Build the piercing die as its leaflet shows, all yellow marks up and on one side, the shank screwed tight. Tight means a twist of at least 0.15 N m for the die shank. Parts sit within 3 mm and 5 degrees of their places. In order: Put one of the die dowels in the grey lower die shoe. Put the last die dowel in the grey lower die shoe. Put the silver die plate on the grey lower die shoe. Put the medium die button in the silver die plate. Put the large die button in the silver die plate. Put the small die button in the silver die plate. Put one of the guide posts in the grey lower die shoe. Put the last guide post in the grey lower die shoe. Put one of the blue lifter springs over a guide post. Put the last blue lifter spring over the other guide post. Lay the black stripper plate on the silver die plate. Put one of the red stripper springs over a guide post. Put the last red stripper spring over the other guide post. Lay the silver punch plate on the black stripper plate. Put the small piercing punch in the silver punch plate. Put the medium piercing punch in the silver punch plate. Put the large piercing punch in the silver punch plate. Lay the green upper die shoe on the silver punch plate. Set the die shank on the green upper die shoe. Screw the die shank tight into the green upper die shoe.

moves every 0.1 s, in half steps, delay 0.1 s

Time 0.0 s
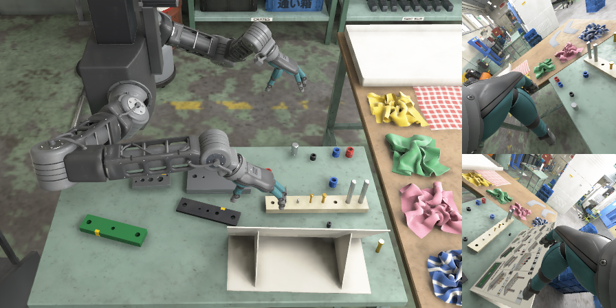C547 R514737438500600500600500502096t515488623i521606624m504606625r487607622e400694429 L543754570500600500400500498096t515512623i521394624m504394625r487393622e491762636

hold
B500501497
B500503489
B500507477
B500511464
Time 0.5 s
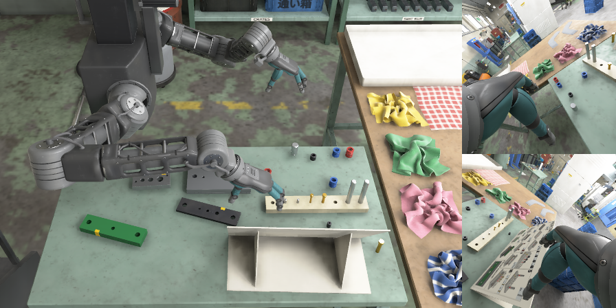C547 R511737437500600500600500500096t515488623i521606624m504606625r487607622e398694429 L543754569500600500400500500096t515512623i521394624m504394625r487393622e492762635

B500515453
B499517443
B498520435
B497522427
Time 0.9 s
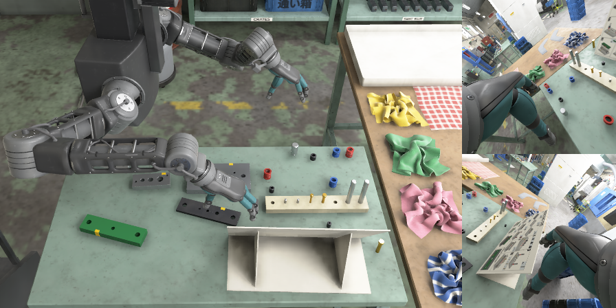C547 R493737430500600500599500486096t515488623i521606624m504606625r487607622e382694437 L543754557500600500401500514096t515512623i521394624m504394625r487393622e500762630

B496523421
B495523417
B494523416
B492522416
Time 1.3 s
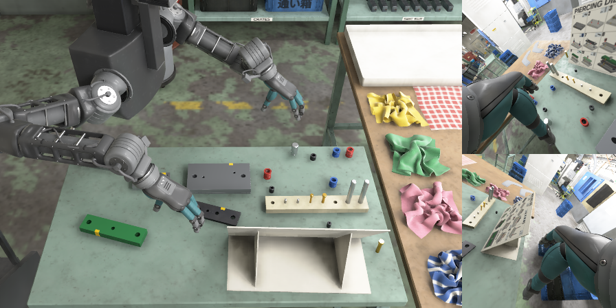C547 R460737425501600500593499464096t515488623i521606624m504606625r487607622e354694456 L536754537500600500406500535096t515512623i521394624m504394625r487393622e511762619

B491520418
B491518421
B491516426
B491514433
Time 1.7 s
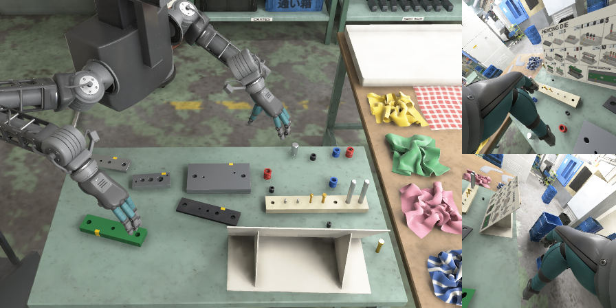C547 R423737427501600500583499444096t515488623i521606624m504606625r487607622e327694481 L523754518500600500417500556096t515512623i521394624m504394625r487393622e518762603

B492511441
B493509451
B495506462
B496504474
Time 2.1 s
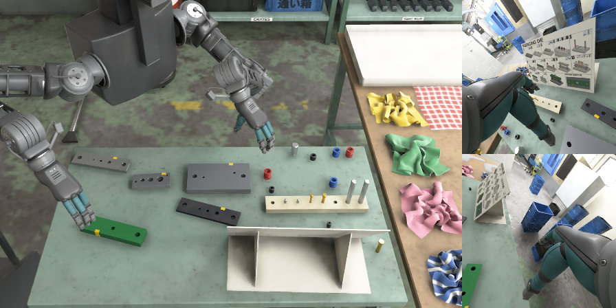C547 R398737432500600500573499432096t515488623i521606624m504606625r487607622e311694503 L511754507500600500427500568096t515512623i521394624m504394625r487393622e519762591

B498502487
hold
hold
hold
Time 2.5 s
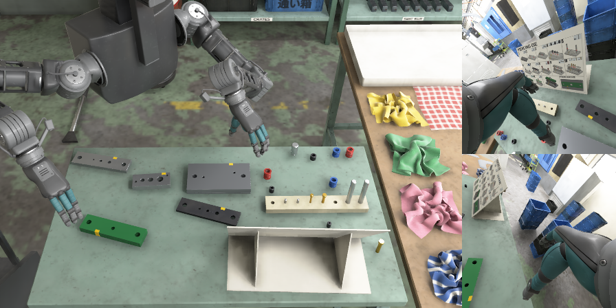C547 R392737434500600500571500429096t515488623i521606624m504606625r487607622e306694509 L508754505500600500429500571096t515512623i521394624m504394625r487393622e519762587

hold
hold
hold
E503500
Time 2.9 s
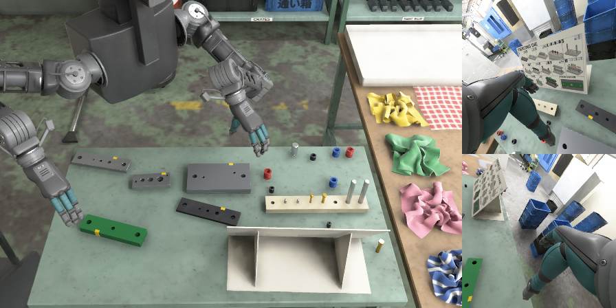C547 R392737434500600500571500429096t515488623i521606624m504606625r487607622e306694509 L508754505500600500429500571096t515512623i521394624m504394625r487393622e519762587

E519500
E547499
E582498
E614497
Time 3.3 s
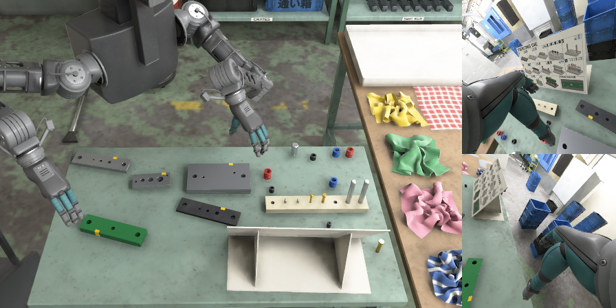C547 R392737434500600500571500429096t515488623i521606624m504606625r487607622e306694509 L508754505500600500429500571096t515512623i521394624m504394625r487393622e519762587

E638496
E648496
E645496
E627497
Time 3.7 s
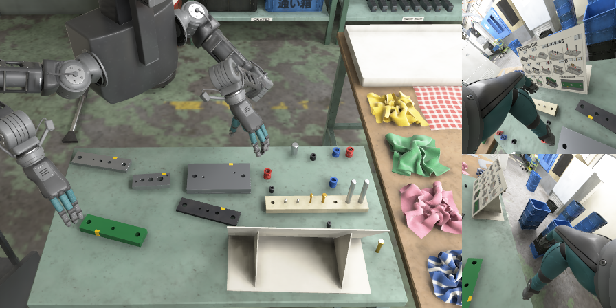C547 R392737434500600500571500429096t515488623i521606624m504606625r487607622e306694509 L508754505500600500429500571096t515512623i521394624m504394625r487393622e519762587

E598497
E560498
hold
hold
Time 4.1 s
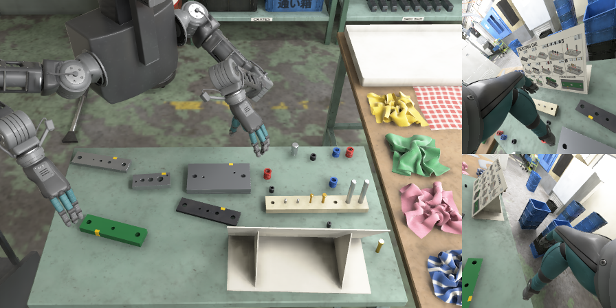C547 R392737434500600500571500429096t515488623i521606624m504606625r487607622e306694509 L508754505500600500429500571096t515512623i521394624m504394625r487393622e519762587

hold
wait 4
Li499500500m500507500r500502500
Li497500500m500533494r500520501
Li495500500m501556473r501552487
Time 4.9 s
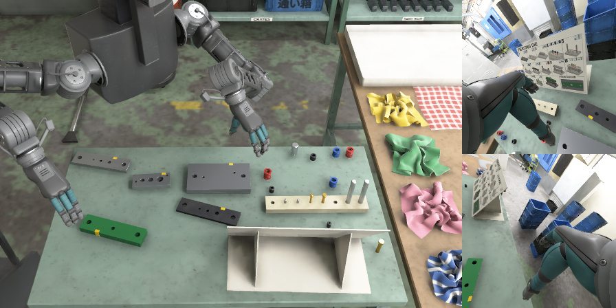C547 R392737434500600500571500429096t515488623i521606624m504606625r487607622e306694509 L508754505500600500429500571096t515512623i521394624m504395625r487394622e519762587

Li495500500m502552456r502563457
Lm502529460r502544447
Lm501509477r502516459
Lm501503492r501502485
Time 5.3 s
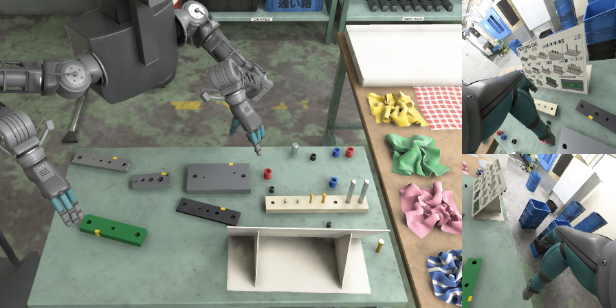C547 R392737434500600500571500429096t515488623i521606624m504606625r487607622e306694509 L508754505500600500429500571072t515512623i516395624m506455585r489459584e519762587

Lm500501494r500500494
Lm500500496
hold
hold
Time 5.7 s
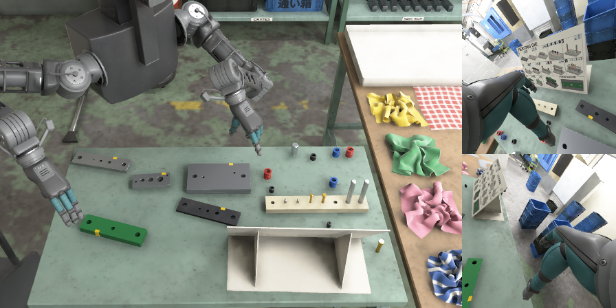C547 R392737434500600500571500429096t515488623i521606624m504606625r487607622e306694509 L508754505500600500429500571072t515512623i515395624m506457575r490460567e519762587

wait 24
L507510497500506500500t500490502i500516502e513496513
L516522493500512500500t500488502i500517502e525492528
L530538490500518500500t500488501i500515501e526500538
L538548488500524500500t500490500i500511500
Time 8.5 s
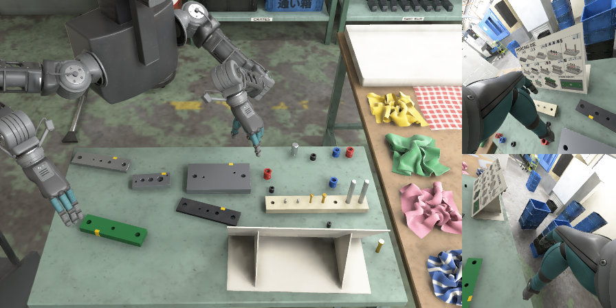C547 R392737434500600500571500429096t515488623i521606624m504606625r487607622e306694509 L509756504500600500432500573058t515505625i515407626m506457574r490460566e521762590

L548560488500530500500t500491500i500511500
L555564485500534500500t500490500i500511500
L558568482499536502500t500490500i500511500
L555568480499536502500t500491500i500511500e500524533
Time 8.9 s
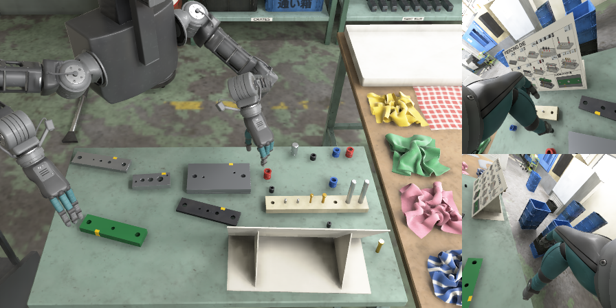C547 R392737434500600500571500429096t515488623i521606624m504606625r487607622e306694509 L519767502500600501448500585039t515493625i515421626m506457574r490460566e524765598

L556568483498534499500t500491500i500506500e497522527
L556566483498534499500t500491500i500505500
L557566484498534499500t500490500
L554568482499534502500t500493499i501511498m500500499r500499499
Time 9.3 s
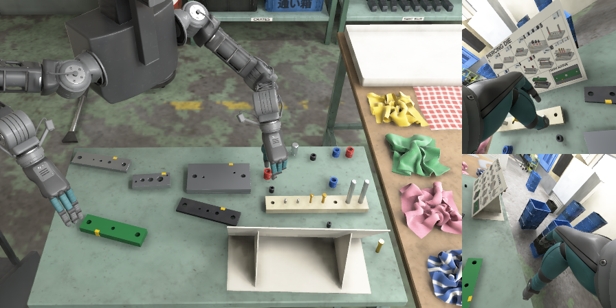C547 R392737434500600500571500429096t515488623i521606624m504606625r487607622e306694509 L530781498500600500470500595023t515482625i515430626m506457574r490460566e525768604

L547560482499532502500i500501500m500499500r500499500
L540548485500528500500
L530532490498520499500m500500501r500500501
L520522494498512499500
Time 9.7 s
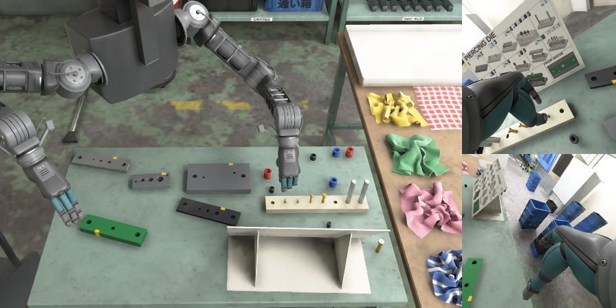C547 R392737434500600500571500429096t515488623i521606624m504606625r487607622e306694509 L540793495500600500492500600015t515475624i516434626m506456574r490459566e525768604

L509512496
hold
L500500500500500500500
hold
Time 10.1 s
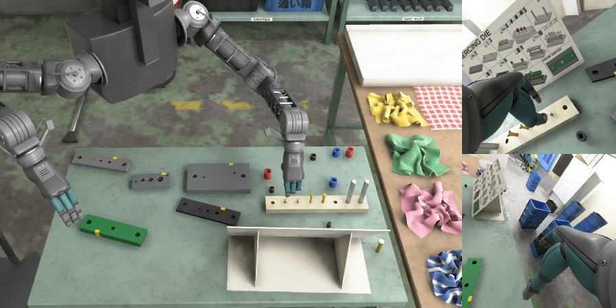C547 R392737434500600500571500429096t515488623i521606624m504606625r487607622e306694509 L543796494500600500498500600015t515475624i516432626m506456575r490460566e524768603

hold
L500504500t500498500i500504499m500500499
L500512500t501487497i502514496m500500497r500500498
L499522502t500496500i500506499m500500499r500500499
L499528502t501486497i502513496m500500498r500500498
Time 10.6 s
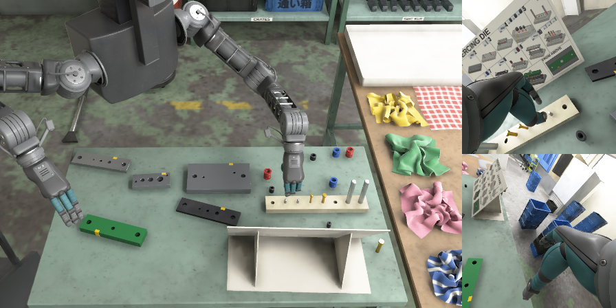C547 R392737434500600500571500429096t515488623i521606624m504606625r487607622e306694509 L543797494500600500498500600005t516468623i517441624m506456573r490459565e524768603

L500534500t499501501i499498501m500500501r500500501
L500536500t501490497i501508497m500500498r500500498
L498536499t499508502i498490503m500500502r500500501
L498532499501502498500
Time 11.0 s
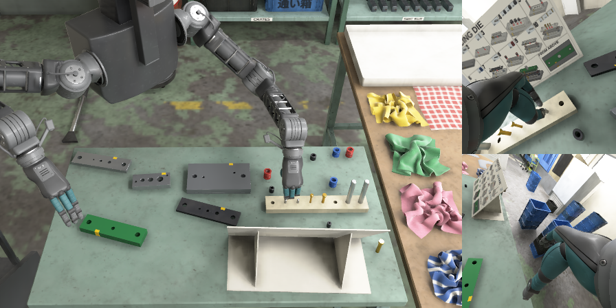C547 R392737434500600500571500429096t515488623i521606624m504606625r487607622e306694509 L543804494500600500498500600000t516462622i517446622m506456572r490459564e523771604

L498522499
L500510500500500500500
L500504500
hold
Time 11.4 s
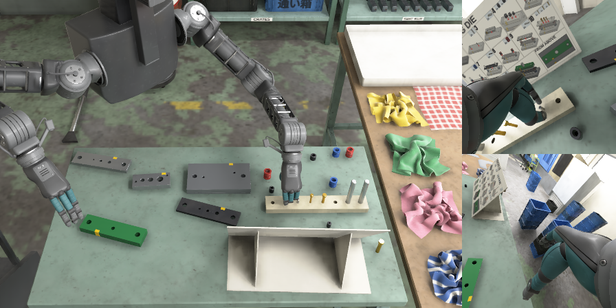C547 R392737434500600500571500429096t515488623i521606624m504606625r487607622e306694509 L542808494500600500498500600009t515471624i515436625m506456575r490460566e522772604

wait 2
L501500498
L502500497
L502502497
hold
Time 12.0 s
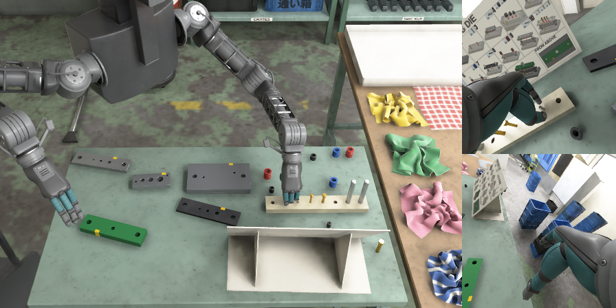C547 R392737434500600500571500429096t515488623i521606624m504606625r487607622e306694509 L543808494500600500498500600010t515471624i515436625m506456575r490460566e522772604

L501502498
hold
hold
hold
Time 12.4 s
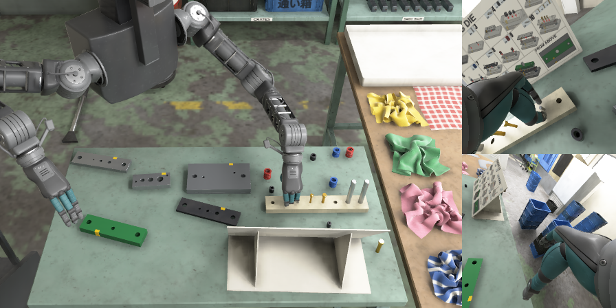C547 R392737434500600500571500429096t515488623i521606624m504606625r487607622e306694509 L543808493500600500498500600010t515471624i515436625m506456575r490460566e522772603

Lt500495500i500505500
hold
Li500505500
Lt500496500i501505500
Lt500496500i501505500
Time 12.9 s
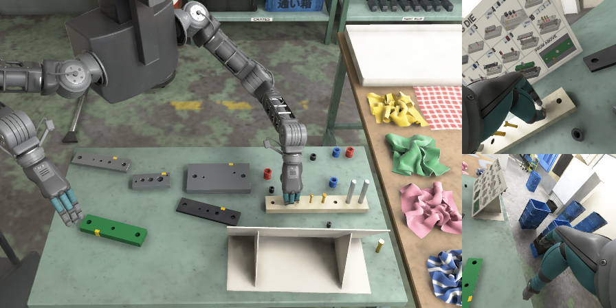C547 R392737434500600500571500429096t515488623i521606624m504606625r487607622e306694509 L543808493500600500498500600003t515467624i516441626m506456574r490460566e522772603

Li501505500
Li500505500
Lt501495498i501507497m500500499
Lt501488496i502512495m500500497r500500497
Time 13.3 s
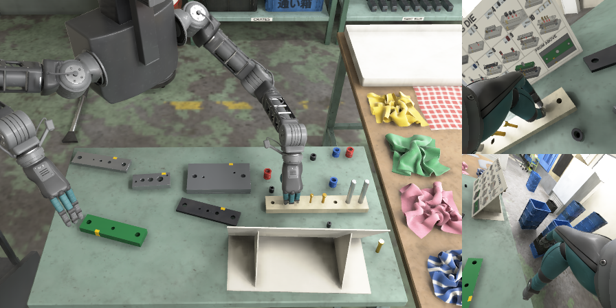C547 R392737434500600500571500429096t515488623i521606624m504606625r487607622e306694509 L543808493500600500498500600000t515465625i516444626m506456574r490460566e522772603

Lt502482493i503516492
Lm500500497
Lm500500497r500500497
Lm500500497
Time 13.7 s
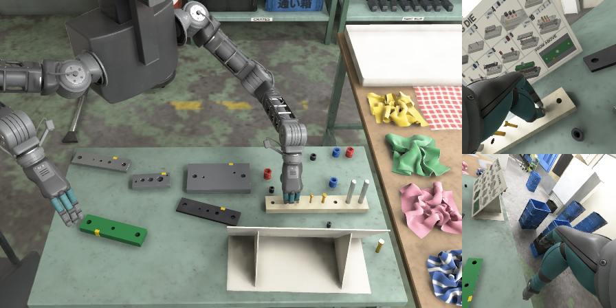C547 R392737434500600500571500429096t515488623i521606624m504606625r487607622e306694509 L543808493500600500498500600000t515463624i516446625m506456572r490459563e522772603

Li503516493m500500497r500500497
hold
Lm500500497r500499497
L500498500
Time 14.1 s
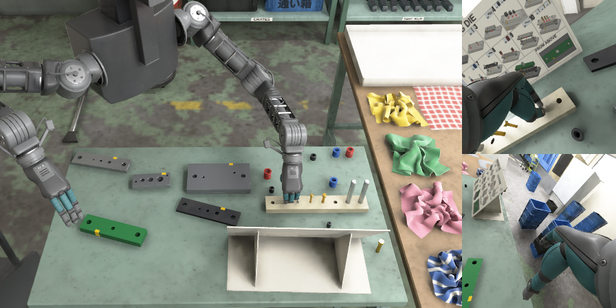C547 R392737434500600500571500429096t515488623i521606624m504606625r487607622e306694509 L543808493500600500498500600000t515463624i516446625m506456568r490459559e522772603

L500494500
L501488498m500500497r500499498
L501482498
L501480498
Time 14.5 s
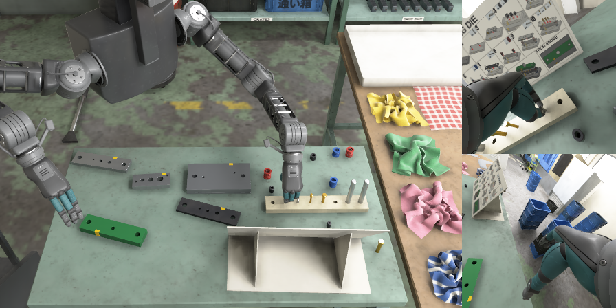C547 R392737434500600500571500429096t515488623i521606624m504606625r487607622e306694509 L543807493500600500498500600000t515463624i516446625m506456565r490458557e522771603

L500480500m500499498r500499499
L500482500
L500486500
hold
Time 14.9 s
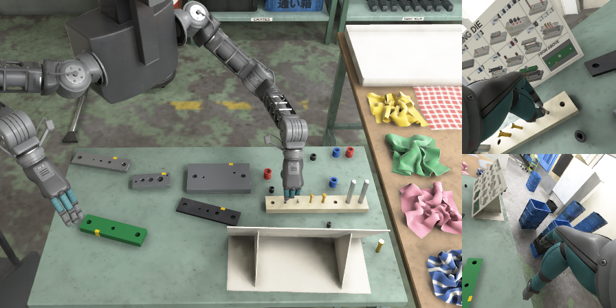C547 R392737434500600500571500429096t515488623i521606624m504606625r487607622e306694509 L543803493500600500498500600000t515463624i516446625m507455563r490457556e523770603

hold
hold
L502486501
L501472503
L492460509
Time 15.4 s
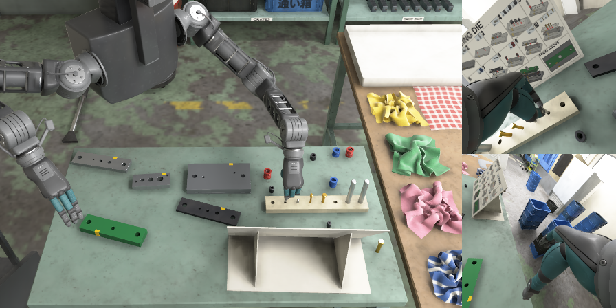C547 R392737434500600500571500429096t515488623i521606624m504606625r487607622e306694509 L543802493500600500498500600000t515463624i516446625m507455562r490457555e523770603

L479462518
L460474534
L442490546
L429500557
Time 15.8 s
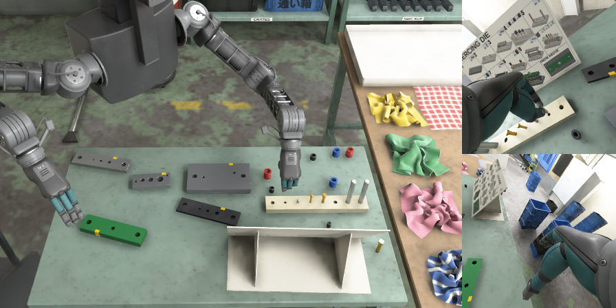C547 R392737434500600500571500429096t515488623i521606624m504606625r487607622e306694509 L539795497500600500498500600000t515463624i516446625m507455562r490457555e524770606

L425502559
L425500559
L424498556
L423498558
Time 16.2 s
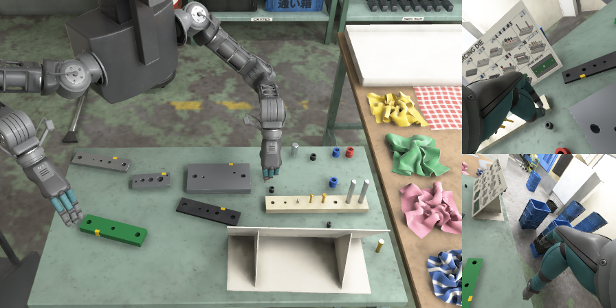C547 R392737434500600500571500429096t515488623i521606624m504606625r487607622e306694509 L524795508501600500498500600000t515463624i516446625m507455562r490457555e524775617

L425498559
L429500560
L436504557
L449516544
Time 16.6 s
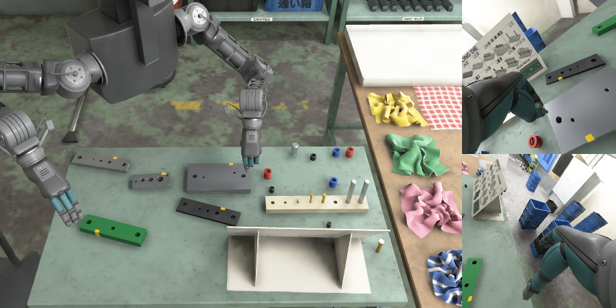C547 R392737434500600500571500429096t515488623i521606624m504606625r487607622e306694509 L509794520500600500498500600000t515463624i516446625m507455562r490457555e522779627

L466526528
L481530512
L492526502
L500516500
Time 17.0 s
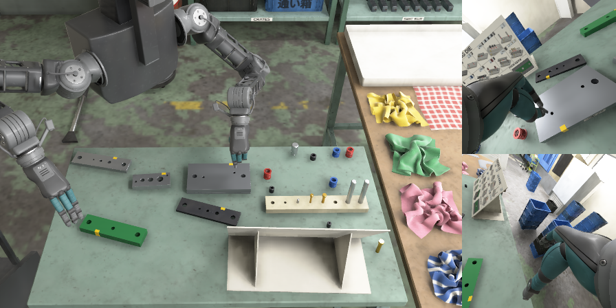C547 R392737434500600500571500429096t515488623i521606624m504606625r487607622e306694509 L501798526500600500498500600000t515463624i516446625m507455562r490457555e520781633

hold
hold
hold
L498502499
L497504498
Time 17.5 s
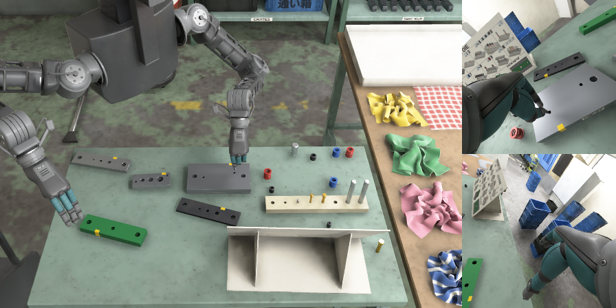C547 R392737434500600500571500429096t515488623i521606624m504606625r487607622e306694509 L501800526500600500498500600000t515463624i516446625m507455562r490457555e519782634

L497510498
L497512498
L498510499
L498506499
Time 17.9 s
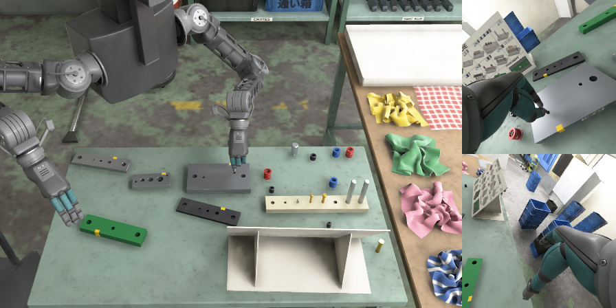C547 R392737434500600500571500429096t515488623i521606624m504606625r487607622e306694509 L500802526500600500498500600000t515463624i516446625m507455562r490457555e519782634

hold
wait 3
L501500498
hold
L503502499
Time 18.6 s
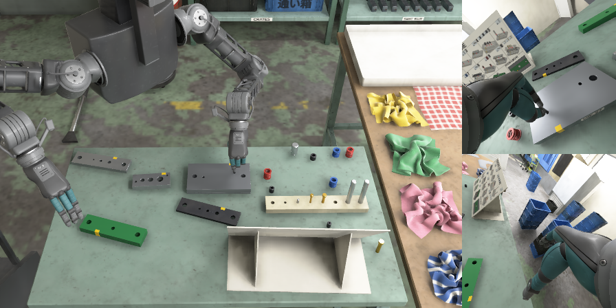C547 R392737434500600500571500429096t515488623i521606624m504606625r487607622e306694509 L500803525500600500498500600000t515463624i516446625m507455562r490457555e518783634

Lt503484495i503516494
L502504501
L500504500
L500504500t503490496i500512495
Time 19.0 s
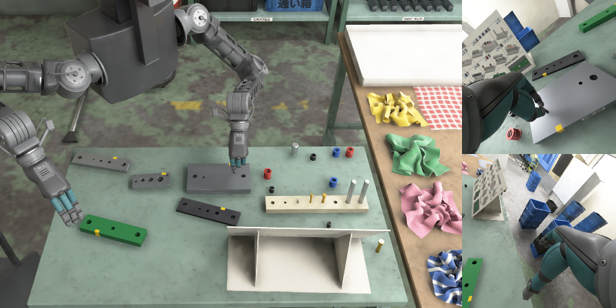C547 R392737434500600500571500429096t515488623i521606624m504606625r487607622e306694509 L501803526500600500498500600000t515462624i519445626m507455562r490457555e518783634

L500506500t503495498i499508497
L500508500m500500501
L500508500t502493498i500507497r500500501
hold
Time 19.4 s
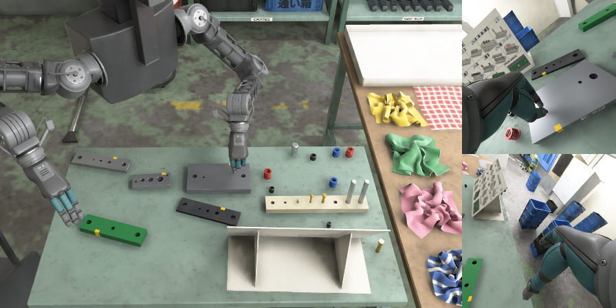C547 R392737434500600500571500429096t515488623i521606624m504606625r487607622e306694509 L500805525500600500498500600000t517464624i517445625m507455563r490457555e518783634

hold
hold
Lt500492498i501508498
L500502500
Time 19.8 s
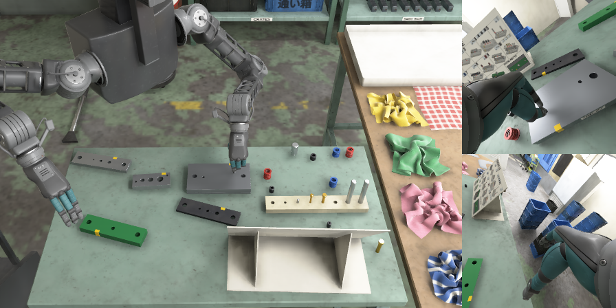C547 R392737434500600500571500429096t515488623i521606624m504606625r487607622e306694509 L500805525500600500498500600000t517464624i516445625m507455563r490457556e518783634

L501504498t500491497i501509497
L501506498t501491497i502510496m500500499r500500499
L498504499
L498504499t501490497
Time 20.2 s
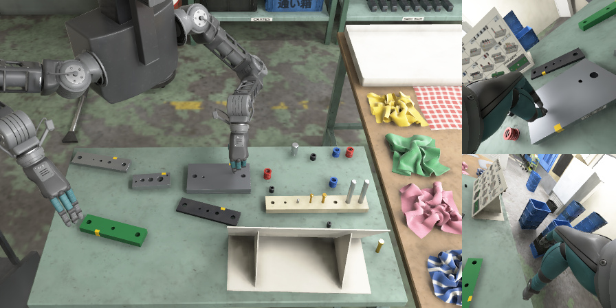C547 R392737434500600500571500429096t515488623i521606624m504606625r487607622e306694509 L501806525500600500498500600000t516463624i516445625m507455563r490457556e518783634

L498506499
L500506500i502510496
L499506502t501489496
Lt501488496i502511496
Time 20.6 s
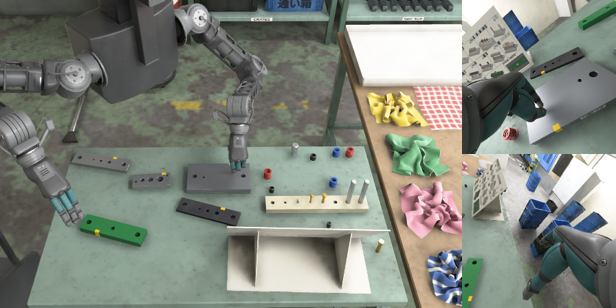C547 R392737434500600500571500429096t515488623i521606624m504606625r487607622e306694509 L500807525500600500498500600000t516464624i517446625m507455562r490457555e518783634

L498506499i501512496
L499506497t501488496
Lt501487496i501513495
Lt501484495i502514494
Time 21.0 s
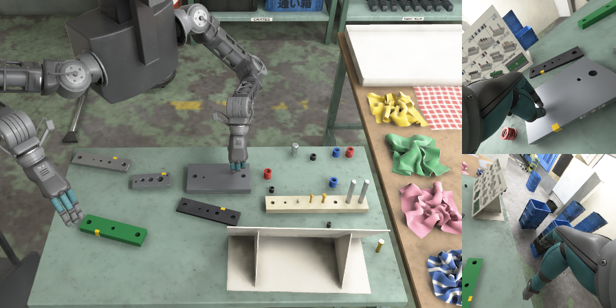C547 R392737434500600500571500429096t515488623i521606624m504606625r487607622e306694509 L500808525500600500498500600000t516464624i517446625m507455562r490457555e517784635

Lt502483494i503515494
hold
hold
L500502500t502485495i501512495
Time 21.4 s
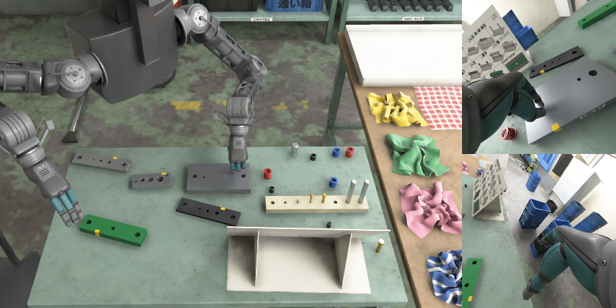C547 R392737434500600500571500429096t515488623i521606624m504606625r487607622e306694509 L500808525500600500498500600000t515463624i519447625m507455562r490457555e517784635

Lt502487495i499511495
L500504500t503485495i500512495
Lt503490497i500507497
L501504498t503492498i501506498
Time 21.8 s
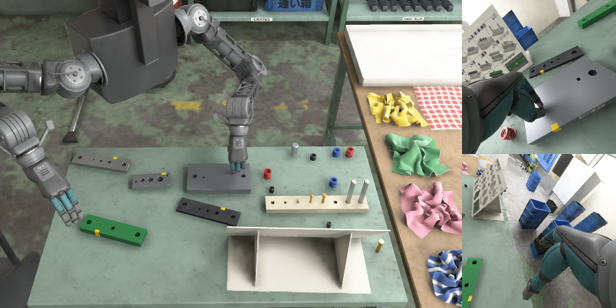C547 R392737434500600500571500429096t515488623i521606624m504606625r487607622e306694509 L500808525500600500498500600000t515463624i517446625m507455562r490457555e517784635

Lt503491497m500500501
Lt502489496i501509497
Lt502487495i502510496
Lt502485495i502512496
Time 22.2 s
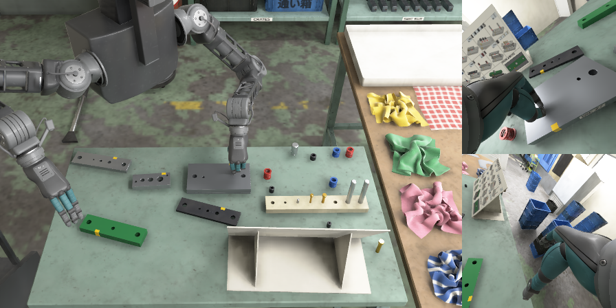C547 R392737434500600500571500429096t515488623i521606624m504606625r487607622e306694509 L500809525500600500498500600000t516464624i517446625m507455563r490457555e517784635

Lt502484495i502513495m500500499
Lt502482494i502514494
Lt502486496i502511496
Lt501495499i501503499m500500501
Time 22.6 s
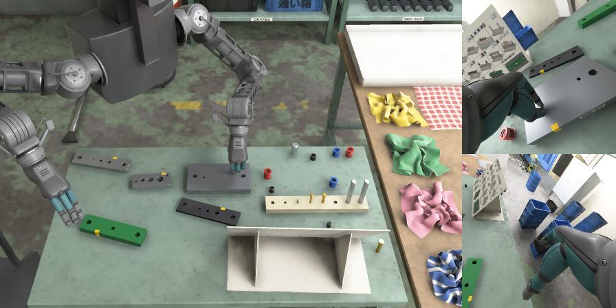C547 R392737434500600500571500429096t515488623i521606624m504606625r487607622e306694509 L500809525500600500498500600000t516464624i517447625m507455562r490457555e517784635

Lt500501500i500499500m500500501
Lt500503500i499497500
Lt500505500i499495500
L500500500t500509500i498488500m500501505r500502504
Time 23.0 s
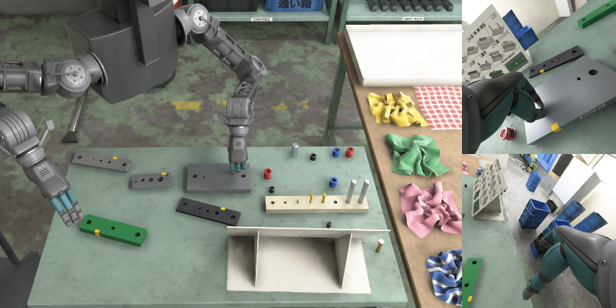C547 R392737434500600500571500429096t515488623i521606624m504606625r487607622e306694509 L500809525500600500498500600002t516466625i517445625m507455563r490457555e517784635

Lt499509499m500500504r500503506
Lt499508499i498490500m500501507r500502508
Lt499500500i499497500m500499504
Lt500497500i500501500m500500502r500500504
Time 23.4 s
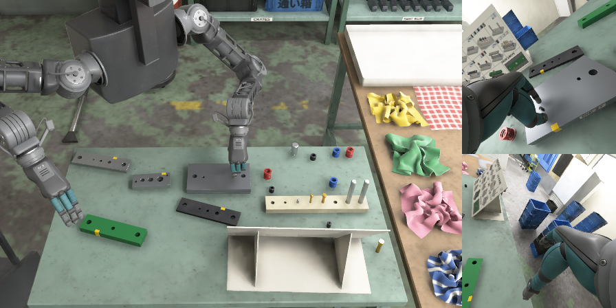C547 R392737434500600500571500429096t515488623i521606624m504606625r487607622e306694509 L500809525500600500498500600016t515476624i515433625m507456569r490460562e517784635

Lm499500502r500500503
Lt500498500
Lm500500502
Lm500500502
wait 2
L500486500m500500501
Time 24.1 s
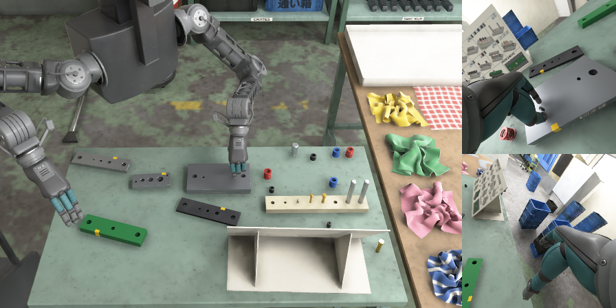C547 R392737434500600500571500429096t515488623i521606624m504606625r487607622e306694509 L500809525500600500498500600012t515472624i515435625m506456573r490460566e517784635

L502470501
L504452500
L510444499e521480485
L527450487
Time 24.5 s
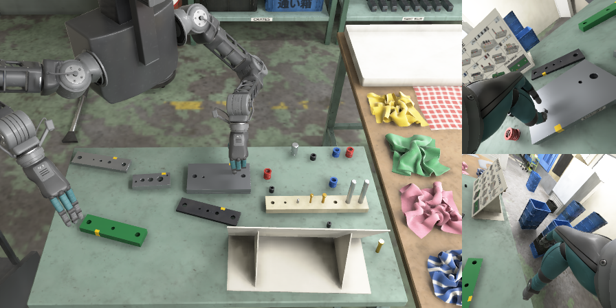C547 R392737434500600500571500429096t515488623i521606624m504606625r487607622e306694509 L501804525500600500498500600012t515472624i515435625m506456574r490460566e518783634

L548466473
L563482459
L572492453
L577496449
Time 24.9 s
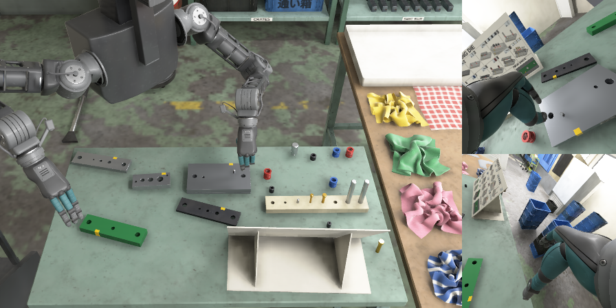C547 R392737434500600500571500429096t515488623i521606624m504606625r487607622e306694509 L509796521500600500498500600012t515472624i515435625m506456574r490460566e522779629

L580496448
L579496450
L576498454
L576498454
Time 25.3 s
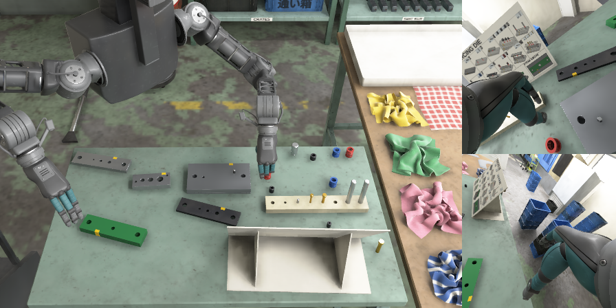C547 R392737434500600500571500429096t515488623i521606624m504606625r487607622e306694509 L525795511500600500498500600012t515472624i515435625m506456574r490460566e525775620

L578496452
L579496450
L576498451
L571506455
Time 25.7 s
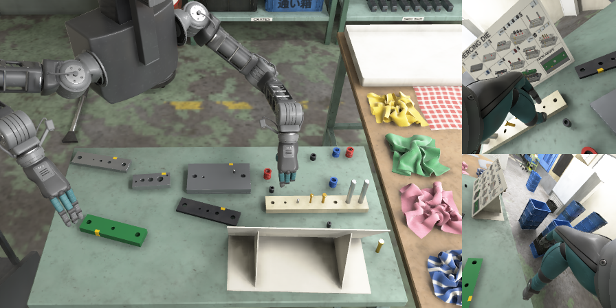C547 R392737434500600500571500429096t515488623i521606624m504606625r487607622e306694509 L541794501500600500498500600012t515472624i515435625m506456574r490460566e526770610

L561514460
L538532474
L515546488
L501548498
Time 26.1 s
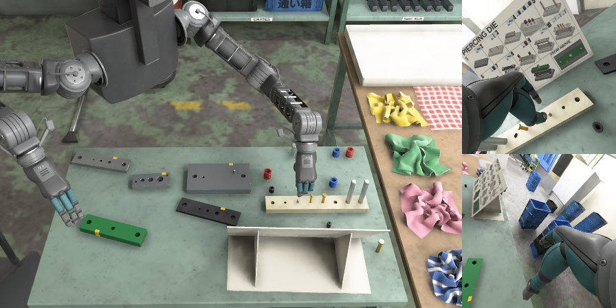C547 R392737434500600500571500429096t515488623i521606624m504606625r487607622e306694509 L553797494500600500498500600012t515472624i515435625m506456574r490460566e525765600

L498536499
L501518498
hold
hold
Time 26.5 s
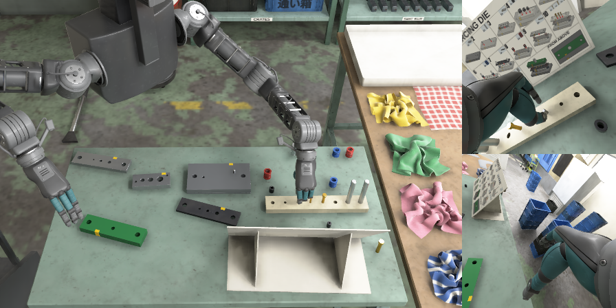C547 R392737434500600500571500429096t515488623i521606624m504606625r487607622e306694509 L553805493500600500498500600012t515472624i515435625m506456574r490460566e524767600

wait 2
L500504500
L500508500
L497514501
L497516501
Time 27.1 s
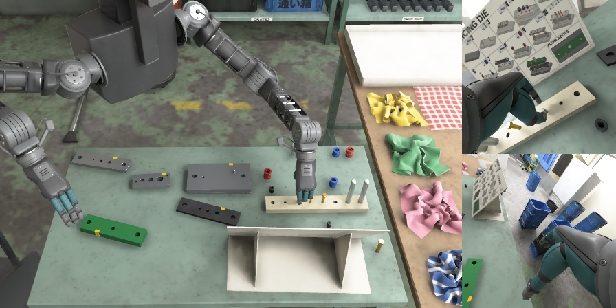C547 R392737434500600500571500429096t515488623i521606624m504606625r487607622e306694509 L553806493500600500498500600012t515472624i515435625m506456574r490460566e524767600

L499514502
L500510500
hold
L500502500
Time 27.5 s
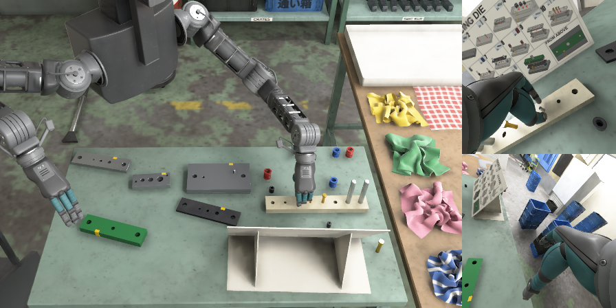C547 R392737434500600500571500429096t515488623i521606624m504606625r487607622e306694509 L553808493500600500498500600012t515472624i515435625m506456574r490460566e523768601

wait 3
L502500501
L503498502
L504498500
hold
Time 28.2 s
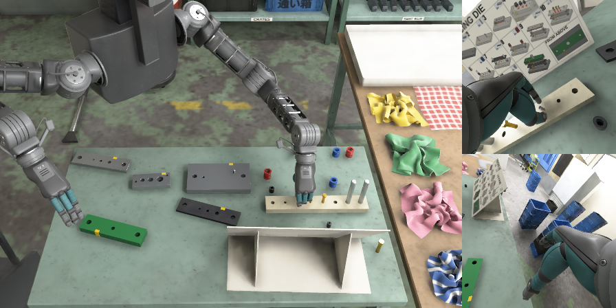C547 R392737434500600500571500429096t515488623i521606624m504606625r487607622e306694509 L553809494500600500498500600012t515472624i515435625m506456574r490460566e523768601

hold
L500500500
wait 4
L499500502
hold
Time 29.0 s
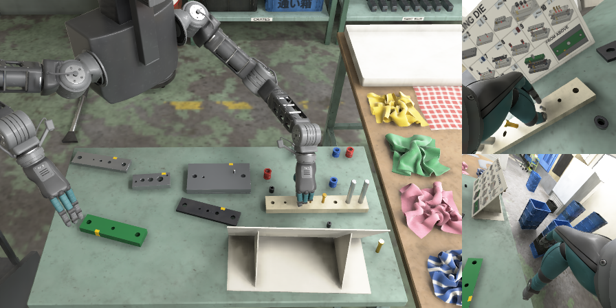C547 R392737434500600500571500429096t515488623i521606624m504606625r487607622e306694509 L554808494500600500498500600012t515472624i515435625m506456574r490460566e523768600

L499502502
hold
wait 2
Lt500496500i500504500
hold
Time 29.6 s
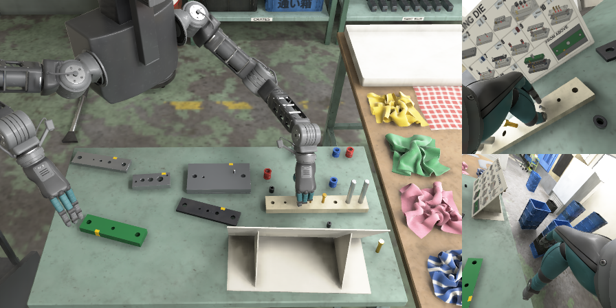C547 R392737434500600500571500429096t515488623i521606624m504606625r487607622e306694509 L553809494500600500498500600012t515472624i515435625m506456574r490460566e523769601

Lt500496500i500505500
Lt500496500i500505500
Lt500496500i500505500
Lt500496500i501505500
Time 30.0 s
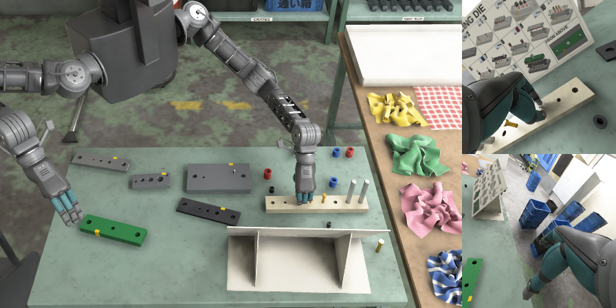C547 R392737434500600500571500429096t515488623i521606624m504606625r487607622e306694509 L553809494500600500498500600005t515468624i516440626m506456574r490460566e523769601

Lt500496500i501505500
Lt500496500i501505500
Lt500498499i500503499
Lt500492497i501509496m500500499r500500498
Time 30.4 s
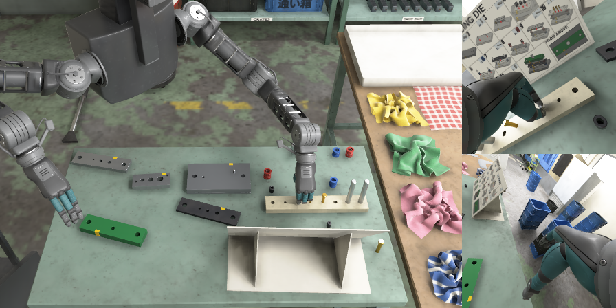C547 R392737434500600500571500429096t515488623i521606624m504606625r487607622e306694509 L553809494500600500498500600000t515464625i516444626m506456574r490460566e523769601

Lt501486494i502515493m500500497r500500497
Lt502483494i503516493
Lm500500497r500500497
Lm500500497r500500497
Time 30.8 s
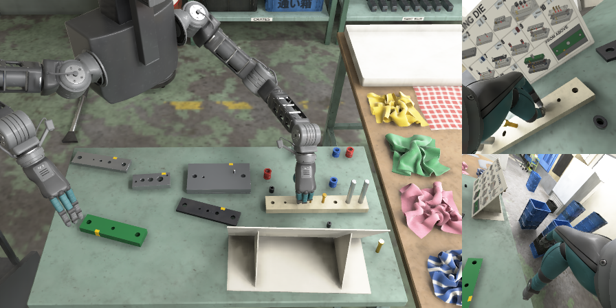C547 R392737434500600500571500429096t515488623i521606624m504606625r487607622e306694509 L553809494500600500498500600000t515463624i516445625m506456572r490459564e523769601

Lt502490497i502511496m500500497
Lt501495499i501507498m500500497r500499497
Lm500500497
Lt501494498m500500497r500499497
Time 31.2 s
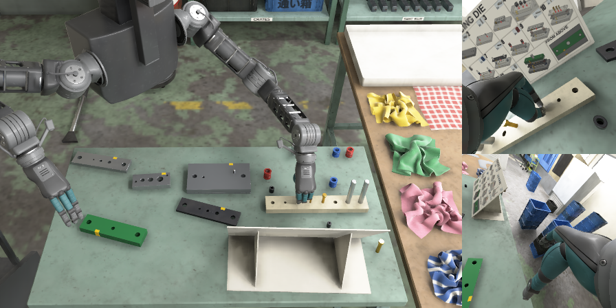C547 R392737434500600500571500429096t515488623i521606624m504606625r487607622e306694509 L553809494500600500498500600000t515463624i516445625m506456568r490459560e523769601

L500494500t501493498m500500497
L500490500
L502482501m500500498r500499499
L502478501
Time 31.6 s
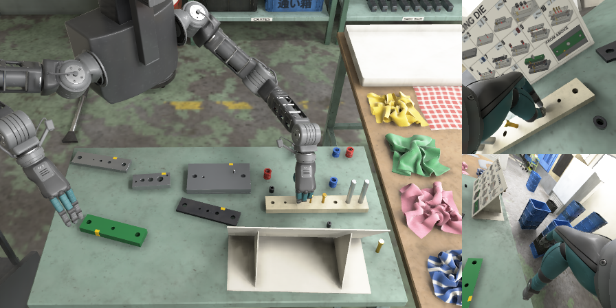C547 R392737434500600500571500429096t515488623i521606624m504606625r487607622e306694509 L553808494500600500498500600000t515464624i516445625m506456565r490458557e523768601

L500474500
L499478502
L499484502
L500490500
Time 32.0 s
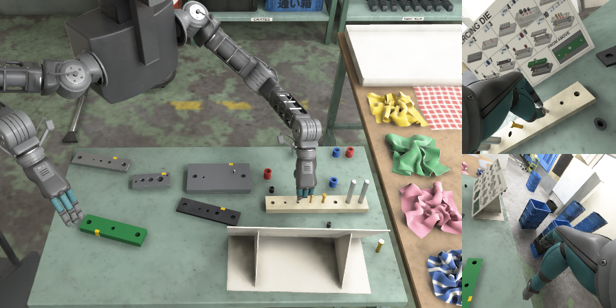C547 R392737434500600500571500429096t515488623i521606624m504606625r487607622e306694509 L553803494500600500498500600000t515464624i516445625m506456564r490457557e524767601

hold
hold
hold
L499490502
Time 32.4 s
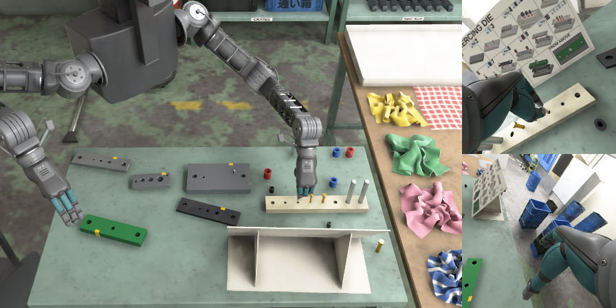C547 R392737434500600500571500429096t515488623i521606624m504606625r487607622e306694509 L553802494500600500498500600000t515464624i516445625m506456564r490457557e524767601

L497478501
L494464501
L486460503500502500500
L466468509
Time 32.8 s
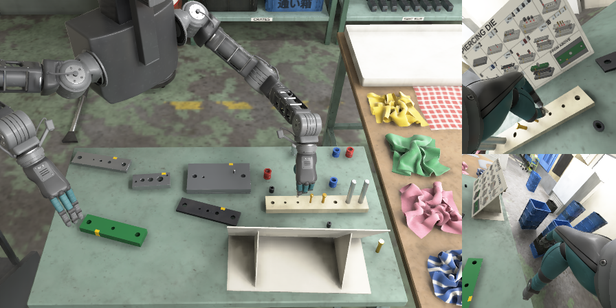C547 R392737434500600500571500429096t515488623i521606624m504606625r487607622e306694509 L553797494500600500498500600000t515464624i516445625m506456564r490457557e525766601

L447484516500504500500
L436496523500504500500
L433498524500504500500t501491497i501508497
L431500523500504500500t502489496i502510496r500500499
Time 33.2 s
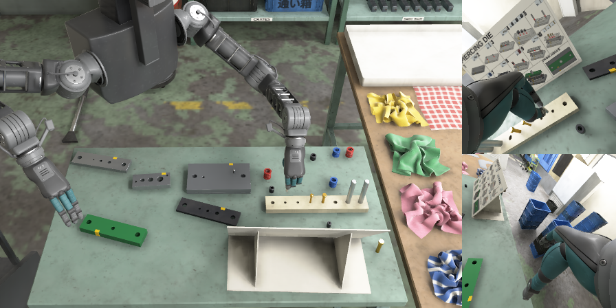C547 R392737434500600500571500429096t515488623i521606624m504606625r487607622e306694509 L542794497501600500501500600000t515464624i516445625m506456564r490457557e525768605

L430500522502506501500t502488496i502512496m500499499e500516526
L428502524t502487496i502513495
L432498526500504500500t502485495i503515494
L431498527499504502500i503516493
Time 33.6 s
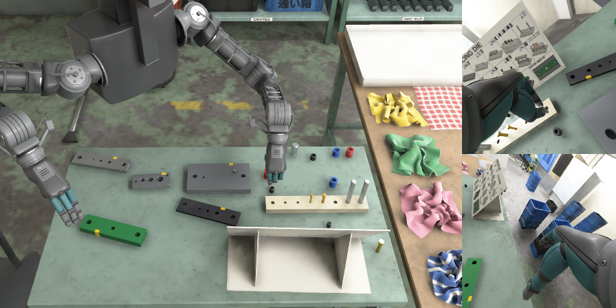C547 R392737434500600500571500429096t515488623i521606624m504606625r487607622e306695509 L528794502501600500504500600000t515463624i516445625m506455563r490457556e525772611

L428498528501506503500t502485494
L431502527502506501500
L432502526
L431502527500504500500
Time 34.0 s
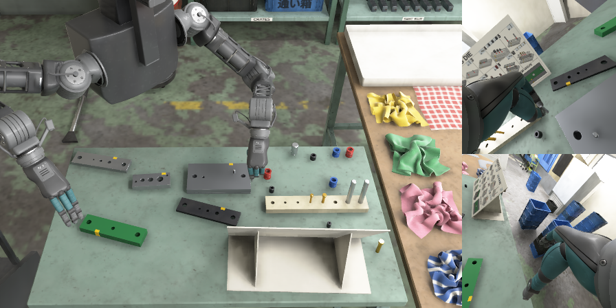C547 R392737434500600500571500429096t515488623i521606624m504606625r487607622e306695509 L514793507500600500507500600000t515463624i516446625m506455563r490457556e523775615

L427502525500506500500t502490497i502510496r500499500
L428502524500506500500t502488496i502512495
L428502521t502490497i502510496
L428504521502504501500t501494498i501506498
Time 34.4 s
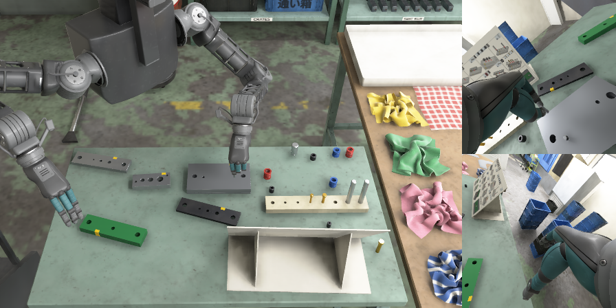C547 R392737434500600500571500429096t515488623i521606624m504606625r487607622e306695509 L499794512501600499510501599000t516463624i516446625m506455563r490456556e521779618

L427502522502506501500
L427500525
L427498525499504502500r500501500
L431502523499504502500
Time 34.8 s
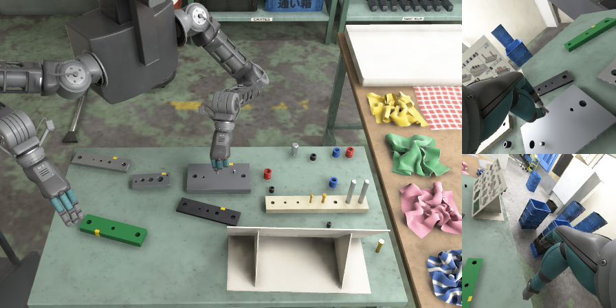C547 R392737434500600500571500429096t515488623i521606624m504606625r487607622e306695509 L484794517500600500513500599000t516463624i517445625m506455563r490456556e518782618

L441510519500504500500
L459522512m500501501
L479532508500502500500
L495532504
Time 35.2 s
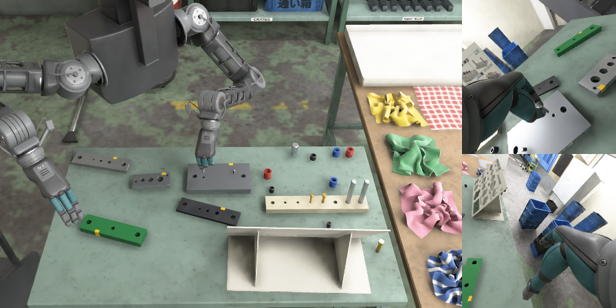C547 R392737434500600500571500429096t515488623i521606624m504606625r487607622e306695509 L474797520500600499515500599000t516463624i517445625m506455563r490457556e515785618

L501526503
hold
L500506500
hold
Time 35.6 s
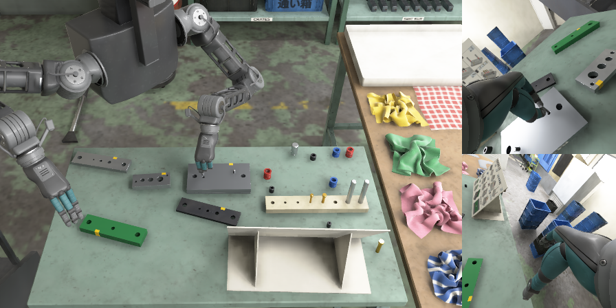C547 R392737434500600500571500429096t515488623i521606624m504606625r487607622e306695509 L473801520500600499516501599000t516463624i517445625m506456564r490457556e514786620

hold
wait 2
L500502500497500501500
L501504498
L503508499494500501500
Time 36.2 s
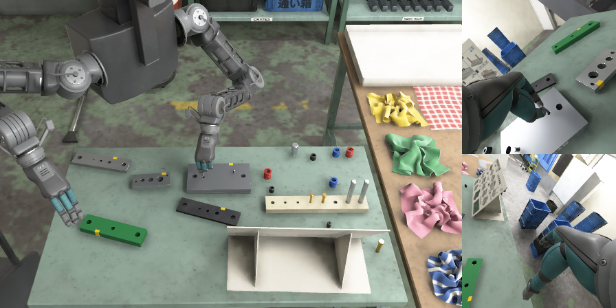C547 R392737434500600500571500429096t515488623i521606624m504606625r487607622e306695509 L474802520500600498516502599000t516463624i517445625m506456564r490457556e514786621

L503508499494500501500
L503506502494500501500
L502504501
hold
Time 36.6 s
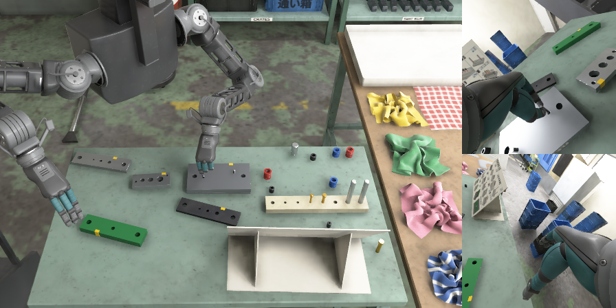C547 R392737434500600500571500429096t515488623i521606624m504606625r487607622e306695509 L474803520499600495516505599000t516463624i517445625m506456564r490457556e514787623

hold
L500500500
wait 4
L501498503
hold
L499500502
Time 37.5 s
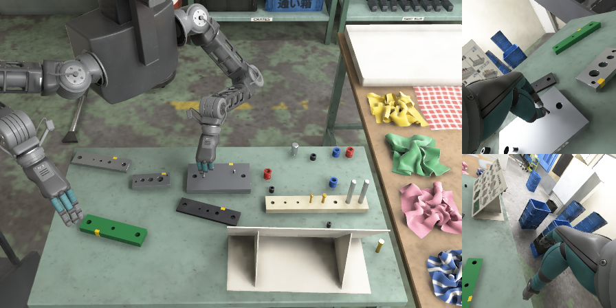C547 R392737434500600500571500429096t515488623i521606624m504606625r487607622e306695509 L474803520499600495516505599000t516463624i517445625m506456564r490457556e514787624

hold
L499500502
hold
hold
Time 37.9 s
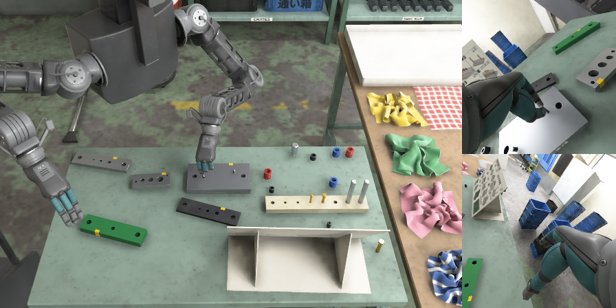C547 R392737434500600500571500429096t515488623i521606624m504606625r487607622e306695509 L474803521499600495516505599000t516463624i517445625m506456564r490457556e514787624

hold
hold
hold
L500498500
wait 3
L501500498
hold
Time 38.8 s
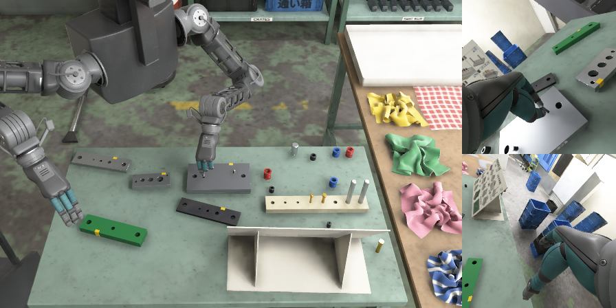C547 R392737434500600500571500429096t515488623i521606624m504606625r487607622e306695509 L474803521499600495516505599000t516463624i517445625m506456564r490457556e514787624

hold
hold
L500502500
L499502497t502494499r500500501
hold
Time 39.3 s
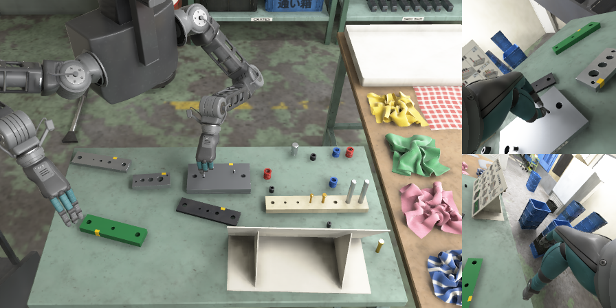C547 R392737434500600500571500429096t515488623i521606624m504606625r487607622e306695509 L474803521499600495516505599000t516463624i517445625m506456564r490457556e514787624

hold
hold
hold
L500502500
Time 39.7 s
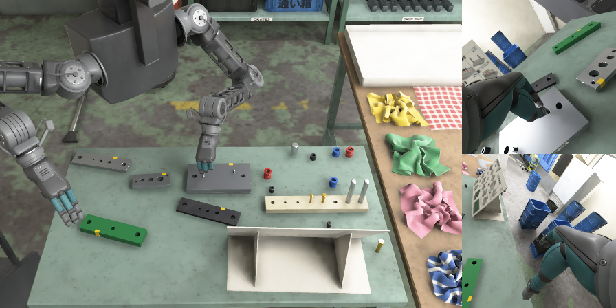C547 R392737434500600500571500429096t515488623i521606624m504606625r487607622e306695509 L474803520499600495516505599000t517464624i517445625m506456564r490457557e514787624

hold
L500504500
hold
L500502500
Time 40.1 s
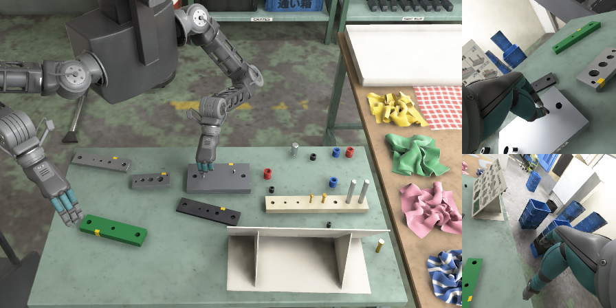C547 R392737434500600500571500429096t515488623i521606624m504606625r487607622e306695509 L474804520499600495516505599000t517464624i517445625m506456564r490457557e514787624

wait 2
L500502500
hold
L500504500
hold
Lt501492497i501508497
Lt501491497i501509497m500500499r500500499
Lt500489496i501511496
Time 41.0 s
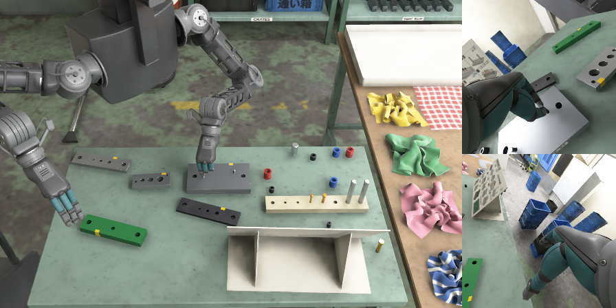C547 R392737434500600500571500429096t515488623i521606624m504606625r487607622e306695509 L474804520499600495516505599000t517463624i517446625m506456564r490457557e513787624

Lt501487495i502512495
Lt501486495i502514494
Lt502485494i503515493m500499500
Lt501490496i502510496r500499500
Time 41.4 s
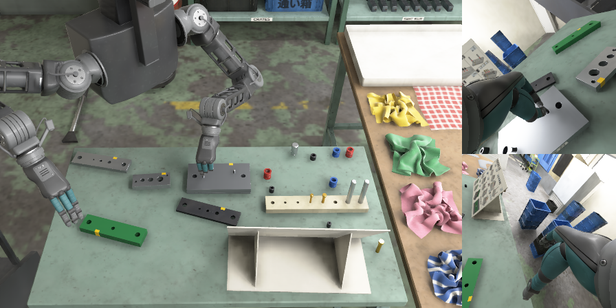C547 R392737434500600500571500429096t515488623i521606624m504606625r487607622e306695509 L474804520499600495516505599000t516463624i516446625m507455563r490457556e513787624

Lt500494498i501506498
hold
L500502500
Lm500501500r500501500
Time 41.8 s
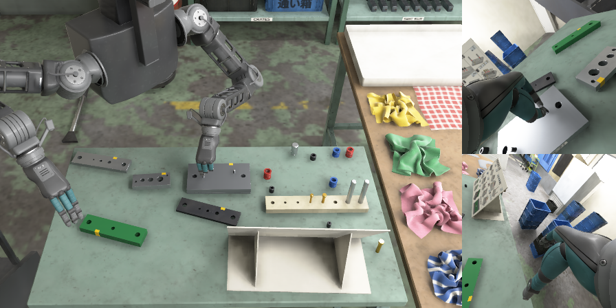C547 R392737434500600500571500429096t515488623i521606624m504606625r487607622e306695509 L474804520499600495516505599000t516464624i516445625m507455563r490456556e513787624

L500502500
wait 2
L498502499
L497506501
L497508501
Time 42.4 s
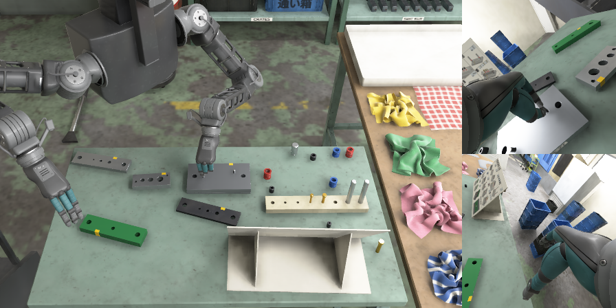C547 R392737434500600500571500429096t515488623i521606624m504606625r487607622e306695509 L474805520499600495516505599000t516464624i516446625m507455563r490457556e513787625

L500508500
L500508500
L502508501
L502508501
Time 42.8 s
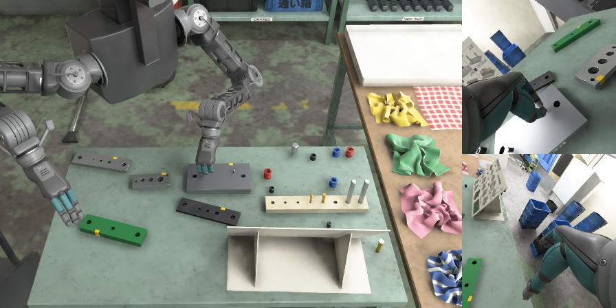C547 R392737434500600500571500429096t515488623i521606624m504606625r487607622e306695509 L474807520499600495516505599000t516464624i516446625m507455563r490457556e513788625

L501508498
L501508498
L502506501
L502504501
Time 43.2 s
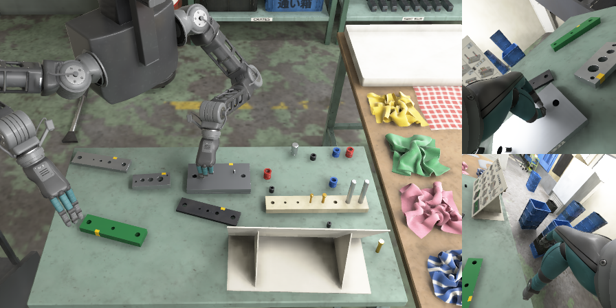C547 R392737434500600500571500429096t515488623i521606624m504606625r487607622e306695509 L474808520499600495516505599000t516464624i516446625m507455563r490457556e513788626

L502502501
hold
hold
Lt500497499i500503499
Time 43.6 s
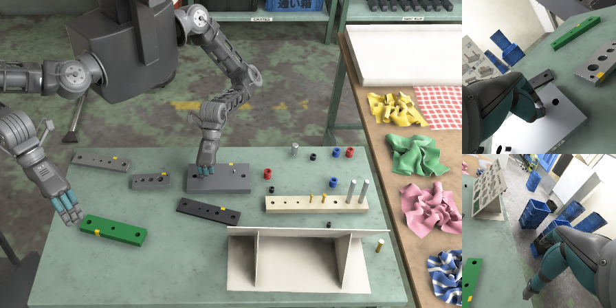C547 R392737434500600500571500429096t515488623i521606624m504606625r487607622e306695509 L474809520499600495516505599000t516464624i516445625m507455563r490457556e513788626

Lt500501500i500501500
Lt500502500i500498500
Lt500504500i499496500
Lt500508500i499489500m500500502r500501502
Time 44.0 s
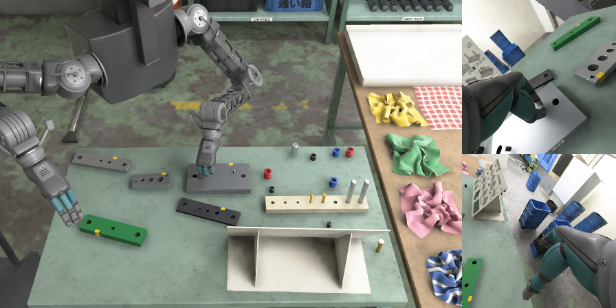C547 R392737434500600500571500429096t515488623i521606624m504606625r487607622e306695509 L474809520499600495516505599001t516466624i516444625m507455563r490457556e513788626

Lm500501505r500501505
Lm500501504r500503506
Lt500501500m500501507r500502506
Lr500501505
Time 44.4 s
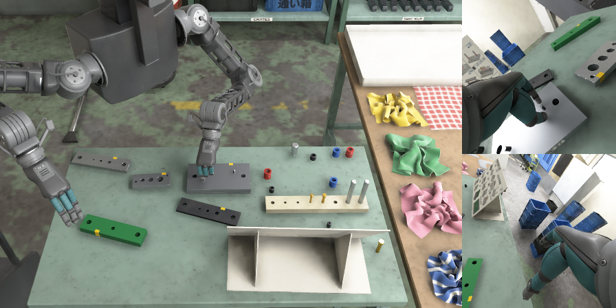C547 R392737434500600500571500429096t515488623i521606624m504606625r487607622e306695509 L474809520499600495516505599013t515473624i515434625m507456567r490460561e513788626

Lm500500505
Lr500499502
Lm499500502
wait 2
L500488500
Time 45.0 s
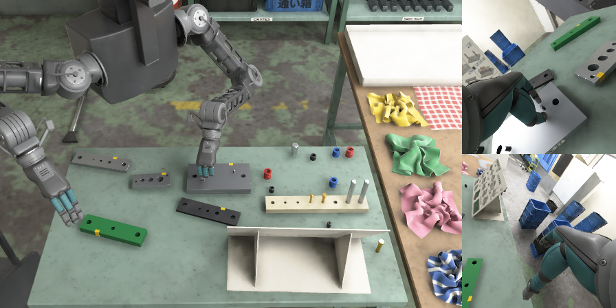C547 R392737434500600500571500429096t515488623i521606624m504606625r487607622e306695509 L474809520499600495516505599012t516472624i515433626m506457574r490459566e513788626

L500472500
L497450498
L490438496
L472444496500496500500
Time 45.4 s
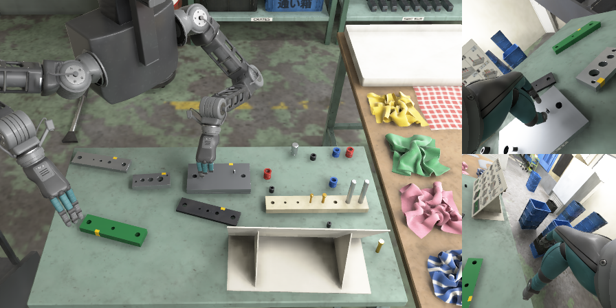C547 R392737434500600500571500429096t515488623i521606624m504606625r487607622e306695509 L474802520499600495516505599012t516472624i515433626m506457574r490459566e514787624

L449462499502492501500
L423480499502490501500
L409490497503488499500
L405496497503486499500
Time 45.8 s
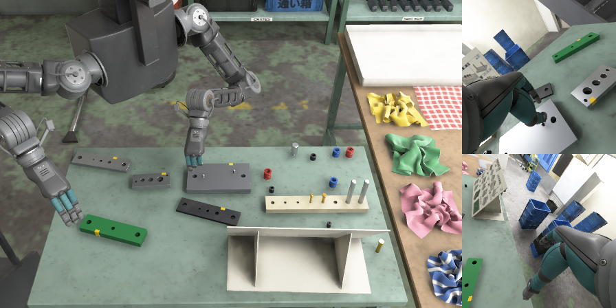C547 R392737434500600500571500429096t515488623i521606624m504606625r487607622e306695509 L463795520499600496510505599012t516472624i515433626m506457574r490459566e511788616

L405498497503486499500
L407502501504486500500
L410502500503486499500
L412500497503486499500
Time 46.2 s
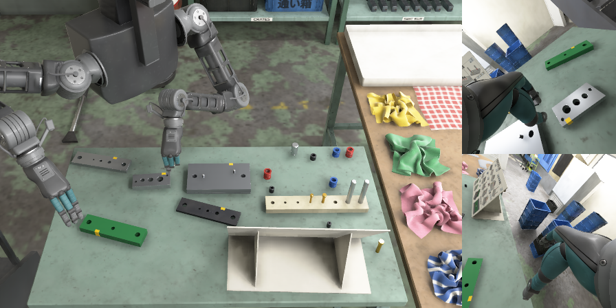C547 R392737434500600500571500429096t515488623i521606624m504606625r487607622e307695509 L444795519499600498500502600012t516472624i515433626m506457574r490459566e499792604

L418502496503488499500
L438516497503492499500
L463532498502494501500
L485536502
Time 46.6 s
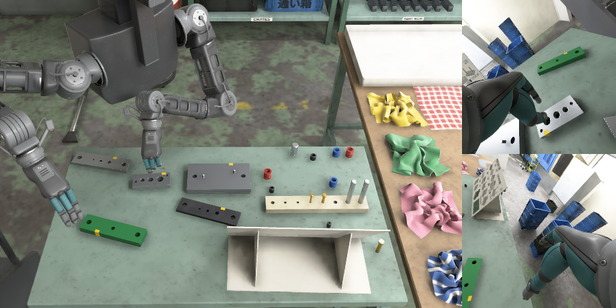C547 R392737434500600500571500429096t515488623i521606624m504606625r487607622e307695509 L429797518500600500493500600012t516472624i515433626m506457574r490459566e487793595

L495530504500500500500
L499518502
hold
hold
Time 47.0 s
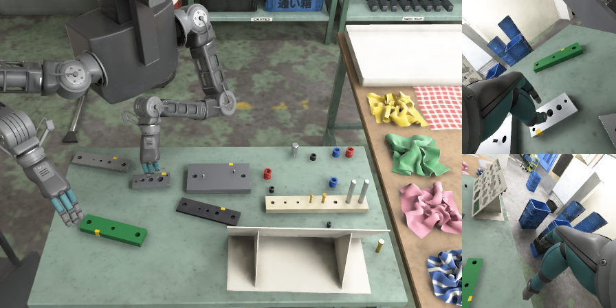C547 R392737434500600500571500429096t515488623i521606624m504606625r487607622e306695509 L428802519500600500492500600012t516472624i515433626m506457574r490459566e486795598

hold
Lt499502501i500498501m500499502
Lt499510502i500489502m500499510
Lt499523502i501476501m499485535
Lt500532500i504469499m498463547
Lt501531497i508472497m499442539
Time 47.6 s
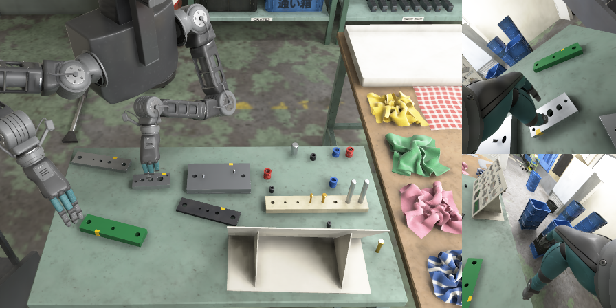C547 R392737434500600500571500429096t515488623i521606624m504606625r487607622e306695509 L428802519500600500492500600028t514482626i515422627m506456587r490459566e487795598

Lm501456519
Lm502473502
Lm502488499
hold
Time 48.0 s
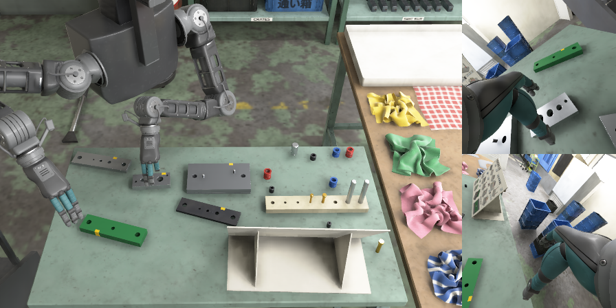C547 R392737434500600500571500429096t515488623i521606624m504606625r487607622e306695509 L428802519500600500492500600096t515512623i523395624m505401626r490459566e487795598

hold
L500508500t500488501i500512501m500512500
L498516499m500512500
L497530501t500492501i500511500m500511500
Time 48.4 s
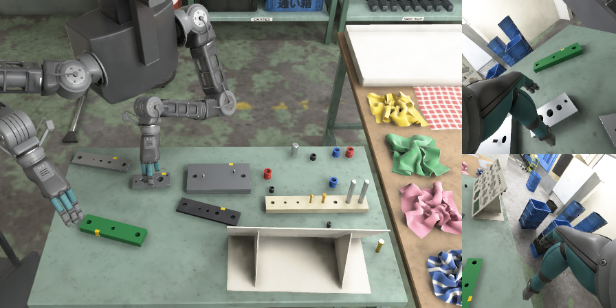C547 R392737434500600500571500429096t515488623i521606624m504606625r487607622e306695509 L428802518500600500492500600096t515510624i523397625m506396625r490459566e487795598

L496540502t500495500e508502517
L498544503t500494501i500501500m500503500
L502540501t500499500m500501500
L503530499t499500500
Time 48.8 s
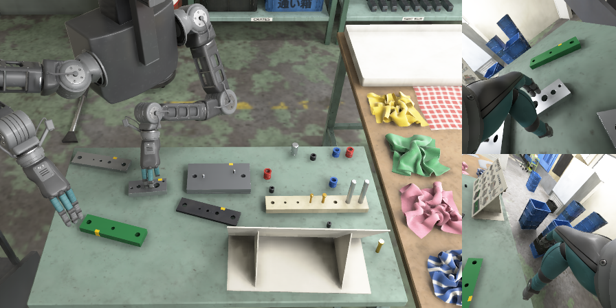C547 R392737434500600500571500429096t515488623i521606624m504606625r487607622e306694509 L427809519500600500492500600077t515499624i523408625m506407625r490459566e488795601

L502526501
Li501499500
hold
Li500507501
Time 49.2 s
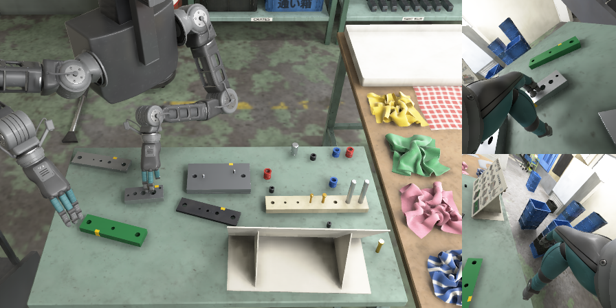C547 R392737433500600500571500429096t515488623i521606624m504606625r487607622e306694509 L427811518499600496492504600080t515499625i524401624m506407625r490459566e488796603

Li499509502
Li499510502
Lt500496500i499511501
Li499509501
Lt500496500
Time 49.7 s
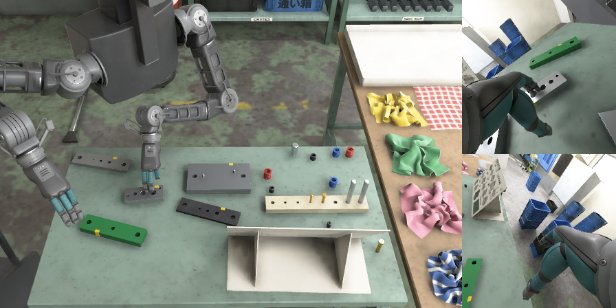C547 R392737433500600500571500429096t515488623i521606624m504606625r487607622e306694509 L427811518499600496492504600078t515497625i525402624m506407625r490459566e488796603

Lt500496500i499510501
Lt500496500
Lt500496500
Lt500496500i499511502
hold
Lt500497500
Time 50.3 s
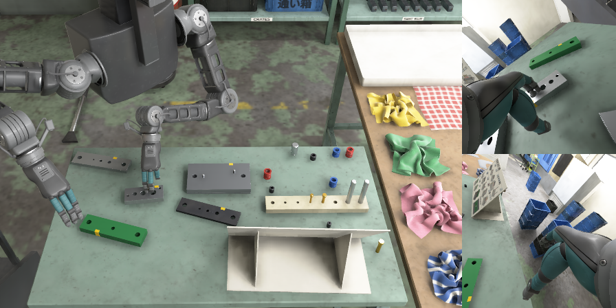C547 R392737433500600500571500429096t515488623i521606624m504606625r487607622e306694509 L427811518499600496492504600071t515491625i525402624m506407625r490459566e488796603

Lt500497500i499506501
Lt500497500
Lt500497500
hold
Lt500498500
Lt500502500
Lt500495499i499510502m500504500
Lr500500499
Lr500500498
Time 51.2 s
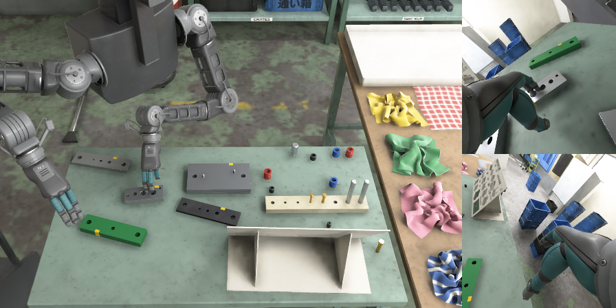C547 R392737434500600500571500429096t515488623i521606624m504606625r487607622e306694509 L427811518499600496492504600067t515486624i524401624m506407625r490459566e488796603

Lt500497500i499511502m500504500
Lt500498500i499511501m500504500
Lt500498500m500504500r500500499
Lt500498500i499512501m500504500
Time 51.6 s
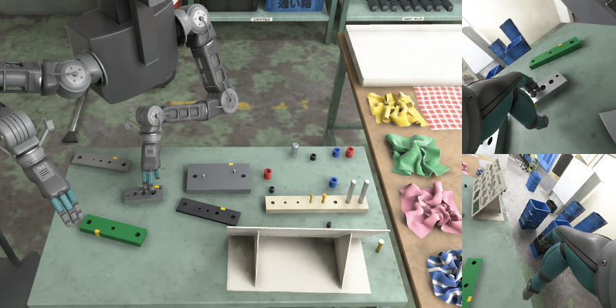C547 R392737433500600500571500429096t515488623i521606624m504606625r487607622e306694509 L427811517499600496492504600060t515480624i524402624m506409625r490459564e488796603

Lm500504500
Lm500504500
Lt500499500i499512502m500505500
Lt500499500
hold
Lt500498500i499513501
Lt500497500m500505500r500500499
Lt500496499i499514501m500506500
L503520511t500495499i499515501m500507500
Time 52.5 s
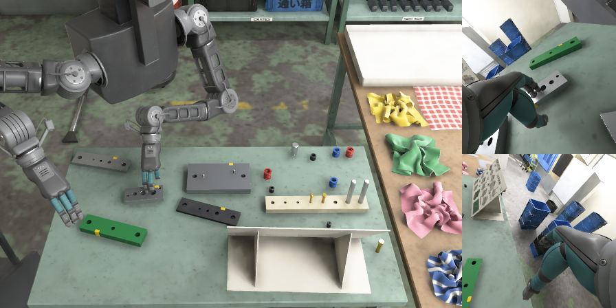C547 R392737433500600500571500429096t515488623i521606624m504606625r487607622e306694509 L427811517499600496492504600055t515477624i525404624m507411625r490459563e488796603

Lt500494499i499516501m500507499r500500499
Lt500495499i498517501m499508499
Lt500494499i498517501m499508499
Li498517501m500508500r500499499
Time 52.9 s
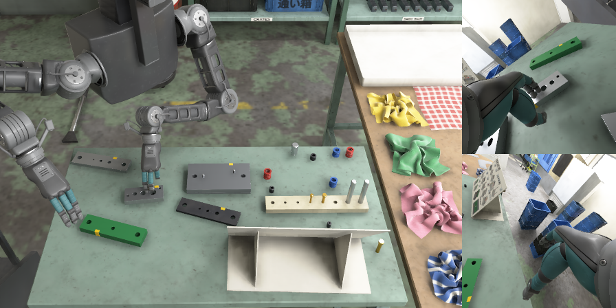C547 R392737433500600500571500429096t515488623i521606624m504606625r487607622e306694509 L427811517499600495492504600047t516471623i525405624m507414625r490459562e488796603

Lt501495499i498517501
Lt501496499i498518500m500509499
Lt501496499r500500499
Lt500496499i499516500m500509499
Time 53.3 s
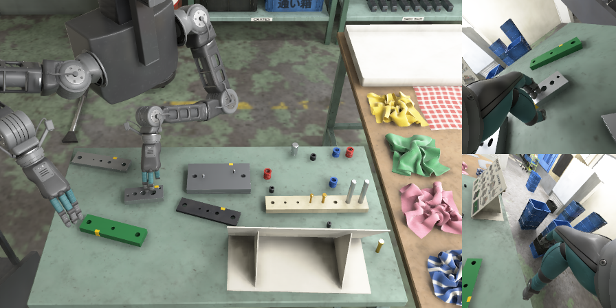C547 R392737433500600500571500429096t515488623i521606624m504606625r487607622e306694509 L427811517499600495492505600039t516466622i524409625m506415625r490458561e488796603

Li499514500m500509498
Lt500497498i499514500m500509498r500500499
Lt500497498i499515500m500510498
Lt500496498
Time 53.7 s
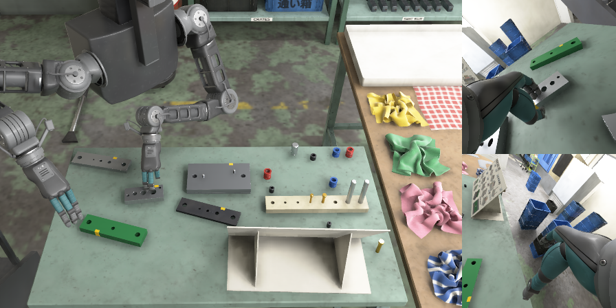C547 R392737433500600500571500429096t515488623i521606624m504606625r487607622e306694509 L427811517499600495492505600032t516462620i524413625m506416625r490459560e488796603

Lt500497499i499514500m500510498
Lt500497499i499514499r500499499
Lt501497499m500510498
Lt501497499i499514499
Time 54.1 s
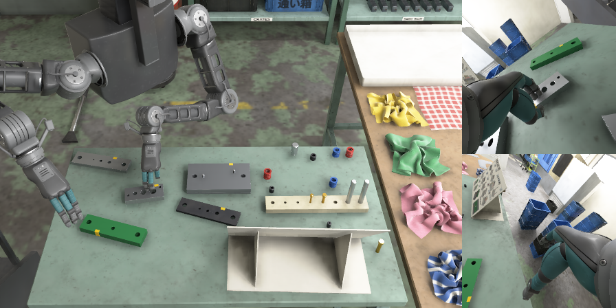C547 R392737433500600500571500429096t515488623i521606624m504606625r487607622e306694509 L427811517499600495492505600026t517458618i524416625m506419625r490458559e488796603

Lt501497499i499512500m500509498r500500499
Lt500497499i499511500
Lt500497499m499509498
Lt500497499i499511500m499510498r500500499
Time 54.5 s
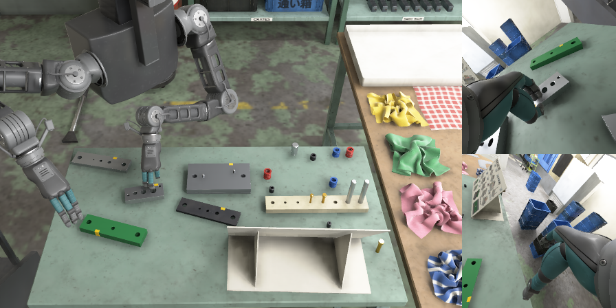C547 R392737433500600500571500429096t515488623i521606624m504606625r487607622e306694509 L427811517499600495492504600018t517454617i524421624m506421624r490458558e488796603

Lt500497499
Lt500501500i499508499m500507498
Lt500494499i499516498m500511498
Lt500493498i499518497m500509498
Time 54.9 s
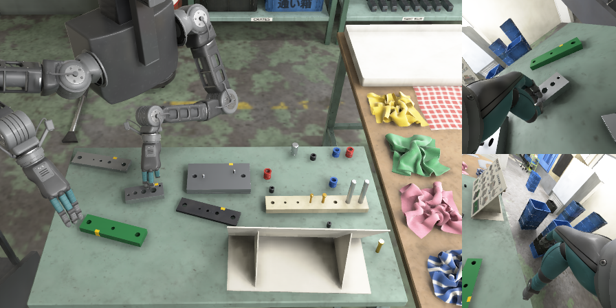C547 R392737433500600500571500429096t515488623i521606624m504606625r487607622e306694509 L427811517499600496492504600011t517452616i524422625m506430623r490458557e488796603

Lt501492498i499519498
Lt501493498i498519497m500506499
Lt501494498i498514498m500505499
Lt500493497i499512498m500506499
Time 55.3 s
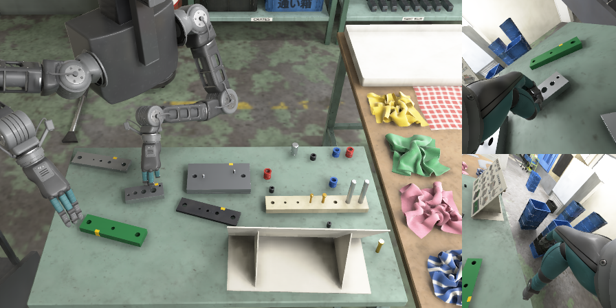C547 R392737433500600500571500429096t515488623i521606624m504606625r487607622e306694509 L427811517499600496492504600000t518444615i523435623m506439621r490458557e488796603

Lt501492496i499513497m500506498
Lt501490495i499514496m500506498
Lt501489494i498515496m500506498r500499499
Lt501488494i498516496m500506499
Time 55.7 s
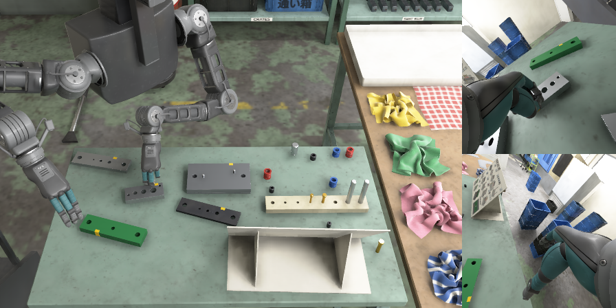C547 R392737433500600500571500429096t515488623i521606624m504606625r487607622e306694509 L427811517499600497492503600000t518442615i524436623m506444620r490458557e488796602

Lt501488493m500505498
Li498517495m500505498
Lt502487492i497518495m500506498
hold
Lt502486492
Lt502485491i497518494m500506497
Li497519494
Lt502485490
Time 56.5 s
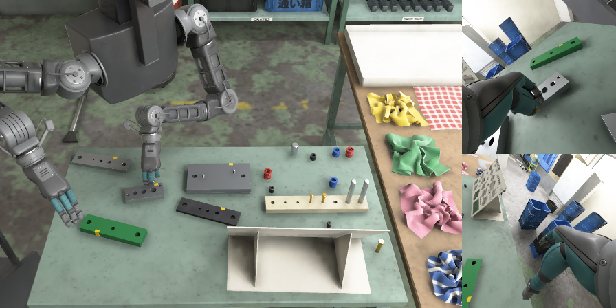C547 R392737433500600500571500429096t515488623i521606624m504606625r487607622e306694509 L427811517499600496492503600000t518441617i523437624m506448621r490457556e488796602

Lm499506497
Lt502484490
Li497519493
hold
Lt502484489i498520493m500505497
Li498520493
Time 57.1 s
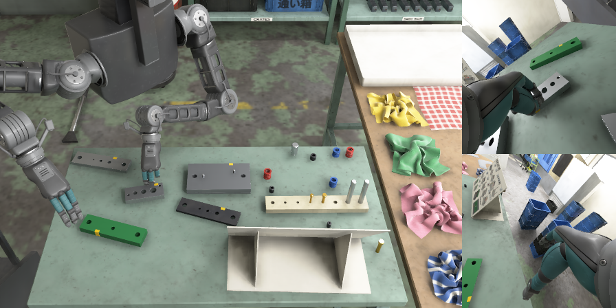C547 R392737433500600500571500429096t515488623i521606624m504606625r487607622e306694509 L427810517499600496492503600000t517440617i523437625m505449620r490457556e488796602

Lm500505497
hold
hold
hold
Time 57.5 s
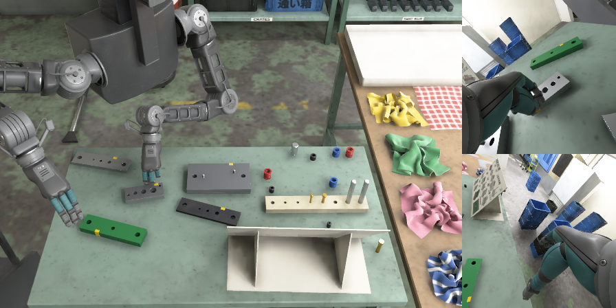C547 R392737433500600500571500429096t515488623i521606624m504606625r487607622e306694509 L428810517499600496492503600000t517440617i524438625m505450620r490457556e488796602

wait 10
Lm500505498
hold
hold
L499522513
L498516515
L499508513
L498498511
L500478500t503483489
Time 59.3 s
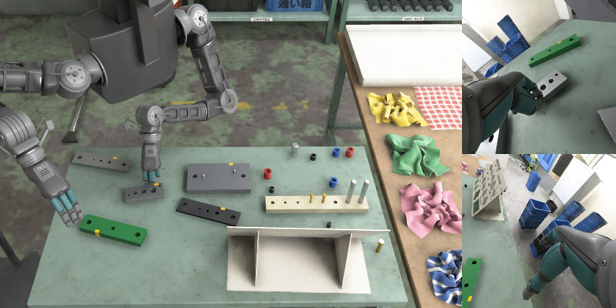C547 R392737434500600500571500429096t515488623i521606624m504606625r487607622e306694509 L428812519500600499492501600000t517440617i525439625m505450620r490457556e488796602

L498472496i496518493m500505497
L498480499t498517508i499503501m501496506r500503510
L499488502
Li499505500m501497504
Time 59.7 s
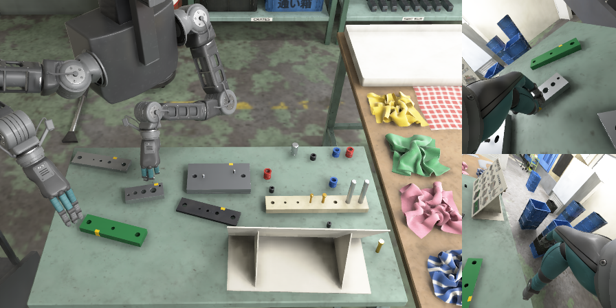C547 R392737434500600500571500429096t515488623i521606624m504606625r487607622e306694509 L427807519500600500492500600000t517444619i525439626m505450622r490459561e487795600

Li499508499m501500502
Li499508499
Li499508499
Lt499492496i498509496m500504497r500500499
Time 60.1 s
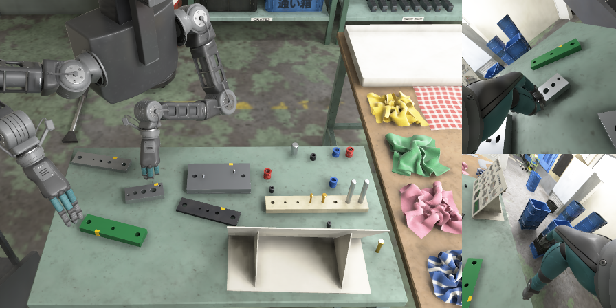C547 R392737434500600500571500429096t515488623i521606624m504606625r487607622e306694509 L427807519500600500492500600000t517452623i524444627m506452625r490460566e487795600

L498500496500498500500t499497498i498504498m500499499
L496498488500496500500t498517503i502487501m501481503
L491496478500494500500t498540504i502471501m502466504r500500501
L489494465500490500500t498547503i502468500m501458502e485488464
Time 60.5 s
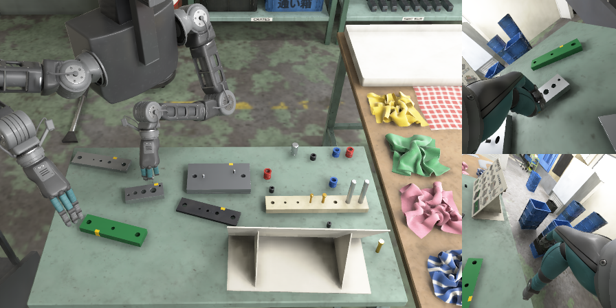C547 R392737434500600500571500429096t515488623i521606624m504606625r487607622e306694509 L427806517500600500490500600000t517457624i525439627m507444625r490460565e486795599

L486492458500486500500t499536499i498477499m499472499e491478450
L484492454500486500500i497486498m498484498e497470444
L486494463500490500500e499470452
L489496472500494500500m500497499e502476466
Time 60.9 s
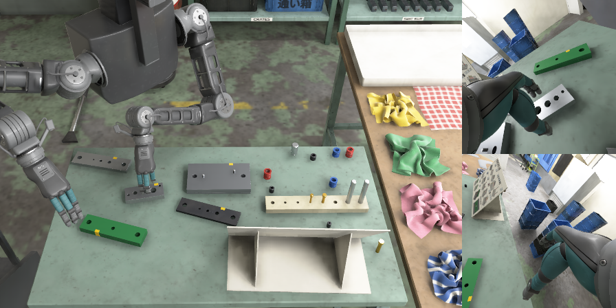C547 R392737434500600500571500429096t515488623i521606624m504606625r487607622e306694509 L424805509500600500482500598076t515499625i524408626m506408626r490460566e484791590

L495498485500496500500e503486481
Le503494492
L498500499
hold
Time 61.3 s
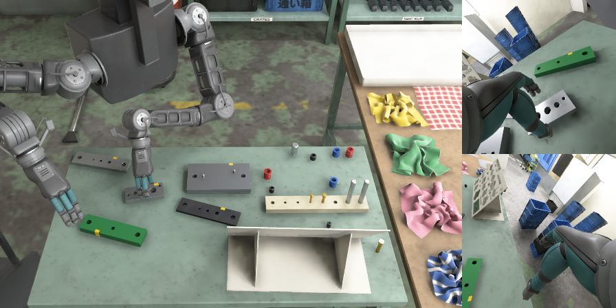C547 R392737434500600500571500429096t515488623i521606624m504606625r487607622e306694509 L423804506500600500479500598080t515501624i523406626m506406625r490460566e484788585

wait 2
L500502500
L500506500e511494497
L500508500e516490493
L503510499e516490493
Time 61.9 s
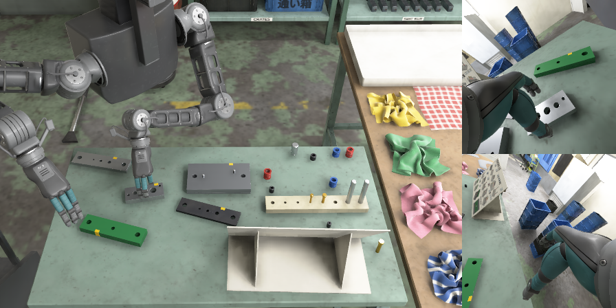C547 R392737434500600500571500429096t515488623i521606624m504606625r487607622e306694509 L423805506500600500479500598080t515501624i523406626m506406625r490460566e485787585

L503512499e513494499
L500512500e510494499
L498512499e510494499
L499512497e509494496
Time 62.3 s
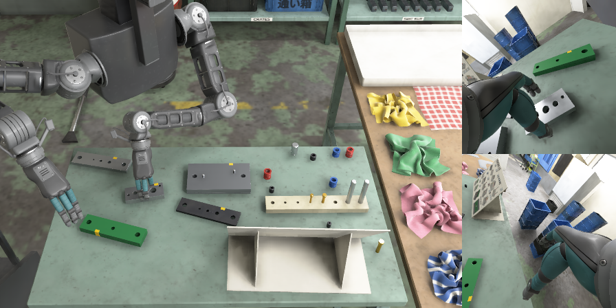C547 R392737434500600500571500429096t515488623i521606624m504606625r487607622e306694509 L423807506500600500479500598080t515501624i523406626m506406625r490460566e487785584

L501512498e510496499
L500512500e510496499
L499512502e510496499
L500512500500502500500e508496498
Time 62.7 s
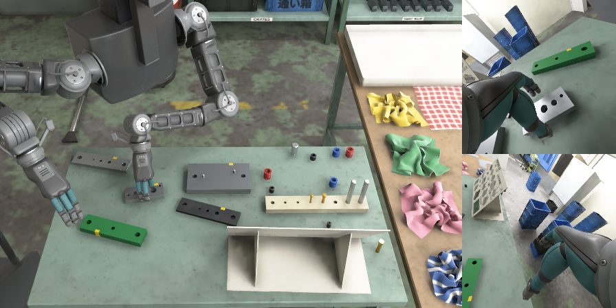C547 R392737434500600500571500429096t515488623i521606624m504606625r487607622e306694509 L423809506500600500479500598080t515501624i523406626m506406625r490460566e489784583

L500512500e507496500
L500512500e506498501
L500514500
L500512500
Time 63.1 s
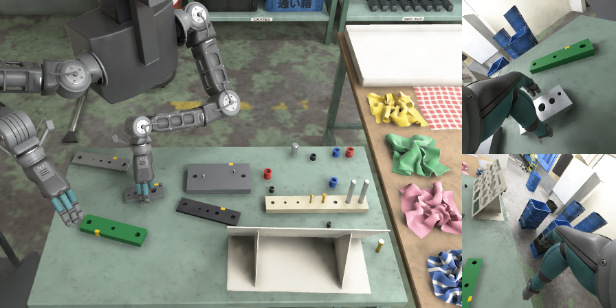C547 R392737434500600500571500429096t515488623i521606624m504606625r487607622e306694509 L423812506500600500480500598080t515501624i523406626m506406625r490460566e490784583

L498510499
hold
hold
hold
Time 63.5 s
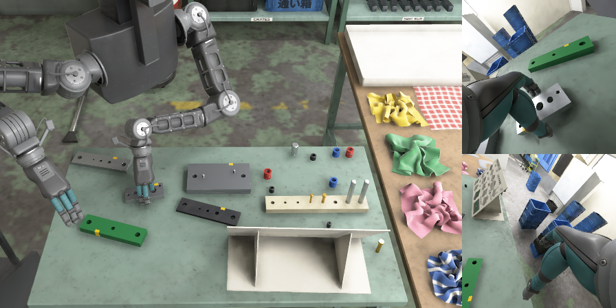C547 R392737434500600500571500429096t515488623i521606624m504606625r487607622e306694509 L423814506500600500480500598080t515501624i523406626m506406625r490460566e490784583

Lt500495500i500504500m500505500
hold
Lt500495500i500504500m500505500
Lt500495500i500504500m500505500
Lt500495500i500504500m500505500
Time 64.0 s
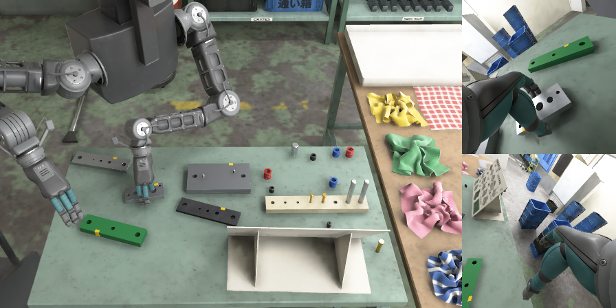C547 R392737434500600500571500429096t515488623i521606624m504606625r487607622e306694509 L423814506500600500480500598072t515497624i523409626m506411625r490460566e490784583

Lt500495500i500504500m500505500
Lt500495500i500504500m500505500
Lt500495500i500504500m500505500
Lt500495500i500504500m500505500
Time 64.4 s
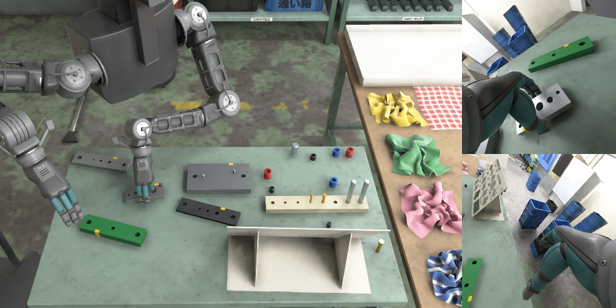C547 R392737434500600500571500429096t515488623i521606624m504606625r487607622e306694509 L423814506500600500480500598061t515491624i523414626m506417625r490460566e490784583

Lt500496500i500504500m500499500
Lt500496500i500505500m500499500
Lt500501500
Lt500491499i500504499m500506499r500500499
Lt501476495i499512498m500513497r500500497
Lt503461489i499519497m499519495
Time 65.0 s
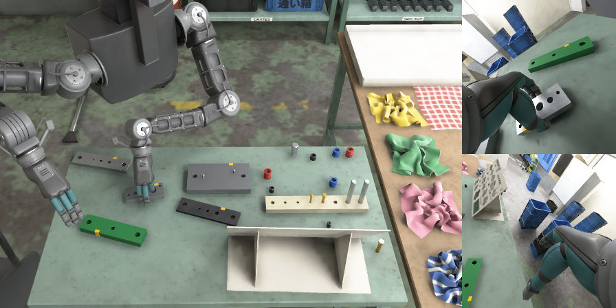C547 R392737434500600500571500429096t515488623i521606624m504606625r487607622e306694509 L423814505500600500480500598054t515487624i523419626m506418625r490460566e490784583

Lt503461489i499520497m499519495r500500497
Lt504461488i498522496m499521494r500500497
hold
Lt504461488r500500497
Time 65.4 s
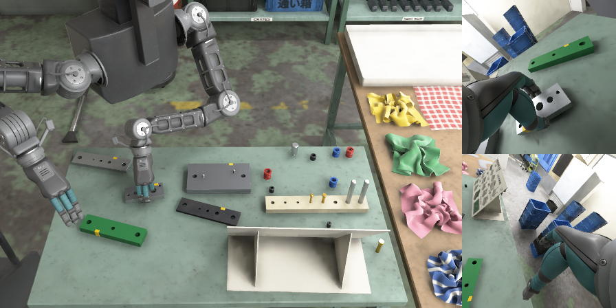C547 R392737434500600500571500429096t515488623i521606624m504606625r487607622e306694509 L423814506500600500480500598050t515484624i524420625m506420625r490460562e490784583

Lr500499497
hold
Lr500499497
L502496501
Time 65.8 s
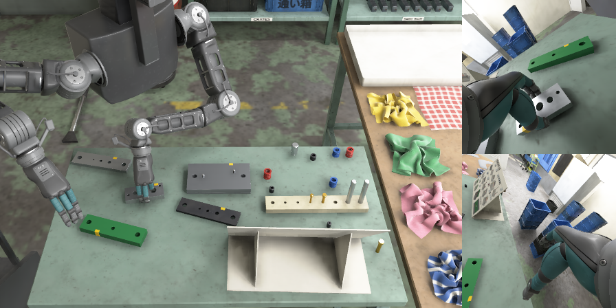C547 R392737434500600500571500429096t515488623i521606624m504606625r487607622e306694509 L423814506500600500480500598050t515484624i523420625m506420625r490459559e490784583

L502492501
L502482501r500499499
L501470498
L499456494497500501500e507480481
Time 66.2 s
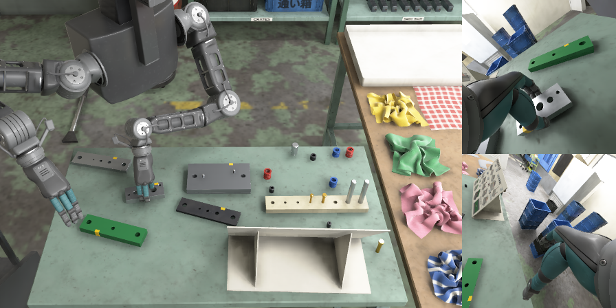C547 R392737434500600500571500429096t515488623i521606624m504606625r487607622e306694509 L423813506500600501480499598050t516485624i523420625m506420625r490458556e490784583

L499446494e514466471
L499448497e517462468
L501456498t502460487i499521496m500520495r500499500e514468474
L500470500e513474480
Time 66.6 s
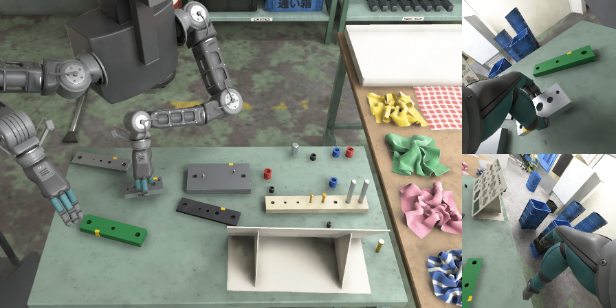C547 R392737434500600500571500429096t515488623i521606624m504606625r487607622e306694509 L423805506500600499480500598050t516485624i523420625m506420625r490458556e493779579

L498476499e511476483
Le506482490
L501490498
hold
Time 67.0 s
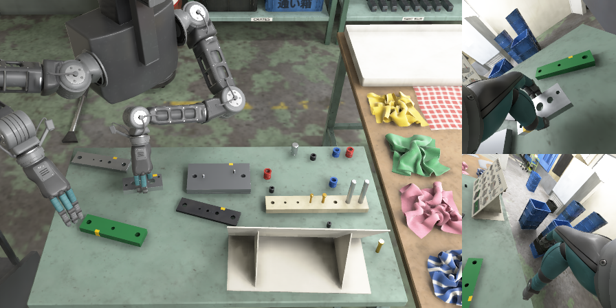C547 R392737434500600500571500429096t515488623i521606624m504606625r487607622e306694509 L423801506500600499480501598050t515485624i524420625m507420626r490457556e495775576

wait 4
L499494497
hold
hold
hold
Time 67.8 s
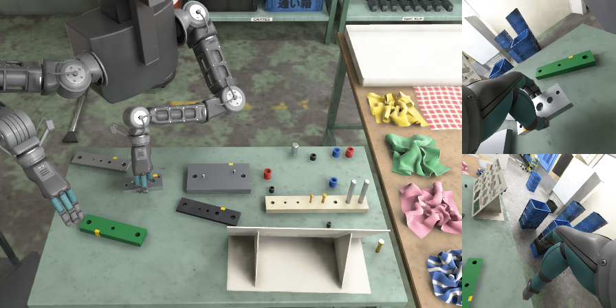C547 R392737434500600500571500429096t515488623i521606624m504606625r487607622e306694509 L423801505500600500480500598050t515485624i524420625m507420626r490457556e495774576

L511492502
L524488503t504460487
L542486508e542484512
L555484513e555480518
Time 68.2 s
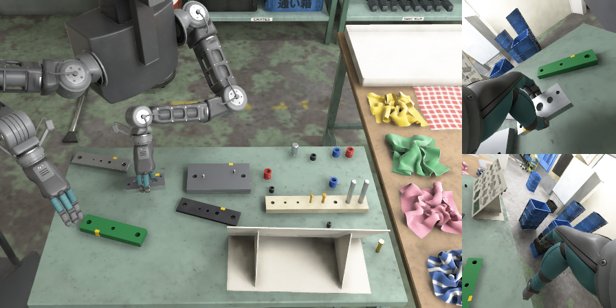C547 R392737434500600500571500429096t515488623i521606624m504606625r487607622e306694509 L426800506500600500480500598050t515485624i524420625m507420626r490457556e496774577

L566484515e558484527
L567482514e554492534
L567482514e552490537
L569482515e550490541
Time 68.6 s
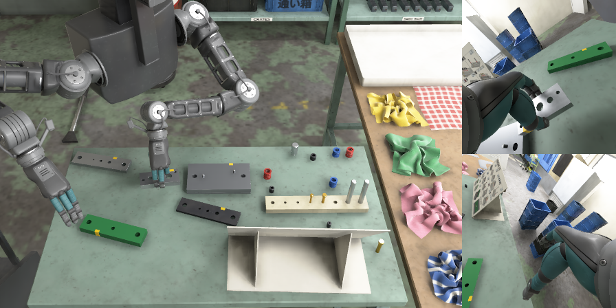C547 R392737434500600500571500429096t515488623i521606624m504606625r487607622e306694509 L438798509500600499480500598050t515485624i524420625m507420626r490457556e507772583

L570488516501502498500e551488546
L573490515501506498500e551486551
L573494515501508498500e553484555
L573496515499508497500e551484558
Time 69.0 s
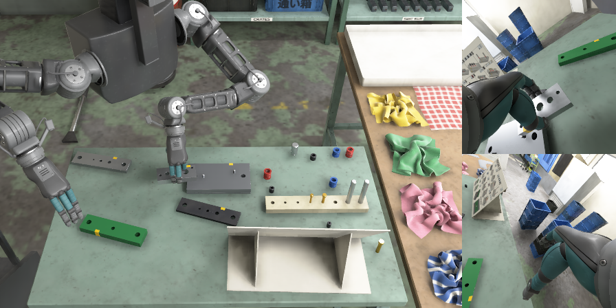C547 R392737434500600500571500429096t515488623i521606624m504606625r487607622e306694509 L453797513500600500483500599050t515485624i524420625m507420626r490457556e517770592

L572498517499508497500e546482558
L572494517501510498500e544480558
L575494516501510498500e540478561
L576498515501510498500e537476561
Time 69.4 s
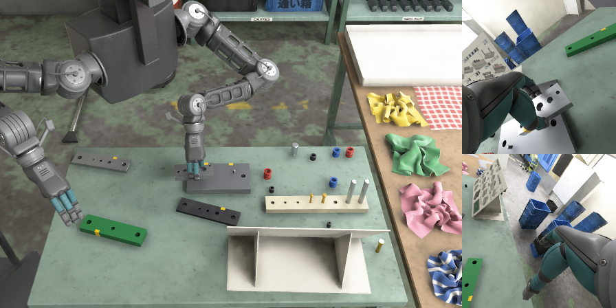C547 R392737434500600500571500429096t515488623i521606624m504606625r487607622e306694509 L467798517501600500489500599050t515485624i524420625m507420626r490457556e526766604

L573500515499508497500t505460487m499521493e533476561
L568502517501508498500e528480558
L557502515500506500500e520482551
L546504510500506500500e515486540
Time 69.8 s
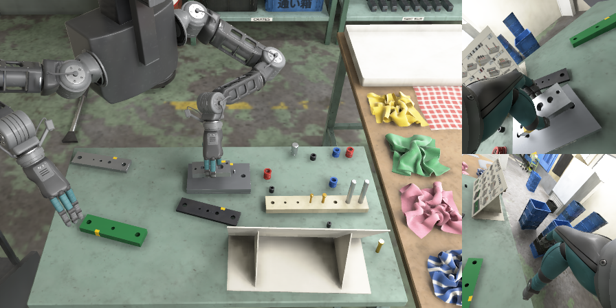C547 R392737434500600500571500429096t515488623i521606624m504606625r487607622e306694509 L482799521503600500496500600050t516485624i524420625m507420625r490457556e533762617

L527508505e508492524
L511510502e503500511
L500506500e499502502
L500500500
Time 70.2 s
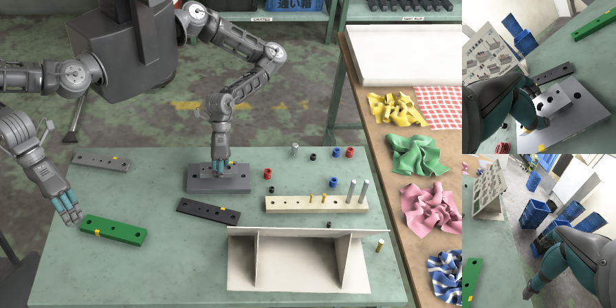C547 R392737434500600500571500429096t515488623i521606624m504606625r487607622e306694509 L486802522503600500498500600050t517485624i524420625m507420625r490457556e534761623

hold
hold
hold
L498494499499502497500
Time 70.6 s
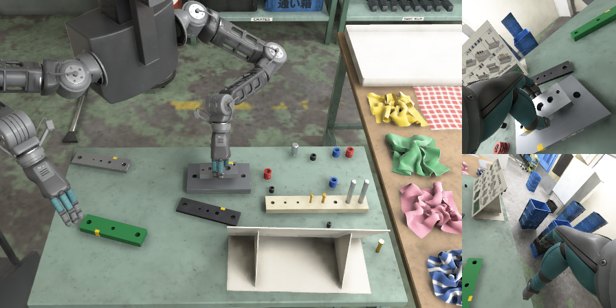C547 R392737434500600500571500429096t515488623i521606624m504606625r487607622e306694509 L486802522503600500498500600050t517485624i524420625m507420625r490457556e534761623

L501498498499506497500
L501500498501508498500
hold
hold
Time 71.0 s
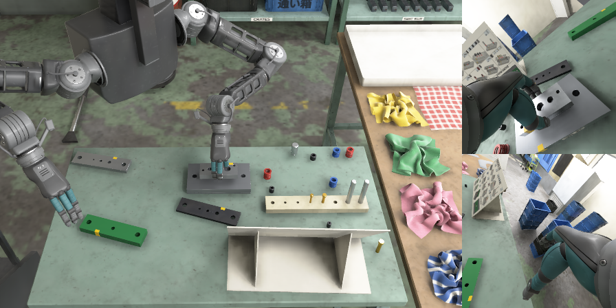C547 R392737434500600500571500429096t515488623i521606624m504606625r487607622e306694509 L486803522504600500501500600050t517485624i524420625m507420625r490457556e534761623

Lt502460487m499520494
hold
L500494500
L500496500
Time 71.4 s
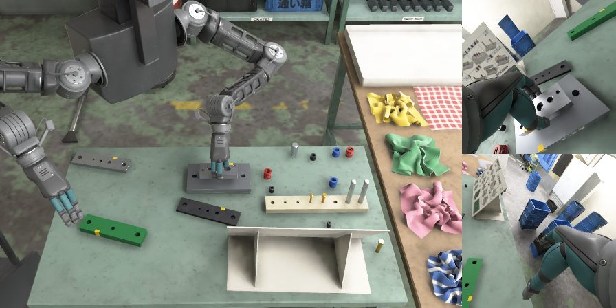C547 R392737434500600500571500429096t515488623i521606624m504606625r487607622e306694509 L486803522504600500501500600050t516485624i524420625m507420625r490457556e534761623

L500500500
hold
hold
hold
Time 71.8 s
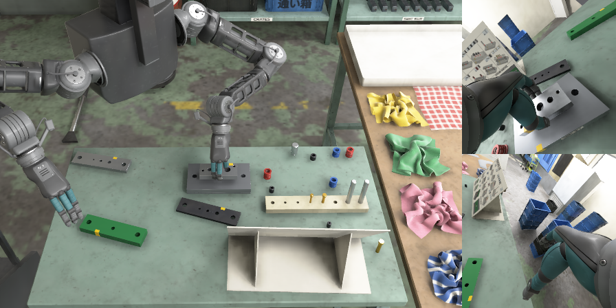C547 R392737434500600500571500429096t515488623i521606624m504606625r487607622e306694509 L486804522504600500501500600050t516485624i524420625m506420625r490457556e534761623

L501494498
L501498498
L501500498
L501502498
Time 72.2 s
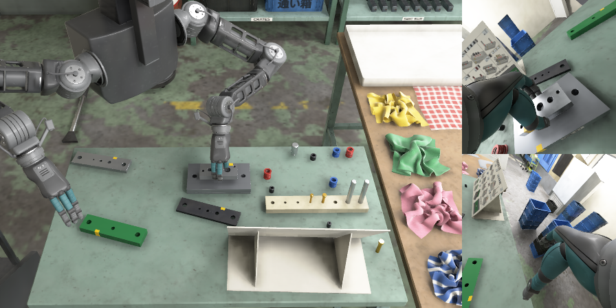C547 R392737434500600500571500429096t515488623i521606624m504606625r487607622e306694509 L486804522504600500501500600050t516485624i524420625m506420625r490457556e534761623

L501502498
L501502498
L501502498
L501502498
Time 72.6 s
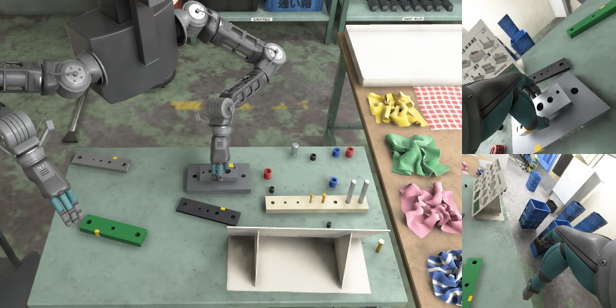C547 R392737434500600500571500429096t515488623i521606624m504606625r487607622e306694509 L486806522504600500501500600050t516485624i524420625m506420625r490457556e534762623

L500502500
L500502500
L501500498
Lt501460487
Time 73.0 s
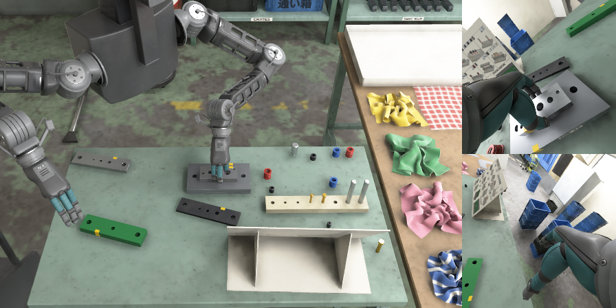C547 R392737434500600500571500429096t515488623i521606624m504606625r487607622e306694509 L486807522504600500501500600050t516485624i524420625m506420625r490457556e533763623

hold
hold
hold
L503498499
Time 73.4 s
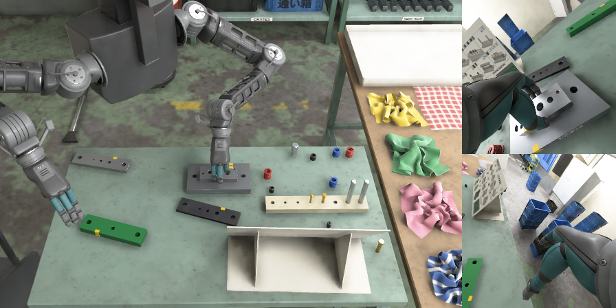C547 R392737434500600500571500429096t515488623i521606624m504606625r487607622e306694509 L486807522504600500501500600050t516485624i524420625m506420625r490457556e533763623

L503500499
L503502499
L501504498
L501506498
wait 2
L501494498
hold
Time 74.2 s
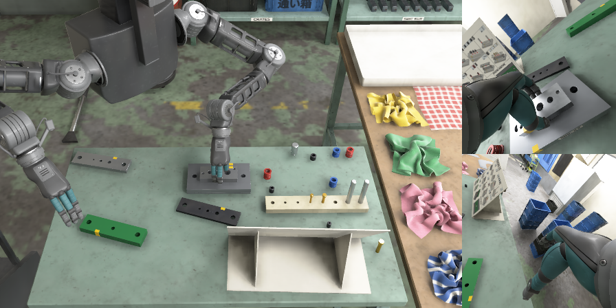C547 R392737434500600500571500429096t515488623i521606624m504606625r487607622e306694509 L486807522504600500501500600050t516485624i524420625m506421625r490457556e533763623

hold
hold
L501494498
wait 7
L501500498t500467491i499516497m500516495
Lt500487499i500506500m500506499
Lt500501500i500499500m500499500
Lt500503500i500497500m500497500
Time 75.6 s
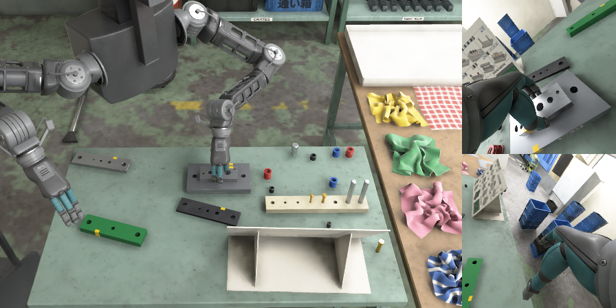C547 R392737434500600500571500429096t515488623i521606624m504606625r487607622e306694509 L486807522504600500501500600050t516486624i524420625m507420625r490457556e533763623

Lt500504500i500495500m500495500
Lt499515499i500484500m500485500r500502504
Lt499515499i500489500m500489500r500503506
Lt499508500i500494500m500493500r500503507
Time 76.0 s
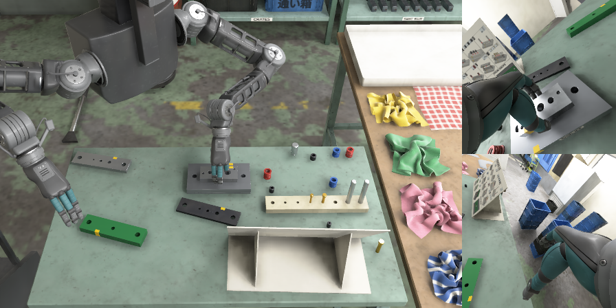C547 R392737434500600500571500429096t515488623i521606624m504606625r487607622e306694509 L486807522504600500501500600064t516492625i524413626m507414626r490457557e533763623

Lt500501500r500501505
Lt500497501r500500504
hold
Lt500498500
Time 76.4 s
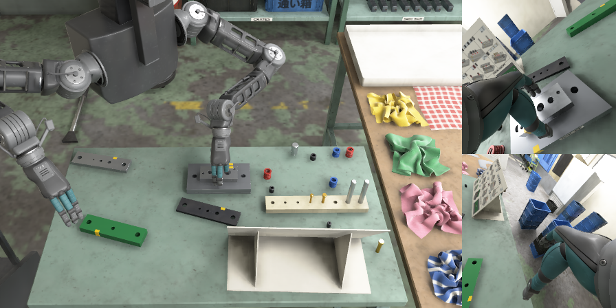C547 R392737434500600500571500429096t515488623i521606624m504606625r487607622e306694509 L486807522504600500501500600079t515501624i524407626m507407626r490460564e533763623

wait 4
L499500502
hold
hold
hold
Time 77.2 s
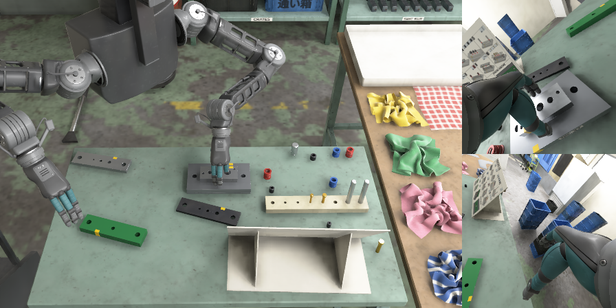C547 R392737434500600500571500429096t515488623i521606624m504606625r487607622e306694509 L486807522504600500501500600076t515499624i524407626m507407626r490460565e533763624

L501494503
L502486504
L506468502500502500500
L512452500500506500500
L525446506499514502500
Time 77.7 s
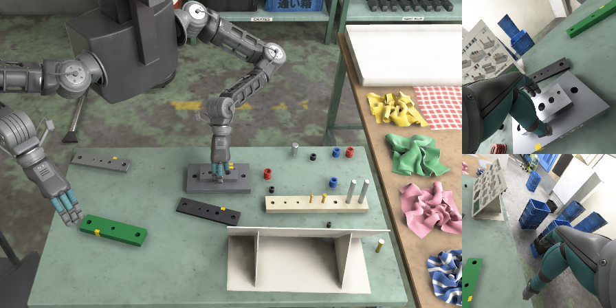C547 R392737434500600500571500429096t515488623i521606624m504606625r487607622e306694509 L487804523504600500502500600076t515499624i524407626m507407626r490460565e534762624

L538450515500522504500
L545460519501526506500
L543466518502524504500
L530474512501518503500
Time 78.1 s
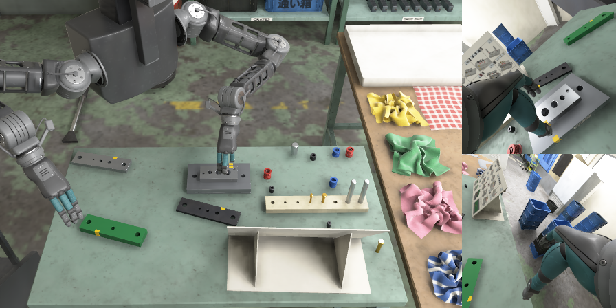C547 R392737434500600500571500429096t515488623i521606624m504606625r487607622e306694509 L493795525502600500515500599076t515499624i524407626m507407626r490460565e537755629

L517482506499512502500
L508490503
hold
hold
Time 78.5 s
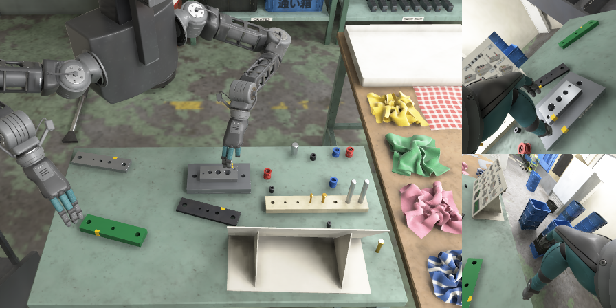C547 R392737434500600500571500429096t515488623i521606624m504606625r487607622e306694509 L497790527501600499524500597076t515499624i524407626m507407626r490460565e539751633

hold
B503497500
B512488500
B523477500
B532469500
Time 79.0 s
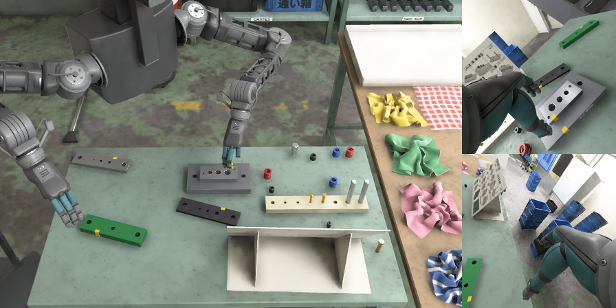C547 R392738432500600500571500429096t515488623i521606624m504606625r487607622e306694507 L498791526501600500524500597076t515499624i524407626m507407626r490460565e539751631

L499498490 B532468500
B525475501
L500502504502500501500 B513487501
hold
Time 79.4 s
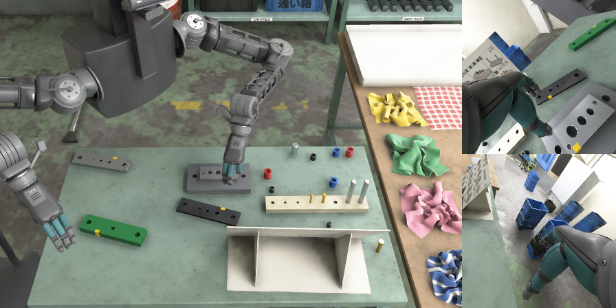C547 R392737414500600499571499429096t515488623i521606624m504606625r487607622e307694490 L498790506501600499524501597076t515499624i524407626m507407626r490460566e539751614

hold
hold
hold
hold
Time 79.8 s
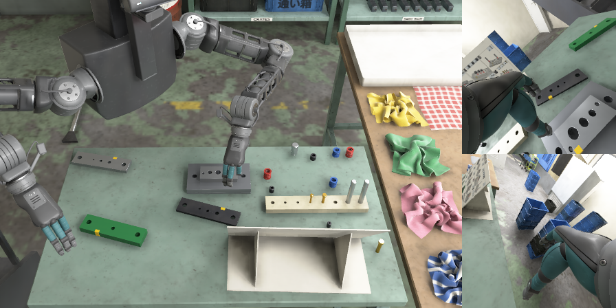C547 R393737414500600500571500429096t515488623i521606624m504606625r487607622e307694489 L498791507500600500524500597076t515499624i524407626m507407626r490460566e539751613

hold
hold
hold
L513502501500502500500t500495500i500504500m500504500
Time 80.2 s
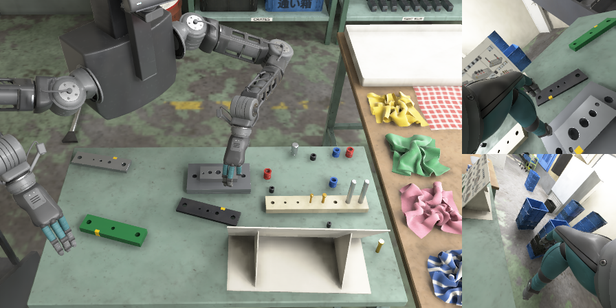C547 R393737414500600500571500429096t515488623i521606624m504606625r487607622e307694489 L498790507500600500524500597076t515499624i524407626m507407626r490460566e539751613

L531506503500506500500t500488500i500511500m500512500
L555512506500508500500t500488500i500511500
L573516508500512500500t500489500i500511500m500512500
L587518508500514500500t500490500i500512500m500512500
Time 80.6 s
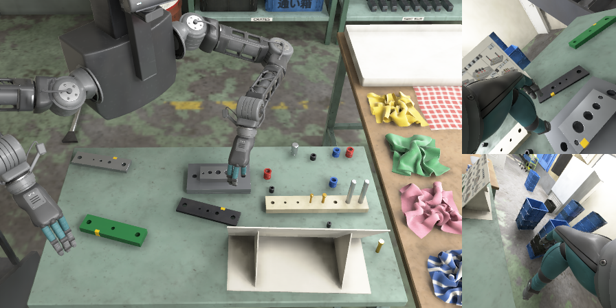C547 R393737414500600500571500429096t515488623i521606624m504606625r487607622e307694489 L503792507500600500527500596058t515489624i524416626m507417626r490460566e539750615

L595518508502516501500t500491500i500511500m500511500
L598522510502514501500t500493500i500506500m500506500
L592530511499514502500t500498500i500503500m500503500
L570544509i500502500
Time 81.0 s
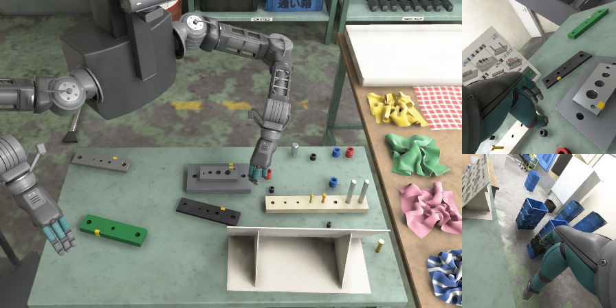C547 R393737413500600500571500429096t515488623i521606624m504606625r487607622e307694489 L522795509500600501537500593035t515479624i524429626m507429626r490460566e539749620

L545550504t500494499i499505499m500504499r500500499
L519546500501500498500t500498500i500500499m500500499r500500501
L507534500t500499500i500499500m500499500
L501518498
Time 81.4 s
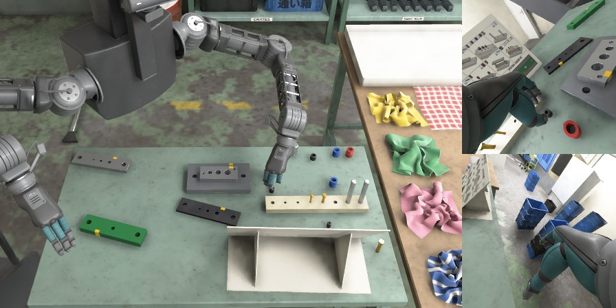C547 R393737414500600500571500429096t515488623i521606624m504606625r487607622e307694489 L532804511499600500540500591028t515475624i523432625m507432625r490460565e538752620

hold
hold
hold
L500502500
L500506500
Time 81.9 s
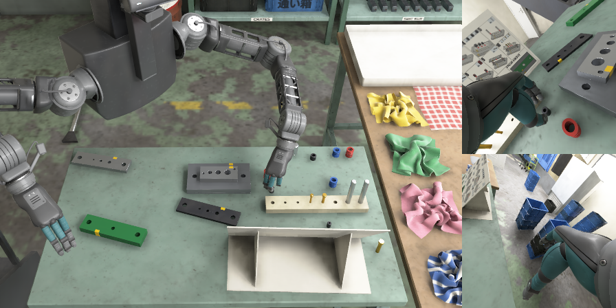C547 R393737414500600500571500429096t515488623i521606624m504606625r487607622e307694489 L532807510500600500540500591032t515476624i524430626m507430625r490460566e538753620

L500510500
L501514498
L501514498
L501514498
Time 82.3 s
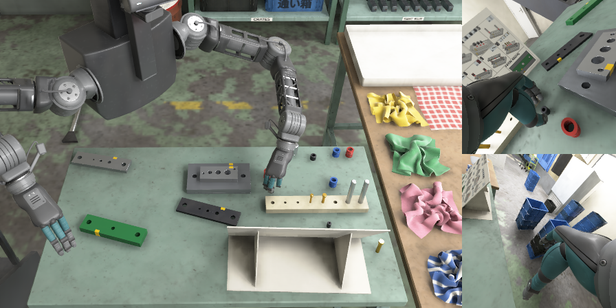C547 R393737414500600500571500429096t515488623i521606624m504606625r487607622e307694489 L533809510500600500540500591032t515476624i524430626m507430625r490460566e537753620

L502514501
L502514501
L502512501
L501512498
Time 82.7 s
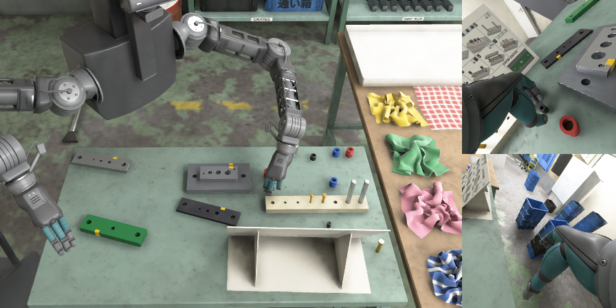C547 R393737414500600500571500429096t515488623i521606624m504606625r487607622e307694489 L533811510500600500540500591032t515476624i524430626m507430625r490460566e537754619

L499510497
L500500500
Lm499499500
hold
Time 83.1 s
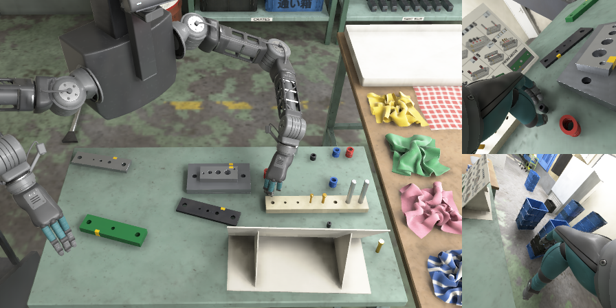C547 R393737414500600500571500429096t515488623i521606624m504606625r487607622e307694489 L533812510500600500541500591031t515476624i524430626m507431625r490460566e537755619

Lm499499500
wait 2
Lt500497500i500503500m500502501
L499502502t501494499i500503499m500502500r500500499
Lt501483496i499508498m500507498r500500497
L499504502t502474491i498513496m500513495
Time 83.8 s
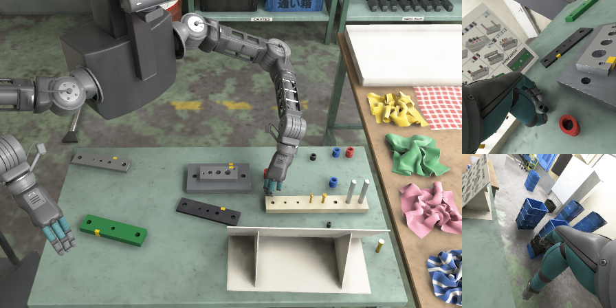C547 R393737413500600500571500429096t515488623i521606624m504606625r487607622e307694489 L533812510500600500540500591028t515474624i524432625m506431626r490460566e537755619

Lt502480493i499511497m500510496r500500497
Lt499512503i501496502m500497502r500500502
Lt499516504i501494502m501495502
Lt498518505i501493502m501494503
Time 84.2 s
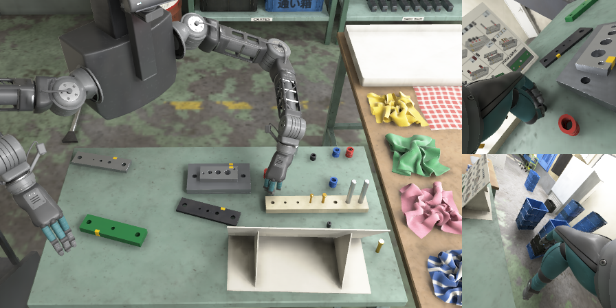C547 R393737414500600500571500429096t515488623i521606624m504606625r487607622e307694489 L533812510500600500540500591008t517461621i523438624m506438623r490460563e537755619

Lt500500501i500501500m500501500
Lt501485497i499507498m500506498r500500498
Lt502475493i498511497m499510496r500500497
Lt502480493i499509497
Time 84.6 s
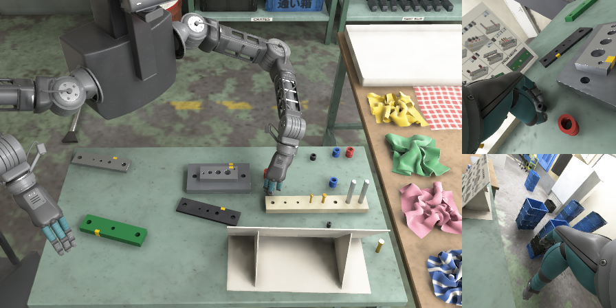C547 R393737414500600500571500429096t515488623i521606624m504606625r487607622e307694489 L533813510500600500540500591020t515470624i524435625m506436625r490460566e537755619

Lt501487495i499507498m499507497r500500497
Lt501489496m500507498r500500497
Li499508498
Lt501489496r500499497
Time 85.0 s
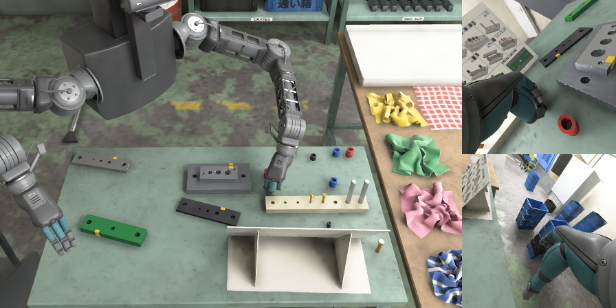C547 R393737414500600500571500429096t515488623i521606624m504606625r487607622e307694489 L533813510500600500540500591009t516462622i523438624m505439623r490459562e537755619

Lt501488496
hold
Lr500499497
Lt501490496i499506498m500505498
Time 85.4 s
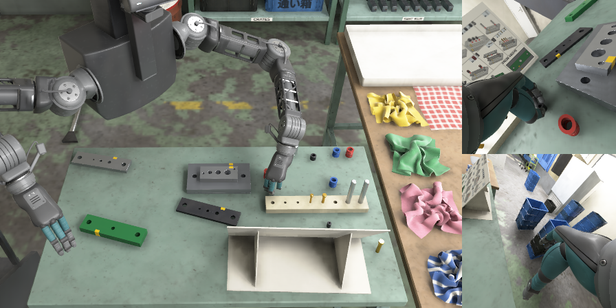C547 R393737414500600500571500429096t515488623i521606624m504606625r487607622e307694489 L533813510500600500540500591009t516463623i524439624m506439624r490458559e537755619

Lt500496498i499503499m500502499r500500499
Lt500501500i500499500m500499500r500501502
Lt500503500i500497500m500497500
Lt500504500i500495500m500495500
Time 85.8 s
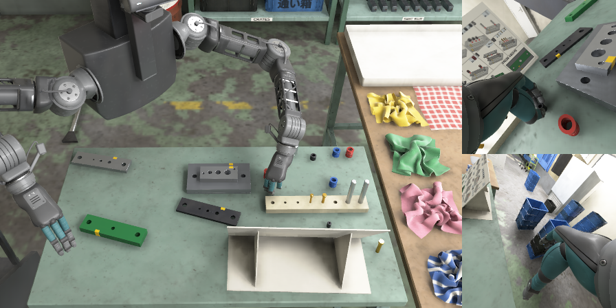C547 R393737414500600500571500429096t515488623i521606624m504606625r487607622e307694489 L533813510500600500540500591010t515464623i524439624m506439624r490458557e537755619

Lt500509501i500493501m500493501r500500503
Lt500509501i500495501r500501505
Lt500507501r500501506
Lm500496501
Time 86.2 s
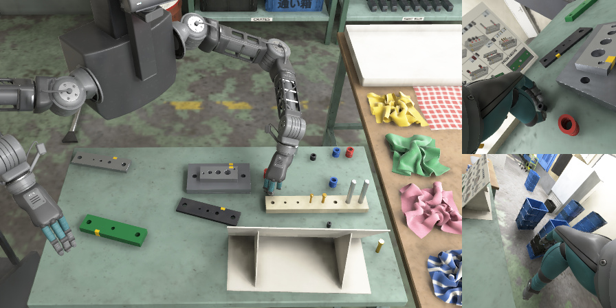C547 R393737414500600500571500429096t515488623i521606624m504606625r487607622e307694489 L533813510500600500540500591024t515472623i524432625m506434624r490459561e537755619

Lt500502501r500500503
hold
Lm501496502
hold
Lm501496502
L498502499500502500500m500496501
L497502498500506500500
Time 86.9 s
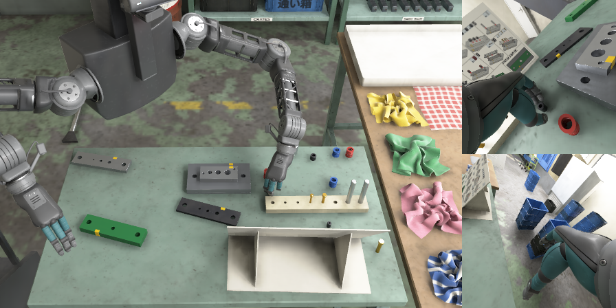C547 R393737414500600500571500429096t515488623i521606624m504606625r487607622e307694489 L533812510500600500540500591029t515476625i524431625m507431626r490460566e537755620

L497502498500512500500
L497502498500520500500m500496500
L497502498500524500500
L498502496501528498500
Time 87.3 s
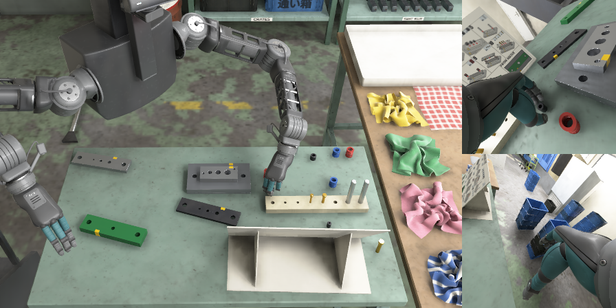C547 R393737414500600500571500429096t515488623i521606624m504606625r487607622e307694489 L533812510500600500547501588030t515476625i524431625m506430626r490460566e537755618

L499502497501530498500
L498502499500532500500
L498502499500532500500m500499501
L498502499501532498500
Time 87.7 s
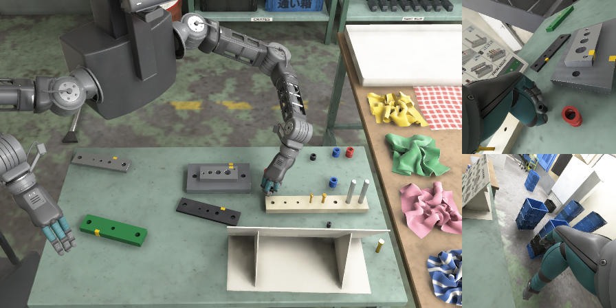C547 R393737413500600500571500429096t515488623i521606624m504606625r487607622e307694489 L533812510500600499564501577031t515476625i524431625m506429625r490460566e537756614

L499502497501530498500
L499502497502526501500m500501500
L498502499502522501500m500502499
L500502500500516500500
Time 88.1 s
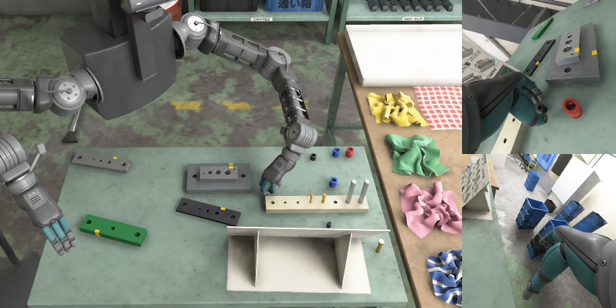C547 R393737413500600500571500429096t515488623i521606624m504606625r487607622e307694489 L532813509500600500578500562031t515476625i524431625m506428626r490460566e536757609

hold
L502500501500504500500m500501500
L500500500
hold
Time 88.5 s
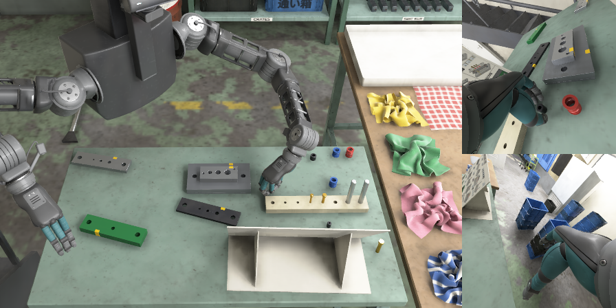C547 R393737414500600500571500429096t515488623i521606624m504606625r487607622e307694489 L532813510500600500583500556030t515476625i524431625m506430625r490460566e536757607

hold
hold
hold
L502498501
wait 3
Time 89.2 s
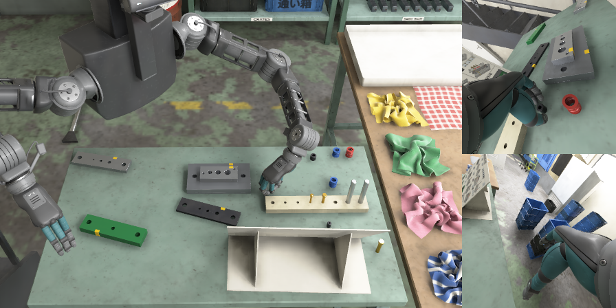C547 R393737414500600500571500429096t515488623i521606624m504606625r487607622e307694489 L533813510500600500583500555030t515476625i524431625m506431625r490460566e536757607

Lt500494500i500505500m500505500
hold
Li500505500m500505500
Lt500495500i500505500m500505500
Lt500496500i500505500m500505500
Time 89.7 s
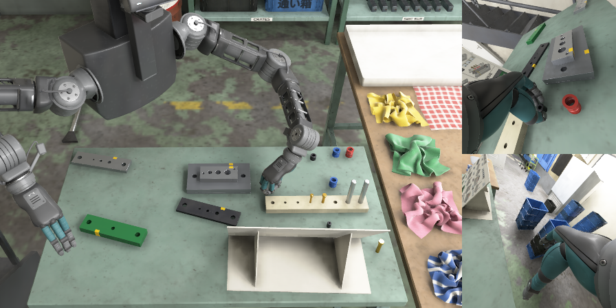C547 R393737414500600500571500429096t515488623i521606624m504606625r487607622e307694489 L533813510500600500583500555020t515470625i524436625m506435625r490460566e536757607

Lt500495500i500506500m500505500
Lt500495500i500506500m500506500
Lt500500499i500504500m500501500
Lt500492497i499503498m500504498r500500499
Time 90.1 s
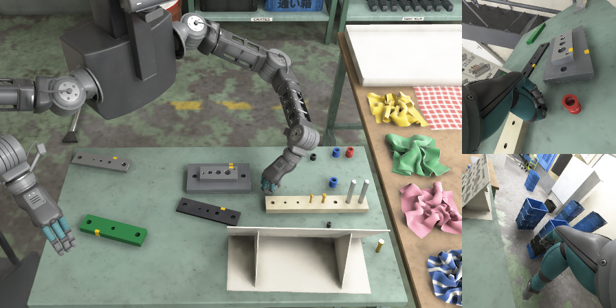C547 R393737414500600500571500429096t515488623i521606624m504606625r487607622e307694489 L533813510500600500583500555011t515467625i524441626m506440626r490460566e536757607

Lt501483494i498506497m499507496r500500497
Lt503475491i497509496m499510495
Lt502477491i498510496m499510495r500500497
Lt502479492i498511496m500511495r500500497
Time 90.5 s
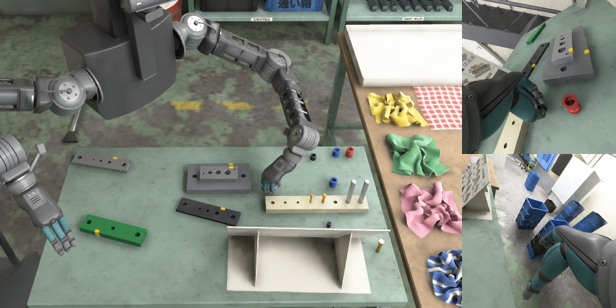C547 R393737414500600500571500429096t515488623i521606624m504606625r487607622e307694489 L533813510500600500583500555008t515465624i524442625m506441625r490460564e536757607

hold
Lr500499497
hold
Lr500499497
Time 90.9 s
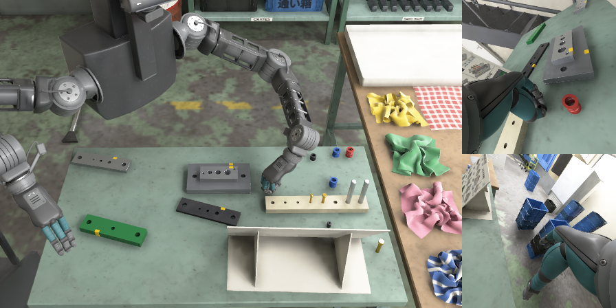C547 R393737414500600500571500429096t515488623i521606624m504606625r487607622e307694489 L533813510500600500583500555007t516464624i524442625m506441625r490459560e536757607

L500498500
L500488500
L502472501r500499498
L502450501
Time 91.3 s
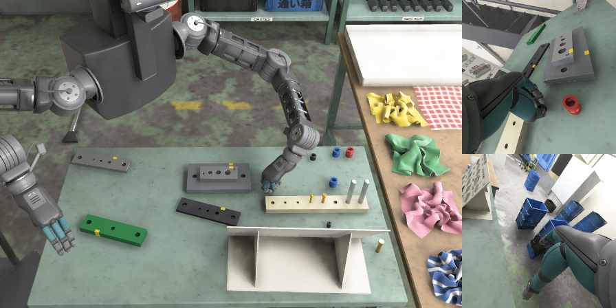C547 R393737414500600500571500429096t515488623i521606624m504606625r487607622e307694489 L532812510500600500583500555007t516464624i524442625m506441625r490458558e536757607

L503432502e513470506
L488430504500494500500
L471442508500488500500
L441464515500478500500
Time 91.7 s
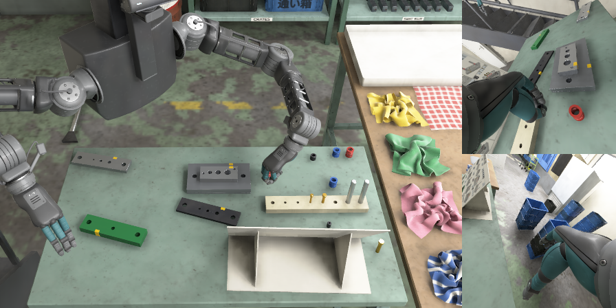C547 R393737413500600500571500429096t515488623i521606624m504606625r487607622e307694489 L531799510500600500582500558007t516464624i524442625m506441625r490457556e538752608

L418486521500472500500
L407500524502466501500
L409504525502466501500
L411502522499466502500
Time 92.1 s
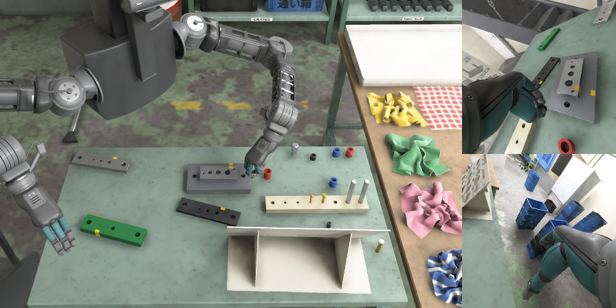C547 R393737414500600500571500429096t515488623i521606624m504606625r487607622e307695489 L515796514501600500568499573007t516464624i524442625m506441625r490457556e539751617

L410502523499466502500
L407500527499466502500
L406496528500466500500e498502515
L420502525500470500500e497506505
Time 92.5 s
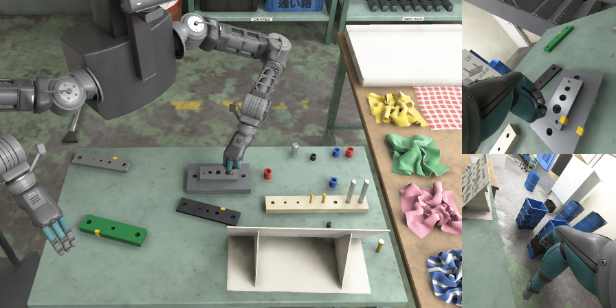C547 R393737414500600500571500429096t515488623i521606624m504606625r487607622e307694489 L497796519500600500550500587007t516464624i524442625m506441625r490457556e538752624

L440508516499476502500
L466518509501486503500
L485522505
L497518501500498500500
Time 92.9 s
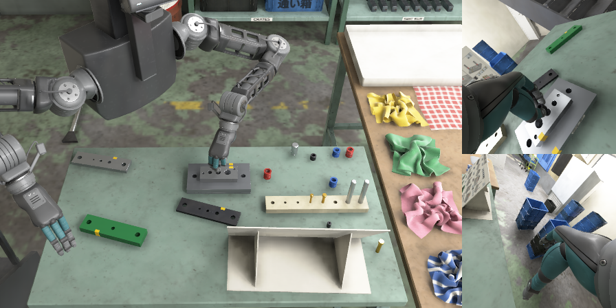C547 R393737414500600500571500429096t515488623i521606624m504606625r487607622e307695489 L486798522500600500537500593007t516464624i524442625m506441625r490457556e537754624

hold
hold
L500500500
Lt501480492m499511494r500499500
L502502501
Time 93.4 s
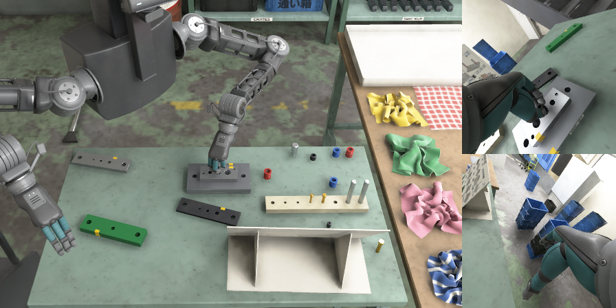C547 R393737414500600500571500429096t515488623i521606624m504606625r487607622e307695489 L486800522500600500536500593007t516464624i524442625m506441625r490457556e536755625

L503506502497500498500
L502510504494500498500
L502508504494500498500
hold
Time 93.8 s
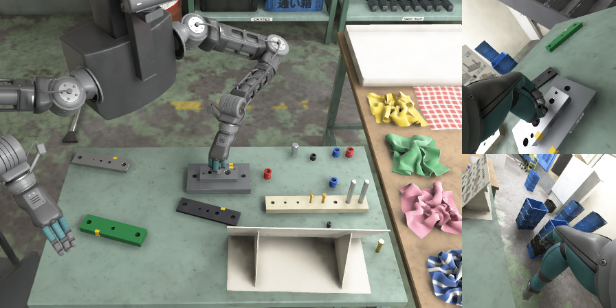C547 R393737414500600500571500429096t515488623i521606624m504606625r487607622e307695489 L486802522501600497536503593007t516464624i524442625m505442625r490457556e536755626

L500500500
hold
hold
hold
L498500499
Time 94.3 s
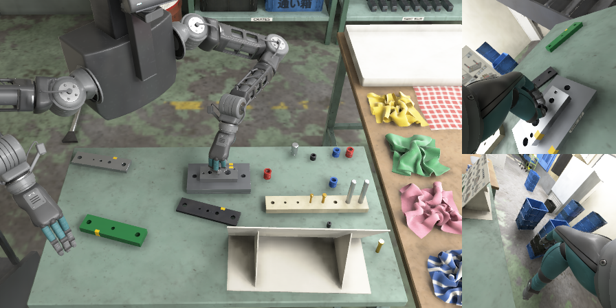C547 R393737414500600500571500429096t515488623i521606624m504606625r487607622e307695489 L486802523501600496536503593007t516464624i524442625m505442625r490457556e536755627

L497500501t500480493
hold
hold
hold
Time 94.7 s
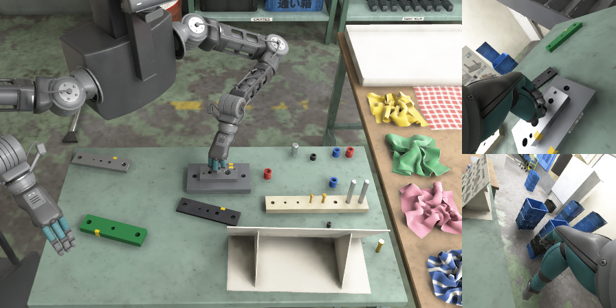C547 R393737414500600500571500429096t515488623i521606624m504606625r487607622e307695489 L486802523501600496536503593007t515464624i524443625m505441625r490457556e536755627

hold
L500502500
L500504500
L500504500
L501504498
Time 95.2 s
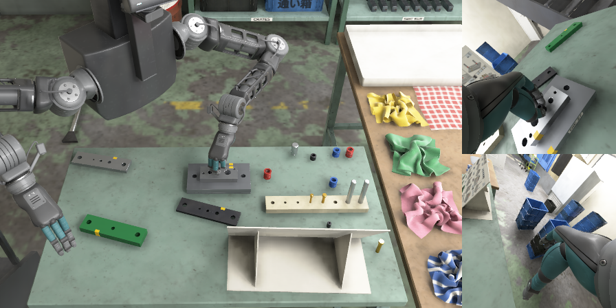C547 R393737414500600500571500429096t515488623i521606624m504606625r487607622e307695489 L486802523501600496536503593007t515464624i524443625m505441625r490457556e536755627

L500506500
L500506500
L500504500
L501504498
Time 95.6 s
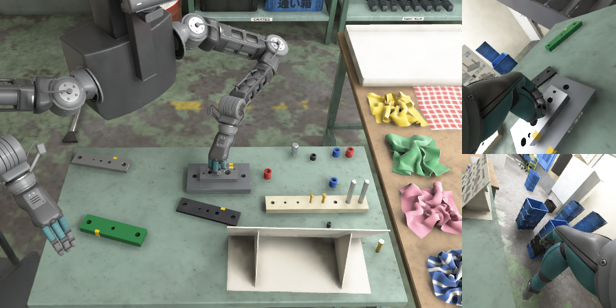C547 R393737414500600500571500429096t515488623i521606624m504606625r487607622e307695489 L486803523501600496536503593007t515464624i524443625m505441625r490457556e535756627

L501504498
L500506500
L500506500
hold
L500504500
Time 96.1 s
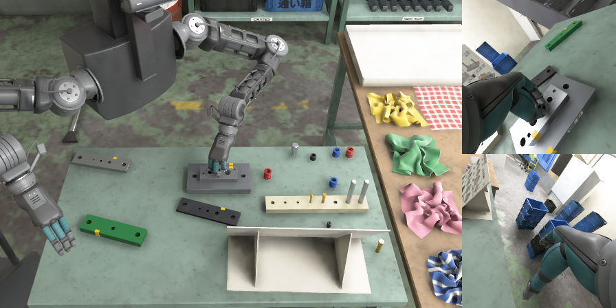C547 R393737414500600500571500429096t515488623i521606624m504606625r487607622e307695489 L486804522501600496536503593007t515464624i524443625m505441625r490457556e535756627

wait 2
Lt500488496i498507498m500507497
L500502500t500498500i500501500m500501500
Lt500502500i500498500m500498500
L501500498t500504500i500496500m500496500
Lt500508500i500492500m500492500r500501501
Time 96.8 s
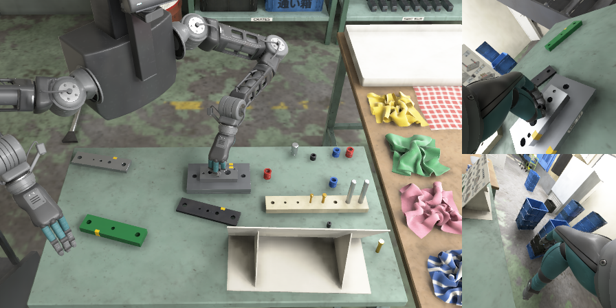C547 R393737413500600500571500429096t515488623i521606624m504606625r487607622e307695489 L486804522501600496536503593010t514465625i524442626m505440626r490457556e535756627

Lt500515499i501485499m500485499r500501505
Lt501516500i500489500m501490500
Lt501514499m501495500r500501505
Lt500503500r500501505
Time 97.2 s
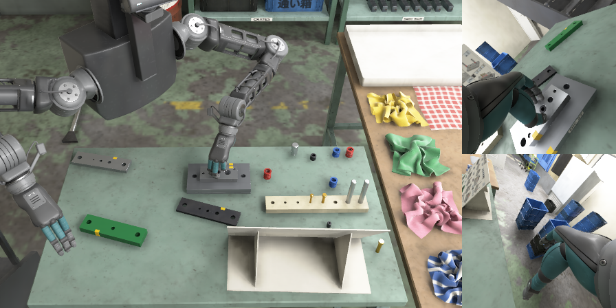C547 R393737413500600500571500429096t515488623i521606624m504606625r487607622e307695489 L486804522501600496536503593035t515478624i525429625m505427625r490458560e535756627

L500498500t500498500
L500488500r500501503
L502474501r500501502
L505456503
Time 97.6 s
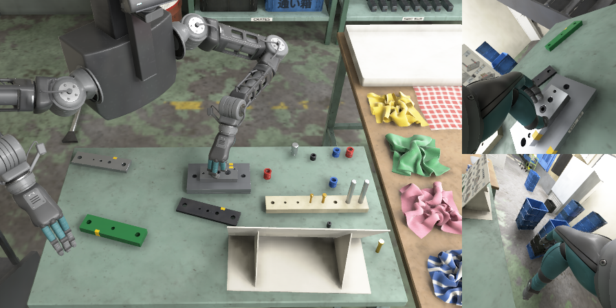C547 R393737414500600500571500429096t515488623i521606624m504606625r487607622e307695489 L486803522501600496536503593039t515481624i524427625m506427625r490459565e535756627

L511444505
L533452511
L561470520m500499500
L581488525502500501500
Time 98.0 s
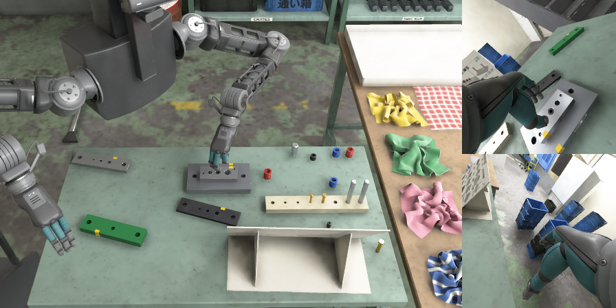C547 R393737413500600500571500429096t515488623i521606624m504606625r487607622e307695489 L489793523501600496536503593038t515480624i524427625m506427625r490460566e537751629

L589498528
L590502526502500501500
L590504526
L592502527
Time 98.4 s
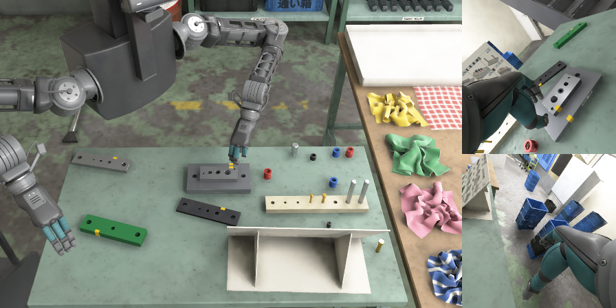C547 R393737414500600500571500429096t515488623i521606624m504606625r487607622e307695489 L506792529501600497536503593038t515480624i524427625m506426625r490460566e536744640

L593500525
L591500524503500499500
L589500523
L591500524
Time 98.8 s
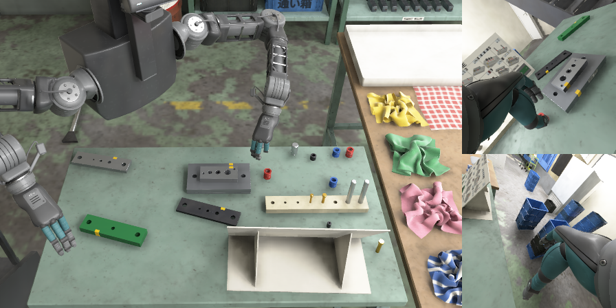C547 R393737414500600500571500429096t515488623i521606624m504606625r487607622e307695489 L524792534500600497536502593038t515480624i524427625m506426625r490460566e534740646

L590500526
L590502526e500488504
L590506526502498501500
L592504527
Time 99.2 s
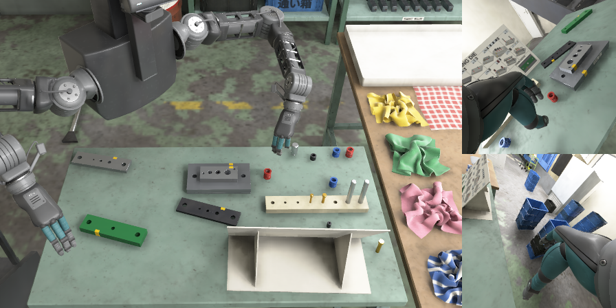C547 R393737414500600500571500429096t515488623i521606624m504606625r487607622e307695489 L542792540500600498536502593038t515480624i524427625m506426625r490460566e533738649

L590502526503500499500
L593500525
L593502525
L576518522
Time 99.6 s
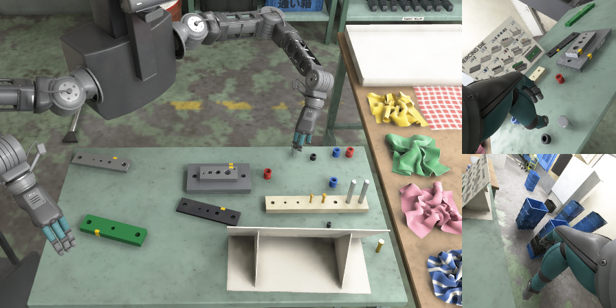C547 R393737414500600500571500429096t515488623i521606624m504606625r487607622e307694489 L561793546500600499536501593038t515480624i524427625m506426625r490460566e534738647

L556538516
L530556509
L511564502
L501554498
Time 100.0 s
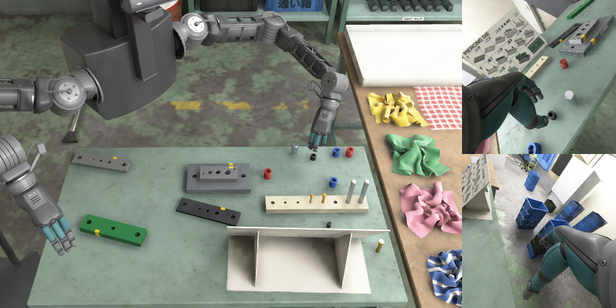C547 R393737414500600500571500429096t515488623i521606624m504606625r487607622e307694489 L573799549500600499536501593038t515480624i524427625m506426625r490460566e535741644

L498538499
L500518500
hold
hold
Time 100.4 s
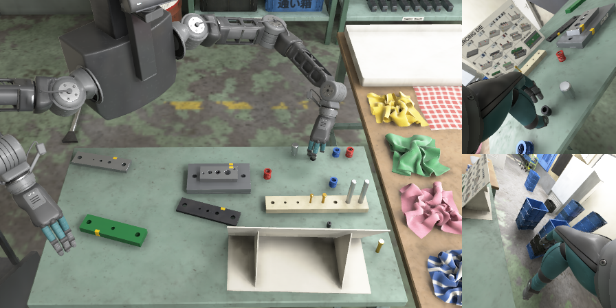C547 R393737413500600500571500429096t515488623i521606624m504606625r487607622e307694489 L573808549500600499536500593038t515480624i524427625m506426625r490460566e535744642

hold
L501504498
L503508499
L501514498502500501500
L501516498
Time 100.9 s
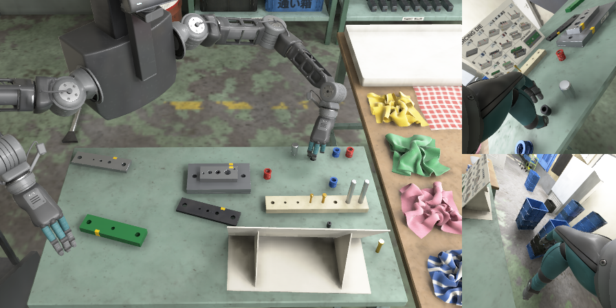C547 R393737414500600500571500429096t515488623i521606624m504606625r487607622e307695489 L573809549500600500536500593038t515480624i524427625m506426625r490460566e535744642

L500516500
L500514500
L499512502
L498508499
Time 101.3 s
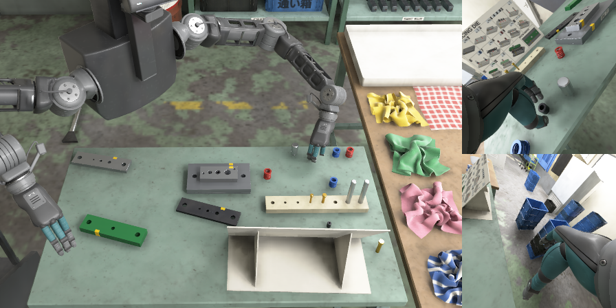C547 R393737414500600500571500429096t515488623i521606624m504606625r487607622e307694489 L573812549500600500536500593038t515480624i524427625m506426625r490460566e535745641

hold
hold
hold
Lt500496500i500505500m500505500
hold
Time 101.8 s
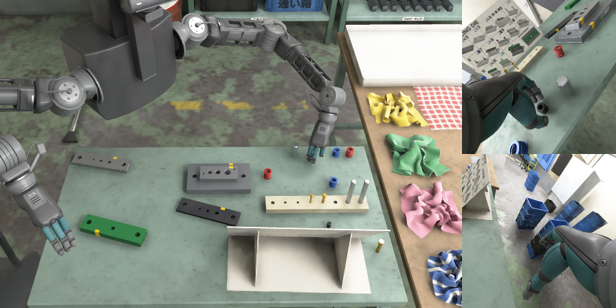C547 R393737414500600500571500429096t515488623i521606624m504606625r487607622e307694489 L573813549500600500536500593038t515480624i524427625m506426625r490460566e535746641

Li500506500m500505500
Lt500497500i500506500m500505500
Lt500497500i500506500m500505500
Li500506500m500505500
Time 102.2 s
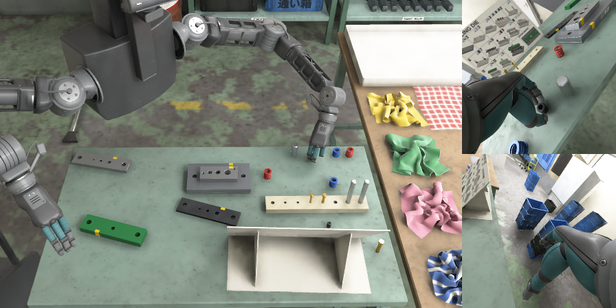C547 R393737414500600500571500429096t515488623i521606624m504606625r487607622e307694489 L573813549500600500536500593027t515476624i524435626m506433625r490460566e535746641

Lt500497500i500506500m500505500
Lt499497501i500506500m500505500
Lt499496501i499506500m500505500
Lt500495500i499502500m500505500
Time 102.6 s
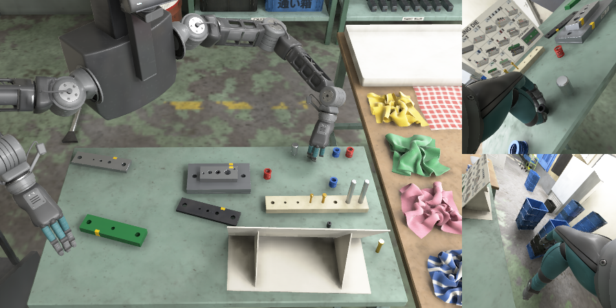C547 R393737414500600500571500429096t515488623i521606624m504606625r487607622e307694489 L573813549500600500536500593018t515473625i524441626m506439625r490460566e535746641

Lt500500499m500505500
Lt501493498i499505498m500502499
Lt501484496i499509497m500505497r500500498
Lt502479494i499510496m500506496r500500497
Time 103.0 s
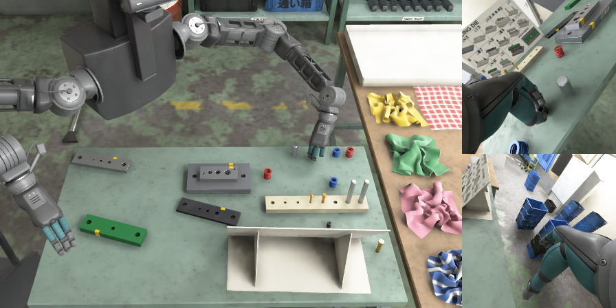C547 R393737414500600500571500429096t515488623i521606624m504606625r487607622e307694489 L573813549500600500536500593015t515473624i524443626m506442626r490460566e535746641

Lt501481495
L500498500t501483495m500508496r500500497
L500486500i497509497r500500497
L502468501e503482507
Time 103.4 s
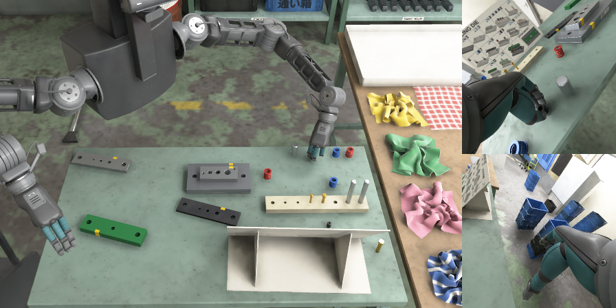C547 R393737414500600500571500429096t515488623i521606624m504606625r487607622e307695489 L573812549500600500536500593012t515470624i525444625m506441625r490460562e535746641

L502446501m499508496r500499497e504474509
L500430500
L490424496
L479430492t502483495r500499497
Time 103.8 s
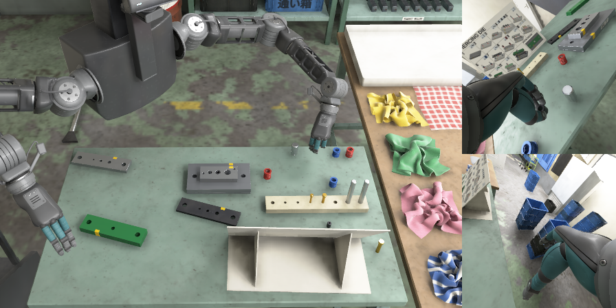C547 R393737414500600500571500429096t515488623i521606624m504606625r487607622e307695489 L573801549500600500536500593012t515470624i524444626m506441625r490459559e535742643

L453452485
L431474478
L412492471
L405496466
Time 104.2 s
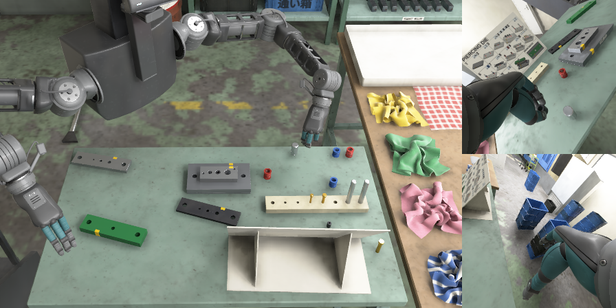C547 R393737414500600500571500429096t515488623i521606624m504606625r487607622e307695489 L563792545500600500536500593012t515470624i524444626m506441625r490458556e534738645

L404498465499500502500
L404496468t502481494i498510496m500509496r500499499
L408498470t502479493i498511496m500510495
L410500470t502481494i498510496m500509496
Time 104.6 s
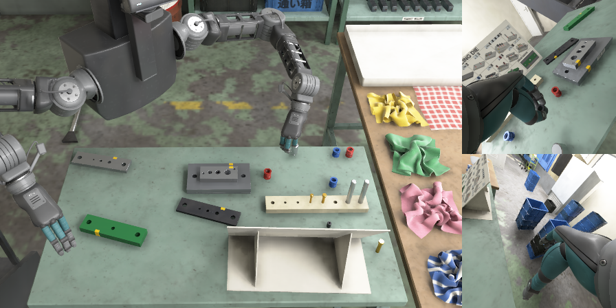C547 R393737414500600500571500429096t515488623i521606624m504606625r487607622e307695489 L544792538500600500536500593012t515470624i524444626m506442625r490457556e534739646

L409502468t502479493i497511496m500510495e506504483
L406500469t502484495i497508497m500508496
L407500472
L406502474t502482495i498509497m499509496
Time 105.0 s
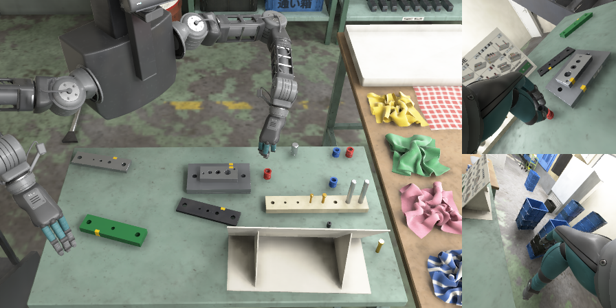C547 R393737413500600500571500429096t515488623i521606624m504606625r487607622e307694489 L525792532500600500536500593012t515470624i524444626m506441625r490457555e535740643

L405500471t502483495m499508496
L406500469
L410502470t502482494i497510496m500509495
L417506471t501484495i497509496m500508496
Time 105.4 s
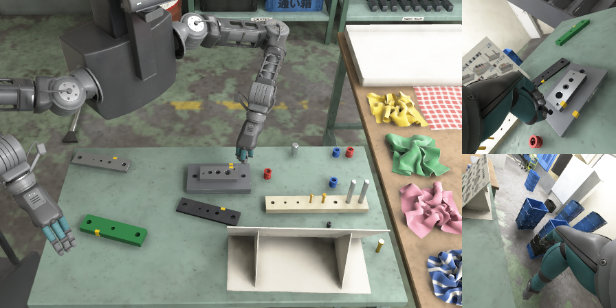C547 R393737414500600500571500429096t515488623i521606624m504606625r487607622e307694489 L506792526500600500536500593012t515470624i525444626m506441625r490457555e537744636

L436518478
L458530488
L481536497
L494530498
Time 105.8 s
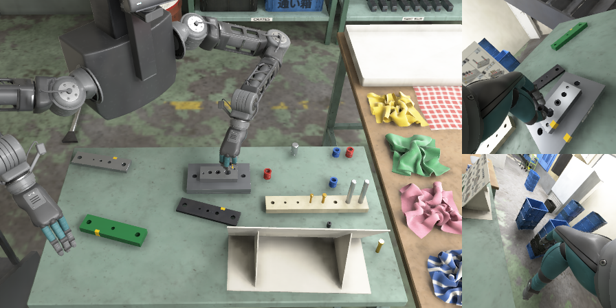C547 R393737413500600500571500429096t515488623i521606624m504606625r487607622e307694489 L495796522500600500536500593012t514470624i524444625m506441625r490457555e537750628

L500518500
hold
hold
hold
L500500500
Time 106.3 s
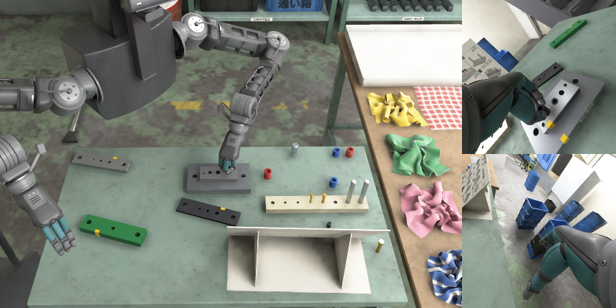C547 R393737414500600500571500429096t515488623i521606624m504606625r487607622e307694489 L494800522500600500536500593012t514470624i524444625m506441625r490457555e537752628

L500504500
L497510501498500499500
hold
L499504502
hold
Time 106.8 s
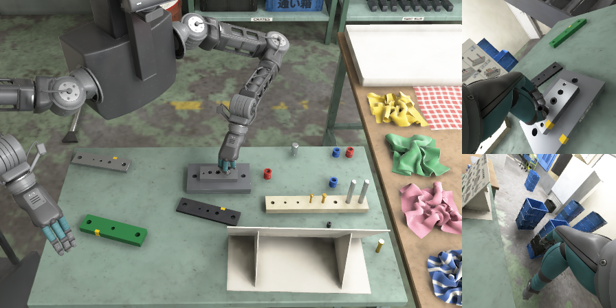C547 R393737414500600500571500429096t515488623i521606624m504606625r487607622e307694489 L494801522500600499536501593012t514470624i524444625m506441625r490457555e536753628

hold
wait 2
L498502499
L498504499
L498506499
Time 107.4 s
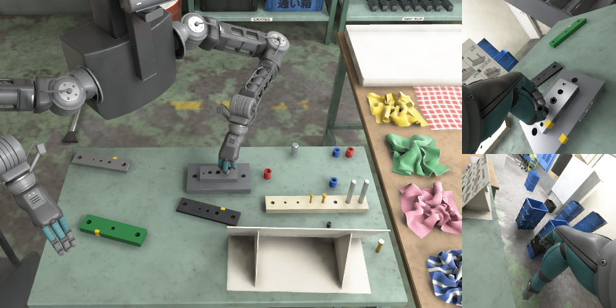C547 R393737414500600500571500429096t515488623i521606624m504606625r487607622e307694489 L494801522500600499536501593012t514470624i524444625m506441625r490457555e536753628

L500504500
L500506500
Lt501482495i498509497m500509496
hold
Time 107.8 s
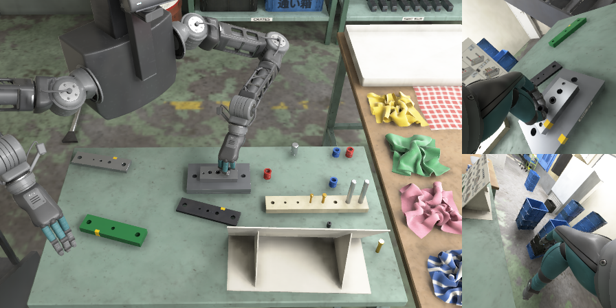C547 R393737414500600500571500429096t515488623i521606624m504606625r487607622e307694489 L494802522500600499536501593012t514470624i524444625m506441625r490457555e536753628

L500502500
L498504499t502484495m500508496
L498506499
L498504499
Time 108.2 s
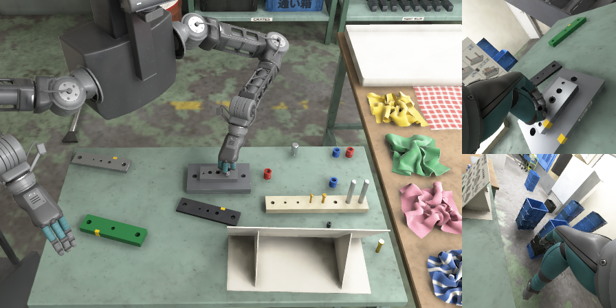C547 R393737414500600500571500429096t515488623i521606624m504606625r487607622e307694489 L494803522500600499536501593012t514470624i524444626m506441625r490457555e536753628

L497504501
L497504501
L497506501
hold
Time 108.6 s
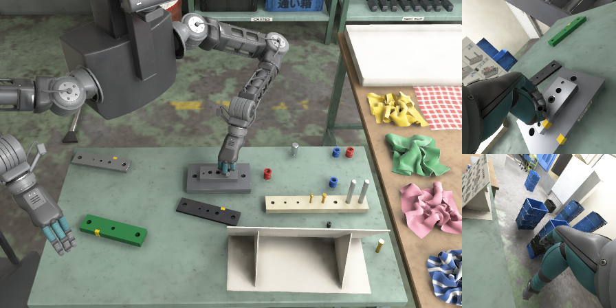C547 R393737414500600500571500429096t515488623i521606624m504606625r487607622e307694489 L494804522500600499536501593012t514470624i524444626m506441625r490457555e536754628

Lt502481494m500509496
Lt502479493i498510496m500510495
Lt503476492i498511496m500511495
hold
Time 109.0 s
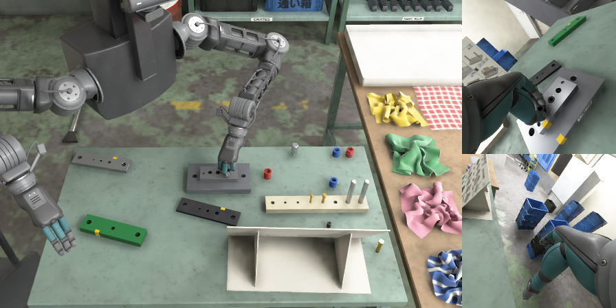C547 R393737414500600500571500429096t515488623i521606624m504606625r487607622e307694489 L494804522500600499536501593012t514470624i524444625m506441625r490457555e536754628

hold
L498500499
hold
hold
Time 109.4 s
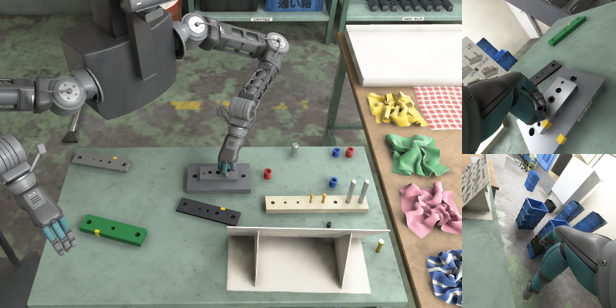C547 R393737414500600500571500429096t515488623i521606624m504606625r487607622e307694489 L494804522500600499536501593012t514470624i525445626m507441625r490457555e536754628

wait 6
Lt503484495i498507497m499508496
Lt501496499i499502499m500502499
Lt500502500i500498500m500498500
Lt500503500i500496500m500496500
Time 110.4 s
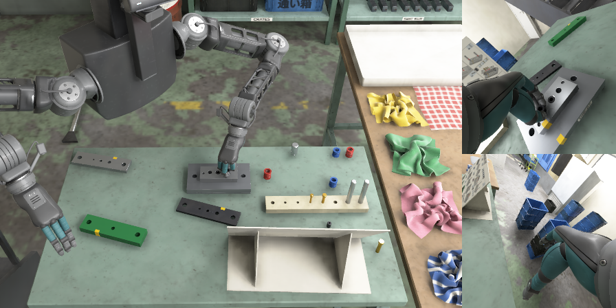C547 R393737414500600500571500429096t515488623i521606624m504606625r487607622e307694489 L494804522500600499536501593013t514471625i525444626m507441625r490457555e536754628

L500500500t500506500i501491500m500493500r500501501
Lt501513500i500482500m500485500r500501505
Lt501511500i499485500m500489501r500502508
Lt501506500i499491500m500493500r500502508
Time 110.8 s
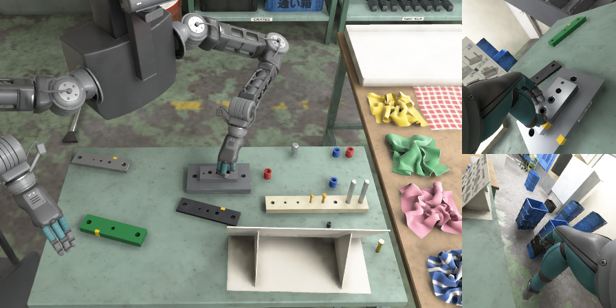C547 R393737414500600500571500429096t515488623i521606624m504606625r487607622e307694489 L493804522500600499536501593034t514480625i525431626m507430625r490458558e536754628

Lt500498500i499498500
Lt500496500r500501503
hold
hold
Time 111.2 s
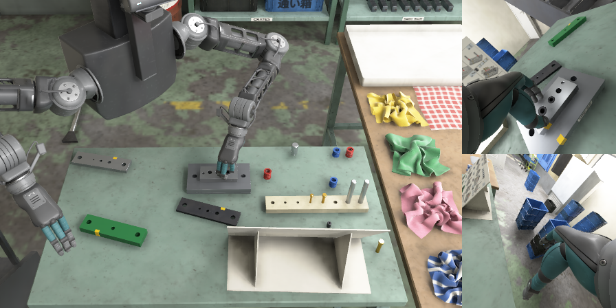C547 R393737414500600500571500429096t515488623i521606624m504606625r487607622e307694489 L494804522500600499536501593039t515480625i524426626m507426625r490460565e536754628

L497488501t500498500i500501500
L497472501t501493499i499504500m499503500
L501448498500498500500t500496500i500504500m500504500
L509436496500494500500t500493498i500504499m500504499
L523446486500486500500t499500500i500501500m500502500
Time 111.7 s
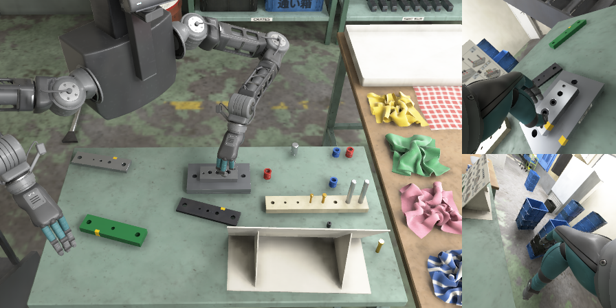C547 R393737414500600500571500429096t515488623i521606624m504606625r487607622e307694489 L493799522500600499535501593031t515475624i523429626m506429625r490460566e537752628

L539466475500476500500t500501500
L550486465500468500500
L557496463500466500500
L558504464500464500500
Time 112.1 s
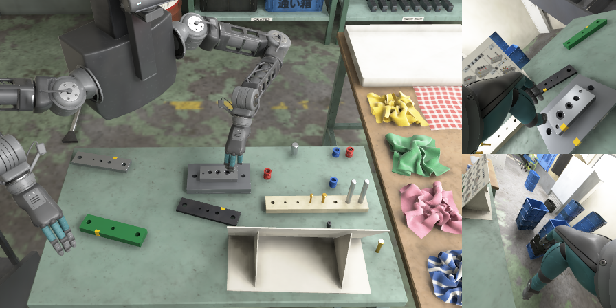C547 R393737414500600500571500429096t515488623i521606624m504606625r487607622e307694489 L500790517500600499521501598030t515475624i523430626m506430625r490460566e538750625

L559504466500464500500
L559502466500464500500
L562500466500464500500
L560500465500464500500
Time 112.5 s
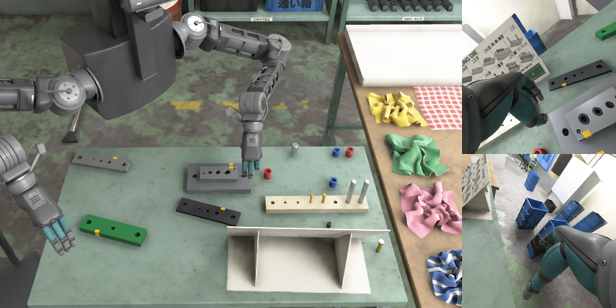C547 R393737414500600500571500429096t515488623i521606624m504606625r487607622e307694489 L512791511500600500496500600030t515475624i523430626m506431625r490460566e538752621

L560500465500464500500e502500471
L557500465499464497500
L558500464499464497500
L557500463500464500500
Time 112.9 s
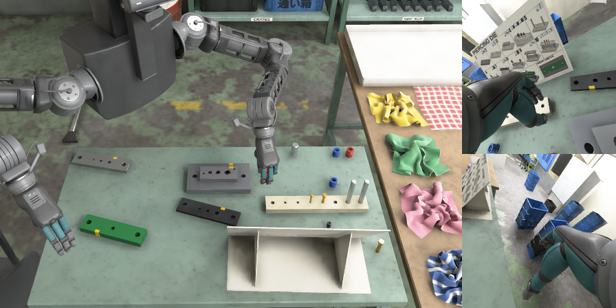C547 R393737414500600500571500429096t515488623i521606624m504606625r487607622e307694489 L525791504500600500471500596030t515475624i523430626m506431625r490460566e538752616

L558498461500464500500
L560498462500464500500
L561498463500464500500
L561500463500464500500
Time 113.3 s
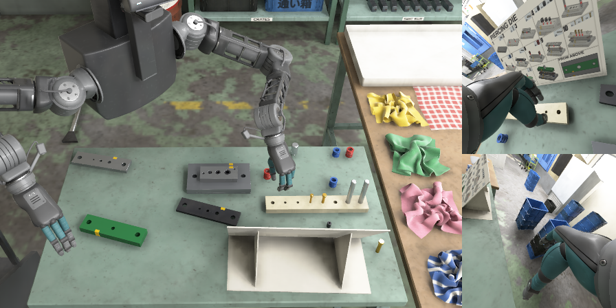C547 R393737413500600500571500429096t515488623i521606624m504606625r487607622e307694489 L536791496500600500448500585030t515475624i523430626m506431625r490460566e538754607

L558502464499464497500
L560502465499464497500e494494449
L560498465501464498500
L564496467500464500500
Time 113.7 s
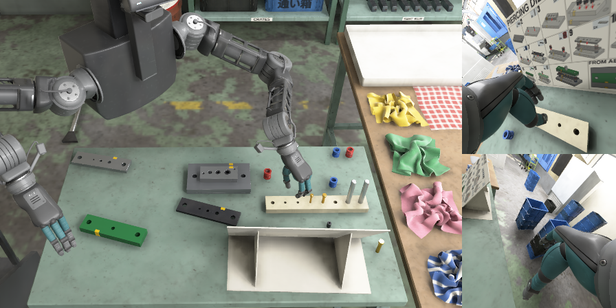C547 R393737414500600500571500429096t515488623i521606624m504606625r487607622e307694489 L549791489500600500428500570030t515475624i523430626m506431625r490460566e536754597

L560498465498464499500
L560500465498464499500
L561498463500464500500
L563500464501464498500
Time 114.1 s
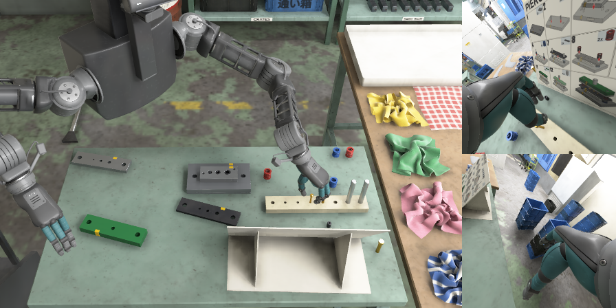C547 R393737414500600500571500429096t515488623i521606624m504606625r487607622e307694489 L561791482500600500413500549030t515475624i523430626m506431625r490460566e534752585

L560506465501466498500
L547530471501472498500
L536552477498480499500
L524572489
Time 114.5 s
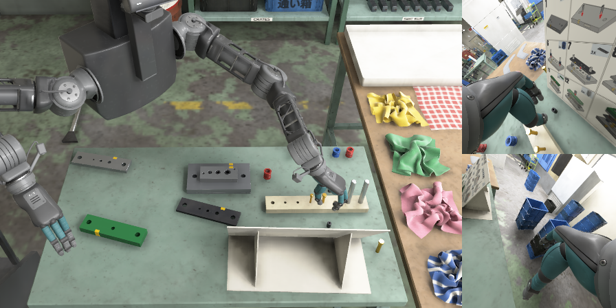C547 R393737413500600500571500429096t515488623i521606624m504606625r487607622e307694489 L573793475499600500404499528030t515475624i523430626m506431625r490460566e529749571

L514576497e484516488
L509562501
L504538500
L503518499
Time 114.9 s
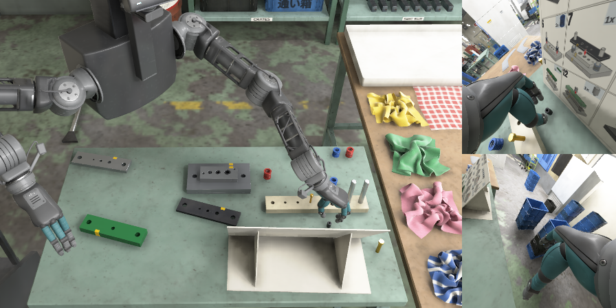C547 R393737414500600500571500429096t515488623i521606624m504606625r487607622e307694489 L577806474500600500403500524030t515475624i523430626m506431625r490460566e525752567

hold
hold
hold
L500502500
L498504499
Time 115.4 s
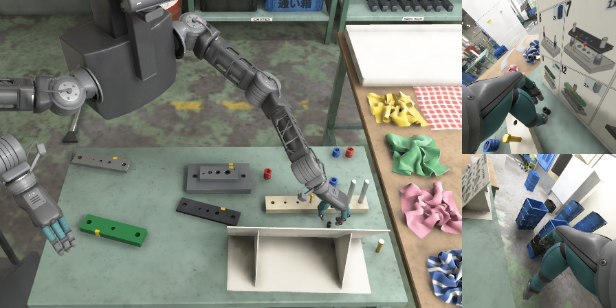C547 R393737414500600500571500429096t515488623i521606624m504606625r487607622e307694489 L577809474500600500403500524030t515475624i523430626m506431625r490460566e524753567

L498508499
L498510499
L498512499501500498500
L498512499
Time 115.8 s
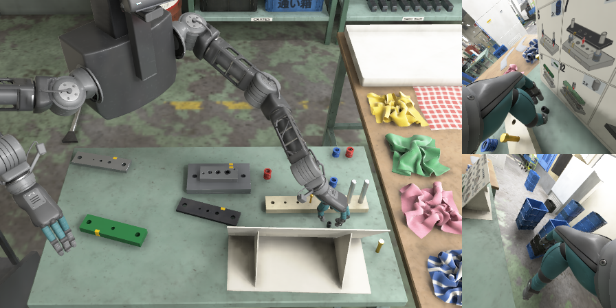C547 R393737414500600500571500429096t515488623i521606624m504606625r487607622e307694489 L577810474500600500403500524030t515475624i523430626m506431625r490460566e524753566

L498512499
L497510501
L498506499
L500504500
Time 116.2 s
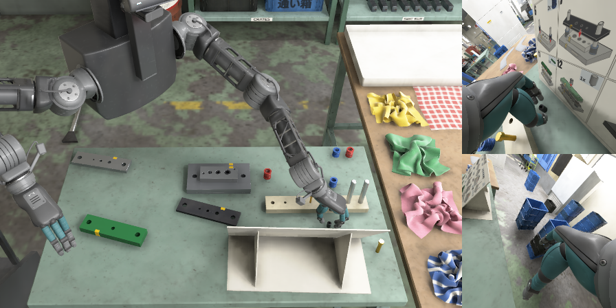C547 R393737414500600500571500429096t515488623i521606624m504606625r487607622e307694489 L576813474501600500403500524030t515475624i523430626m506431625r490460566e523754566

hold
hold
L500500500t500496500i500506499m500504500
Li500506499
Li500505500m500504500
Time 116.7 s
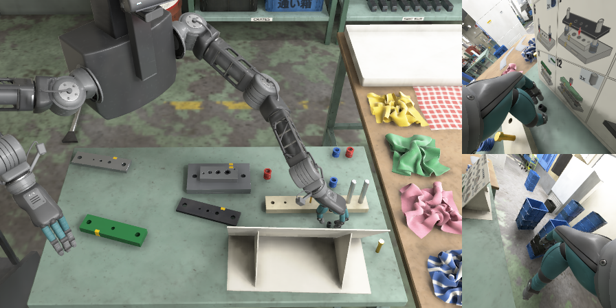C547 R393737414500600500571500429096t515488623i521606624m504606625r487607622e307694489 L577813474501600500403500524029t515475624i523431625m506431625r490460566e523754566

Lt500497500i500503500m500504500
Lt500497500i500503500m500504500
Lt500497500i500504500m500504500
Lt500497500i500504500m500505500
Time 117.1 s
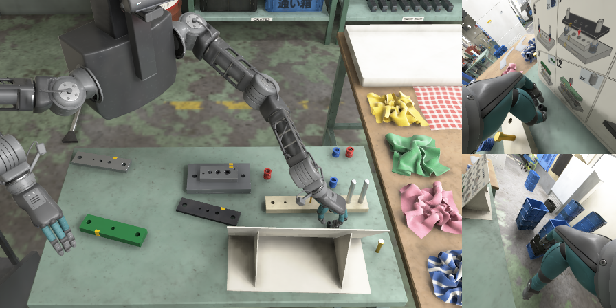C547 R393737414500600500571500429096t515488623i521606624m504606625r487607622e307694489 L577813474501600500403500524018t515470624i523437625m506437625r490460566e523754566

Lt500497500i500504500m500505500
Lt500497500i500504500m500505500
Lt500497500i500504500m500505500
Lt500496500i500504500m500505500
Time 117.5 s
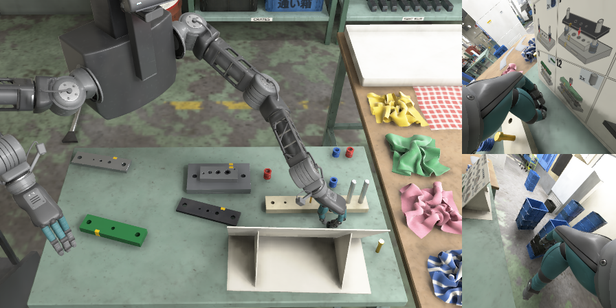C547 R393737414500600500571500429096t515488623i521606624m504606625r487607622e307694489 L577813474501600500403500524010t515467624i523442625m506442625r490460566e523754566

Lt500501500i501500500m500502500
Lt500495499i500502499m500501499
Lt501489496i499504498m500504497r500499498
Lt500490497m500503498r500500497
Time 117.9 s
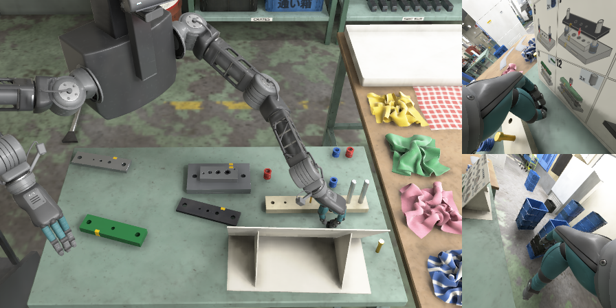C547 R393737414500600500571500429096t515488623i521606624m504606625r487607622e307694489 L577813473501600500403501524008t515467624i524444625m506445626r490460566e523754566

Lm500504498
Lt500492497i499505498r500500497
Lt500491497r500500497
hold
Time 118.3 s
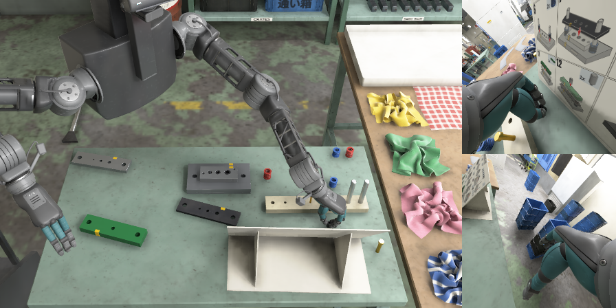C547 R393737414500600500571500429096t515488623i521606624m504606625r487607622e307694489 L577813474501600500403500524005t516465624i524444625m506445625r490460562e523754566

Lm499505497r500499497
L498488499t501490497
L497474498r500499497
L496450500m500504498r500499498
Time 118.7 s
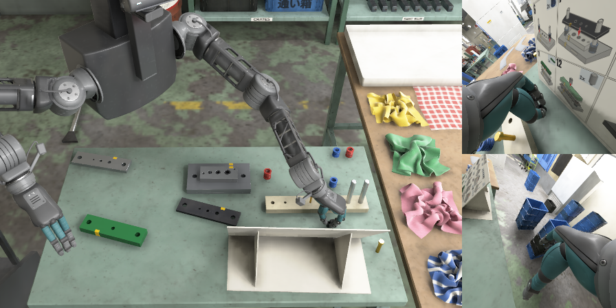C547 R393737414500600500571500429096t515488623i521606624m504606625r487607622e307694489 L576813474500600500403500524005t516464624i524445625m506446624r490459559e523754566

L493432503i498505498r500499498
L491418506t500489496m500505498r500499499
L487414509502504501500r500499499
L475432513502512501500t500488496i499506498e527482531
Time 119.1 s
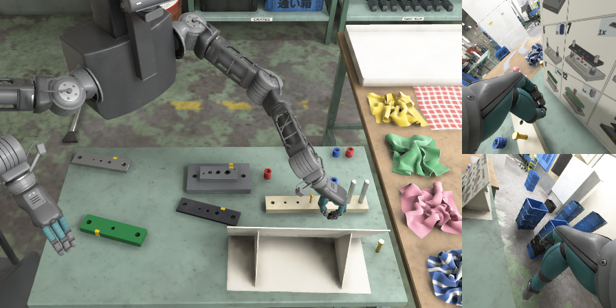C547 R393737414500600500571500429096t515488623i521606624m504606625r487607622e307694489 L575800474501600500403501524005t516464624i523444625m506445624r490458556e526751569

L459462519500522500500i499507498e531496548
L442488528500530500500m500506497
L433498531502536501500
L432502533502536501500
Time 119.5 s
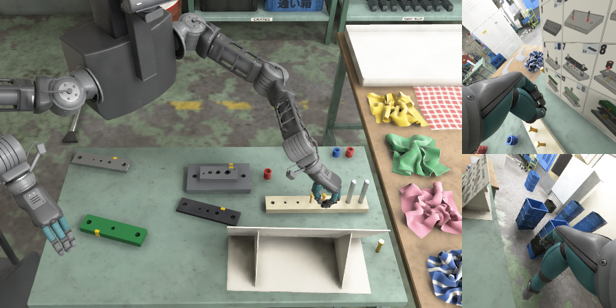C547 R393737414500600500571500429096t515488623i521606624m504606625r487607622e307694489 L568790477501600500407501537004t515464623i524444625m506445625r490457556e532750577

L434500534501536503500
L434498537499536502500
L434498537501538503500
L433498536502538501500
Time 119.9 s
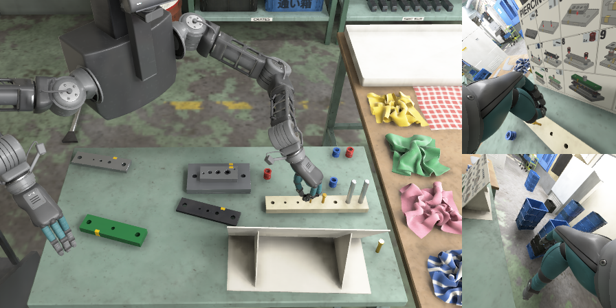C547 R393737413500600500571500429096t515488623i521606624m504606625r487607622e307694489 L554790484501600500419501559004t515464623i524444625m506445625r490457556e535753590

L434498534502536501500e511498550
L433500536500536500500
L433504536499536502500
L433504536501536503500
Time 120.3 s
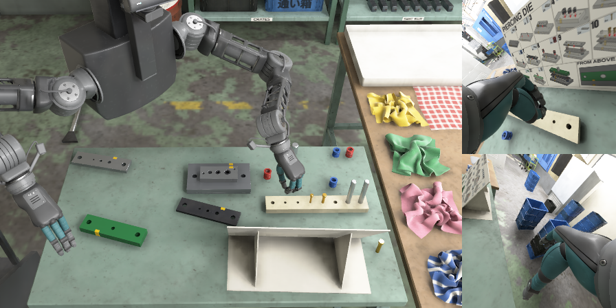C547 R393737413500600500571500429096t515488623i521606624m504606625r487607622e307694489 L540790491501600500437501578004t515464623i524445625m506445625r490457556e537754600

L433500536502536501500
L434498537502536501500
L434500537502538501500
L435500535499536502500
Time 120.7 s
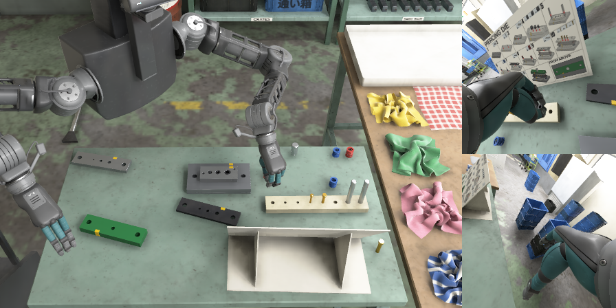C547 R393737413500600500571500429096t515488623i521606624m504606625r487607622e307694489 L526790498501600500459500591004t515464623i524445625m506445625r490457556e538754609

L435502535499536502500e504492531
L434502534502536501500e503490528
L433500536502538501500
L429500533502538501500
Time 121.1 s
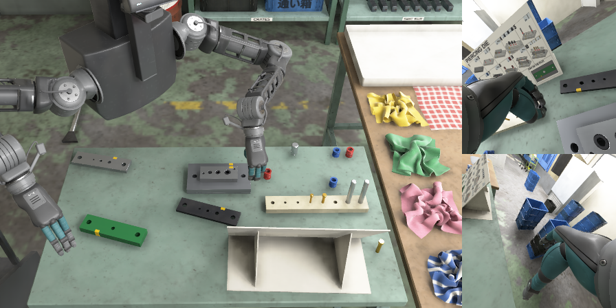C547 R393737414500600500571500429096t515488623i521606624m504606625r487607622e307695489 L513790505501600500483500599004t515464623i524445625m506445625r490457556e538753615

L431502534500536500500
L432498533500536500500
L434498534501536503500
L431500534501536503500
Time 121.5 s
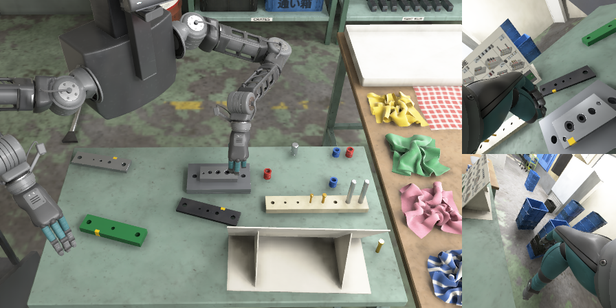C547 R393737414500600500571500429096t515488623i521606624m504606625r487607622e307694489 L499790512501600500509500600004t515464623i524445625m506445625r490457556e538753618

L431502534502536501500
L435506532500536500500
L443512530500532500500
L459528524502524501500
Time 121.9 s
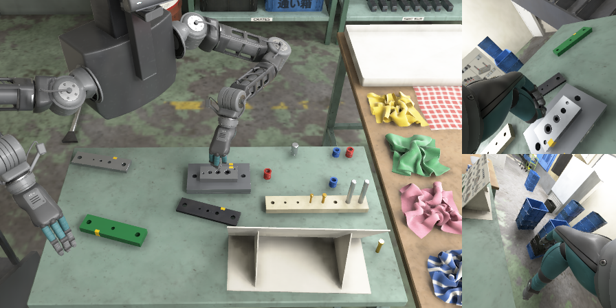C547 R393737414500600500571500429096t515488623i521606624m504606625r487607622e307694489 L485791519501600500534500594004t515464623i524445625m506445625r490457556e537753619

L474544515502514501500
L489546507
L496538502
L500522500
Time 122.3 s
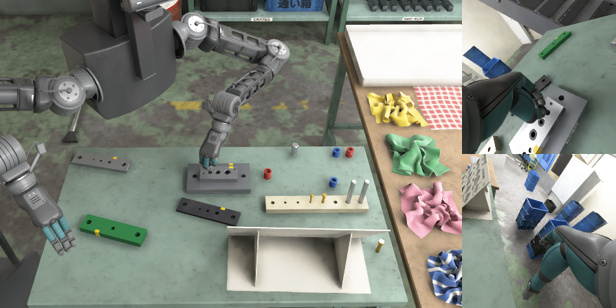C547 R393737413500600500571500429096t515488623i521606624m504606625r487607622e307694489 L479798522500600501545499589004t515464623i524445625m506445625r490457556e536756620

L501510498
hold
hold
hold
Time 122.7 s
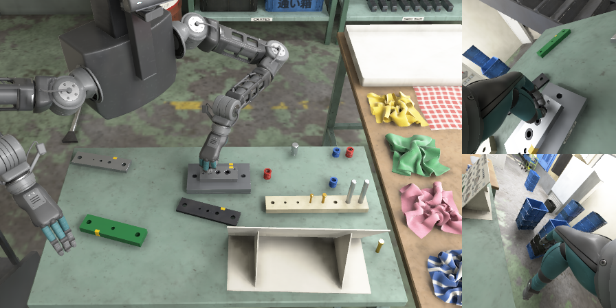C547 R393737414500600500571500429096t515488623i521606624m504606625r487607622e307694489 L479801522500600501545499589004t515464623i524445625m506445625r490457556e535758621

L500500500497500501500
L503502499494500506500
L506504499493500507500
hold
hold
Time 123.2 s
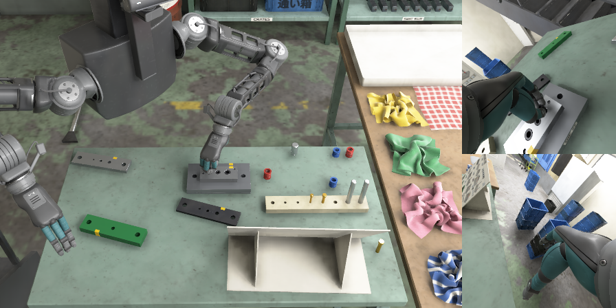C547 R393737414500600500571500429096t515488623i521606624m504606625r487607622e307694489 L479801522497600498545503589004t515464623i524445625m506445625r490457556e535757623

L500500500499500502500
hold
hold
hold
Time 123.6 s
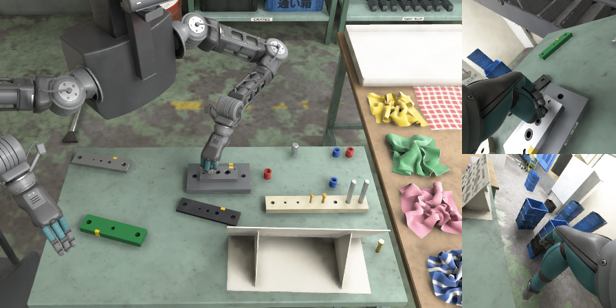C547 R393737413500600500571500429096t515488623i521606624m504606625r487607622e307694489 L479802522496600496545505589004t515464623i524445625m506445625r490457556e535757624

L499500502
hold
hold
L499502502
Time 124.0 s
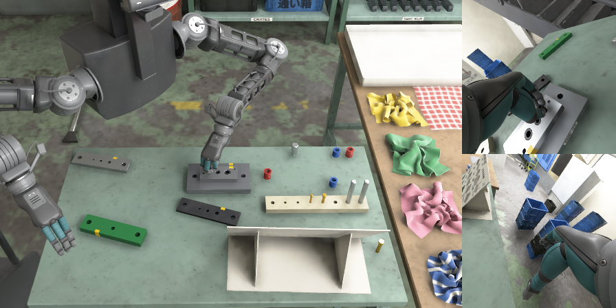C547 R393737414500600500571500429096t515488623i521606624m504606625r487607622e307694489 L479802522496600496545505589004t515464623i524445625m506445625r490457556e535757624

hold
L499500502
hold
hold
hold
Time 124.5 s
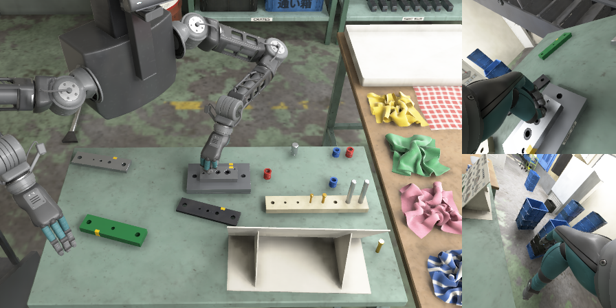C547 R393737414500600500571500429096t515488623i521606624m504606625r487607622e307694489 L479802522496600496545505589004t515464623i524445625m506445625r490457556e535757624

hold
L502502501
L502504501
L500504500
L501504498
hold
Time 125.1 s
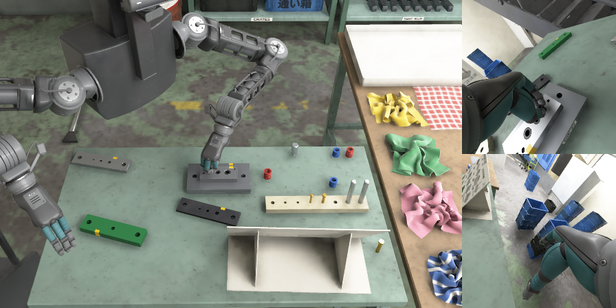C547 R393737414500600500571500429096t515488623i521606624m504606625r487607622e307694489 L479802522496600496545505589004t515464623i524445625m506445624r490457556e535757625

L500504500
hold
hold
hold
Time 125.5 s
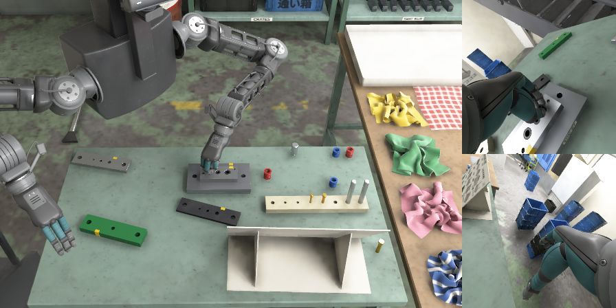C547 R393737413500600500571500429096t515488623i521606624m504606625r487607622e307694489 L479802522496600496545505589004t515464623i524445625m506445624r490457556e535758625

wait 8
L500502500
hold
L498502499
hold
hold
L499502502
L499502502
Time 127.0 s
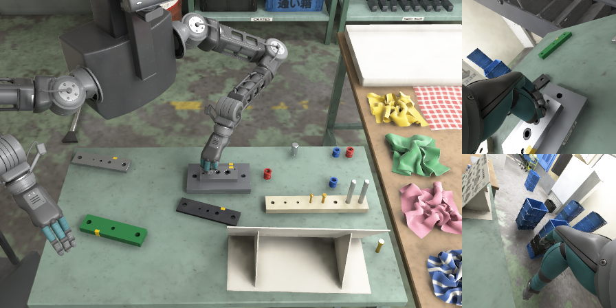C547 R393737413500600500571500429096t515488623i521606624m504606625r487607622e307694489 L479803522496600497545505589004t515464623i524445625m506445624r490457556e535758624

L500504500
L500504500
L500504500
hold
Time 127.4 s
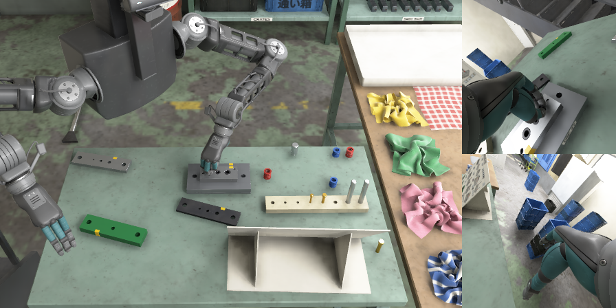C547 R393737413500600500571500429096t515488623i521606624m504606625r487607622e307694489 L479803522496600496545505589004t515464623i524445625m506445624r490457556e535758624

L500504500
L500504500
L499504502
L499504502
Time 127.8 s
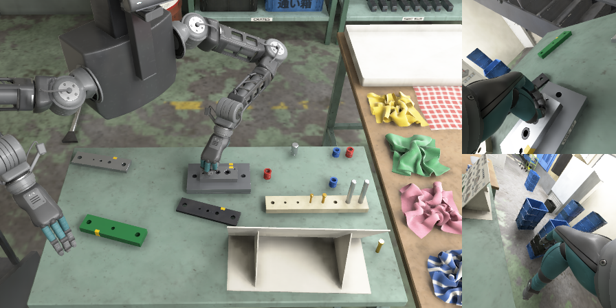C547 R393737414500600500571500429096t515488623i521606624m504606625r487607622e307694489 L479804522496600496545505589004t515464623i524445625m506445624r490457556e534758624

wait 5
L500500500
hold
hold
hold
Lt500492498i499505498m499504499
Lt500498500i500501500m500501500
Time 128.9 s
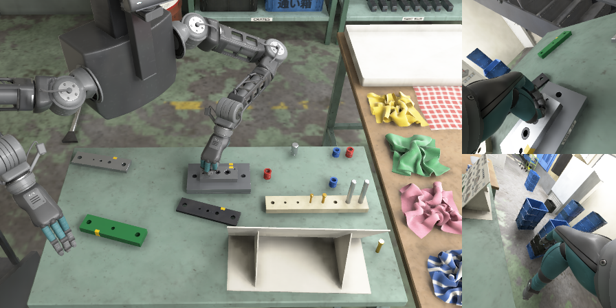C547 R393737413500600500571500429096t515488623i521606624m504606625r487607622e307694489 L479804522496600496545505589004t515464623i524445625m506445625r490457556e534758624

Lt500501500i500499500m500499500
Lt500504500i500496500m501497500
Lt500506500i500493500m500493500
Lt500514500i500485499m500484499r500502505
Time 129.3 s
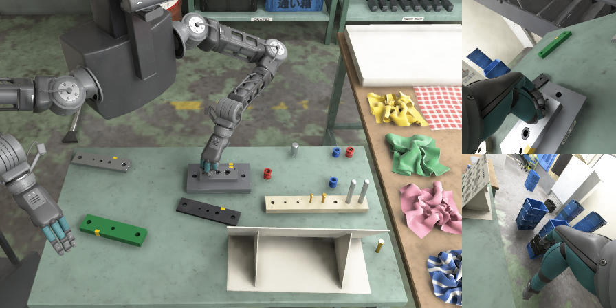C547 R393737413500600500571500429096t515488623i521606624m504606625r487607622e307694489 L479804522496600496545505589009t515466624i524442625m506443625r490457556e535758624

Lt500516500i500488500m500487500r500501505
Lt500516500i500493500m500492500r500501505
Lt500511501m500499501r500501505
Lr500501505
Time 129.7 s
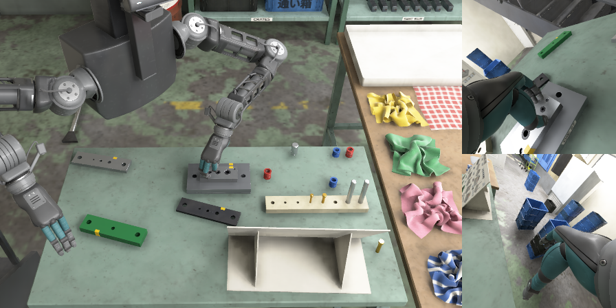C547 R393737413500600500571500429096t515488623i521606624m504606625r487607622e307694489 L479804522496600497545505589037t515482623i524429625m506429625r490459561e535758624

hold
Lt500502500
Lt500501500
Lt500499500
Lt500498501
Lt500497501
Lt500499500i500499500m500499500
L499494502t500497500i500501500m500502500
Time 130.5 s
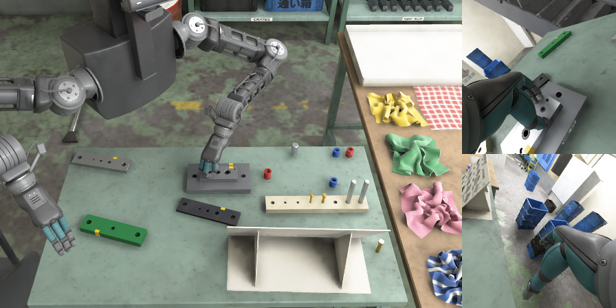C547 R393737414500600500571500429096t515488623i521606624m504606625r487607622e307694489 L479804522496600497545505589039t515483625i524430625m506430625r490459565e535758624

L499480502t500494500i500499500m500499500
L504458498
L513440494500498500500t500497500
L540438490501492498500
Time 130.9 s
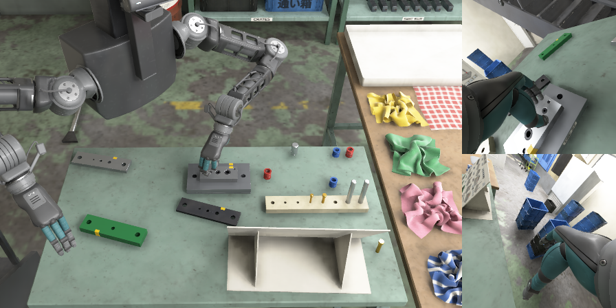C547 R393737414500600500571500429096t515488623i521606624m504606625r487607622e307694489 L479800522496600496545505589034t515478625i524429625m506429626r490459565e535757624

L571450485501484498500
L594464482501480498500
L604470481503476499500
L607470477503476499500
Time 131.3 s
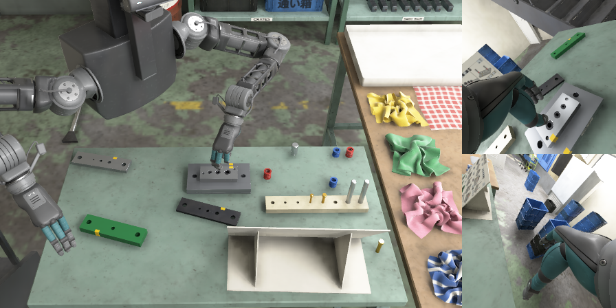C547 R393737414500600500571500429096t515488623i521606624m504606625r487607622e307694489 L492789520498600497536504593034t515478625i524429625m506429626r490459565e537751626

L608468476503476499500
L608470476501476498500
L607474477501476498500
L607476477501476498500e507482493
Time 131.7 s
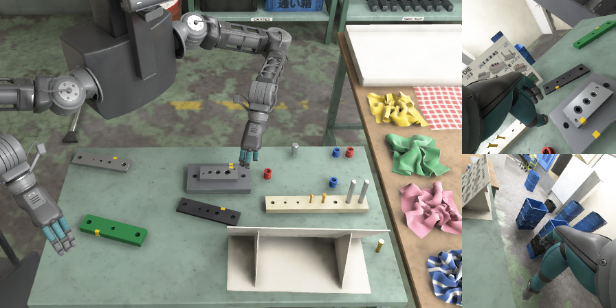C547 R393737413500600500571500429096t515488623i521606624m504606625r487607622e307694489 L513783515498600498520502598034t515478625i524429625m506429626r490459565e538747627

L607478477501476498500
L607474477501474498500
L605470479502474497500
L605474479502474497500
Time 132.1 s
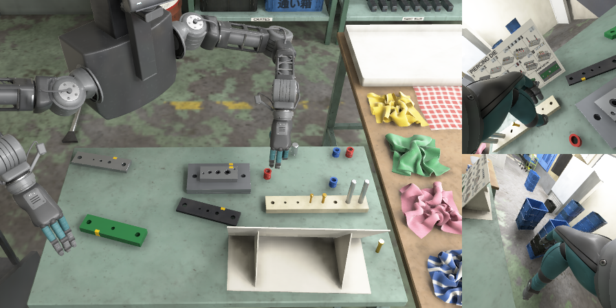C547 R393737414500600500571500429096t515488623i521606624m504606625r487607622e307694489 L535778511499600499503501600034t515478625i524429625m506429626r490459565e540744625

L609480481501474498500
L608490478500474500500
L610496472501472498500
L607498468501470498500e503490450
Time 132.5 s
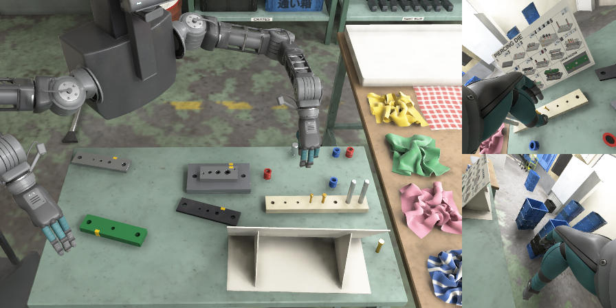C547 R393737414500600500571500429096t515488623i521606624m504606625r487607622e307694489 L557774508499600500485500599034t515478625i524429625m506429626r490459565e541743619

L606494467499468497500e503486447
L607494468499468497500e500486443
L606500467499468497500
L606500467498468499500
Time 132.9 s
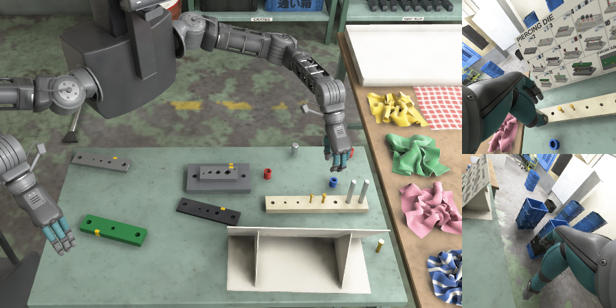C547 R393737414500600500571500429096t515488623i521606624m504606625r487607622e307693489 L579773502500600500464499593034t515478625i524429625m506429626r490459566e541740608

L606502467498468499500
L591510472499474497500
L569522480499480497500
L541532488501488498500
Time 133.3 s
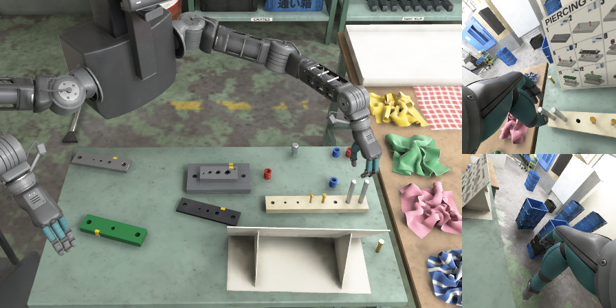C547 R393737413500600500571500429096t515488623i521606624m504606625r487607622e307694489 L600774496499600500446500584034t515478625i524429625m506429626r490459566e540738592

L518536497
L503526499
hold
hold
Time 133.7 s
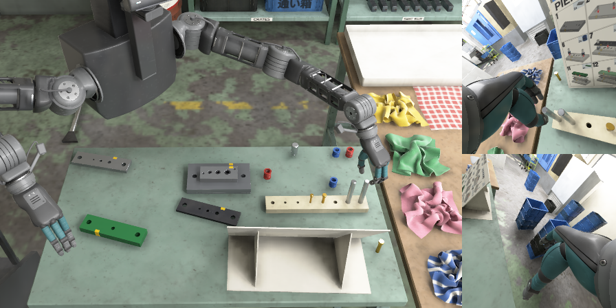C547 R393737413500600500571500429096t515488623i521606624m504606625r487607622e307694489 L605780495499600501441499581034t515478625i524429625m506429626r490459566e538738586

L501500498
hold
hold
L500500500
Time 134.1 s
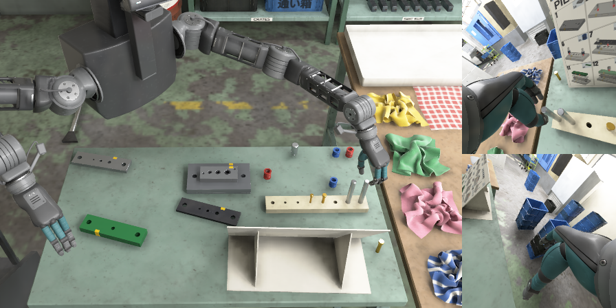C547 R393737414500600500571500429096t515488623i521606624m504606625r487607622e307694489 L605780495500600500441500581034t515478625i524429625m506429626r490459566e538738586

L500504500
L500508500
L500512500
L500512500498500499500
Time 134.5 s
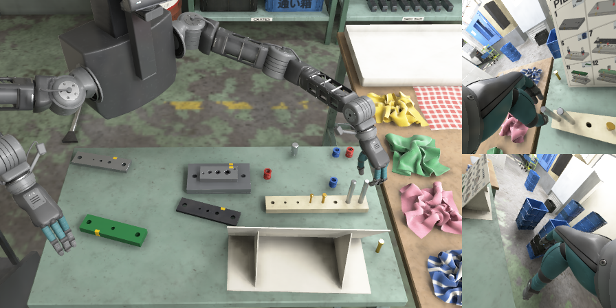C547 R393737414500600500571500429096t515488623i521606624m504606625r487607622e307694489 L605781495500600500441500581034t515478625i524429625m506429626r490459566e538739586

L500512500
L499512502
L500514500
L500514500
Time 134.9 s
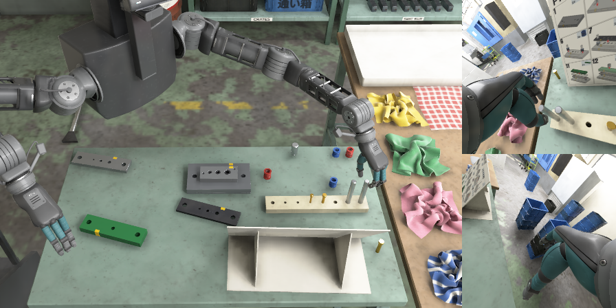C547 R393737414500600500571500429096t515488623i521606624m504606625r487607622e307694489 L605784495500600500441500581034t515478625i524429625m506429626r490459566e538740587

L500512500
L500508500
L502506501
L500504500
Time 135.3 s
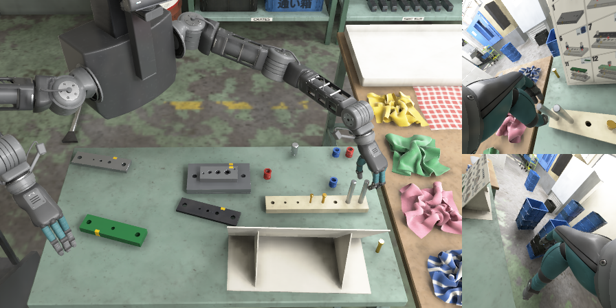C547 R393737414500600500571500429096t515488623i521606624m504606625r487607622e307694489 L605786495500600500441500581034t515478625i524429625m506429626r490459566e538741587

hold
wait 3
L503500499
L504500500
hold
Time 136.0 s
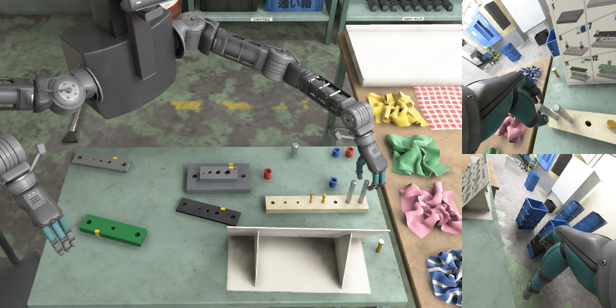C547 R393737414500600500571500429096t515488623i521606624m504606625r487607622e307694489 L605787495500600500441500581034t515478625i524429625m506429626r490459566e538741587

hold
hold
Lt500494500i500505500m500505500
hold
Lt500494500m500506500
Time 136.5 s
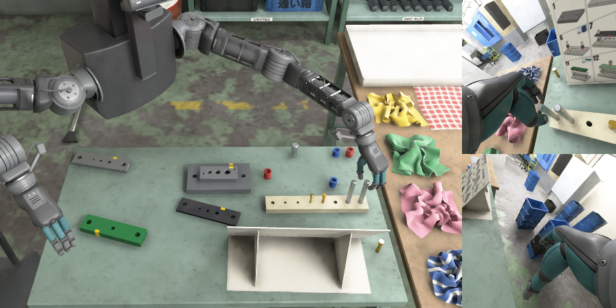C547 R393737414500600500571500429096t515488623i521606624m504606625r487607622e307694489 L605786495500600500441500581029t515475625i524431625m506431626r490459566e538741586

Lt500495500i500505500m500506500
Lt500495500i500505500m500506500
Lt500495500i500505500m500506500
Lt500495500i500505500m500506500
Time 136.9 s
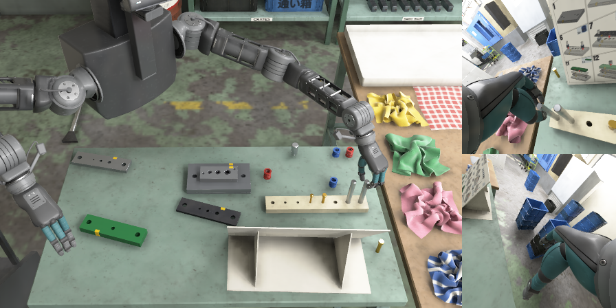C547 R393737414500600500571500429096t515488623i521606624m504606625r487607622e307694489 L605786495500600500441500581016t515469625i524437625m506438626r490459566e538741586

Lt500495500i500505500m500506500
Lt499494500i500505500m500503500
Lt499498499i499501500m500502499
Lt501488496i499504498m499506497r500500499
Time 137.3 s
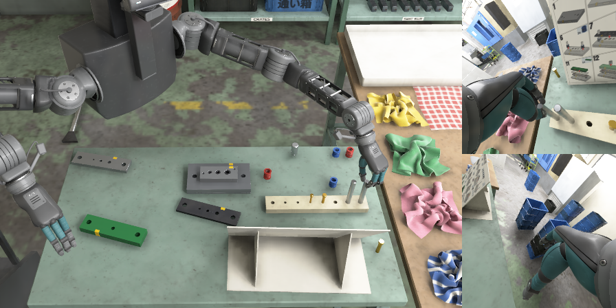C547 R393737414500600500571500429096t515488623i521606624m504606625r487607622e307694489 L605786495500600500441501581009t515466626i524441626m507442626r490459566e538741586

Lt502478491i498509496m499511494r500500497
Lt504470486i497514494m499515492
Lt503472488r500500497
Lt502479492i498511497m499511495r500500497
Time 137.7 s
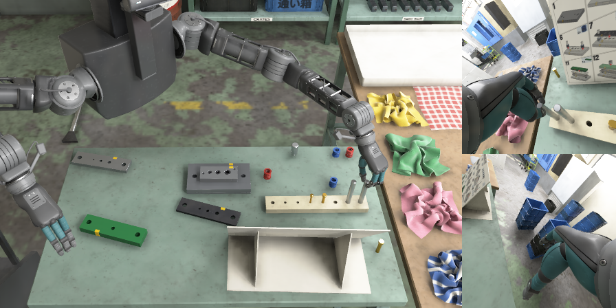C547 R393737414500600500571500429096t515488623i521606624m504606625r487607622e307694489 L605787495500600500441500581006t516463624i524441625m506443626r490459563e538741586

Lt501481493i498510497m499511495
Lr500499497
L500500500i498510496r500499497
hold
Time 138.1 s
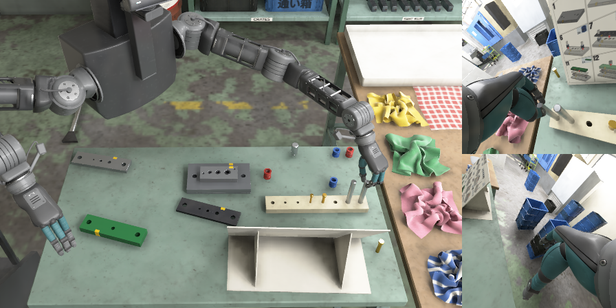C547 R393737413500600500571500429096t515488623i521606624m504606625r487607622e307694489 L605786495500600500441501581006t516464624i524441626m505444625r490459559e538741586

Lm500509496r500499497
L498496499
L499492497
L499484497
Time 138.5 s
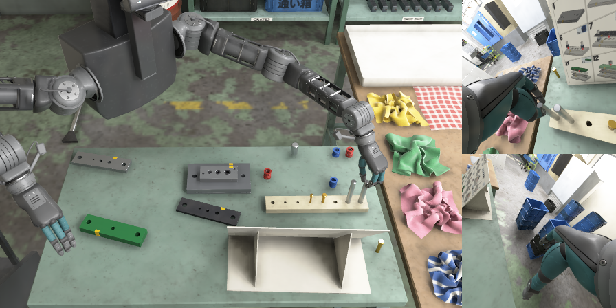C547 R393737414500600500571500429096t515488623i521606624m504606625r487607622e307694489 L605786495500600500441500581006t516463624i524441625m505445625r490458556e538741586

L501478498
L502474501
L501472503t500480492i497512495r500499500
L500474500t501477491i497513495m500510495
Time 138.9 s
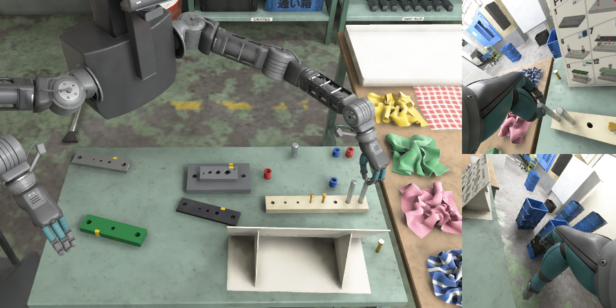C547 R393737414500600500571500429096t515488623i521606624m504606625r487607622e307694489 L605782495500600500441501581006t516463624i524441625m505445625r490458556e538740586

L501476498t501475489i497515494m500511494
L501482498t502474488m500512493
L500488500
L499494502i496515494
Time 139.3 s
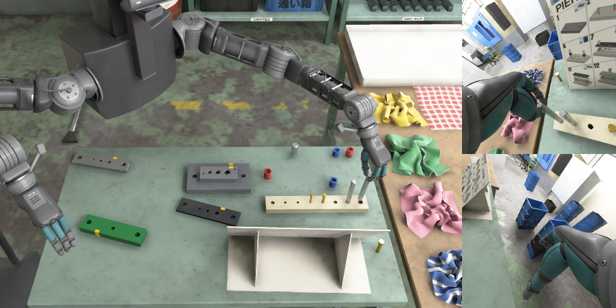C547 R393737413500600500571500429096t515488623i521606624m504606625r487607622e307694489 L605778494500600500441500581004t516462624i525441625m505445625r490457556e538738586

hold
Li495517493m500510495
Lt501477490i495519492m501505498
hold
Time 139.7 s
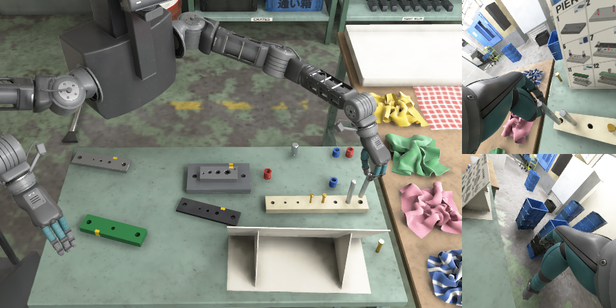C547 R393737414500600500571500429096t515488623i521606624m504606625r487607622e307694489 L605778495500600500441500581001t516460623i525439626m505450622r490457556e538738587

L498498506t501478491i496516494m501503499
L492496516500504500500t500479491m500502499e509500527
L488494535500506500500t499480492e515502552
L481490552500510500500t499482492m500502499
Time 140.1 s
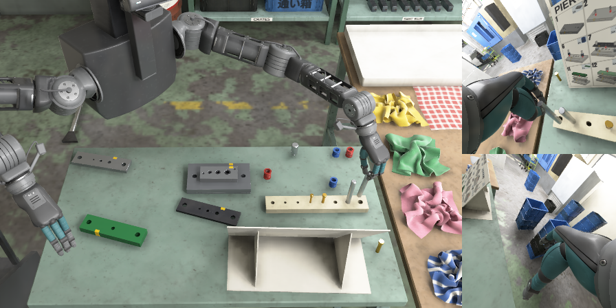C547 R393737413500600500571500429096t515488623i521606624m504606625r487607622e307694489 L604778497500600500443500582002t517460623i525438626m506449623r490457556e539738589

L472486560500514500500
L454486554499520502500m501501500
L438486541496524502500
L427490530495526504500
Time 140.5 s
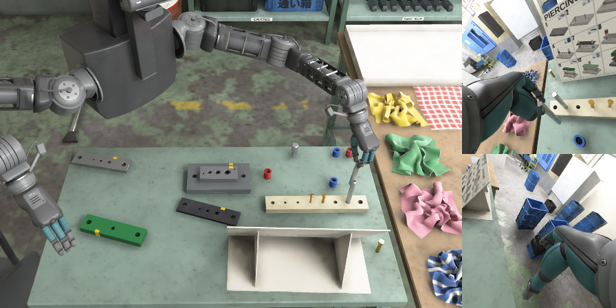C547 R393737414500600500571500429096t515488623i521606624m504606625r487607622e307694489 L597775508501600499452501588002t517460623i525438626m506449623r490457556e541740605

L420490523495528504500
L417494519495528504500t498483492m501500500
L414492519495530504500e497500553
L413492521494530506500e496498552
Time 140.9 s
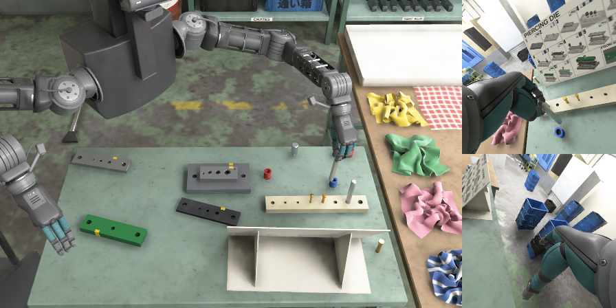C547 R393737413500600500571500429096t515488623i521606624m504606625r487607622e307694489 L581774512499600496469504595002t516460623i525438626m506449623r490457556e541742617

L411490522495528504500t499483493m500499501e493498548
L411492522495528504500e492498542
L411494517498526503500
L413494514498526503500t503485494i496519492
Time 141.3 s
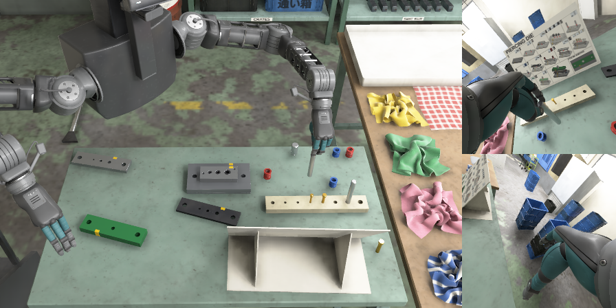C547 R393737413500600500571500429096t515488623i521606624m504606625r487607622e307694489 L562772516496600493489507599001t513459623i525437626m506450623r490457556e540742627

L414492509499524502500
L413494507499524502500
L411498506502524501500
L411500506502524501500
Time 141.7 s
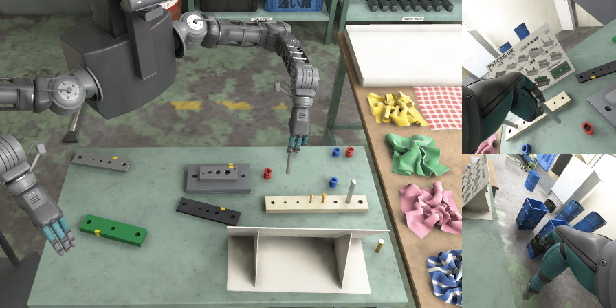C547 R393737414500600500571500429096t515488623i521606624m504606625r487607622e307694489 L544771518494600493505507600000t513459623i525438626m506450623r490457556e539742632

L412500504500522500500t504485494i496520492m501498501
L414500505499522502500
L413500507499522502500t505485494i495521491
L416498506502524501500
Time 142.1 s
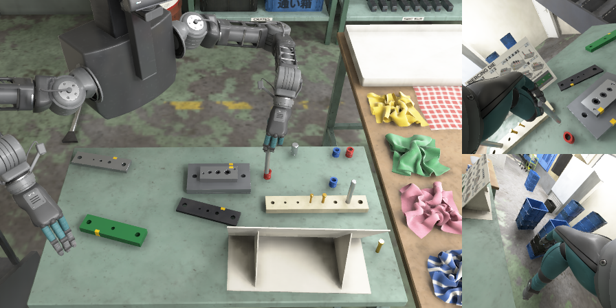C547 R393737414500600500571500429096t515488623i521606624m504606625r487607622e307694489 L527772519493600494521507598000t513459623i527439626m506449624r490457556e538743632

L416498506502524501500
L416498506500524500500t505485494i495518492m500498501e504502486
L411500510500524500500
L411500510500522500500
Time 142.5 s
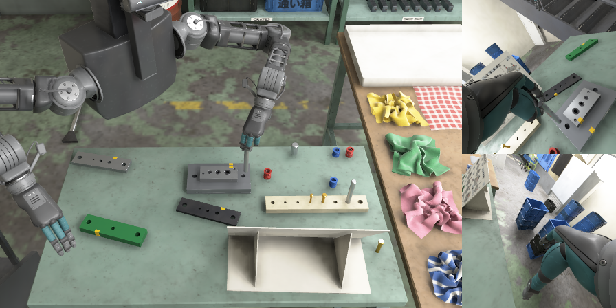C547 R393737413500600500571500429096t515488623i521606624m504606625r487607622e307694489 L509772520492600496537507593001t514459623i526438626m506449624r490457556e539744630

L410498507499522502500t506485494i494520492
L413498507499524502500
L415498508502524501500i495519493
L413498507502524501500
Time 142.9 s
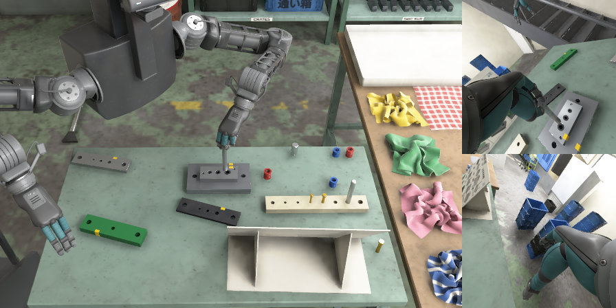C547 R393737414500600500571500429096t515488623i521606624m504606625r487607622e307694489 L491772521491600497551507586001t515460623i524437626m506450623r490457556e539746625

L410498504500522500500i497519493m501496502
L407500505499520502500i496521491
L417510504499516502500
L440524502i497520492
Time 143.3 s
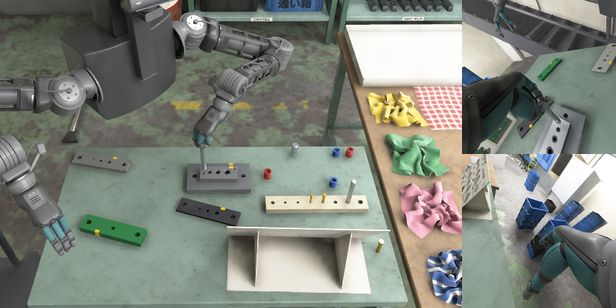C547 R393737414500600500571500429096t515488623i521606624m504606625r487607622e307694489 L473772522491600499563507577001t516460623i524437626m506450623r490457556e539750615

L465532499
L486528500
L497520501500500500500i494522491
hold
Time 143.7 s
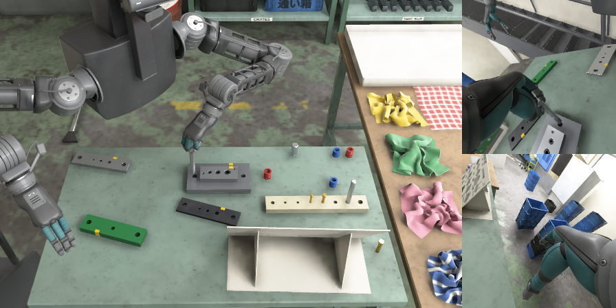C547 R393737414500600500571500429096t515488623i521606624m504606625r487607622e307694489 L467778522491600499565507576001t515459623i526438626m506449624r490457556e538754611

Li495520492
Li498520493m501495502
hold
hold
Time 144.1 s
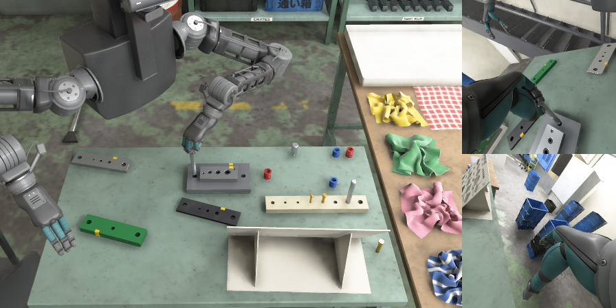C547 R393737414500600500571500429096t515488623i521606624m504606625r487607622e307694489 L467778522491600499565507576002t517460623i524436626m506450623r490457556e538754611

L503504499t502485494i496523491m500497502
L504510498501500503500
L506514499
L503510499
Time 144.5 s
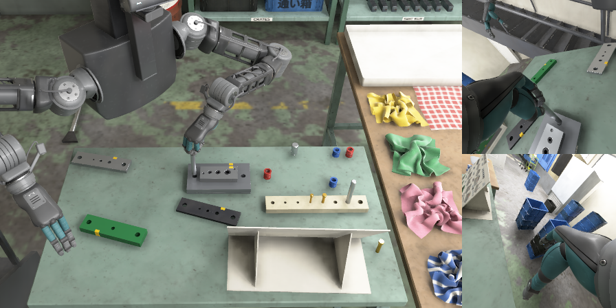C547 R393737414500600500571500429096t515488623i521606624m504606625r487607622e307694489 L467780522490599499565507576002t515460623i525438626m506448624r490457556e537754612

hold
L500500500
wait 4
L500498500498500499500
hold
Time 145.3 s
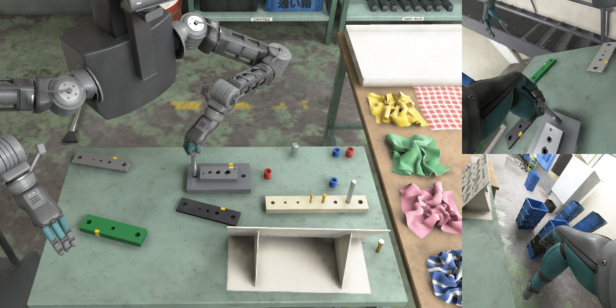C547 R393737414500600500571500429096t515488623i521606624m504606625r487607622e307694489 L467781522490599499565508576002t515460623i525438626m506448624r490457556e537755613

L500498500498500499500
hold
hold
L499500497
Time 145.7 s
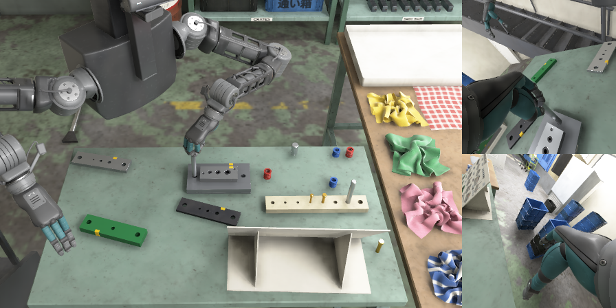C547 R393737414500600500571500429096t515488623i521606624m504606625r487607622e307694489 L467781522490600498565508575002t515460623i525438626m506448624r490457556e537755613

hold
L500502496
Lt505485495i496520492m500498501
hold
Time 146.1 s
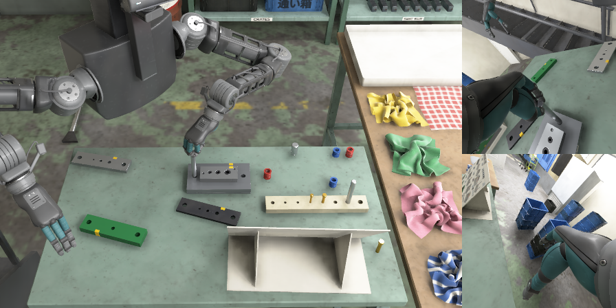C547 R393737414500600500571500429096t515488623i521606624m504606625r487607622e307694489 L467781522490600498565508575002t515460623i525438626m506448624r490457556e537755612

Lt505484494i495521491
hold
hold
L502498501i496519492m501499500
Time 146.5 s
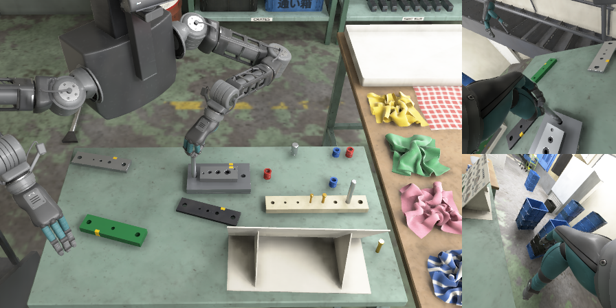C547 R393737414500600500571500429096t515488623i521606624m504606625r487607622e307694489 L467781521490600498565508575002t515460624i525438626m506448624r490457556e537755612

L506498502
hold
L502498501
hold
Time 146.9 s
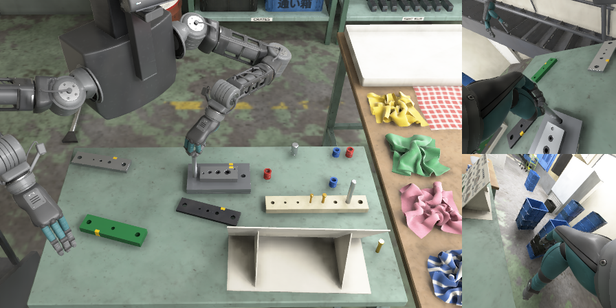C547 R393737414500600500571500429096t515488623i521606624m504606625r487607622e307694489 L468781522490600498565508575002t515460624i525438626m506448624r490457556e537755613

hold
hold
L500500500
L502504501e501494506
L502510501e500496507
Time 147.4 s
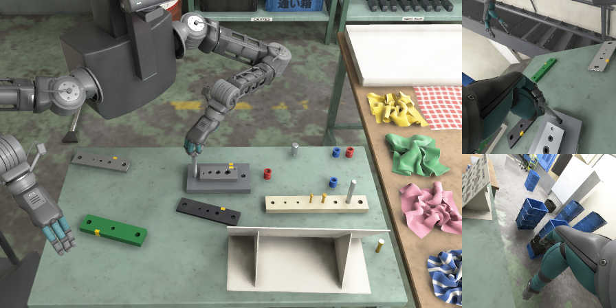C547 R393737414500600500571500429096t515488623i521606624m504606625r487607622e307694489 L468781522490600498565508575002t515460624i525438626m506448624r490457556e537755613

L502508501e500500507
Le501502503
L500500500
hold
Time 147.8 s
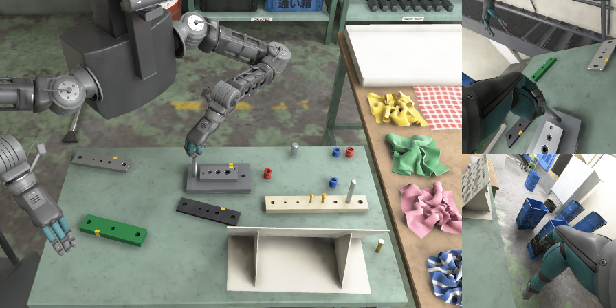C547 R393737414500600500571500429096t515488623i521606624m504606625r487607622e307694489 L468783522490599498565508575002t515460624i525438626m506448624r490457556e537755614

hold
L498500499t506484494i495520492m500498501
L496502500
L496506500
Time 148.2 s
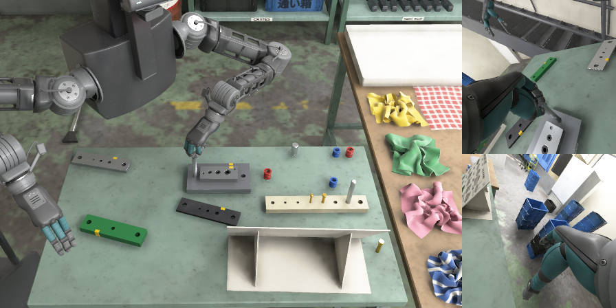C547 R393737414500600500571500429096t515488623i521606624m504606625r487607622e307694489 L468783522490600498565508575002t516460624i525438626m506449624r490457556e537755614

L494506501i497519493
L496506502
L499506502i496521491
L500508500
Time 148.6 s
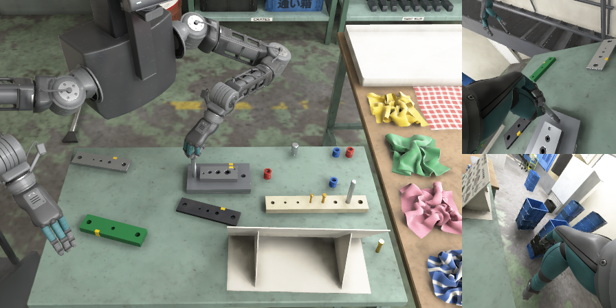C547 R393737414500600500571500429096t515488623i521606624m504606625r487607622e307694489 L467784522490600498565508575002t516460624i526438626m506448624r490457556e537755614

L501508498
L500508500t504484494i497519493
L500508500
L500506500
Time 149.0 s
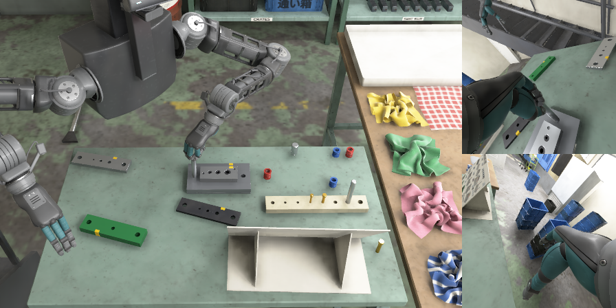C547 R393737414500600500571500429096t515488623i521606624m504606625r487607622e307694489 L467786522490600498565508575003t517461624i523437626m506449624r490457556e537756614

L500508500t503484494i497522491
L499510502
L500498500500500500500
hold
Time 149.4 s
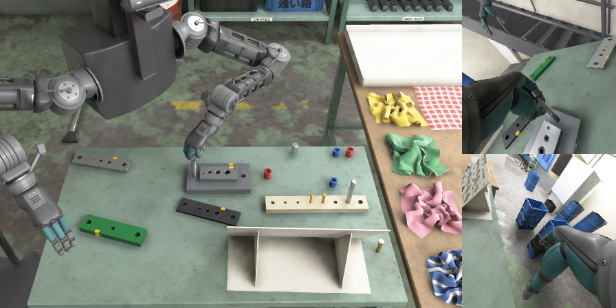C547 R393737413500600500571500429096t515488623i521606624m504606625r487607622e307694489 L467786522490599498565508575003t517461624i525438626m506448624r490457556e536756615

hold
hold
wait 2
L500500500t503487495i496516494m501500500
Lt501495498i498506498m501500500
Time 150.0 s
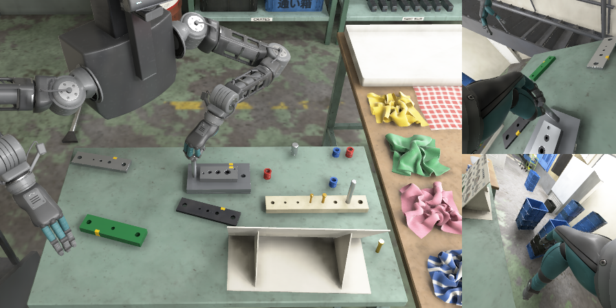C547 R393737414500600500571500429096t515488623i521606624m504606625r487607622e307694489 L467786522490600498565508575003t516461624i526438626m506447625r490457556e536756614

Lt500501500i500499500m500499500
Lt500503500i500497500m500497500
Lt500505500i500496500m500494500
Lt499517500i499487499m500483500r500502504
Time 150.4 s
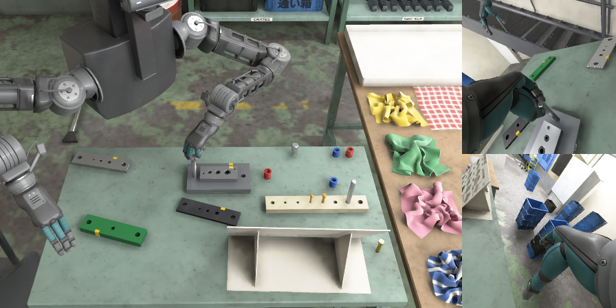C547 R393737414500600500571500429096t515488623i521606624m504606625r487607622e307694489 L467786522490600498565508575008t516463624i526435626m506446624r490457556e536756614

Lt499518500i498484499m500477500r500501505
Li498492499m500483500r500501505
Li499499500m500492501r500501505
Lm500499501r500501505
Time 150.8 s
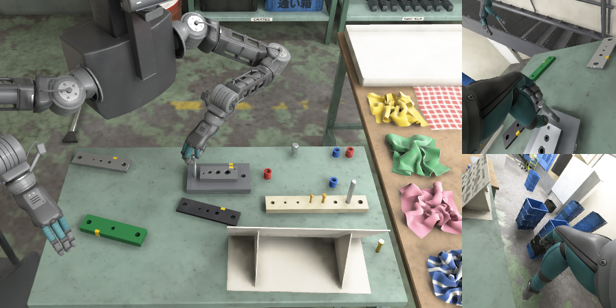C547 R393737414500600500571500429096t515488623i521606624m504606625r487607622e307694489 L467786522490599498565508575042t515481624i524422625m507424624r490458561e536756614

Lr500501504
hold
hold
L497482501
L500464500
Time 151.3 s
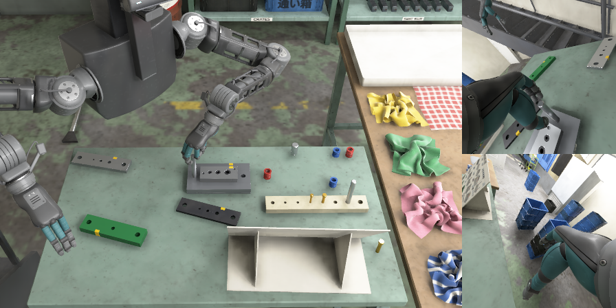C547 R393737414500600500571500429096t515488623i521606624m504606625r487607622e307694489 L467786522490599498565508575043t515482624i524424626m507424625r490459566e536756614

L507442497500498500500
L522436495500494500500
L553452491501486498500
L587478486502476497500
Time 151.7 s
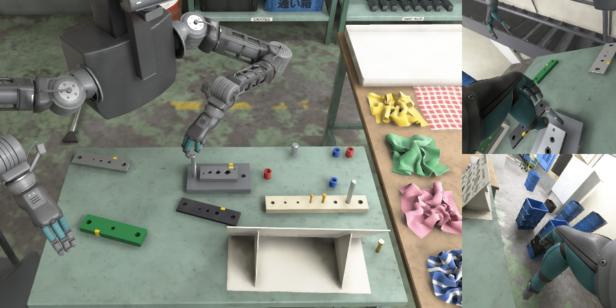C547 R393737413500600500571500429096t515488623i521606624m504606625r487607622e307694489 L469776521490599497564508576043t515482624i524424626m507424625r490459566e538753613

L608494483502470497500
L613494482502470497500
L612496481503470495500
L611498482503468495500
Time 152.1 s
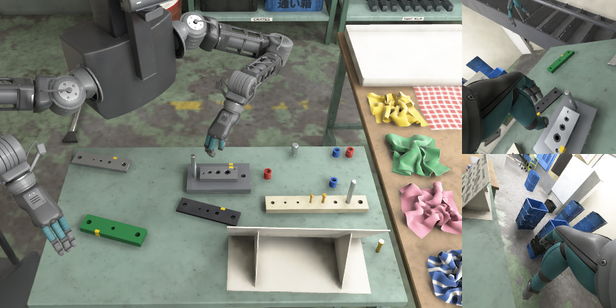C547 R393737414500600500571500429096t515488623i521606624m504606625r487607622e307694489 L488773519493600497549506587043t515482624i524424626m507424625r490459566e539748620

L608498483503468495500
L608496483503468495500
L609496481502468494500e503482507
L613500479502468494500e503484502
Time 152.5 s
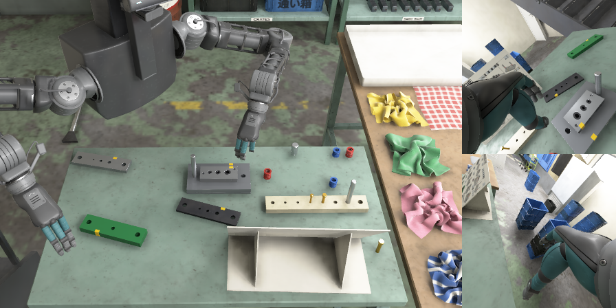C547 R393737414500600500571500429096t515488623i521606624m504606625r487607622e307694489 L511772516496600499529502596043t515482624i524424626m507424625r490459566e539745624

L611502478502468497500
L607502477502468497500
L601500474500468496500
L600500473499470497500
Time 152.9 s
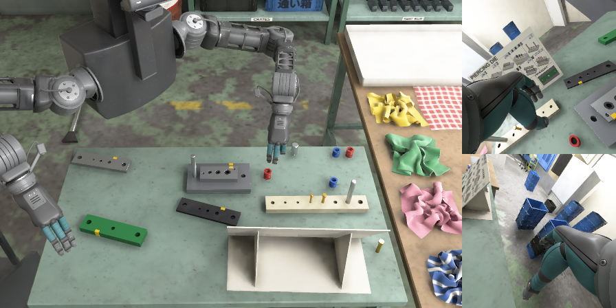C547 R393737414500600500571500429096t515488623i521606624m504606625r487607622e307694489 L533773512499600500507500600043t515482624i524424626m507424625r490459566e540743623

L602502470500470500500
L610504465500470500500
L611506463499470497500
L610506465499470497500
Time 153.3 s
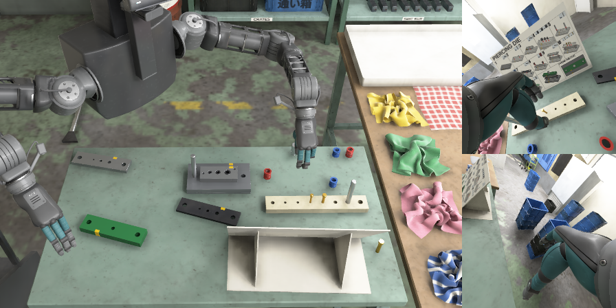C547 R393737414500600500571500429096t515488623i521606624m504606625r487607622e307694489 L554773506499600500485500599043t515482624i524424626m507424625r490459566e541743617

L607504468499468497500e501490449
L607500468498468499500e502484444
L608498467498470499500
L603502468501472498500
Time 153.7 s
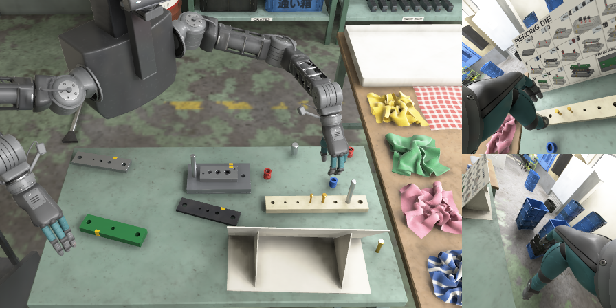C547 R393737414500600500571500429096t515488623i521606624m504606625r487607622e307693489 L577774500499600500464500593043t515482624i524424626m507424625r490459566e541742607

L579516472501476498500
L552530481499484497500
L527538491499492497500
L513532499
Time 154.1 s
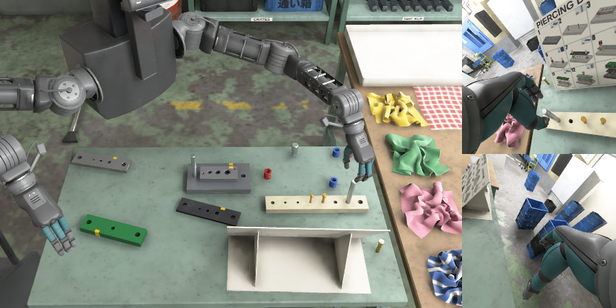C547 R393737413500600500571500429096t515488623i521606624m504606625r487607622e307694489 L593776494499600500450500586043t515482624i524424626m507424625r490459566e540740594

L503520499
hold
hold
hold
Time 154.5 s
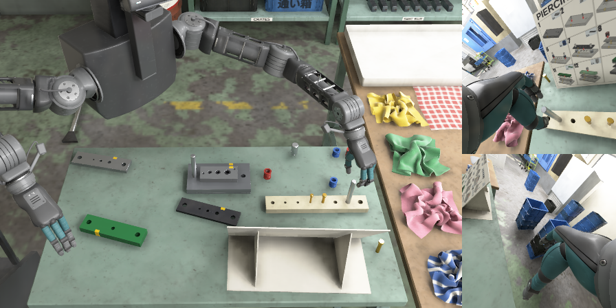C547 R393737414500600500571500429096t515488623i521606624m504606625r487607622e307694489 L595781494500600500449500586043t515482624i524424626m507424625r490459566e539742594

L500502500t500499501i499502500m500501500
L500504500t501491499i499505499m500505499r500500499
L500508500t500498500i500502500m500502500r500501500
L500512500t501490498i500506499m500506498r500500499
L500514500t500502500i500499500m500499500r500500501
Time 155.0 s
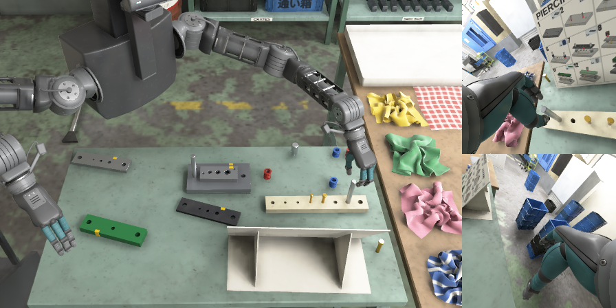C547 R393737414500600500571500429096t515488623i521606624m504606625r487607622e307694489 L595782494500600500449500586034t515477624i523428625m507428625r490459565e539742594

L500514500t500493499i500503499m500504499r500500499
L500512500t499501501i500500501m500499501r500500501
L499512502t500494500i500504500m500503500r500500499
L501512503t500504501i500499501m500499501r500500501
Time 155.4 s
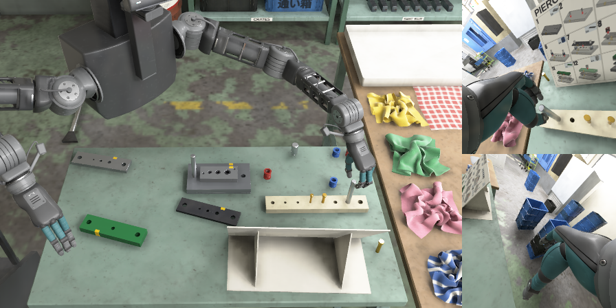C547 R393737414500600500571500429096t515488623i521606624m504606625r487607622e307694489 L595784494500600500449500586028t515473623i524430625m507430624r490460565e539743594

L502510501
hold
Lt500503500i500499500m500499500
L500500500
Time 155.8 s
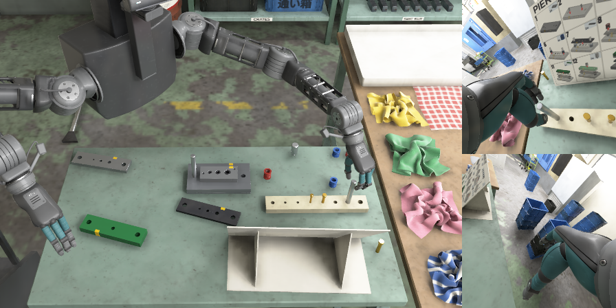C547 R393737414500600500571500429096t515488623i521606624m504606625r487607622e307694489 L595786495500600500449500586032t515476624i524429626m507429625r490460566e539744594

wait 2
Lt500498500i500503500m500502500
Lt500495500i500506500m500505500
hold
Lt500496500i500506500m500505500
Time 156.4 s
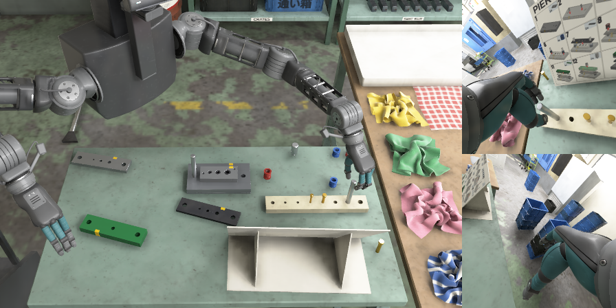C547 R393737414500600500571500429096t515488623i521606624m504606625r487607622e307694489 L595786495500600500449500586030t515476624i524431626m507431625r490460566e539744594

Lt500497500i500506500m500505500
Lt500497500i500506500m500505500
Lt500497500i500506500m500505500
Lt500496500i500506500m500505500
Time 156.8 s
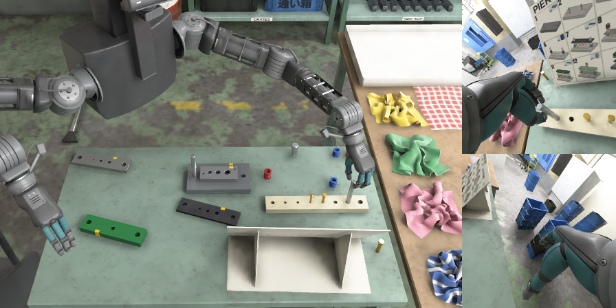C547 R393737414500600500571500429096t515488623i521606624m504606625r487607622e307694489 L595786495500600500449500586019t515472624i524439626m507437625r490460566e539744594

Lt500496500i500506500m500505500
Lt500496500i500506499m500505500
Lt500501500i500503499m500505500
Lt500496499i499503499m500502499
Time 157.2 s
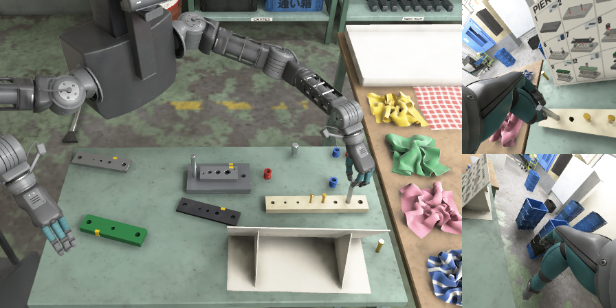C547 R393737414500600500571500429096t515488623i521606624m504606625r487607622e307694489 L595786495500600500449500586010t515469625i524445626m507442626r490460566e539744594

Lt501489497i499504499m499503498r500500498
Lt501483495i498506498m499504497r500500497
Lt501485495
Lt501486496i498508497m500507497r500500497
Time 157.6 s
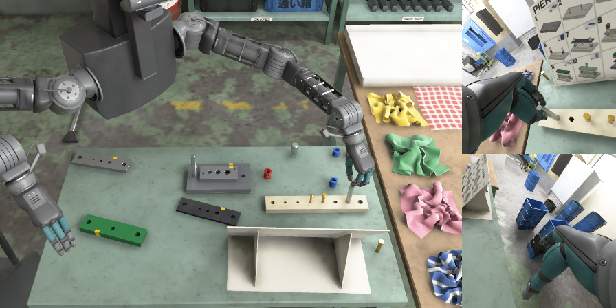C547 R393737414500600500571500429096t515488623i521606624m504606625r487607622e307694489 L595786495500600500449500586008t515467624i524446626m506443625r490460564e539744594

Lm500508496r500500497
L500496500
L499492502r500499497
L500486500t501485495i498508497
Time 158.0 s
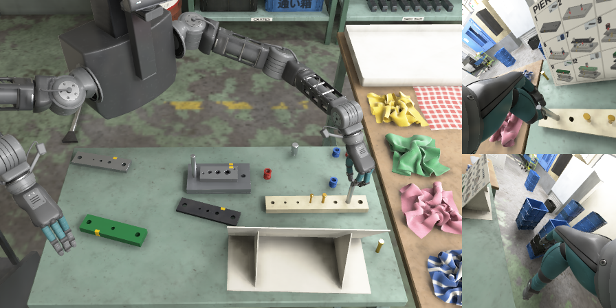C547 R393737414500600500571500429096t515488623i521606624m504606625r487607622e307694489 L595786495500600500449500586007t515467624i524446626m506443625r490460561e539744594

L501480498r500499497
L501478498m500508496r500499497
L498476499
L498478499
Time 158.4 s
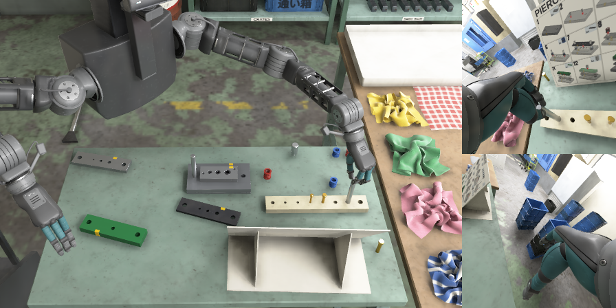C547 R393737414500600500571500429096t515488623i521606624m504606625r487607622e307694489 L595783494500600500449500586007t515466624i524447626m506443625r490458557e539743594

L500482500
L501488498
L503492499
hold
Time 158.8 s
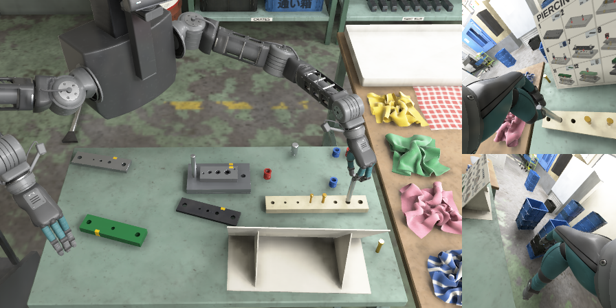C547 R393737414500600500571500429096t515488623i521606624m504606625r487607622e307694489 L595780494500600500449500586007t515467624i524447626m507443625r490458556e539742594

L500498500
hold
hold
L495496511499502502500
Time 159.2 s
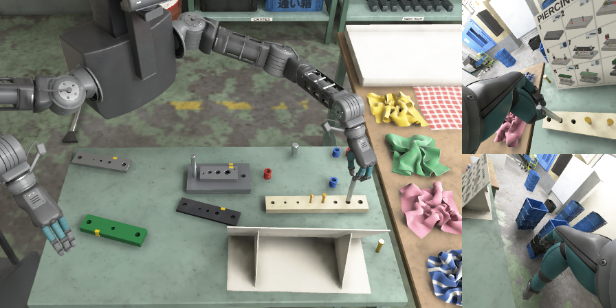C547 R393737414500600500571500429096t515488623i521606624m504606625r487607622e307694489 L595779494500600500449500586007t515467624i524447626m507443625r490458556e539742593

L488490523499504502500
L477486540500508500500e511498557
L465482551500514500500
L452482553500518500500
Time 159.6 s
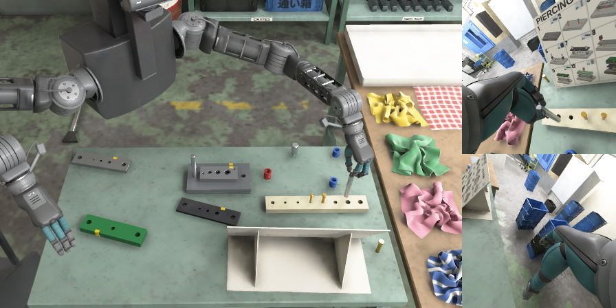C547 R393737413500600500571500429096t515488623i521606624m504606625r487607622e307694489 L592778498500600499451500587007t515467624i524447626m507443625r490458556e540742599

L442482546500522500500
L430488536502526501500
L421494528501530503500
L413496521499530502500
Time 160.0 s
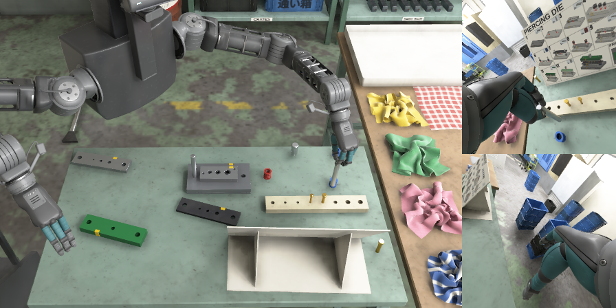C547 R393737414500600500571500429096t515488623i521606624m504606625r487607622e307694489 L581775508501600500464500593007t515467624i524447626m507443625r490458556e541742613

L410500519500530500500
L410498519500530500500
L414496519501530503500e497494531
L417494519501528503500
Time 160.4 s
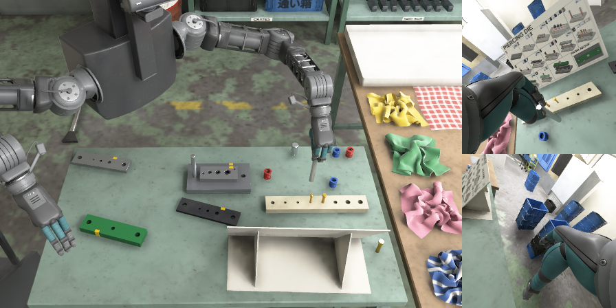C547 R393737414500600500571500429096t515488623i521606624m504606625r487607622e307694489 L563775512501600499485501599007t515467624i524447626m507443625r490458556e540743622

L418494517500526500500t502485495m499509496r500499499
L415496515500522500500
L414496517499520502500
L416502518501520503500
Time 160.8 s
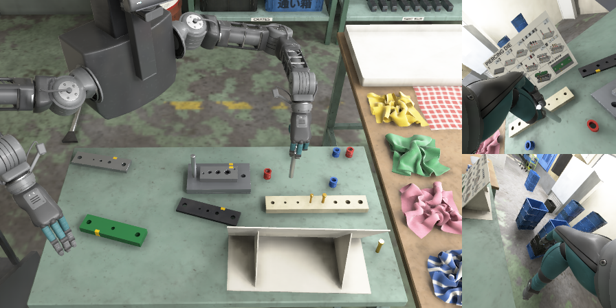C547 R393737414500600500571500429096t515488623i521606624m504606625r487607622e307694489 L546774515501600499503501600007t515466624i524447626m507443625r490457555e540742627

L417506519502520501500
L416504518502518501500
L413500518500518500500
L410496519500520500500
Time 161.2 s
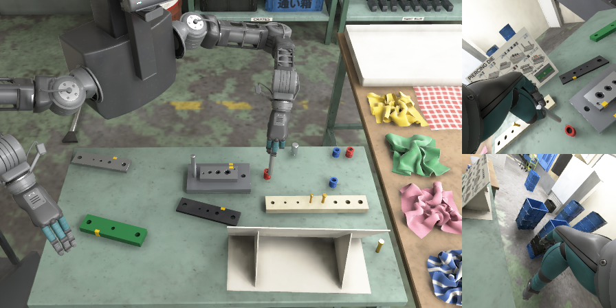C547 R393737414500600500571500429096t515488623i521606624m504606625r487607622e307694489 L529775518500600500516500599007t515466624i524447626m506443625r490457555e539743630

L416496518500518500500
L430506513501512503500
L447516509501508503500
L469522504e499502502
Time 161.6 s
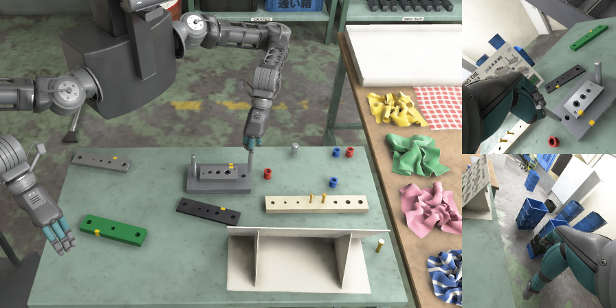C547 R393737414500600500571500429096t515488623i521606624m504606625r487607622e307694489 L512775522500600499527501596007t515466624i524447626m506443625r490457555e538744631

L487522501
hold
L501506498
hold
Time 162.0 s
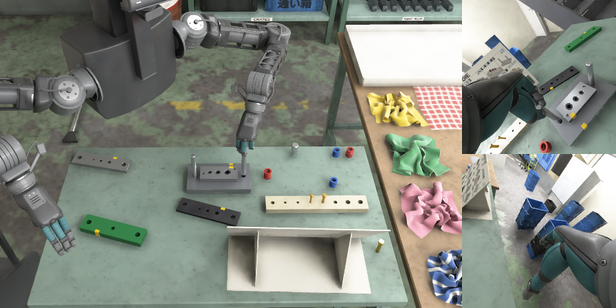C547 R393737414500600500571500429096t515488623i521606624m504606625r487607622e307694489 L508779522499600500529500596007t515466624i524447626m506443625r490457555e538744631

hold
L500498500
L500500500
L500504500
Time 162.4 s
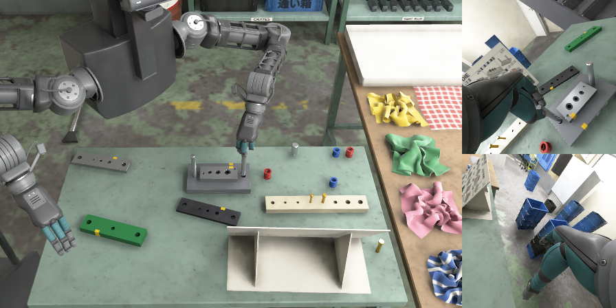C547 R393737414500600500571500429096t515488623i521606624m504606625r487607622e307694489 L508779522499600500529501596007t515466624i524447626m506443625r490457555e538745631

L499510502
L501512503
L501512503
L502510501
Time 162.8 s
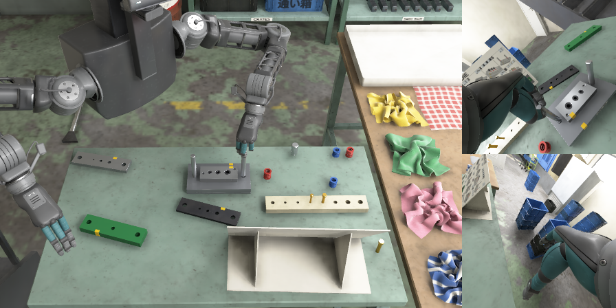C547 R393737414500600500571500429096t515488623i521606624m504606625r487607622e307694489 L508781522499600500529501596007t515466624i524447626m506443625r490457555e538745631

hold
hold
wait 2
L498502499
L499508497
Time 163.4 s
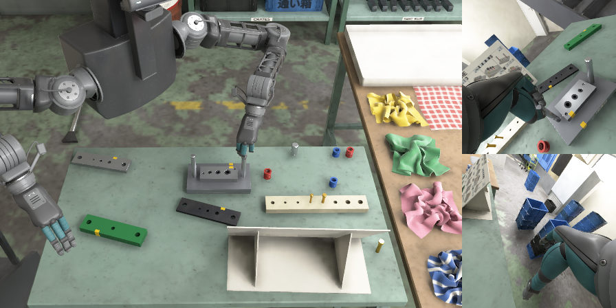C547 R393737414500600500571500429096t515488623i521606624m504606625r487607622e307694489 L508782522499600500529501596007t515466624i524447626m506443625r490457555e538745632

L501510498
L503508499
L502506501
L500508500
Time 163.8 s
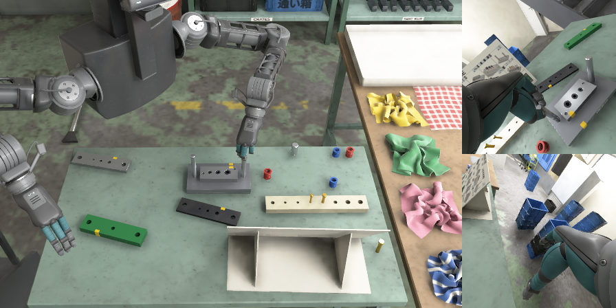C547 R393737414500600500571500429096t515488623i521606624m504606625r487607622e307694489 L508784522499600500529501596007t515466624i524447626m506443625r490457555e537746632

L500508500
L498508499
L500508500
L500508500
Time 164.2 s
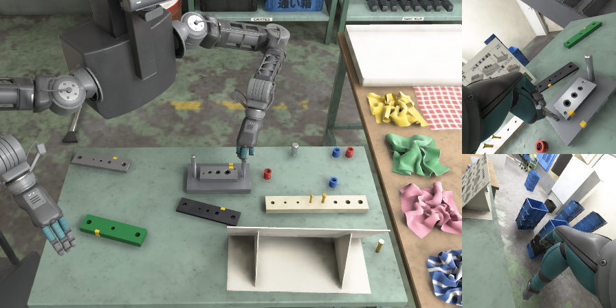C547 R393737414500600500571500429096t515488623i521606624m504606625r487607622e307694489 L508786522499600500529501596007t515466624i524447626m506443625r490457555e537747632

hold
hold
L499498502
Lt501485495i499507498
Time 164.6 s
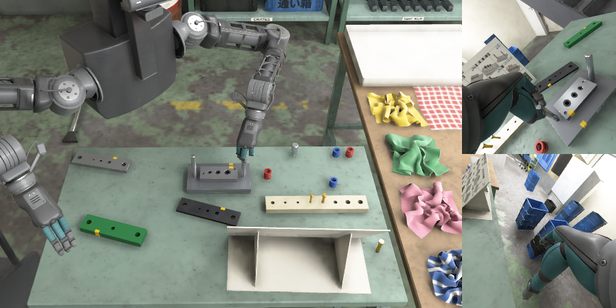C547 R393737413500600500571500429096t515488623i521606624m504606625r487607622e307694489 L508786522499600499529501596006t516466624i524447626m506443625r490457555e537747632

L500500500
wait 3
Lt500492498i499503499m500505498
Lt501500500i500499500m500501500
Lt500502500i500498500m500498500
Lt500504500i500496500m500496500
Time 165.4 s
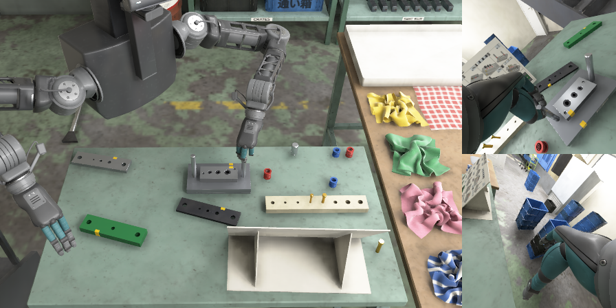C547 R393737414500600500571500429096t515488623i521606624m504606625r487607622e307694489 L508786522499600500529501596007t516467624i525447626m507443625r490457555e537747632

Lt499510500i500486500m500489500r500501503
Lt499519500i500472499m500480499r500501505
Lt500512500i500480499m500485500r500501506
Lt500506500i499490499r500501505
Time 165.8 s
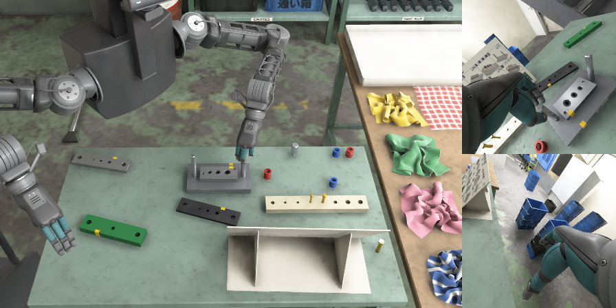C547 R393737414500600500571500429096t515488623i521606624m504606625r487607622e307694489 L508786522499600500529501596029t515477624i525433626m507432625r490458558e537747632

Lr500501505
Lr500501504
Lr500501503
hold
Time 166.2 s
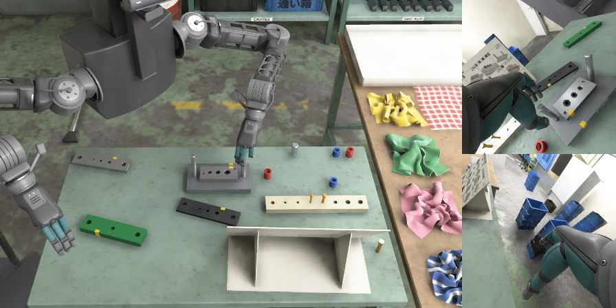C547 R393737414500600500571500429096t515488623i521606624m504606625r487607622e307694489 L508786522499600500529501596045t515483624i524423625m507423625r490459564e537747632

hold
L500486500
L503470499
L515454498498498499500
L533452497498496499500
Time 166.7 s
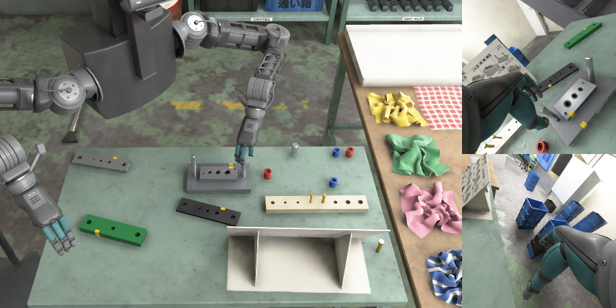C547 R393737414500600500571500429096t515488623i521606624m504606625r487607622e307694489 L508783522499600500529500596045t515483624i524423625m507423625r490460566e537746632

L563470495501492498500
L590492493501488498500
L607504492501484498500
L610506494500484500500
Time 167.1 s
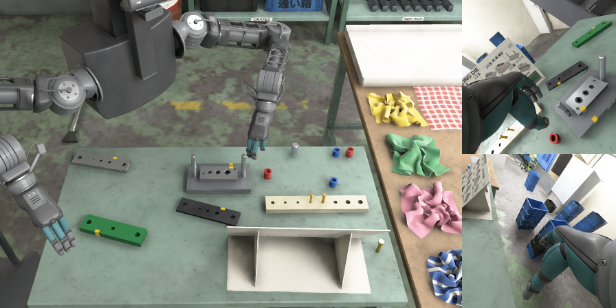C547 R393737413500600500571500429096t515488623i521606624m504606625r487607622e307694489 L520777521500600500524500597045t515483624i524423625m507423625r490460566e538743632

L609512493500486500500
L609520493500488500500
L604528492501488498500
L602530491499488497500
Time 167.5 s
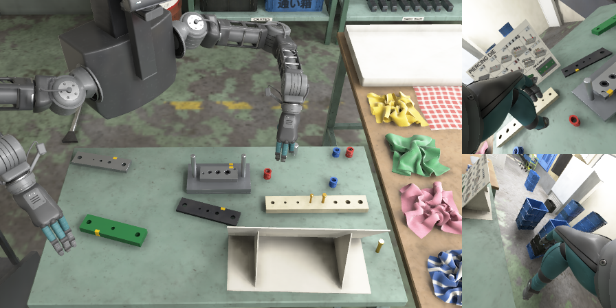C547 R393737414500600500571500429096t515488623i521606624m504606625r487607622e307694489 L542780520500600500514500599045t515483624i524423625m507423625r490460566e538744632

L604534490498490499500
L610536491500490500500e505506470
L607534492501490498500
L605530491499488497500
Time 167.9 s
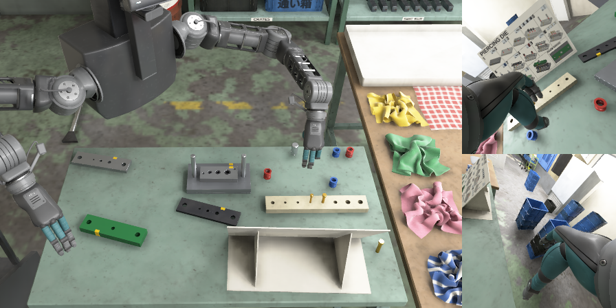C547 R393737414500600500571500429096t515488623i521606624m504606625r487607622e307694489 L563787519500600500507500600045t515483624i524423625m507423625r490460566e539746627

L599534494498490499500
L589540497498490499500
L558552499
L527562498501496498500
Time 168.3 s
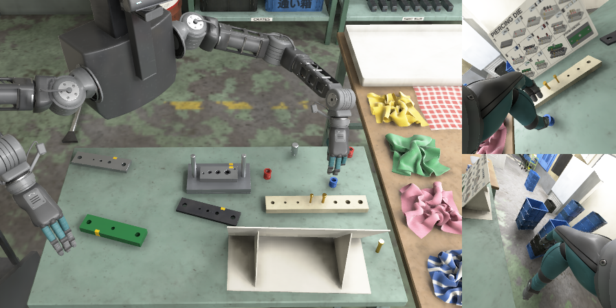C547 R393737413500600500571500429096t515488623i521606624m504606625r487607622e307694489 L583793518500600499500501600045t515483624i524423625m507423625r490460566e539748618

L504558498
L499540497
L500520500
hold
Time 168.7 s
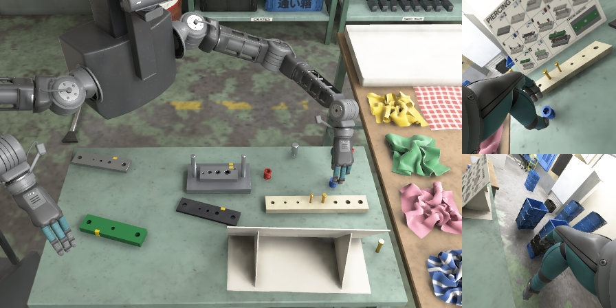C547 R393737413500600500571500429096t515488623i521606624m504606625r487607622e307694489 L587804518500600500498500600045t515483624i524423625m507423625r490460566e538752615

hold
hold
L500502500
L501504498
L501510498
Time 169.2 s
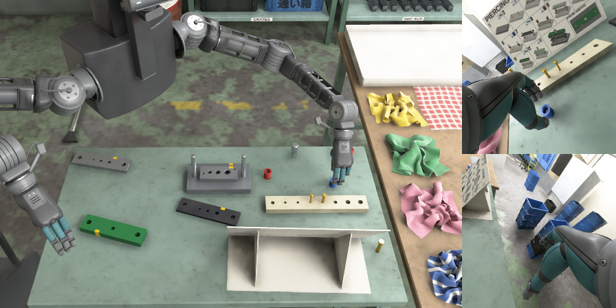C547 R393737414500600500571500429096t515488623i521606624m504606625r487607622e307694489 L587805518501600500498500600045t515483624i524423625m507423625r490460566e538752615

L501512498
L500514500
L500514500
L502514501
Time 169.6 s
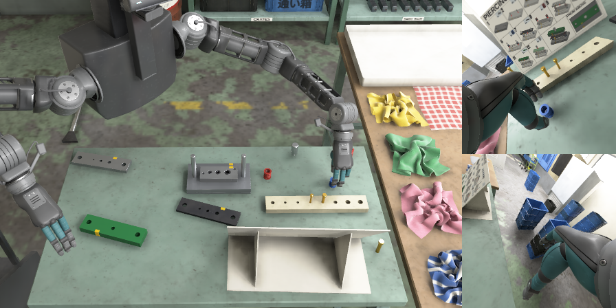C547 R393737413500600500571500429096t515488623i521606624m504606625r487607622e307694489 L587807517501600500498500600045t515483624i524423625m507423625r490460566e538753614

L502512501
L499510502
L499508502
L500506500
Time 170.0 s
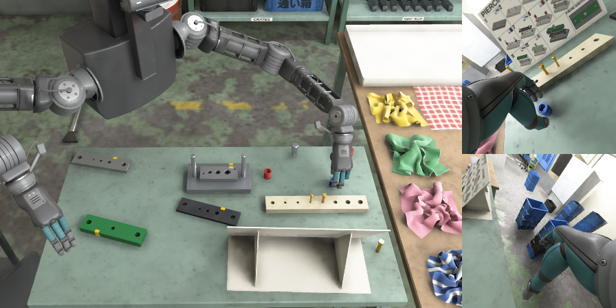C547 R393737414500600500571500429096t515488623i521606624m504606625r487607622e307694489 L587810518500600500498500600045t515483624i524423625m507423625r490460566e538754614

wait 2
L500500500
hold
Lt500496500i500503500m500504500
Lt500495500i500504500m500505500
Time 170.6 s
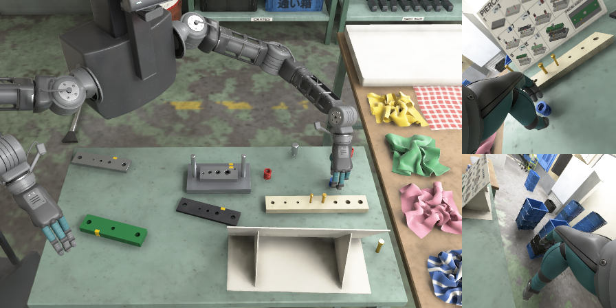C547 R393737414500600500571500429096t515488623i521606624m504606625r487607622e307694489 L587811518501600500498500600045t515483624i524423625m507423625r490460566e537754614

Lt500495500i500504500m500505500
Lt500496500i500504500m500505500
Lt500496500i500504500m500505500
Lt500496500i500504500m500505500
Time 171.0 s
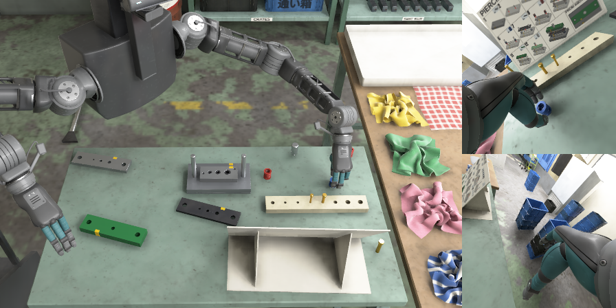C547 R393737414500600500571500429096t515488623i521606624m504606625r487607622e307694489 L587811518501600500498500600035t515478624i524428625m507429625r490460566e537754614

Lt500496500i500504500m500505500
Lt500495500i500504500m500505500
Lt500495500i500504500m500505500
Lt500495500i500504500m500506500
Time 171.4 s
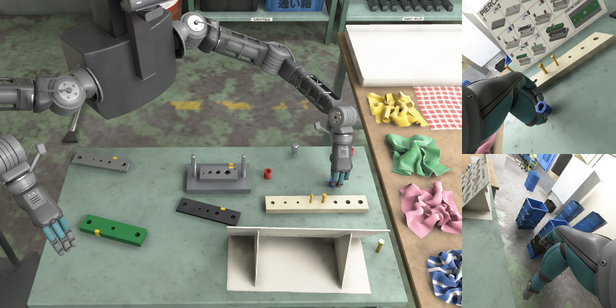C547 R393737414500600500571500429096t515488623i521606624m504606625r487607622e307694489 L587811518501600500498500600024t515473625i524433625m507435626r490460566e537754614

Lt500500499i500504500m500501499
Li500504500
Lt500493498i499501499m499504498
Lt501485497i499502499m499507498r500500498
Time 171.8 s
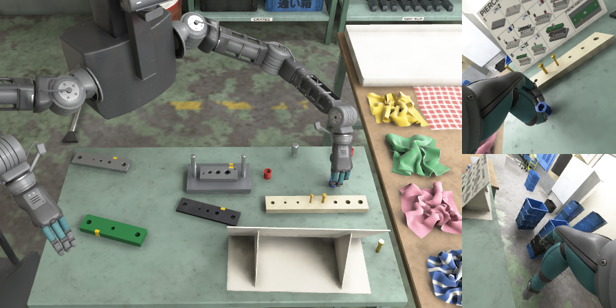C547 R393737413500600500571500429096t515488623i521606624m504606625r487607622e307694489 L587811518501600500498500600022t515474624i524436625m507437625r490460566e537754614

Lt501484497i499503499m499508498r500500497
Li499505499
L500496500i499506498m500508497r500500497
L500482500i499507498r500500497
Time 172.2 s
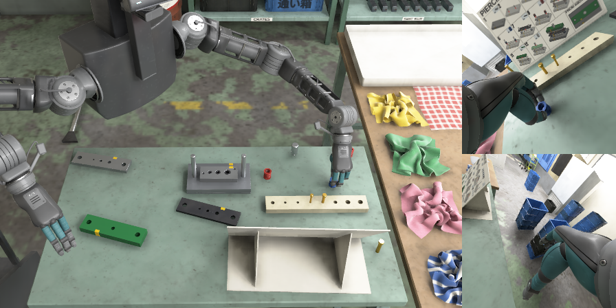C547 R393737414500600500571500429096t515488623i521606624m504606625r487607622e307694489 L587810518501600500498500600019t516470624i524435625m506437626r490460563e537754614

L498462499
L498438499t500486496m500508497r500499497
L490426501500502500500r500499497e510468514
L474422500500504500500t500485496
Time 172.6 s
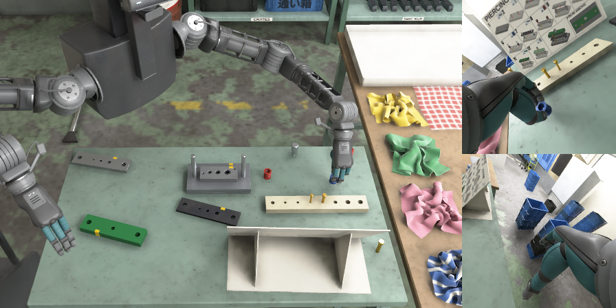C547 R393737413500600500571500429096t515488623i521606624m504606625r487607622e307694489 L587804517501600500498500600019t516470625i524436625m506437626r490460560e538752615

L454432502500506500500m500509497r500499498
L433448505499510502500t500484495i499507498r500499498
L419462508499512502500
L409468509502512501500t500483495i499508498r500499499
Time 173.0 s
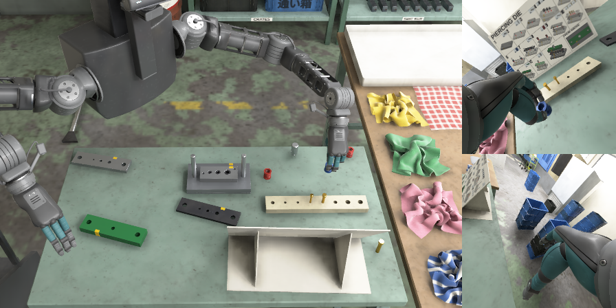C547 R393737413500600500571500429096t515488623i521606624m504606625r487607622e307693489 L578790518501600499502501600018t515470624i524436625m507438626r490458557e539747621

L406466510502512501500
L406464510502514501500
L406464510499514502500
L405462508499514502500
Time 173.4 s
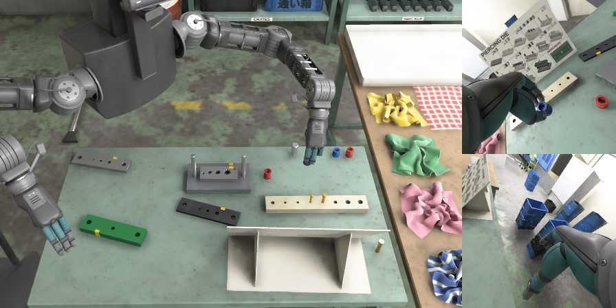C547 R393737414500600500571500429096t515488623i521606624m504606625r487607622e307693489 L560783519501600500511500599017t515469624i524436625m507438626r490457556e539745628

L406462507499512502500e501482517
L409460509502512501500
L410466507502514501500
L405478504502516501500
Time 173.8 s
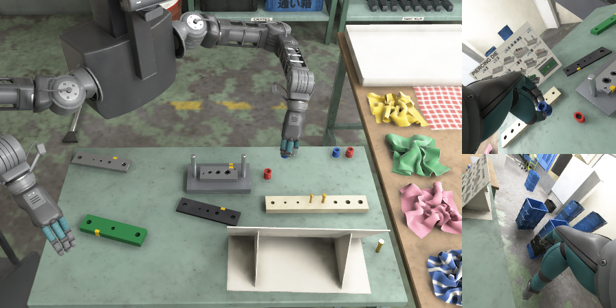C547 R393737414500600500571500429096t515488623i521606624m504606625r487607622e307694489 L541775521501600500520500598017t515469624i524436625m507438626r490457556e539742632

L401490499499518502500
L400494501499520502500
L401498504499520502500
L400500505502520501500t502484495i498509497
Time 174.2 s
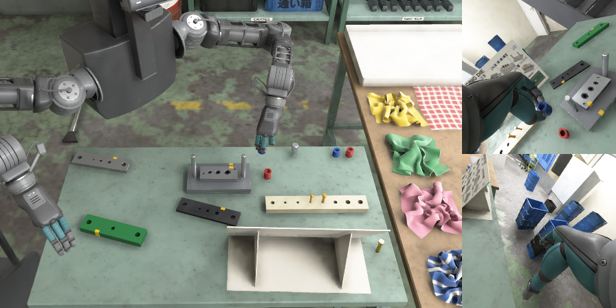C547 R393737413500600500571500429096t515488623i521606624m504606625r487607622e307694489 L521772521501600499531500595017t515469624i524436625m507438626r490457556e539742631

L398500504502520501500
L397498501500520500500
L398498500500520500500
L396498500500520500500
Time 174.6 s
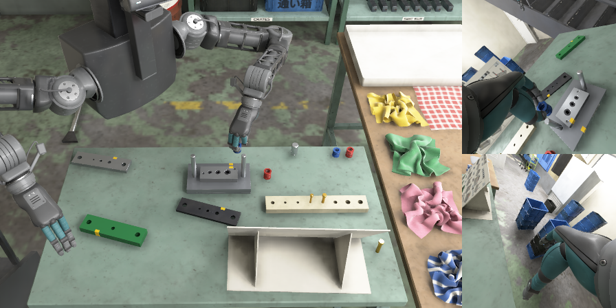C547 R393737414500600500571500429096t515488623i521606624m504606625r487607622e307694489 L501772521501600500544500590017t515469624i523436625m507439626r490457556e539745625

L397498501499520502500e501512446
L398496504499520502500
L407498505502520501500
L420508504502516501500
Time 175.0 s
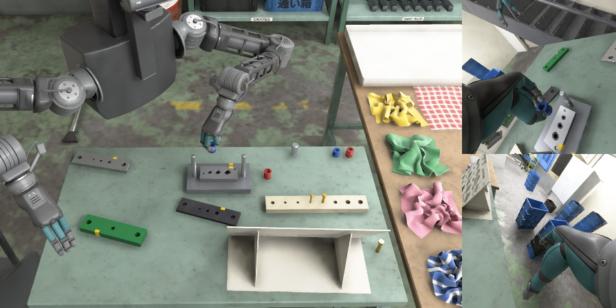C547 R393737414500600500571500429096t515488623i521606624m504606625r487607622e307694489 L480772521500600499556500583017t515469624i523436625m507439626r490457556e540747614

L441518500500510500500
L464524501
L482520503
L493512500499500502500
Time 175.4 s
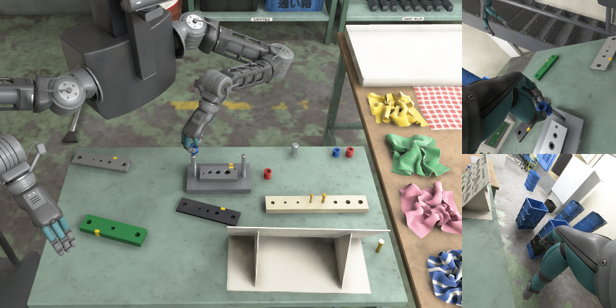C547 R393737413500600500571500429096t515488623i521606624m504606625r487607622e307694489 L467774522501600500563500578017t515469624i523436625m507439626r490457556e538751606

hold
hold
hold
hold
hold
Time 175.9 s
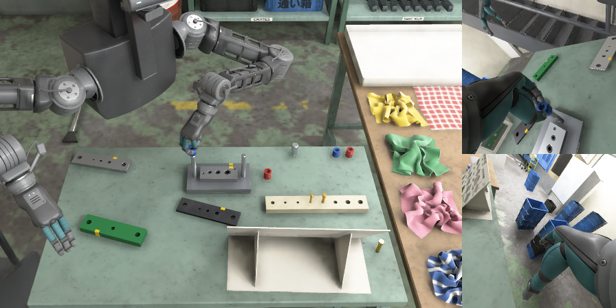C547 R393737414500600500571500429096t515488623i521606624m504606625r487607622e307694489 L466776522500600499563501578017t515469624i523436625m507439626r490457556e538752606

L501504498498500499500
L502508497495500497500
L501508498495500497500
hold
hold
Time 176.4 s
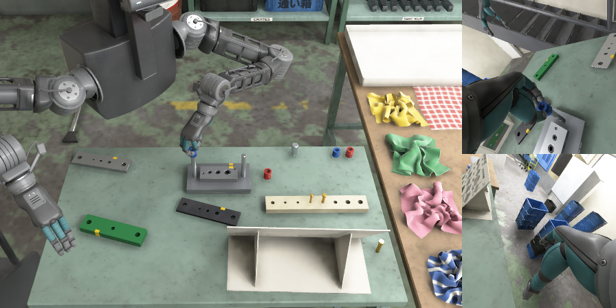C547 R393737414500600500571500429096t515488623i521606624m504606625r487607622e307694489 L466777521501600497563501578017t515469624i523436625m507439626r490457556e538753607

hold
L500502500
L500506500
L501510498
L501512498
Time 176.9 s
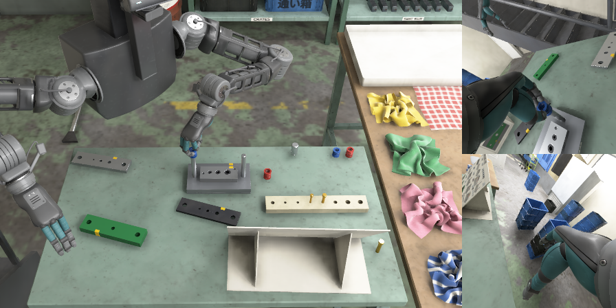C547 R393737414500600500571500429096t515488623i521606624m504606625r487607622e307694489 L466778521502600497563501578017t515469624i523436625m507439626r490457556e538753607

L500510500
L500506500
hold
hold
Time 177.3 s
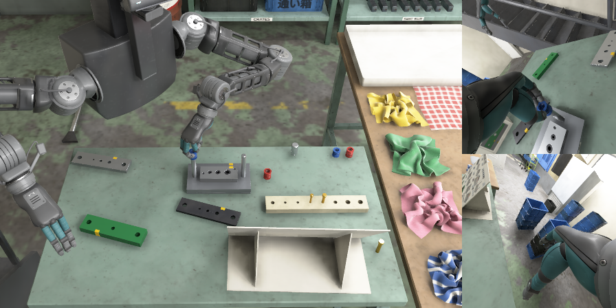C547 R393737414500600500571500429096t515488623i521606624m504606625r487607622e307694489 L466780521502600497563501578017t515469624i523436625m507439626r490457556e538754608

hold
L500502500
L501508498
L501512498
L500514500
L500514500
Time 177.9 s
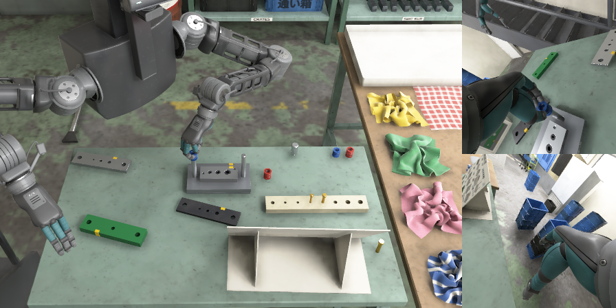C547 R393737414500600500571500429096t515488623i521606624m504606625r487607622e307694489 L467781521502600497563502578017t515469624i523436625m507439626r490457556e537754608

L500514500
L500512500
L500512500
L500512500
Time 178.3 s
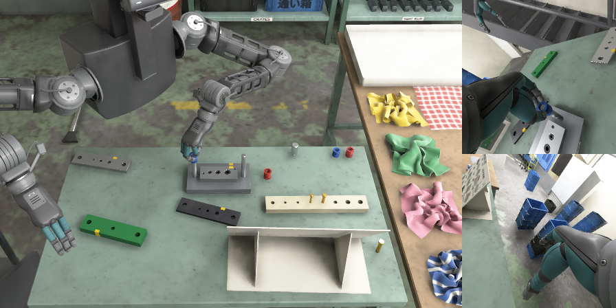C547 R393737414500600500571500429096t515488623i521606624m504606625r487607622e307694489 L467784521502600497563501578017t515469624i523436625m507439626r490457556e537755609

L500512500
L500512500
L500512500
L501512498
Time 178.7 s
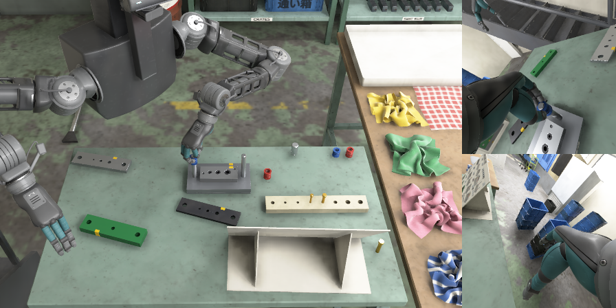C547 R393737414500600500571500429096t515488623i521606624m504606625r487607622e307694489 L467786521502600497563502578017t515469624i523436625m507439626r490457556e536756609

L501512498
L500512500
L500512500
L500510500
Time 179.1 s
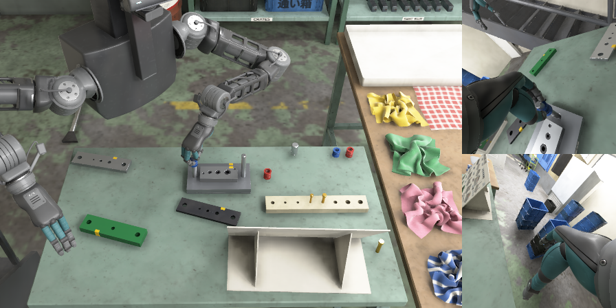C547 R393737414500600500571500429096t515488623i521606624m504606625r487607622e307694489 L467789521502600497563501578017t515469624i523436625m507439626r490457556e536757610

L500510500
L500510500
L500512500
L500512500
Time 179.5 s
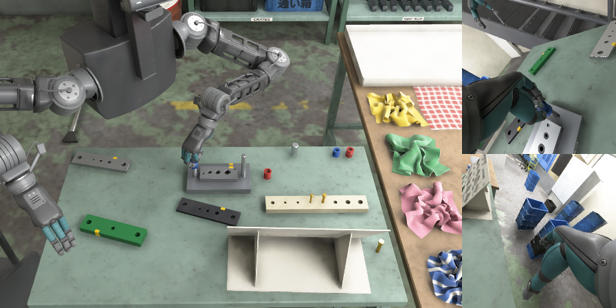C547 R393737414500600500571500429096t515488623i521606624m504606625r487607622e307694489 L467791521502600497563501578017t515469624i523436625m507439626r490457556e536758611

L500514500
L500512500
L501512503
L502510501
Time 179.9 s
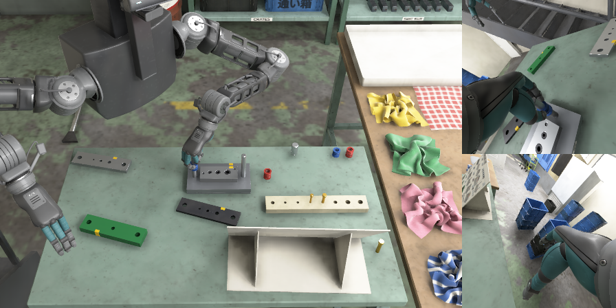C547 R393737414500600500571500429096t515488623i521606624m504606625r487607622e307694489 L467794521502600497563501578017t515469624i523436625m507439626r490457556e535759611

L500512500
L498512499
L497512501
L497512501
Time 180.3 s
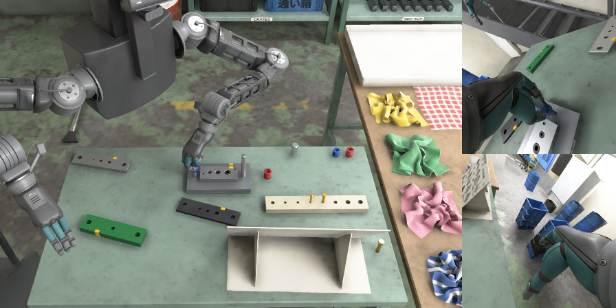C547 R393737414500600500571500429096t515488623i521606624m504606625r487607622e307694489 L467796521502600497563501578017t515469624i523436625m507439626r490457556e535760612

L500512500
L500512500
L502512501
L500512500
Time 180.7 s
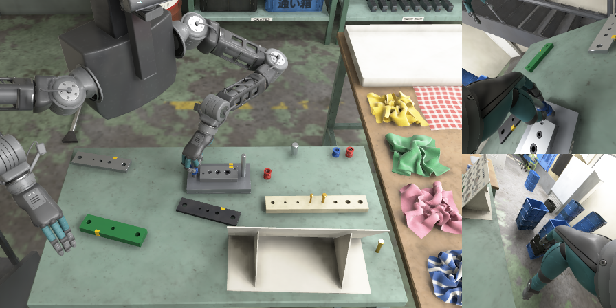C547 R393737414500600500571500429096t515488623i521606624m504606625r487607622e307694489 L466799521502600497563501578017t515469624i523436625m507439626r490457556e534761613

L501512498
L501512498
L500512500
L500510500
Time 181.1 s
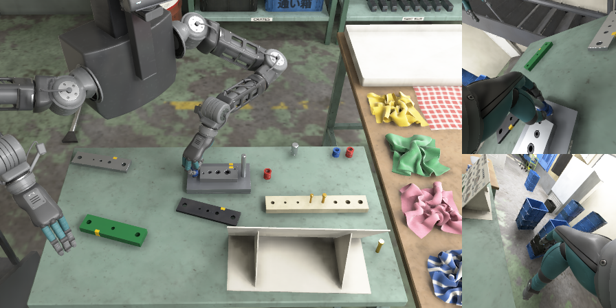C547 R393737414500600500571500429096t515488623i521606624m504606625r487607622e307694489 L467801521502600497563501578017t515469624i523436625m507439626r490457556e534762613

hold
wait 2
Lt501492498i500505499m499504499
Lt499500500i500501500m500501500
Lt500502500i500498500m500498500
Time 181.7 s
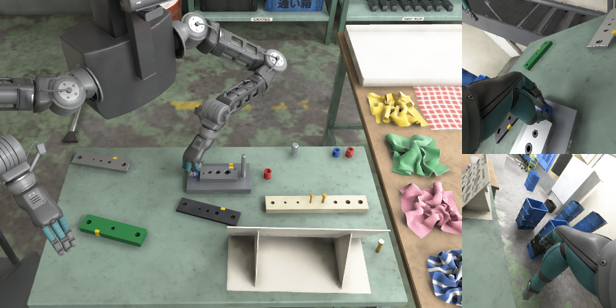C547 R393737414500600500571500429096t515488623i521606624m504606625r487607622e307694489 L466802521502600497563501578018t515470624i524436625m506439626r490457556e533762613

Lt500504500i499496500m501496500
Lt500509499i500489500m500486499r500501502
Lt500512499i500487500m500485499r500501505
Lt500509500i500493500m500490499r500501505
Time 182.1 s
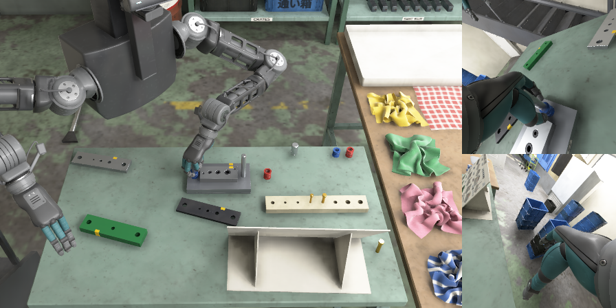C547 R393737414500600500571500429096t515488623i521606624m504606625r487607622e307694489 L467802521502600497563501578032t515476624i523428625m507430626r490458557e533762613

Lt500504500i500498500m500496500r500501505
Lr500501505
Lr500501505
hold
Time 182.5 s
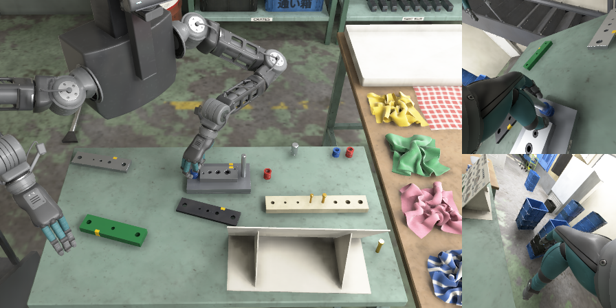C547 R393737414500600500571500429096t515488623i521606624m504606625r487607622e307694489 L467802521502600497563501578044t515483624i524424625m507423625r490459564e533762613

hold
L502490501
L502476501
L503460499
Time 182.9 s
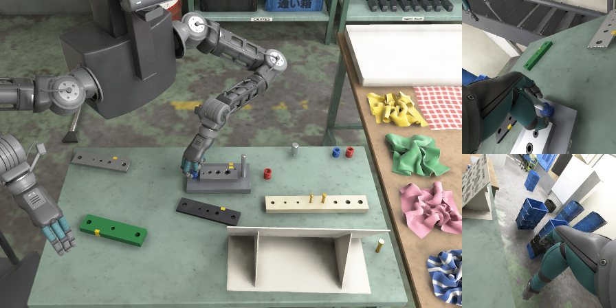C547 R393737414500600500571500429096t515488623i521606624m504606625r487607622e307694489 L467801521502600497563501578044t515483624i524424625m507423625r490459566e534762613

L501448498
L501438498e512472484
L501432498e513468482
L500436500
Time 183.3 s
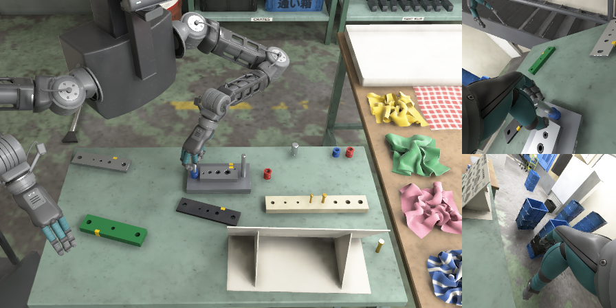C547 R393737414500600500571500429096t515488623i521606624m504606625r487607622e307694489 L467790521502600497563502578044t515483624i524424625m507423625r490459566e535758611

L498446499
L497462498
L499476497
L500488500
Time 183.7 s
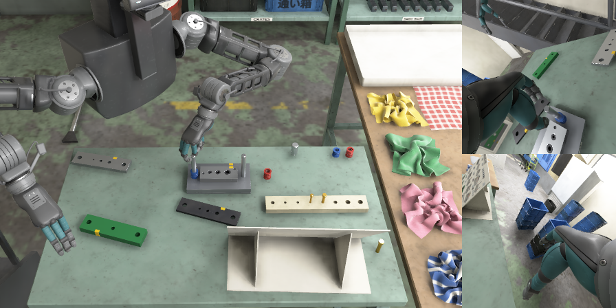C547 R393737414500600500571500429096t515488623i521606624m504606625r487607622e307693489 L467780521502600497563502578044t515483624i524424625m507423625r490459566e537754608

hold
hold
hold
L509490501
L524480503
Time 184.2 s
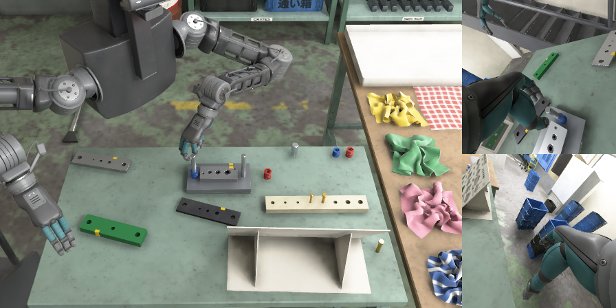C547 R393737413500600500571500429096t515488623i521606624m504606625r487607622e307693489 L467779521502600497563501578044t515483624i524424625m507423625r490459566e538753607

L549476509500494500500
L571482514502490501500
L592490520502484501500
L604496523502482501500
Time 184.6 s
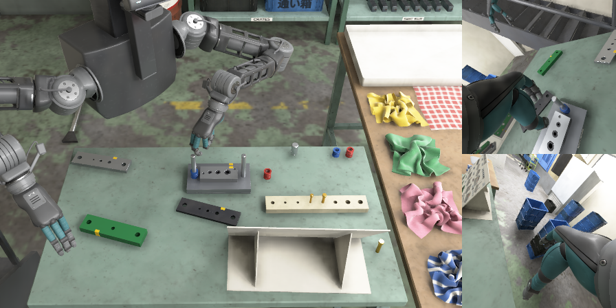C547 R393737414500600500571500429096t515488623i521606624m504606625r487607622e307693489 L478775523501600497559502581044t515483624i524424625m507423625r490459566e539750614

L606500527502480501500
L606500527502480501500
L607504525502480501500
L609506522500480500500
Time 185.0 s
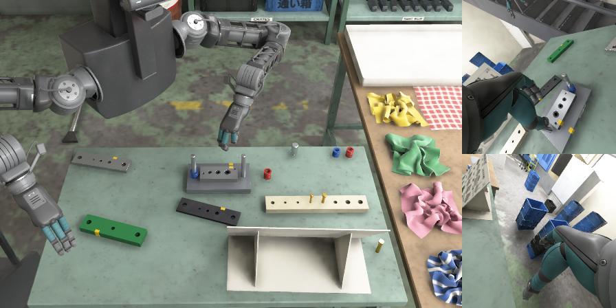C547 R393737414500600500571500429096t515488623i521606624m504606625r487607622e307693489 L499775528501600498547501588044t515483624i524424625m507423625r490459566e538744632

L609504519503480499500
L608500516503478499500
L610502517502480501500
L612508521500480500500
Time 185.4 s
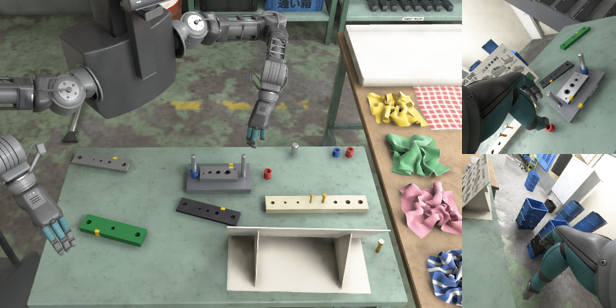C547 R393737413500600500571500429096t515488623i521606624m504606625r487607622e307693489 L521775533500600499534501594044t515483624i524424625m507423625r490459566e535739643

L612514525500482500500
L609518529501484498500
L609522529501486498500
L608524531500484500500
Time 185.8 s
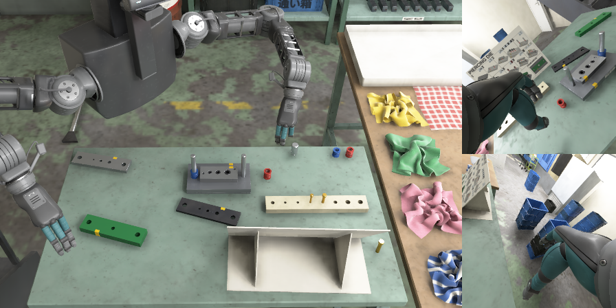C547 R393737414500600500571500429096t515488623i521606624m504606625r487607622e307693489 L543778538500600500523500597044t515483624i524424625m507423625r490459566e533736648

L607524532500484500500
L605524533500484500500e501494503
L605526528501486498500
L606524527499484497500
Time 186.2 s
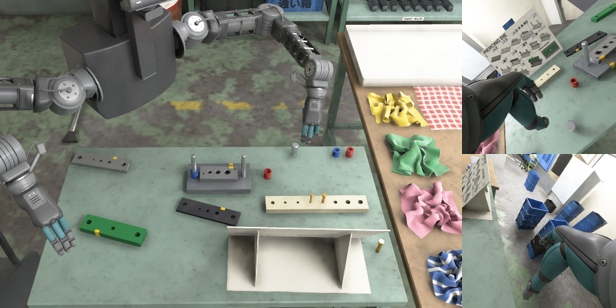C547 R393737414500600500571500429096t515488623i521606624m504606625r487607622e307694489 L565783545499600500512500599044t515483624i524424625m507423625r490459566e533735650

L603522527501484498500
L602524529500486500500
L594534524500488500500
L578550519501490498500
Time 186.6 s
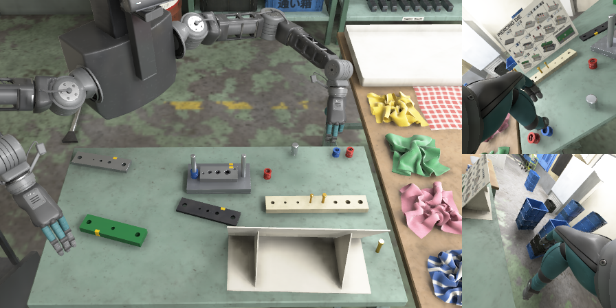C547 R393737414500600500571500429096t515488623i521606624m504606625r487607622e307694489 L586788551499600499502501600044t515483624i524424625m507423625r490459566e534738646

L549568509501494498500
L525576502
L510564499
L506542499
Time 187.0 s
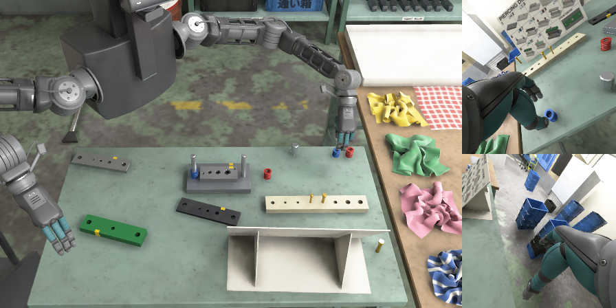C547 R393737414500600500571500429096t515488623i521606624m504606625r487607622e307694489 L595802553500600500498500600044t515483624i524424625m507423625r490459566e535743640

L502518501
L500506500
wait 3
L500502500
L500506500
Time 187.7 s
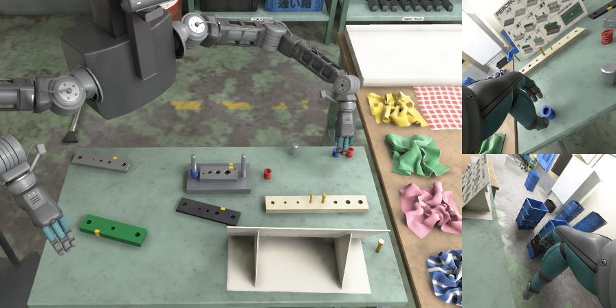C547 R393737414500600500571500429096t515488623i521606624m504606625r487607622e307694489 L595805553500600500498500600044t515483624i524424625m507423625r490459566e535745639

L499512502
L499512502
L501512503
L501512503
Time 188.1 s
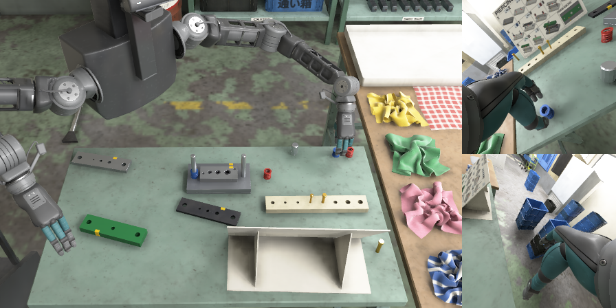C547 R393737413500600500571500429096t515488623i521606624m504606625r487607622e307694489 L595807553500600500498500600044t515483624i524424625m507423625r490459566e535746639

L499514502
L499514502
L499512502
L499510502
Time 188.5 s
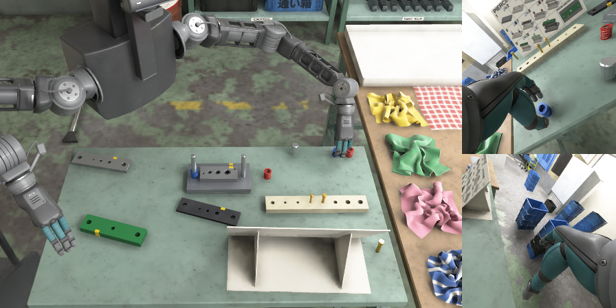C547 R393737414500600500571500429096t515488623i521606624m504606625r487607622e307694489 L595810553500600500498500600044t515483624i524424625m507423625r490459566e535747639

hold
hold
hold
Lt500495500i500505500m500505500
hold
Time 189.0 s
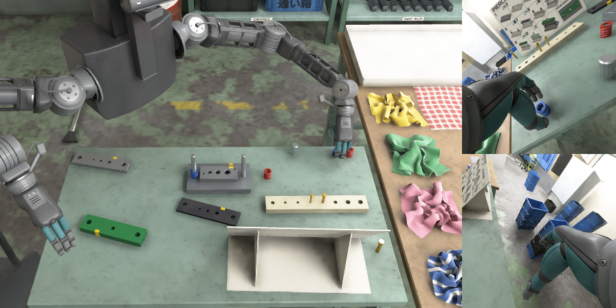C547 R393737414500600500571500429096t515488623i521606624m504606625r487607622e307694489 L595811554500600500498500600044t515483624i524424625m507423625r490459566e535747639

Li500505500m500505500
Lt500497500i500505500m500505500
Lt500497500i500505500m500505500
Lt500497500i500505500m500505500
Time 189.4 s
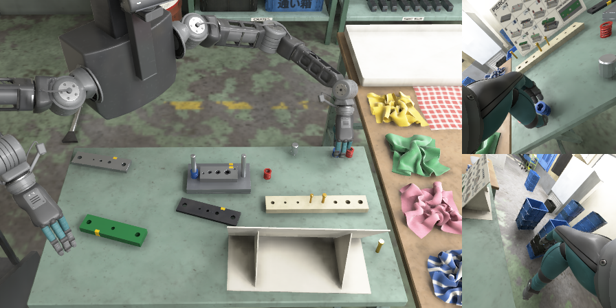C547 R393737414500600500571500429096t515488623i521606624m504606625r487607622e307694489 L595811554500600500498500600034t515478624i524430625m507429625r490459566e535747639

Lt500497500i500505500m500505500
Lt500496500i500505500m500505500
Li500505500m500505500
Lt500496500i500505500m500505500
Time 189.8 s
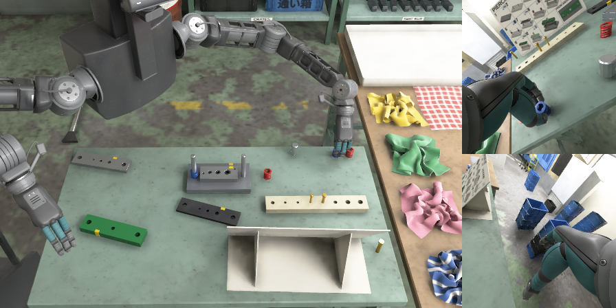C547 R393737414500600500571500429096t515488623i521606624m504606625r487607622e307694489 L595811554500600500498500600024t515474624i524436625m507435625r490459566e535747639

Lt500499500i500501500m500501500
Lt501492498i499503498m499503498r500500499
L500502500t501485496i499506498m499505497r500500497
Lt501482495i499508497m499507496
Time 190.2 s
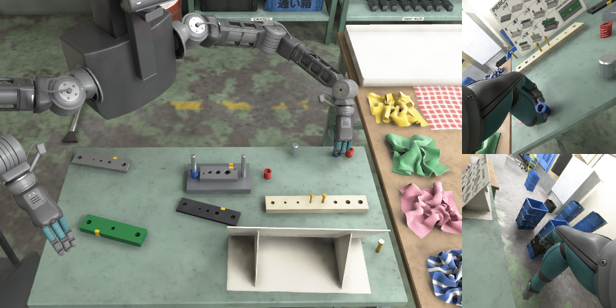C547 R393737414500600500571500429096t515488623i521606624m504606625r487607622e307694489 L595811554500600500498500600021t515473624i524438625m506438625r490459566e535747639

Lm500507497r500500497
Li499509497m500508497r500500497
L500490500
L498476499r500500497
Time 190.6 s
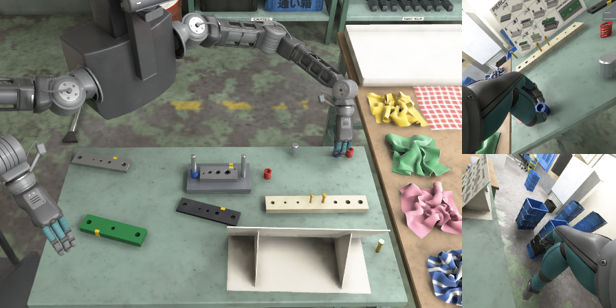C547 R393737414500600500571500429096t515488623i521606624m504606625r487607622e307694489 L595811554500600500498500600019t515472624i524439625m506438625r490459561e535747639

L500452500i498508498r500499497
L502430501e502470511
L498412499t502486496i498506498m500507497r500499497
L490408496t502489497i499505498m500506498
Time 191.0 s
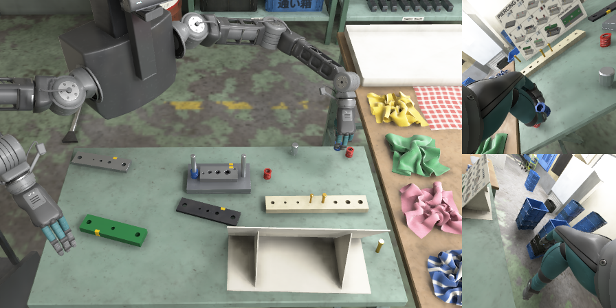C547 R393737414500600500571500429096t515488623i521606624m504606625r487607622e307694489 L595800554500600500498500600019t515472624i524439625m506438625r490458558e535744641

L464424489500504500500r500499498
L432444481500508500500
L409462471500510500500r500499499
L402470464499510502500t501487497i499506499
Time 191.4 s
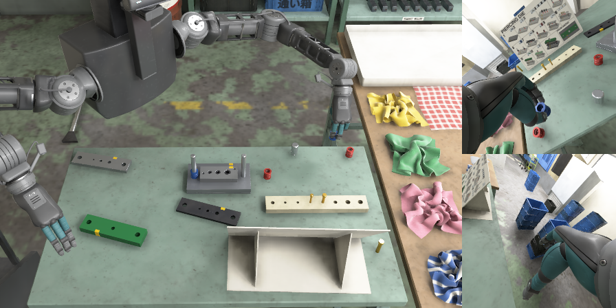C547 R393737414500600500571500429096t515488623i521606624m504606625r487607622e307693489 L586786551501600500502500600019t515472624i524439625m506438625r490457556e535738645

L404472461499510502500t501485496i499507498m499507497
L406472462499512502500t501483496i499508498m499508497
L405470464500512500500
L405472466500512500500t502484495i498508497
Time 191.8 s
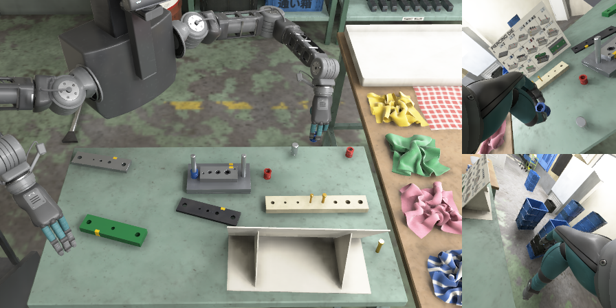C547 R393737414500600500571500429096t515488623i521606624m504606625r487607622e307693489 L566780543501600499509501600018t515472624i524439625m506438625r490457555e534736648

L406472465500510500500e504494493
L408470463499510502500
L408472463499510502500
L408478466501510503500
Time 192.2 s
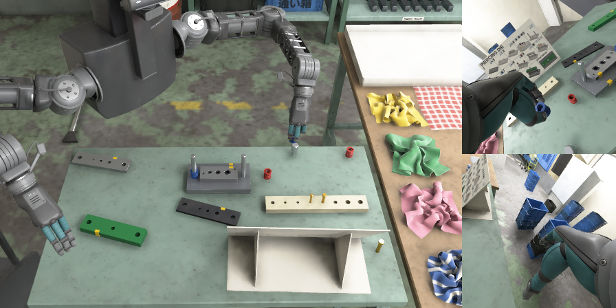C547 R393737414500600500571500429096t515488623i521606624m504606625r487607622e307693489 L547774535501600499516501599018t515471624i523439625m506438625r490457555e534735646

L404486468502510501500t501489498i499506499m500506498
L402494469500510500500t501489497i499506498
L398500466499510502500
L399504465499510502500t501488497e513516454
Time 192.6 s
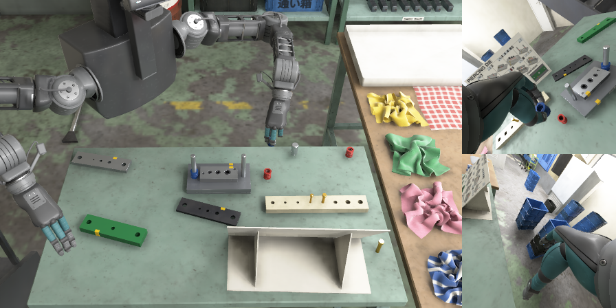C547 R393737413500600500571500429096t515488623i521606624m504606625r487607622e307693489 L528772528501600500523500597019t515472624i523439625m506438625r490457555e536738641

L409508468500510500500t501489497
L426514479500508500500
L448520489
L465522495
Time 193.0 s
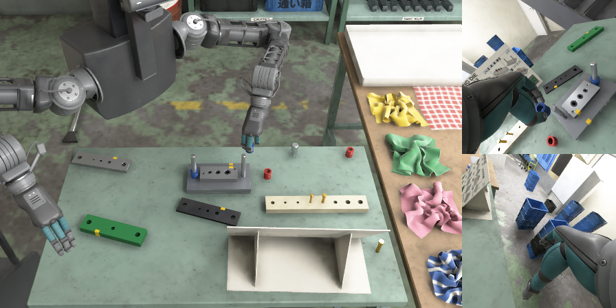C547 R393737413500600500571500429096t515488623i521606624m504606625r487607622e307694489 L511774523500600500529500596019t515472624i523439625m506438625r490457555e539742632

L482516498
hold
hold
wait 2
L500500500
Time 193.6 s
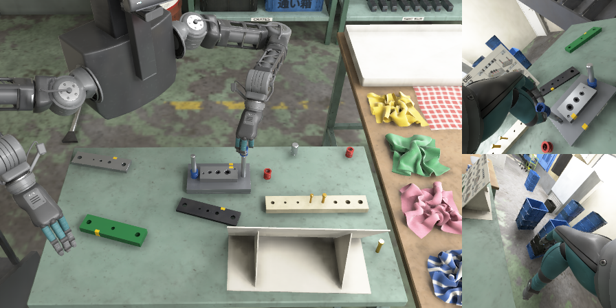C547 R393737414500600500571500429096t515488623i521606624m504606625r487607622e307694489 L508777522500600500529500596019t515472624i523439625m506438625r490457555e538743631

L500504500499500497500
L497504501
L497504501499500497500
hold
hold
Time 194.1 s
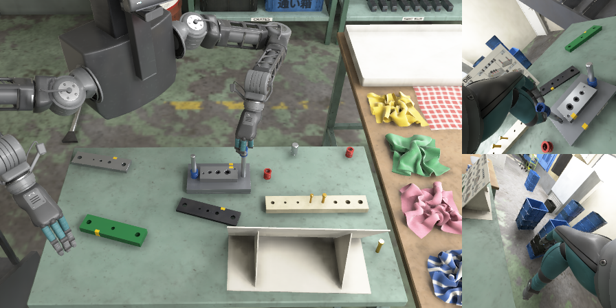C547 R393737414500600500571500429096t515488623i521606624m504606625r487607622e307694489 L508778522501600499529500596019t515472624i523439625m506438625r490457555e538744631

hold
L500502500
L500508500
L500512500t500488497i499505499
L500512500
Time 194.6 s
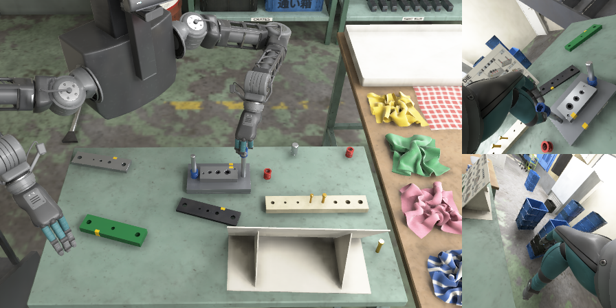C547 R393737414500600500571500429096t515488623i521606624m504606625r487607622e307694489 L508779522502600499529500596019t515472624i523439625m506438625r490457555e538744631

L503510499
hold
L500502500
hold
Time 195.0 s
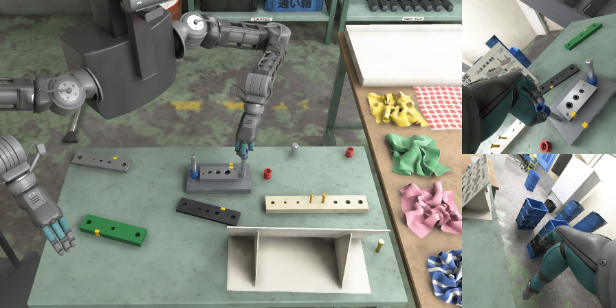C547 R393737414500600500571500429096t515488623i521606624m504606625r487607622e307694489 L508780522502600499529500596019t514472624i523439626m506438626r490457555e538744631

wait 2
L500504500
L500508500
L500512500
L500512500
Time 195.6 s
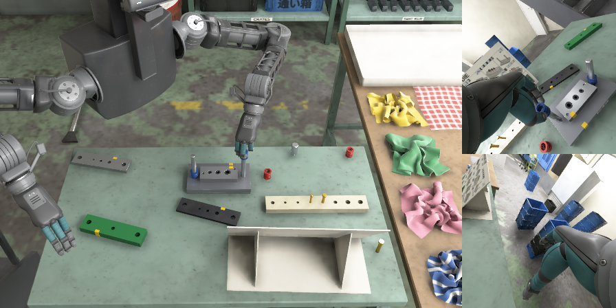C547 R393737414500600500571500429096t515488623i521606624m504606625r487607622e307694489 L508781522502600499529500596019t514472624i523439626m506438626r490457555e538745631

L502512501
L502512501
L502512501
L500512500
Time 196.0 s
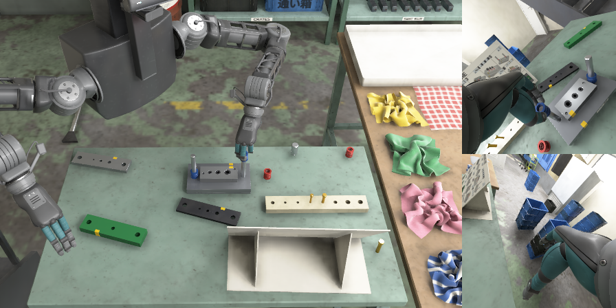C547 R393737414500600500571500429096t515488623i521606624m504606625r487607622e307694489 L508784522502600499529500596019t514472624i523439626m506438626r490457555e538745632

L499512502
L499512502
L500512500
L503512499
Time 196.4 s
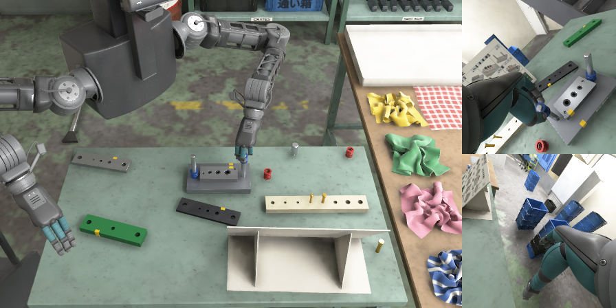C547 R393737413500600500571500429096t515488623i521606624m504606625r487607622e307694489 L508786523502600499529500596019t514472624i523439626m506438626r490457555e537746632

L501512498
L500512500
L498512499
L500510500
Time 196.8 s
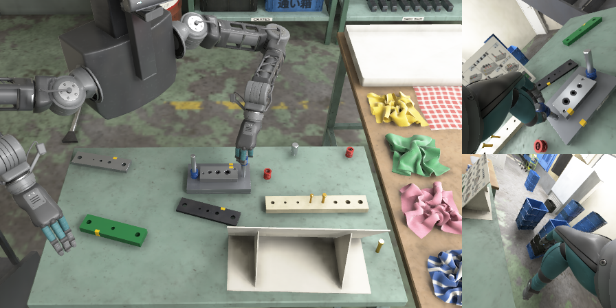C547 R393737414500600500571500429096t515488623i521606624m504606625r487607622e307694489 L508789522502600499529500596019t514472624i523439626m506438626r490457555e537747632

L500510500
L499510502
L499510502
L499510502
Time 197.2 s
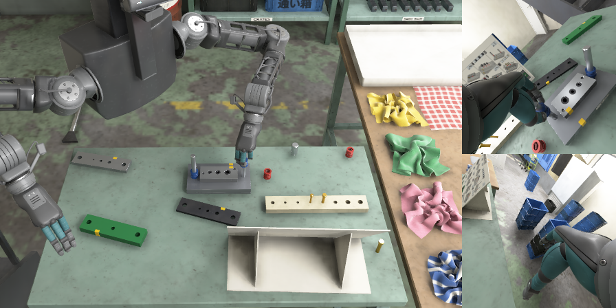C547 R393737414500600500571500429096t515488623i521606624m504606625r487607622e307694489 L508791522502600499529500596019t514472624i523439626m506438626r490457555e537748632

L500512500
L500512500
L500512500
L500512500
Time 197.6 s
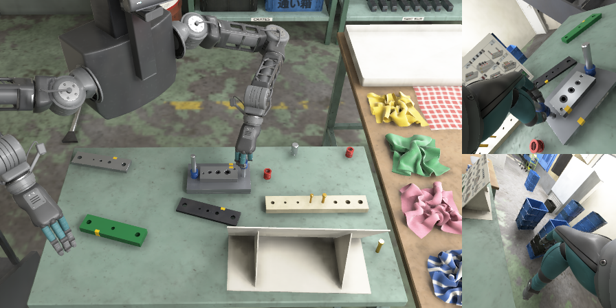C547 R393737414500600500571500429096t515488623i521606624m504606625r487607622e307694489 L508793522502600499529500596019t514472624i523439626m506438626r490457555e536748633

L500512500
L501512498
L501512498
L501512498
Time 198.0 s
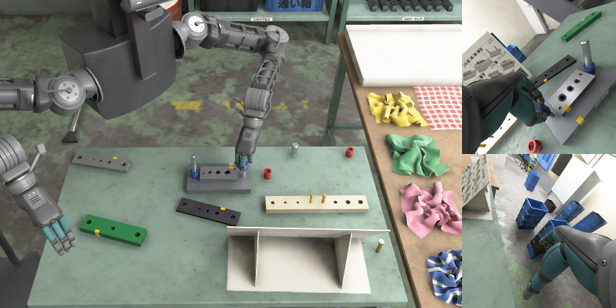C547 R393737414500600500571500429096t515488623i521606624m504606625r487607622e307694489 L508796522502600499529500596019t514472624i523439626m506438626r490457555e536749633

L500512500
L500512500
L498512499
L498512499
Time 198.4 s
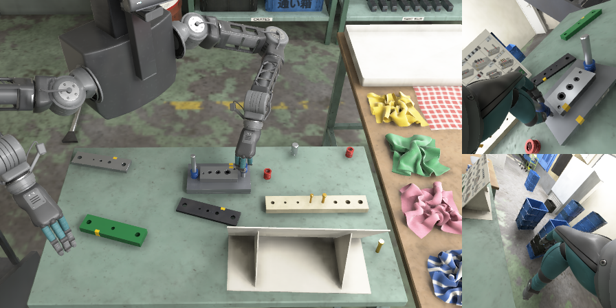C547 R393737414500600500571500429096t515488623i521606624m504606625r487607622e307694489 L508798522502600499529500596019t514472624i523439626m506438626r490457555e536750633

L498512499
L500510500
L500510500
L500508500
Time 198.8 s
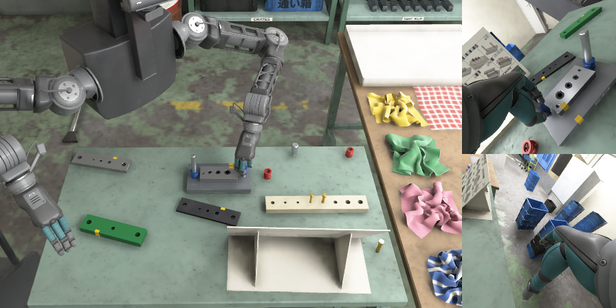C547 R393737414500600500571500429096t515488623i521606624m504606625r487607622e307694489 L507801522502600499529500596019t514472624i523439625m506438626r490457555e536751632

L500506500
hold
hold
hold
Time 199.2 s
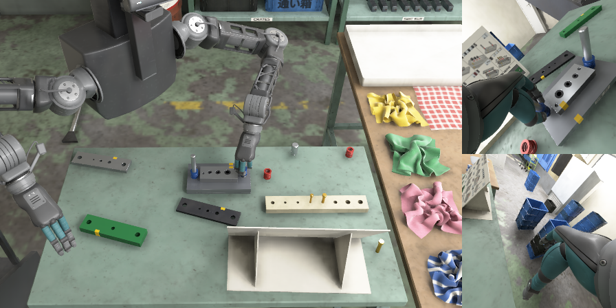C547 R393737414500600500571500429096t515488623i521606624m504606625r487607622e307694489 L508802522502600499529500596019t514472624i523439625m506438626r490457555e535752632

Lt501494499i500503499m500503499
Lt500501500i500501500m500501500
Lt500502500i500498500m500498500
Lt500504500i500495500m500496500
Lt500509500i500486500m500487500r500501503
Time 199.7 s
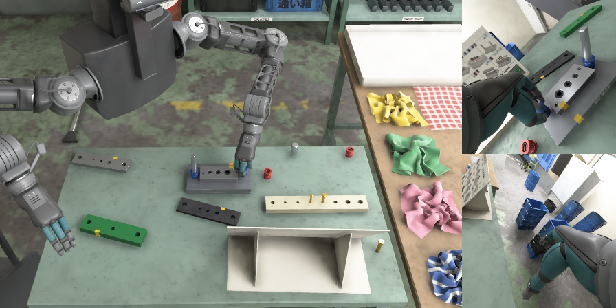C547 R393737414500600500571500429096t515488623i521606624m504606625r487607622e307694489 L507802522502600499529500596022t514475624i523438626m506437626r490457555e535752633

Lt501510500i500486500m500487500r500502506
Lt501506500r500503507
Lr500502506
Li500499500m500500499r500500505
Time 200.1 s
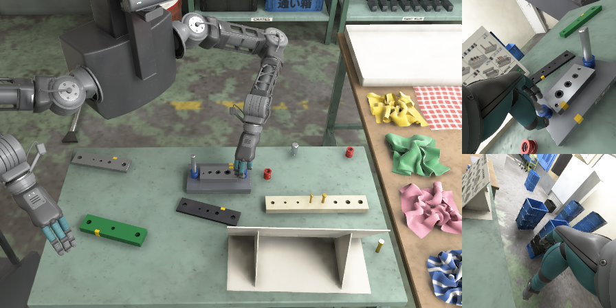C547 R393737414500600500571500429096t515488623i521606624m504606625r487607622e307694489 L508802522502600499529500596045t515483624i523424626m506423626r490460562e535752633

Lr500500503
hold
hold
L499490502
L497478501
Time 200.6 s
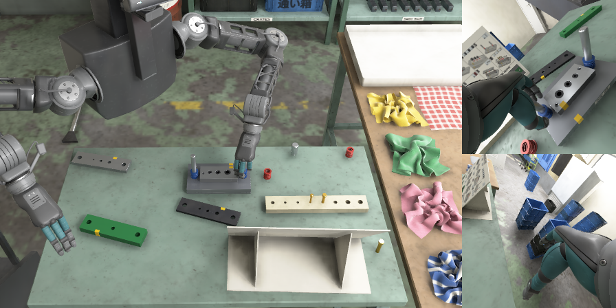C547 R393737414500600500571500429096t515488623i521606624m504606625r487607622e307694489 L508802522502600499529500596044t515483624i523423626m506424625r490460566e535752633

L497458501
L497444498
L499434497
L499434497
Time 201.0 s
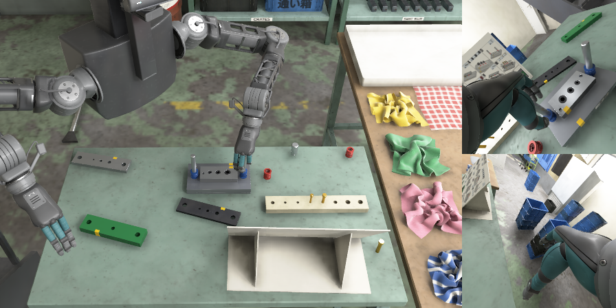C547 R393737414500600500571500429096t515488623i521606624m504606625r487607622e307694489 L507793522502600499529500596044t515483624i523423626m506424625r490460566e536749632

L501438498e509474494
L503446499
L503458499
L500472500
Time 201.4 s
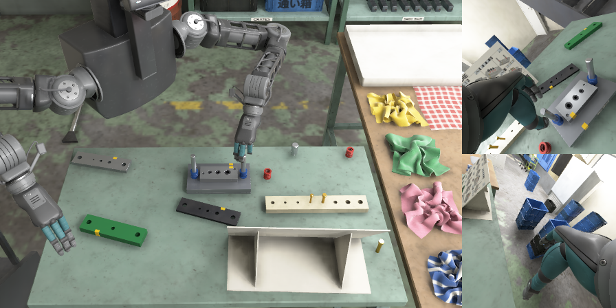C547 R393737414500600500571500429096t515488623i521606624m504606625r487607622e307693489 L507781522502600499529500596044t515483624i523423626m506424625r490460566e538745631

hold
L500496500
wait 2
L492500490t500512500i500488500m501487500
L482500479t500513500
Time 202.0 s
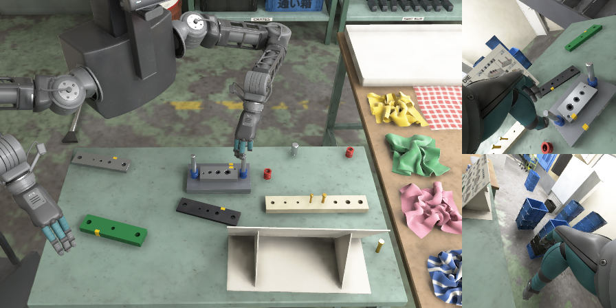C547 R393737414500600500571500429096t515488623i521606624m504606625r487607622e307693489 L507778522502600499529500596044t515483624i523423626m506424625r490460566e538744630

L469500464
L458500450m500496500
L449498439
L442498435499502502500i500499500
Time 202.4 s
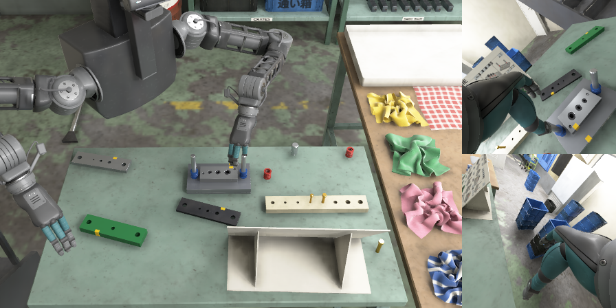C547 R393737414500600500571500429096t515488623i521606624m504606625r487607622e307693489 L502778515502600499529500596069t515495624i524412626m507411625r490460566e539747621

L440496434
L442496435
L443494436500500500500e487504412
L447500438
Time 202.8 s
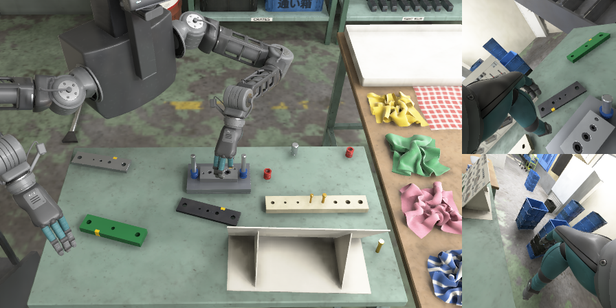C547 R393737414500600500571500429096t515488623i521606624m504606625r487607622e307693489 L490777502501600499530501595070t515496624i524411626m506411625r490460566e538751603

L454516442
L463540450
L474566467
L484582480499502502500
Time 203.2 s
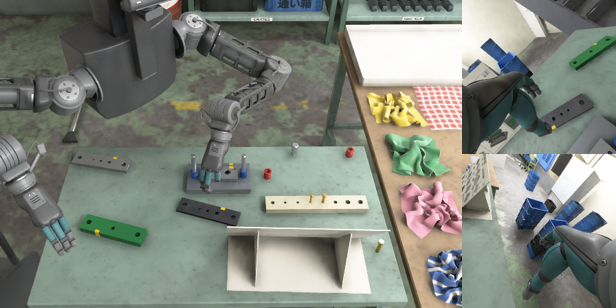C547 R393737413500600500571500429096t515488623i521606624m504606625r487607622e307693489 L481781490501600500530500595070t515496624i524411626m506411625r490460566e534753588

L492592490
L496590491500500500500
L500580496
L503566499
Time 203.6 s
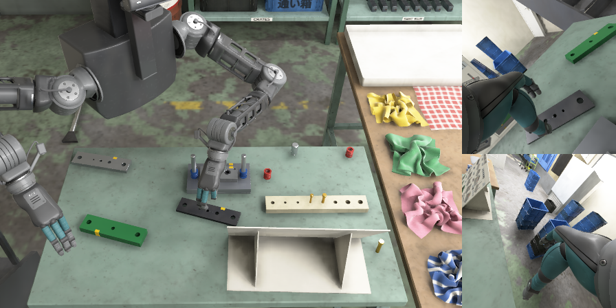C547 R393737414500600500571500429096t515488623i521606624m504606625r487607622e307693489 L479798487500600500530500595070t515496624i524411626m506411625r490460566e530761588

L502548504
L500532504
hold
hold
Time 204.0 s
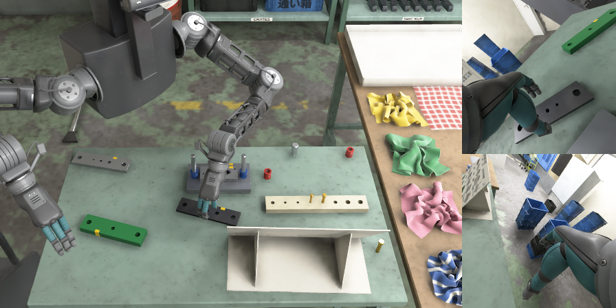C547 R393737414500600500571500429096t515488623i521606624m504606625r487607622e307693489 L479809487500600500530500595070t515496624i524411626m506411625r490460566e528765590

L502500501
hold
hold
L498502499
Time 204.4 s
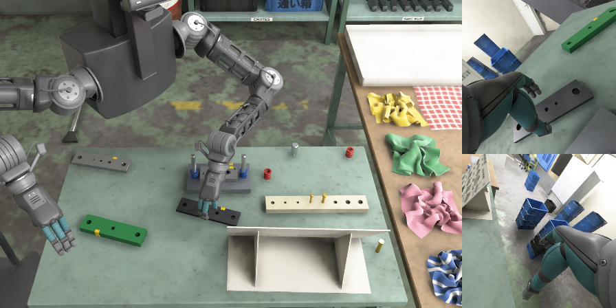C547 R393737414500600500571500429096t515488623i521606624m504606625r487607622e307693489 L479809487500600500530500595070t515496624i524411626m506411625r490460566e528765590

L498504499
L500506500
L500506500
L500508500
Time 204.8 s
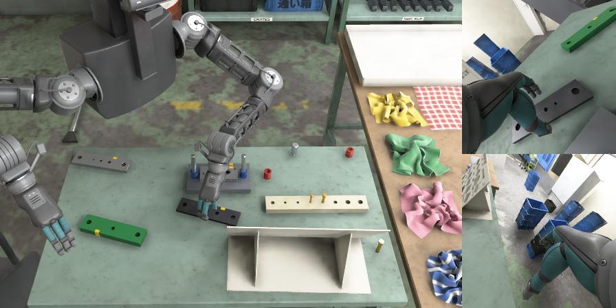C547 R393737414500600500571500429096t515488623i521606624m504606625r487607622e307693489 L479810487500600500530500595070t515496624i524411626m506411625r490460566e528766590

L500508500
L500508500
L500506500
L500506500
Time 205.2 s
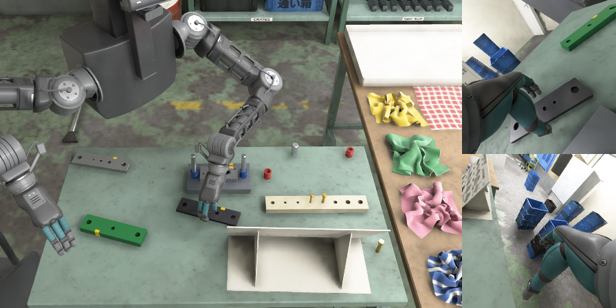C547 R393737414500600500571500429096t515488623i521606624m504606625r487607622e307693489 L479812487500600500530500595070t515496624i524411626m506411625r490460566e528766590

L500506500
L500508500
L500508500
L500508500
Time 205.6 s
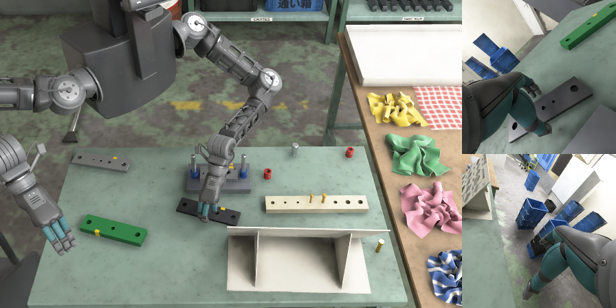C547 R393737414500600500571500429096t515488623i521606624m504606625r487607622e307693489 L479813487500600500530500595070t515496624i524411626m506411625r490460566e528767590

L500508500
L500508500
L500506500
L500506500
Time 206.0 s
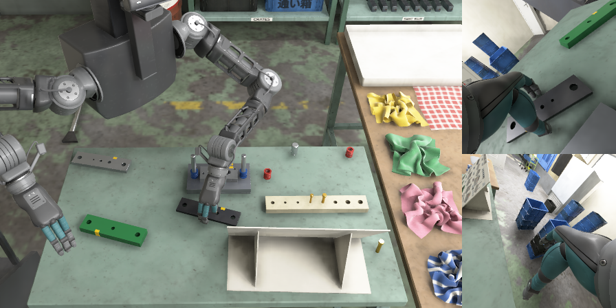C547 R393737414500600500571500429096t515488623i521606624m504606625r487607622e307693489 L479815487500600500530500595070t515496624i524411626m506411625r490460566e527767591

L500508500
L500508500
L500510500
hold
L501508503t500499500m500499501
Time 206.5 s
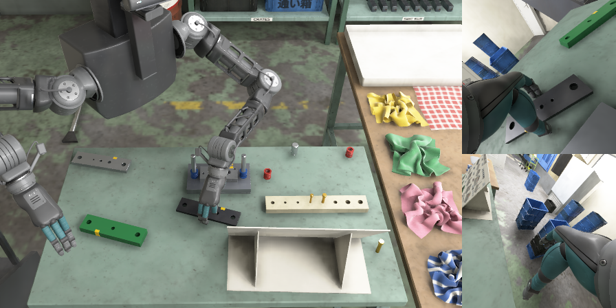C547 R393737414500600500571500429096t515488623i521606624m504606625r487607622e307693489 L479815487500600499530501595070t515497624i524412626m506412625r490460566e527768591

hold
Lm500498501
hold
L501506503
Lt499498501
L501508503
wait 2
Lt500498500i500501500m500501500
Lt500492500i500504500m500504500r500499498
Lt500485499i500507500m500508499r500500497
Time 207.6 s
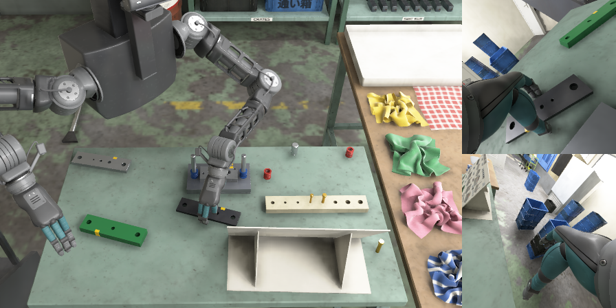C547 R393737413500600500571500429096t515488623i521606624m504606625r487607622e307693489 L479815487500600499530501595070t515496625i524411626m506411625r490460566e527768591

Lt501484499i500507500
Lt500488499i500504500m500504500r500500497
L499508502t501488499i500509500m500507500r500500497
L499506502t502475495i499516498m499514497
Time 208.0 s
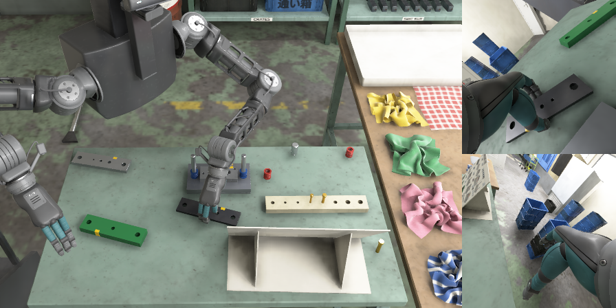C547 R393737413500600500571500429096t515488623i521606624m504606625r487607622e307693489 L479815487500600500530500595055t515487624i524415626m506418625r490460562e527768591

Lt503462490i498522497m499520495r500499497
Li498517497
Lt504460488i499520497m500522495r500499497
L500504500i499520496m500522494r500499498
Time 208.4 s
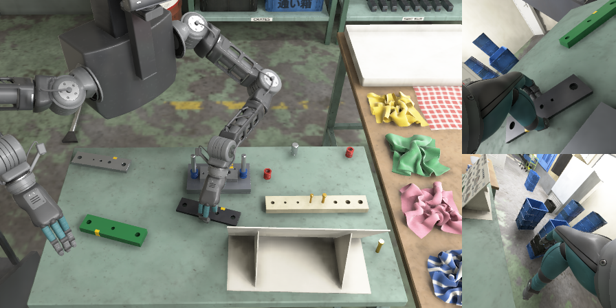C547 R393737413500600500571500429096t515488623i521606624m504606625r487607622e307693489 L479815487500600500530500595050t515485624i523420625m506420625r490459558e527768591

Lr500499498
L499504502
hold
L499506502
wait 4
L499502502
L499498502
L499494502
L499490502
L499484502
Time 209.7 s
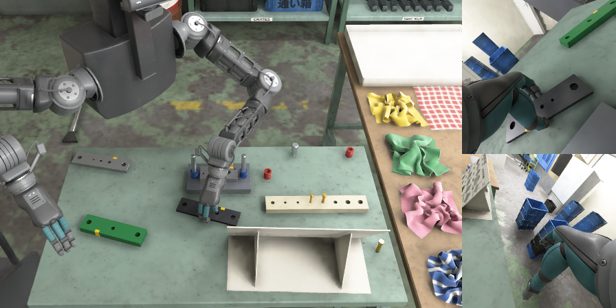C547 R393737413500600500571500429096t515488623i521606624m504606625r487607622e307693489 L479815487501600500530500595050t515485625i524421625m507421625r490458556e527768590

L499476497
L500472496
L500474496
L501478498
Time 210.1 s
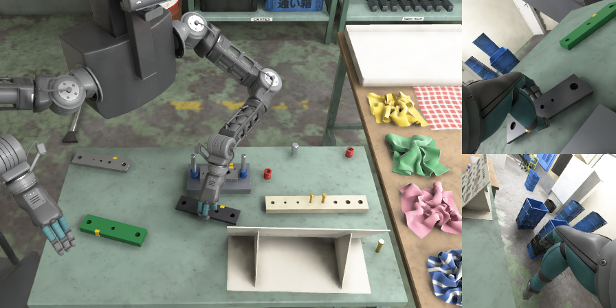C547 R393737414500600500571500429096t515488623i521606624m504606625r487607622e307693489 L479812487500600500530500595050t516485625i524421625m507421625r490458556e528767590

hold
hold
hold
hold
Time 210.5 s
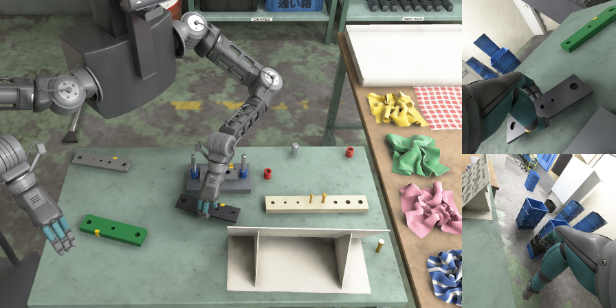C547 R393737414500600500571500429096t515488623i521606624m504606625r487607622e307693489 L479810487500600500530500595050t516485625i524421625m507421625r490458556e528766590

L500494500
L500490500
L500484500
L503472499
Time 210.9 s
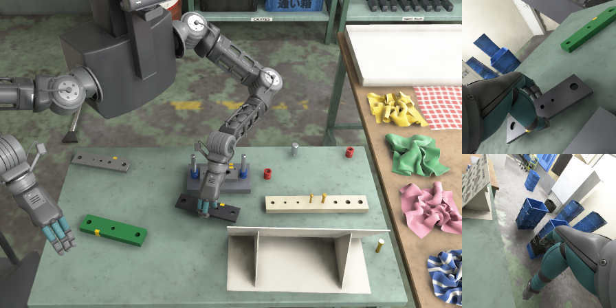C547 R393737414500600500571500429096t515488623i521606624m504606625r487607622e307693489 L479810487500600500530500595050t516485625i524421625m507421625r490458556e528766590

L503462502
L503452502
L502446504
L502440504t503459487i498519497r500499499
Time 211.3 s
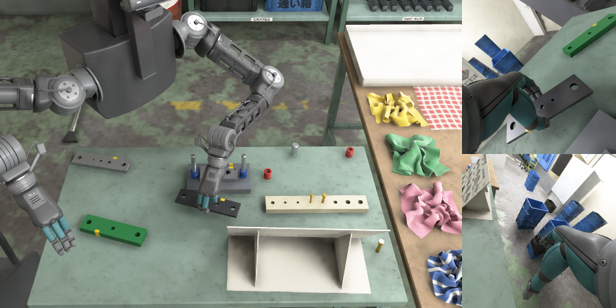C547 R393737414500600500571500429096t515488623i521606624m504606625r487607622e307693489 L479803488500600500530500595050t516485625i524421625m507421625r490458556e529764590

L501440506
L501438506
L501438506
L503442507
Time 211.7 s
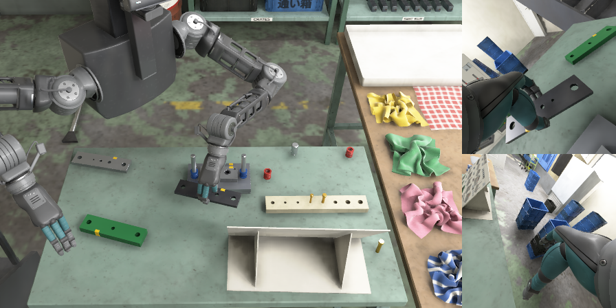C547 R393737414500600500571500429096t515488623i521606624m504606625r487607622e307693489 L479792489500600500530500595050t516485625i524421626m507421625r490457555e531760589

L507446511
L509458523t503468487i498522494m499522493
L512474534t501490496i499514496m499511498e516482527
L500502500500500500500t497521511i502496503m501494506r500503511
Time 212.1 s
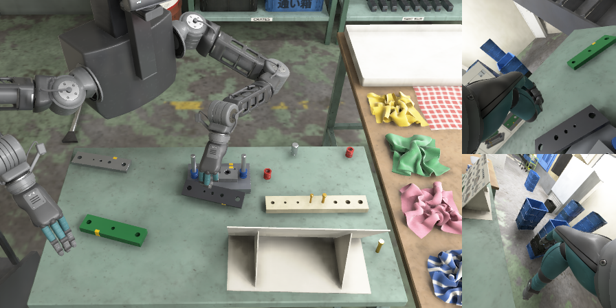C547 R393737413500600500571500429096t515488623i521606624m504606625r487607622e307693489 L480781492501600499530501595000t518447613i522440622m506444618r490457555e533756589

Lt497519511i502496503m501493507
Lt497516509i501498502m501495505
Lt499503503i500502501m500502502
L501500503t500496500i500504500m500504500
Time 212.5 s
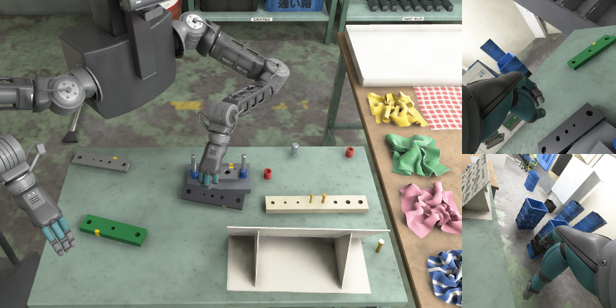C547 R393737413500600500571500429096t515488623i521606624m504606625r487607622e307693489 L480782491501600499530501595011t515465624i524438625m506440625r490460566e534755589

Lt500495500i500504500m500505500
Lt500495500i500505500m500505500
Li500504500m500505500
Lt500497500i500505500m500505500
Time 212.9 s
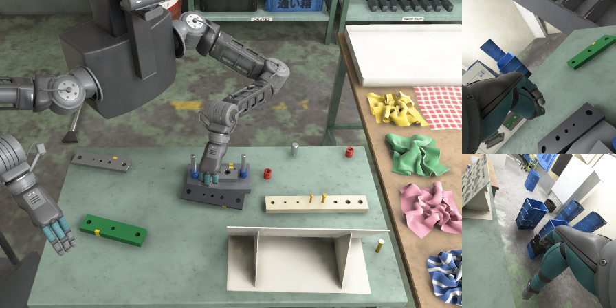C547 R393737413500600500571500429096t515488623i521606624m504606625r487607622e307693489 L480782491501600499530501595000t515460624i524443625m506446625r490460566e534755589

Li500505500
Ri501500500r500487501 Lt500498500i500505500
Ri502500500m501500500r500460494 Lt501488496i499505498m499506497r500500499
Rm502500500r502439468 Lt503473488i497511495m499513493r500500497
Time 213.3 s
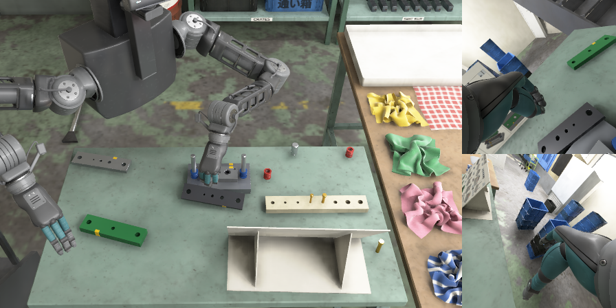C547 R393737414500600500571500429096t515488623i522605624m504606625r487599622e307693489 L480782491501600499530501595000t515458625i524448626m506449626r490460566e534755589

Ri502500500r503448451 Lt505461478i495517491m498519488
Rr503474452 Lt505464479r500500497
Lt505471481i495517491m501511492r500500497
Rr500501490 Lt504481487i495512493m499506496
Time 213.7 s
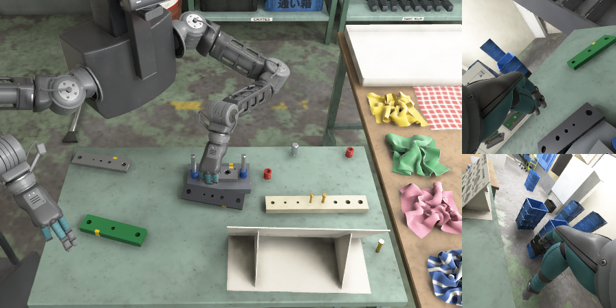C547 R393737414500600500571500429096t515488623i524605624m506606625r490540572e307693489 L480782491501600499530501595000t516441618i524452623m505460619r490460563e534755589

Rr500500497 Lr500500497
L500506500503500499500t502490493i497506497m500499500r500500499
L501514503507498500500t499519505i499486503m502478506r500500502
L501526506514496500500t498546508i499464504m503460506r500500506
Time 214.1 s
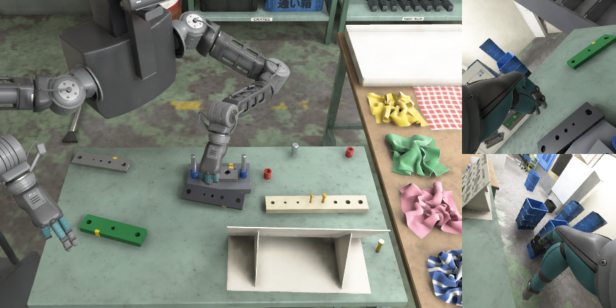C547 R393737414500600500571500429096t515488623i524605624m506606625r490540566e307693489 L480783491501600500530499595000t517440617i525453622m505458620r490460560e534755589

L505538508522492499500t498553508i500464503m501457506
L506548509526490500500t498552509
L508554510529490499500t498533502i499482500m500476503
L507558511526492500500m500493500
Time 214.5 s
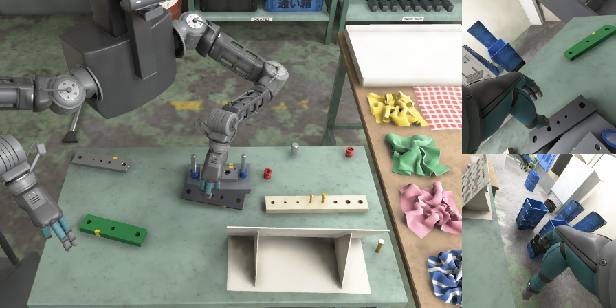C547 R393737413500600500571500429096t515488623i524605624m506606625r490540566e307693489 L481791494500599516525485596057t515488625i525417626m506417626r490460566e532756586

L508560510524492499500
L507558511519494500500
L504550512514496500500
L501538513
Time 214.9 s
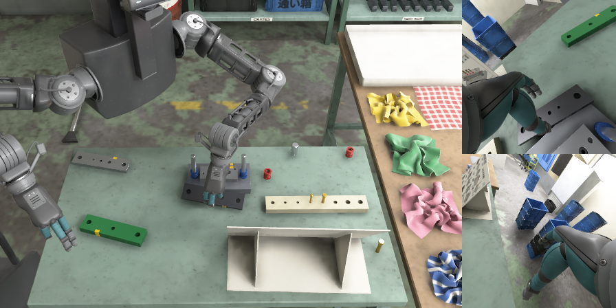C547 R393737413500600500571500429096t515488623i524605624m506606625r490540566e307693489 L482803496499595531520470593066t515494625i524413626m507412626r490460566e530759584

L501526510
L501516506
hold
hold
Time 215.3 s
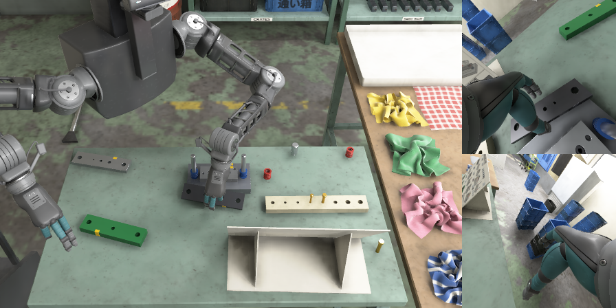C547 R393737414500600500571500429096t515488623i524605624m506606625r490540566e307693489 L482807498499595533520468593067t515494625i524413626m507412626r490460566e529761585

hold
Lm500501500
L499500502t501492500i499503500m500504499r500500499
L499502502t501499500i499500500m500501500r501500500
L500506504t501489500i499505500m500506500r500500499
L500508504498498499500t500502500i500500499m500499501r500500501
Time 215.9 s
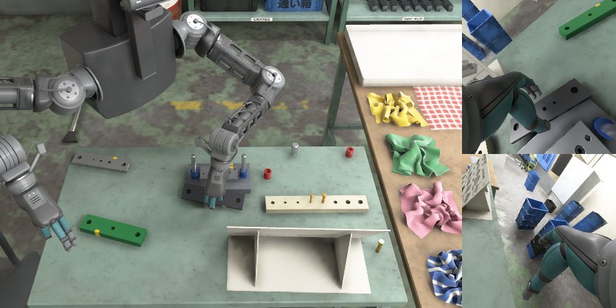C547 R393737414500600500571500429096t515488623i524605624m506606625r490540566e307693489 L482808498499595533520468593061t515490625i523414626m506415625r490460565e529761585

L498510503i501500500m500499500
L499512502
L499512502497500501500
L498510503
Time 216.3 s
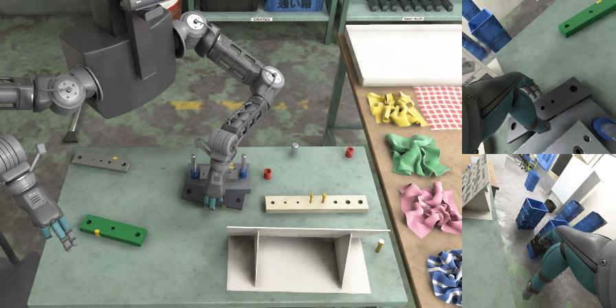C547 R393737414500600500571500429096t515488623i524605624m506606625r490540566e307693489 L482810499499595532519469593062t515491625i524414626m507414625r490460566e529762586

L500508504
L501506503
L502504501
L500504500
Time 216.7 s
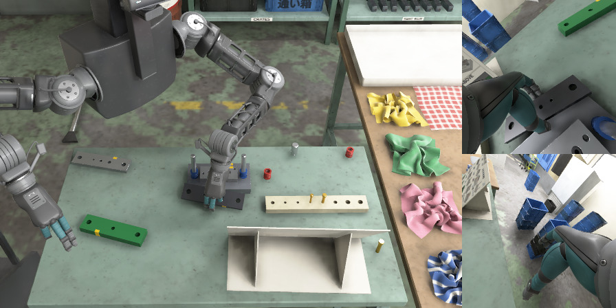C547 R393737414500600500571500429096t515488623i524605624m506606625r490540566e307693489 L482811500499595531519470594062t515492625i524414626m507414625r490460566e529763588

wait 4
L500500500
L500502500
hold
hold
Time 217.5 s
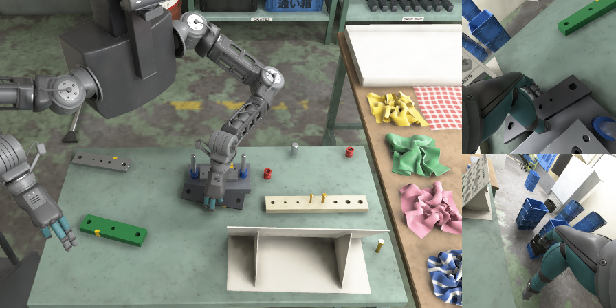C547 R393737414500600500571500429096t515488623i524605624m506606625r490540566e307693489 L482812500499595531519470594062t515492625i524414626m507414625r490460566e529763588

L499502502
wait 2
R510498506500504500500t500502501i500497501m500498500
R520496513500510500500t500512501i500485501m500488500 Lt500501499
R537494523500518500500t500511501
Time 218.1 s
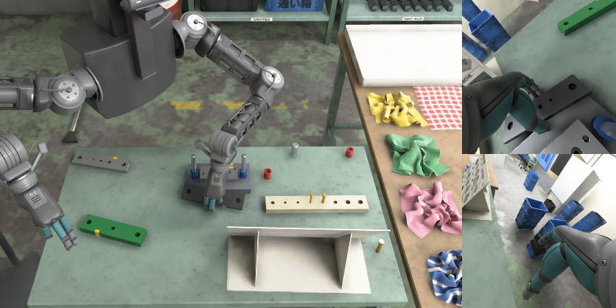C547 R394737414500600500569500428096t515489623i524604625m506605625r490540566e307693489 L482812500499595531519470594062t515492625i524414626m506414625r490460566e529763588

R548494533500524500500t500514501i500489500m500488500
R558494539500530500500t500512500i500490500m500488500
R564494541500532500500t500512500i500489500m500488500
R569492541500534500500t500511500m500489500e541460472
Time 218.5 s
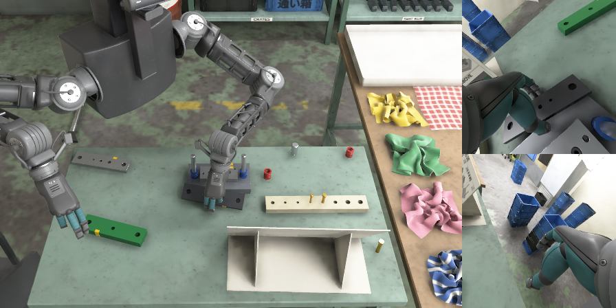C547 R404736421500600500556500417067t515506625i524586626m506588625r490540566e310688487 L482812500499595531519470594063t515493624i524414626m506414625r490460566e529763588

R569492544500534500500t500510500i500497500m500496500r500500499e550454470
R568492543501534498500t500503500i500499500m501496500r499500500e559446474
R569492541501534498500t500509499i499494499m500494499r500500499e570436478
R571492540501534498500t501520496i499487498m500487497r500500497e582428486
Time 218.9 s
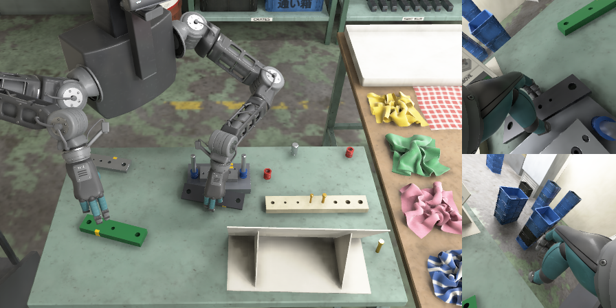C547 R417734429500600500534500406050t515515625i524580626m506581625r490540566e320679482 L482812500499595531519470594063t515493624i524414626m506414625r490460566e529763588

R573492541500534500500t500498500i500501500m500501500r500500501e589436483
R572492543500532500500i501505501m500504501e587454475
R570490542501532498500r500500502e586470469 Lm499499501
R571488545499534497500e590474469
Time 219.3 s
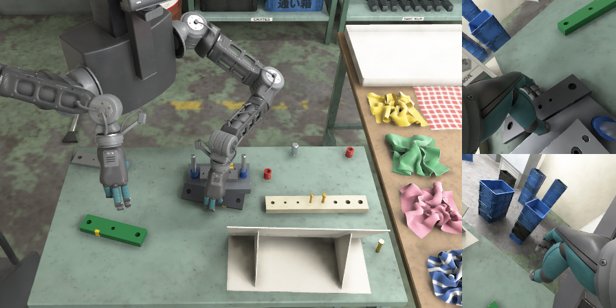C547 R432732438499600500512500401046t515517624i524578626m506578625r490540566e338666478 L482812500499595531519470594063t515493624i524414626m506414625r490460566e529763588

R571490545501534498500e595478473
R572492543500534500500e597484474 L502502501m500498500
R567492540500534500500e596494475
R566494542500532500500e595500477
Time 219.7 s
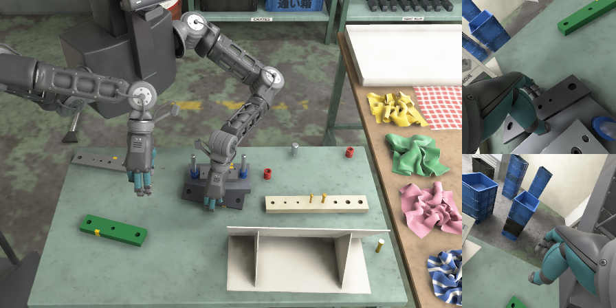C547 R446730447500600499488499401050t515514624i524579626m506579625r490540566e357661473 L482812500499595530519470594063t515493624i524414626m506415625r490460566e529763588

R565494543501532498500e593520464
R563496539501530498500e589546445
R555496532500526500500e580570433
R540496523500518500500e564570443
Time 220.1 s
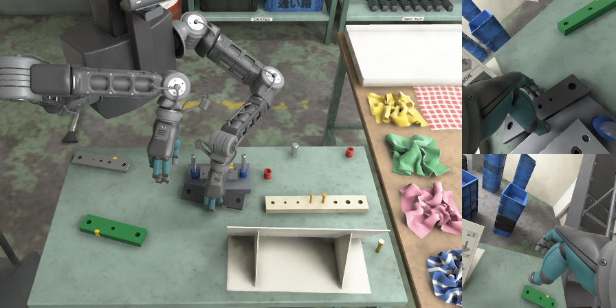C547 R459729456500600500466500406050t515514624i524579626m506579625r490540566e376665466 L482812500499595531519470594063t515493624i524414626m506414625r490460566e529763588

R525496513500512500500e542556460
Re520532480
R503500502 Lm500498501
R500500500
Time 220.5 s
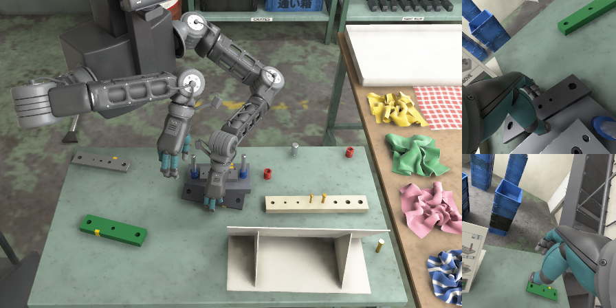C547 R463728458500600499459499409050t515514624i524579626m506579625r490540566e386676457 L482812500499595531519470594063t515493624i524414626m506414625r490460566e529763588

hold
hold
Lt500493501i500504500m500505500
hold
Li500504500m500505500
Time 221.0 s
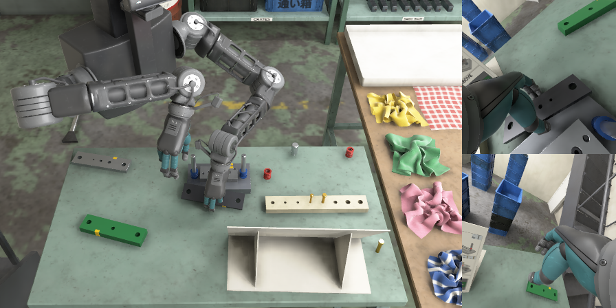C547 R463728458500600499459499409050t515514624i524579626m506579625r490540566e386676457 L482812500499595530519470594059t515491624i524416626m506416626r490460566e529763588

Li500505500m500505500
Lt500496500m500501500
Li499500500
Lm500499500
hold
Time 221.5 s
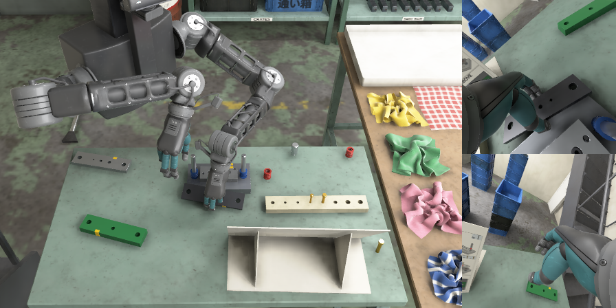C547 R463728458500600499459499409050t515514624i524579626m506579625r490540566e386676457 L482812500499595531519470593057t515490625i524419626m506419626r490460566e529763588

Lt500501500m500501500
Lt501491499i500505499m500506498r500500499
Lt501477496i499512498m500512497r500500497
Lt503462491i499519497m500518495
Lt503461490i499519497m499518495r500500497
Lt503459488i499521496m499520494r500500497
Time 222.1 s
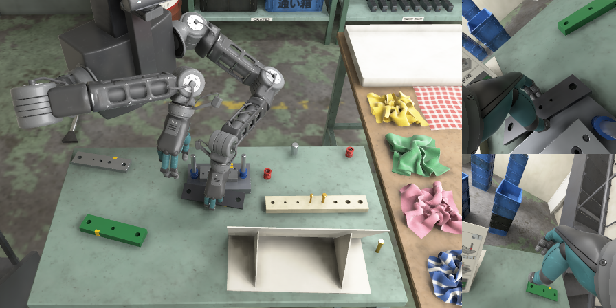C547 R463728458500600499459499409050t515514624i524579626m506579625r490540566e386676457 L482812500499595531519469593051t515487624i523421625m506421625r490460564e529763587

Lt503459488m499521494
Lm500520494r500500497
Lr500499497
hold
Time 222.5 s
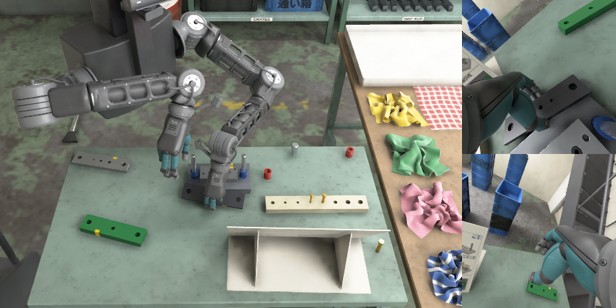C547 R463728458500600499459499409050t515514624i524579626m506579625r490540566e386676457 L482812500499595532519469593050t515487624i524422625m506422625r490459561e529763587

Lr500499497
L498500499
L499490497
L500474493r500499499
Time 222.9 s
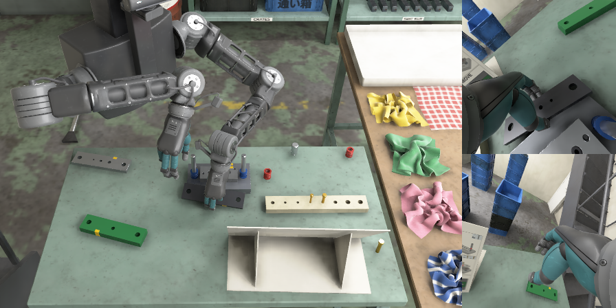C547 R463728458500600499459499409050t515514624i524579626m506579625r490540566e386676457 L482812500499595532519469593050t515487624i524422625m507422625r490458557e529763587

L500456486496496507500
L499444478493492512500
L495442473492486521500
L491448473489482529500
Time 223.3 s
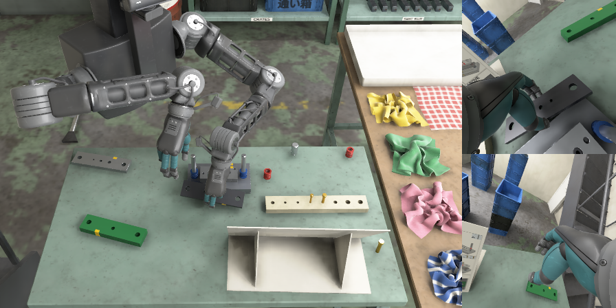C547 R463728458500600500459499409050t515514624i524579626m506579625r490540566e386676457 L482806498494595529517472594050t515486624i524422625m507422625r490457556e530762587

L491452473487478532500
L493456474487478532500
L492456476489478533500
L492458476489478533500
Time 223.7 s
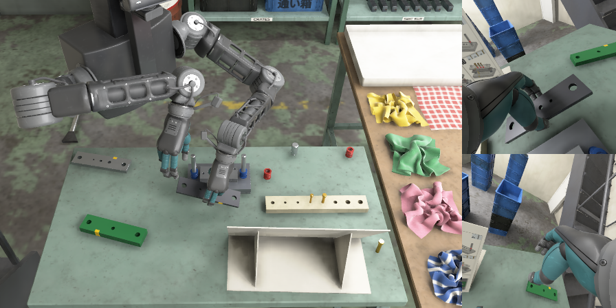C547 R463728458500600500459500409050t515514624i524579626m506579625r490540566e386676457 L479797492472594519509483598050t514486624i524422625m507422625r490457556e529764589

L491460477486478534500t506460488i498521495m499521493
L491460477486478534500
L489460476489478533500e494516517
L487456475489478533500e493516512
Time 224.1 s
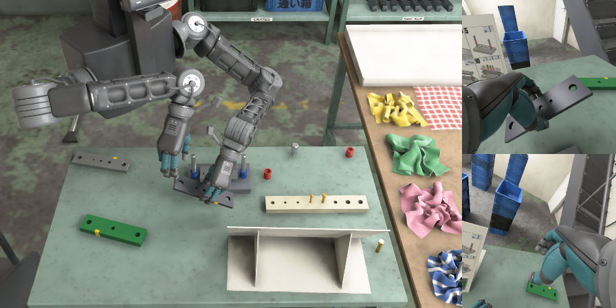C547 R463728458500600500459500409050t515514624i524579626m506579625r490540566e386676457 L476789487449586505496493600050t514486624i524422625m507422625r490457556e528768593

L487456475487478532500e490520512
L485460479487478532500t507459488e484524514
L485460479487478532500e483526513
L486460477489478533500e480528509
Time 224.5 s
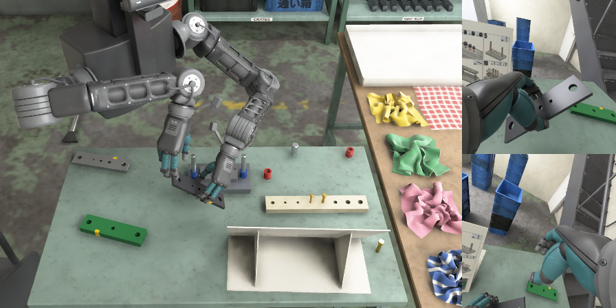C547 R463728458500600500459500409050t515514624i524579626m506579625r490540566e386676457 L473781482431572488482499598050t514487624i524422625m507422625r490457556e525772596

L486462477489478533500e479530508
L488460478487478532500e476530508
L485460479486480534500e471532508
L485460479487480532500
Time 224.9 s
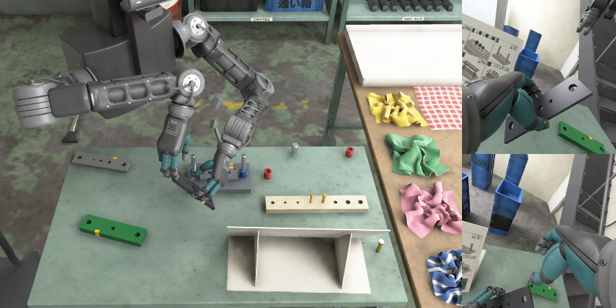C547 R463728458500600500459500409050t515514624i524579626m506579625r490540566e386676457 L469773477420553471467501594050t514487624i524422625m506422625r490457556e521778597

L485464479489480529500t508459488
L489468479491482525500
L492478486493488519500
L495486490494492513500
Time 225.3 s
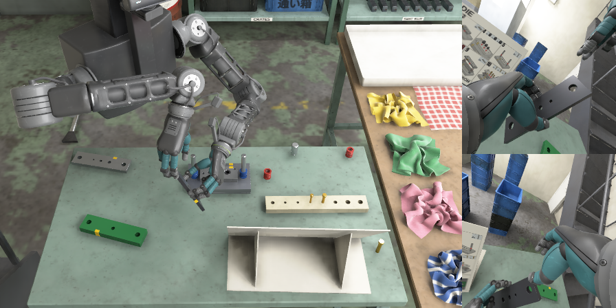C547 R463728458500600500459499409050t515514624i524579626m506579625r490540566e386676457 L466765472416533457454501589050t514487624i524422625m506422625r490457556e514784597

hold
hold
hold
hold
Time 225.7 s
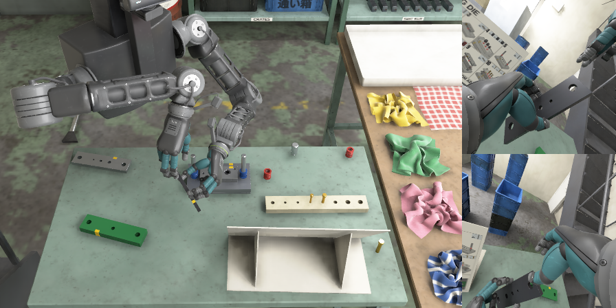C547 R463728458500600500459499409050t515514624i524579626m506579625r490540566e386676457 L466764470416528453451500587050t515487624i524422625m506422625r490457556e511786597

R500490500e500490500 L501486498e503488499
R500474500e500474500 L501470498e503472499
R501454498e500458500 L501452498e501458498
R501446498e499452502 L503444499t508459488i498521496e501452498
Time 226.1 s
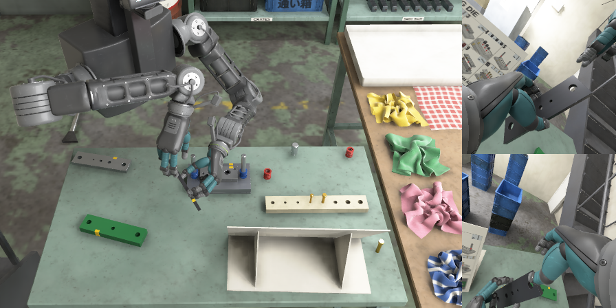C547 R463726458500600500459500409050t515514624i524579626m506579625r490540566e386674457 L466762470416528453451500587050t514487624i524422625m506422625r490457556e511784596

R501446498e499452502 L500442500e502452497
R500452500e500454500 L500448500e501454498
R500466500e501458498 L500462500e498456503
R500484500 L503480499e498474506
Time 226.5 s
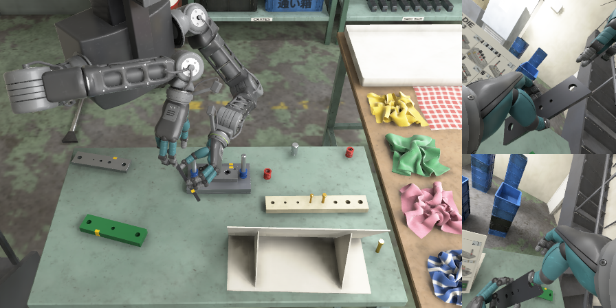C547 R463715458500600500460499409050t515514624i524579626m506579625r490540566e386664458 L465751470416528453451500587050t516487625i523422625m506422625r490457556e512775596

Le500490504
hold
hold
hold
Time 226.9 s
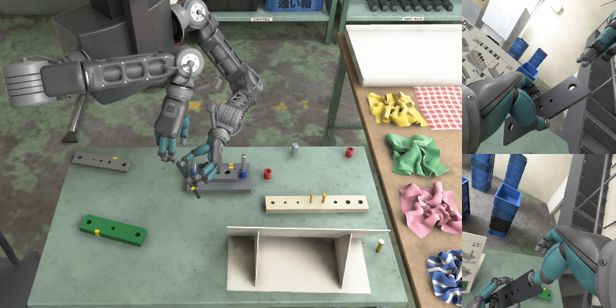C547 R463714458500600500459500409050t515514624i524579626m506579625r490540566e386661457 L466749470416528453451500587050t516487625i523422625m506422625r490457556e511771597

L499496497499494502500
L498496496497488505500
L495498492493480507500
L496498491492474509500
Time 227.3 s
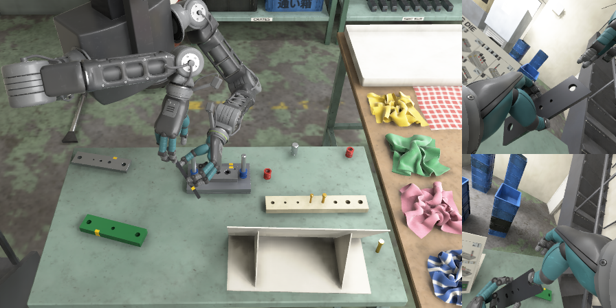C547 R463714458500600500459500409050t515514624i524579626m506579625r490540566e386661457 L465749470418526450448500585050t516487625i523422625m506422625r490457556e509773597

L494496487490468508500
L494494487489464510500
L494496487488464511500e387544502
L494494487488464511500e390534502
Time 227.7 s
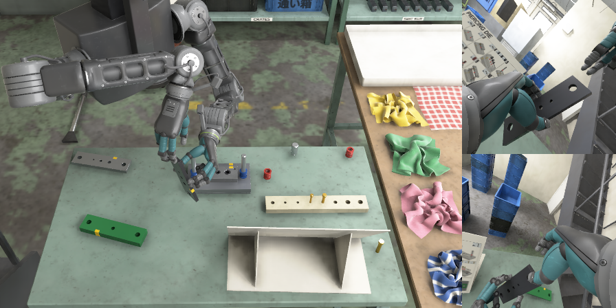C547 R463714458500600500459500409050t515514624i524579626m506579625r490540566e386661457 L465749467429518432431502573050t516487625i523422625m506422625r490457556e491783598

L493496484488464511500e379526497
R501498498 L491496485488462511500e368516495
L490498486491466511500e380506495
L490494489492472509500t505459487e402498495
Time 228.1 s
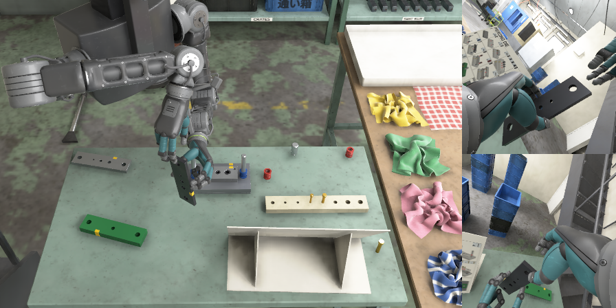C547 R463714458500600500459500409050t515514624i524579626m506579625r490540566e386661457 L465748464447507415415501553050t516487625i523422625m506422625r490457556e468788597

L495494490494480506500e430496494
L495496492496486502500e457496494
hold
L499496497499498502500
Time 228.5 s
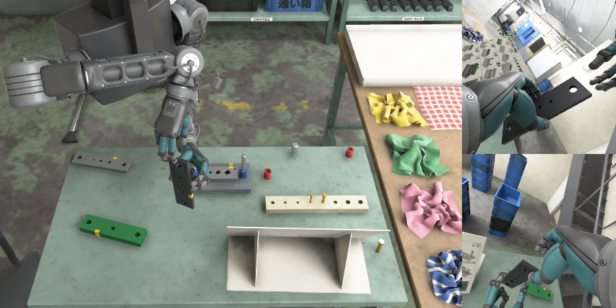C547 R463714458500600500459499409050t515514624i524579626m506579625r490540566e386661457 L464748462461502408408499539050t514487624i523422625m506422625r490457556e453788596

hold
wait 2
L500496500
Rt500506500i500495500m500495500
R501504498503500499500
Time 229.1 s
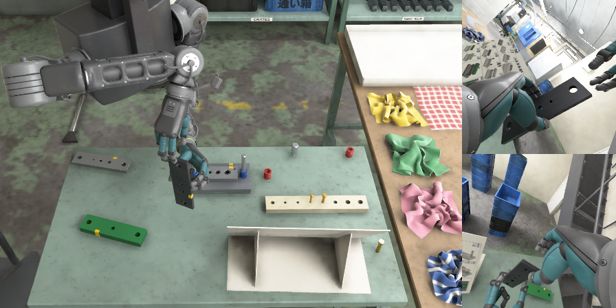C547 R463713458500600500459499409050t515514624i524579626m506579625r490540566e386661457 L464748461462501407407499538050t514487624i523422625m506422625r490457556e452788596

R501508498t500506500i500494500m500495500
R498512499503500499500t500505500i500494500m500495500
R498512499503500499500t500504500m500495500
R498512499t500501500i500498500m500499500
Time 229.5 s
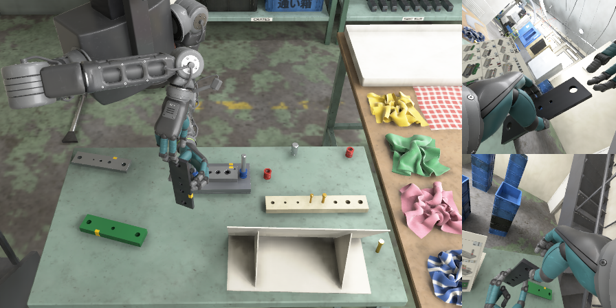C547 R463715458500600501459501409037t515521625i524573626m506573625r490540566e386662457 L464748461462501408407499538050t514487624i523422625m506422625r490457556e452788596

R498512499503500499500t500507499i499495499m500497499r500500499e494496501
R498512499t500502499i500498499r500501500e495492504
R499512497501500498500t500509498i499495499m500495499r500500498e495492504 Lt508459488
R501512498501500498500t500498500i500502500m500500501r500500501e496496502
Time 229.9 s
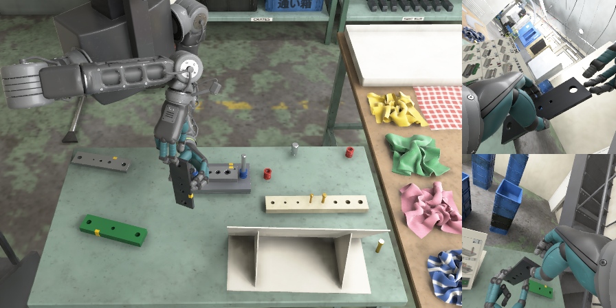C547 R463717458500600503459503409028t515526624i523567625m506569625r490540565e385661457 L464748461462501408408499538050t514487624i523422625m506422625r490457556e452788596

R499510497503500499500e497500501
R499510497
R499510497
R501512498
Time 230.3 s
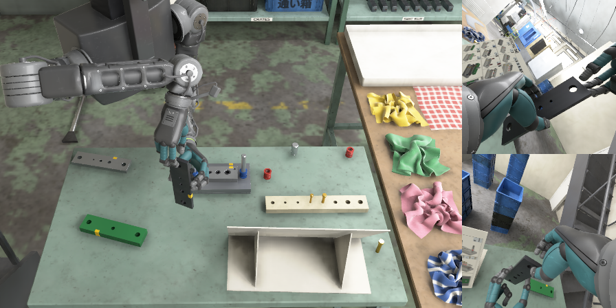C547 R463720458501600504460504409029t515525624i523569625m506569625r490540566e385661457 L464748461462501408407499538050t515487624i523422625m506422625r490457556e452788596

R500512500
R500512500
R500512500
R501512498
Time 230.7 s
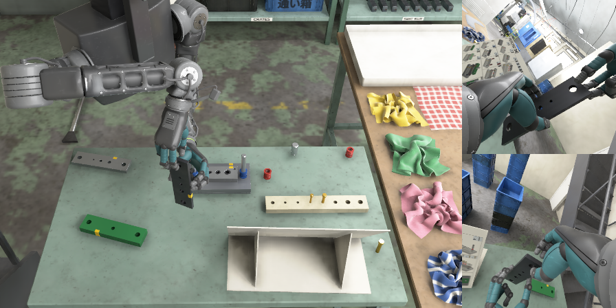C547 R463722458501600504460504409030t515524624i524569625m506569626r490540566e385662457 L464748461462501408408499538050t515487624i523422625m506422625r490457556e452788596

R501512498
R501510498
R500510500
R500510500
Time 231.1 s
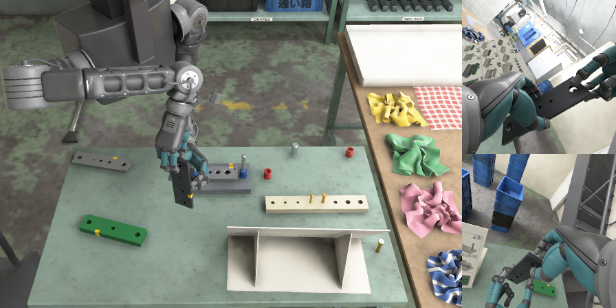C547 R463725458501600504460504409030t515524624i524569625m506569626r490540566e385662456 L464748461462501408407499538050t515487624i523422625m506422625r490457556e452788596

R501512498
R501512498
R500512500
R499510502
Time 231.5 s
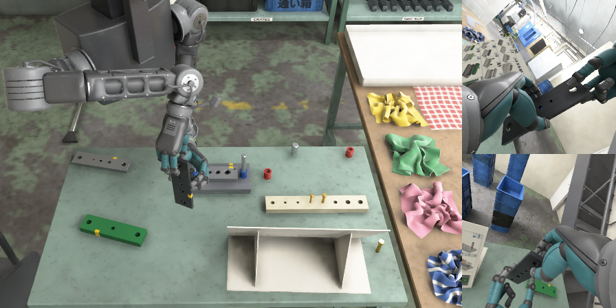C547 R463727458501600504460504409030t515524624i524569625m506569626r490540566e386663456 L464748461462501408407499538050t515487624i523422625m506422625r490457556e452788596

R500510500
R501510498
R501508498
hold
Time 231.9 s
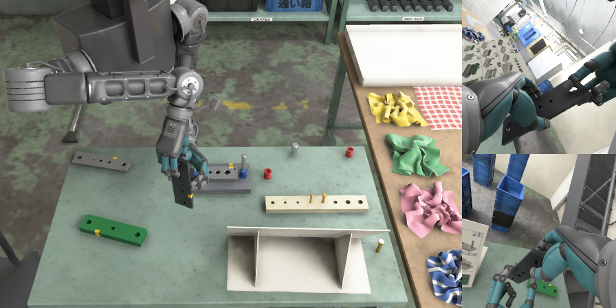C547 R463729458501600504460504409030t515524624i524569625m506569626r490540566e386664456 L464748461462501408408499538050t515487624i523422625m506422625r490457556e452788596

hold
hold
Rt500504501i500496501m500495500
Lt506458487m499520494
Rt500504500i500495500m500494500
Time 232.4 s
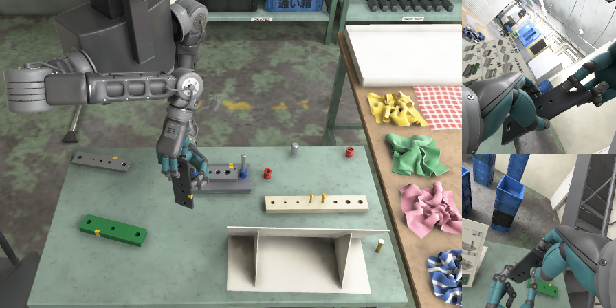C547 R463730458501600504460504409027t515526624i524568626m506567626r490540566e386664456 L464748461462501407407499538050t515487624i523422625m506422625r490457556e452788596

Rt500505500i500493500m500494500
Rt500505500i500493500m500494500
Ri500494500m500494500
Rt500505500i500493500m500494500
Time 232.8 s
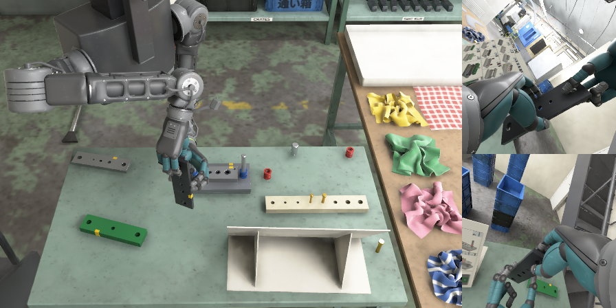C547 R463730458501600504460504409014t515531625i524560626m506560626r490540566e386664456 L464748461462501408408499538050t514487624i523422625m505422625r490457556e452788596

Rt500506500i500493500m500494500
Rt500501499i500493499m500494499
Rt500508498i499495498m500496498r500500499
Rt502523491i497490495m499490494r500500497
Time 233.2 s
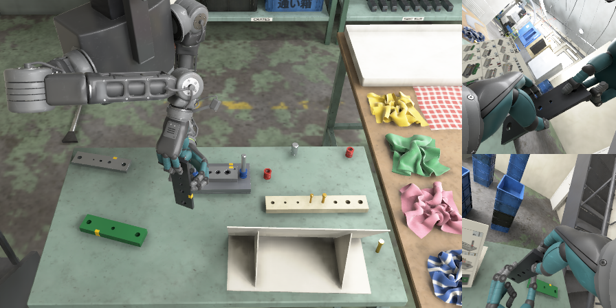C547 R463730458501600504460504409007t515532625i524554626m506554626r490540566e386664456 L464748461462501408408499538050t514487624i523422625m505422625r490457556e452788596

Rt504538482i496485492m499486491
Rt505539479i496482491m499483489r500500497
Ri496481491r500500497
Rt506537480m500482489
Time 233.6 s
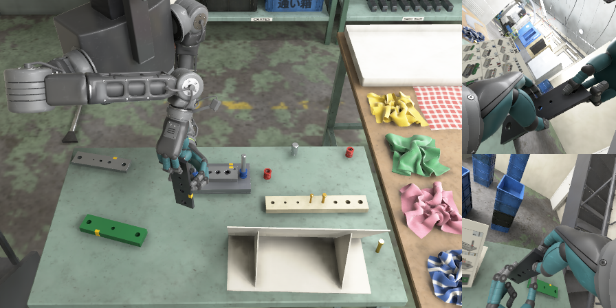C547 R463730458501600504460504409004t515536624i522554625m505554625r490540563e386664456 L464748461462501408408499538050t514487624i523422625m505422625r490457556e452788596

Rt506537481r500500497
Rt505537481r500501497
hold
R500498500501500498500r500501497
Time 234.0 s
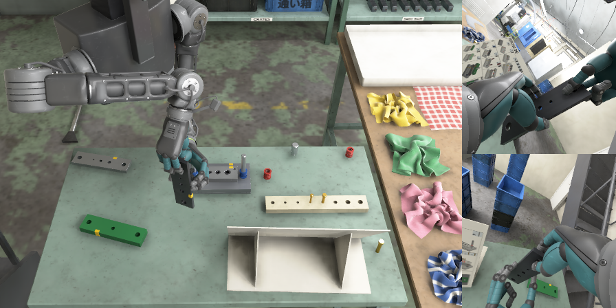C547 R463730458501600504460504409004t516535624i525554625m507554625r490541559e386664456 L464748461462501407407499538050t514487624i523422625m505422625r490457556e452788596

L500500500t504478497i500511499m500510498
Lt499500500i500500501m500501500
Rm498482490r500501499 Lt500502500i500498500m500498500
R501498498 Lt500504500i500496500m500496500
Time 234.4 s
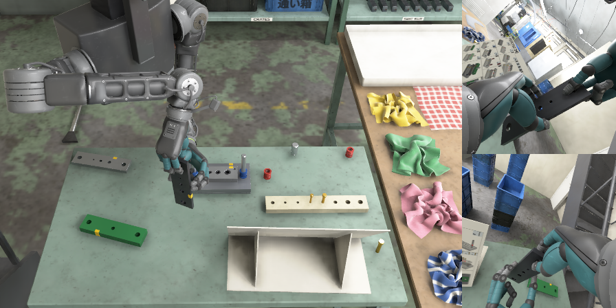C547 R463730458501600505460505409004t516535624i525554625m507554625r490541557e386664455 L464748462462501407407499538052t513489624i523421626m505421625r490457556e452788596

Lt502510499i500490499m500490500r500501502
L499502497t502520499i500478499m501476499r500501505
Lt501515500i501484500m501482500r500502506
Lt500507500m501491500r500502506
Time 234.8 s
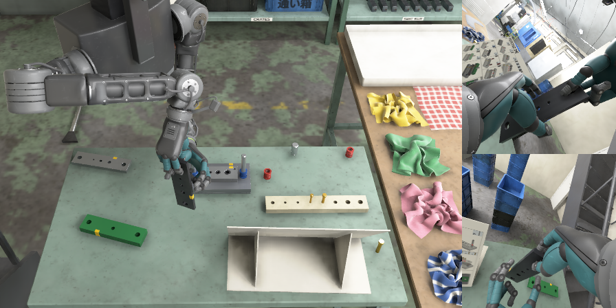C547 R463731458501600505460505409004t516536624i525554625m506554626r490542556e386664455 L464747461462501408408499538083t515503624i523405626m505405625r490458559e452788596

Lr500501505
Lt500498500i500501500
hold
Lr500500501
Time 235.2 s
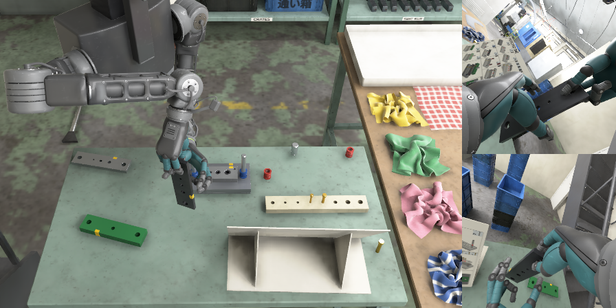C547 R463731458501600505460505409004t516536624i525554625m506554626r490542556e386664455 L464747461462501408408499538089t515505624i524402626m506401625r490460565e452788596

L502500501
L504500505e515502507
L505500510e522504509
L506498513e528504513
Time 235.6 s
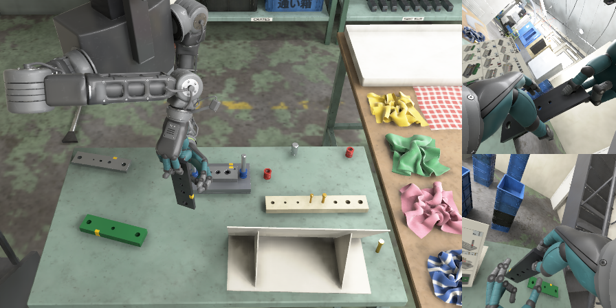C547 R463730458501600505460505409004t516535624i525554625m506554626r490542556e386664455 L464748462462501408408499538089t515505624i524402626m506401625r490460566e453788596

R501496498500496500500 L507498516e526504514
R501496498500488500500 L508500514e526504514
R501496498500476500500 L506500513e525504513
R501494498499462497500i493480490m499481488r500501499 L505500510e524502510
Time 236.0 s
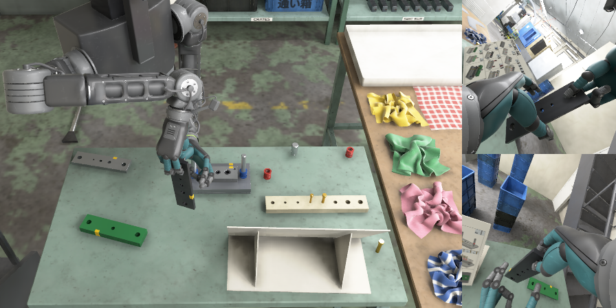C547 R463731458501600505465505407004t516535624i525554625m506554626r490542556e386664455 L466748465462501407407499538089t515505624i524402626m506401625r490460566e458789599

R498494499499446497500e451514488 Le519502507
R498494499500434496500e437522484 L503500502
R500494500499428494500e430528484
R501494498499426494500e426530486
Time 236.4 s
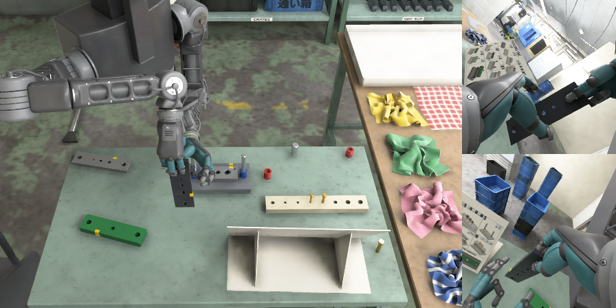C547 R463731458501600505503505400004t516535624i526553625m505554625r490543555e377667453 L466748467462501408408499538089t515505624i524402626m506401625r490460566e462789601

R501494498498424496500e426536489
R500492500499424497500e427540492
R500494500500424496500e429544493
R500494500500424496500
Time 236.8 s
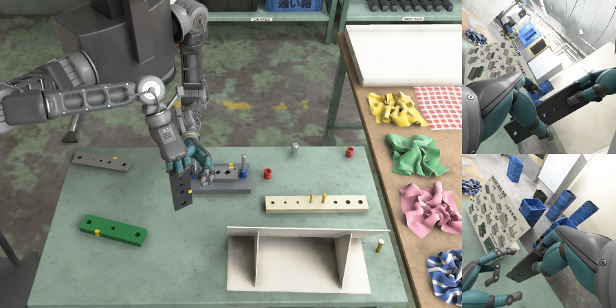C547 R463731458501600504553503415004t515535624i526553625m505554625r490543555e363674450 L466748467462501408408499538089t515505624i524402626m506401625r490460566e462789601

R501494498499424494500t506538480i493480490e441530503
R501496498499426494500
R501494498500426496500
R499494497499424497500
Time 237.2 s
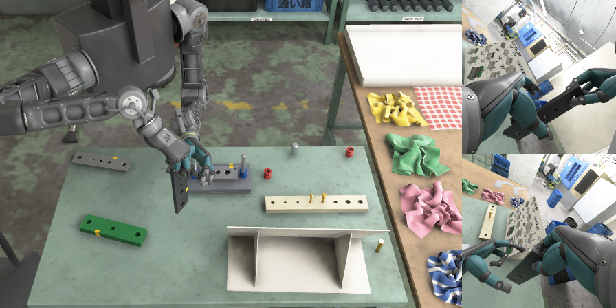C547 R463731458502600504589500454004t515535624i524554626m505554625r490543555e351681450 L466748467462501408408499538089t515505624i524402626m506401625r490460566e462789601

R501494498499424497500e486514500
R501496498499424497500e497502501
R501494498500424496500e509496496
R501494498499424494500e520494494
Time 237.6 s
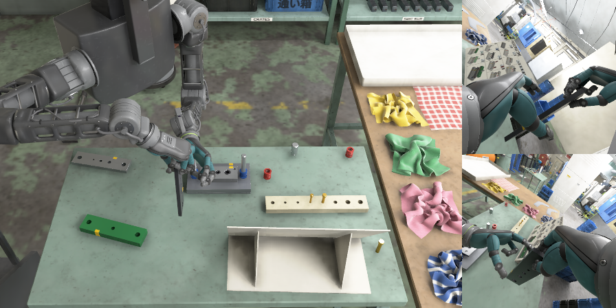C547 R463731458501600505600498505004t516535624i524554626m505554625r490543555e348684450 L466748467462501408407499538089t515505624i524402626m506401625r490460566e462789601

R501496498498424496500e530488493
R500496500498424496500e541490491
R500494500499424497500
R500494500499424497500
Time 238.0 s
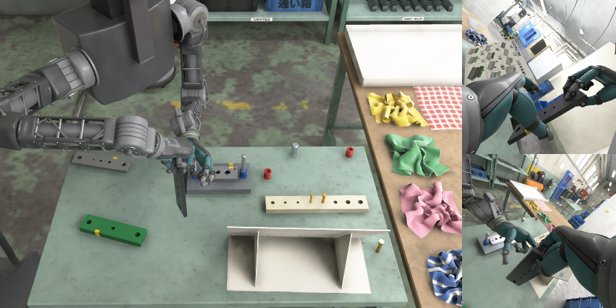C547 R463731458502600505584496554004t516535624i524554626m505554625r490543555e353683448 L466747467462501407407499538089t515505624i524402626m506401625r490460566e462789601

R500496500499428497500e557490491
R502494501499438497500e554484496
R503494499499454497500
R501494498498470499500
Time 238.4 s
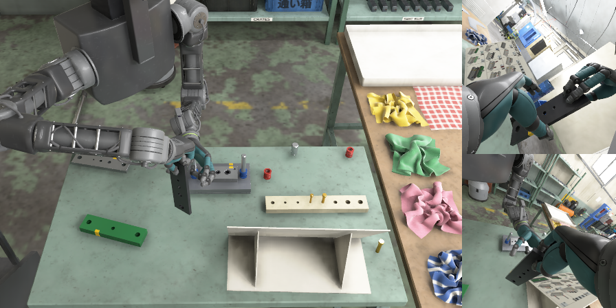C547 R463731458502600505550495586004t516535624i524554626m505554625r490543555e364682446 L466748467462501407407499538089t515505624i524402626m506401625r490460566e462789601

R500494500500482500500
R500494500
hold
hold
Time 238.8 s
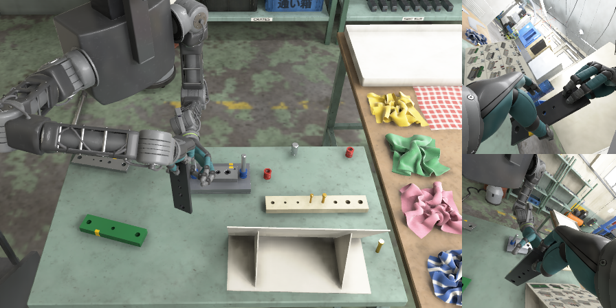C547 R463731458502600506540494591004t516535624i524554626m505554625r490543555e368682446 L466748467462501407407499538089t515505624i524402626m506401625r490460566e462789601

L499500497t500494500i500504500m500505500
L497500493e507500497
L496502491t500494500m500505500e514500492
L498502489501502498500t500495500i500503500m500505500e517498492
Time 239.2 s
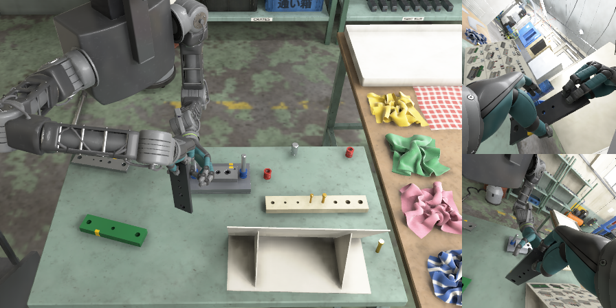C547 R463731459502600506540494591003t516535624i524554626m505554625r490543555e368682446 L466748466462501408408499538079t515500624i524406626m506405625r490460566e462789600

Rt505537480m500483489 L496502488i500503500m500505500e514498490
L496500488i500503500e514498490
L496502488t500498500i500499500m500501500e511498490
L498502489500502500500t500493500i500501500m500502500r500500499e508498491
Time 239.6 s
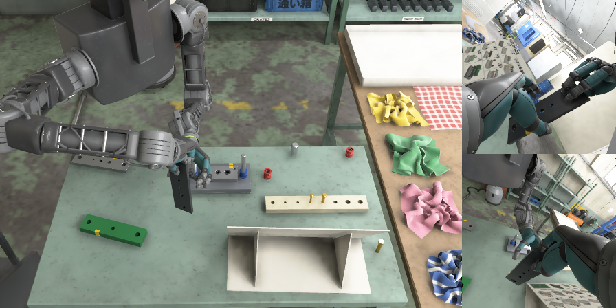C547 R463731459502600505540494591003t516535624i524554626m505554625r490543555e368682446 L465748464461501408408499539071t515496624i524409626m506410625r490460566e465789598

L496502488t499500500i500502500m501500500r500500501e504498490
L496502488t500501500r500500501e502498489
L496502488500502500500r500500501e501498491
L496504488e504498490
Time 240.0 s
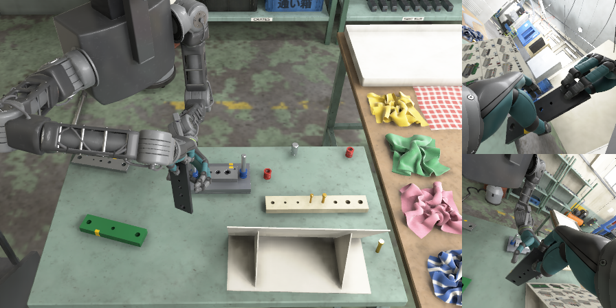C547 R463731459502600505540494591003t516536624i524554626m505554625r490543555e368682446 L464748462460502408408499540069t515495624i523410626m507411625r490460567e466788596

L496504488t500501500m499500500e508498491
L496502488501502498500
L496502488
Rt504537480i495479489 L496502491e515498491
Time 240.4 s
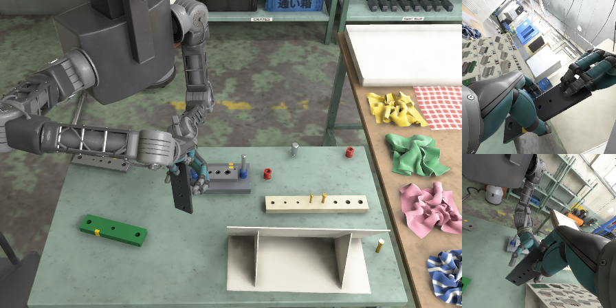C547 R463731459502600505540494591003t516536624i524554626m505554625r490543555e368682446 L463749459459502409409500541070t515495624i523410626m506411625r490460567e468788595

L495502492e516498493
hold
hold
hold
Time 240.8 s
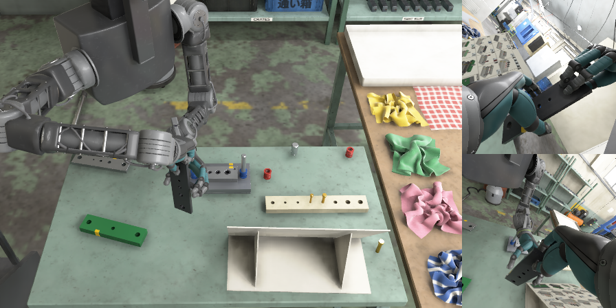C547 R463731458502600505540494591003t515535624i523554625m505554625r490543555e368682446 L463750458459502409409500541070t515495624i523410626m506411625r490460567e470787593

L502500501t500495500i500503500m500505500
L503498502
Lt500495500i500503500m500505500
Lt500495500i500504500m500505500
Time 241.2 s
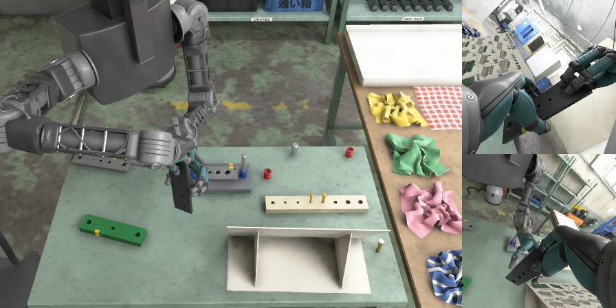C547 R463731459502600506540494591003t515535624i523554625m505554625r490543555e368682446 L463750458459502409409500541063t515492624i523413626m506415625r490460567e470787593

Lt500495500m500505500
Li500504500m500505500
Lt500501500i500504500m500505500
Li500504500m501500500
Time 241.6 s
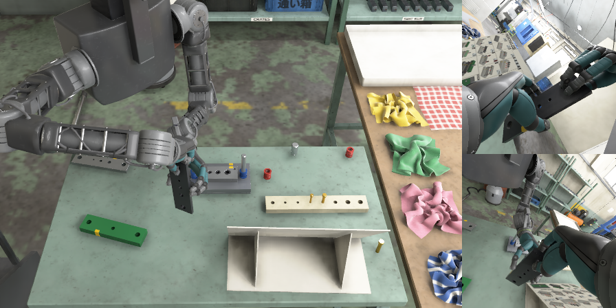C547 R463731459502600505540494591003t515535624i523554625m505554625r490543555e368682446 L463749458459502409409500541055t515488624i523417626m506419626r490460567e470787594

Li500504500
Li500505500
Li500505500
Lt501485499i500506499m499508498r500500498
Lt502469494i499513497m499515496r500500497
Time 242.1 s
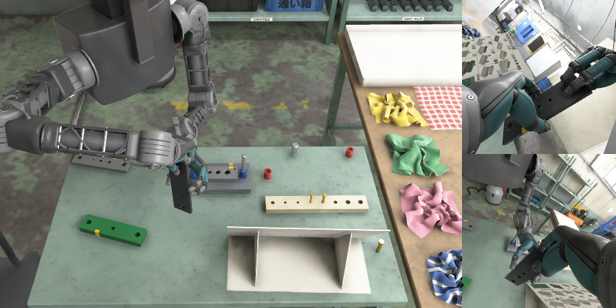C547 R463731459502600506540494591003t515535624i523554625m505554625r490543555e368682446 L463749458459502409409500541055t515490624i523422626m507419626r490460567e470787594

Lt503458489i498519496m499520494
Li498520496m499518495r500500497
Lt504460488i498522495m499521494r500500497
hold
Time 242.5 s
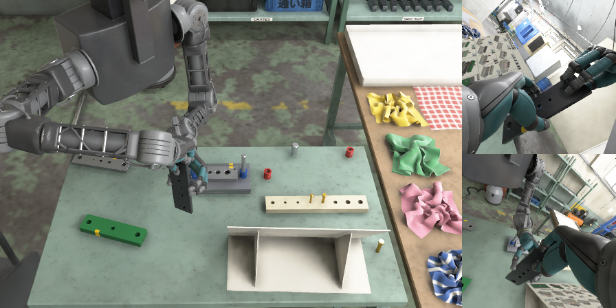C547 R463731459502600506540494591003t515535624i523554625m505554625r490543555e368682446 L463749458459502409409500541050t515487624i523422625m506422625r490460563e470787593

Lr500500497
hold
Lm500520494r500499497
Rt502529488i496484493m500487493
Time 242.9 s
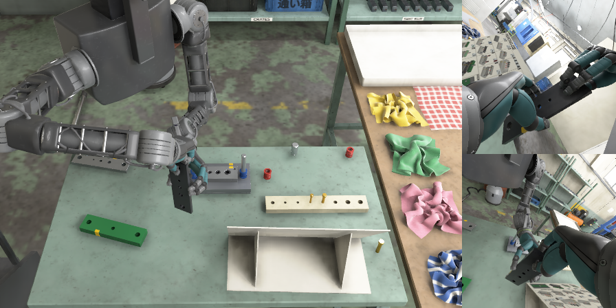C547 R463731459502600506540494591003t515535624i523554625m505554625r490543555e368682446 L463749458459502409409500541050t515487624i523422625m506422625r490460560e470787594

Rt500510497i499494498m500495498
Rt500499500i501501500m500501500 Lt503460488r500499498
Rt501497500i502503500m501503500
Rt501496499i501505499m500505499
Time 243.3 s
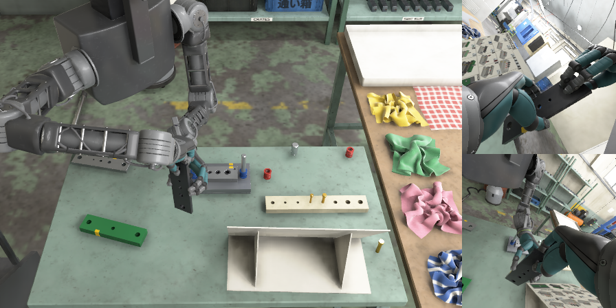C547 R463731459502600506540494591006t514534625i523555626m504555626r490543555e368682446 L463750458459503409409500541050t515487624i523422625m506422625r490459558e470787594

Rt500485499i502521500m500516499r500498504 Lt507460488r500499499
Rt500475500i500526500m501532498r500497506
Rt500475500i500525500m501525500r500498508
Ri499517499m501519500 Lt511459488
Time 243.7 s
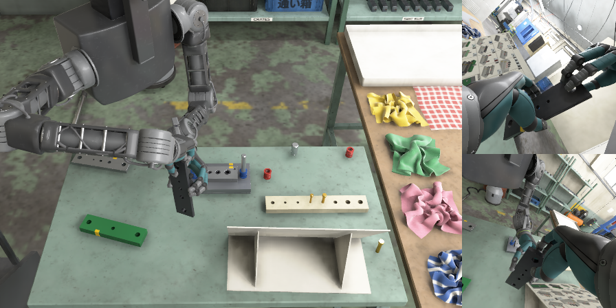C547 R463730459502600505540494591036t515521624i525573626m505571625r490541559e368682446 L463750458459503409409500541049t510487624i523423625m506421625r490457556e470787594

Ri500509500r500500505
Rt500498500
hold
Rm501500501
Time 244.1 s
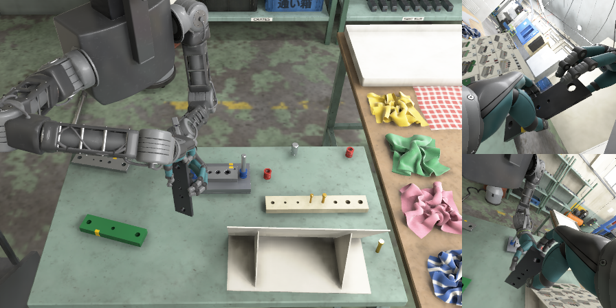C547 R463730458502600505540494591070t515504624i524590625m506589625r490541565e368682446 L463750458459502409409500541050t512487624i523423625m506422625r490457556e470787594

hold
R500498500 Lt510459488
R501488498
R501474498
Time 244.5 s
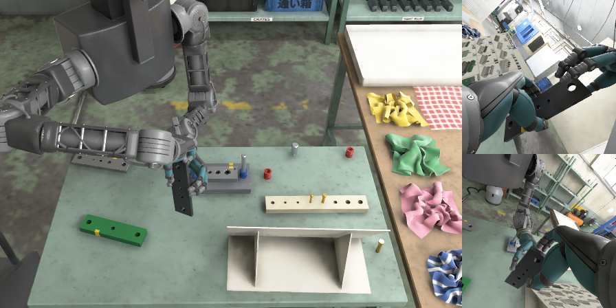C547 R463730459502600505540494591070t515504624i524590626m506590626r490541566e368682446 L463750458459502409409500541050t512487624i523423625m506422625r490457556e470787594

R502458497
R501448498
R495444497500504500500
R484446492498508499500 L500498500
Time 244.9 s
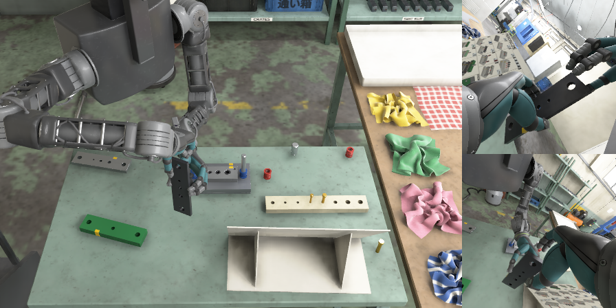C547 R463723458502600505540494591070t515504624i524590626m506590626r490541566e369679447 L463750458459502409409500541050t514487624i523423625m506422625r490457556e470787594

R462464485497514501500 L502498504504504498500
R443484481499520502500 L505500510507508493500
R434500477499524502500 L512498519511514486500
R429506474499526502500 L515500526516518482500
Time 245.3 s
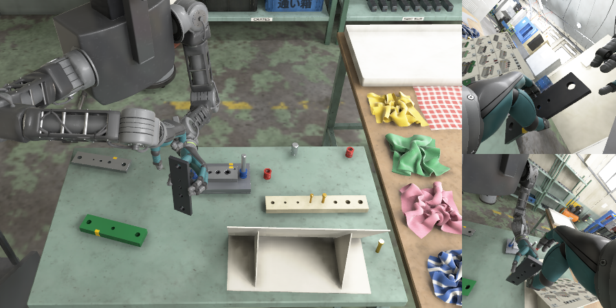C547 R456715456502600504548495587070t515504624i524590626m506590626r490541566e361678448 L463750459457505410410501544050t514487624i523423625m506422625r490457556e474787594

R429508474499528502500 L519496531518522478500
R429508474499528502500 L520498532519526477500
R429504474499526502500 L522500533520526475500
R429502474499526502500 L522500533522526476500
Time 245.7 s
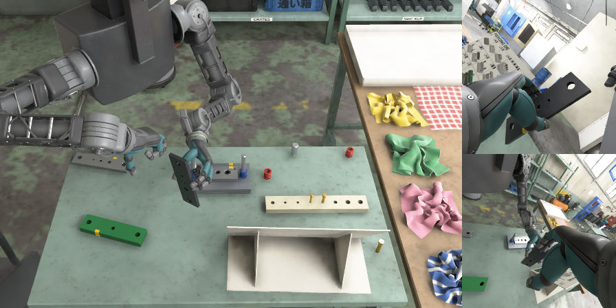C547 R442717451502600503564496576070t515504624i524590626m506590626r490541566e344685451 L466751466446523419418507557050t515487624i523423625m506422625r490457556e496781597

R428502476499528502500 L520498532522526476500e611424508
R427504477499528502500 L520496532522526476500
R425504476499528502500 L522498533522526473500
R425504476499526502500 L519498533520526475500
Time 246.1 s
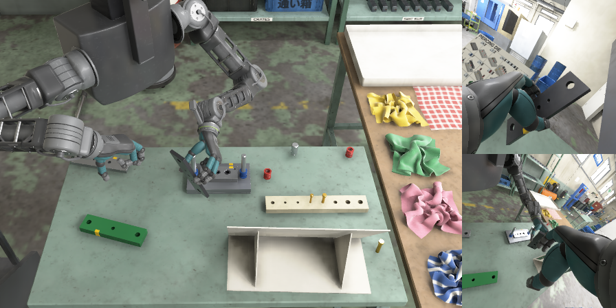C547 R427718445502600502578497563070t515504624i524590626m506590626r490541566e330695456 L469753473438544435431509571050t515487624i523423625m506422625r490457556e517767600

R426506475499526502500 L519496531522526476500
R431508475499526502500 L519494531522526476500
R438506478499524502500 L519494531520526475500
R448506481499520502500 L519500531520526475500
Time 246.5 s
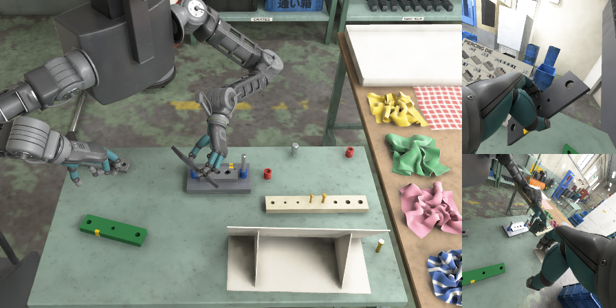C547 R412719440502600501588498547070t515504624i524590626m506590626r490541566e320709462 L472754481437563454446508584050t516487624i523423625m506423625r490457556e530752601

R461504487499516502500 L519500531522526473500
R475502491499510502500 L519500533522524473500
R489500495499504502500 L518506540518522471500
L515516547513522468500
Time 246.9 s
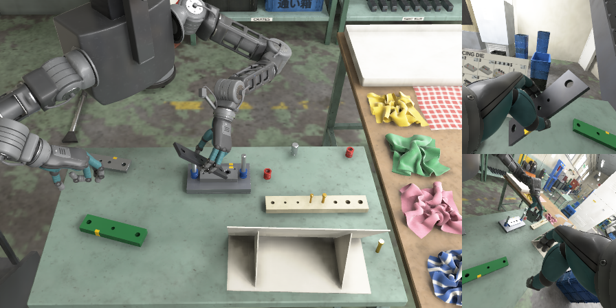C547 R404720437501600500593499536070t515504624i524590626m506590626r490541566e317716466 L476755488444579475463503593050t517487624i523423625m506423625r490457556e536741601

L516522557510520466500t504458488i499521496
L516526565508520465500
L517526567506518464500
L514524568506520464500t503459488
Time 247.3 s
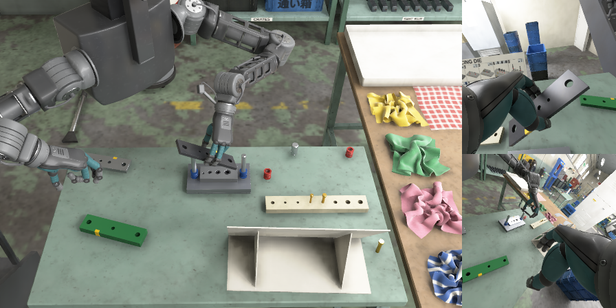C547 R403720437501600500593499536070t515504624i524590626m506590626r490541566e317716466 L479761500461592489477502597050t517487624i523423625m506423625r490457556e538736606

L515522566506520464500e509472541
L518524566506518464500e508474540
R500500500 L518530561504516467500
L514540553504516472500t502459488
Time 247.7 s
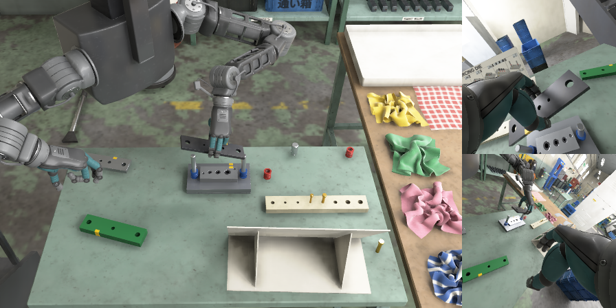C547 R403720437501600500593499536070t515504624i524590626m506590626r490541566e317716466 L483767514485599496491502600050t517487624i524423626m506423625r490457556e540732615

L509550534503512481500
L505554515502506489500
L503544502
L500528500501500498500
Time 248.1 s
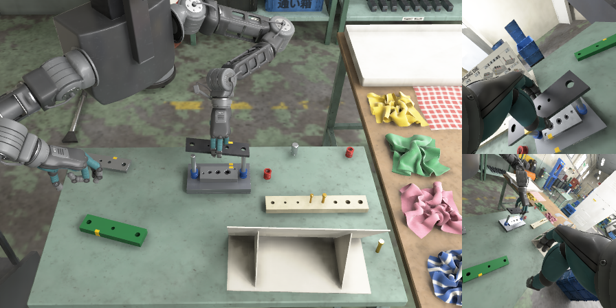C547 R403720437501600500593500536070t515504624i524590626m506590626r490541566e317716466 L486777522499600499499501600050t517487624i524423626m507423625r490457556e539733621

L501512498t501459488
hold
hold
L500494500
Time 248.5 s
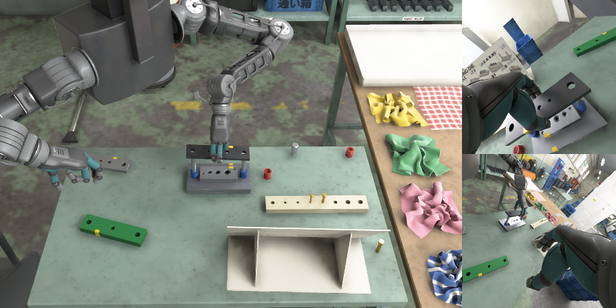C547 R403720437501600500593500536070t515504624i524590626m506590626r490541566e317716466 L486782522500600500499500600050t516487624i524423626m507423625r490457556e538735621

hold
L500496500501500498500
L500496500499500494500
L500498500499500490500
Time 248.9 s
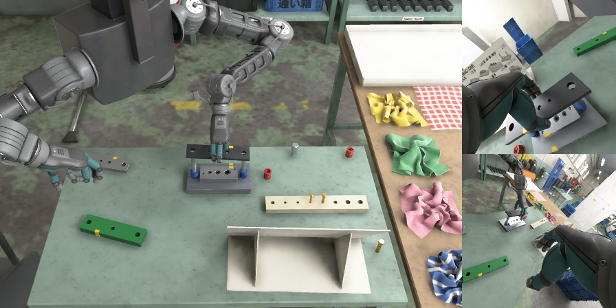C547 R403720437501600500593500536070t515504624i524590626m506590626r490541566e317716466 L486782522501600500499500600050t516487624i524423626m507423625r490457556e538735621

L500498500499498490500
L498498499498498492500
L498496499500500496500
hold
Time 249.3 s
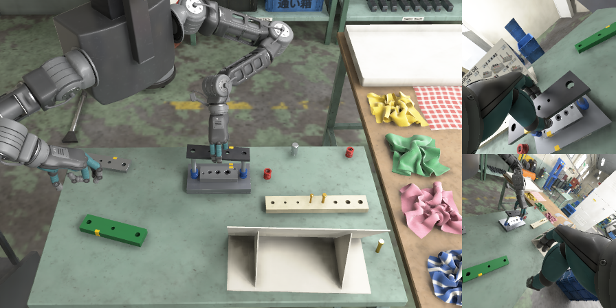C547 R403720437501600500593500536070t515504624i524590626m506590626r490541566e317716466 L486783522507600499498501600050t516487624i524423626m507422625r490457556e538737620

hold
hold
hold
L503498499
L504500500
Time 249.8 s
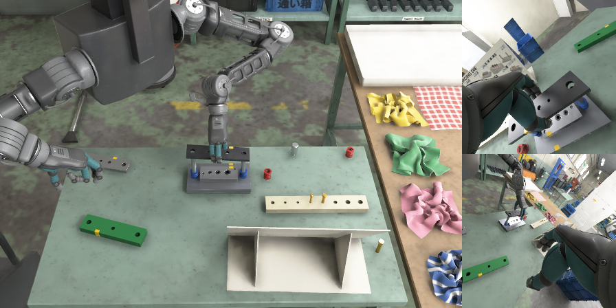C547 R403720437501600500593500536070t515504624i524590626m506590626r490541566e317716466 L486783522507600499499501600050t516487624i524423626m507422625r490457556e538737619

L503500499
L501498498
L501498498
hold
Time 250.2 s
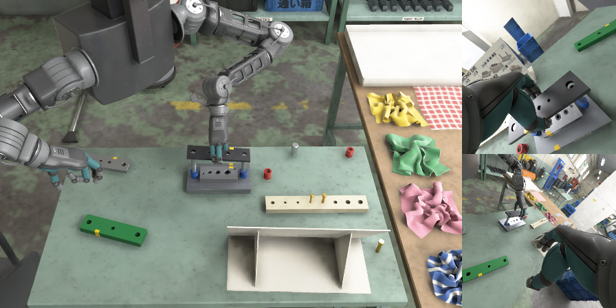C547 R403720437501600500593500536070t515504624i524590626m506590626r490541566e317716466 L486784522507600499499501600050t516487624i524423626m507422625r490457556e538737619

L502498501500498500500
L501498498
L501498498
hold
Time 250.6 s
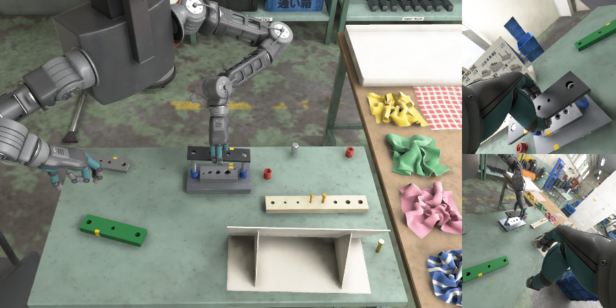C547 R403720437501600500593500536070t515504624i524590626m506590626r490541566e317716466 L486784522507600500498501600050t516487624i524423626m507422625r490457556e537737620

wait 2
L498494499
hold
L498496499499500497500
L498496499499500494500
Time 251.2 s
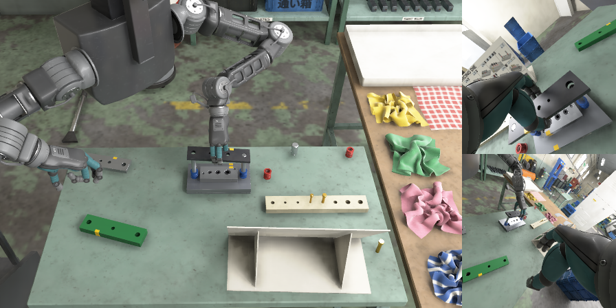C547 R403720437501600500593500536070t515504624i524590626m506590626r490541566e317716466 L486784522507600500498501600050t516487624i524423626m507422625r490457556e537737619

L498496499
L499496497500500496500
L501498498500500496500
L501496498499500494500
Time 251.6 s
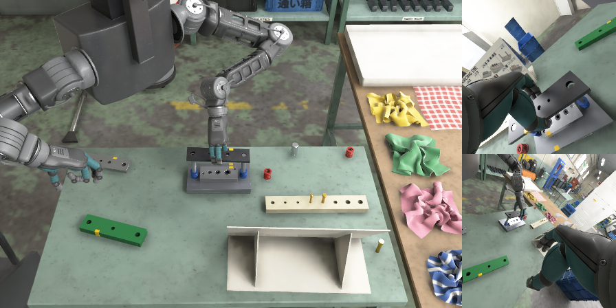C547 R403720437501600500593500536070t515504624i524590626m506590626r490541566e317716466 L486785521510600499498501600050t516487624i524423626m507422625r490457556e537738618

L500496500499500494500
L500496500499500494500t501459488
L500496500500500496500
L500496500500500496500
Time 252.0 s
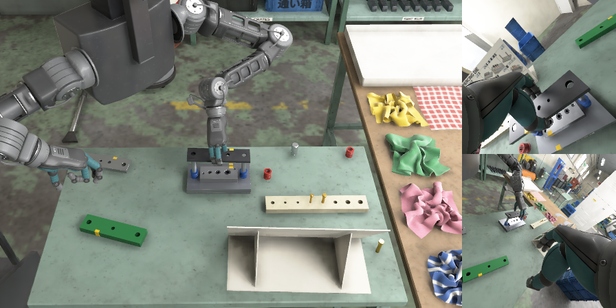C547 R403720437501600500593500536070t515504624i524590626m506590626r490541566e317716466 L486785521513599499498502600050t515487624i524423626m507422625r490457556e537739617

hold
hold
L501496498
L501500498
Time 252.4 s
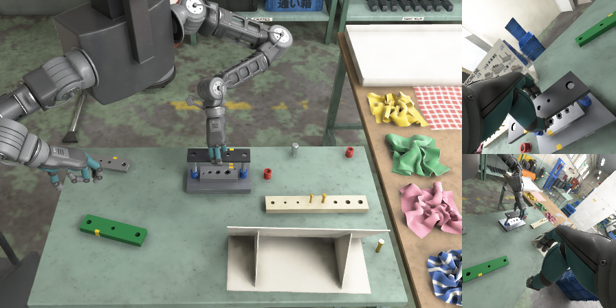C547 R403720437501600500593500536070t515504624i524590626m506590626r490541566e317716466 L486785521515599499498502600050t514487624i524423626m507422625r490457556e537739617

L499504497e502496494
L498506499
L500506500499498497500
L499508502
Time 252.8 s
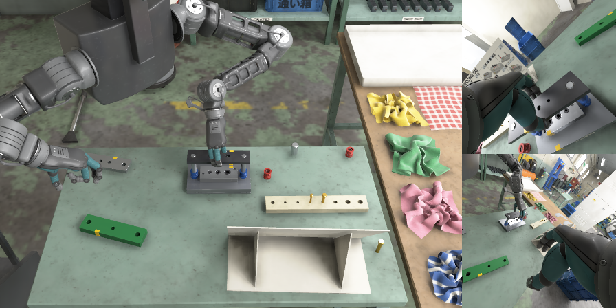C547 R403720437501600500593500536070t515504624i524590626m506590626r490541566e317716466 L486787521515599499498502600050t514487624i524423626m507422625r490457556e537739616

L497506501
L498506499
L499506497t504459488m499520493
L498508499
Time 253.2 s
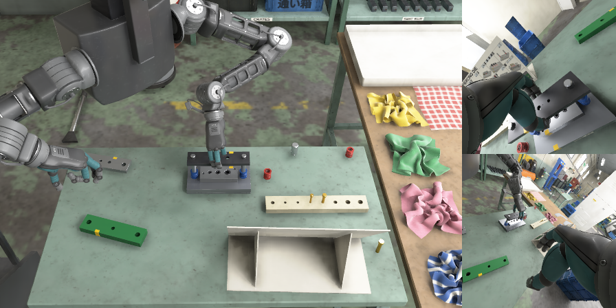C547 R403720437501600500593500536070t515504624i524590626m506590626r490541566e317716466 L486789521516599499497502600050t514487624i524423626m507422625r490457556e537740616

L498506499
L500506500
L503504499
L502506501
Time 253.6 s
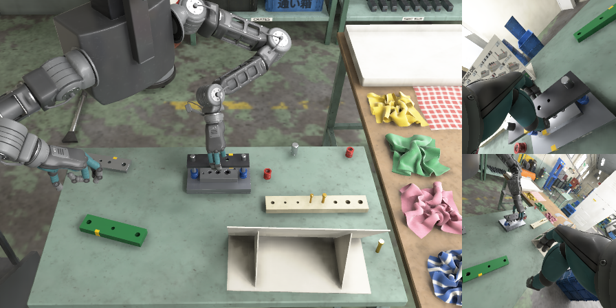C547 R403720437501600500593500536070t515504624i524590626m506590626r490541566e317716466 L485792521516599499497502600050t515487624i524423626m507422625r490457556e536741616

L502506501
L500508500
L501506498
L500506500
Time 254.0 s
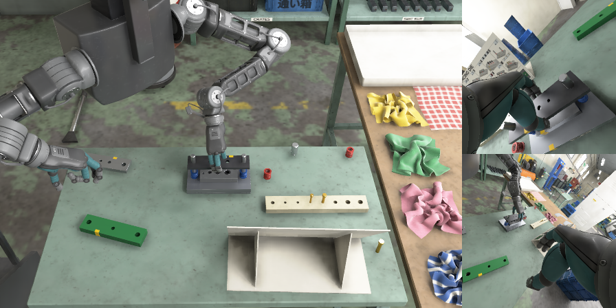C547 R403720437501600500593500536070t515504624i524590626m506590626r490541566e317716466 L486794522516599499497502600050t515487624i524423626m507422625r490457556e536742617

L500506500
L500506500
L501506498
L501506498
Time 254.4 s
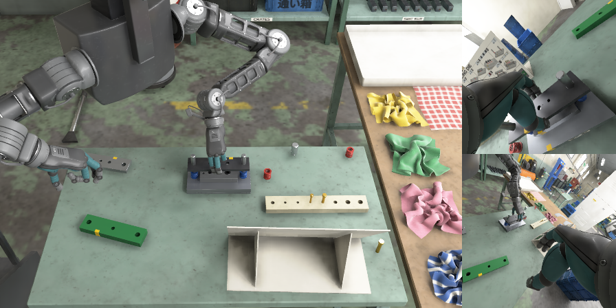C547 R403720437501600500593500536070t515504624i524590626m506590626r490541566e317716466 L486796522516599499497502600050t515487624i524423626m507422625r490457556e535743617

L500506500
L500506500
L501506498
L501506498
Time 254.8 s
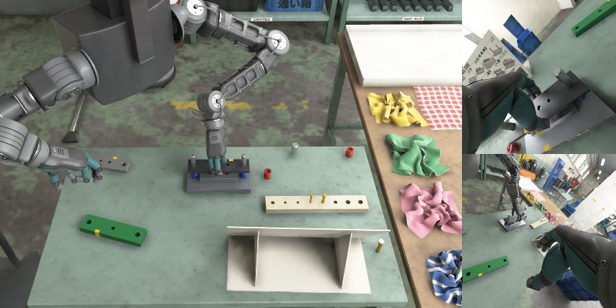C547 R403720437501600500593500536070t515504624i524590626m506590626r490541566e317716466 L486799522516599499497502600050t515487624i524423626m507422625r490457556e535744618

L500506500
L500506500
L499506497
L499506497
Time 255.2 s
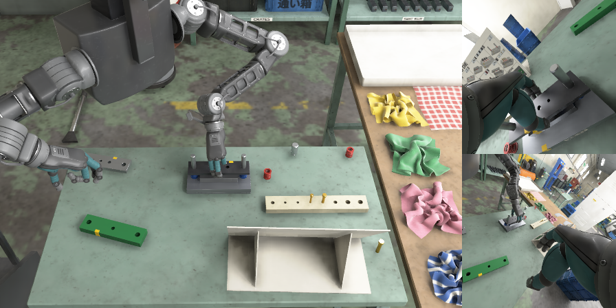C547 R403720437501600500593500536070t515504624i524590626m506590626r490541566e317716466 L486801522516599499497502600050t515487624i524423626m507422625r490457556e534745618

L498506499
L500506500
L500506500
L500502500
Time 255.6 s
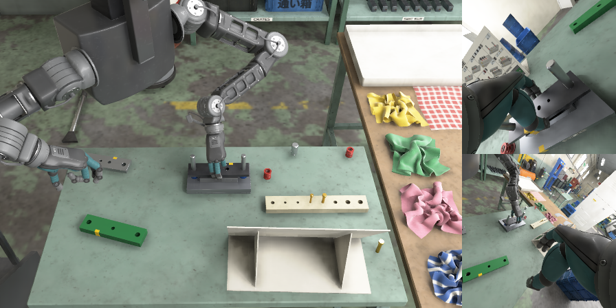C547 R403720437501600500593500536070t515504624i524590626m506590626r490541566e317716466 L486803521516599499497502600050t515487624i524423626m507422625r490457556e534746618

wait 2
Lt502478496i499511498m500511497
Lt501500500i500501500m500501500
Lt500502500i500498500m500498500
Lt500504500i500496500m500496500
Lt500509500i500490500m500490500r500501502
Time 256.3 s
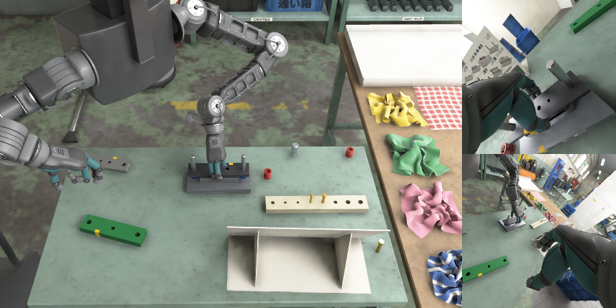C547 R403720437501600500593500536070t515504624i524590626m506590626r490541566e317716466 L486803521516599499497502600053t515490624i524422626m507421626r490457556e534746618

Lt500510500i500487500m500487500r500501505
Lt500505500i500492500m499493500r500501505
Li500498500r500501506
Lt500498500r500501505
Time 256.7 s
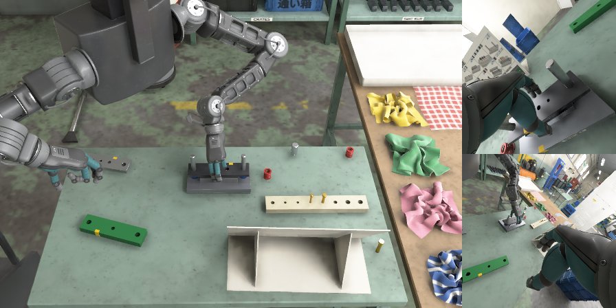C547 R403720437501600500593500536070t515504624i524590626m506590626r490541566e317716466 L486803521516599499497502600074t515499624i524409626m507409626r490458560e534746618

Lt500498500r500501504
Lr500501503
hold
Lt500499500r500500501
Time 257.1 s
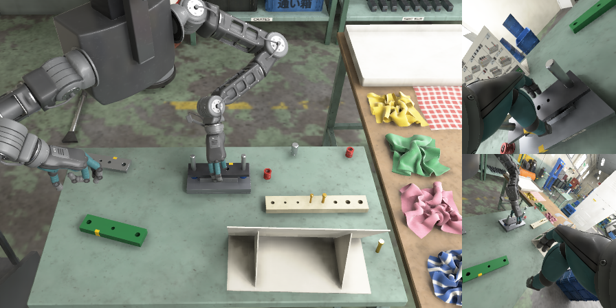C547 R403720437501600500593500536070t515504624i524590626m506590626r490541566e317716466 L486804521516599499497502600071t515496624i524411626m506410626r490460566e534746618

L500498500
L500486500
L500470500e509484496
L503446499e514474497
L509428501501500503500e516464501
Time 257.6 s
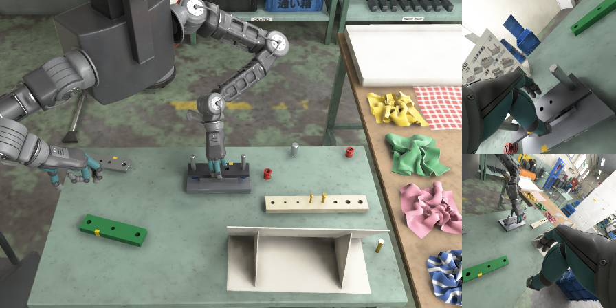C547 R403720437501600500593500536070t515504624i524590626m506590626r490541566e317716466 L486800521516599499497502600071t515496624i524411626m506410626r490460566e534745618

L518414502501504513500e520450517
L531414503502506520500e521440534
L549426505502508523500
L564442507503510518500
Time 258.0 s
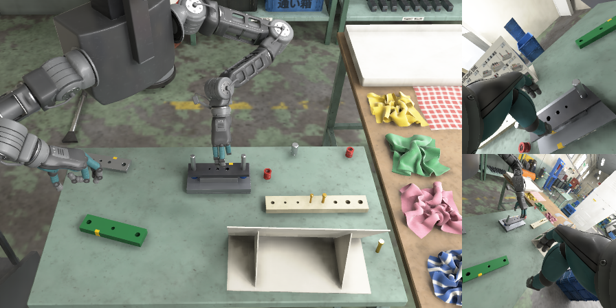C547 R403720437501600500593499536070t515504624i524590626m506590626r490541566e317716466 L490783522507600499500501600070t515496624i524411626m506410626r490460566e538736621

L580466508501510513500
L593484507501510506500
L597496507501510503500
L596496506500510500500
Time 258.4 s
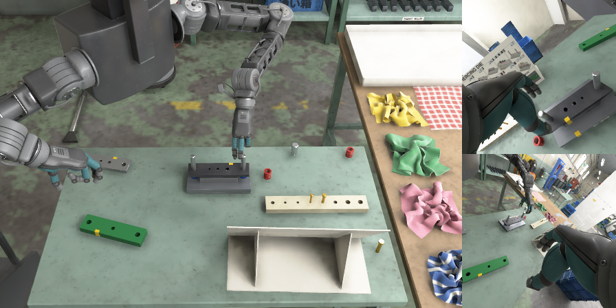C547 R403720437501600500593499536070t515504624i524590626m506590626r490541566e317716466 L506777524500600500507500600070t515496624i524411626m506410626r490460566e539726632

L596498506500510500500
L589504504500510500500
L571530504500508500500
L545558507
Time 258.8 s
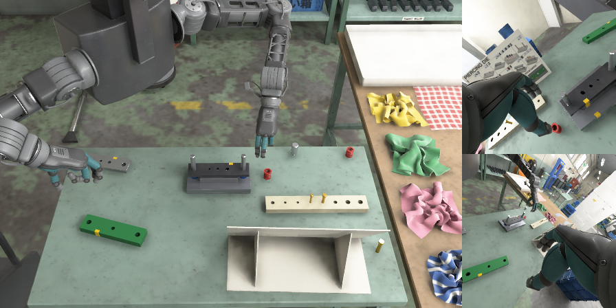C547 R403720437501600500593499536070t515504624i524590626m506590626r490541566e317716466 L525777525500600500514500599070t515496624i524411626m506410626r490460566e538722638

L525584509500502500500
L517594506
L510592504e498522489
L504578500
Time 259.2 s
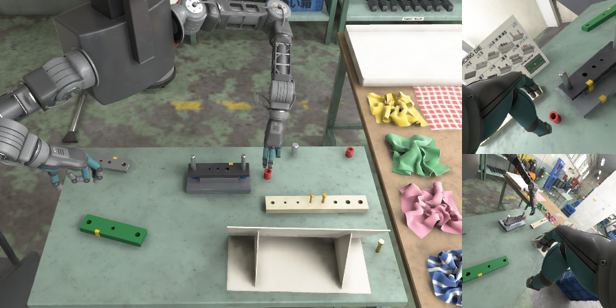C547 R403720437501600500593500536070t515504624i524590626m506590626r490541566e317716466 L530794527499600500516500599070t515496624i524411626m506410626r490460566e537726638

L500554500
L499538502
L498518499
L498506499
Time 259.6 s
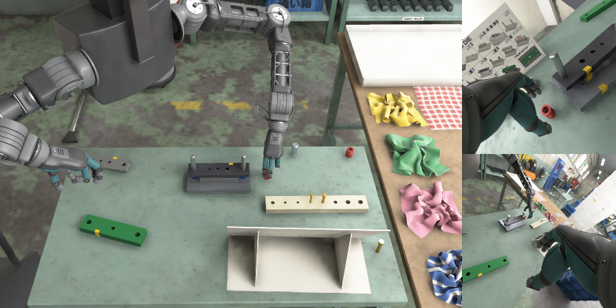C547 R403720437501600500593500536070t515504624i524590626m506590626r490541566e317716466 L530804527499600500515500599070t515496624i524411626m506410626r490460566e536730636

hold
hold
hold
L500500500t500488500i500510500m500512500
L500504500
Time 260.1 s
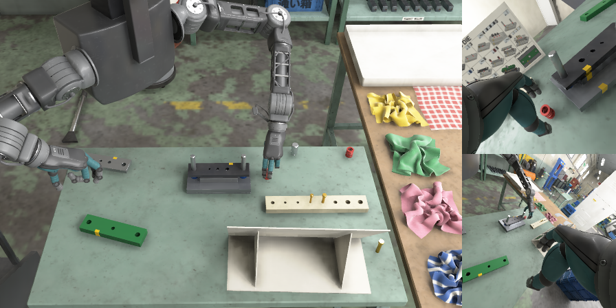C547 R403720437501600500593500536070t515504624i524590626m506590626r490541566e317716466 L530805527500600500515500599070t515496624i524411626m506411626r490460566e536730636

L500508500t500489500i500510500m500511500
L500510500t500497500
L500510500t500498500i500503500
L500512500501500498500t500495499i499504499m500504499r500500499
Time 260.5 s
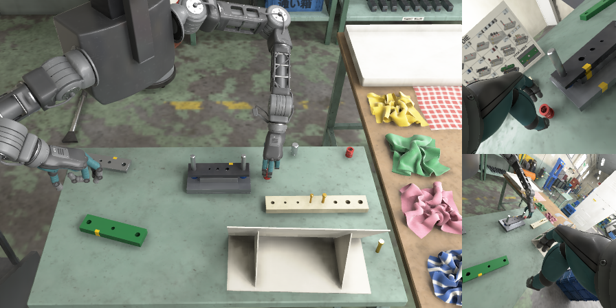C547 R403720437501600500593500536070t515504624i524590626m506590626r490541566e317716466 L530806526500600500516501599047t515484624i524422626m506423626r490460566e536730636

L498512499t500500499i500502500m500501500r501500500
L498512499t500499500r501500500
L498510499t500501500i500499500m500498500r500500501
L497510501t500500501r499500500
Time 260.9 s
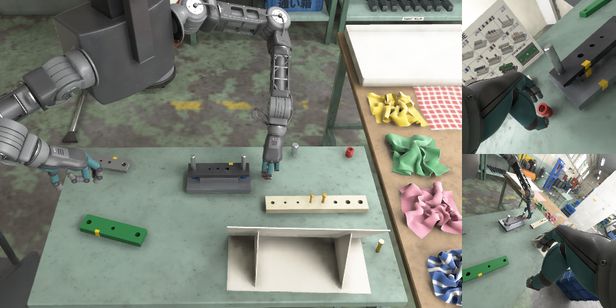C547 R403720437501600500593500536070t515504624i524590626m506590626r490541566e317716466 L530808526500600500515500599043t515483624i524424626m506425626r491460566e536731635

hold
L500504500
hold
hold
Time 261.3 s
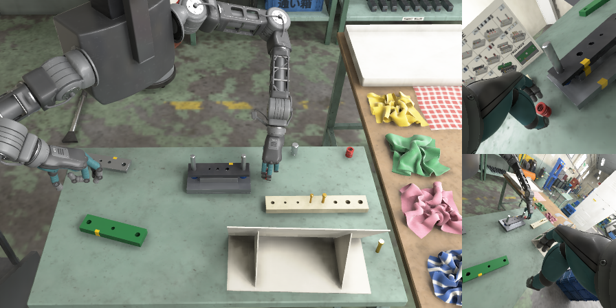C547 R403720437501600500593500536070t515504624i524590626m506590626r490541566e317716466 L530810526500600500515500599044t515482625i523424625m506423625r490460566e536732635

hold
Lt500494500i500505500m500505500
hold
Li500505500m500505500
Lt500495500i500505500m500505500
Lt500495500i500505500m500505500
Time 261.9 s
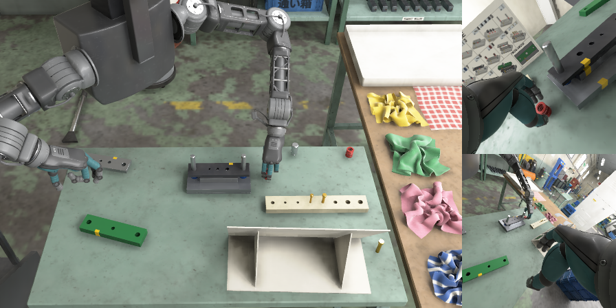C547 R403720437501600500593500536070t515504624i524590626m506590626r490541566e317716466 L530810526500600500516500599034t515477625i523428625m506428625r490460566e536732635

Lt500495500i500505500m500505500
Lt500495500i500505500m500505500
Lt500495500i500505500m500505500
Lt500497500i500505500m500505500
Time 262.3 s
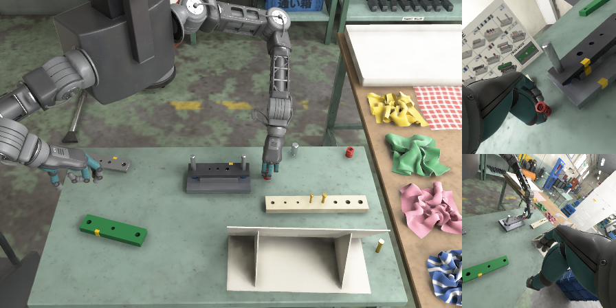C547 R403720437501600500593500536070t515504624i524590626m506590626r490541566e317716466 L530810526500600500516500599023t515472625i523434625m506434625r490460566e536732635

Lt500495498i500502499m500502499
Lt501488496i499504498m500504498r500500498
Lt501481494i499506498m500506497r500500497
Li499507498m500507497
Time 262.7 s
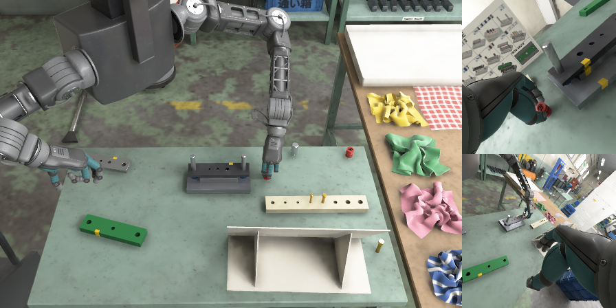C547 R403720437501600500593500536070t515504624i524590626m506590626r490541566e317716466 L530810526500600500516500599020t515471624i524436625m506436625r490460566e536732635

Li499509498m500508497r500500497
Lt501486496i499508498r500500497
Lt501489497i499506498m500507497
Lr500499497
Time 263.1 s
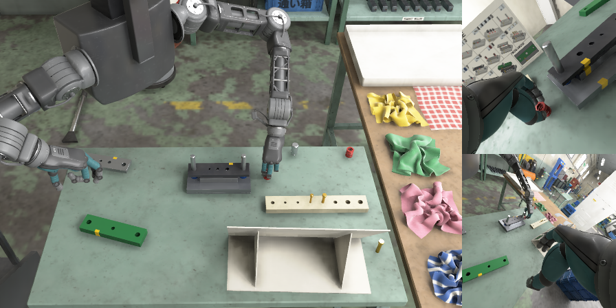C547 R403720437501600500593500536070t515504624i524590626m506590626r490541566e317716466 L530810526500600500516500599019t515469624i524436625m506435625r490460562e536732635

hold
L500490500m500506498r500499497
L500476500
L498452499
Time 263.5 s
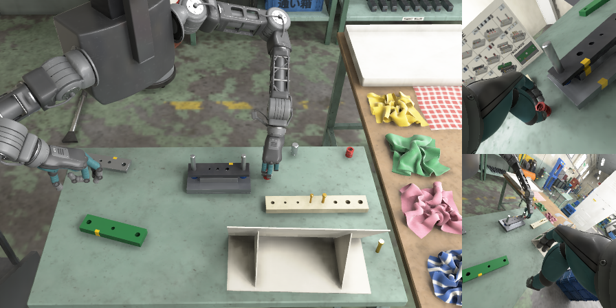C547 R403720437501600500593500536070t515504624i524590626m506590626r490541566e317716466 L529809526500600500516500599019t515470624i524436625m506435625r490459559e536732635

L497434498t502488497i499505499r500499498
L497416498
L496408500
L498402499
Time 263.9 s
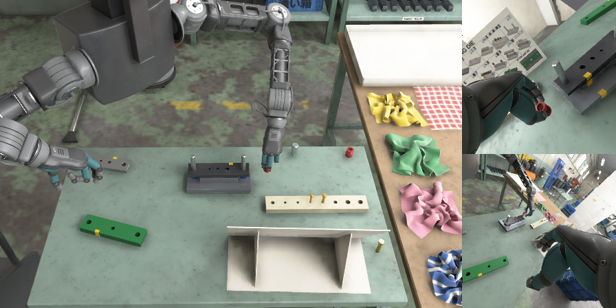C547 R403720437501600500593500536070t515504624i524590626m506590626r490541566e317716466 L529797526500600500516500599019t516470624i524436625m507435625r490458556e536728637

L497406498
L488416497500502500500e506472502
Re497496501 L472428496500504500500e507476497
L444450491500508500500
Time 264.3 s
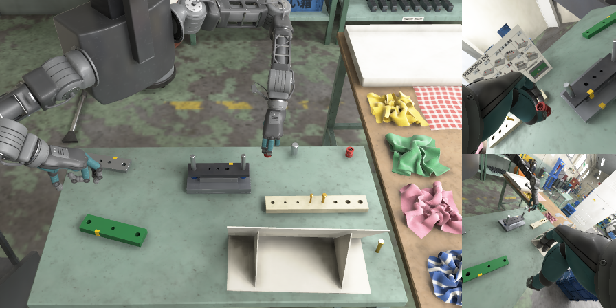C547 R403720437501600500593500536070t515504624i524590626m506590626r490541566e317716466 L528778526501600500516500599019t516470624i524436625m507435625r490458556e537722639

L420474485501510503500
L417500485502510501500
L429512488500508500500
L452518493500506500500
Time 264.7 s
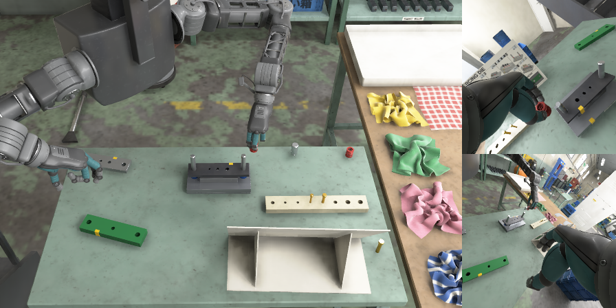C547 R403720437501600500593500536070t515504624i524590626m506590626r490541566e317716466 L514772523500600500522500598019t516470624i524436625m507435625r490458556e539722635

L474518496
L491514499
hold
hold
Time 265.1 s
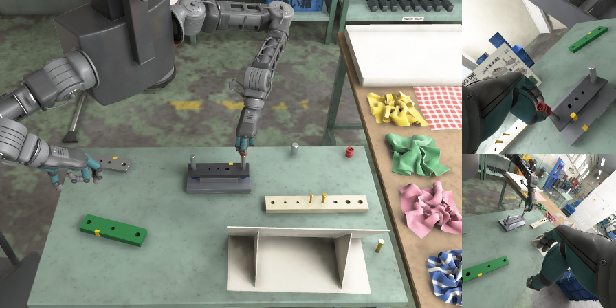C547 R403720437501600500593500536070t515504624i524590626m506590626r490541566e317716466 L508775522500600500524500597019t516470624i524436625m507435625r490458556e539724632

hold
L500500500497500501500
L502504501496500500500
L502506501494500498500
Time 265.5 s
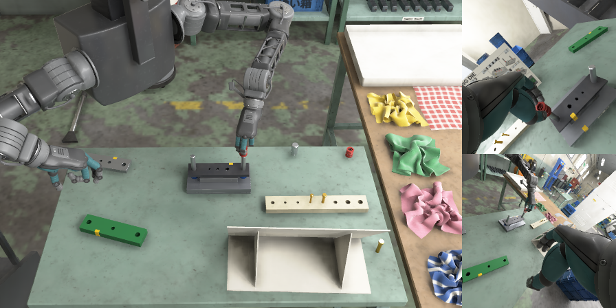C547 R403720437501600500593500536070t515504624i524590626m506590626r490541566e317716466 L508775522500600499524501597019t516470624i524436625m507435625r490458556e539724632

hold
hold
hold
L500502500
L500506500
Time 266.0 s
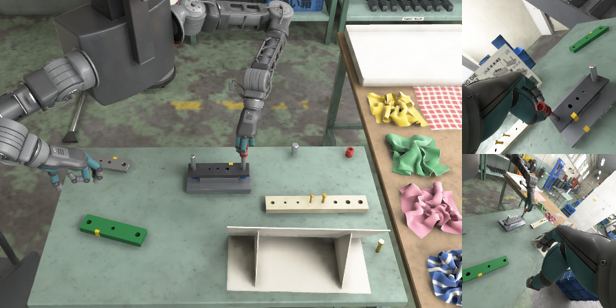C547 R403720437501600500593500536070t515504624i524590626m506590626r490541566e317716466 L508776522501600497524503597019t516470624i524436625m507435625r490458556e539724634

L499510502
L499512502
L501510503
L502506501
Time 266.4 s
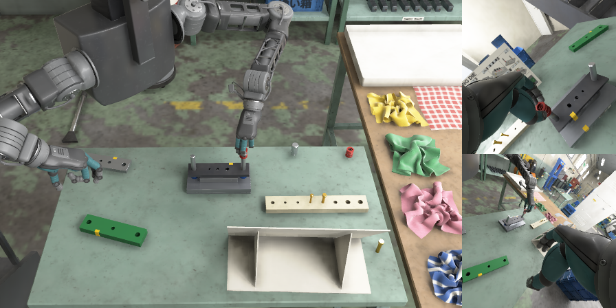C547 R403720437501600500593500536070t515504624i524590626m506590626r490541566e317716466 L508778523501600497524503597019t516470624i524436625m507435625r490458556e538725634

hold
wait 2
L500502500
L500506500
L500510500
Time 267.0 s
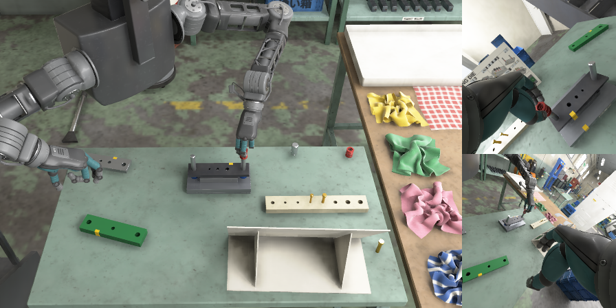C547 R403720437501600500593500536070t515504624i524590626m506590626r490541566e317716466 L508779523501600497524503597019t516470624i524436625m507435625r490458556e538725634

L500512500
L500512500
L500512500
L500510500
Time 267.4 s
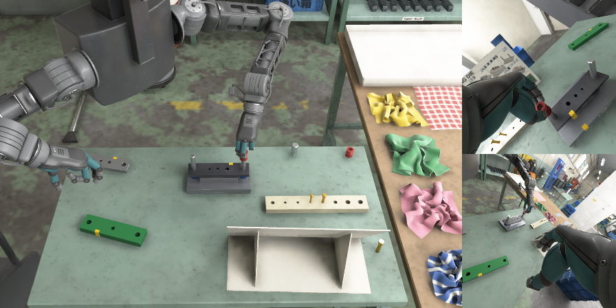C547 R403720437501600500593500536070t515504624i524590626m506590626r490541566e317716466 L508781523501600497524503597019t516470624i524436625m507435625r490458556e538726634

L500510500
L500512500
L498514499
L500512500
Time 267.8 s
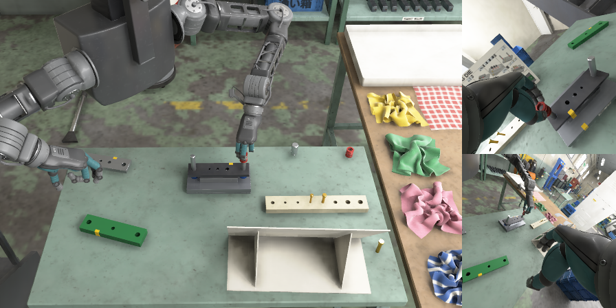C547 R403720437501600500593500536070t515504624i524590626m506590626r490541566e317716466 L508783523501600497524503597019t516470624i524436625m507435625r490458556e538727634

L502510501
L504510500
L503512499t501489497i499506498m499507497r500499500
L500514500
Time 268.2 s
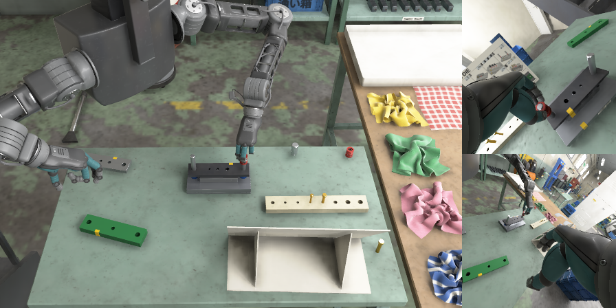C547 R403720437501600500593500536070t515504624i524590626m506590626r490541566e317716466 L508786523501600497524503597019t516470624i524436625m507435625r490458556e538728634

L500514500
L499512502
L499510502
L499510502
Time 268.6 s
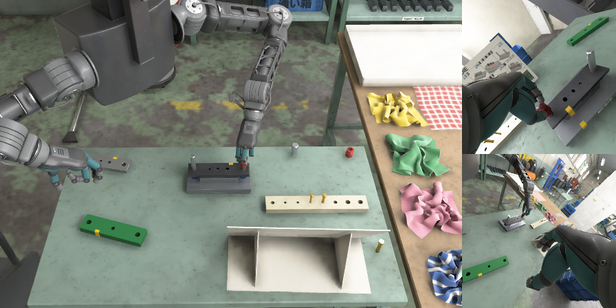C547 R403720437501600500593500536070t515504624i524590626m506590626r490541566e317716466 L508788523501600497524503597019t516470624i524436625m506436625r490457556e538729633

L499512502
L500512500
L500512500
L500512500
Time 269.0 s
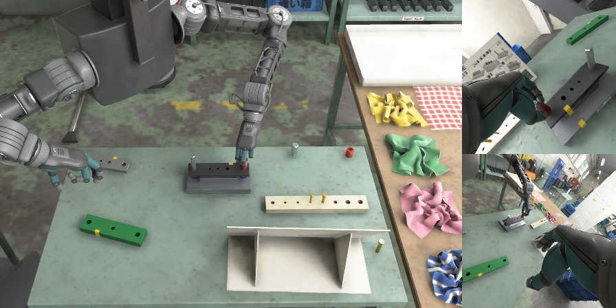C547 R403720437501600500593500536070t515504624i524590626m506590626r490541566e317716466 L508791523501600497524503597019t516470624i524436625m506436625r490457556e537729634

L500514500
L501512498
L503512499
L502508501
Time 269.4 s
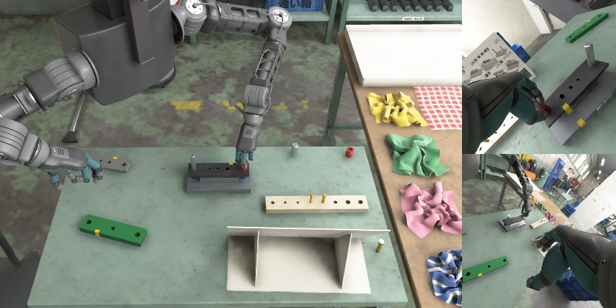C547 R403720437501600500593500536070t515504624i524590626m506590626r490541566e317716466 L508793523501600497524503597019t516470624i524437625m506436625r490457556e537730633

hold
L500500500t500488497
hold
hold
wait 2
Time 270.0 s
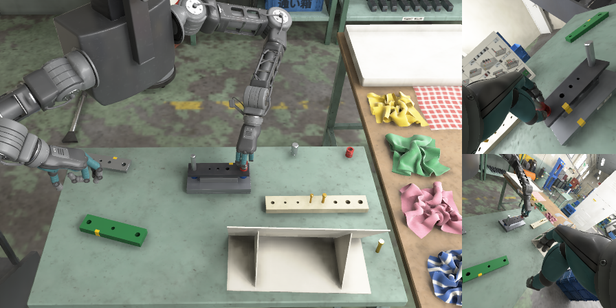C547 R403720437501600500593500536070t515504624i524590626m506590626r490541566e317716466 L508794523501600497524503597019t516470624i524437625m506436625r490457556e537731633

hold
Lt500492498i499504499m500505498
Lt500498500i500501500m500501500
Lt500502500i500498500m500498500
Lt500504500i500496500m500496500
Lt500507500i500493500m500493500r500501501
Lt499512500i500488500m500488500r500502505
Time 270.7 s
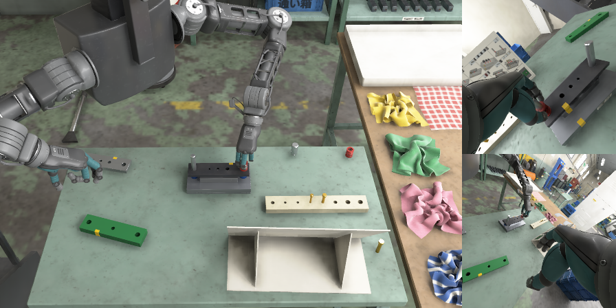C547 R403720437501600500593500536070t515504624i524590626m506590626r490541566e317716466 L508794523501600497524503597024t516473625i524434625m506433625r490457556e537731633

Lt499509500i500491500m500492500r500503506
Li500495500r500502507
Lr500501505
Lr500500504
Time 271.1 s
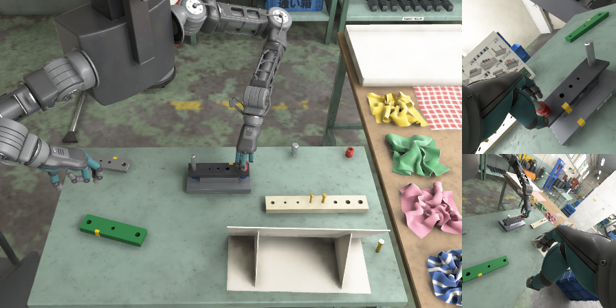C547 R403720437501600500593500536070t515504624i524590626m506590626r490541566e317716466 L508794523501600497524503597044t515482625i524424625m506424625r490460563e537731633

hold
hold
L497484501
L496466500
L497442501
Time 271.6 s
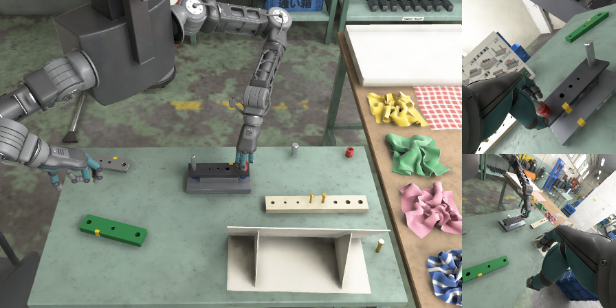C547 R403720437501600500593500536070t515504624i524590626m506590626r490541566e317716466 L508793523501600497524503597044t515483625i524424625m506424625r490460566e537731633

L504428500
L529432506
L555450514
L579474524
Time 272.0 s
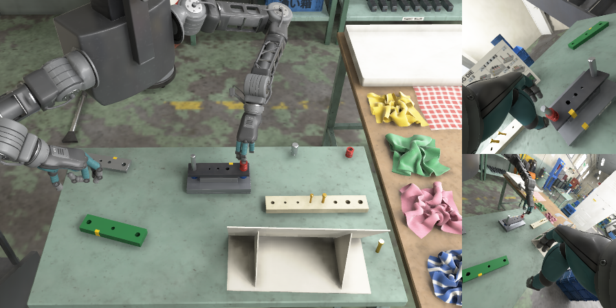C547 R403720437501600500593500536070t515504624i524590626m506590626r490541566e317716466 L509781523501600497524503597044t515483625i524424625m506424625r490460566e538726635

L593492528502498501500
L601504531502496501500
L601508531500492500500
L602512529500490500500
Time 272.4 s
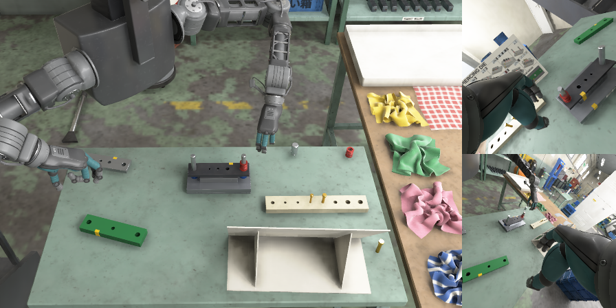C547 R403720437501600500593499536070t515504624i524590626m506590626r490541566e317716466 L527778529501600497523502597044t515483625i524424625m506424625r490460566e536722642

L604514530502490501500
L604514530503490499500
L600514530501490498500
L597516530500490500500e500494500
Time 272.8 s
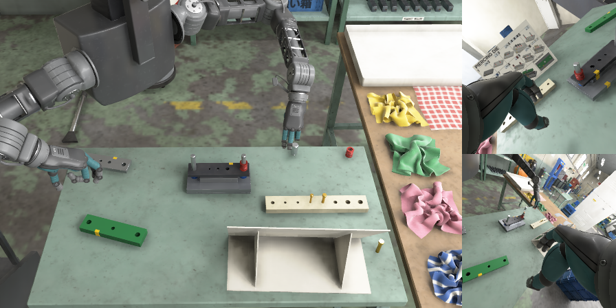C547 R403720437501600500593499536070t515504624i524590626m506590626r490541566e317716466 L548780535500600498516502599044t515483625i524424625m506424625r490460566e535721646

L600516530502490501500
L604514530503490499500
L607516529501490498500
L604518530500488500500
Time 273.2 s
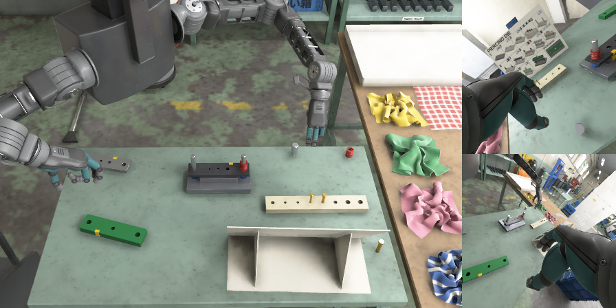C547 R403720437501600500593499536070t515504624i524590626m506590626r490541566e316715466 L568783542500600499510501600044t515483625i524424625m506424625r490460566e535720645

L601520531500488500500
L601518528501490498500
L602520529503490499500
L596534525
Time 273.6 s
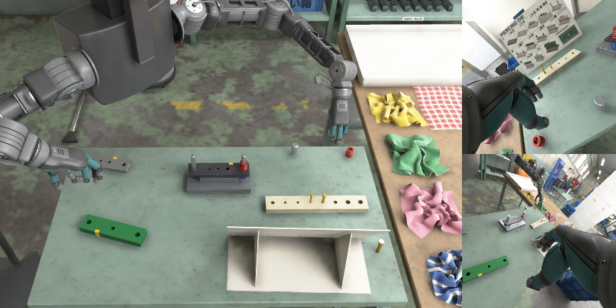C547 R403720437501600500593500536070t515504624i524590626m506590626r490541566e316715466 L589787548500600499502501600044t515483625i524424625m506424625r490460566e536723640

L580552522501494498500e513522446
L553566514
L530564509
L511554505
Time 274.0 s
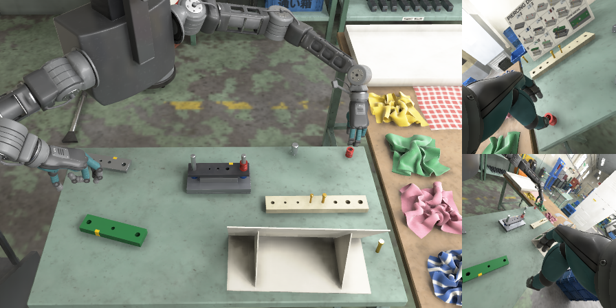C547 R403720437501600500593500536070t515504624i524590626m506590626r490541566e317716466 L605796553500600500498500600044t515483625i524424625m506424625r490460566e539728630

L503536502
L500518500
L500506500500500500500
hold
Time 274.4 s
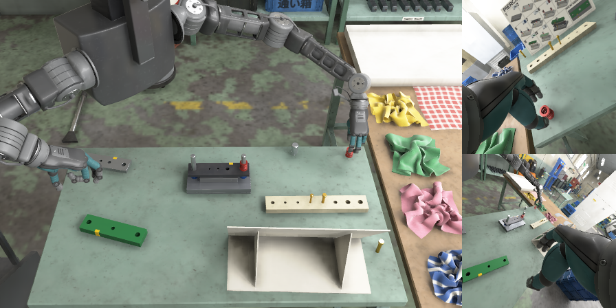C547 R403720437501600500593500536070t515504624i524590626m506590626r490541566e317716466 L606804553500600500498500600044t515483625i524424625m506424625r490460566e538732626

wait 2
L500500500
L503504499
L503508499
L503510499
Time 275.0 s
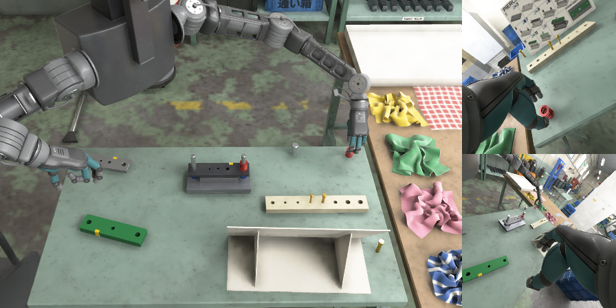C547 R403720437501600500593500536070t515504624i524590626m506590626r490541566e317716466 L607804554500600500498500600044t515483625i524424625m506424625r490460566e538732626

L502512501
L502512501
L500514500
L500514500
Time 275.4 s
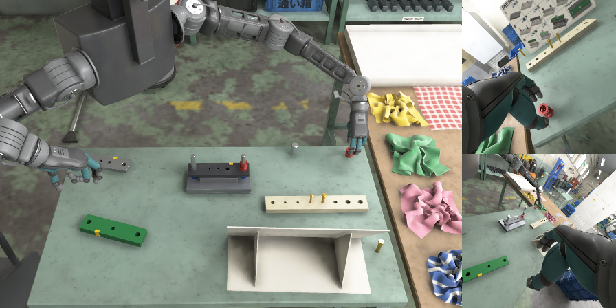C547 R403720437501600500593500536070t515504624i524590626m506590626r490541566e317716466 L607807554500600500498500600044t515483625i524424625m506424625r490460566e538733625

L500514500
L502510501
L503506499
hold
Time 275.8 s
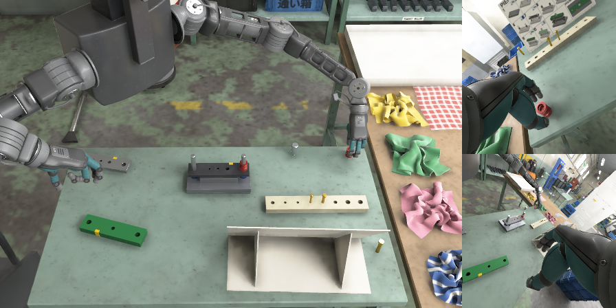C547 R403720437501600500593500536070t515504624i524590626m506590626r490541566e317716466 L607809553500600500498500600044t515483625i524424625m506424625r490460566e538735623

L500502500
hold
hold
hold
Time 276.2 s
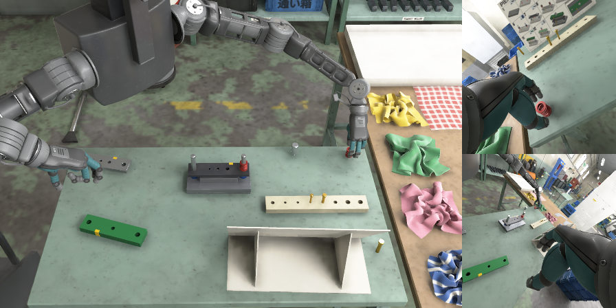C547 R403720437501600500593500536070t515504624i524590626m506590626r490541566e317716466 L607810553500600500498500600044t515483625i524424625m506424625r490460566e538735623

Lt500494500i500505500m500504500
hold
Lm500504500
Lt500495500i500504500m501504500
Lt500495499i500504500m501504500
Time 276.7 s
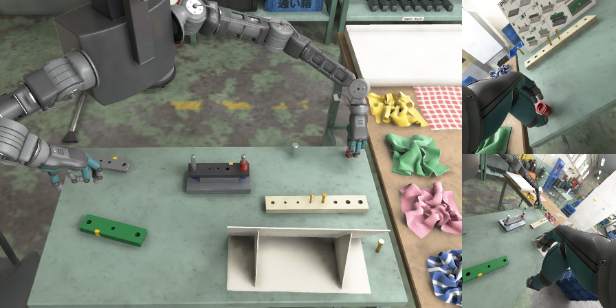C547 R403720437501600500593500536070t515504624i524590626m506590626r490541566e317716466 L607810553500600500498500600034t515477625i524429625m506428625r490460566e538735623

Li500504500m500504500
Lt500496500i500504500m500504500
Li500504500m500504500
Lt500497500i500504500m500504500
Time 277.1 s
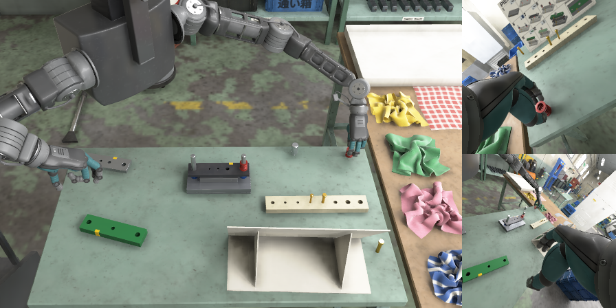C547 R403720437501600500593500536070t515504624i524590626m506590626r490541566e317716466 L607810553500600500498500600024t515472624i524434625m506433625r490460566e538735623

Lt500496500i500505500m500504500
Lt500499500i499500500m499500500
Lt500494498i499502499m500502499
L500500500t501487496i499505498m500505498r500500497
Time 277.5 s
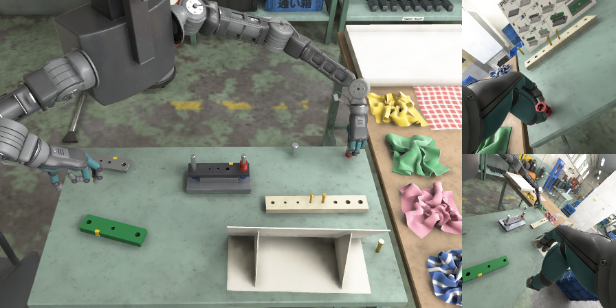C547 R403720437501600500593500536070t515504624i524590626m506590626r490541566e317716466 L607810553500600500498500600022t515472625i524435626m506435625r490460566e538735623

Lt502483495i499508498m500508497
Li499508498
L500498500i499508498r500500497
L500486500t501485496m500508497
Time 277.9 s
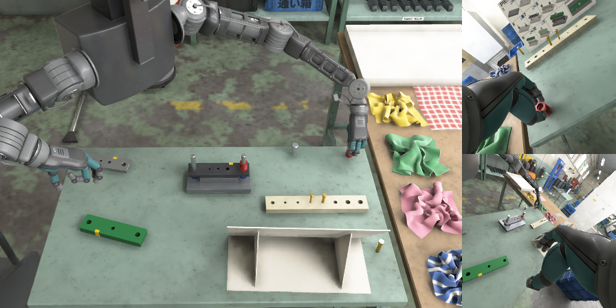C547 R403720437501600500593500536070t515504624i524590626m506590626r490541566e317716466 L607810553500600500498500600019t515469624i524436625m506435625r490460563e538735623

L500470500r500500497
L497446498r500499497
L490430494500502500500
L462426485500504500500t501485495m499508497r500499497e502460546
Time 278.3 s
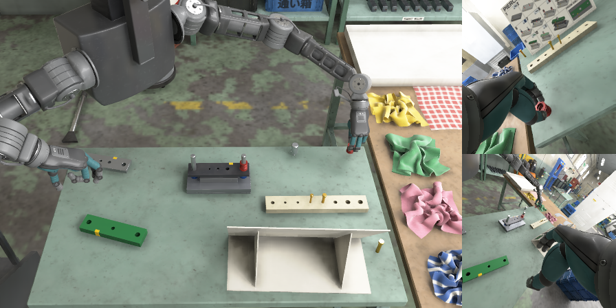C547 R403720437501600500593500536070t515504624i524590626m506590626r490541566e317716466 L607802553500600500498500600019t515469624i524436625m507435625r490459559e538733626

L431434475500504500500
L412446475500506500500
L410450474499506502500r500499499
L412448475499506502500
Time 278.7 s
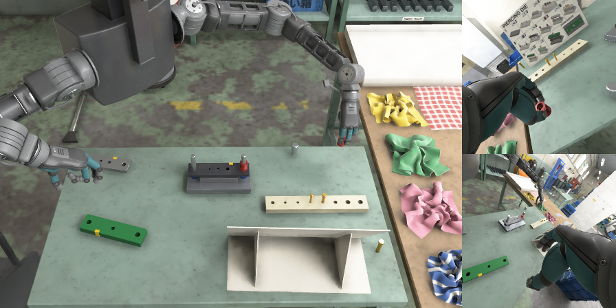C547 R403720437501600500593499536070t515504624i524590626m506590626r490541566e317716466 L593790549501600500501500600018t515469624i524436625m506435625r490458557e538725636

L411444477499506502500
L407446479499508502500
L407452479501508503500
L405466478502510501500
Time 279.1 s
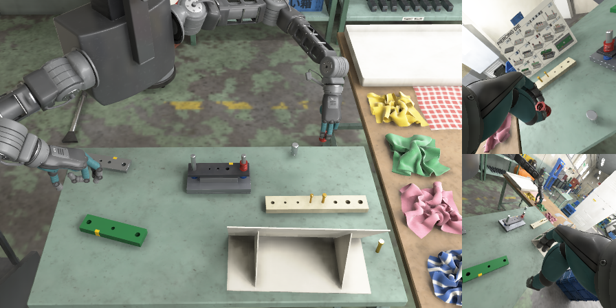C547 R403720437501600500593499536070t515504624i524590626m506590626r490541566e317716466 L575779544500600499506501600018t515469624i524436625m506435625r490457556e535720644

L404478480500510500500
L401486480500512500500
L400488479499512502500
L397488475499514502500e502494497
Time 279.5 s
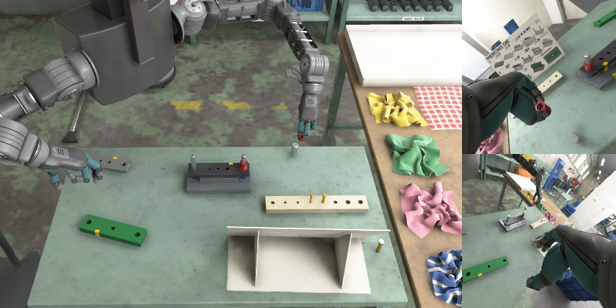C547 R403720437501600500593500536070t515504624i524590626m506590626r490541566e317716466 L555774539501600500513500599018t515469624i524436625m506435625r490457556e534718648

L395488476499514502500
L393488478500514500500
L392490479502512501500
L393490478502512501500
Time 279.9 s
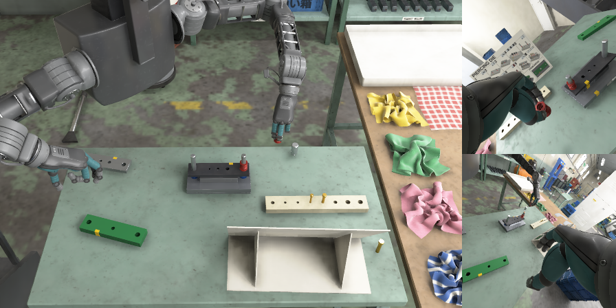C547 R403720437501600500593500536070t515504624i524590626m506590626r490541566e317716466 L534772534501600500522500597018t515469624i524436625m506435625r490457556e534718647

L396488477499512502500
L397492480499514502500
L397500483499516502500
L395504486500516500500t500486496r500499500e512512458
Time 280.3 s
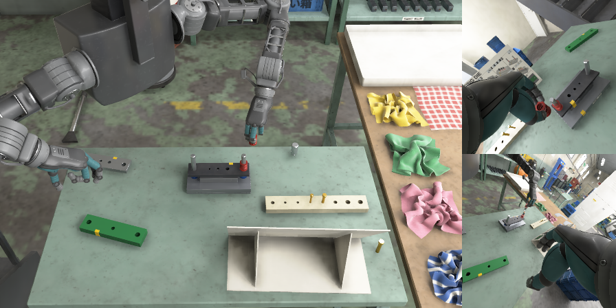C547 R403720437501600500593500536070t515504624i524590626m506590626r490541566e317716466 L513770530500600500531500595018t515469624i524436625m506435625r490457556e537720642

L393502489500516500500e513512454
L393500489500516500500e514516445
L393504487499516502500
L392500484500514500500
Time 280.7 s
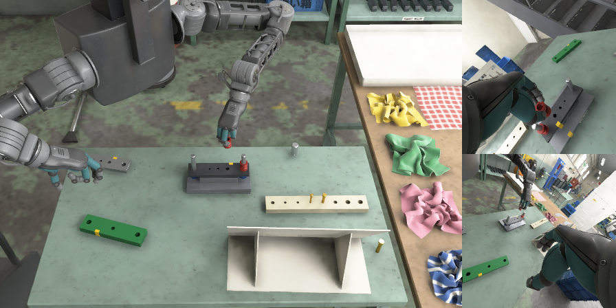C547 R403720437500600500593500536070t515504624i524590626m506590626r490541566e317716466 L492771527500600500542500591018t514469624i524437625m506435625r490457556e539723632

L393498482500514500500
L404504484500512500500
L418512488499510502500
L445518494499506502500
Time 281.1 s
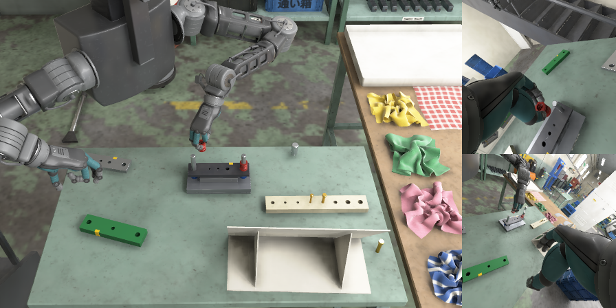C547 R403720437500600500593500536070t515504624i524590626m506590626r490541566e317716466 L471772523500600500550500587018t514469624i524437625m506435625r490456556e541729616

L469520497
L488516500
hold
hold
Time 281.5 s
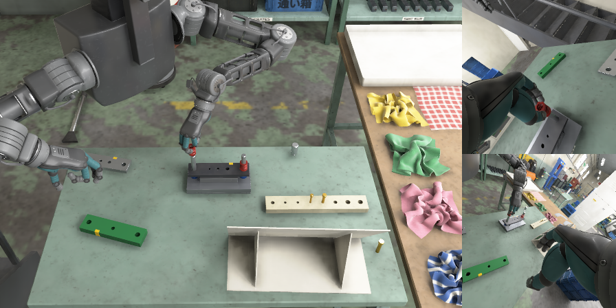C547 R403720437501600500593500536070t515504624i524590626m506590626r490541566e317716466 L465775523500600499551501586018t514469624i524437625m506435625r490456556e540733609

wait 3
L503504499
L505508496497500501500
L505508496
hold
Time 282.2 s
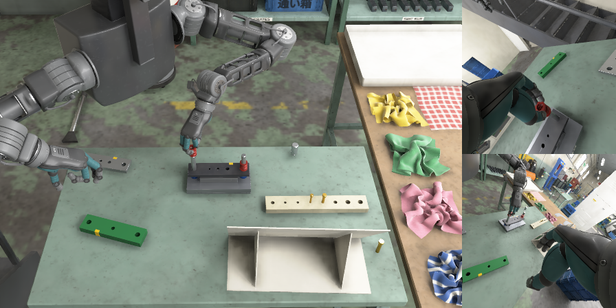C547 R403720437501600500593500536070t515504624i524590626m506590626r490541566e317716466 L466776522499600498551502586018t514469624i524437625m506435625r490456556e540734610

hold
hold
L500502500
L500508500
L500512500
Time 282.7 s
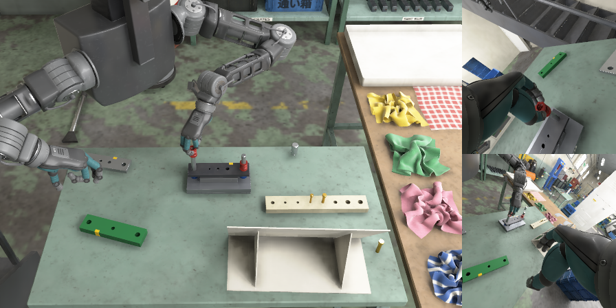C547 R403720437501600500593500536070t515504624i524590626m506590626r490541566e317716466 L466776522499600498551502586018t514469624i524437625m506435625r490456556e540734610

L498512499
L498510499
L498506499
hold
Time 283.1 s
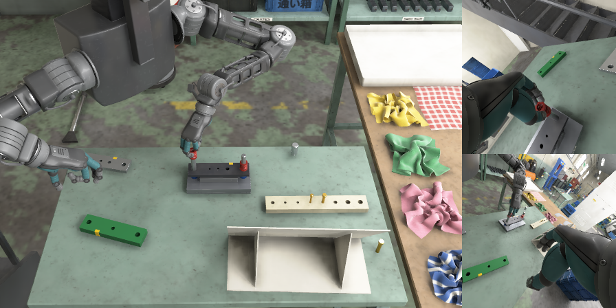C547 R403720437501600500593500536070t515504624i524590626m506590626r490541566e317716466 L466779522499600498551502586018t514469624i524437625m506435625r490456556e539735610

hold
L500502500
L500506500
L501510498
L501512498
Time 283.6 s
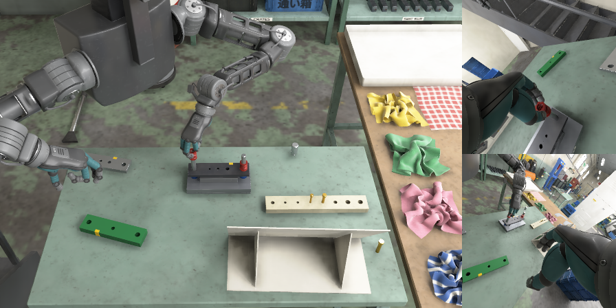C547 R403720437501600500593500536070t515504624i524590626m506590626r490541566e317716466 L466780522499600498551502586018t514469624i524437625m506435625r490456556e539736611

L500512500
L500512500
L500510500t502486496i498508498m500509497
L500510500
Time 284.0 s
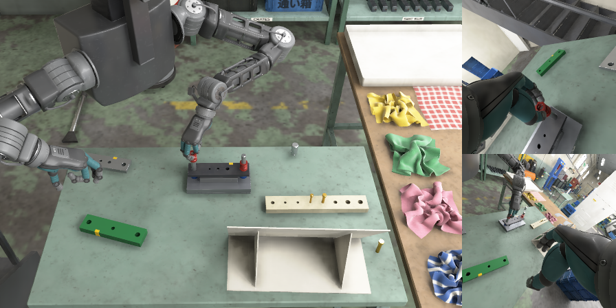C547 R403720437501600500593500536070t515504624i524590626m506590626r490541566e317716466 L466782522499600498551502586018t514469624i524437625m506435625r490456556e539737611

L500510500
L500512500
L500512500
L500512500
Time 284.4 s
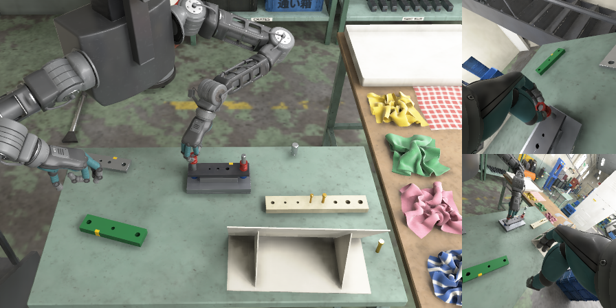C547 R403720437501600500593500536070t515504624i524590626m506590626r490541566e317716466 L466784522499600498551502586018t515470624i523437625m506436625r490456556e538738611

L500512500
L500512500
L502512501
L502512501
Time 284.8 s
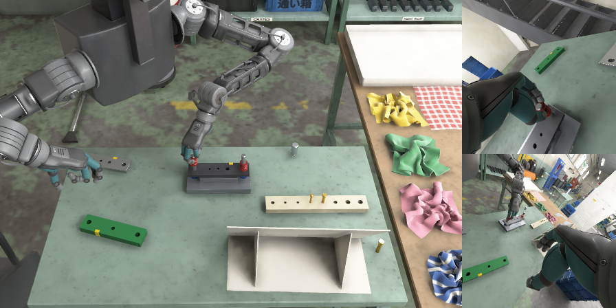C547 R403720437501600500593500536070t515504624i524590626m506590626r490541566e317716466 L466787522499600498551502586018t515470624i523437625m506436625r490456556e538739612

L502512501
L500510500e499498502
L501510498e500496500
L501510498
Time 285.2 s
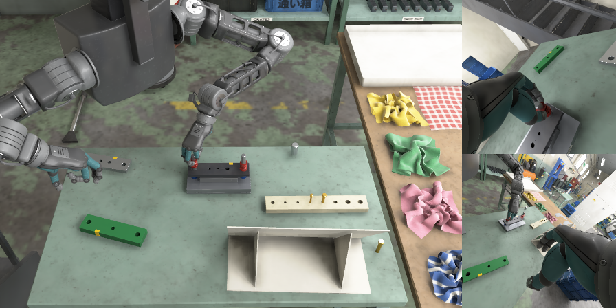C547 R403720437501600500593500536070t515504624i524590626m506590626r490541566e317716466 L466789522499600498551502586018t515470624i523437625m506436625r490456556e537740612

L500512500
L500512500
L501512498
L498510499t500485495i499508497
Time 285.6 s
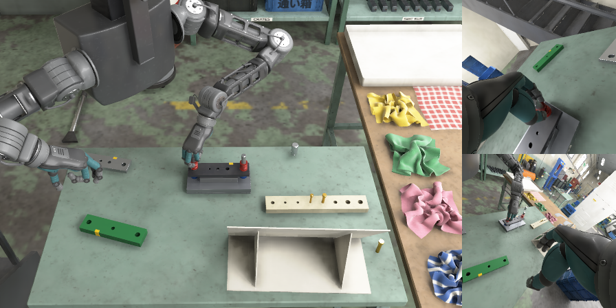C547 R403720437501600500593500536070t515504624i524590626m506590626r490541566e317715466 L466792522499600498551502586018t515470624i523437625m506436625r490456556e537740612

L498510499
L497512501
L499512502
hold
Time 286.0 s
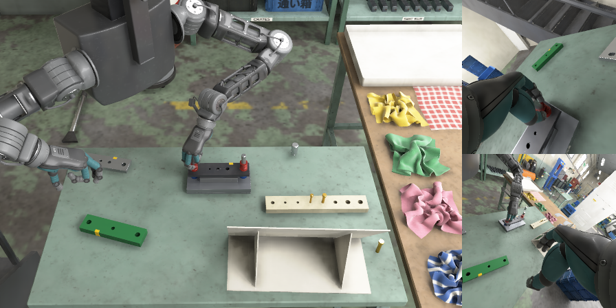C547 R403720437501600500593500536070t515504624i524590626m506590626r490541566e317715466 L466794522499600498551502586018t514470624i523438625m506436625r490456556e537741612

hold
L500500500
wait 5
L501500498t501491498i500504499m500505498
Lt500498500i500501500m500501500
Lt500502500i500498500m500498500
Lt500503500i499496500m500496500
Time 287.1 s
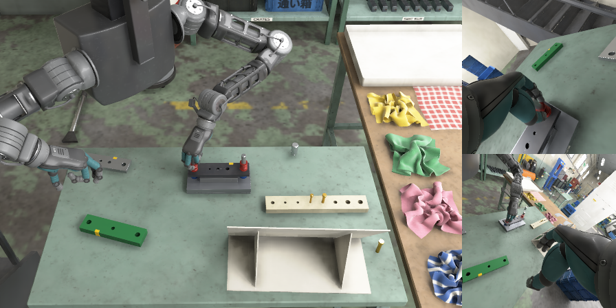C547 R403720437501600500593500536070t515504624i524590626m506590626r490541566e317715466 L466794522499600498551502586020t514471624i524437625m506436625r490456556e537741612

Lt500507500i500492500m500492500r500501501
Lt501512500i500488500m500489500r500502505
Lt501509500r500501505
Lm500496500r500501505
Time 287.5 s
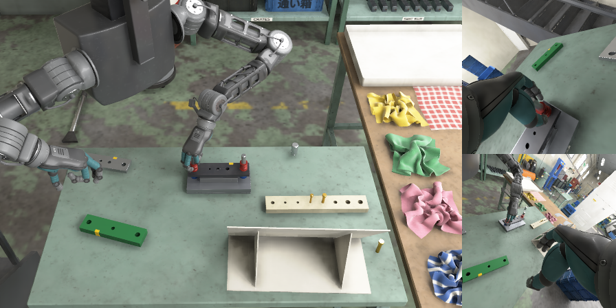C547 R403720437501600500593500536070t515504624i524590626m506590626r490541566e317715466 L466794522499600498551502586038t515480624i523427625m506426625r490458559e537741612

Lm500499500r500501505
hold
Lr500501503
hold
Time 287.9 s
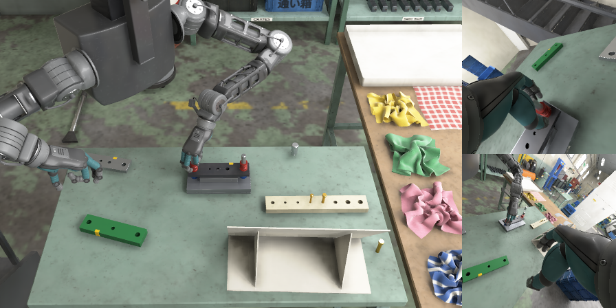C547 R403720437501600500593500536070t515504624i524590626m506590626r490541566e317715466 L466794522499600498551502586044t515483624i523424625m506424625r490459565e537741612

hold
R500498500 L502498501r500500501
R500488500e500488500 L502488501e501488503
R500472500e500472500 L500472500e501472503
R500456500e500456500 L498456499e500456500
R500446500e501448498 L498446499e500450500
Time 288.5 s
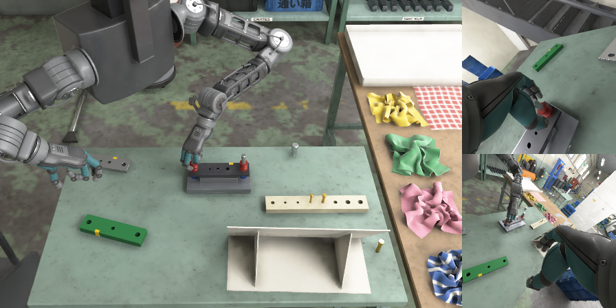C547 R403717437501600500593500536070t515504624i524590626m506590626r490541566e317713466 L466791522499600498551502586044t515483624i523424625m506424625r490460566e537739613

R500440500e502446497 L500440500e502446501
R500444500e501448498 L500444500e502448501
R500448500e500450500 L502450501e502450501
R500454500e500454500 L500456500e502454501
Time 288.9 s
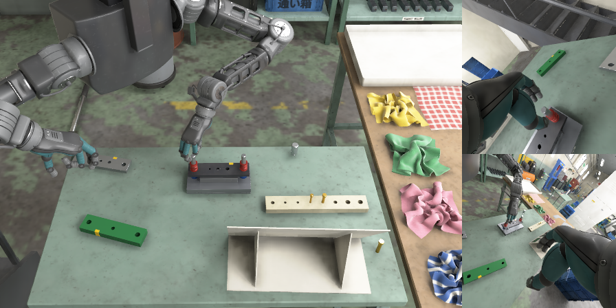C547 R403706437501600500593500536070t515504624i524590626m506590626r490541566e317702466 L466780522499600498551502586044t515483624i523424625m506424625r490460566e537728612

R500456500e500456500 L500456500e500456500
R500460500e499458502 L500460500e499456502
R500470500e497462505 L500470500e498460503
L500486500
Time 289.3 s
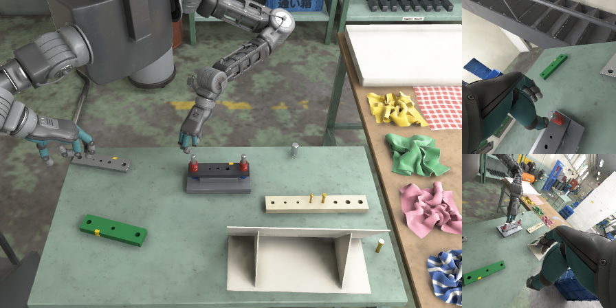C547 R403697437501600500593500536070t515504624i524590626m506590626r490541566e317693466 L466771522499600498551502586044t515483624i523424625m506424625r490460566e537719612

hold
hold
hold
hold
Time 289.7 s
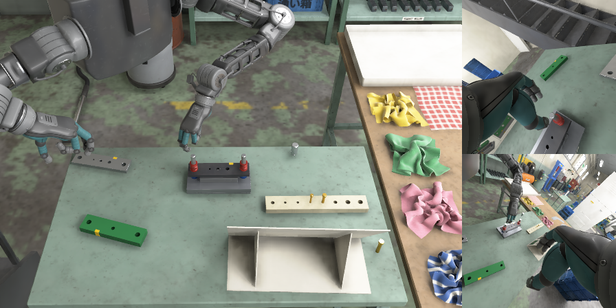C547 R403695437501600500593499536070t515504624i524590626m506590626r490541566e316691466 L466769522499600498551502586044t515483624i523424625m506424625r490460566e536716613

hold
L485502505500498500500t500510500i500490500m500489500
L466506509500496500500
L443514516500492500500m500491500
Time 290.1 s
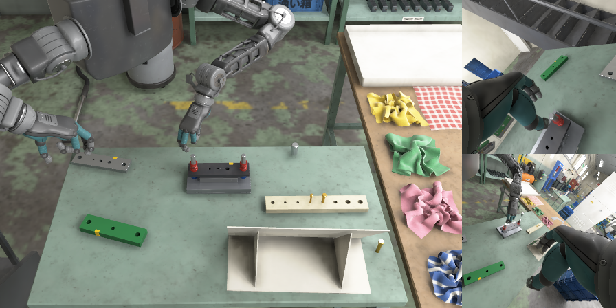C547 R403695437501600500593499536070t515504624i524590626m506590626r490541566e317691466 L464770522499600498550502586054t515487624i523419625m506419625r490460566e536717612

L426520520500488500500
L409522525502486501500
L395522528502484501500
L390522528501484498500e437580451
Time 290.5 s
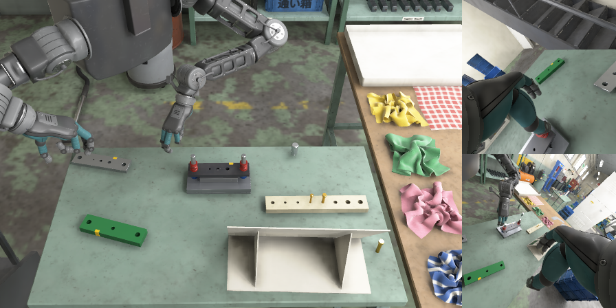C547 R403695437501600500593500536070t515504624i524590626m506590626r490541566e317691466 L448774526499600499543501590065t515493624i523414625m506413625r490460566e531727608

L391524526501484498500e428578450
L396528522500486500500e421572457
L400534520500488500500e416568468
L401538522500490500500e414560474
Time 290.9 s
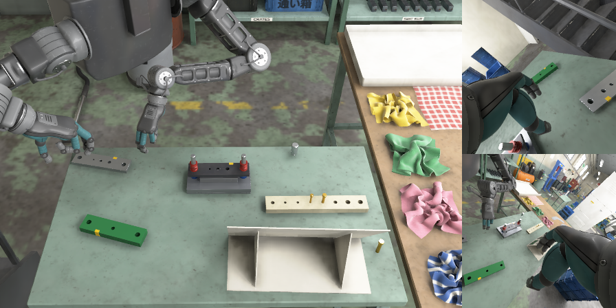C547 R403695437500600500593500536070t515504624i524590626m506590626r490541566e317691466 L426779531499600499533501594065t515493624i523414625m506413625r490460566e517743598

L401540525500492500500e413554481
L401540525500492500500e413548485
L402540524500492500500e410542488
L401540522500492500500e408536492
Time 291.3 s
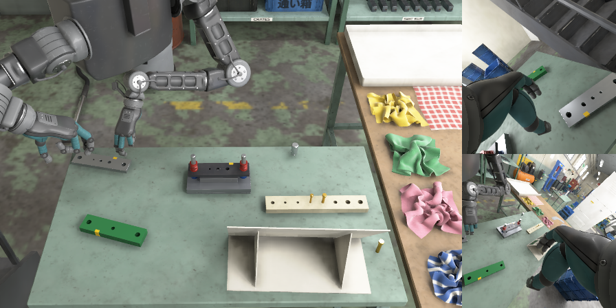C547 R403695437500600500593500536070t515504624i524590626m506590626r490541566e317691466 L406787535500600499527501596065t515493624i523414625m506413625r490460566e499754594

L401544525500492500500e409530497
L404552525500494500500e415526500
L414558524500494500500e424520504
L440564516
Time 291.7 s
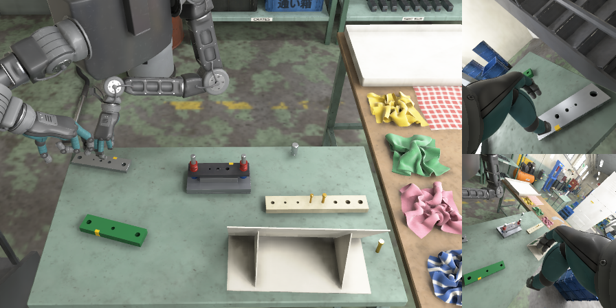C547 R403695437500600500593500536070t515504624i524590626m506590626r490541566e317691466 L387797540500600499522501598065t515493624i523414625m506413625r490460566e481761592

L466566512
L490556505
L498538503
L499518502
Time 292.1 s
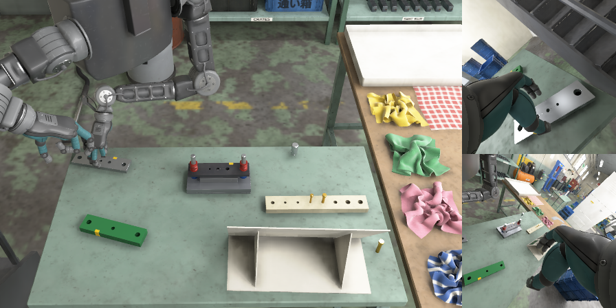C547 R403695437501600500593500536070t515504624i524590626m506590626r490541566e317691466 L380808542500600499521500598065t515493624i523414625m506413625r490460566e473763594

hold
L500500500
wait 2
Lm500501500
L498502499
L497504501
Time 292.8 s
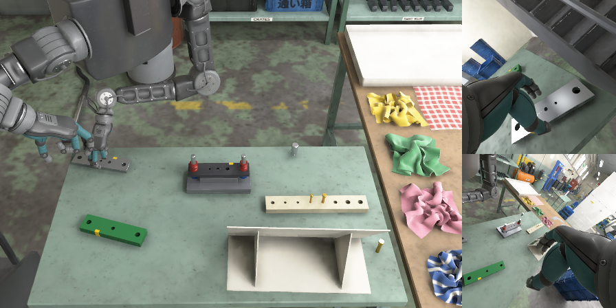C547 R403695437501600500593500536070t515504624i524590626m506590626r490541566e317691466 L380810542500600499521501598065t515493624i523414625m506413625r490460566e473763595

L497506501
L499508502
L500510500
L499512502502500501500
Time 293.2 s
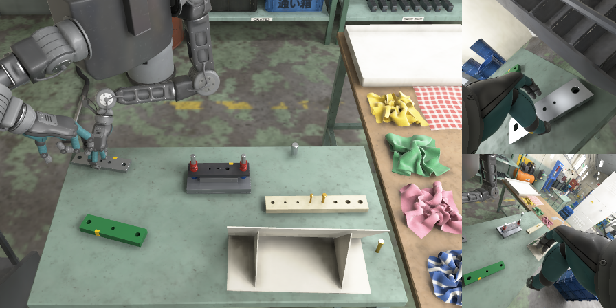C547 R403695437501600500593500536070t515504624i524590626m506590626r490541566e317691466 L380811542500600499521501598064t515493624i523414625m506414625r490460566e472763595

L499512502
L499512502
L500510500
L500510500e495502511
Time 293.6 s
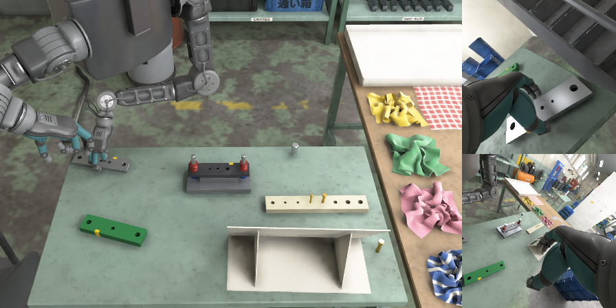C547 R403695437501600500593500536070t515504624i524590626m506590626r490541566e317691466 L380813542499600500521500598064t515493624i523414625m506414625r490460566e472763595

L500508500e493504519
R500500500 Le493504519
L500502500
hold
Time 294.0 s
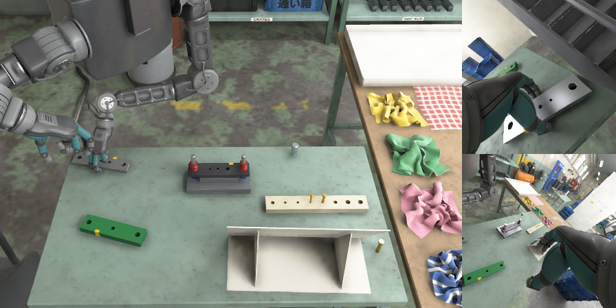C547 R403695437501600500593500536070t515504624i524590626m506590626r490541566e317691466 L379815542499600500521500598064t515493624i523414625m506414625r490460566e471763598

hold
Lm500499500
hold
L502502501
L501502503498500499500
L501504503
hold
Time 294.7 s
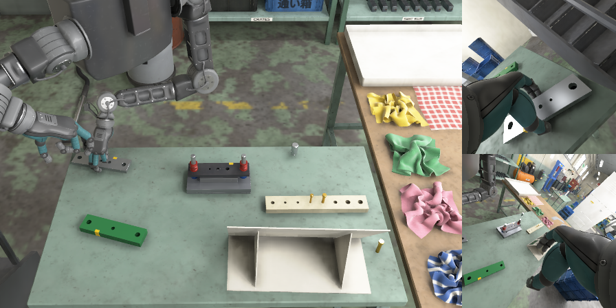C547 R403695437501600500593500536070t515504624i524590626m506590626r490541566e317691466 L380815542500600499521501598064t515493624i523414625m506414625r490460566e471764599

L500504500
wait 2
Lt500494500i500506500m500505500
hold
Li500506500
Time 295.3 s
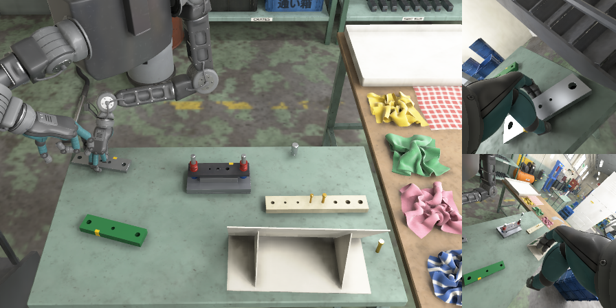C547 R403695437501600500593500536070t515504624i524590626m506590626r490541566e317691466 L380815542500600499521501598062t515492624i523416625m506415625r490460566e471764599

Lt500494500i500500501m500505500
Lm500505500
Lt500495500m500501500
Lt500495500m500499500
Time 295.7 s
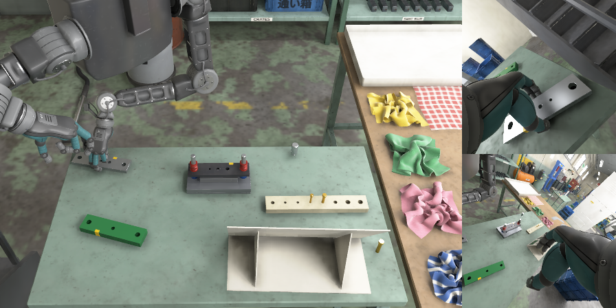C547 R403695437501600500593500536070t515504624i524590626m506590626r490541566e317691466 L379815542500600499521501598055t515488624i523418626m506419625r490460566e471764599

Li500502500m500502500
Lt502480497i500510498m500511498r500500498
Lt503466492i499518497m500518496r500500497
Lt504461489i499521496m499520494
Lt504460488i498521496m499521494r500500497
Lr500500497
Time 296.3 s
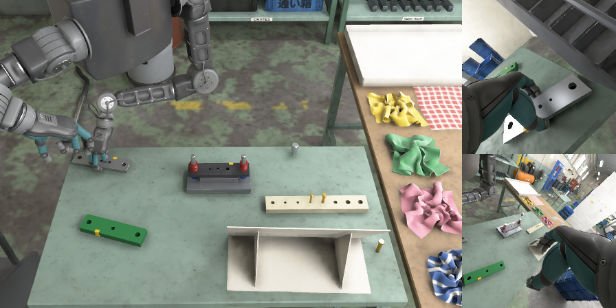C547 R403695437501600500593500536070t515504624i524590626m506590626r490541566e317691466 L380815542500600499521501598050t515485624i524420625m506420625r490460563e471764599

Li498521496
Lr500499497
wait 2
L502502501r500499497
L502500501
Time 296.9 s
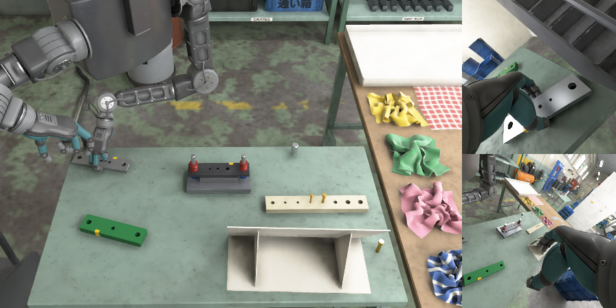C547 R403695437501600500593500536070t515504624i524590626m506590626r490541566e317691466 L379815542500600499521501598050t515485624i523420625m506420625r490459559e471764599

L502496501
L502490501
L502486501
L498482499
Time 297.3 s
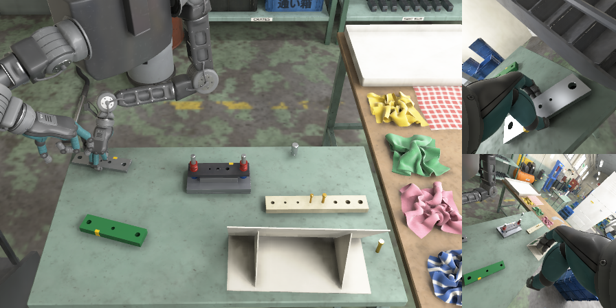C547 R403695437501600500593500536070t515504624i524590626m506590626r490541566e317691466 L380815543500600500521500598050t515485624i523420625m506420625r490458556e471764599

L498478496
L496476495
L498478496
L498474499
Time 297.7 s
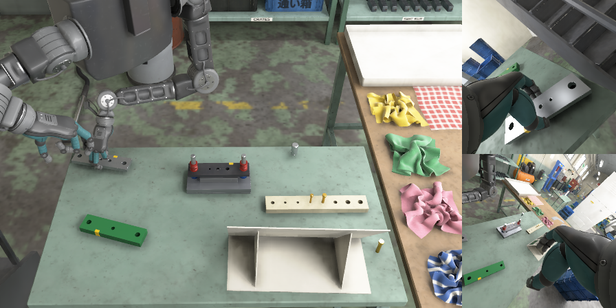C547 R403695437501600500593500536070t515504624i524590626m506590626r490541566e317691466 L380813542500600499521501598050t515485624i523420625m506420625r490458556e471764599

hold
L498486499t502460487r500499499
hold
hold
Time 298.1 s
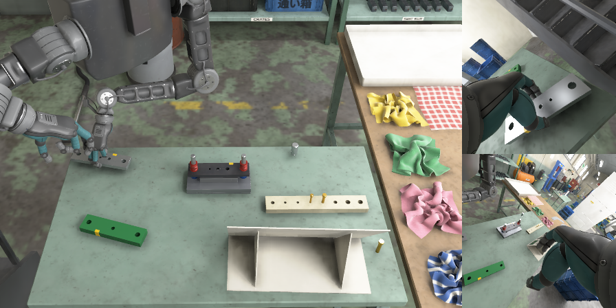C547 R403695437501600500593500536070t515504624i524590626m506590626r490541566e317691466 L380810542500600499521501598050t515485624i523420625m506420625r490458556e471764599

hold
hold
L508490498
L520488494500498500500
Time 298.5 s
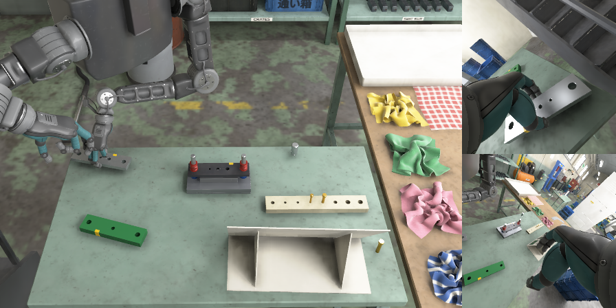C547 R403695437501600500593500536070t515504624i524590626m506590626r490541566e317691466 L380810542500600499521501598050t514485624i523420625m506420625r490457555e471764599

L535486489
L546486487500496500500
L559484485500496500500e548492502
L565484484500494500500e554488504
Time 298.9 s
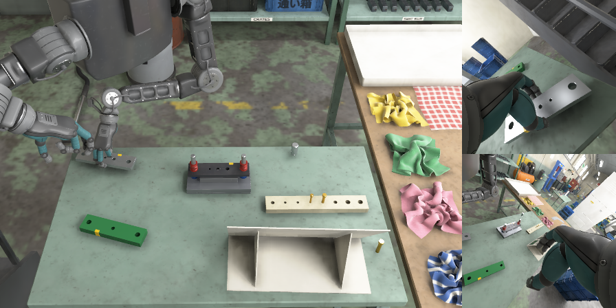C547 R403695437501600500593500536070t515504624i524590626m506590626r490541566e317691466 L386809541500600499520501598050t514485624i523420625m506420625r490457555e476763600

L568486482e554486504
L565486479500494500500e551486506
L566488482
L565488484500494500500
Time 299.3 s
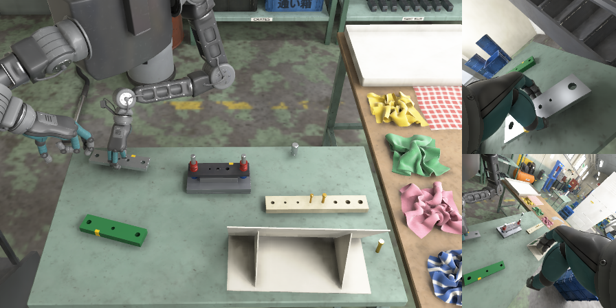C547 R403695437501600500593499536070t515504624i524590626m506590626r490541566e317691466 L399808538500600500516501599050t514485624i523420625m506420625r490457555e487761601

L561490486
L551490487500496500500
L535490489
L521490492
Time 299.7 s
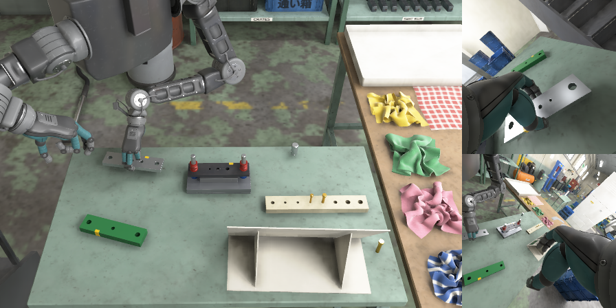C547 R403695437501600500593499536070t515504624i524590626m506590626r490541566e317691466 L411807535499600500513500599050t514485624i523420625m506420625r490457555e495757604

L510490495e510496495
Le504498493
Lt505460487
hold
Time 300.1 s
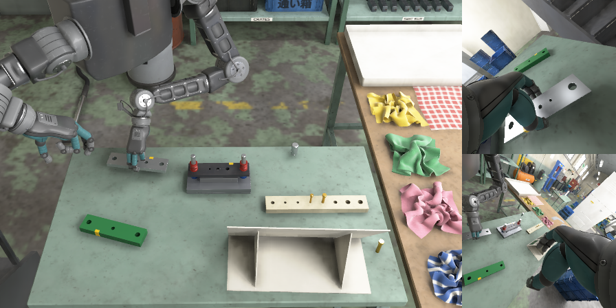C547 R403695437501600500593500536070t515504624i524590626m506590626r490541566e317691466 L415806534499600500513500599050t514485624i523420625m506420625r490457555e498757604

hold
L507482497498498499500
L512468496498496499500
L521446492501494498500
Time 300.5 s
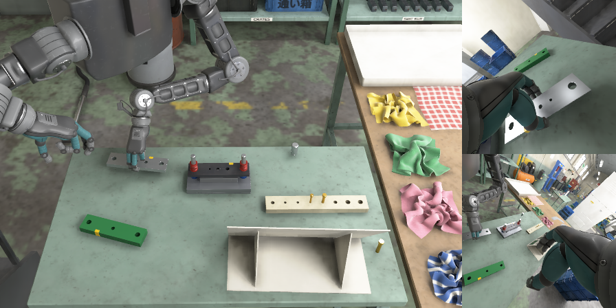C547 R403695437501600500593500536070t515504624i524590626m506590626r490541566e317691466 L415806534500600500512501599050t515485624i523420625m506420625r490457555e498756604

L530430490501492498500e517490492
L536418485501490498500e517488487
L538416481501490498500e517488485
L538414484501490498500e515490484
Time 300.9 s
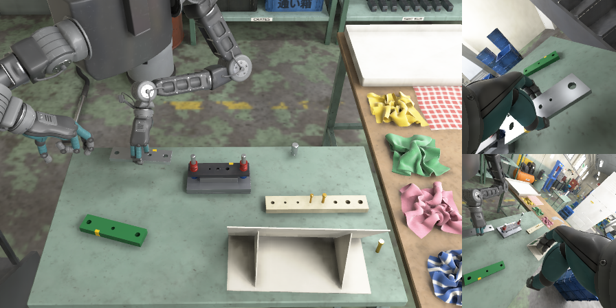C547 R403695437501600500593499536070t515504624i524590626m506590626r490541566e317691466 L420794532500600500507500600050t515485624i523420625m506420625r490457555e501755603

L541414483499490497500e515490484
L552426485499490497500e523486491
L561444482501492498500e533478500
L574466483e549470517
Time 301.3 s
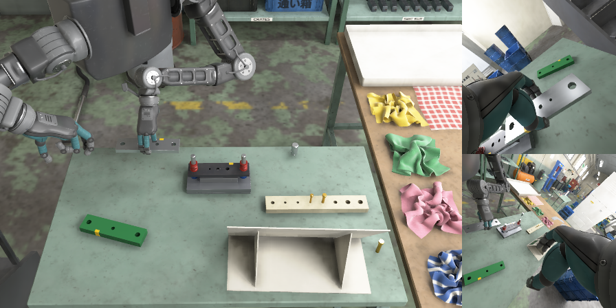C547 R403695437501600500593500536070t515504624i524590626m506590626r490541566e317691466 L429779529501600500500500600050t515485624i523420625m506420625r490457555e504752601

L582482486e556464531
L589492490e560460543
L591494491e560456547
L593492488e556450547
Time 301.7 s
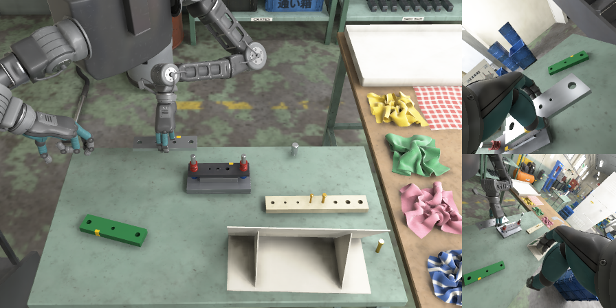C547 R403695437501600500593499536070t515504624i524590626m506590626r490541566e317691466 L445775527502600501498499600050t515485624i523420625m506420625r490457555e514746607

L595492484e550448544
L596490483e546448543
L595490484e541450540
L592492485e536452537
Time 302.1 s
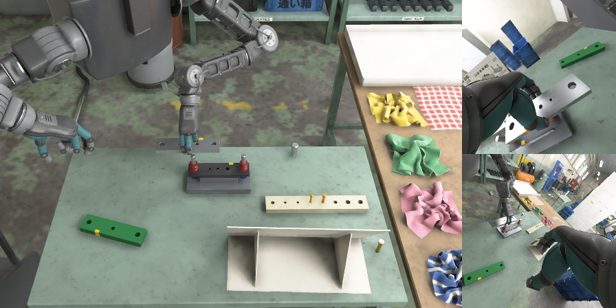C547 R403695437501600500593499536070t515504624i524590626m506590626r490541566e317691466 L464775525502600501498499600050t515485624i523420625m506420625r490457555e524735616

L591494484t502460487m500521493e529454533
L580502486e520464529
L564510488e511474524
L536516495e505488515
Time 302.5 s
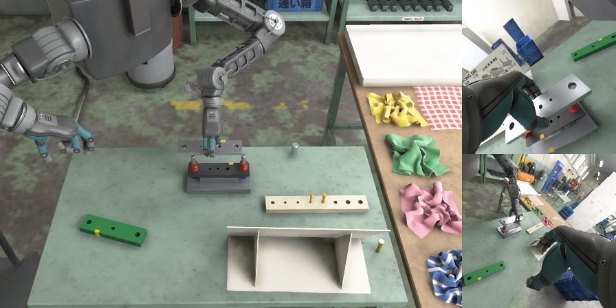C547 R403695437501600500593499536070t515504624i524590626m506590626r490541566e317691466 L482776522502600501498499600050t514485624i523420625m507420625r490457555e530727623

L515512498e503496507
L503506499e501502503
hold
hold
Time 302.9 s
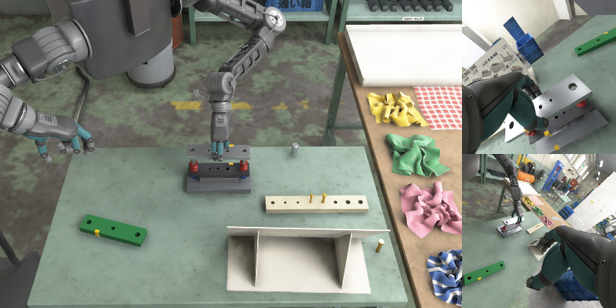C547 R403695437500600500593500536070t515504624i524590626m506590626r490541566e317691466 L486780522501600501498499600050t514485624i524421625m507420625r490457555e530726625

hold
hold
L500494500
L499498502498498499500
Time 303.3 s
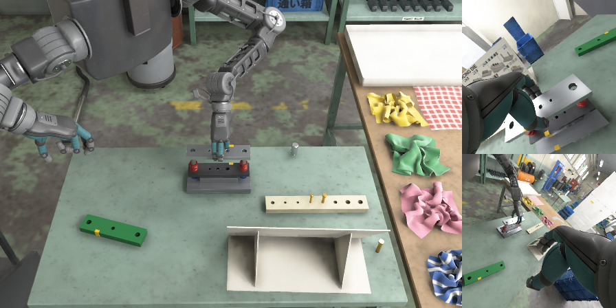C547 R403695437501600500593500536070t515504624i524590626m506590626r490541566e317691466 L487780522502600501498499600050t514485624i524421625m507420625r490457555e530726625

L499502502t505460487
L499502502499498497500
L500498500
hold
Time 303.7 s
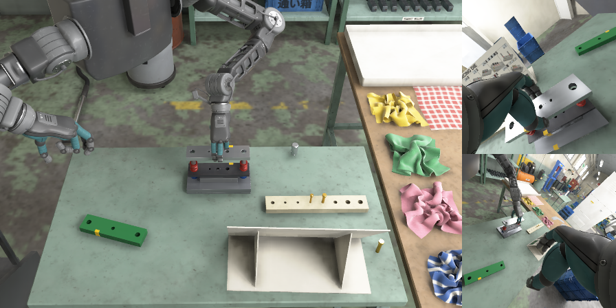C547 R403695437501600500593500536070t515504624i524590626m506590626r490541566e317691466 L486781522503600500497500600050t515485624i524421625m507420625r490457555e529727626

hold
hold
hold
hold
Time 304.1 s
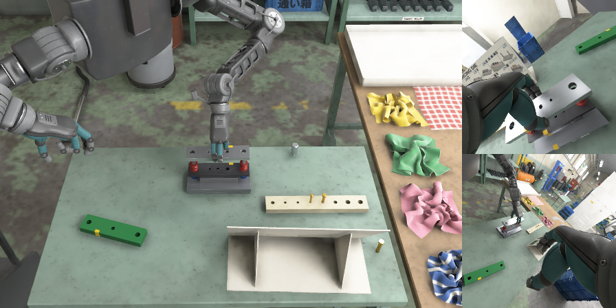C547 R403695437501600500593500536070t515504624i524590626m506590626r490541566e317691466 L486781522503600500497500600050t515485624i524420625m507420625r490457555e529727626

hold
L502492497
hold
hold
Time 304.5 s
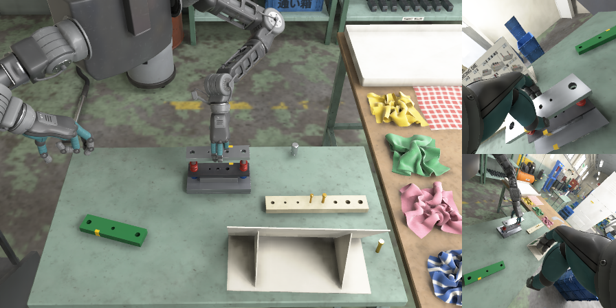C547 R403695437501600500593500536070t515504624i524590626m506590626r490541566e317691466 L486781522503600500497500600050t515485624i524420625m507420625r490457555e529727625

hold
hold
L502494501502502501500
L502494501502504501500
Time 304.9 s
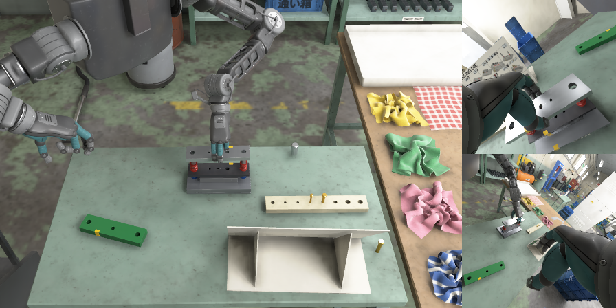C547 R403695437501600500593500536070t515504624i524590626m506590626r490541566e317691466 L486781522503600500497500600050t515485624i524420625m507420625r490457555e529727625

L504496500
L503496499
L500498500
L497498501
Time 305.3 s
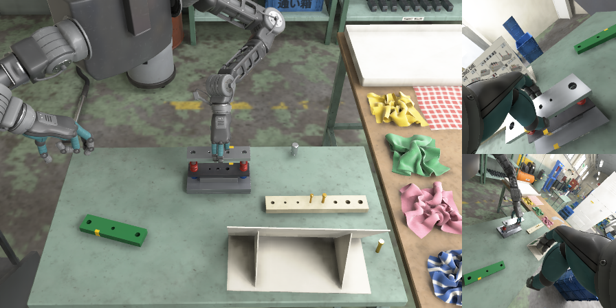C547 R403695437501600500593500536070t515504624i524590626m506590626r490541566e317691466 L487782522503600501499499600050t515485624i524420625m507420625r490457555e530727626

L500500500
L501500498
L501500498
L501498498
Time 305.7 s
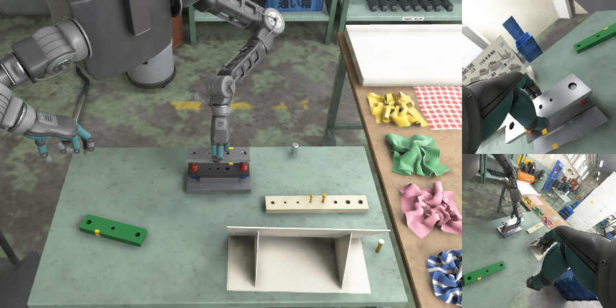C547 R403695437501600500593500536070t515504624i524590626m506590626r490541566e317691466 L487784522503600501499499600050t515485624i524420625m507420625r490457555e529727626

hold
L501494498
L500494500
hold
hold
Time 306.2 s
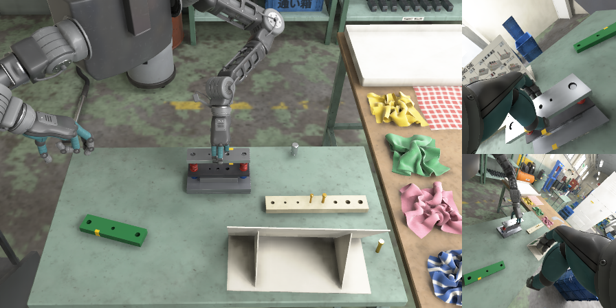C547 R403695437501600500593500536070t515504624i524590626m506590626r490541566e317691466 L487784522503600501499499600050t515485624i524420625m507420625r490457555e529727626

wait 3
L501496498
L501500498501500498500
L501502498
L501504498
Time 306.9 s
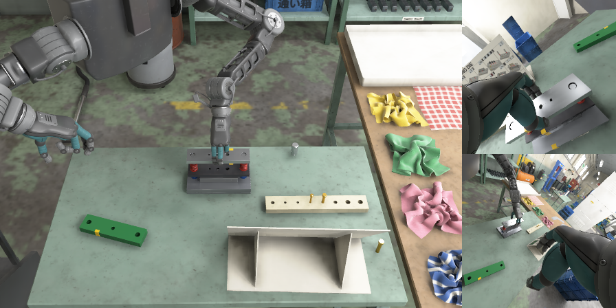C547 R403695437501600500593500536070t515504624i524590626m506590626r490541566e317691466 L487785522503600501499499600050t515485624i524420625m507420625r490457555e529728626

L501504498
L501504498
L501502498
L503502499
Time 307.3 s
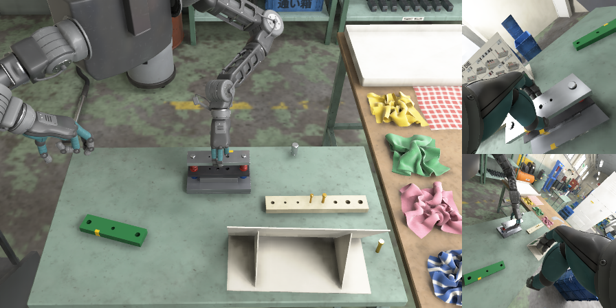C547 R403695437501600500593500536070t515504624i524590626m506590626r490541566e317691466 L486787522503600501499499600050t515485624i524420625m507420625r490457555e528729625

L503502499
L501502498
L501504498
L501502498
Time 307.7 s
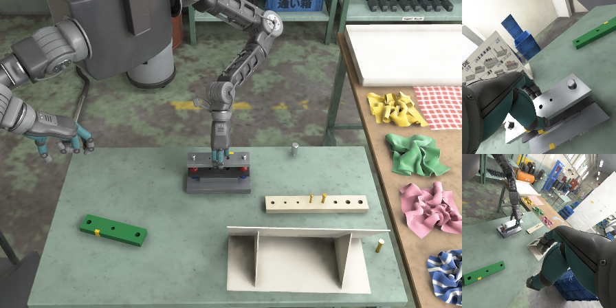C547 R403695437501600500593500536070t515504624i524590626m506590626r490541566e317691466 L487789522503600501499499600050t515485624i524420625m507420625r490457555e528729625

L501502498
L501500498
L501500498
hold
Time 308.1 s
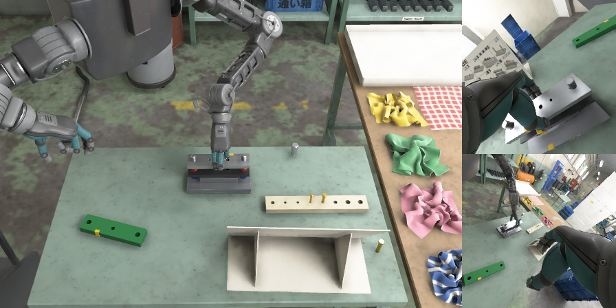C547 R403695437501600500593500536070t515504624i524590626m506590626r490541566e317691466 L487791522503600501499499600050t515485624i524421625m507421625r490457555e527730625

hold
L500492500
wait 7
L500500500t502471493i499514498m499515496
Lt501491499i500504500m500505499
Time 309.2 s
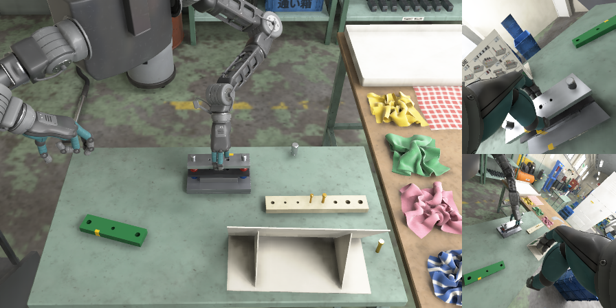C547 R403695437501600500593500536070t515504624i524590626m506590626r490541566e317691466 L487791522503600501499499600050t515485624i524421625m507421625r490457555e527730625

Lt500501500i500499500m500499500
Lt500503500i500496500m500496500
Lt500505500i500494500m500495500
L502500501t500513499i500487500m500487500r500502505
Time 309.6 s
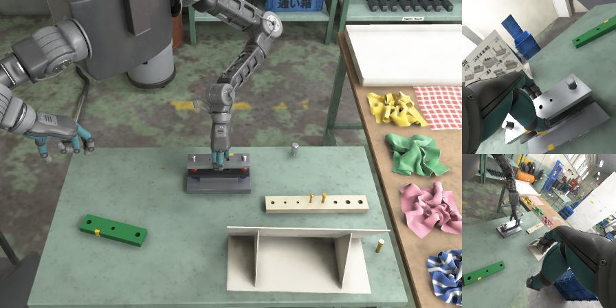C547 R403695437501600500593500536070t515504624i524590626m506590626r490541566e317691466 L487791522503600501499499600054t515488624i524419625m507419625r490457555e527730626

Lt500510500i500492500m500492500r500501505
Lt500505500i500497500m499496500r500500506
Lt500499500i500502500r500501505
Lm500502500r500501505
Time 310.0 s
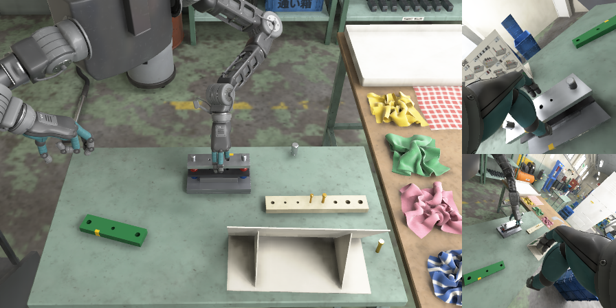C547 R403695437501600500593500536070t515504624i524590626m506590626r490541566e317691466 L487791522503600501499499600075t515499624i524409625m507409625r490458560e527730626

Lt500498500m500501500r500502504
hold
hold
hold
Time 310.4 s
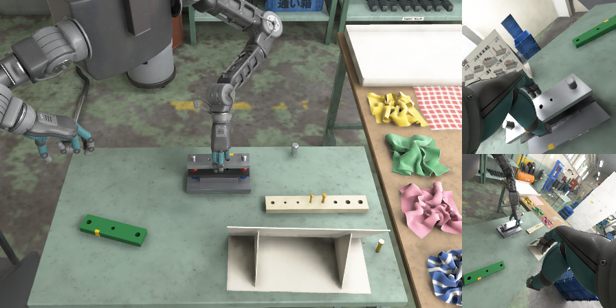C547 R403695437501600500593500536070t515504624i524590626m506590626r490541566e317691466 L487791522503600501499499600071t515496624i524410626m506410625r490460566e527730626

hold
hold
L499500502
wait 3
L501490498
L501474498
L504450498
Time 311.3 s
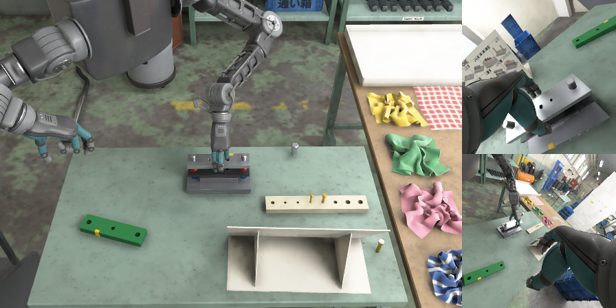C547 R403695437501600500593500536070t515504624i524590626m506590626r490541566e317691466 L487790522503600501499499600071t515496624i524410626m506410625r490460566e527730626

L510438495
L535448486
L560468476501498503500
L580486470
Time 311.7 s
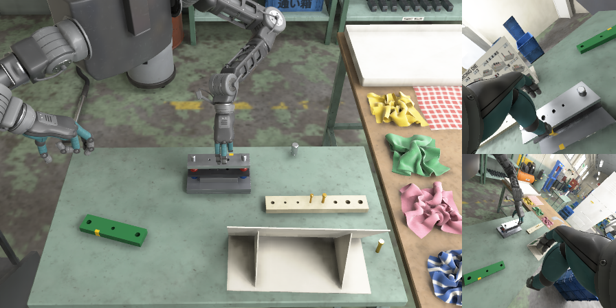C547 R403695437501600500593500536070t515504624i524590626m506590626r490541566e317691466 L491780520503600501499499600071t515496624i524410626m506410625r490460566e530726625

L589494468498498503500
L594498467498496503500
L598498465498496503500e514476490
L599500463499496502500e513478482
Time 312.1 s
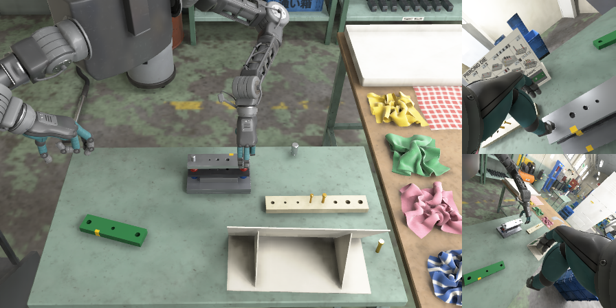C547 R403695437501600500593500536070t515504624i524590626m506590626r490541566e317691466 L509778514501600501496499600071t515496624i524410626m506410625r490460566e533721625

L599502463497496501500
L593508464
L590512462500496500500
L590514462500496500500
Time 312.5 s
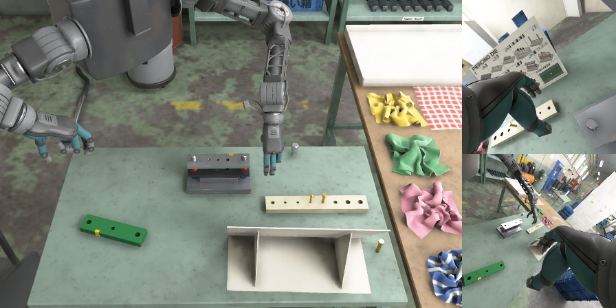C547 R403695437501600500593500536070t515504624i524590626m506590626r490541566e317691466 L529779507500600500494500600071t515496624i524410626m506410625r490460566e535718621

L590516462500496500500
L593518464498496499500
L592520463498496499500
L587530463500496500500
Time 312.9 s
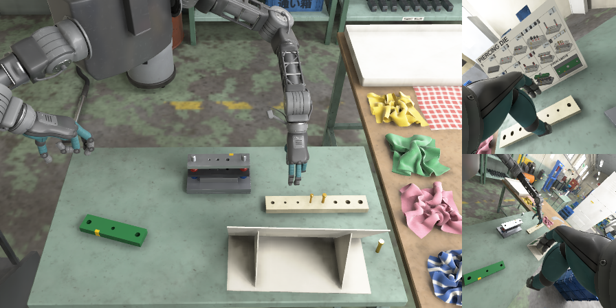C547 R403695437501600500593500536070t515504624i524590626m506590626r490541566e317691466 L547783500499600500492500600071t515496624i524410626m506410625r490460566e535718613

L577540464
L555554473
L533560485499498497500
L517554496
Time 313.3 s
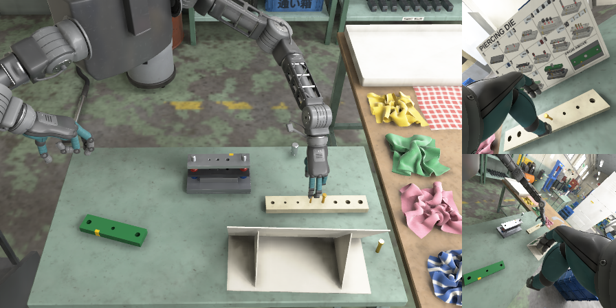C547 R403695437500600500593500536070t515504624i524590626m506590626r490541566e317691466 L561791493499600500490500600071t515496624i524410626m506410625r490460566e533721601

L507538500
L503518499
hold
hold
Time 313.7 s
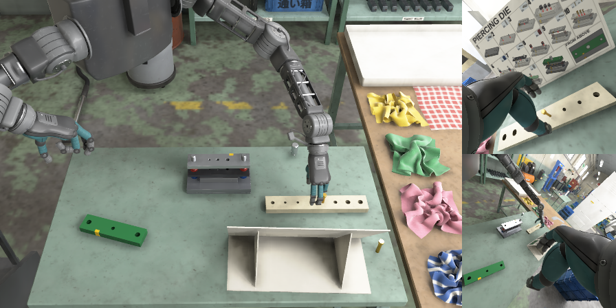C547 R403695437501600500593500536070t515504624i524590626m506590626r490541566e317691466 L563798493500600500490500599071t515496624i524410626m506410625r490460566e531724597

hold
Lt500494500i500505500m500506500
L502502501t500488500i500511500m500512500
L503506499t500488500i500511500m500512500
L504510500t500489500i500511500m500512500
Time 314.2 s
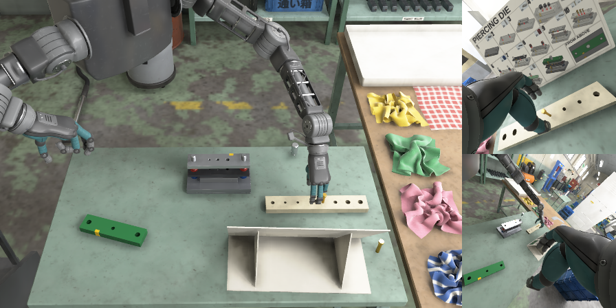C547 R403695437501600500593500536070t515504624i524590626m506590626r490541566e317691466 L563798493500600500490500599056t515488624i524418626m506418625r490460566e531724597

L503512502t500490500i500511500e500498496
L504512505t500492500i500506500m500505500
L505510503t500498500i500505500m500504500
L503508502t500498500m500503500
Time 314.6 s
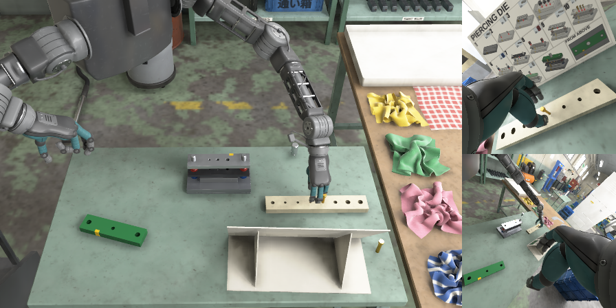C547 R403695437501600500593500536070t515504624i524590626m506590626r490541566e317691466 L564800494500600500490500599034t515477624i524429626m506428625r490460566e531724597

L500506500t500496499i500505499m500503499
L498504499t500499500i500501500m500501500
Lt500499500
hold
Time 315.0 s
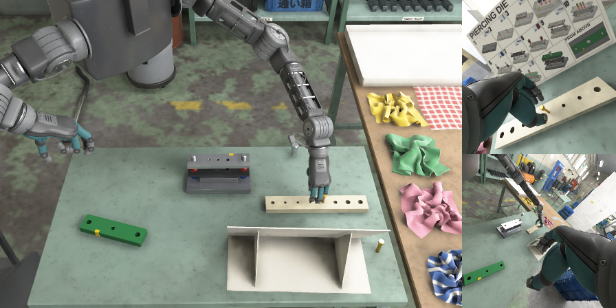C547 R403695437501600500593500536070t515504624i524590626m506590626r490541566e317691466 L564802494500600500490500599029t515475624i524432625m506431625r490460566e530725596

hold
L500500500
L500502500
L500504500
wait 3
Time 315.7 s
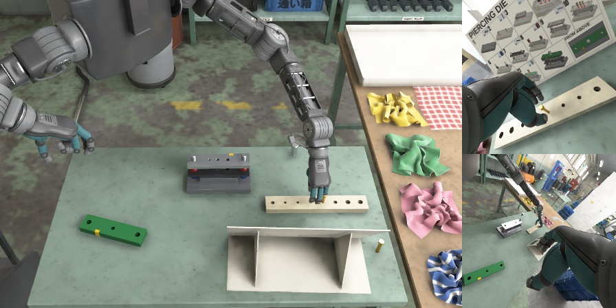C547 R403695437501600500593500536070t515504624i524590626m506590626r490541566e317691466 L564802494500600500490500599030t515476624i524431626m506431625r490460566e530725596

Lt500496500i500506500m500505500
hold
Lt500496500i500506500m500505500
Lt500496500i500506500m500505500
Lt500496500i500506500m500505500
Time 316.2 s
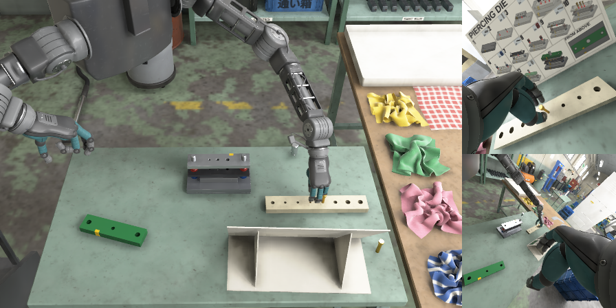C547 R403695437501600500593500536070t515504624i524590626m506590626r490541566e317691466 L564802494500600500490500599020t515472624i524437626m506436625r490460566e530725596

Lt500496500i500506500m500505500
Lt500496500i500507500m500506500
Lt500496500i500507500m500505500
Lt500496500i500506499m500506499
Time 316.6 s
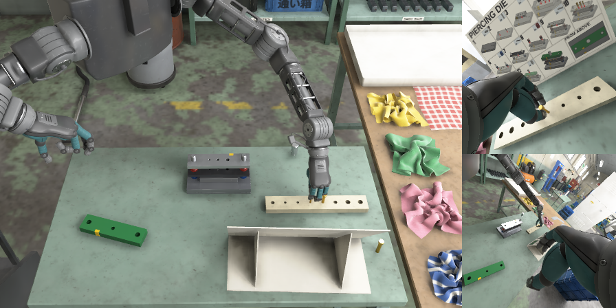C547 R403695437501600500593500536070t515504624i524590626m506590626r490541566e317691466 L564802494500600500490500599008t515467624i524445626m506442626r490460566e530725596

Lt500496500m500506500
Lt500499499i499503499m500501499
Lt500494498i499503499m500502498r500500499
Lt501489496i498505498m500503497r500500497
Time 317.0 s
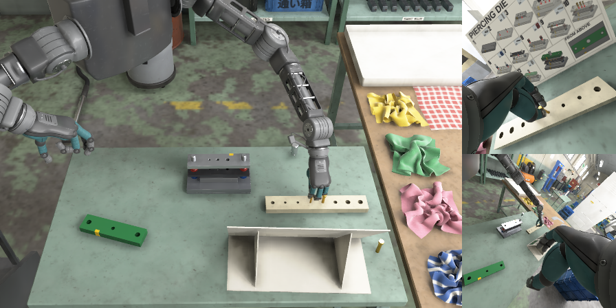C547 R403695437501600500593500536070t515504624i524590626m506590626r490541566e317691466 L564802494500600500490500599004t515466625i524449625m506445626r490460566e530725596

hold
Lm499505498r500500497
Lr500500497
Lt501492498
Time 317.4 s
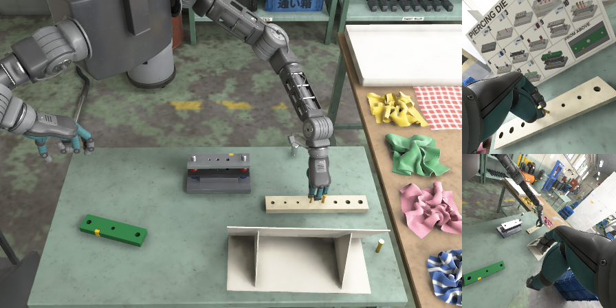C547 R403695437501600500593500536070t515504624i524590626m506590626r490541566e317691466 L564802494500600500490500599002t515464624i524449625m506445625r490460563e530725596

Lr500500497
hold
Li499504499r500499497
L500498500
L500494500
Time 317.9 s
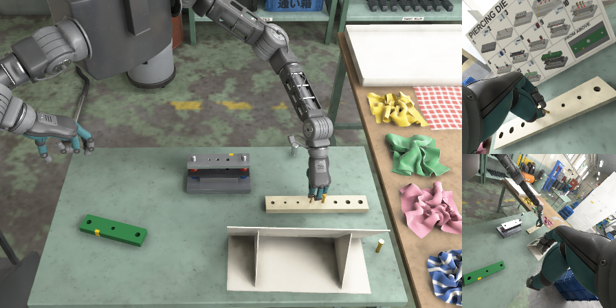C547 R403695437501600500593500536070t515504624i524590626m506590626r490541566e317691466 L564802494500600500490500599001t516463624i523450625m506445625r490460559e530725596

L502490501t500492497m500506497r500499498
L501488503
L499488502
L499486502r500499499
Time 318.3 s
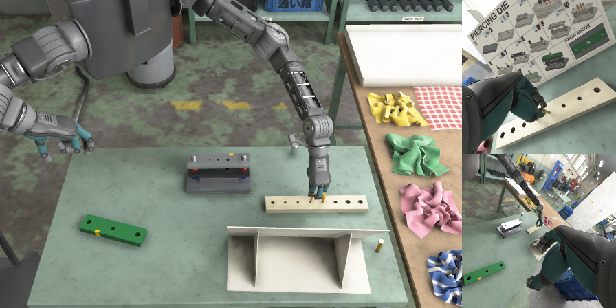C547 R403695437501600500593500536070t515504624i524590626m506590626r490541566e317691466 L564801494500600500490500599001t515463624i524450625m506445625r490458556e531725597

L500484500
L502482501
L501480498
L501476498
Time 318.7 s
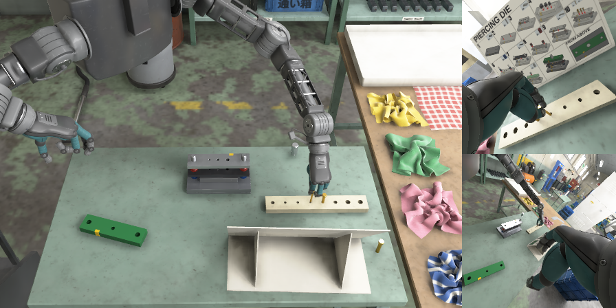C547 R403695437501600500593500536070t515504624i524590626m506590626r490541566e317691466 L564798494500600500490500599001t515463624i524450625m506445625r490457555e532724598

L501474498
L502476501
L500484500
hold
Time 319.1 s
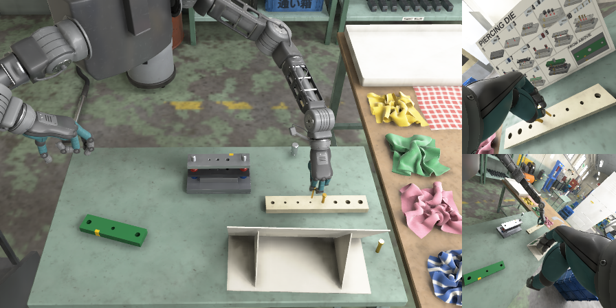C547 R403695437501600500593500536070t515504624i524590626m506590626r490541566e317691466 L564793494500600500490500599000t515463624i524450625m506445625r490457555e533722599

hold
L500500500
hold
L497494501
L492484502t499492498
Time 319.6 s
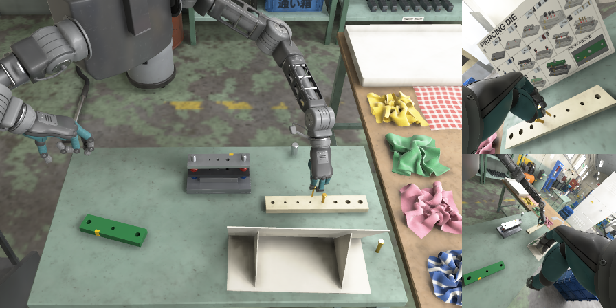C547 R403695437501600500593500536070t515504624i524590626m506590626r490541566e317691466 L564792494500600500490500599000t515463624i524450625m506445625r490457555e533722599

L483468504
L473448509
L460436518
L446436530e518472554
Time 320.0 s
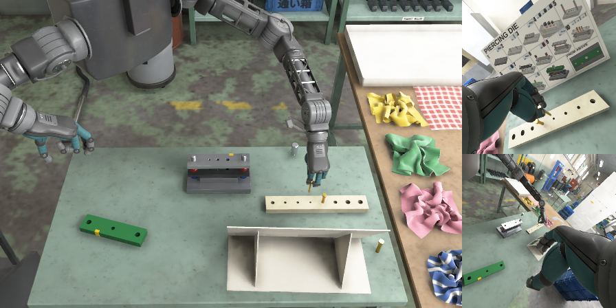C547 R403695437501600500593500536070t515504624i524590626m506590626r490541566e317691466 L560784495500600500490500599001t515463624i523450625m506445625r490457555e534720603

L432446540e515474562
L421452547e510478563
L416456546e506482558
L420456544
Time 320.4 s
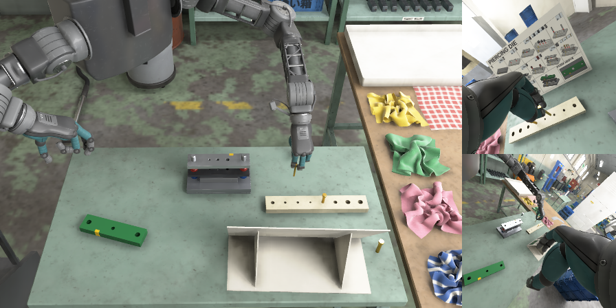C547 R403695437501600500593499536070t515504624i524590626m506590626r490541566e317691466 L546773503500600499489501599000t515463624i523450625m506445625r490457555e537715615

L419462541
L414468538499504502500
L407480536499508502500
L404490532499512502500
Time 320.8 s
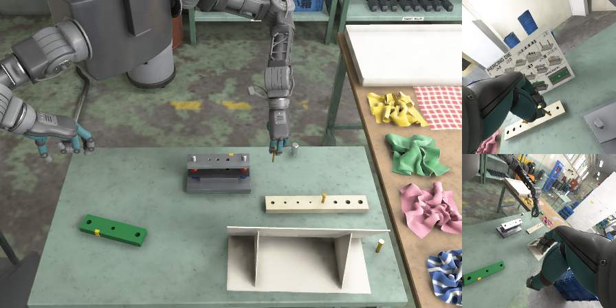C547 R403695437501600500593500536070t515504624i524590626m506590626r490541566e317691466 L529766511500600499491501600000t515463624i523451625m506445625r490457555e537712625

L402496528499514502500
L400498527497514501500
L396498526497514501500
L394502525497514501500
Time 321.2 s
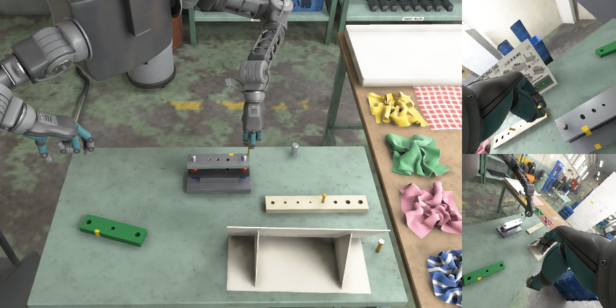C547 R403695437501600500593499536070t515504624i524590626m506590626r490541566e317691466 L509765517500600497500503600000t515463624i523451625m506445625r490457555e536713628

L394506525499512502500e493518493
L399508526
L408514522
L430532513
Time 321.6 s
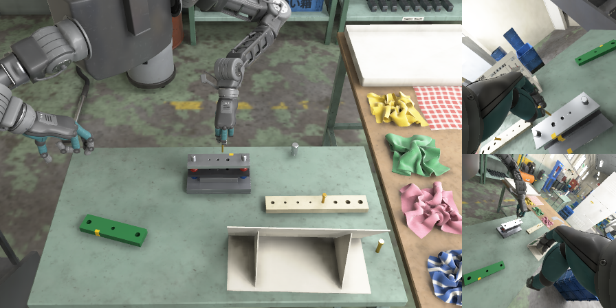C547 R403695437501600500593499536070t515504624i524590626m506590626r490541566e317691466 L488766521499600496506504600000t515463624i523451625m506445625r490457555e534717627

L456544503
L478542501
L489528498499502502500
L498514499
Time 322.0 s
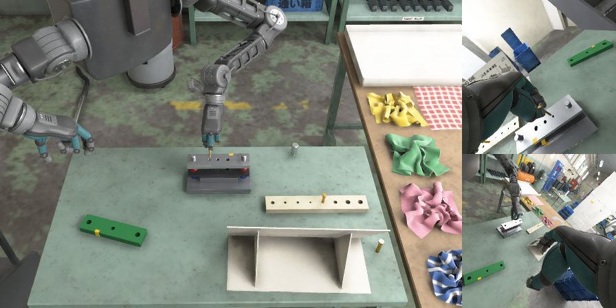C547 R403695437501600500593500536070t515504624i524590626m506590626r490541566e317691466 L479773522499600496506504600000t515463624i523451625m506445625r490457555e531724625

hold
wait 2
L500502500501500498500
L500506500500500496500
L499508502
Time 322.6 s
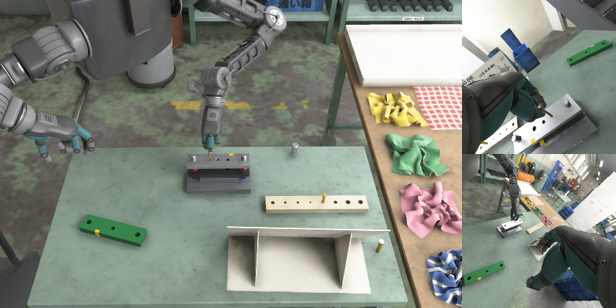C547 R403695437501600500593500536070t515504624i524590626m506590626r490541566e317691466 L479775522499600496507504600000t515463624i523451625m506445625r490457555e531725625

hold
L500502500
hold
hold
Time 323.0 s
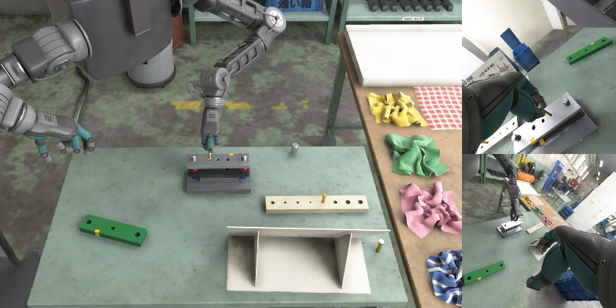C547 R403695437501600500593500536070t515504624i524590626m506590626r490541566e317691466 L479776522500600496507504600000t515463624i523451625m506445625r490457555e530726625

Lt500491497i500502499
hold
L498500499
hold
L498504499t499494498i499501500m500505498
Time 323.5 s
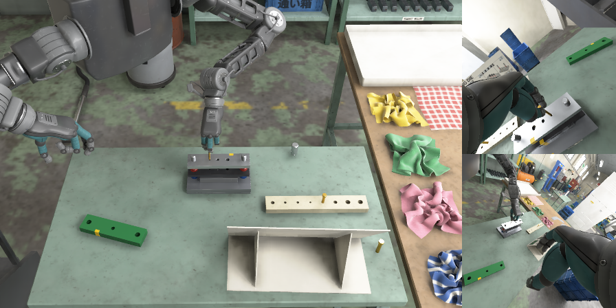C547 R403695437501600500593500536070t515504624i524590626m506590626r490541566e317691466 L479776522500600496507504600000t515463624i524450625m506445625r490457555e530726625

L500506500t499495498r500500501
L500506500
L500504500
Lr500500501
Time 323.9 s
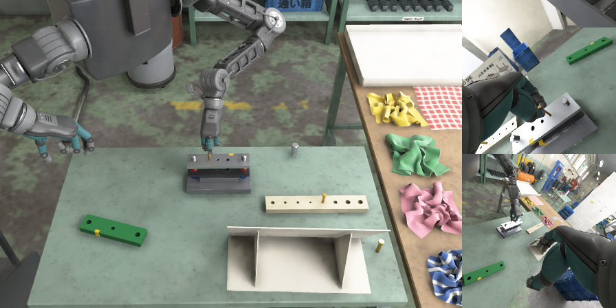C547 R403695437501600500593500536070t515504624i524590626m506590626r490541566e317691466 L479777522500600496507504600001t515463624i524450626m506445625r490457556e530726625

hold
hold
L501502498
L503506499
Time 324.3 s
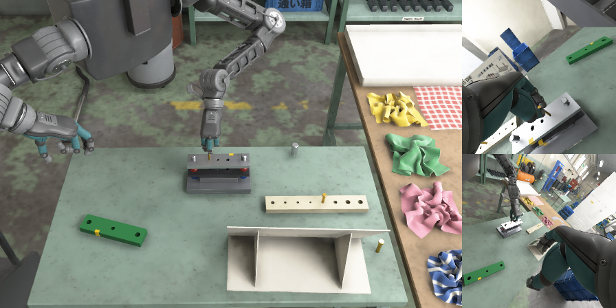C547 R403695437501600500593500536070t515504624i524590626m506590626r490541566e317691466 L479777522500600496507504600001t515464624i524450625m506445625r490457557e530726625

L502508501
L502510501
L500512500
L500512500
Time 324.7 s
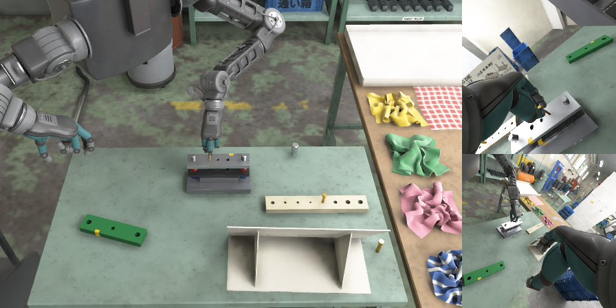C547 R403695437501600500593500536070t515504624i524590626m506590626r490541566e317691466 L479779522500600496507504600001t515463624i524450625m506445625r490457557e530727625

L500512500
L500512500
L498512499
L499510497
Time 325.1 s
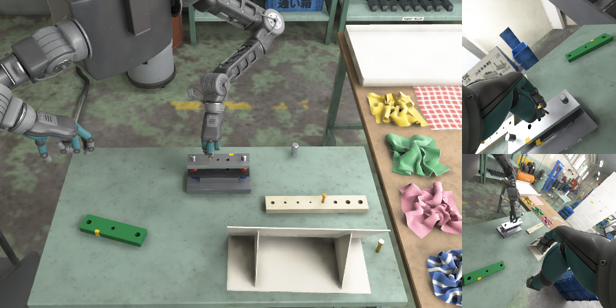C547 R403695437501600500593500536070t515504624i524590626m506590626r490541566e317691466 L479781522500600496507504600001t515463624i524450625m506445625r490457557e529727625

L501510498
L502510501
L501512503
L499512502
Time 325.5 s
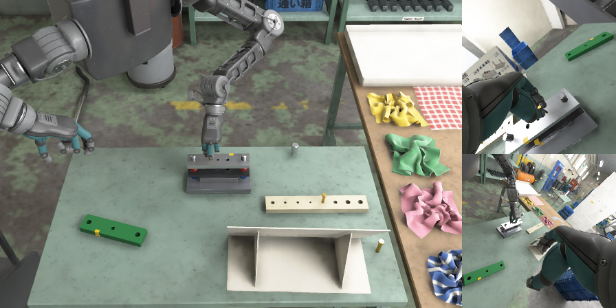C547 R403695437501600500593500536070t515504624i524590626m506590626r490541566e317691466 L479783522500600496507504600001t514464624i524450625m506445625r490457557e529728625

L500512500t501494499
L500510500
L502510501
L500510500t500493498
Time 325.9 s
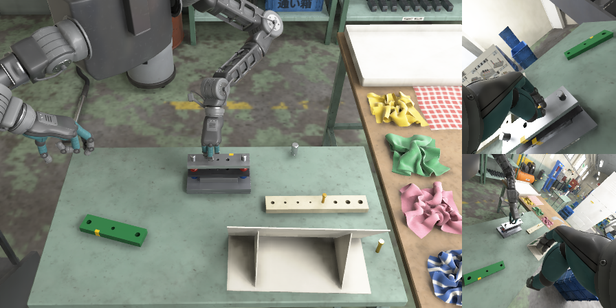C547 R403695437501600500593500536070t515504624i524590626m506590626r490541566e317691466 L479785522500600496507504600001t515463624i524450626m506445625r490457557e528729625

L501508498
Li500502499m500506497r500500499
hold
L500500500
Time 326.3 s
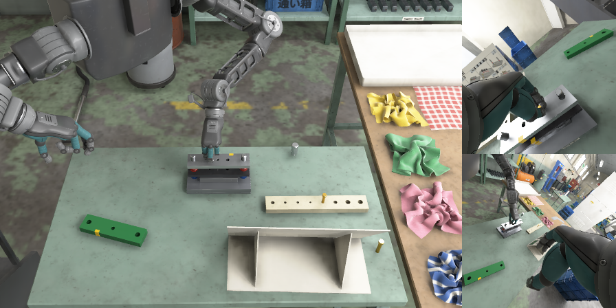C547 R403695437501600500593500536070t515504624i524590626m506590626r490541566e317691466 L479787522500600496507504600000t515463624i524450625m506445625r490457557e528729626

Lt500493497
Lt500493498
Lt500497499i500501500m500502499
Lt500501500i500499500m500499500
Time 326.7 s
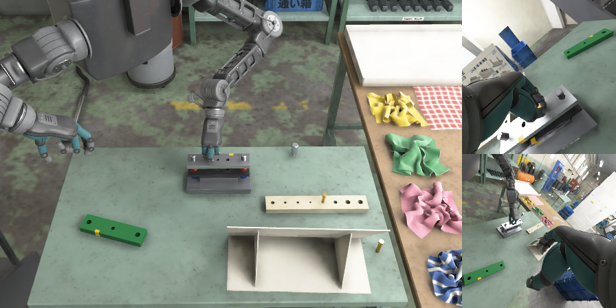C547 R403695437501600500593500536070t515504624i524590626m506590626r490541566e317691466 L479787522500600496507504600000t515463624i524450625m506445625r490457556e528730626

Lt500503500i500497500m500497500
Lt500505500i501493501m500496500
Lt500513500i501481500m500487499r500501503
Li500482500m500487500r500501505
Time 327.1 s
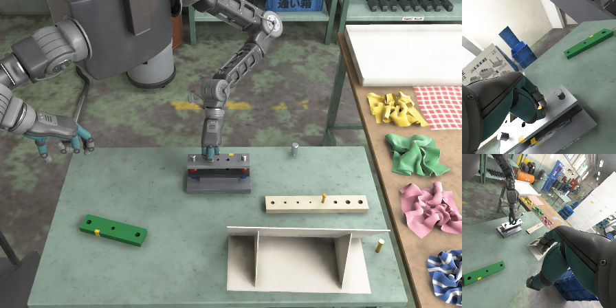C547 R403695437501600500593500536070t515504624i524590626m506590626r490541566e317691466 L479787522500600496507504600009t515467624i525446626m506442625r490457556e528730626

Lt500507500i499488499m500491500r500501505
Lr500501506
Lr500501505
hold
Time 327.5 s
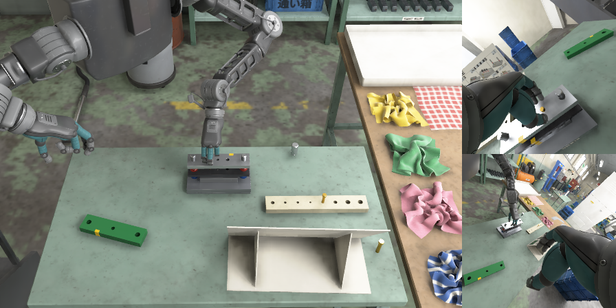C547 R403695437501600500593500536070t515504624i524590626m506590626r490541566e317691466 L479787522500600496507504600031t515476624i524431625m506431625r490459563e528730626

hold
L499486502t500501500i499498500m500499500r500500501e508492495
L501472503
L510454499500498500500
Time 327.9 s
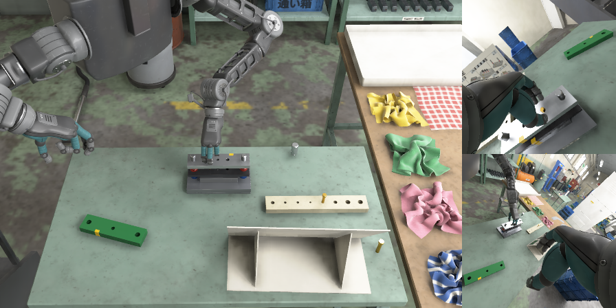C547 R403695437501600500593500536070t515504624i524590626m506590626r490541566e317691466 L479785522500600496507504600031t515476624i524430625m506430625r490459566e528729625

L525450494
L550464484503496499500
L575486479503494499500
L590496474502492501500
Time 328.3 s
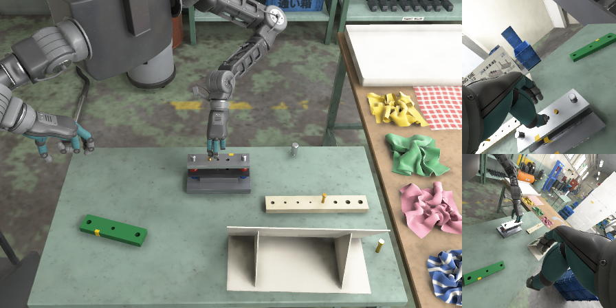C547 R403695437501600500593500536070t515504624i524590626m506590626r490541566e317691466 L486777520501600497505503600033t515477624i523429625m506430625r490459566e531725625

L593498473502492501500
L594498472502492501500
L595498473503492499500
L596494471503492499500e514474490
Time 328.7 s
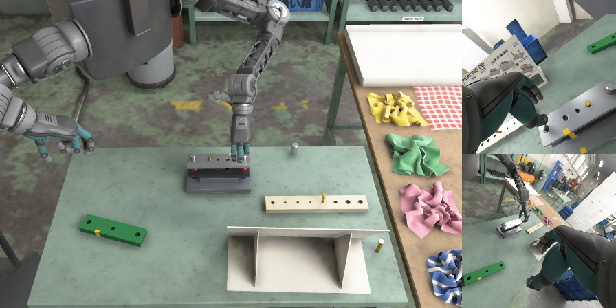C547 R403695437501600500593500536070t515504624i524590626m506590626r490541566e317691466 L504777515500600499500501600033t515477624i523429625m506430625r490459566e534720626

L596494471502494501500
L599498470500494500500
L598504472500494500500
L595508470
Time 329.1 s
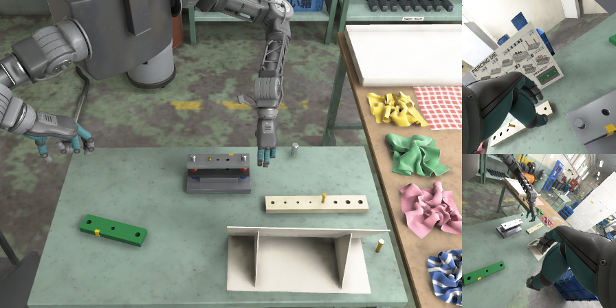C547 R403695437501600500593500536070t515504624i524590626m506590626r490541566e317691466 L524776510500600500495500600033t515477624i523429625m506430625r490459566e536715623

L592510471500496500500
L594512472
L595514473499496497500
L594514472
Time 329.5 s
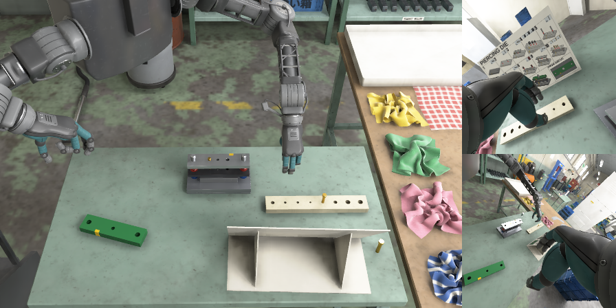C547 R403695437501600500593500536070t515504624i524590626m506590626r490541566e317691466 L544779504499600500493500600033t515477624i523429625m506430625r490459566e537715618

L591514472500496500500
L591514472500496500500
L588518473
L579530472e492506438
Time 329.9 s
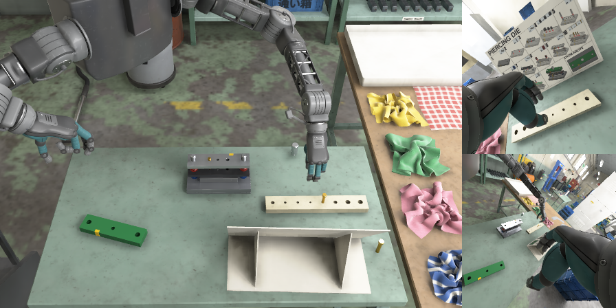C547 R403695437501600500593500536070t515504624i524590626m506590626r490541566e317691466 L562782499499600500490500600033t515477624i523429625m506430625r490459566e537716609

L566548473498498499500
L547560482
L524562492
L511552498
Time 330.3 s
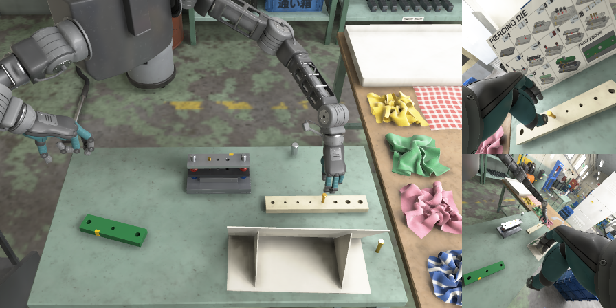C547 R403695437500600500593500536070t515504624i524590626m506590626r490541566e317691466 L574791495499600499490501599033t515477624i523429625m506430625r490459566e534719596

L503536499
hold
L500506500
hold
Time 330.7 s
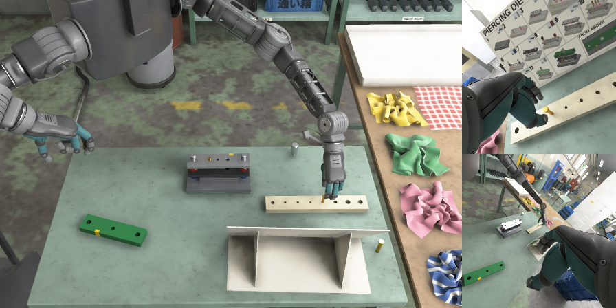C547 R403695437501600500593500536070t515504624i524590626m506590626r490541566e317691466 L575797494500600499490501599033t515477624i523429625m506430625r490459566e531722592

hold
hold
L498502499t500498500m500501500
L497504498t500493499i500502500m500503499r500500498
L495508497t500498500i501500500m500501500r500501500
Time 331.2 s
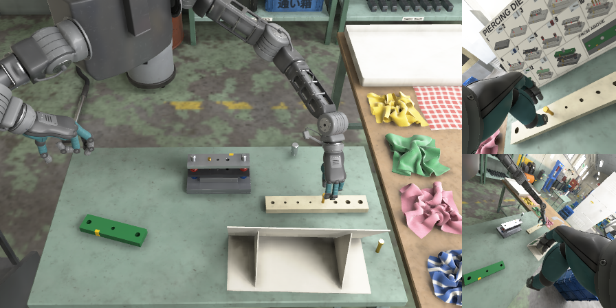C547 R403695437501600500593500536070t515504624i524590626m506590626r490541566e317691466 L575798494500600499490501599032t515476624i523429625m506430625r490459566e531722592

L496512500t500495499i500503499m500503499r500500499
L496514500503500499500t500503501i500500501m500499501r500500501
L496512500t500503501i500500501
L497510498
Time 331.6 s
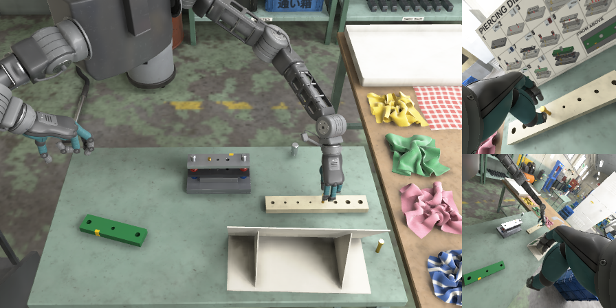C547 R403695437501600500593500536070t515504624i524590626m506590626r490541566e317691466 L574800494500600500490500599027t515473624i524430625m506432625r490460565e530723591

L497510498
L497508498
L497504498
hold
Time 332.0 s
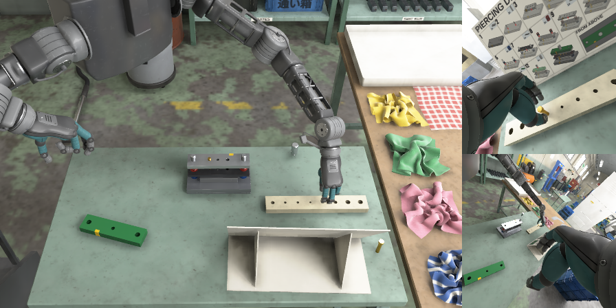C547 R403695437501600500593500536070t515504624i524590626m506590626r490541566e317691466 L573802494500600501490499599030t515476625i524430626m506431626r490460566e530724590

hold
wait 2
L503502502
L507502504
hold
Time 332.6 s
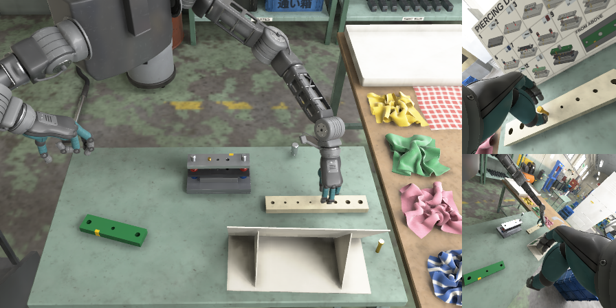C547 R403695437501600500593500536070t515504624i524590626m506590626r490541566e317691466 L573802494500600500490500599030t515476625i524430626m506431626r490460566e530724590

hold
hold
Lt500494500i500507500m500506500
hold
Li500507500m500506500
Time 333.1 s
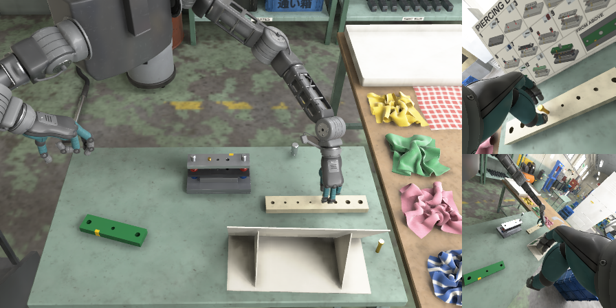C547 R403695437501600500593500536070t515504624i524590626m506590626r490541566e317691466 L574802494500600500490500599029t515475625i524431626m506432626r490460566e530724590

Lt500495500i500507500m500506500
Lt500496500i500507500m500506500
Lt500495500i500507500m500506500
Lt500495500i500508500m500506500
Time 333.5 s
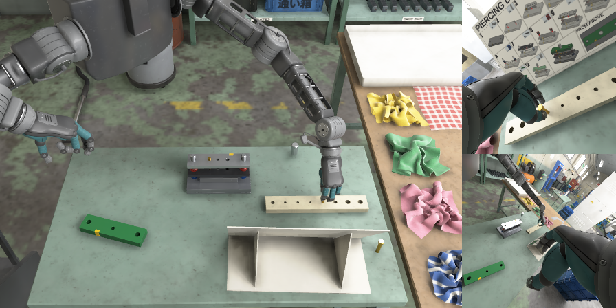C547 R403695437501600500593500536070t515504624i524590626m506590626r490541566e317691466 L574802494500600500490500599013t515468625i524441626m506440626r490460566e530724590

Lt500495499i500507499m500506499
Lt500496499i499503499m500502499
Lt500492497i498503497m500503497r500500499
Lt501487496i498504498m500505497r500500497
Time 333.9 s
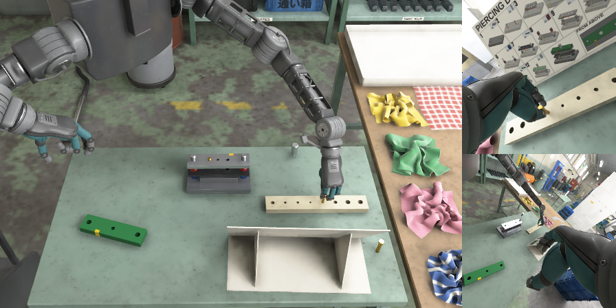C547 R403695437501600500593500536070t515504624i524590626m506590626r490541566e317691466 L574802494500600500490500599006t515467625i524447626m506444626r490460566e530724590

Li499505498
Lr500500497
Lm500506497r500500497
L500498500t501490497
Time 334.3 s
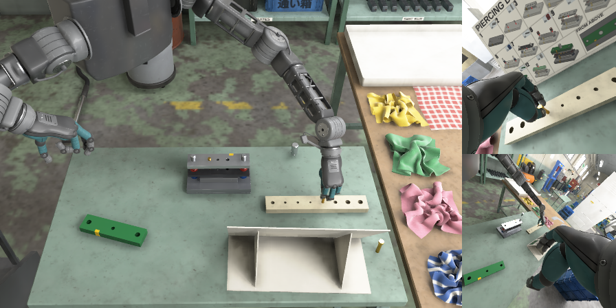C547 R403695437501600500593500536070t515504624i524590626m506590626r490541566e317691466 L574802494500600500490500599005t515464624i524446626m506443626r490459563e530724590

L500494500r500499497
L503490499
L503488499r500499497
L500486500
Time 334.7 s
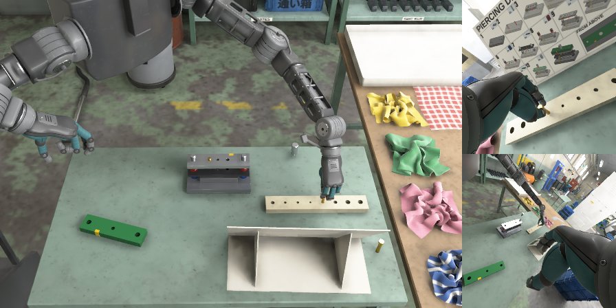C547 R403695437501600500593500536070t515504624i524590626m506590626r490541566e317691466 L574801494500600500490500599005t516464624i524446626m507443625r490459559e530724590

L497486501
L499484502r500499498
L502482501
L501478498
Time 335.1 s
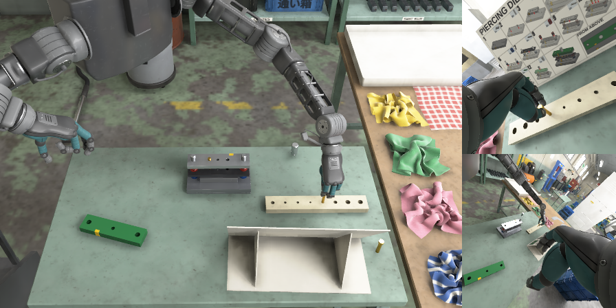C547 R403695437501600500593500536070t515504624i524590626m506590626r490541566e317691466 L574798494500600500490500599005t516464624i524446626m507443625r490458557e531723592

L499476497
L500476500
L500476500
L502484501
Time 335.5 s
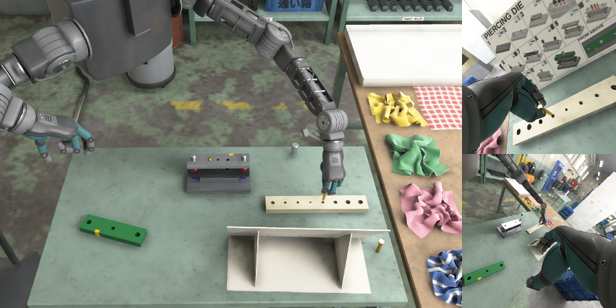C547 R403695437501600500593500536070t515504624i524590626m506590626r490541566e317691466 L574794494500600500490500599005t516464624i524446626m507443625r490457556e532721593

hold
hold
hold
L493488503e508488510
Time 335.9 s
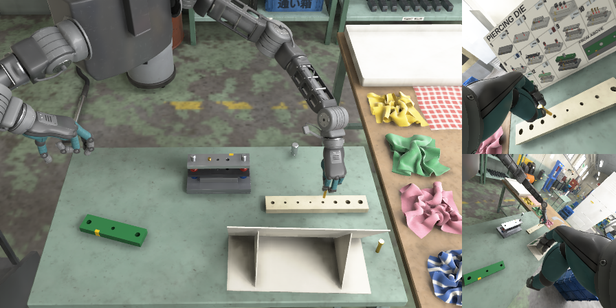C547 R403695437501600500593500536070t515504624i524590626m506590626r490541566e317691466 L574792494500600501490499599005t516464624i524446626m507443625r490457556e533720594

L487472506
L479452511
L470442514
L452438520
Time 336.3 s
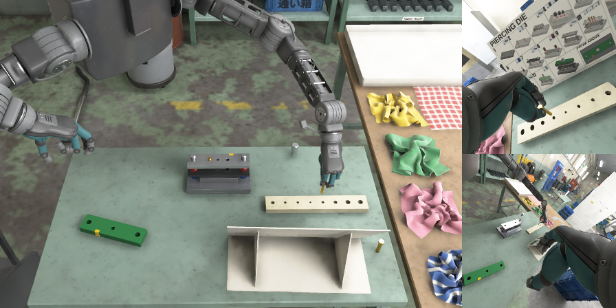C547 R403695437501600500593499536070t515504624i524590626m506590626r490541566e317691466 L571785495500600500489500599005t516464624i524446626m507443625r490457556e535717598

L438444527
L425454533
L418462536
L414466538
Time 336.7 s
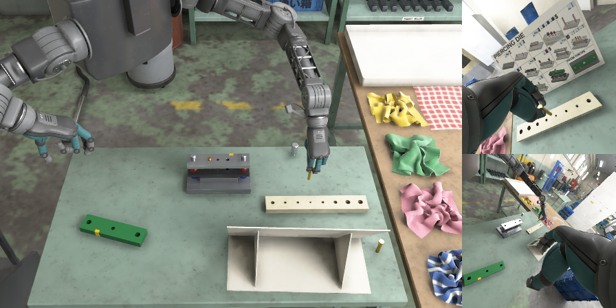C547 R403695437501600500593499536070t515504624i524590626m506590626r490541566e317691466 L558774501501600500489500599005t516464624i524446626m507443625r490457556e538713610

L412468539e505480553
L413468540
L414470538
L414474531502504501500
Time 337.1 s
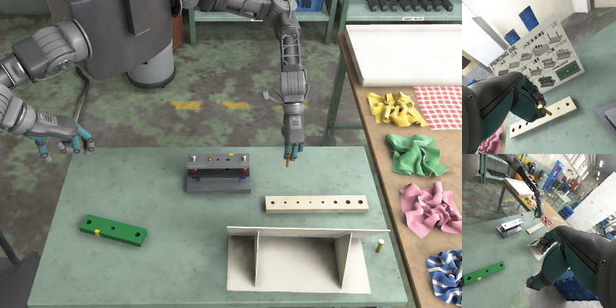C547 R403695437501600500593499536070t515504624i524590626m506590626r490541566e317691466 L540768508501600500489500599005t516464624i524446626m507443625r490457556e538710621

L413484525502508501500
L411492522502512501500
L410498523502514501500
L410500523500514500500
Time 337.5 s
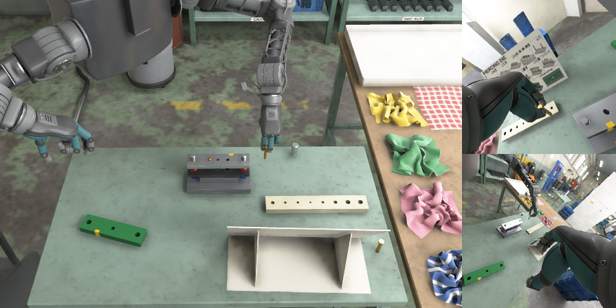C547 R403695437501600500593499536070t515504624i524590626m506590626r490541566e317691466 L522765514500600501495499600005t516464624i524446626m507443625r490457556e538709626

L411500522500514500500
L408502522502512501500
L407504524502512501500e498510492
L407510524
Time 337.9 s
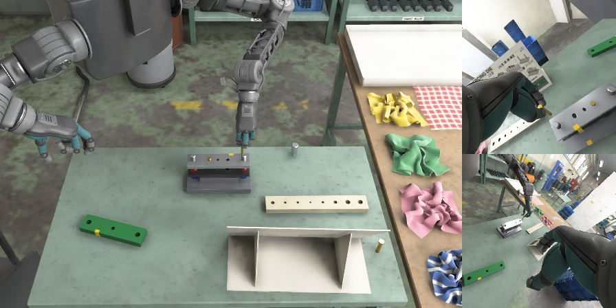C547 R403695437501600500593500536070t515504624i524590626m506590626r490541566e317691466 L504765518501600501504499600005t516464624i524446626m507443625r490457556e537712627

L413514521
L429530515
L454542509
L476540504
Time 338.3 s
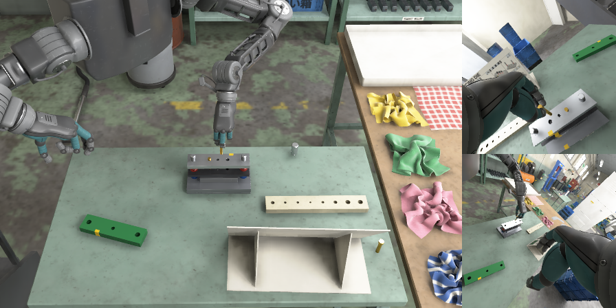C547 R403695437501600500593500536070t515504624i524590626m506590626r490541566e317691466 L488769521501600501506499600005t516464624i524446626m507443625r490457556e535716624

L491530504
L496516502
hold
hold
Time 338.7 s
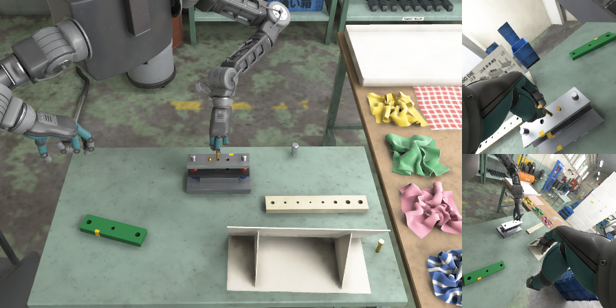C547 R403695437501600500593500536070t515504624i524590626m506590626r490541566e317691466 L486775522500600501506499600005t516464624i524446626m507443625r490457556e534720624

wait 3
L502500501
L502502501498500499500
L502504501
L500506500
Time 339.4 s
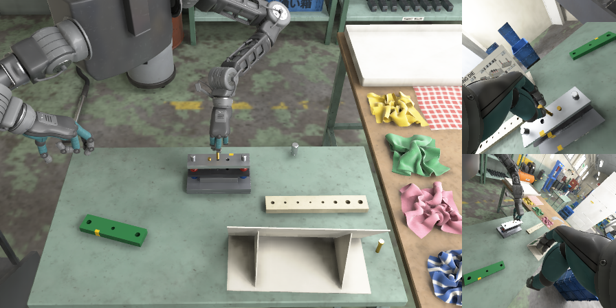C547 R403695437501600500593500536070t515504624i524590626m506590626r490541566e317691466 L486775522501600501506499600005t516464624i524446626m507443625r490457556e534720624

L501506498
L501506498
L500508500
L499508502
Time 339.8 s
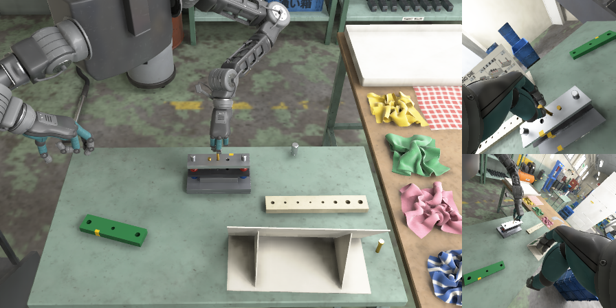C547 R403695437501600500593500536070t515504624i524590626m506590626r490541566e317691466 L486776522501600501506499600005t516464624i524446626m507443625r490457556e533720624

L500500500
hold
hold
hold
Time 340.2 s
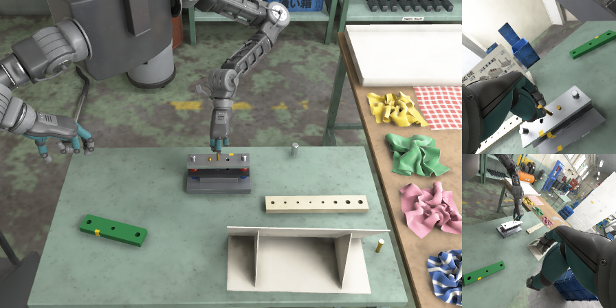C547 R403695437501600500593500536070t515504624i524590626m506590626r490541566e317691466 L486776522501600501506499600005t516464624i524446626m507443625r490457556e533721624

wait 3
L497500501
L497498501
L497500501
L500502500
L500504500
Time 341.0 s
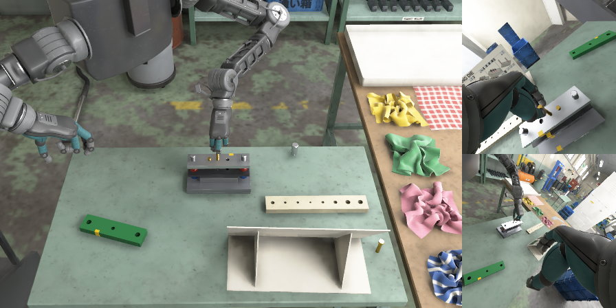C547 R403695437501600500593500536070t515504624i524590626m506590626r490541566e317691466 L486776522501600501506499600005t516465624i524446626m507443625r490457556e533721624

L500506500
L498506499t502489496
hold
hold
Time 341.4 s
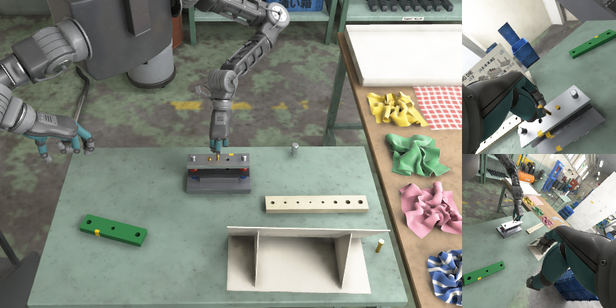C547 R403695437501600500593500536070t515504624i524590626m506590626r490541566e317691466 L486777522501600501506499600005t516464624i524446626m507443625r490457556e533721624

hold
L500500500t500493498i499503499m499504499
L500504500
L502510501m499504498
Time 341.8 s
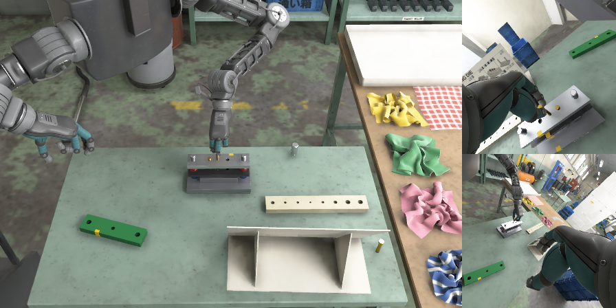C547 R403695437501600500593500536070t515504624i524590626m506590626r490541566e317691466 L486777522501600501506499600005t517464624i524445626m506443626r490457556e533721624

L502512501
L502512501
L503512499
L503512499
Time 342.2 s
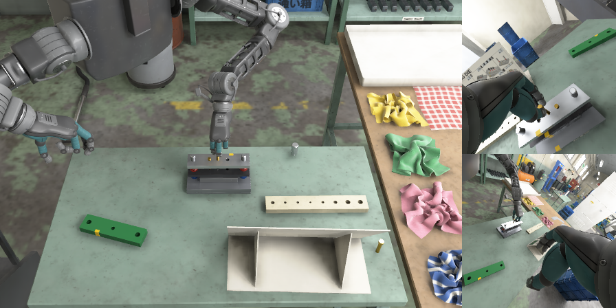C547 R403695437501600500593500536070t515504624i524590626m506590626r490541566e317691466 L486780522501600501506499600005t516465624i524445626m506443625r490457556e533722624

L500510500
L499510502
L500510500
L502510501t499493498m500503499
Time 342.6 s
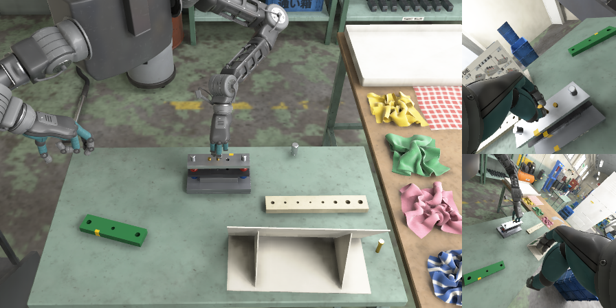C547 R403695437501600500593500536070t515504624i524590626m506590626r490541566e317691466 L486782522501600501506499600005t516465624i524445626m506443625r490457556e532723625

L500510500
L500510500
L500510500
L500510500
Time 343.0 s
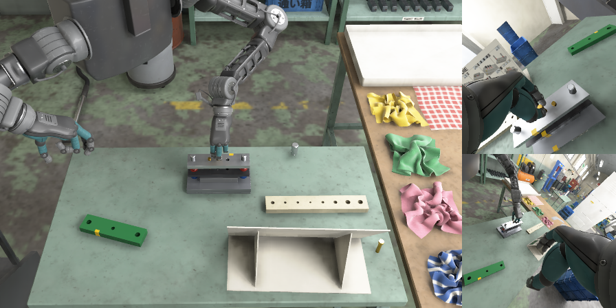C547 R403695437501600500593500536070t515504624i524590626m506590626r490541566e317691466 L486784522501600501506499600005t516464624i524445626m506443626r490457556e532724625

L500512500
L498512499
L500510500
L500508500
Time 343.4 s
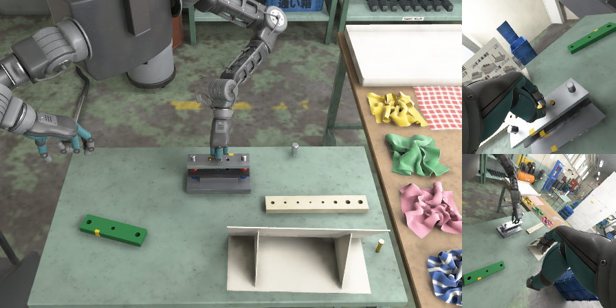C547 R403695437501600500593500536070t515504624i524590626m506590626r490541566e317691466 L486786522501600501506499600005t516464624i524445626m506443626r490457556e531724625

L502506501
hold
L500500500t499492498i499504498m500505498
hold
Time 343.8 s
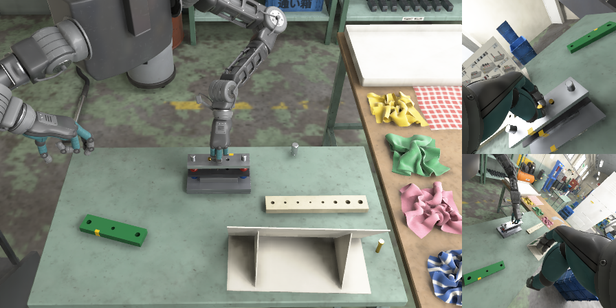C547 R403695437501600500593500536070t515504624i524590626m506590626r490541566e317691466 L486787522501600501506499600005t516464624i524445626m506443626r490457556e531725625

Lt500493498m500504498
Lt500497499i500501500m500502499
Lt501500500i500499501m500499500
Lt501503500i500497501m500497500
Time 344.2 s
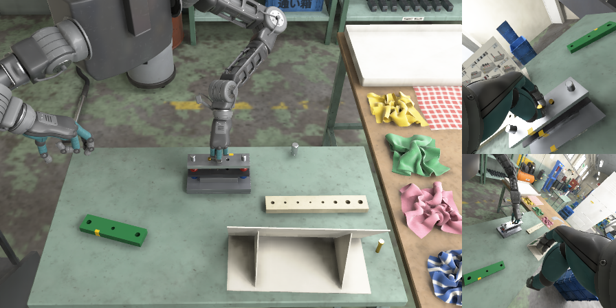C547 R403695437501600500593500536070t515504624i524590626m506590626r490541566e317691466 L486787522501600501506499600006t515465624i524445626m506442626r490457556e531725625

Lt500505500i500495500m500496500
Lt500513499i500484499m500487499r500501503
Lt500511500i500484500r500501505
Lt500508500i499489500r500501506
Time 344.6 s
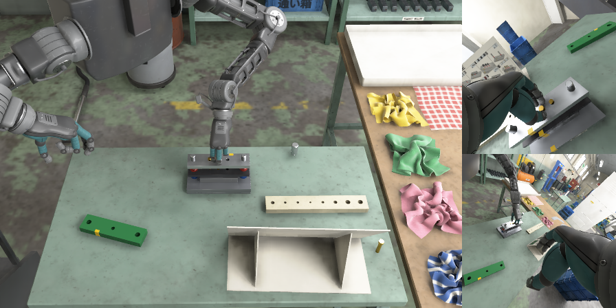C547 R403695437501600500593500536070t515504624i524590626m506590626r490541566e317691466 L486787522501600501506499600023t515473624i524436626m506434625r490458557e531725625

Lr500501506
Lm501500500r500501505
hold
Lr500501502
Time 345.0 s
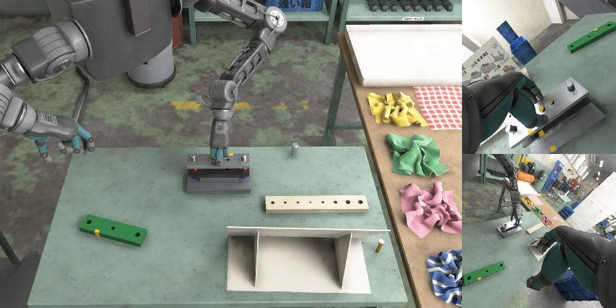C547 R403695437501600500593500536070t515504624i524590626m506590626r490541566e317691466 L486787522501600501506499600035t515478624i523428626m506429625r490459564e531725625

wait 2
L500486500t500501500i500498499m500498500
L501468498
L513450499
L532444499500498500500t500501500
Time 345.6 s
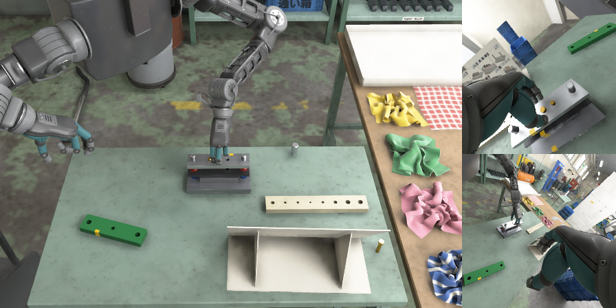C547 R403695437501600500593500536070t515504624i524590626m506590626r490541566e317691466 L486784522501600501506499600036t515479624i523427625m507428625r490460566e531724625

L564460500500494500500
L591480498499492502500
L609494500499490502500
L611496504499490502500e509458531
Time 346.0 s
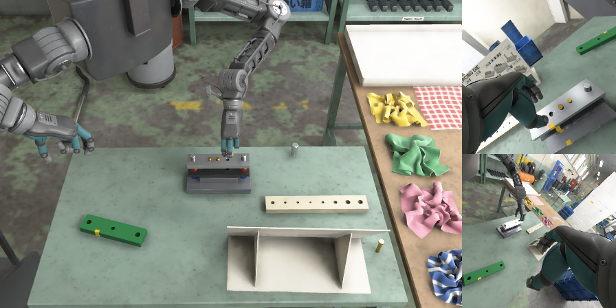C547 R403695437501600500593500536070t515504624i524590626m506590626r490541566e317691466 L497777522501600500503500600038t515479624i523427625m507427625r490460566e534717629

L608496504500488500500e507462526
L608496502500488500500
L609502500500486500500
L612508499500482500500
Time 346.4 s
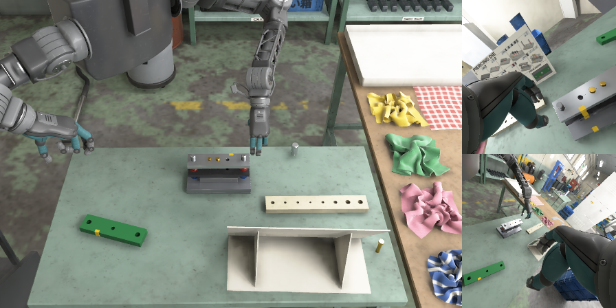C547 R403695437501600500593499536070t515504624i524590626m506590626r490541566e317691466 L519776523500600500495500600038t515479624i523427625m507427625r490460566e535710634

L612510499500480500500
L610512498500480500500
L609514500498480499500
L609514503498480499500
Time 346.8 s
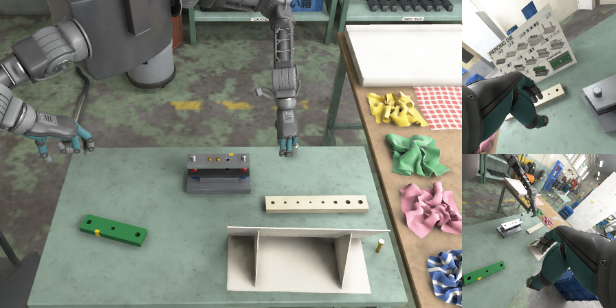C547 R403695437501600500593500536070t515504624i524590626m506590626r490541566e317691466 L542777523499600500483500598038t515479624i523427625m507427625r490460566e536708635

L610512506500478500500
L611510504500478500500
L608512502501480498500
L605514498499480497500e507504467
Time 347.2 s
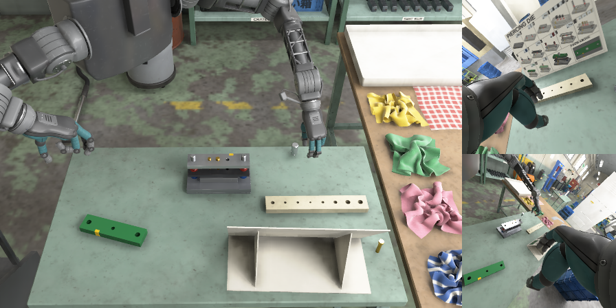C547 R403695437501600500593500536070t515504624i524590626m506590626r490541566e317691466 L564780524499600500468500595038t515479624i523427625m507427625r490460566e536709632

L606514496499480497500
L610512498500478500500
L610514498500480500500
L606514496501480498500
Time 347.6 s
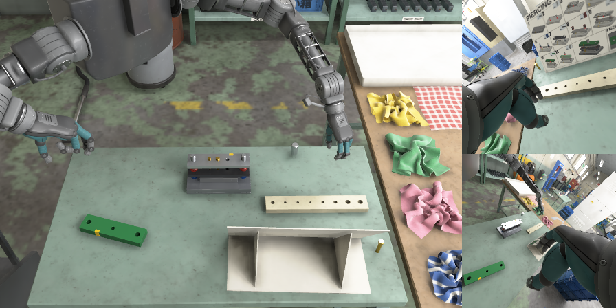C547 R403695437501600500593500536070t515504624i524590626m506590626r490541566e317691466 L586783524499600500455500589038t515479624i523427625m507427625r490460566e538710624

L596512497499482497500
L583508500499484497500
L562506503501488498500
L538504500501492498500
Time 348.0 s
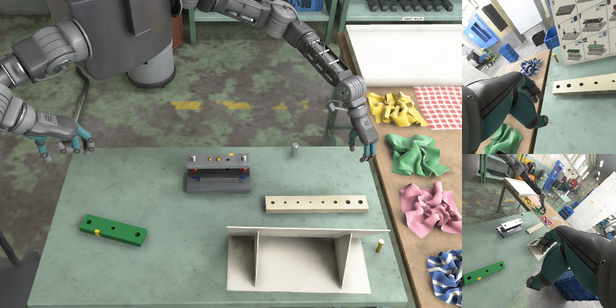C547 R403695437500600500593500536070t515504624i524590626m506590626r490541566e317691466 L606785524500600499444500583038t515479624i523427625m507427625r490460566e538713612

L518502497
hold
hold
hold
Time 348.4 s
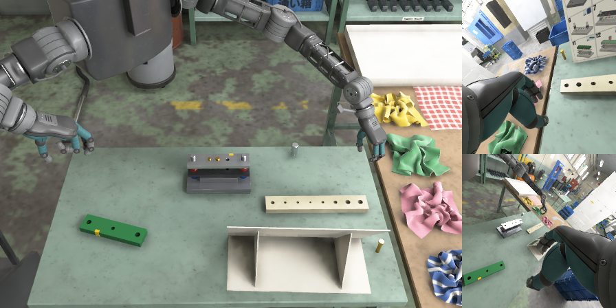C547 R403695437501600500593500536070t515504624i524590626m506590626r490541566e317691466 L611786524500600500441500581038t515479624i523427625m507427625r490460566e538713607

hold
B502498500
B508493500
B516484500
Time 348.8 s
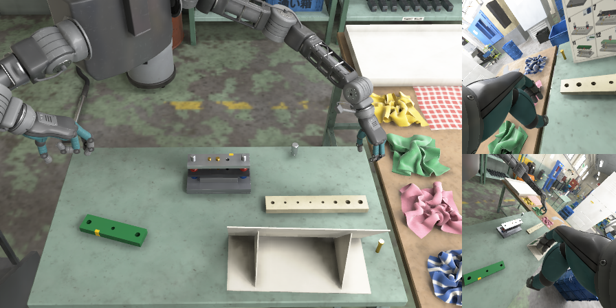C547 R403695437501600500593500536070t515504624i524590626m506590626r490541566e317691466 L611786524500600500441500581038t515479624i523427625m507427625r490460566e538713606

L500498496 B525475499
B534467499
B541461499
B545455500
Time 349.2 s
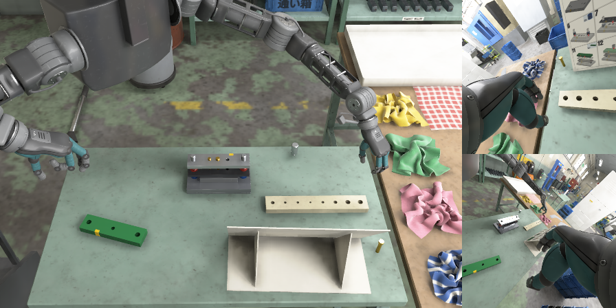C547 R403695422501600500593499536070t515504624i524590626m506590626r490541566e317691453 L611786508500600500442500581038t515479624i523427625m507427625r490460566e538713594

B548452499
B550451499
B550451499
B547453500
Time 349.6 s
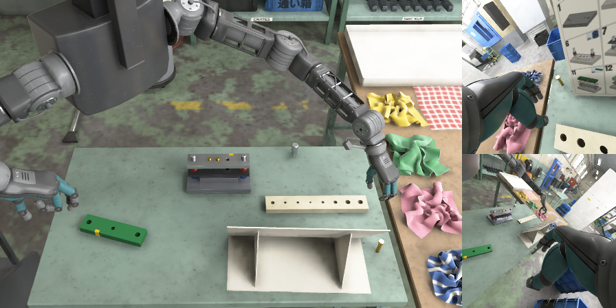C547 R403695394501600500593499536070t515504624i524590626m506590626r490541566e317691427 L611786480500600500442500581038t515479624i523427625m507427625r490460566e538713567

B544457499
B539463499
B532469499
B524476500
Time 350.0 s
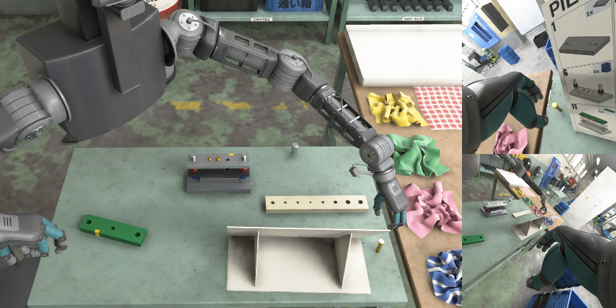C547 R403695370501600500594499535070t515504624i524590626m506590626r490541566e317691401 L611785455500600500442500581038t515479624i523427625m507427625r490460566e539713541

B515485500
hold
hold
hold
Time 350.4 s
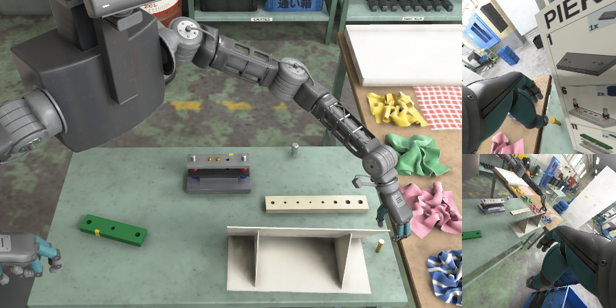C547 R403695362501600500594500535070t515504624i524590626m506590626r490541566e317691391 L611785448500600500442500581038t515479624i523427625m507427625r490460566e539713531

hold
hold
hold
hold
L500502500
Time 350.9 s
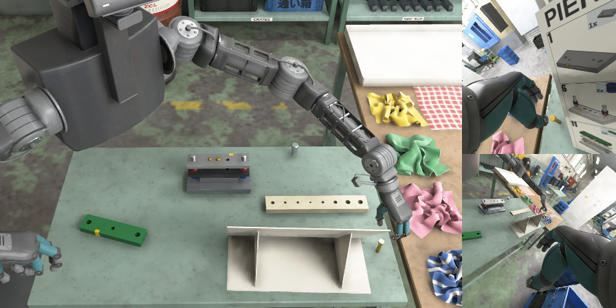C547 R403695363501600500594500535070t515504624i524590626m506590626r490541566e317691392 L611786448500600500442500581038t515479624i523427625m507427625r490460566e539713532

L500508500
L497512501
L497514501
L499512502
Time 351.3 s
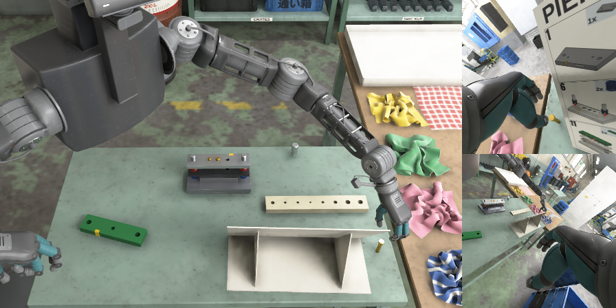C547 R403695363501600500594500535070t515504624i524590626m506590626r490541566e317691392 L611787448500600500442500581038t515479624i523427625m507427625r490460566e539714531

L502512501
L502510501
L501510503
L501512503
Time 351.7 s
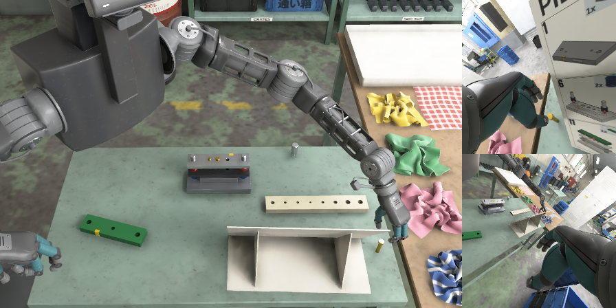C547 R403695363501600500594500535070t515504624i524590626m506590626r490541566e317691392 L611790449500600500442500581038t515479624i523427625m507427625r490460566e538715530

L501512503
L499512502
L499512502500498500500
L501514503
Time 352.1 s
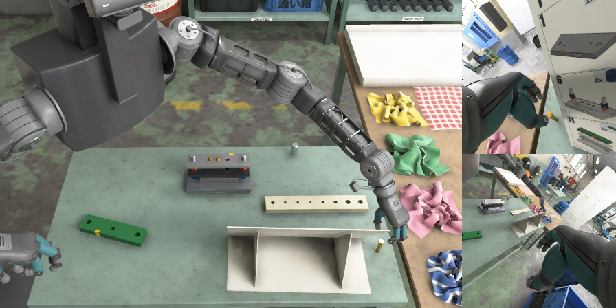C547 R403695363501600500594500535070t515504624i524590626m506590626r490541566e317691392 L611792449500600500442500581038t515479624i523427625m507427625r490460566e538716530

L502514501
L502512501
L500510500
L502512501
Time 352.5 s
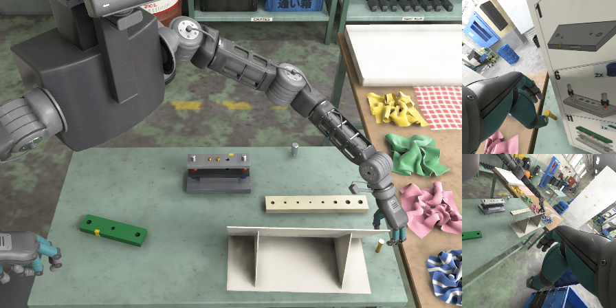C547 R403695363501600500594500535070t515504624i524590626m506590626r490541566e317691392 L611795449500600500441500581038t515479624i523427625m507427625r490460566e537717528

L502512501
L501512498
L500512500
L500512500
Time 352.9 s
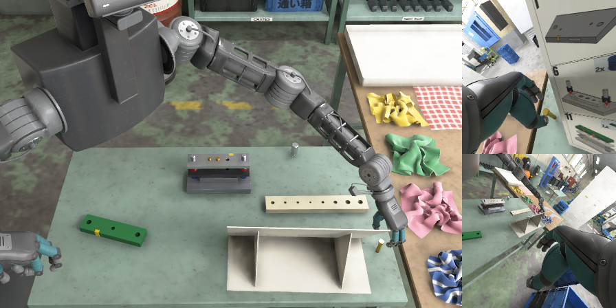C547 R403695363501600500594500535070t515504624i524590626m506590626r490541566e317691392 L611797449500600500441500581038t515479624i523427625m507427625r490460566e536718527

L502512501
L502512501
L500514500
L500514500
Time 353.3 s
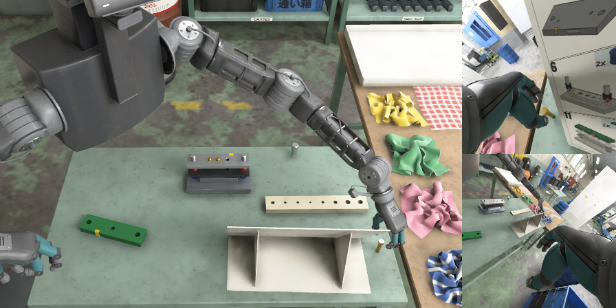C547 R403695363501600500594500535070t515504624i524590626m506590626r490541566e317691392 L612799449500600500441500581038t515479624i523427625m507427625r490460566e535719525

L500512500
L500512500
L500512500
L498508499
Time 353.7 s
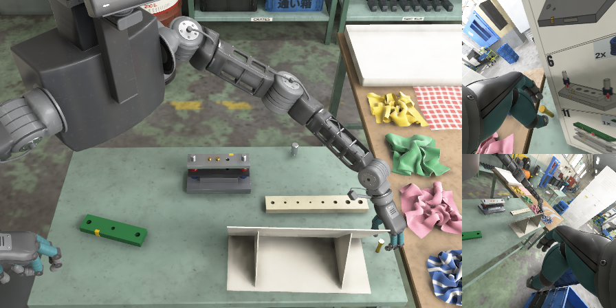C547 R403695363501600500594500535070t515504624i524590626m506590626r490541566e317691392 L612802450500600500441500581038t515479624i523427625m507427625r490460566e535720523

L500504500
hold
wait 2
Lt500495500i500504500m500504500
hold
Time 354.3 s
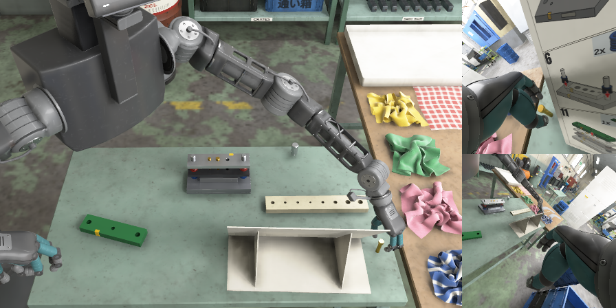C547 R403695363501600500594500535070t515504624i524590626m506590626r490541566e317691392 L612803450500600500441500581038t515479624i523427625m507427625r490460566e534721522

Lm500504500
Lt500496500i500503500m500504500
Lt500497500i500503500m500504500
Lt500497500i500503500m500504500
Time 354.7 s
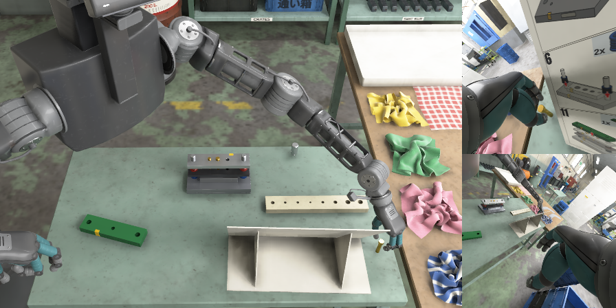C547 R403695363501600500594500535070t515504624i524590626m506590626r490541566e317691392 L611803450500600500441500581027t515474624i523431625m507432625r490460566e534721522

Lt500496500i500503500m500504500
Li500503500m500504500
Lt500496500i500503500m500504500
Lt500496500i500503500m500504500
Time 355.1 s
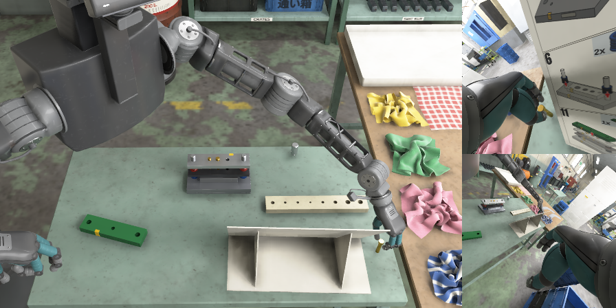C547 R403695363501600500594500535070t515504624i524590626m506590626r490541566e317691392 L612803450500600500441500581019t515470624i523435625m507437625r490460566e534721522

Li500503500m500504500
Lt499496500i500503500m500505500
Lt500499499i500499500m500501499
Lt500494498i500501500m499502499r500499499
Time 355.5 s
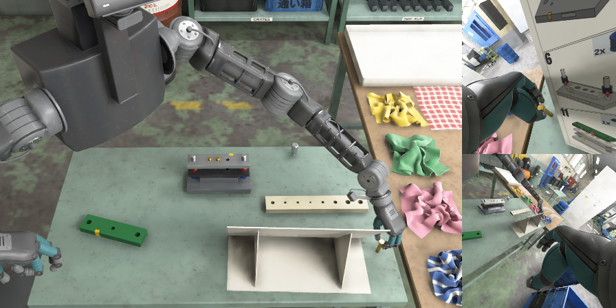C547 R403695363501600500594500535070t515504624i524590626m506590626r490541566e317691392 L612803450500600500441500581013t515467625i523439625m507441626r490460566e534721522

Lt501490497i500502499m499503498r500500497
Lt501490497i499504499m499505498
Lt500491497m500506497r500500497
Li499503499m500507497r500500497
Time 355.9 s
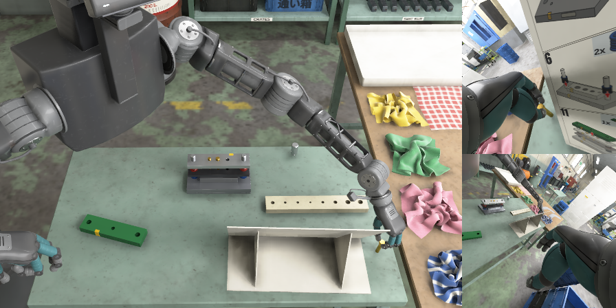C547 R403695363501600500594500535070t515504624i524590626m506590626r490541566e317691392 L612803450500600500441500581010t516464624i523439625m506440625r490460563e534721522

Lt499495499i500502500m500506498
Lr500499497
Lm500505498r500499497
Lt499493498
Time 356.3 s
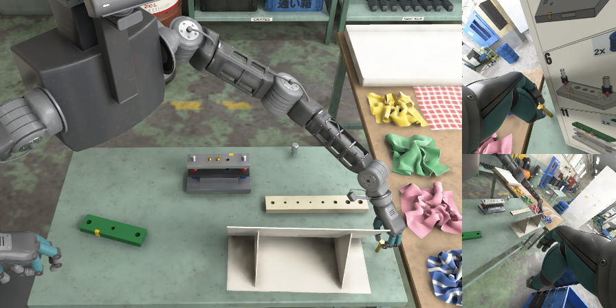C547 R403695363501600500594500535070t515504624i524590626m506590626r490541566e317691392 L612803450500600500441500581010t516465624i523440625m506441625r490459560e534721522

Li500501499r500499497
hold
hold
Lr500499499
Lt499492498m500506498
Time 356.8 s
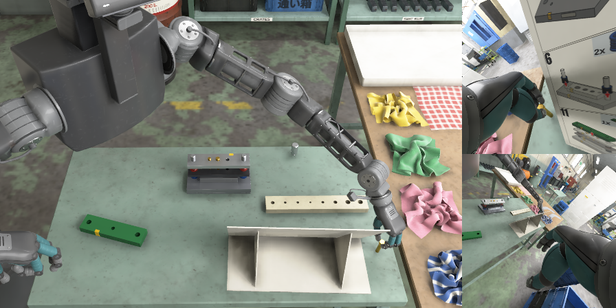C547 R403695363501600500594500535070t515504624i524590626m506590626r490541566e317691392 L612803450500600500441500581010t516465624i523440624m506440625r490458556e534721522

Lt499491497i500502499
Lm500507497
hold
hold
L500494500
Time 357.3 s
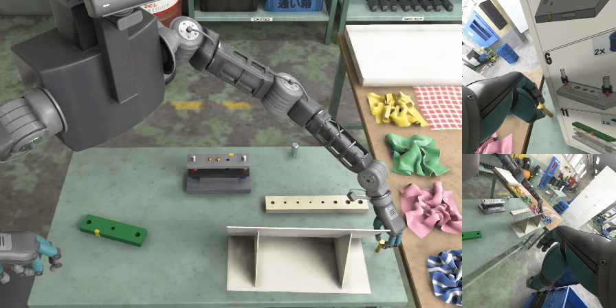C547 R403695363501600500594500535070t515504624i524590626m506590626r490541566e317691392 L612803450500600500441500581010t516465624i524440624m507440625r490457556e534721522

L501486503
L501476503
L502468501
L501462498
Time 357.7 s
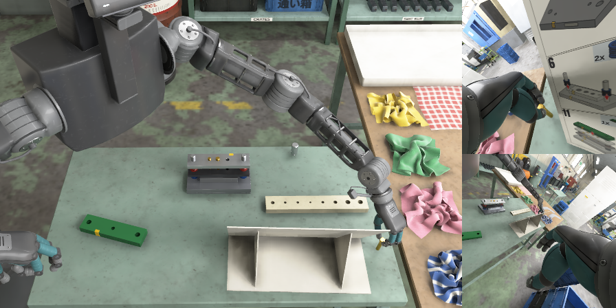C547 R403695363501600500594500535070t515504624i524590626m506590626r490541566e317691392 L611800450500600500441500581010t516465624i524440624m507440625r490457556e535720525

L502458501
L499458502
L497458501
L497460498e512478519
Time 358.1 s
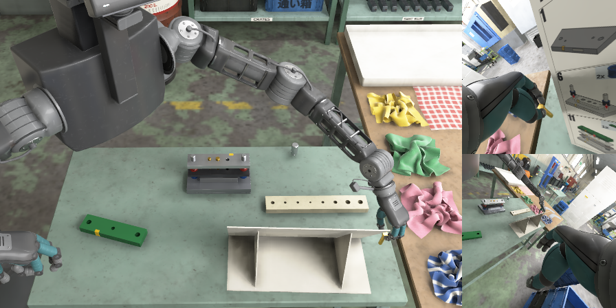C547 R403695363501600500594499535070t515504624i524590626m506590626r490541566e317691392 L612792450501600500441500581010t516465624i524440624m507440625r490457556e537717530

L498464496
L499474497
L499482497
hold
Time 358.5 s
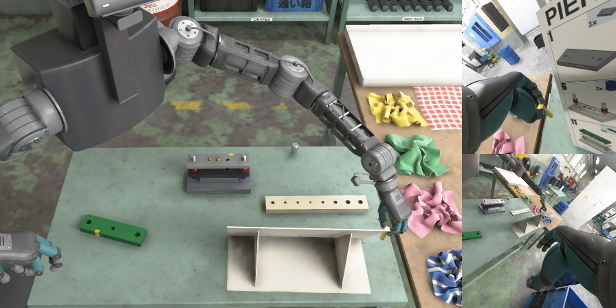C547 R403695363501600500594500535070t515504624i524590626m506590626r490541566e317691392 L611785449501600500441500581010t516465624i524440624m507440625r490457556e539713533

hold
hold
hold
B498502500
B492508500
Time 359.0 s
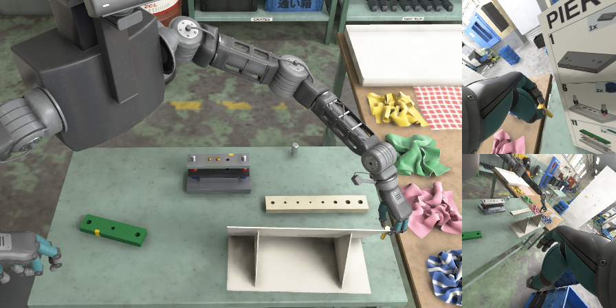C547 R403695363501600500594500535070t515504624i524590626m506590626r490541566e317691392 L611784449500600500441500581010t516465624i524440624m507440625r490457556e539713533

L501500503 B483516500
B474525500
B466533500
B460540500
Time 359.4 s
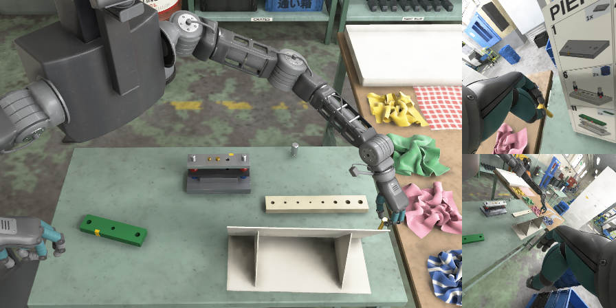C547 R403695373500600500594500535070t515504624i524590626m506590626r490541566e317691400 L611785459500600500441500581010t516465624i524440624m507440625r490457556e539713541

B454545500
Li499501500m499508496 B451548500
B450549500
B451548500
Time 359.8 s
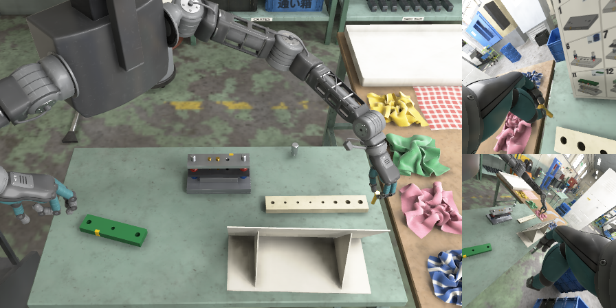C547 R403695399500600500594500535070t515504624i524590626m506590626r490541566e317691425 L611785486500600500441500581010t516465624i523440624m506441625r490457556e539713566

B453546499
B457542499
B462537500
B469530500
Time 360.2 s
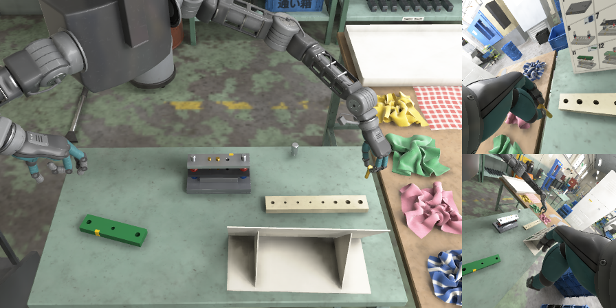C547 R402695425501600500594500535070t515504624i524590626m506590626r490541566e316691452 L611785512500600500441500581010t516465624i523440624m506441625r490457556e539713593

B477522500
B486513500
hold
hold
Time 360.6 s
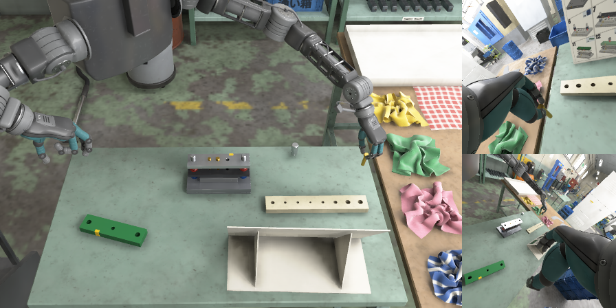C547 R402695437501600500594500535070t515504624i524590626m506590626r490541566e316691466 L610785524500600500441500581010t516465624i523440624m506441625r490457556e538713607

hold
Lt498492497
hold
hold
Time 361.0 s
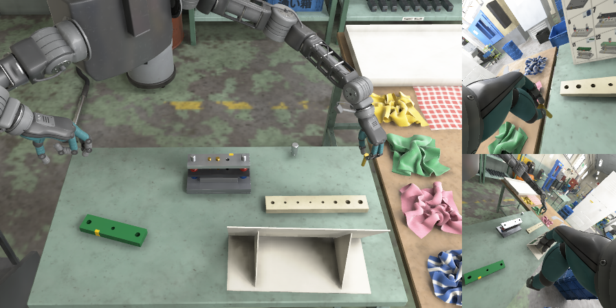C547 R402695436501600500594500535070t515504624i524590626m506590626r490541566e316691466 L610785523500600500441500581010t515465624i523440624m506441625r490457556e538713607

hold
L488494500i500501500
L474486500t499491497
L450478502m500508496
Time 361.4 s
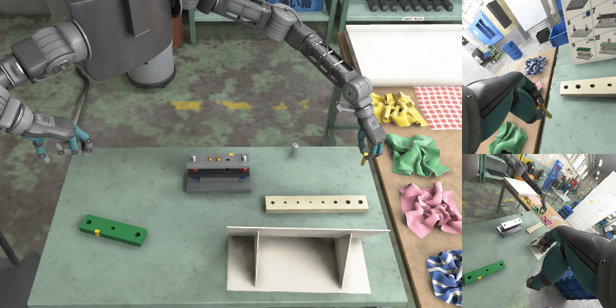C547 R402695436501600500594500535070t515504624i524590626m506590626r490541566e316691466 L609784523500600500441500581010t515465624i523440624m506441625r490457556e538713608

L432472503t499490497i500502500
L417464500t499489497m500509496
L411460499t499487496i500503499
L408458497m500510496
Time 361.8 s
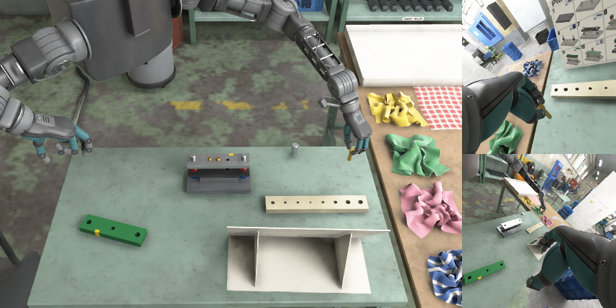C547 R402695437501600500594499535070t515504624i524590626m506590626r490541566e316691466 L595778523501600500441501581009t515465624i523440625m506441625r490457556e539710619

L404460499
L401462500m499510495
L401466500
L401476497
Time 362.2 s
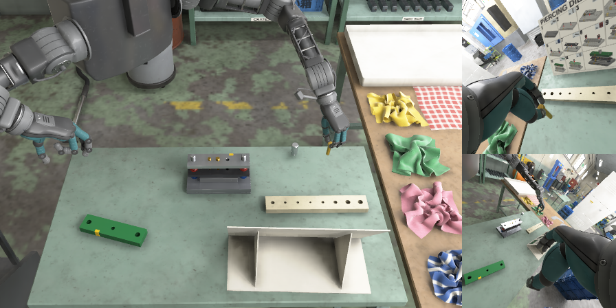C547 R402695437501600500594499535070t515504624i524590626m506590626r490541566e316691466 L575770523501600500441501581009t515465624i524441624m506441625r490457556e538707628

L399484496e499494513
L395488494e499496506
L394486493
L393486495t502494498i499503500m500501501
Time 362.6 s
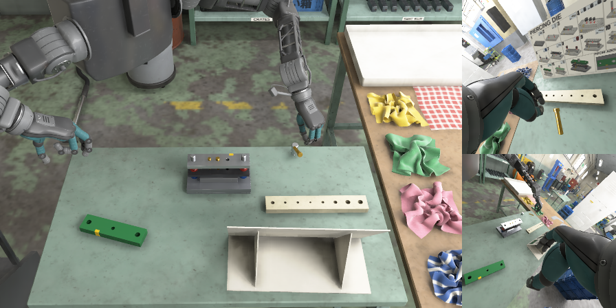C547 R402695437501600500594499535070t515504624i524590626m506590626r490541566e316691466 L555766522501600500441501581000t514456621i523443624m505448621r490457556e538706632

L396490497500502500500i499503500
L526502500500500500500t500505504i501500502m501499504r500503510
L567508502t500505503i501501501m501500502
Lt499503503i501502501m501502502
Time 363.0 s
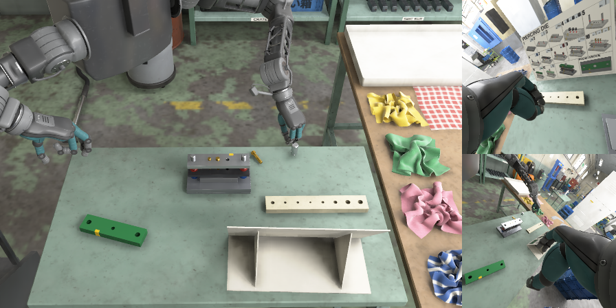C547 R402695436500600500594500535070t515504624i524590626m506590626r490541566e316690466 L548766521501600500441501581000t515457623i523444625m506447625r490459560e537707631

Lt500498500i500504500m500503500
Lt500497500i500504500
Lt500497499i500501500m500502499
Lt501491497i499503499m499505498r500499499
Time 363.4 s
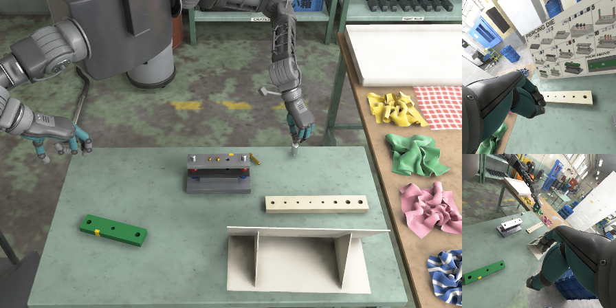C547 R402695437501600500594500535070t515504624i524590626m506590626r490541566e316690466 L550765521501600500441501581000t515458624i524447625m506448626r490460566e537707632

Lt501485494i498506497m499508496r500500497
Lt502484494i498507497m499508496
Lr500500497
Lr500500497
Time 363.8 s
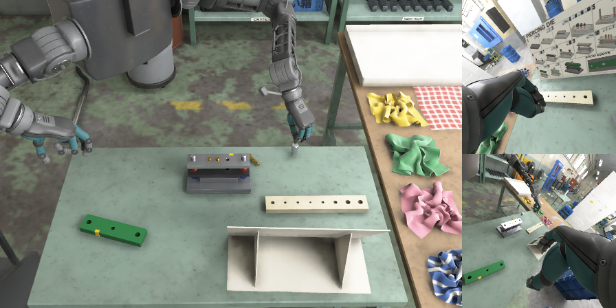C547 R402695437501600500594500535070t515504624i524590626m506590626r490541566e316690466 L550765521501600500441501581000t515455623i523448625m506450625r490460563e537707632

Lt501487495 B499501500
Lr500499497 B494506500
Lr500499497 B485515500
B474525500
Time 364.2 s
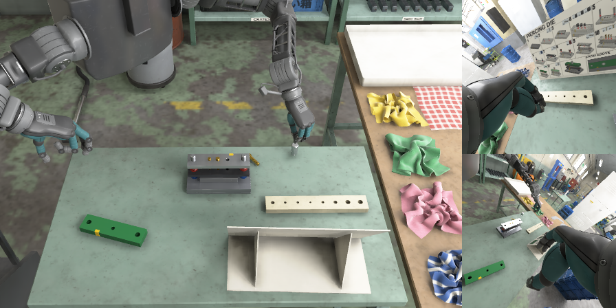C547 R402695438501600500594500535070t515504624i524590626m506590626r490541566e316690467 L550765522501600499441501581000t515455624i523448625m506450625r490459559e537707633

Lr500499498 B464535500
Lr500499498 B458541500
B454544501
Lr500499499 B455544501
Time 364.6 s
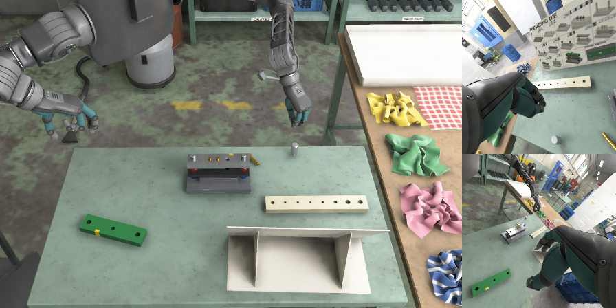C547 R402695459501600500594499535070t515504624i524590626m506590626r490541566e316690485 L550765543501600500441501581000t515455624i523448625m506450625r490458557e537707651

Lr500499499 B459541500
B466534500
B474524500
B486513500
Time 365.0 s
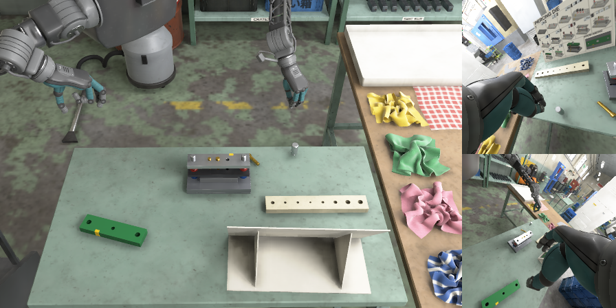C547 R402695481501600500593500535070t515504624i524590626m506590626r490541566e316690509 L550765566501600500441501581000t515455624i523448625m506450625r490457556e537706675

hold
hold
hold
hold
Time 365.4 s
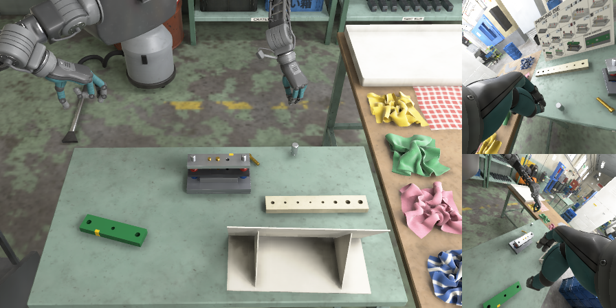C547 R402695484501600500594500535070t515504624i524590626m506590626r490541566e315691513 L549765568501600499441501581000t515455624i523448625m506450625r490457555e537707680

hold
hold
hold
L497502498500494500500i499505498
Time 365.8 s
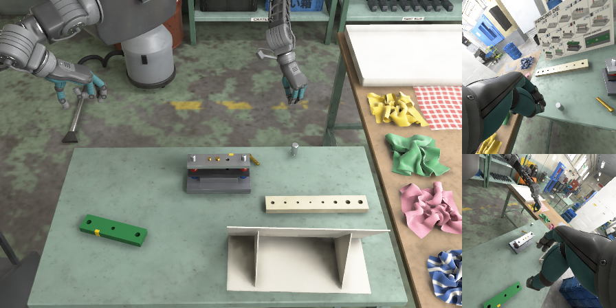C547 R402695484501600500594500535070t515504624i524590626m506590626r490541566e315690513 L549765569501600500441501581000t515455624i523448625m506450625r490457555e537707679

L493504496500488500500t501495497i500500499m500501498r500501502
L485508490500480500500t500509500i501490501m500490500r500501505
L480514487500474500500t500519501i500483501m500483501r500502509
L476516482500468500500t499520502i500487501m500483501r500502508
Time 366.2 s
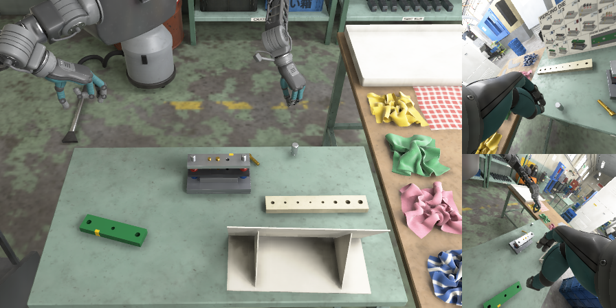C547 R402695484501600500594500535070t515504624i524590626m506590626r490541566e315690513 L547766567501600500433501574000t516458623i524443625m506445625r490458559e537708678

L475516484500464500500i500491500r500501505
L475516484500462500500t500506500r500500503
L475518484500462500500
L475518484500462500500
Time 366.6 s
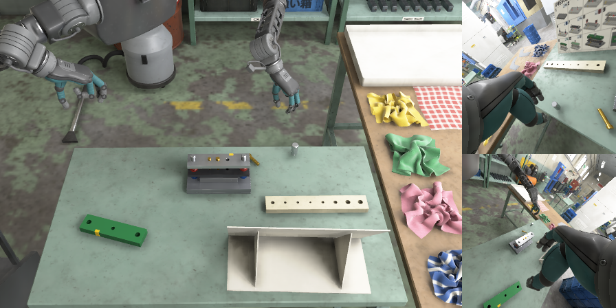C547 R402695484500600500594500535070t515504624i524590626m506590626r490541566e315690513 L542770564500600500417501555029t515475625i524431626m506431626r490459566e536714670

L475516484500462500500
L473516486500462500500e490526449
L473516486501464498500
L476516485501464498500
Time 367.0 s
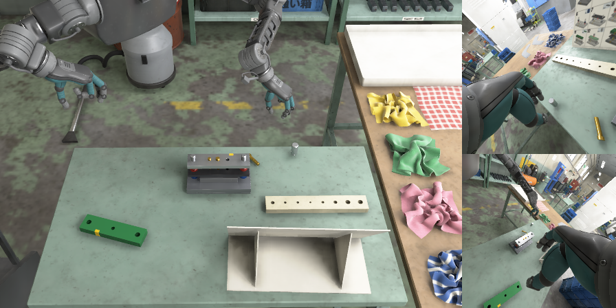C547 R402695484500600500594500535070t515504624i524590626m506590626r490541566e315690513 L537773561500600499405501531030t515476624i524431625m506431626r490459566e534721660

L475518484502462501500
L476518482500462500500
L477518481500462500500
L476518482500464500500
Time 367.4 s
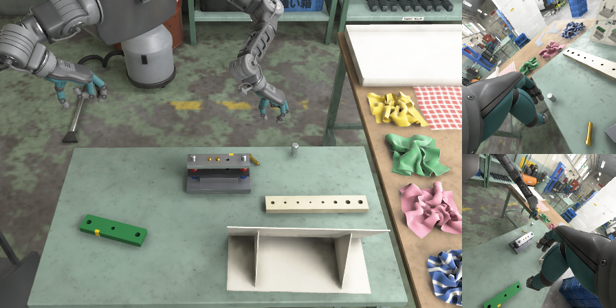C547 R402695484500600500594500535070t515504624i524590626m506590626r490541566e315690513 L532777558501600500400501506030t515476624i524431625m506431626r490459566e530727649

L477518484500462500500
L476518482500462500500e471520449
L476520482500462500500e471518449
L473520483500464500500e470514450
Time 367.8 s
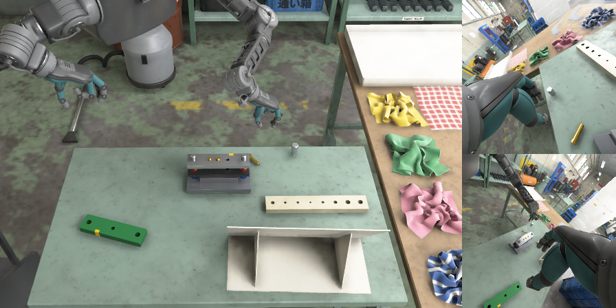C547 R402695484500600500594500535070t515504624i524590626m506590626r490541566e315690513 L528780554500600500402500479030t515476624i524431625m506431626r490459566e525732639

L472524485500464500500e478502449
L469536481501464498500e480490441
L468552475502462497500e472492435
L465568476503466495500e454508438
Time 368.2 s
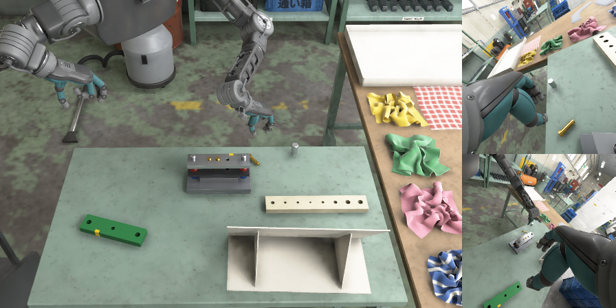C547 R402695484501600500594500535070t515504624i524590626m506590626r490541566e315691513 L522787550501600500411501455030t515476624i524431625m506431626r490459566e520733628

L468580480503470495500e443520448
L479580489502480497500
L492568495501490498500
L498550499
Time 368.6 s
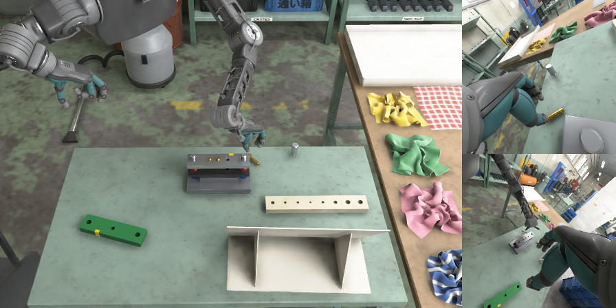C547 R402695484500600500594500535070t515504624i524590626m506590626r490541566e315690513 L517802547504600503421505439030t515476624i524431625m506431626r490459566e510735617

L500534500
L500516500
hold
L500500500
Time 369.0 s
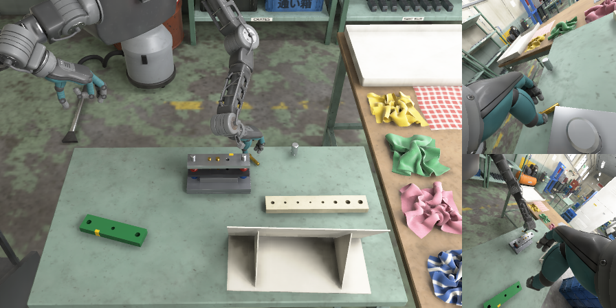C547 R402695484501600500594500535070t515504624i524590626m506590626r490541566e315690513 L517808547504600503421505439030t515476624i524431625m506431626r490459566e506737616

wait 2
L500502500
L500506500
L500510500
L501512498
L501510498
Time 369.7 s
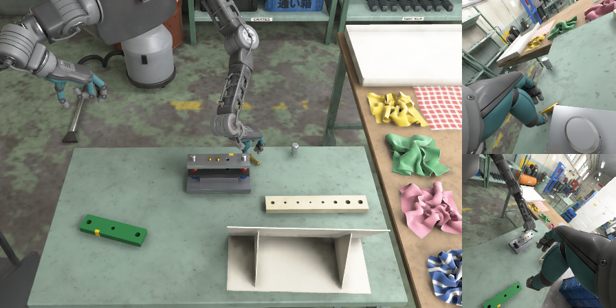C547 R402695484501600500594500535070t515504624i524590626m506590626r490541566e315690513 L517809547504600503421505439030t515476624i524431625m506431626r490459566e506738616

L501510498
L502512501
L502512501
L500510500
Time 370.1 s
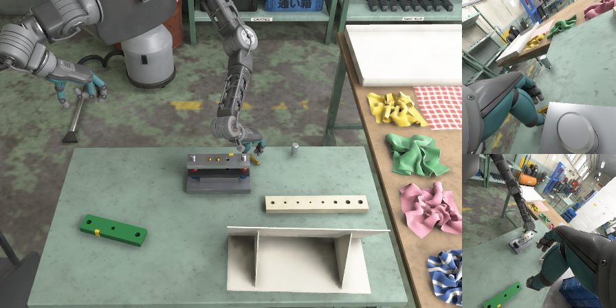C547 R402695484501600500594500535070t515504624i524590626m506590626r490541566e315690513 L517811546504600503421505439030t515476624i524431625m506431626r490459566e505738615

L500510500
L498510499
L498508499
L498506499
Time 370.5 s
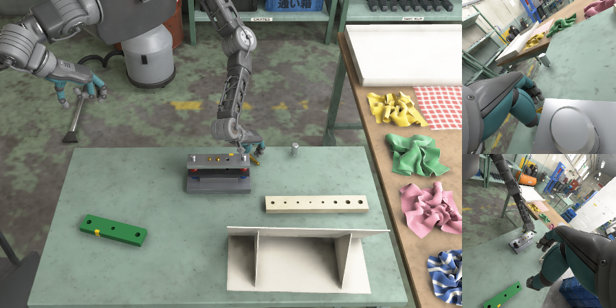C547 R402695484501600500594500535070t515504624i524590626m506590626r490541566e315690513 L517814547504600503421505439030t515476624i524431625m506431626r490459566e504739615

L502504501500498500500
L502504501
hold
L500504500
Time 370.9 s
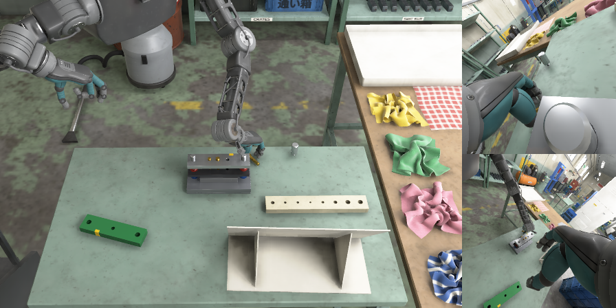C547 R402695484501600500594500535070t515504624i524590626m506590626r490541566e315690513 L517815546504600503421505438030t515476624i524431625m506431626r490459566e503739615

L500504500
L500500500
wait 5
Lt500498500i500503500m500503500
Lt500495500i500506500m500506500
hold
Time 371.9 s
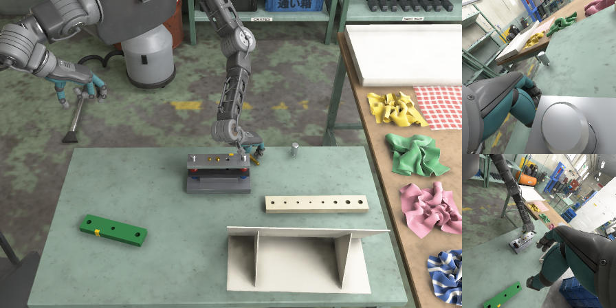C547 R402695484501600500594500535070t515504624i524590626m506590626r490541566e315690513 L517815546504600503421505438030t515476624i524431625m506431626r490459566e503739615

Lt500495500i500506500m500506500
Lt500496500i500506500m500506500
Lt500496500i500506500m500506500
Lt500496500i500506500m500506500
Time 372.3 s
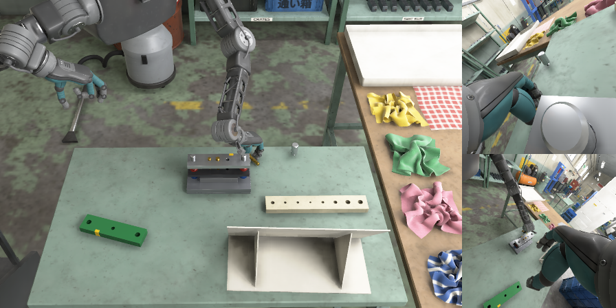C547 R402695484501600500594500535070t515504624i524590626m506590626r490541566e315690513 L517815546504600503421505438016t515470624i524439626m506439626r490459566e503739615

Lt500496500i499506500m500506500
Lt500496500i499506500m500506500
Lt500496499i499502499m500502499r500500499
Lt501491497i499504498m500503497r500500497
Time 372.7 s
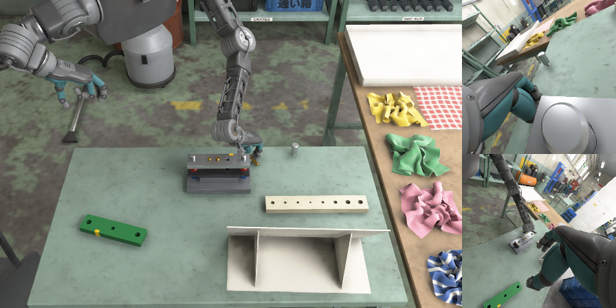C547 R402695484501600500594500535070t515504624i524590626m506590626r490541566e315690513 L517815546504600503421505438009t515468625i524444626m506444627r490459566e503739615

Lt501485495i499505497m500505496
Lr500500497
Li499507497m499507497r500500497
hold
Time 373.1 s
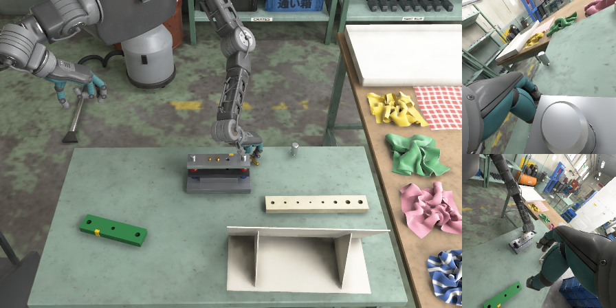C547 R402695484501600500594500535070t515504624i524590626m506590626r490541566e315690513 L517815546504600503421505438007t515466624i524444625m507444625r490459563e503739615

Lr500500497
hold
Li498506498r500499497
R500502500 L501496498
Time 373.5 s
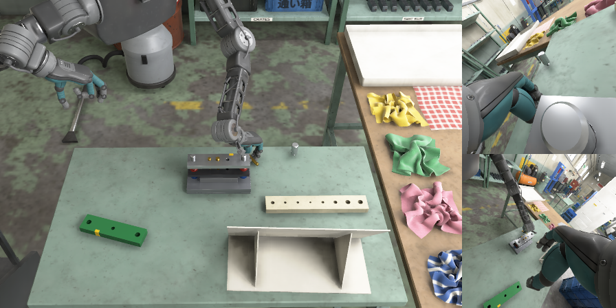C547 R402695484501600500594500535070t515504624i524590626m506590626r490541566e315690513 L517815546504600503421505438007t515466624i524445625m506444625r490459560e503739615

R501508498500502500500 L501486498
R503516499500504500500 L503474499i499507498r500499498
R506528499500506500500 L502458501500502500500
R508536498500506500500 L500446500500506500500
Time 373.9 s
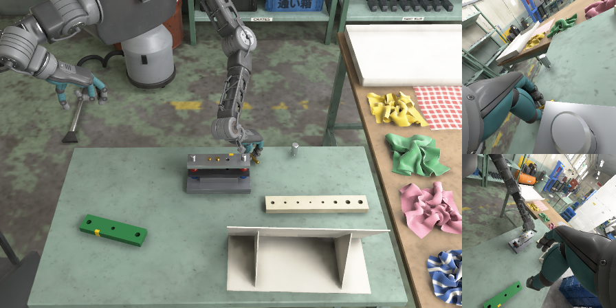C547 R402697484500600500594500534070t515504624i524590626m506590626r490541566e315691514 L517811546504600503421505438007t515466624i524445626m506445625r490458557e504738615

R510544499500508500500 L499442502499512502500
R512546500500508500500 L501444503499520502500
R510548499500508500500 L503446507501530503500
R508548498500508500500 L504448505500536504500e546476529
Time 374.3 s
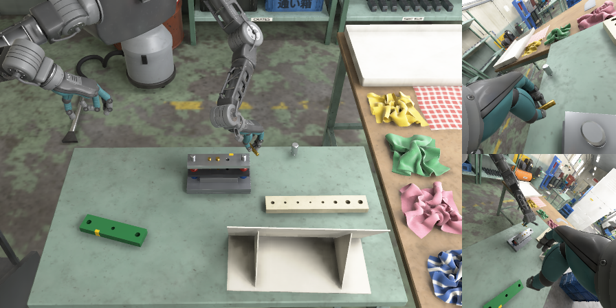C547 R404706484500600500596500529070t515504624i524590626m506590626r490541566e314694516 L517800547503600502415504447007t515466624i524445626m506445625r490457557e510736619

R508548498500510500500 L505452503500536504500
R508546498500510500500 L505456503500536504500
R508546498500510500500 L503460502501538503500
R509546496498508499500 L502466501502538501500
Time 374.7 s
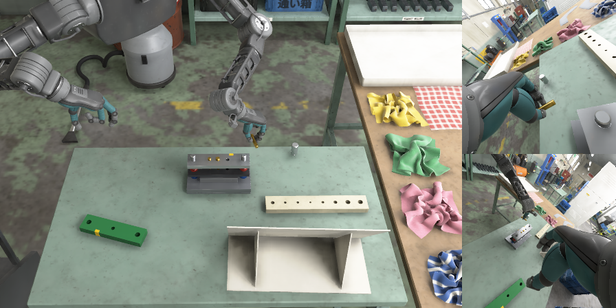C547 R406715483500600500597500522070t515504624i524590626m506590626r490541566e313698518 L518790547501600501404501471007t515466624i524445626m506445625r490457557e518732625

R509548496498508499500e493506512 L498474499504538500500
R509548496500508500500 L497482498504536500500
R507548497500510500500 L498486496506536499500
R508546495500510500500 L499486497506536499500
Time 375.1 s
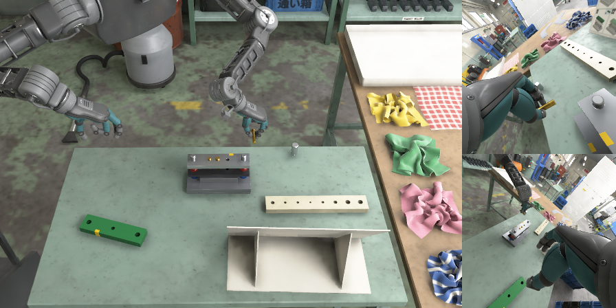C547 R408725483500600500599500517070t515504624i524590626m506590626r490541566e311699520 L517785547501600503400501497007t515466624i524445626m506445625r490457557e524728629

R508546498500510500500 L499484497507538500500e523476512
R511548497500508500500 L499484497507538500500e523474512
R511548497498508499500 L500482496506538499500e520474513
R509548496500508500500 L499482494506536499500
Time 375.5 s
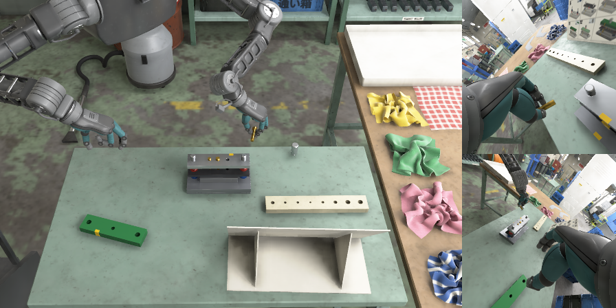C547 R410735482500600500599500510070t515504624i524590626m506590626r490541566e311701521 L517782547503600507403502523007t515466624i524445626m506445625r490457557e528724632

R508550498500510500500 L499484494506536499500
R509550496500510500500 L499484494507536500500
R508548498498508499500 L498484496507536497500t502486496m500506498r500499499
R507548497498508499500e501512503 L495484497508536495500
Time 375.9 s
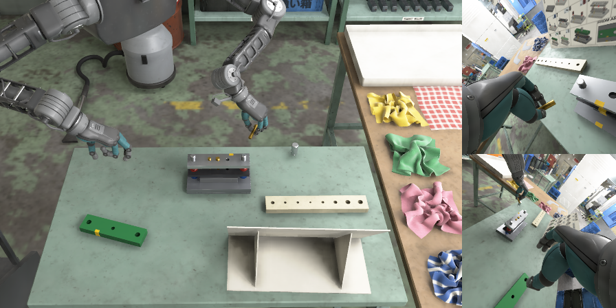C547 R412745481500600500600500504070t515504624i524590626m506590626r490541566e310701522 L517779546507599511412501547007t515466624i524445626m506445625r490457557e531719635

R508546498500510500500e502512501 L495486497508536491500
R511546497500510500500e505504496 L494488499507534488500
R512544496500508500500e504494493 L493488496507532485500
R509548496500508500500e504492490 L493490496508532484500
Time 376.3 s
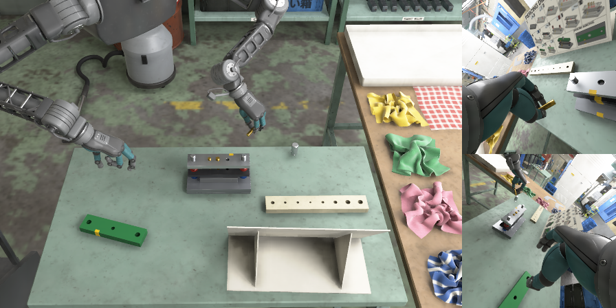C547 R414754481500600500600500498070t515504624i524590626m506590626r490541566e311702522 L517776546517598513426503567007t515466624i524445626m506444626r490457556e533716636

R508546498500510500500e504490490 L494490494511532483500e507480493
R510546499500510500500 L493490496511532483500e507478493
R510544499498508499500 L493488496508532484500
R508548498498508499500 L492492495508534484500
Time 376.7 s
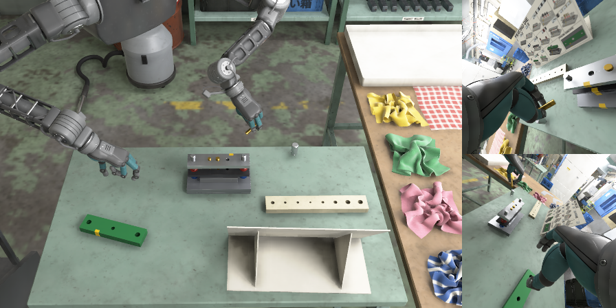C547 R416764480500600500600500491070t515504624i524590626m506590626r490541566e312700519 L516774545531594514444506582007t515466624i524445626m506444626r490457556e534712635

R508548498500510500500 L493490496508534484500
R510546495500510500500 L493490496508532484500
R513546494500508500500 L495490497508532484500
R512550496500508500500 L495490497511532483500
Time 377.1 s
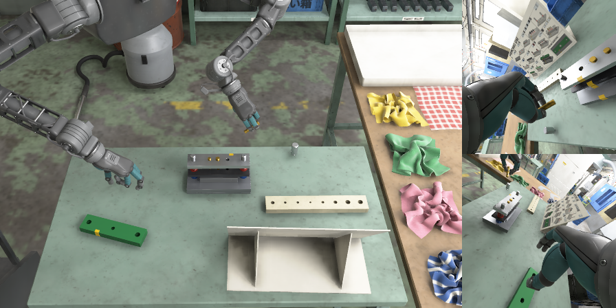C547 R418773480500600500599500485070t515504624i524590626m506590626r490541566e315696515 L515772544545589511465506593007t515466624i524445626m506444626r490457556e536709635

R511550497500510500500e547434447 L495490497511532483500e508476498
R509546496498510499500e556434448 L496490495508532484500e507476500
R508540498498508499500 L495492497506528487500e506480501
R506534501501506498500 L496494500506524490500
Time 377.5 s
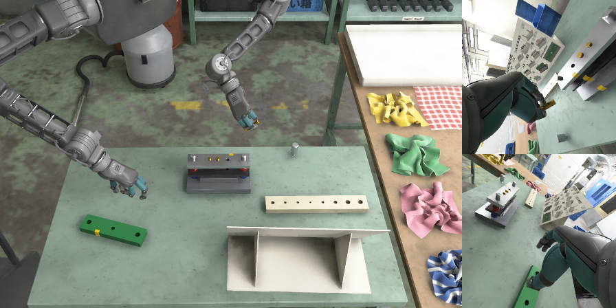C547 R420783479500600499598500478070t515504624i524590626m506590626r490541566e324684505 L515770543557582505488503599007t515466624i524445626m506444626r490457556e537705634

R504524500 L496496500505518492500
R503516499500502500500e520494487 L498496499503510495500
Re511496493 L498498499501504498500
L500498500
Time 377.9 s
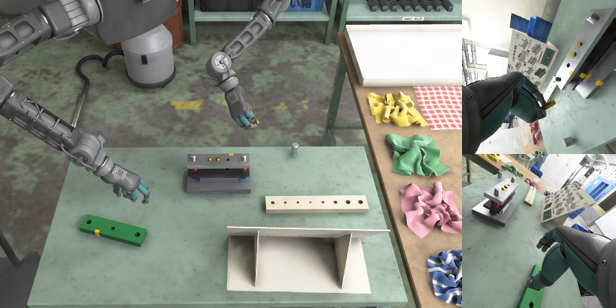C547 R420788479500600500597500476070t515504624i524590626m506590626r490541566e331680501 L514769542561579501498500600007t515466624i524445626m506444626r490457556e538702635

hold
hold
L498498499499504497500
L495498497497510493500
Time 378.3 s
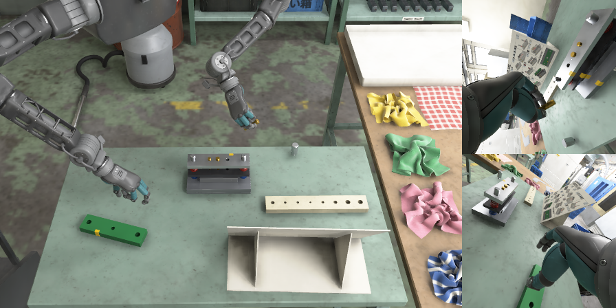C547 R420788479500600500597500476070t515504624i524590626m506590626r490541566e331680500 L514769542561579501499500600007t515466624i524445626m506444626r490457556e538702635

L490498494497516489500
L488496493495520485500
L486494492494526482500
L485496490494528480500
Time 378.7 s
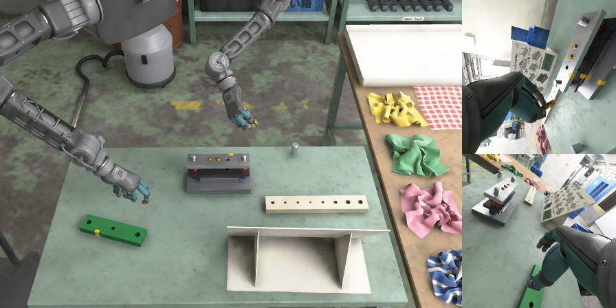C547 R420788479500600500597500476070t515504624i524590626m506590626r490541566e331680500 L512768541567573491511502599007t515466624i524445626m506444626r490457556e538702635

L483496489494530480500
L481496488493530481500
L486496489493530481500e503490502
L487498490494530480500e503488499
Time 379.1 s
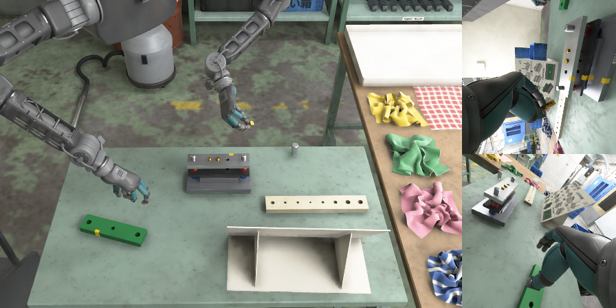C547 R420788479500600500597500476070t515504624i524590626m506590626r490541566e331680500 L509767538573563473531503595007t515466624i524445626m506444626r490457556e538701636

L487498490494530480500
L489496491493528481500
L489498491493528481500
L489498491492530483500
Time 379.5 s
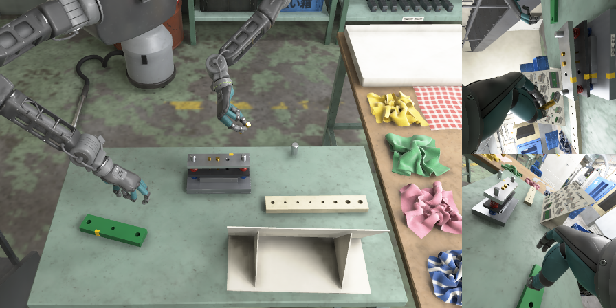C547 R420788479500600500597499476070t515504624i524590626m506590626r490541566e331680501 L507765535574551456550502586007t515466624i524445626m506444626r490457556e539699637

L488502493490532486500
L490504494487532490500
L490506494486532489500e503506521
L489504491485532490500
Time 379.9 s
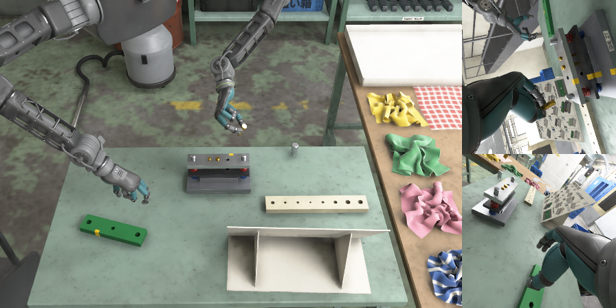C547 R420788479500600500597499476070t515504624i524590626m506590626r490541566e331680501 L504766533566540437568502573007t515466624i524445626m506444626r490457556e540700640

L489502491485532490500
L489504491487530490500
L488506493486530489500
L490504489485532490500e498518515
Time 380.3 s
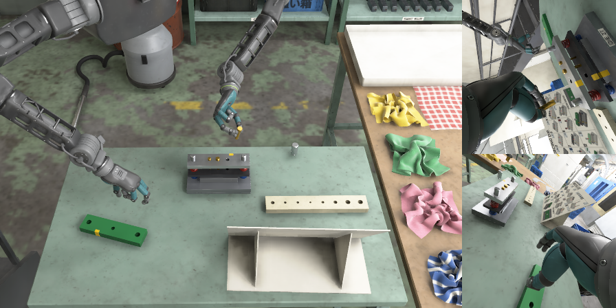C547 R420788479500600500597500476070t515504624i524590626m506590626r490541566e331680501 L501766530554528420582503557007t515466624i524445626m506444626r490457556e540702644

L492506490485532490500
L494506491486532489500
L494510491486532492500
L494510491487534494500
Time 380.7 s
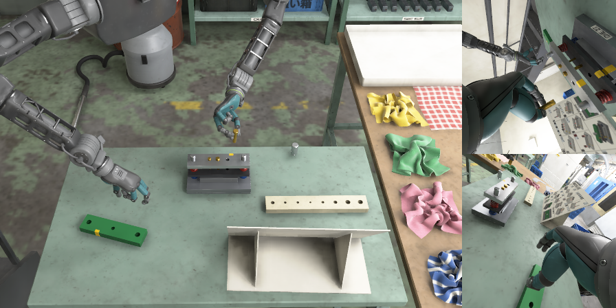C547 R420788479500600500597500476070t515504624i524590626m506590626r490541566e331680501 L499767528536516408593501537007t515466624i524445626m506444626r490457556e539706647

L494512491488534497500
L494512491489536498500
L494514491491536499500
L494512491491536499500
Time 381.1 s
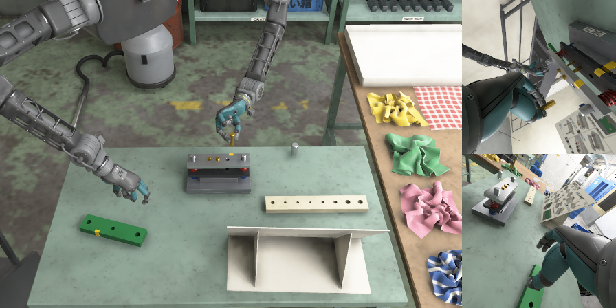C547 R420788479500600500597500476070t515504624i524590626m506590626r490541566e331680501 L497769526513508401599501513007t515466624i524445626m506444626r490457556e539703640

L494514491491534499500e485504456
L494516494491532499500
L495524497493526500500
L492530497496518500500
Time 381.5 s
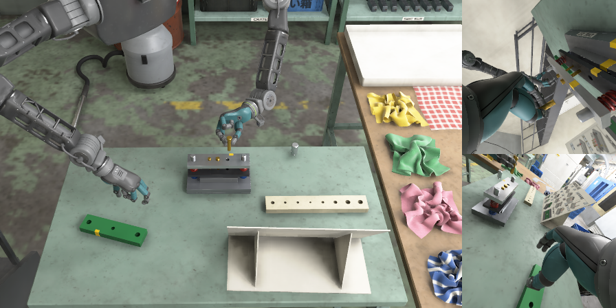C547 R420788479500600500597500476070t515504624i524590626m506590626r490541566e331680501 L495772525490502401599500490007t515466624i524445626m506444626r490457556e536702630

L494536499
L496536500498502499500
L500530500
L499520497500500500500
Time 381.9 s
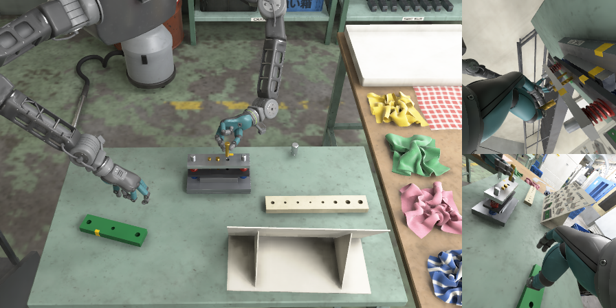C547 R420788479500600500597500476070t515504624i524590626m506590626r490541566e331680501 L494779524484500401599500484007t515466624i524445626m506444626r490457556e533707625

hold
L500502500
hold
L502500501
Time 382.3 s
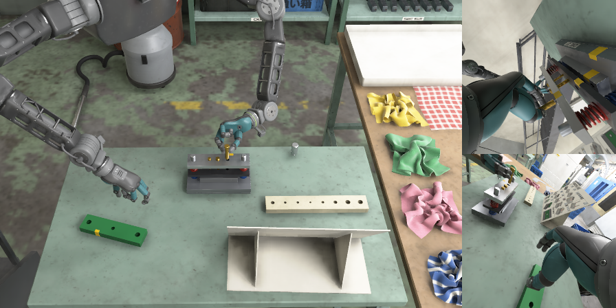C547 R420788479500600500597500476070t515504624i524590626m506590626r490541566e331680501 L494781524484500401599500484007t515466624i524445626m506444626r490457556e532709624

hold
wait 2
L500502500503500502500
L503502499505500503500
L503504499
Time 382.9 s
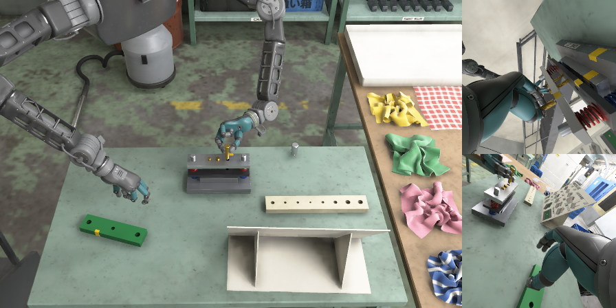C547 R420788479500600500597500476070t515504624i524590626m506590626r490541566e331680501 L494781524484502401599501484007t515466624i524445626m506444626r490457556e532709624

L503506499
L500508500
L500506500
L500506500
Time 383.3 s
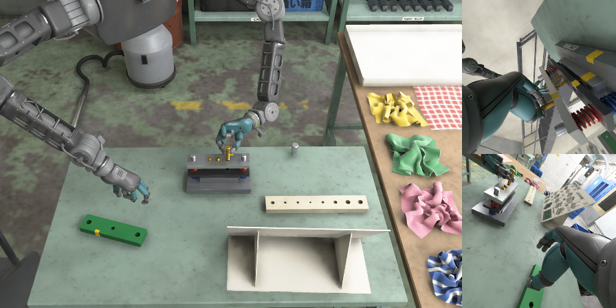C547 R420788479500600500597500476070t515504624i524590626m506590626r490541566e331680501 L494782524484502401599502484007t515466624i524445626m506444626r490457556e531709624

L500508500
L500508500
L500500500
hold
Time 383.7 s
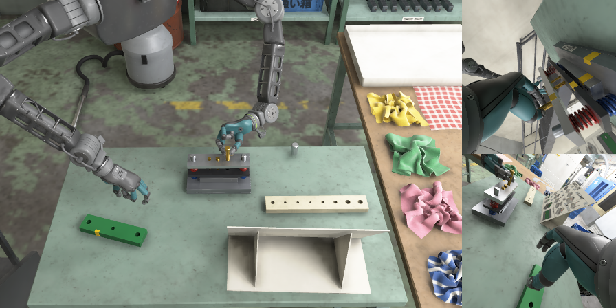C547 R420788479500600500597500476070t515504624i524590626m506590626r490541566e331680501 L494783524484502401599502484006t515466624i524445626m506444626r490457556e531710623

hold
hold
hold
hold
hold
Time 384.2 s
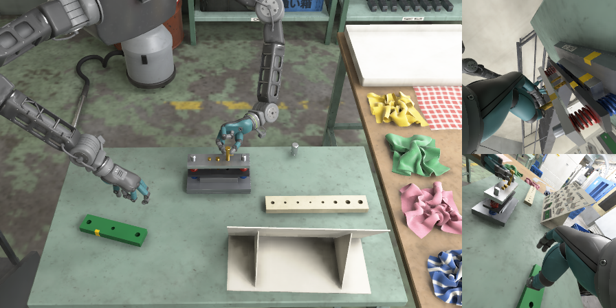C547 R420788479500600500597500476070t515504624i524590626m506590626r490541566e331680501 L495783524484502401599502484007t515466624i524445626m506444626r490457556e531710623

hold
L499500502
Le503506511
L501502503
L502504501e501510510
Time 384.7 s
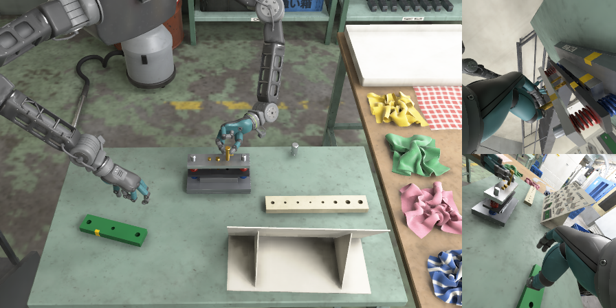C547 R420788479500600500597499476070t515504624i524590626m506590626r490541566e331680501 L494783524484502401599502484007t515466624i524445626m506444626r490457556e531710624

L503504499e500508504
L503506499
L502506501
L500506500
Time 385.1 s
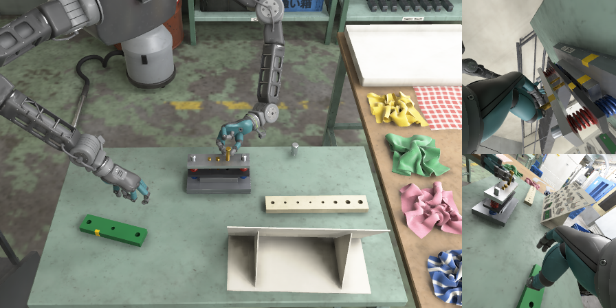C547 R420788479500600500597500476070t515504624i524590626m506590626r490541566e331680501 L495784524484502401599502484007t516466624i524444626m506445626r490457556e531712625

L501506498
L501506498
L500506500
L500506500
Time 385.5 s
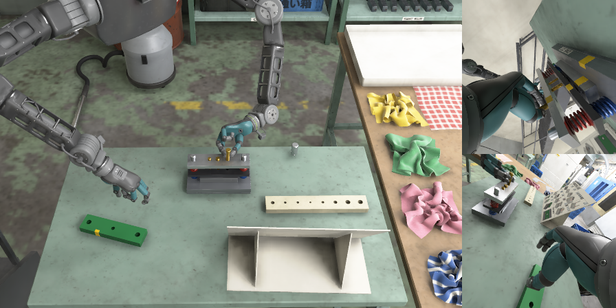C547 R420788479500600500597500476070t515504624i524590626m506590626r490541566e331680501 L495785524484502401599502484007t516466624i524444626m506444626r490457556e530713625

L500506500
L500506500
hold
hold
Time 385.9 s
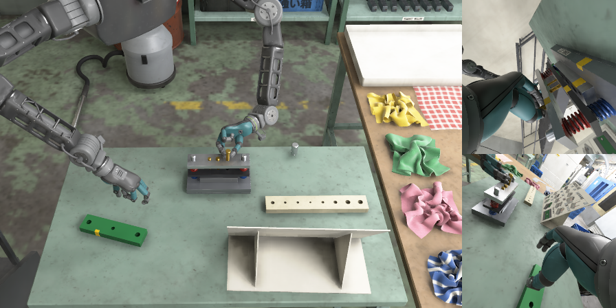C547 R420788479500600500597500476070t515504624i524590626m506590626r490541566e331680501 L495787524484502401599502484006t516466624i524444626m506444626r490457556e530714624

hold
L503498499t500490497i499505498m500505497
L504498500t500497499i500501499m500501499
L506496499t500501500i500499500m500499500
L506494499t500504500i500497500m500497500
Lt500506500i500494500m500494500
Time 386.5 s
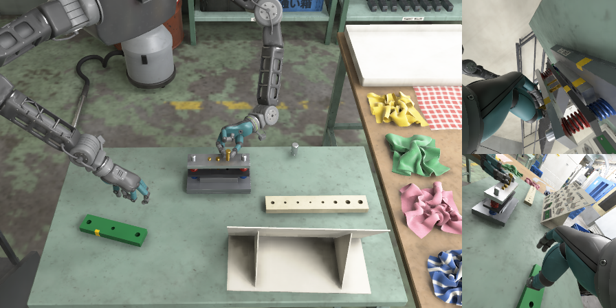C547 R420788479500600500597500476070t515504624i524590626m506590626r490541566e331680501 L495786524484502401599502484008t516466624i525443626m507443626r490457556e530714624

Lt500507500i500491499m499491499r500502504
Lt500503500i499492499m499492499r500501505
Lt499500500i499497500m500496499r500501505
Li499501500m500501500r500501506
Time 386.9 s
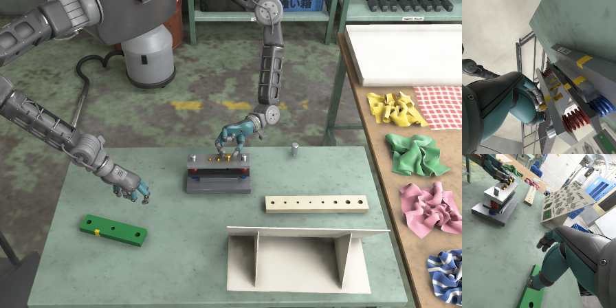C547 R420788479500600500597499476070t515504624i524590626m506590626r490541566e331680501 L496786524484502401599502484023t516473624i525434625m506434625r490458559e530713625

hold
Lr500501504
L500502500r500501502
L500504500
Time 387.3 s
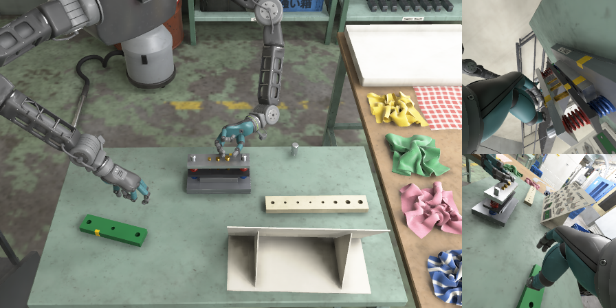C547 R420788479500600500597500476070t515504624i524590626m506590626r490541566e331680501 L495786524484502401599502484021t515471624i524435625m506435625r490459565e530713625

L498504499
L498504499
L501502498
hold
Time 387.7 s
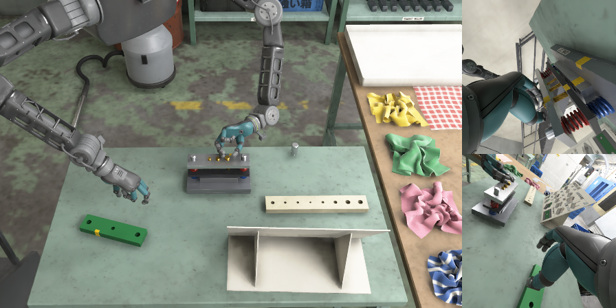C547 R420788479500600500597500476070t515504624i524590626m506590626r490541566e331680501 L495786524484502401599502484021t515471624i524435625m506435625r490460566e530714624

L502500501
L502500501
hold
hold
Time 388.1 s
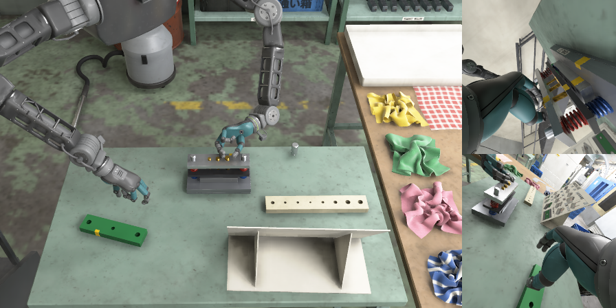C547 R420788479500600500597500476070t515504624i524590626m506590626r490541566e331680501 L496787524484502401599502484021t515471624i524435625m506435625r490460566e530714624

L501500498
hold
hold
hold
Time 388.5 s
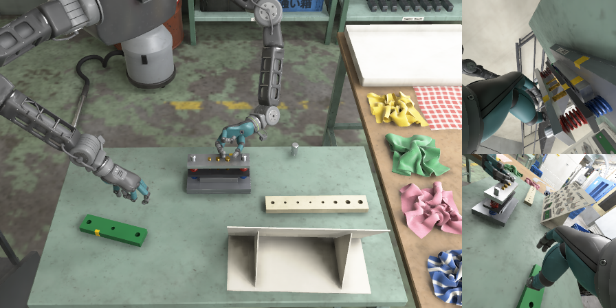C547 R420788479500600500597500476070t515504624i524590626m506590626r490541566e331680501 L496787524484502401599502484021t515471624i524435625m506435625r490460566e530714624

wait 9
L503498507
L504494517
L507490530
L510486541
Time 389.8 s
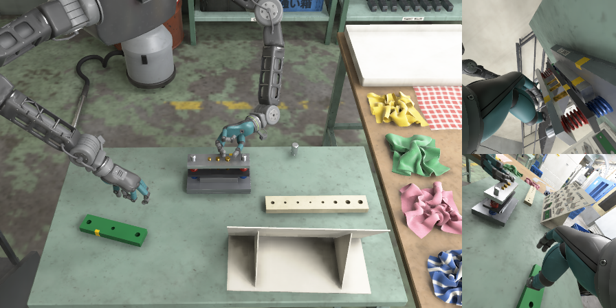C547 R420788479500600500597500476070t515504624i524590626m506590626r490541566e331680501 L496786525484502401599502484021t515471624i524435625m506435625r490460566e530713625

L512482550
L514478553
L517474553
L519472549
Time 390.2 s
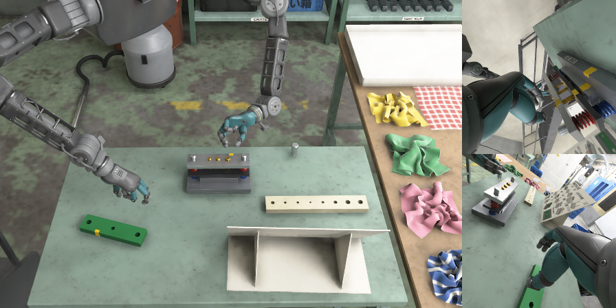C547 R420788479500600500597499476070t515504624i524590626m506590626r490541566e331680501 L498783535485503401599502485021t515471624i524435625m506435625r490460566e535709633

L519472549
L519474549
L517476544
L514482537
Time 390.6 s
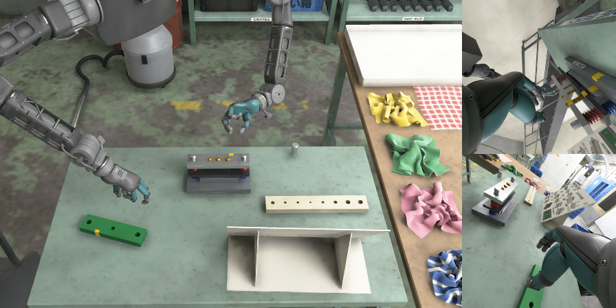C547 R420788479500600500597499476070t515504624i524590626m506590626r490541566e331680501 L502777545485502401599502485021t515471624i524435625m506435625r490460566e540702642

L510486525
L507492516
L503496507
hold
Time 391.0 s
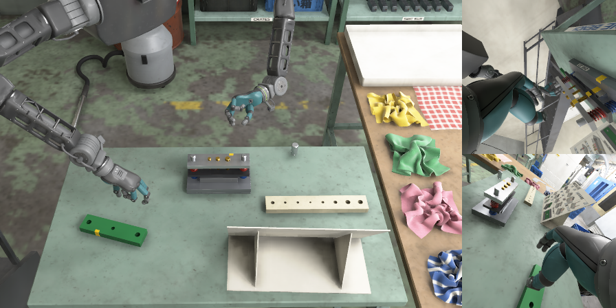C547 R420788479500600500597499476070t515504624i524590626m506590626r490541566e331680501 L504774551484502401599502484021t515471624i524435625m506435625r490460566e541699648

hold
hold
R498500499
R492502495501506503500
R475504487501514506500e485508509
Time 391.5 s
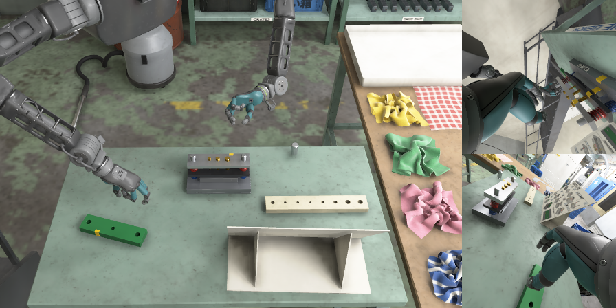C547 R420788479500600500597500476070t515504624i524590626m506590626r490541566e331680501 L504774551484502401599502484021t515471624i524435625m506435625r490460566e541699648

R459508479503522511500
R444512472503532514500
R433518468504544517500
R426522468504554517500e449552544
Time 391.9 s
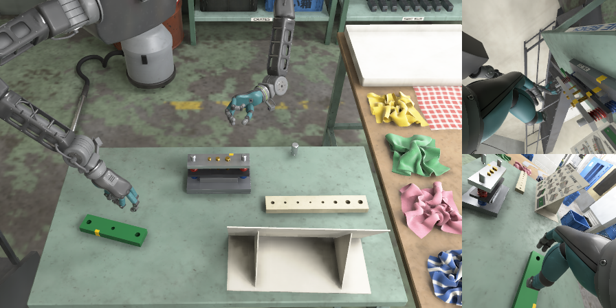C547 R411790474493600502591508459070t515504624i524590626m506590626r490541566e326683504 L504774551484502401599502484021t515471624i524435625m506435625r490460566e541699647

R426524471502562515500e452566550
R433528475500568514500e458580552
R449528480498574511500e474586550
R466530486494576506500e488594546 L500500500
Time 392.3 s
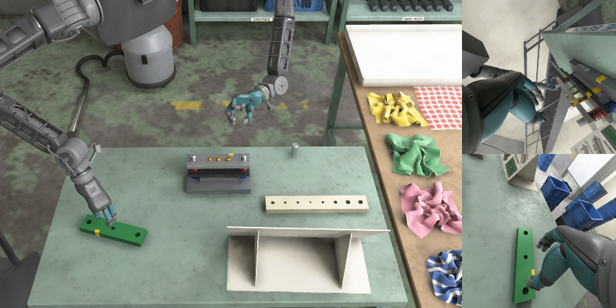C547 R397795469485598509563517424070t515504624i524590626m506590626r490541566e316695513 L504774551484502401599502484021t515471624i524435625m506435625r490460566e541699648

R481530493491576504500e501602543
R499524497488574500500e516602538
R517514499486570496500e529596532
R529506499485564493500e538588526
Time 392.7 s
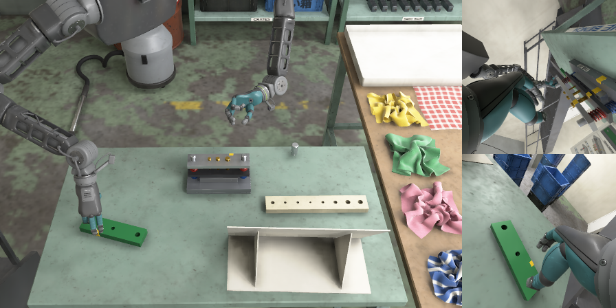C547 R394800467490599510516512402070t515504624i524590626m506590626r490541566e316715522 L504774551484502401599502484021t515471624i524435625m506435625r490460566e541699648

R534500502485556493500e542578519
R536496503485546493500e541562514
R531494503487534494500e534546509
R523494500492522495500e525532506
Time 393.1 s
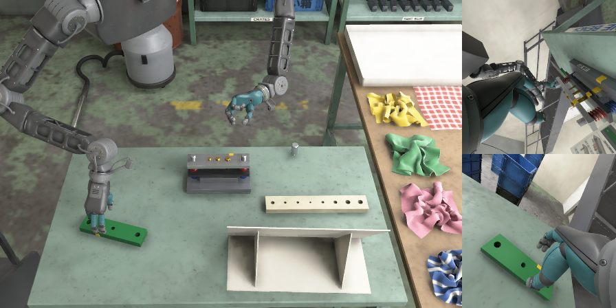C547 R401800467498600503479502402070t515504624i524590626m506590626r490541566e324730526 L504774551484502401599502484021t515471624i524435625m506435625r490460566e541699648

R512496500495512497500e515518502
R504498500
hold
hold
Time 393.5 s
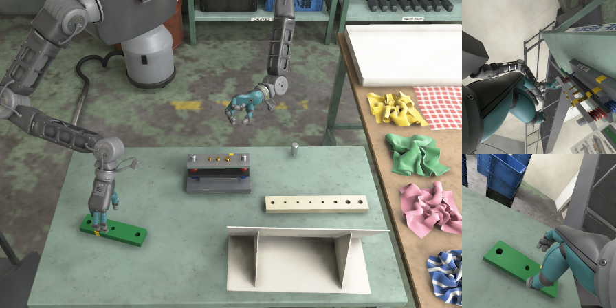C547 R403799467500600500471500404070t515504624i524590626m506590626r490541566e327735527 L504774551484502401599502484021t515471624i524435625m506435625r490460566e541699648

Rt500497501i500503500m500503500
R500504500
R499510502t500497500
R499514502
R499512502
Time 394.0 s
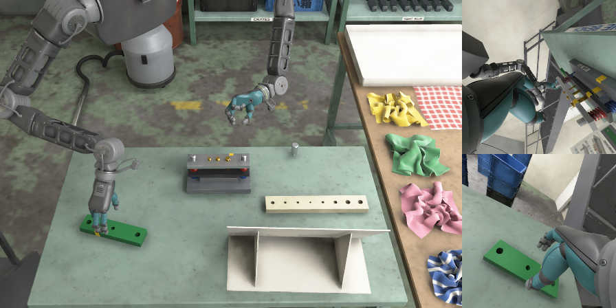C547 R403800467500600500472500404076t515501625i524592626m507592626r490541566e327735527 L504774551484502401599502484021t515471624i524435625m506435625r490460566e541699648

R500512500
R500512500
R500512500
R500510500
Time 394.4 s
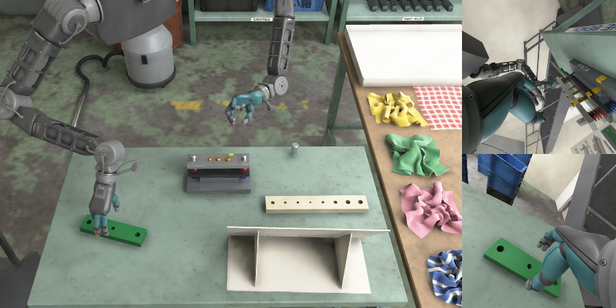C547 R403803467500600500472500404077t515501624i524592626m507592626r490541566e328736528 L504774551484502401599502484021t515471624i524435625m506435625r490460566e541699648

R500510500
R500512500
R500512500
R500512500
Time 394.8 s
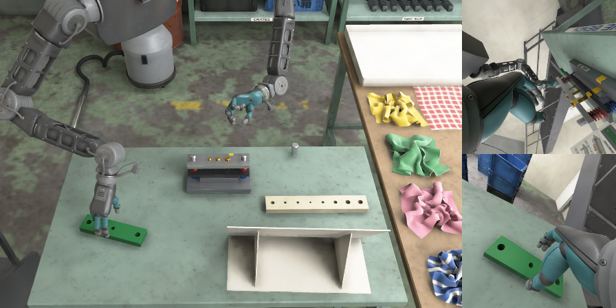C547 R403805467500600500472500404077t515501624i524592626m507592626r490541566e328737528 L504774551484502401599502484021t515471624i524435625m506435625r490460566e541699648

R500512500
R500514500
R498512499
R498512499
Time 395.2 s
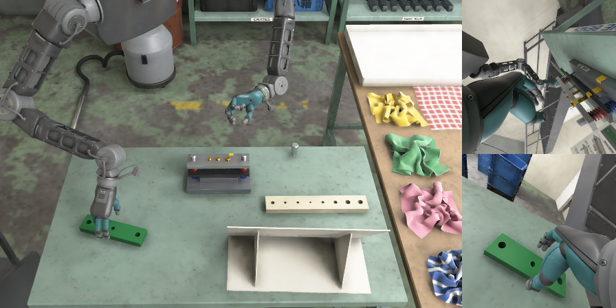C547 R403808467500600500472500404077t515501624i524592626m507592626r490541566e329738529 L504774551484502401599502484021t515471624i524435625m506435625r490460566e541699648

R498512499
R500514500
R500514500
R500514500
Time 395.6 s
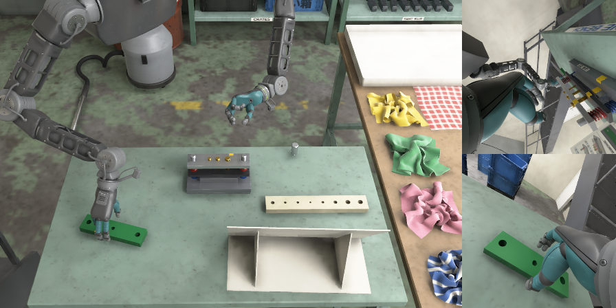C547 R403810467500600500472500404077t515501624i524592626m507592626r490541566e329739530 L504774551484502401599502484021t515471624i524435625m506435625r490460566e541699648

R500514500
R500514500
R500512500
R501510498
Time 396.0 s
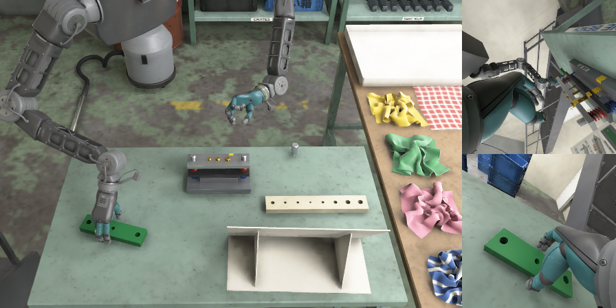C547 R403813467500600500472500404077t515501624i524592626m507592626r490541566e330740530 L504774551484502401599502484021t515471624i524435625m506435625r490460566e541699648

R501508498
R503506499
R502504501
R500504500
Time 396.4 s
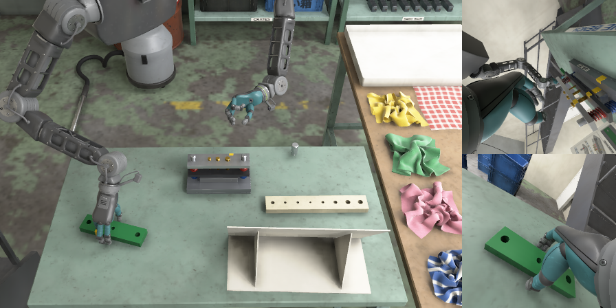C547 R403815467500600500472500404077t515501624i524592626m507592626r490541566e331741531 L504774551484502401599502484021t515471624i524435625m506435625r490460566e541699648

hold
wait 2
Rt500506500i500496500m500495500
hold
Ri500496500
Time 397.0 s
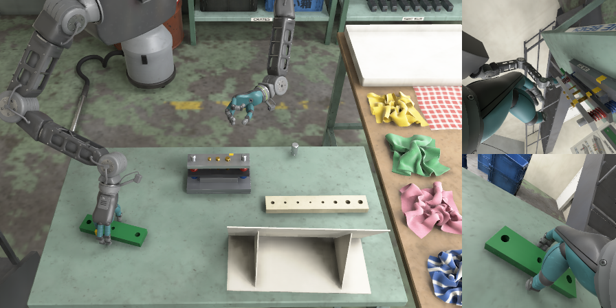C547 R403815467500600500472500404075t515502624i524592626m507592626r490541566e331741531 L504774551484502401599502484021t515471624i524435625m506435625r490460566e541699648

Rt500505500i500496500m500495500
Rt500505500i500496500m500495500
Rt500505500i500496500m500495500
Rt500505500i500496500m500495500
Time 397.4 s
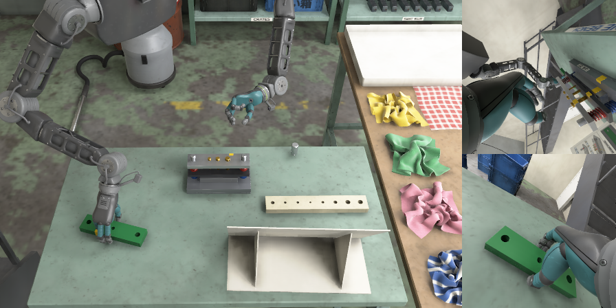C547 R403815467500600500472500404062t515509624i524586626m506585626r490541566e331741531 L504774551484502401599502484021t515471624i524435625m506435625r490460566e541699648

Rt500504500i500495500m500495500
Rt500499500m500494500
Ri500495500m500499500
Ri500495500
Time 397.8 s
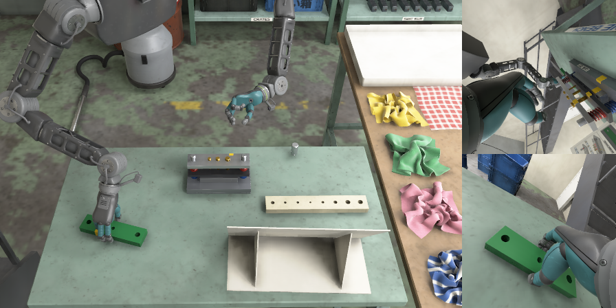C547 R403815467500600500472500404054t515511624i524581626m506580626r490541566e331741531 L504774551484502401599502484021t515471624i524435625m506435625r490460566e541699648

Ri500495500m500500499
Rt501512499i500495499m500493498r500500499
Rt502528496i499488498m499486496r500500497
Rt503541490i498481496m499480494
Rt503540489i498480496m499480494r500500497
Rt503540488i498478495m500478493r500500497
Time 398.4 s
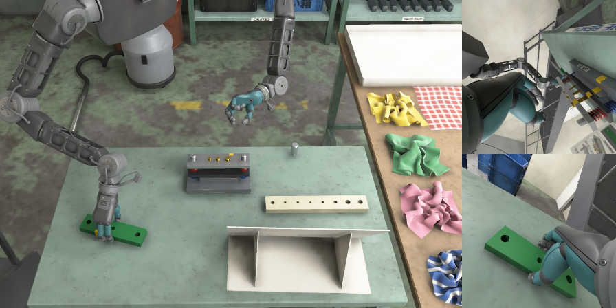C547 R403815467500600500472500404050t515514624i524578625m506578625r490541563e331741531 L504774551484502401599502484021t515471624i524435625m506435625r490460566e541699648

hold
Rr500500497
hold
Rr500501497
hold
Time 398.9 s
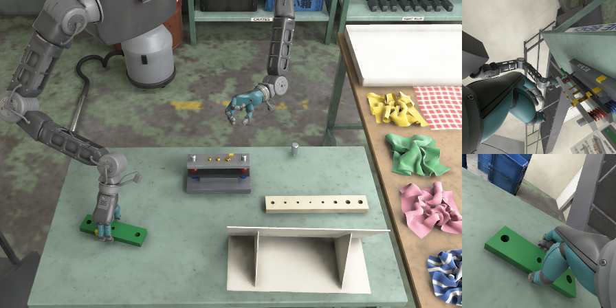C547 R403815467500600500472500404050t515514624i524578625m507578625r490541559e331741531 L504774551484502401599502484021t515471624i524435625m506435625r490460566e541699648

hold
R502498501r500501498
R502494501
R502490501
R500484500
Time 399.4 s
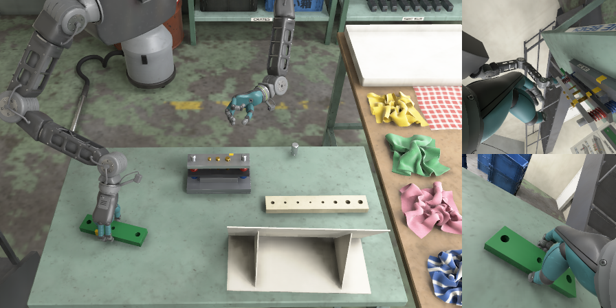C547 R403815467500600500472500404050t515514624i524578625m507578625r490542556e331741531 L504774551484502401599502484021t515471624i524435625m506435625r490460566e541699648

R499480497e494488491
R498478496
R499474497
R501476498
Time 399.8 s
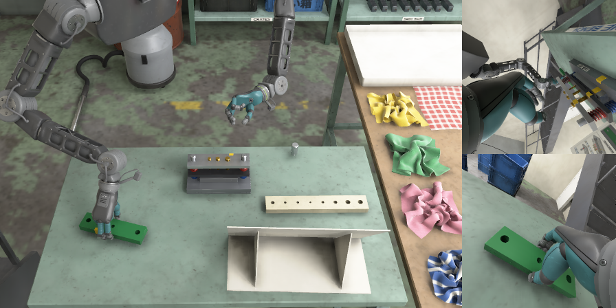C547 R403812467500600500472500404050t515514624i524578625m507578625r490542556e330739530 L504774551484502401599502484021t515471624i524435625m506435625r490460566e541699648

R501482498
R499486497
hold
hold
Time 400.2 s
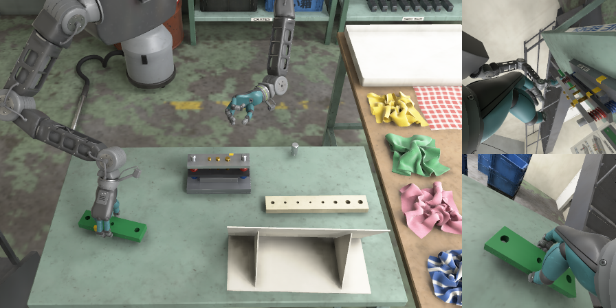C547 R403809467500600500472500404050t515514624i524578625m507578625r490542556e329738529 L504774551484502401599502484021t515471624i524435625m506435625r490460566e541699648

hold
R500490500500492500500
R503484499500482500500
R503478499500470500500
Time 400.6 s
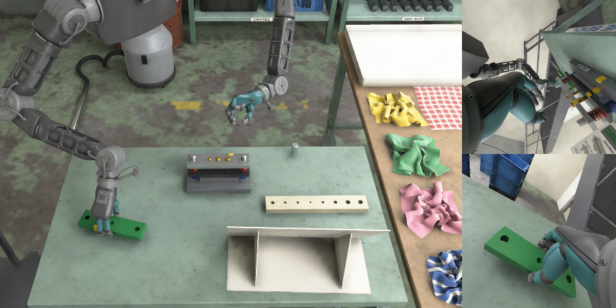C547 R403808468500600500475500403050t515514624i524578625m507578625r490542556e329738529 L504774551484502401599502484021t515471624i524435625m506435625r490460566e541699648

R504474498500462500500
R506468499500458500500
R507462500501458498500e468436473
R511460505501458498500e471432470
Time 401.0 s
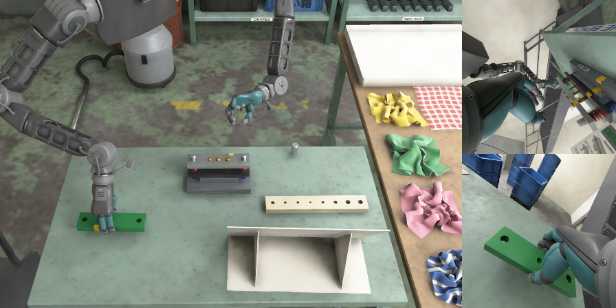C547 R404804468500600500501500400050t515514624i524578625m507578625r490542556e323730526 L504774551484502401599502484021t515471624i524435625m506435625r490460566e541699648

R515460507500458500500e477432472
R518462509500458500500e483434471
R518462509500458500500e487430468
R520464510501458498500e491430469
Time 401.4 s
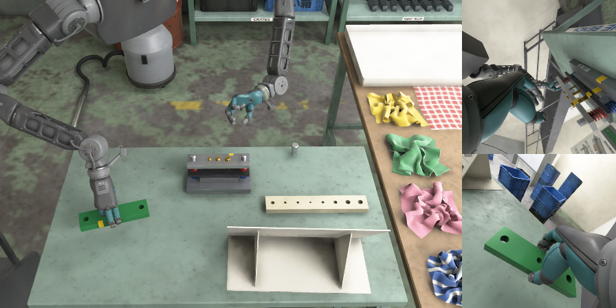C547 R407797469500600500530500405050t515514624i524578625m507578625r490542556e318717520 L504774551484502401599502484021t515471624i524435625m506435625r490460566e541699648

R523462512501458498500t504540488m498479494r500501500e497432470
R532464517500458500500e504442472
R538464522500458500500
R542462526500458500500
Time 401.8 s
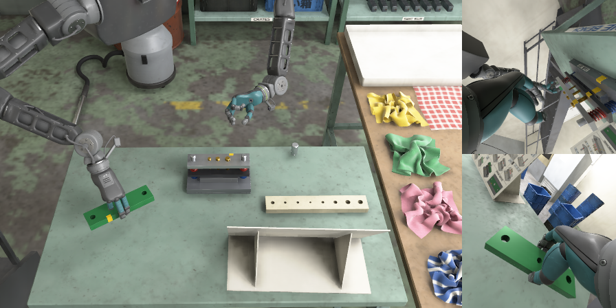C547 R412790473500600500557500418050t515514624i524578625m506578625r490543556e318704514 L504774551484502401599502484021t515471624i524435625m506435625r490460566e541699648

R548462530501458498500
R551464532500458500500
R556466535500458500500
R558468536500458500500
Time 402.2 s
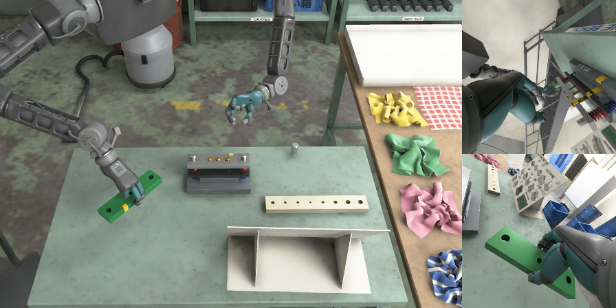C547 R422784479500600500579500438050t515513624i524578625m506578625r490543556e319700511 L504774551484502401599502484021t515471624i524435625m506435625r490460566e541699648

R556470535501458498500
R554474534501458498500
R553478533500458500500
R553482536500456500500
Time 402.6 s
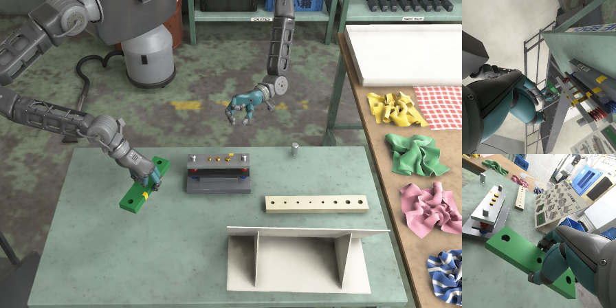C547 R433779487500600500593500464050t516513624i524578625m506578625r490543556e323707510 L504774551484502401599502484021t515471624i524435625m506435625r490460566e541699648

R552486537500456500500
R554488538500458500500
R558490539500458500500
R563490539500458500500
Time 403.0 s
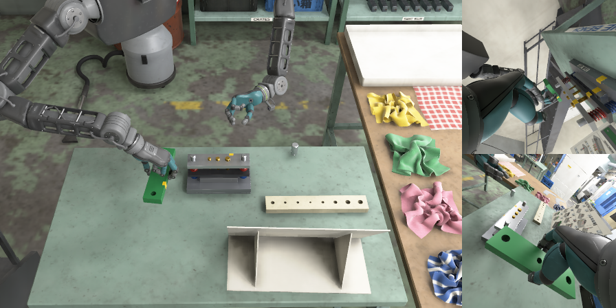C547 R443777495500600500600500493050t516513624i524578625m506578625r490543556e330716509 L504774551484502401599502484021t515471624i524435625m506435625r490460566e541699648

R563492539500458500500
R561492538500458500500
R559492537500458500500
R560490535500458500500
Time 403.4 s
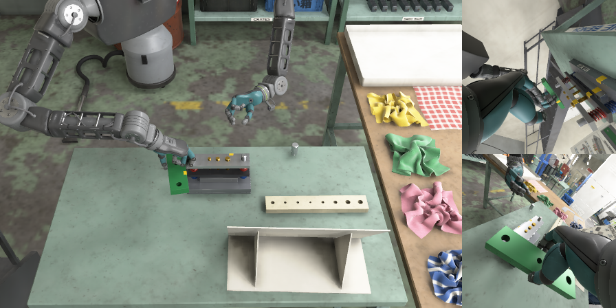C547 R456776503500600500597500523050t516513624i524578625m506578625r490543556e343726508 L504774551484502401599502484021t515471624i524435625m506435625r490460566e541699648

R559492534500458500500t502540488
R556492535501458498500
R553494533501458498500
R549496528500458500500
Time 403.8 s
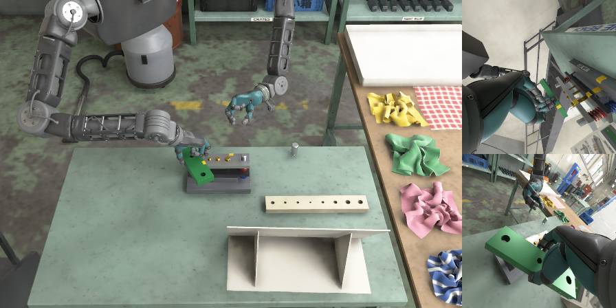C547 R467775510500600500586500550050t515514624i524578625m506578625r490543556e358732506 L504774551484502401599502484021t515471624i524435625m506435625r490460566e541699648

R545498523500458500500
R540498523500458500500
R538500522500458500500
R538500522500460500500
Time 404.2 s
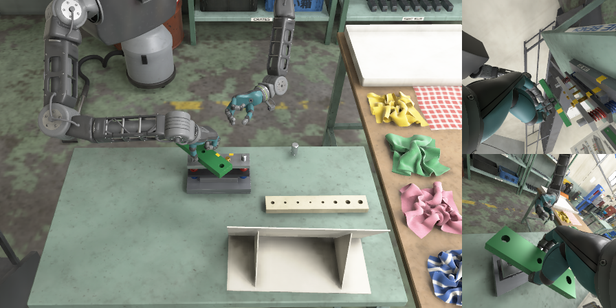C547 R476776516500600500568500574050t515514624i524578625m506578625r490543556e372734506 L504774551484502401599502484021t515471624i524435625m506435625r490460566e541699648

R536500522500460500500
R529500518500458500500
R524502515500458500500
R520502510498458499500
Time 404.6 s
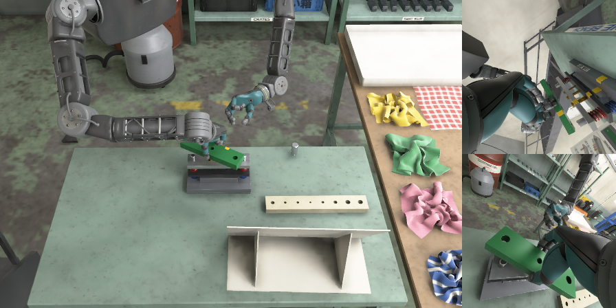C547 R482777520500600500543500590050t515514624i524578625m506578625r490543556e386734507 L504774551484502401599502484021t515471624i524435625m506435625r490460566e541699648

R517502511498458499500
R515504507499458502500
R512506507499460502500
R510506506500466500500
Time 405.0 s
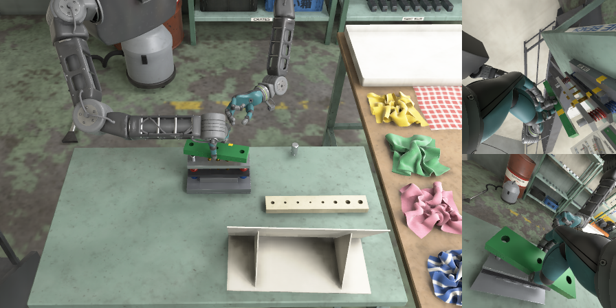C547 R485778522500600500515500599050t515514624i524578625m506578625r490543556e397732508 L504774551484502401599502484021t515471624i524435625m506435625r490460566e541699648

R507506504500476500500
R504502500500488500500
hold
hold
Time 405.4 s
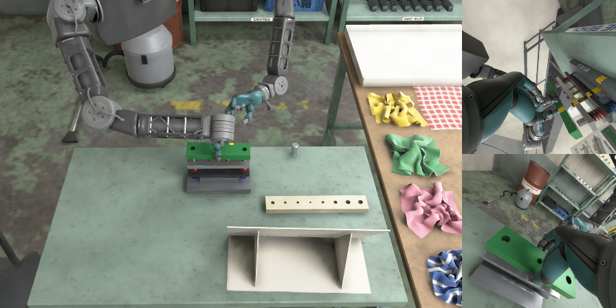C547 R487780522500600500500500600050t515514624i524578625m506578625r490543556e403730510 L504774551484502401599502484021t515471624i524435625m506435625r490460566e541699648

hold
R500498500498498499500
R498502499499496497500
R498504499499496497500
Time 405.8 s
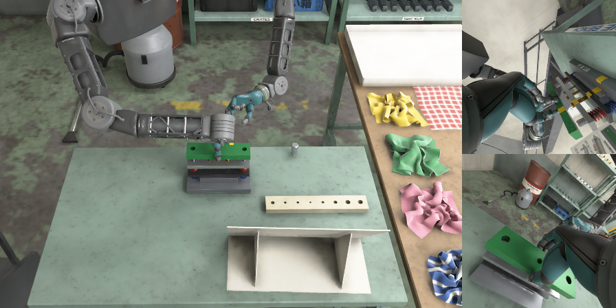C547 R487780522500600499499501600050t515514624i524578625m506578625r490543556e403730510 L504774551484502401599502484021t515471624i524435625m506435625r490460566e541699648

R499504497
R501502498
R501500498
R500500500
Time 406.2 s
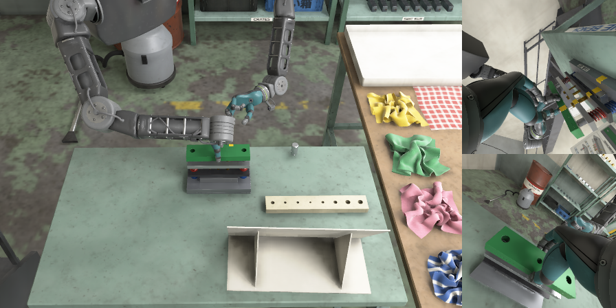C547 R486782522501600500498501600050t515514624i524578625m506578625r490543556e403731510 L504774551484502401599502484021t515471624i524435625m506435625r490460566e541699648

R501500498
R501502498
R501504498
R501506498
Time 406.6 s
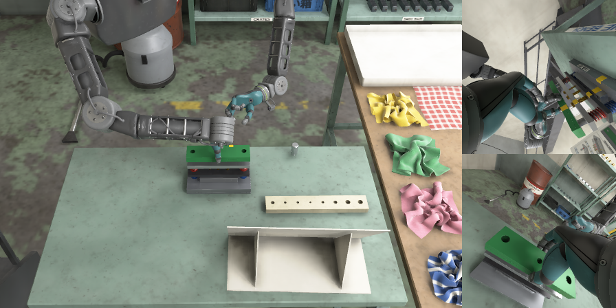C547 R486783522501600500498501600050t515514624i524578625m506578625r490543556e403731510 L504774551484502401599502484021t515471624i524435625m506435625r490460566e541699648

R501506498
R501506498t502540488
R500506500
R502506501
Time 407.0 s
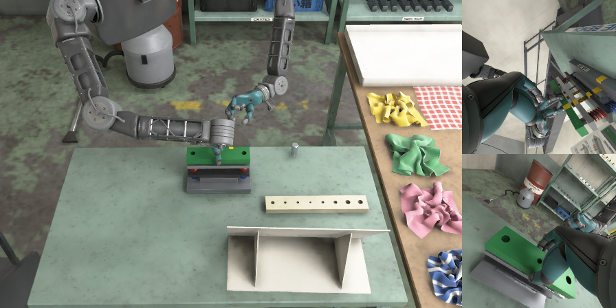C547 R486785522501600500498500600050t515514624i524578625m506578625r490543556e403731511 L504774551484502401599502484021t515471624i524435625m506435625r490460566e541699648

R502504501
R503502499
R500502500
R500502500
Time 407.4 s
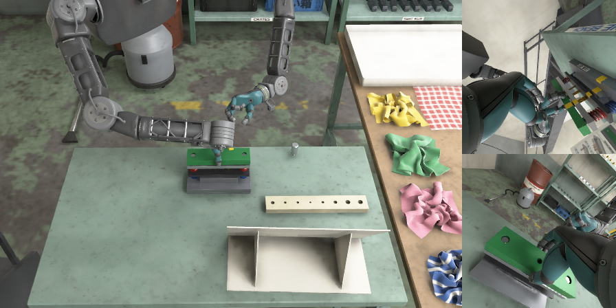C547 R487787522501600500498501600050t514514624i524578625m506578625r490543556e404732511 L504774551484502401599502484021t515471624i524435625m506435625r490460566e541699648

R498502499
hold
hold
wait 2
R503498499
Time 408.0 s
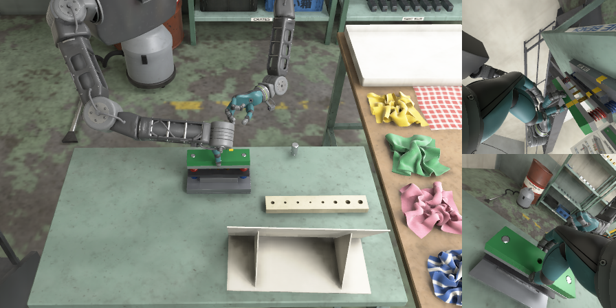C547 R486788522501600500498500600050t514514624i524578625m506578625r490543556e403732512 L504774551484502401599502484021t515471624i524435625m506435625r490460566e541699648

hold
R503500499t503540487i498478495m500477493
R500502500t505541486
R500496500
hold
Rm500477492
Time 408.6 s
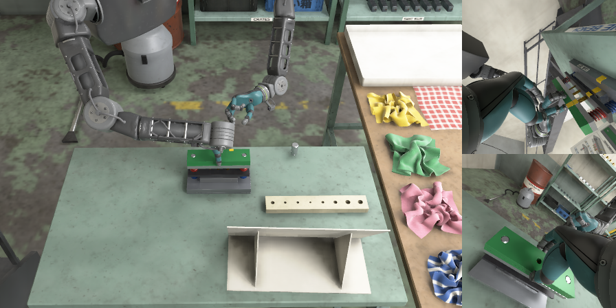C547 R487787522502600500498500600043t514517624i524574625m506575626r490543556e404732512 L504774551484502401599502484021t515471624i524435625m506435625r490460566e541699648

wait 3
R500502500t503536490i498482496m500481494
Rt501516498i499492499m500492498
Rt500499500i500501500m500501500
R498502499t500496500i500504500m500504500
Rt500493499i500507500m500507500r500499501
Rt500484499i500519499m500519499r500499505
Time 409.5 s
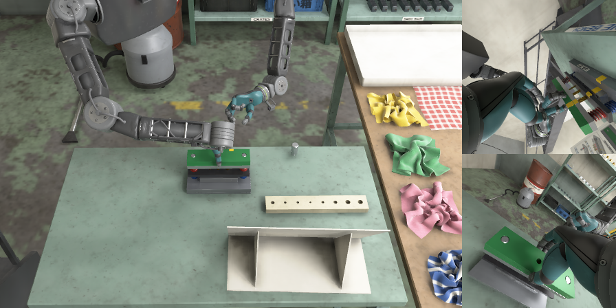C547 R487787522502600500498500600049t515513624i524577625m506578626r490543556e404732512 L504774551484502401599502484021t515471624i524435625m506435625r490460566e541699648

Rt500487500m500514500r500497507
Rt500493500i500509500m500508500r500498507
Rt501500500r500499505
Ri500497500r500500503
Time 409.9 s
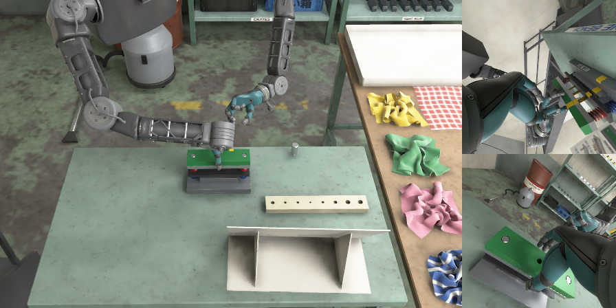C547 R487787522501600499498501600078t514500624i524594625m506592625r490540563e404732512 L504774551484502401599502484021t515471624i524435625m506435625r490460566e541699648

Ri500498500
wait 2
R500492500r500500501 L502498501500494500500t500509500i500491500m500490500
R500486500 L503496502503488499500t500511500i500489500m500488500
R500476500 L506494506504480500500i500490500m500490500e503504544
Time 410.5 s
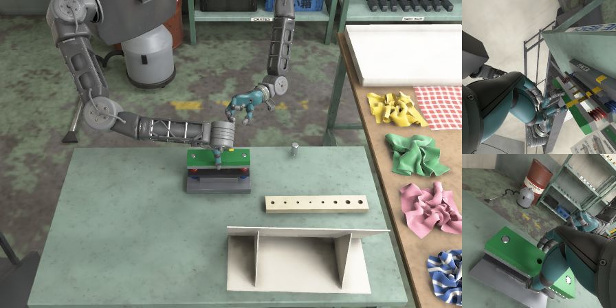C547 R487787522501600499498501600075t515502624i524591625m506592626r490541566e404732512 L504774551485502401599502485024t515473624i524434625m506434626r490460566e541699648

R498470499 L508492505504472500500e501512562
R498462499 L510490506506466499500e499516570
R497462498500502500500 L511490505506462499500
R493466493500508500500 L515488507506462499500
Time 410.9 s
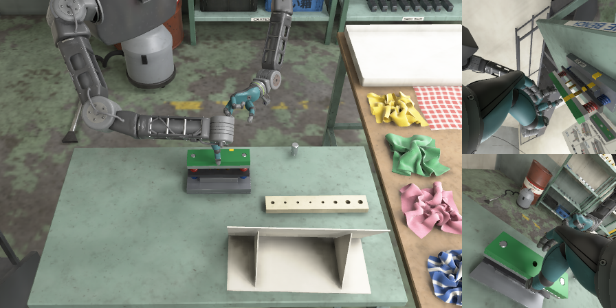C547 R486781522502600499498501600075t515502624i524591625m506592626r490541566e403731510 L506773552503506400600502504043t515482624i524424625m506424626r490460566e541701659

R486474489499512502500 L515488507506462499500
R477480484501516503500 L516490505506462501500
R475480480502518501500 L517492503510462504500
R471480475500520500500 L521494501512464507500
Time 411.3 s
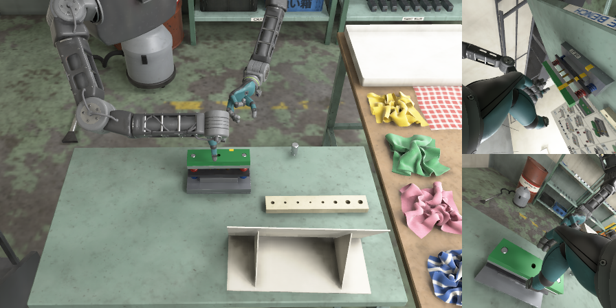C547 R484775520501600499506501600075t515502624i524591625m506592626r490541566e399730508 L510770553530510405595500530044t515482624i524424625m506424626r490460566e539705671

R469480474500520500500 L519494500513466510500
R471482475502522501500 L519496500514466511500
R471482475502522501500 L519496500514466511500
R473482476502522501500 L522496499516466512500
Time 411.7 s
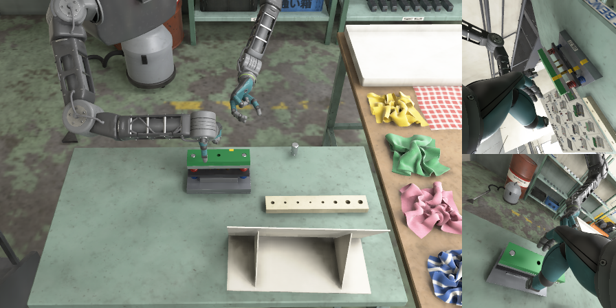C547 R478771515501600499520501598075t515502624i524591625m506592626r490541566e390730505 L515770554551520416585503553044t515482624i524424625m506424626r490460566e536709678

R473482476500520500500 L523496498516464512500
R473486476499520502500 L524496499516464512500
R472492478499520502500 L524498499516466512500
R472500480500522500500 L523498500515466514500e510488469
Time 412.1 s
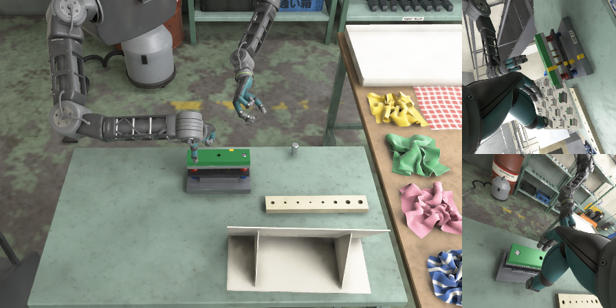C547 R473768510500600499534501594075t515502624i524591625m506592626r490541566e382730503 L520769554567534434570503572044t515482624i524424625m506424626r490460566e537709676

R475502480501522498500 L523498498515466514500
R477504481500522500500 L524500496513468517500
R478504482500520500500 L525504497511468521500
R476506482500520500500 L528506496507470523500
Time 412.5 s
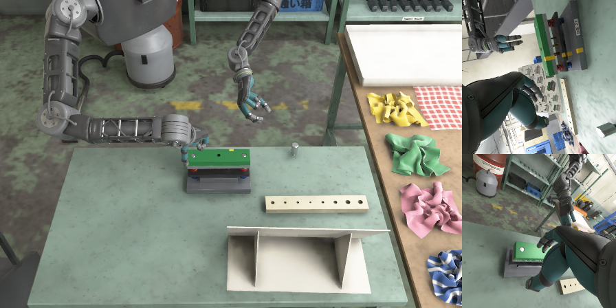C547 R467768506500600499548501588075t515502624i524591625m506592626r490541566e373730502 L525770555576547454551501586044t515482624i524424625m506424626r490460566e539707670

R473506479500520500500 L529508495506470525500
R473506479500522500500 L529510495506470525500
R474506481500522500500e458488500 L530510493505470526500
R474504481500522500500 L530510493505472526500
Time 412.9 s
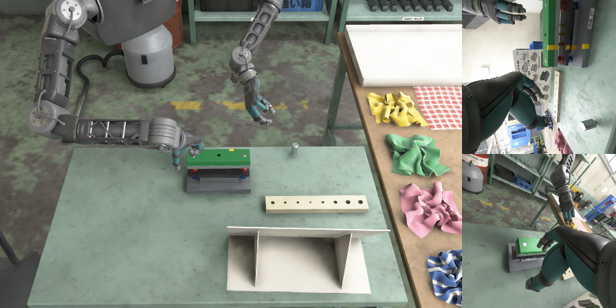C547 R462769502500600499560501580075t515502624i524591625m506592626r490541566e365729503 L531772555574561473532504595044t515482624i524424625m506424626r490460566e539707666

R472502480500520500500 L532510494506472525500
R472504480500520500500 L534510495507470526500
R473504483500520500500 L533510492506470525500
R474504481500522500500 L533510492505472526500e504490479
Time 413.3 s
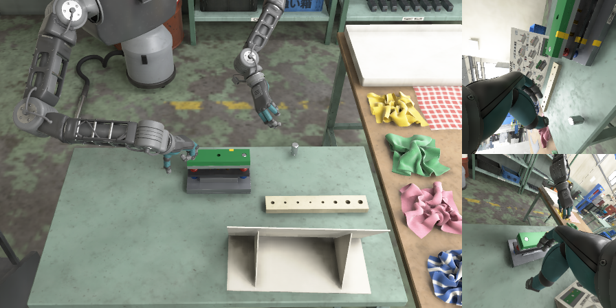C547 R457770498500600499572501570075t515502624i524591625m506592626r490541566e357727503 L537775555566575490511504599044t515482624i524424625m506424626r490460566e540706663

R475504480500522500500 L534510495505472526500
R475504480500522500500 L533510497503472525500
R475504480500520500500 L528516496500472526500
R475506480500520500500 L527520498495474527500
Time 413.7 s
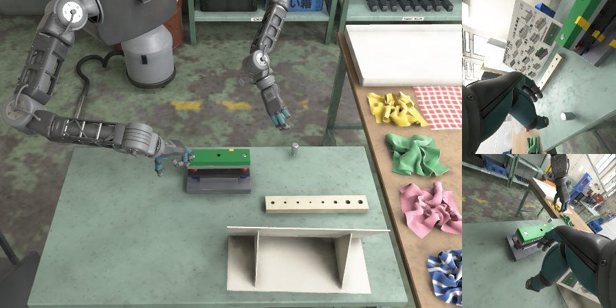C547 R452771494500600499581501558075t515502624i524591625m506592626r490541566e350725504 L543777554551586504490502600044t515482624i524424625m506424626r490460566e540705659

R476506478501520498500 L529522499492474528500
R473506479500522500500 L528522501490474527500
R472504480500522500500 L526520500490474527500
R472504480498522499500 L529520499490474527500
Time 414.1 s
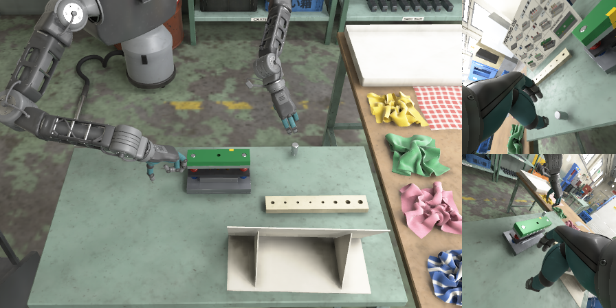C547 R447772490500600500589500546075t515502624i524591625m506592626r490541566e343722505 L548782554533594507472503596044t515482624i524424625m506424626r490460566e540707659

R474506481500520500500 L531522500490474527500
R475504480500520500500 L528524501490474527500
R475500480500520500500 L526528504491474525500
R476502482500518500500 L522534502492478521500
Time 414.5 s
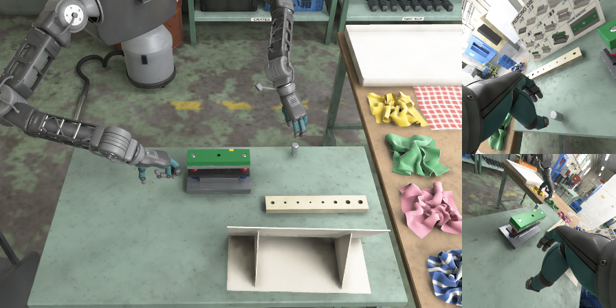C547 R442773486500600500595500532075t515502624i524591625m506592626r490541566e336718506 L553786554513599505454502589044t515482624i524424625m506424626r490460566e539709660

R479502485500516500500 L516540501493482515500
R486504489500512500500 L507536500495488508500e495512492
R491502492500508500500 L503524499497492505500
R498502496
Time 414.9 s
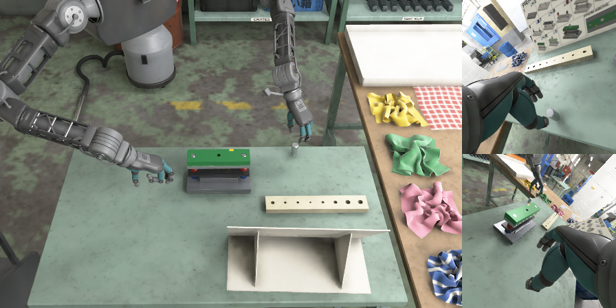C547 R437773482500600499598500521075t515502624i524591625m506592626r490541566e332714507 L556794554501600501443500582044t515482624i524424625m506424626r490460566e538712659

L502504501
hold
hold
L500502500
L500506500
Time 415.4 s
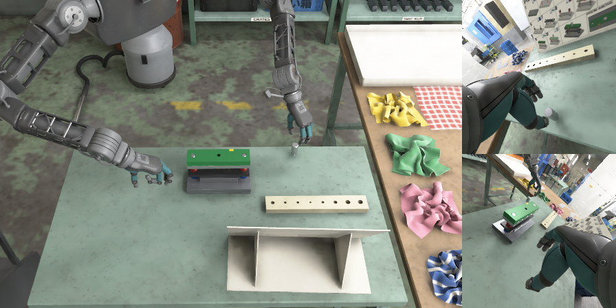C547 R437773482500600500598500519075t515502624i524591625m506592626r490541566e332713507 L556795554500600500441500581044t515482624i524424625m506424626r490460566e538712658

L498510499
L500512500
L500512500
L500512500
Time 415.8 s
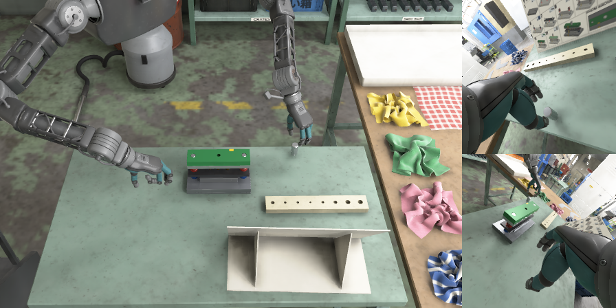C547 R437773482500600500598500519075t515502624i524591625m506592626r490541566e332713507 L556797554500600500441500581044t515482624i524424625m506424626r490460566e538713658

L500512500
L500514500
L499514502
L497514501
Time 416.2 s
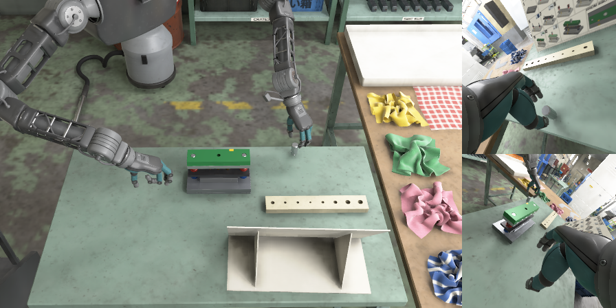C547 R437773482500600500598500519075t515502624i524591625m506592626r490541566e332713507 L556799554500600500441500581044t515482624i524424625m506424626r490460566e537715657

L498512499
L501512498
L501510498
L500512500
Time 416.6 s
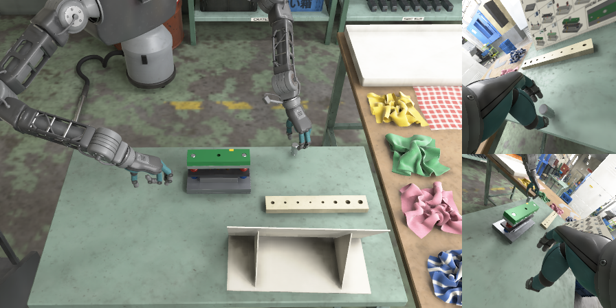C547 R437773482500600500598500519075t515502624i524591625m506592626r490541566e332713507 L556802554500600500441500581044t515482624i524424625m506424626r490460566e536716657

L500512500
L500512500
L500512500
L500512500
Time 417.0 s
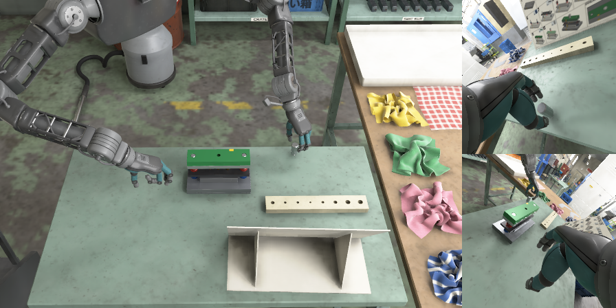C547 R437773482500600500598500519075t515502624i524591625m506592626r490541566e332713507 L556804554500600500441500581044t515482624i524424625m506424626r490460566e536717656

L500512500
L500510500
L500508500
hold
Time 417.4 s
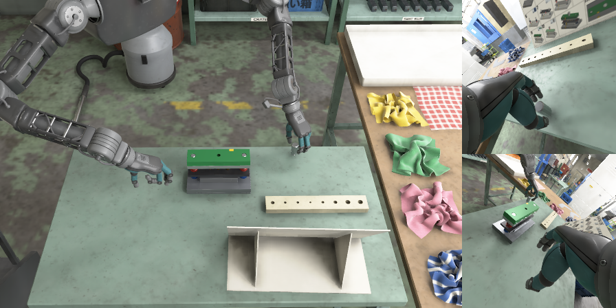C547 R437773482500600500598500519075t515502624i524591625m506592626r490541566e332713507 L556807554500600500441500581044t515482624i524424625m506424626r490460566e535718655

hold
hold
Lt500494500i500505500m500505500
hold
Lt500494500i500505500m500505500
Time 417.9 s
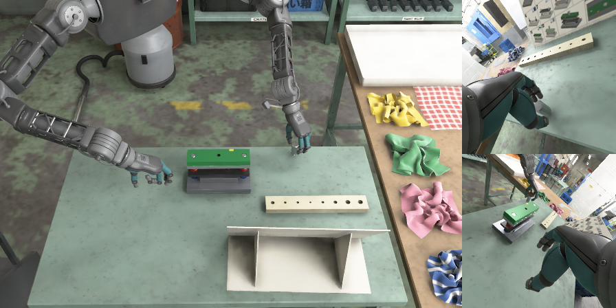C547 R437773482500600500598500519075t515502624i524591625m506592626r490541566e332713507 L556807554500600500441500581039t515480624i524426625m506426626r490460566e535718655

Lt500495500i500505500m500506500
Lt500496500i500505500m500505500
Lt500496500i500505500m500506500
Lt500496500i500505500m500506500
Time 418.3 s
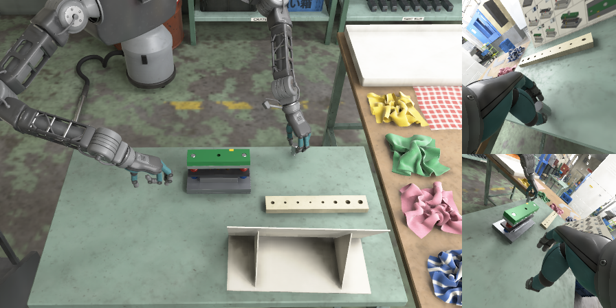C547 R437773482500600500598500519075t515502624i524591625m506592626r490541566e332713507 L556807554500600500441500581026t515474624i524432625m506433626r490460566e535718655

Lt500496500i500505500m500506500
Lt500495500i500505500m500506500
Lt500500499i500506500m500501500
Lt501493498i499503499m500503498
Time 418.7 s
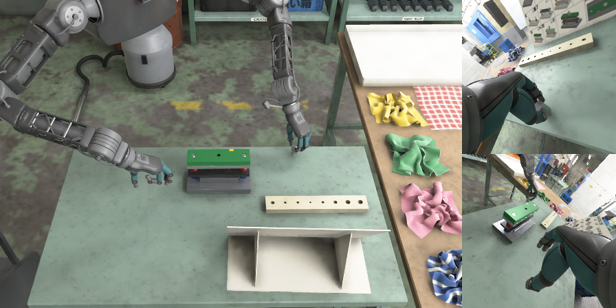C547 R437773482500600500598500519075t515502624i524591625m506592626r490541566e332713507 L556807554500600500441500581020t515472625i524437626m506438626r490460566e535718655

Lt501485496i499505498m500506497r500500497
Lt502481494i498506497m500508496
Lt501485496i499506498m500506497
Lt501485496i499507498m500508497r500500497
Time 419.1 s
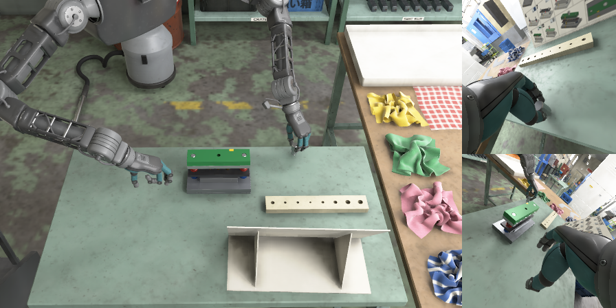C547 R437773482500600500598500519075t515502624i524591625m506592626r490541566e332713507 L556807554500600500441500581018t515470624i524437625m506438625r490460563e535718655

hold
Li499508498r500500497
Lt501484496r500499497
Lt501484495
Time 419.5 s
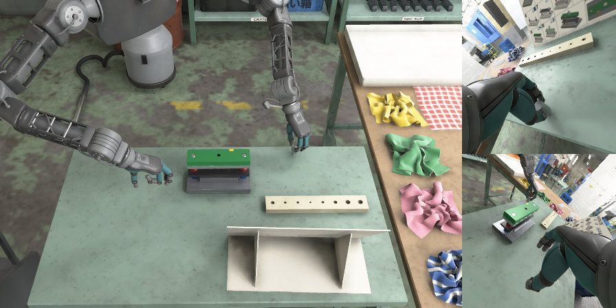C547 R437773482500600500598500520075t515502624i524591625m506592626r490541566e332713507 L556807554500600500441500581018t515470624i524438625m507438625r490460560e535718655

Lt501483495r500499497
Li498508497m499509496r500499498
Lr500499498
Lt502482494i498509497r500499499
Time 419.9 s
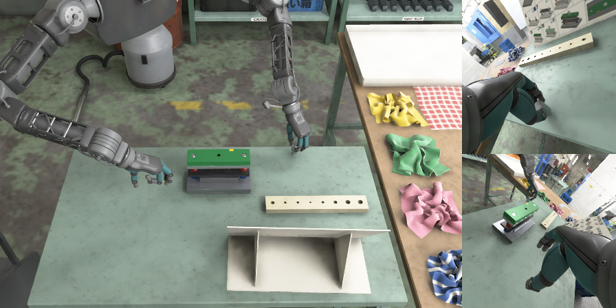C547 R437773482500600500598500519075t515502624i524591625m506592626r490541566e332713507 L556807554500600500441500581017t515470624i524438625m506438625r490458557e535718655

Lr500499499
hold
Lt502481494m500510496
Li498510497
L500496500
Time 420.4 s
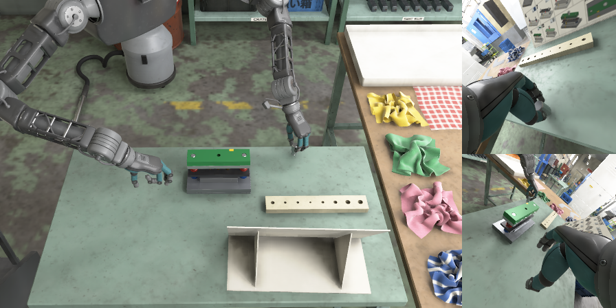C547 R437773482500600500598500519075t515502624i524591625m506592626r490541566e332713507 L556807554500600500441500581017t515470624i524437625m506438625r490457556e535718655

L500486500
L501472498
L502452497
L499436497498498499500e513470513
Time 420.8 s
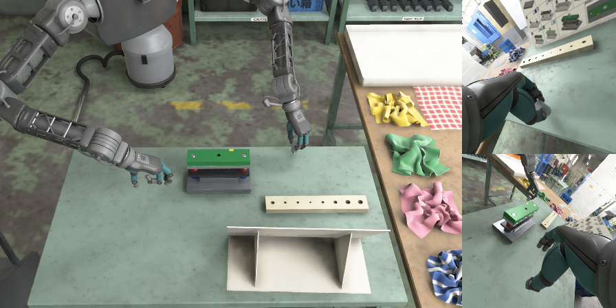C547 R437773482500600500598500519075t515502624i524591625m506592626r490541566e332713507 L556804554500600500441500581017t516470624i524437625m506438625r490457556e536717656

L487428494500496500500e514468511
L478426491500492500500e510474506
L467430484499490502500e507480500
L465430481500490500500
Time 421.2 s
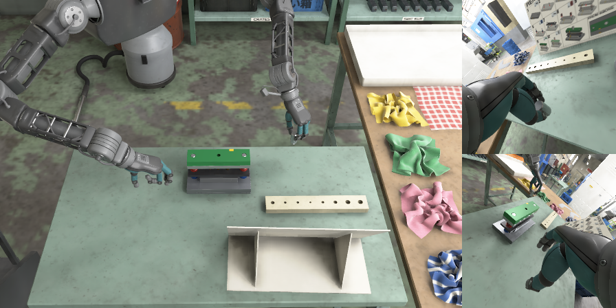C547 R437773482500600500598500520075t515502624i524591625m506592626r490541566e332713507 L553790553501600500438500579017t516470624i524437625m506438625r490457556e538712658

L463430480500490500500
L461430480500490500500t501481494
L457436478502490501500
L452446475502490501500
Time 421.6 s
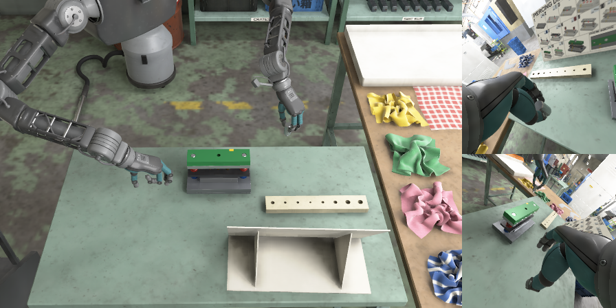C547 R437773482500600500598500519075t515502624i524591625m506592626r490541566e332713507 L545776549501600499433501574017t516470624i524437625m506438625r490457556e539709657

L442460471500488500500
L435472469500486500500e495502452
L430480466500486500500e491504443
L428484465500486500500e487508438
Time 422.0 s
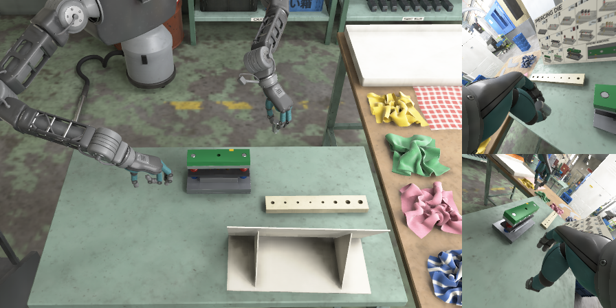C547 R437773482500600500598500520075t515502624i524591625m506592626r490541566e332713507 L533768543500600500426500568017t516470624i524437625m506438625r490457556e539709649

L428488465500486500500e481512436
L427488466500486500500e477512434
L427486469500486500500e476512436
L427488473500486500500e474512436
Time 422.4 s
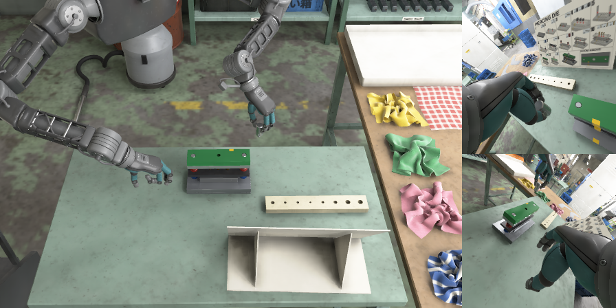C547 R437773482500600500598500519075t515502624i524591625m506592626r490541566e332713507 L519766535500600500420501560017t516470624i524437625m506438625r490457556e536710636

L426488475500486500500e471510437
L427490473500486500500t500481493
L429500470502488501500
L430508468502490501500
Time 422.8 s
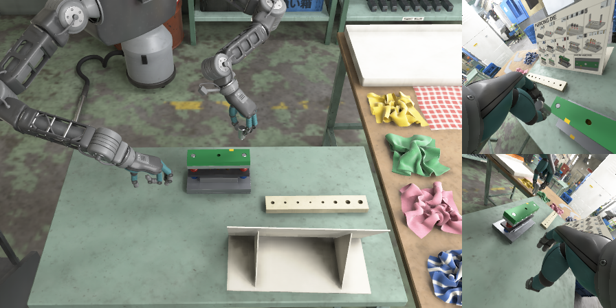C547 R437773482500600500598500520075t515502624i524591625m506592626r490541566e332713507 L504764530500600500414500552017t515470624i524437625m506438625r490457556e530713624

L431518467500492500500
L436526470500492500500
L450530478500494500500e460514461
L465530485500496500500e471510475
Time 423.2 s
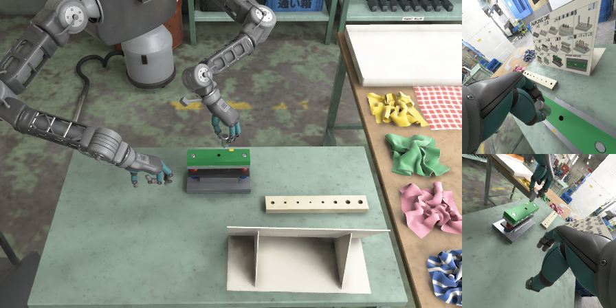C547 R437773482500600500598500520075t515502624i524591625m506592626r490541566e332713507 L491768523500600500411500546017t515470624i524437625m506438625r490457556e521717612

L481526493e482508487
L493520496
L498510499
hold
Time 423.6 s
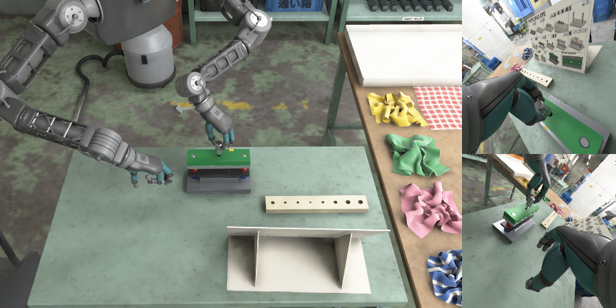C547 R437773482500600500598500519075t515502624i524591625m506592626r490541566e332713507 L487773522500600500411500545017t515470624i524437625m506438625r490457556e517719609

hold
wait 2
L499500502497500498500
L495502504
L495504504497500498500
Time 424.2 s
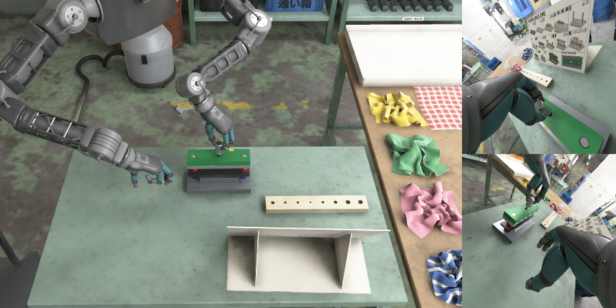C547 R437773482500600500598500519075t515502624i524591625m506592626r490541566e332713507 L487773522500600500411501545017t515470624i524437625m506438625r490457556e517719609

hold
L500502500
L500502500
L500504500
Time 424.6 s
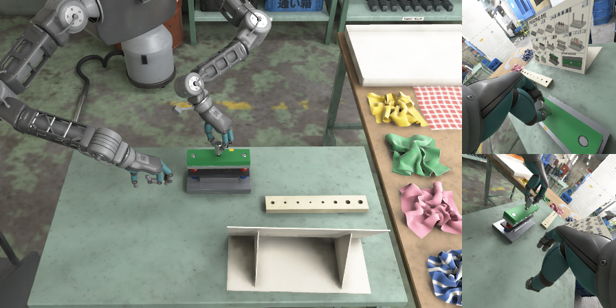C547 R437773482500600500598500519075t515502624i524591625m506592626r490541566e332713507 L487774522501600498411502545017t515470624i524437625m506438625r490457556e517720609

hold
hold
L498500499
L498502499
L500504500
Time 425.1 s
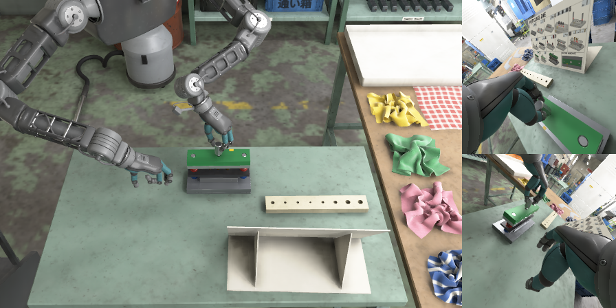C547 R437773482500600500598500519075t515502624i524591625m506592626r490541566e332713507 L487774522501600498411502545017t515470624i524437625m506438625r490457556e516720609

hold
L502504501
L500504500
L500504500
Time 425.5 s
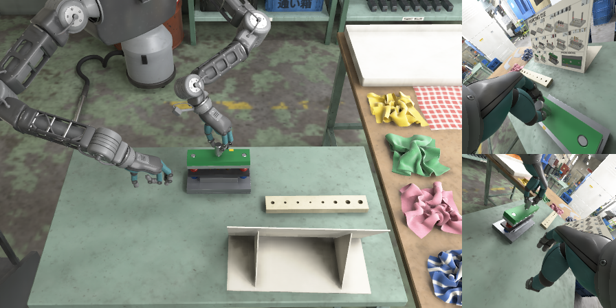C547 R437773482500600500598500519075t515502624i524591625m506592626r490541566e332713507 L487775522501600498411502545017t515470624i524437625m506438625r490457556e516721610

hold
L500498500
hold
hold
L500500500
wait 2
L500500500500502500500
L500500500500510500500
L500500500500518500500
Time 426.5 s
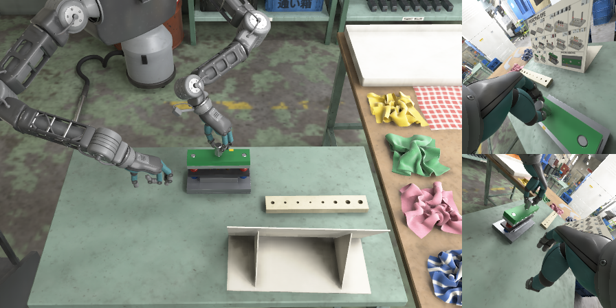C547 R437773482500600500598500520075t515502624i524591625m506592626r490541566e332713507 L487776522501600498411502546017t515470624i524437625m506438625r490457556e516721610

L500502500500528500500
L500502500500536500500t501482494i499511496
L502502501502540501500
L502500501502540501500
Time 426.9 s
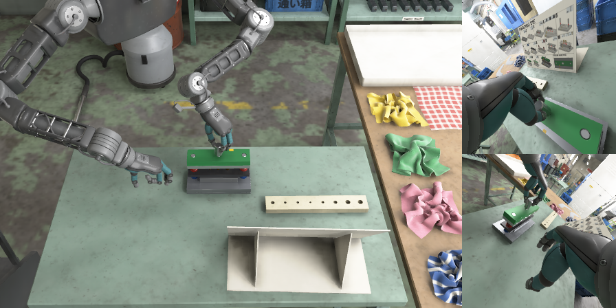C547 R437773482500600500598500520075t515502624i524591625m506592626r490541566e332713507 L487776522501600498421502561017t515470624i524438625m506438625r490457556e520719613

L500500500500540500500
L500502500499540502500
L500502500499540502500
L500500500499540502500
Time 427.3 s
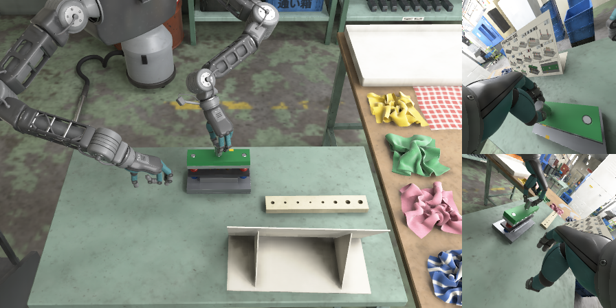C547 R437773482500600500598500519075t515502624i524591625m506592626r490541566e332713507 L487776522501600498441502580017t515470624i525438625m506439625r490457556e525717618

L499500502500540500500
L499502502500540500500
L500502500500540500500t502481494
L499502502499538502500
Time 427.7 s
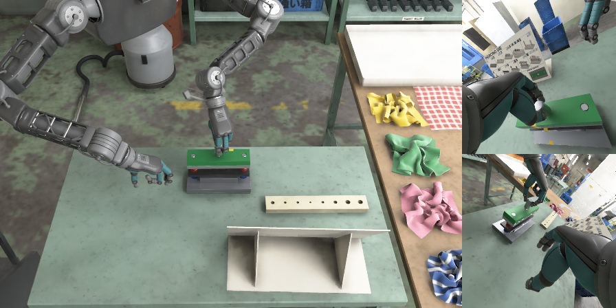C547 R437773482500600500598500519075t515502624i524591625m506592626r490541566e332713507 L487776522500600498465502594017t515470624i525438625m506439625r490457556e528715623

L499500502499538502500
L499502502500540500500
L500502500502540501500
L500502500502540501500
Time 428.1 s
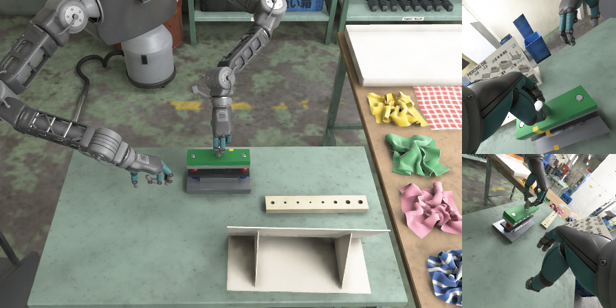C547 R437773482500600500598500519075t515502624i524591625m506592626r490541566e332713507 L487776522499600498492502600017t515470624i525438625m506439625r490457556e531712625

L499500502500540500500
L499502502500540500500
L499502502499540502500
L498502499499540502500
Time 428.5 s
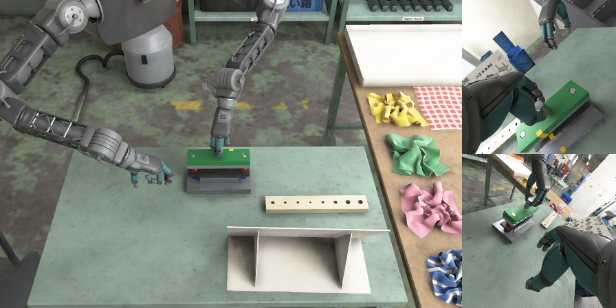C547 R437773482500600500598500519075t515502624i524591625m506592626r490541566e332713507 L487776522499600498520502598017t515470624i525438625m506439625r490457556e533708626

L499500502500540500500
L499502502500540500500
L499502502500540500500
L499502502502540501500
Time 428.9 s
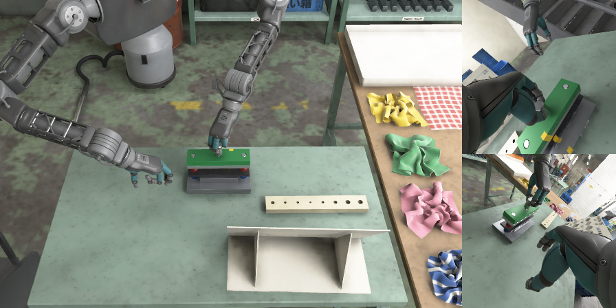C547 R437773482500600500598500519075t515502624i524591625m506592626r490541566e332713507 L487776522498600499546502589016t515470624i525438625m506439625r490457556e533705624

L499502502502540501500
L499502502500540500500
L499502502500540500500
L499502502500538500500
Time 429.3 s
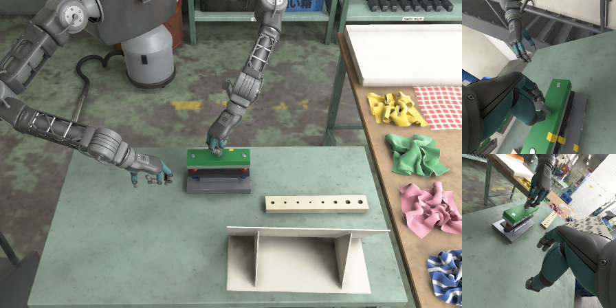C547 R437773482500600499598500519075t515502624i524591625m506592626r490541566e332713507 L487776522497600500569502573016t515470624i525438625m506439625r490457556e531708622

L500500500500530500500
L499500502500522500500
hold
hold
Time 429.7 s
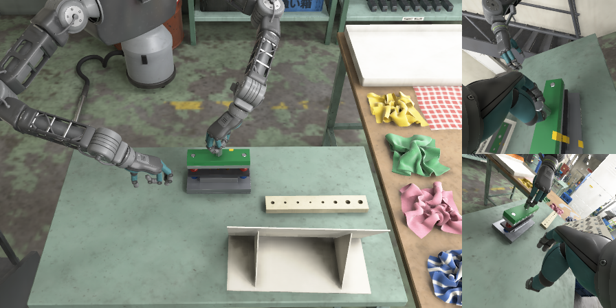C547 R437773482500600500598500519075t515502624i524591625m506592626r490541566e332713507 L487776522497600500583503556016t515470624i525438625m506439625r490457556e528710619

hold
L500502500t502487497i498507498m500506498
Lt500497500i500502500m500501500
Lt500501500i500498500m500498500
Lt500503500i500496500m500496500
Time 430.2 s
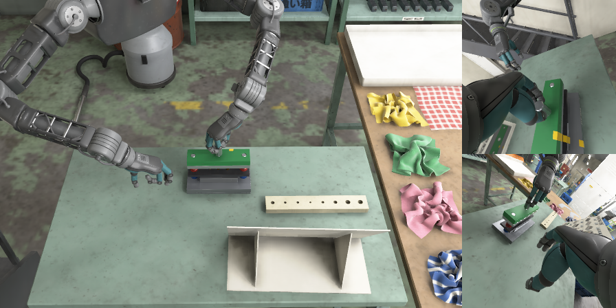C547 R437773482500600500598500519075t515502624i524591625m506592626r490541566e332713507 L487776522497600500584503555018t515471624i525438625m506438626r490457556e528711618

Lt500506500i500493500m500492500r500500501
Lt500515500i500486500m500484500r500501505
Lt500511500i499489500
Lt500507500m500492500r500501505
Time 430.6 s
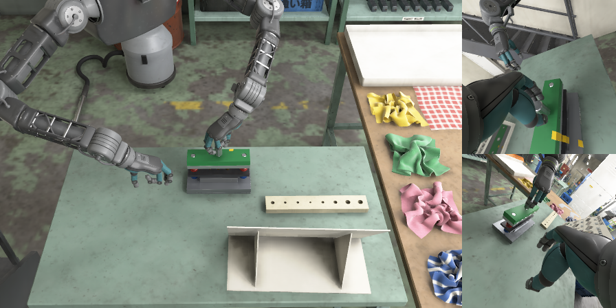C547 R437773482500600500598500519075t515502624i524591625m506592626r490541566e332713507 L487776522497600500584502555039t515480625i525427625m506426626r490458558e528711618

Lm500499500r500501505
Lr500501505
L500498500r500501504
L500496500
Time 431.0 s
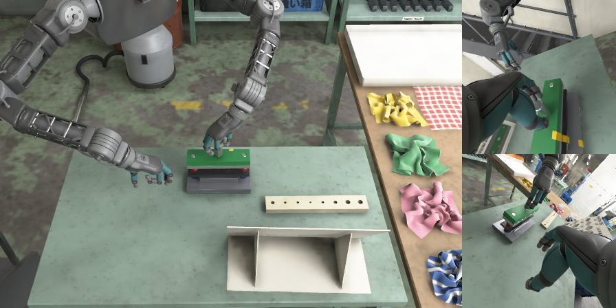C547 R437773482500600500598500520075t515502624i524591625m506592626r490541566e332713507 L487776522497600500584502555047t515484624i524423625m506422626r490459565e528711618

L498492499
L497484501500500496500
L497476501500500493500
L499470502
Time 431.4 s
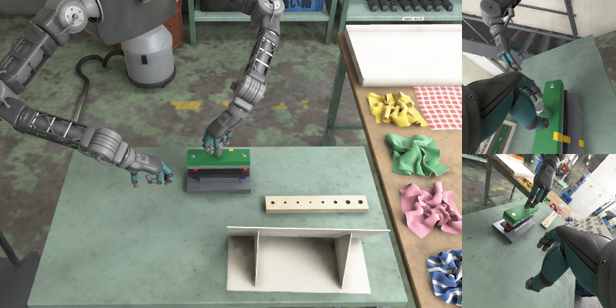C547 R437773482500600500598500519075t515502624i524591625m506592626r490541566e332713507 L487774522499600500584501555047t515484624i524423625m506422626r490460566e528710618

L500470500
L501476498
L499484497
L498492499
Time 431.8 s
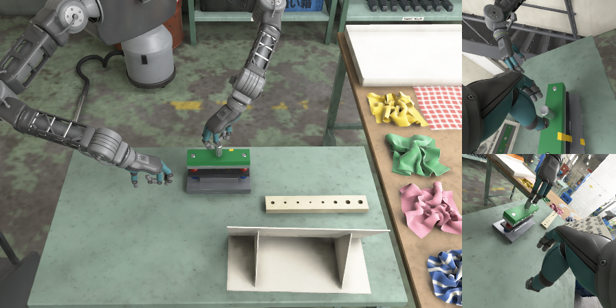C547 R437773482500600500598500519075t515502624i524591625m506592626r490541566e332713507 L487768522500600500584500555047t515484624i524423625m506422626r490460566e529707618

hold
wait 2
Lt500501500i499497501m500502499
Lt500508501i498489502m499515492
Lt500518501i495480501m499526477
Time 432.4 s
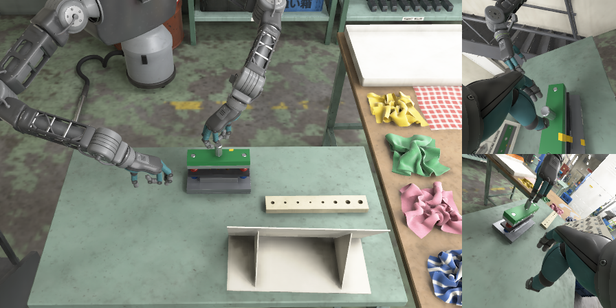C547 R437773482500600500598500519075t515502624i524591625m506592626r490541566e332713507 L487768522500600500584500555047t515485625i523421626m506424625r490460566e529706618

Lt501524499i495477498m500530459
Lt501520497i494483496m501519458
Li496491497m501508476
Lm501502491
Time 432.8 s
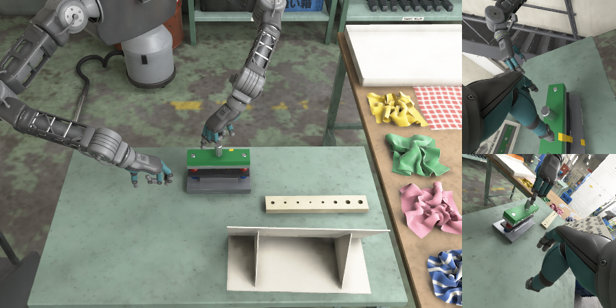C547 R437773482500600500598500519075t515502624i524591625m506592626r490541566e332713507 L487768522500600500584500555068t515509624i517397624m506456580r490460566e529706618

Lm500500496
hold
hold
hold
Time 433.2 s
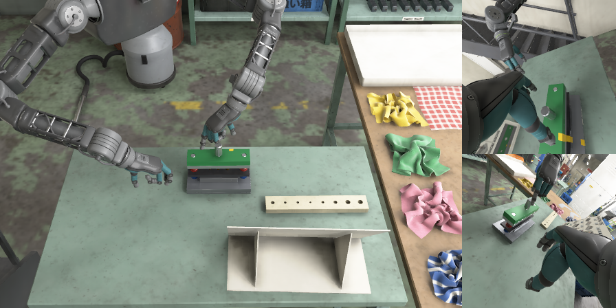C547 R437773482500600500598500519075t515502624i524591625m506592626r490541566e332713507 L487768522500600500584500555072t516512623i516394624m506456574r490460566e529706618

hold
Lt499485502i499514502
L502504501t499481502i499518502
L502508501i500516501
L502512501t500488500i500511500
L500512500t500488500i500511500
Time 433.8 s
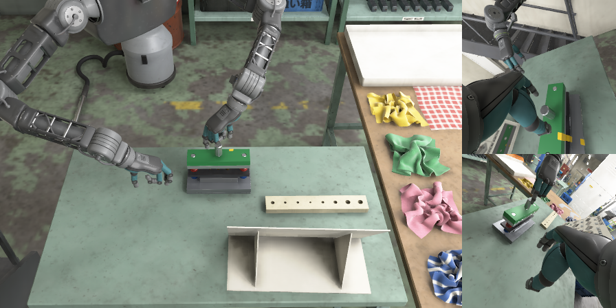C547 R437773482500600500598500519075t515502624i524591625m506592626r490541566e332713507 L487769522500600500584500555045t515494625i515412625m506456574r490460566e529707618

L500512500t500494500i500507500
L501512498t501494500i501505500r500500499
L503512499t500498500i500505500r501500500
L503512499t500498500
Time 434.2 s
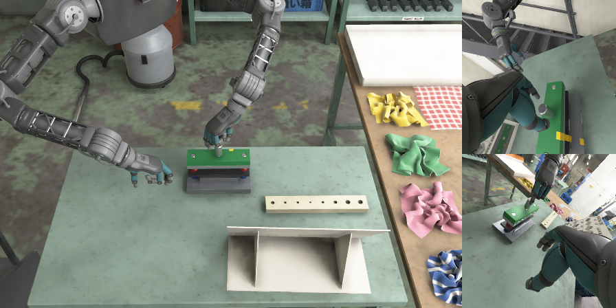C547 R437773482500600500598500519075t515502624i524591625m506592626r490541566e332713507 L487771522500600500584500555032t515485625i515421626m506456574r490460566e529708618

L503512499t500497500r500500501e499498497
L500512500t501494499i501506499r499500500
L500512500t500498500i500501500
L499512502i500499500
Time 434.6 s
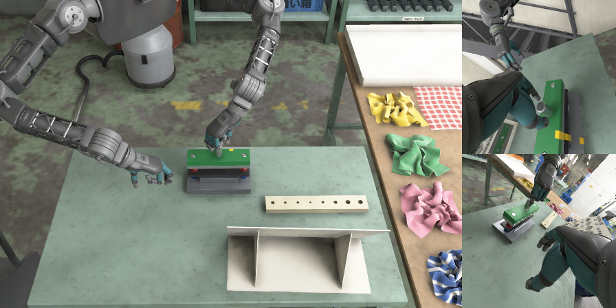C547 R437773482500600500598500519075t515502624i524591625m506592626r490541566e332713507 L487773522500600500584500555024t515481624i516427625m506456574r490460566e529708618

L500510500
hold
L500502500
hold
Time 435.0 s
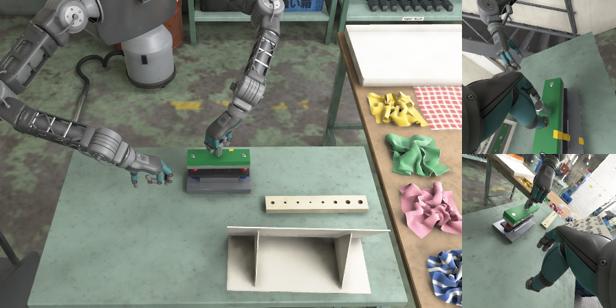C547 R437773482500600500598500519075t515502624i524591625m506592626r490541566e332713507 L487775522500600500584500555027t515482625i515425625m506456574r489460566e528709618

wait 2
Lt500494500i500505500
hold
Li500505500
Lt500495500i500505500
Lt500496500i500505500
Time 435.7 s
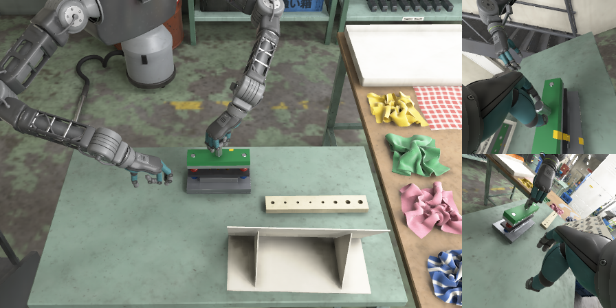C547 R437773482500600500598500519075t515502624i524591625m506592626r490541566e332713507 L487775522500600500584500555019t515477625i515429625m506456574r489460566e528709618

Lt500495500i500505500
Lt500495500i500505500
Lt500495500i500503500
Lt500495500i499500500
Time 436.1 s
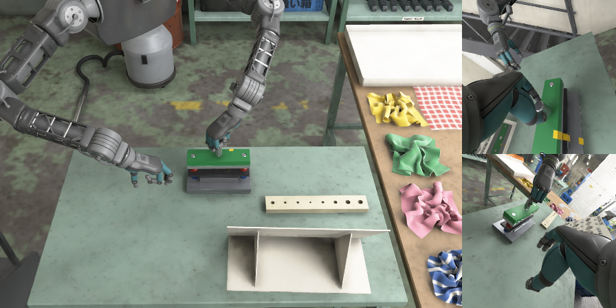C547 R437773482500600500598500519075t515502624i524591625m506592626r490541566e332713507 L487775522500600500584500555012t515472625i515433626m506456574r489460566e528709618

Lt500497499i500505499
Lt501493497i501510497m500500498r501500498
Lt501490496i502515496m500500497r501500497
Lt501489497i502513496m500500497
Lm500500497r500500497
Lm500500497r500500497
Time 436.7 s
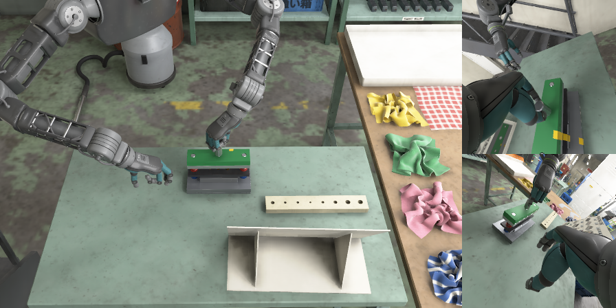C547 R437773482500600500598500519075t515502624i524591625m506592626r490541566e332713507 L487775522500600500584500555010t515470624i515435625m506456571r490460563e528709618

Lm500500497
Lm500500497r500500497
hold
Lm500500497r500499497
hold
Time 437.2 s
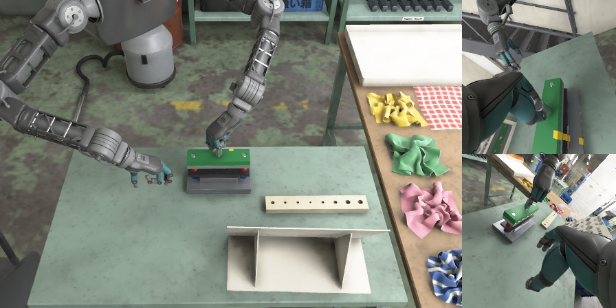C547 R437773482500600500598500519075t515502624i524591625m506592626r490541566e332713507 L487775522500600500584500555010t515470624i515435625m506456567r490460559e528709618

Lm500500497
Lm500499498r499499499
hold
hold
Lm500500499r500499499
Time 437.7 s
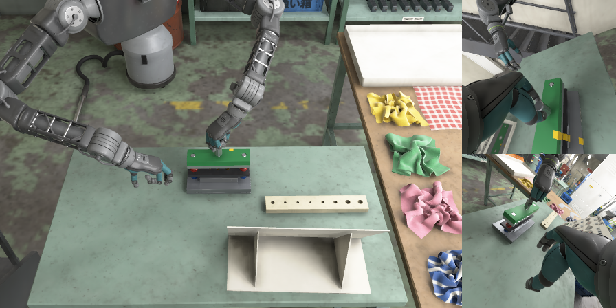C547 R437773482500600500598500519075t515502624i524591625m506592626r490541566e332713507 L487775522500600500584500555010t515470624i515435625m506455563r489457556e528709618

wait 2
Lt501494498i501506498m500500502r500501502
Lt500504500i500496500m500500503
Lt500505500i500495500m500500503r500501503
Lm500500503
Lt501502500i499498500r500500502
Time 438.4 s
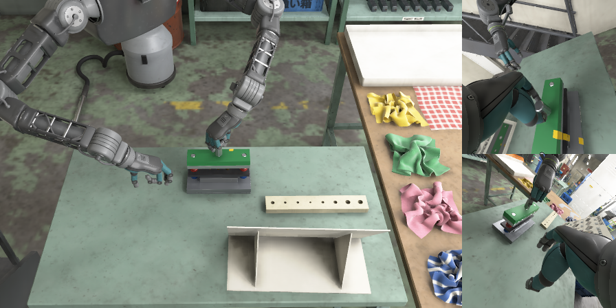C547 R437773482500600500598500520075t515502624i524591625m506592626r490541566e332713507 L487775522500600500584500555015t515473624i515431625m506455566r490458558e528709618

Lt502501500m500500502r500500502
Lt501499500i499502500m500500502
Lt501494499i500506499r500500502
Lt501488498i502513498
Lt500484497i502516497m500500501
Lt497487497i502515497
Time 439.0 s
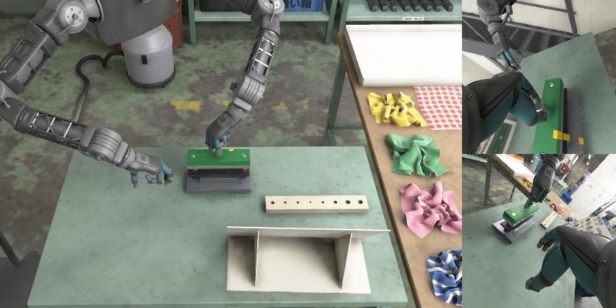C547 R437773482500600500598500519075t515502624i524591625m506592626r490541566e332713507 L487775522500600500584500555011t517471624i515434625m506456568r490458561e528709618

Li502514496m500500501
Lt496487497i504514496r500501501
Lt496486497i505515496
Lt496485497i505515496
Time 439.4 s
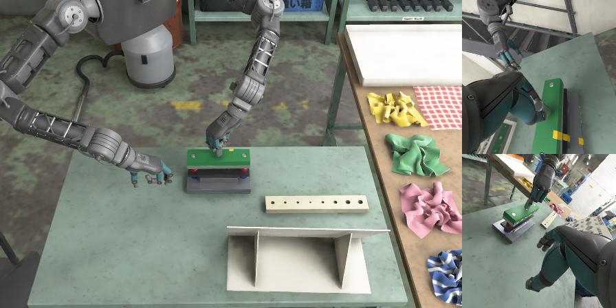C547 R437773482500600500598500519075t515502624i524591625m506592626r490541566e332713507 L487775522500600500584500555009t514470624i516435625m506456569r490458562e528709618

Lt497484497i504515496
Lt499483497i503516496m500500501
Lt500483497
Li499516495
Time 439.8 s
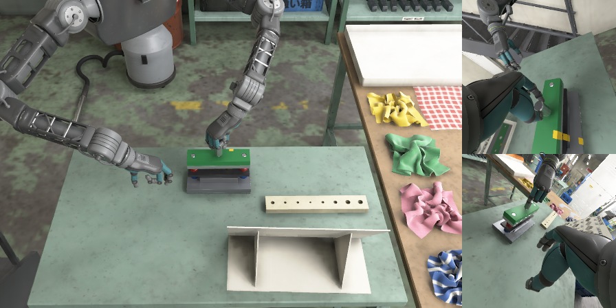C547 R437773482500600500598500519075t515502624i524591625m506592626r490541566e332713507 L487775522500600500584500555005t506467624i524438626m506456570r490459563e528709618

Lt496499500i502502500
Lt495502500i504499500
Lt496503500i504498500
Lt501505500i500495500
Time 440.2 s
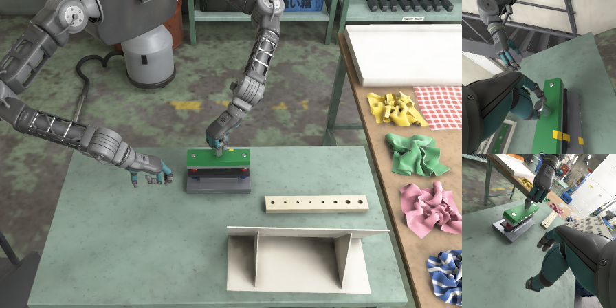C547 R437773482500600500598500519075t515502624i524591625m506592626r490541566e332713507 L487775522500600500584500555002t500465624i529440626m506456570r490459563e528709618

Lt508508500i492492500
Lt515508500i486492500
L500500500t515506500i485495500
Lt510499499i491502499
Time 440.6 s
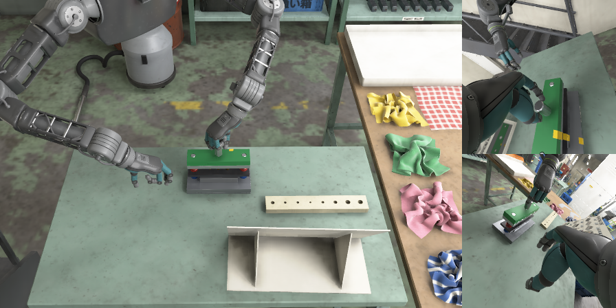C547 R437773482500600500598500519075t515502624i524591625m506592626r490541566e332713507 L487775522500600500584500555013t507472625i523432626m506456570r490459563e528709618

Lt505491498i498510498
Lt502485497i502515497
Lt498486497i503515497
hold
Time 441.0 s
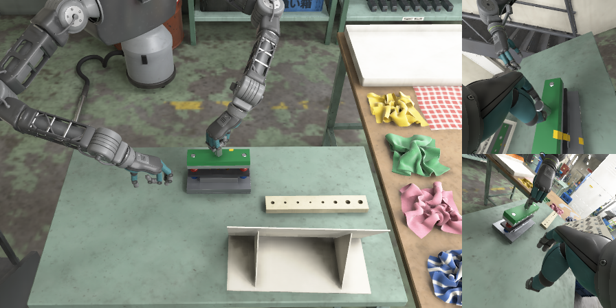C547 R437773482500600500598500519075t515502624i524591625m506592626r490541566e332713507 L487775522500600500584500555010t516470624i515434625m506456570r490459563e528709618

Lt497487497
Lt497487497i503514496
Lt496485496i504515495
Li504516495
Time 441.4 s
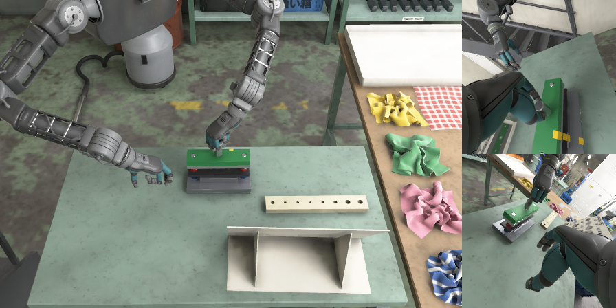C547 R437773482500600500598500519075t515502624i524591625m506592626r490541566e332713507 L487775522500600500584500555009t514469624i517435626m506456570r490459563e528709618

Lt497484497i503516495
Lt499483497i502516495
Li501516496
Lt496497500i504504500
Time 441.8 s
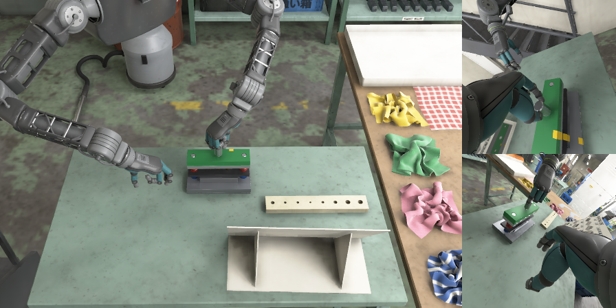C547 R437773482500600500598500520075t515502624i524591625m506592626r490541566e332713507 L487775522500600500584500555005t506466624i525438626m506456570r490459563e528709618

Lt496500500i504501500
Lt495502500i504498499
Lt498504500i501497499
Lt505507500i495493500
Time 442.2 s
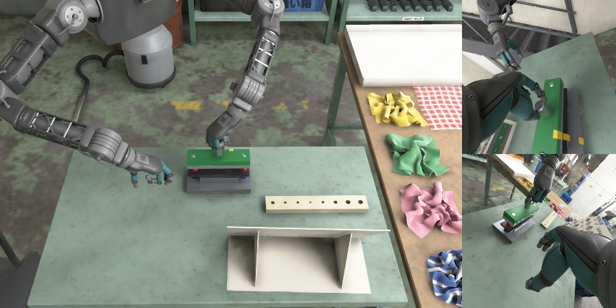C547 R437773482500600500598500519075t515502624i524591625m506592626r490541566e332713507 L487775522500600500584500555002t500465624i531440626m506456570r490459563e528709618

Lt513509500i488492500
Lt516507500i484494500
Lt512502500i489499500
Lt506494499i495506499
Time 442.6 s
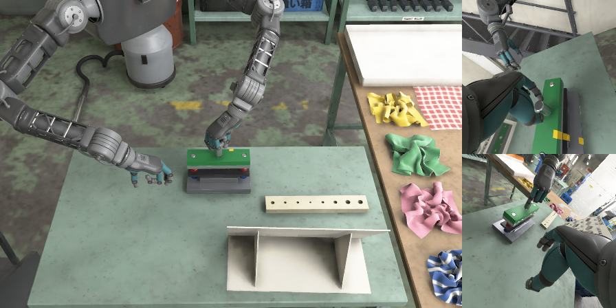C547 R437773482500600500598500519075t515502624i524591625m506592626r490541566e332713507 L487775522500600500584500555015t510473624i520431625m506456570r490459563e528709618

Lt502487498i500513498
Lt501485497i502516497
Lt497487497
Li503514496
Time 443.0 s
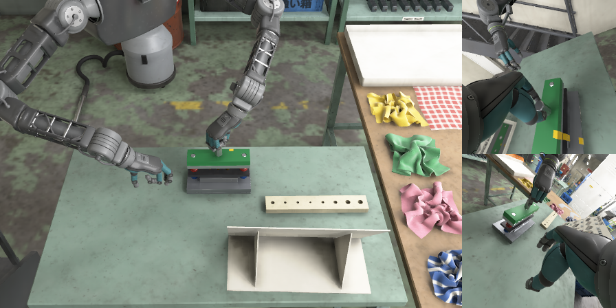C547 R437773482500600500598500519075t515502624i524591625m506592626r490541566e332713507 L487775522500600500584500555009t516469624i515435625m507456570r490459563e528709618

Lt497487497i504514496
Lt497486496i505515495
Lt497485496
Lt497484497i503515496
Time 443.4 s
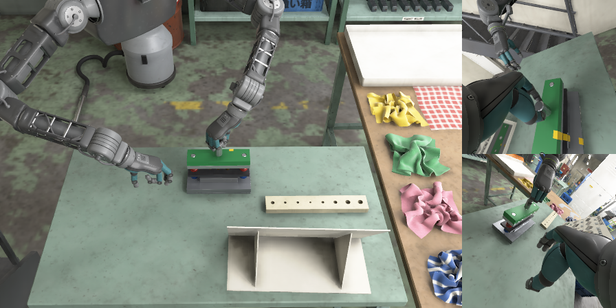C547 R437773482500600500598500519075t515502624i524591625m506592626r490541566e332713507 L487775522500600500584500555009t512469624i519435626m506456570r490459563e528709618

Lt498483497i502516496
Lt500483498i502516496
Lt502484497i500516495
L500502500t496499500i504502500
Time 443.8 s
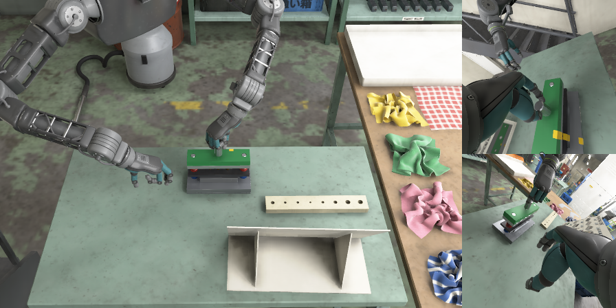C547 R437773482500600500598500520075t515502624i524591625m506592626r490541566e332713507 L487775522500600500584500555004t505466624i526439626m506456570r490459563e528709618

Lt494504500i504498500
Lt495505500i503497500
Lt501507500i498494500
Lt510508500i491492500
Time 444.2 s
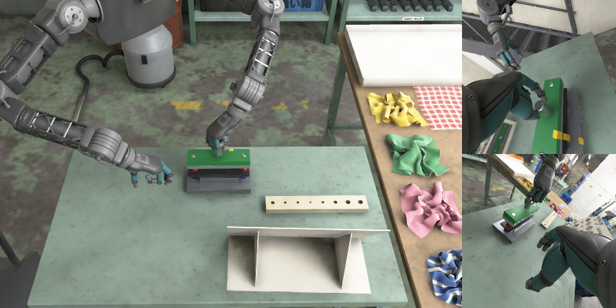C547 R437773482500600500598500519075t515502624i524591625m506592626r490541566e332713507 L487775522500600500584500555003t499465624i531439626m506456570r490459563e528709618

Lt516508500i485493500
Lt515504500i487497500
Lt509498499i493503499
Lt503490498i498511498
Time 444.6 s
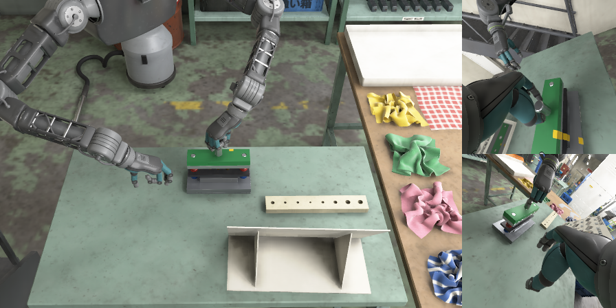C547 R437773482500600500598500519075t515502624i524591625m506592626r490541566e332713507 L487775522500600500584500555015t513474624i518431626m506456570r490459563e528709618

Lt501485497i501515497
Lt497487497i502515497
hold
Lt496487497i503514496
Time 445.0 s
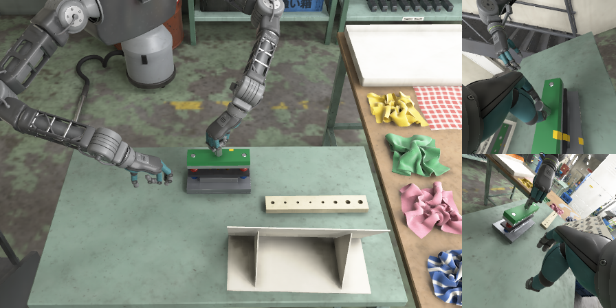C547 R437773482500600500598500519075t515502624i524591625m506592626r490541566e332713507 L487775522500600500584500555009t516470624i515435626m507456570r490459563e528709618

Lt497486496i504514495
Lt497485496i505515495
Lt497484497i505515496
Lt498483497i503516496
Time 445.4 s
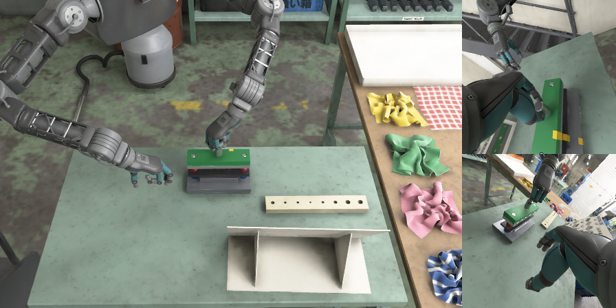C547 R437773482500600500598500519075t515502624i524591625m506592626r490541566e332713507 L487775522500600500584500555008t511469624i519436625m506456570r490459563e528709618

Li501516496
Lt501484497i499516495
Lt496498500i503503499
Lt495501500i504500499
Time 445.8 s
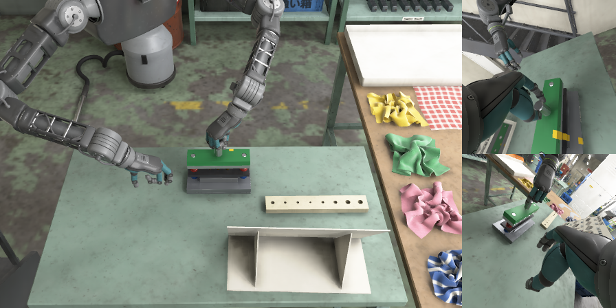C547 R437773482500600500598500520075t515502624i524591625m506592626r490541566e332713507 L487775522500600500584500555002t504465624i527439626m506456570r490459563e528709618

Lt495502500i504498500
Lt499504500i500496500
Lt507507500i494493500
Lt514508500i487492500
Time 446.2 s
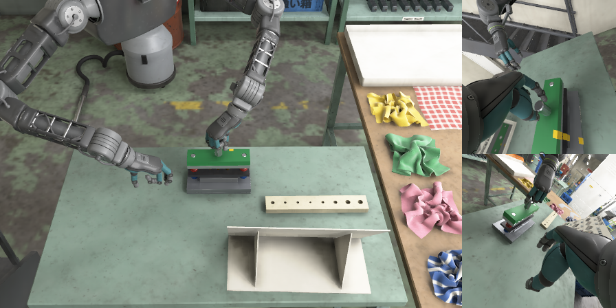C547 R437773482500600500598500519075t515502624i524591625m506592626r490541566e332713507 L487775522500600500584500555005t498466624i531438625m506456570r490459563e528709618

Lt516507500i485494500
Lt511501500i490500500
Lt506493499i497508499
Lt502486497i501515497
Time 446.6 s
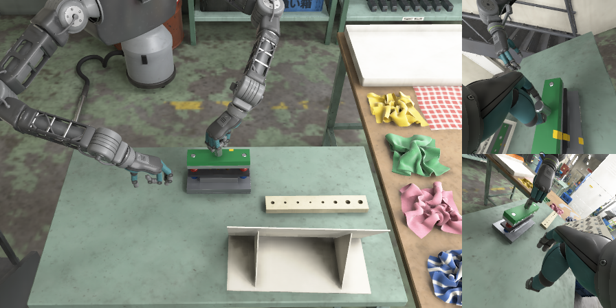C547 R437773482500600500598500519075t515502624i524591625m506592626r490541566e332713507 L487775522500600500584500555016t515474624i515431625m506456570r490459563e528709618

Lt501485497i502515497
Lt497487497i502514497
Li503514496
Lt496487496
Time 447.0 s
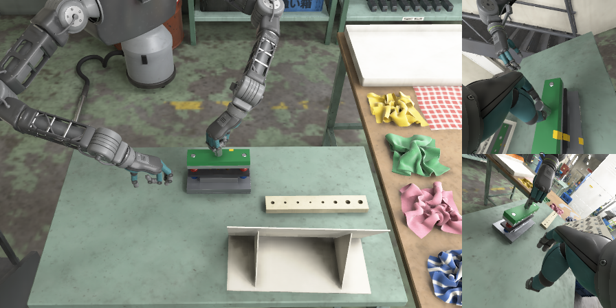C547 R437773482500600500598500519075t515502624i524591625m506592626r490541566e332713507 L487775522500600500584500555009t516469624i515435626m506456570r490459563e528709618

Lt496486496i504515495
Lt496484496i504515495
Lt497484497i505516496
Lt498483497i503516496
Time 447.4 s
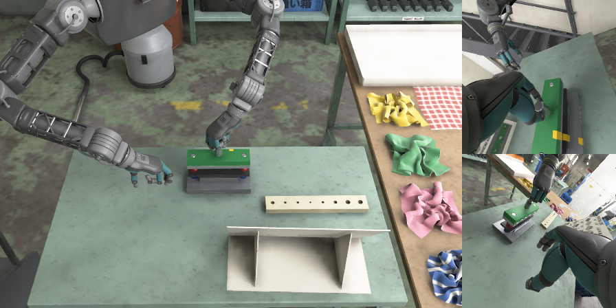C547 R437773482500600500598500519075t515502624i524591625m506592626r490541566e332713507 L487775522500600500584500555008t510469624i520436626m506456570r490459563e528709618

Lt500483498i501516496
Li498515495
Lt496499500i504501500
Lt495502500i505498500
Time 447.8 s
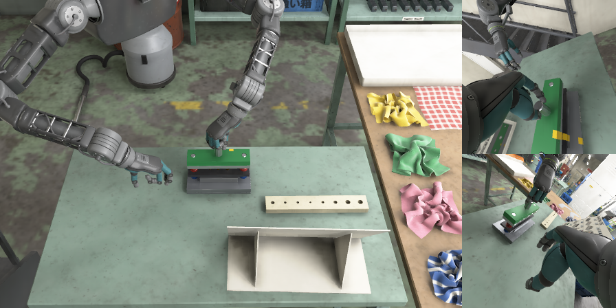C547 R437773482500600500598500520075t515502624i524591625m506592626r490541566e332713507 L487775522500600500584500555001t503464625i528440626m506456570r490459563e528709618

Lt497504500i503497500
Lt503507500i496494500
L500502500t511508500i489492500
Lt516508500i485493500
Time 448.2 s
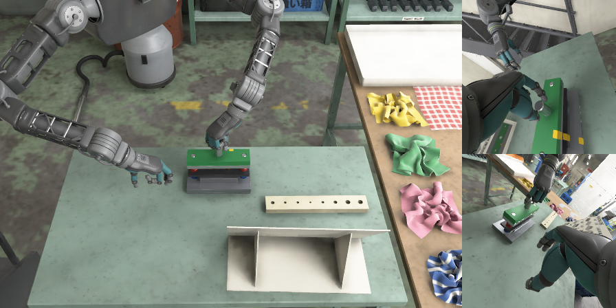C547 R437773482500600500598500519075t515502624i524591625m506592626r490541566e332713507 L487775522500600500584500555006t500467625i531437626m506456570r490459563e528709618

Lt514504499i488497499
Lt508496499i494505499
Lt503488498i499512498
Lt501484497i502516497
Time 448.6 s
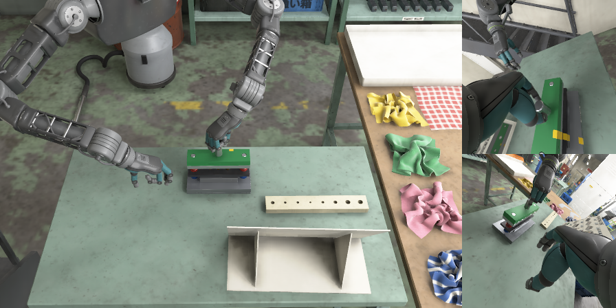C547 R437773482500600500598500519075t515502624i524591625m506592626r490541566e332713507 L487776522500600500584500555014t516473624i515432625m506456570r490459563e528709618

Lt497487497
hold
L500500500t496487496i503514496
Lt496486496i504515496
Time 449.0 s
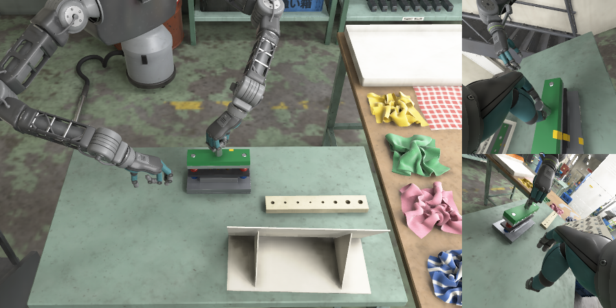C547 R437773482500600500598500519075t515502624i524591625m506592626r490541566e332713507 L487776522500600500584500555009t515469624i516435626m506456570r490459563e528709618

Lt496485496i505515495
Lt497484497i504516496
Lt498483497i503516495
Li501516496
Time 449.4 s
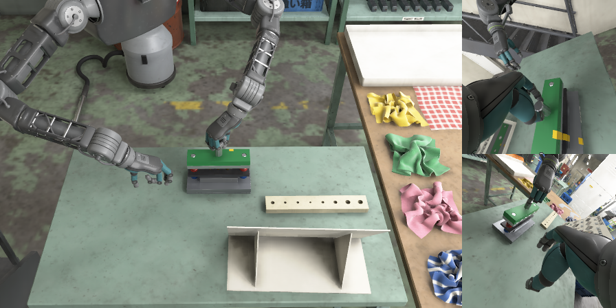C547 R437773482500600500598500519075t515502624i524591625m506592626r490541566e332713507 L487776522500600500584500555007t509468624i522436626m506456570r490459563e528709618

Lt502483497
Lt496498500i503502500
Lt495501500i505499500
Lt495502500
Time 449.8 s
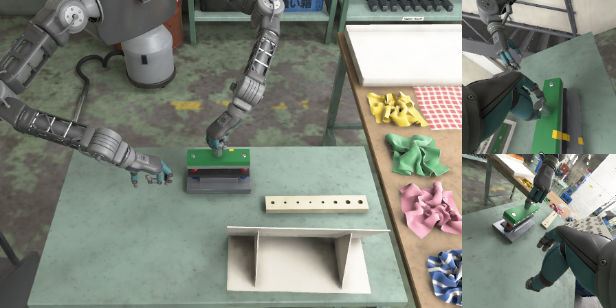C547 R437773482500600500598500520075t515502624i524591625m506592626r490541566e332713507 L487775522500600500584500555002t503465624i528440626m506456570r490459563e528709618

Lt500506500i500495500
Lt508508500i492493500
Lt515508500i486492500
Lt516506500i486495500
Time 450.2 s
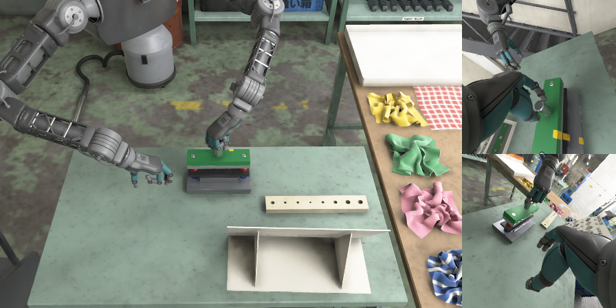C547 R437773482500600500598500519075t515502624i524591625m506592626r490541566e332713507 L487776522500600500584500555009t501469625i529435626m506456570r490459563e528709618

Lt510499499i491501499
Lt504491498i497510498
Lt501485497i501515497
Lt497486497i502515497
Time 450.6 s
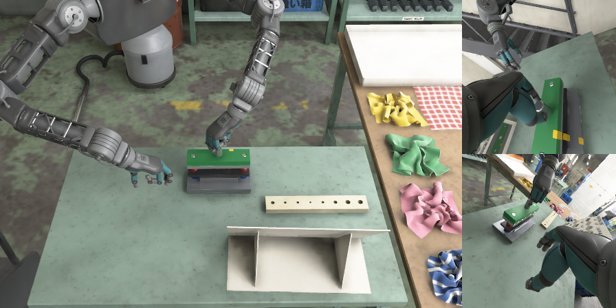C547 R437773482500600500598500519075t515502624i524591625m506592626r490541566e332713507 L487776522500600500584500555012t516471624i515433625m506456570r490459563e528709618

hold
Li503514496
Lt497486497i504514496
Lt497485496i505515495
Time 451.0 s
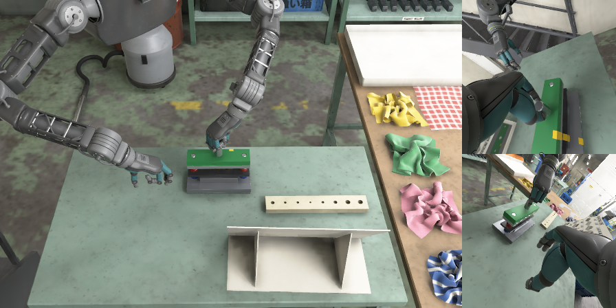C547 R437773482500600500598500519075t515502624i524591625m506592626r490541566e332713507 L487775522500600500584500555009t514470624i515435626m507456570r490459563e528709618

Lt497484497i505515496
Lt498484497i504516496
Lt500483497
Lt501484497i499516495
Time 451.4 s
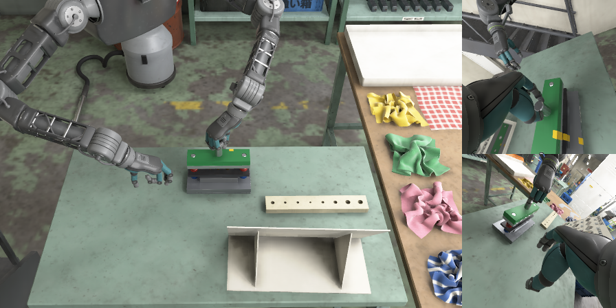C547 R437773482500600500598500519075t515502624i524591625m506592626r490541566e332713507 L487775522500600500584500555006t507467624i524437626m506456570r490459563e528709618

Lt496497500i503503500
Lt495500500i504501500
Lt495502500i505499500
Lt498504500i501497499
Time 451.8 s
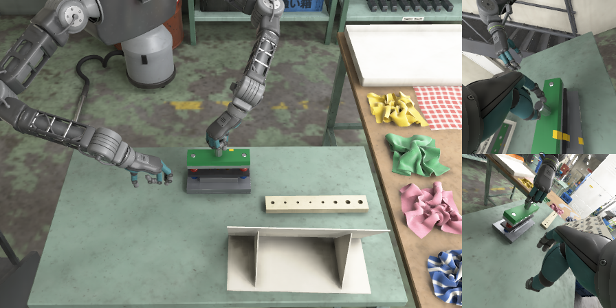C547 R437773482500600500598500519075t515502624i524591625m506592626r490541566e332713507 L487775522500600500584500555002t501465624i529439626m506456570r490459563e528709618

Lt505507500i495493499
Lt513508500i488492500
Lt516507500i485494500
Lt512502499i489499500
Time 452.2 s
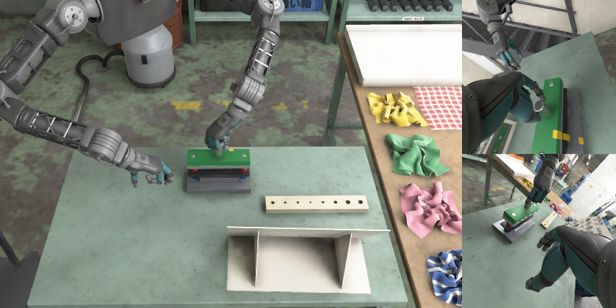C547 R437773482500600500598500519075t515502624i524591625m506592626r490541566e332713507 L487776522500600500584500555011t504471625i526433625m506456570r490459563e528709618

Lt506495499i495506499
Lt502487498i500513498
Lt501485497i502516497
Lt498487497
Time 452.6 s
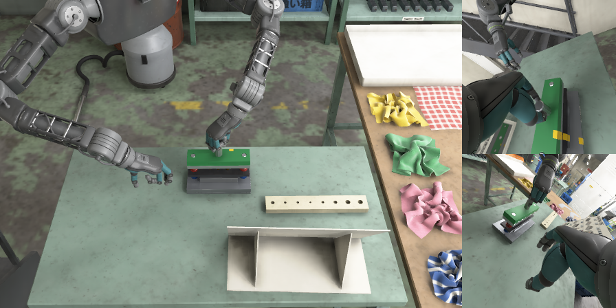C547 R437773482500600500598500519075t515502624i524591625m506592626r490541566e332713507 L487776522500600500584500555010t516470624i515434625m507456570r490459563e528709618

Lt497487496i503514496
Lt497487496i504514495
Lt497486496i505514495
Lt497485497i505515496
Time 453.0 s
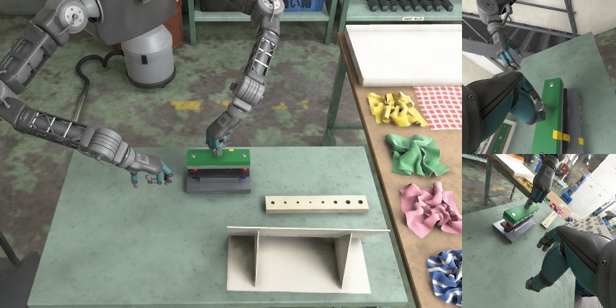C547 R437773482500600500598500519075t515502624i524591625m506592626r490541566e332713507 L487775522500600500584500555009t514469624i516435626m506456570r490459563e528709618

Lt497484497i504515496
Lt498483497i502516496
Lt500483497i500516495
hold
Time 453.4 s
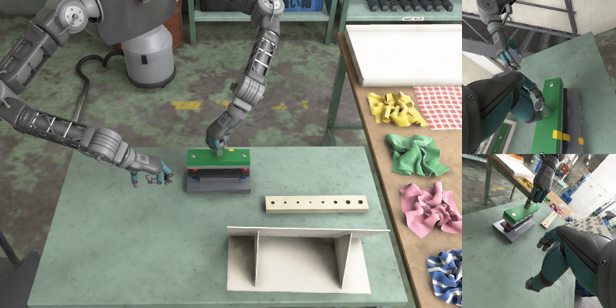C547 R437773482500600500598500520075t515502624i524591625m506592626r490541566e332713507 L487775522500600500584500555005t506467624i525438626m506456570r490459563e528709618

Lt496499500i503502500
Lt495502500i504499500
Lt497504500i504498500
Lt502506500i498495500
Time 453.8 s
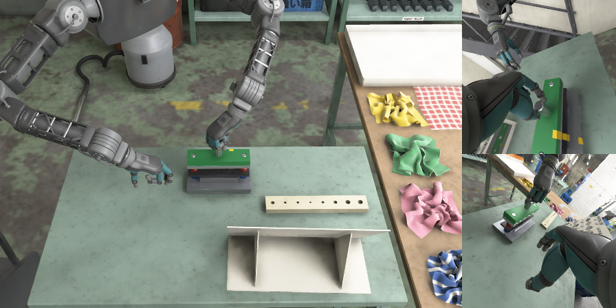C547 R437773482500600500598500519075t515502624i524591625m506592626r490541566e332713507 L487775522500600500584500555002t500465624i529440626m506456570r490459563e528709618

L500502500t510508500i491492500
Lt515508500i485493500
Lt514504500i487496500
Lt509498499i493503499
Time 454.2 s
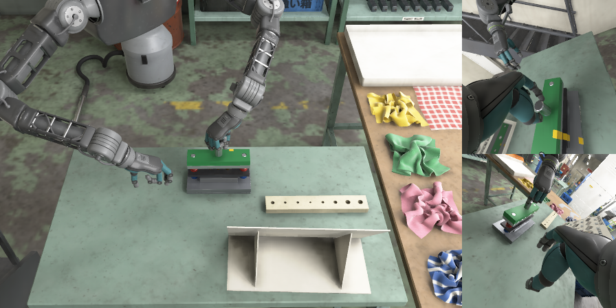C547 R437773482500600500598500519075t515502624i524591625m506592626r490541566e332713507 L487776522500600500584500555013t508472624i522432626m506456570r490459563e528710618

Lt504490498i499511498
Lt501485497i501516497
Lt498487497i502515497
Lt497487497
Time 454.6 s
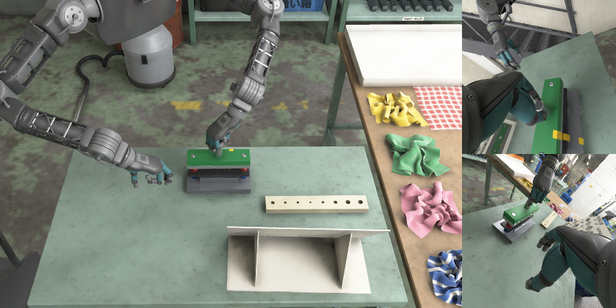C547 R437773482500600500598500519075t515502624i524591625m506592626r490541566e332713507 L487776522500600500584500555010t516470624i515435625m506456570r490459563e528710618

Lt497487497i504514496
Lt497486497
Lt497485496i505515495
Lt497484496i504515495
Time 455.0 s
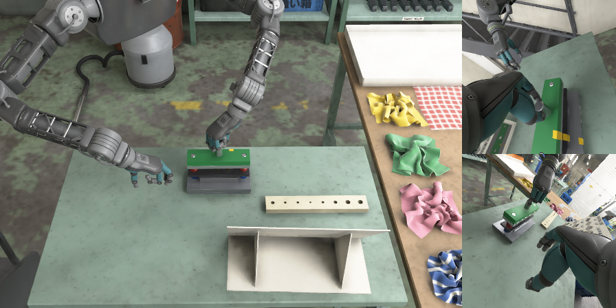C547 R437773482500600500598500519075t515502624i524591625m506592626r490541566e332713507 L487776522500600500584500555009t513469624i518435626m506456570r490459563e528709618

Lt498483497i503516495
Lt500483498i501516496
hold
Lt496498500i503503500
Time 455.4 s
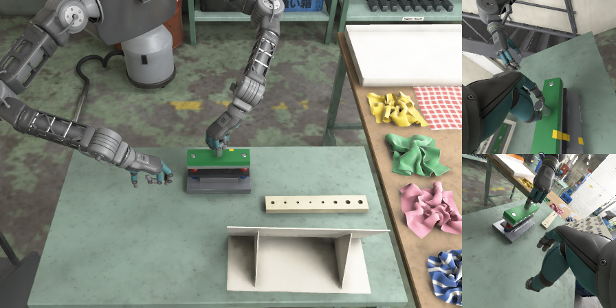C547 R437773482500600500598500520075t515502624i524591625m506592626r490541566e332713507 L487776522500600500584500555004t505466624i526438626m506456570r490459563e528709618

Lt495501500i504500500
Lt495502499i504499499
Lt499504500i500496500
Lt507508500i494493500
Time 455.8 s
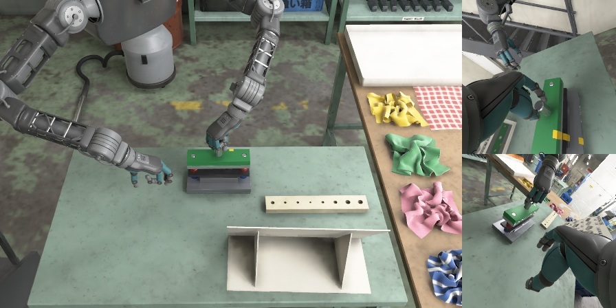C547 R437773482500600500598500519075t515502624i524591625m506592626r490541566e332713507 L487776522500600500584500555003t499465624i531439626m506456570r490459563e528709618

Lt514509500i487492500
Lt516507500i485494500
Lt511501499i490500499
Lt505493499i496508499
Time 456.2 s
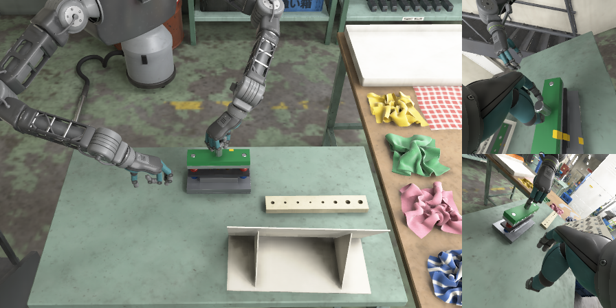C547 R437773482500600500598500519075t515502624i524591625m506592626r490541566e332713507 L487776522500600500584500555015t511474624i519431626m506456570r490459563e528710618

Lt502486497i501515497
Lt501485497i502515497
Lt497487497i502514496
Li503514496
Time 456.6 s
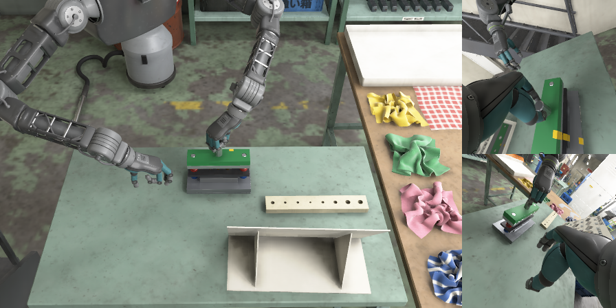C547 R437773482500600500598500519075t515502624i524591625m506592626r490541566e332713507 L487776522500600500584500555009t516470624i515435625m507456570r490459563e528710618

Lt496487497i504514496
Lt496486497i505515496
Lt496485497i505515496
Lt497484497i504516496
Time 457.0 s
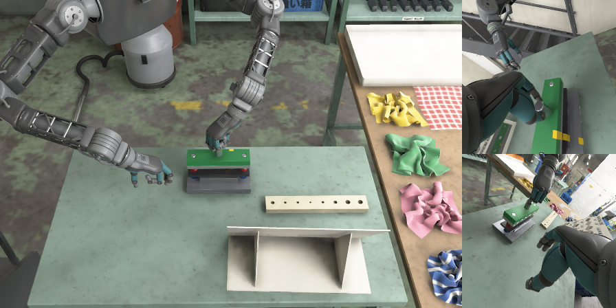C547 R437773482500600500598500519075t515502624i524591625m506592626r490541566e332713507 L487776522500600500584500555009t511469624i519435626m506456570r490459563e528709618

Lt499483497i503516496
Lt501483497i500516495
Li498515495
Lt496500500i503501500
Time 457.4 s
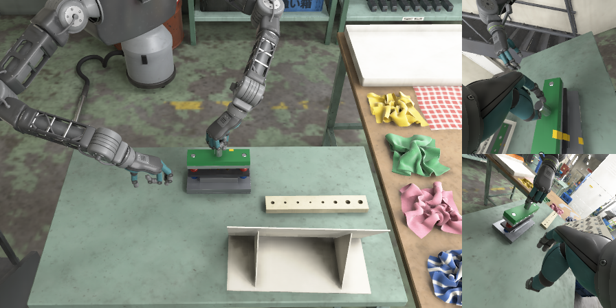C547 R437773482500600500598500519075t515502624i524591625m506592626r490541566e332713507 L487776522500600500584500555001t503464624i527440626m506456570r490459563e528709618

Lt495503500i505499500
Lt497504500i503497500
Lt503507500i497494500
Lt511508500i489492500
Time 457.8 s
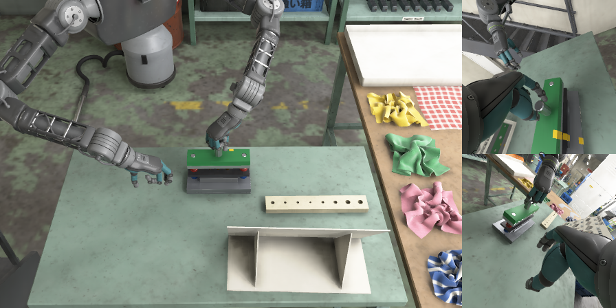C547 R437773482500600500598500519075t515502624i524591625m506592626r490541566e332713507 L487776522500600500584500555004t499466624i531438626m506456570r490459563e528709618

Lt516508500i485493500
Lt514503500i488497500
Lt508496499i494505499
Lt503488498i499512498
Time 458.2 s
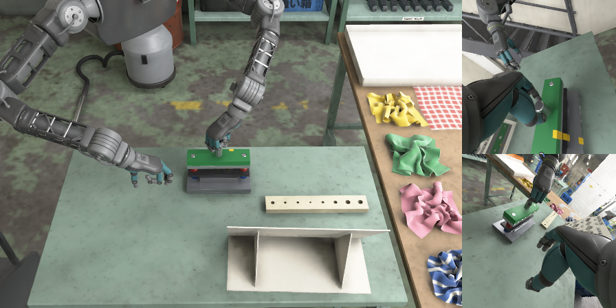C547 R437773482500600500598500519075t515502624i524591625m506592626r490541566e332713507 L487776522500600500584500555015t515474624i516431626m506456570r490459563e528710618

Lt501485497i502516497
Lt497487497i502514497
Li502514496
Lt496487496i503514495
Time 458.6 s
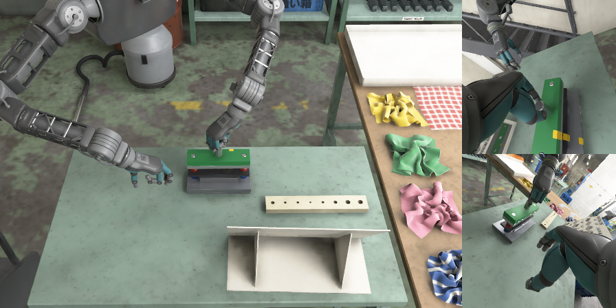C547 R437773482500600500598500519075t515502624i524591625m506592626r490541566e332713507 L487776522500600500584500555009t516469624i516435626m506456570r490459563e528709618

Lt496486496i504514495
Lt496485497i505515496
Lt497484497i504515496
Lt499483497i503516496
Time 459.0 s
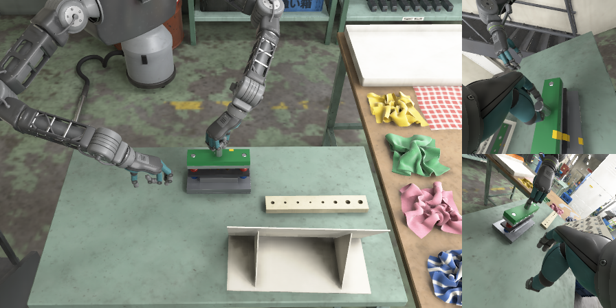C547 R437773482500600500598500519075t515502624i524591625m506592626r490541566e332713507 L487776522500600500584500555008t510468624i521436626m506456570r490459563e528710618

Lt500483497i501516495
Li499516495
Lt496498500i503502500
Lt495502500i504499500
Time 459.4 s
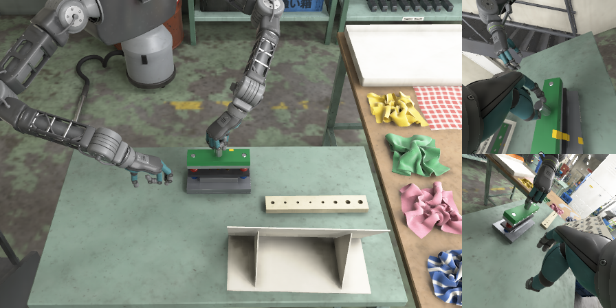C547 R437773482500600500598500520075t515502624i524591625m506592626r490541566e332713507 L487776522500600500584500555001t503464624i528440625m506456570r490459563e528709618

Li503498500
Lt500505500i499495500
Lt508508500i492492500
Lt514508500i486492500
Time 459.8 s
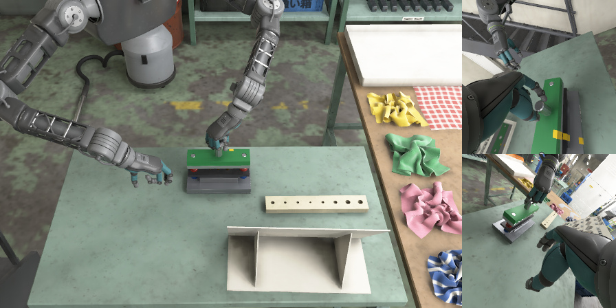C547 R437773482500600500598500519075t515502624i524591625m506592626r490541566e332713507 L487776522500600500584500555006t500467624i530437626m506456570r490459563e528709618

Lt515506500i486495500
Lt510500499i491502499
Lt505491498i498510498
Lt502485497i502515497
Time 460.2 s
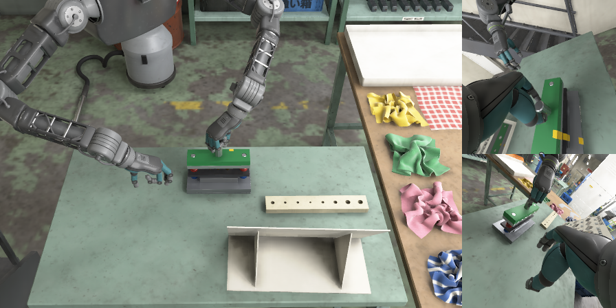C547 R437773482500600500598500519075t515502624i524591625m506592626r490541566e332713507 L487776522500600500584500555014t516473624i515432625m506456570r490459563e528710618

Lt498486497i502515497
hold
Lt497487497i503514496
Lt497486497i504514496
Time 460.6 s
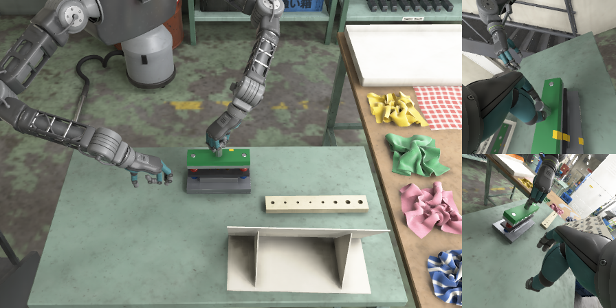C547 R437773482500600500598500519075t515502624i524591625m506592626r490541566e332713507 L487776522500600500584500555009t515470624i515435625m506456570r490459563e528709618

Lt497485497i505515496
Lt497484497i504515496
Lt498484497i503516496
Lt499483497i501516496
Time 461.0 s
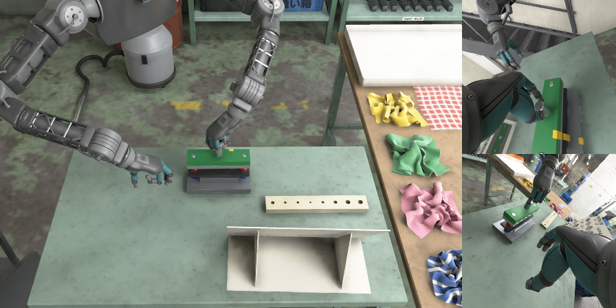C547 R437773482500600500598500520075t515502624i524591625m506592626r490541566e332713507 L487776522500600500584500555007t508468625i522436626m506456570r490459563e528709618

L500502500i500516495
Lt496497499i503504499
Lt495500500i504501500
Lt495502500i504498500
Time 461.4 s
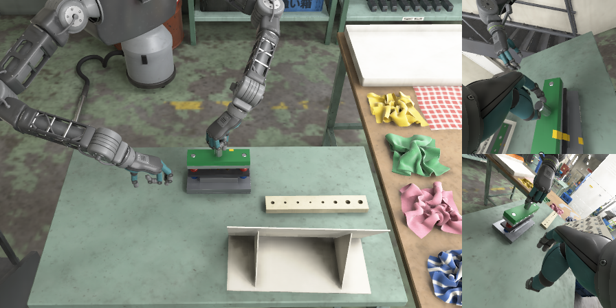C547 R437773482500600500598500519075t515502624i524591625m506592626r490541566e332713507 L487776522500600500584500555002t502464624i528440626m506456570r490459563e528709618

Lt498504500i501497500
Lt505507500i495493500
Lt513508500i488492500
Lt516507500i485494500
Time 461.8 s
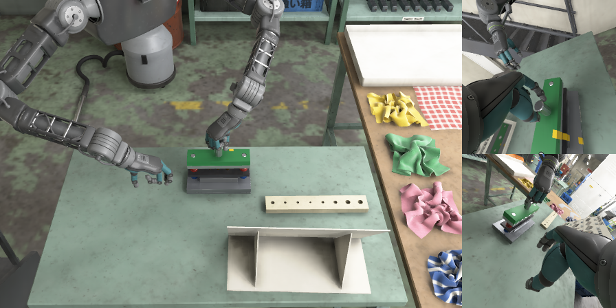C547 R437773482500600500598500519075t515502624i524591625m506592626r490541566e332713507 L487776522500600500584500555009t502469624i528435626m506456570r490459563e528710618

L500500500t512502499i489499499
Lt507495499i496506499
Lt503487497i501513497
Lt501485497i502516497
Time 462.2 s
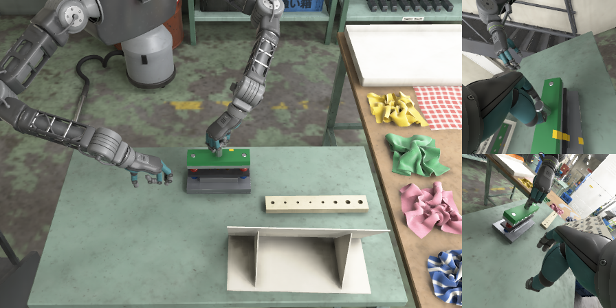C547 R437773482500600500598500519075t515502624i524591625m506592626r490541566e332713507 L487776522500600500584500555012t516471624i515433625m506456570r490459563e528710618

Lt498487497
Lt497488497i502514496
Lt496487497i503514496
Lt496486497i504515496
Lt496485497i505515496
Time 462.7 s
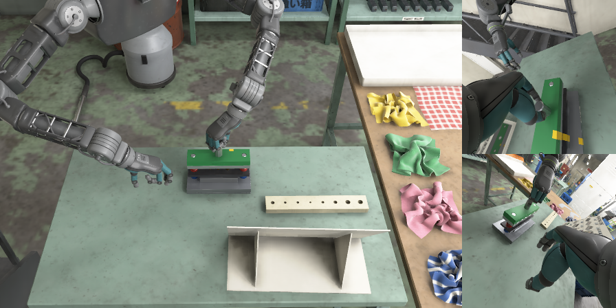C547 R437773482500600500598500519075t515502624i524591625m506592626r490541566e332713507 L487776522500600500584500555009t513470624i517435626m506456570r490459563e528710618

Lt497484497i505515496
Lt498483497i503516496
Lt500483497i501516495
Li499516495
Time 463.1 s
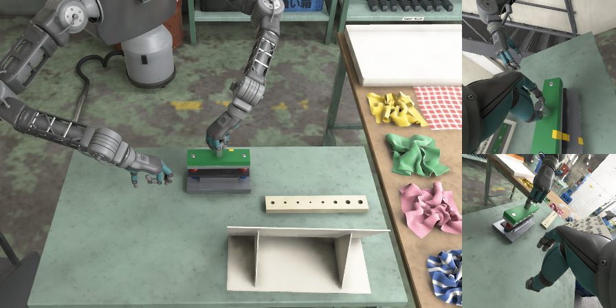C547 R437773482500600500598500520075t515502624i524591625m506592626r490541566e332713507 L487776522500600500584500555004t505466624i525438626m506456570r490459563e528709618

Lt496499500i503502500
Lt495503500i504499500
Lt497504500i503497500
Lt502506500i498494499
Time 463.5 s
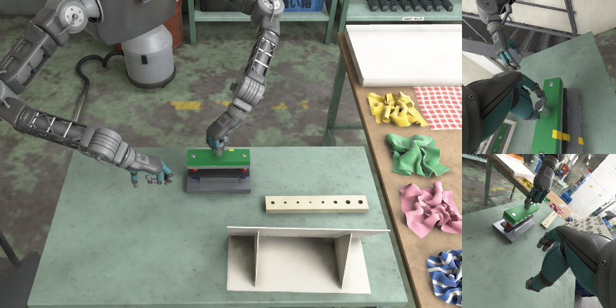C547 R437773482500600500598500519075t515502624i524591625m506592626r490541566e332713507 L487776522500600500584500555003t500465624i530439626m506456570r490459563e528710618

Lt510508500i491492500
Lt515508500i485493500
Lt514504500i487497500
Lt509498499i493503499
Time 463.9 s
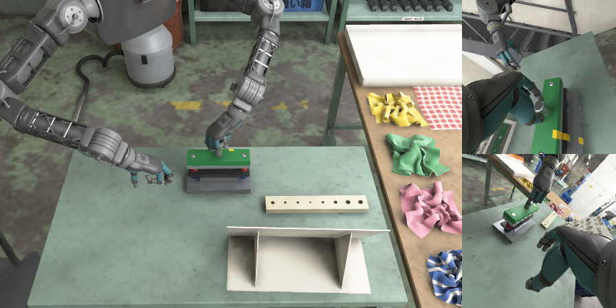C547 R437773482500600500598500519075t515502624i524591625m506592626r490541566e332713507 L487776522500600500584500555015t511473624i519431626m506456570r490459563e528710618

Lt504489498i499511498
Lt501485497i501515497
Lt497487497i502515497
hold
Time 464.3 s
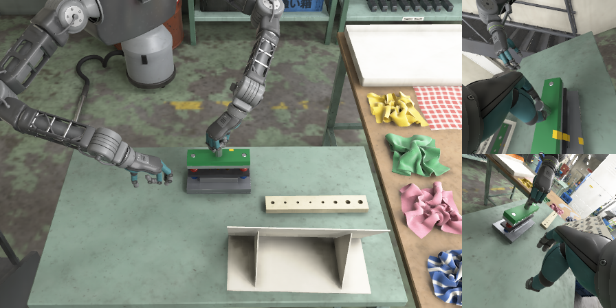C547 R437773482500600500598500519075t515502624i524591625m506592626r490541566e332713507 L487776522500600500584500555009t516469624i515435625m506456570r490459563e528710618

hold
Lt498488497
Lt498487497i503514496
hold
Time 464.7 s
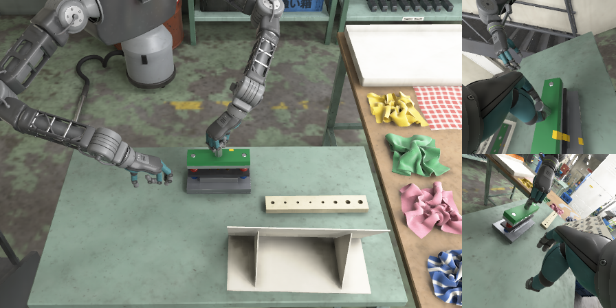C547 R437773482500600500598500519075t515502624i524591625m506592626r490541566e332713507 L487776522500600500584500555009t514470624i516435626m506456570r490459563e528710618

Lt498487496
Lt498486496i502514495
hold
Lt498501500i502500500
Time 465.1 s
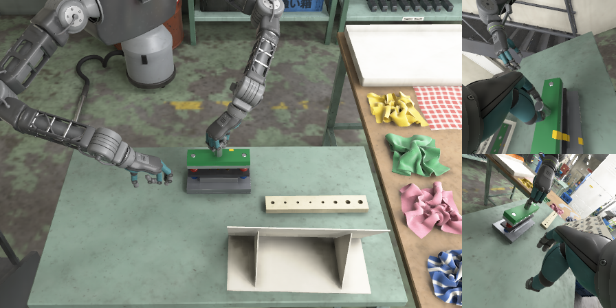C547 R437773482500600500598500519075t515502624i524591625m506592626r490541566e332713507 L487776522500600500584500555009t512469624i518435626m506456570r490459563e528710618

Lt499504500i502497500
Lt499505500i502496500
Lt500504500i500497500
Lt503503500i497498500
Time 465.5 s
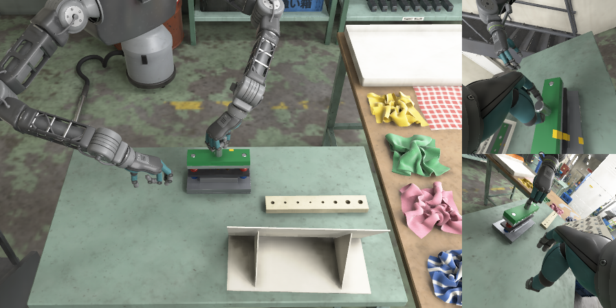C547 R437773482500600500598500519075t515502624i524591625m506592626r490541566e332713507 L487776522500600500584500555014t510473624i521432626m506456570r490459563e528710618

Lt505502500i495499500
Lt506501500i495499500
Lt504497500i497502500
Lt502491499i500509499
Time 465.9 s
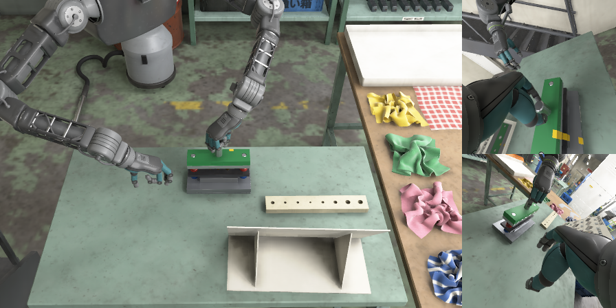C547 R437773482500600500598500519075t515502624i524591625m506592626r490541566e332713507 L487776522500600500584500555017t516475624i515430626m506456570r490459563e528710618

Lt501485497i502515497
Lt500485497i502516497
Lt497488497i502514496
Lt497488497
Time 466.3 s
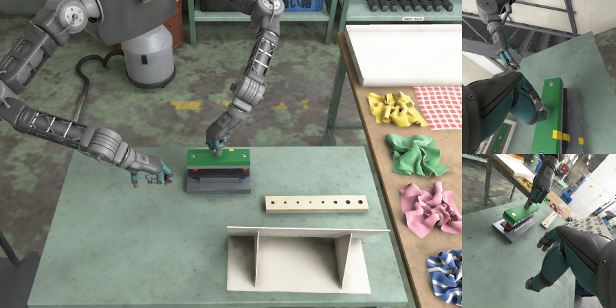C547 R437773482500600500598500519075t515502624i524591625m506592626r490541566e332713507 L487776522500600500584500555009t517469624i515435626m506456570r490459563e528710618

hold
hold
hold
Lt498487496
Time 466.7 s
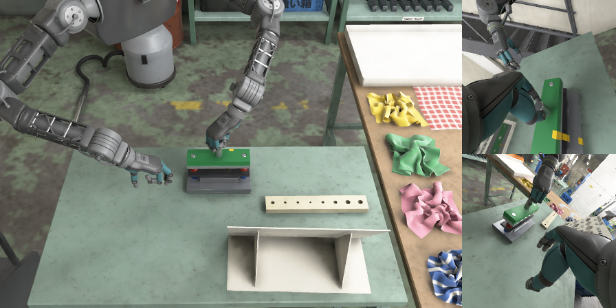C547 R437773482500600500598500519075t515502624i524591625m506592626r490541566e332713507 L487776522500600500584500555009t514469624i516435626m506456570r490459563e528710618

hold
Li503514496
hold
Lt501503500i501498500
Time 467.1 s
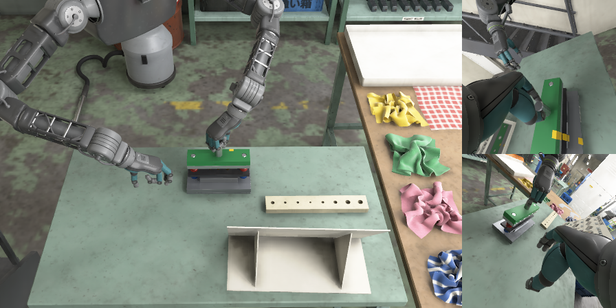C547 R437773482500600500598500519075t515502624i524591625m506592626r490541566e332713507 L487776522500600500584500555009t513469624i517435626m506456570r490459563e528710618

Lt501506500i500496499
hold
Lt501504500i498497500
Lt502501500
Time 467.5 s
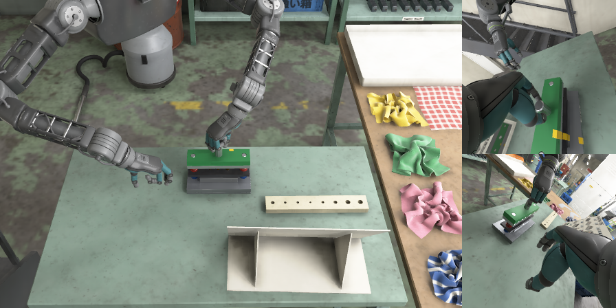C547 R437773482500600500598500519075t515502624i524591625m506592626r490541566e332713507 L488776522500600500584500555016t514474624i517431625m506456570r490459563e528710618

Lt503500500i498499500
Lt503499500i499502500
Lt502494499i500506499
Lt501488498i501513498
Lt500484497i502516497
Lt497487497
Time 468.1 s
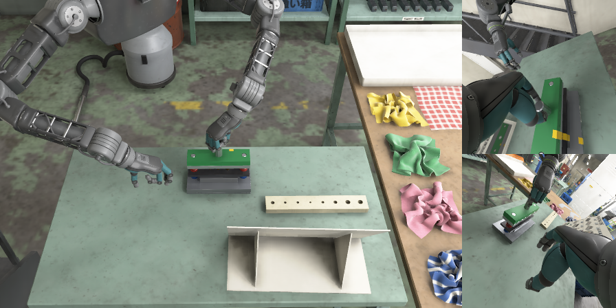C547 R437773482500600500598500519075t515502624i524591625m506592626r490541566e332713507 L487776522500600500584500555011t517470623i515434625m506456570r490459563e528710618

Li502514497
hold
hold
hold
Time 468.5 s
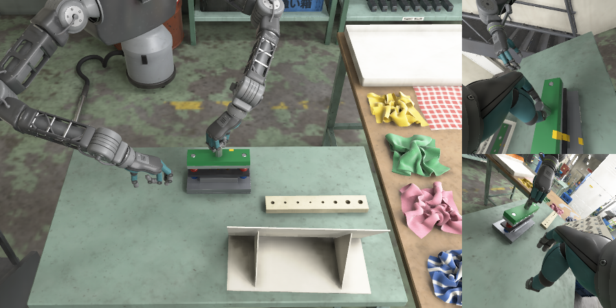C547 R437773482500600500598500519075t515502624i524591625m506592626r490541566e332713507 L487776522500600500584500555009t515470624i515435626m506456570r490459563e528710618

Lt498488497
hold
hold
hold
Lt501489497i501512497
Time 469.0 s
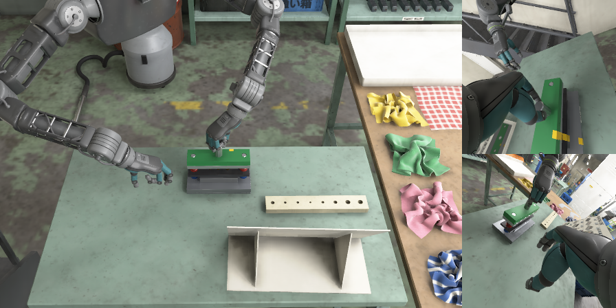C547 R437773482500600500598500519075t515502624i524591625m506592626r490541566e332713507 L487776522500600500584500555009t515470624i515435626m507456570r490459563e528710618

Lt501497499i500504498
Lt501504500i500497499
Lt500505500i500496500
hold
Li500498500
hold
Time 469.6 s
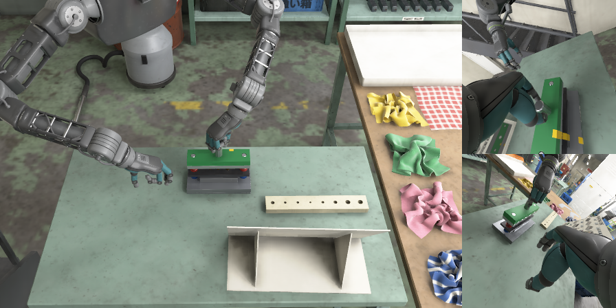C547 R437773482500600500598500520075t515502624i524591625m506592626r490541566e332713507 L487776522500600500584500555016t516474624i515431625m507456570r490459563e528710618

hold
Lm500500501
Lt500501500i500501500m500500502r500501503
hold
Lt500496500i500504500m500501503
Li500504500
Li500504500
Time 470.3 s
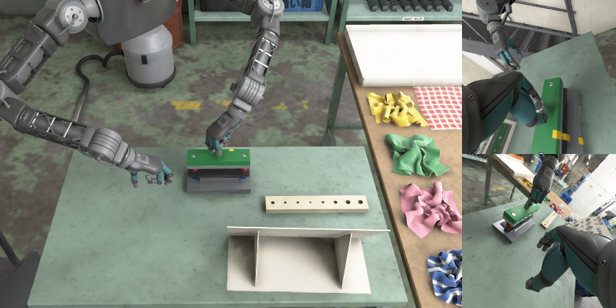C547 R437773482500600500598500519075t515502624i524591625m506592626r490541566e332713507 L487776522500600500584500555016t516475624i515431625m507456572r490460565e528710618

Lt500496500i499500500
Lt499496500i500499500
Lt500498499i501504499
Lt500495498i501509498m500500498r500499499
Lt501491497i502514497m500500497r501500497
Li502512497m500500497
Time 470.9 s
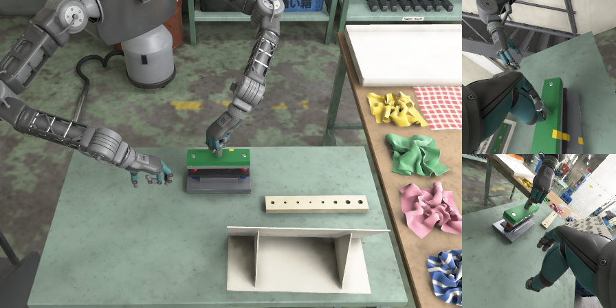C547 R437773482500600500598500519075t515502624i524591625m506592626r490541566e332713507 L487776522500600500584500555010t515470624i515433625m507457574r490460565e528710618

Lt501490497m500500497r500500497
Li501510497m500500497r500500497
Lm500500497
Lt501490498m500500497r500500497
hold
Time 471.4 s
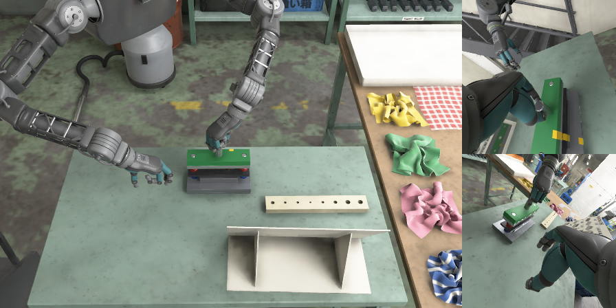C547 R437773482500600500598500519075t515502624i524591625m506592626r490541566e332713507 L487776522500600500584500555009t516470624i516435625m507457568r490460560e528710618

Lm500500497r500499497
hold
hold
Li501511497m500499498r500499499
hold
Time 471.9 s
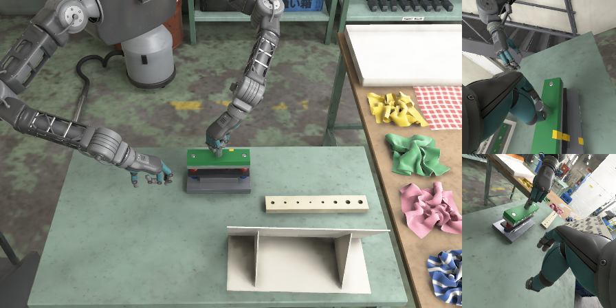C547 R437773482500600500598500519075t515502624i524591625m506592626r490541566e332713507 L487776522500600500584500555009t516470624i515435625m507457565r490459557e528710618

hold
Lm500499499r500499499
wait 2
Li502510497m500500501r500500501
Lt500501500i500499500m500501502r500501502
Lt500505500i500495500m500501503r500501503
Lm500500503
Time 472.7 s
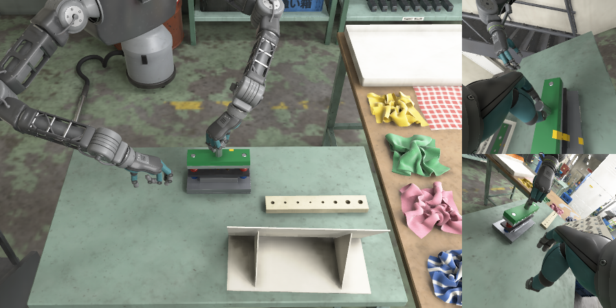C547 R437773482500600500598500519075t515502624i524591625m506592626r490541566e332713507 L487776522500600500584500555010t516470624i515434625m507455564r490458557e528710618

Lr500500502
Lm500500502r500500502
Lm500500502
Lt500496500i500504500
Lt501490498i501510498r500501501
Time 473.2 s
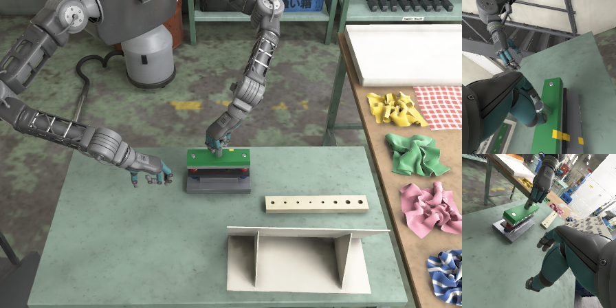C547 R437773482500600500598500519075t515502624i524591625m506592626r490541566e332713507 L487776522500600500584500555017t515474624i515430625m507456568r490458560e528710618

Lt501484497i502515497m500500501
Lt498486497i502515497r500500501
Lm500500501
Lt497487496i503514496r500500501
Li504514496
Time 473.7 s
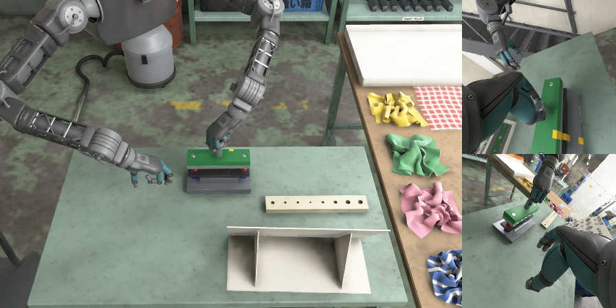C547 R437773482500600500598500520075t515502624i524591625m506592626r490541566e332713507 L487776522500600500584500555009t515469624i515435625m507456569r490459561e528710618

Lt497485496i505515495m500500501
Lt497484497i504515496
Lt497483497i503516496
Lt499483497i501516496
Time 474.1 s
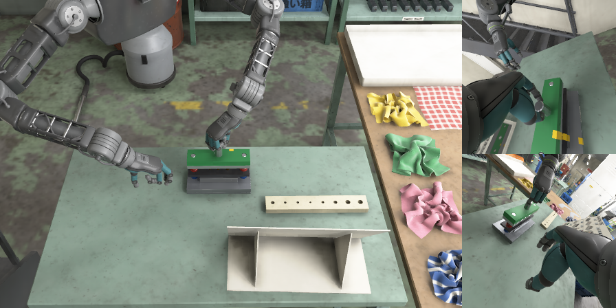C547 R437773482500600500598500519075t515502624i524591625m506592626r490541566e332713507 L487776522500600500584500555008t509468624i521436625m507456570r490459562e528710618

Li500516495
Lt497498500i503503499
Lt496500500i504500499
Lt495502500i504498500
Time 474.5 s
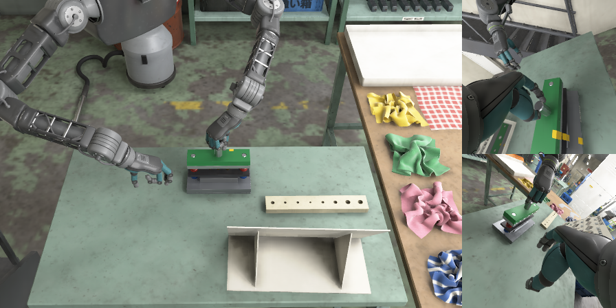C547 R437773482500600500598500519075t515502624i524591625m506592626r490541566e332713507 L487776522500600500584500555002t502464624i527440625m507456570r490459562e528710618

Lt498503500i501497500
Lt505507500i496494500
Lt512508500i489492500
Lt515507500i486494500
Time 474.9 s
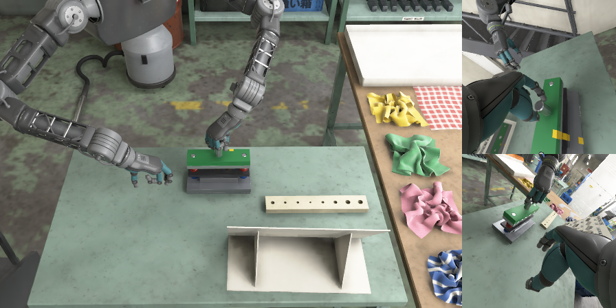C547 R437773482500600500598500519075t515502624i524591625m506592626r490541566e332713507 L487776522500600500584500555007t500468624i529436625m507456570r490459562e528710618

Lt511502500i489498500
L500502500t506494499i495506499
Lt503487497i500513497
Lt502485497i502516497
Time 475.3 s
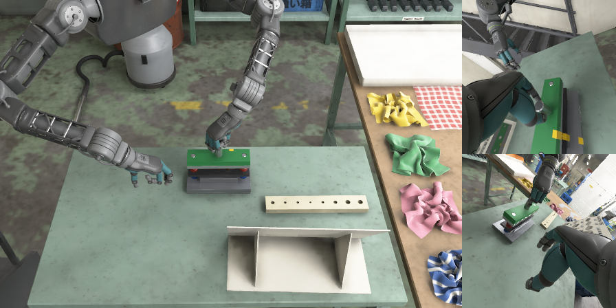C547 R437773482500600500598500519075t515502624i524591625m506592626r490541566e332713507 L487776522500600500584500555013t515472624i515432625m507456570r490459562e528710618

Lt498487497i502514497
Li503514497
Lt497487496i503514496
Lt497486496i504514495
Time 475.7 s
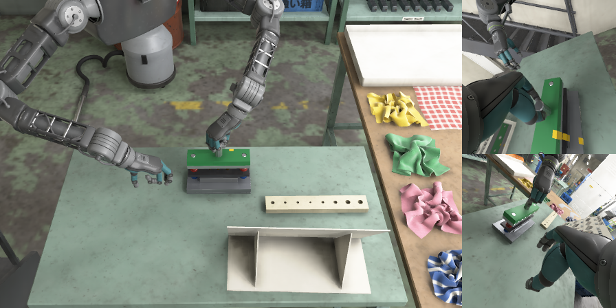C547 R437773482500600500598500519075t515502624i524591625m506592626r490541566e332713507 L487776522500600500584500555009t514469624i516435625m507456570r490459562e528710618

Lt497485497i504515496
Lt498484497i504515496
Lt499483497i502515496
Li500515495
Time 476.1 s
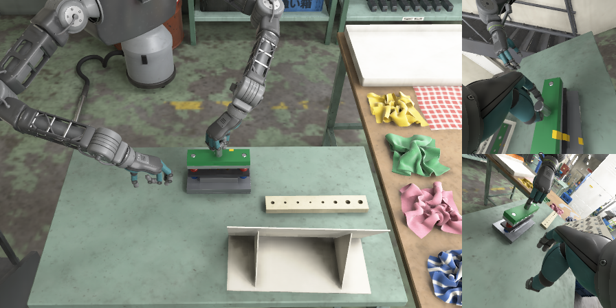C547 R437773482500600500598500519075t515502624i524591625m506592626r490541566e332713507 L487776522500600500584500555006t507467624i523437625m507456570r490459562e528710618

L500500500t503484497i499515495
Lt497499500i504502500
Lt495502500i505499500
Lt496503500i503497500
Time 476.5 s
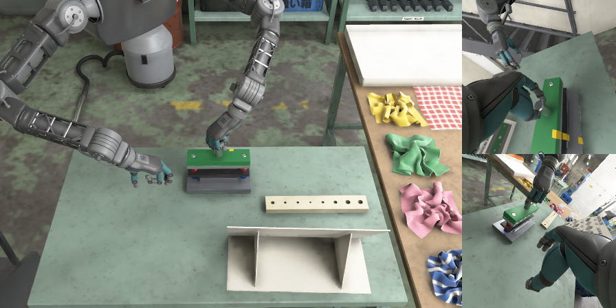C547 R437773482500600500598500520075t515502624i524591625m506592626r490541566e332713507 L487776522500600500584500555001t502464624i528440625m507456570r490459562e528710618

Lt501506500i498495500
Lt509508500i492493500
Lt514508500i486493500
Lt513504500i487497500
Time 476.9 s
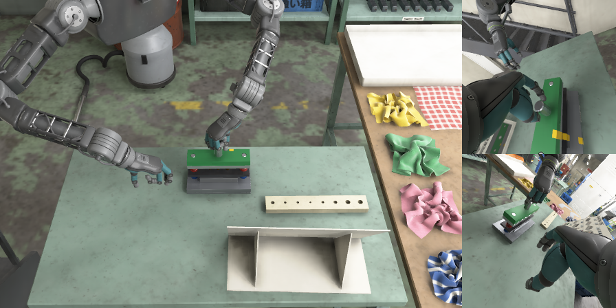C547 R437773482500600500598500519075t515502624i524591625m506592626r490541566e332713507 L487776522500600500584500555009t502469624i528435625m507456570r490459562e528710618

Lt508498499i492503499
Lt504490498i498511498
Lt502485497i501515497
Lt498486497i502515497
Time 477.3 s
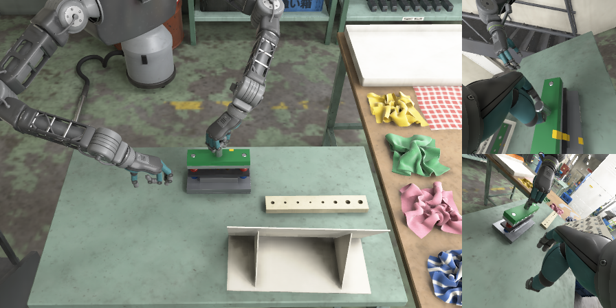C547 R437773482500600500598500519075t515502624i524591625m506592626r490541566e332713507 L487776522500600500584500555011t515471623i515433625m507456570r490459562e528710618

Li503514496
Lt498487497i504514496
Lt498486497
Lt497485497i504515496
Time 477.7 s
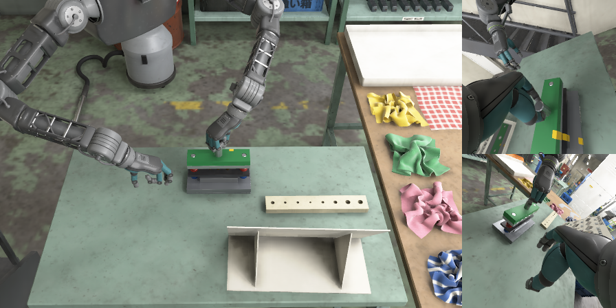C547 R437773482500600500598500519075t515502624i524591625m506592626r490541566e332713507 L487776522500600500584500555009t513469624i516435625m507456570r490459562e528710618

Lt498484497i504515496
Lt498483497
Lt500483497i502516496
Li500516495
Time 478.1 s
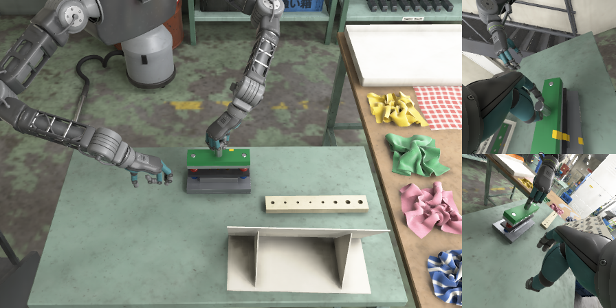C547 R437773482500600500598500520075t515502624i524591625m506592626r490541566e332713507 L487776522500600500584500555006t506467624i523437626m507456570r490459562e528710618

Lt497498500i504503500
Lt496502500i504499500
Lt496503500i504498500
L500502500t499505500i500496500
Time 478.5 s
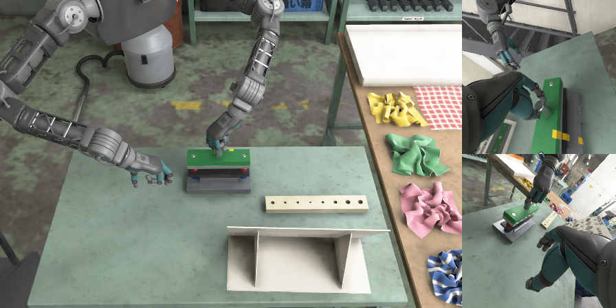C547 R437773482500600500598500519075t515502624i524591625m506592626r490541566e332713507 L487776522500600500584500555002t501464624i529439626m507456570r490459562e528710618

Lt506507500i494493500
Lt513508500i488492500
Lt515506500i486494500
Lt510501499i490500499
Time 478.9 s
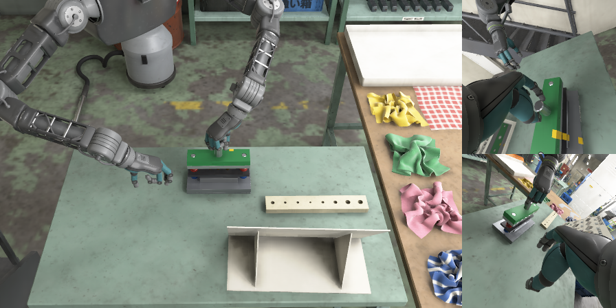C547 R437773482500600500598500519075t515502624i524591625m506592626r490541566e332713507 L487776522500600500584500555012t505471624i525432626m507456570r490459562e528710618

Lt505493498i496508498
Lt502486497i500515497
Lt502485497i502515497
Lt498487498i502514497
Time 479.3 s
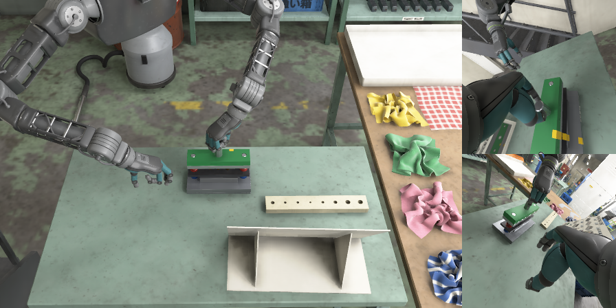C547 R437773482500600500598500519075t515502624i524591625m506592626r490541566e332713507 L487776522500600500584500555010t515470623i515434625m507456570r490459562e528710618

Lt497487497i503514496
Li504514496
Lt497486496
Lt497485497i504515496
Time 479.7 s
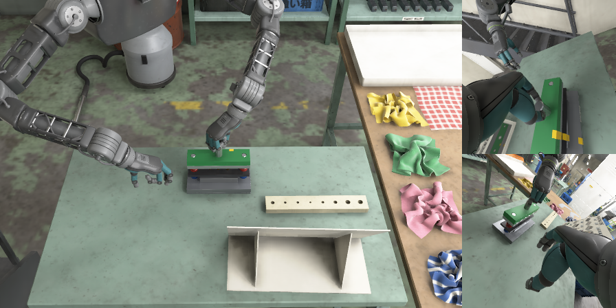C547 R437773482500600500598500519075t515502624i524591625m506592626r490541566e332713507 L487776522500600500584500555009t512469624i517435625m507456570r490459562e528710618

Lt498484497i503516496
Lt499484497i503516496
Lt501484497i501516495
Lt503484497
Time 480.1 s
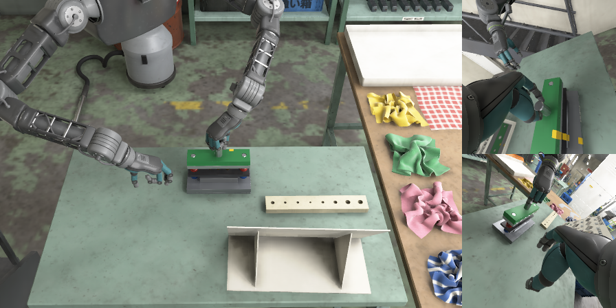C547 R437773482500600500598500520075t515502624i524591625m506592626r490541566e332713507 L487776522500600500584500555005t505466624i524437626m507456570r490459562e528710618

Lt496500500i503501500
Lt494504500i504497500
Lt496506500i503496500
Lt502508500i497494500
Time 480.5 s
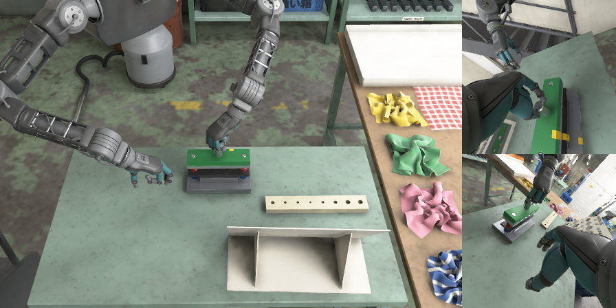C547 R437773482500600500598500519075t515502624i524591625m506592626r490541566e332713507 L487776522500600500584500555001t501463624i529439625m507456570r490459562e528710618

Lt510508500i490493500
Lt515507500i486494500
Lt513503500i489498500
Lt508496499i494504499
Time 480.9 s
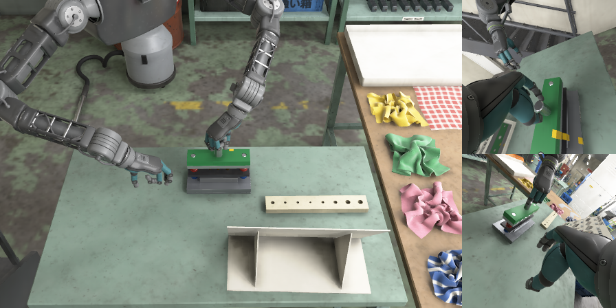C547 R437773482500600500598500519075t515502624i524591625m506592626r490541566e332713507 L487776522500600500584500555013t508472624i521432625m507456570r490459562e528710618

Lt503489498i499512498
Lt501485497i501515497
Lt498487497i502515496
Li503514496
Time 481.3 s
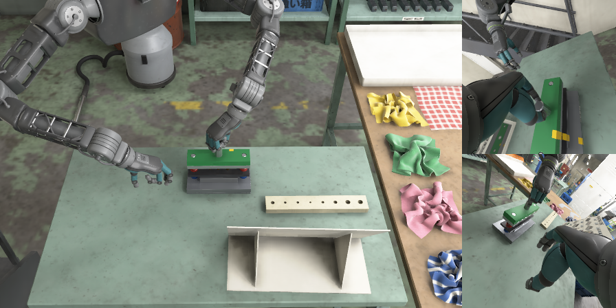C547 R437773482500600500598500519075t515502624i524591625m506592626r490541566e332713507 L487776522500600500584500555009t515469624i515434625m507456570r490459562e528710618

Lt497487497
Lt497486497i504514496
Lt497485497i504515496
Lt497484497i504516496
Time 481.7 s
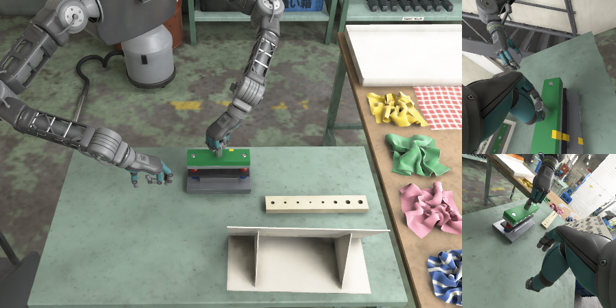C547 R437773482500600500598500519075t515502624i524591625m506592626r490541566e332713507 L487776522500600500584500555009t511469624i519435625m507456570r490459562e528710618

Lt499484497i503516496
Lt500484497i501516495
Lt502484497i499515495
Lt497499500i503502500
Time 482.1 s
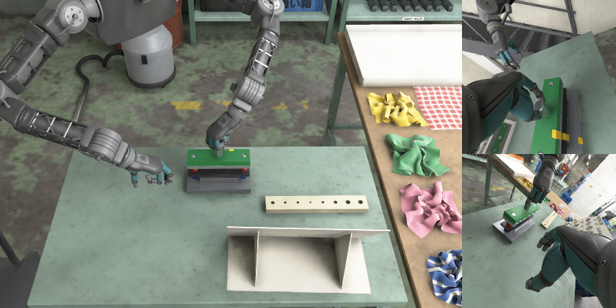C547 R437773482500600500598500520075t515502624i524591625m506592626r490541566e332713507 L487776522500600500584500555003t504465624i526439626m507456570r490459562e528710618

Lt495502500i504499500
Lt496503500i504498500
Lt500505500i499496500
Lt508507500i493493500
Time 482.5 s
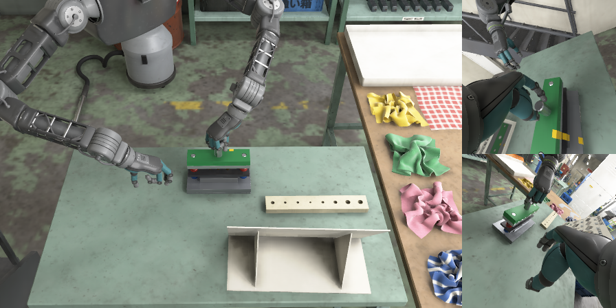C547 R437773482500600500598500519075t515502624i524591625m506592626r490541566e332713507 L487776522500600500584500555004t499466624i531438625m507456570r490459562e528710618

Lt513508500i487493500
Lt514506500i487495500
Lt510500499i492501499
Lt505491498i497509498
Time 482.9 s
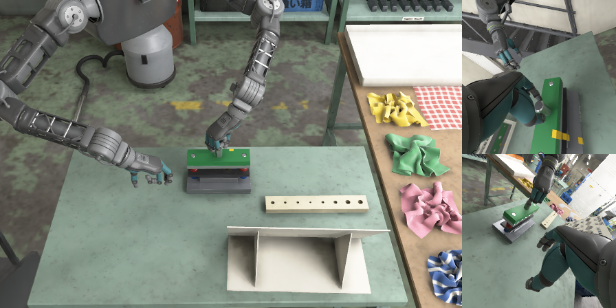C547 R437773482500600500598500519075t515502624i524591625m506592626r490541566e332713507 L487776522500600500584500555016t513474624i517430626m507456570r490459562e528710618

Lt502485497i501515497
Lt498486497i502515497
hold
L500502500t497487497i503514496
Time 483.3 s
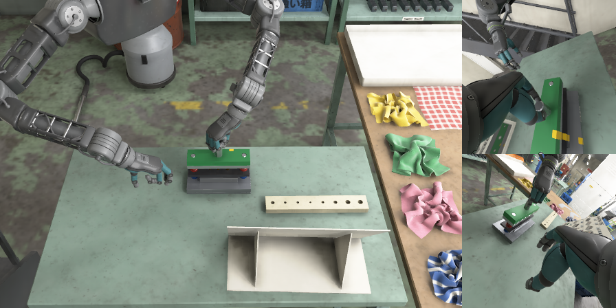C547 R437773482500600500598500519075t515502624i524591625m506592626r490541566e332713507 L487776522500600500584500555009t515469624i516435625m507456570r490459562e528710618

Lt497486497i503514496
Lt497485497i504515496
Lt497484497i504515496
Lt498484497i504516496
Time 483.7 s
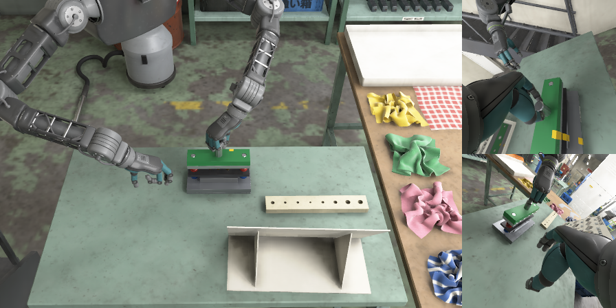C547 R437773482500600500598500520075t515502624i524591625m506592626r490541566e332713507 L487776522500600500584500555008t510468624i520435626m507456570r490459562e528710618

Lt500483497
Li500515495
Lt497497500i503502500
Lt496501500i504500500
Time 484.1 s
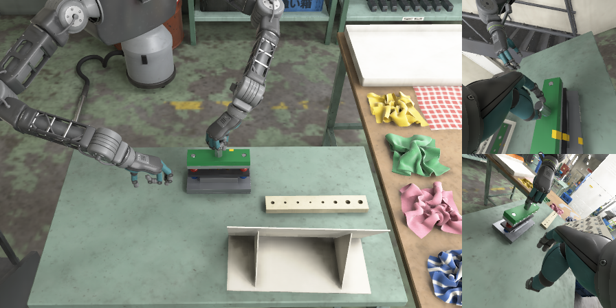C547 R437773482500600500598500519075t515502624i524591625m506592626r490541566e332713507 L487776522500600500584500555000t504463624i527440625m507456570r490459562e528710618

Lt494504500i504498500
Lt498505500i502496500
Lt504507500i496493500
Lt512508500i489492500
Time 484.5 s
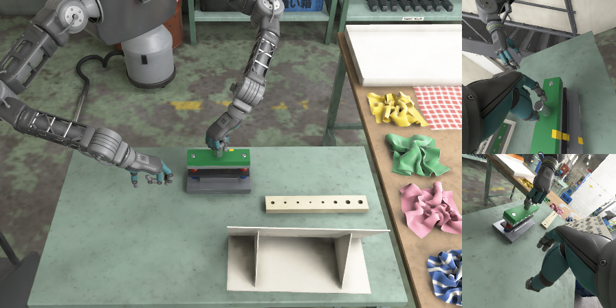C547 R437773482500600500598500519075t515502624i524591625m506592626r490541566e332713507 L487776522500600500584500555006t499467624i531437625m507456570r490459562e528710618

Lt515507500i486494500
Lt511502499i489499499
Lt506494499i495507499
Lt502487497i499513497
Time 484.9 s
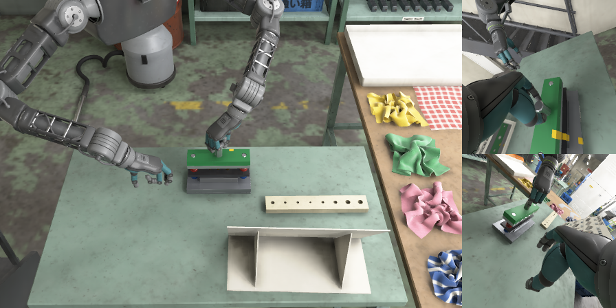C547 R437773482500600500598500519075t515502624i524591625m506592626r490541566e332713507 L487776522500600500584500555015t514473624i516431625m507456570r490459562e528710618

Lt501485497i501515497
Lt498487497i502514497
Lt498487497
Lt498486497i504514496
Lt497486496i504514495
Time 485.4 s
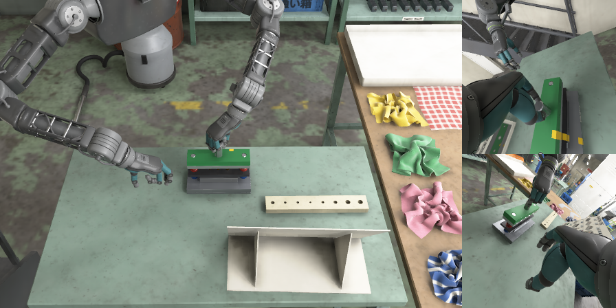C547 R437773482500600500598500519075t515502624i524591625m506592626r490541566e332713507 L487776522500600500584500555009t514469624i516435625m507456570r490459562e528710618

Lt497485496i505515495
Lt497484497i504515496
Lt499483497i503516496
Lt501483497
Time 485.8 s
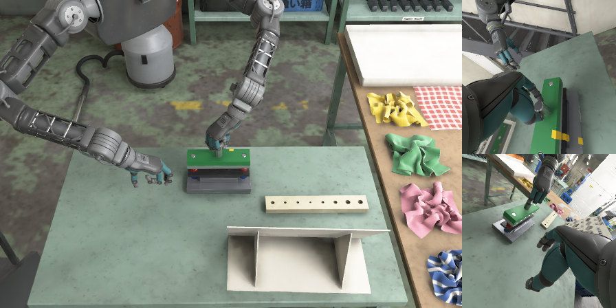C547 R437773482500600500598500519075t515502624i524591625m506592626r490541566e332713507 L487776522500600500584500555007t508468624i523436625m507456570r490459562e528710618

Li499515495
Lt496499500i503501500
Lt495502500i504498500
Lt496504500i503497500
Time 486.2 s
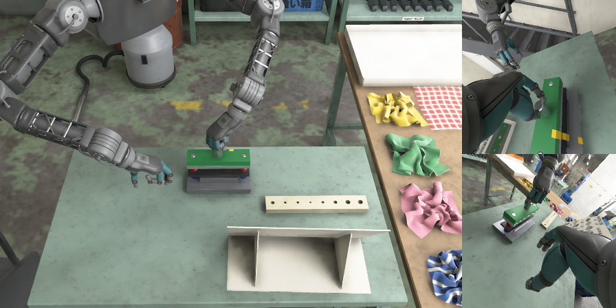C547 R437773482500600500598500520075t515502624i524591625m506592626r490541566e332713507 L487776522500600500584500555001t502464624i528440625m507456570r490459562e528710618

Lt502506500i498494500
Lt509508500i492493500
Lt514507500i486493500
Lt513504500i487497500
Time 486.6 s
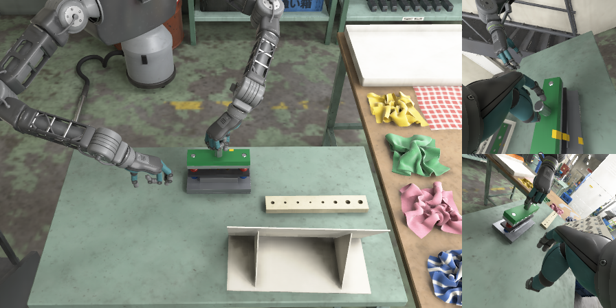C547 R437773482500600500598500519075t515502624i524591625m506592626r490541566e332713507 L487776522500600500584500555010t502470624i528434625m507456570r490459562e528710618

Lt508498499i492503499
Lt504490498i498511498
Lt502485497i501515497
Lt498486497i502515497
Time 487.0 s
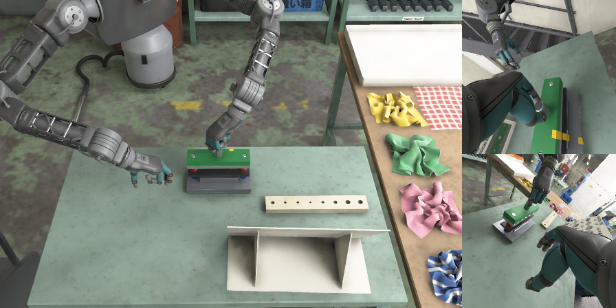C547 R437773482500600500598500519075t515502624i524591625m506592626r490541566e332713507 L487776522500600500584500555011t515471624i515434625m507456570r490459562e528710618

Li503514497
Li504514496
Lt497486497i504514496
Lt497485496i504514495
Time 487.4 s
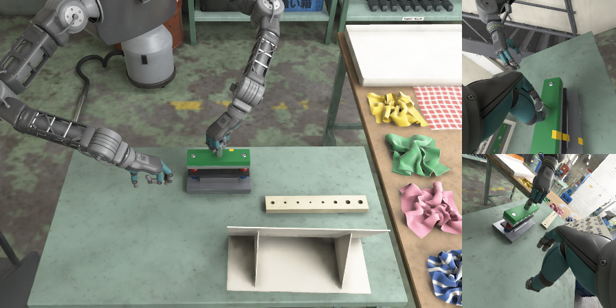C547 R437773482500600500598500519075t515502624i524591625m506592626r490541566e332713507 L487776522500600500584500555009t513469624i517435626m507456570r490459562e528710618

Lt498484497i504515496
Lt499483497
Li502516496
Lt502484497
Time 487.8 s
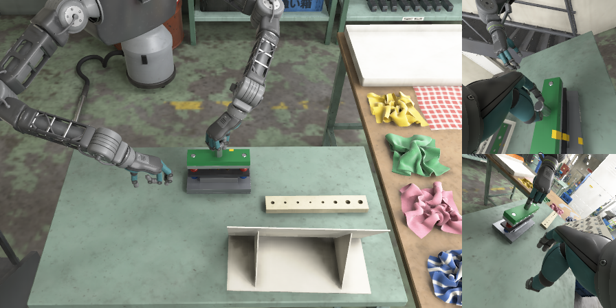C547 R437773482500600500598500520075t515502624i524591625m506592626r490541566e332713507 L487776522500600500584500555006t506467624i524437626m507456570r490459562e528710618

Lt496498500i503503500
Lt495502500i503499499
Lt495504500i504497499
Lt499506500i501495500
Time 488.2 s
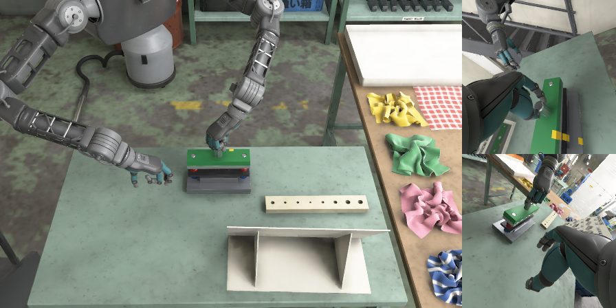C547 R437773482500600500598500519075t515502624i524591625m506592626r490541566e332713507 L487776522500600500584500555001t501464624i529440626m507456570r490459562e528710618

Lt506508500i495493500
Lt513508500i488493500
Lt515506500i486495500
Lt510501500i490500500
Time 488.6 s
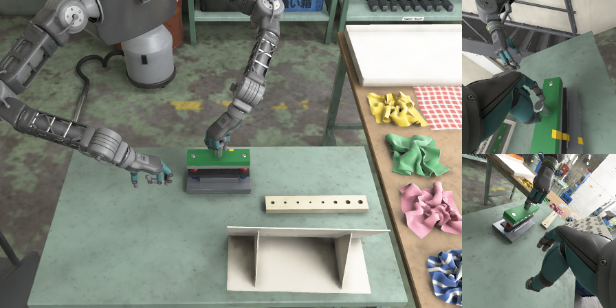C547 R437773482500600500598500519075t515502624i524591625m506592626r490541566e332713507 L487776522500600500584500555012t505471624i525433625m507456570r490459562e528710618

Lt505493499i496507499
Lt502486497i500514497
Lt501485497i501515497
Lt498487497i502514497
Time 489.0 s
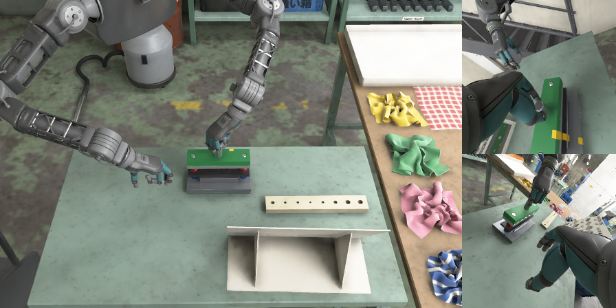C547 R437773482500600500598500519075t515502624i524591625m506592626r490541566e332713507 L487776522500600500584500555010t515470624i515434625m507456570r490459562e528710618

Li503514497
Lt497486496i504514496
Lt497485496i505514495
Lt497484496i505515495
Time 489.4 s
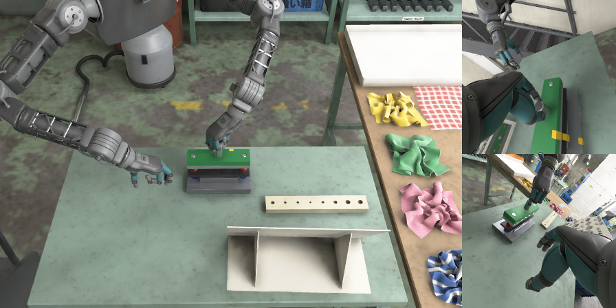C547 R437773482500600500598500519075t515502624i524591625m506592626r490541566e332713507 L487776522500600500584500555009t512469624i518435625m507456570r490459562e528710618

Lt498483497
Lt500483497i502515496
Lt501484497i500516496
Lt502484497
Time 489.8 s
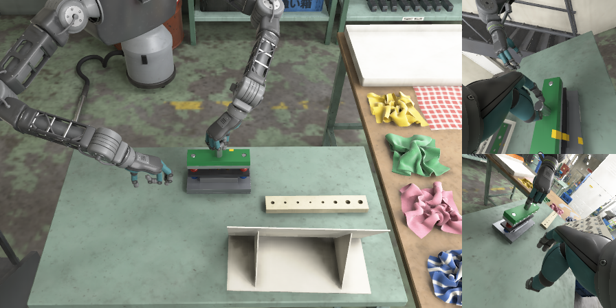C547 R437773482500600500598500520075t515502624i524591625m506592626r490541566e332713507 L487776522500600500584500555004t506466624i526438625m507456570r490459562e528710618

Lt494499500i503500500
Lt493501500i504497500
Lt495502499i503496500
L501502498t502507499i497494500
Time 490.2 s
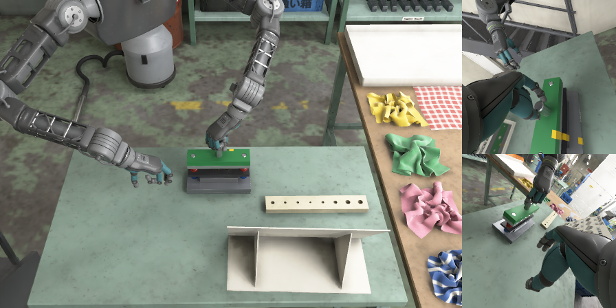C547 R437773482500600500598500519075t515502624i524591625m506592626r490541566e332713507 L487776522500600500584500555003t500465625i530439625m507456570r490459562e528710618

Lt510508500i490493500
Lt515508500i486494500
Lt512503500i488497500
Lt507496499i494504499
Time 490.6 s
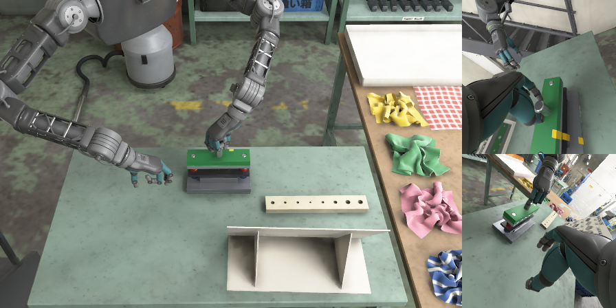C547 R437773482500600500598500519075t515502624i524591625m506592626r490541566e332713507 L487777522500600500584500555015t511473624i519431625m507456570r490459562e528710618

Lt503488498i499512498
Lt502484497i502516497
Lt498487497i502514497
hold
Lt497487496i503514496
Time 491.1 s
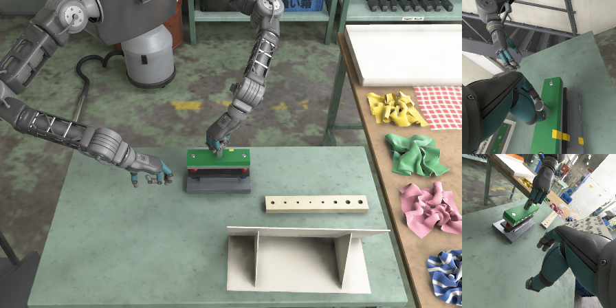C547 R437773482500600500598500519075t515502624i524591625m506592626r490541566e332713507 L487777522500600500584500555009t514469624i516435625m507456570r490459562e528710618

Lt497486496i504514495
Lt497485496i505515495
Lt495484497i504515496
Lt495483497i503516496
Lt497483497i501516496
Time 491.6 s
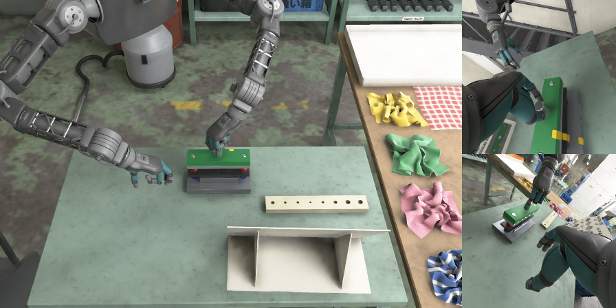C547 R437773482500600500598500519075t515502624i524591625m506592626r490541566e332713507 L487777522500600500583500555008t512468624i522436625m507456570r490459562e528710618

Lt499484497
Lt494499499i504500500
Lt492502500i506495501
Lt492503499i505494501
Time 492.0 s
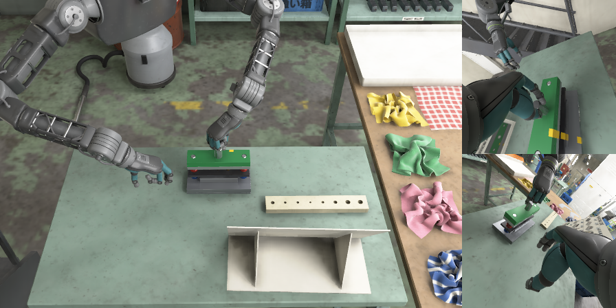C547 R437773482500600500598500520075t515502624i524591625m506592626r490541566e332713507 L488777523500600501584500555000t506464625i526444624m507456570r490459562e528710618

Lt498505499i500493500
L500498500t507507500i493492500
Lt513508500i487492500
Lt515506500i487495500
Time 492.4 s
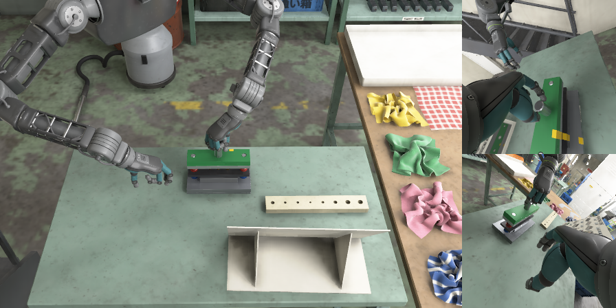C547 R437773482500600500598500519075t515502624i524591625m506592626r490541566e332713507 L487777522500600500584500555009t501469624i528435625m507456570r490459562e528710618

Lt510499499i492502499
Lt505491498i497510498
Lt502485497i501515497
Lt498486497i502515497
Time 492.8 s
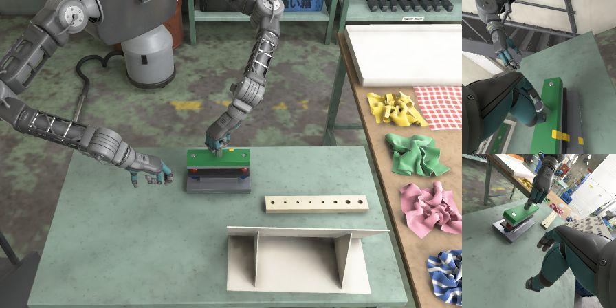C547 R437773482500600500598500519075t515502624i524591625m506592626r490541566e332713507 L487776522500600500584500555012t515471624i516433624m507456570r490459562e528710618

hold
Lt498487497i503514497
Lt497486497i503514496
Lt496485497i504514496
Lt495484496i504515495
Lt496483496i504516495
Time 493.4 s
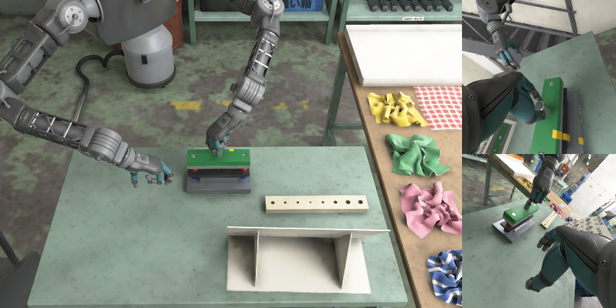C547 R437773482500600500598500519075t515502624i524591625m506592626r490541566e332713507 L487776522500600500583500555008t513469625i519435626m507456570r490459562e528710618

hold
Lt499484497i501516496
Lt494498500i504502500
Lt493501500i505498501
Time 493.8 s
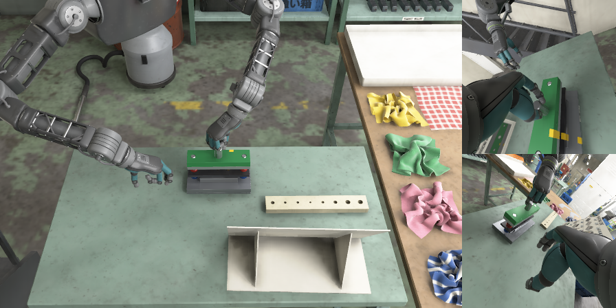C547 R437773482500600500598500520075t515502624i524591625m506592626r490541566e332713507 L488776523500600500584500555000t507464624i526443624m507456570r490459562e528710618

Lt492503500i505494501
Lt497503500i502494501
Lt504506500i496493500
Lt511507500i489492500
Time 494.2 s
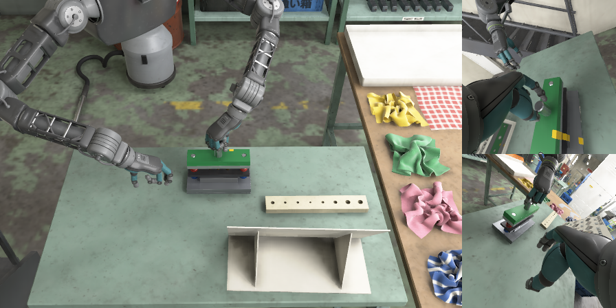C547 R437773482500600500598500519075t515502624i524591625m506592626r490541566e332713507 L487776522500600500584500555006t500467625i531437625m507456570r490459562e528710618

Lt514507500i486494500
Lt511502499i489499499
Lt507495498i495506499
Lt503487497i499513497
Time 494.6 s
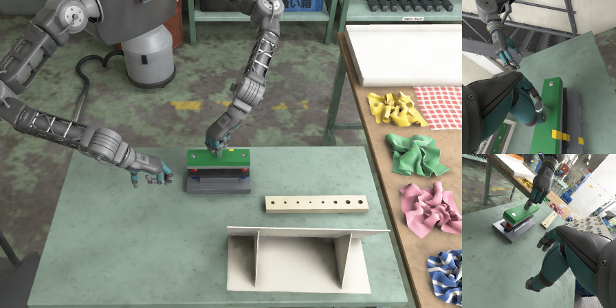C547 R437773482500600500598500519075t515502624i524591625m506592626r490541566e332713507 L487776522500600500584500555015t514473624i516431625m507456570r490459562e528710618

Lt501485497i501515497
Lt498487497i502514497
Lt498487497i503514497
Lt497487496i504514496
Lt497486497i505514496
Lt496485497i505515496
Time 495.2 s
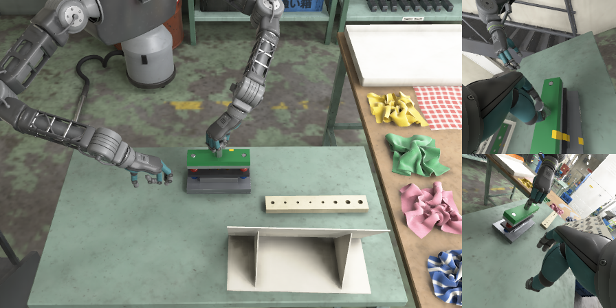C547 R437773482500600500598500519075t515502624i524591625m506592626r490541566e332713507 L487776522500600500584500555009t514469624i517435625m507456570r490459562e528710618

Lt496484497
Lt496483497i502516496
Li500516496
Lt500484497
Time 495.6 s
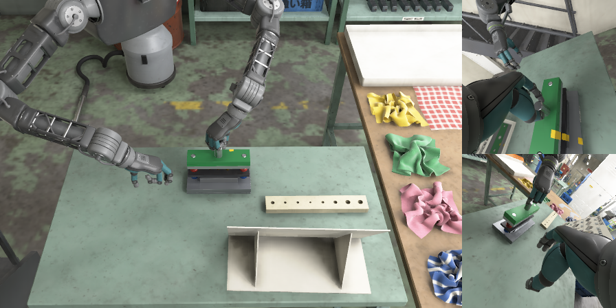C547 R437773482500600500598500520075t515502624i524591625m506592626r490541566e332713507 L487776522500600500584500555005t509466625i524438625m507456570r490459562e528710618

Lt493500499i504498500
Lt492503499i506494500
Li505493500
L499498497t500505500i499493501
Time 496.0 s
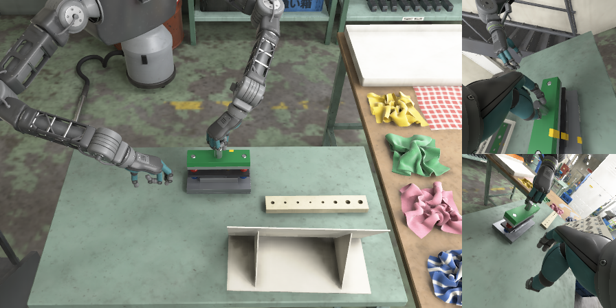C547 R437773482500600500598500520075t515502624i524591625m506592626r490541566e332713507 L488776522500600500584500555002t502465624i528441625m507456570r490459562e528710618

Lt509508500i492492500
Lt514508500i487493500
Lt513504500i488497500
Lt508498499i492503499
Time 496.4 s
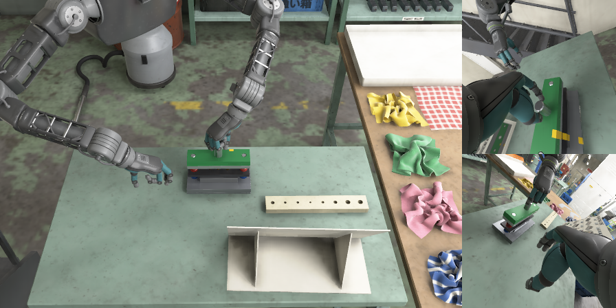C547 R437773482500600500598500519075t515502624i524591625m506592626r490541566e332713507 L487776522500600500584500555013t508472624i523432625m507456570r490459562e528710618

Lt504490498i498511498
Lt502485497i501515497
L500500500t498487497i502515497
Lt498487497
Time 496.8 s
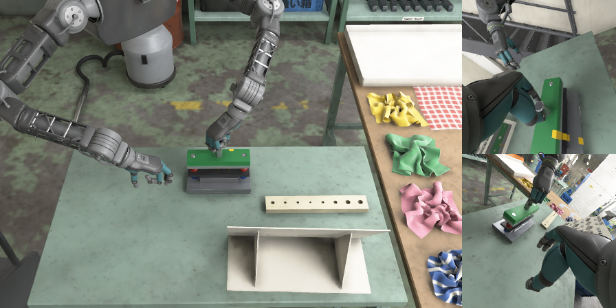C547 R437773482500600500598500519075t515502624i524591625m506592626r490541566e332713507 L487776522500600500584500555009t515469624i515434625m507456570r490459562e528710618

Lt497487497i503514496
Lt497486497i504514496
Lt496485497i505515496
Lt496484497i505516496
Li504516496
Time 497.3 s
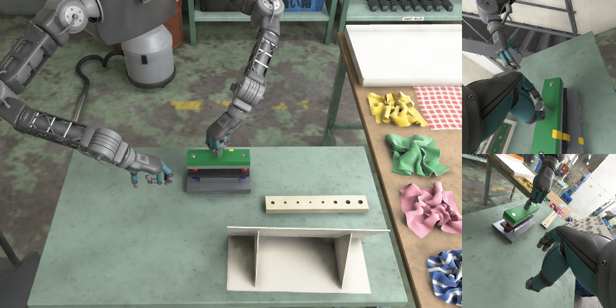C547 R437773482500600500598500519075t515502624i524591625m506592626r490541566e332713507 L487776522500600500583500555008t512468625i520435626m507456570r490459562e528710618

Lt497483496i502517495
hold
Lt494499500i503501500
Lt493502500i505495501
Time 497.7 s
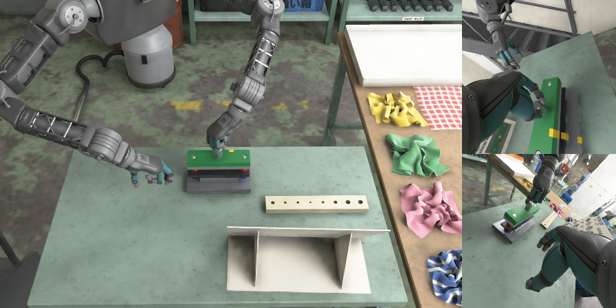C547 R437773482500600500598500520075t515502624i524591625m506592626r490541566e332713507 L488776523500600501584499555000t506463624i526444624m507456570r490459562e528710618

Lt492503500i505494501
Lt498504499i502494500
Lt505507500i494493500
Lt513508500i488492500
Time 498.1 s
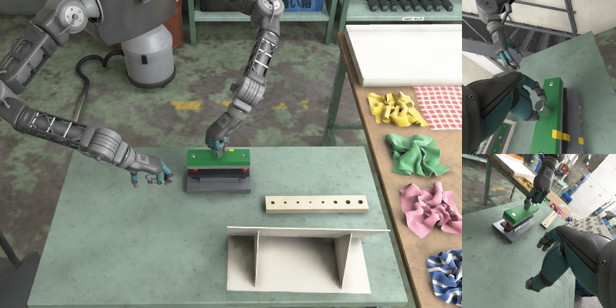C547 R437773482500600500598500519075t515502624i524591625m506592626r490541566e332713507 L487776522500600500584500555006t500467624i530437625m507456570r490459562e528710618

Lt514506500i486494500
Lt511501500i491500500
Lt505493499i496508499
Lt502486497i500515497
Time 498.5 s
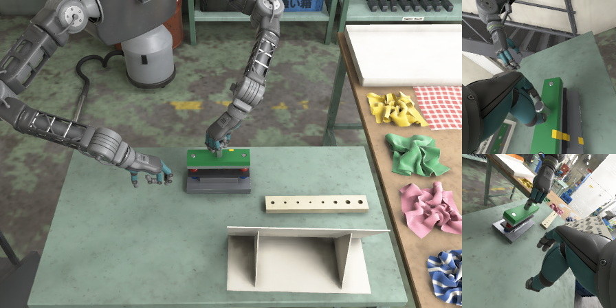C547 R437773482500600500598500519075t515502624i524591625m506592626r490541566e332713507 L487776522500600500584500555015t515473624i516431625m507456570r490459562e528710618

Lt501485497i501515497
Lt498487497i502514497
Li503514496
Lt497486496i504514496
Li505515496
Lt496484496
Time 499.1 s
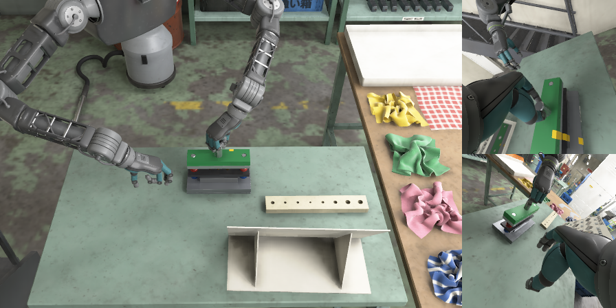C547 R437773482500600500598500519075t515502624i524591625m506592626r490541566e332713507 L487776522500600500584500555009t514469624i517435625m507456570r490459562e528710618

Lt496484497i504516496
L500500500t496483497i502516495
Li501516495
Lt500485497
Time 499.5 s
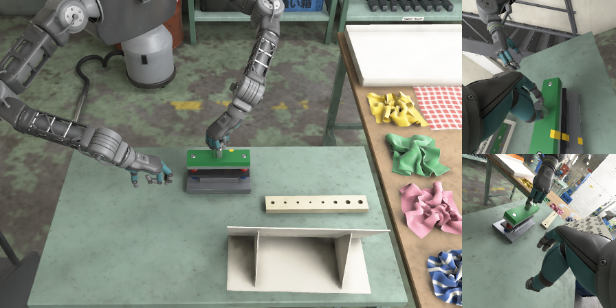C547 R437773482500600500598500520075t515502624i524591625m506592626r490541566e332713507 L487776522500600500584500555003t508465624i524439625m507456570r490459562e528710618

Lt493501500i505497501
Lt491504500i506492502
Lt493505499i505490502
Lt501506499i498491500
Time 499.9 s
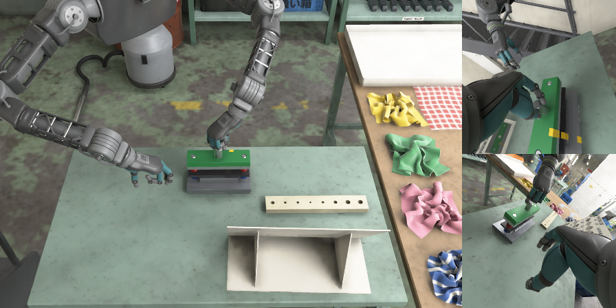C547 R437773482500600500598500520075t515502624i524591625m506592626r490541566e332713507 L488776523500600500584500555001t502465625i529442625m507456570r490459562e528710618

Lt510508500i491492500
Lt514507500i486493500
Lt512503500i488498500
Lt507496499i493505499
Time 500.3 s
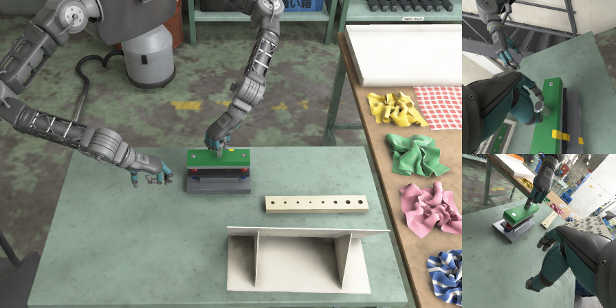C547 R437773482500600500598500519075t515502624i524591625m506592626r490541566e332713507 L487776522500600500584500555014t508472624i522431625m507456570r490459562e528710618

Lt504489498i499512498
Lt502485497i502515497
Lt498487497i502514497
Lt498487497i503514497
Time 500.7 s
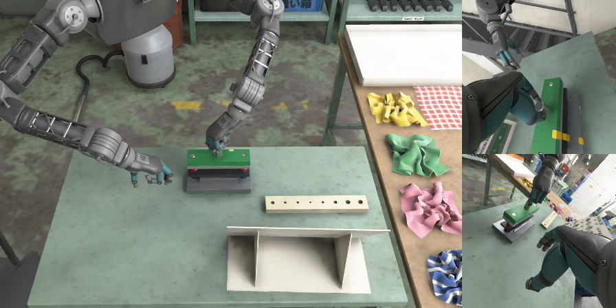C547 R437773482500600500598500519075t515502624i524591625m506592626r490541566e332713507 L487776522500600500584500555009t514469624i515434625m507456570r490459562e528710618

Lt497487496i503514496
Lt497486496i504514496
Lt496485496i504515495
Lt496484497i505515496
Lt496483497i504516496
Lt497483497i502516496
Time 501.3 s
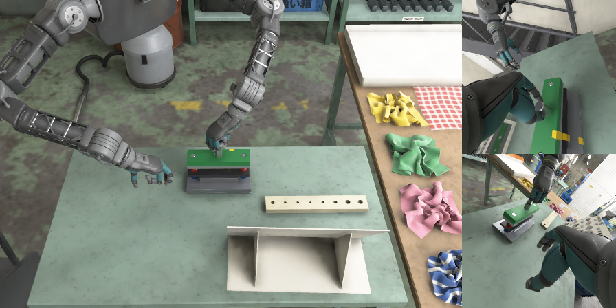C547 R437773482500600500598500520075t515502624i524591625m506592626r490541566e332713507 L487776522500600500584500555008t511468624i521436625m507456570r490459562e528710618

Li499514496
Lt502491499i499507498
Lt497498499i502498500
Lt492504500i506491502
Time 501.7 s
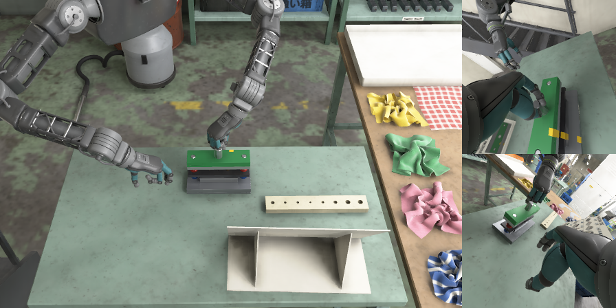C547 R437773482500600500598500520075t515502624i524591625m506592626r490541566e332713507 L488776523500600501584499555000t506462624i525447623m507456570r490459562e528710618

Lt492505499i506490502
Lt498506499i500489501
Lt508508500i492491500
Lt514508500i487493500
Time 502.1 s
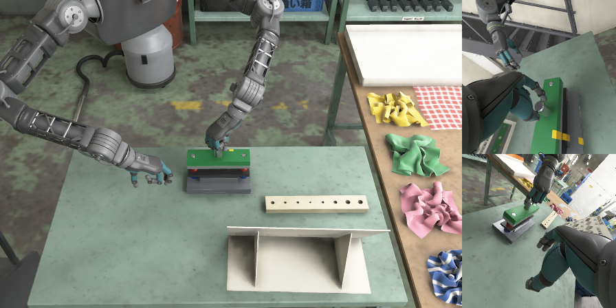C547 R437773482500600500598500519075t515502624i524591625m506592626r490541566e332713507 L487776522500600500584500555006t500467624i530437625m507456570r490459562e528710618

Lt501500500i499500500
Lt500499500i500501500m500500501
Lt505502500i496500500m499501504r500501503
Li492498500r500501504
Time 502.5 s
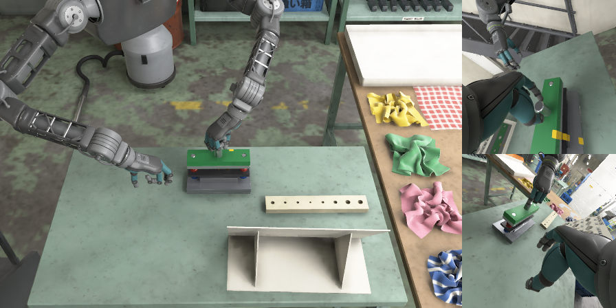C547 R437773482500600500598500519075t515502624i524591625m506592626r490541566e332713507 L487776522500600500584500555012t506471624i524433625m507456570r490459562e528710618

Lt507506500i494497500
Li497498500m500500501
L500502500
L500504500
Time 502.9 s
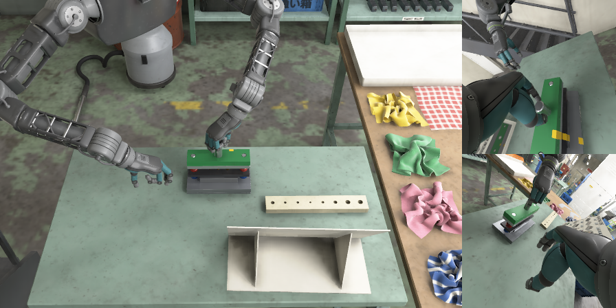C547 R437773482500600500598500519075t515502624i524591625m506592626r490541566e332713507 L487776522500600500584500555018t515477624i516430625m506457574r490460566e528710618

hold
L499502502
hold
L500502500
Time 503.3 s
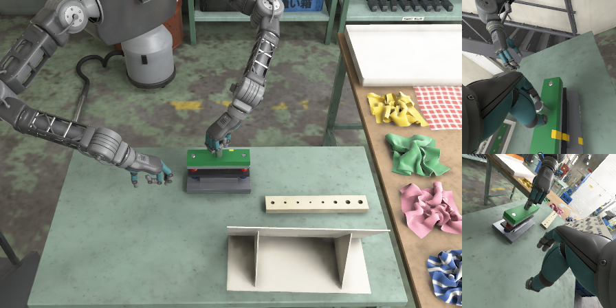C547 R437773482500600500598500519075t515502624i524591625m506592626r490541566e332713507 L487777522500600500584500555019t515477624i515429625m506457574r490460566e528710618

hold
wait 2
L499502502
hold
L500502500
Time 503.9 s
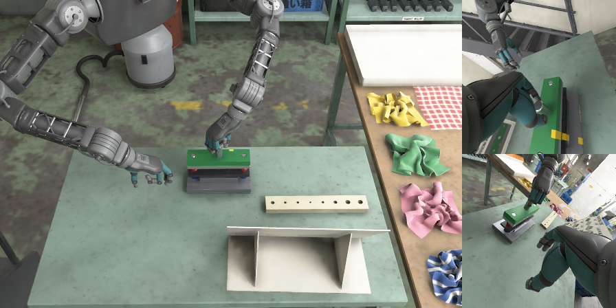C547 R437773482500600500598500519075t515502624i524591625m506592626r490541566e332713507 L487777522500600500584500555019t515477624i515429625m506457574r490460566e528710618

hold
L501502498
hold
hold
hold
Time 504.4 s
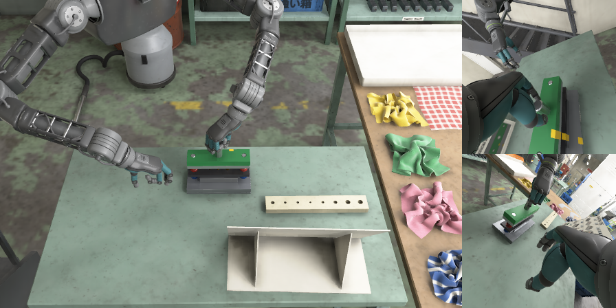C547 R437773482500600500598500519075t515502624i524591625m506592626r490541566e332713507 L487778522500600500584500555019t515477624i515429625m506457574r490460566e528711618

L500498500
L500496500
L500494500
L500494500
L500496500
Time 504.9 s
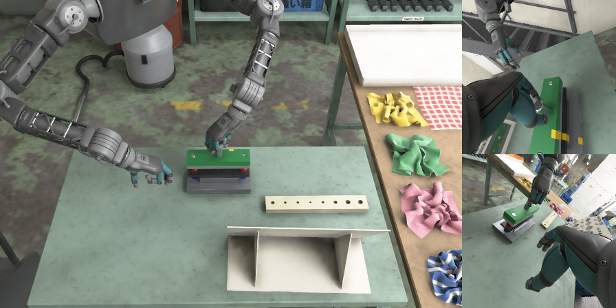C547 R437773482500600500598500519075t515502624i524591625m506592626r490541566e332713507 L487777522500600500584500555019t515477624i515429625m506457574r490460566e528710618

L500496500
hold
hold
hold
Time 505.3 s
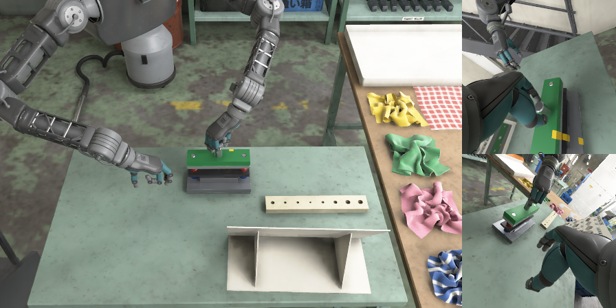C547 R437773482500600500598500519075t515502624i524591625m506592626r490541566e332713507 L487776522500600500584500555019t515477624i515429625m506457574r490460566e528710618

Lt500494500i500504500
hold
hold
Lt500496500i500504500
Lt500496500i500504500
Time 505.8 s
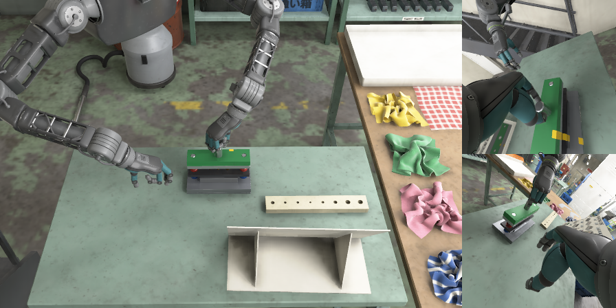C547 R437773482500600500598500519075t515502624i524591625m506592626r490541566e332713507 L487776522500600500584500555013t515472624i516432625m506457574r490460566e528710618

Li500499500
Lt500498499i500503499
Lt501493498i501508498m500500498r500499498
Lt501489497i501513497m500500497r500500497
Lt501488497m500500497
Li501512497m500500497r500500497
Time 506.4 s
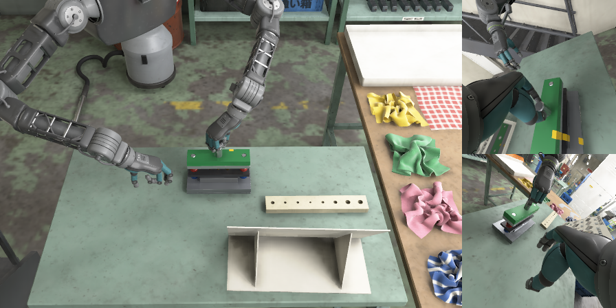C547 R437773482500600500598500519075t515502624i524591625m506592626r490541566e332713507 L487776522500600500584500555009t515470624i515435625m506456572r490460564e528710618

Lm500500497r500500497
Lm500500497
Lm500500497r500500497
hold
Lm500500497r500499497
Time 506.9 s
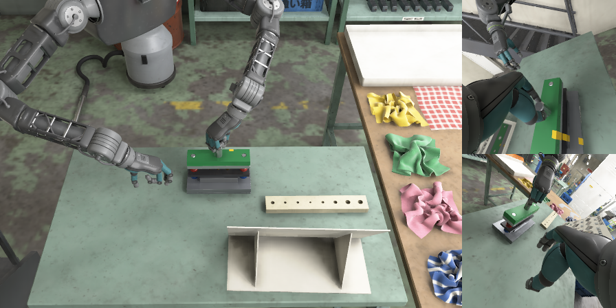C547 R437773482500600500598500519075t515502624i524591625m506592626r490541566e332713507 L487776522500600500584500555009t515470624i515435625m506456568r490460560e528710618

hold
Lm500500497r500499498
hold
hold
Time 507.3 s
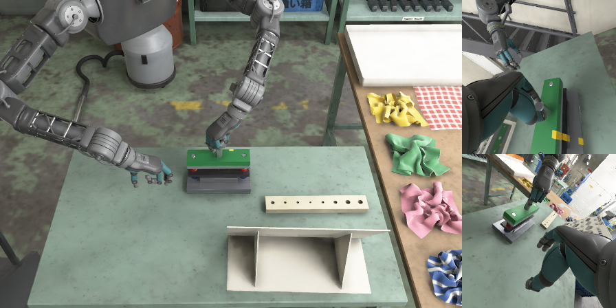C547 R437773482500600500598500519075t515502624i524591625m506592626r490541566e332713507 L487776522500600500584500555009t515470624i515435625m506456564r490459557e528710618

Lm500499499r500499499
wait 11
L500500500500508500500
L501500498500520500500
L500500500500528500500
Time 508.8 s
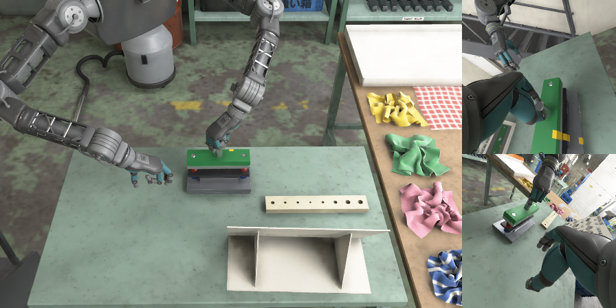C547 R437773482500600500598500519075t515502624i524591625m506592626r490541566e332713507 L487776522500600500586500552009t515469624i515435625m506455563r490458556e528710618

L500500500500532500500
L500500500500534500500
L498500499500534500500
L500500500500534500500t497489496i502513496r500499500
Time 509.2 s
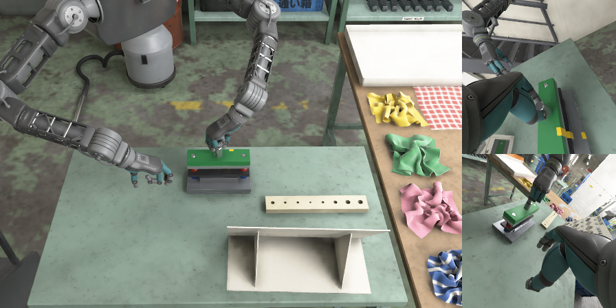C547 R437773482500600500598500519075t515502624i524591625m506592626r490541566e332713507 L487776522500600500595500531009t518469624i515435625m506455563r490458556e524711613

L500500500500534500500
L500500500500534500500
L499500497501532498500
L499500497501532498500t495489497
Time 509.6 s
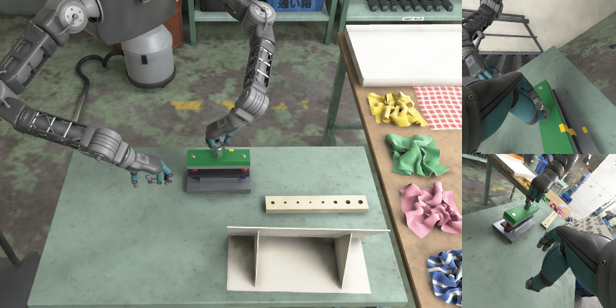C547 R437773482500600500598500520075t515502624i524591625m506592626r490541566e332713507 L487776522500600500600500508008t518469624i515435625m506455563r490457556e520712608

L500500500500534500500
L500500500500534500500
L498500499500534500500
L497498498500534500500
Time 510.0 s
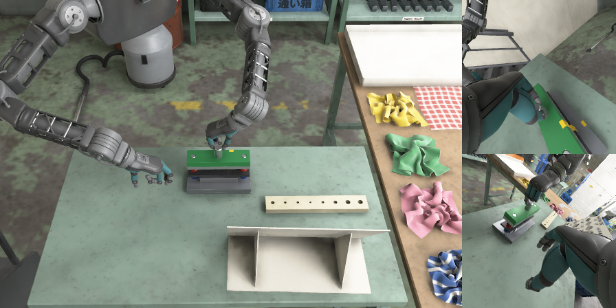C547 R437773482500600500598500520075t515502624i524591625m506592626r490541566e332713507 L487776523500600500599500485006t516468624i515438624m506455563r490457556e515711602

L498498499500532500500
L497500498500532500500
L497500498499534497500i501507498
L497498498499528497500t498489497
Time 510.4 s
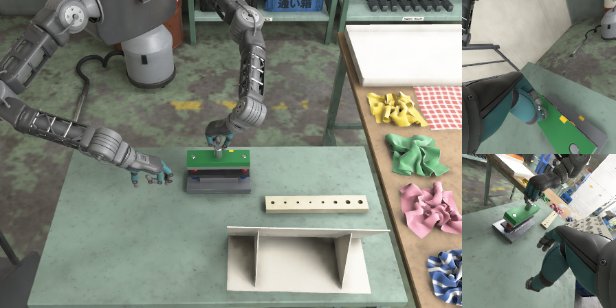C547 R437773482500600500598500520075t515502624i524591625m506592626r490541566e332713507 L488776523499600500593501463004t516467624i516441624m506455563r490457556e509710597

L497498498500514500500
hold
hold
Lt497491497
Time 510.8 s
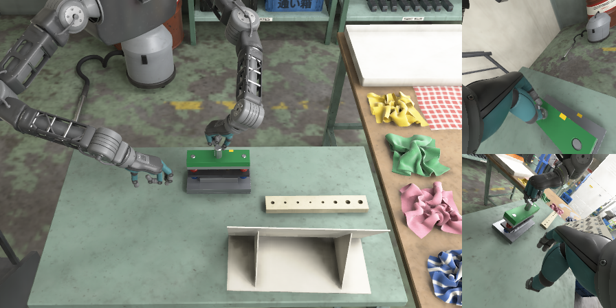C547 R437773482500600500598500520075t515502624i524591625m506592626r490541566e332713507 L488776523500600501589500455002t516466624i516441624m506455563r490457556e506709594

L498500499t498493498i501505499
Lt499498499i500502499
Lt500501500i500499500
Lt500504500i499496500
Lt500505500i500494500
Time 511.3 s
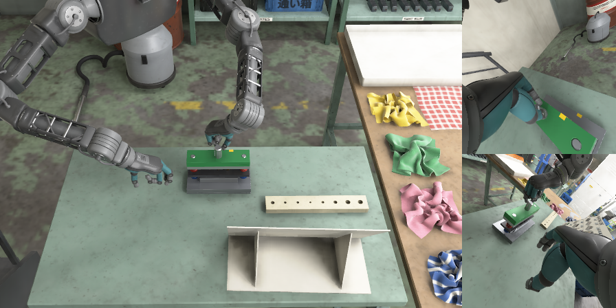C547 R437773482500600500598500519075t515502624i524591625m506592626r490541566e332713507 L488776523500600501589500455004t517467624i516440624m507455563r490457556e506709594

hold
Li500498500
hold
hold
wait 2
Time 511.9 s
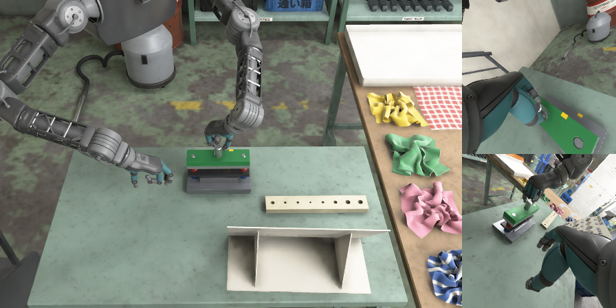C547 R437773482500600500598500519075t515502624i524591625m506592626r490541566e332713507 L488776523500600500589500455011t516471623i516435624m506455563r490457556e506709594

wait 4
Li500501500
hold
hold
L501500498500488500500
L502500497500468500500
L504500498500450500500
L504500498500444500500
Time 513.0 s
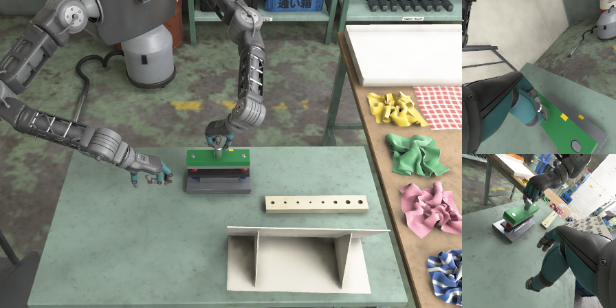C547 R437773482500600500598500520075t515502624i524591625m506592626r490541566e332713507 L488776523500600501595500468011t516471623i516434624m506455563r490457556e508710596

L504500498500442500500i500502500
L502500497500442500500i500503500
L504500498499442502500
L505500496497442501500i500504499
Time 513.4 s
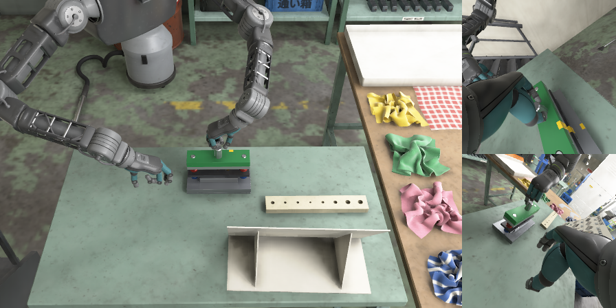C547 R437773482500600500598500519075t515502624i524591625m506592626r490541566e332713507 L488776523500600501600500507012t516471623i516433625m506455563r490457556e518713606

L506500494498440499500
L509500494498440499500
L509500494498442499500i500505498
L511500493498442499500i499506498
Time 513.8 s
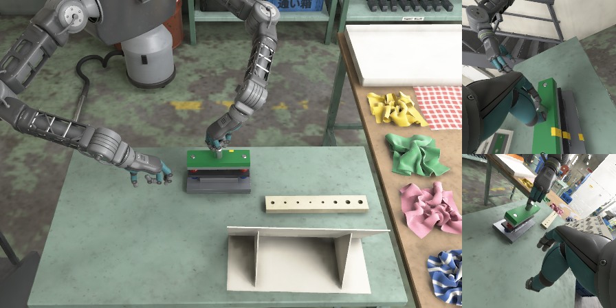C547 R437773482500600500598500519075t515502624i524591625m506592626r490541566e332713507 L488776523499600501589500546012t516471624i517433625m506455563r490457556e524715616

L504498498500520500500
hold
Li501508498
hold
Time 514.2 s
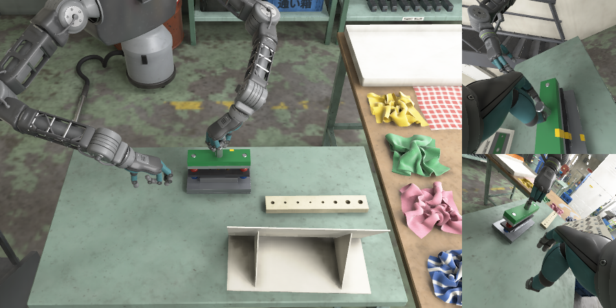C547 R437773481500600499598500519075t515502624i524591625m506592626r490541566e332713507 L488776522499600501591500542012t516471624i515434624m506455563r490457556e524716616

L502502504i501507499
L502502501500508500500
L502502501500524500500
L503502502501538498500
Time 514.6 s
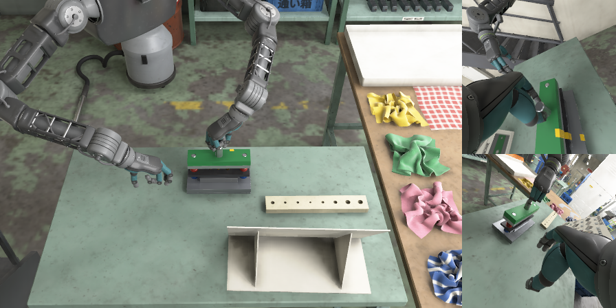C547 R437773482500600500598500519075t515502624i524591625m506592626r490541566e332713507 L488776522499600500592501539012t516471624i515435624m506455563r490457556e524716616

L503500502501542498500
L502502501501542498500
L502502501500542500500
L502502501500534500500i502507498
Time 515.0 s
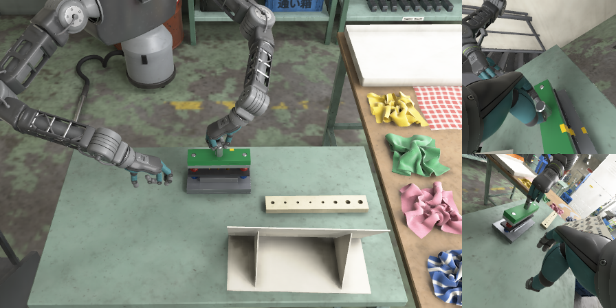C547 R437773482500600500598500519075t515502624i524591625m506592626r490541566e332713507 L488776522500600501599500512012t516472624i515435624m506455563r490457556e519715609

L502500501501518498500
L503500502501506498500
L503500502i501506498
Lt500499500
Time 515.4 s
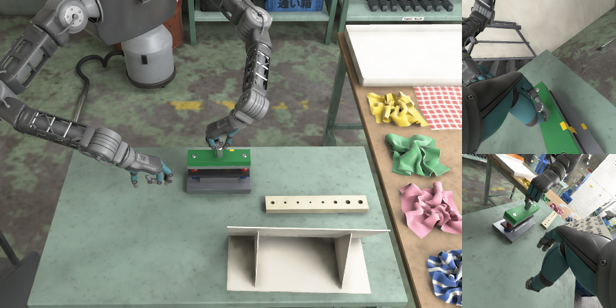C547 R437773482500600500598500520075t515502624i524591625m506592626r490541566e332713507 L487776522500600501600500500011t516472624i516436624m506455563r490457556e516714605

Lt499500500i499500500m500501511r500503510
Lt499495499i500502500m500501510r500503509
Lt500491498i501506499m500500505r500502504
L500500500i501507499m500500497r500500497
Lt500496500i500504500m500500497r500500497
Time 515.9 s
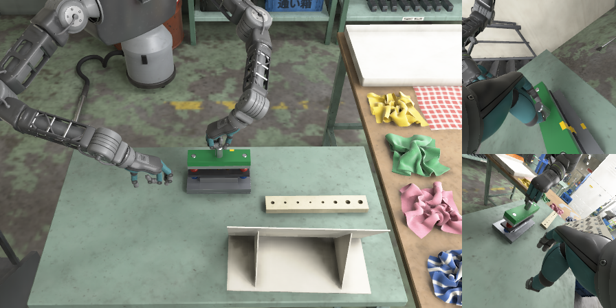C547 R437773482500600500598500520075t515502624i524591625m506592626r490541566e332713507 L488776522500600501600500500009t515470623i516434624m507457572r490460564e516714605

Lt500498500i500502500m500500497r500500497
Lm500500497r500499498
Lt500496499i500504499
Lm500499499
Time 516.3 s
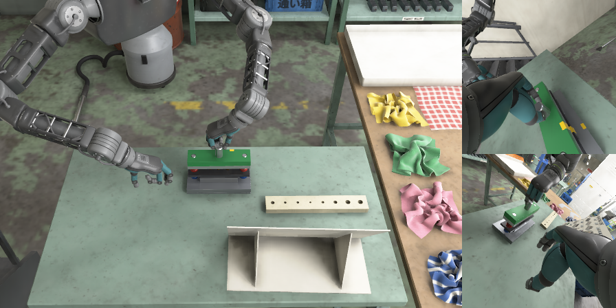C547 R437773482500600500598500520075t515502624i524591625m506592626r490541566e332713507 L488776522500600501600500500010t515470624i516434625m507456567r490459559e516714605

hold
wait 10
L500500500500512500500
L500500500500532500500
L500500500500548500500
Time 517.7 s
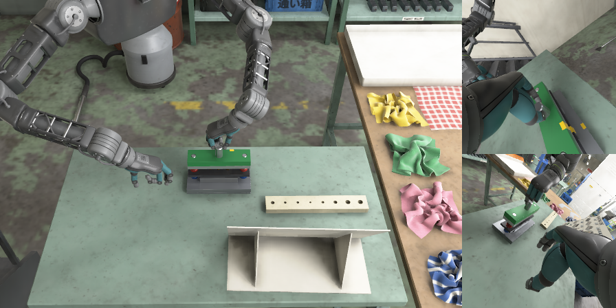C547 R437773482500600500598500520075t515502624i524591625m506592626r490541566e332713507 L488776522500600501600500498010t515470624i515434625m507455566r490459559e516714605

L500500500500556500500
L502500501500556500500t499494499i501506499m500500499r500499499
L500500500501554498500t499493498i501507498m500500498
L500500500501554498500t498492498i501508498r500499498
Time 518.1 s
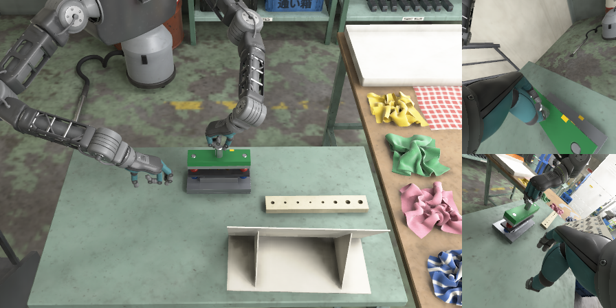C547 R437773482500600500598500520075t515502624i524591625m506592626r490541566e332713507 L488776523500600501593500463008t517469624i516435625m507455566r490458559e507711596

L498500499500554500500t498492498i501509498m500500498
L498500499500552500500t498491497i501508498
L498500499500536500500r500499499
Lt498490497i501507498
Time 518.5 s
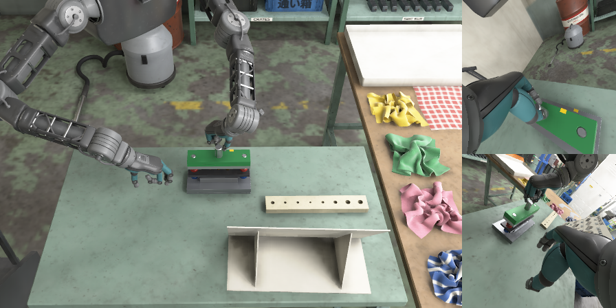C547 R437773482500600500598500520075t515502624i524591625m506592626r490541566e332713507 L489776523500600501574500432004t517467623i516439624m507456563r490457557e496708588

hold
Lm500499499
hold
L498500499t498495499i500504499
Lt500499500i500501500m500501501
Lt500502500i500498500
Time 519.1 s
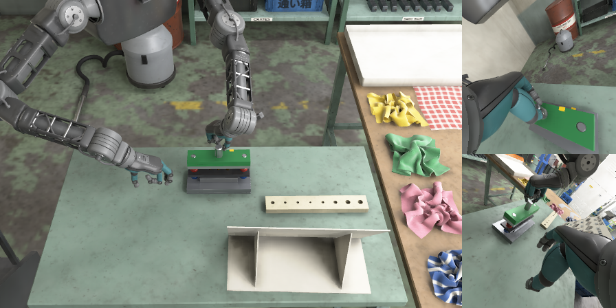C547 R437773482500600500598500519075t515502624i524591625m506592626r490541566e332713507 L489776523501600501569500427003t517465623i516440624m507455562r490456556e494707586

Lt500505500i500496500
Li500496500
hold
hold
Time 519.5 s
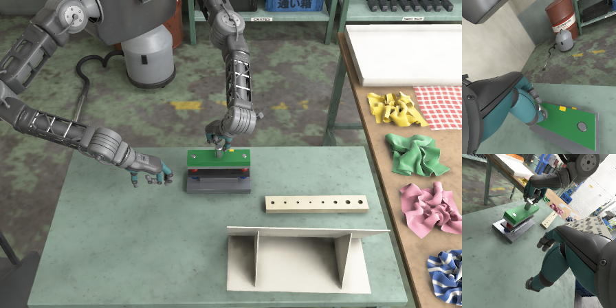C547 R437773482500600500598500519075t515502624i524591625m506592626r490541566e332713507 L489776523500600501568500427009t517470623i516436624m507456563r490456556e494707586

Lt500502500m500500502r500501502
Lt499504501i500497501m500501506r500502505
Lt498505501i499496501m500500506r500503507
Lm499500506r500502507
Li499498500m499500505
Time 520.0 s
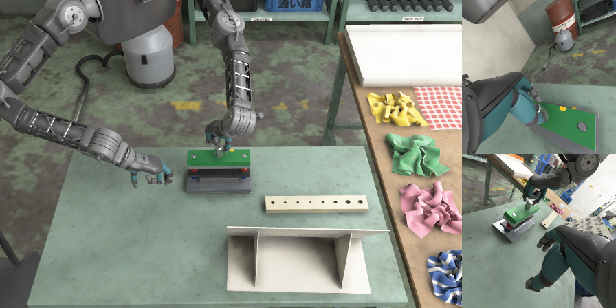C547 R437773482500600500598500519075t515502624i524591625m506592626r490541566e332713507 L489776523500600501569500427015t516474624i516433625m507456569r490459562e494707586

Lr500500503
Li500499500
Lm500500502
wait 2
L500500500500490500500
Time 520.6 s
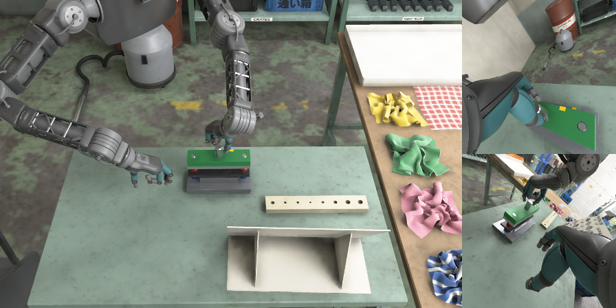C547 R437773482500600500598500519075t515502624i524591625m506592626r490541566e332713507 L489776523500600501569500427017t516475624i515430625m506457574r490459566e494707586

L499500497500468500500
L503500495500450500500
L503500495500444500500
L502502497499446502500
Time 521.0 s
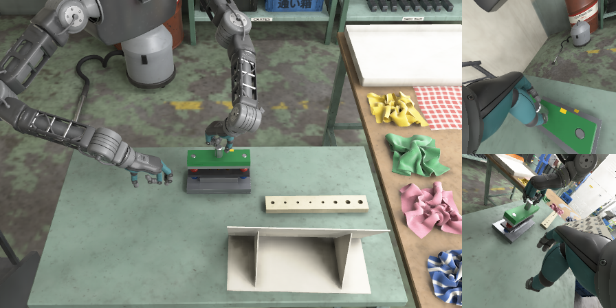C547 R437773482500600500598500520075t515502624i524591625m506592626r490541566e332713507 L489776522501600501584500446017t515475624i515430625m506457574r490459566e499709589

L502500497499446502500
L504500498500452500500
L502500497500470500500i499502500
hold
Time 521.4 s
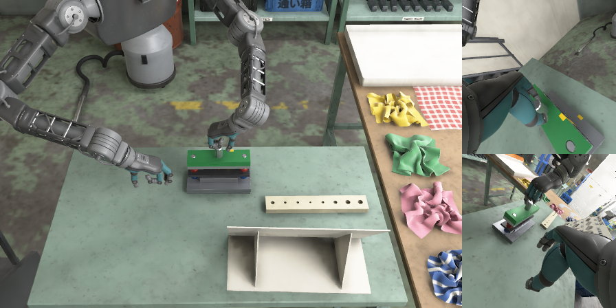C547 R437773482500600500598500520075t515502624i524591625m506592626r490541566e332713507 L489776522500600501597500477018t515475624i516428625m506457574r490459566e509714598

Li499504500
L502500497
L502500497i500505499
Li500506499
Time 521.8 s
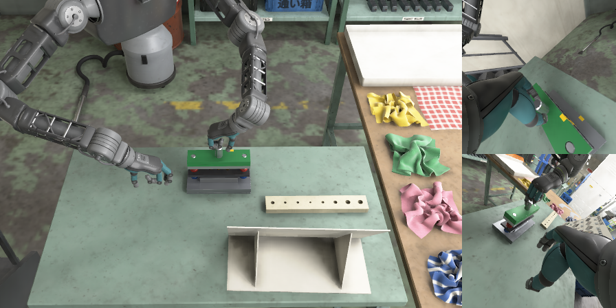C547 R437773482500600500598500519075t515502624i524591625m506592626r490541566e332713507 L489776521500600501598500479018t515475624i515428626m506457574r490459566e510714599

hold
Li500506499
Li501507499
hold
Lt500498500i501506499
Lt499496500i500503499
L503498499i500502500
Lt500496500i500501500
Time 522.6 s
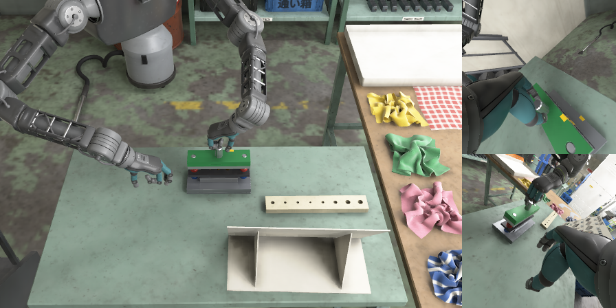C547 R437773482500600500598500519075t515502624i524591625m506592626r490541566e332713507 L489776521500600501598500479016t515473624i515428626m506457574r490459566e509714599

Lt500496500
L500500500t500496500
Lt500497500
Lt500496500
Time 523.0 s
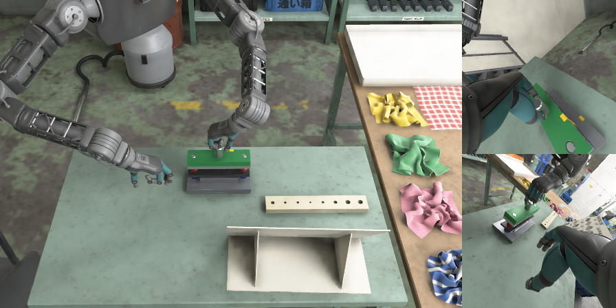C547 R437773482500600500598500520075t515502624i524591625m506592626r490541566e332713507 L489776521500600501598500479012t515468624i515427626m506457574r490459566e509714599

hold
Lt500497500
Lt500497500
Lt500497500
Lt500496500
Lt500497499i500507499
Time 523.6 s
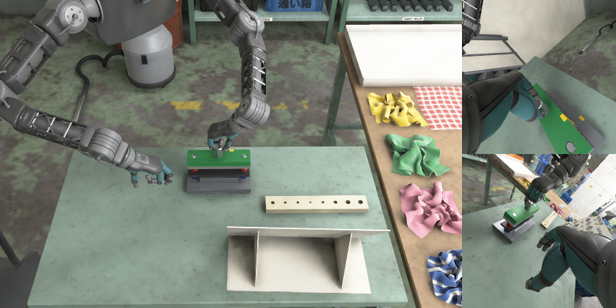C547 R437773482500600500598500519075t515502624i524591625m506592626r490541566e332713507 L489776521500600501598500479007t515464625i515427626m506457574r490459566e509714599

Lt501493497i501511498m500500497r500500498
Lt501489495i502516496r500500497
Lm500500497
Lt501488496m500500497r500500497
Lm500500497r500500497
Lm500500497
Lm500500497r500500497
hold
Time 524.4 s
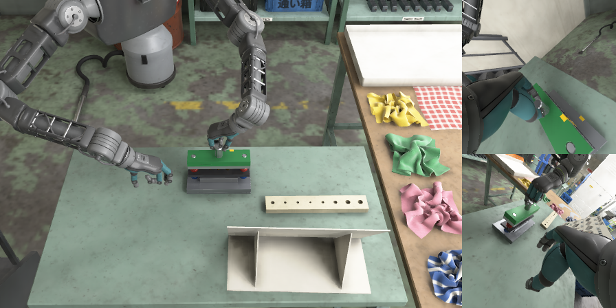C547 R437773482500600500598500519075t515502624i524591625m506592626r490541566e332713507 L489776521500600501598500479005t516463624i516429625m506457568r490459560e509714599

Lm500500497r500499497
hold
Lm500500497r500499498
hold
Lm500499498r500499499
L500498500
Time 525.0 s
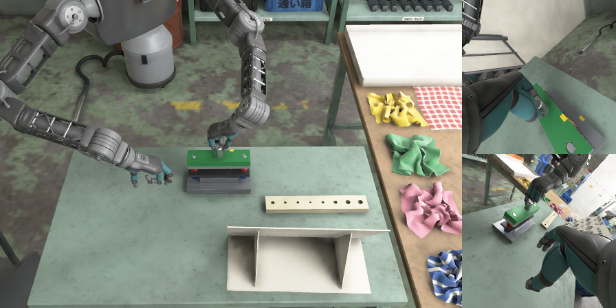C547 R437773482500600500598500519075t515502624i524591625m506592626r490541566e332713507 L489776521500600501598500479006t516463624i516429625m506456563r490458556e509714599

hold
hold
L501500498500506500500
L501500498500522500500
L501498498500538500500
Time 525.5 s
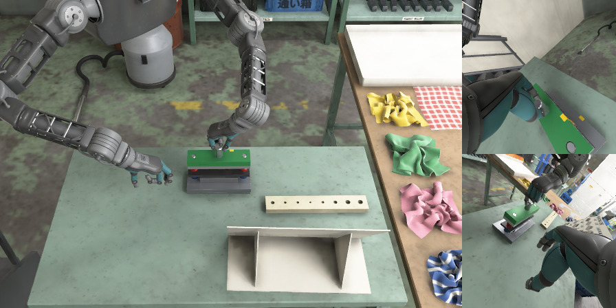C547 R437773482500600500598500520075t515502624i524591625m506592626r490541566e332713507 L489776521500600501597500476006t516463624i515429625m506456563r490457556e509714599

L500498500500546500500
L502500501500546500500
L500500500500542500500
L498500499501538498500t498491497i501512498m500499500
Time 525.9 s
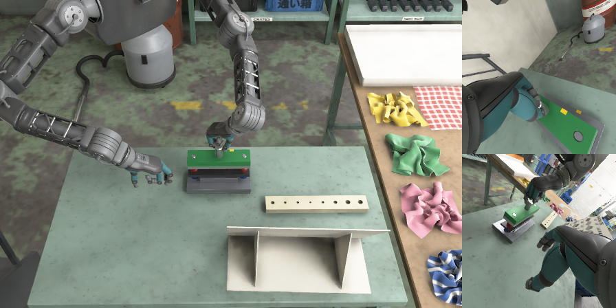C547 R437773482500600500598500520075t515502624i524591625m506592626r490541566e332713507 L489776521500600501586501448005t517463624i515430625m506456563r490457556e501711591

L500498500501536498500t497492497i501510498
L498498499500534500500t498490497i501511498
L498500499500524500500t498489496i501512497
L497500498500512500500t499489496
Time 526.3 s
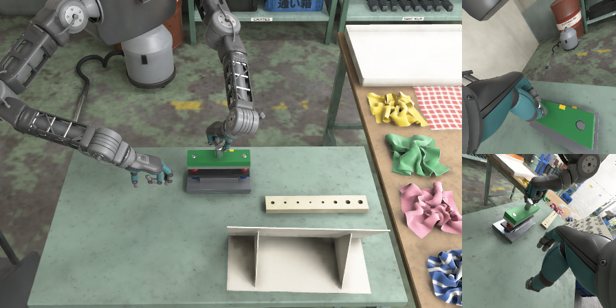C547 R437773482500600500598500520075t515502624i524591625m506592626r490541566e332713507 L489776521500600501571501429004t517463624i515432625m506455563r490457556e490707585

hold
Lt498489496
hold
L500500500t498493498i501507499
Lt500499500i500501500
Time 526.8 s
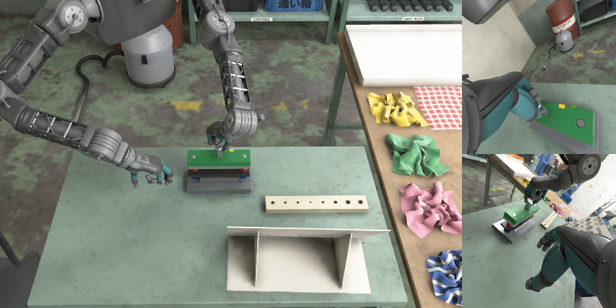C547 R437773482500600500598500520075t515502624i524591625m506592626r490541566e332713507 L490776522500600501568501427004t517463624i515432625m506455563r490457556e485706583

Lt500502500i500498500
L497500498t501504500i500496500
Lt500505500i500496500
hold
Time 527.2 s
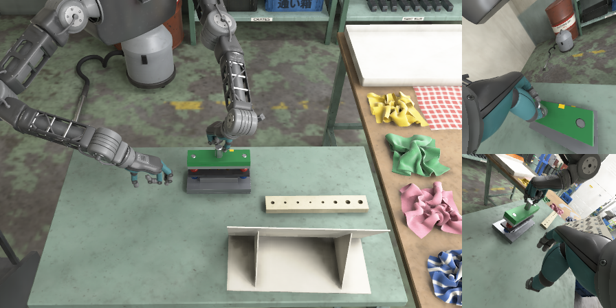C547 R437773482500600500598500519075t515502624i524591625m506592626r490541566e332713507 L490776522500600501568501427007t517465624i515430625m506455563r490457556e486706583

Lt500505500i500501500m500500501r500500501
Lt499507500i500503500m500501505r500501505
Lm500502507r500503506
Lt499505500m500502508r500502507
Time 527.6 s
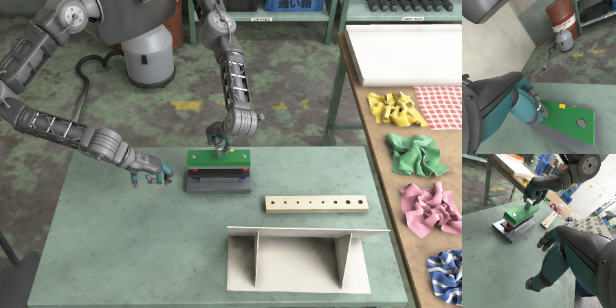C547 R437773482500600500598500519075t515502624i524591625m506592626r490541566e332713507 L489776521500600501569501427014t516471624i515429625m506455564r490458557e486706583

Lm500501504
Lm500500502
Lm500499502
hold
hold
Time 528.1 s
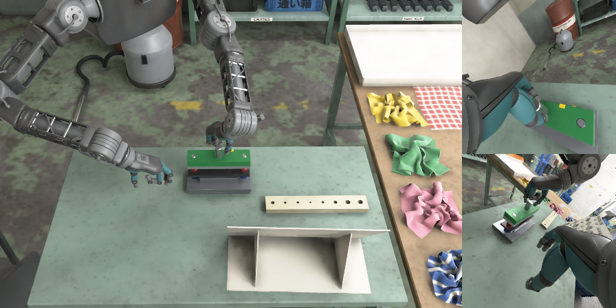C547 R437773482500600500598500519075t515502624i524591625m506592626r490541566e332713507 L489776521500600501569501427017t516475624i515430625m506457572r490460564e486706583

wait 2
L500500500500496500500
L500500500500484500500
L501500498500472500500
L503500499500466500500
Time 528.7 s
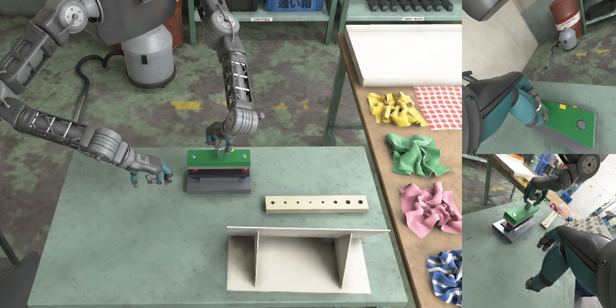C547 R437773482500600500598500519075t515502624i524591625m506592626r490541566e332713507 L489776521500600501573501432017t516475624i515430625m506456573r490460564e489707584

L499500497500466500500
L499500497499462502500i500502500
L499500497499458502500
L504500498500454500500i500503499
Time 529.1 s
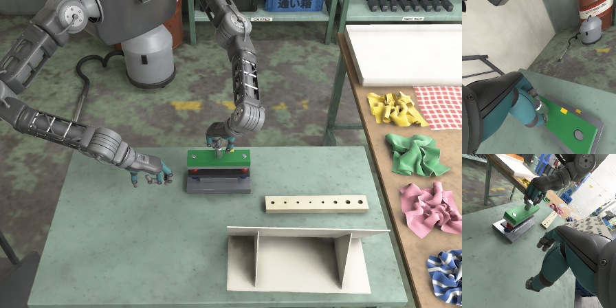C547 R437773482500600500598500519075t515502624i524591625m506592626r490541566e332713507 L489776521500600501588501453018t516475624i515428626m506456573r490460564e499710590

L502500497500452500500i500504499
L501500498500452500500i500505499
L503500499499450502500
L501500498500514500500i501506499
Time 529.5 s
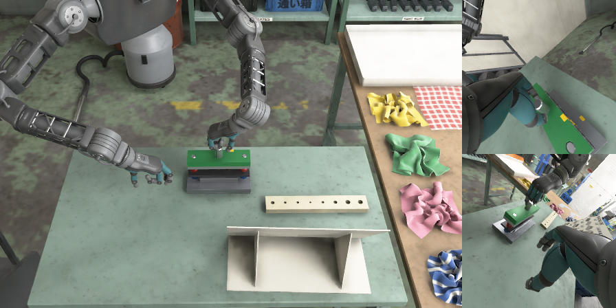C547 R437773482500600500598500519075t515502624i524591625m506592626r490541566e332713507 L489776521500600502599501484018t516475624i515428625m506456573r490460564e508716598

hold
Li501508499
hold
hold
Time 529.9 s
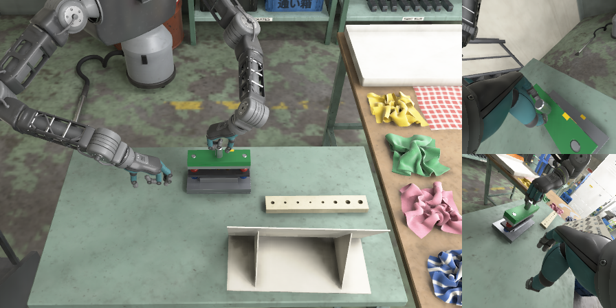C547 R437773482500600500598500519075t515502624i524591625m506592626r490541566e332713507 L489776521499600502597501474018t516475624i515429625m506456573r490460564e506715597

L503502499500504500500t500510501i500496500m500500501r500500501
L504502500500506500500i500494500
L503500502500508500500t500509500i500492499r500500501e498488492
L500500500500510500500i500494500m500500501r500500501e496484491
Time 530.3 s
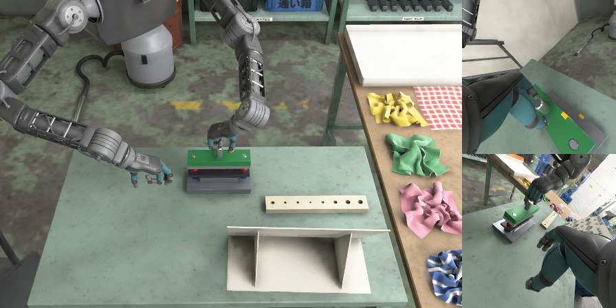C547 R437773482500600500598500520075t515502624i524591625m506592626r490541566e332713507 L490777521499600502596501472028t515484625i515425625m506456574r490460565e506715596

L498500499500510500500i500497500e493486489
L498500499500510500500e490490489
L500500500500508500500
L501500498500510500500
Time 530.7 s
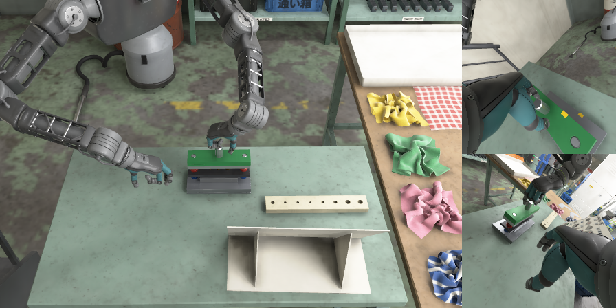C547 R437773482500600500598500520075t515502624i524591625m506592626r490541566e332713507 L489777521499600502594501465032t515486624i515421625m506456574r490460566e505712594

L500500500500508500500
hold
L502500501501502498500
hold
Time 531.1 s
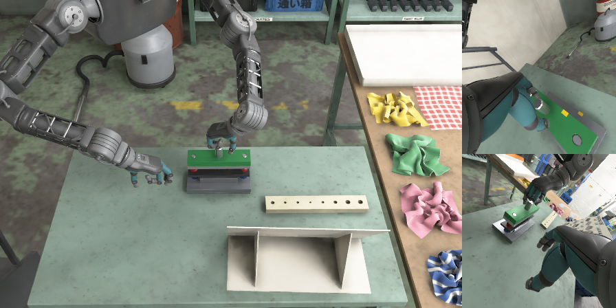C547 R437773482500600500598500519075t515502624i524591625m506592626r490541566e332713507 L489776521499600501592501461032t515486624i515421625m506456574r490460566e503711593

hold
hold
hold
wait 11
L500500500500492500500
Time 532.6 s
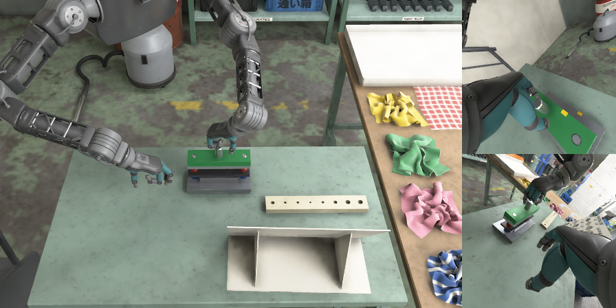C547 R437773482500600500598500519075t515502624i524591625m506592626r490541566e332713507 L489776521500600502592501461032t515486624i515421625m506456574r490460566e502711592

L500500500500478500500
L502500501500466500500
L503500499500462500500
L503500499500462500500
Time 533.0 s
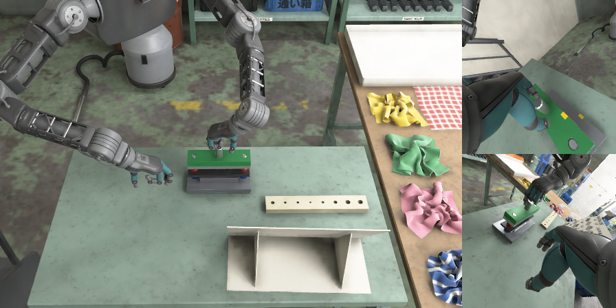C547 R437773482500600500598500520075t515502624i524591625m506592626r490541566e332713507 L489776521500600502597500476032t515486624i515421625m506456574r490460566e506713596

L500500500499462502500
L500500500499470502500
L500500500500484500500
hold
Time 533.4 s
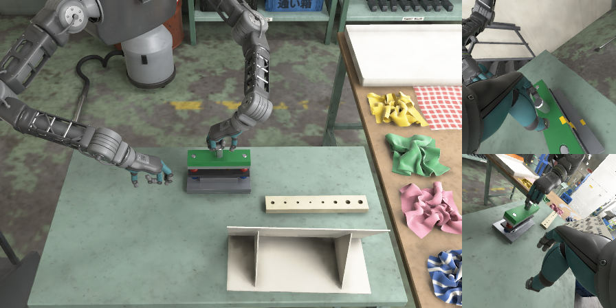C547 R437773482500600500598500520075t515502624i524591625m506592626r490541566e332713507 L490777521499600502600501499032t515486624i515421625m506456574r490460566e513717603

hold
hold
hold
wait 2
Lt500494500i500505500
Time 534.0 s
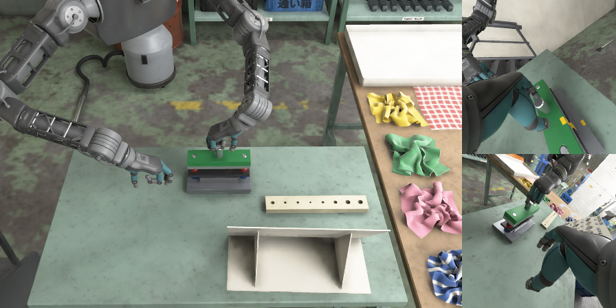C547 R437773482500600500598500519075t515502624i524591625m506592626r490541566e332713507 L490776521500600502600500500032t515486624i515421625m506456574r490460566e513717604

hold
Li500505500
Lt500496500i500505500
Lt500497500i500505500
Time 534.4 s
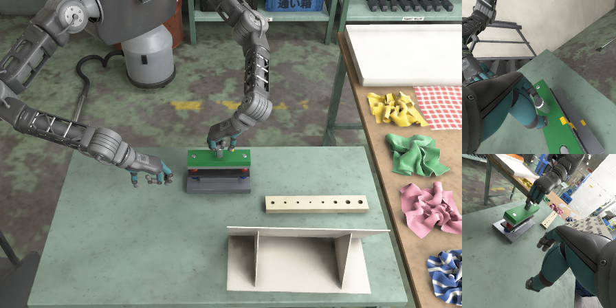C547 R437773482500600500598500519075t515502624i524591625m506592626r490541566e332713507 L490776521499600502600501500024t515480624i515425625m506456574r490460566e513717604

Lt500497500i499500500
Lt500496500i500499500
hold
Lt499496500
Lt499496500
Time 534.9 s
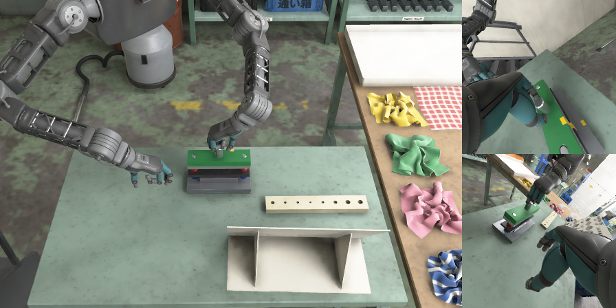C547 R437773482500600500598500519075t515502624i524591625m506592626r490541566e332713507 L490776521499600502600501500020t516475624i515425626m506456574r490460566e513717604

hold
Lt500496500
Lt500496500
hold
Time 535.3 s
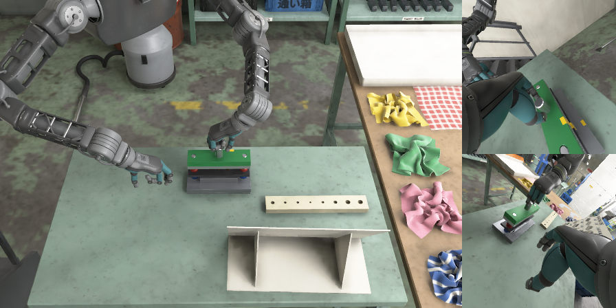C547 R437773482500600500598500519075t515502624i524591625m506592626r490541566e332713507 L490776521499600502600501500015t515471624i515425626m506456574r490460566e513717604

Lt500497500
Lt500497500
Lt500497500
Lt500497500
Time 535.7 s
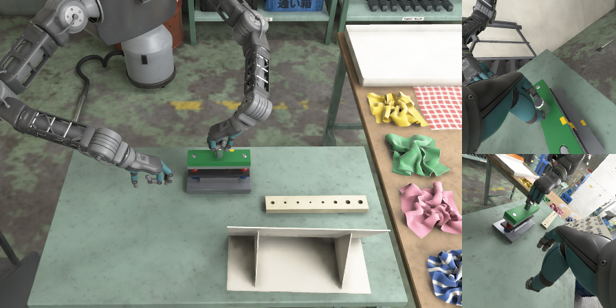C547 R437773482500600500598500519075t515502624i524591625m506592626r490541566e332713507 L490776521499600502600501500011t515467624i515425626m506456574r490460566e513717604

Lt500497500
Lt500497500
Lt500497500
Lt500497500
Lt500498500
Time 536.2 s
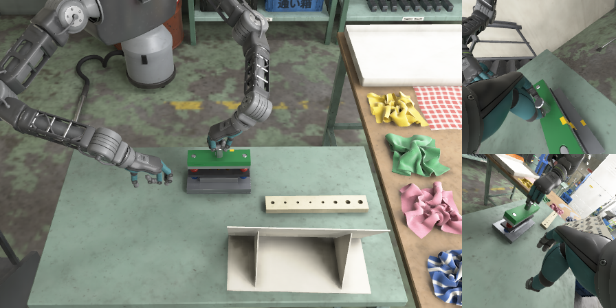C547 R437773482500600500598500519075t515502624i524591625m506592626r490541566e332713507 L490776521500600502600500500008t515463625i515425626m506456574r490460566e513717604

Lt500497498i500506499m500500499
Lt501492497i501511498m500500497r500500497
Lt501489495i501514497
Lt501489496m500500497r500500497
Lm500500497r500500497
Lm500500497r500500497
Lm500500497
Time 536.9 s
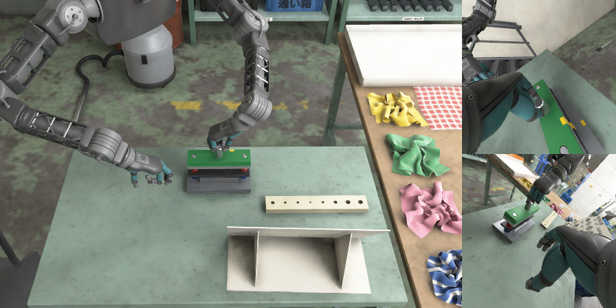C547 R437773482500600500598500519075t515502624i524591625m506592626r490541566e332713507 L490777521499600502600501500005t515462624i515428625m506456570r490460562e513717604

Lm500500497r500500497
hold
Li502512498m500500497r500499497
hold
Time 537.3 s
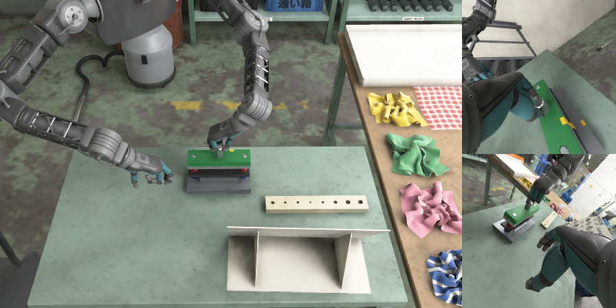C547 R437773482500600500598500519075t515502624i524591625m506592626r490541566e332713507 L489776521499600502600501500005t515462624i515428625m506456566r490460558e513717604

Lm500500497
Lm500499498r500499499
hold
hold
Lr500499499
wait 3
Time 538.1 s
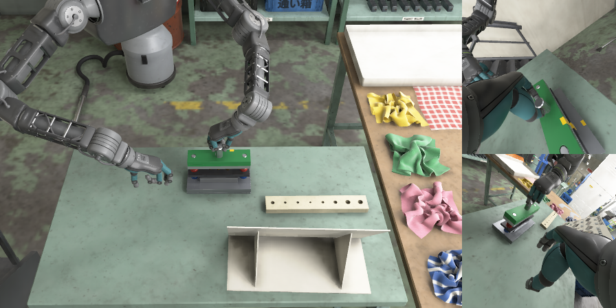C547 R437773482500600500598500519075t515502624i524591625m506592626r490541566e332713507 L489776521499600502600501500006t515462624i515428625m506455563r490457556e513717604

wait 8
L500500500500510500500
L500500500500528500500
L500500500500542500500
L500500500500546500500
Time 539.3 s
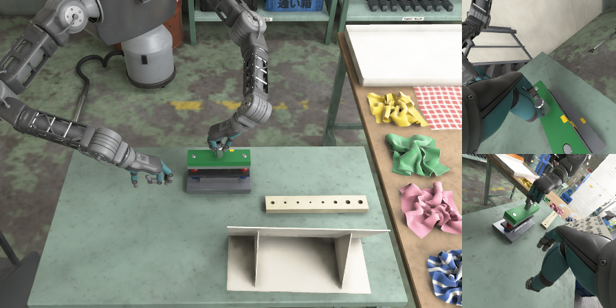C547 R437773482500600500598500519075t515502624i524591625m506592626r490541566e332713507 L489776520499600502599501488006t516462624i515428625m506455563r490457556e511716601

L502500501500546500500
L502500501501544498500
L502500501501540498500
L502500501501528498500t498492497i502513497
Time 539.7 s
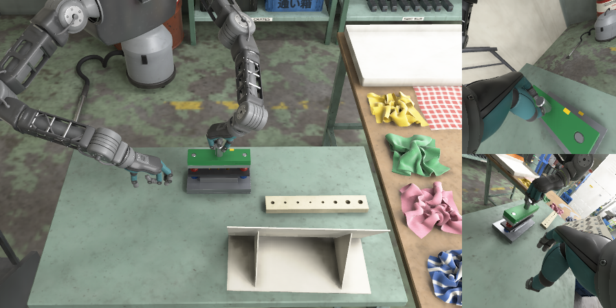C547 R437773482500600499598500519075t515502624i524591625m506592626r490541566e332713507 L489776520499600502591501458004t516460623i514428625m506455563r490457556e502712592

hold
hold
hold
L502500501500500500500t500496499i501506499
Lt502500500i500501500
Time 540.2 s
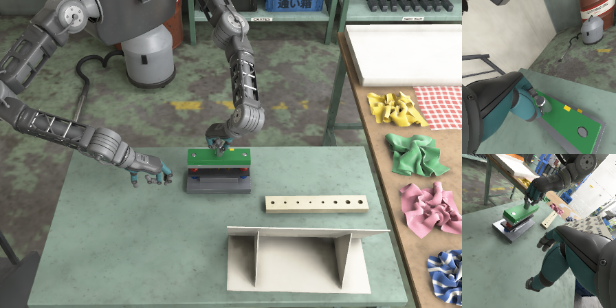C547 R437773482500600500598500519075t515502624i524591625m506592626r490541566e332713507 L489776520500600502587501450002t514459623i514428625m506455563r490457556e496710588

Lt502503500i500497500
Lt502505500i500496500
Lt501516501i500491500m500501502r500501502
Lt501525501i500488500m500501506r500501505
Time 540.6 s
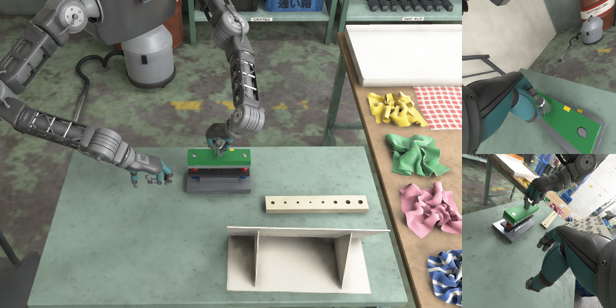C547 R437773482500600500598500520075t515502624i524591625m506592626r490541566e332713507 L489776520500600502587501450008t514463623i514426625m506455563r490457556e496710588

Li501494500m500502507r500503506
Lt500512500i501501500m500501507r500502506
Lm500500505r500501505
Li500503500m500499504r500500504
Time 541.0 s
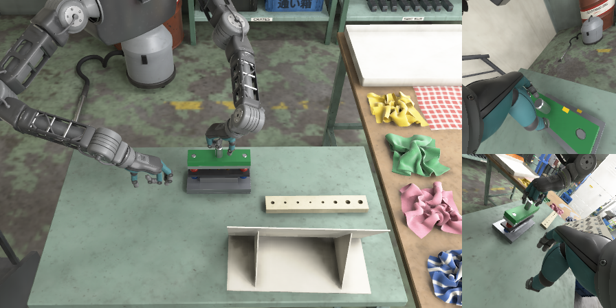C547 R437773482500600500598500520075t515502624i524591625m506592626r490541566e332713507 L489776520500600502587501450034t515486624i515417625m506457570r490460562e497710589

hold
hold
hold
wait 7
L500500500500494500500
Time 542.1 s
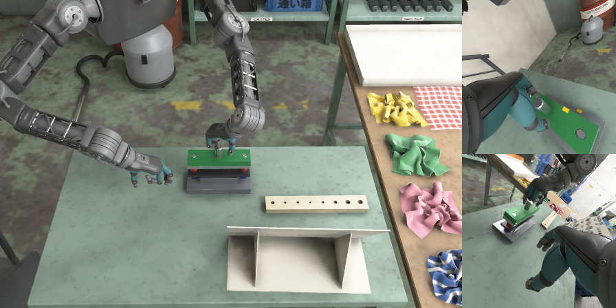C547 R437773482500600500598500519075t515502624i524591625m506592626r490541566e332713507 L489776520500600502587501450033t515486624i515420625m506456574r490460566e497710589

L500500500500478500500
L502500501500466500500
L503500502500462500500
L502500501500460500500
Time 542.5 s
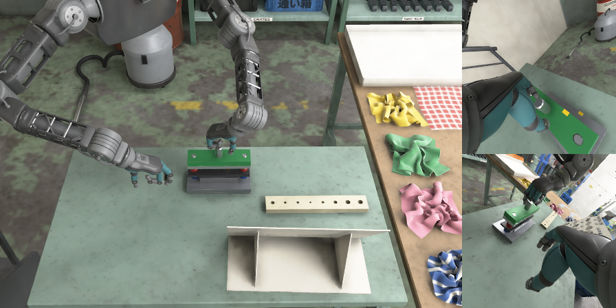C547 R437773482500600500598500520075t515502624i524591625m506592626r490541566e332713507 L489776520500600502594501465033t515486624i515420625m506456574r490460566e501712592

L501500503500456500500
L502500504499454502500
L502500504499462502500
L502500501499478502500
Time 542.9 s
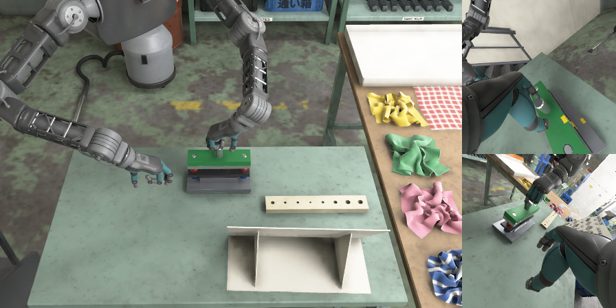C547 R437773482500600500598500520075t515502624i524591625m506592626r490541566e332713507 L490776521499600502600501494033t515486624i515420625m506456574r490460566e510717601

hold
hold
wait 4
L501500498t500495500i500505500
hold
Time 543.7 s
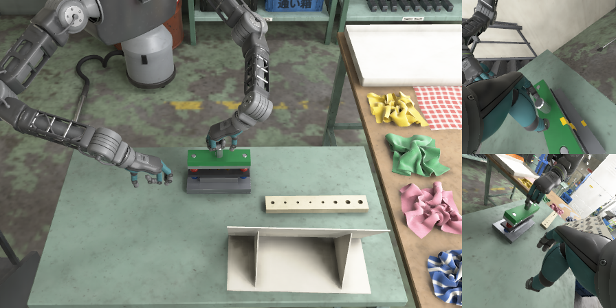C547 R437773482500600500598500519075t515502624i524591625m506592626r490541566e332713507 L490776521499600501600501500033t515486624i515420625m506456574r490460566e513719604

Li500505500
Lt500497500i500505500
Lt500497500
Li500504500
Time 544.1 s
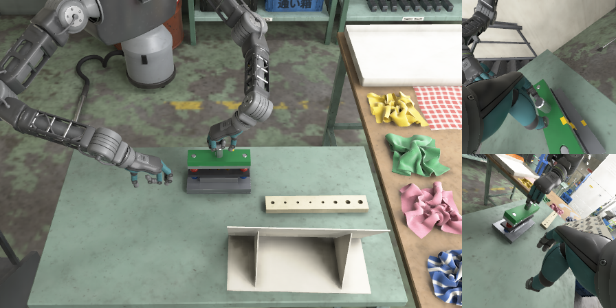C547 R437773482500600500598500519075t515502624i524591625m506592626r490541566e332713507 L490776521499600501600501500026t515482624i515426625m506456574r490460566e512718604

Lt499497500i500499500
L500500500t499497500
Lt500497500
Lt500497500
Lt500497500
Lt500497500
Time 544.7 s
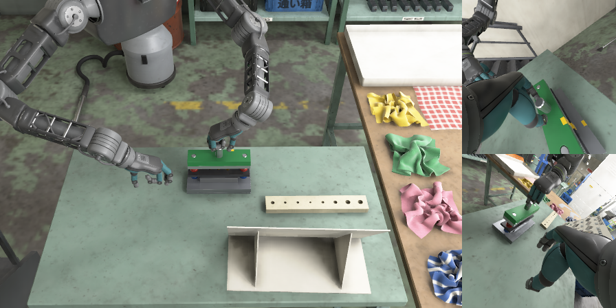C547 R437773482500600500598500520075t515502624i524591625m506592626r490541566e332713507 L490776521499600501600501500021t515477624i515425625m506456574r490460566e512718604

Lt500502500
Lt501498500i501505500
Lt500499500i500503500
Lt500497500i500505500
Lt500497501i500499500
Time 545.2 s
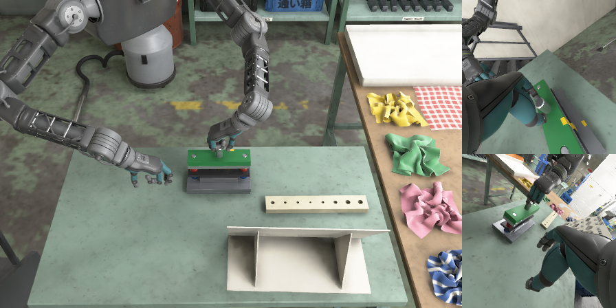C547 R437773482500600500598500519075t515502624i524591625m506592626r490541566e332713507 L489776521499600501600501500017t515474624i515427625m506456574r490460566e512718604

hold
Lt500497500
Lt500495500
Lt500495500
Lt500496500
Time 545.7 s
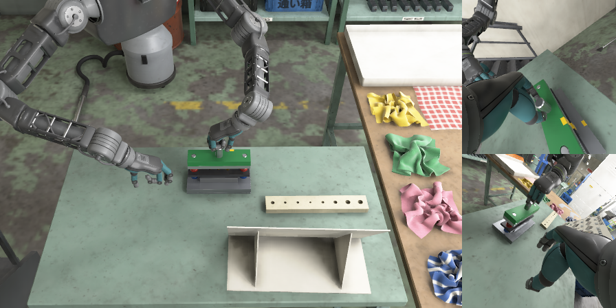C547 R437773482500600500598500520075t515502624i524591625m506592626r490541566e332713507 L490776521499600501600501500014t515470625i515426626m506456574r490460566e512718604

Lt500495500
Lt500495500
hold
Lt500495500
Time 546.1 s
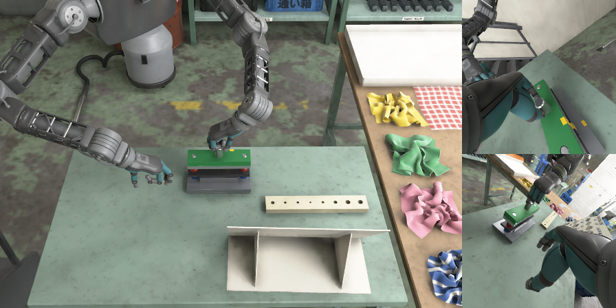C547 R437773482500600500598500519075t515502624i524591625m506592626r490541566e332713507 L490776521499600501600501500008t515464625i515426625m506456574r490460566e512718604

Lt500497499i500504500
Lt501493497i501508499m500500498r500500498
Lm500500497r500500497
Lt501492497i501509498m500500497
Lt500492498m500500497r500500497
Lm500500497r500500497
Lm500500497
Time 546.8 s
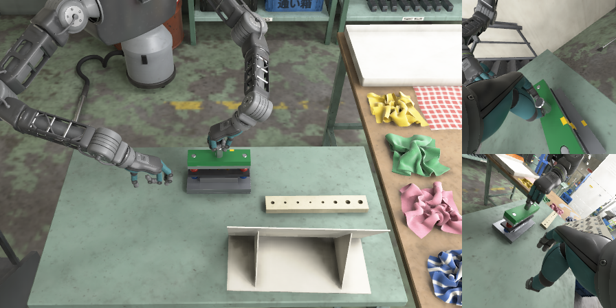C547 R437773482500600500598500519075t515502624i524591625m506592626r490541566e332713507 L489776521499600501600501500006t515463624i515428625m506456571r490460562e512718604

Lt501491497i501509499m500500497r500500497
Lm500500497
Lm500500497r500499497
Lt501491497m500500497
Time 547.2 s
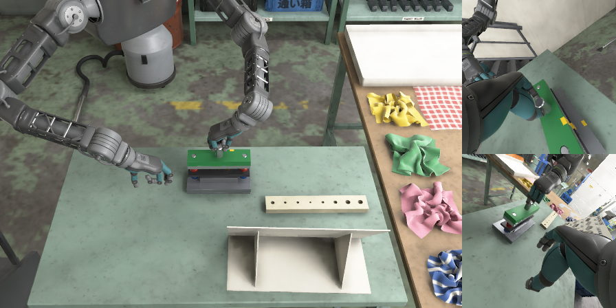C547 R437773482500600500598500520075t515502624i524591625m506592626r490541566e332713507 L490776521499600501600501500006t515462624i515428626m507456567r490460559e512718604

Lt501490497i501510498
Lm500499498r500499499
hold
Lr500499499
Li501511498r499499499
Lt501489497
Lt501489496
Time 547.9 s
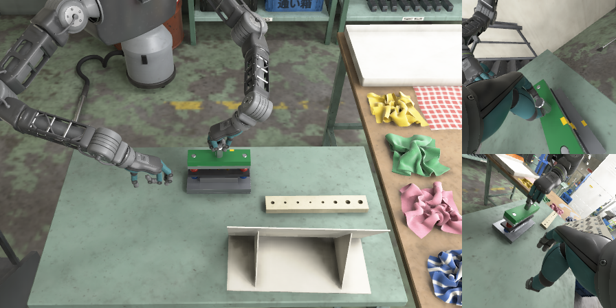C547 R437773482500600500598500519075t515502624i524591625m506592626r490541566e332713507 L489776521499600501600501500006t515462624i515428626m507455563r489457556e512718604

hold
Lt501488496i501512498
hold
Li501512497
hold
Lt502487496i502513497
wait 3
L500500500500504500500
L500500500500512500500
L500500500500518500500
L500500500500520500500
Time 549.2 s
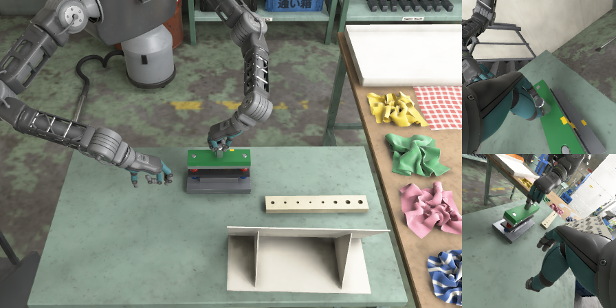C547 R437773482500600500598500519075t515502624i524591625m506592626r490541566e332713507 L489776521499600501600501497005t515462625i515428625m507455563r489457556e512718603

L501500503501518498500
L501500503501520498500
L500500500500520500500t499488495
L501500498500520500500
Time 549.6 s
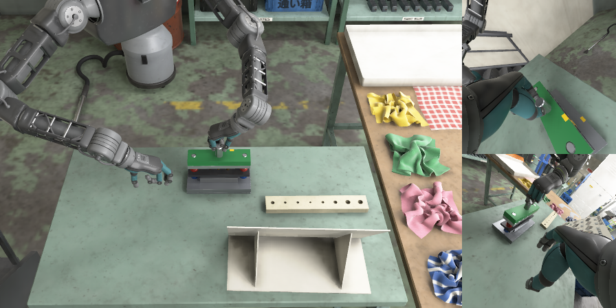C547 R437773482500600500598500519075t515502624i524591625m506592626r490541566e332713507 L489776521499600501599501483005t517462625i515428625m507455563r489457556e509716599

L500500500500520500500
L501500503500520500500
L500500500500520500500t497489496
L500500500501520498500
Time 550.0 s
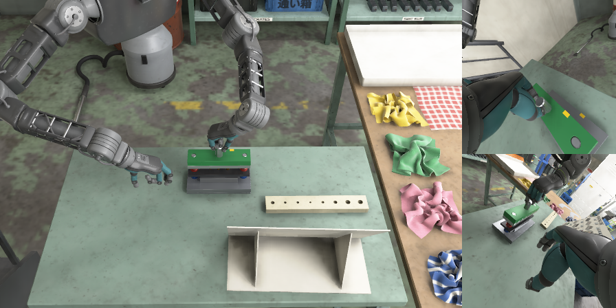C547 R437773482500600499598500519075t515502624i524591625m506592626r490541566e332713507 L489776520499600501595501470005t517461624i514428625m507455563r489457556e504714595

L500500500501518498500
L502500501501514498500
L502500501500508500500
L502500501500506500500
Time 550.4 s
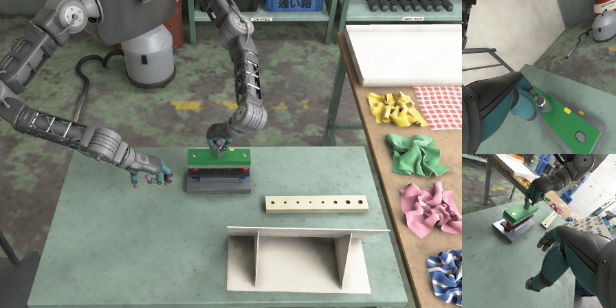C547 R437773482500600499598500519075t515502624i524591625m506592626r490541566e332713507 L489776520499600501591501459002t513459623i515429625m507455563r489457556e500712591

L502500501500506500500
L502500501501508498500t503493498i502513497
L503500499501508498500
L501500498500506500500
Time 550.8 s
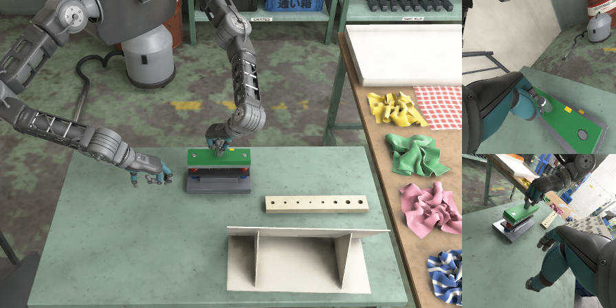C547 R437773482500600500598500519075t515502624i524591625m506592626r490541566e332713507 L488776520499600501589501454001t512458623i515430625m507455563r489457556e498711590

L502500501500506500500
hold
hold
hold
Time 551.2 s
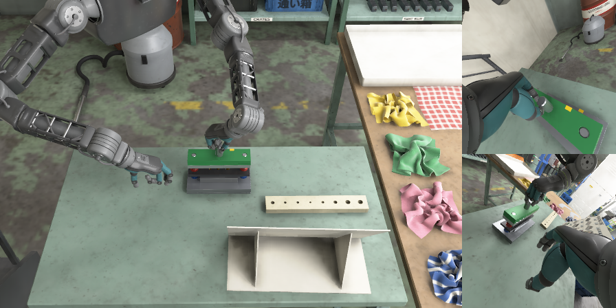C547 R437773482500600500598500519075t515502624i524591625m506592626r490541566e332713507 L488776520499600501587501451001t513459623i515431625m507455563r489457556e496710588

L502500501t502495499i501506499
Lt500499500i500501500
Lt500502500i500498500
Lt500504500i500496500
Lt501515500i500491500m500501502r500501502
Lt502527500i500483500m500501506r500501505
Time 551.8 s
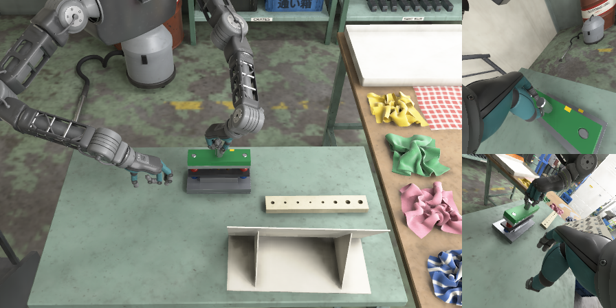C547 R437773482500600500598500520075t515502624i524591625m506592626r490541566e332713507 L488776520500600502587501451007t512463624i515427625m507455563r489457556e496710588

Lt502525500i500489500m500502507r501502508
L498500499t501514500i500498500m500501507r501502506
Lt501503500i501506500m500500505r501501505
Lm500499504r500500503
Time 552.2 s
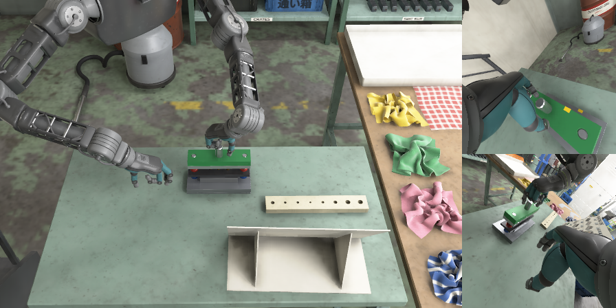C547 R437773482500600500598500520075t515502624i524591625m506592626r490541566e332713507 L488776520499600502587501451036t514487624i515416625m507457571r490460563e496710588

hold
Li500501500
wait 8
L500500500500494500500
L502500501500480500500
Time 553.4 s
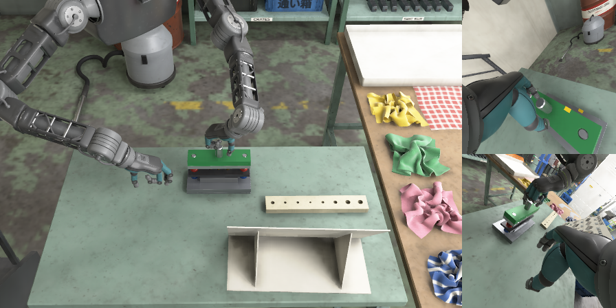C547 R437773482500600500598500519075t515502624i524591625m506592626r490541566e332713507 L488776520500600502587501451033t515486624i515420625m506456574r490460566e495710588

L503500502500470500500
L505500503500464500500
L502500504499462502500
L502500504499460502500
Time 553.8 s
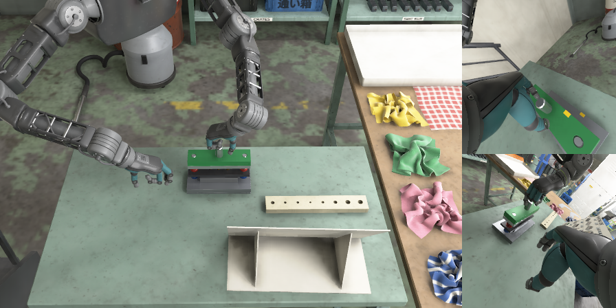C547 R437773482500600500598500520075t515502624i524591625m506592626r490541566e332713507 L489776520500600502595501470033t515486624i515420625m506456574r490460566e502714594

L504500505500458500500
L503500502500458500500
L503502502500472500500
L502500501
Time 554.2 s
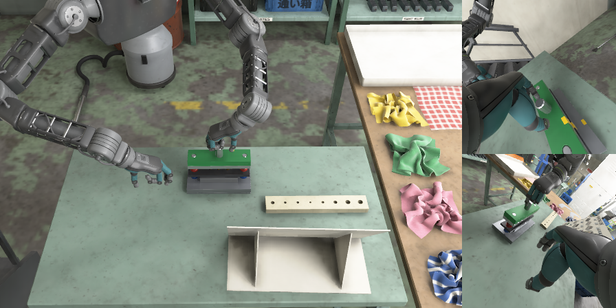C547 R437773482500600500598500519075t515502624i524591625m506592626r490541566e332713507 L489776521499600501600501498033t515486624i515420625m506456574r490460566e511719603

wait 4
L500500500
hold
hold
Lt500496500i500505500
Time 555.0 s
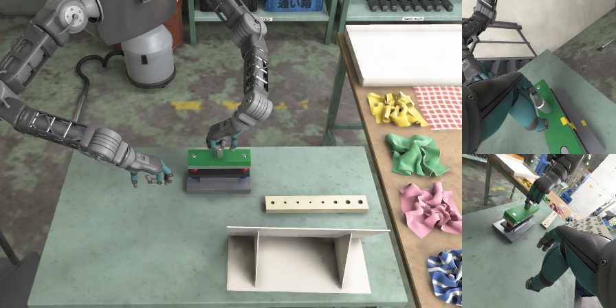C547 R437773482500600500598500519075t515502624i524591625m506592626r490541566e332713507 L490776521499600501600501500033t515486624i515420625m506456574r490460566e512720604

hold
Lt500496500i500505500
Lt500496500i500505500
Li500505500
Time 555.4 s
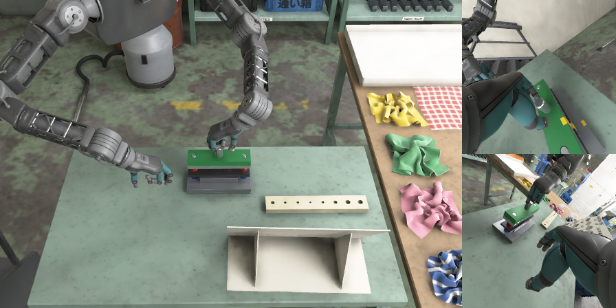C547 R437773482500600500598500519075t515502624i524591625m506592626r490541566e332713507 L490776521499600501600501500026t515482624i515426625m506456574r490460566e512720604

Lt500496500i500505500
Lt500497500i500499500
Lt500496500i500499500
hold
Lt500496500
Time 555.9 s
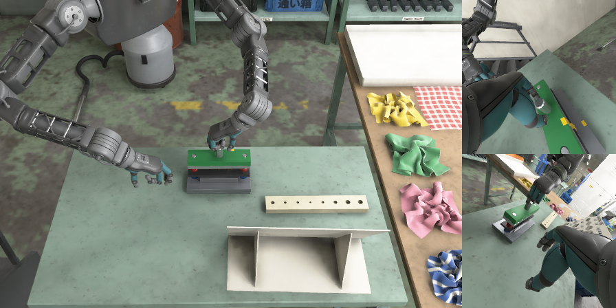C547 R437773482500600500598500519075t515502624i524591625m506592626r490541566e332713507 L489776521499600501600501500021t515477624i515426626m507456574r490460566e512720604

hold
Lt500497500
Lt500497500
Lt500497500
Lt500497500
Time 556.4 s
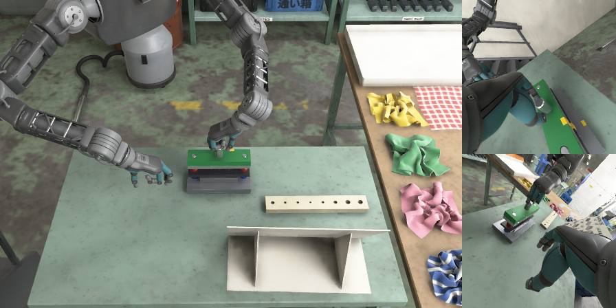C547 R437773482500600500598500519075t515502624i524591625m506592626r490541566e332713507 L490776521499600501600501500017t516473624i515426626m507456574r490460566e512720604

Lt500497500
Lt499497500
Lt499497500
Lt500497499i501507499
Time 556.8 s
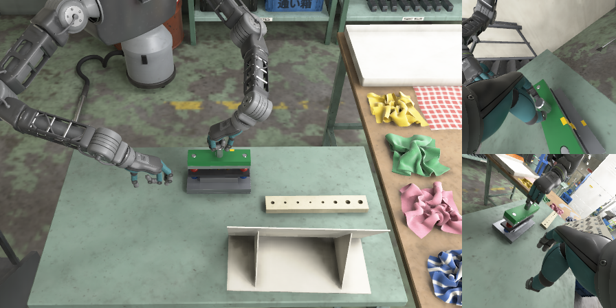C547 R437773482500600500598500519075t515502624i524591625m506592626r490541566e332713507 L490776521499600501600501500013t515469624i515426626m507456574r490460566e512720604

Lt501488496i502517496m500500497r500500498
Lt502479492i503526493r500500497
Lt502479491i503526491m500500497
Lt503479491i504526491m500500497r500500497
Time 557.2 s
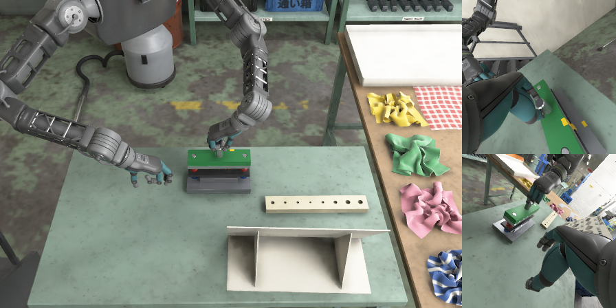C547 R437773482500600500598500519075t515502624i524591625m506592626r490541566e332713507 L489776521499600501600501500006t515464623i515431625m507456571r490459563e512720604

Li504526491m500500497r500500497
Lm500500497
L502500501m500500497r500500497
Lm500500497
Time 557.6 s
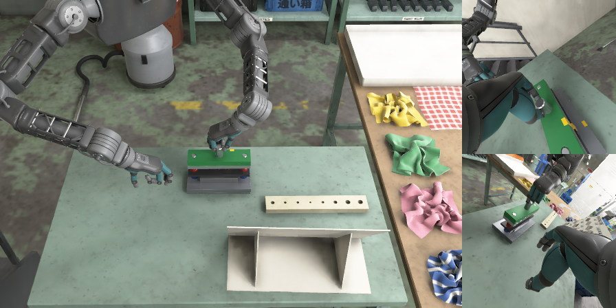C547 R437773482500600500598500519075t515502624i524591625m506592626r490541566e332713507 L489776521499600501600501500005t516464622i516431625m507456568r490459560e512720604

hold
Lm500500497r500499498
hold
hold
L500500500m500499499r500499499
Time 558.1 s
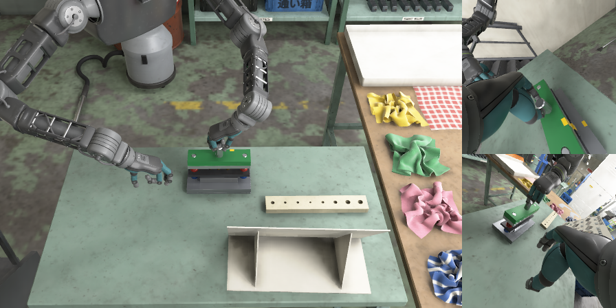C547 R437773482500600500598500519075t515502624i524591625m506592626r490541566e332713507 L489776521499600501600501500005t515464622i516431625m507456564r490459557e512720604

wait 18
L502500501500504500500
L502500501500512500500
L500500500500518500500
L500500500500520500500
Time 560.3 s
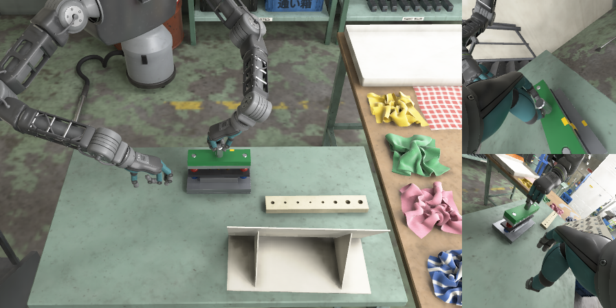C547 R437773482500600500598500519075t515502624i524591625m506592626r490541566e332713507 L489776521499600501600501497006t516464622i516431625m507455563r490458556e511719603

L502500501500520500500
L502500501500520500500
L500498500500520500500
L500500500501520498500t499479492r500499499
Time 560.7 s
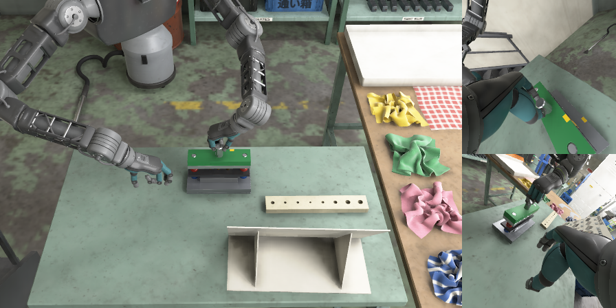C547 R437773482500600500598500519075t515502624i524591625m506592626r490541566e332713507 L489776520498600501599502483006t518464622i516431625m507455563r490458556e508717599

L499500502501520498500
L501500503500518500500
L500500500500512500500t497480491i504526491
L500500500500508500500
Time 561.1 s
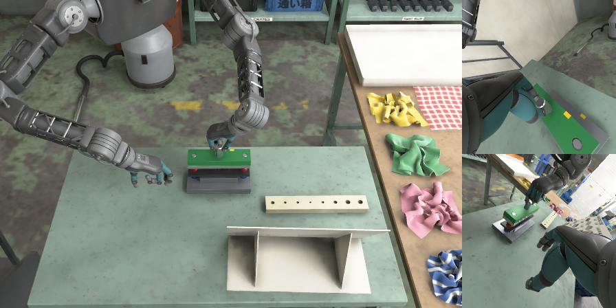C547 R437773482500600499598500519075t515502624i524591625m506592626r490541566e332713507 L489776520499600501595502470005t519463623i515431625m507455563r490457555e504715595

L500500500500508500500
L500498500500508500500t495480491
L500498500500508500500
L500498500500508500500
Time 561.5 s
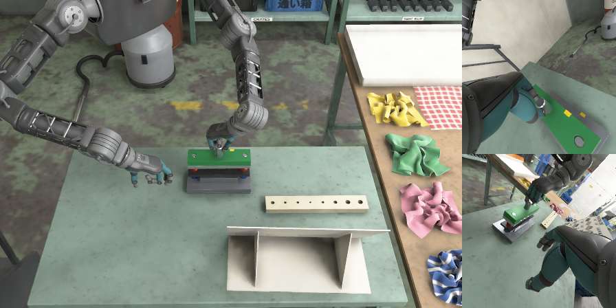C547 R437773482500600500598500519075t515502624i524591625m506592626r490541566e332713507 L489776520499600501594502465005t519463623i515431625m507455563r490457555e502714594

L500500500501508498500
L500500500501508498500
L502500501500498500500
hold
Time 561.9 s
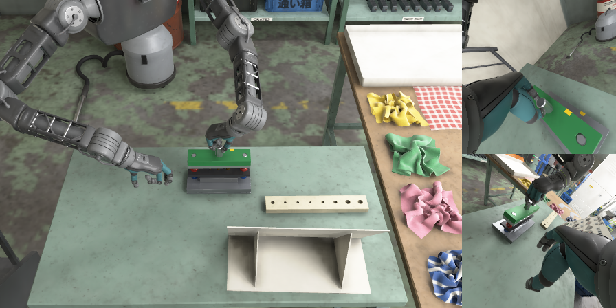C547 R437773482500600500598500519075t515502624i524591625m506592626r490541566e332713507 L488776520499600501592501461003t513462622i516433625m507455563r490457555e500713592

Lt508484494i503523491
hold
Li503520492
L503500502500500500500t505498500i502516494r500500501
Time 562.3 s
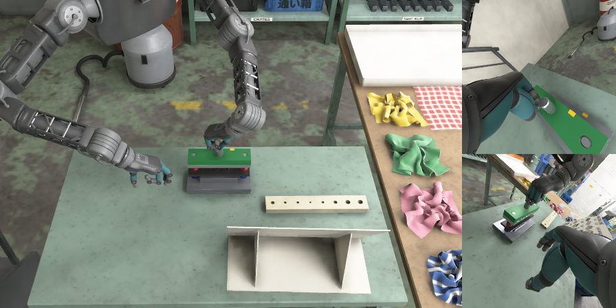C547 R436773482500600500598500519075t515502624i524591625m506592626r490541566e332713507 L487776519498600501593502463000t511448617i517440623m507455563r490457555e501714592

L503500502t504514505i500503499m500501505r500502504
Lt503531507i499486502m500501506r500504507
Lt502536506i498479502m500501509r500502507
Lt504533504i499478502r500501506
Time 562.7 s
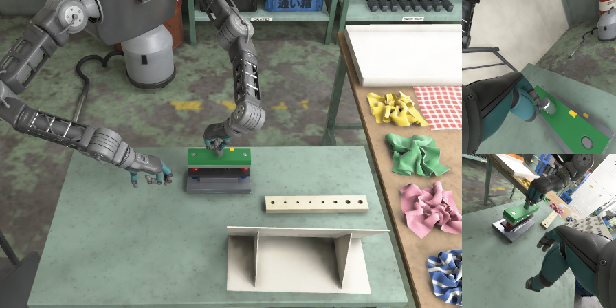C547 R437773482500600500598500520075t515502624i524591625m506592626r490541566e332713507 L487776519498600501593502463000t512458621i516439624m507456567r490459559e500714592

Lt501516501i499489501m500500505r500500504
Lt501504500i500498500
hold
hold
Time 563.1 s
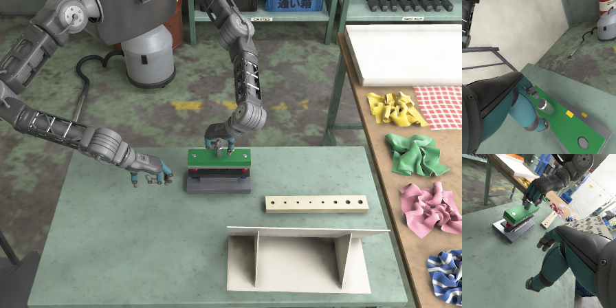C547 R437773482500600500598500520075t515502624i524591625m506592626r490541566e332713507 L487776520498600501593502463035t515487624i515419626m507457574r490460566e501714593

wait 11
L502500501500492500500
L504500500500480500500
L508500503500468500500
L507500504500464500500
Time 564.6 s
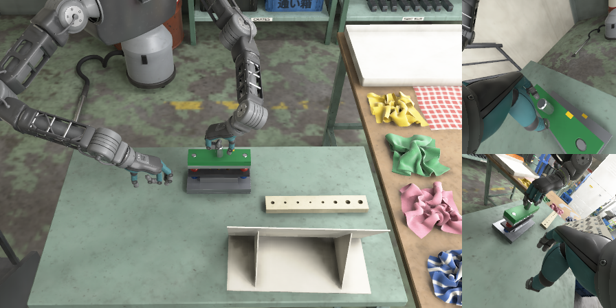C547 R437773482500600500598500520075t515502624i524591625m506592626r490541566e332713507 L488776520498600501596502471033t515486624i515420625m507456574r490460566e503715594

L506500506500464500500
L504500505500464500500
L505500503500472500500
hold
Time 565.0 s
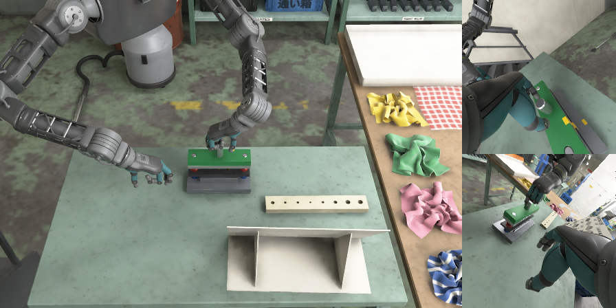C547 R437773482500600500598500519075t515502624i524591625m506592626r490541566e332713507 L489776521499600501600501496033t515486624i515420625m507456574r490460566e510720603

L502500501499496502500
L500500500
hold
L501500498
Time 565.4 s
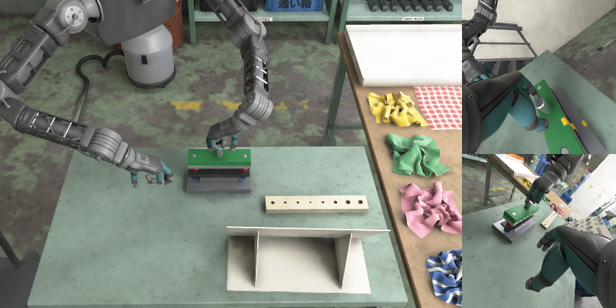C547 R437773482500600500598500519075t515502624i524591625m506592626r490541566e332713507 L489776521498600500600502500033t515486624i515420625m507456574r490460566e511721605

hold
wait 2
Lt500494500i500505500
hold
Li500505500
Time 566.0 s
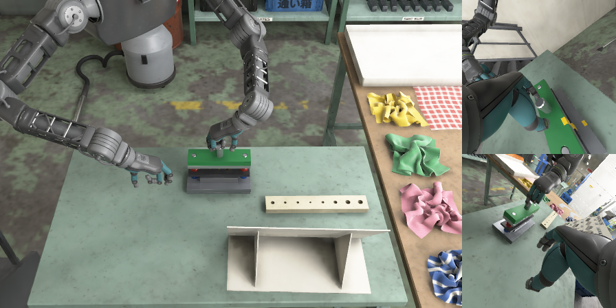C547 R437773482500600500598500519075t515502624i524591625m506592626r490541566e332713507 L490776521498600500600502500032t515485624i515421625m507456574r490460566e511721605

Lt500496500i500505500
Lt500497500i500505500
Lt500497500i500505500
Lt499497500i500501500
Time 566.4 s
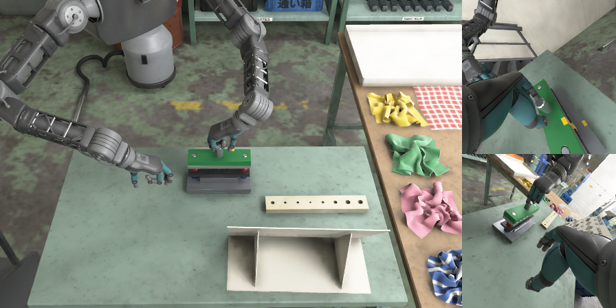C547 R437773482500600500598500519075t515502624i524591625m506592626r490541566e332713507 L490776521498600500600502500022t516479624i515427625m507456574r490460566e511721605

Lt499497500
Lt499496500i500499500
Lt500496500
Lt500496500
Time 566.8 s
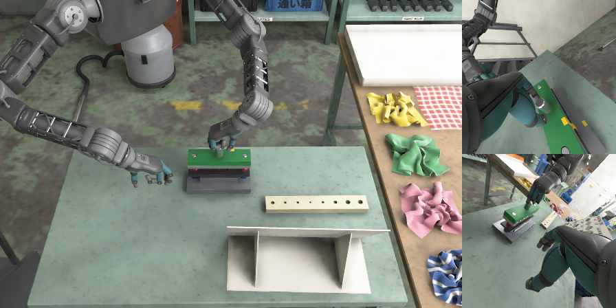C547 R437773482500600500598500519075t515502624i524591625m506592626r490541566e332713507 L489776521498600500600502500019t515476624i515427626m507456574r490460566e511721605

Lt500496500
Lt500496500
hold
Lt500497500
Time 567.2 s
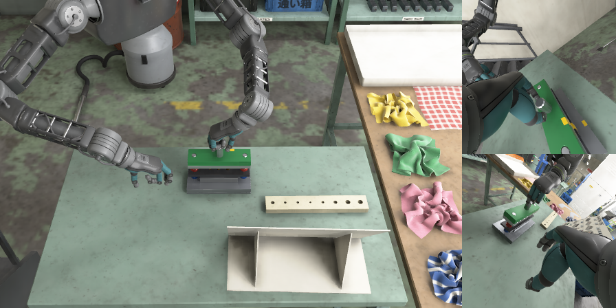C547 R437773482500600500598500519075t515502624i524591625m506592626r490541566e332713507 L490776521498600500600502500014t515471624i515427626m507456574r490460566e511721605

Lt500497500i500501500
Lt500497500
Lt500498499i500506499
Lt501487496i502518496m500500498r500499498
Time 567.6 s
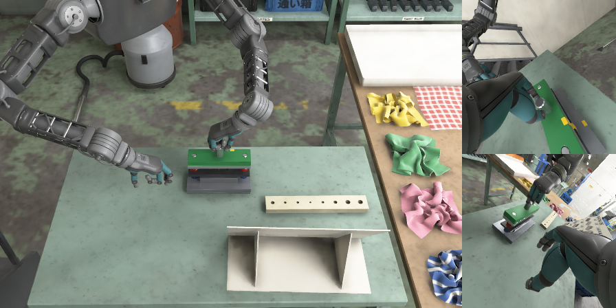C547 R437773482500600500598500519075t515502624i524591625m506592626r490541566e332713507 L490776521498600500600502500010t515467624i515427626m507456574r490460566e511721605

Lt503475489i504530490m500500497r500500497
Lt504468484i506537484m500500497r500500497
Lm500500497r500500497
L502500501t505469484i507536484m500500497r500500497
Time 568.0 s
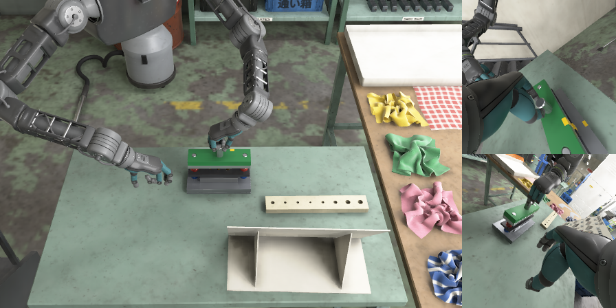C547 R437773482500600500598500519075t515502624i524591625m506592626r490541566e332713507 L489777521498600500600502500004t515463623i515432625m507456571r490460563e511721605

Lm500500497
L500500500m500500497r500499497
Lm500500497
hold
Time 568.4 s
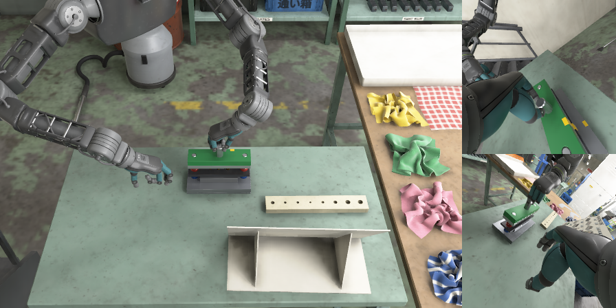C547 R437773482500600500598500520075t515502624i524591625m506592626r490541566e332713507 L489777520498600500600502500003t515463623i515432625m507456567r490459559e511721605

Lm500500497r500499498
hold
hold
Lm500499498r500499498
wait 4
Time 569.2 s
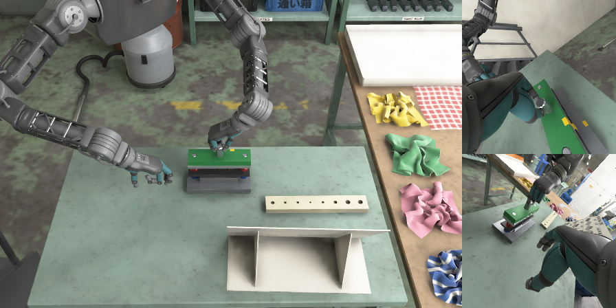C547 R437773482500600500598500519075t515502624i524591625m506592626r490541566e332713507 L489777520498600500600502499004t515463623i515432625m507455562r490457555e511721604

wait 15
L502500501500504500500
L502500501500512500500
L500500500501518498500
L500500500501520498500
L500500500500520500500
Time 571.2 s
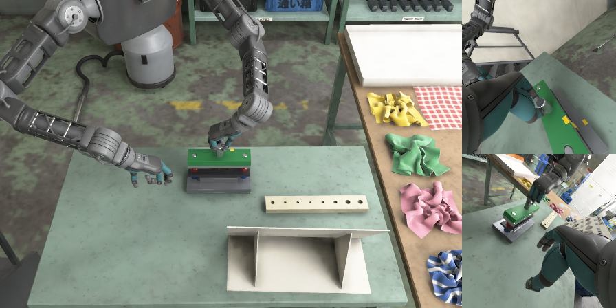C547 R437773482500600500598500519075t515502624i524591625m506592626r490541566e332713507 L489776520498600500600502493004t516463623i515432625m507455562r490457555e509720602

L501500503500520500500
L499500502500520500500
L500500500500520500500t500469484
L500500500501520498500
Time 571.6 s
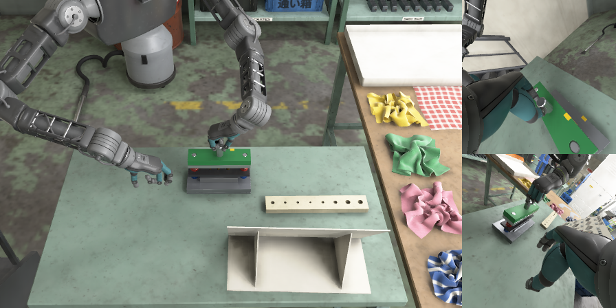C547 R437773482500600500598500519075t515502624i524591625m506592626r490541566e332713507 L489776520498600500598502479004t519462623i515432625m507455562r490457555e506718598

L500500500501516498500
L501500503500512500500
L503500502500508500500t502472485i507535483
L506500501501508498500t506482491i506528486
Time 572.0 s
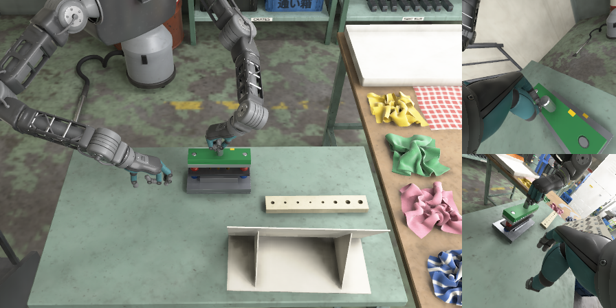C547 R436773481500600499598501519075t515502624i524591625m506592626r490541566e332713507 L487776519498600500595502468000t513448617i516442623m507455562r490457555e502715594

L504500500501508498500
L503500499501506498500t502512507i499497502m499501512r500503511
L503500502501506498500t502510507i500498502
L502502501501506498500i500500502
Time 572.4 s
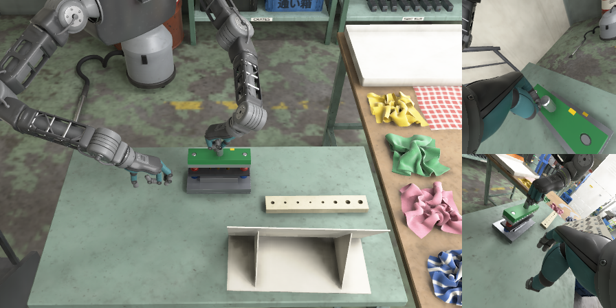C547 R437773482500600499598500520075t515502624i524591625m506592626r490541566e332713507 L487776519498600501593502463000t513449619i516441624m507456564r490458557e500714592

L500502500500506500500t501502502i500503501
L499502502500510500500i501505500
L499500502500514500500i501507500
L499502502501518498500t501500500i501508499
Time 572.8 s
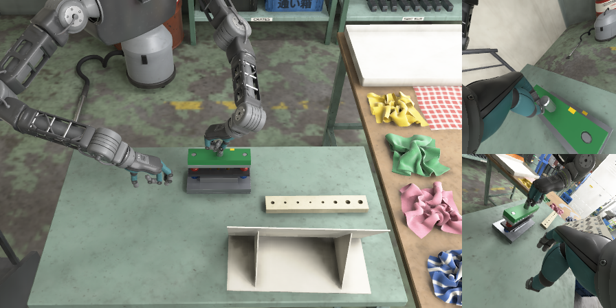C547 R437773482500600500598500520075t515502624i524591625m506592626r490541566e332713507 L487776519498600501591502459000t514457624i515440626m506456574r490460566e498713590

L501502503501516498500i501509499
Lt502487495i503518493m500500499r500500499
Lt504472487i506530485m500500497r500500497
Lt506462478i509539475
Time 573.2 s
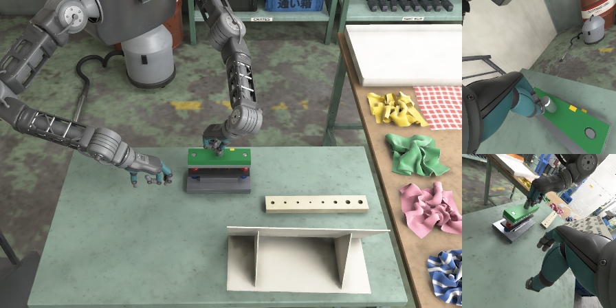C547 R437773482500600499598500519075t515502624i524591625m506592626r490541566e332713507 L486776519498600501586502450000t515457624i516444627m506456574r490460566e493710587

Lt506465479m500500497r500500497
Lt506467480i508537477m500500498r500500498e483520501
Lt505482490i505525487m500500499r500500499
Lt503511501i500498498m500500502r500500502
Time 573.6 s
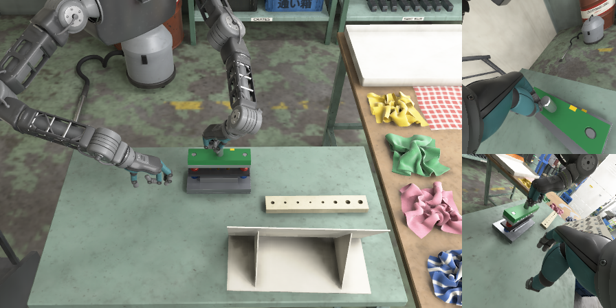C547 R437773482500600500598500519075t515502624i524591625m506592626r490541566e332713507 L486776519499600501586502449000t512452622i516445626m506456570r490460562e492711587

Lt504527503i499477500r500500504
Lt502532502i499476500
Li499475500m500500502
Li500490499
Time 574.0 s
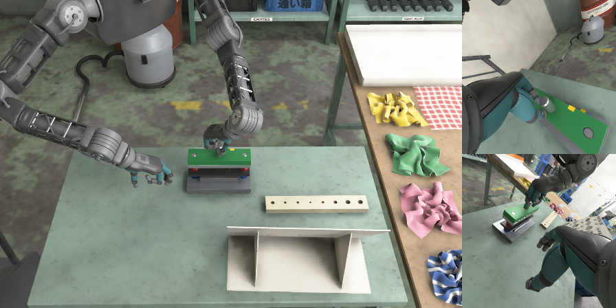C547 R437773482500600500598500520075t515502624i524591625m506592626r490541566e332713507 L487776519499600502587502450016t516473625i515429626m506456572r490460565e491713587

Li500498500
Lm500500501
hold
hold
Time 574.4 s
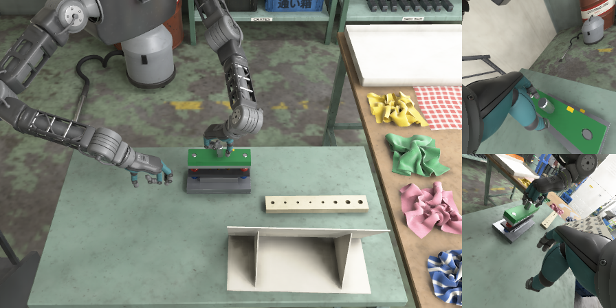C547 R437773482500600500598500520075t515502624i524591625m506592626r490541566e332713507 L487776519499600501587502450033t515486624i515420625m506456574r490460566e491713587

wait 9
L502494501500498500500
L502486501500496500500
L501480503498490499500e534518521
L499476506498486499500e543522529
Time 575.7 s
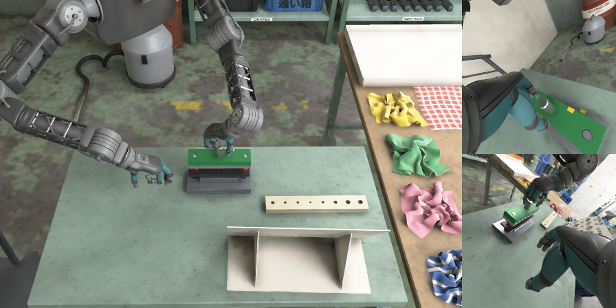C547 R437773482500600500598500519075t515502624i524591625m506592626r490541566e332713507 L487775519499600501587502451033t515486624i515420626m506456574r490460566e492714588

L499478509498478499500e548524537
L499480506500468500500e548520537
L500484504500462500500e547518538
L500488504502460501500e544516539
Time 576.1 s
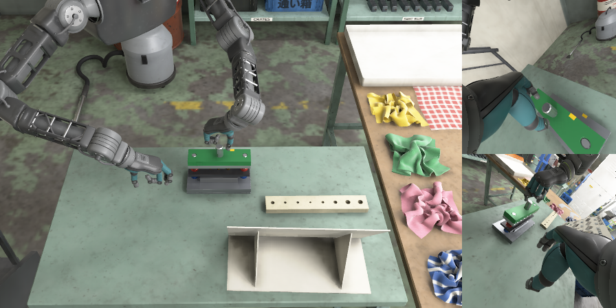C547 R437773482500600500598500519075t515502624i524591625m506592626r490541566e332713507 L487771520500600500594500465033t515486624i515420626m506456574r490460566e501718595

L500492504499462502500e537518539
L501496503499462502500e530522540
L501496503499460502500
L501500503500460500500
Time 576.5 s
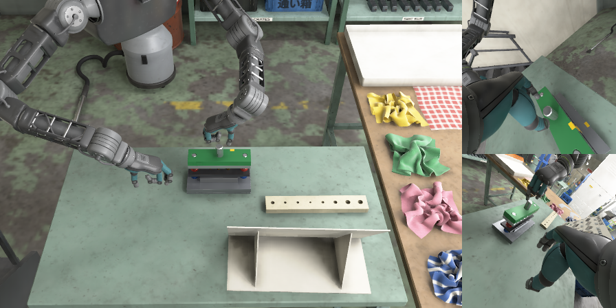C547 R437773482500600500598500519075t515502624i524591625m506592626r490541566e332713507 L487769521500600500600500491033t515486624i515420626m506456574r490460566e509722603

L499500502500460500500
L497500501500460500500
L499500502500460500500
L502500501500462500500
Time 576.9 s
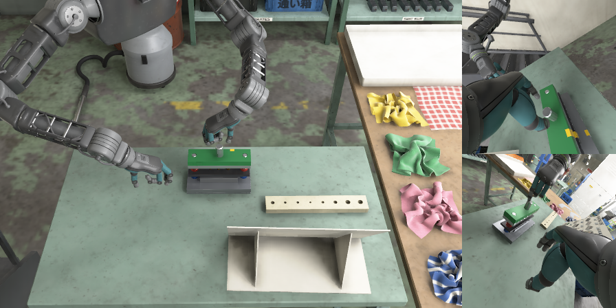C547 R437773482500600500598500519075t515502624i524591625m506592626r490541566e332713507 L487769521500600500598500520033t515486624i515420626m506456574r490460566e512727611

L501502503499462502500
L499500502499460502500
L501500503500460500500
L500498500500460500500
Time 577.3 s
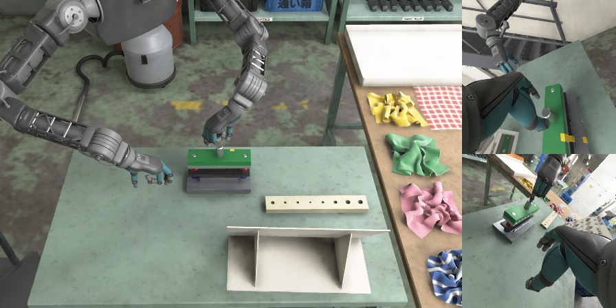C547 R437773482500600500598500519075t515502624i524591625m506592626r490541566e332713507 L487769522499600500589501546033t515486624i515420626m506456574r490460566e515731618

L502498501500460500500
L499500502500462500500
L499500502500462500500e498520527
L498500499500460500500
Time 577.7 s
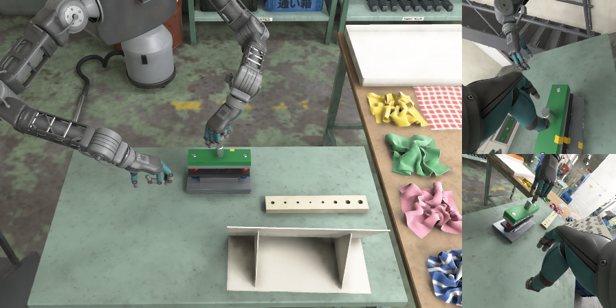C547 R437773482500600500598500519075t515502624i524591625m506592626r490541566e332713507 L487768522499600500573500569033t515486624i515420626m506456574r490460566e516734624

L500500500500460500500
L502500501500460500500
L502500501500462500500
L498500499500462500500
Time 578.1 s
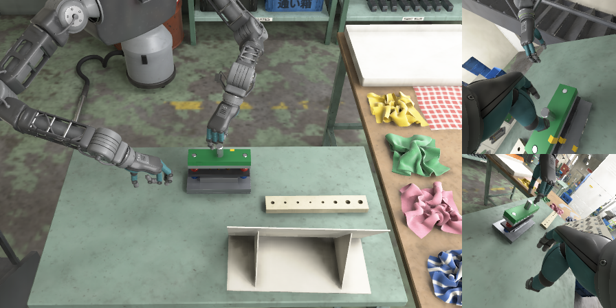C547 R437773482500600500598500519075t515502624i524591625m506592626r490541566e332713507 L487768522499600500551500586033t515486624i515420626m506456574r490460566e515738628

L498500499500460500500
L500500500500460500500
L499500502500460500500
L499500502499460497500
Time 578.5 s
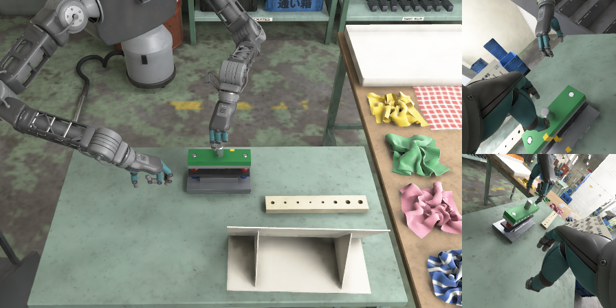C547 R437773482500600500598500519075t515502624i524591625m506592626r490541566e332713507 L487768522499600500526500597033t515486624i515420626m506456574r490460566e513741630

L500500500501460498500
L500500500500462500500
L501500498500466500500
L500502500500470500500
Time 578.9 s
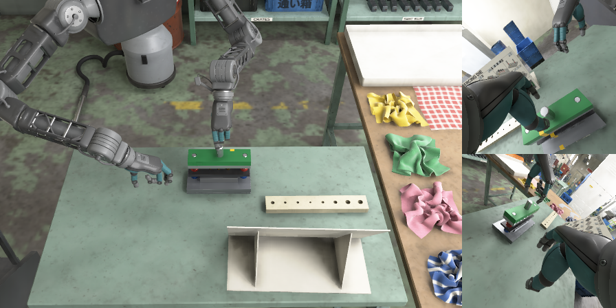C547 R437773482500600500598500519075t515502624i524591625m506592626r490541566e332713507 L487768522499600500498500600033t515486624i515420626m506456574r490460566e510744631

L498500499501478498500
L498498499501486498500
hold
L502500501500498500500
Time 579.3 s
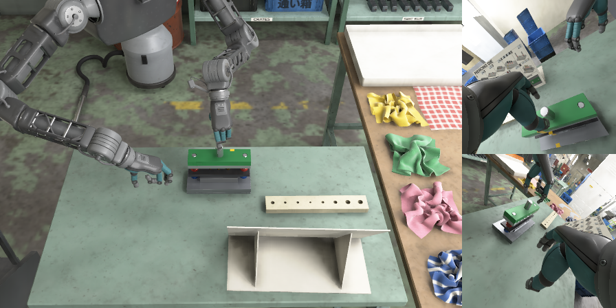C547 R437773482500600500598500519075t515502624i524591625m506592626r490541566e332713507 L487768522500600500481500598033t515486624i515420626m506456574r490460566e507745630

hold
L500500500
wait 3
Lt500503501i501496501m500500504
Lt500511501i503488501m499495522
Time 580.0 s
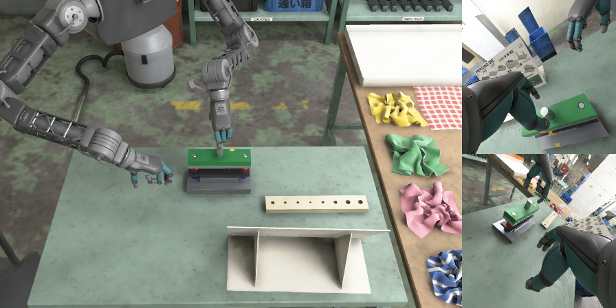C547 R437773482500600500598500519075t515502624i524591625m506592626r490541566e332713507 L487768522500600500481500598033t515486624i515420626m506456574r490460566e507745630

Lt500519500i505481500m499472544
Lt500522498i506482499m500448545
Li506488499m501447528
Lt500509498i504492498m501462508
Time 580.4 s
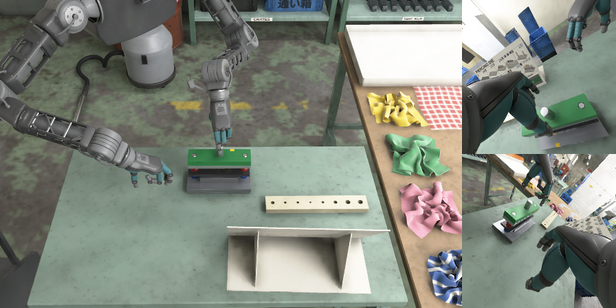C547 R437773482500600500598500519075t515502624i524591625m506592626r490541566e332713507 L487768522500600500481500598071t515504625i520402626m505433618r490460566e507745630

Lt500503499m501482500
hold
Lt500495502i500506501m500506500
L502504501t500484501i500512501m500511500
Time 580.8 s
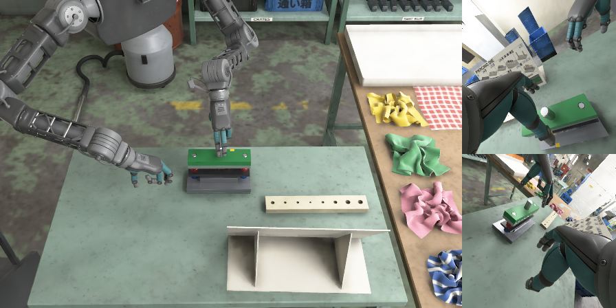C547 R437773482500600500598500519075t515502624i524591625m506592626r490541566e332713507 L487768522500600500481500598096t515512623i524394624m506395626r490460566e507745630

L503508499i500512501m500511500
L504510500t500489500m500511500
L503512499i500508499m500512500
L502512501t500494499i500510500m500512500
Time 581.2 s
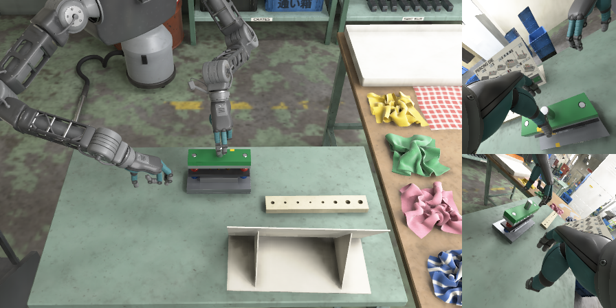C547 R437773482500600500598500519075t515502624i524591625m506592626r490541566e332713507 L487769522500600500481500598075t515497626i524408626m506407626r490460566e507746630

L502514501t500499498i500510500m500512500
L502512501t500492500i500510500m500505500
L502514501t500490500i500504500m500505500
L502512501i500505500
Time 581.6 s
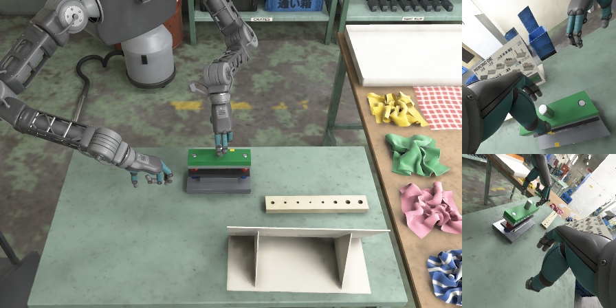C547 R437773482500600500598500519075t515502624i524591625m506592626r490541566e332713507 L488772522500600500481500598058t515493625i524419626m506421626r490460566e507746631

L502512501t500498499i500503499m500505499
L500512500t500498500i500502500m500501500
L500512500t500495499i500503499m500503499r500500499
L500512500t500498500i500499500m500499500r500499500
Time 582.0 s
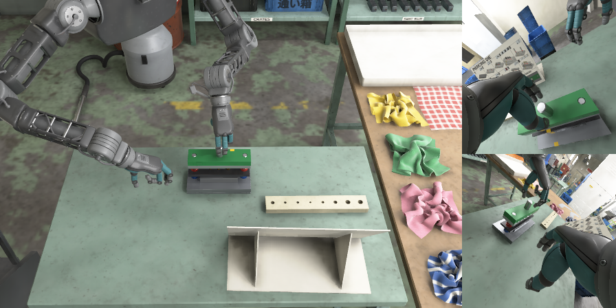C547 R437773482500600500598500519075t515502624i524591625m506592626r490541566e332713507 L488774522500600500481500598046t515485624i524424625m506425625r490460566e506747632

L500512500r500500501
L500512500i500499500r500500501
L498510499
hold
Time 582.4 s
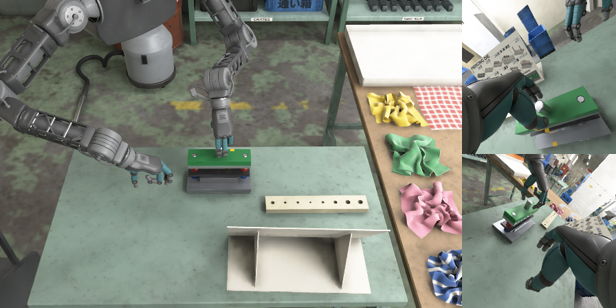C547 R437773482500600500598500519075t515502624i524591625m506592626r490541566e332713507 L488777522500600500481500598044t515482624i524424625m506424625r490460566e506747632

hold
hold
Lt500495500i500504500m500505500
hold
Lt500495500i500504500
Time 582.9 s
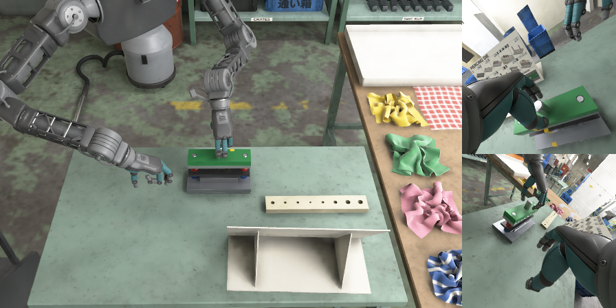C547 R437773482500600500598500519075t515502624i524591625m506592626r490541566e332713507 L488778522500600500481500598043t515482624i524425625m506425625r490460566e506747632

Lt500496500i500504500m500505500
Lt500496500i500504500
Lt500496500i500504500m500505500
Lt500496500i500504500m500505500
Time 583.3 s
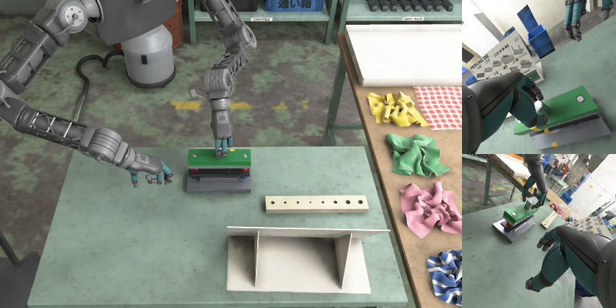C547 R437773482500600500598500519075t515502624i524591625m506592626r490541566e332713507 L488777522500600500481500598031t515476624i524430625m506431625r490460566e506747632

Lt500496500i500504500m500505500
Lt500495500i500504500m500505500
Lt500495500i500504500m500505500
Lt499500500i500504500m500499500
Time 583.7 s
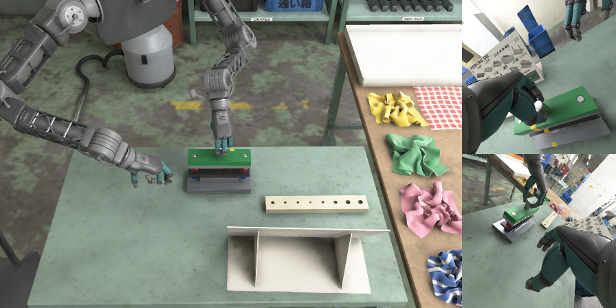C547 R437773482500600500598500519075t515502624i524591625m506592626r490541566e332713507 L488777522500600500481500598021t515472625i524435625m506436625r490460566e506747632

Lt500498499i500499500m500501499
Lt501487496i499504499m500507497r500500498
Lt502476492i498509497m500512495r500500497
Lt502475492i498511497m499513495
Lt502477492m499512495r500500497
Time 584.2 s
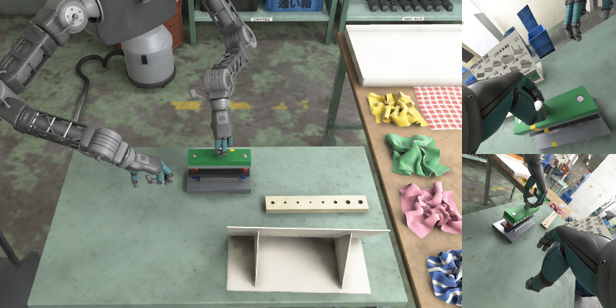C547 R437773482500600500598500519075t515502624i524591625m506592626r490541566e332713507 L488778522500600500481500598017t515469624i523437625m506437625r490460564e506747632

Lr500500497
Li499510496
Lr500500497
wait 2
Lr500499497
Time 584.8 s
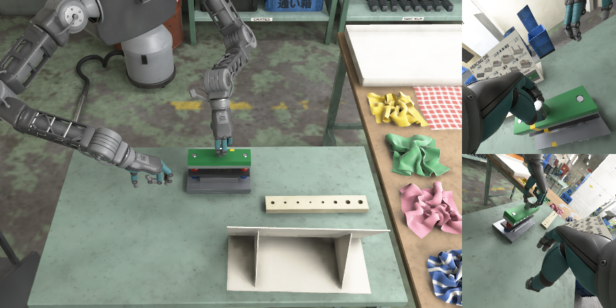C547 R437773482500600500598500519075t515502624i524591625m506592626r490541566e332713507 L488778522500600500481500598017t515469624i524437625m506438625r490460559e506747632

hold
hold
L501500498500504500500r500499499
L501500498498508499500
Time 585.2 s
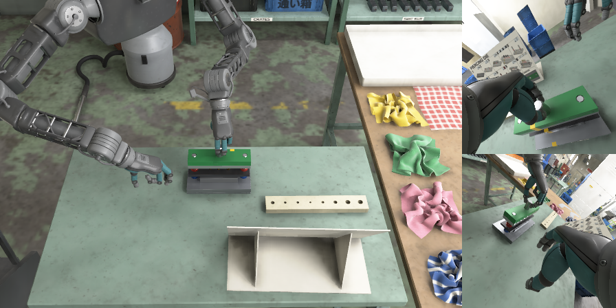C547 R437773482500600500598500519075t515502624i524591625m506592626r490541566e332713507 L488778522500600500481500598017t515469624i524437625m506438625r490459557e506747632

L501500498498510499500
L500502500500510500500t502474490i498512496m500513494r500499499
L500502500500510500500t502471488i498513495m500515493
L500502500500510500500t503468486i498515495m500516493
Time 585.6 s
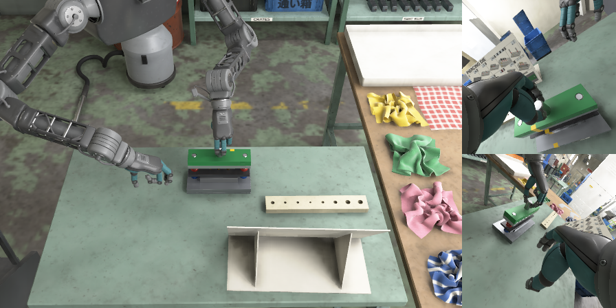C547 R437773482500600500598500520075t515502624i524591625m506592626r490541566e332713507 L488778522500600500487500599017t516469624i524437625m506438625r490457556e507747633

L500502500500510500500
L500502500500510500500
L498502499499510502500t501469486
L498500499499510502500
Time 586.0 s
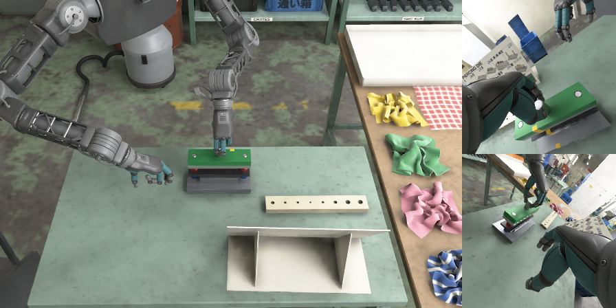C547 R437773482500600500598500520075t515502624i524591625m506592626r490541566e332713507 L488778522501600500494500600016t518469624i524437625m506438625r490457556e508746633

L497502501502510501500
L497502501502510501500
L497502501500512500500t498470486i497516494
L497502501500510500500
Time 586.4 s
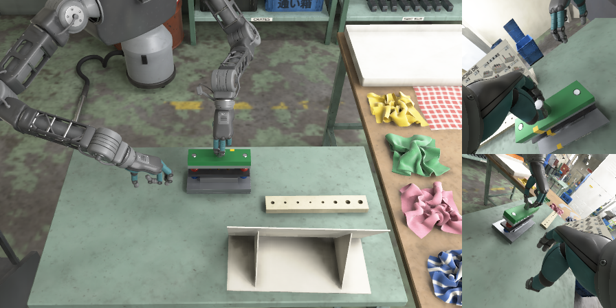C547 R437773482500600500598500519075t515502624i524591625m506592626r490541566e332713507 L488778522500600500501500600016t519468624i524436625m506439625r490457556e509745633

L497502501502508501500
L498502499502506501500
Lt496470487
L497500501500504500500
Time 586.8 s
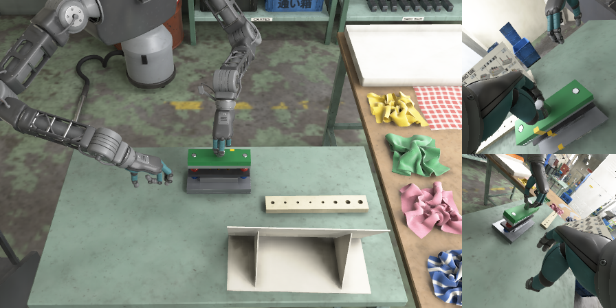C547 R437773482500600500598500519075t515502624i524591625m506592626r490541566e332713507 L488778522500600500506500600016t519469624i524436625m506439625r490457556e510745633

L497500501500504500500
L497502501500506500500
hold
L497500501502504501500t495469487m499514493
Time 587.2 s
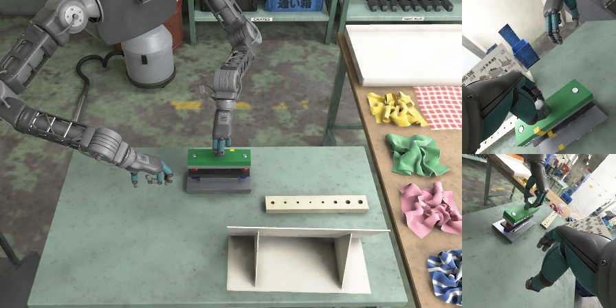C547 R437773482500600500598500519075t515502624i524591625m506592626r490541566e332713507 L488778522501600499508501600016t519469624i524436625m506439625r490457556e510744633

L497500501501504503500
L497502501501506503500
L500502500t495470487
L500500500500504500500
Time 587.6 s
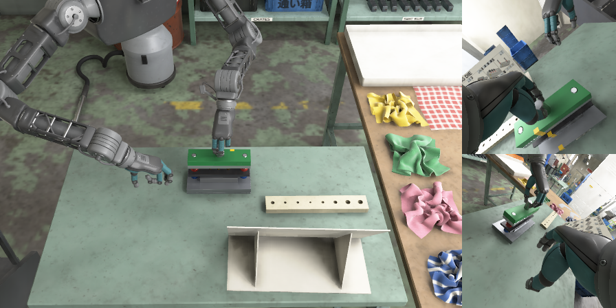C547 R437773482500600500598500519075t515502624i524591625m506592626r490541566e332713507 L488778522500600500510500599015t518468624i524436625m504439625r490457556e510744633

L500500500500506500500
L500500500500510500500
Lt494470487
L500500500500506500500
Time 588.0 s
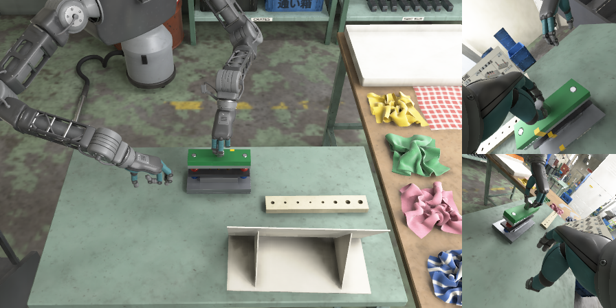C547 R437773482500600500598500519075t515502624i524591625m506592626r490541566e332713507 L488778522500600500514500599015t518468624i524436625m504439625r490457556e511744633

L500500500500506500500
Lt493470487
L498500499500504500500
L498500499500504500500
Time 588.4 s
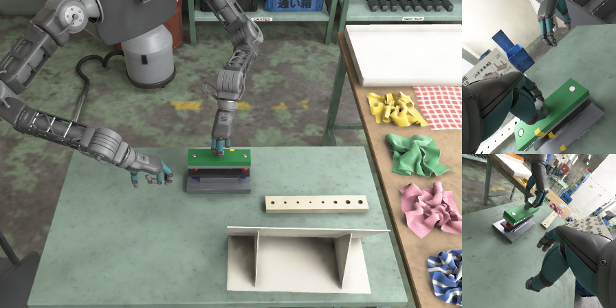C547 R437773482500600500598500519075t515502624i524591625m506592626r490541566e332713507 L488778522500600499517501599015t518468624i524436625m504439625r490457556e511743633

L500500500500506500500
Lt492470487m501515493
L500500500502504501500
L498500499502504501500
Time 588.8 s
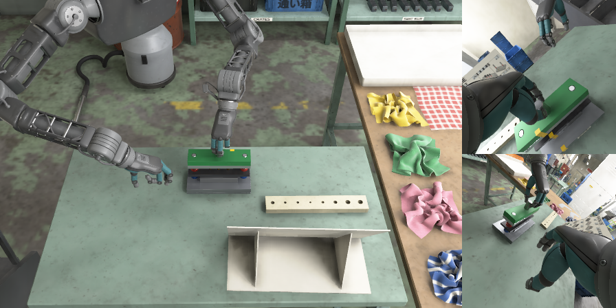C547 R437773482500600500598500519075t515502624i524591625m506592626r490541566e332713507 L488778522500600499519501598016t517468624i524436625m505439625r490457556e512743633

L497500501500506500500
L497500501500506500500
L497500501500506500500
hold
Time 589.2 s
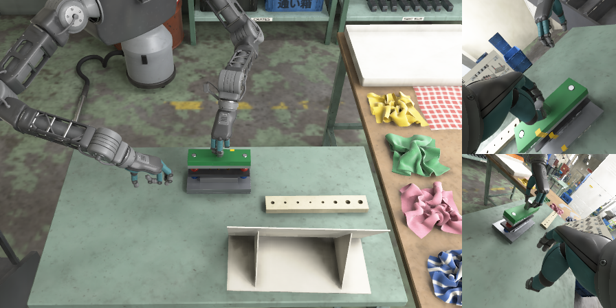C547 R437773482500600500598500520075t515502624i524591625m506592626r490541566e332713507 L488778522500600500521500598016t515468624i524437625m505439625r490457556e512743633

L497500501500506500500
L500500500500500500500
hold
hold
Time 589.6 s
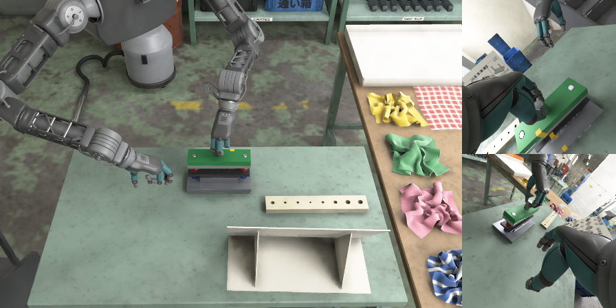C547 R437773482500600500598500519075t515502624i524591625m506592626r490541566e332713507 L488778522500600499522501598016t515468624i524437625m505439625r490457556e512743633

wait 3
L499500502500500500500
L499500502500498500500
L499500502500496500500
L497500501502496501500
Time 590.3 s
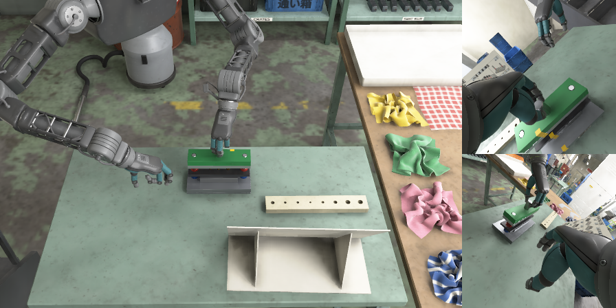C547 R437773482500600500598500519075t515502624i524591625m506592626r490541566e332713507 L488778522500600499520501598016t515468624i524437625m505439625r490457556e512743633

L497500501502496501500
hold
L497500501500498500500
L497502501500496500500
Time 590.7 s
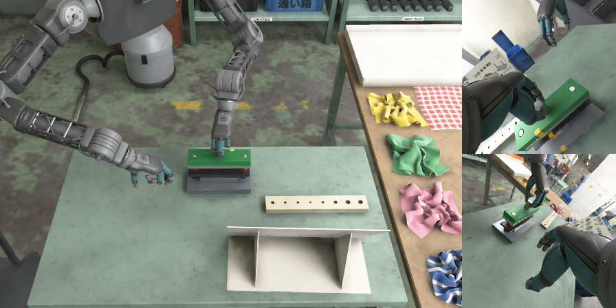C547 R437773482500600500598500520075t515502624i524591625m506592626r490541566e332713507 L488778522500600499517501599016t514468624i524437625m505439625r490457556e511743633

L497502501500496500500
L496502500502496501500
L496502500502496501500
hold
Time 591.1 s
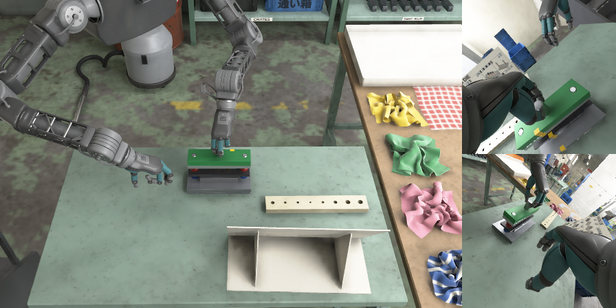C547 R437773482500600500598500520075t515502624i524591625m506592626r490541566e332713507 L488778522501600499513501599016t513469624i524437625m505439625r490457556e511744633

hold
L497502501500500500500
L494502501500498500500
Lt499470487
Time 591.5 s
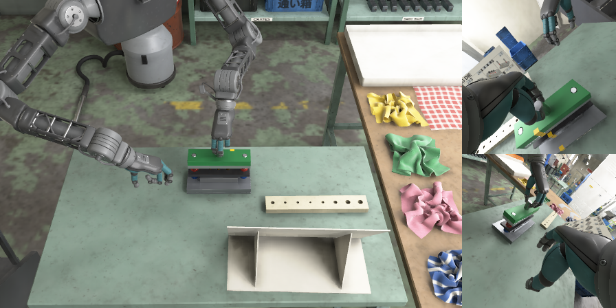C547 R437773482500600500598500519075t515502624i524591625m506592626r490541566e332713507 L488778522501600499511501599016t512469624i524438625m505439625r490457556e510744633

L494500501502498501500
L493500500502496501500
L493500500501496503500
L494500501499496502500
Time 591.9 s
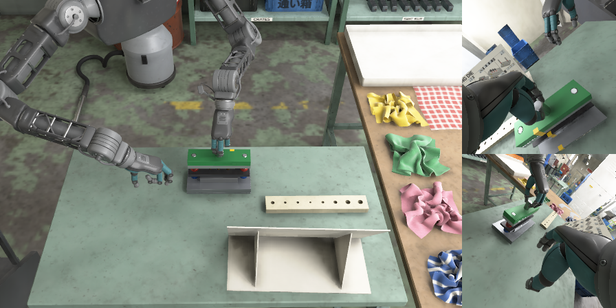C547 R437773482500600500598500520075t515502624i524591625m506592626r490541566e332713507 L487778522501600499507500600015t511469624i524438625m505438625r490457556e510745633

hold
L493500500502496501500t502470487i497515494
L493500500502496501500
L491500499502496501500
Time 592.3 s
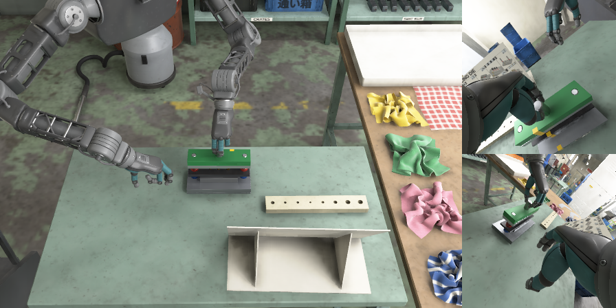C547 R437773482500600500598500519075t515502624i524591625m506592626r490541566e332713507 L487778522500600499504501600015t511468624i523438624m505438625r490457556e509745633

L493500500500496500500
hold
L493500500t505470488m500517492
L493500500501500503500
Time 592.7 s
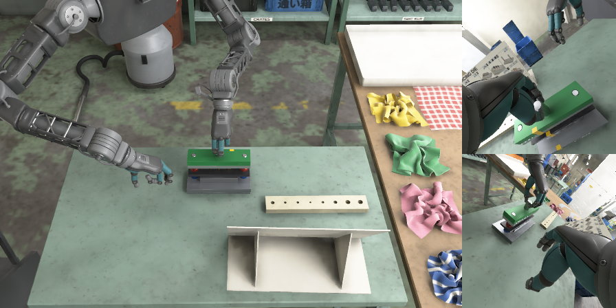C547 R437773482500600500598500520075t515502624i524591625m506592626r490541566e332713507 L487778522501600499501501600015t510468624i523438624m505438625r490457556e509746633

hold
hold
hold
Lt507470487i498515494
L493500500500502500500
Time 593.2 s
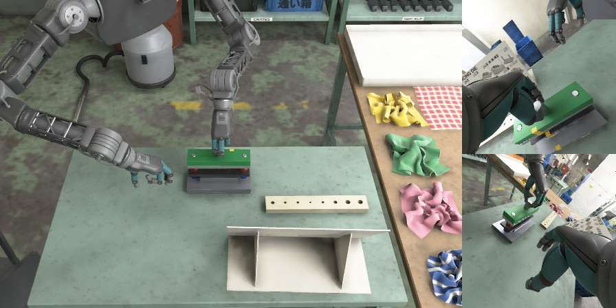C547 R437773482500600500598500519075t515502624i524591625m506592626r490541566e332713507 L487778522500600499501501600015t510468624i523438624m505438625r490457556e508746633

hold
L493502500500504500500
hold
L491500499t508470487m501517491
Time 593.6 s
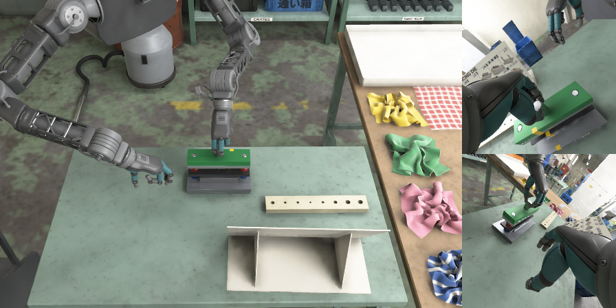C547 R437773482500600500598500520075t515502624i524591625m506592626r490541566e332713507 L487778522501600499502501600015t510469624i523438624m505438625r490457556e509746633

hold
L490500501501504503500
L490500501t507469487m499516492
L488500500
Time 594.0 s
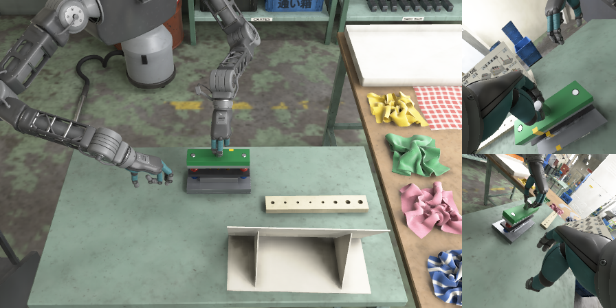C547 R437773482500600500598500520075t515502624i524591625m506592626r490541566e332713507 L487778522501600499503501600016t512469624i523438624m506438625r490457556e509745633

L487500499500504500500
Lt509469487
L488500500
hold
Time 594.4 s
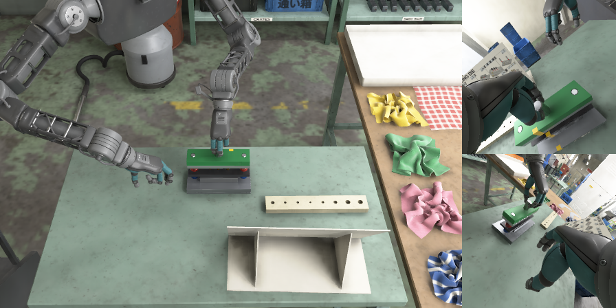C547 R437773482500600500598500520075t515502624i524591625m506592626r490541566e332713507 L486778522501600500505500600016t511469624i523438624m505438625r490457556e509745633

hold
L491500499t505482494i499509497m501509496
L496500500t500498500i500501500m500501500
Lt500502500i500498500m500498500
L497500501t500504500i500496500m499496500
L498492499t501509499i500490500m500490499r500501502
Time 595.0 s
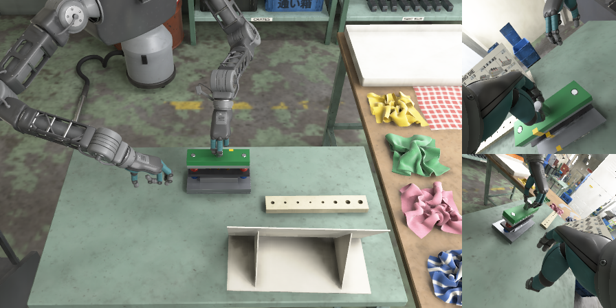C547 R437773482500600500598500519075t515502624i524591625m506592626r490541566e332713507 L486778522500600500505500600020t511471624i523437625m505436626r490457556e509745633

L503478499t503523499i500477501m501477499r500501505
L503458499t503528500i500471501m501472500r500501505
L505444503i500479500m501478500r500501505
L514440511500502500500t501511500r500501505
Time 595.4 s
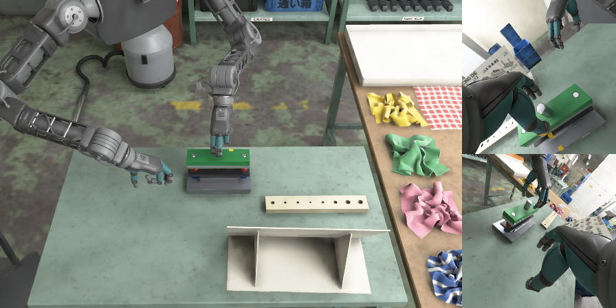C547 R437773482500600500598500519075t515502624i524591625m506592626r490541566e332713507 L486772522500600499505501600069t514495624i524411626m505411625r490458560e510744632

L528446522t501503500m501497500r500501505
L537452535
L538456540502502501500
L543458541
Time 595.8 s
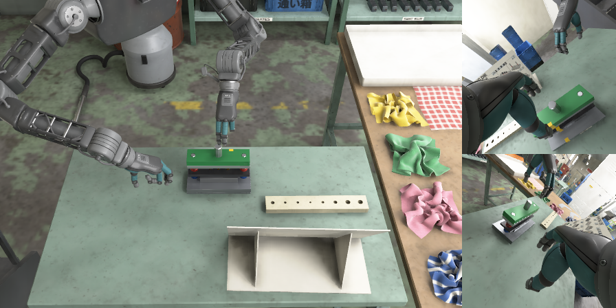C547 R437773482500600500598500520075t515502624i524591625m506592626r490541566e332713507 L492761528500600499506501600081t515501624i524406625m506405625r490459566e514741634

L547460541502504501500
L550468545500504500500
L551478551500506500500
L550486552500506500500
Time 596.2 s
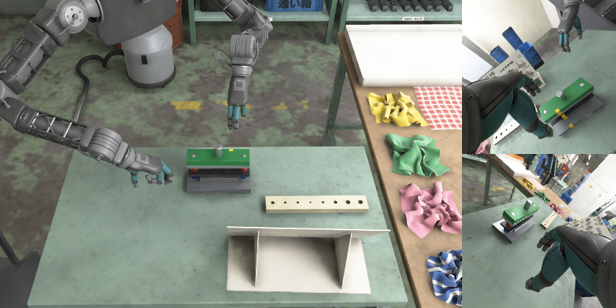C547 R437773482500600500598500519075t515502624i524591625m506592626r490541566e332713507 L501754537500600499509501600081t515501624i524406625m506405625r490459566e520738642

L553486552500506500500
L554486550502506501500
L554484550502506501500
L547486546500506500500
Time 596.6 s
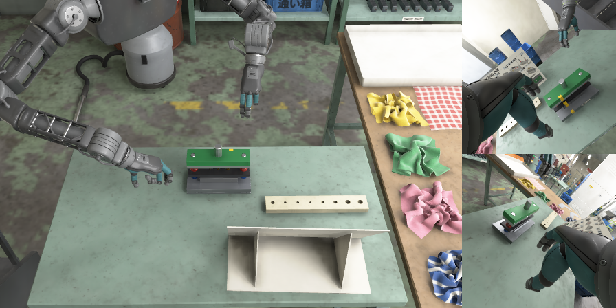C547 R437773482500600500598500519075t515502624i524591625m506592626r490541566e332713507 L512751547500600500513500599081t515501624i524406625m506405625r490459566e525735653

L540486539
L527492529
L519494519502502501500
hold
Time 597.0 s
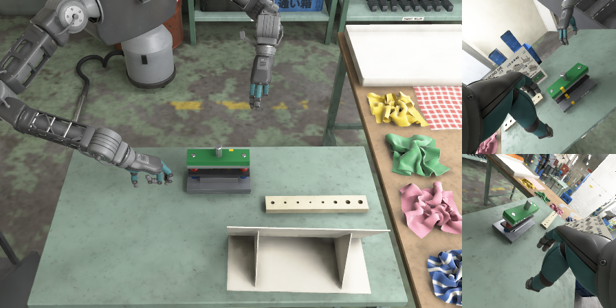C547 R437773482500600500598500519075t515502624i524591625m506592626r490541566e332713507 L519749555500600499516501599081t515501624i524406625m506405625r490459566e527732662

hold
hold
hold
hold
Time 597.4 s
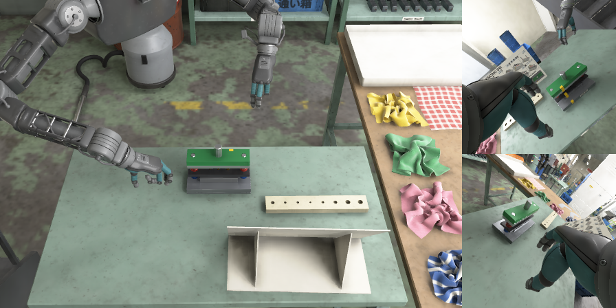C547 R437773482500600500598500519075t515502624i524591625m506592626r490541566e332713507 L519748555499600500516500599081t515501624i524406625m506405625r490459566e527731662

hold
hold
hold
hold
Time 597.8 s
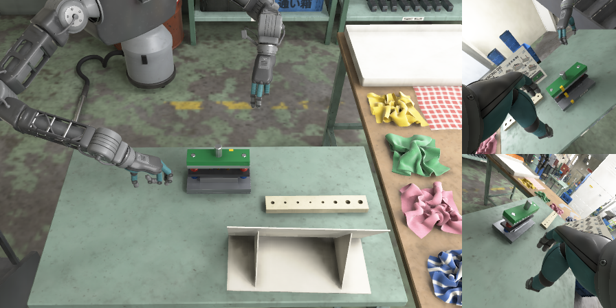C547 R437773482500600500598500519075t515502624i524591625m506592626r490541566e332713507 L519748555499600500516500599081t515501624i524406625m506405625r490459566e527731662

done
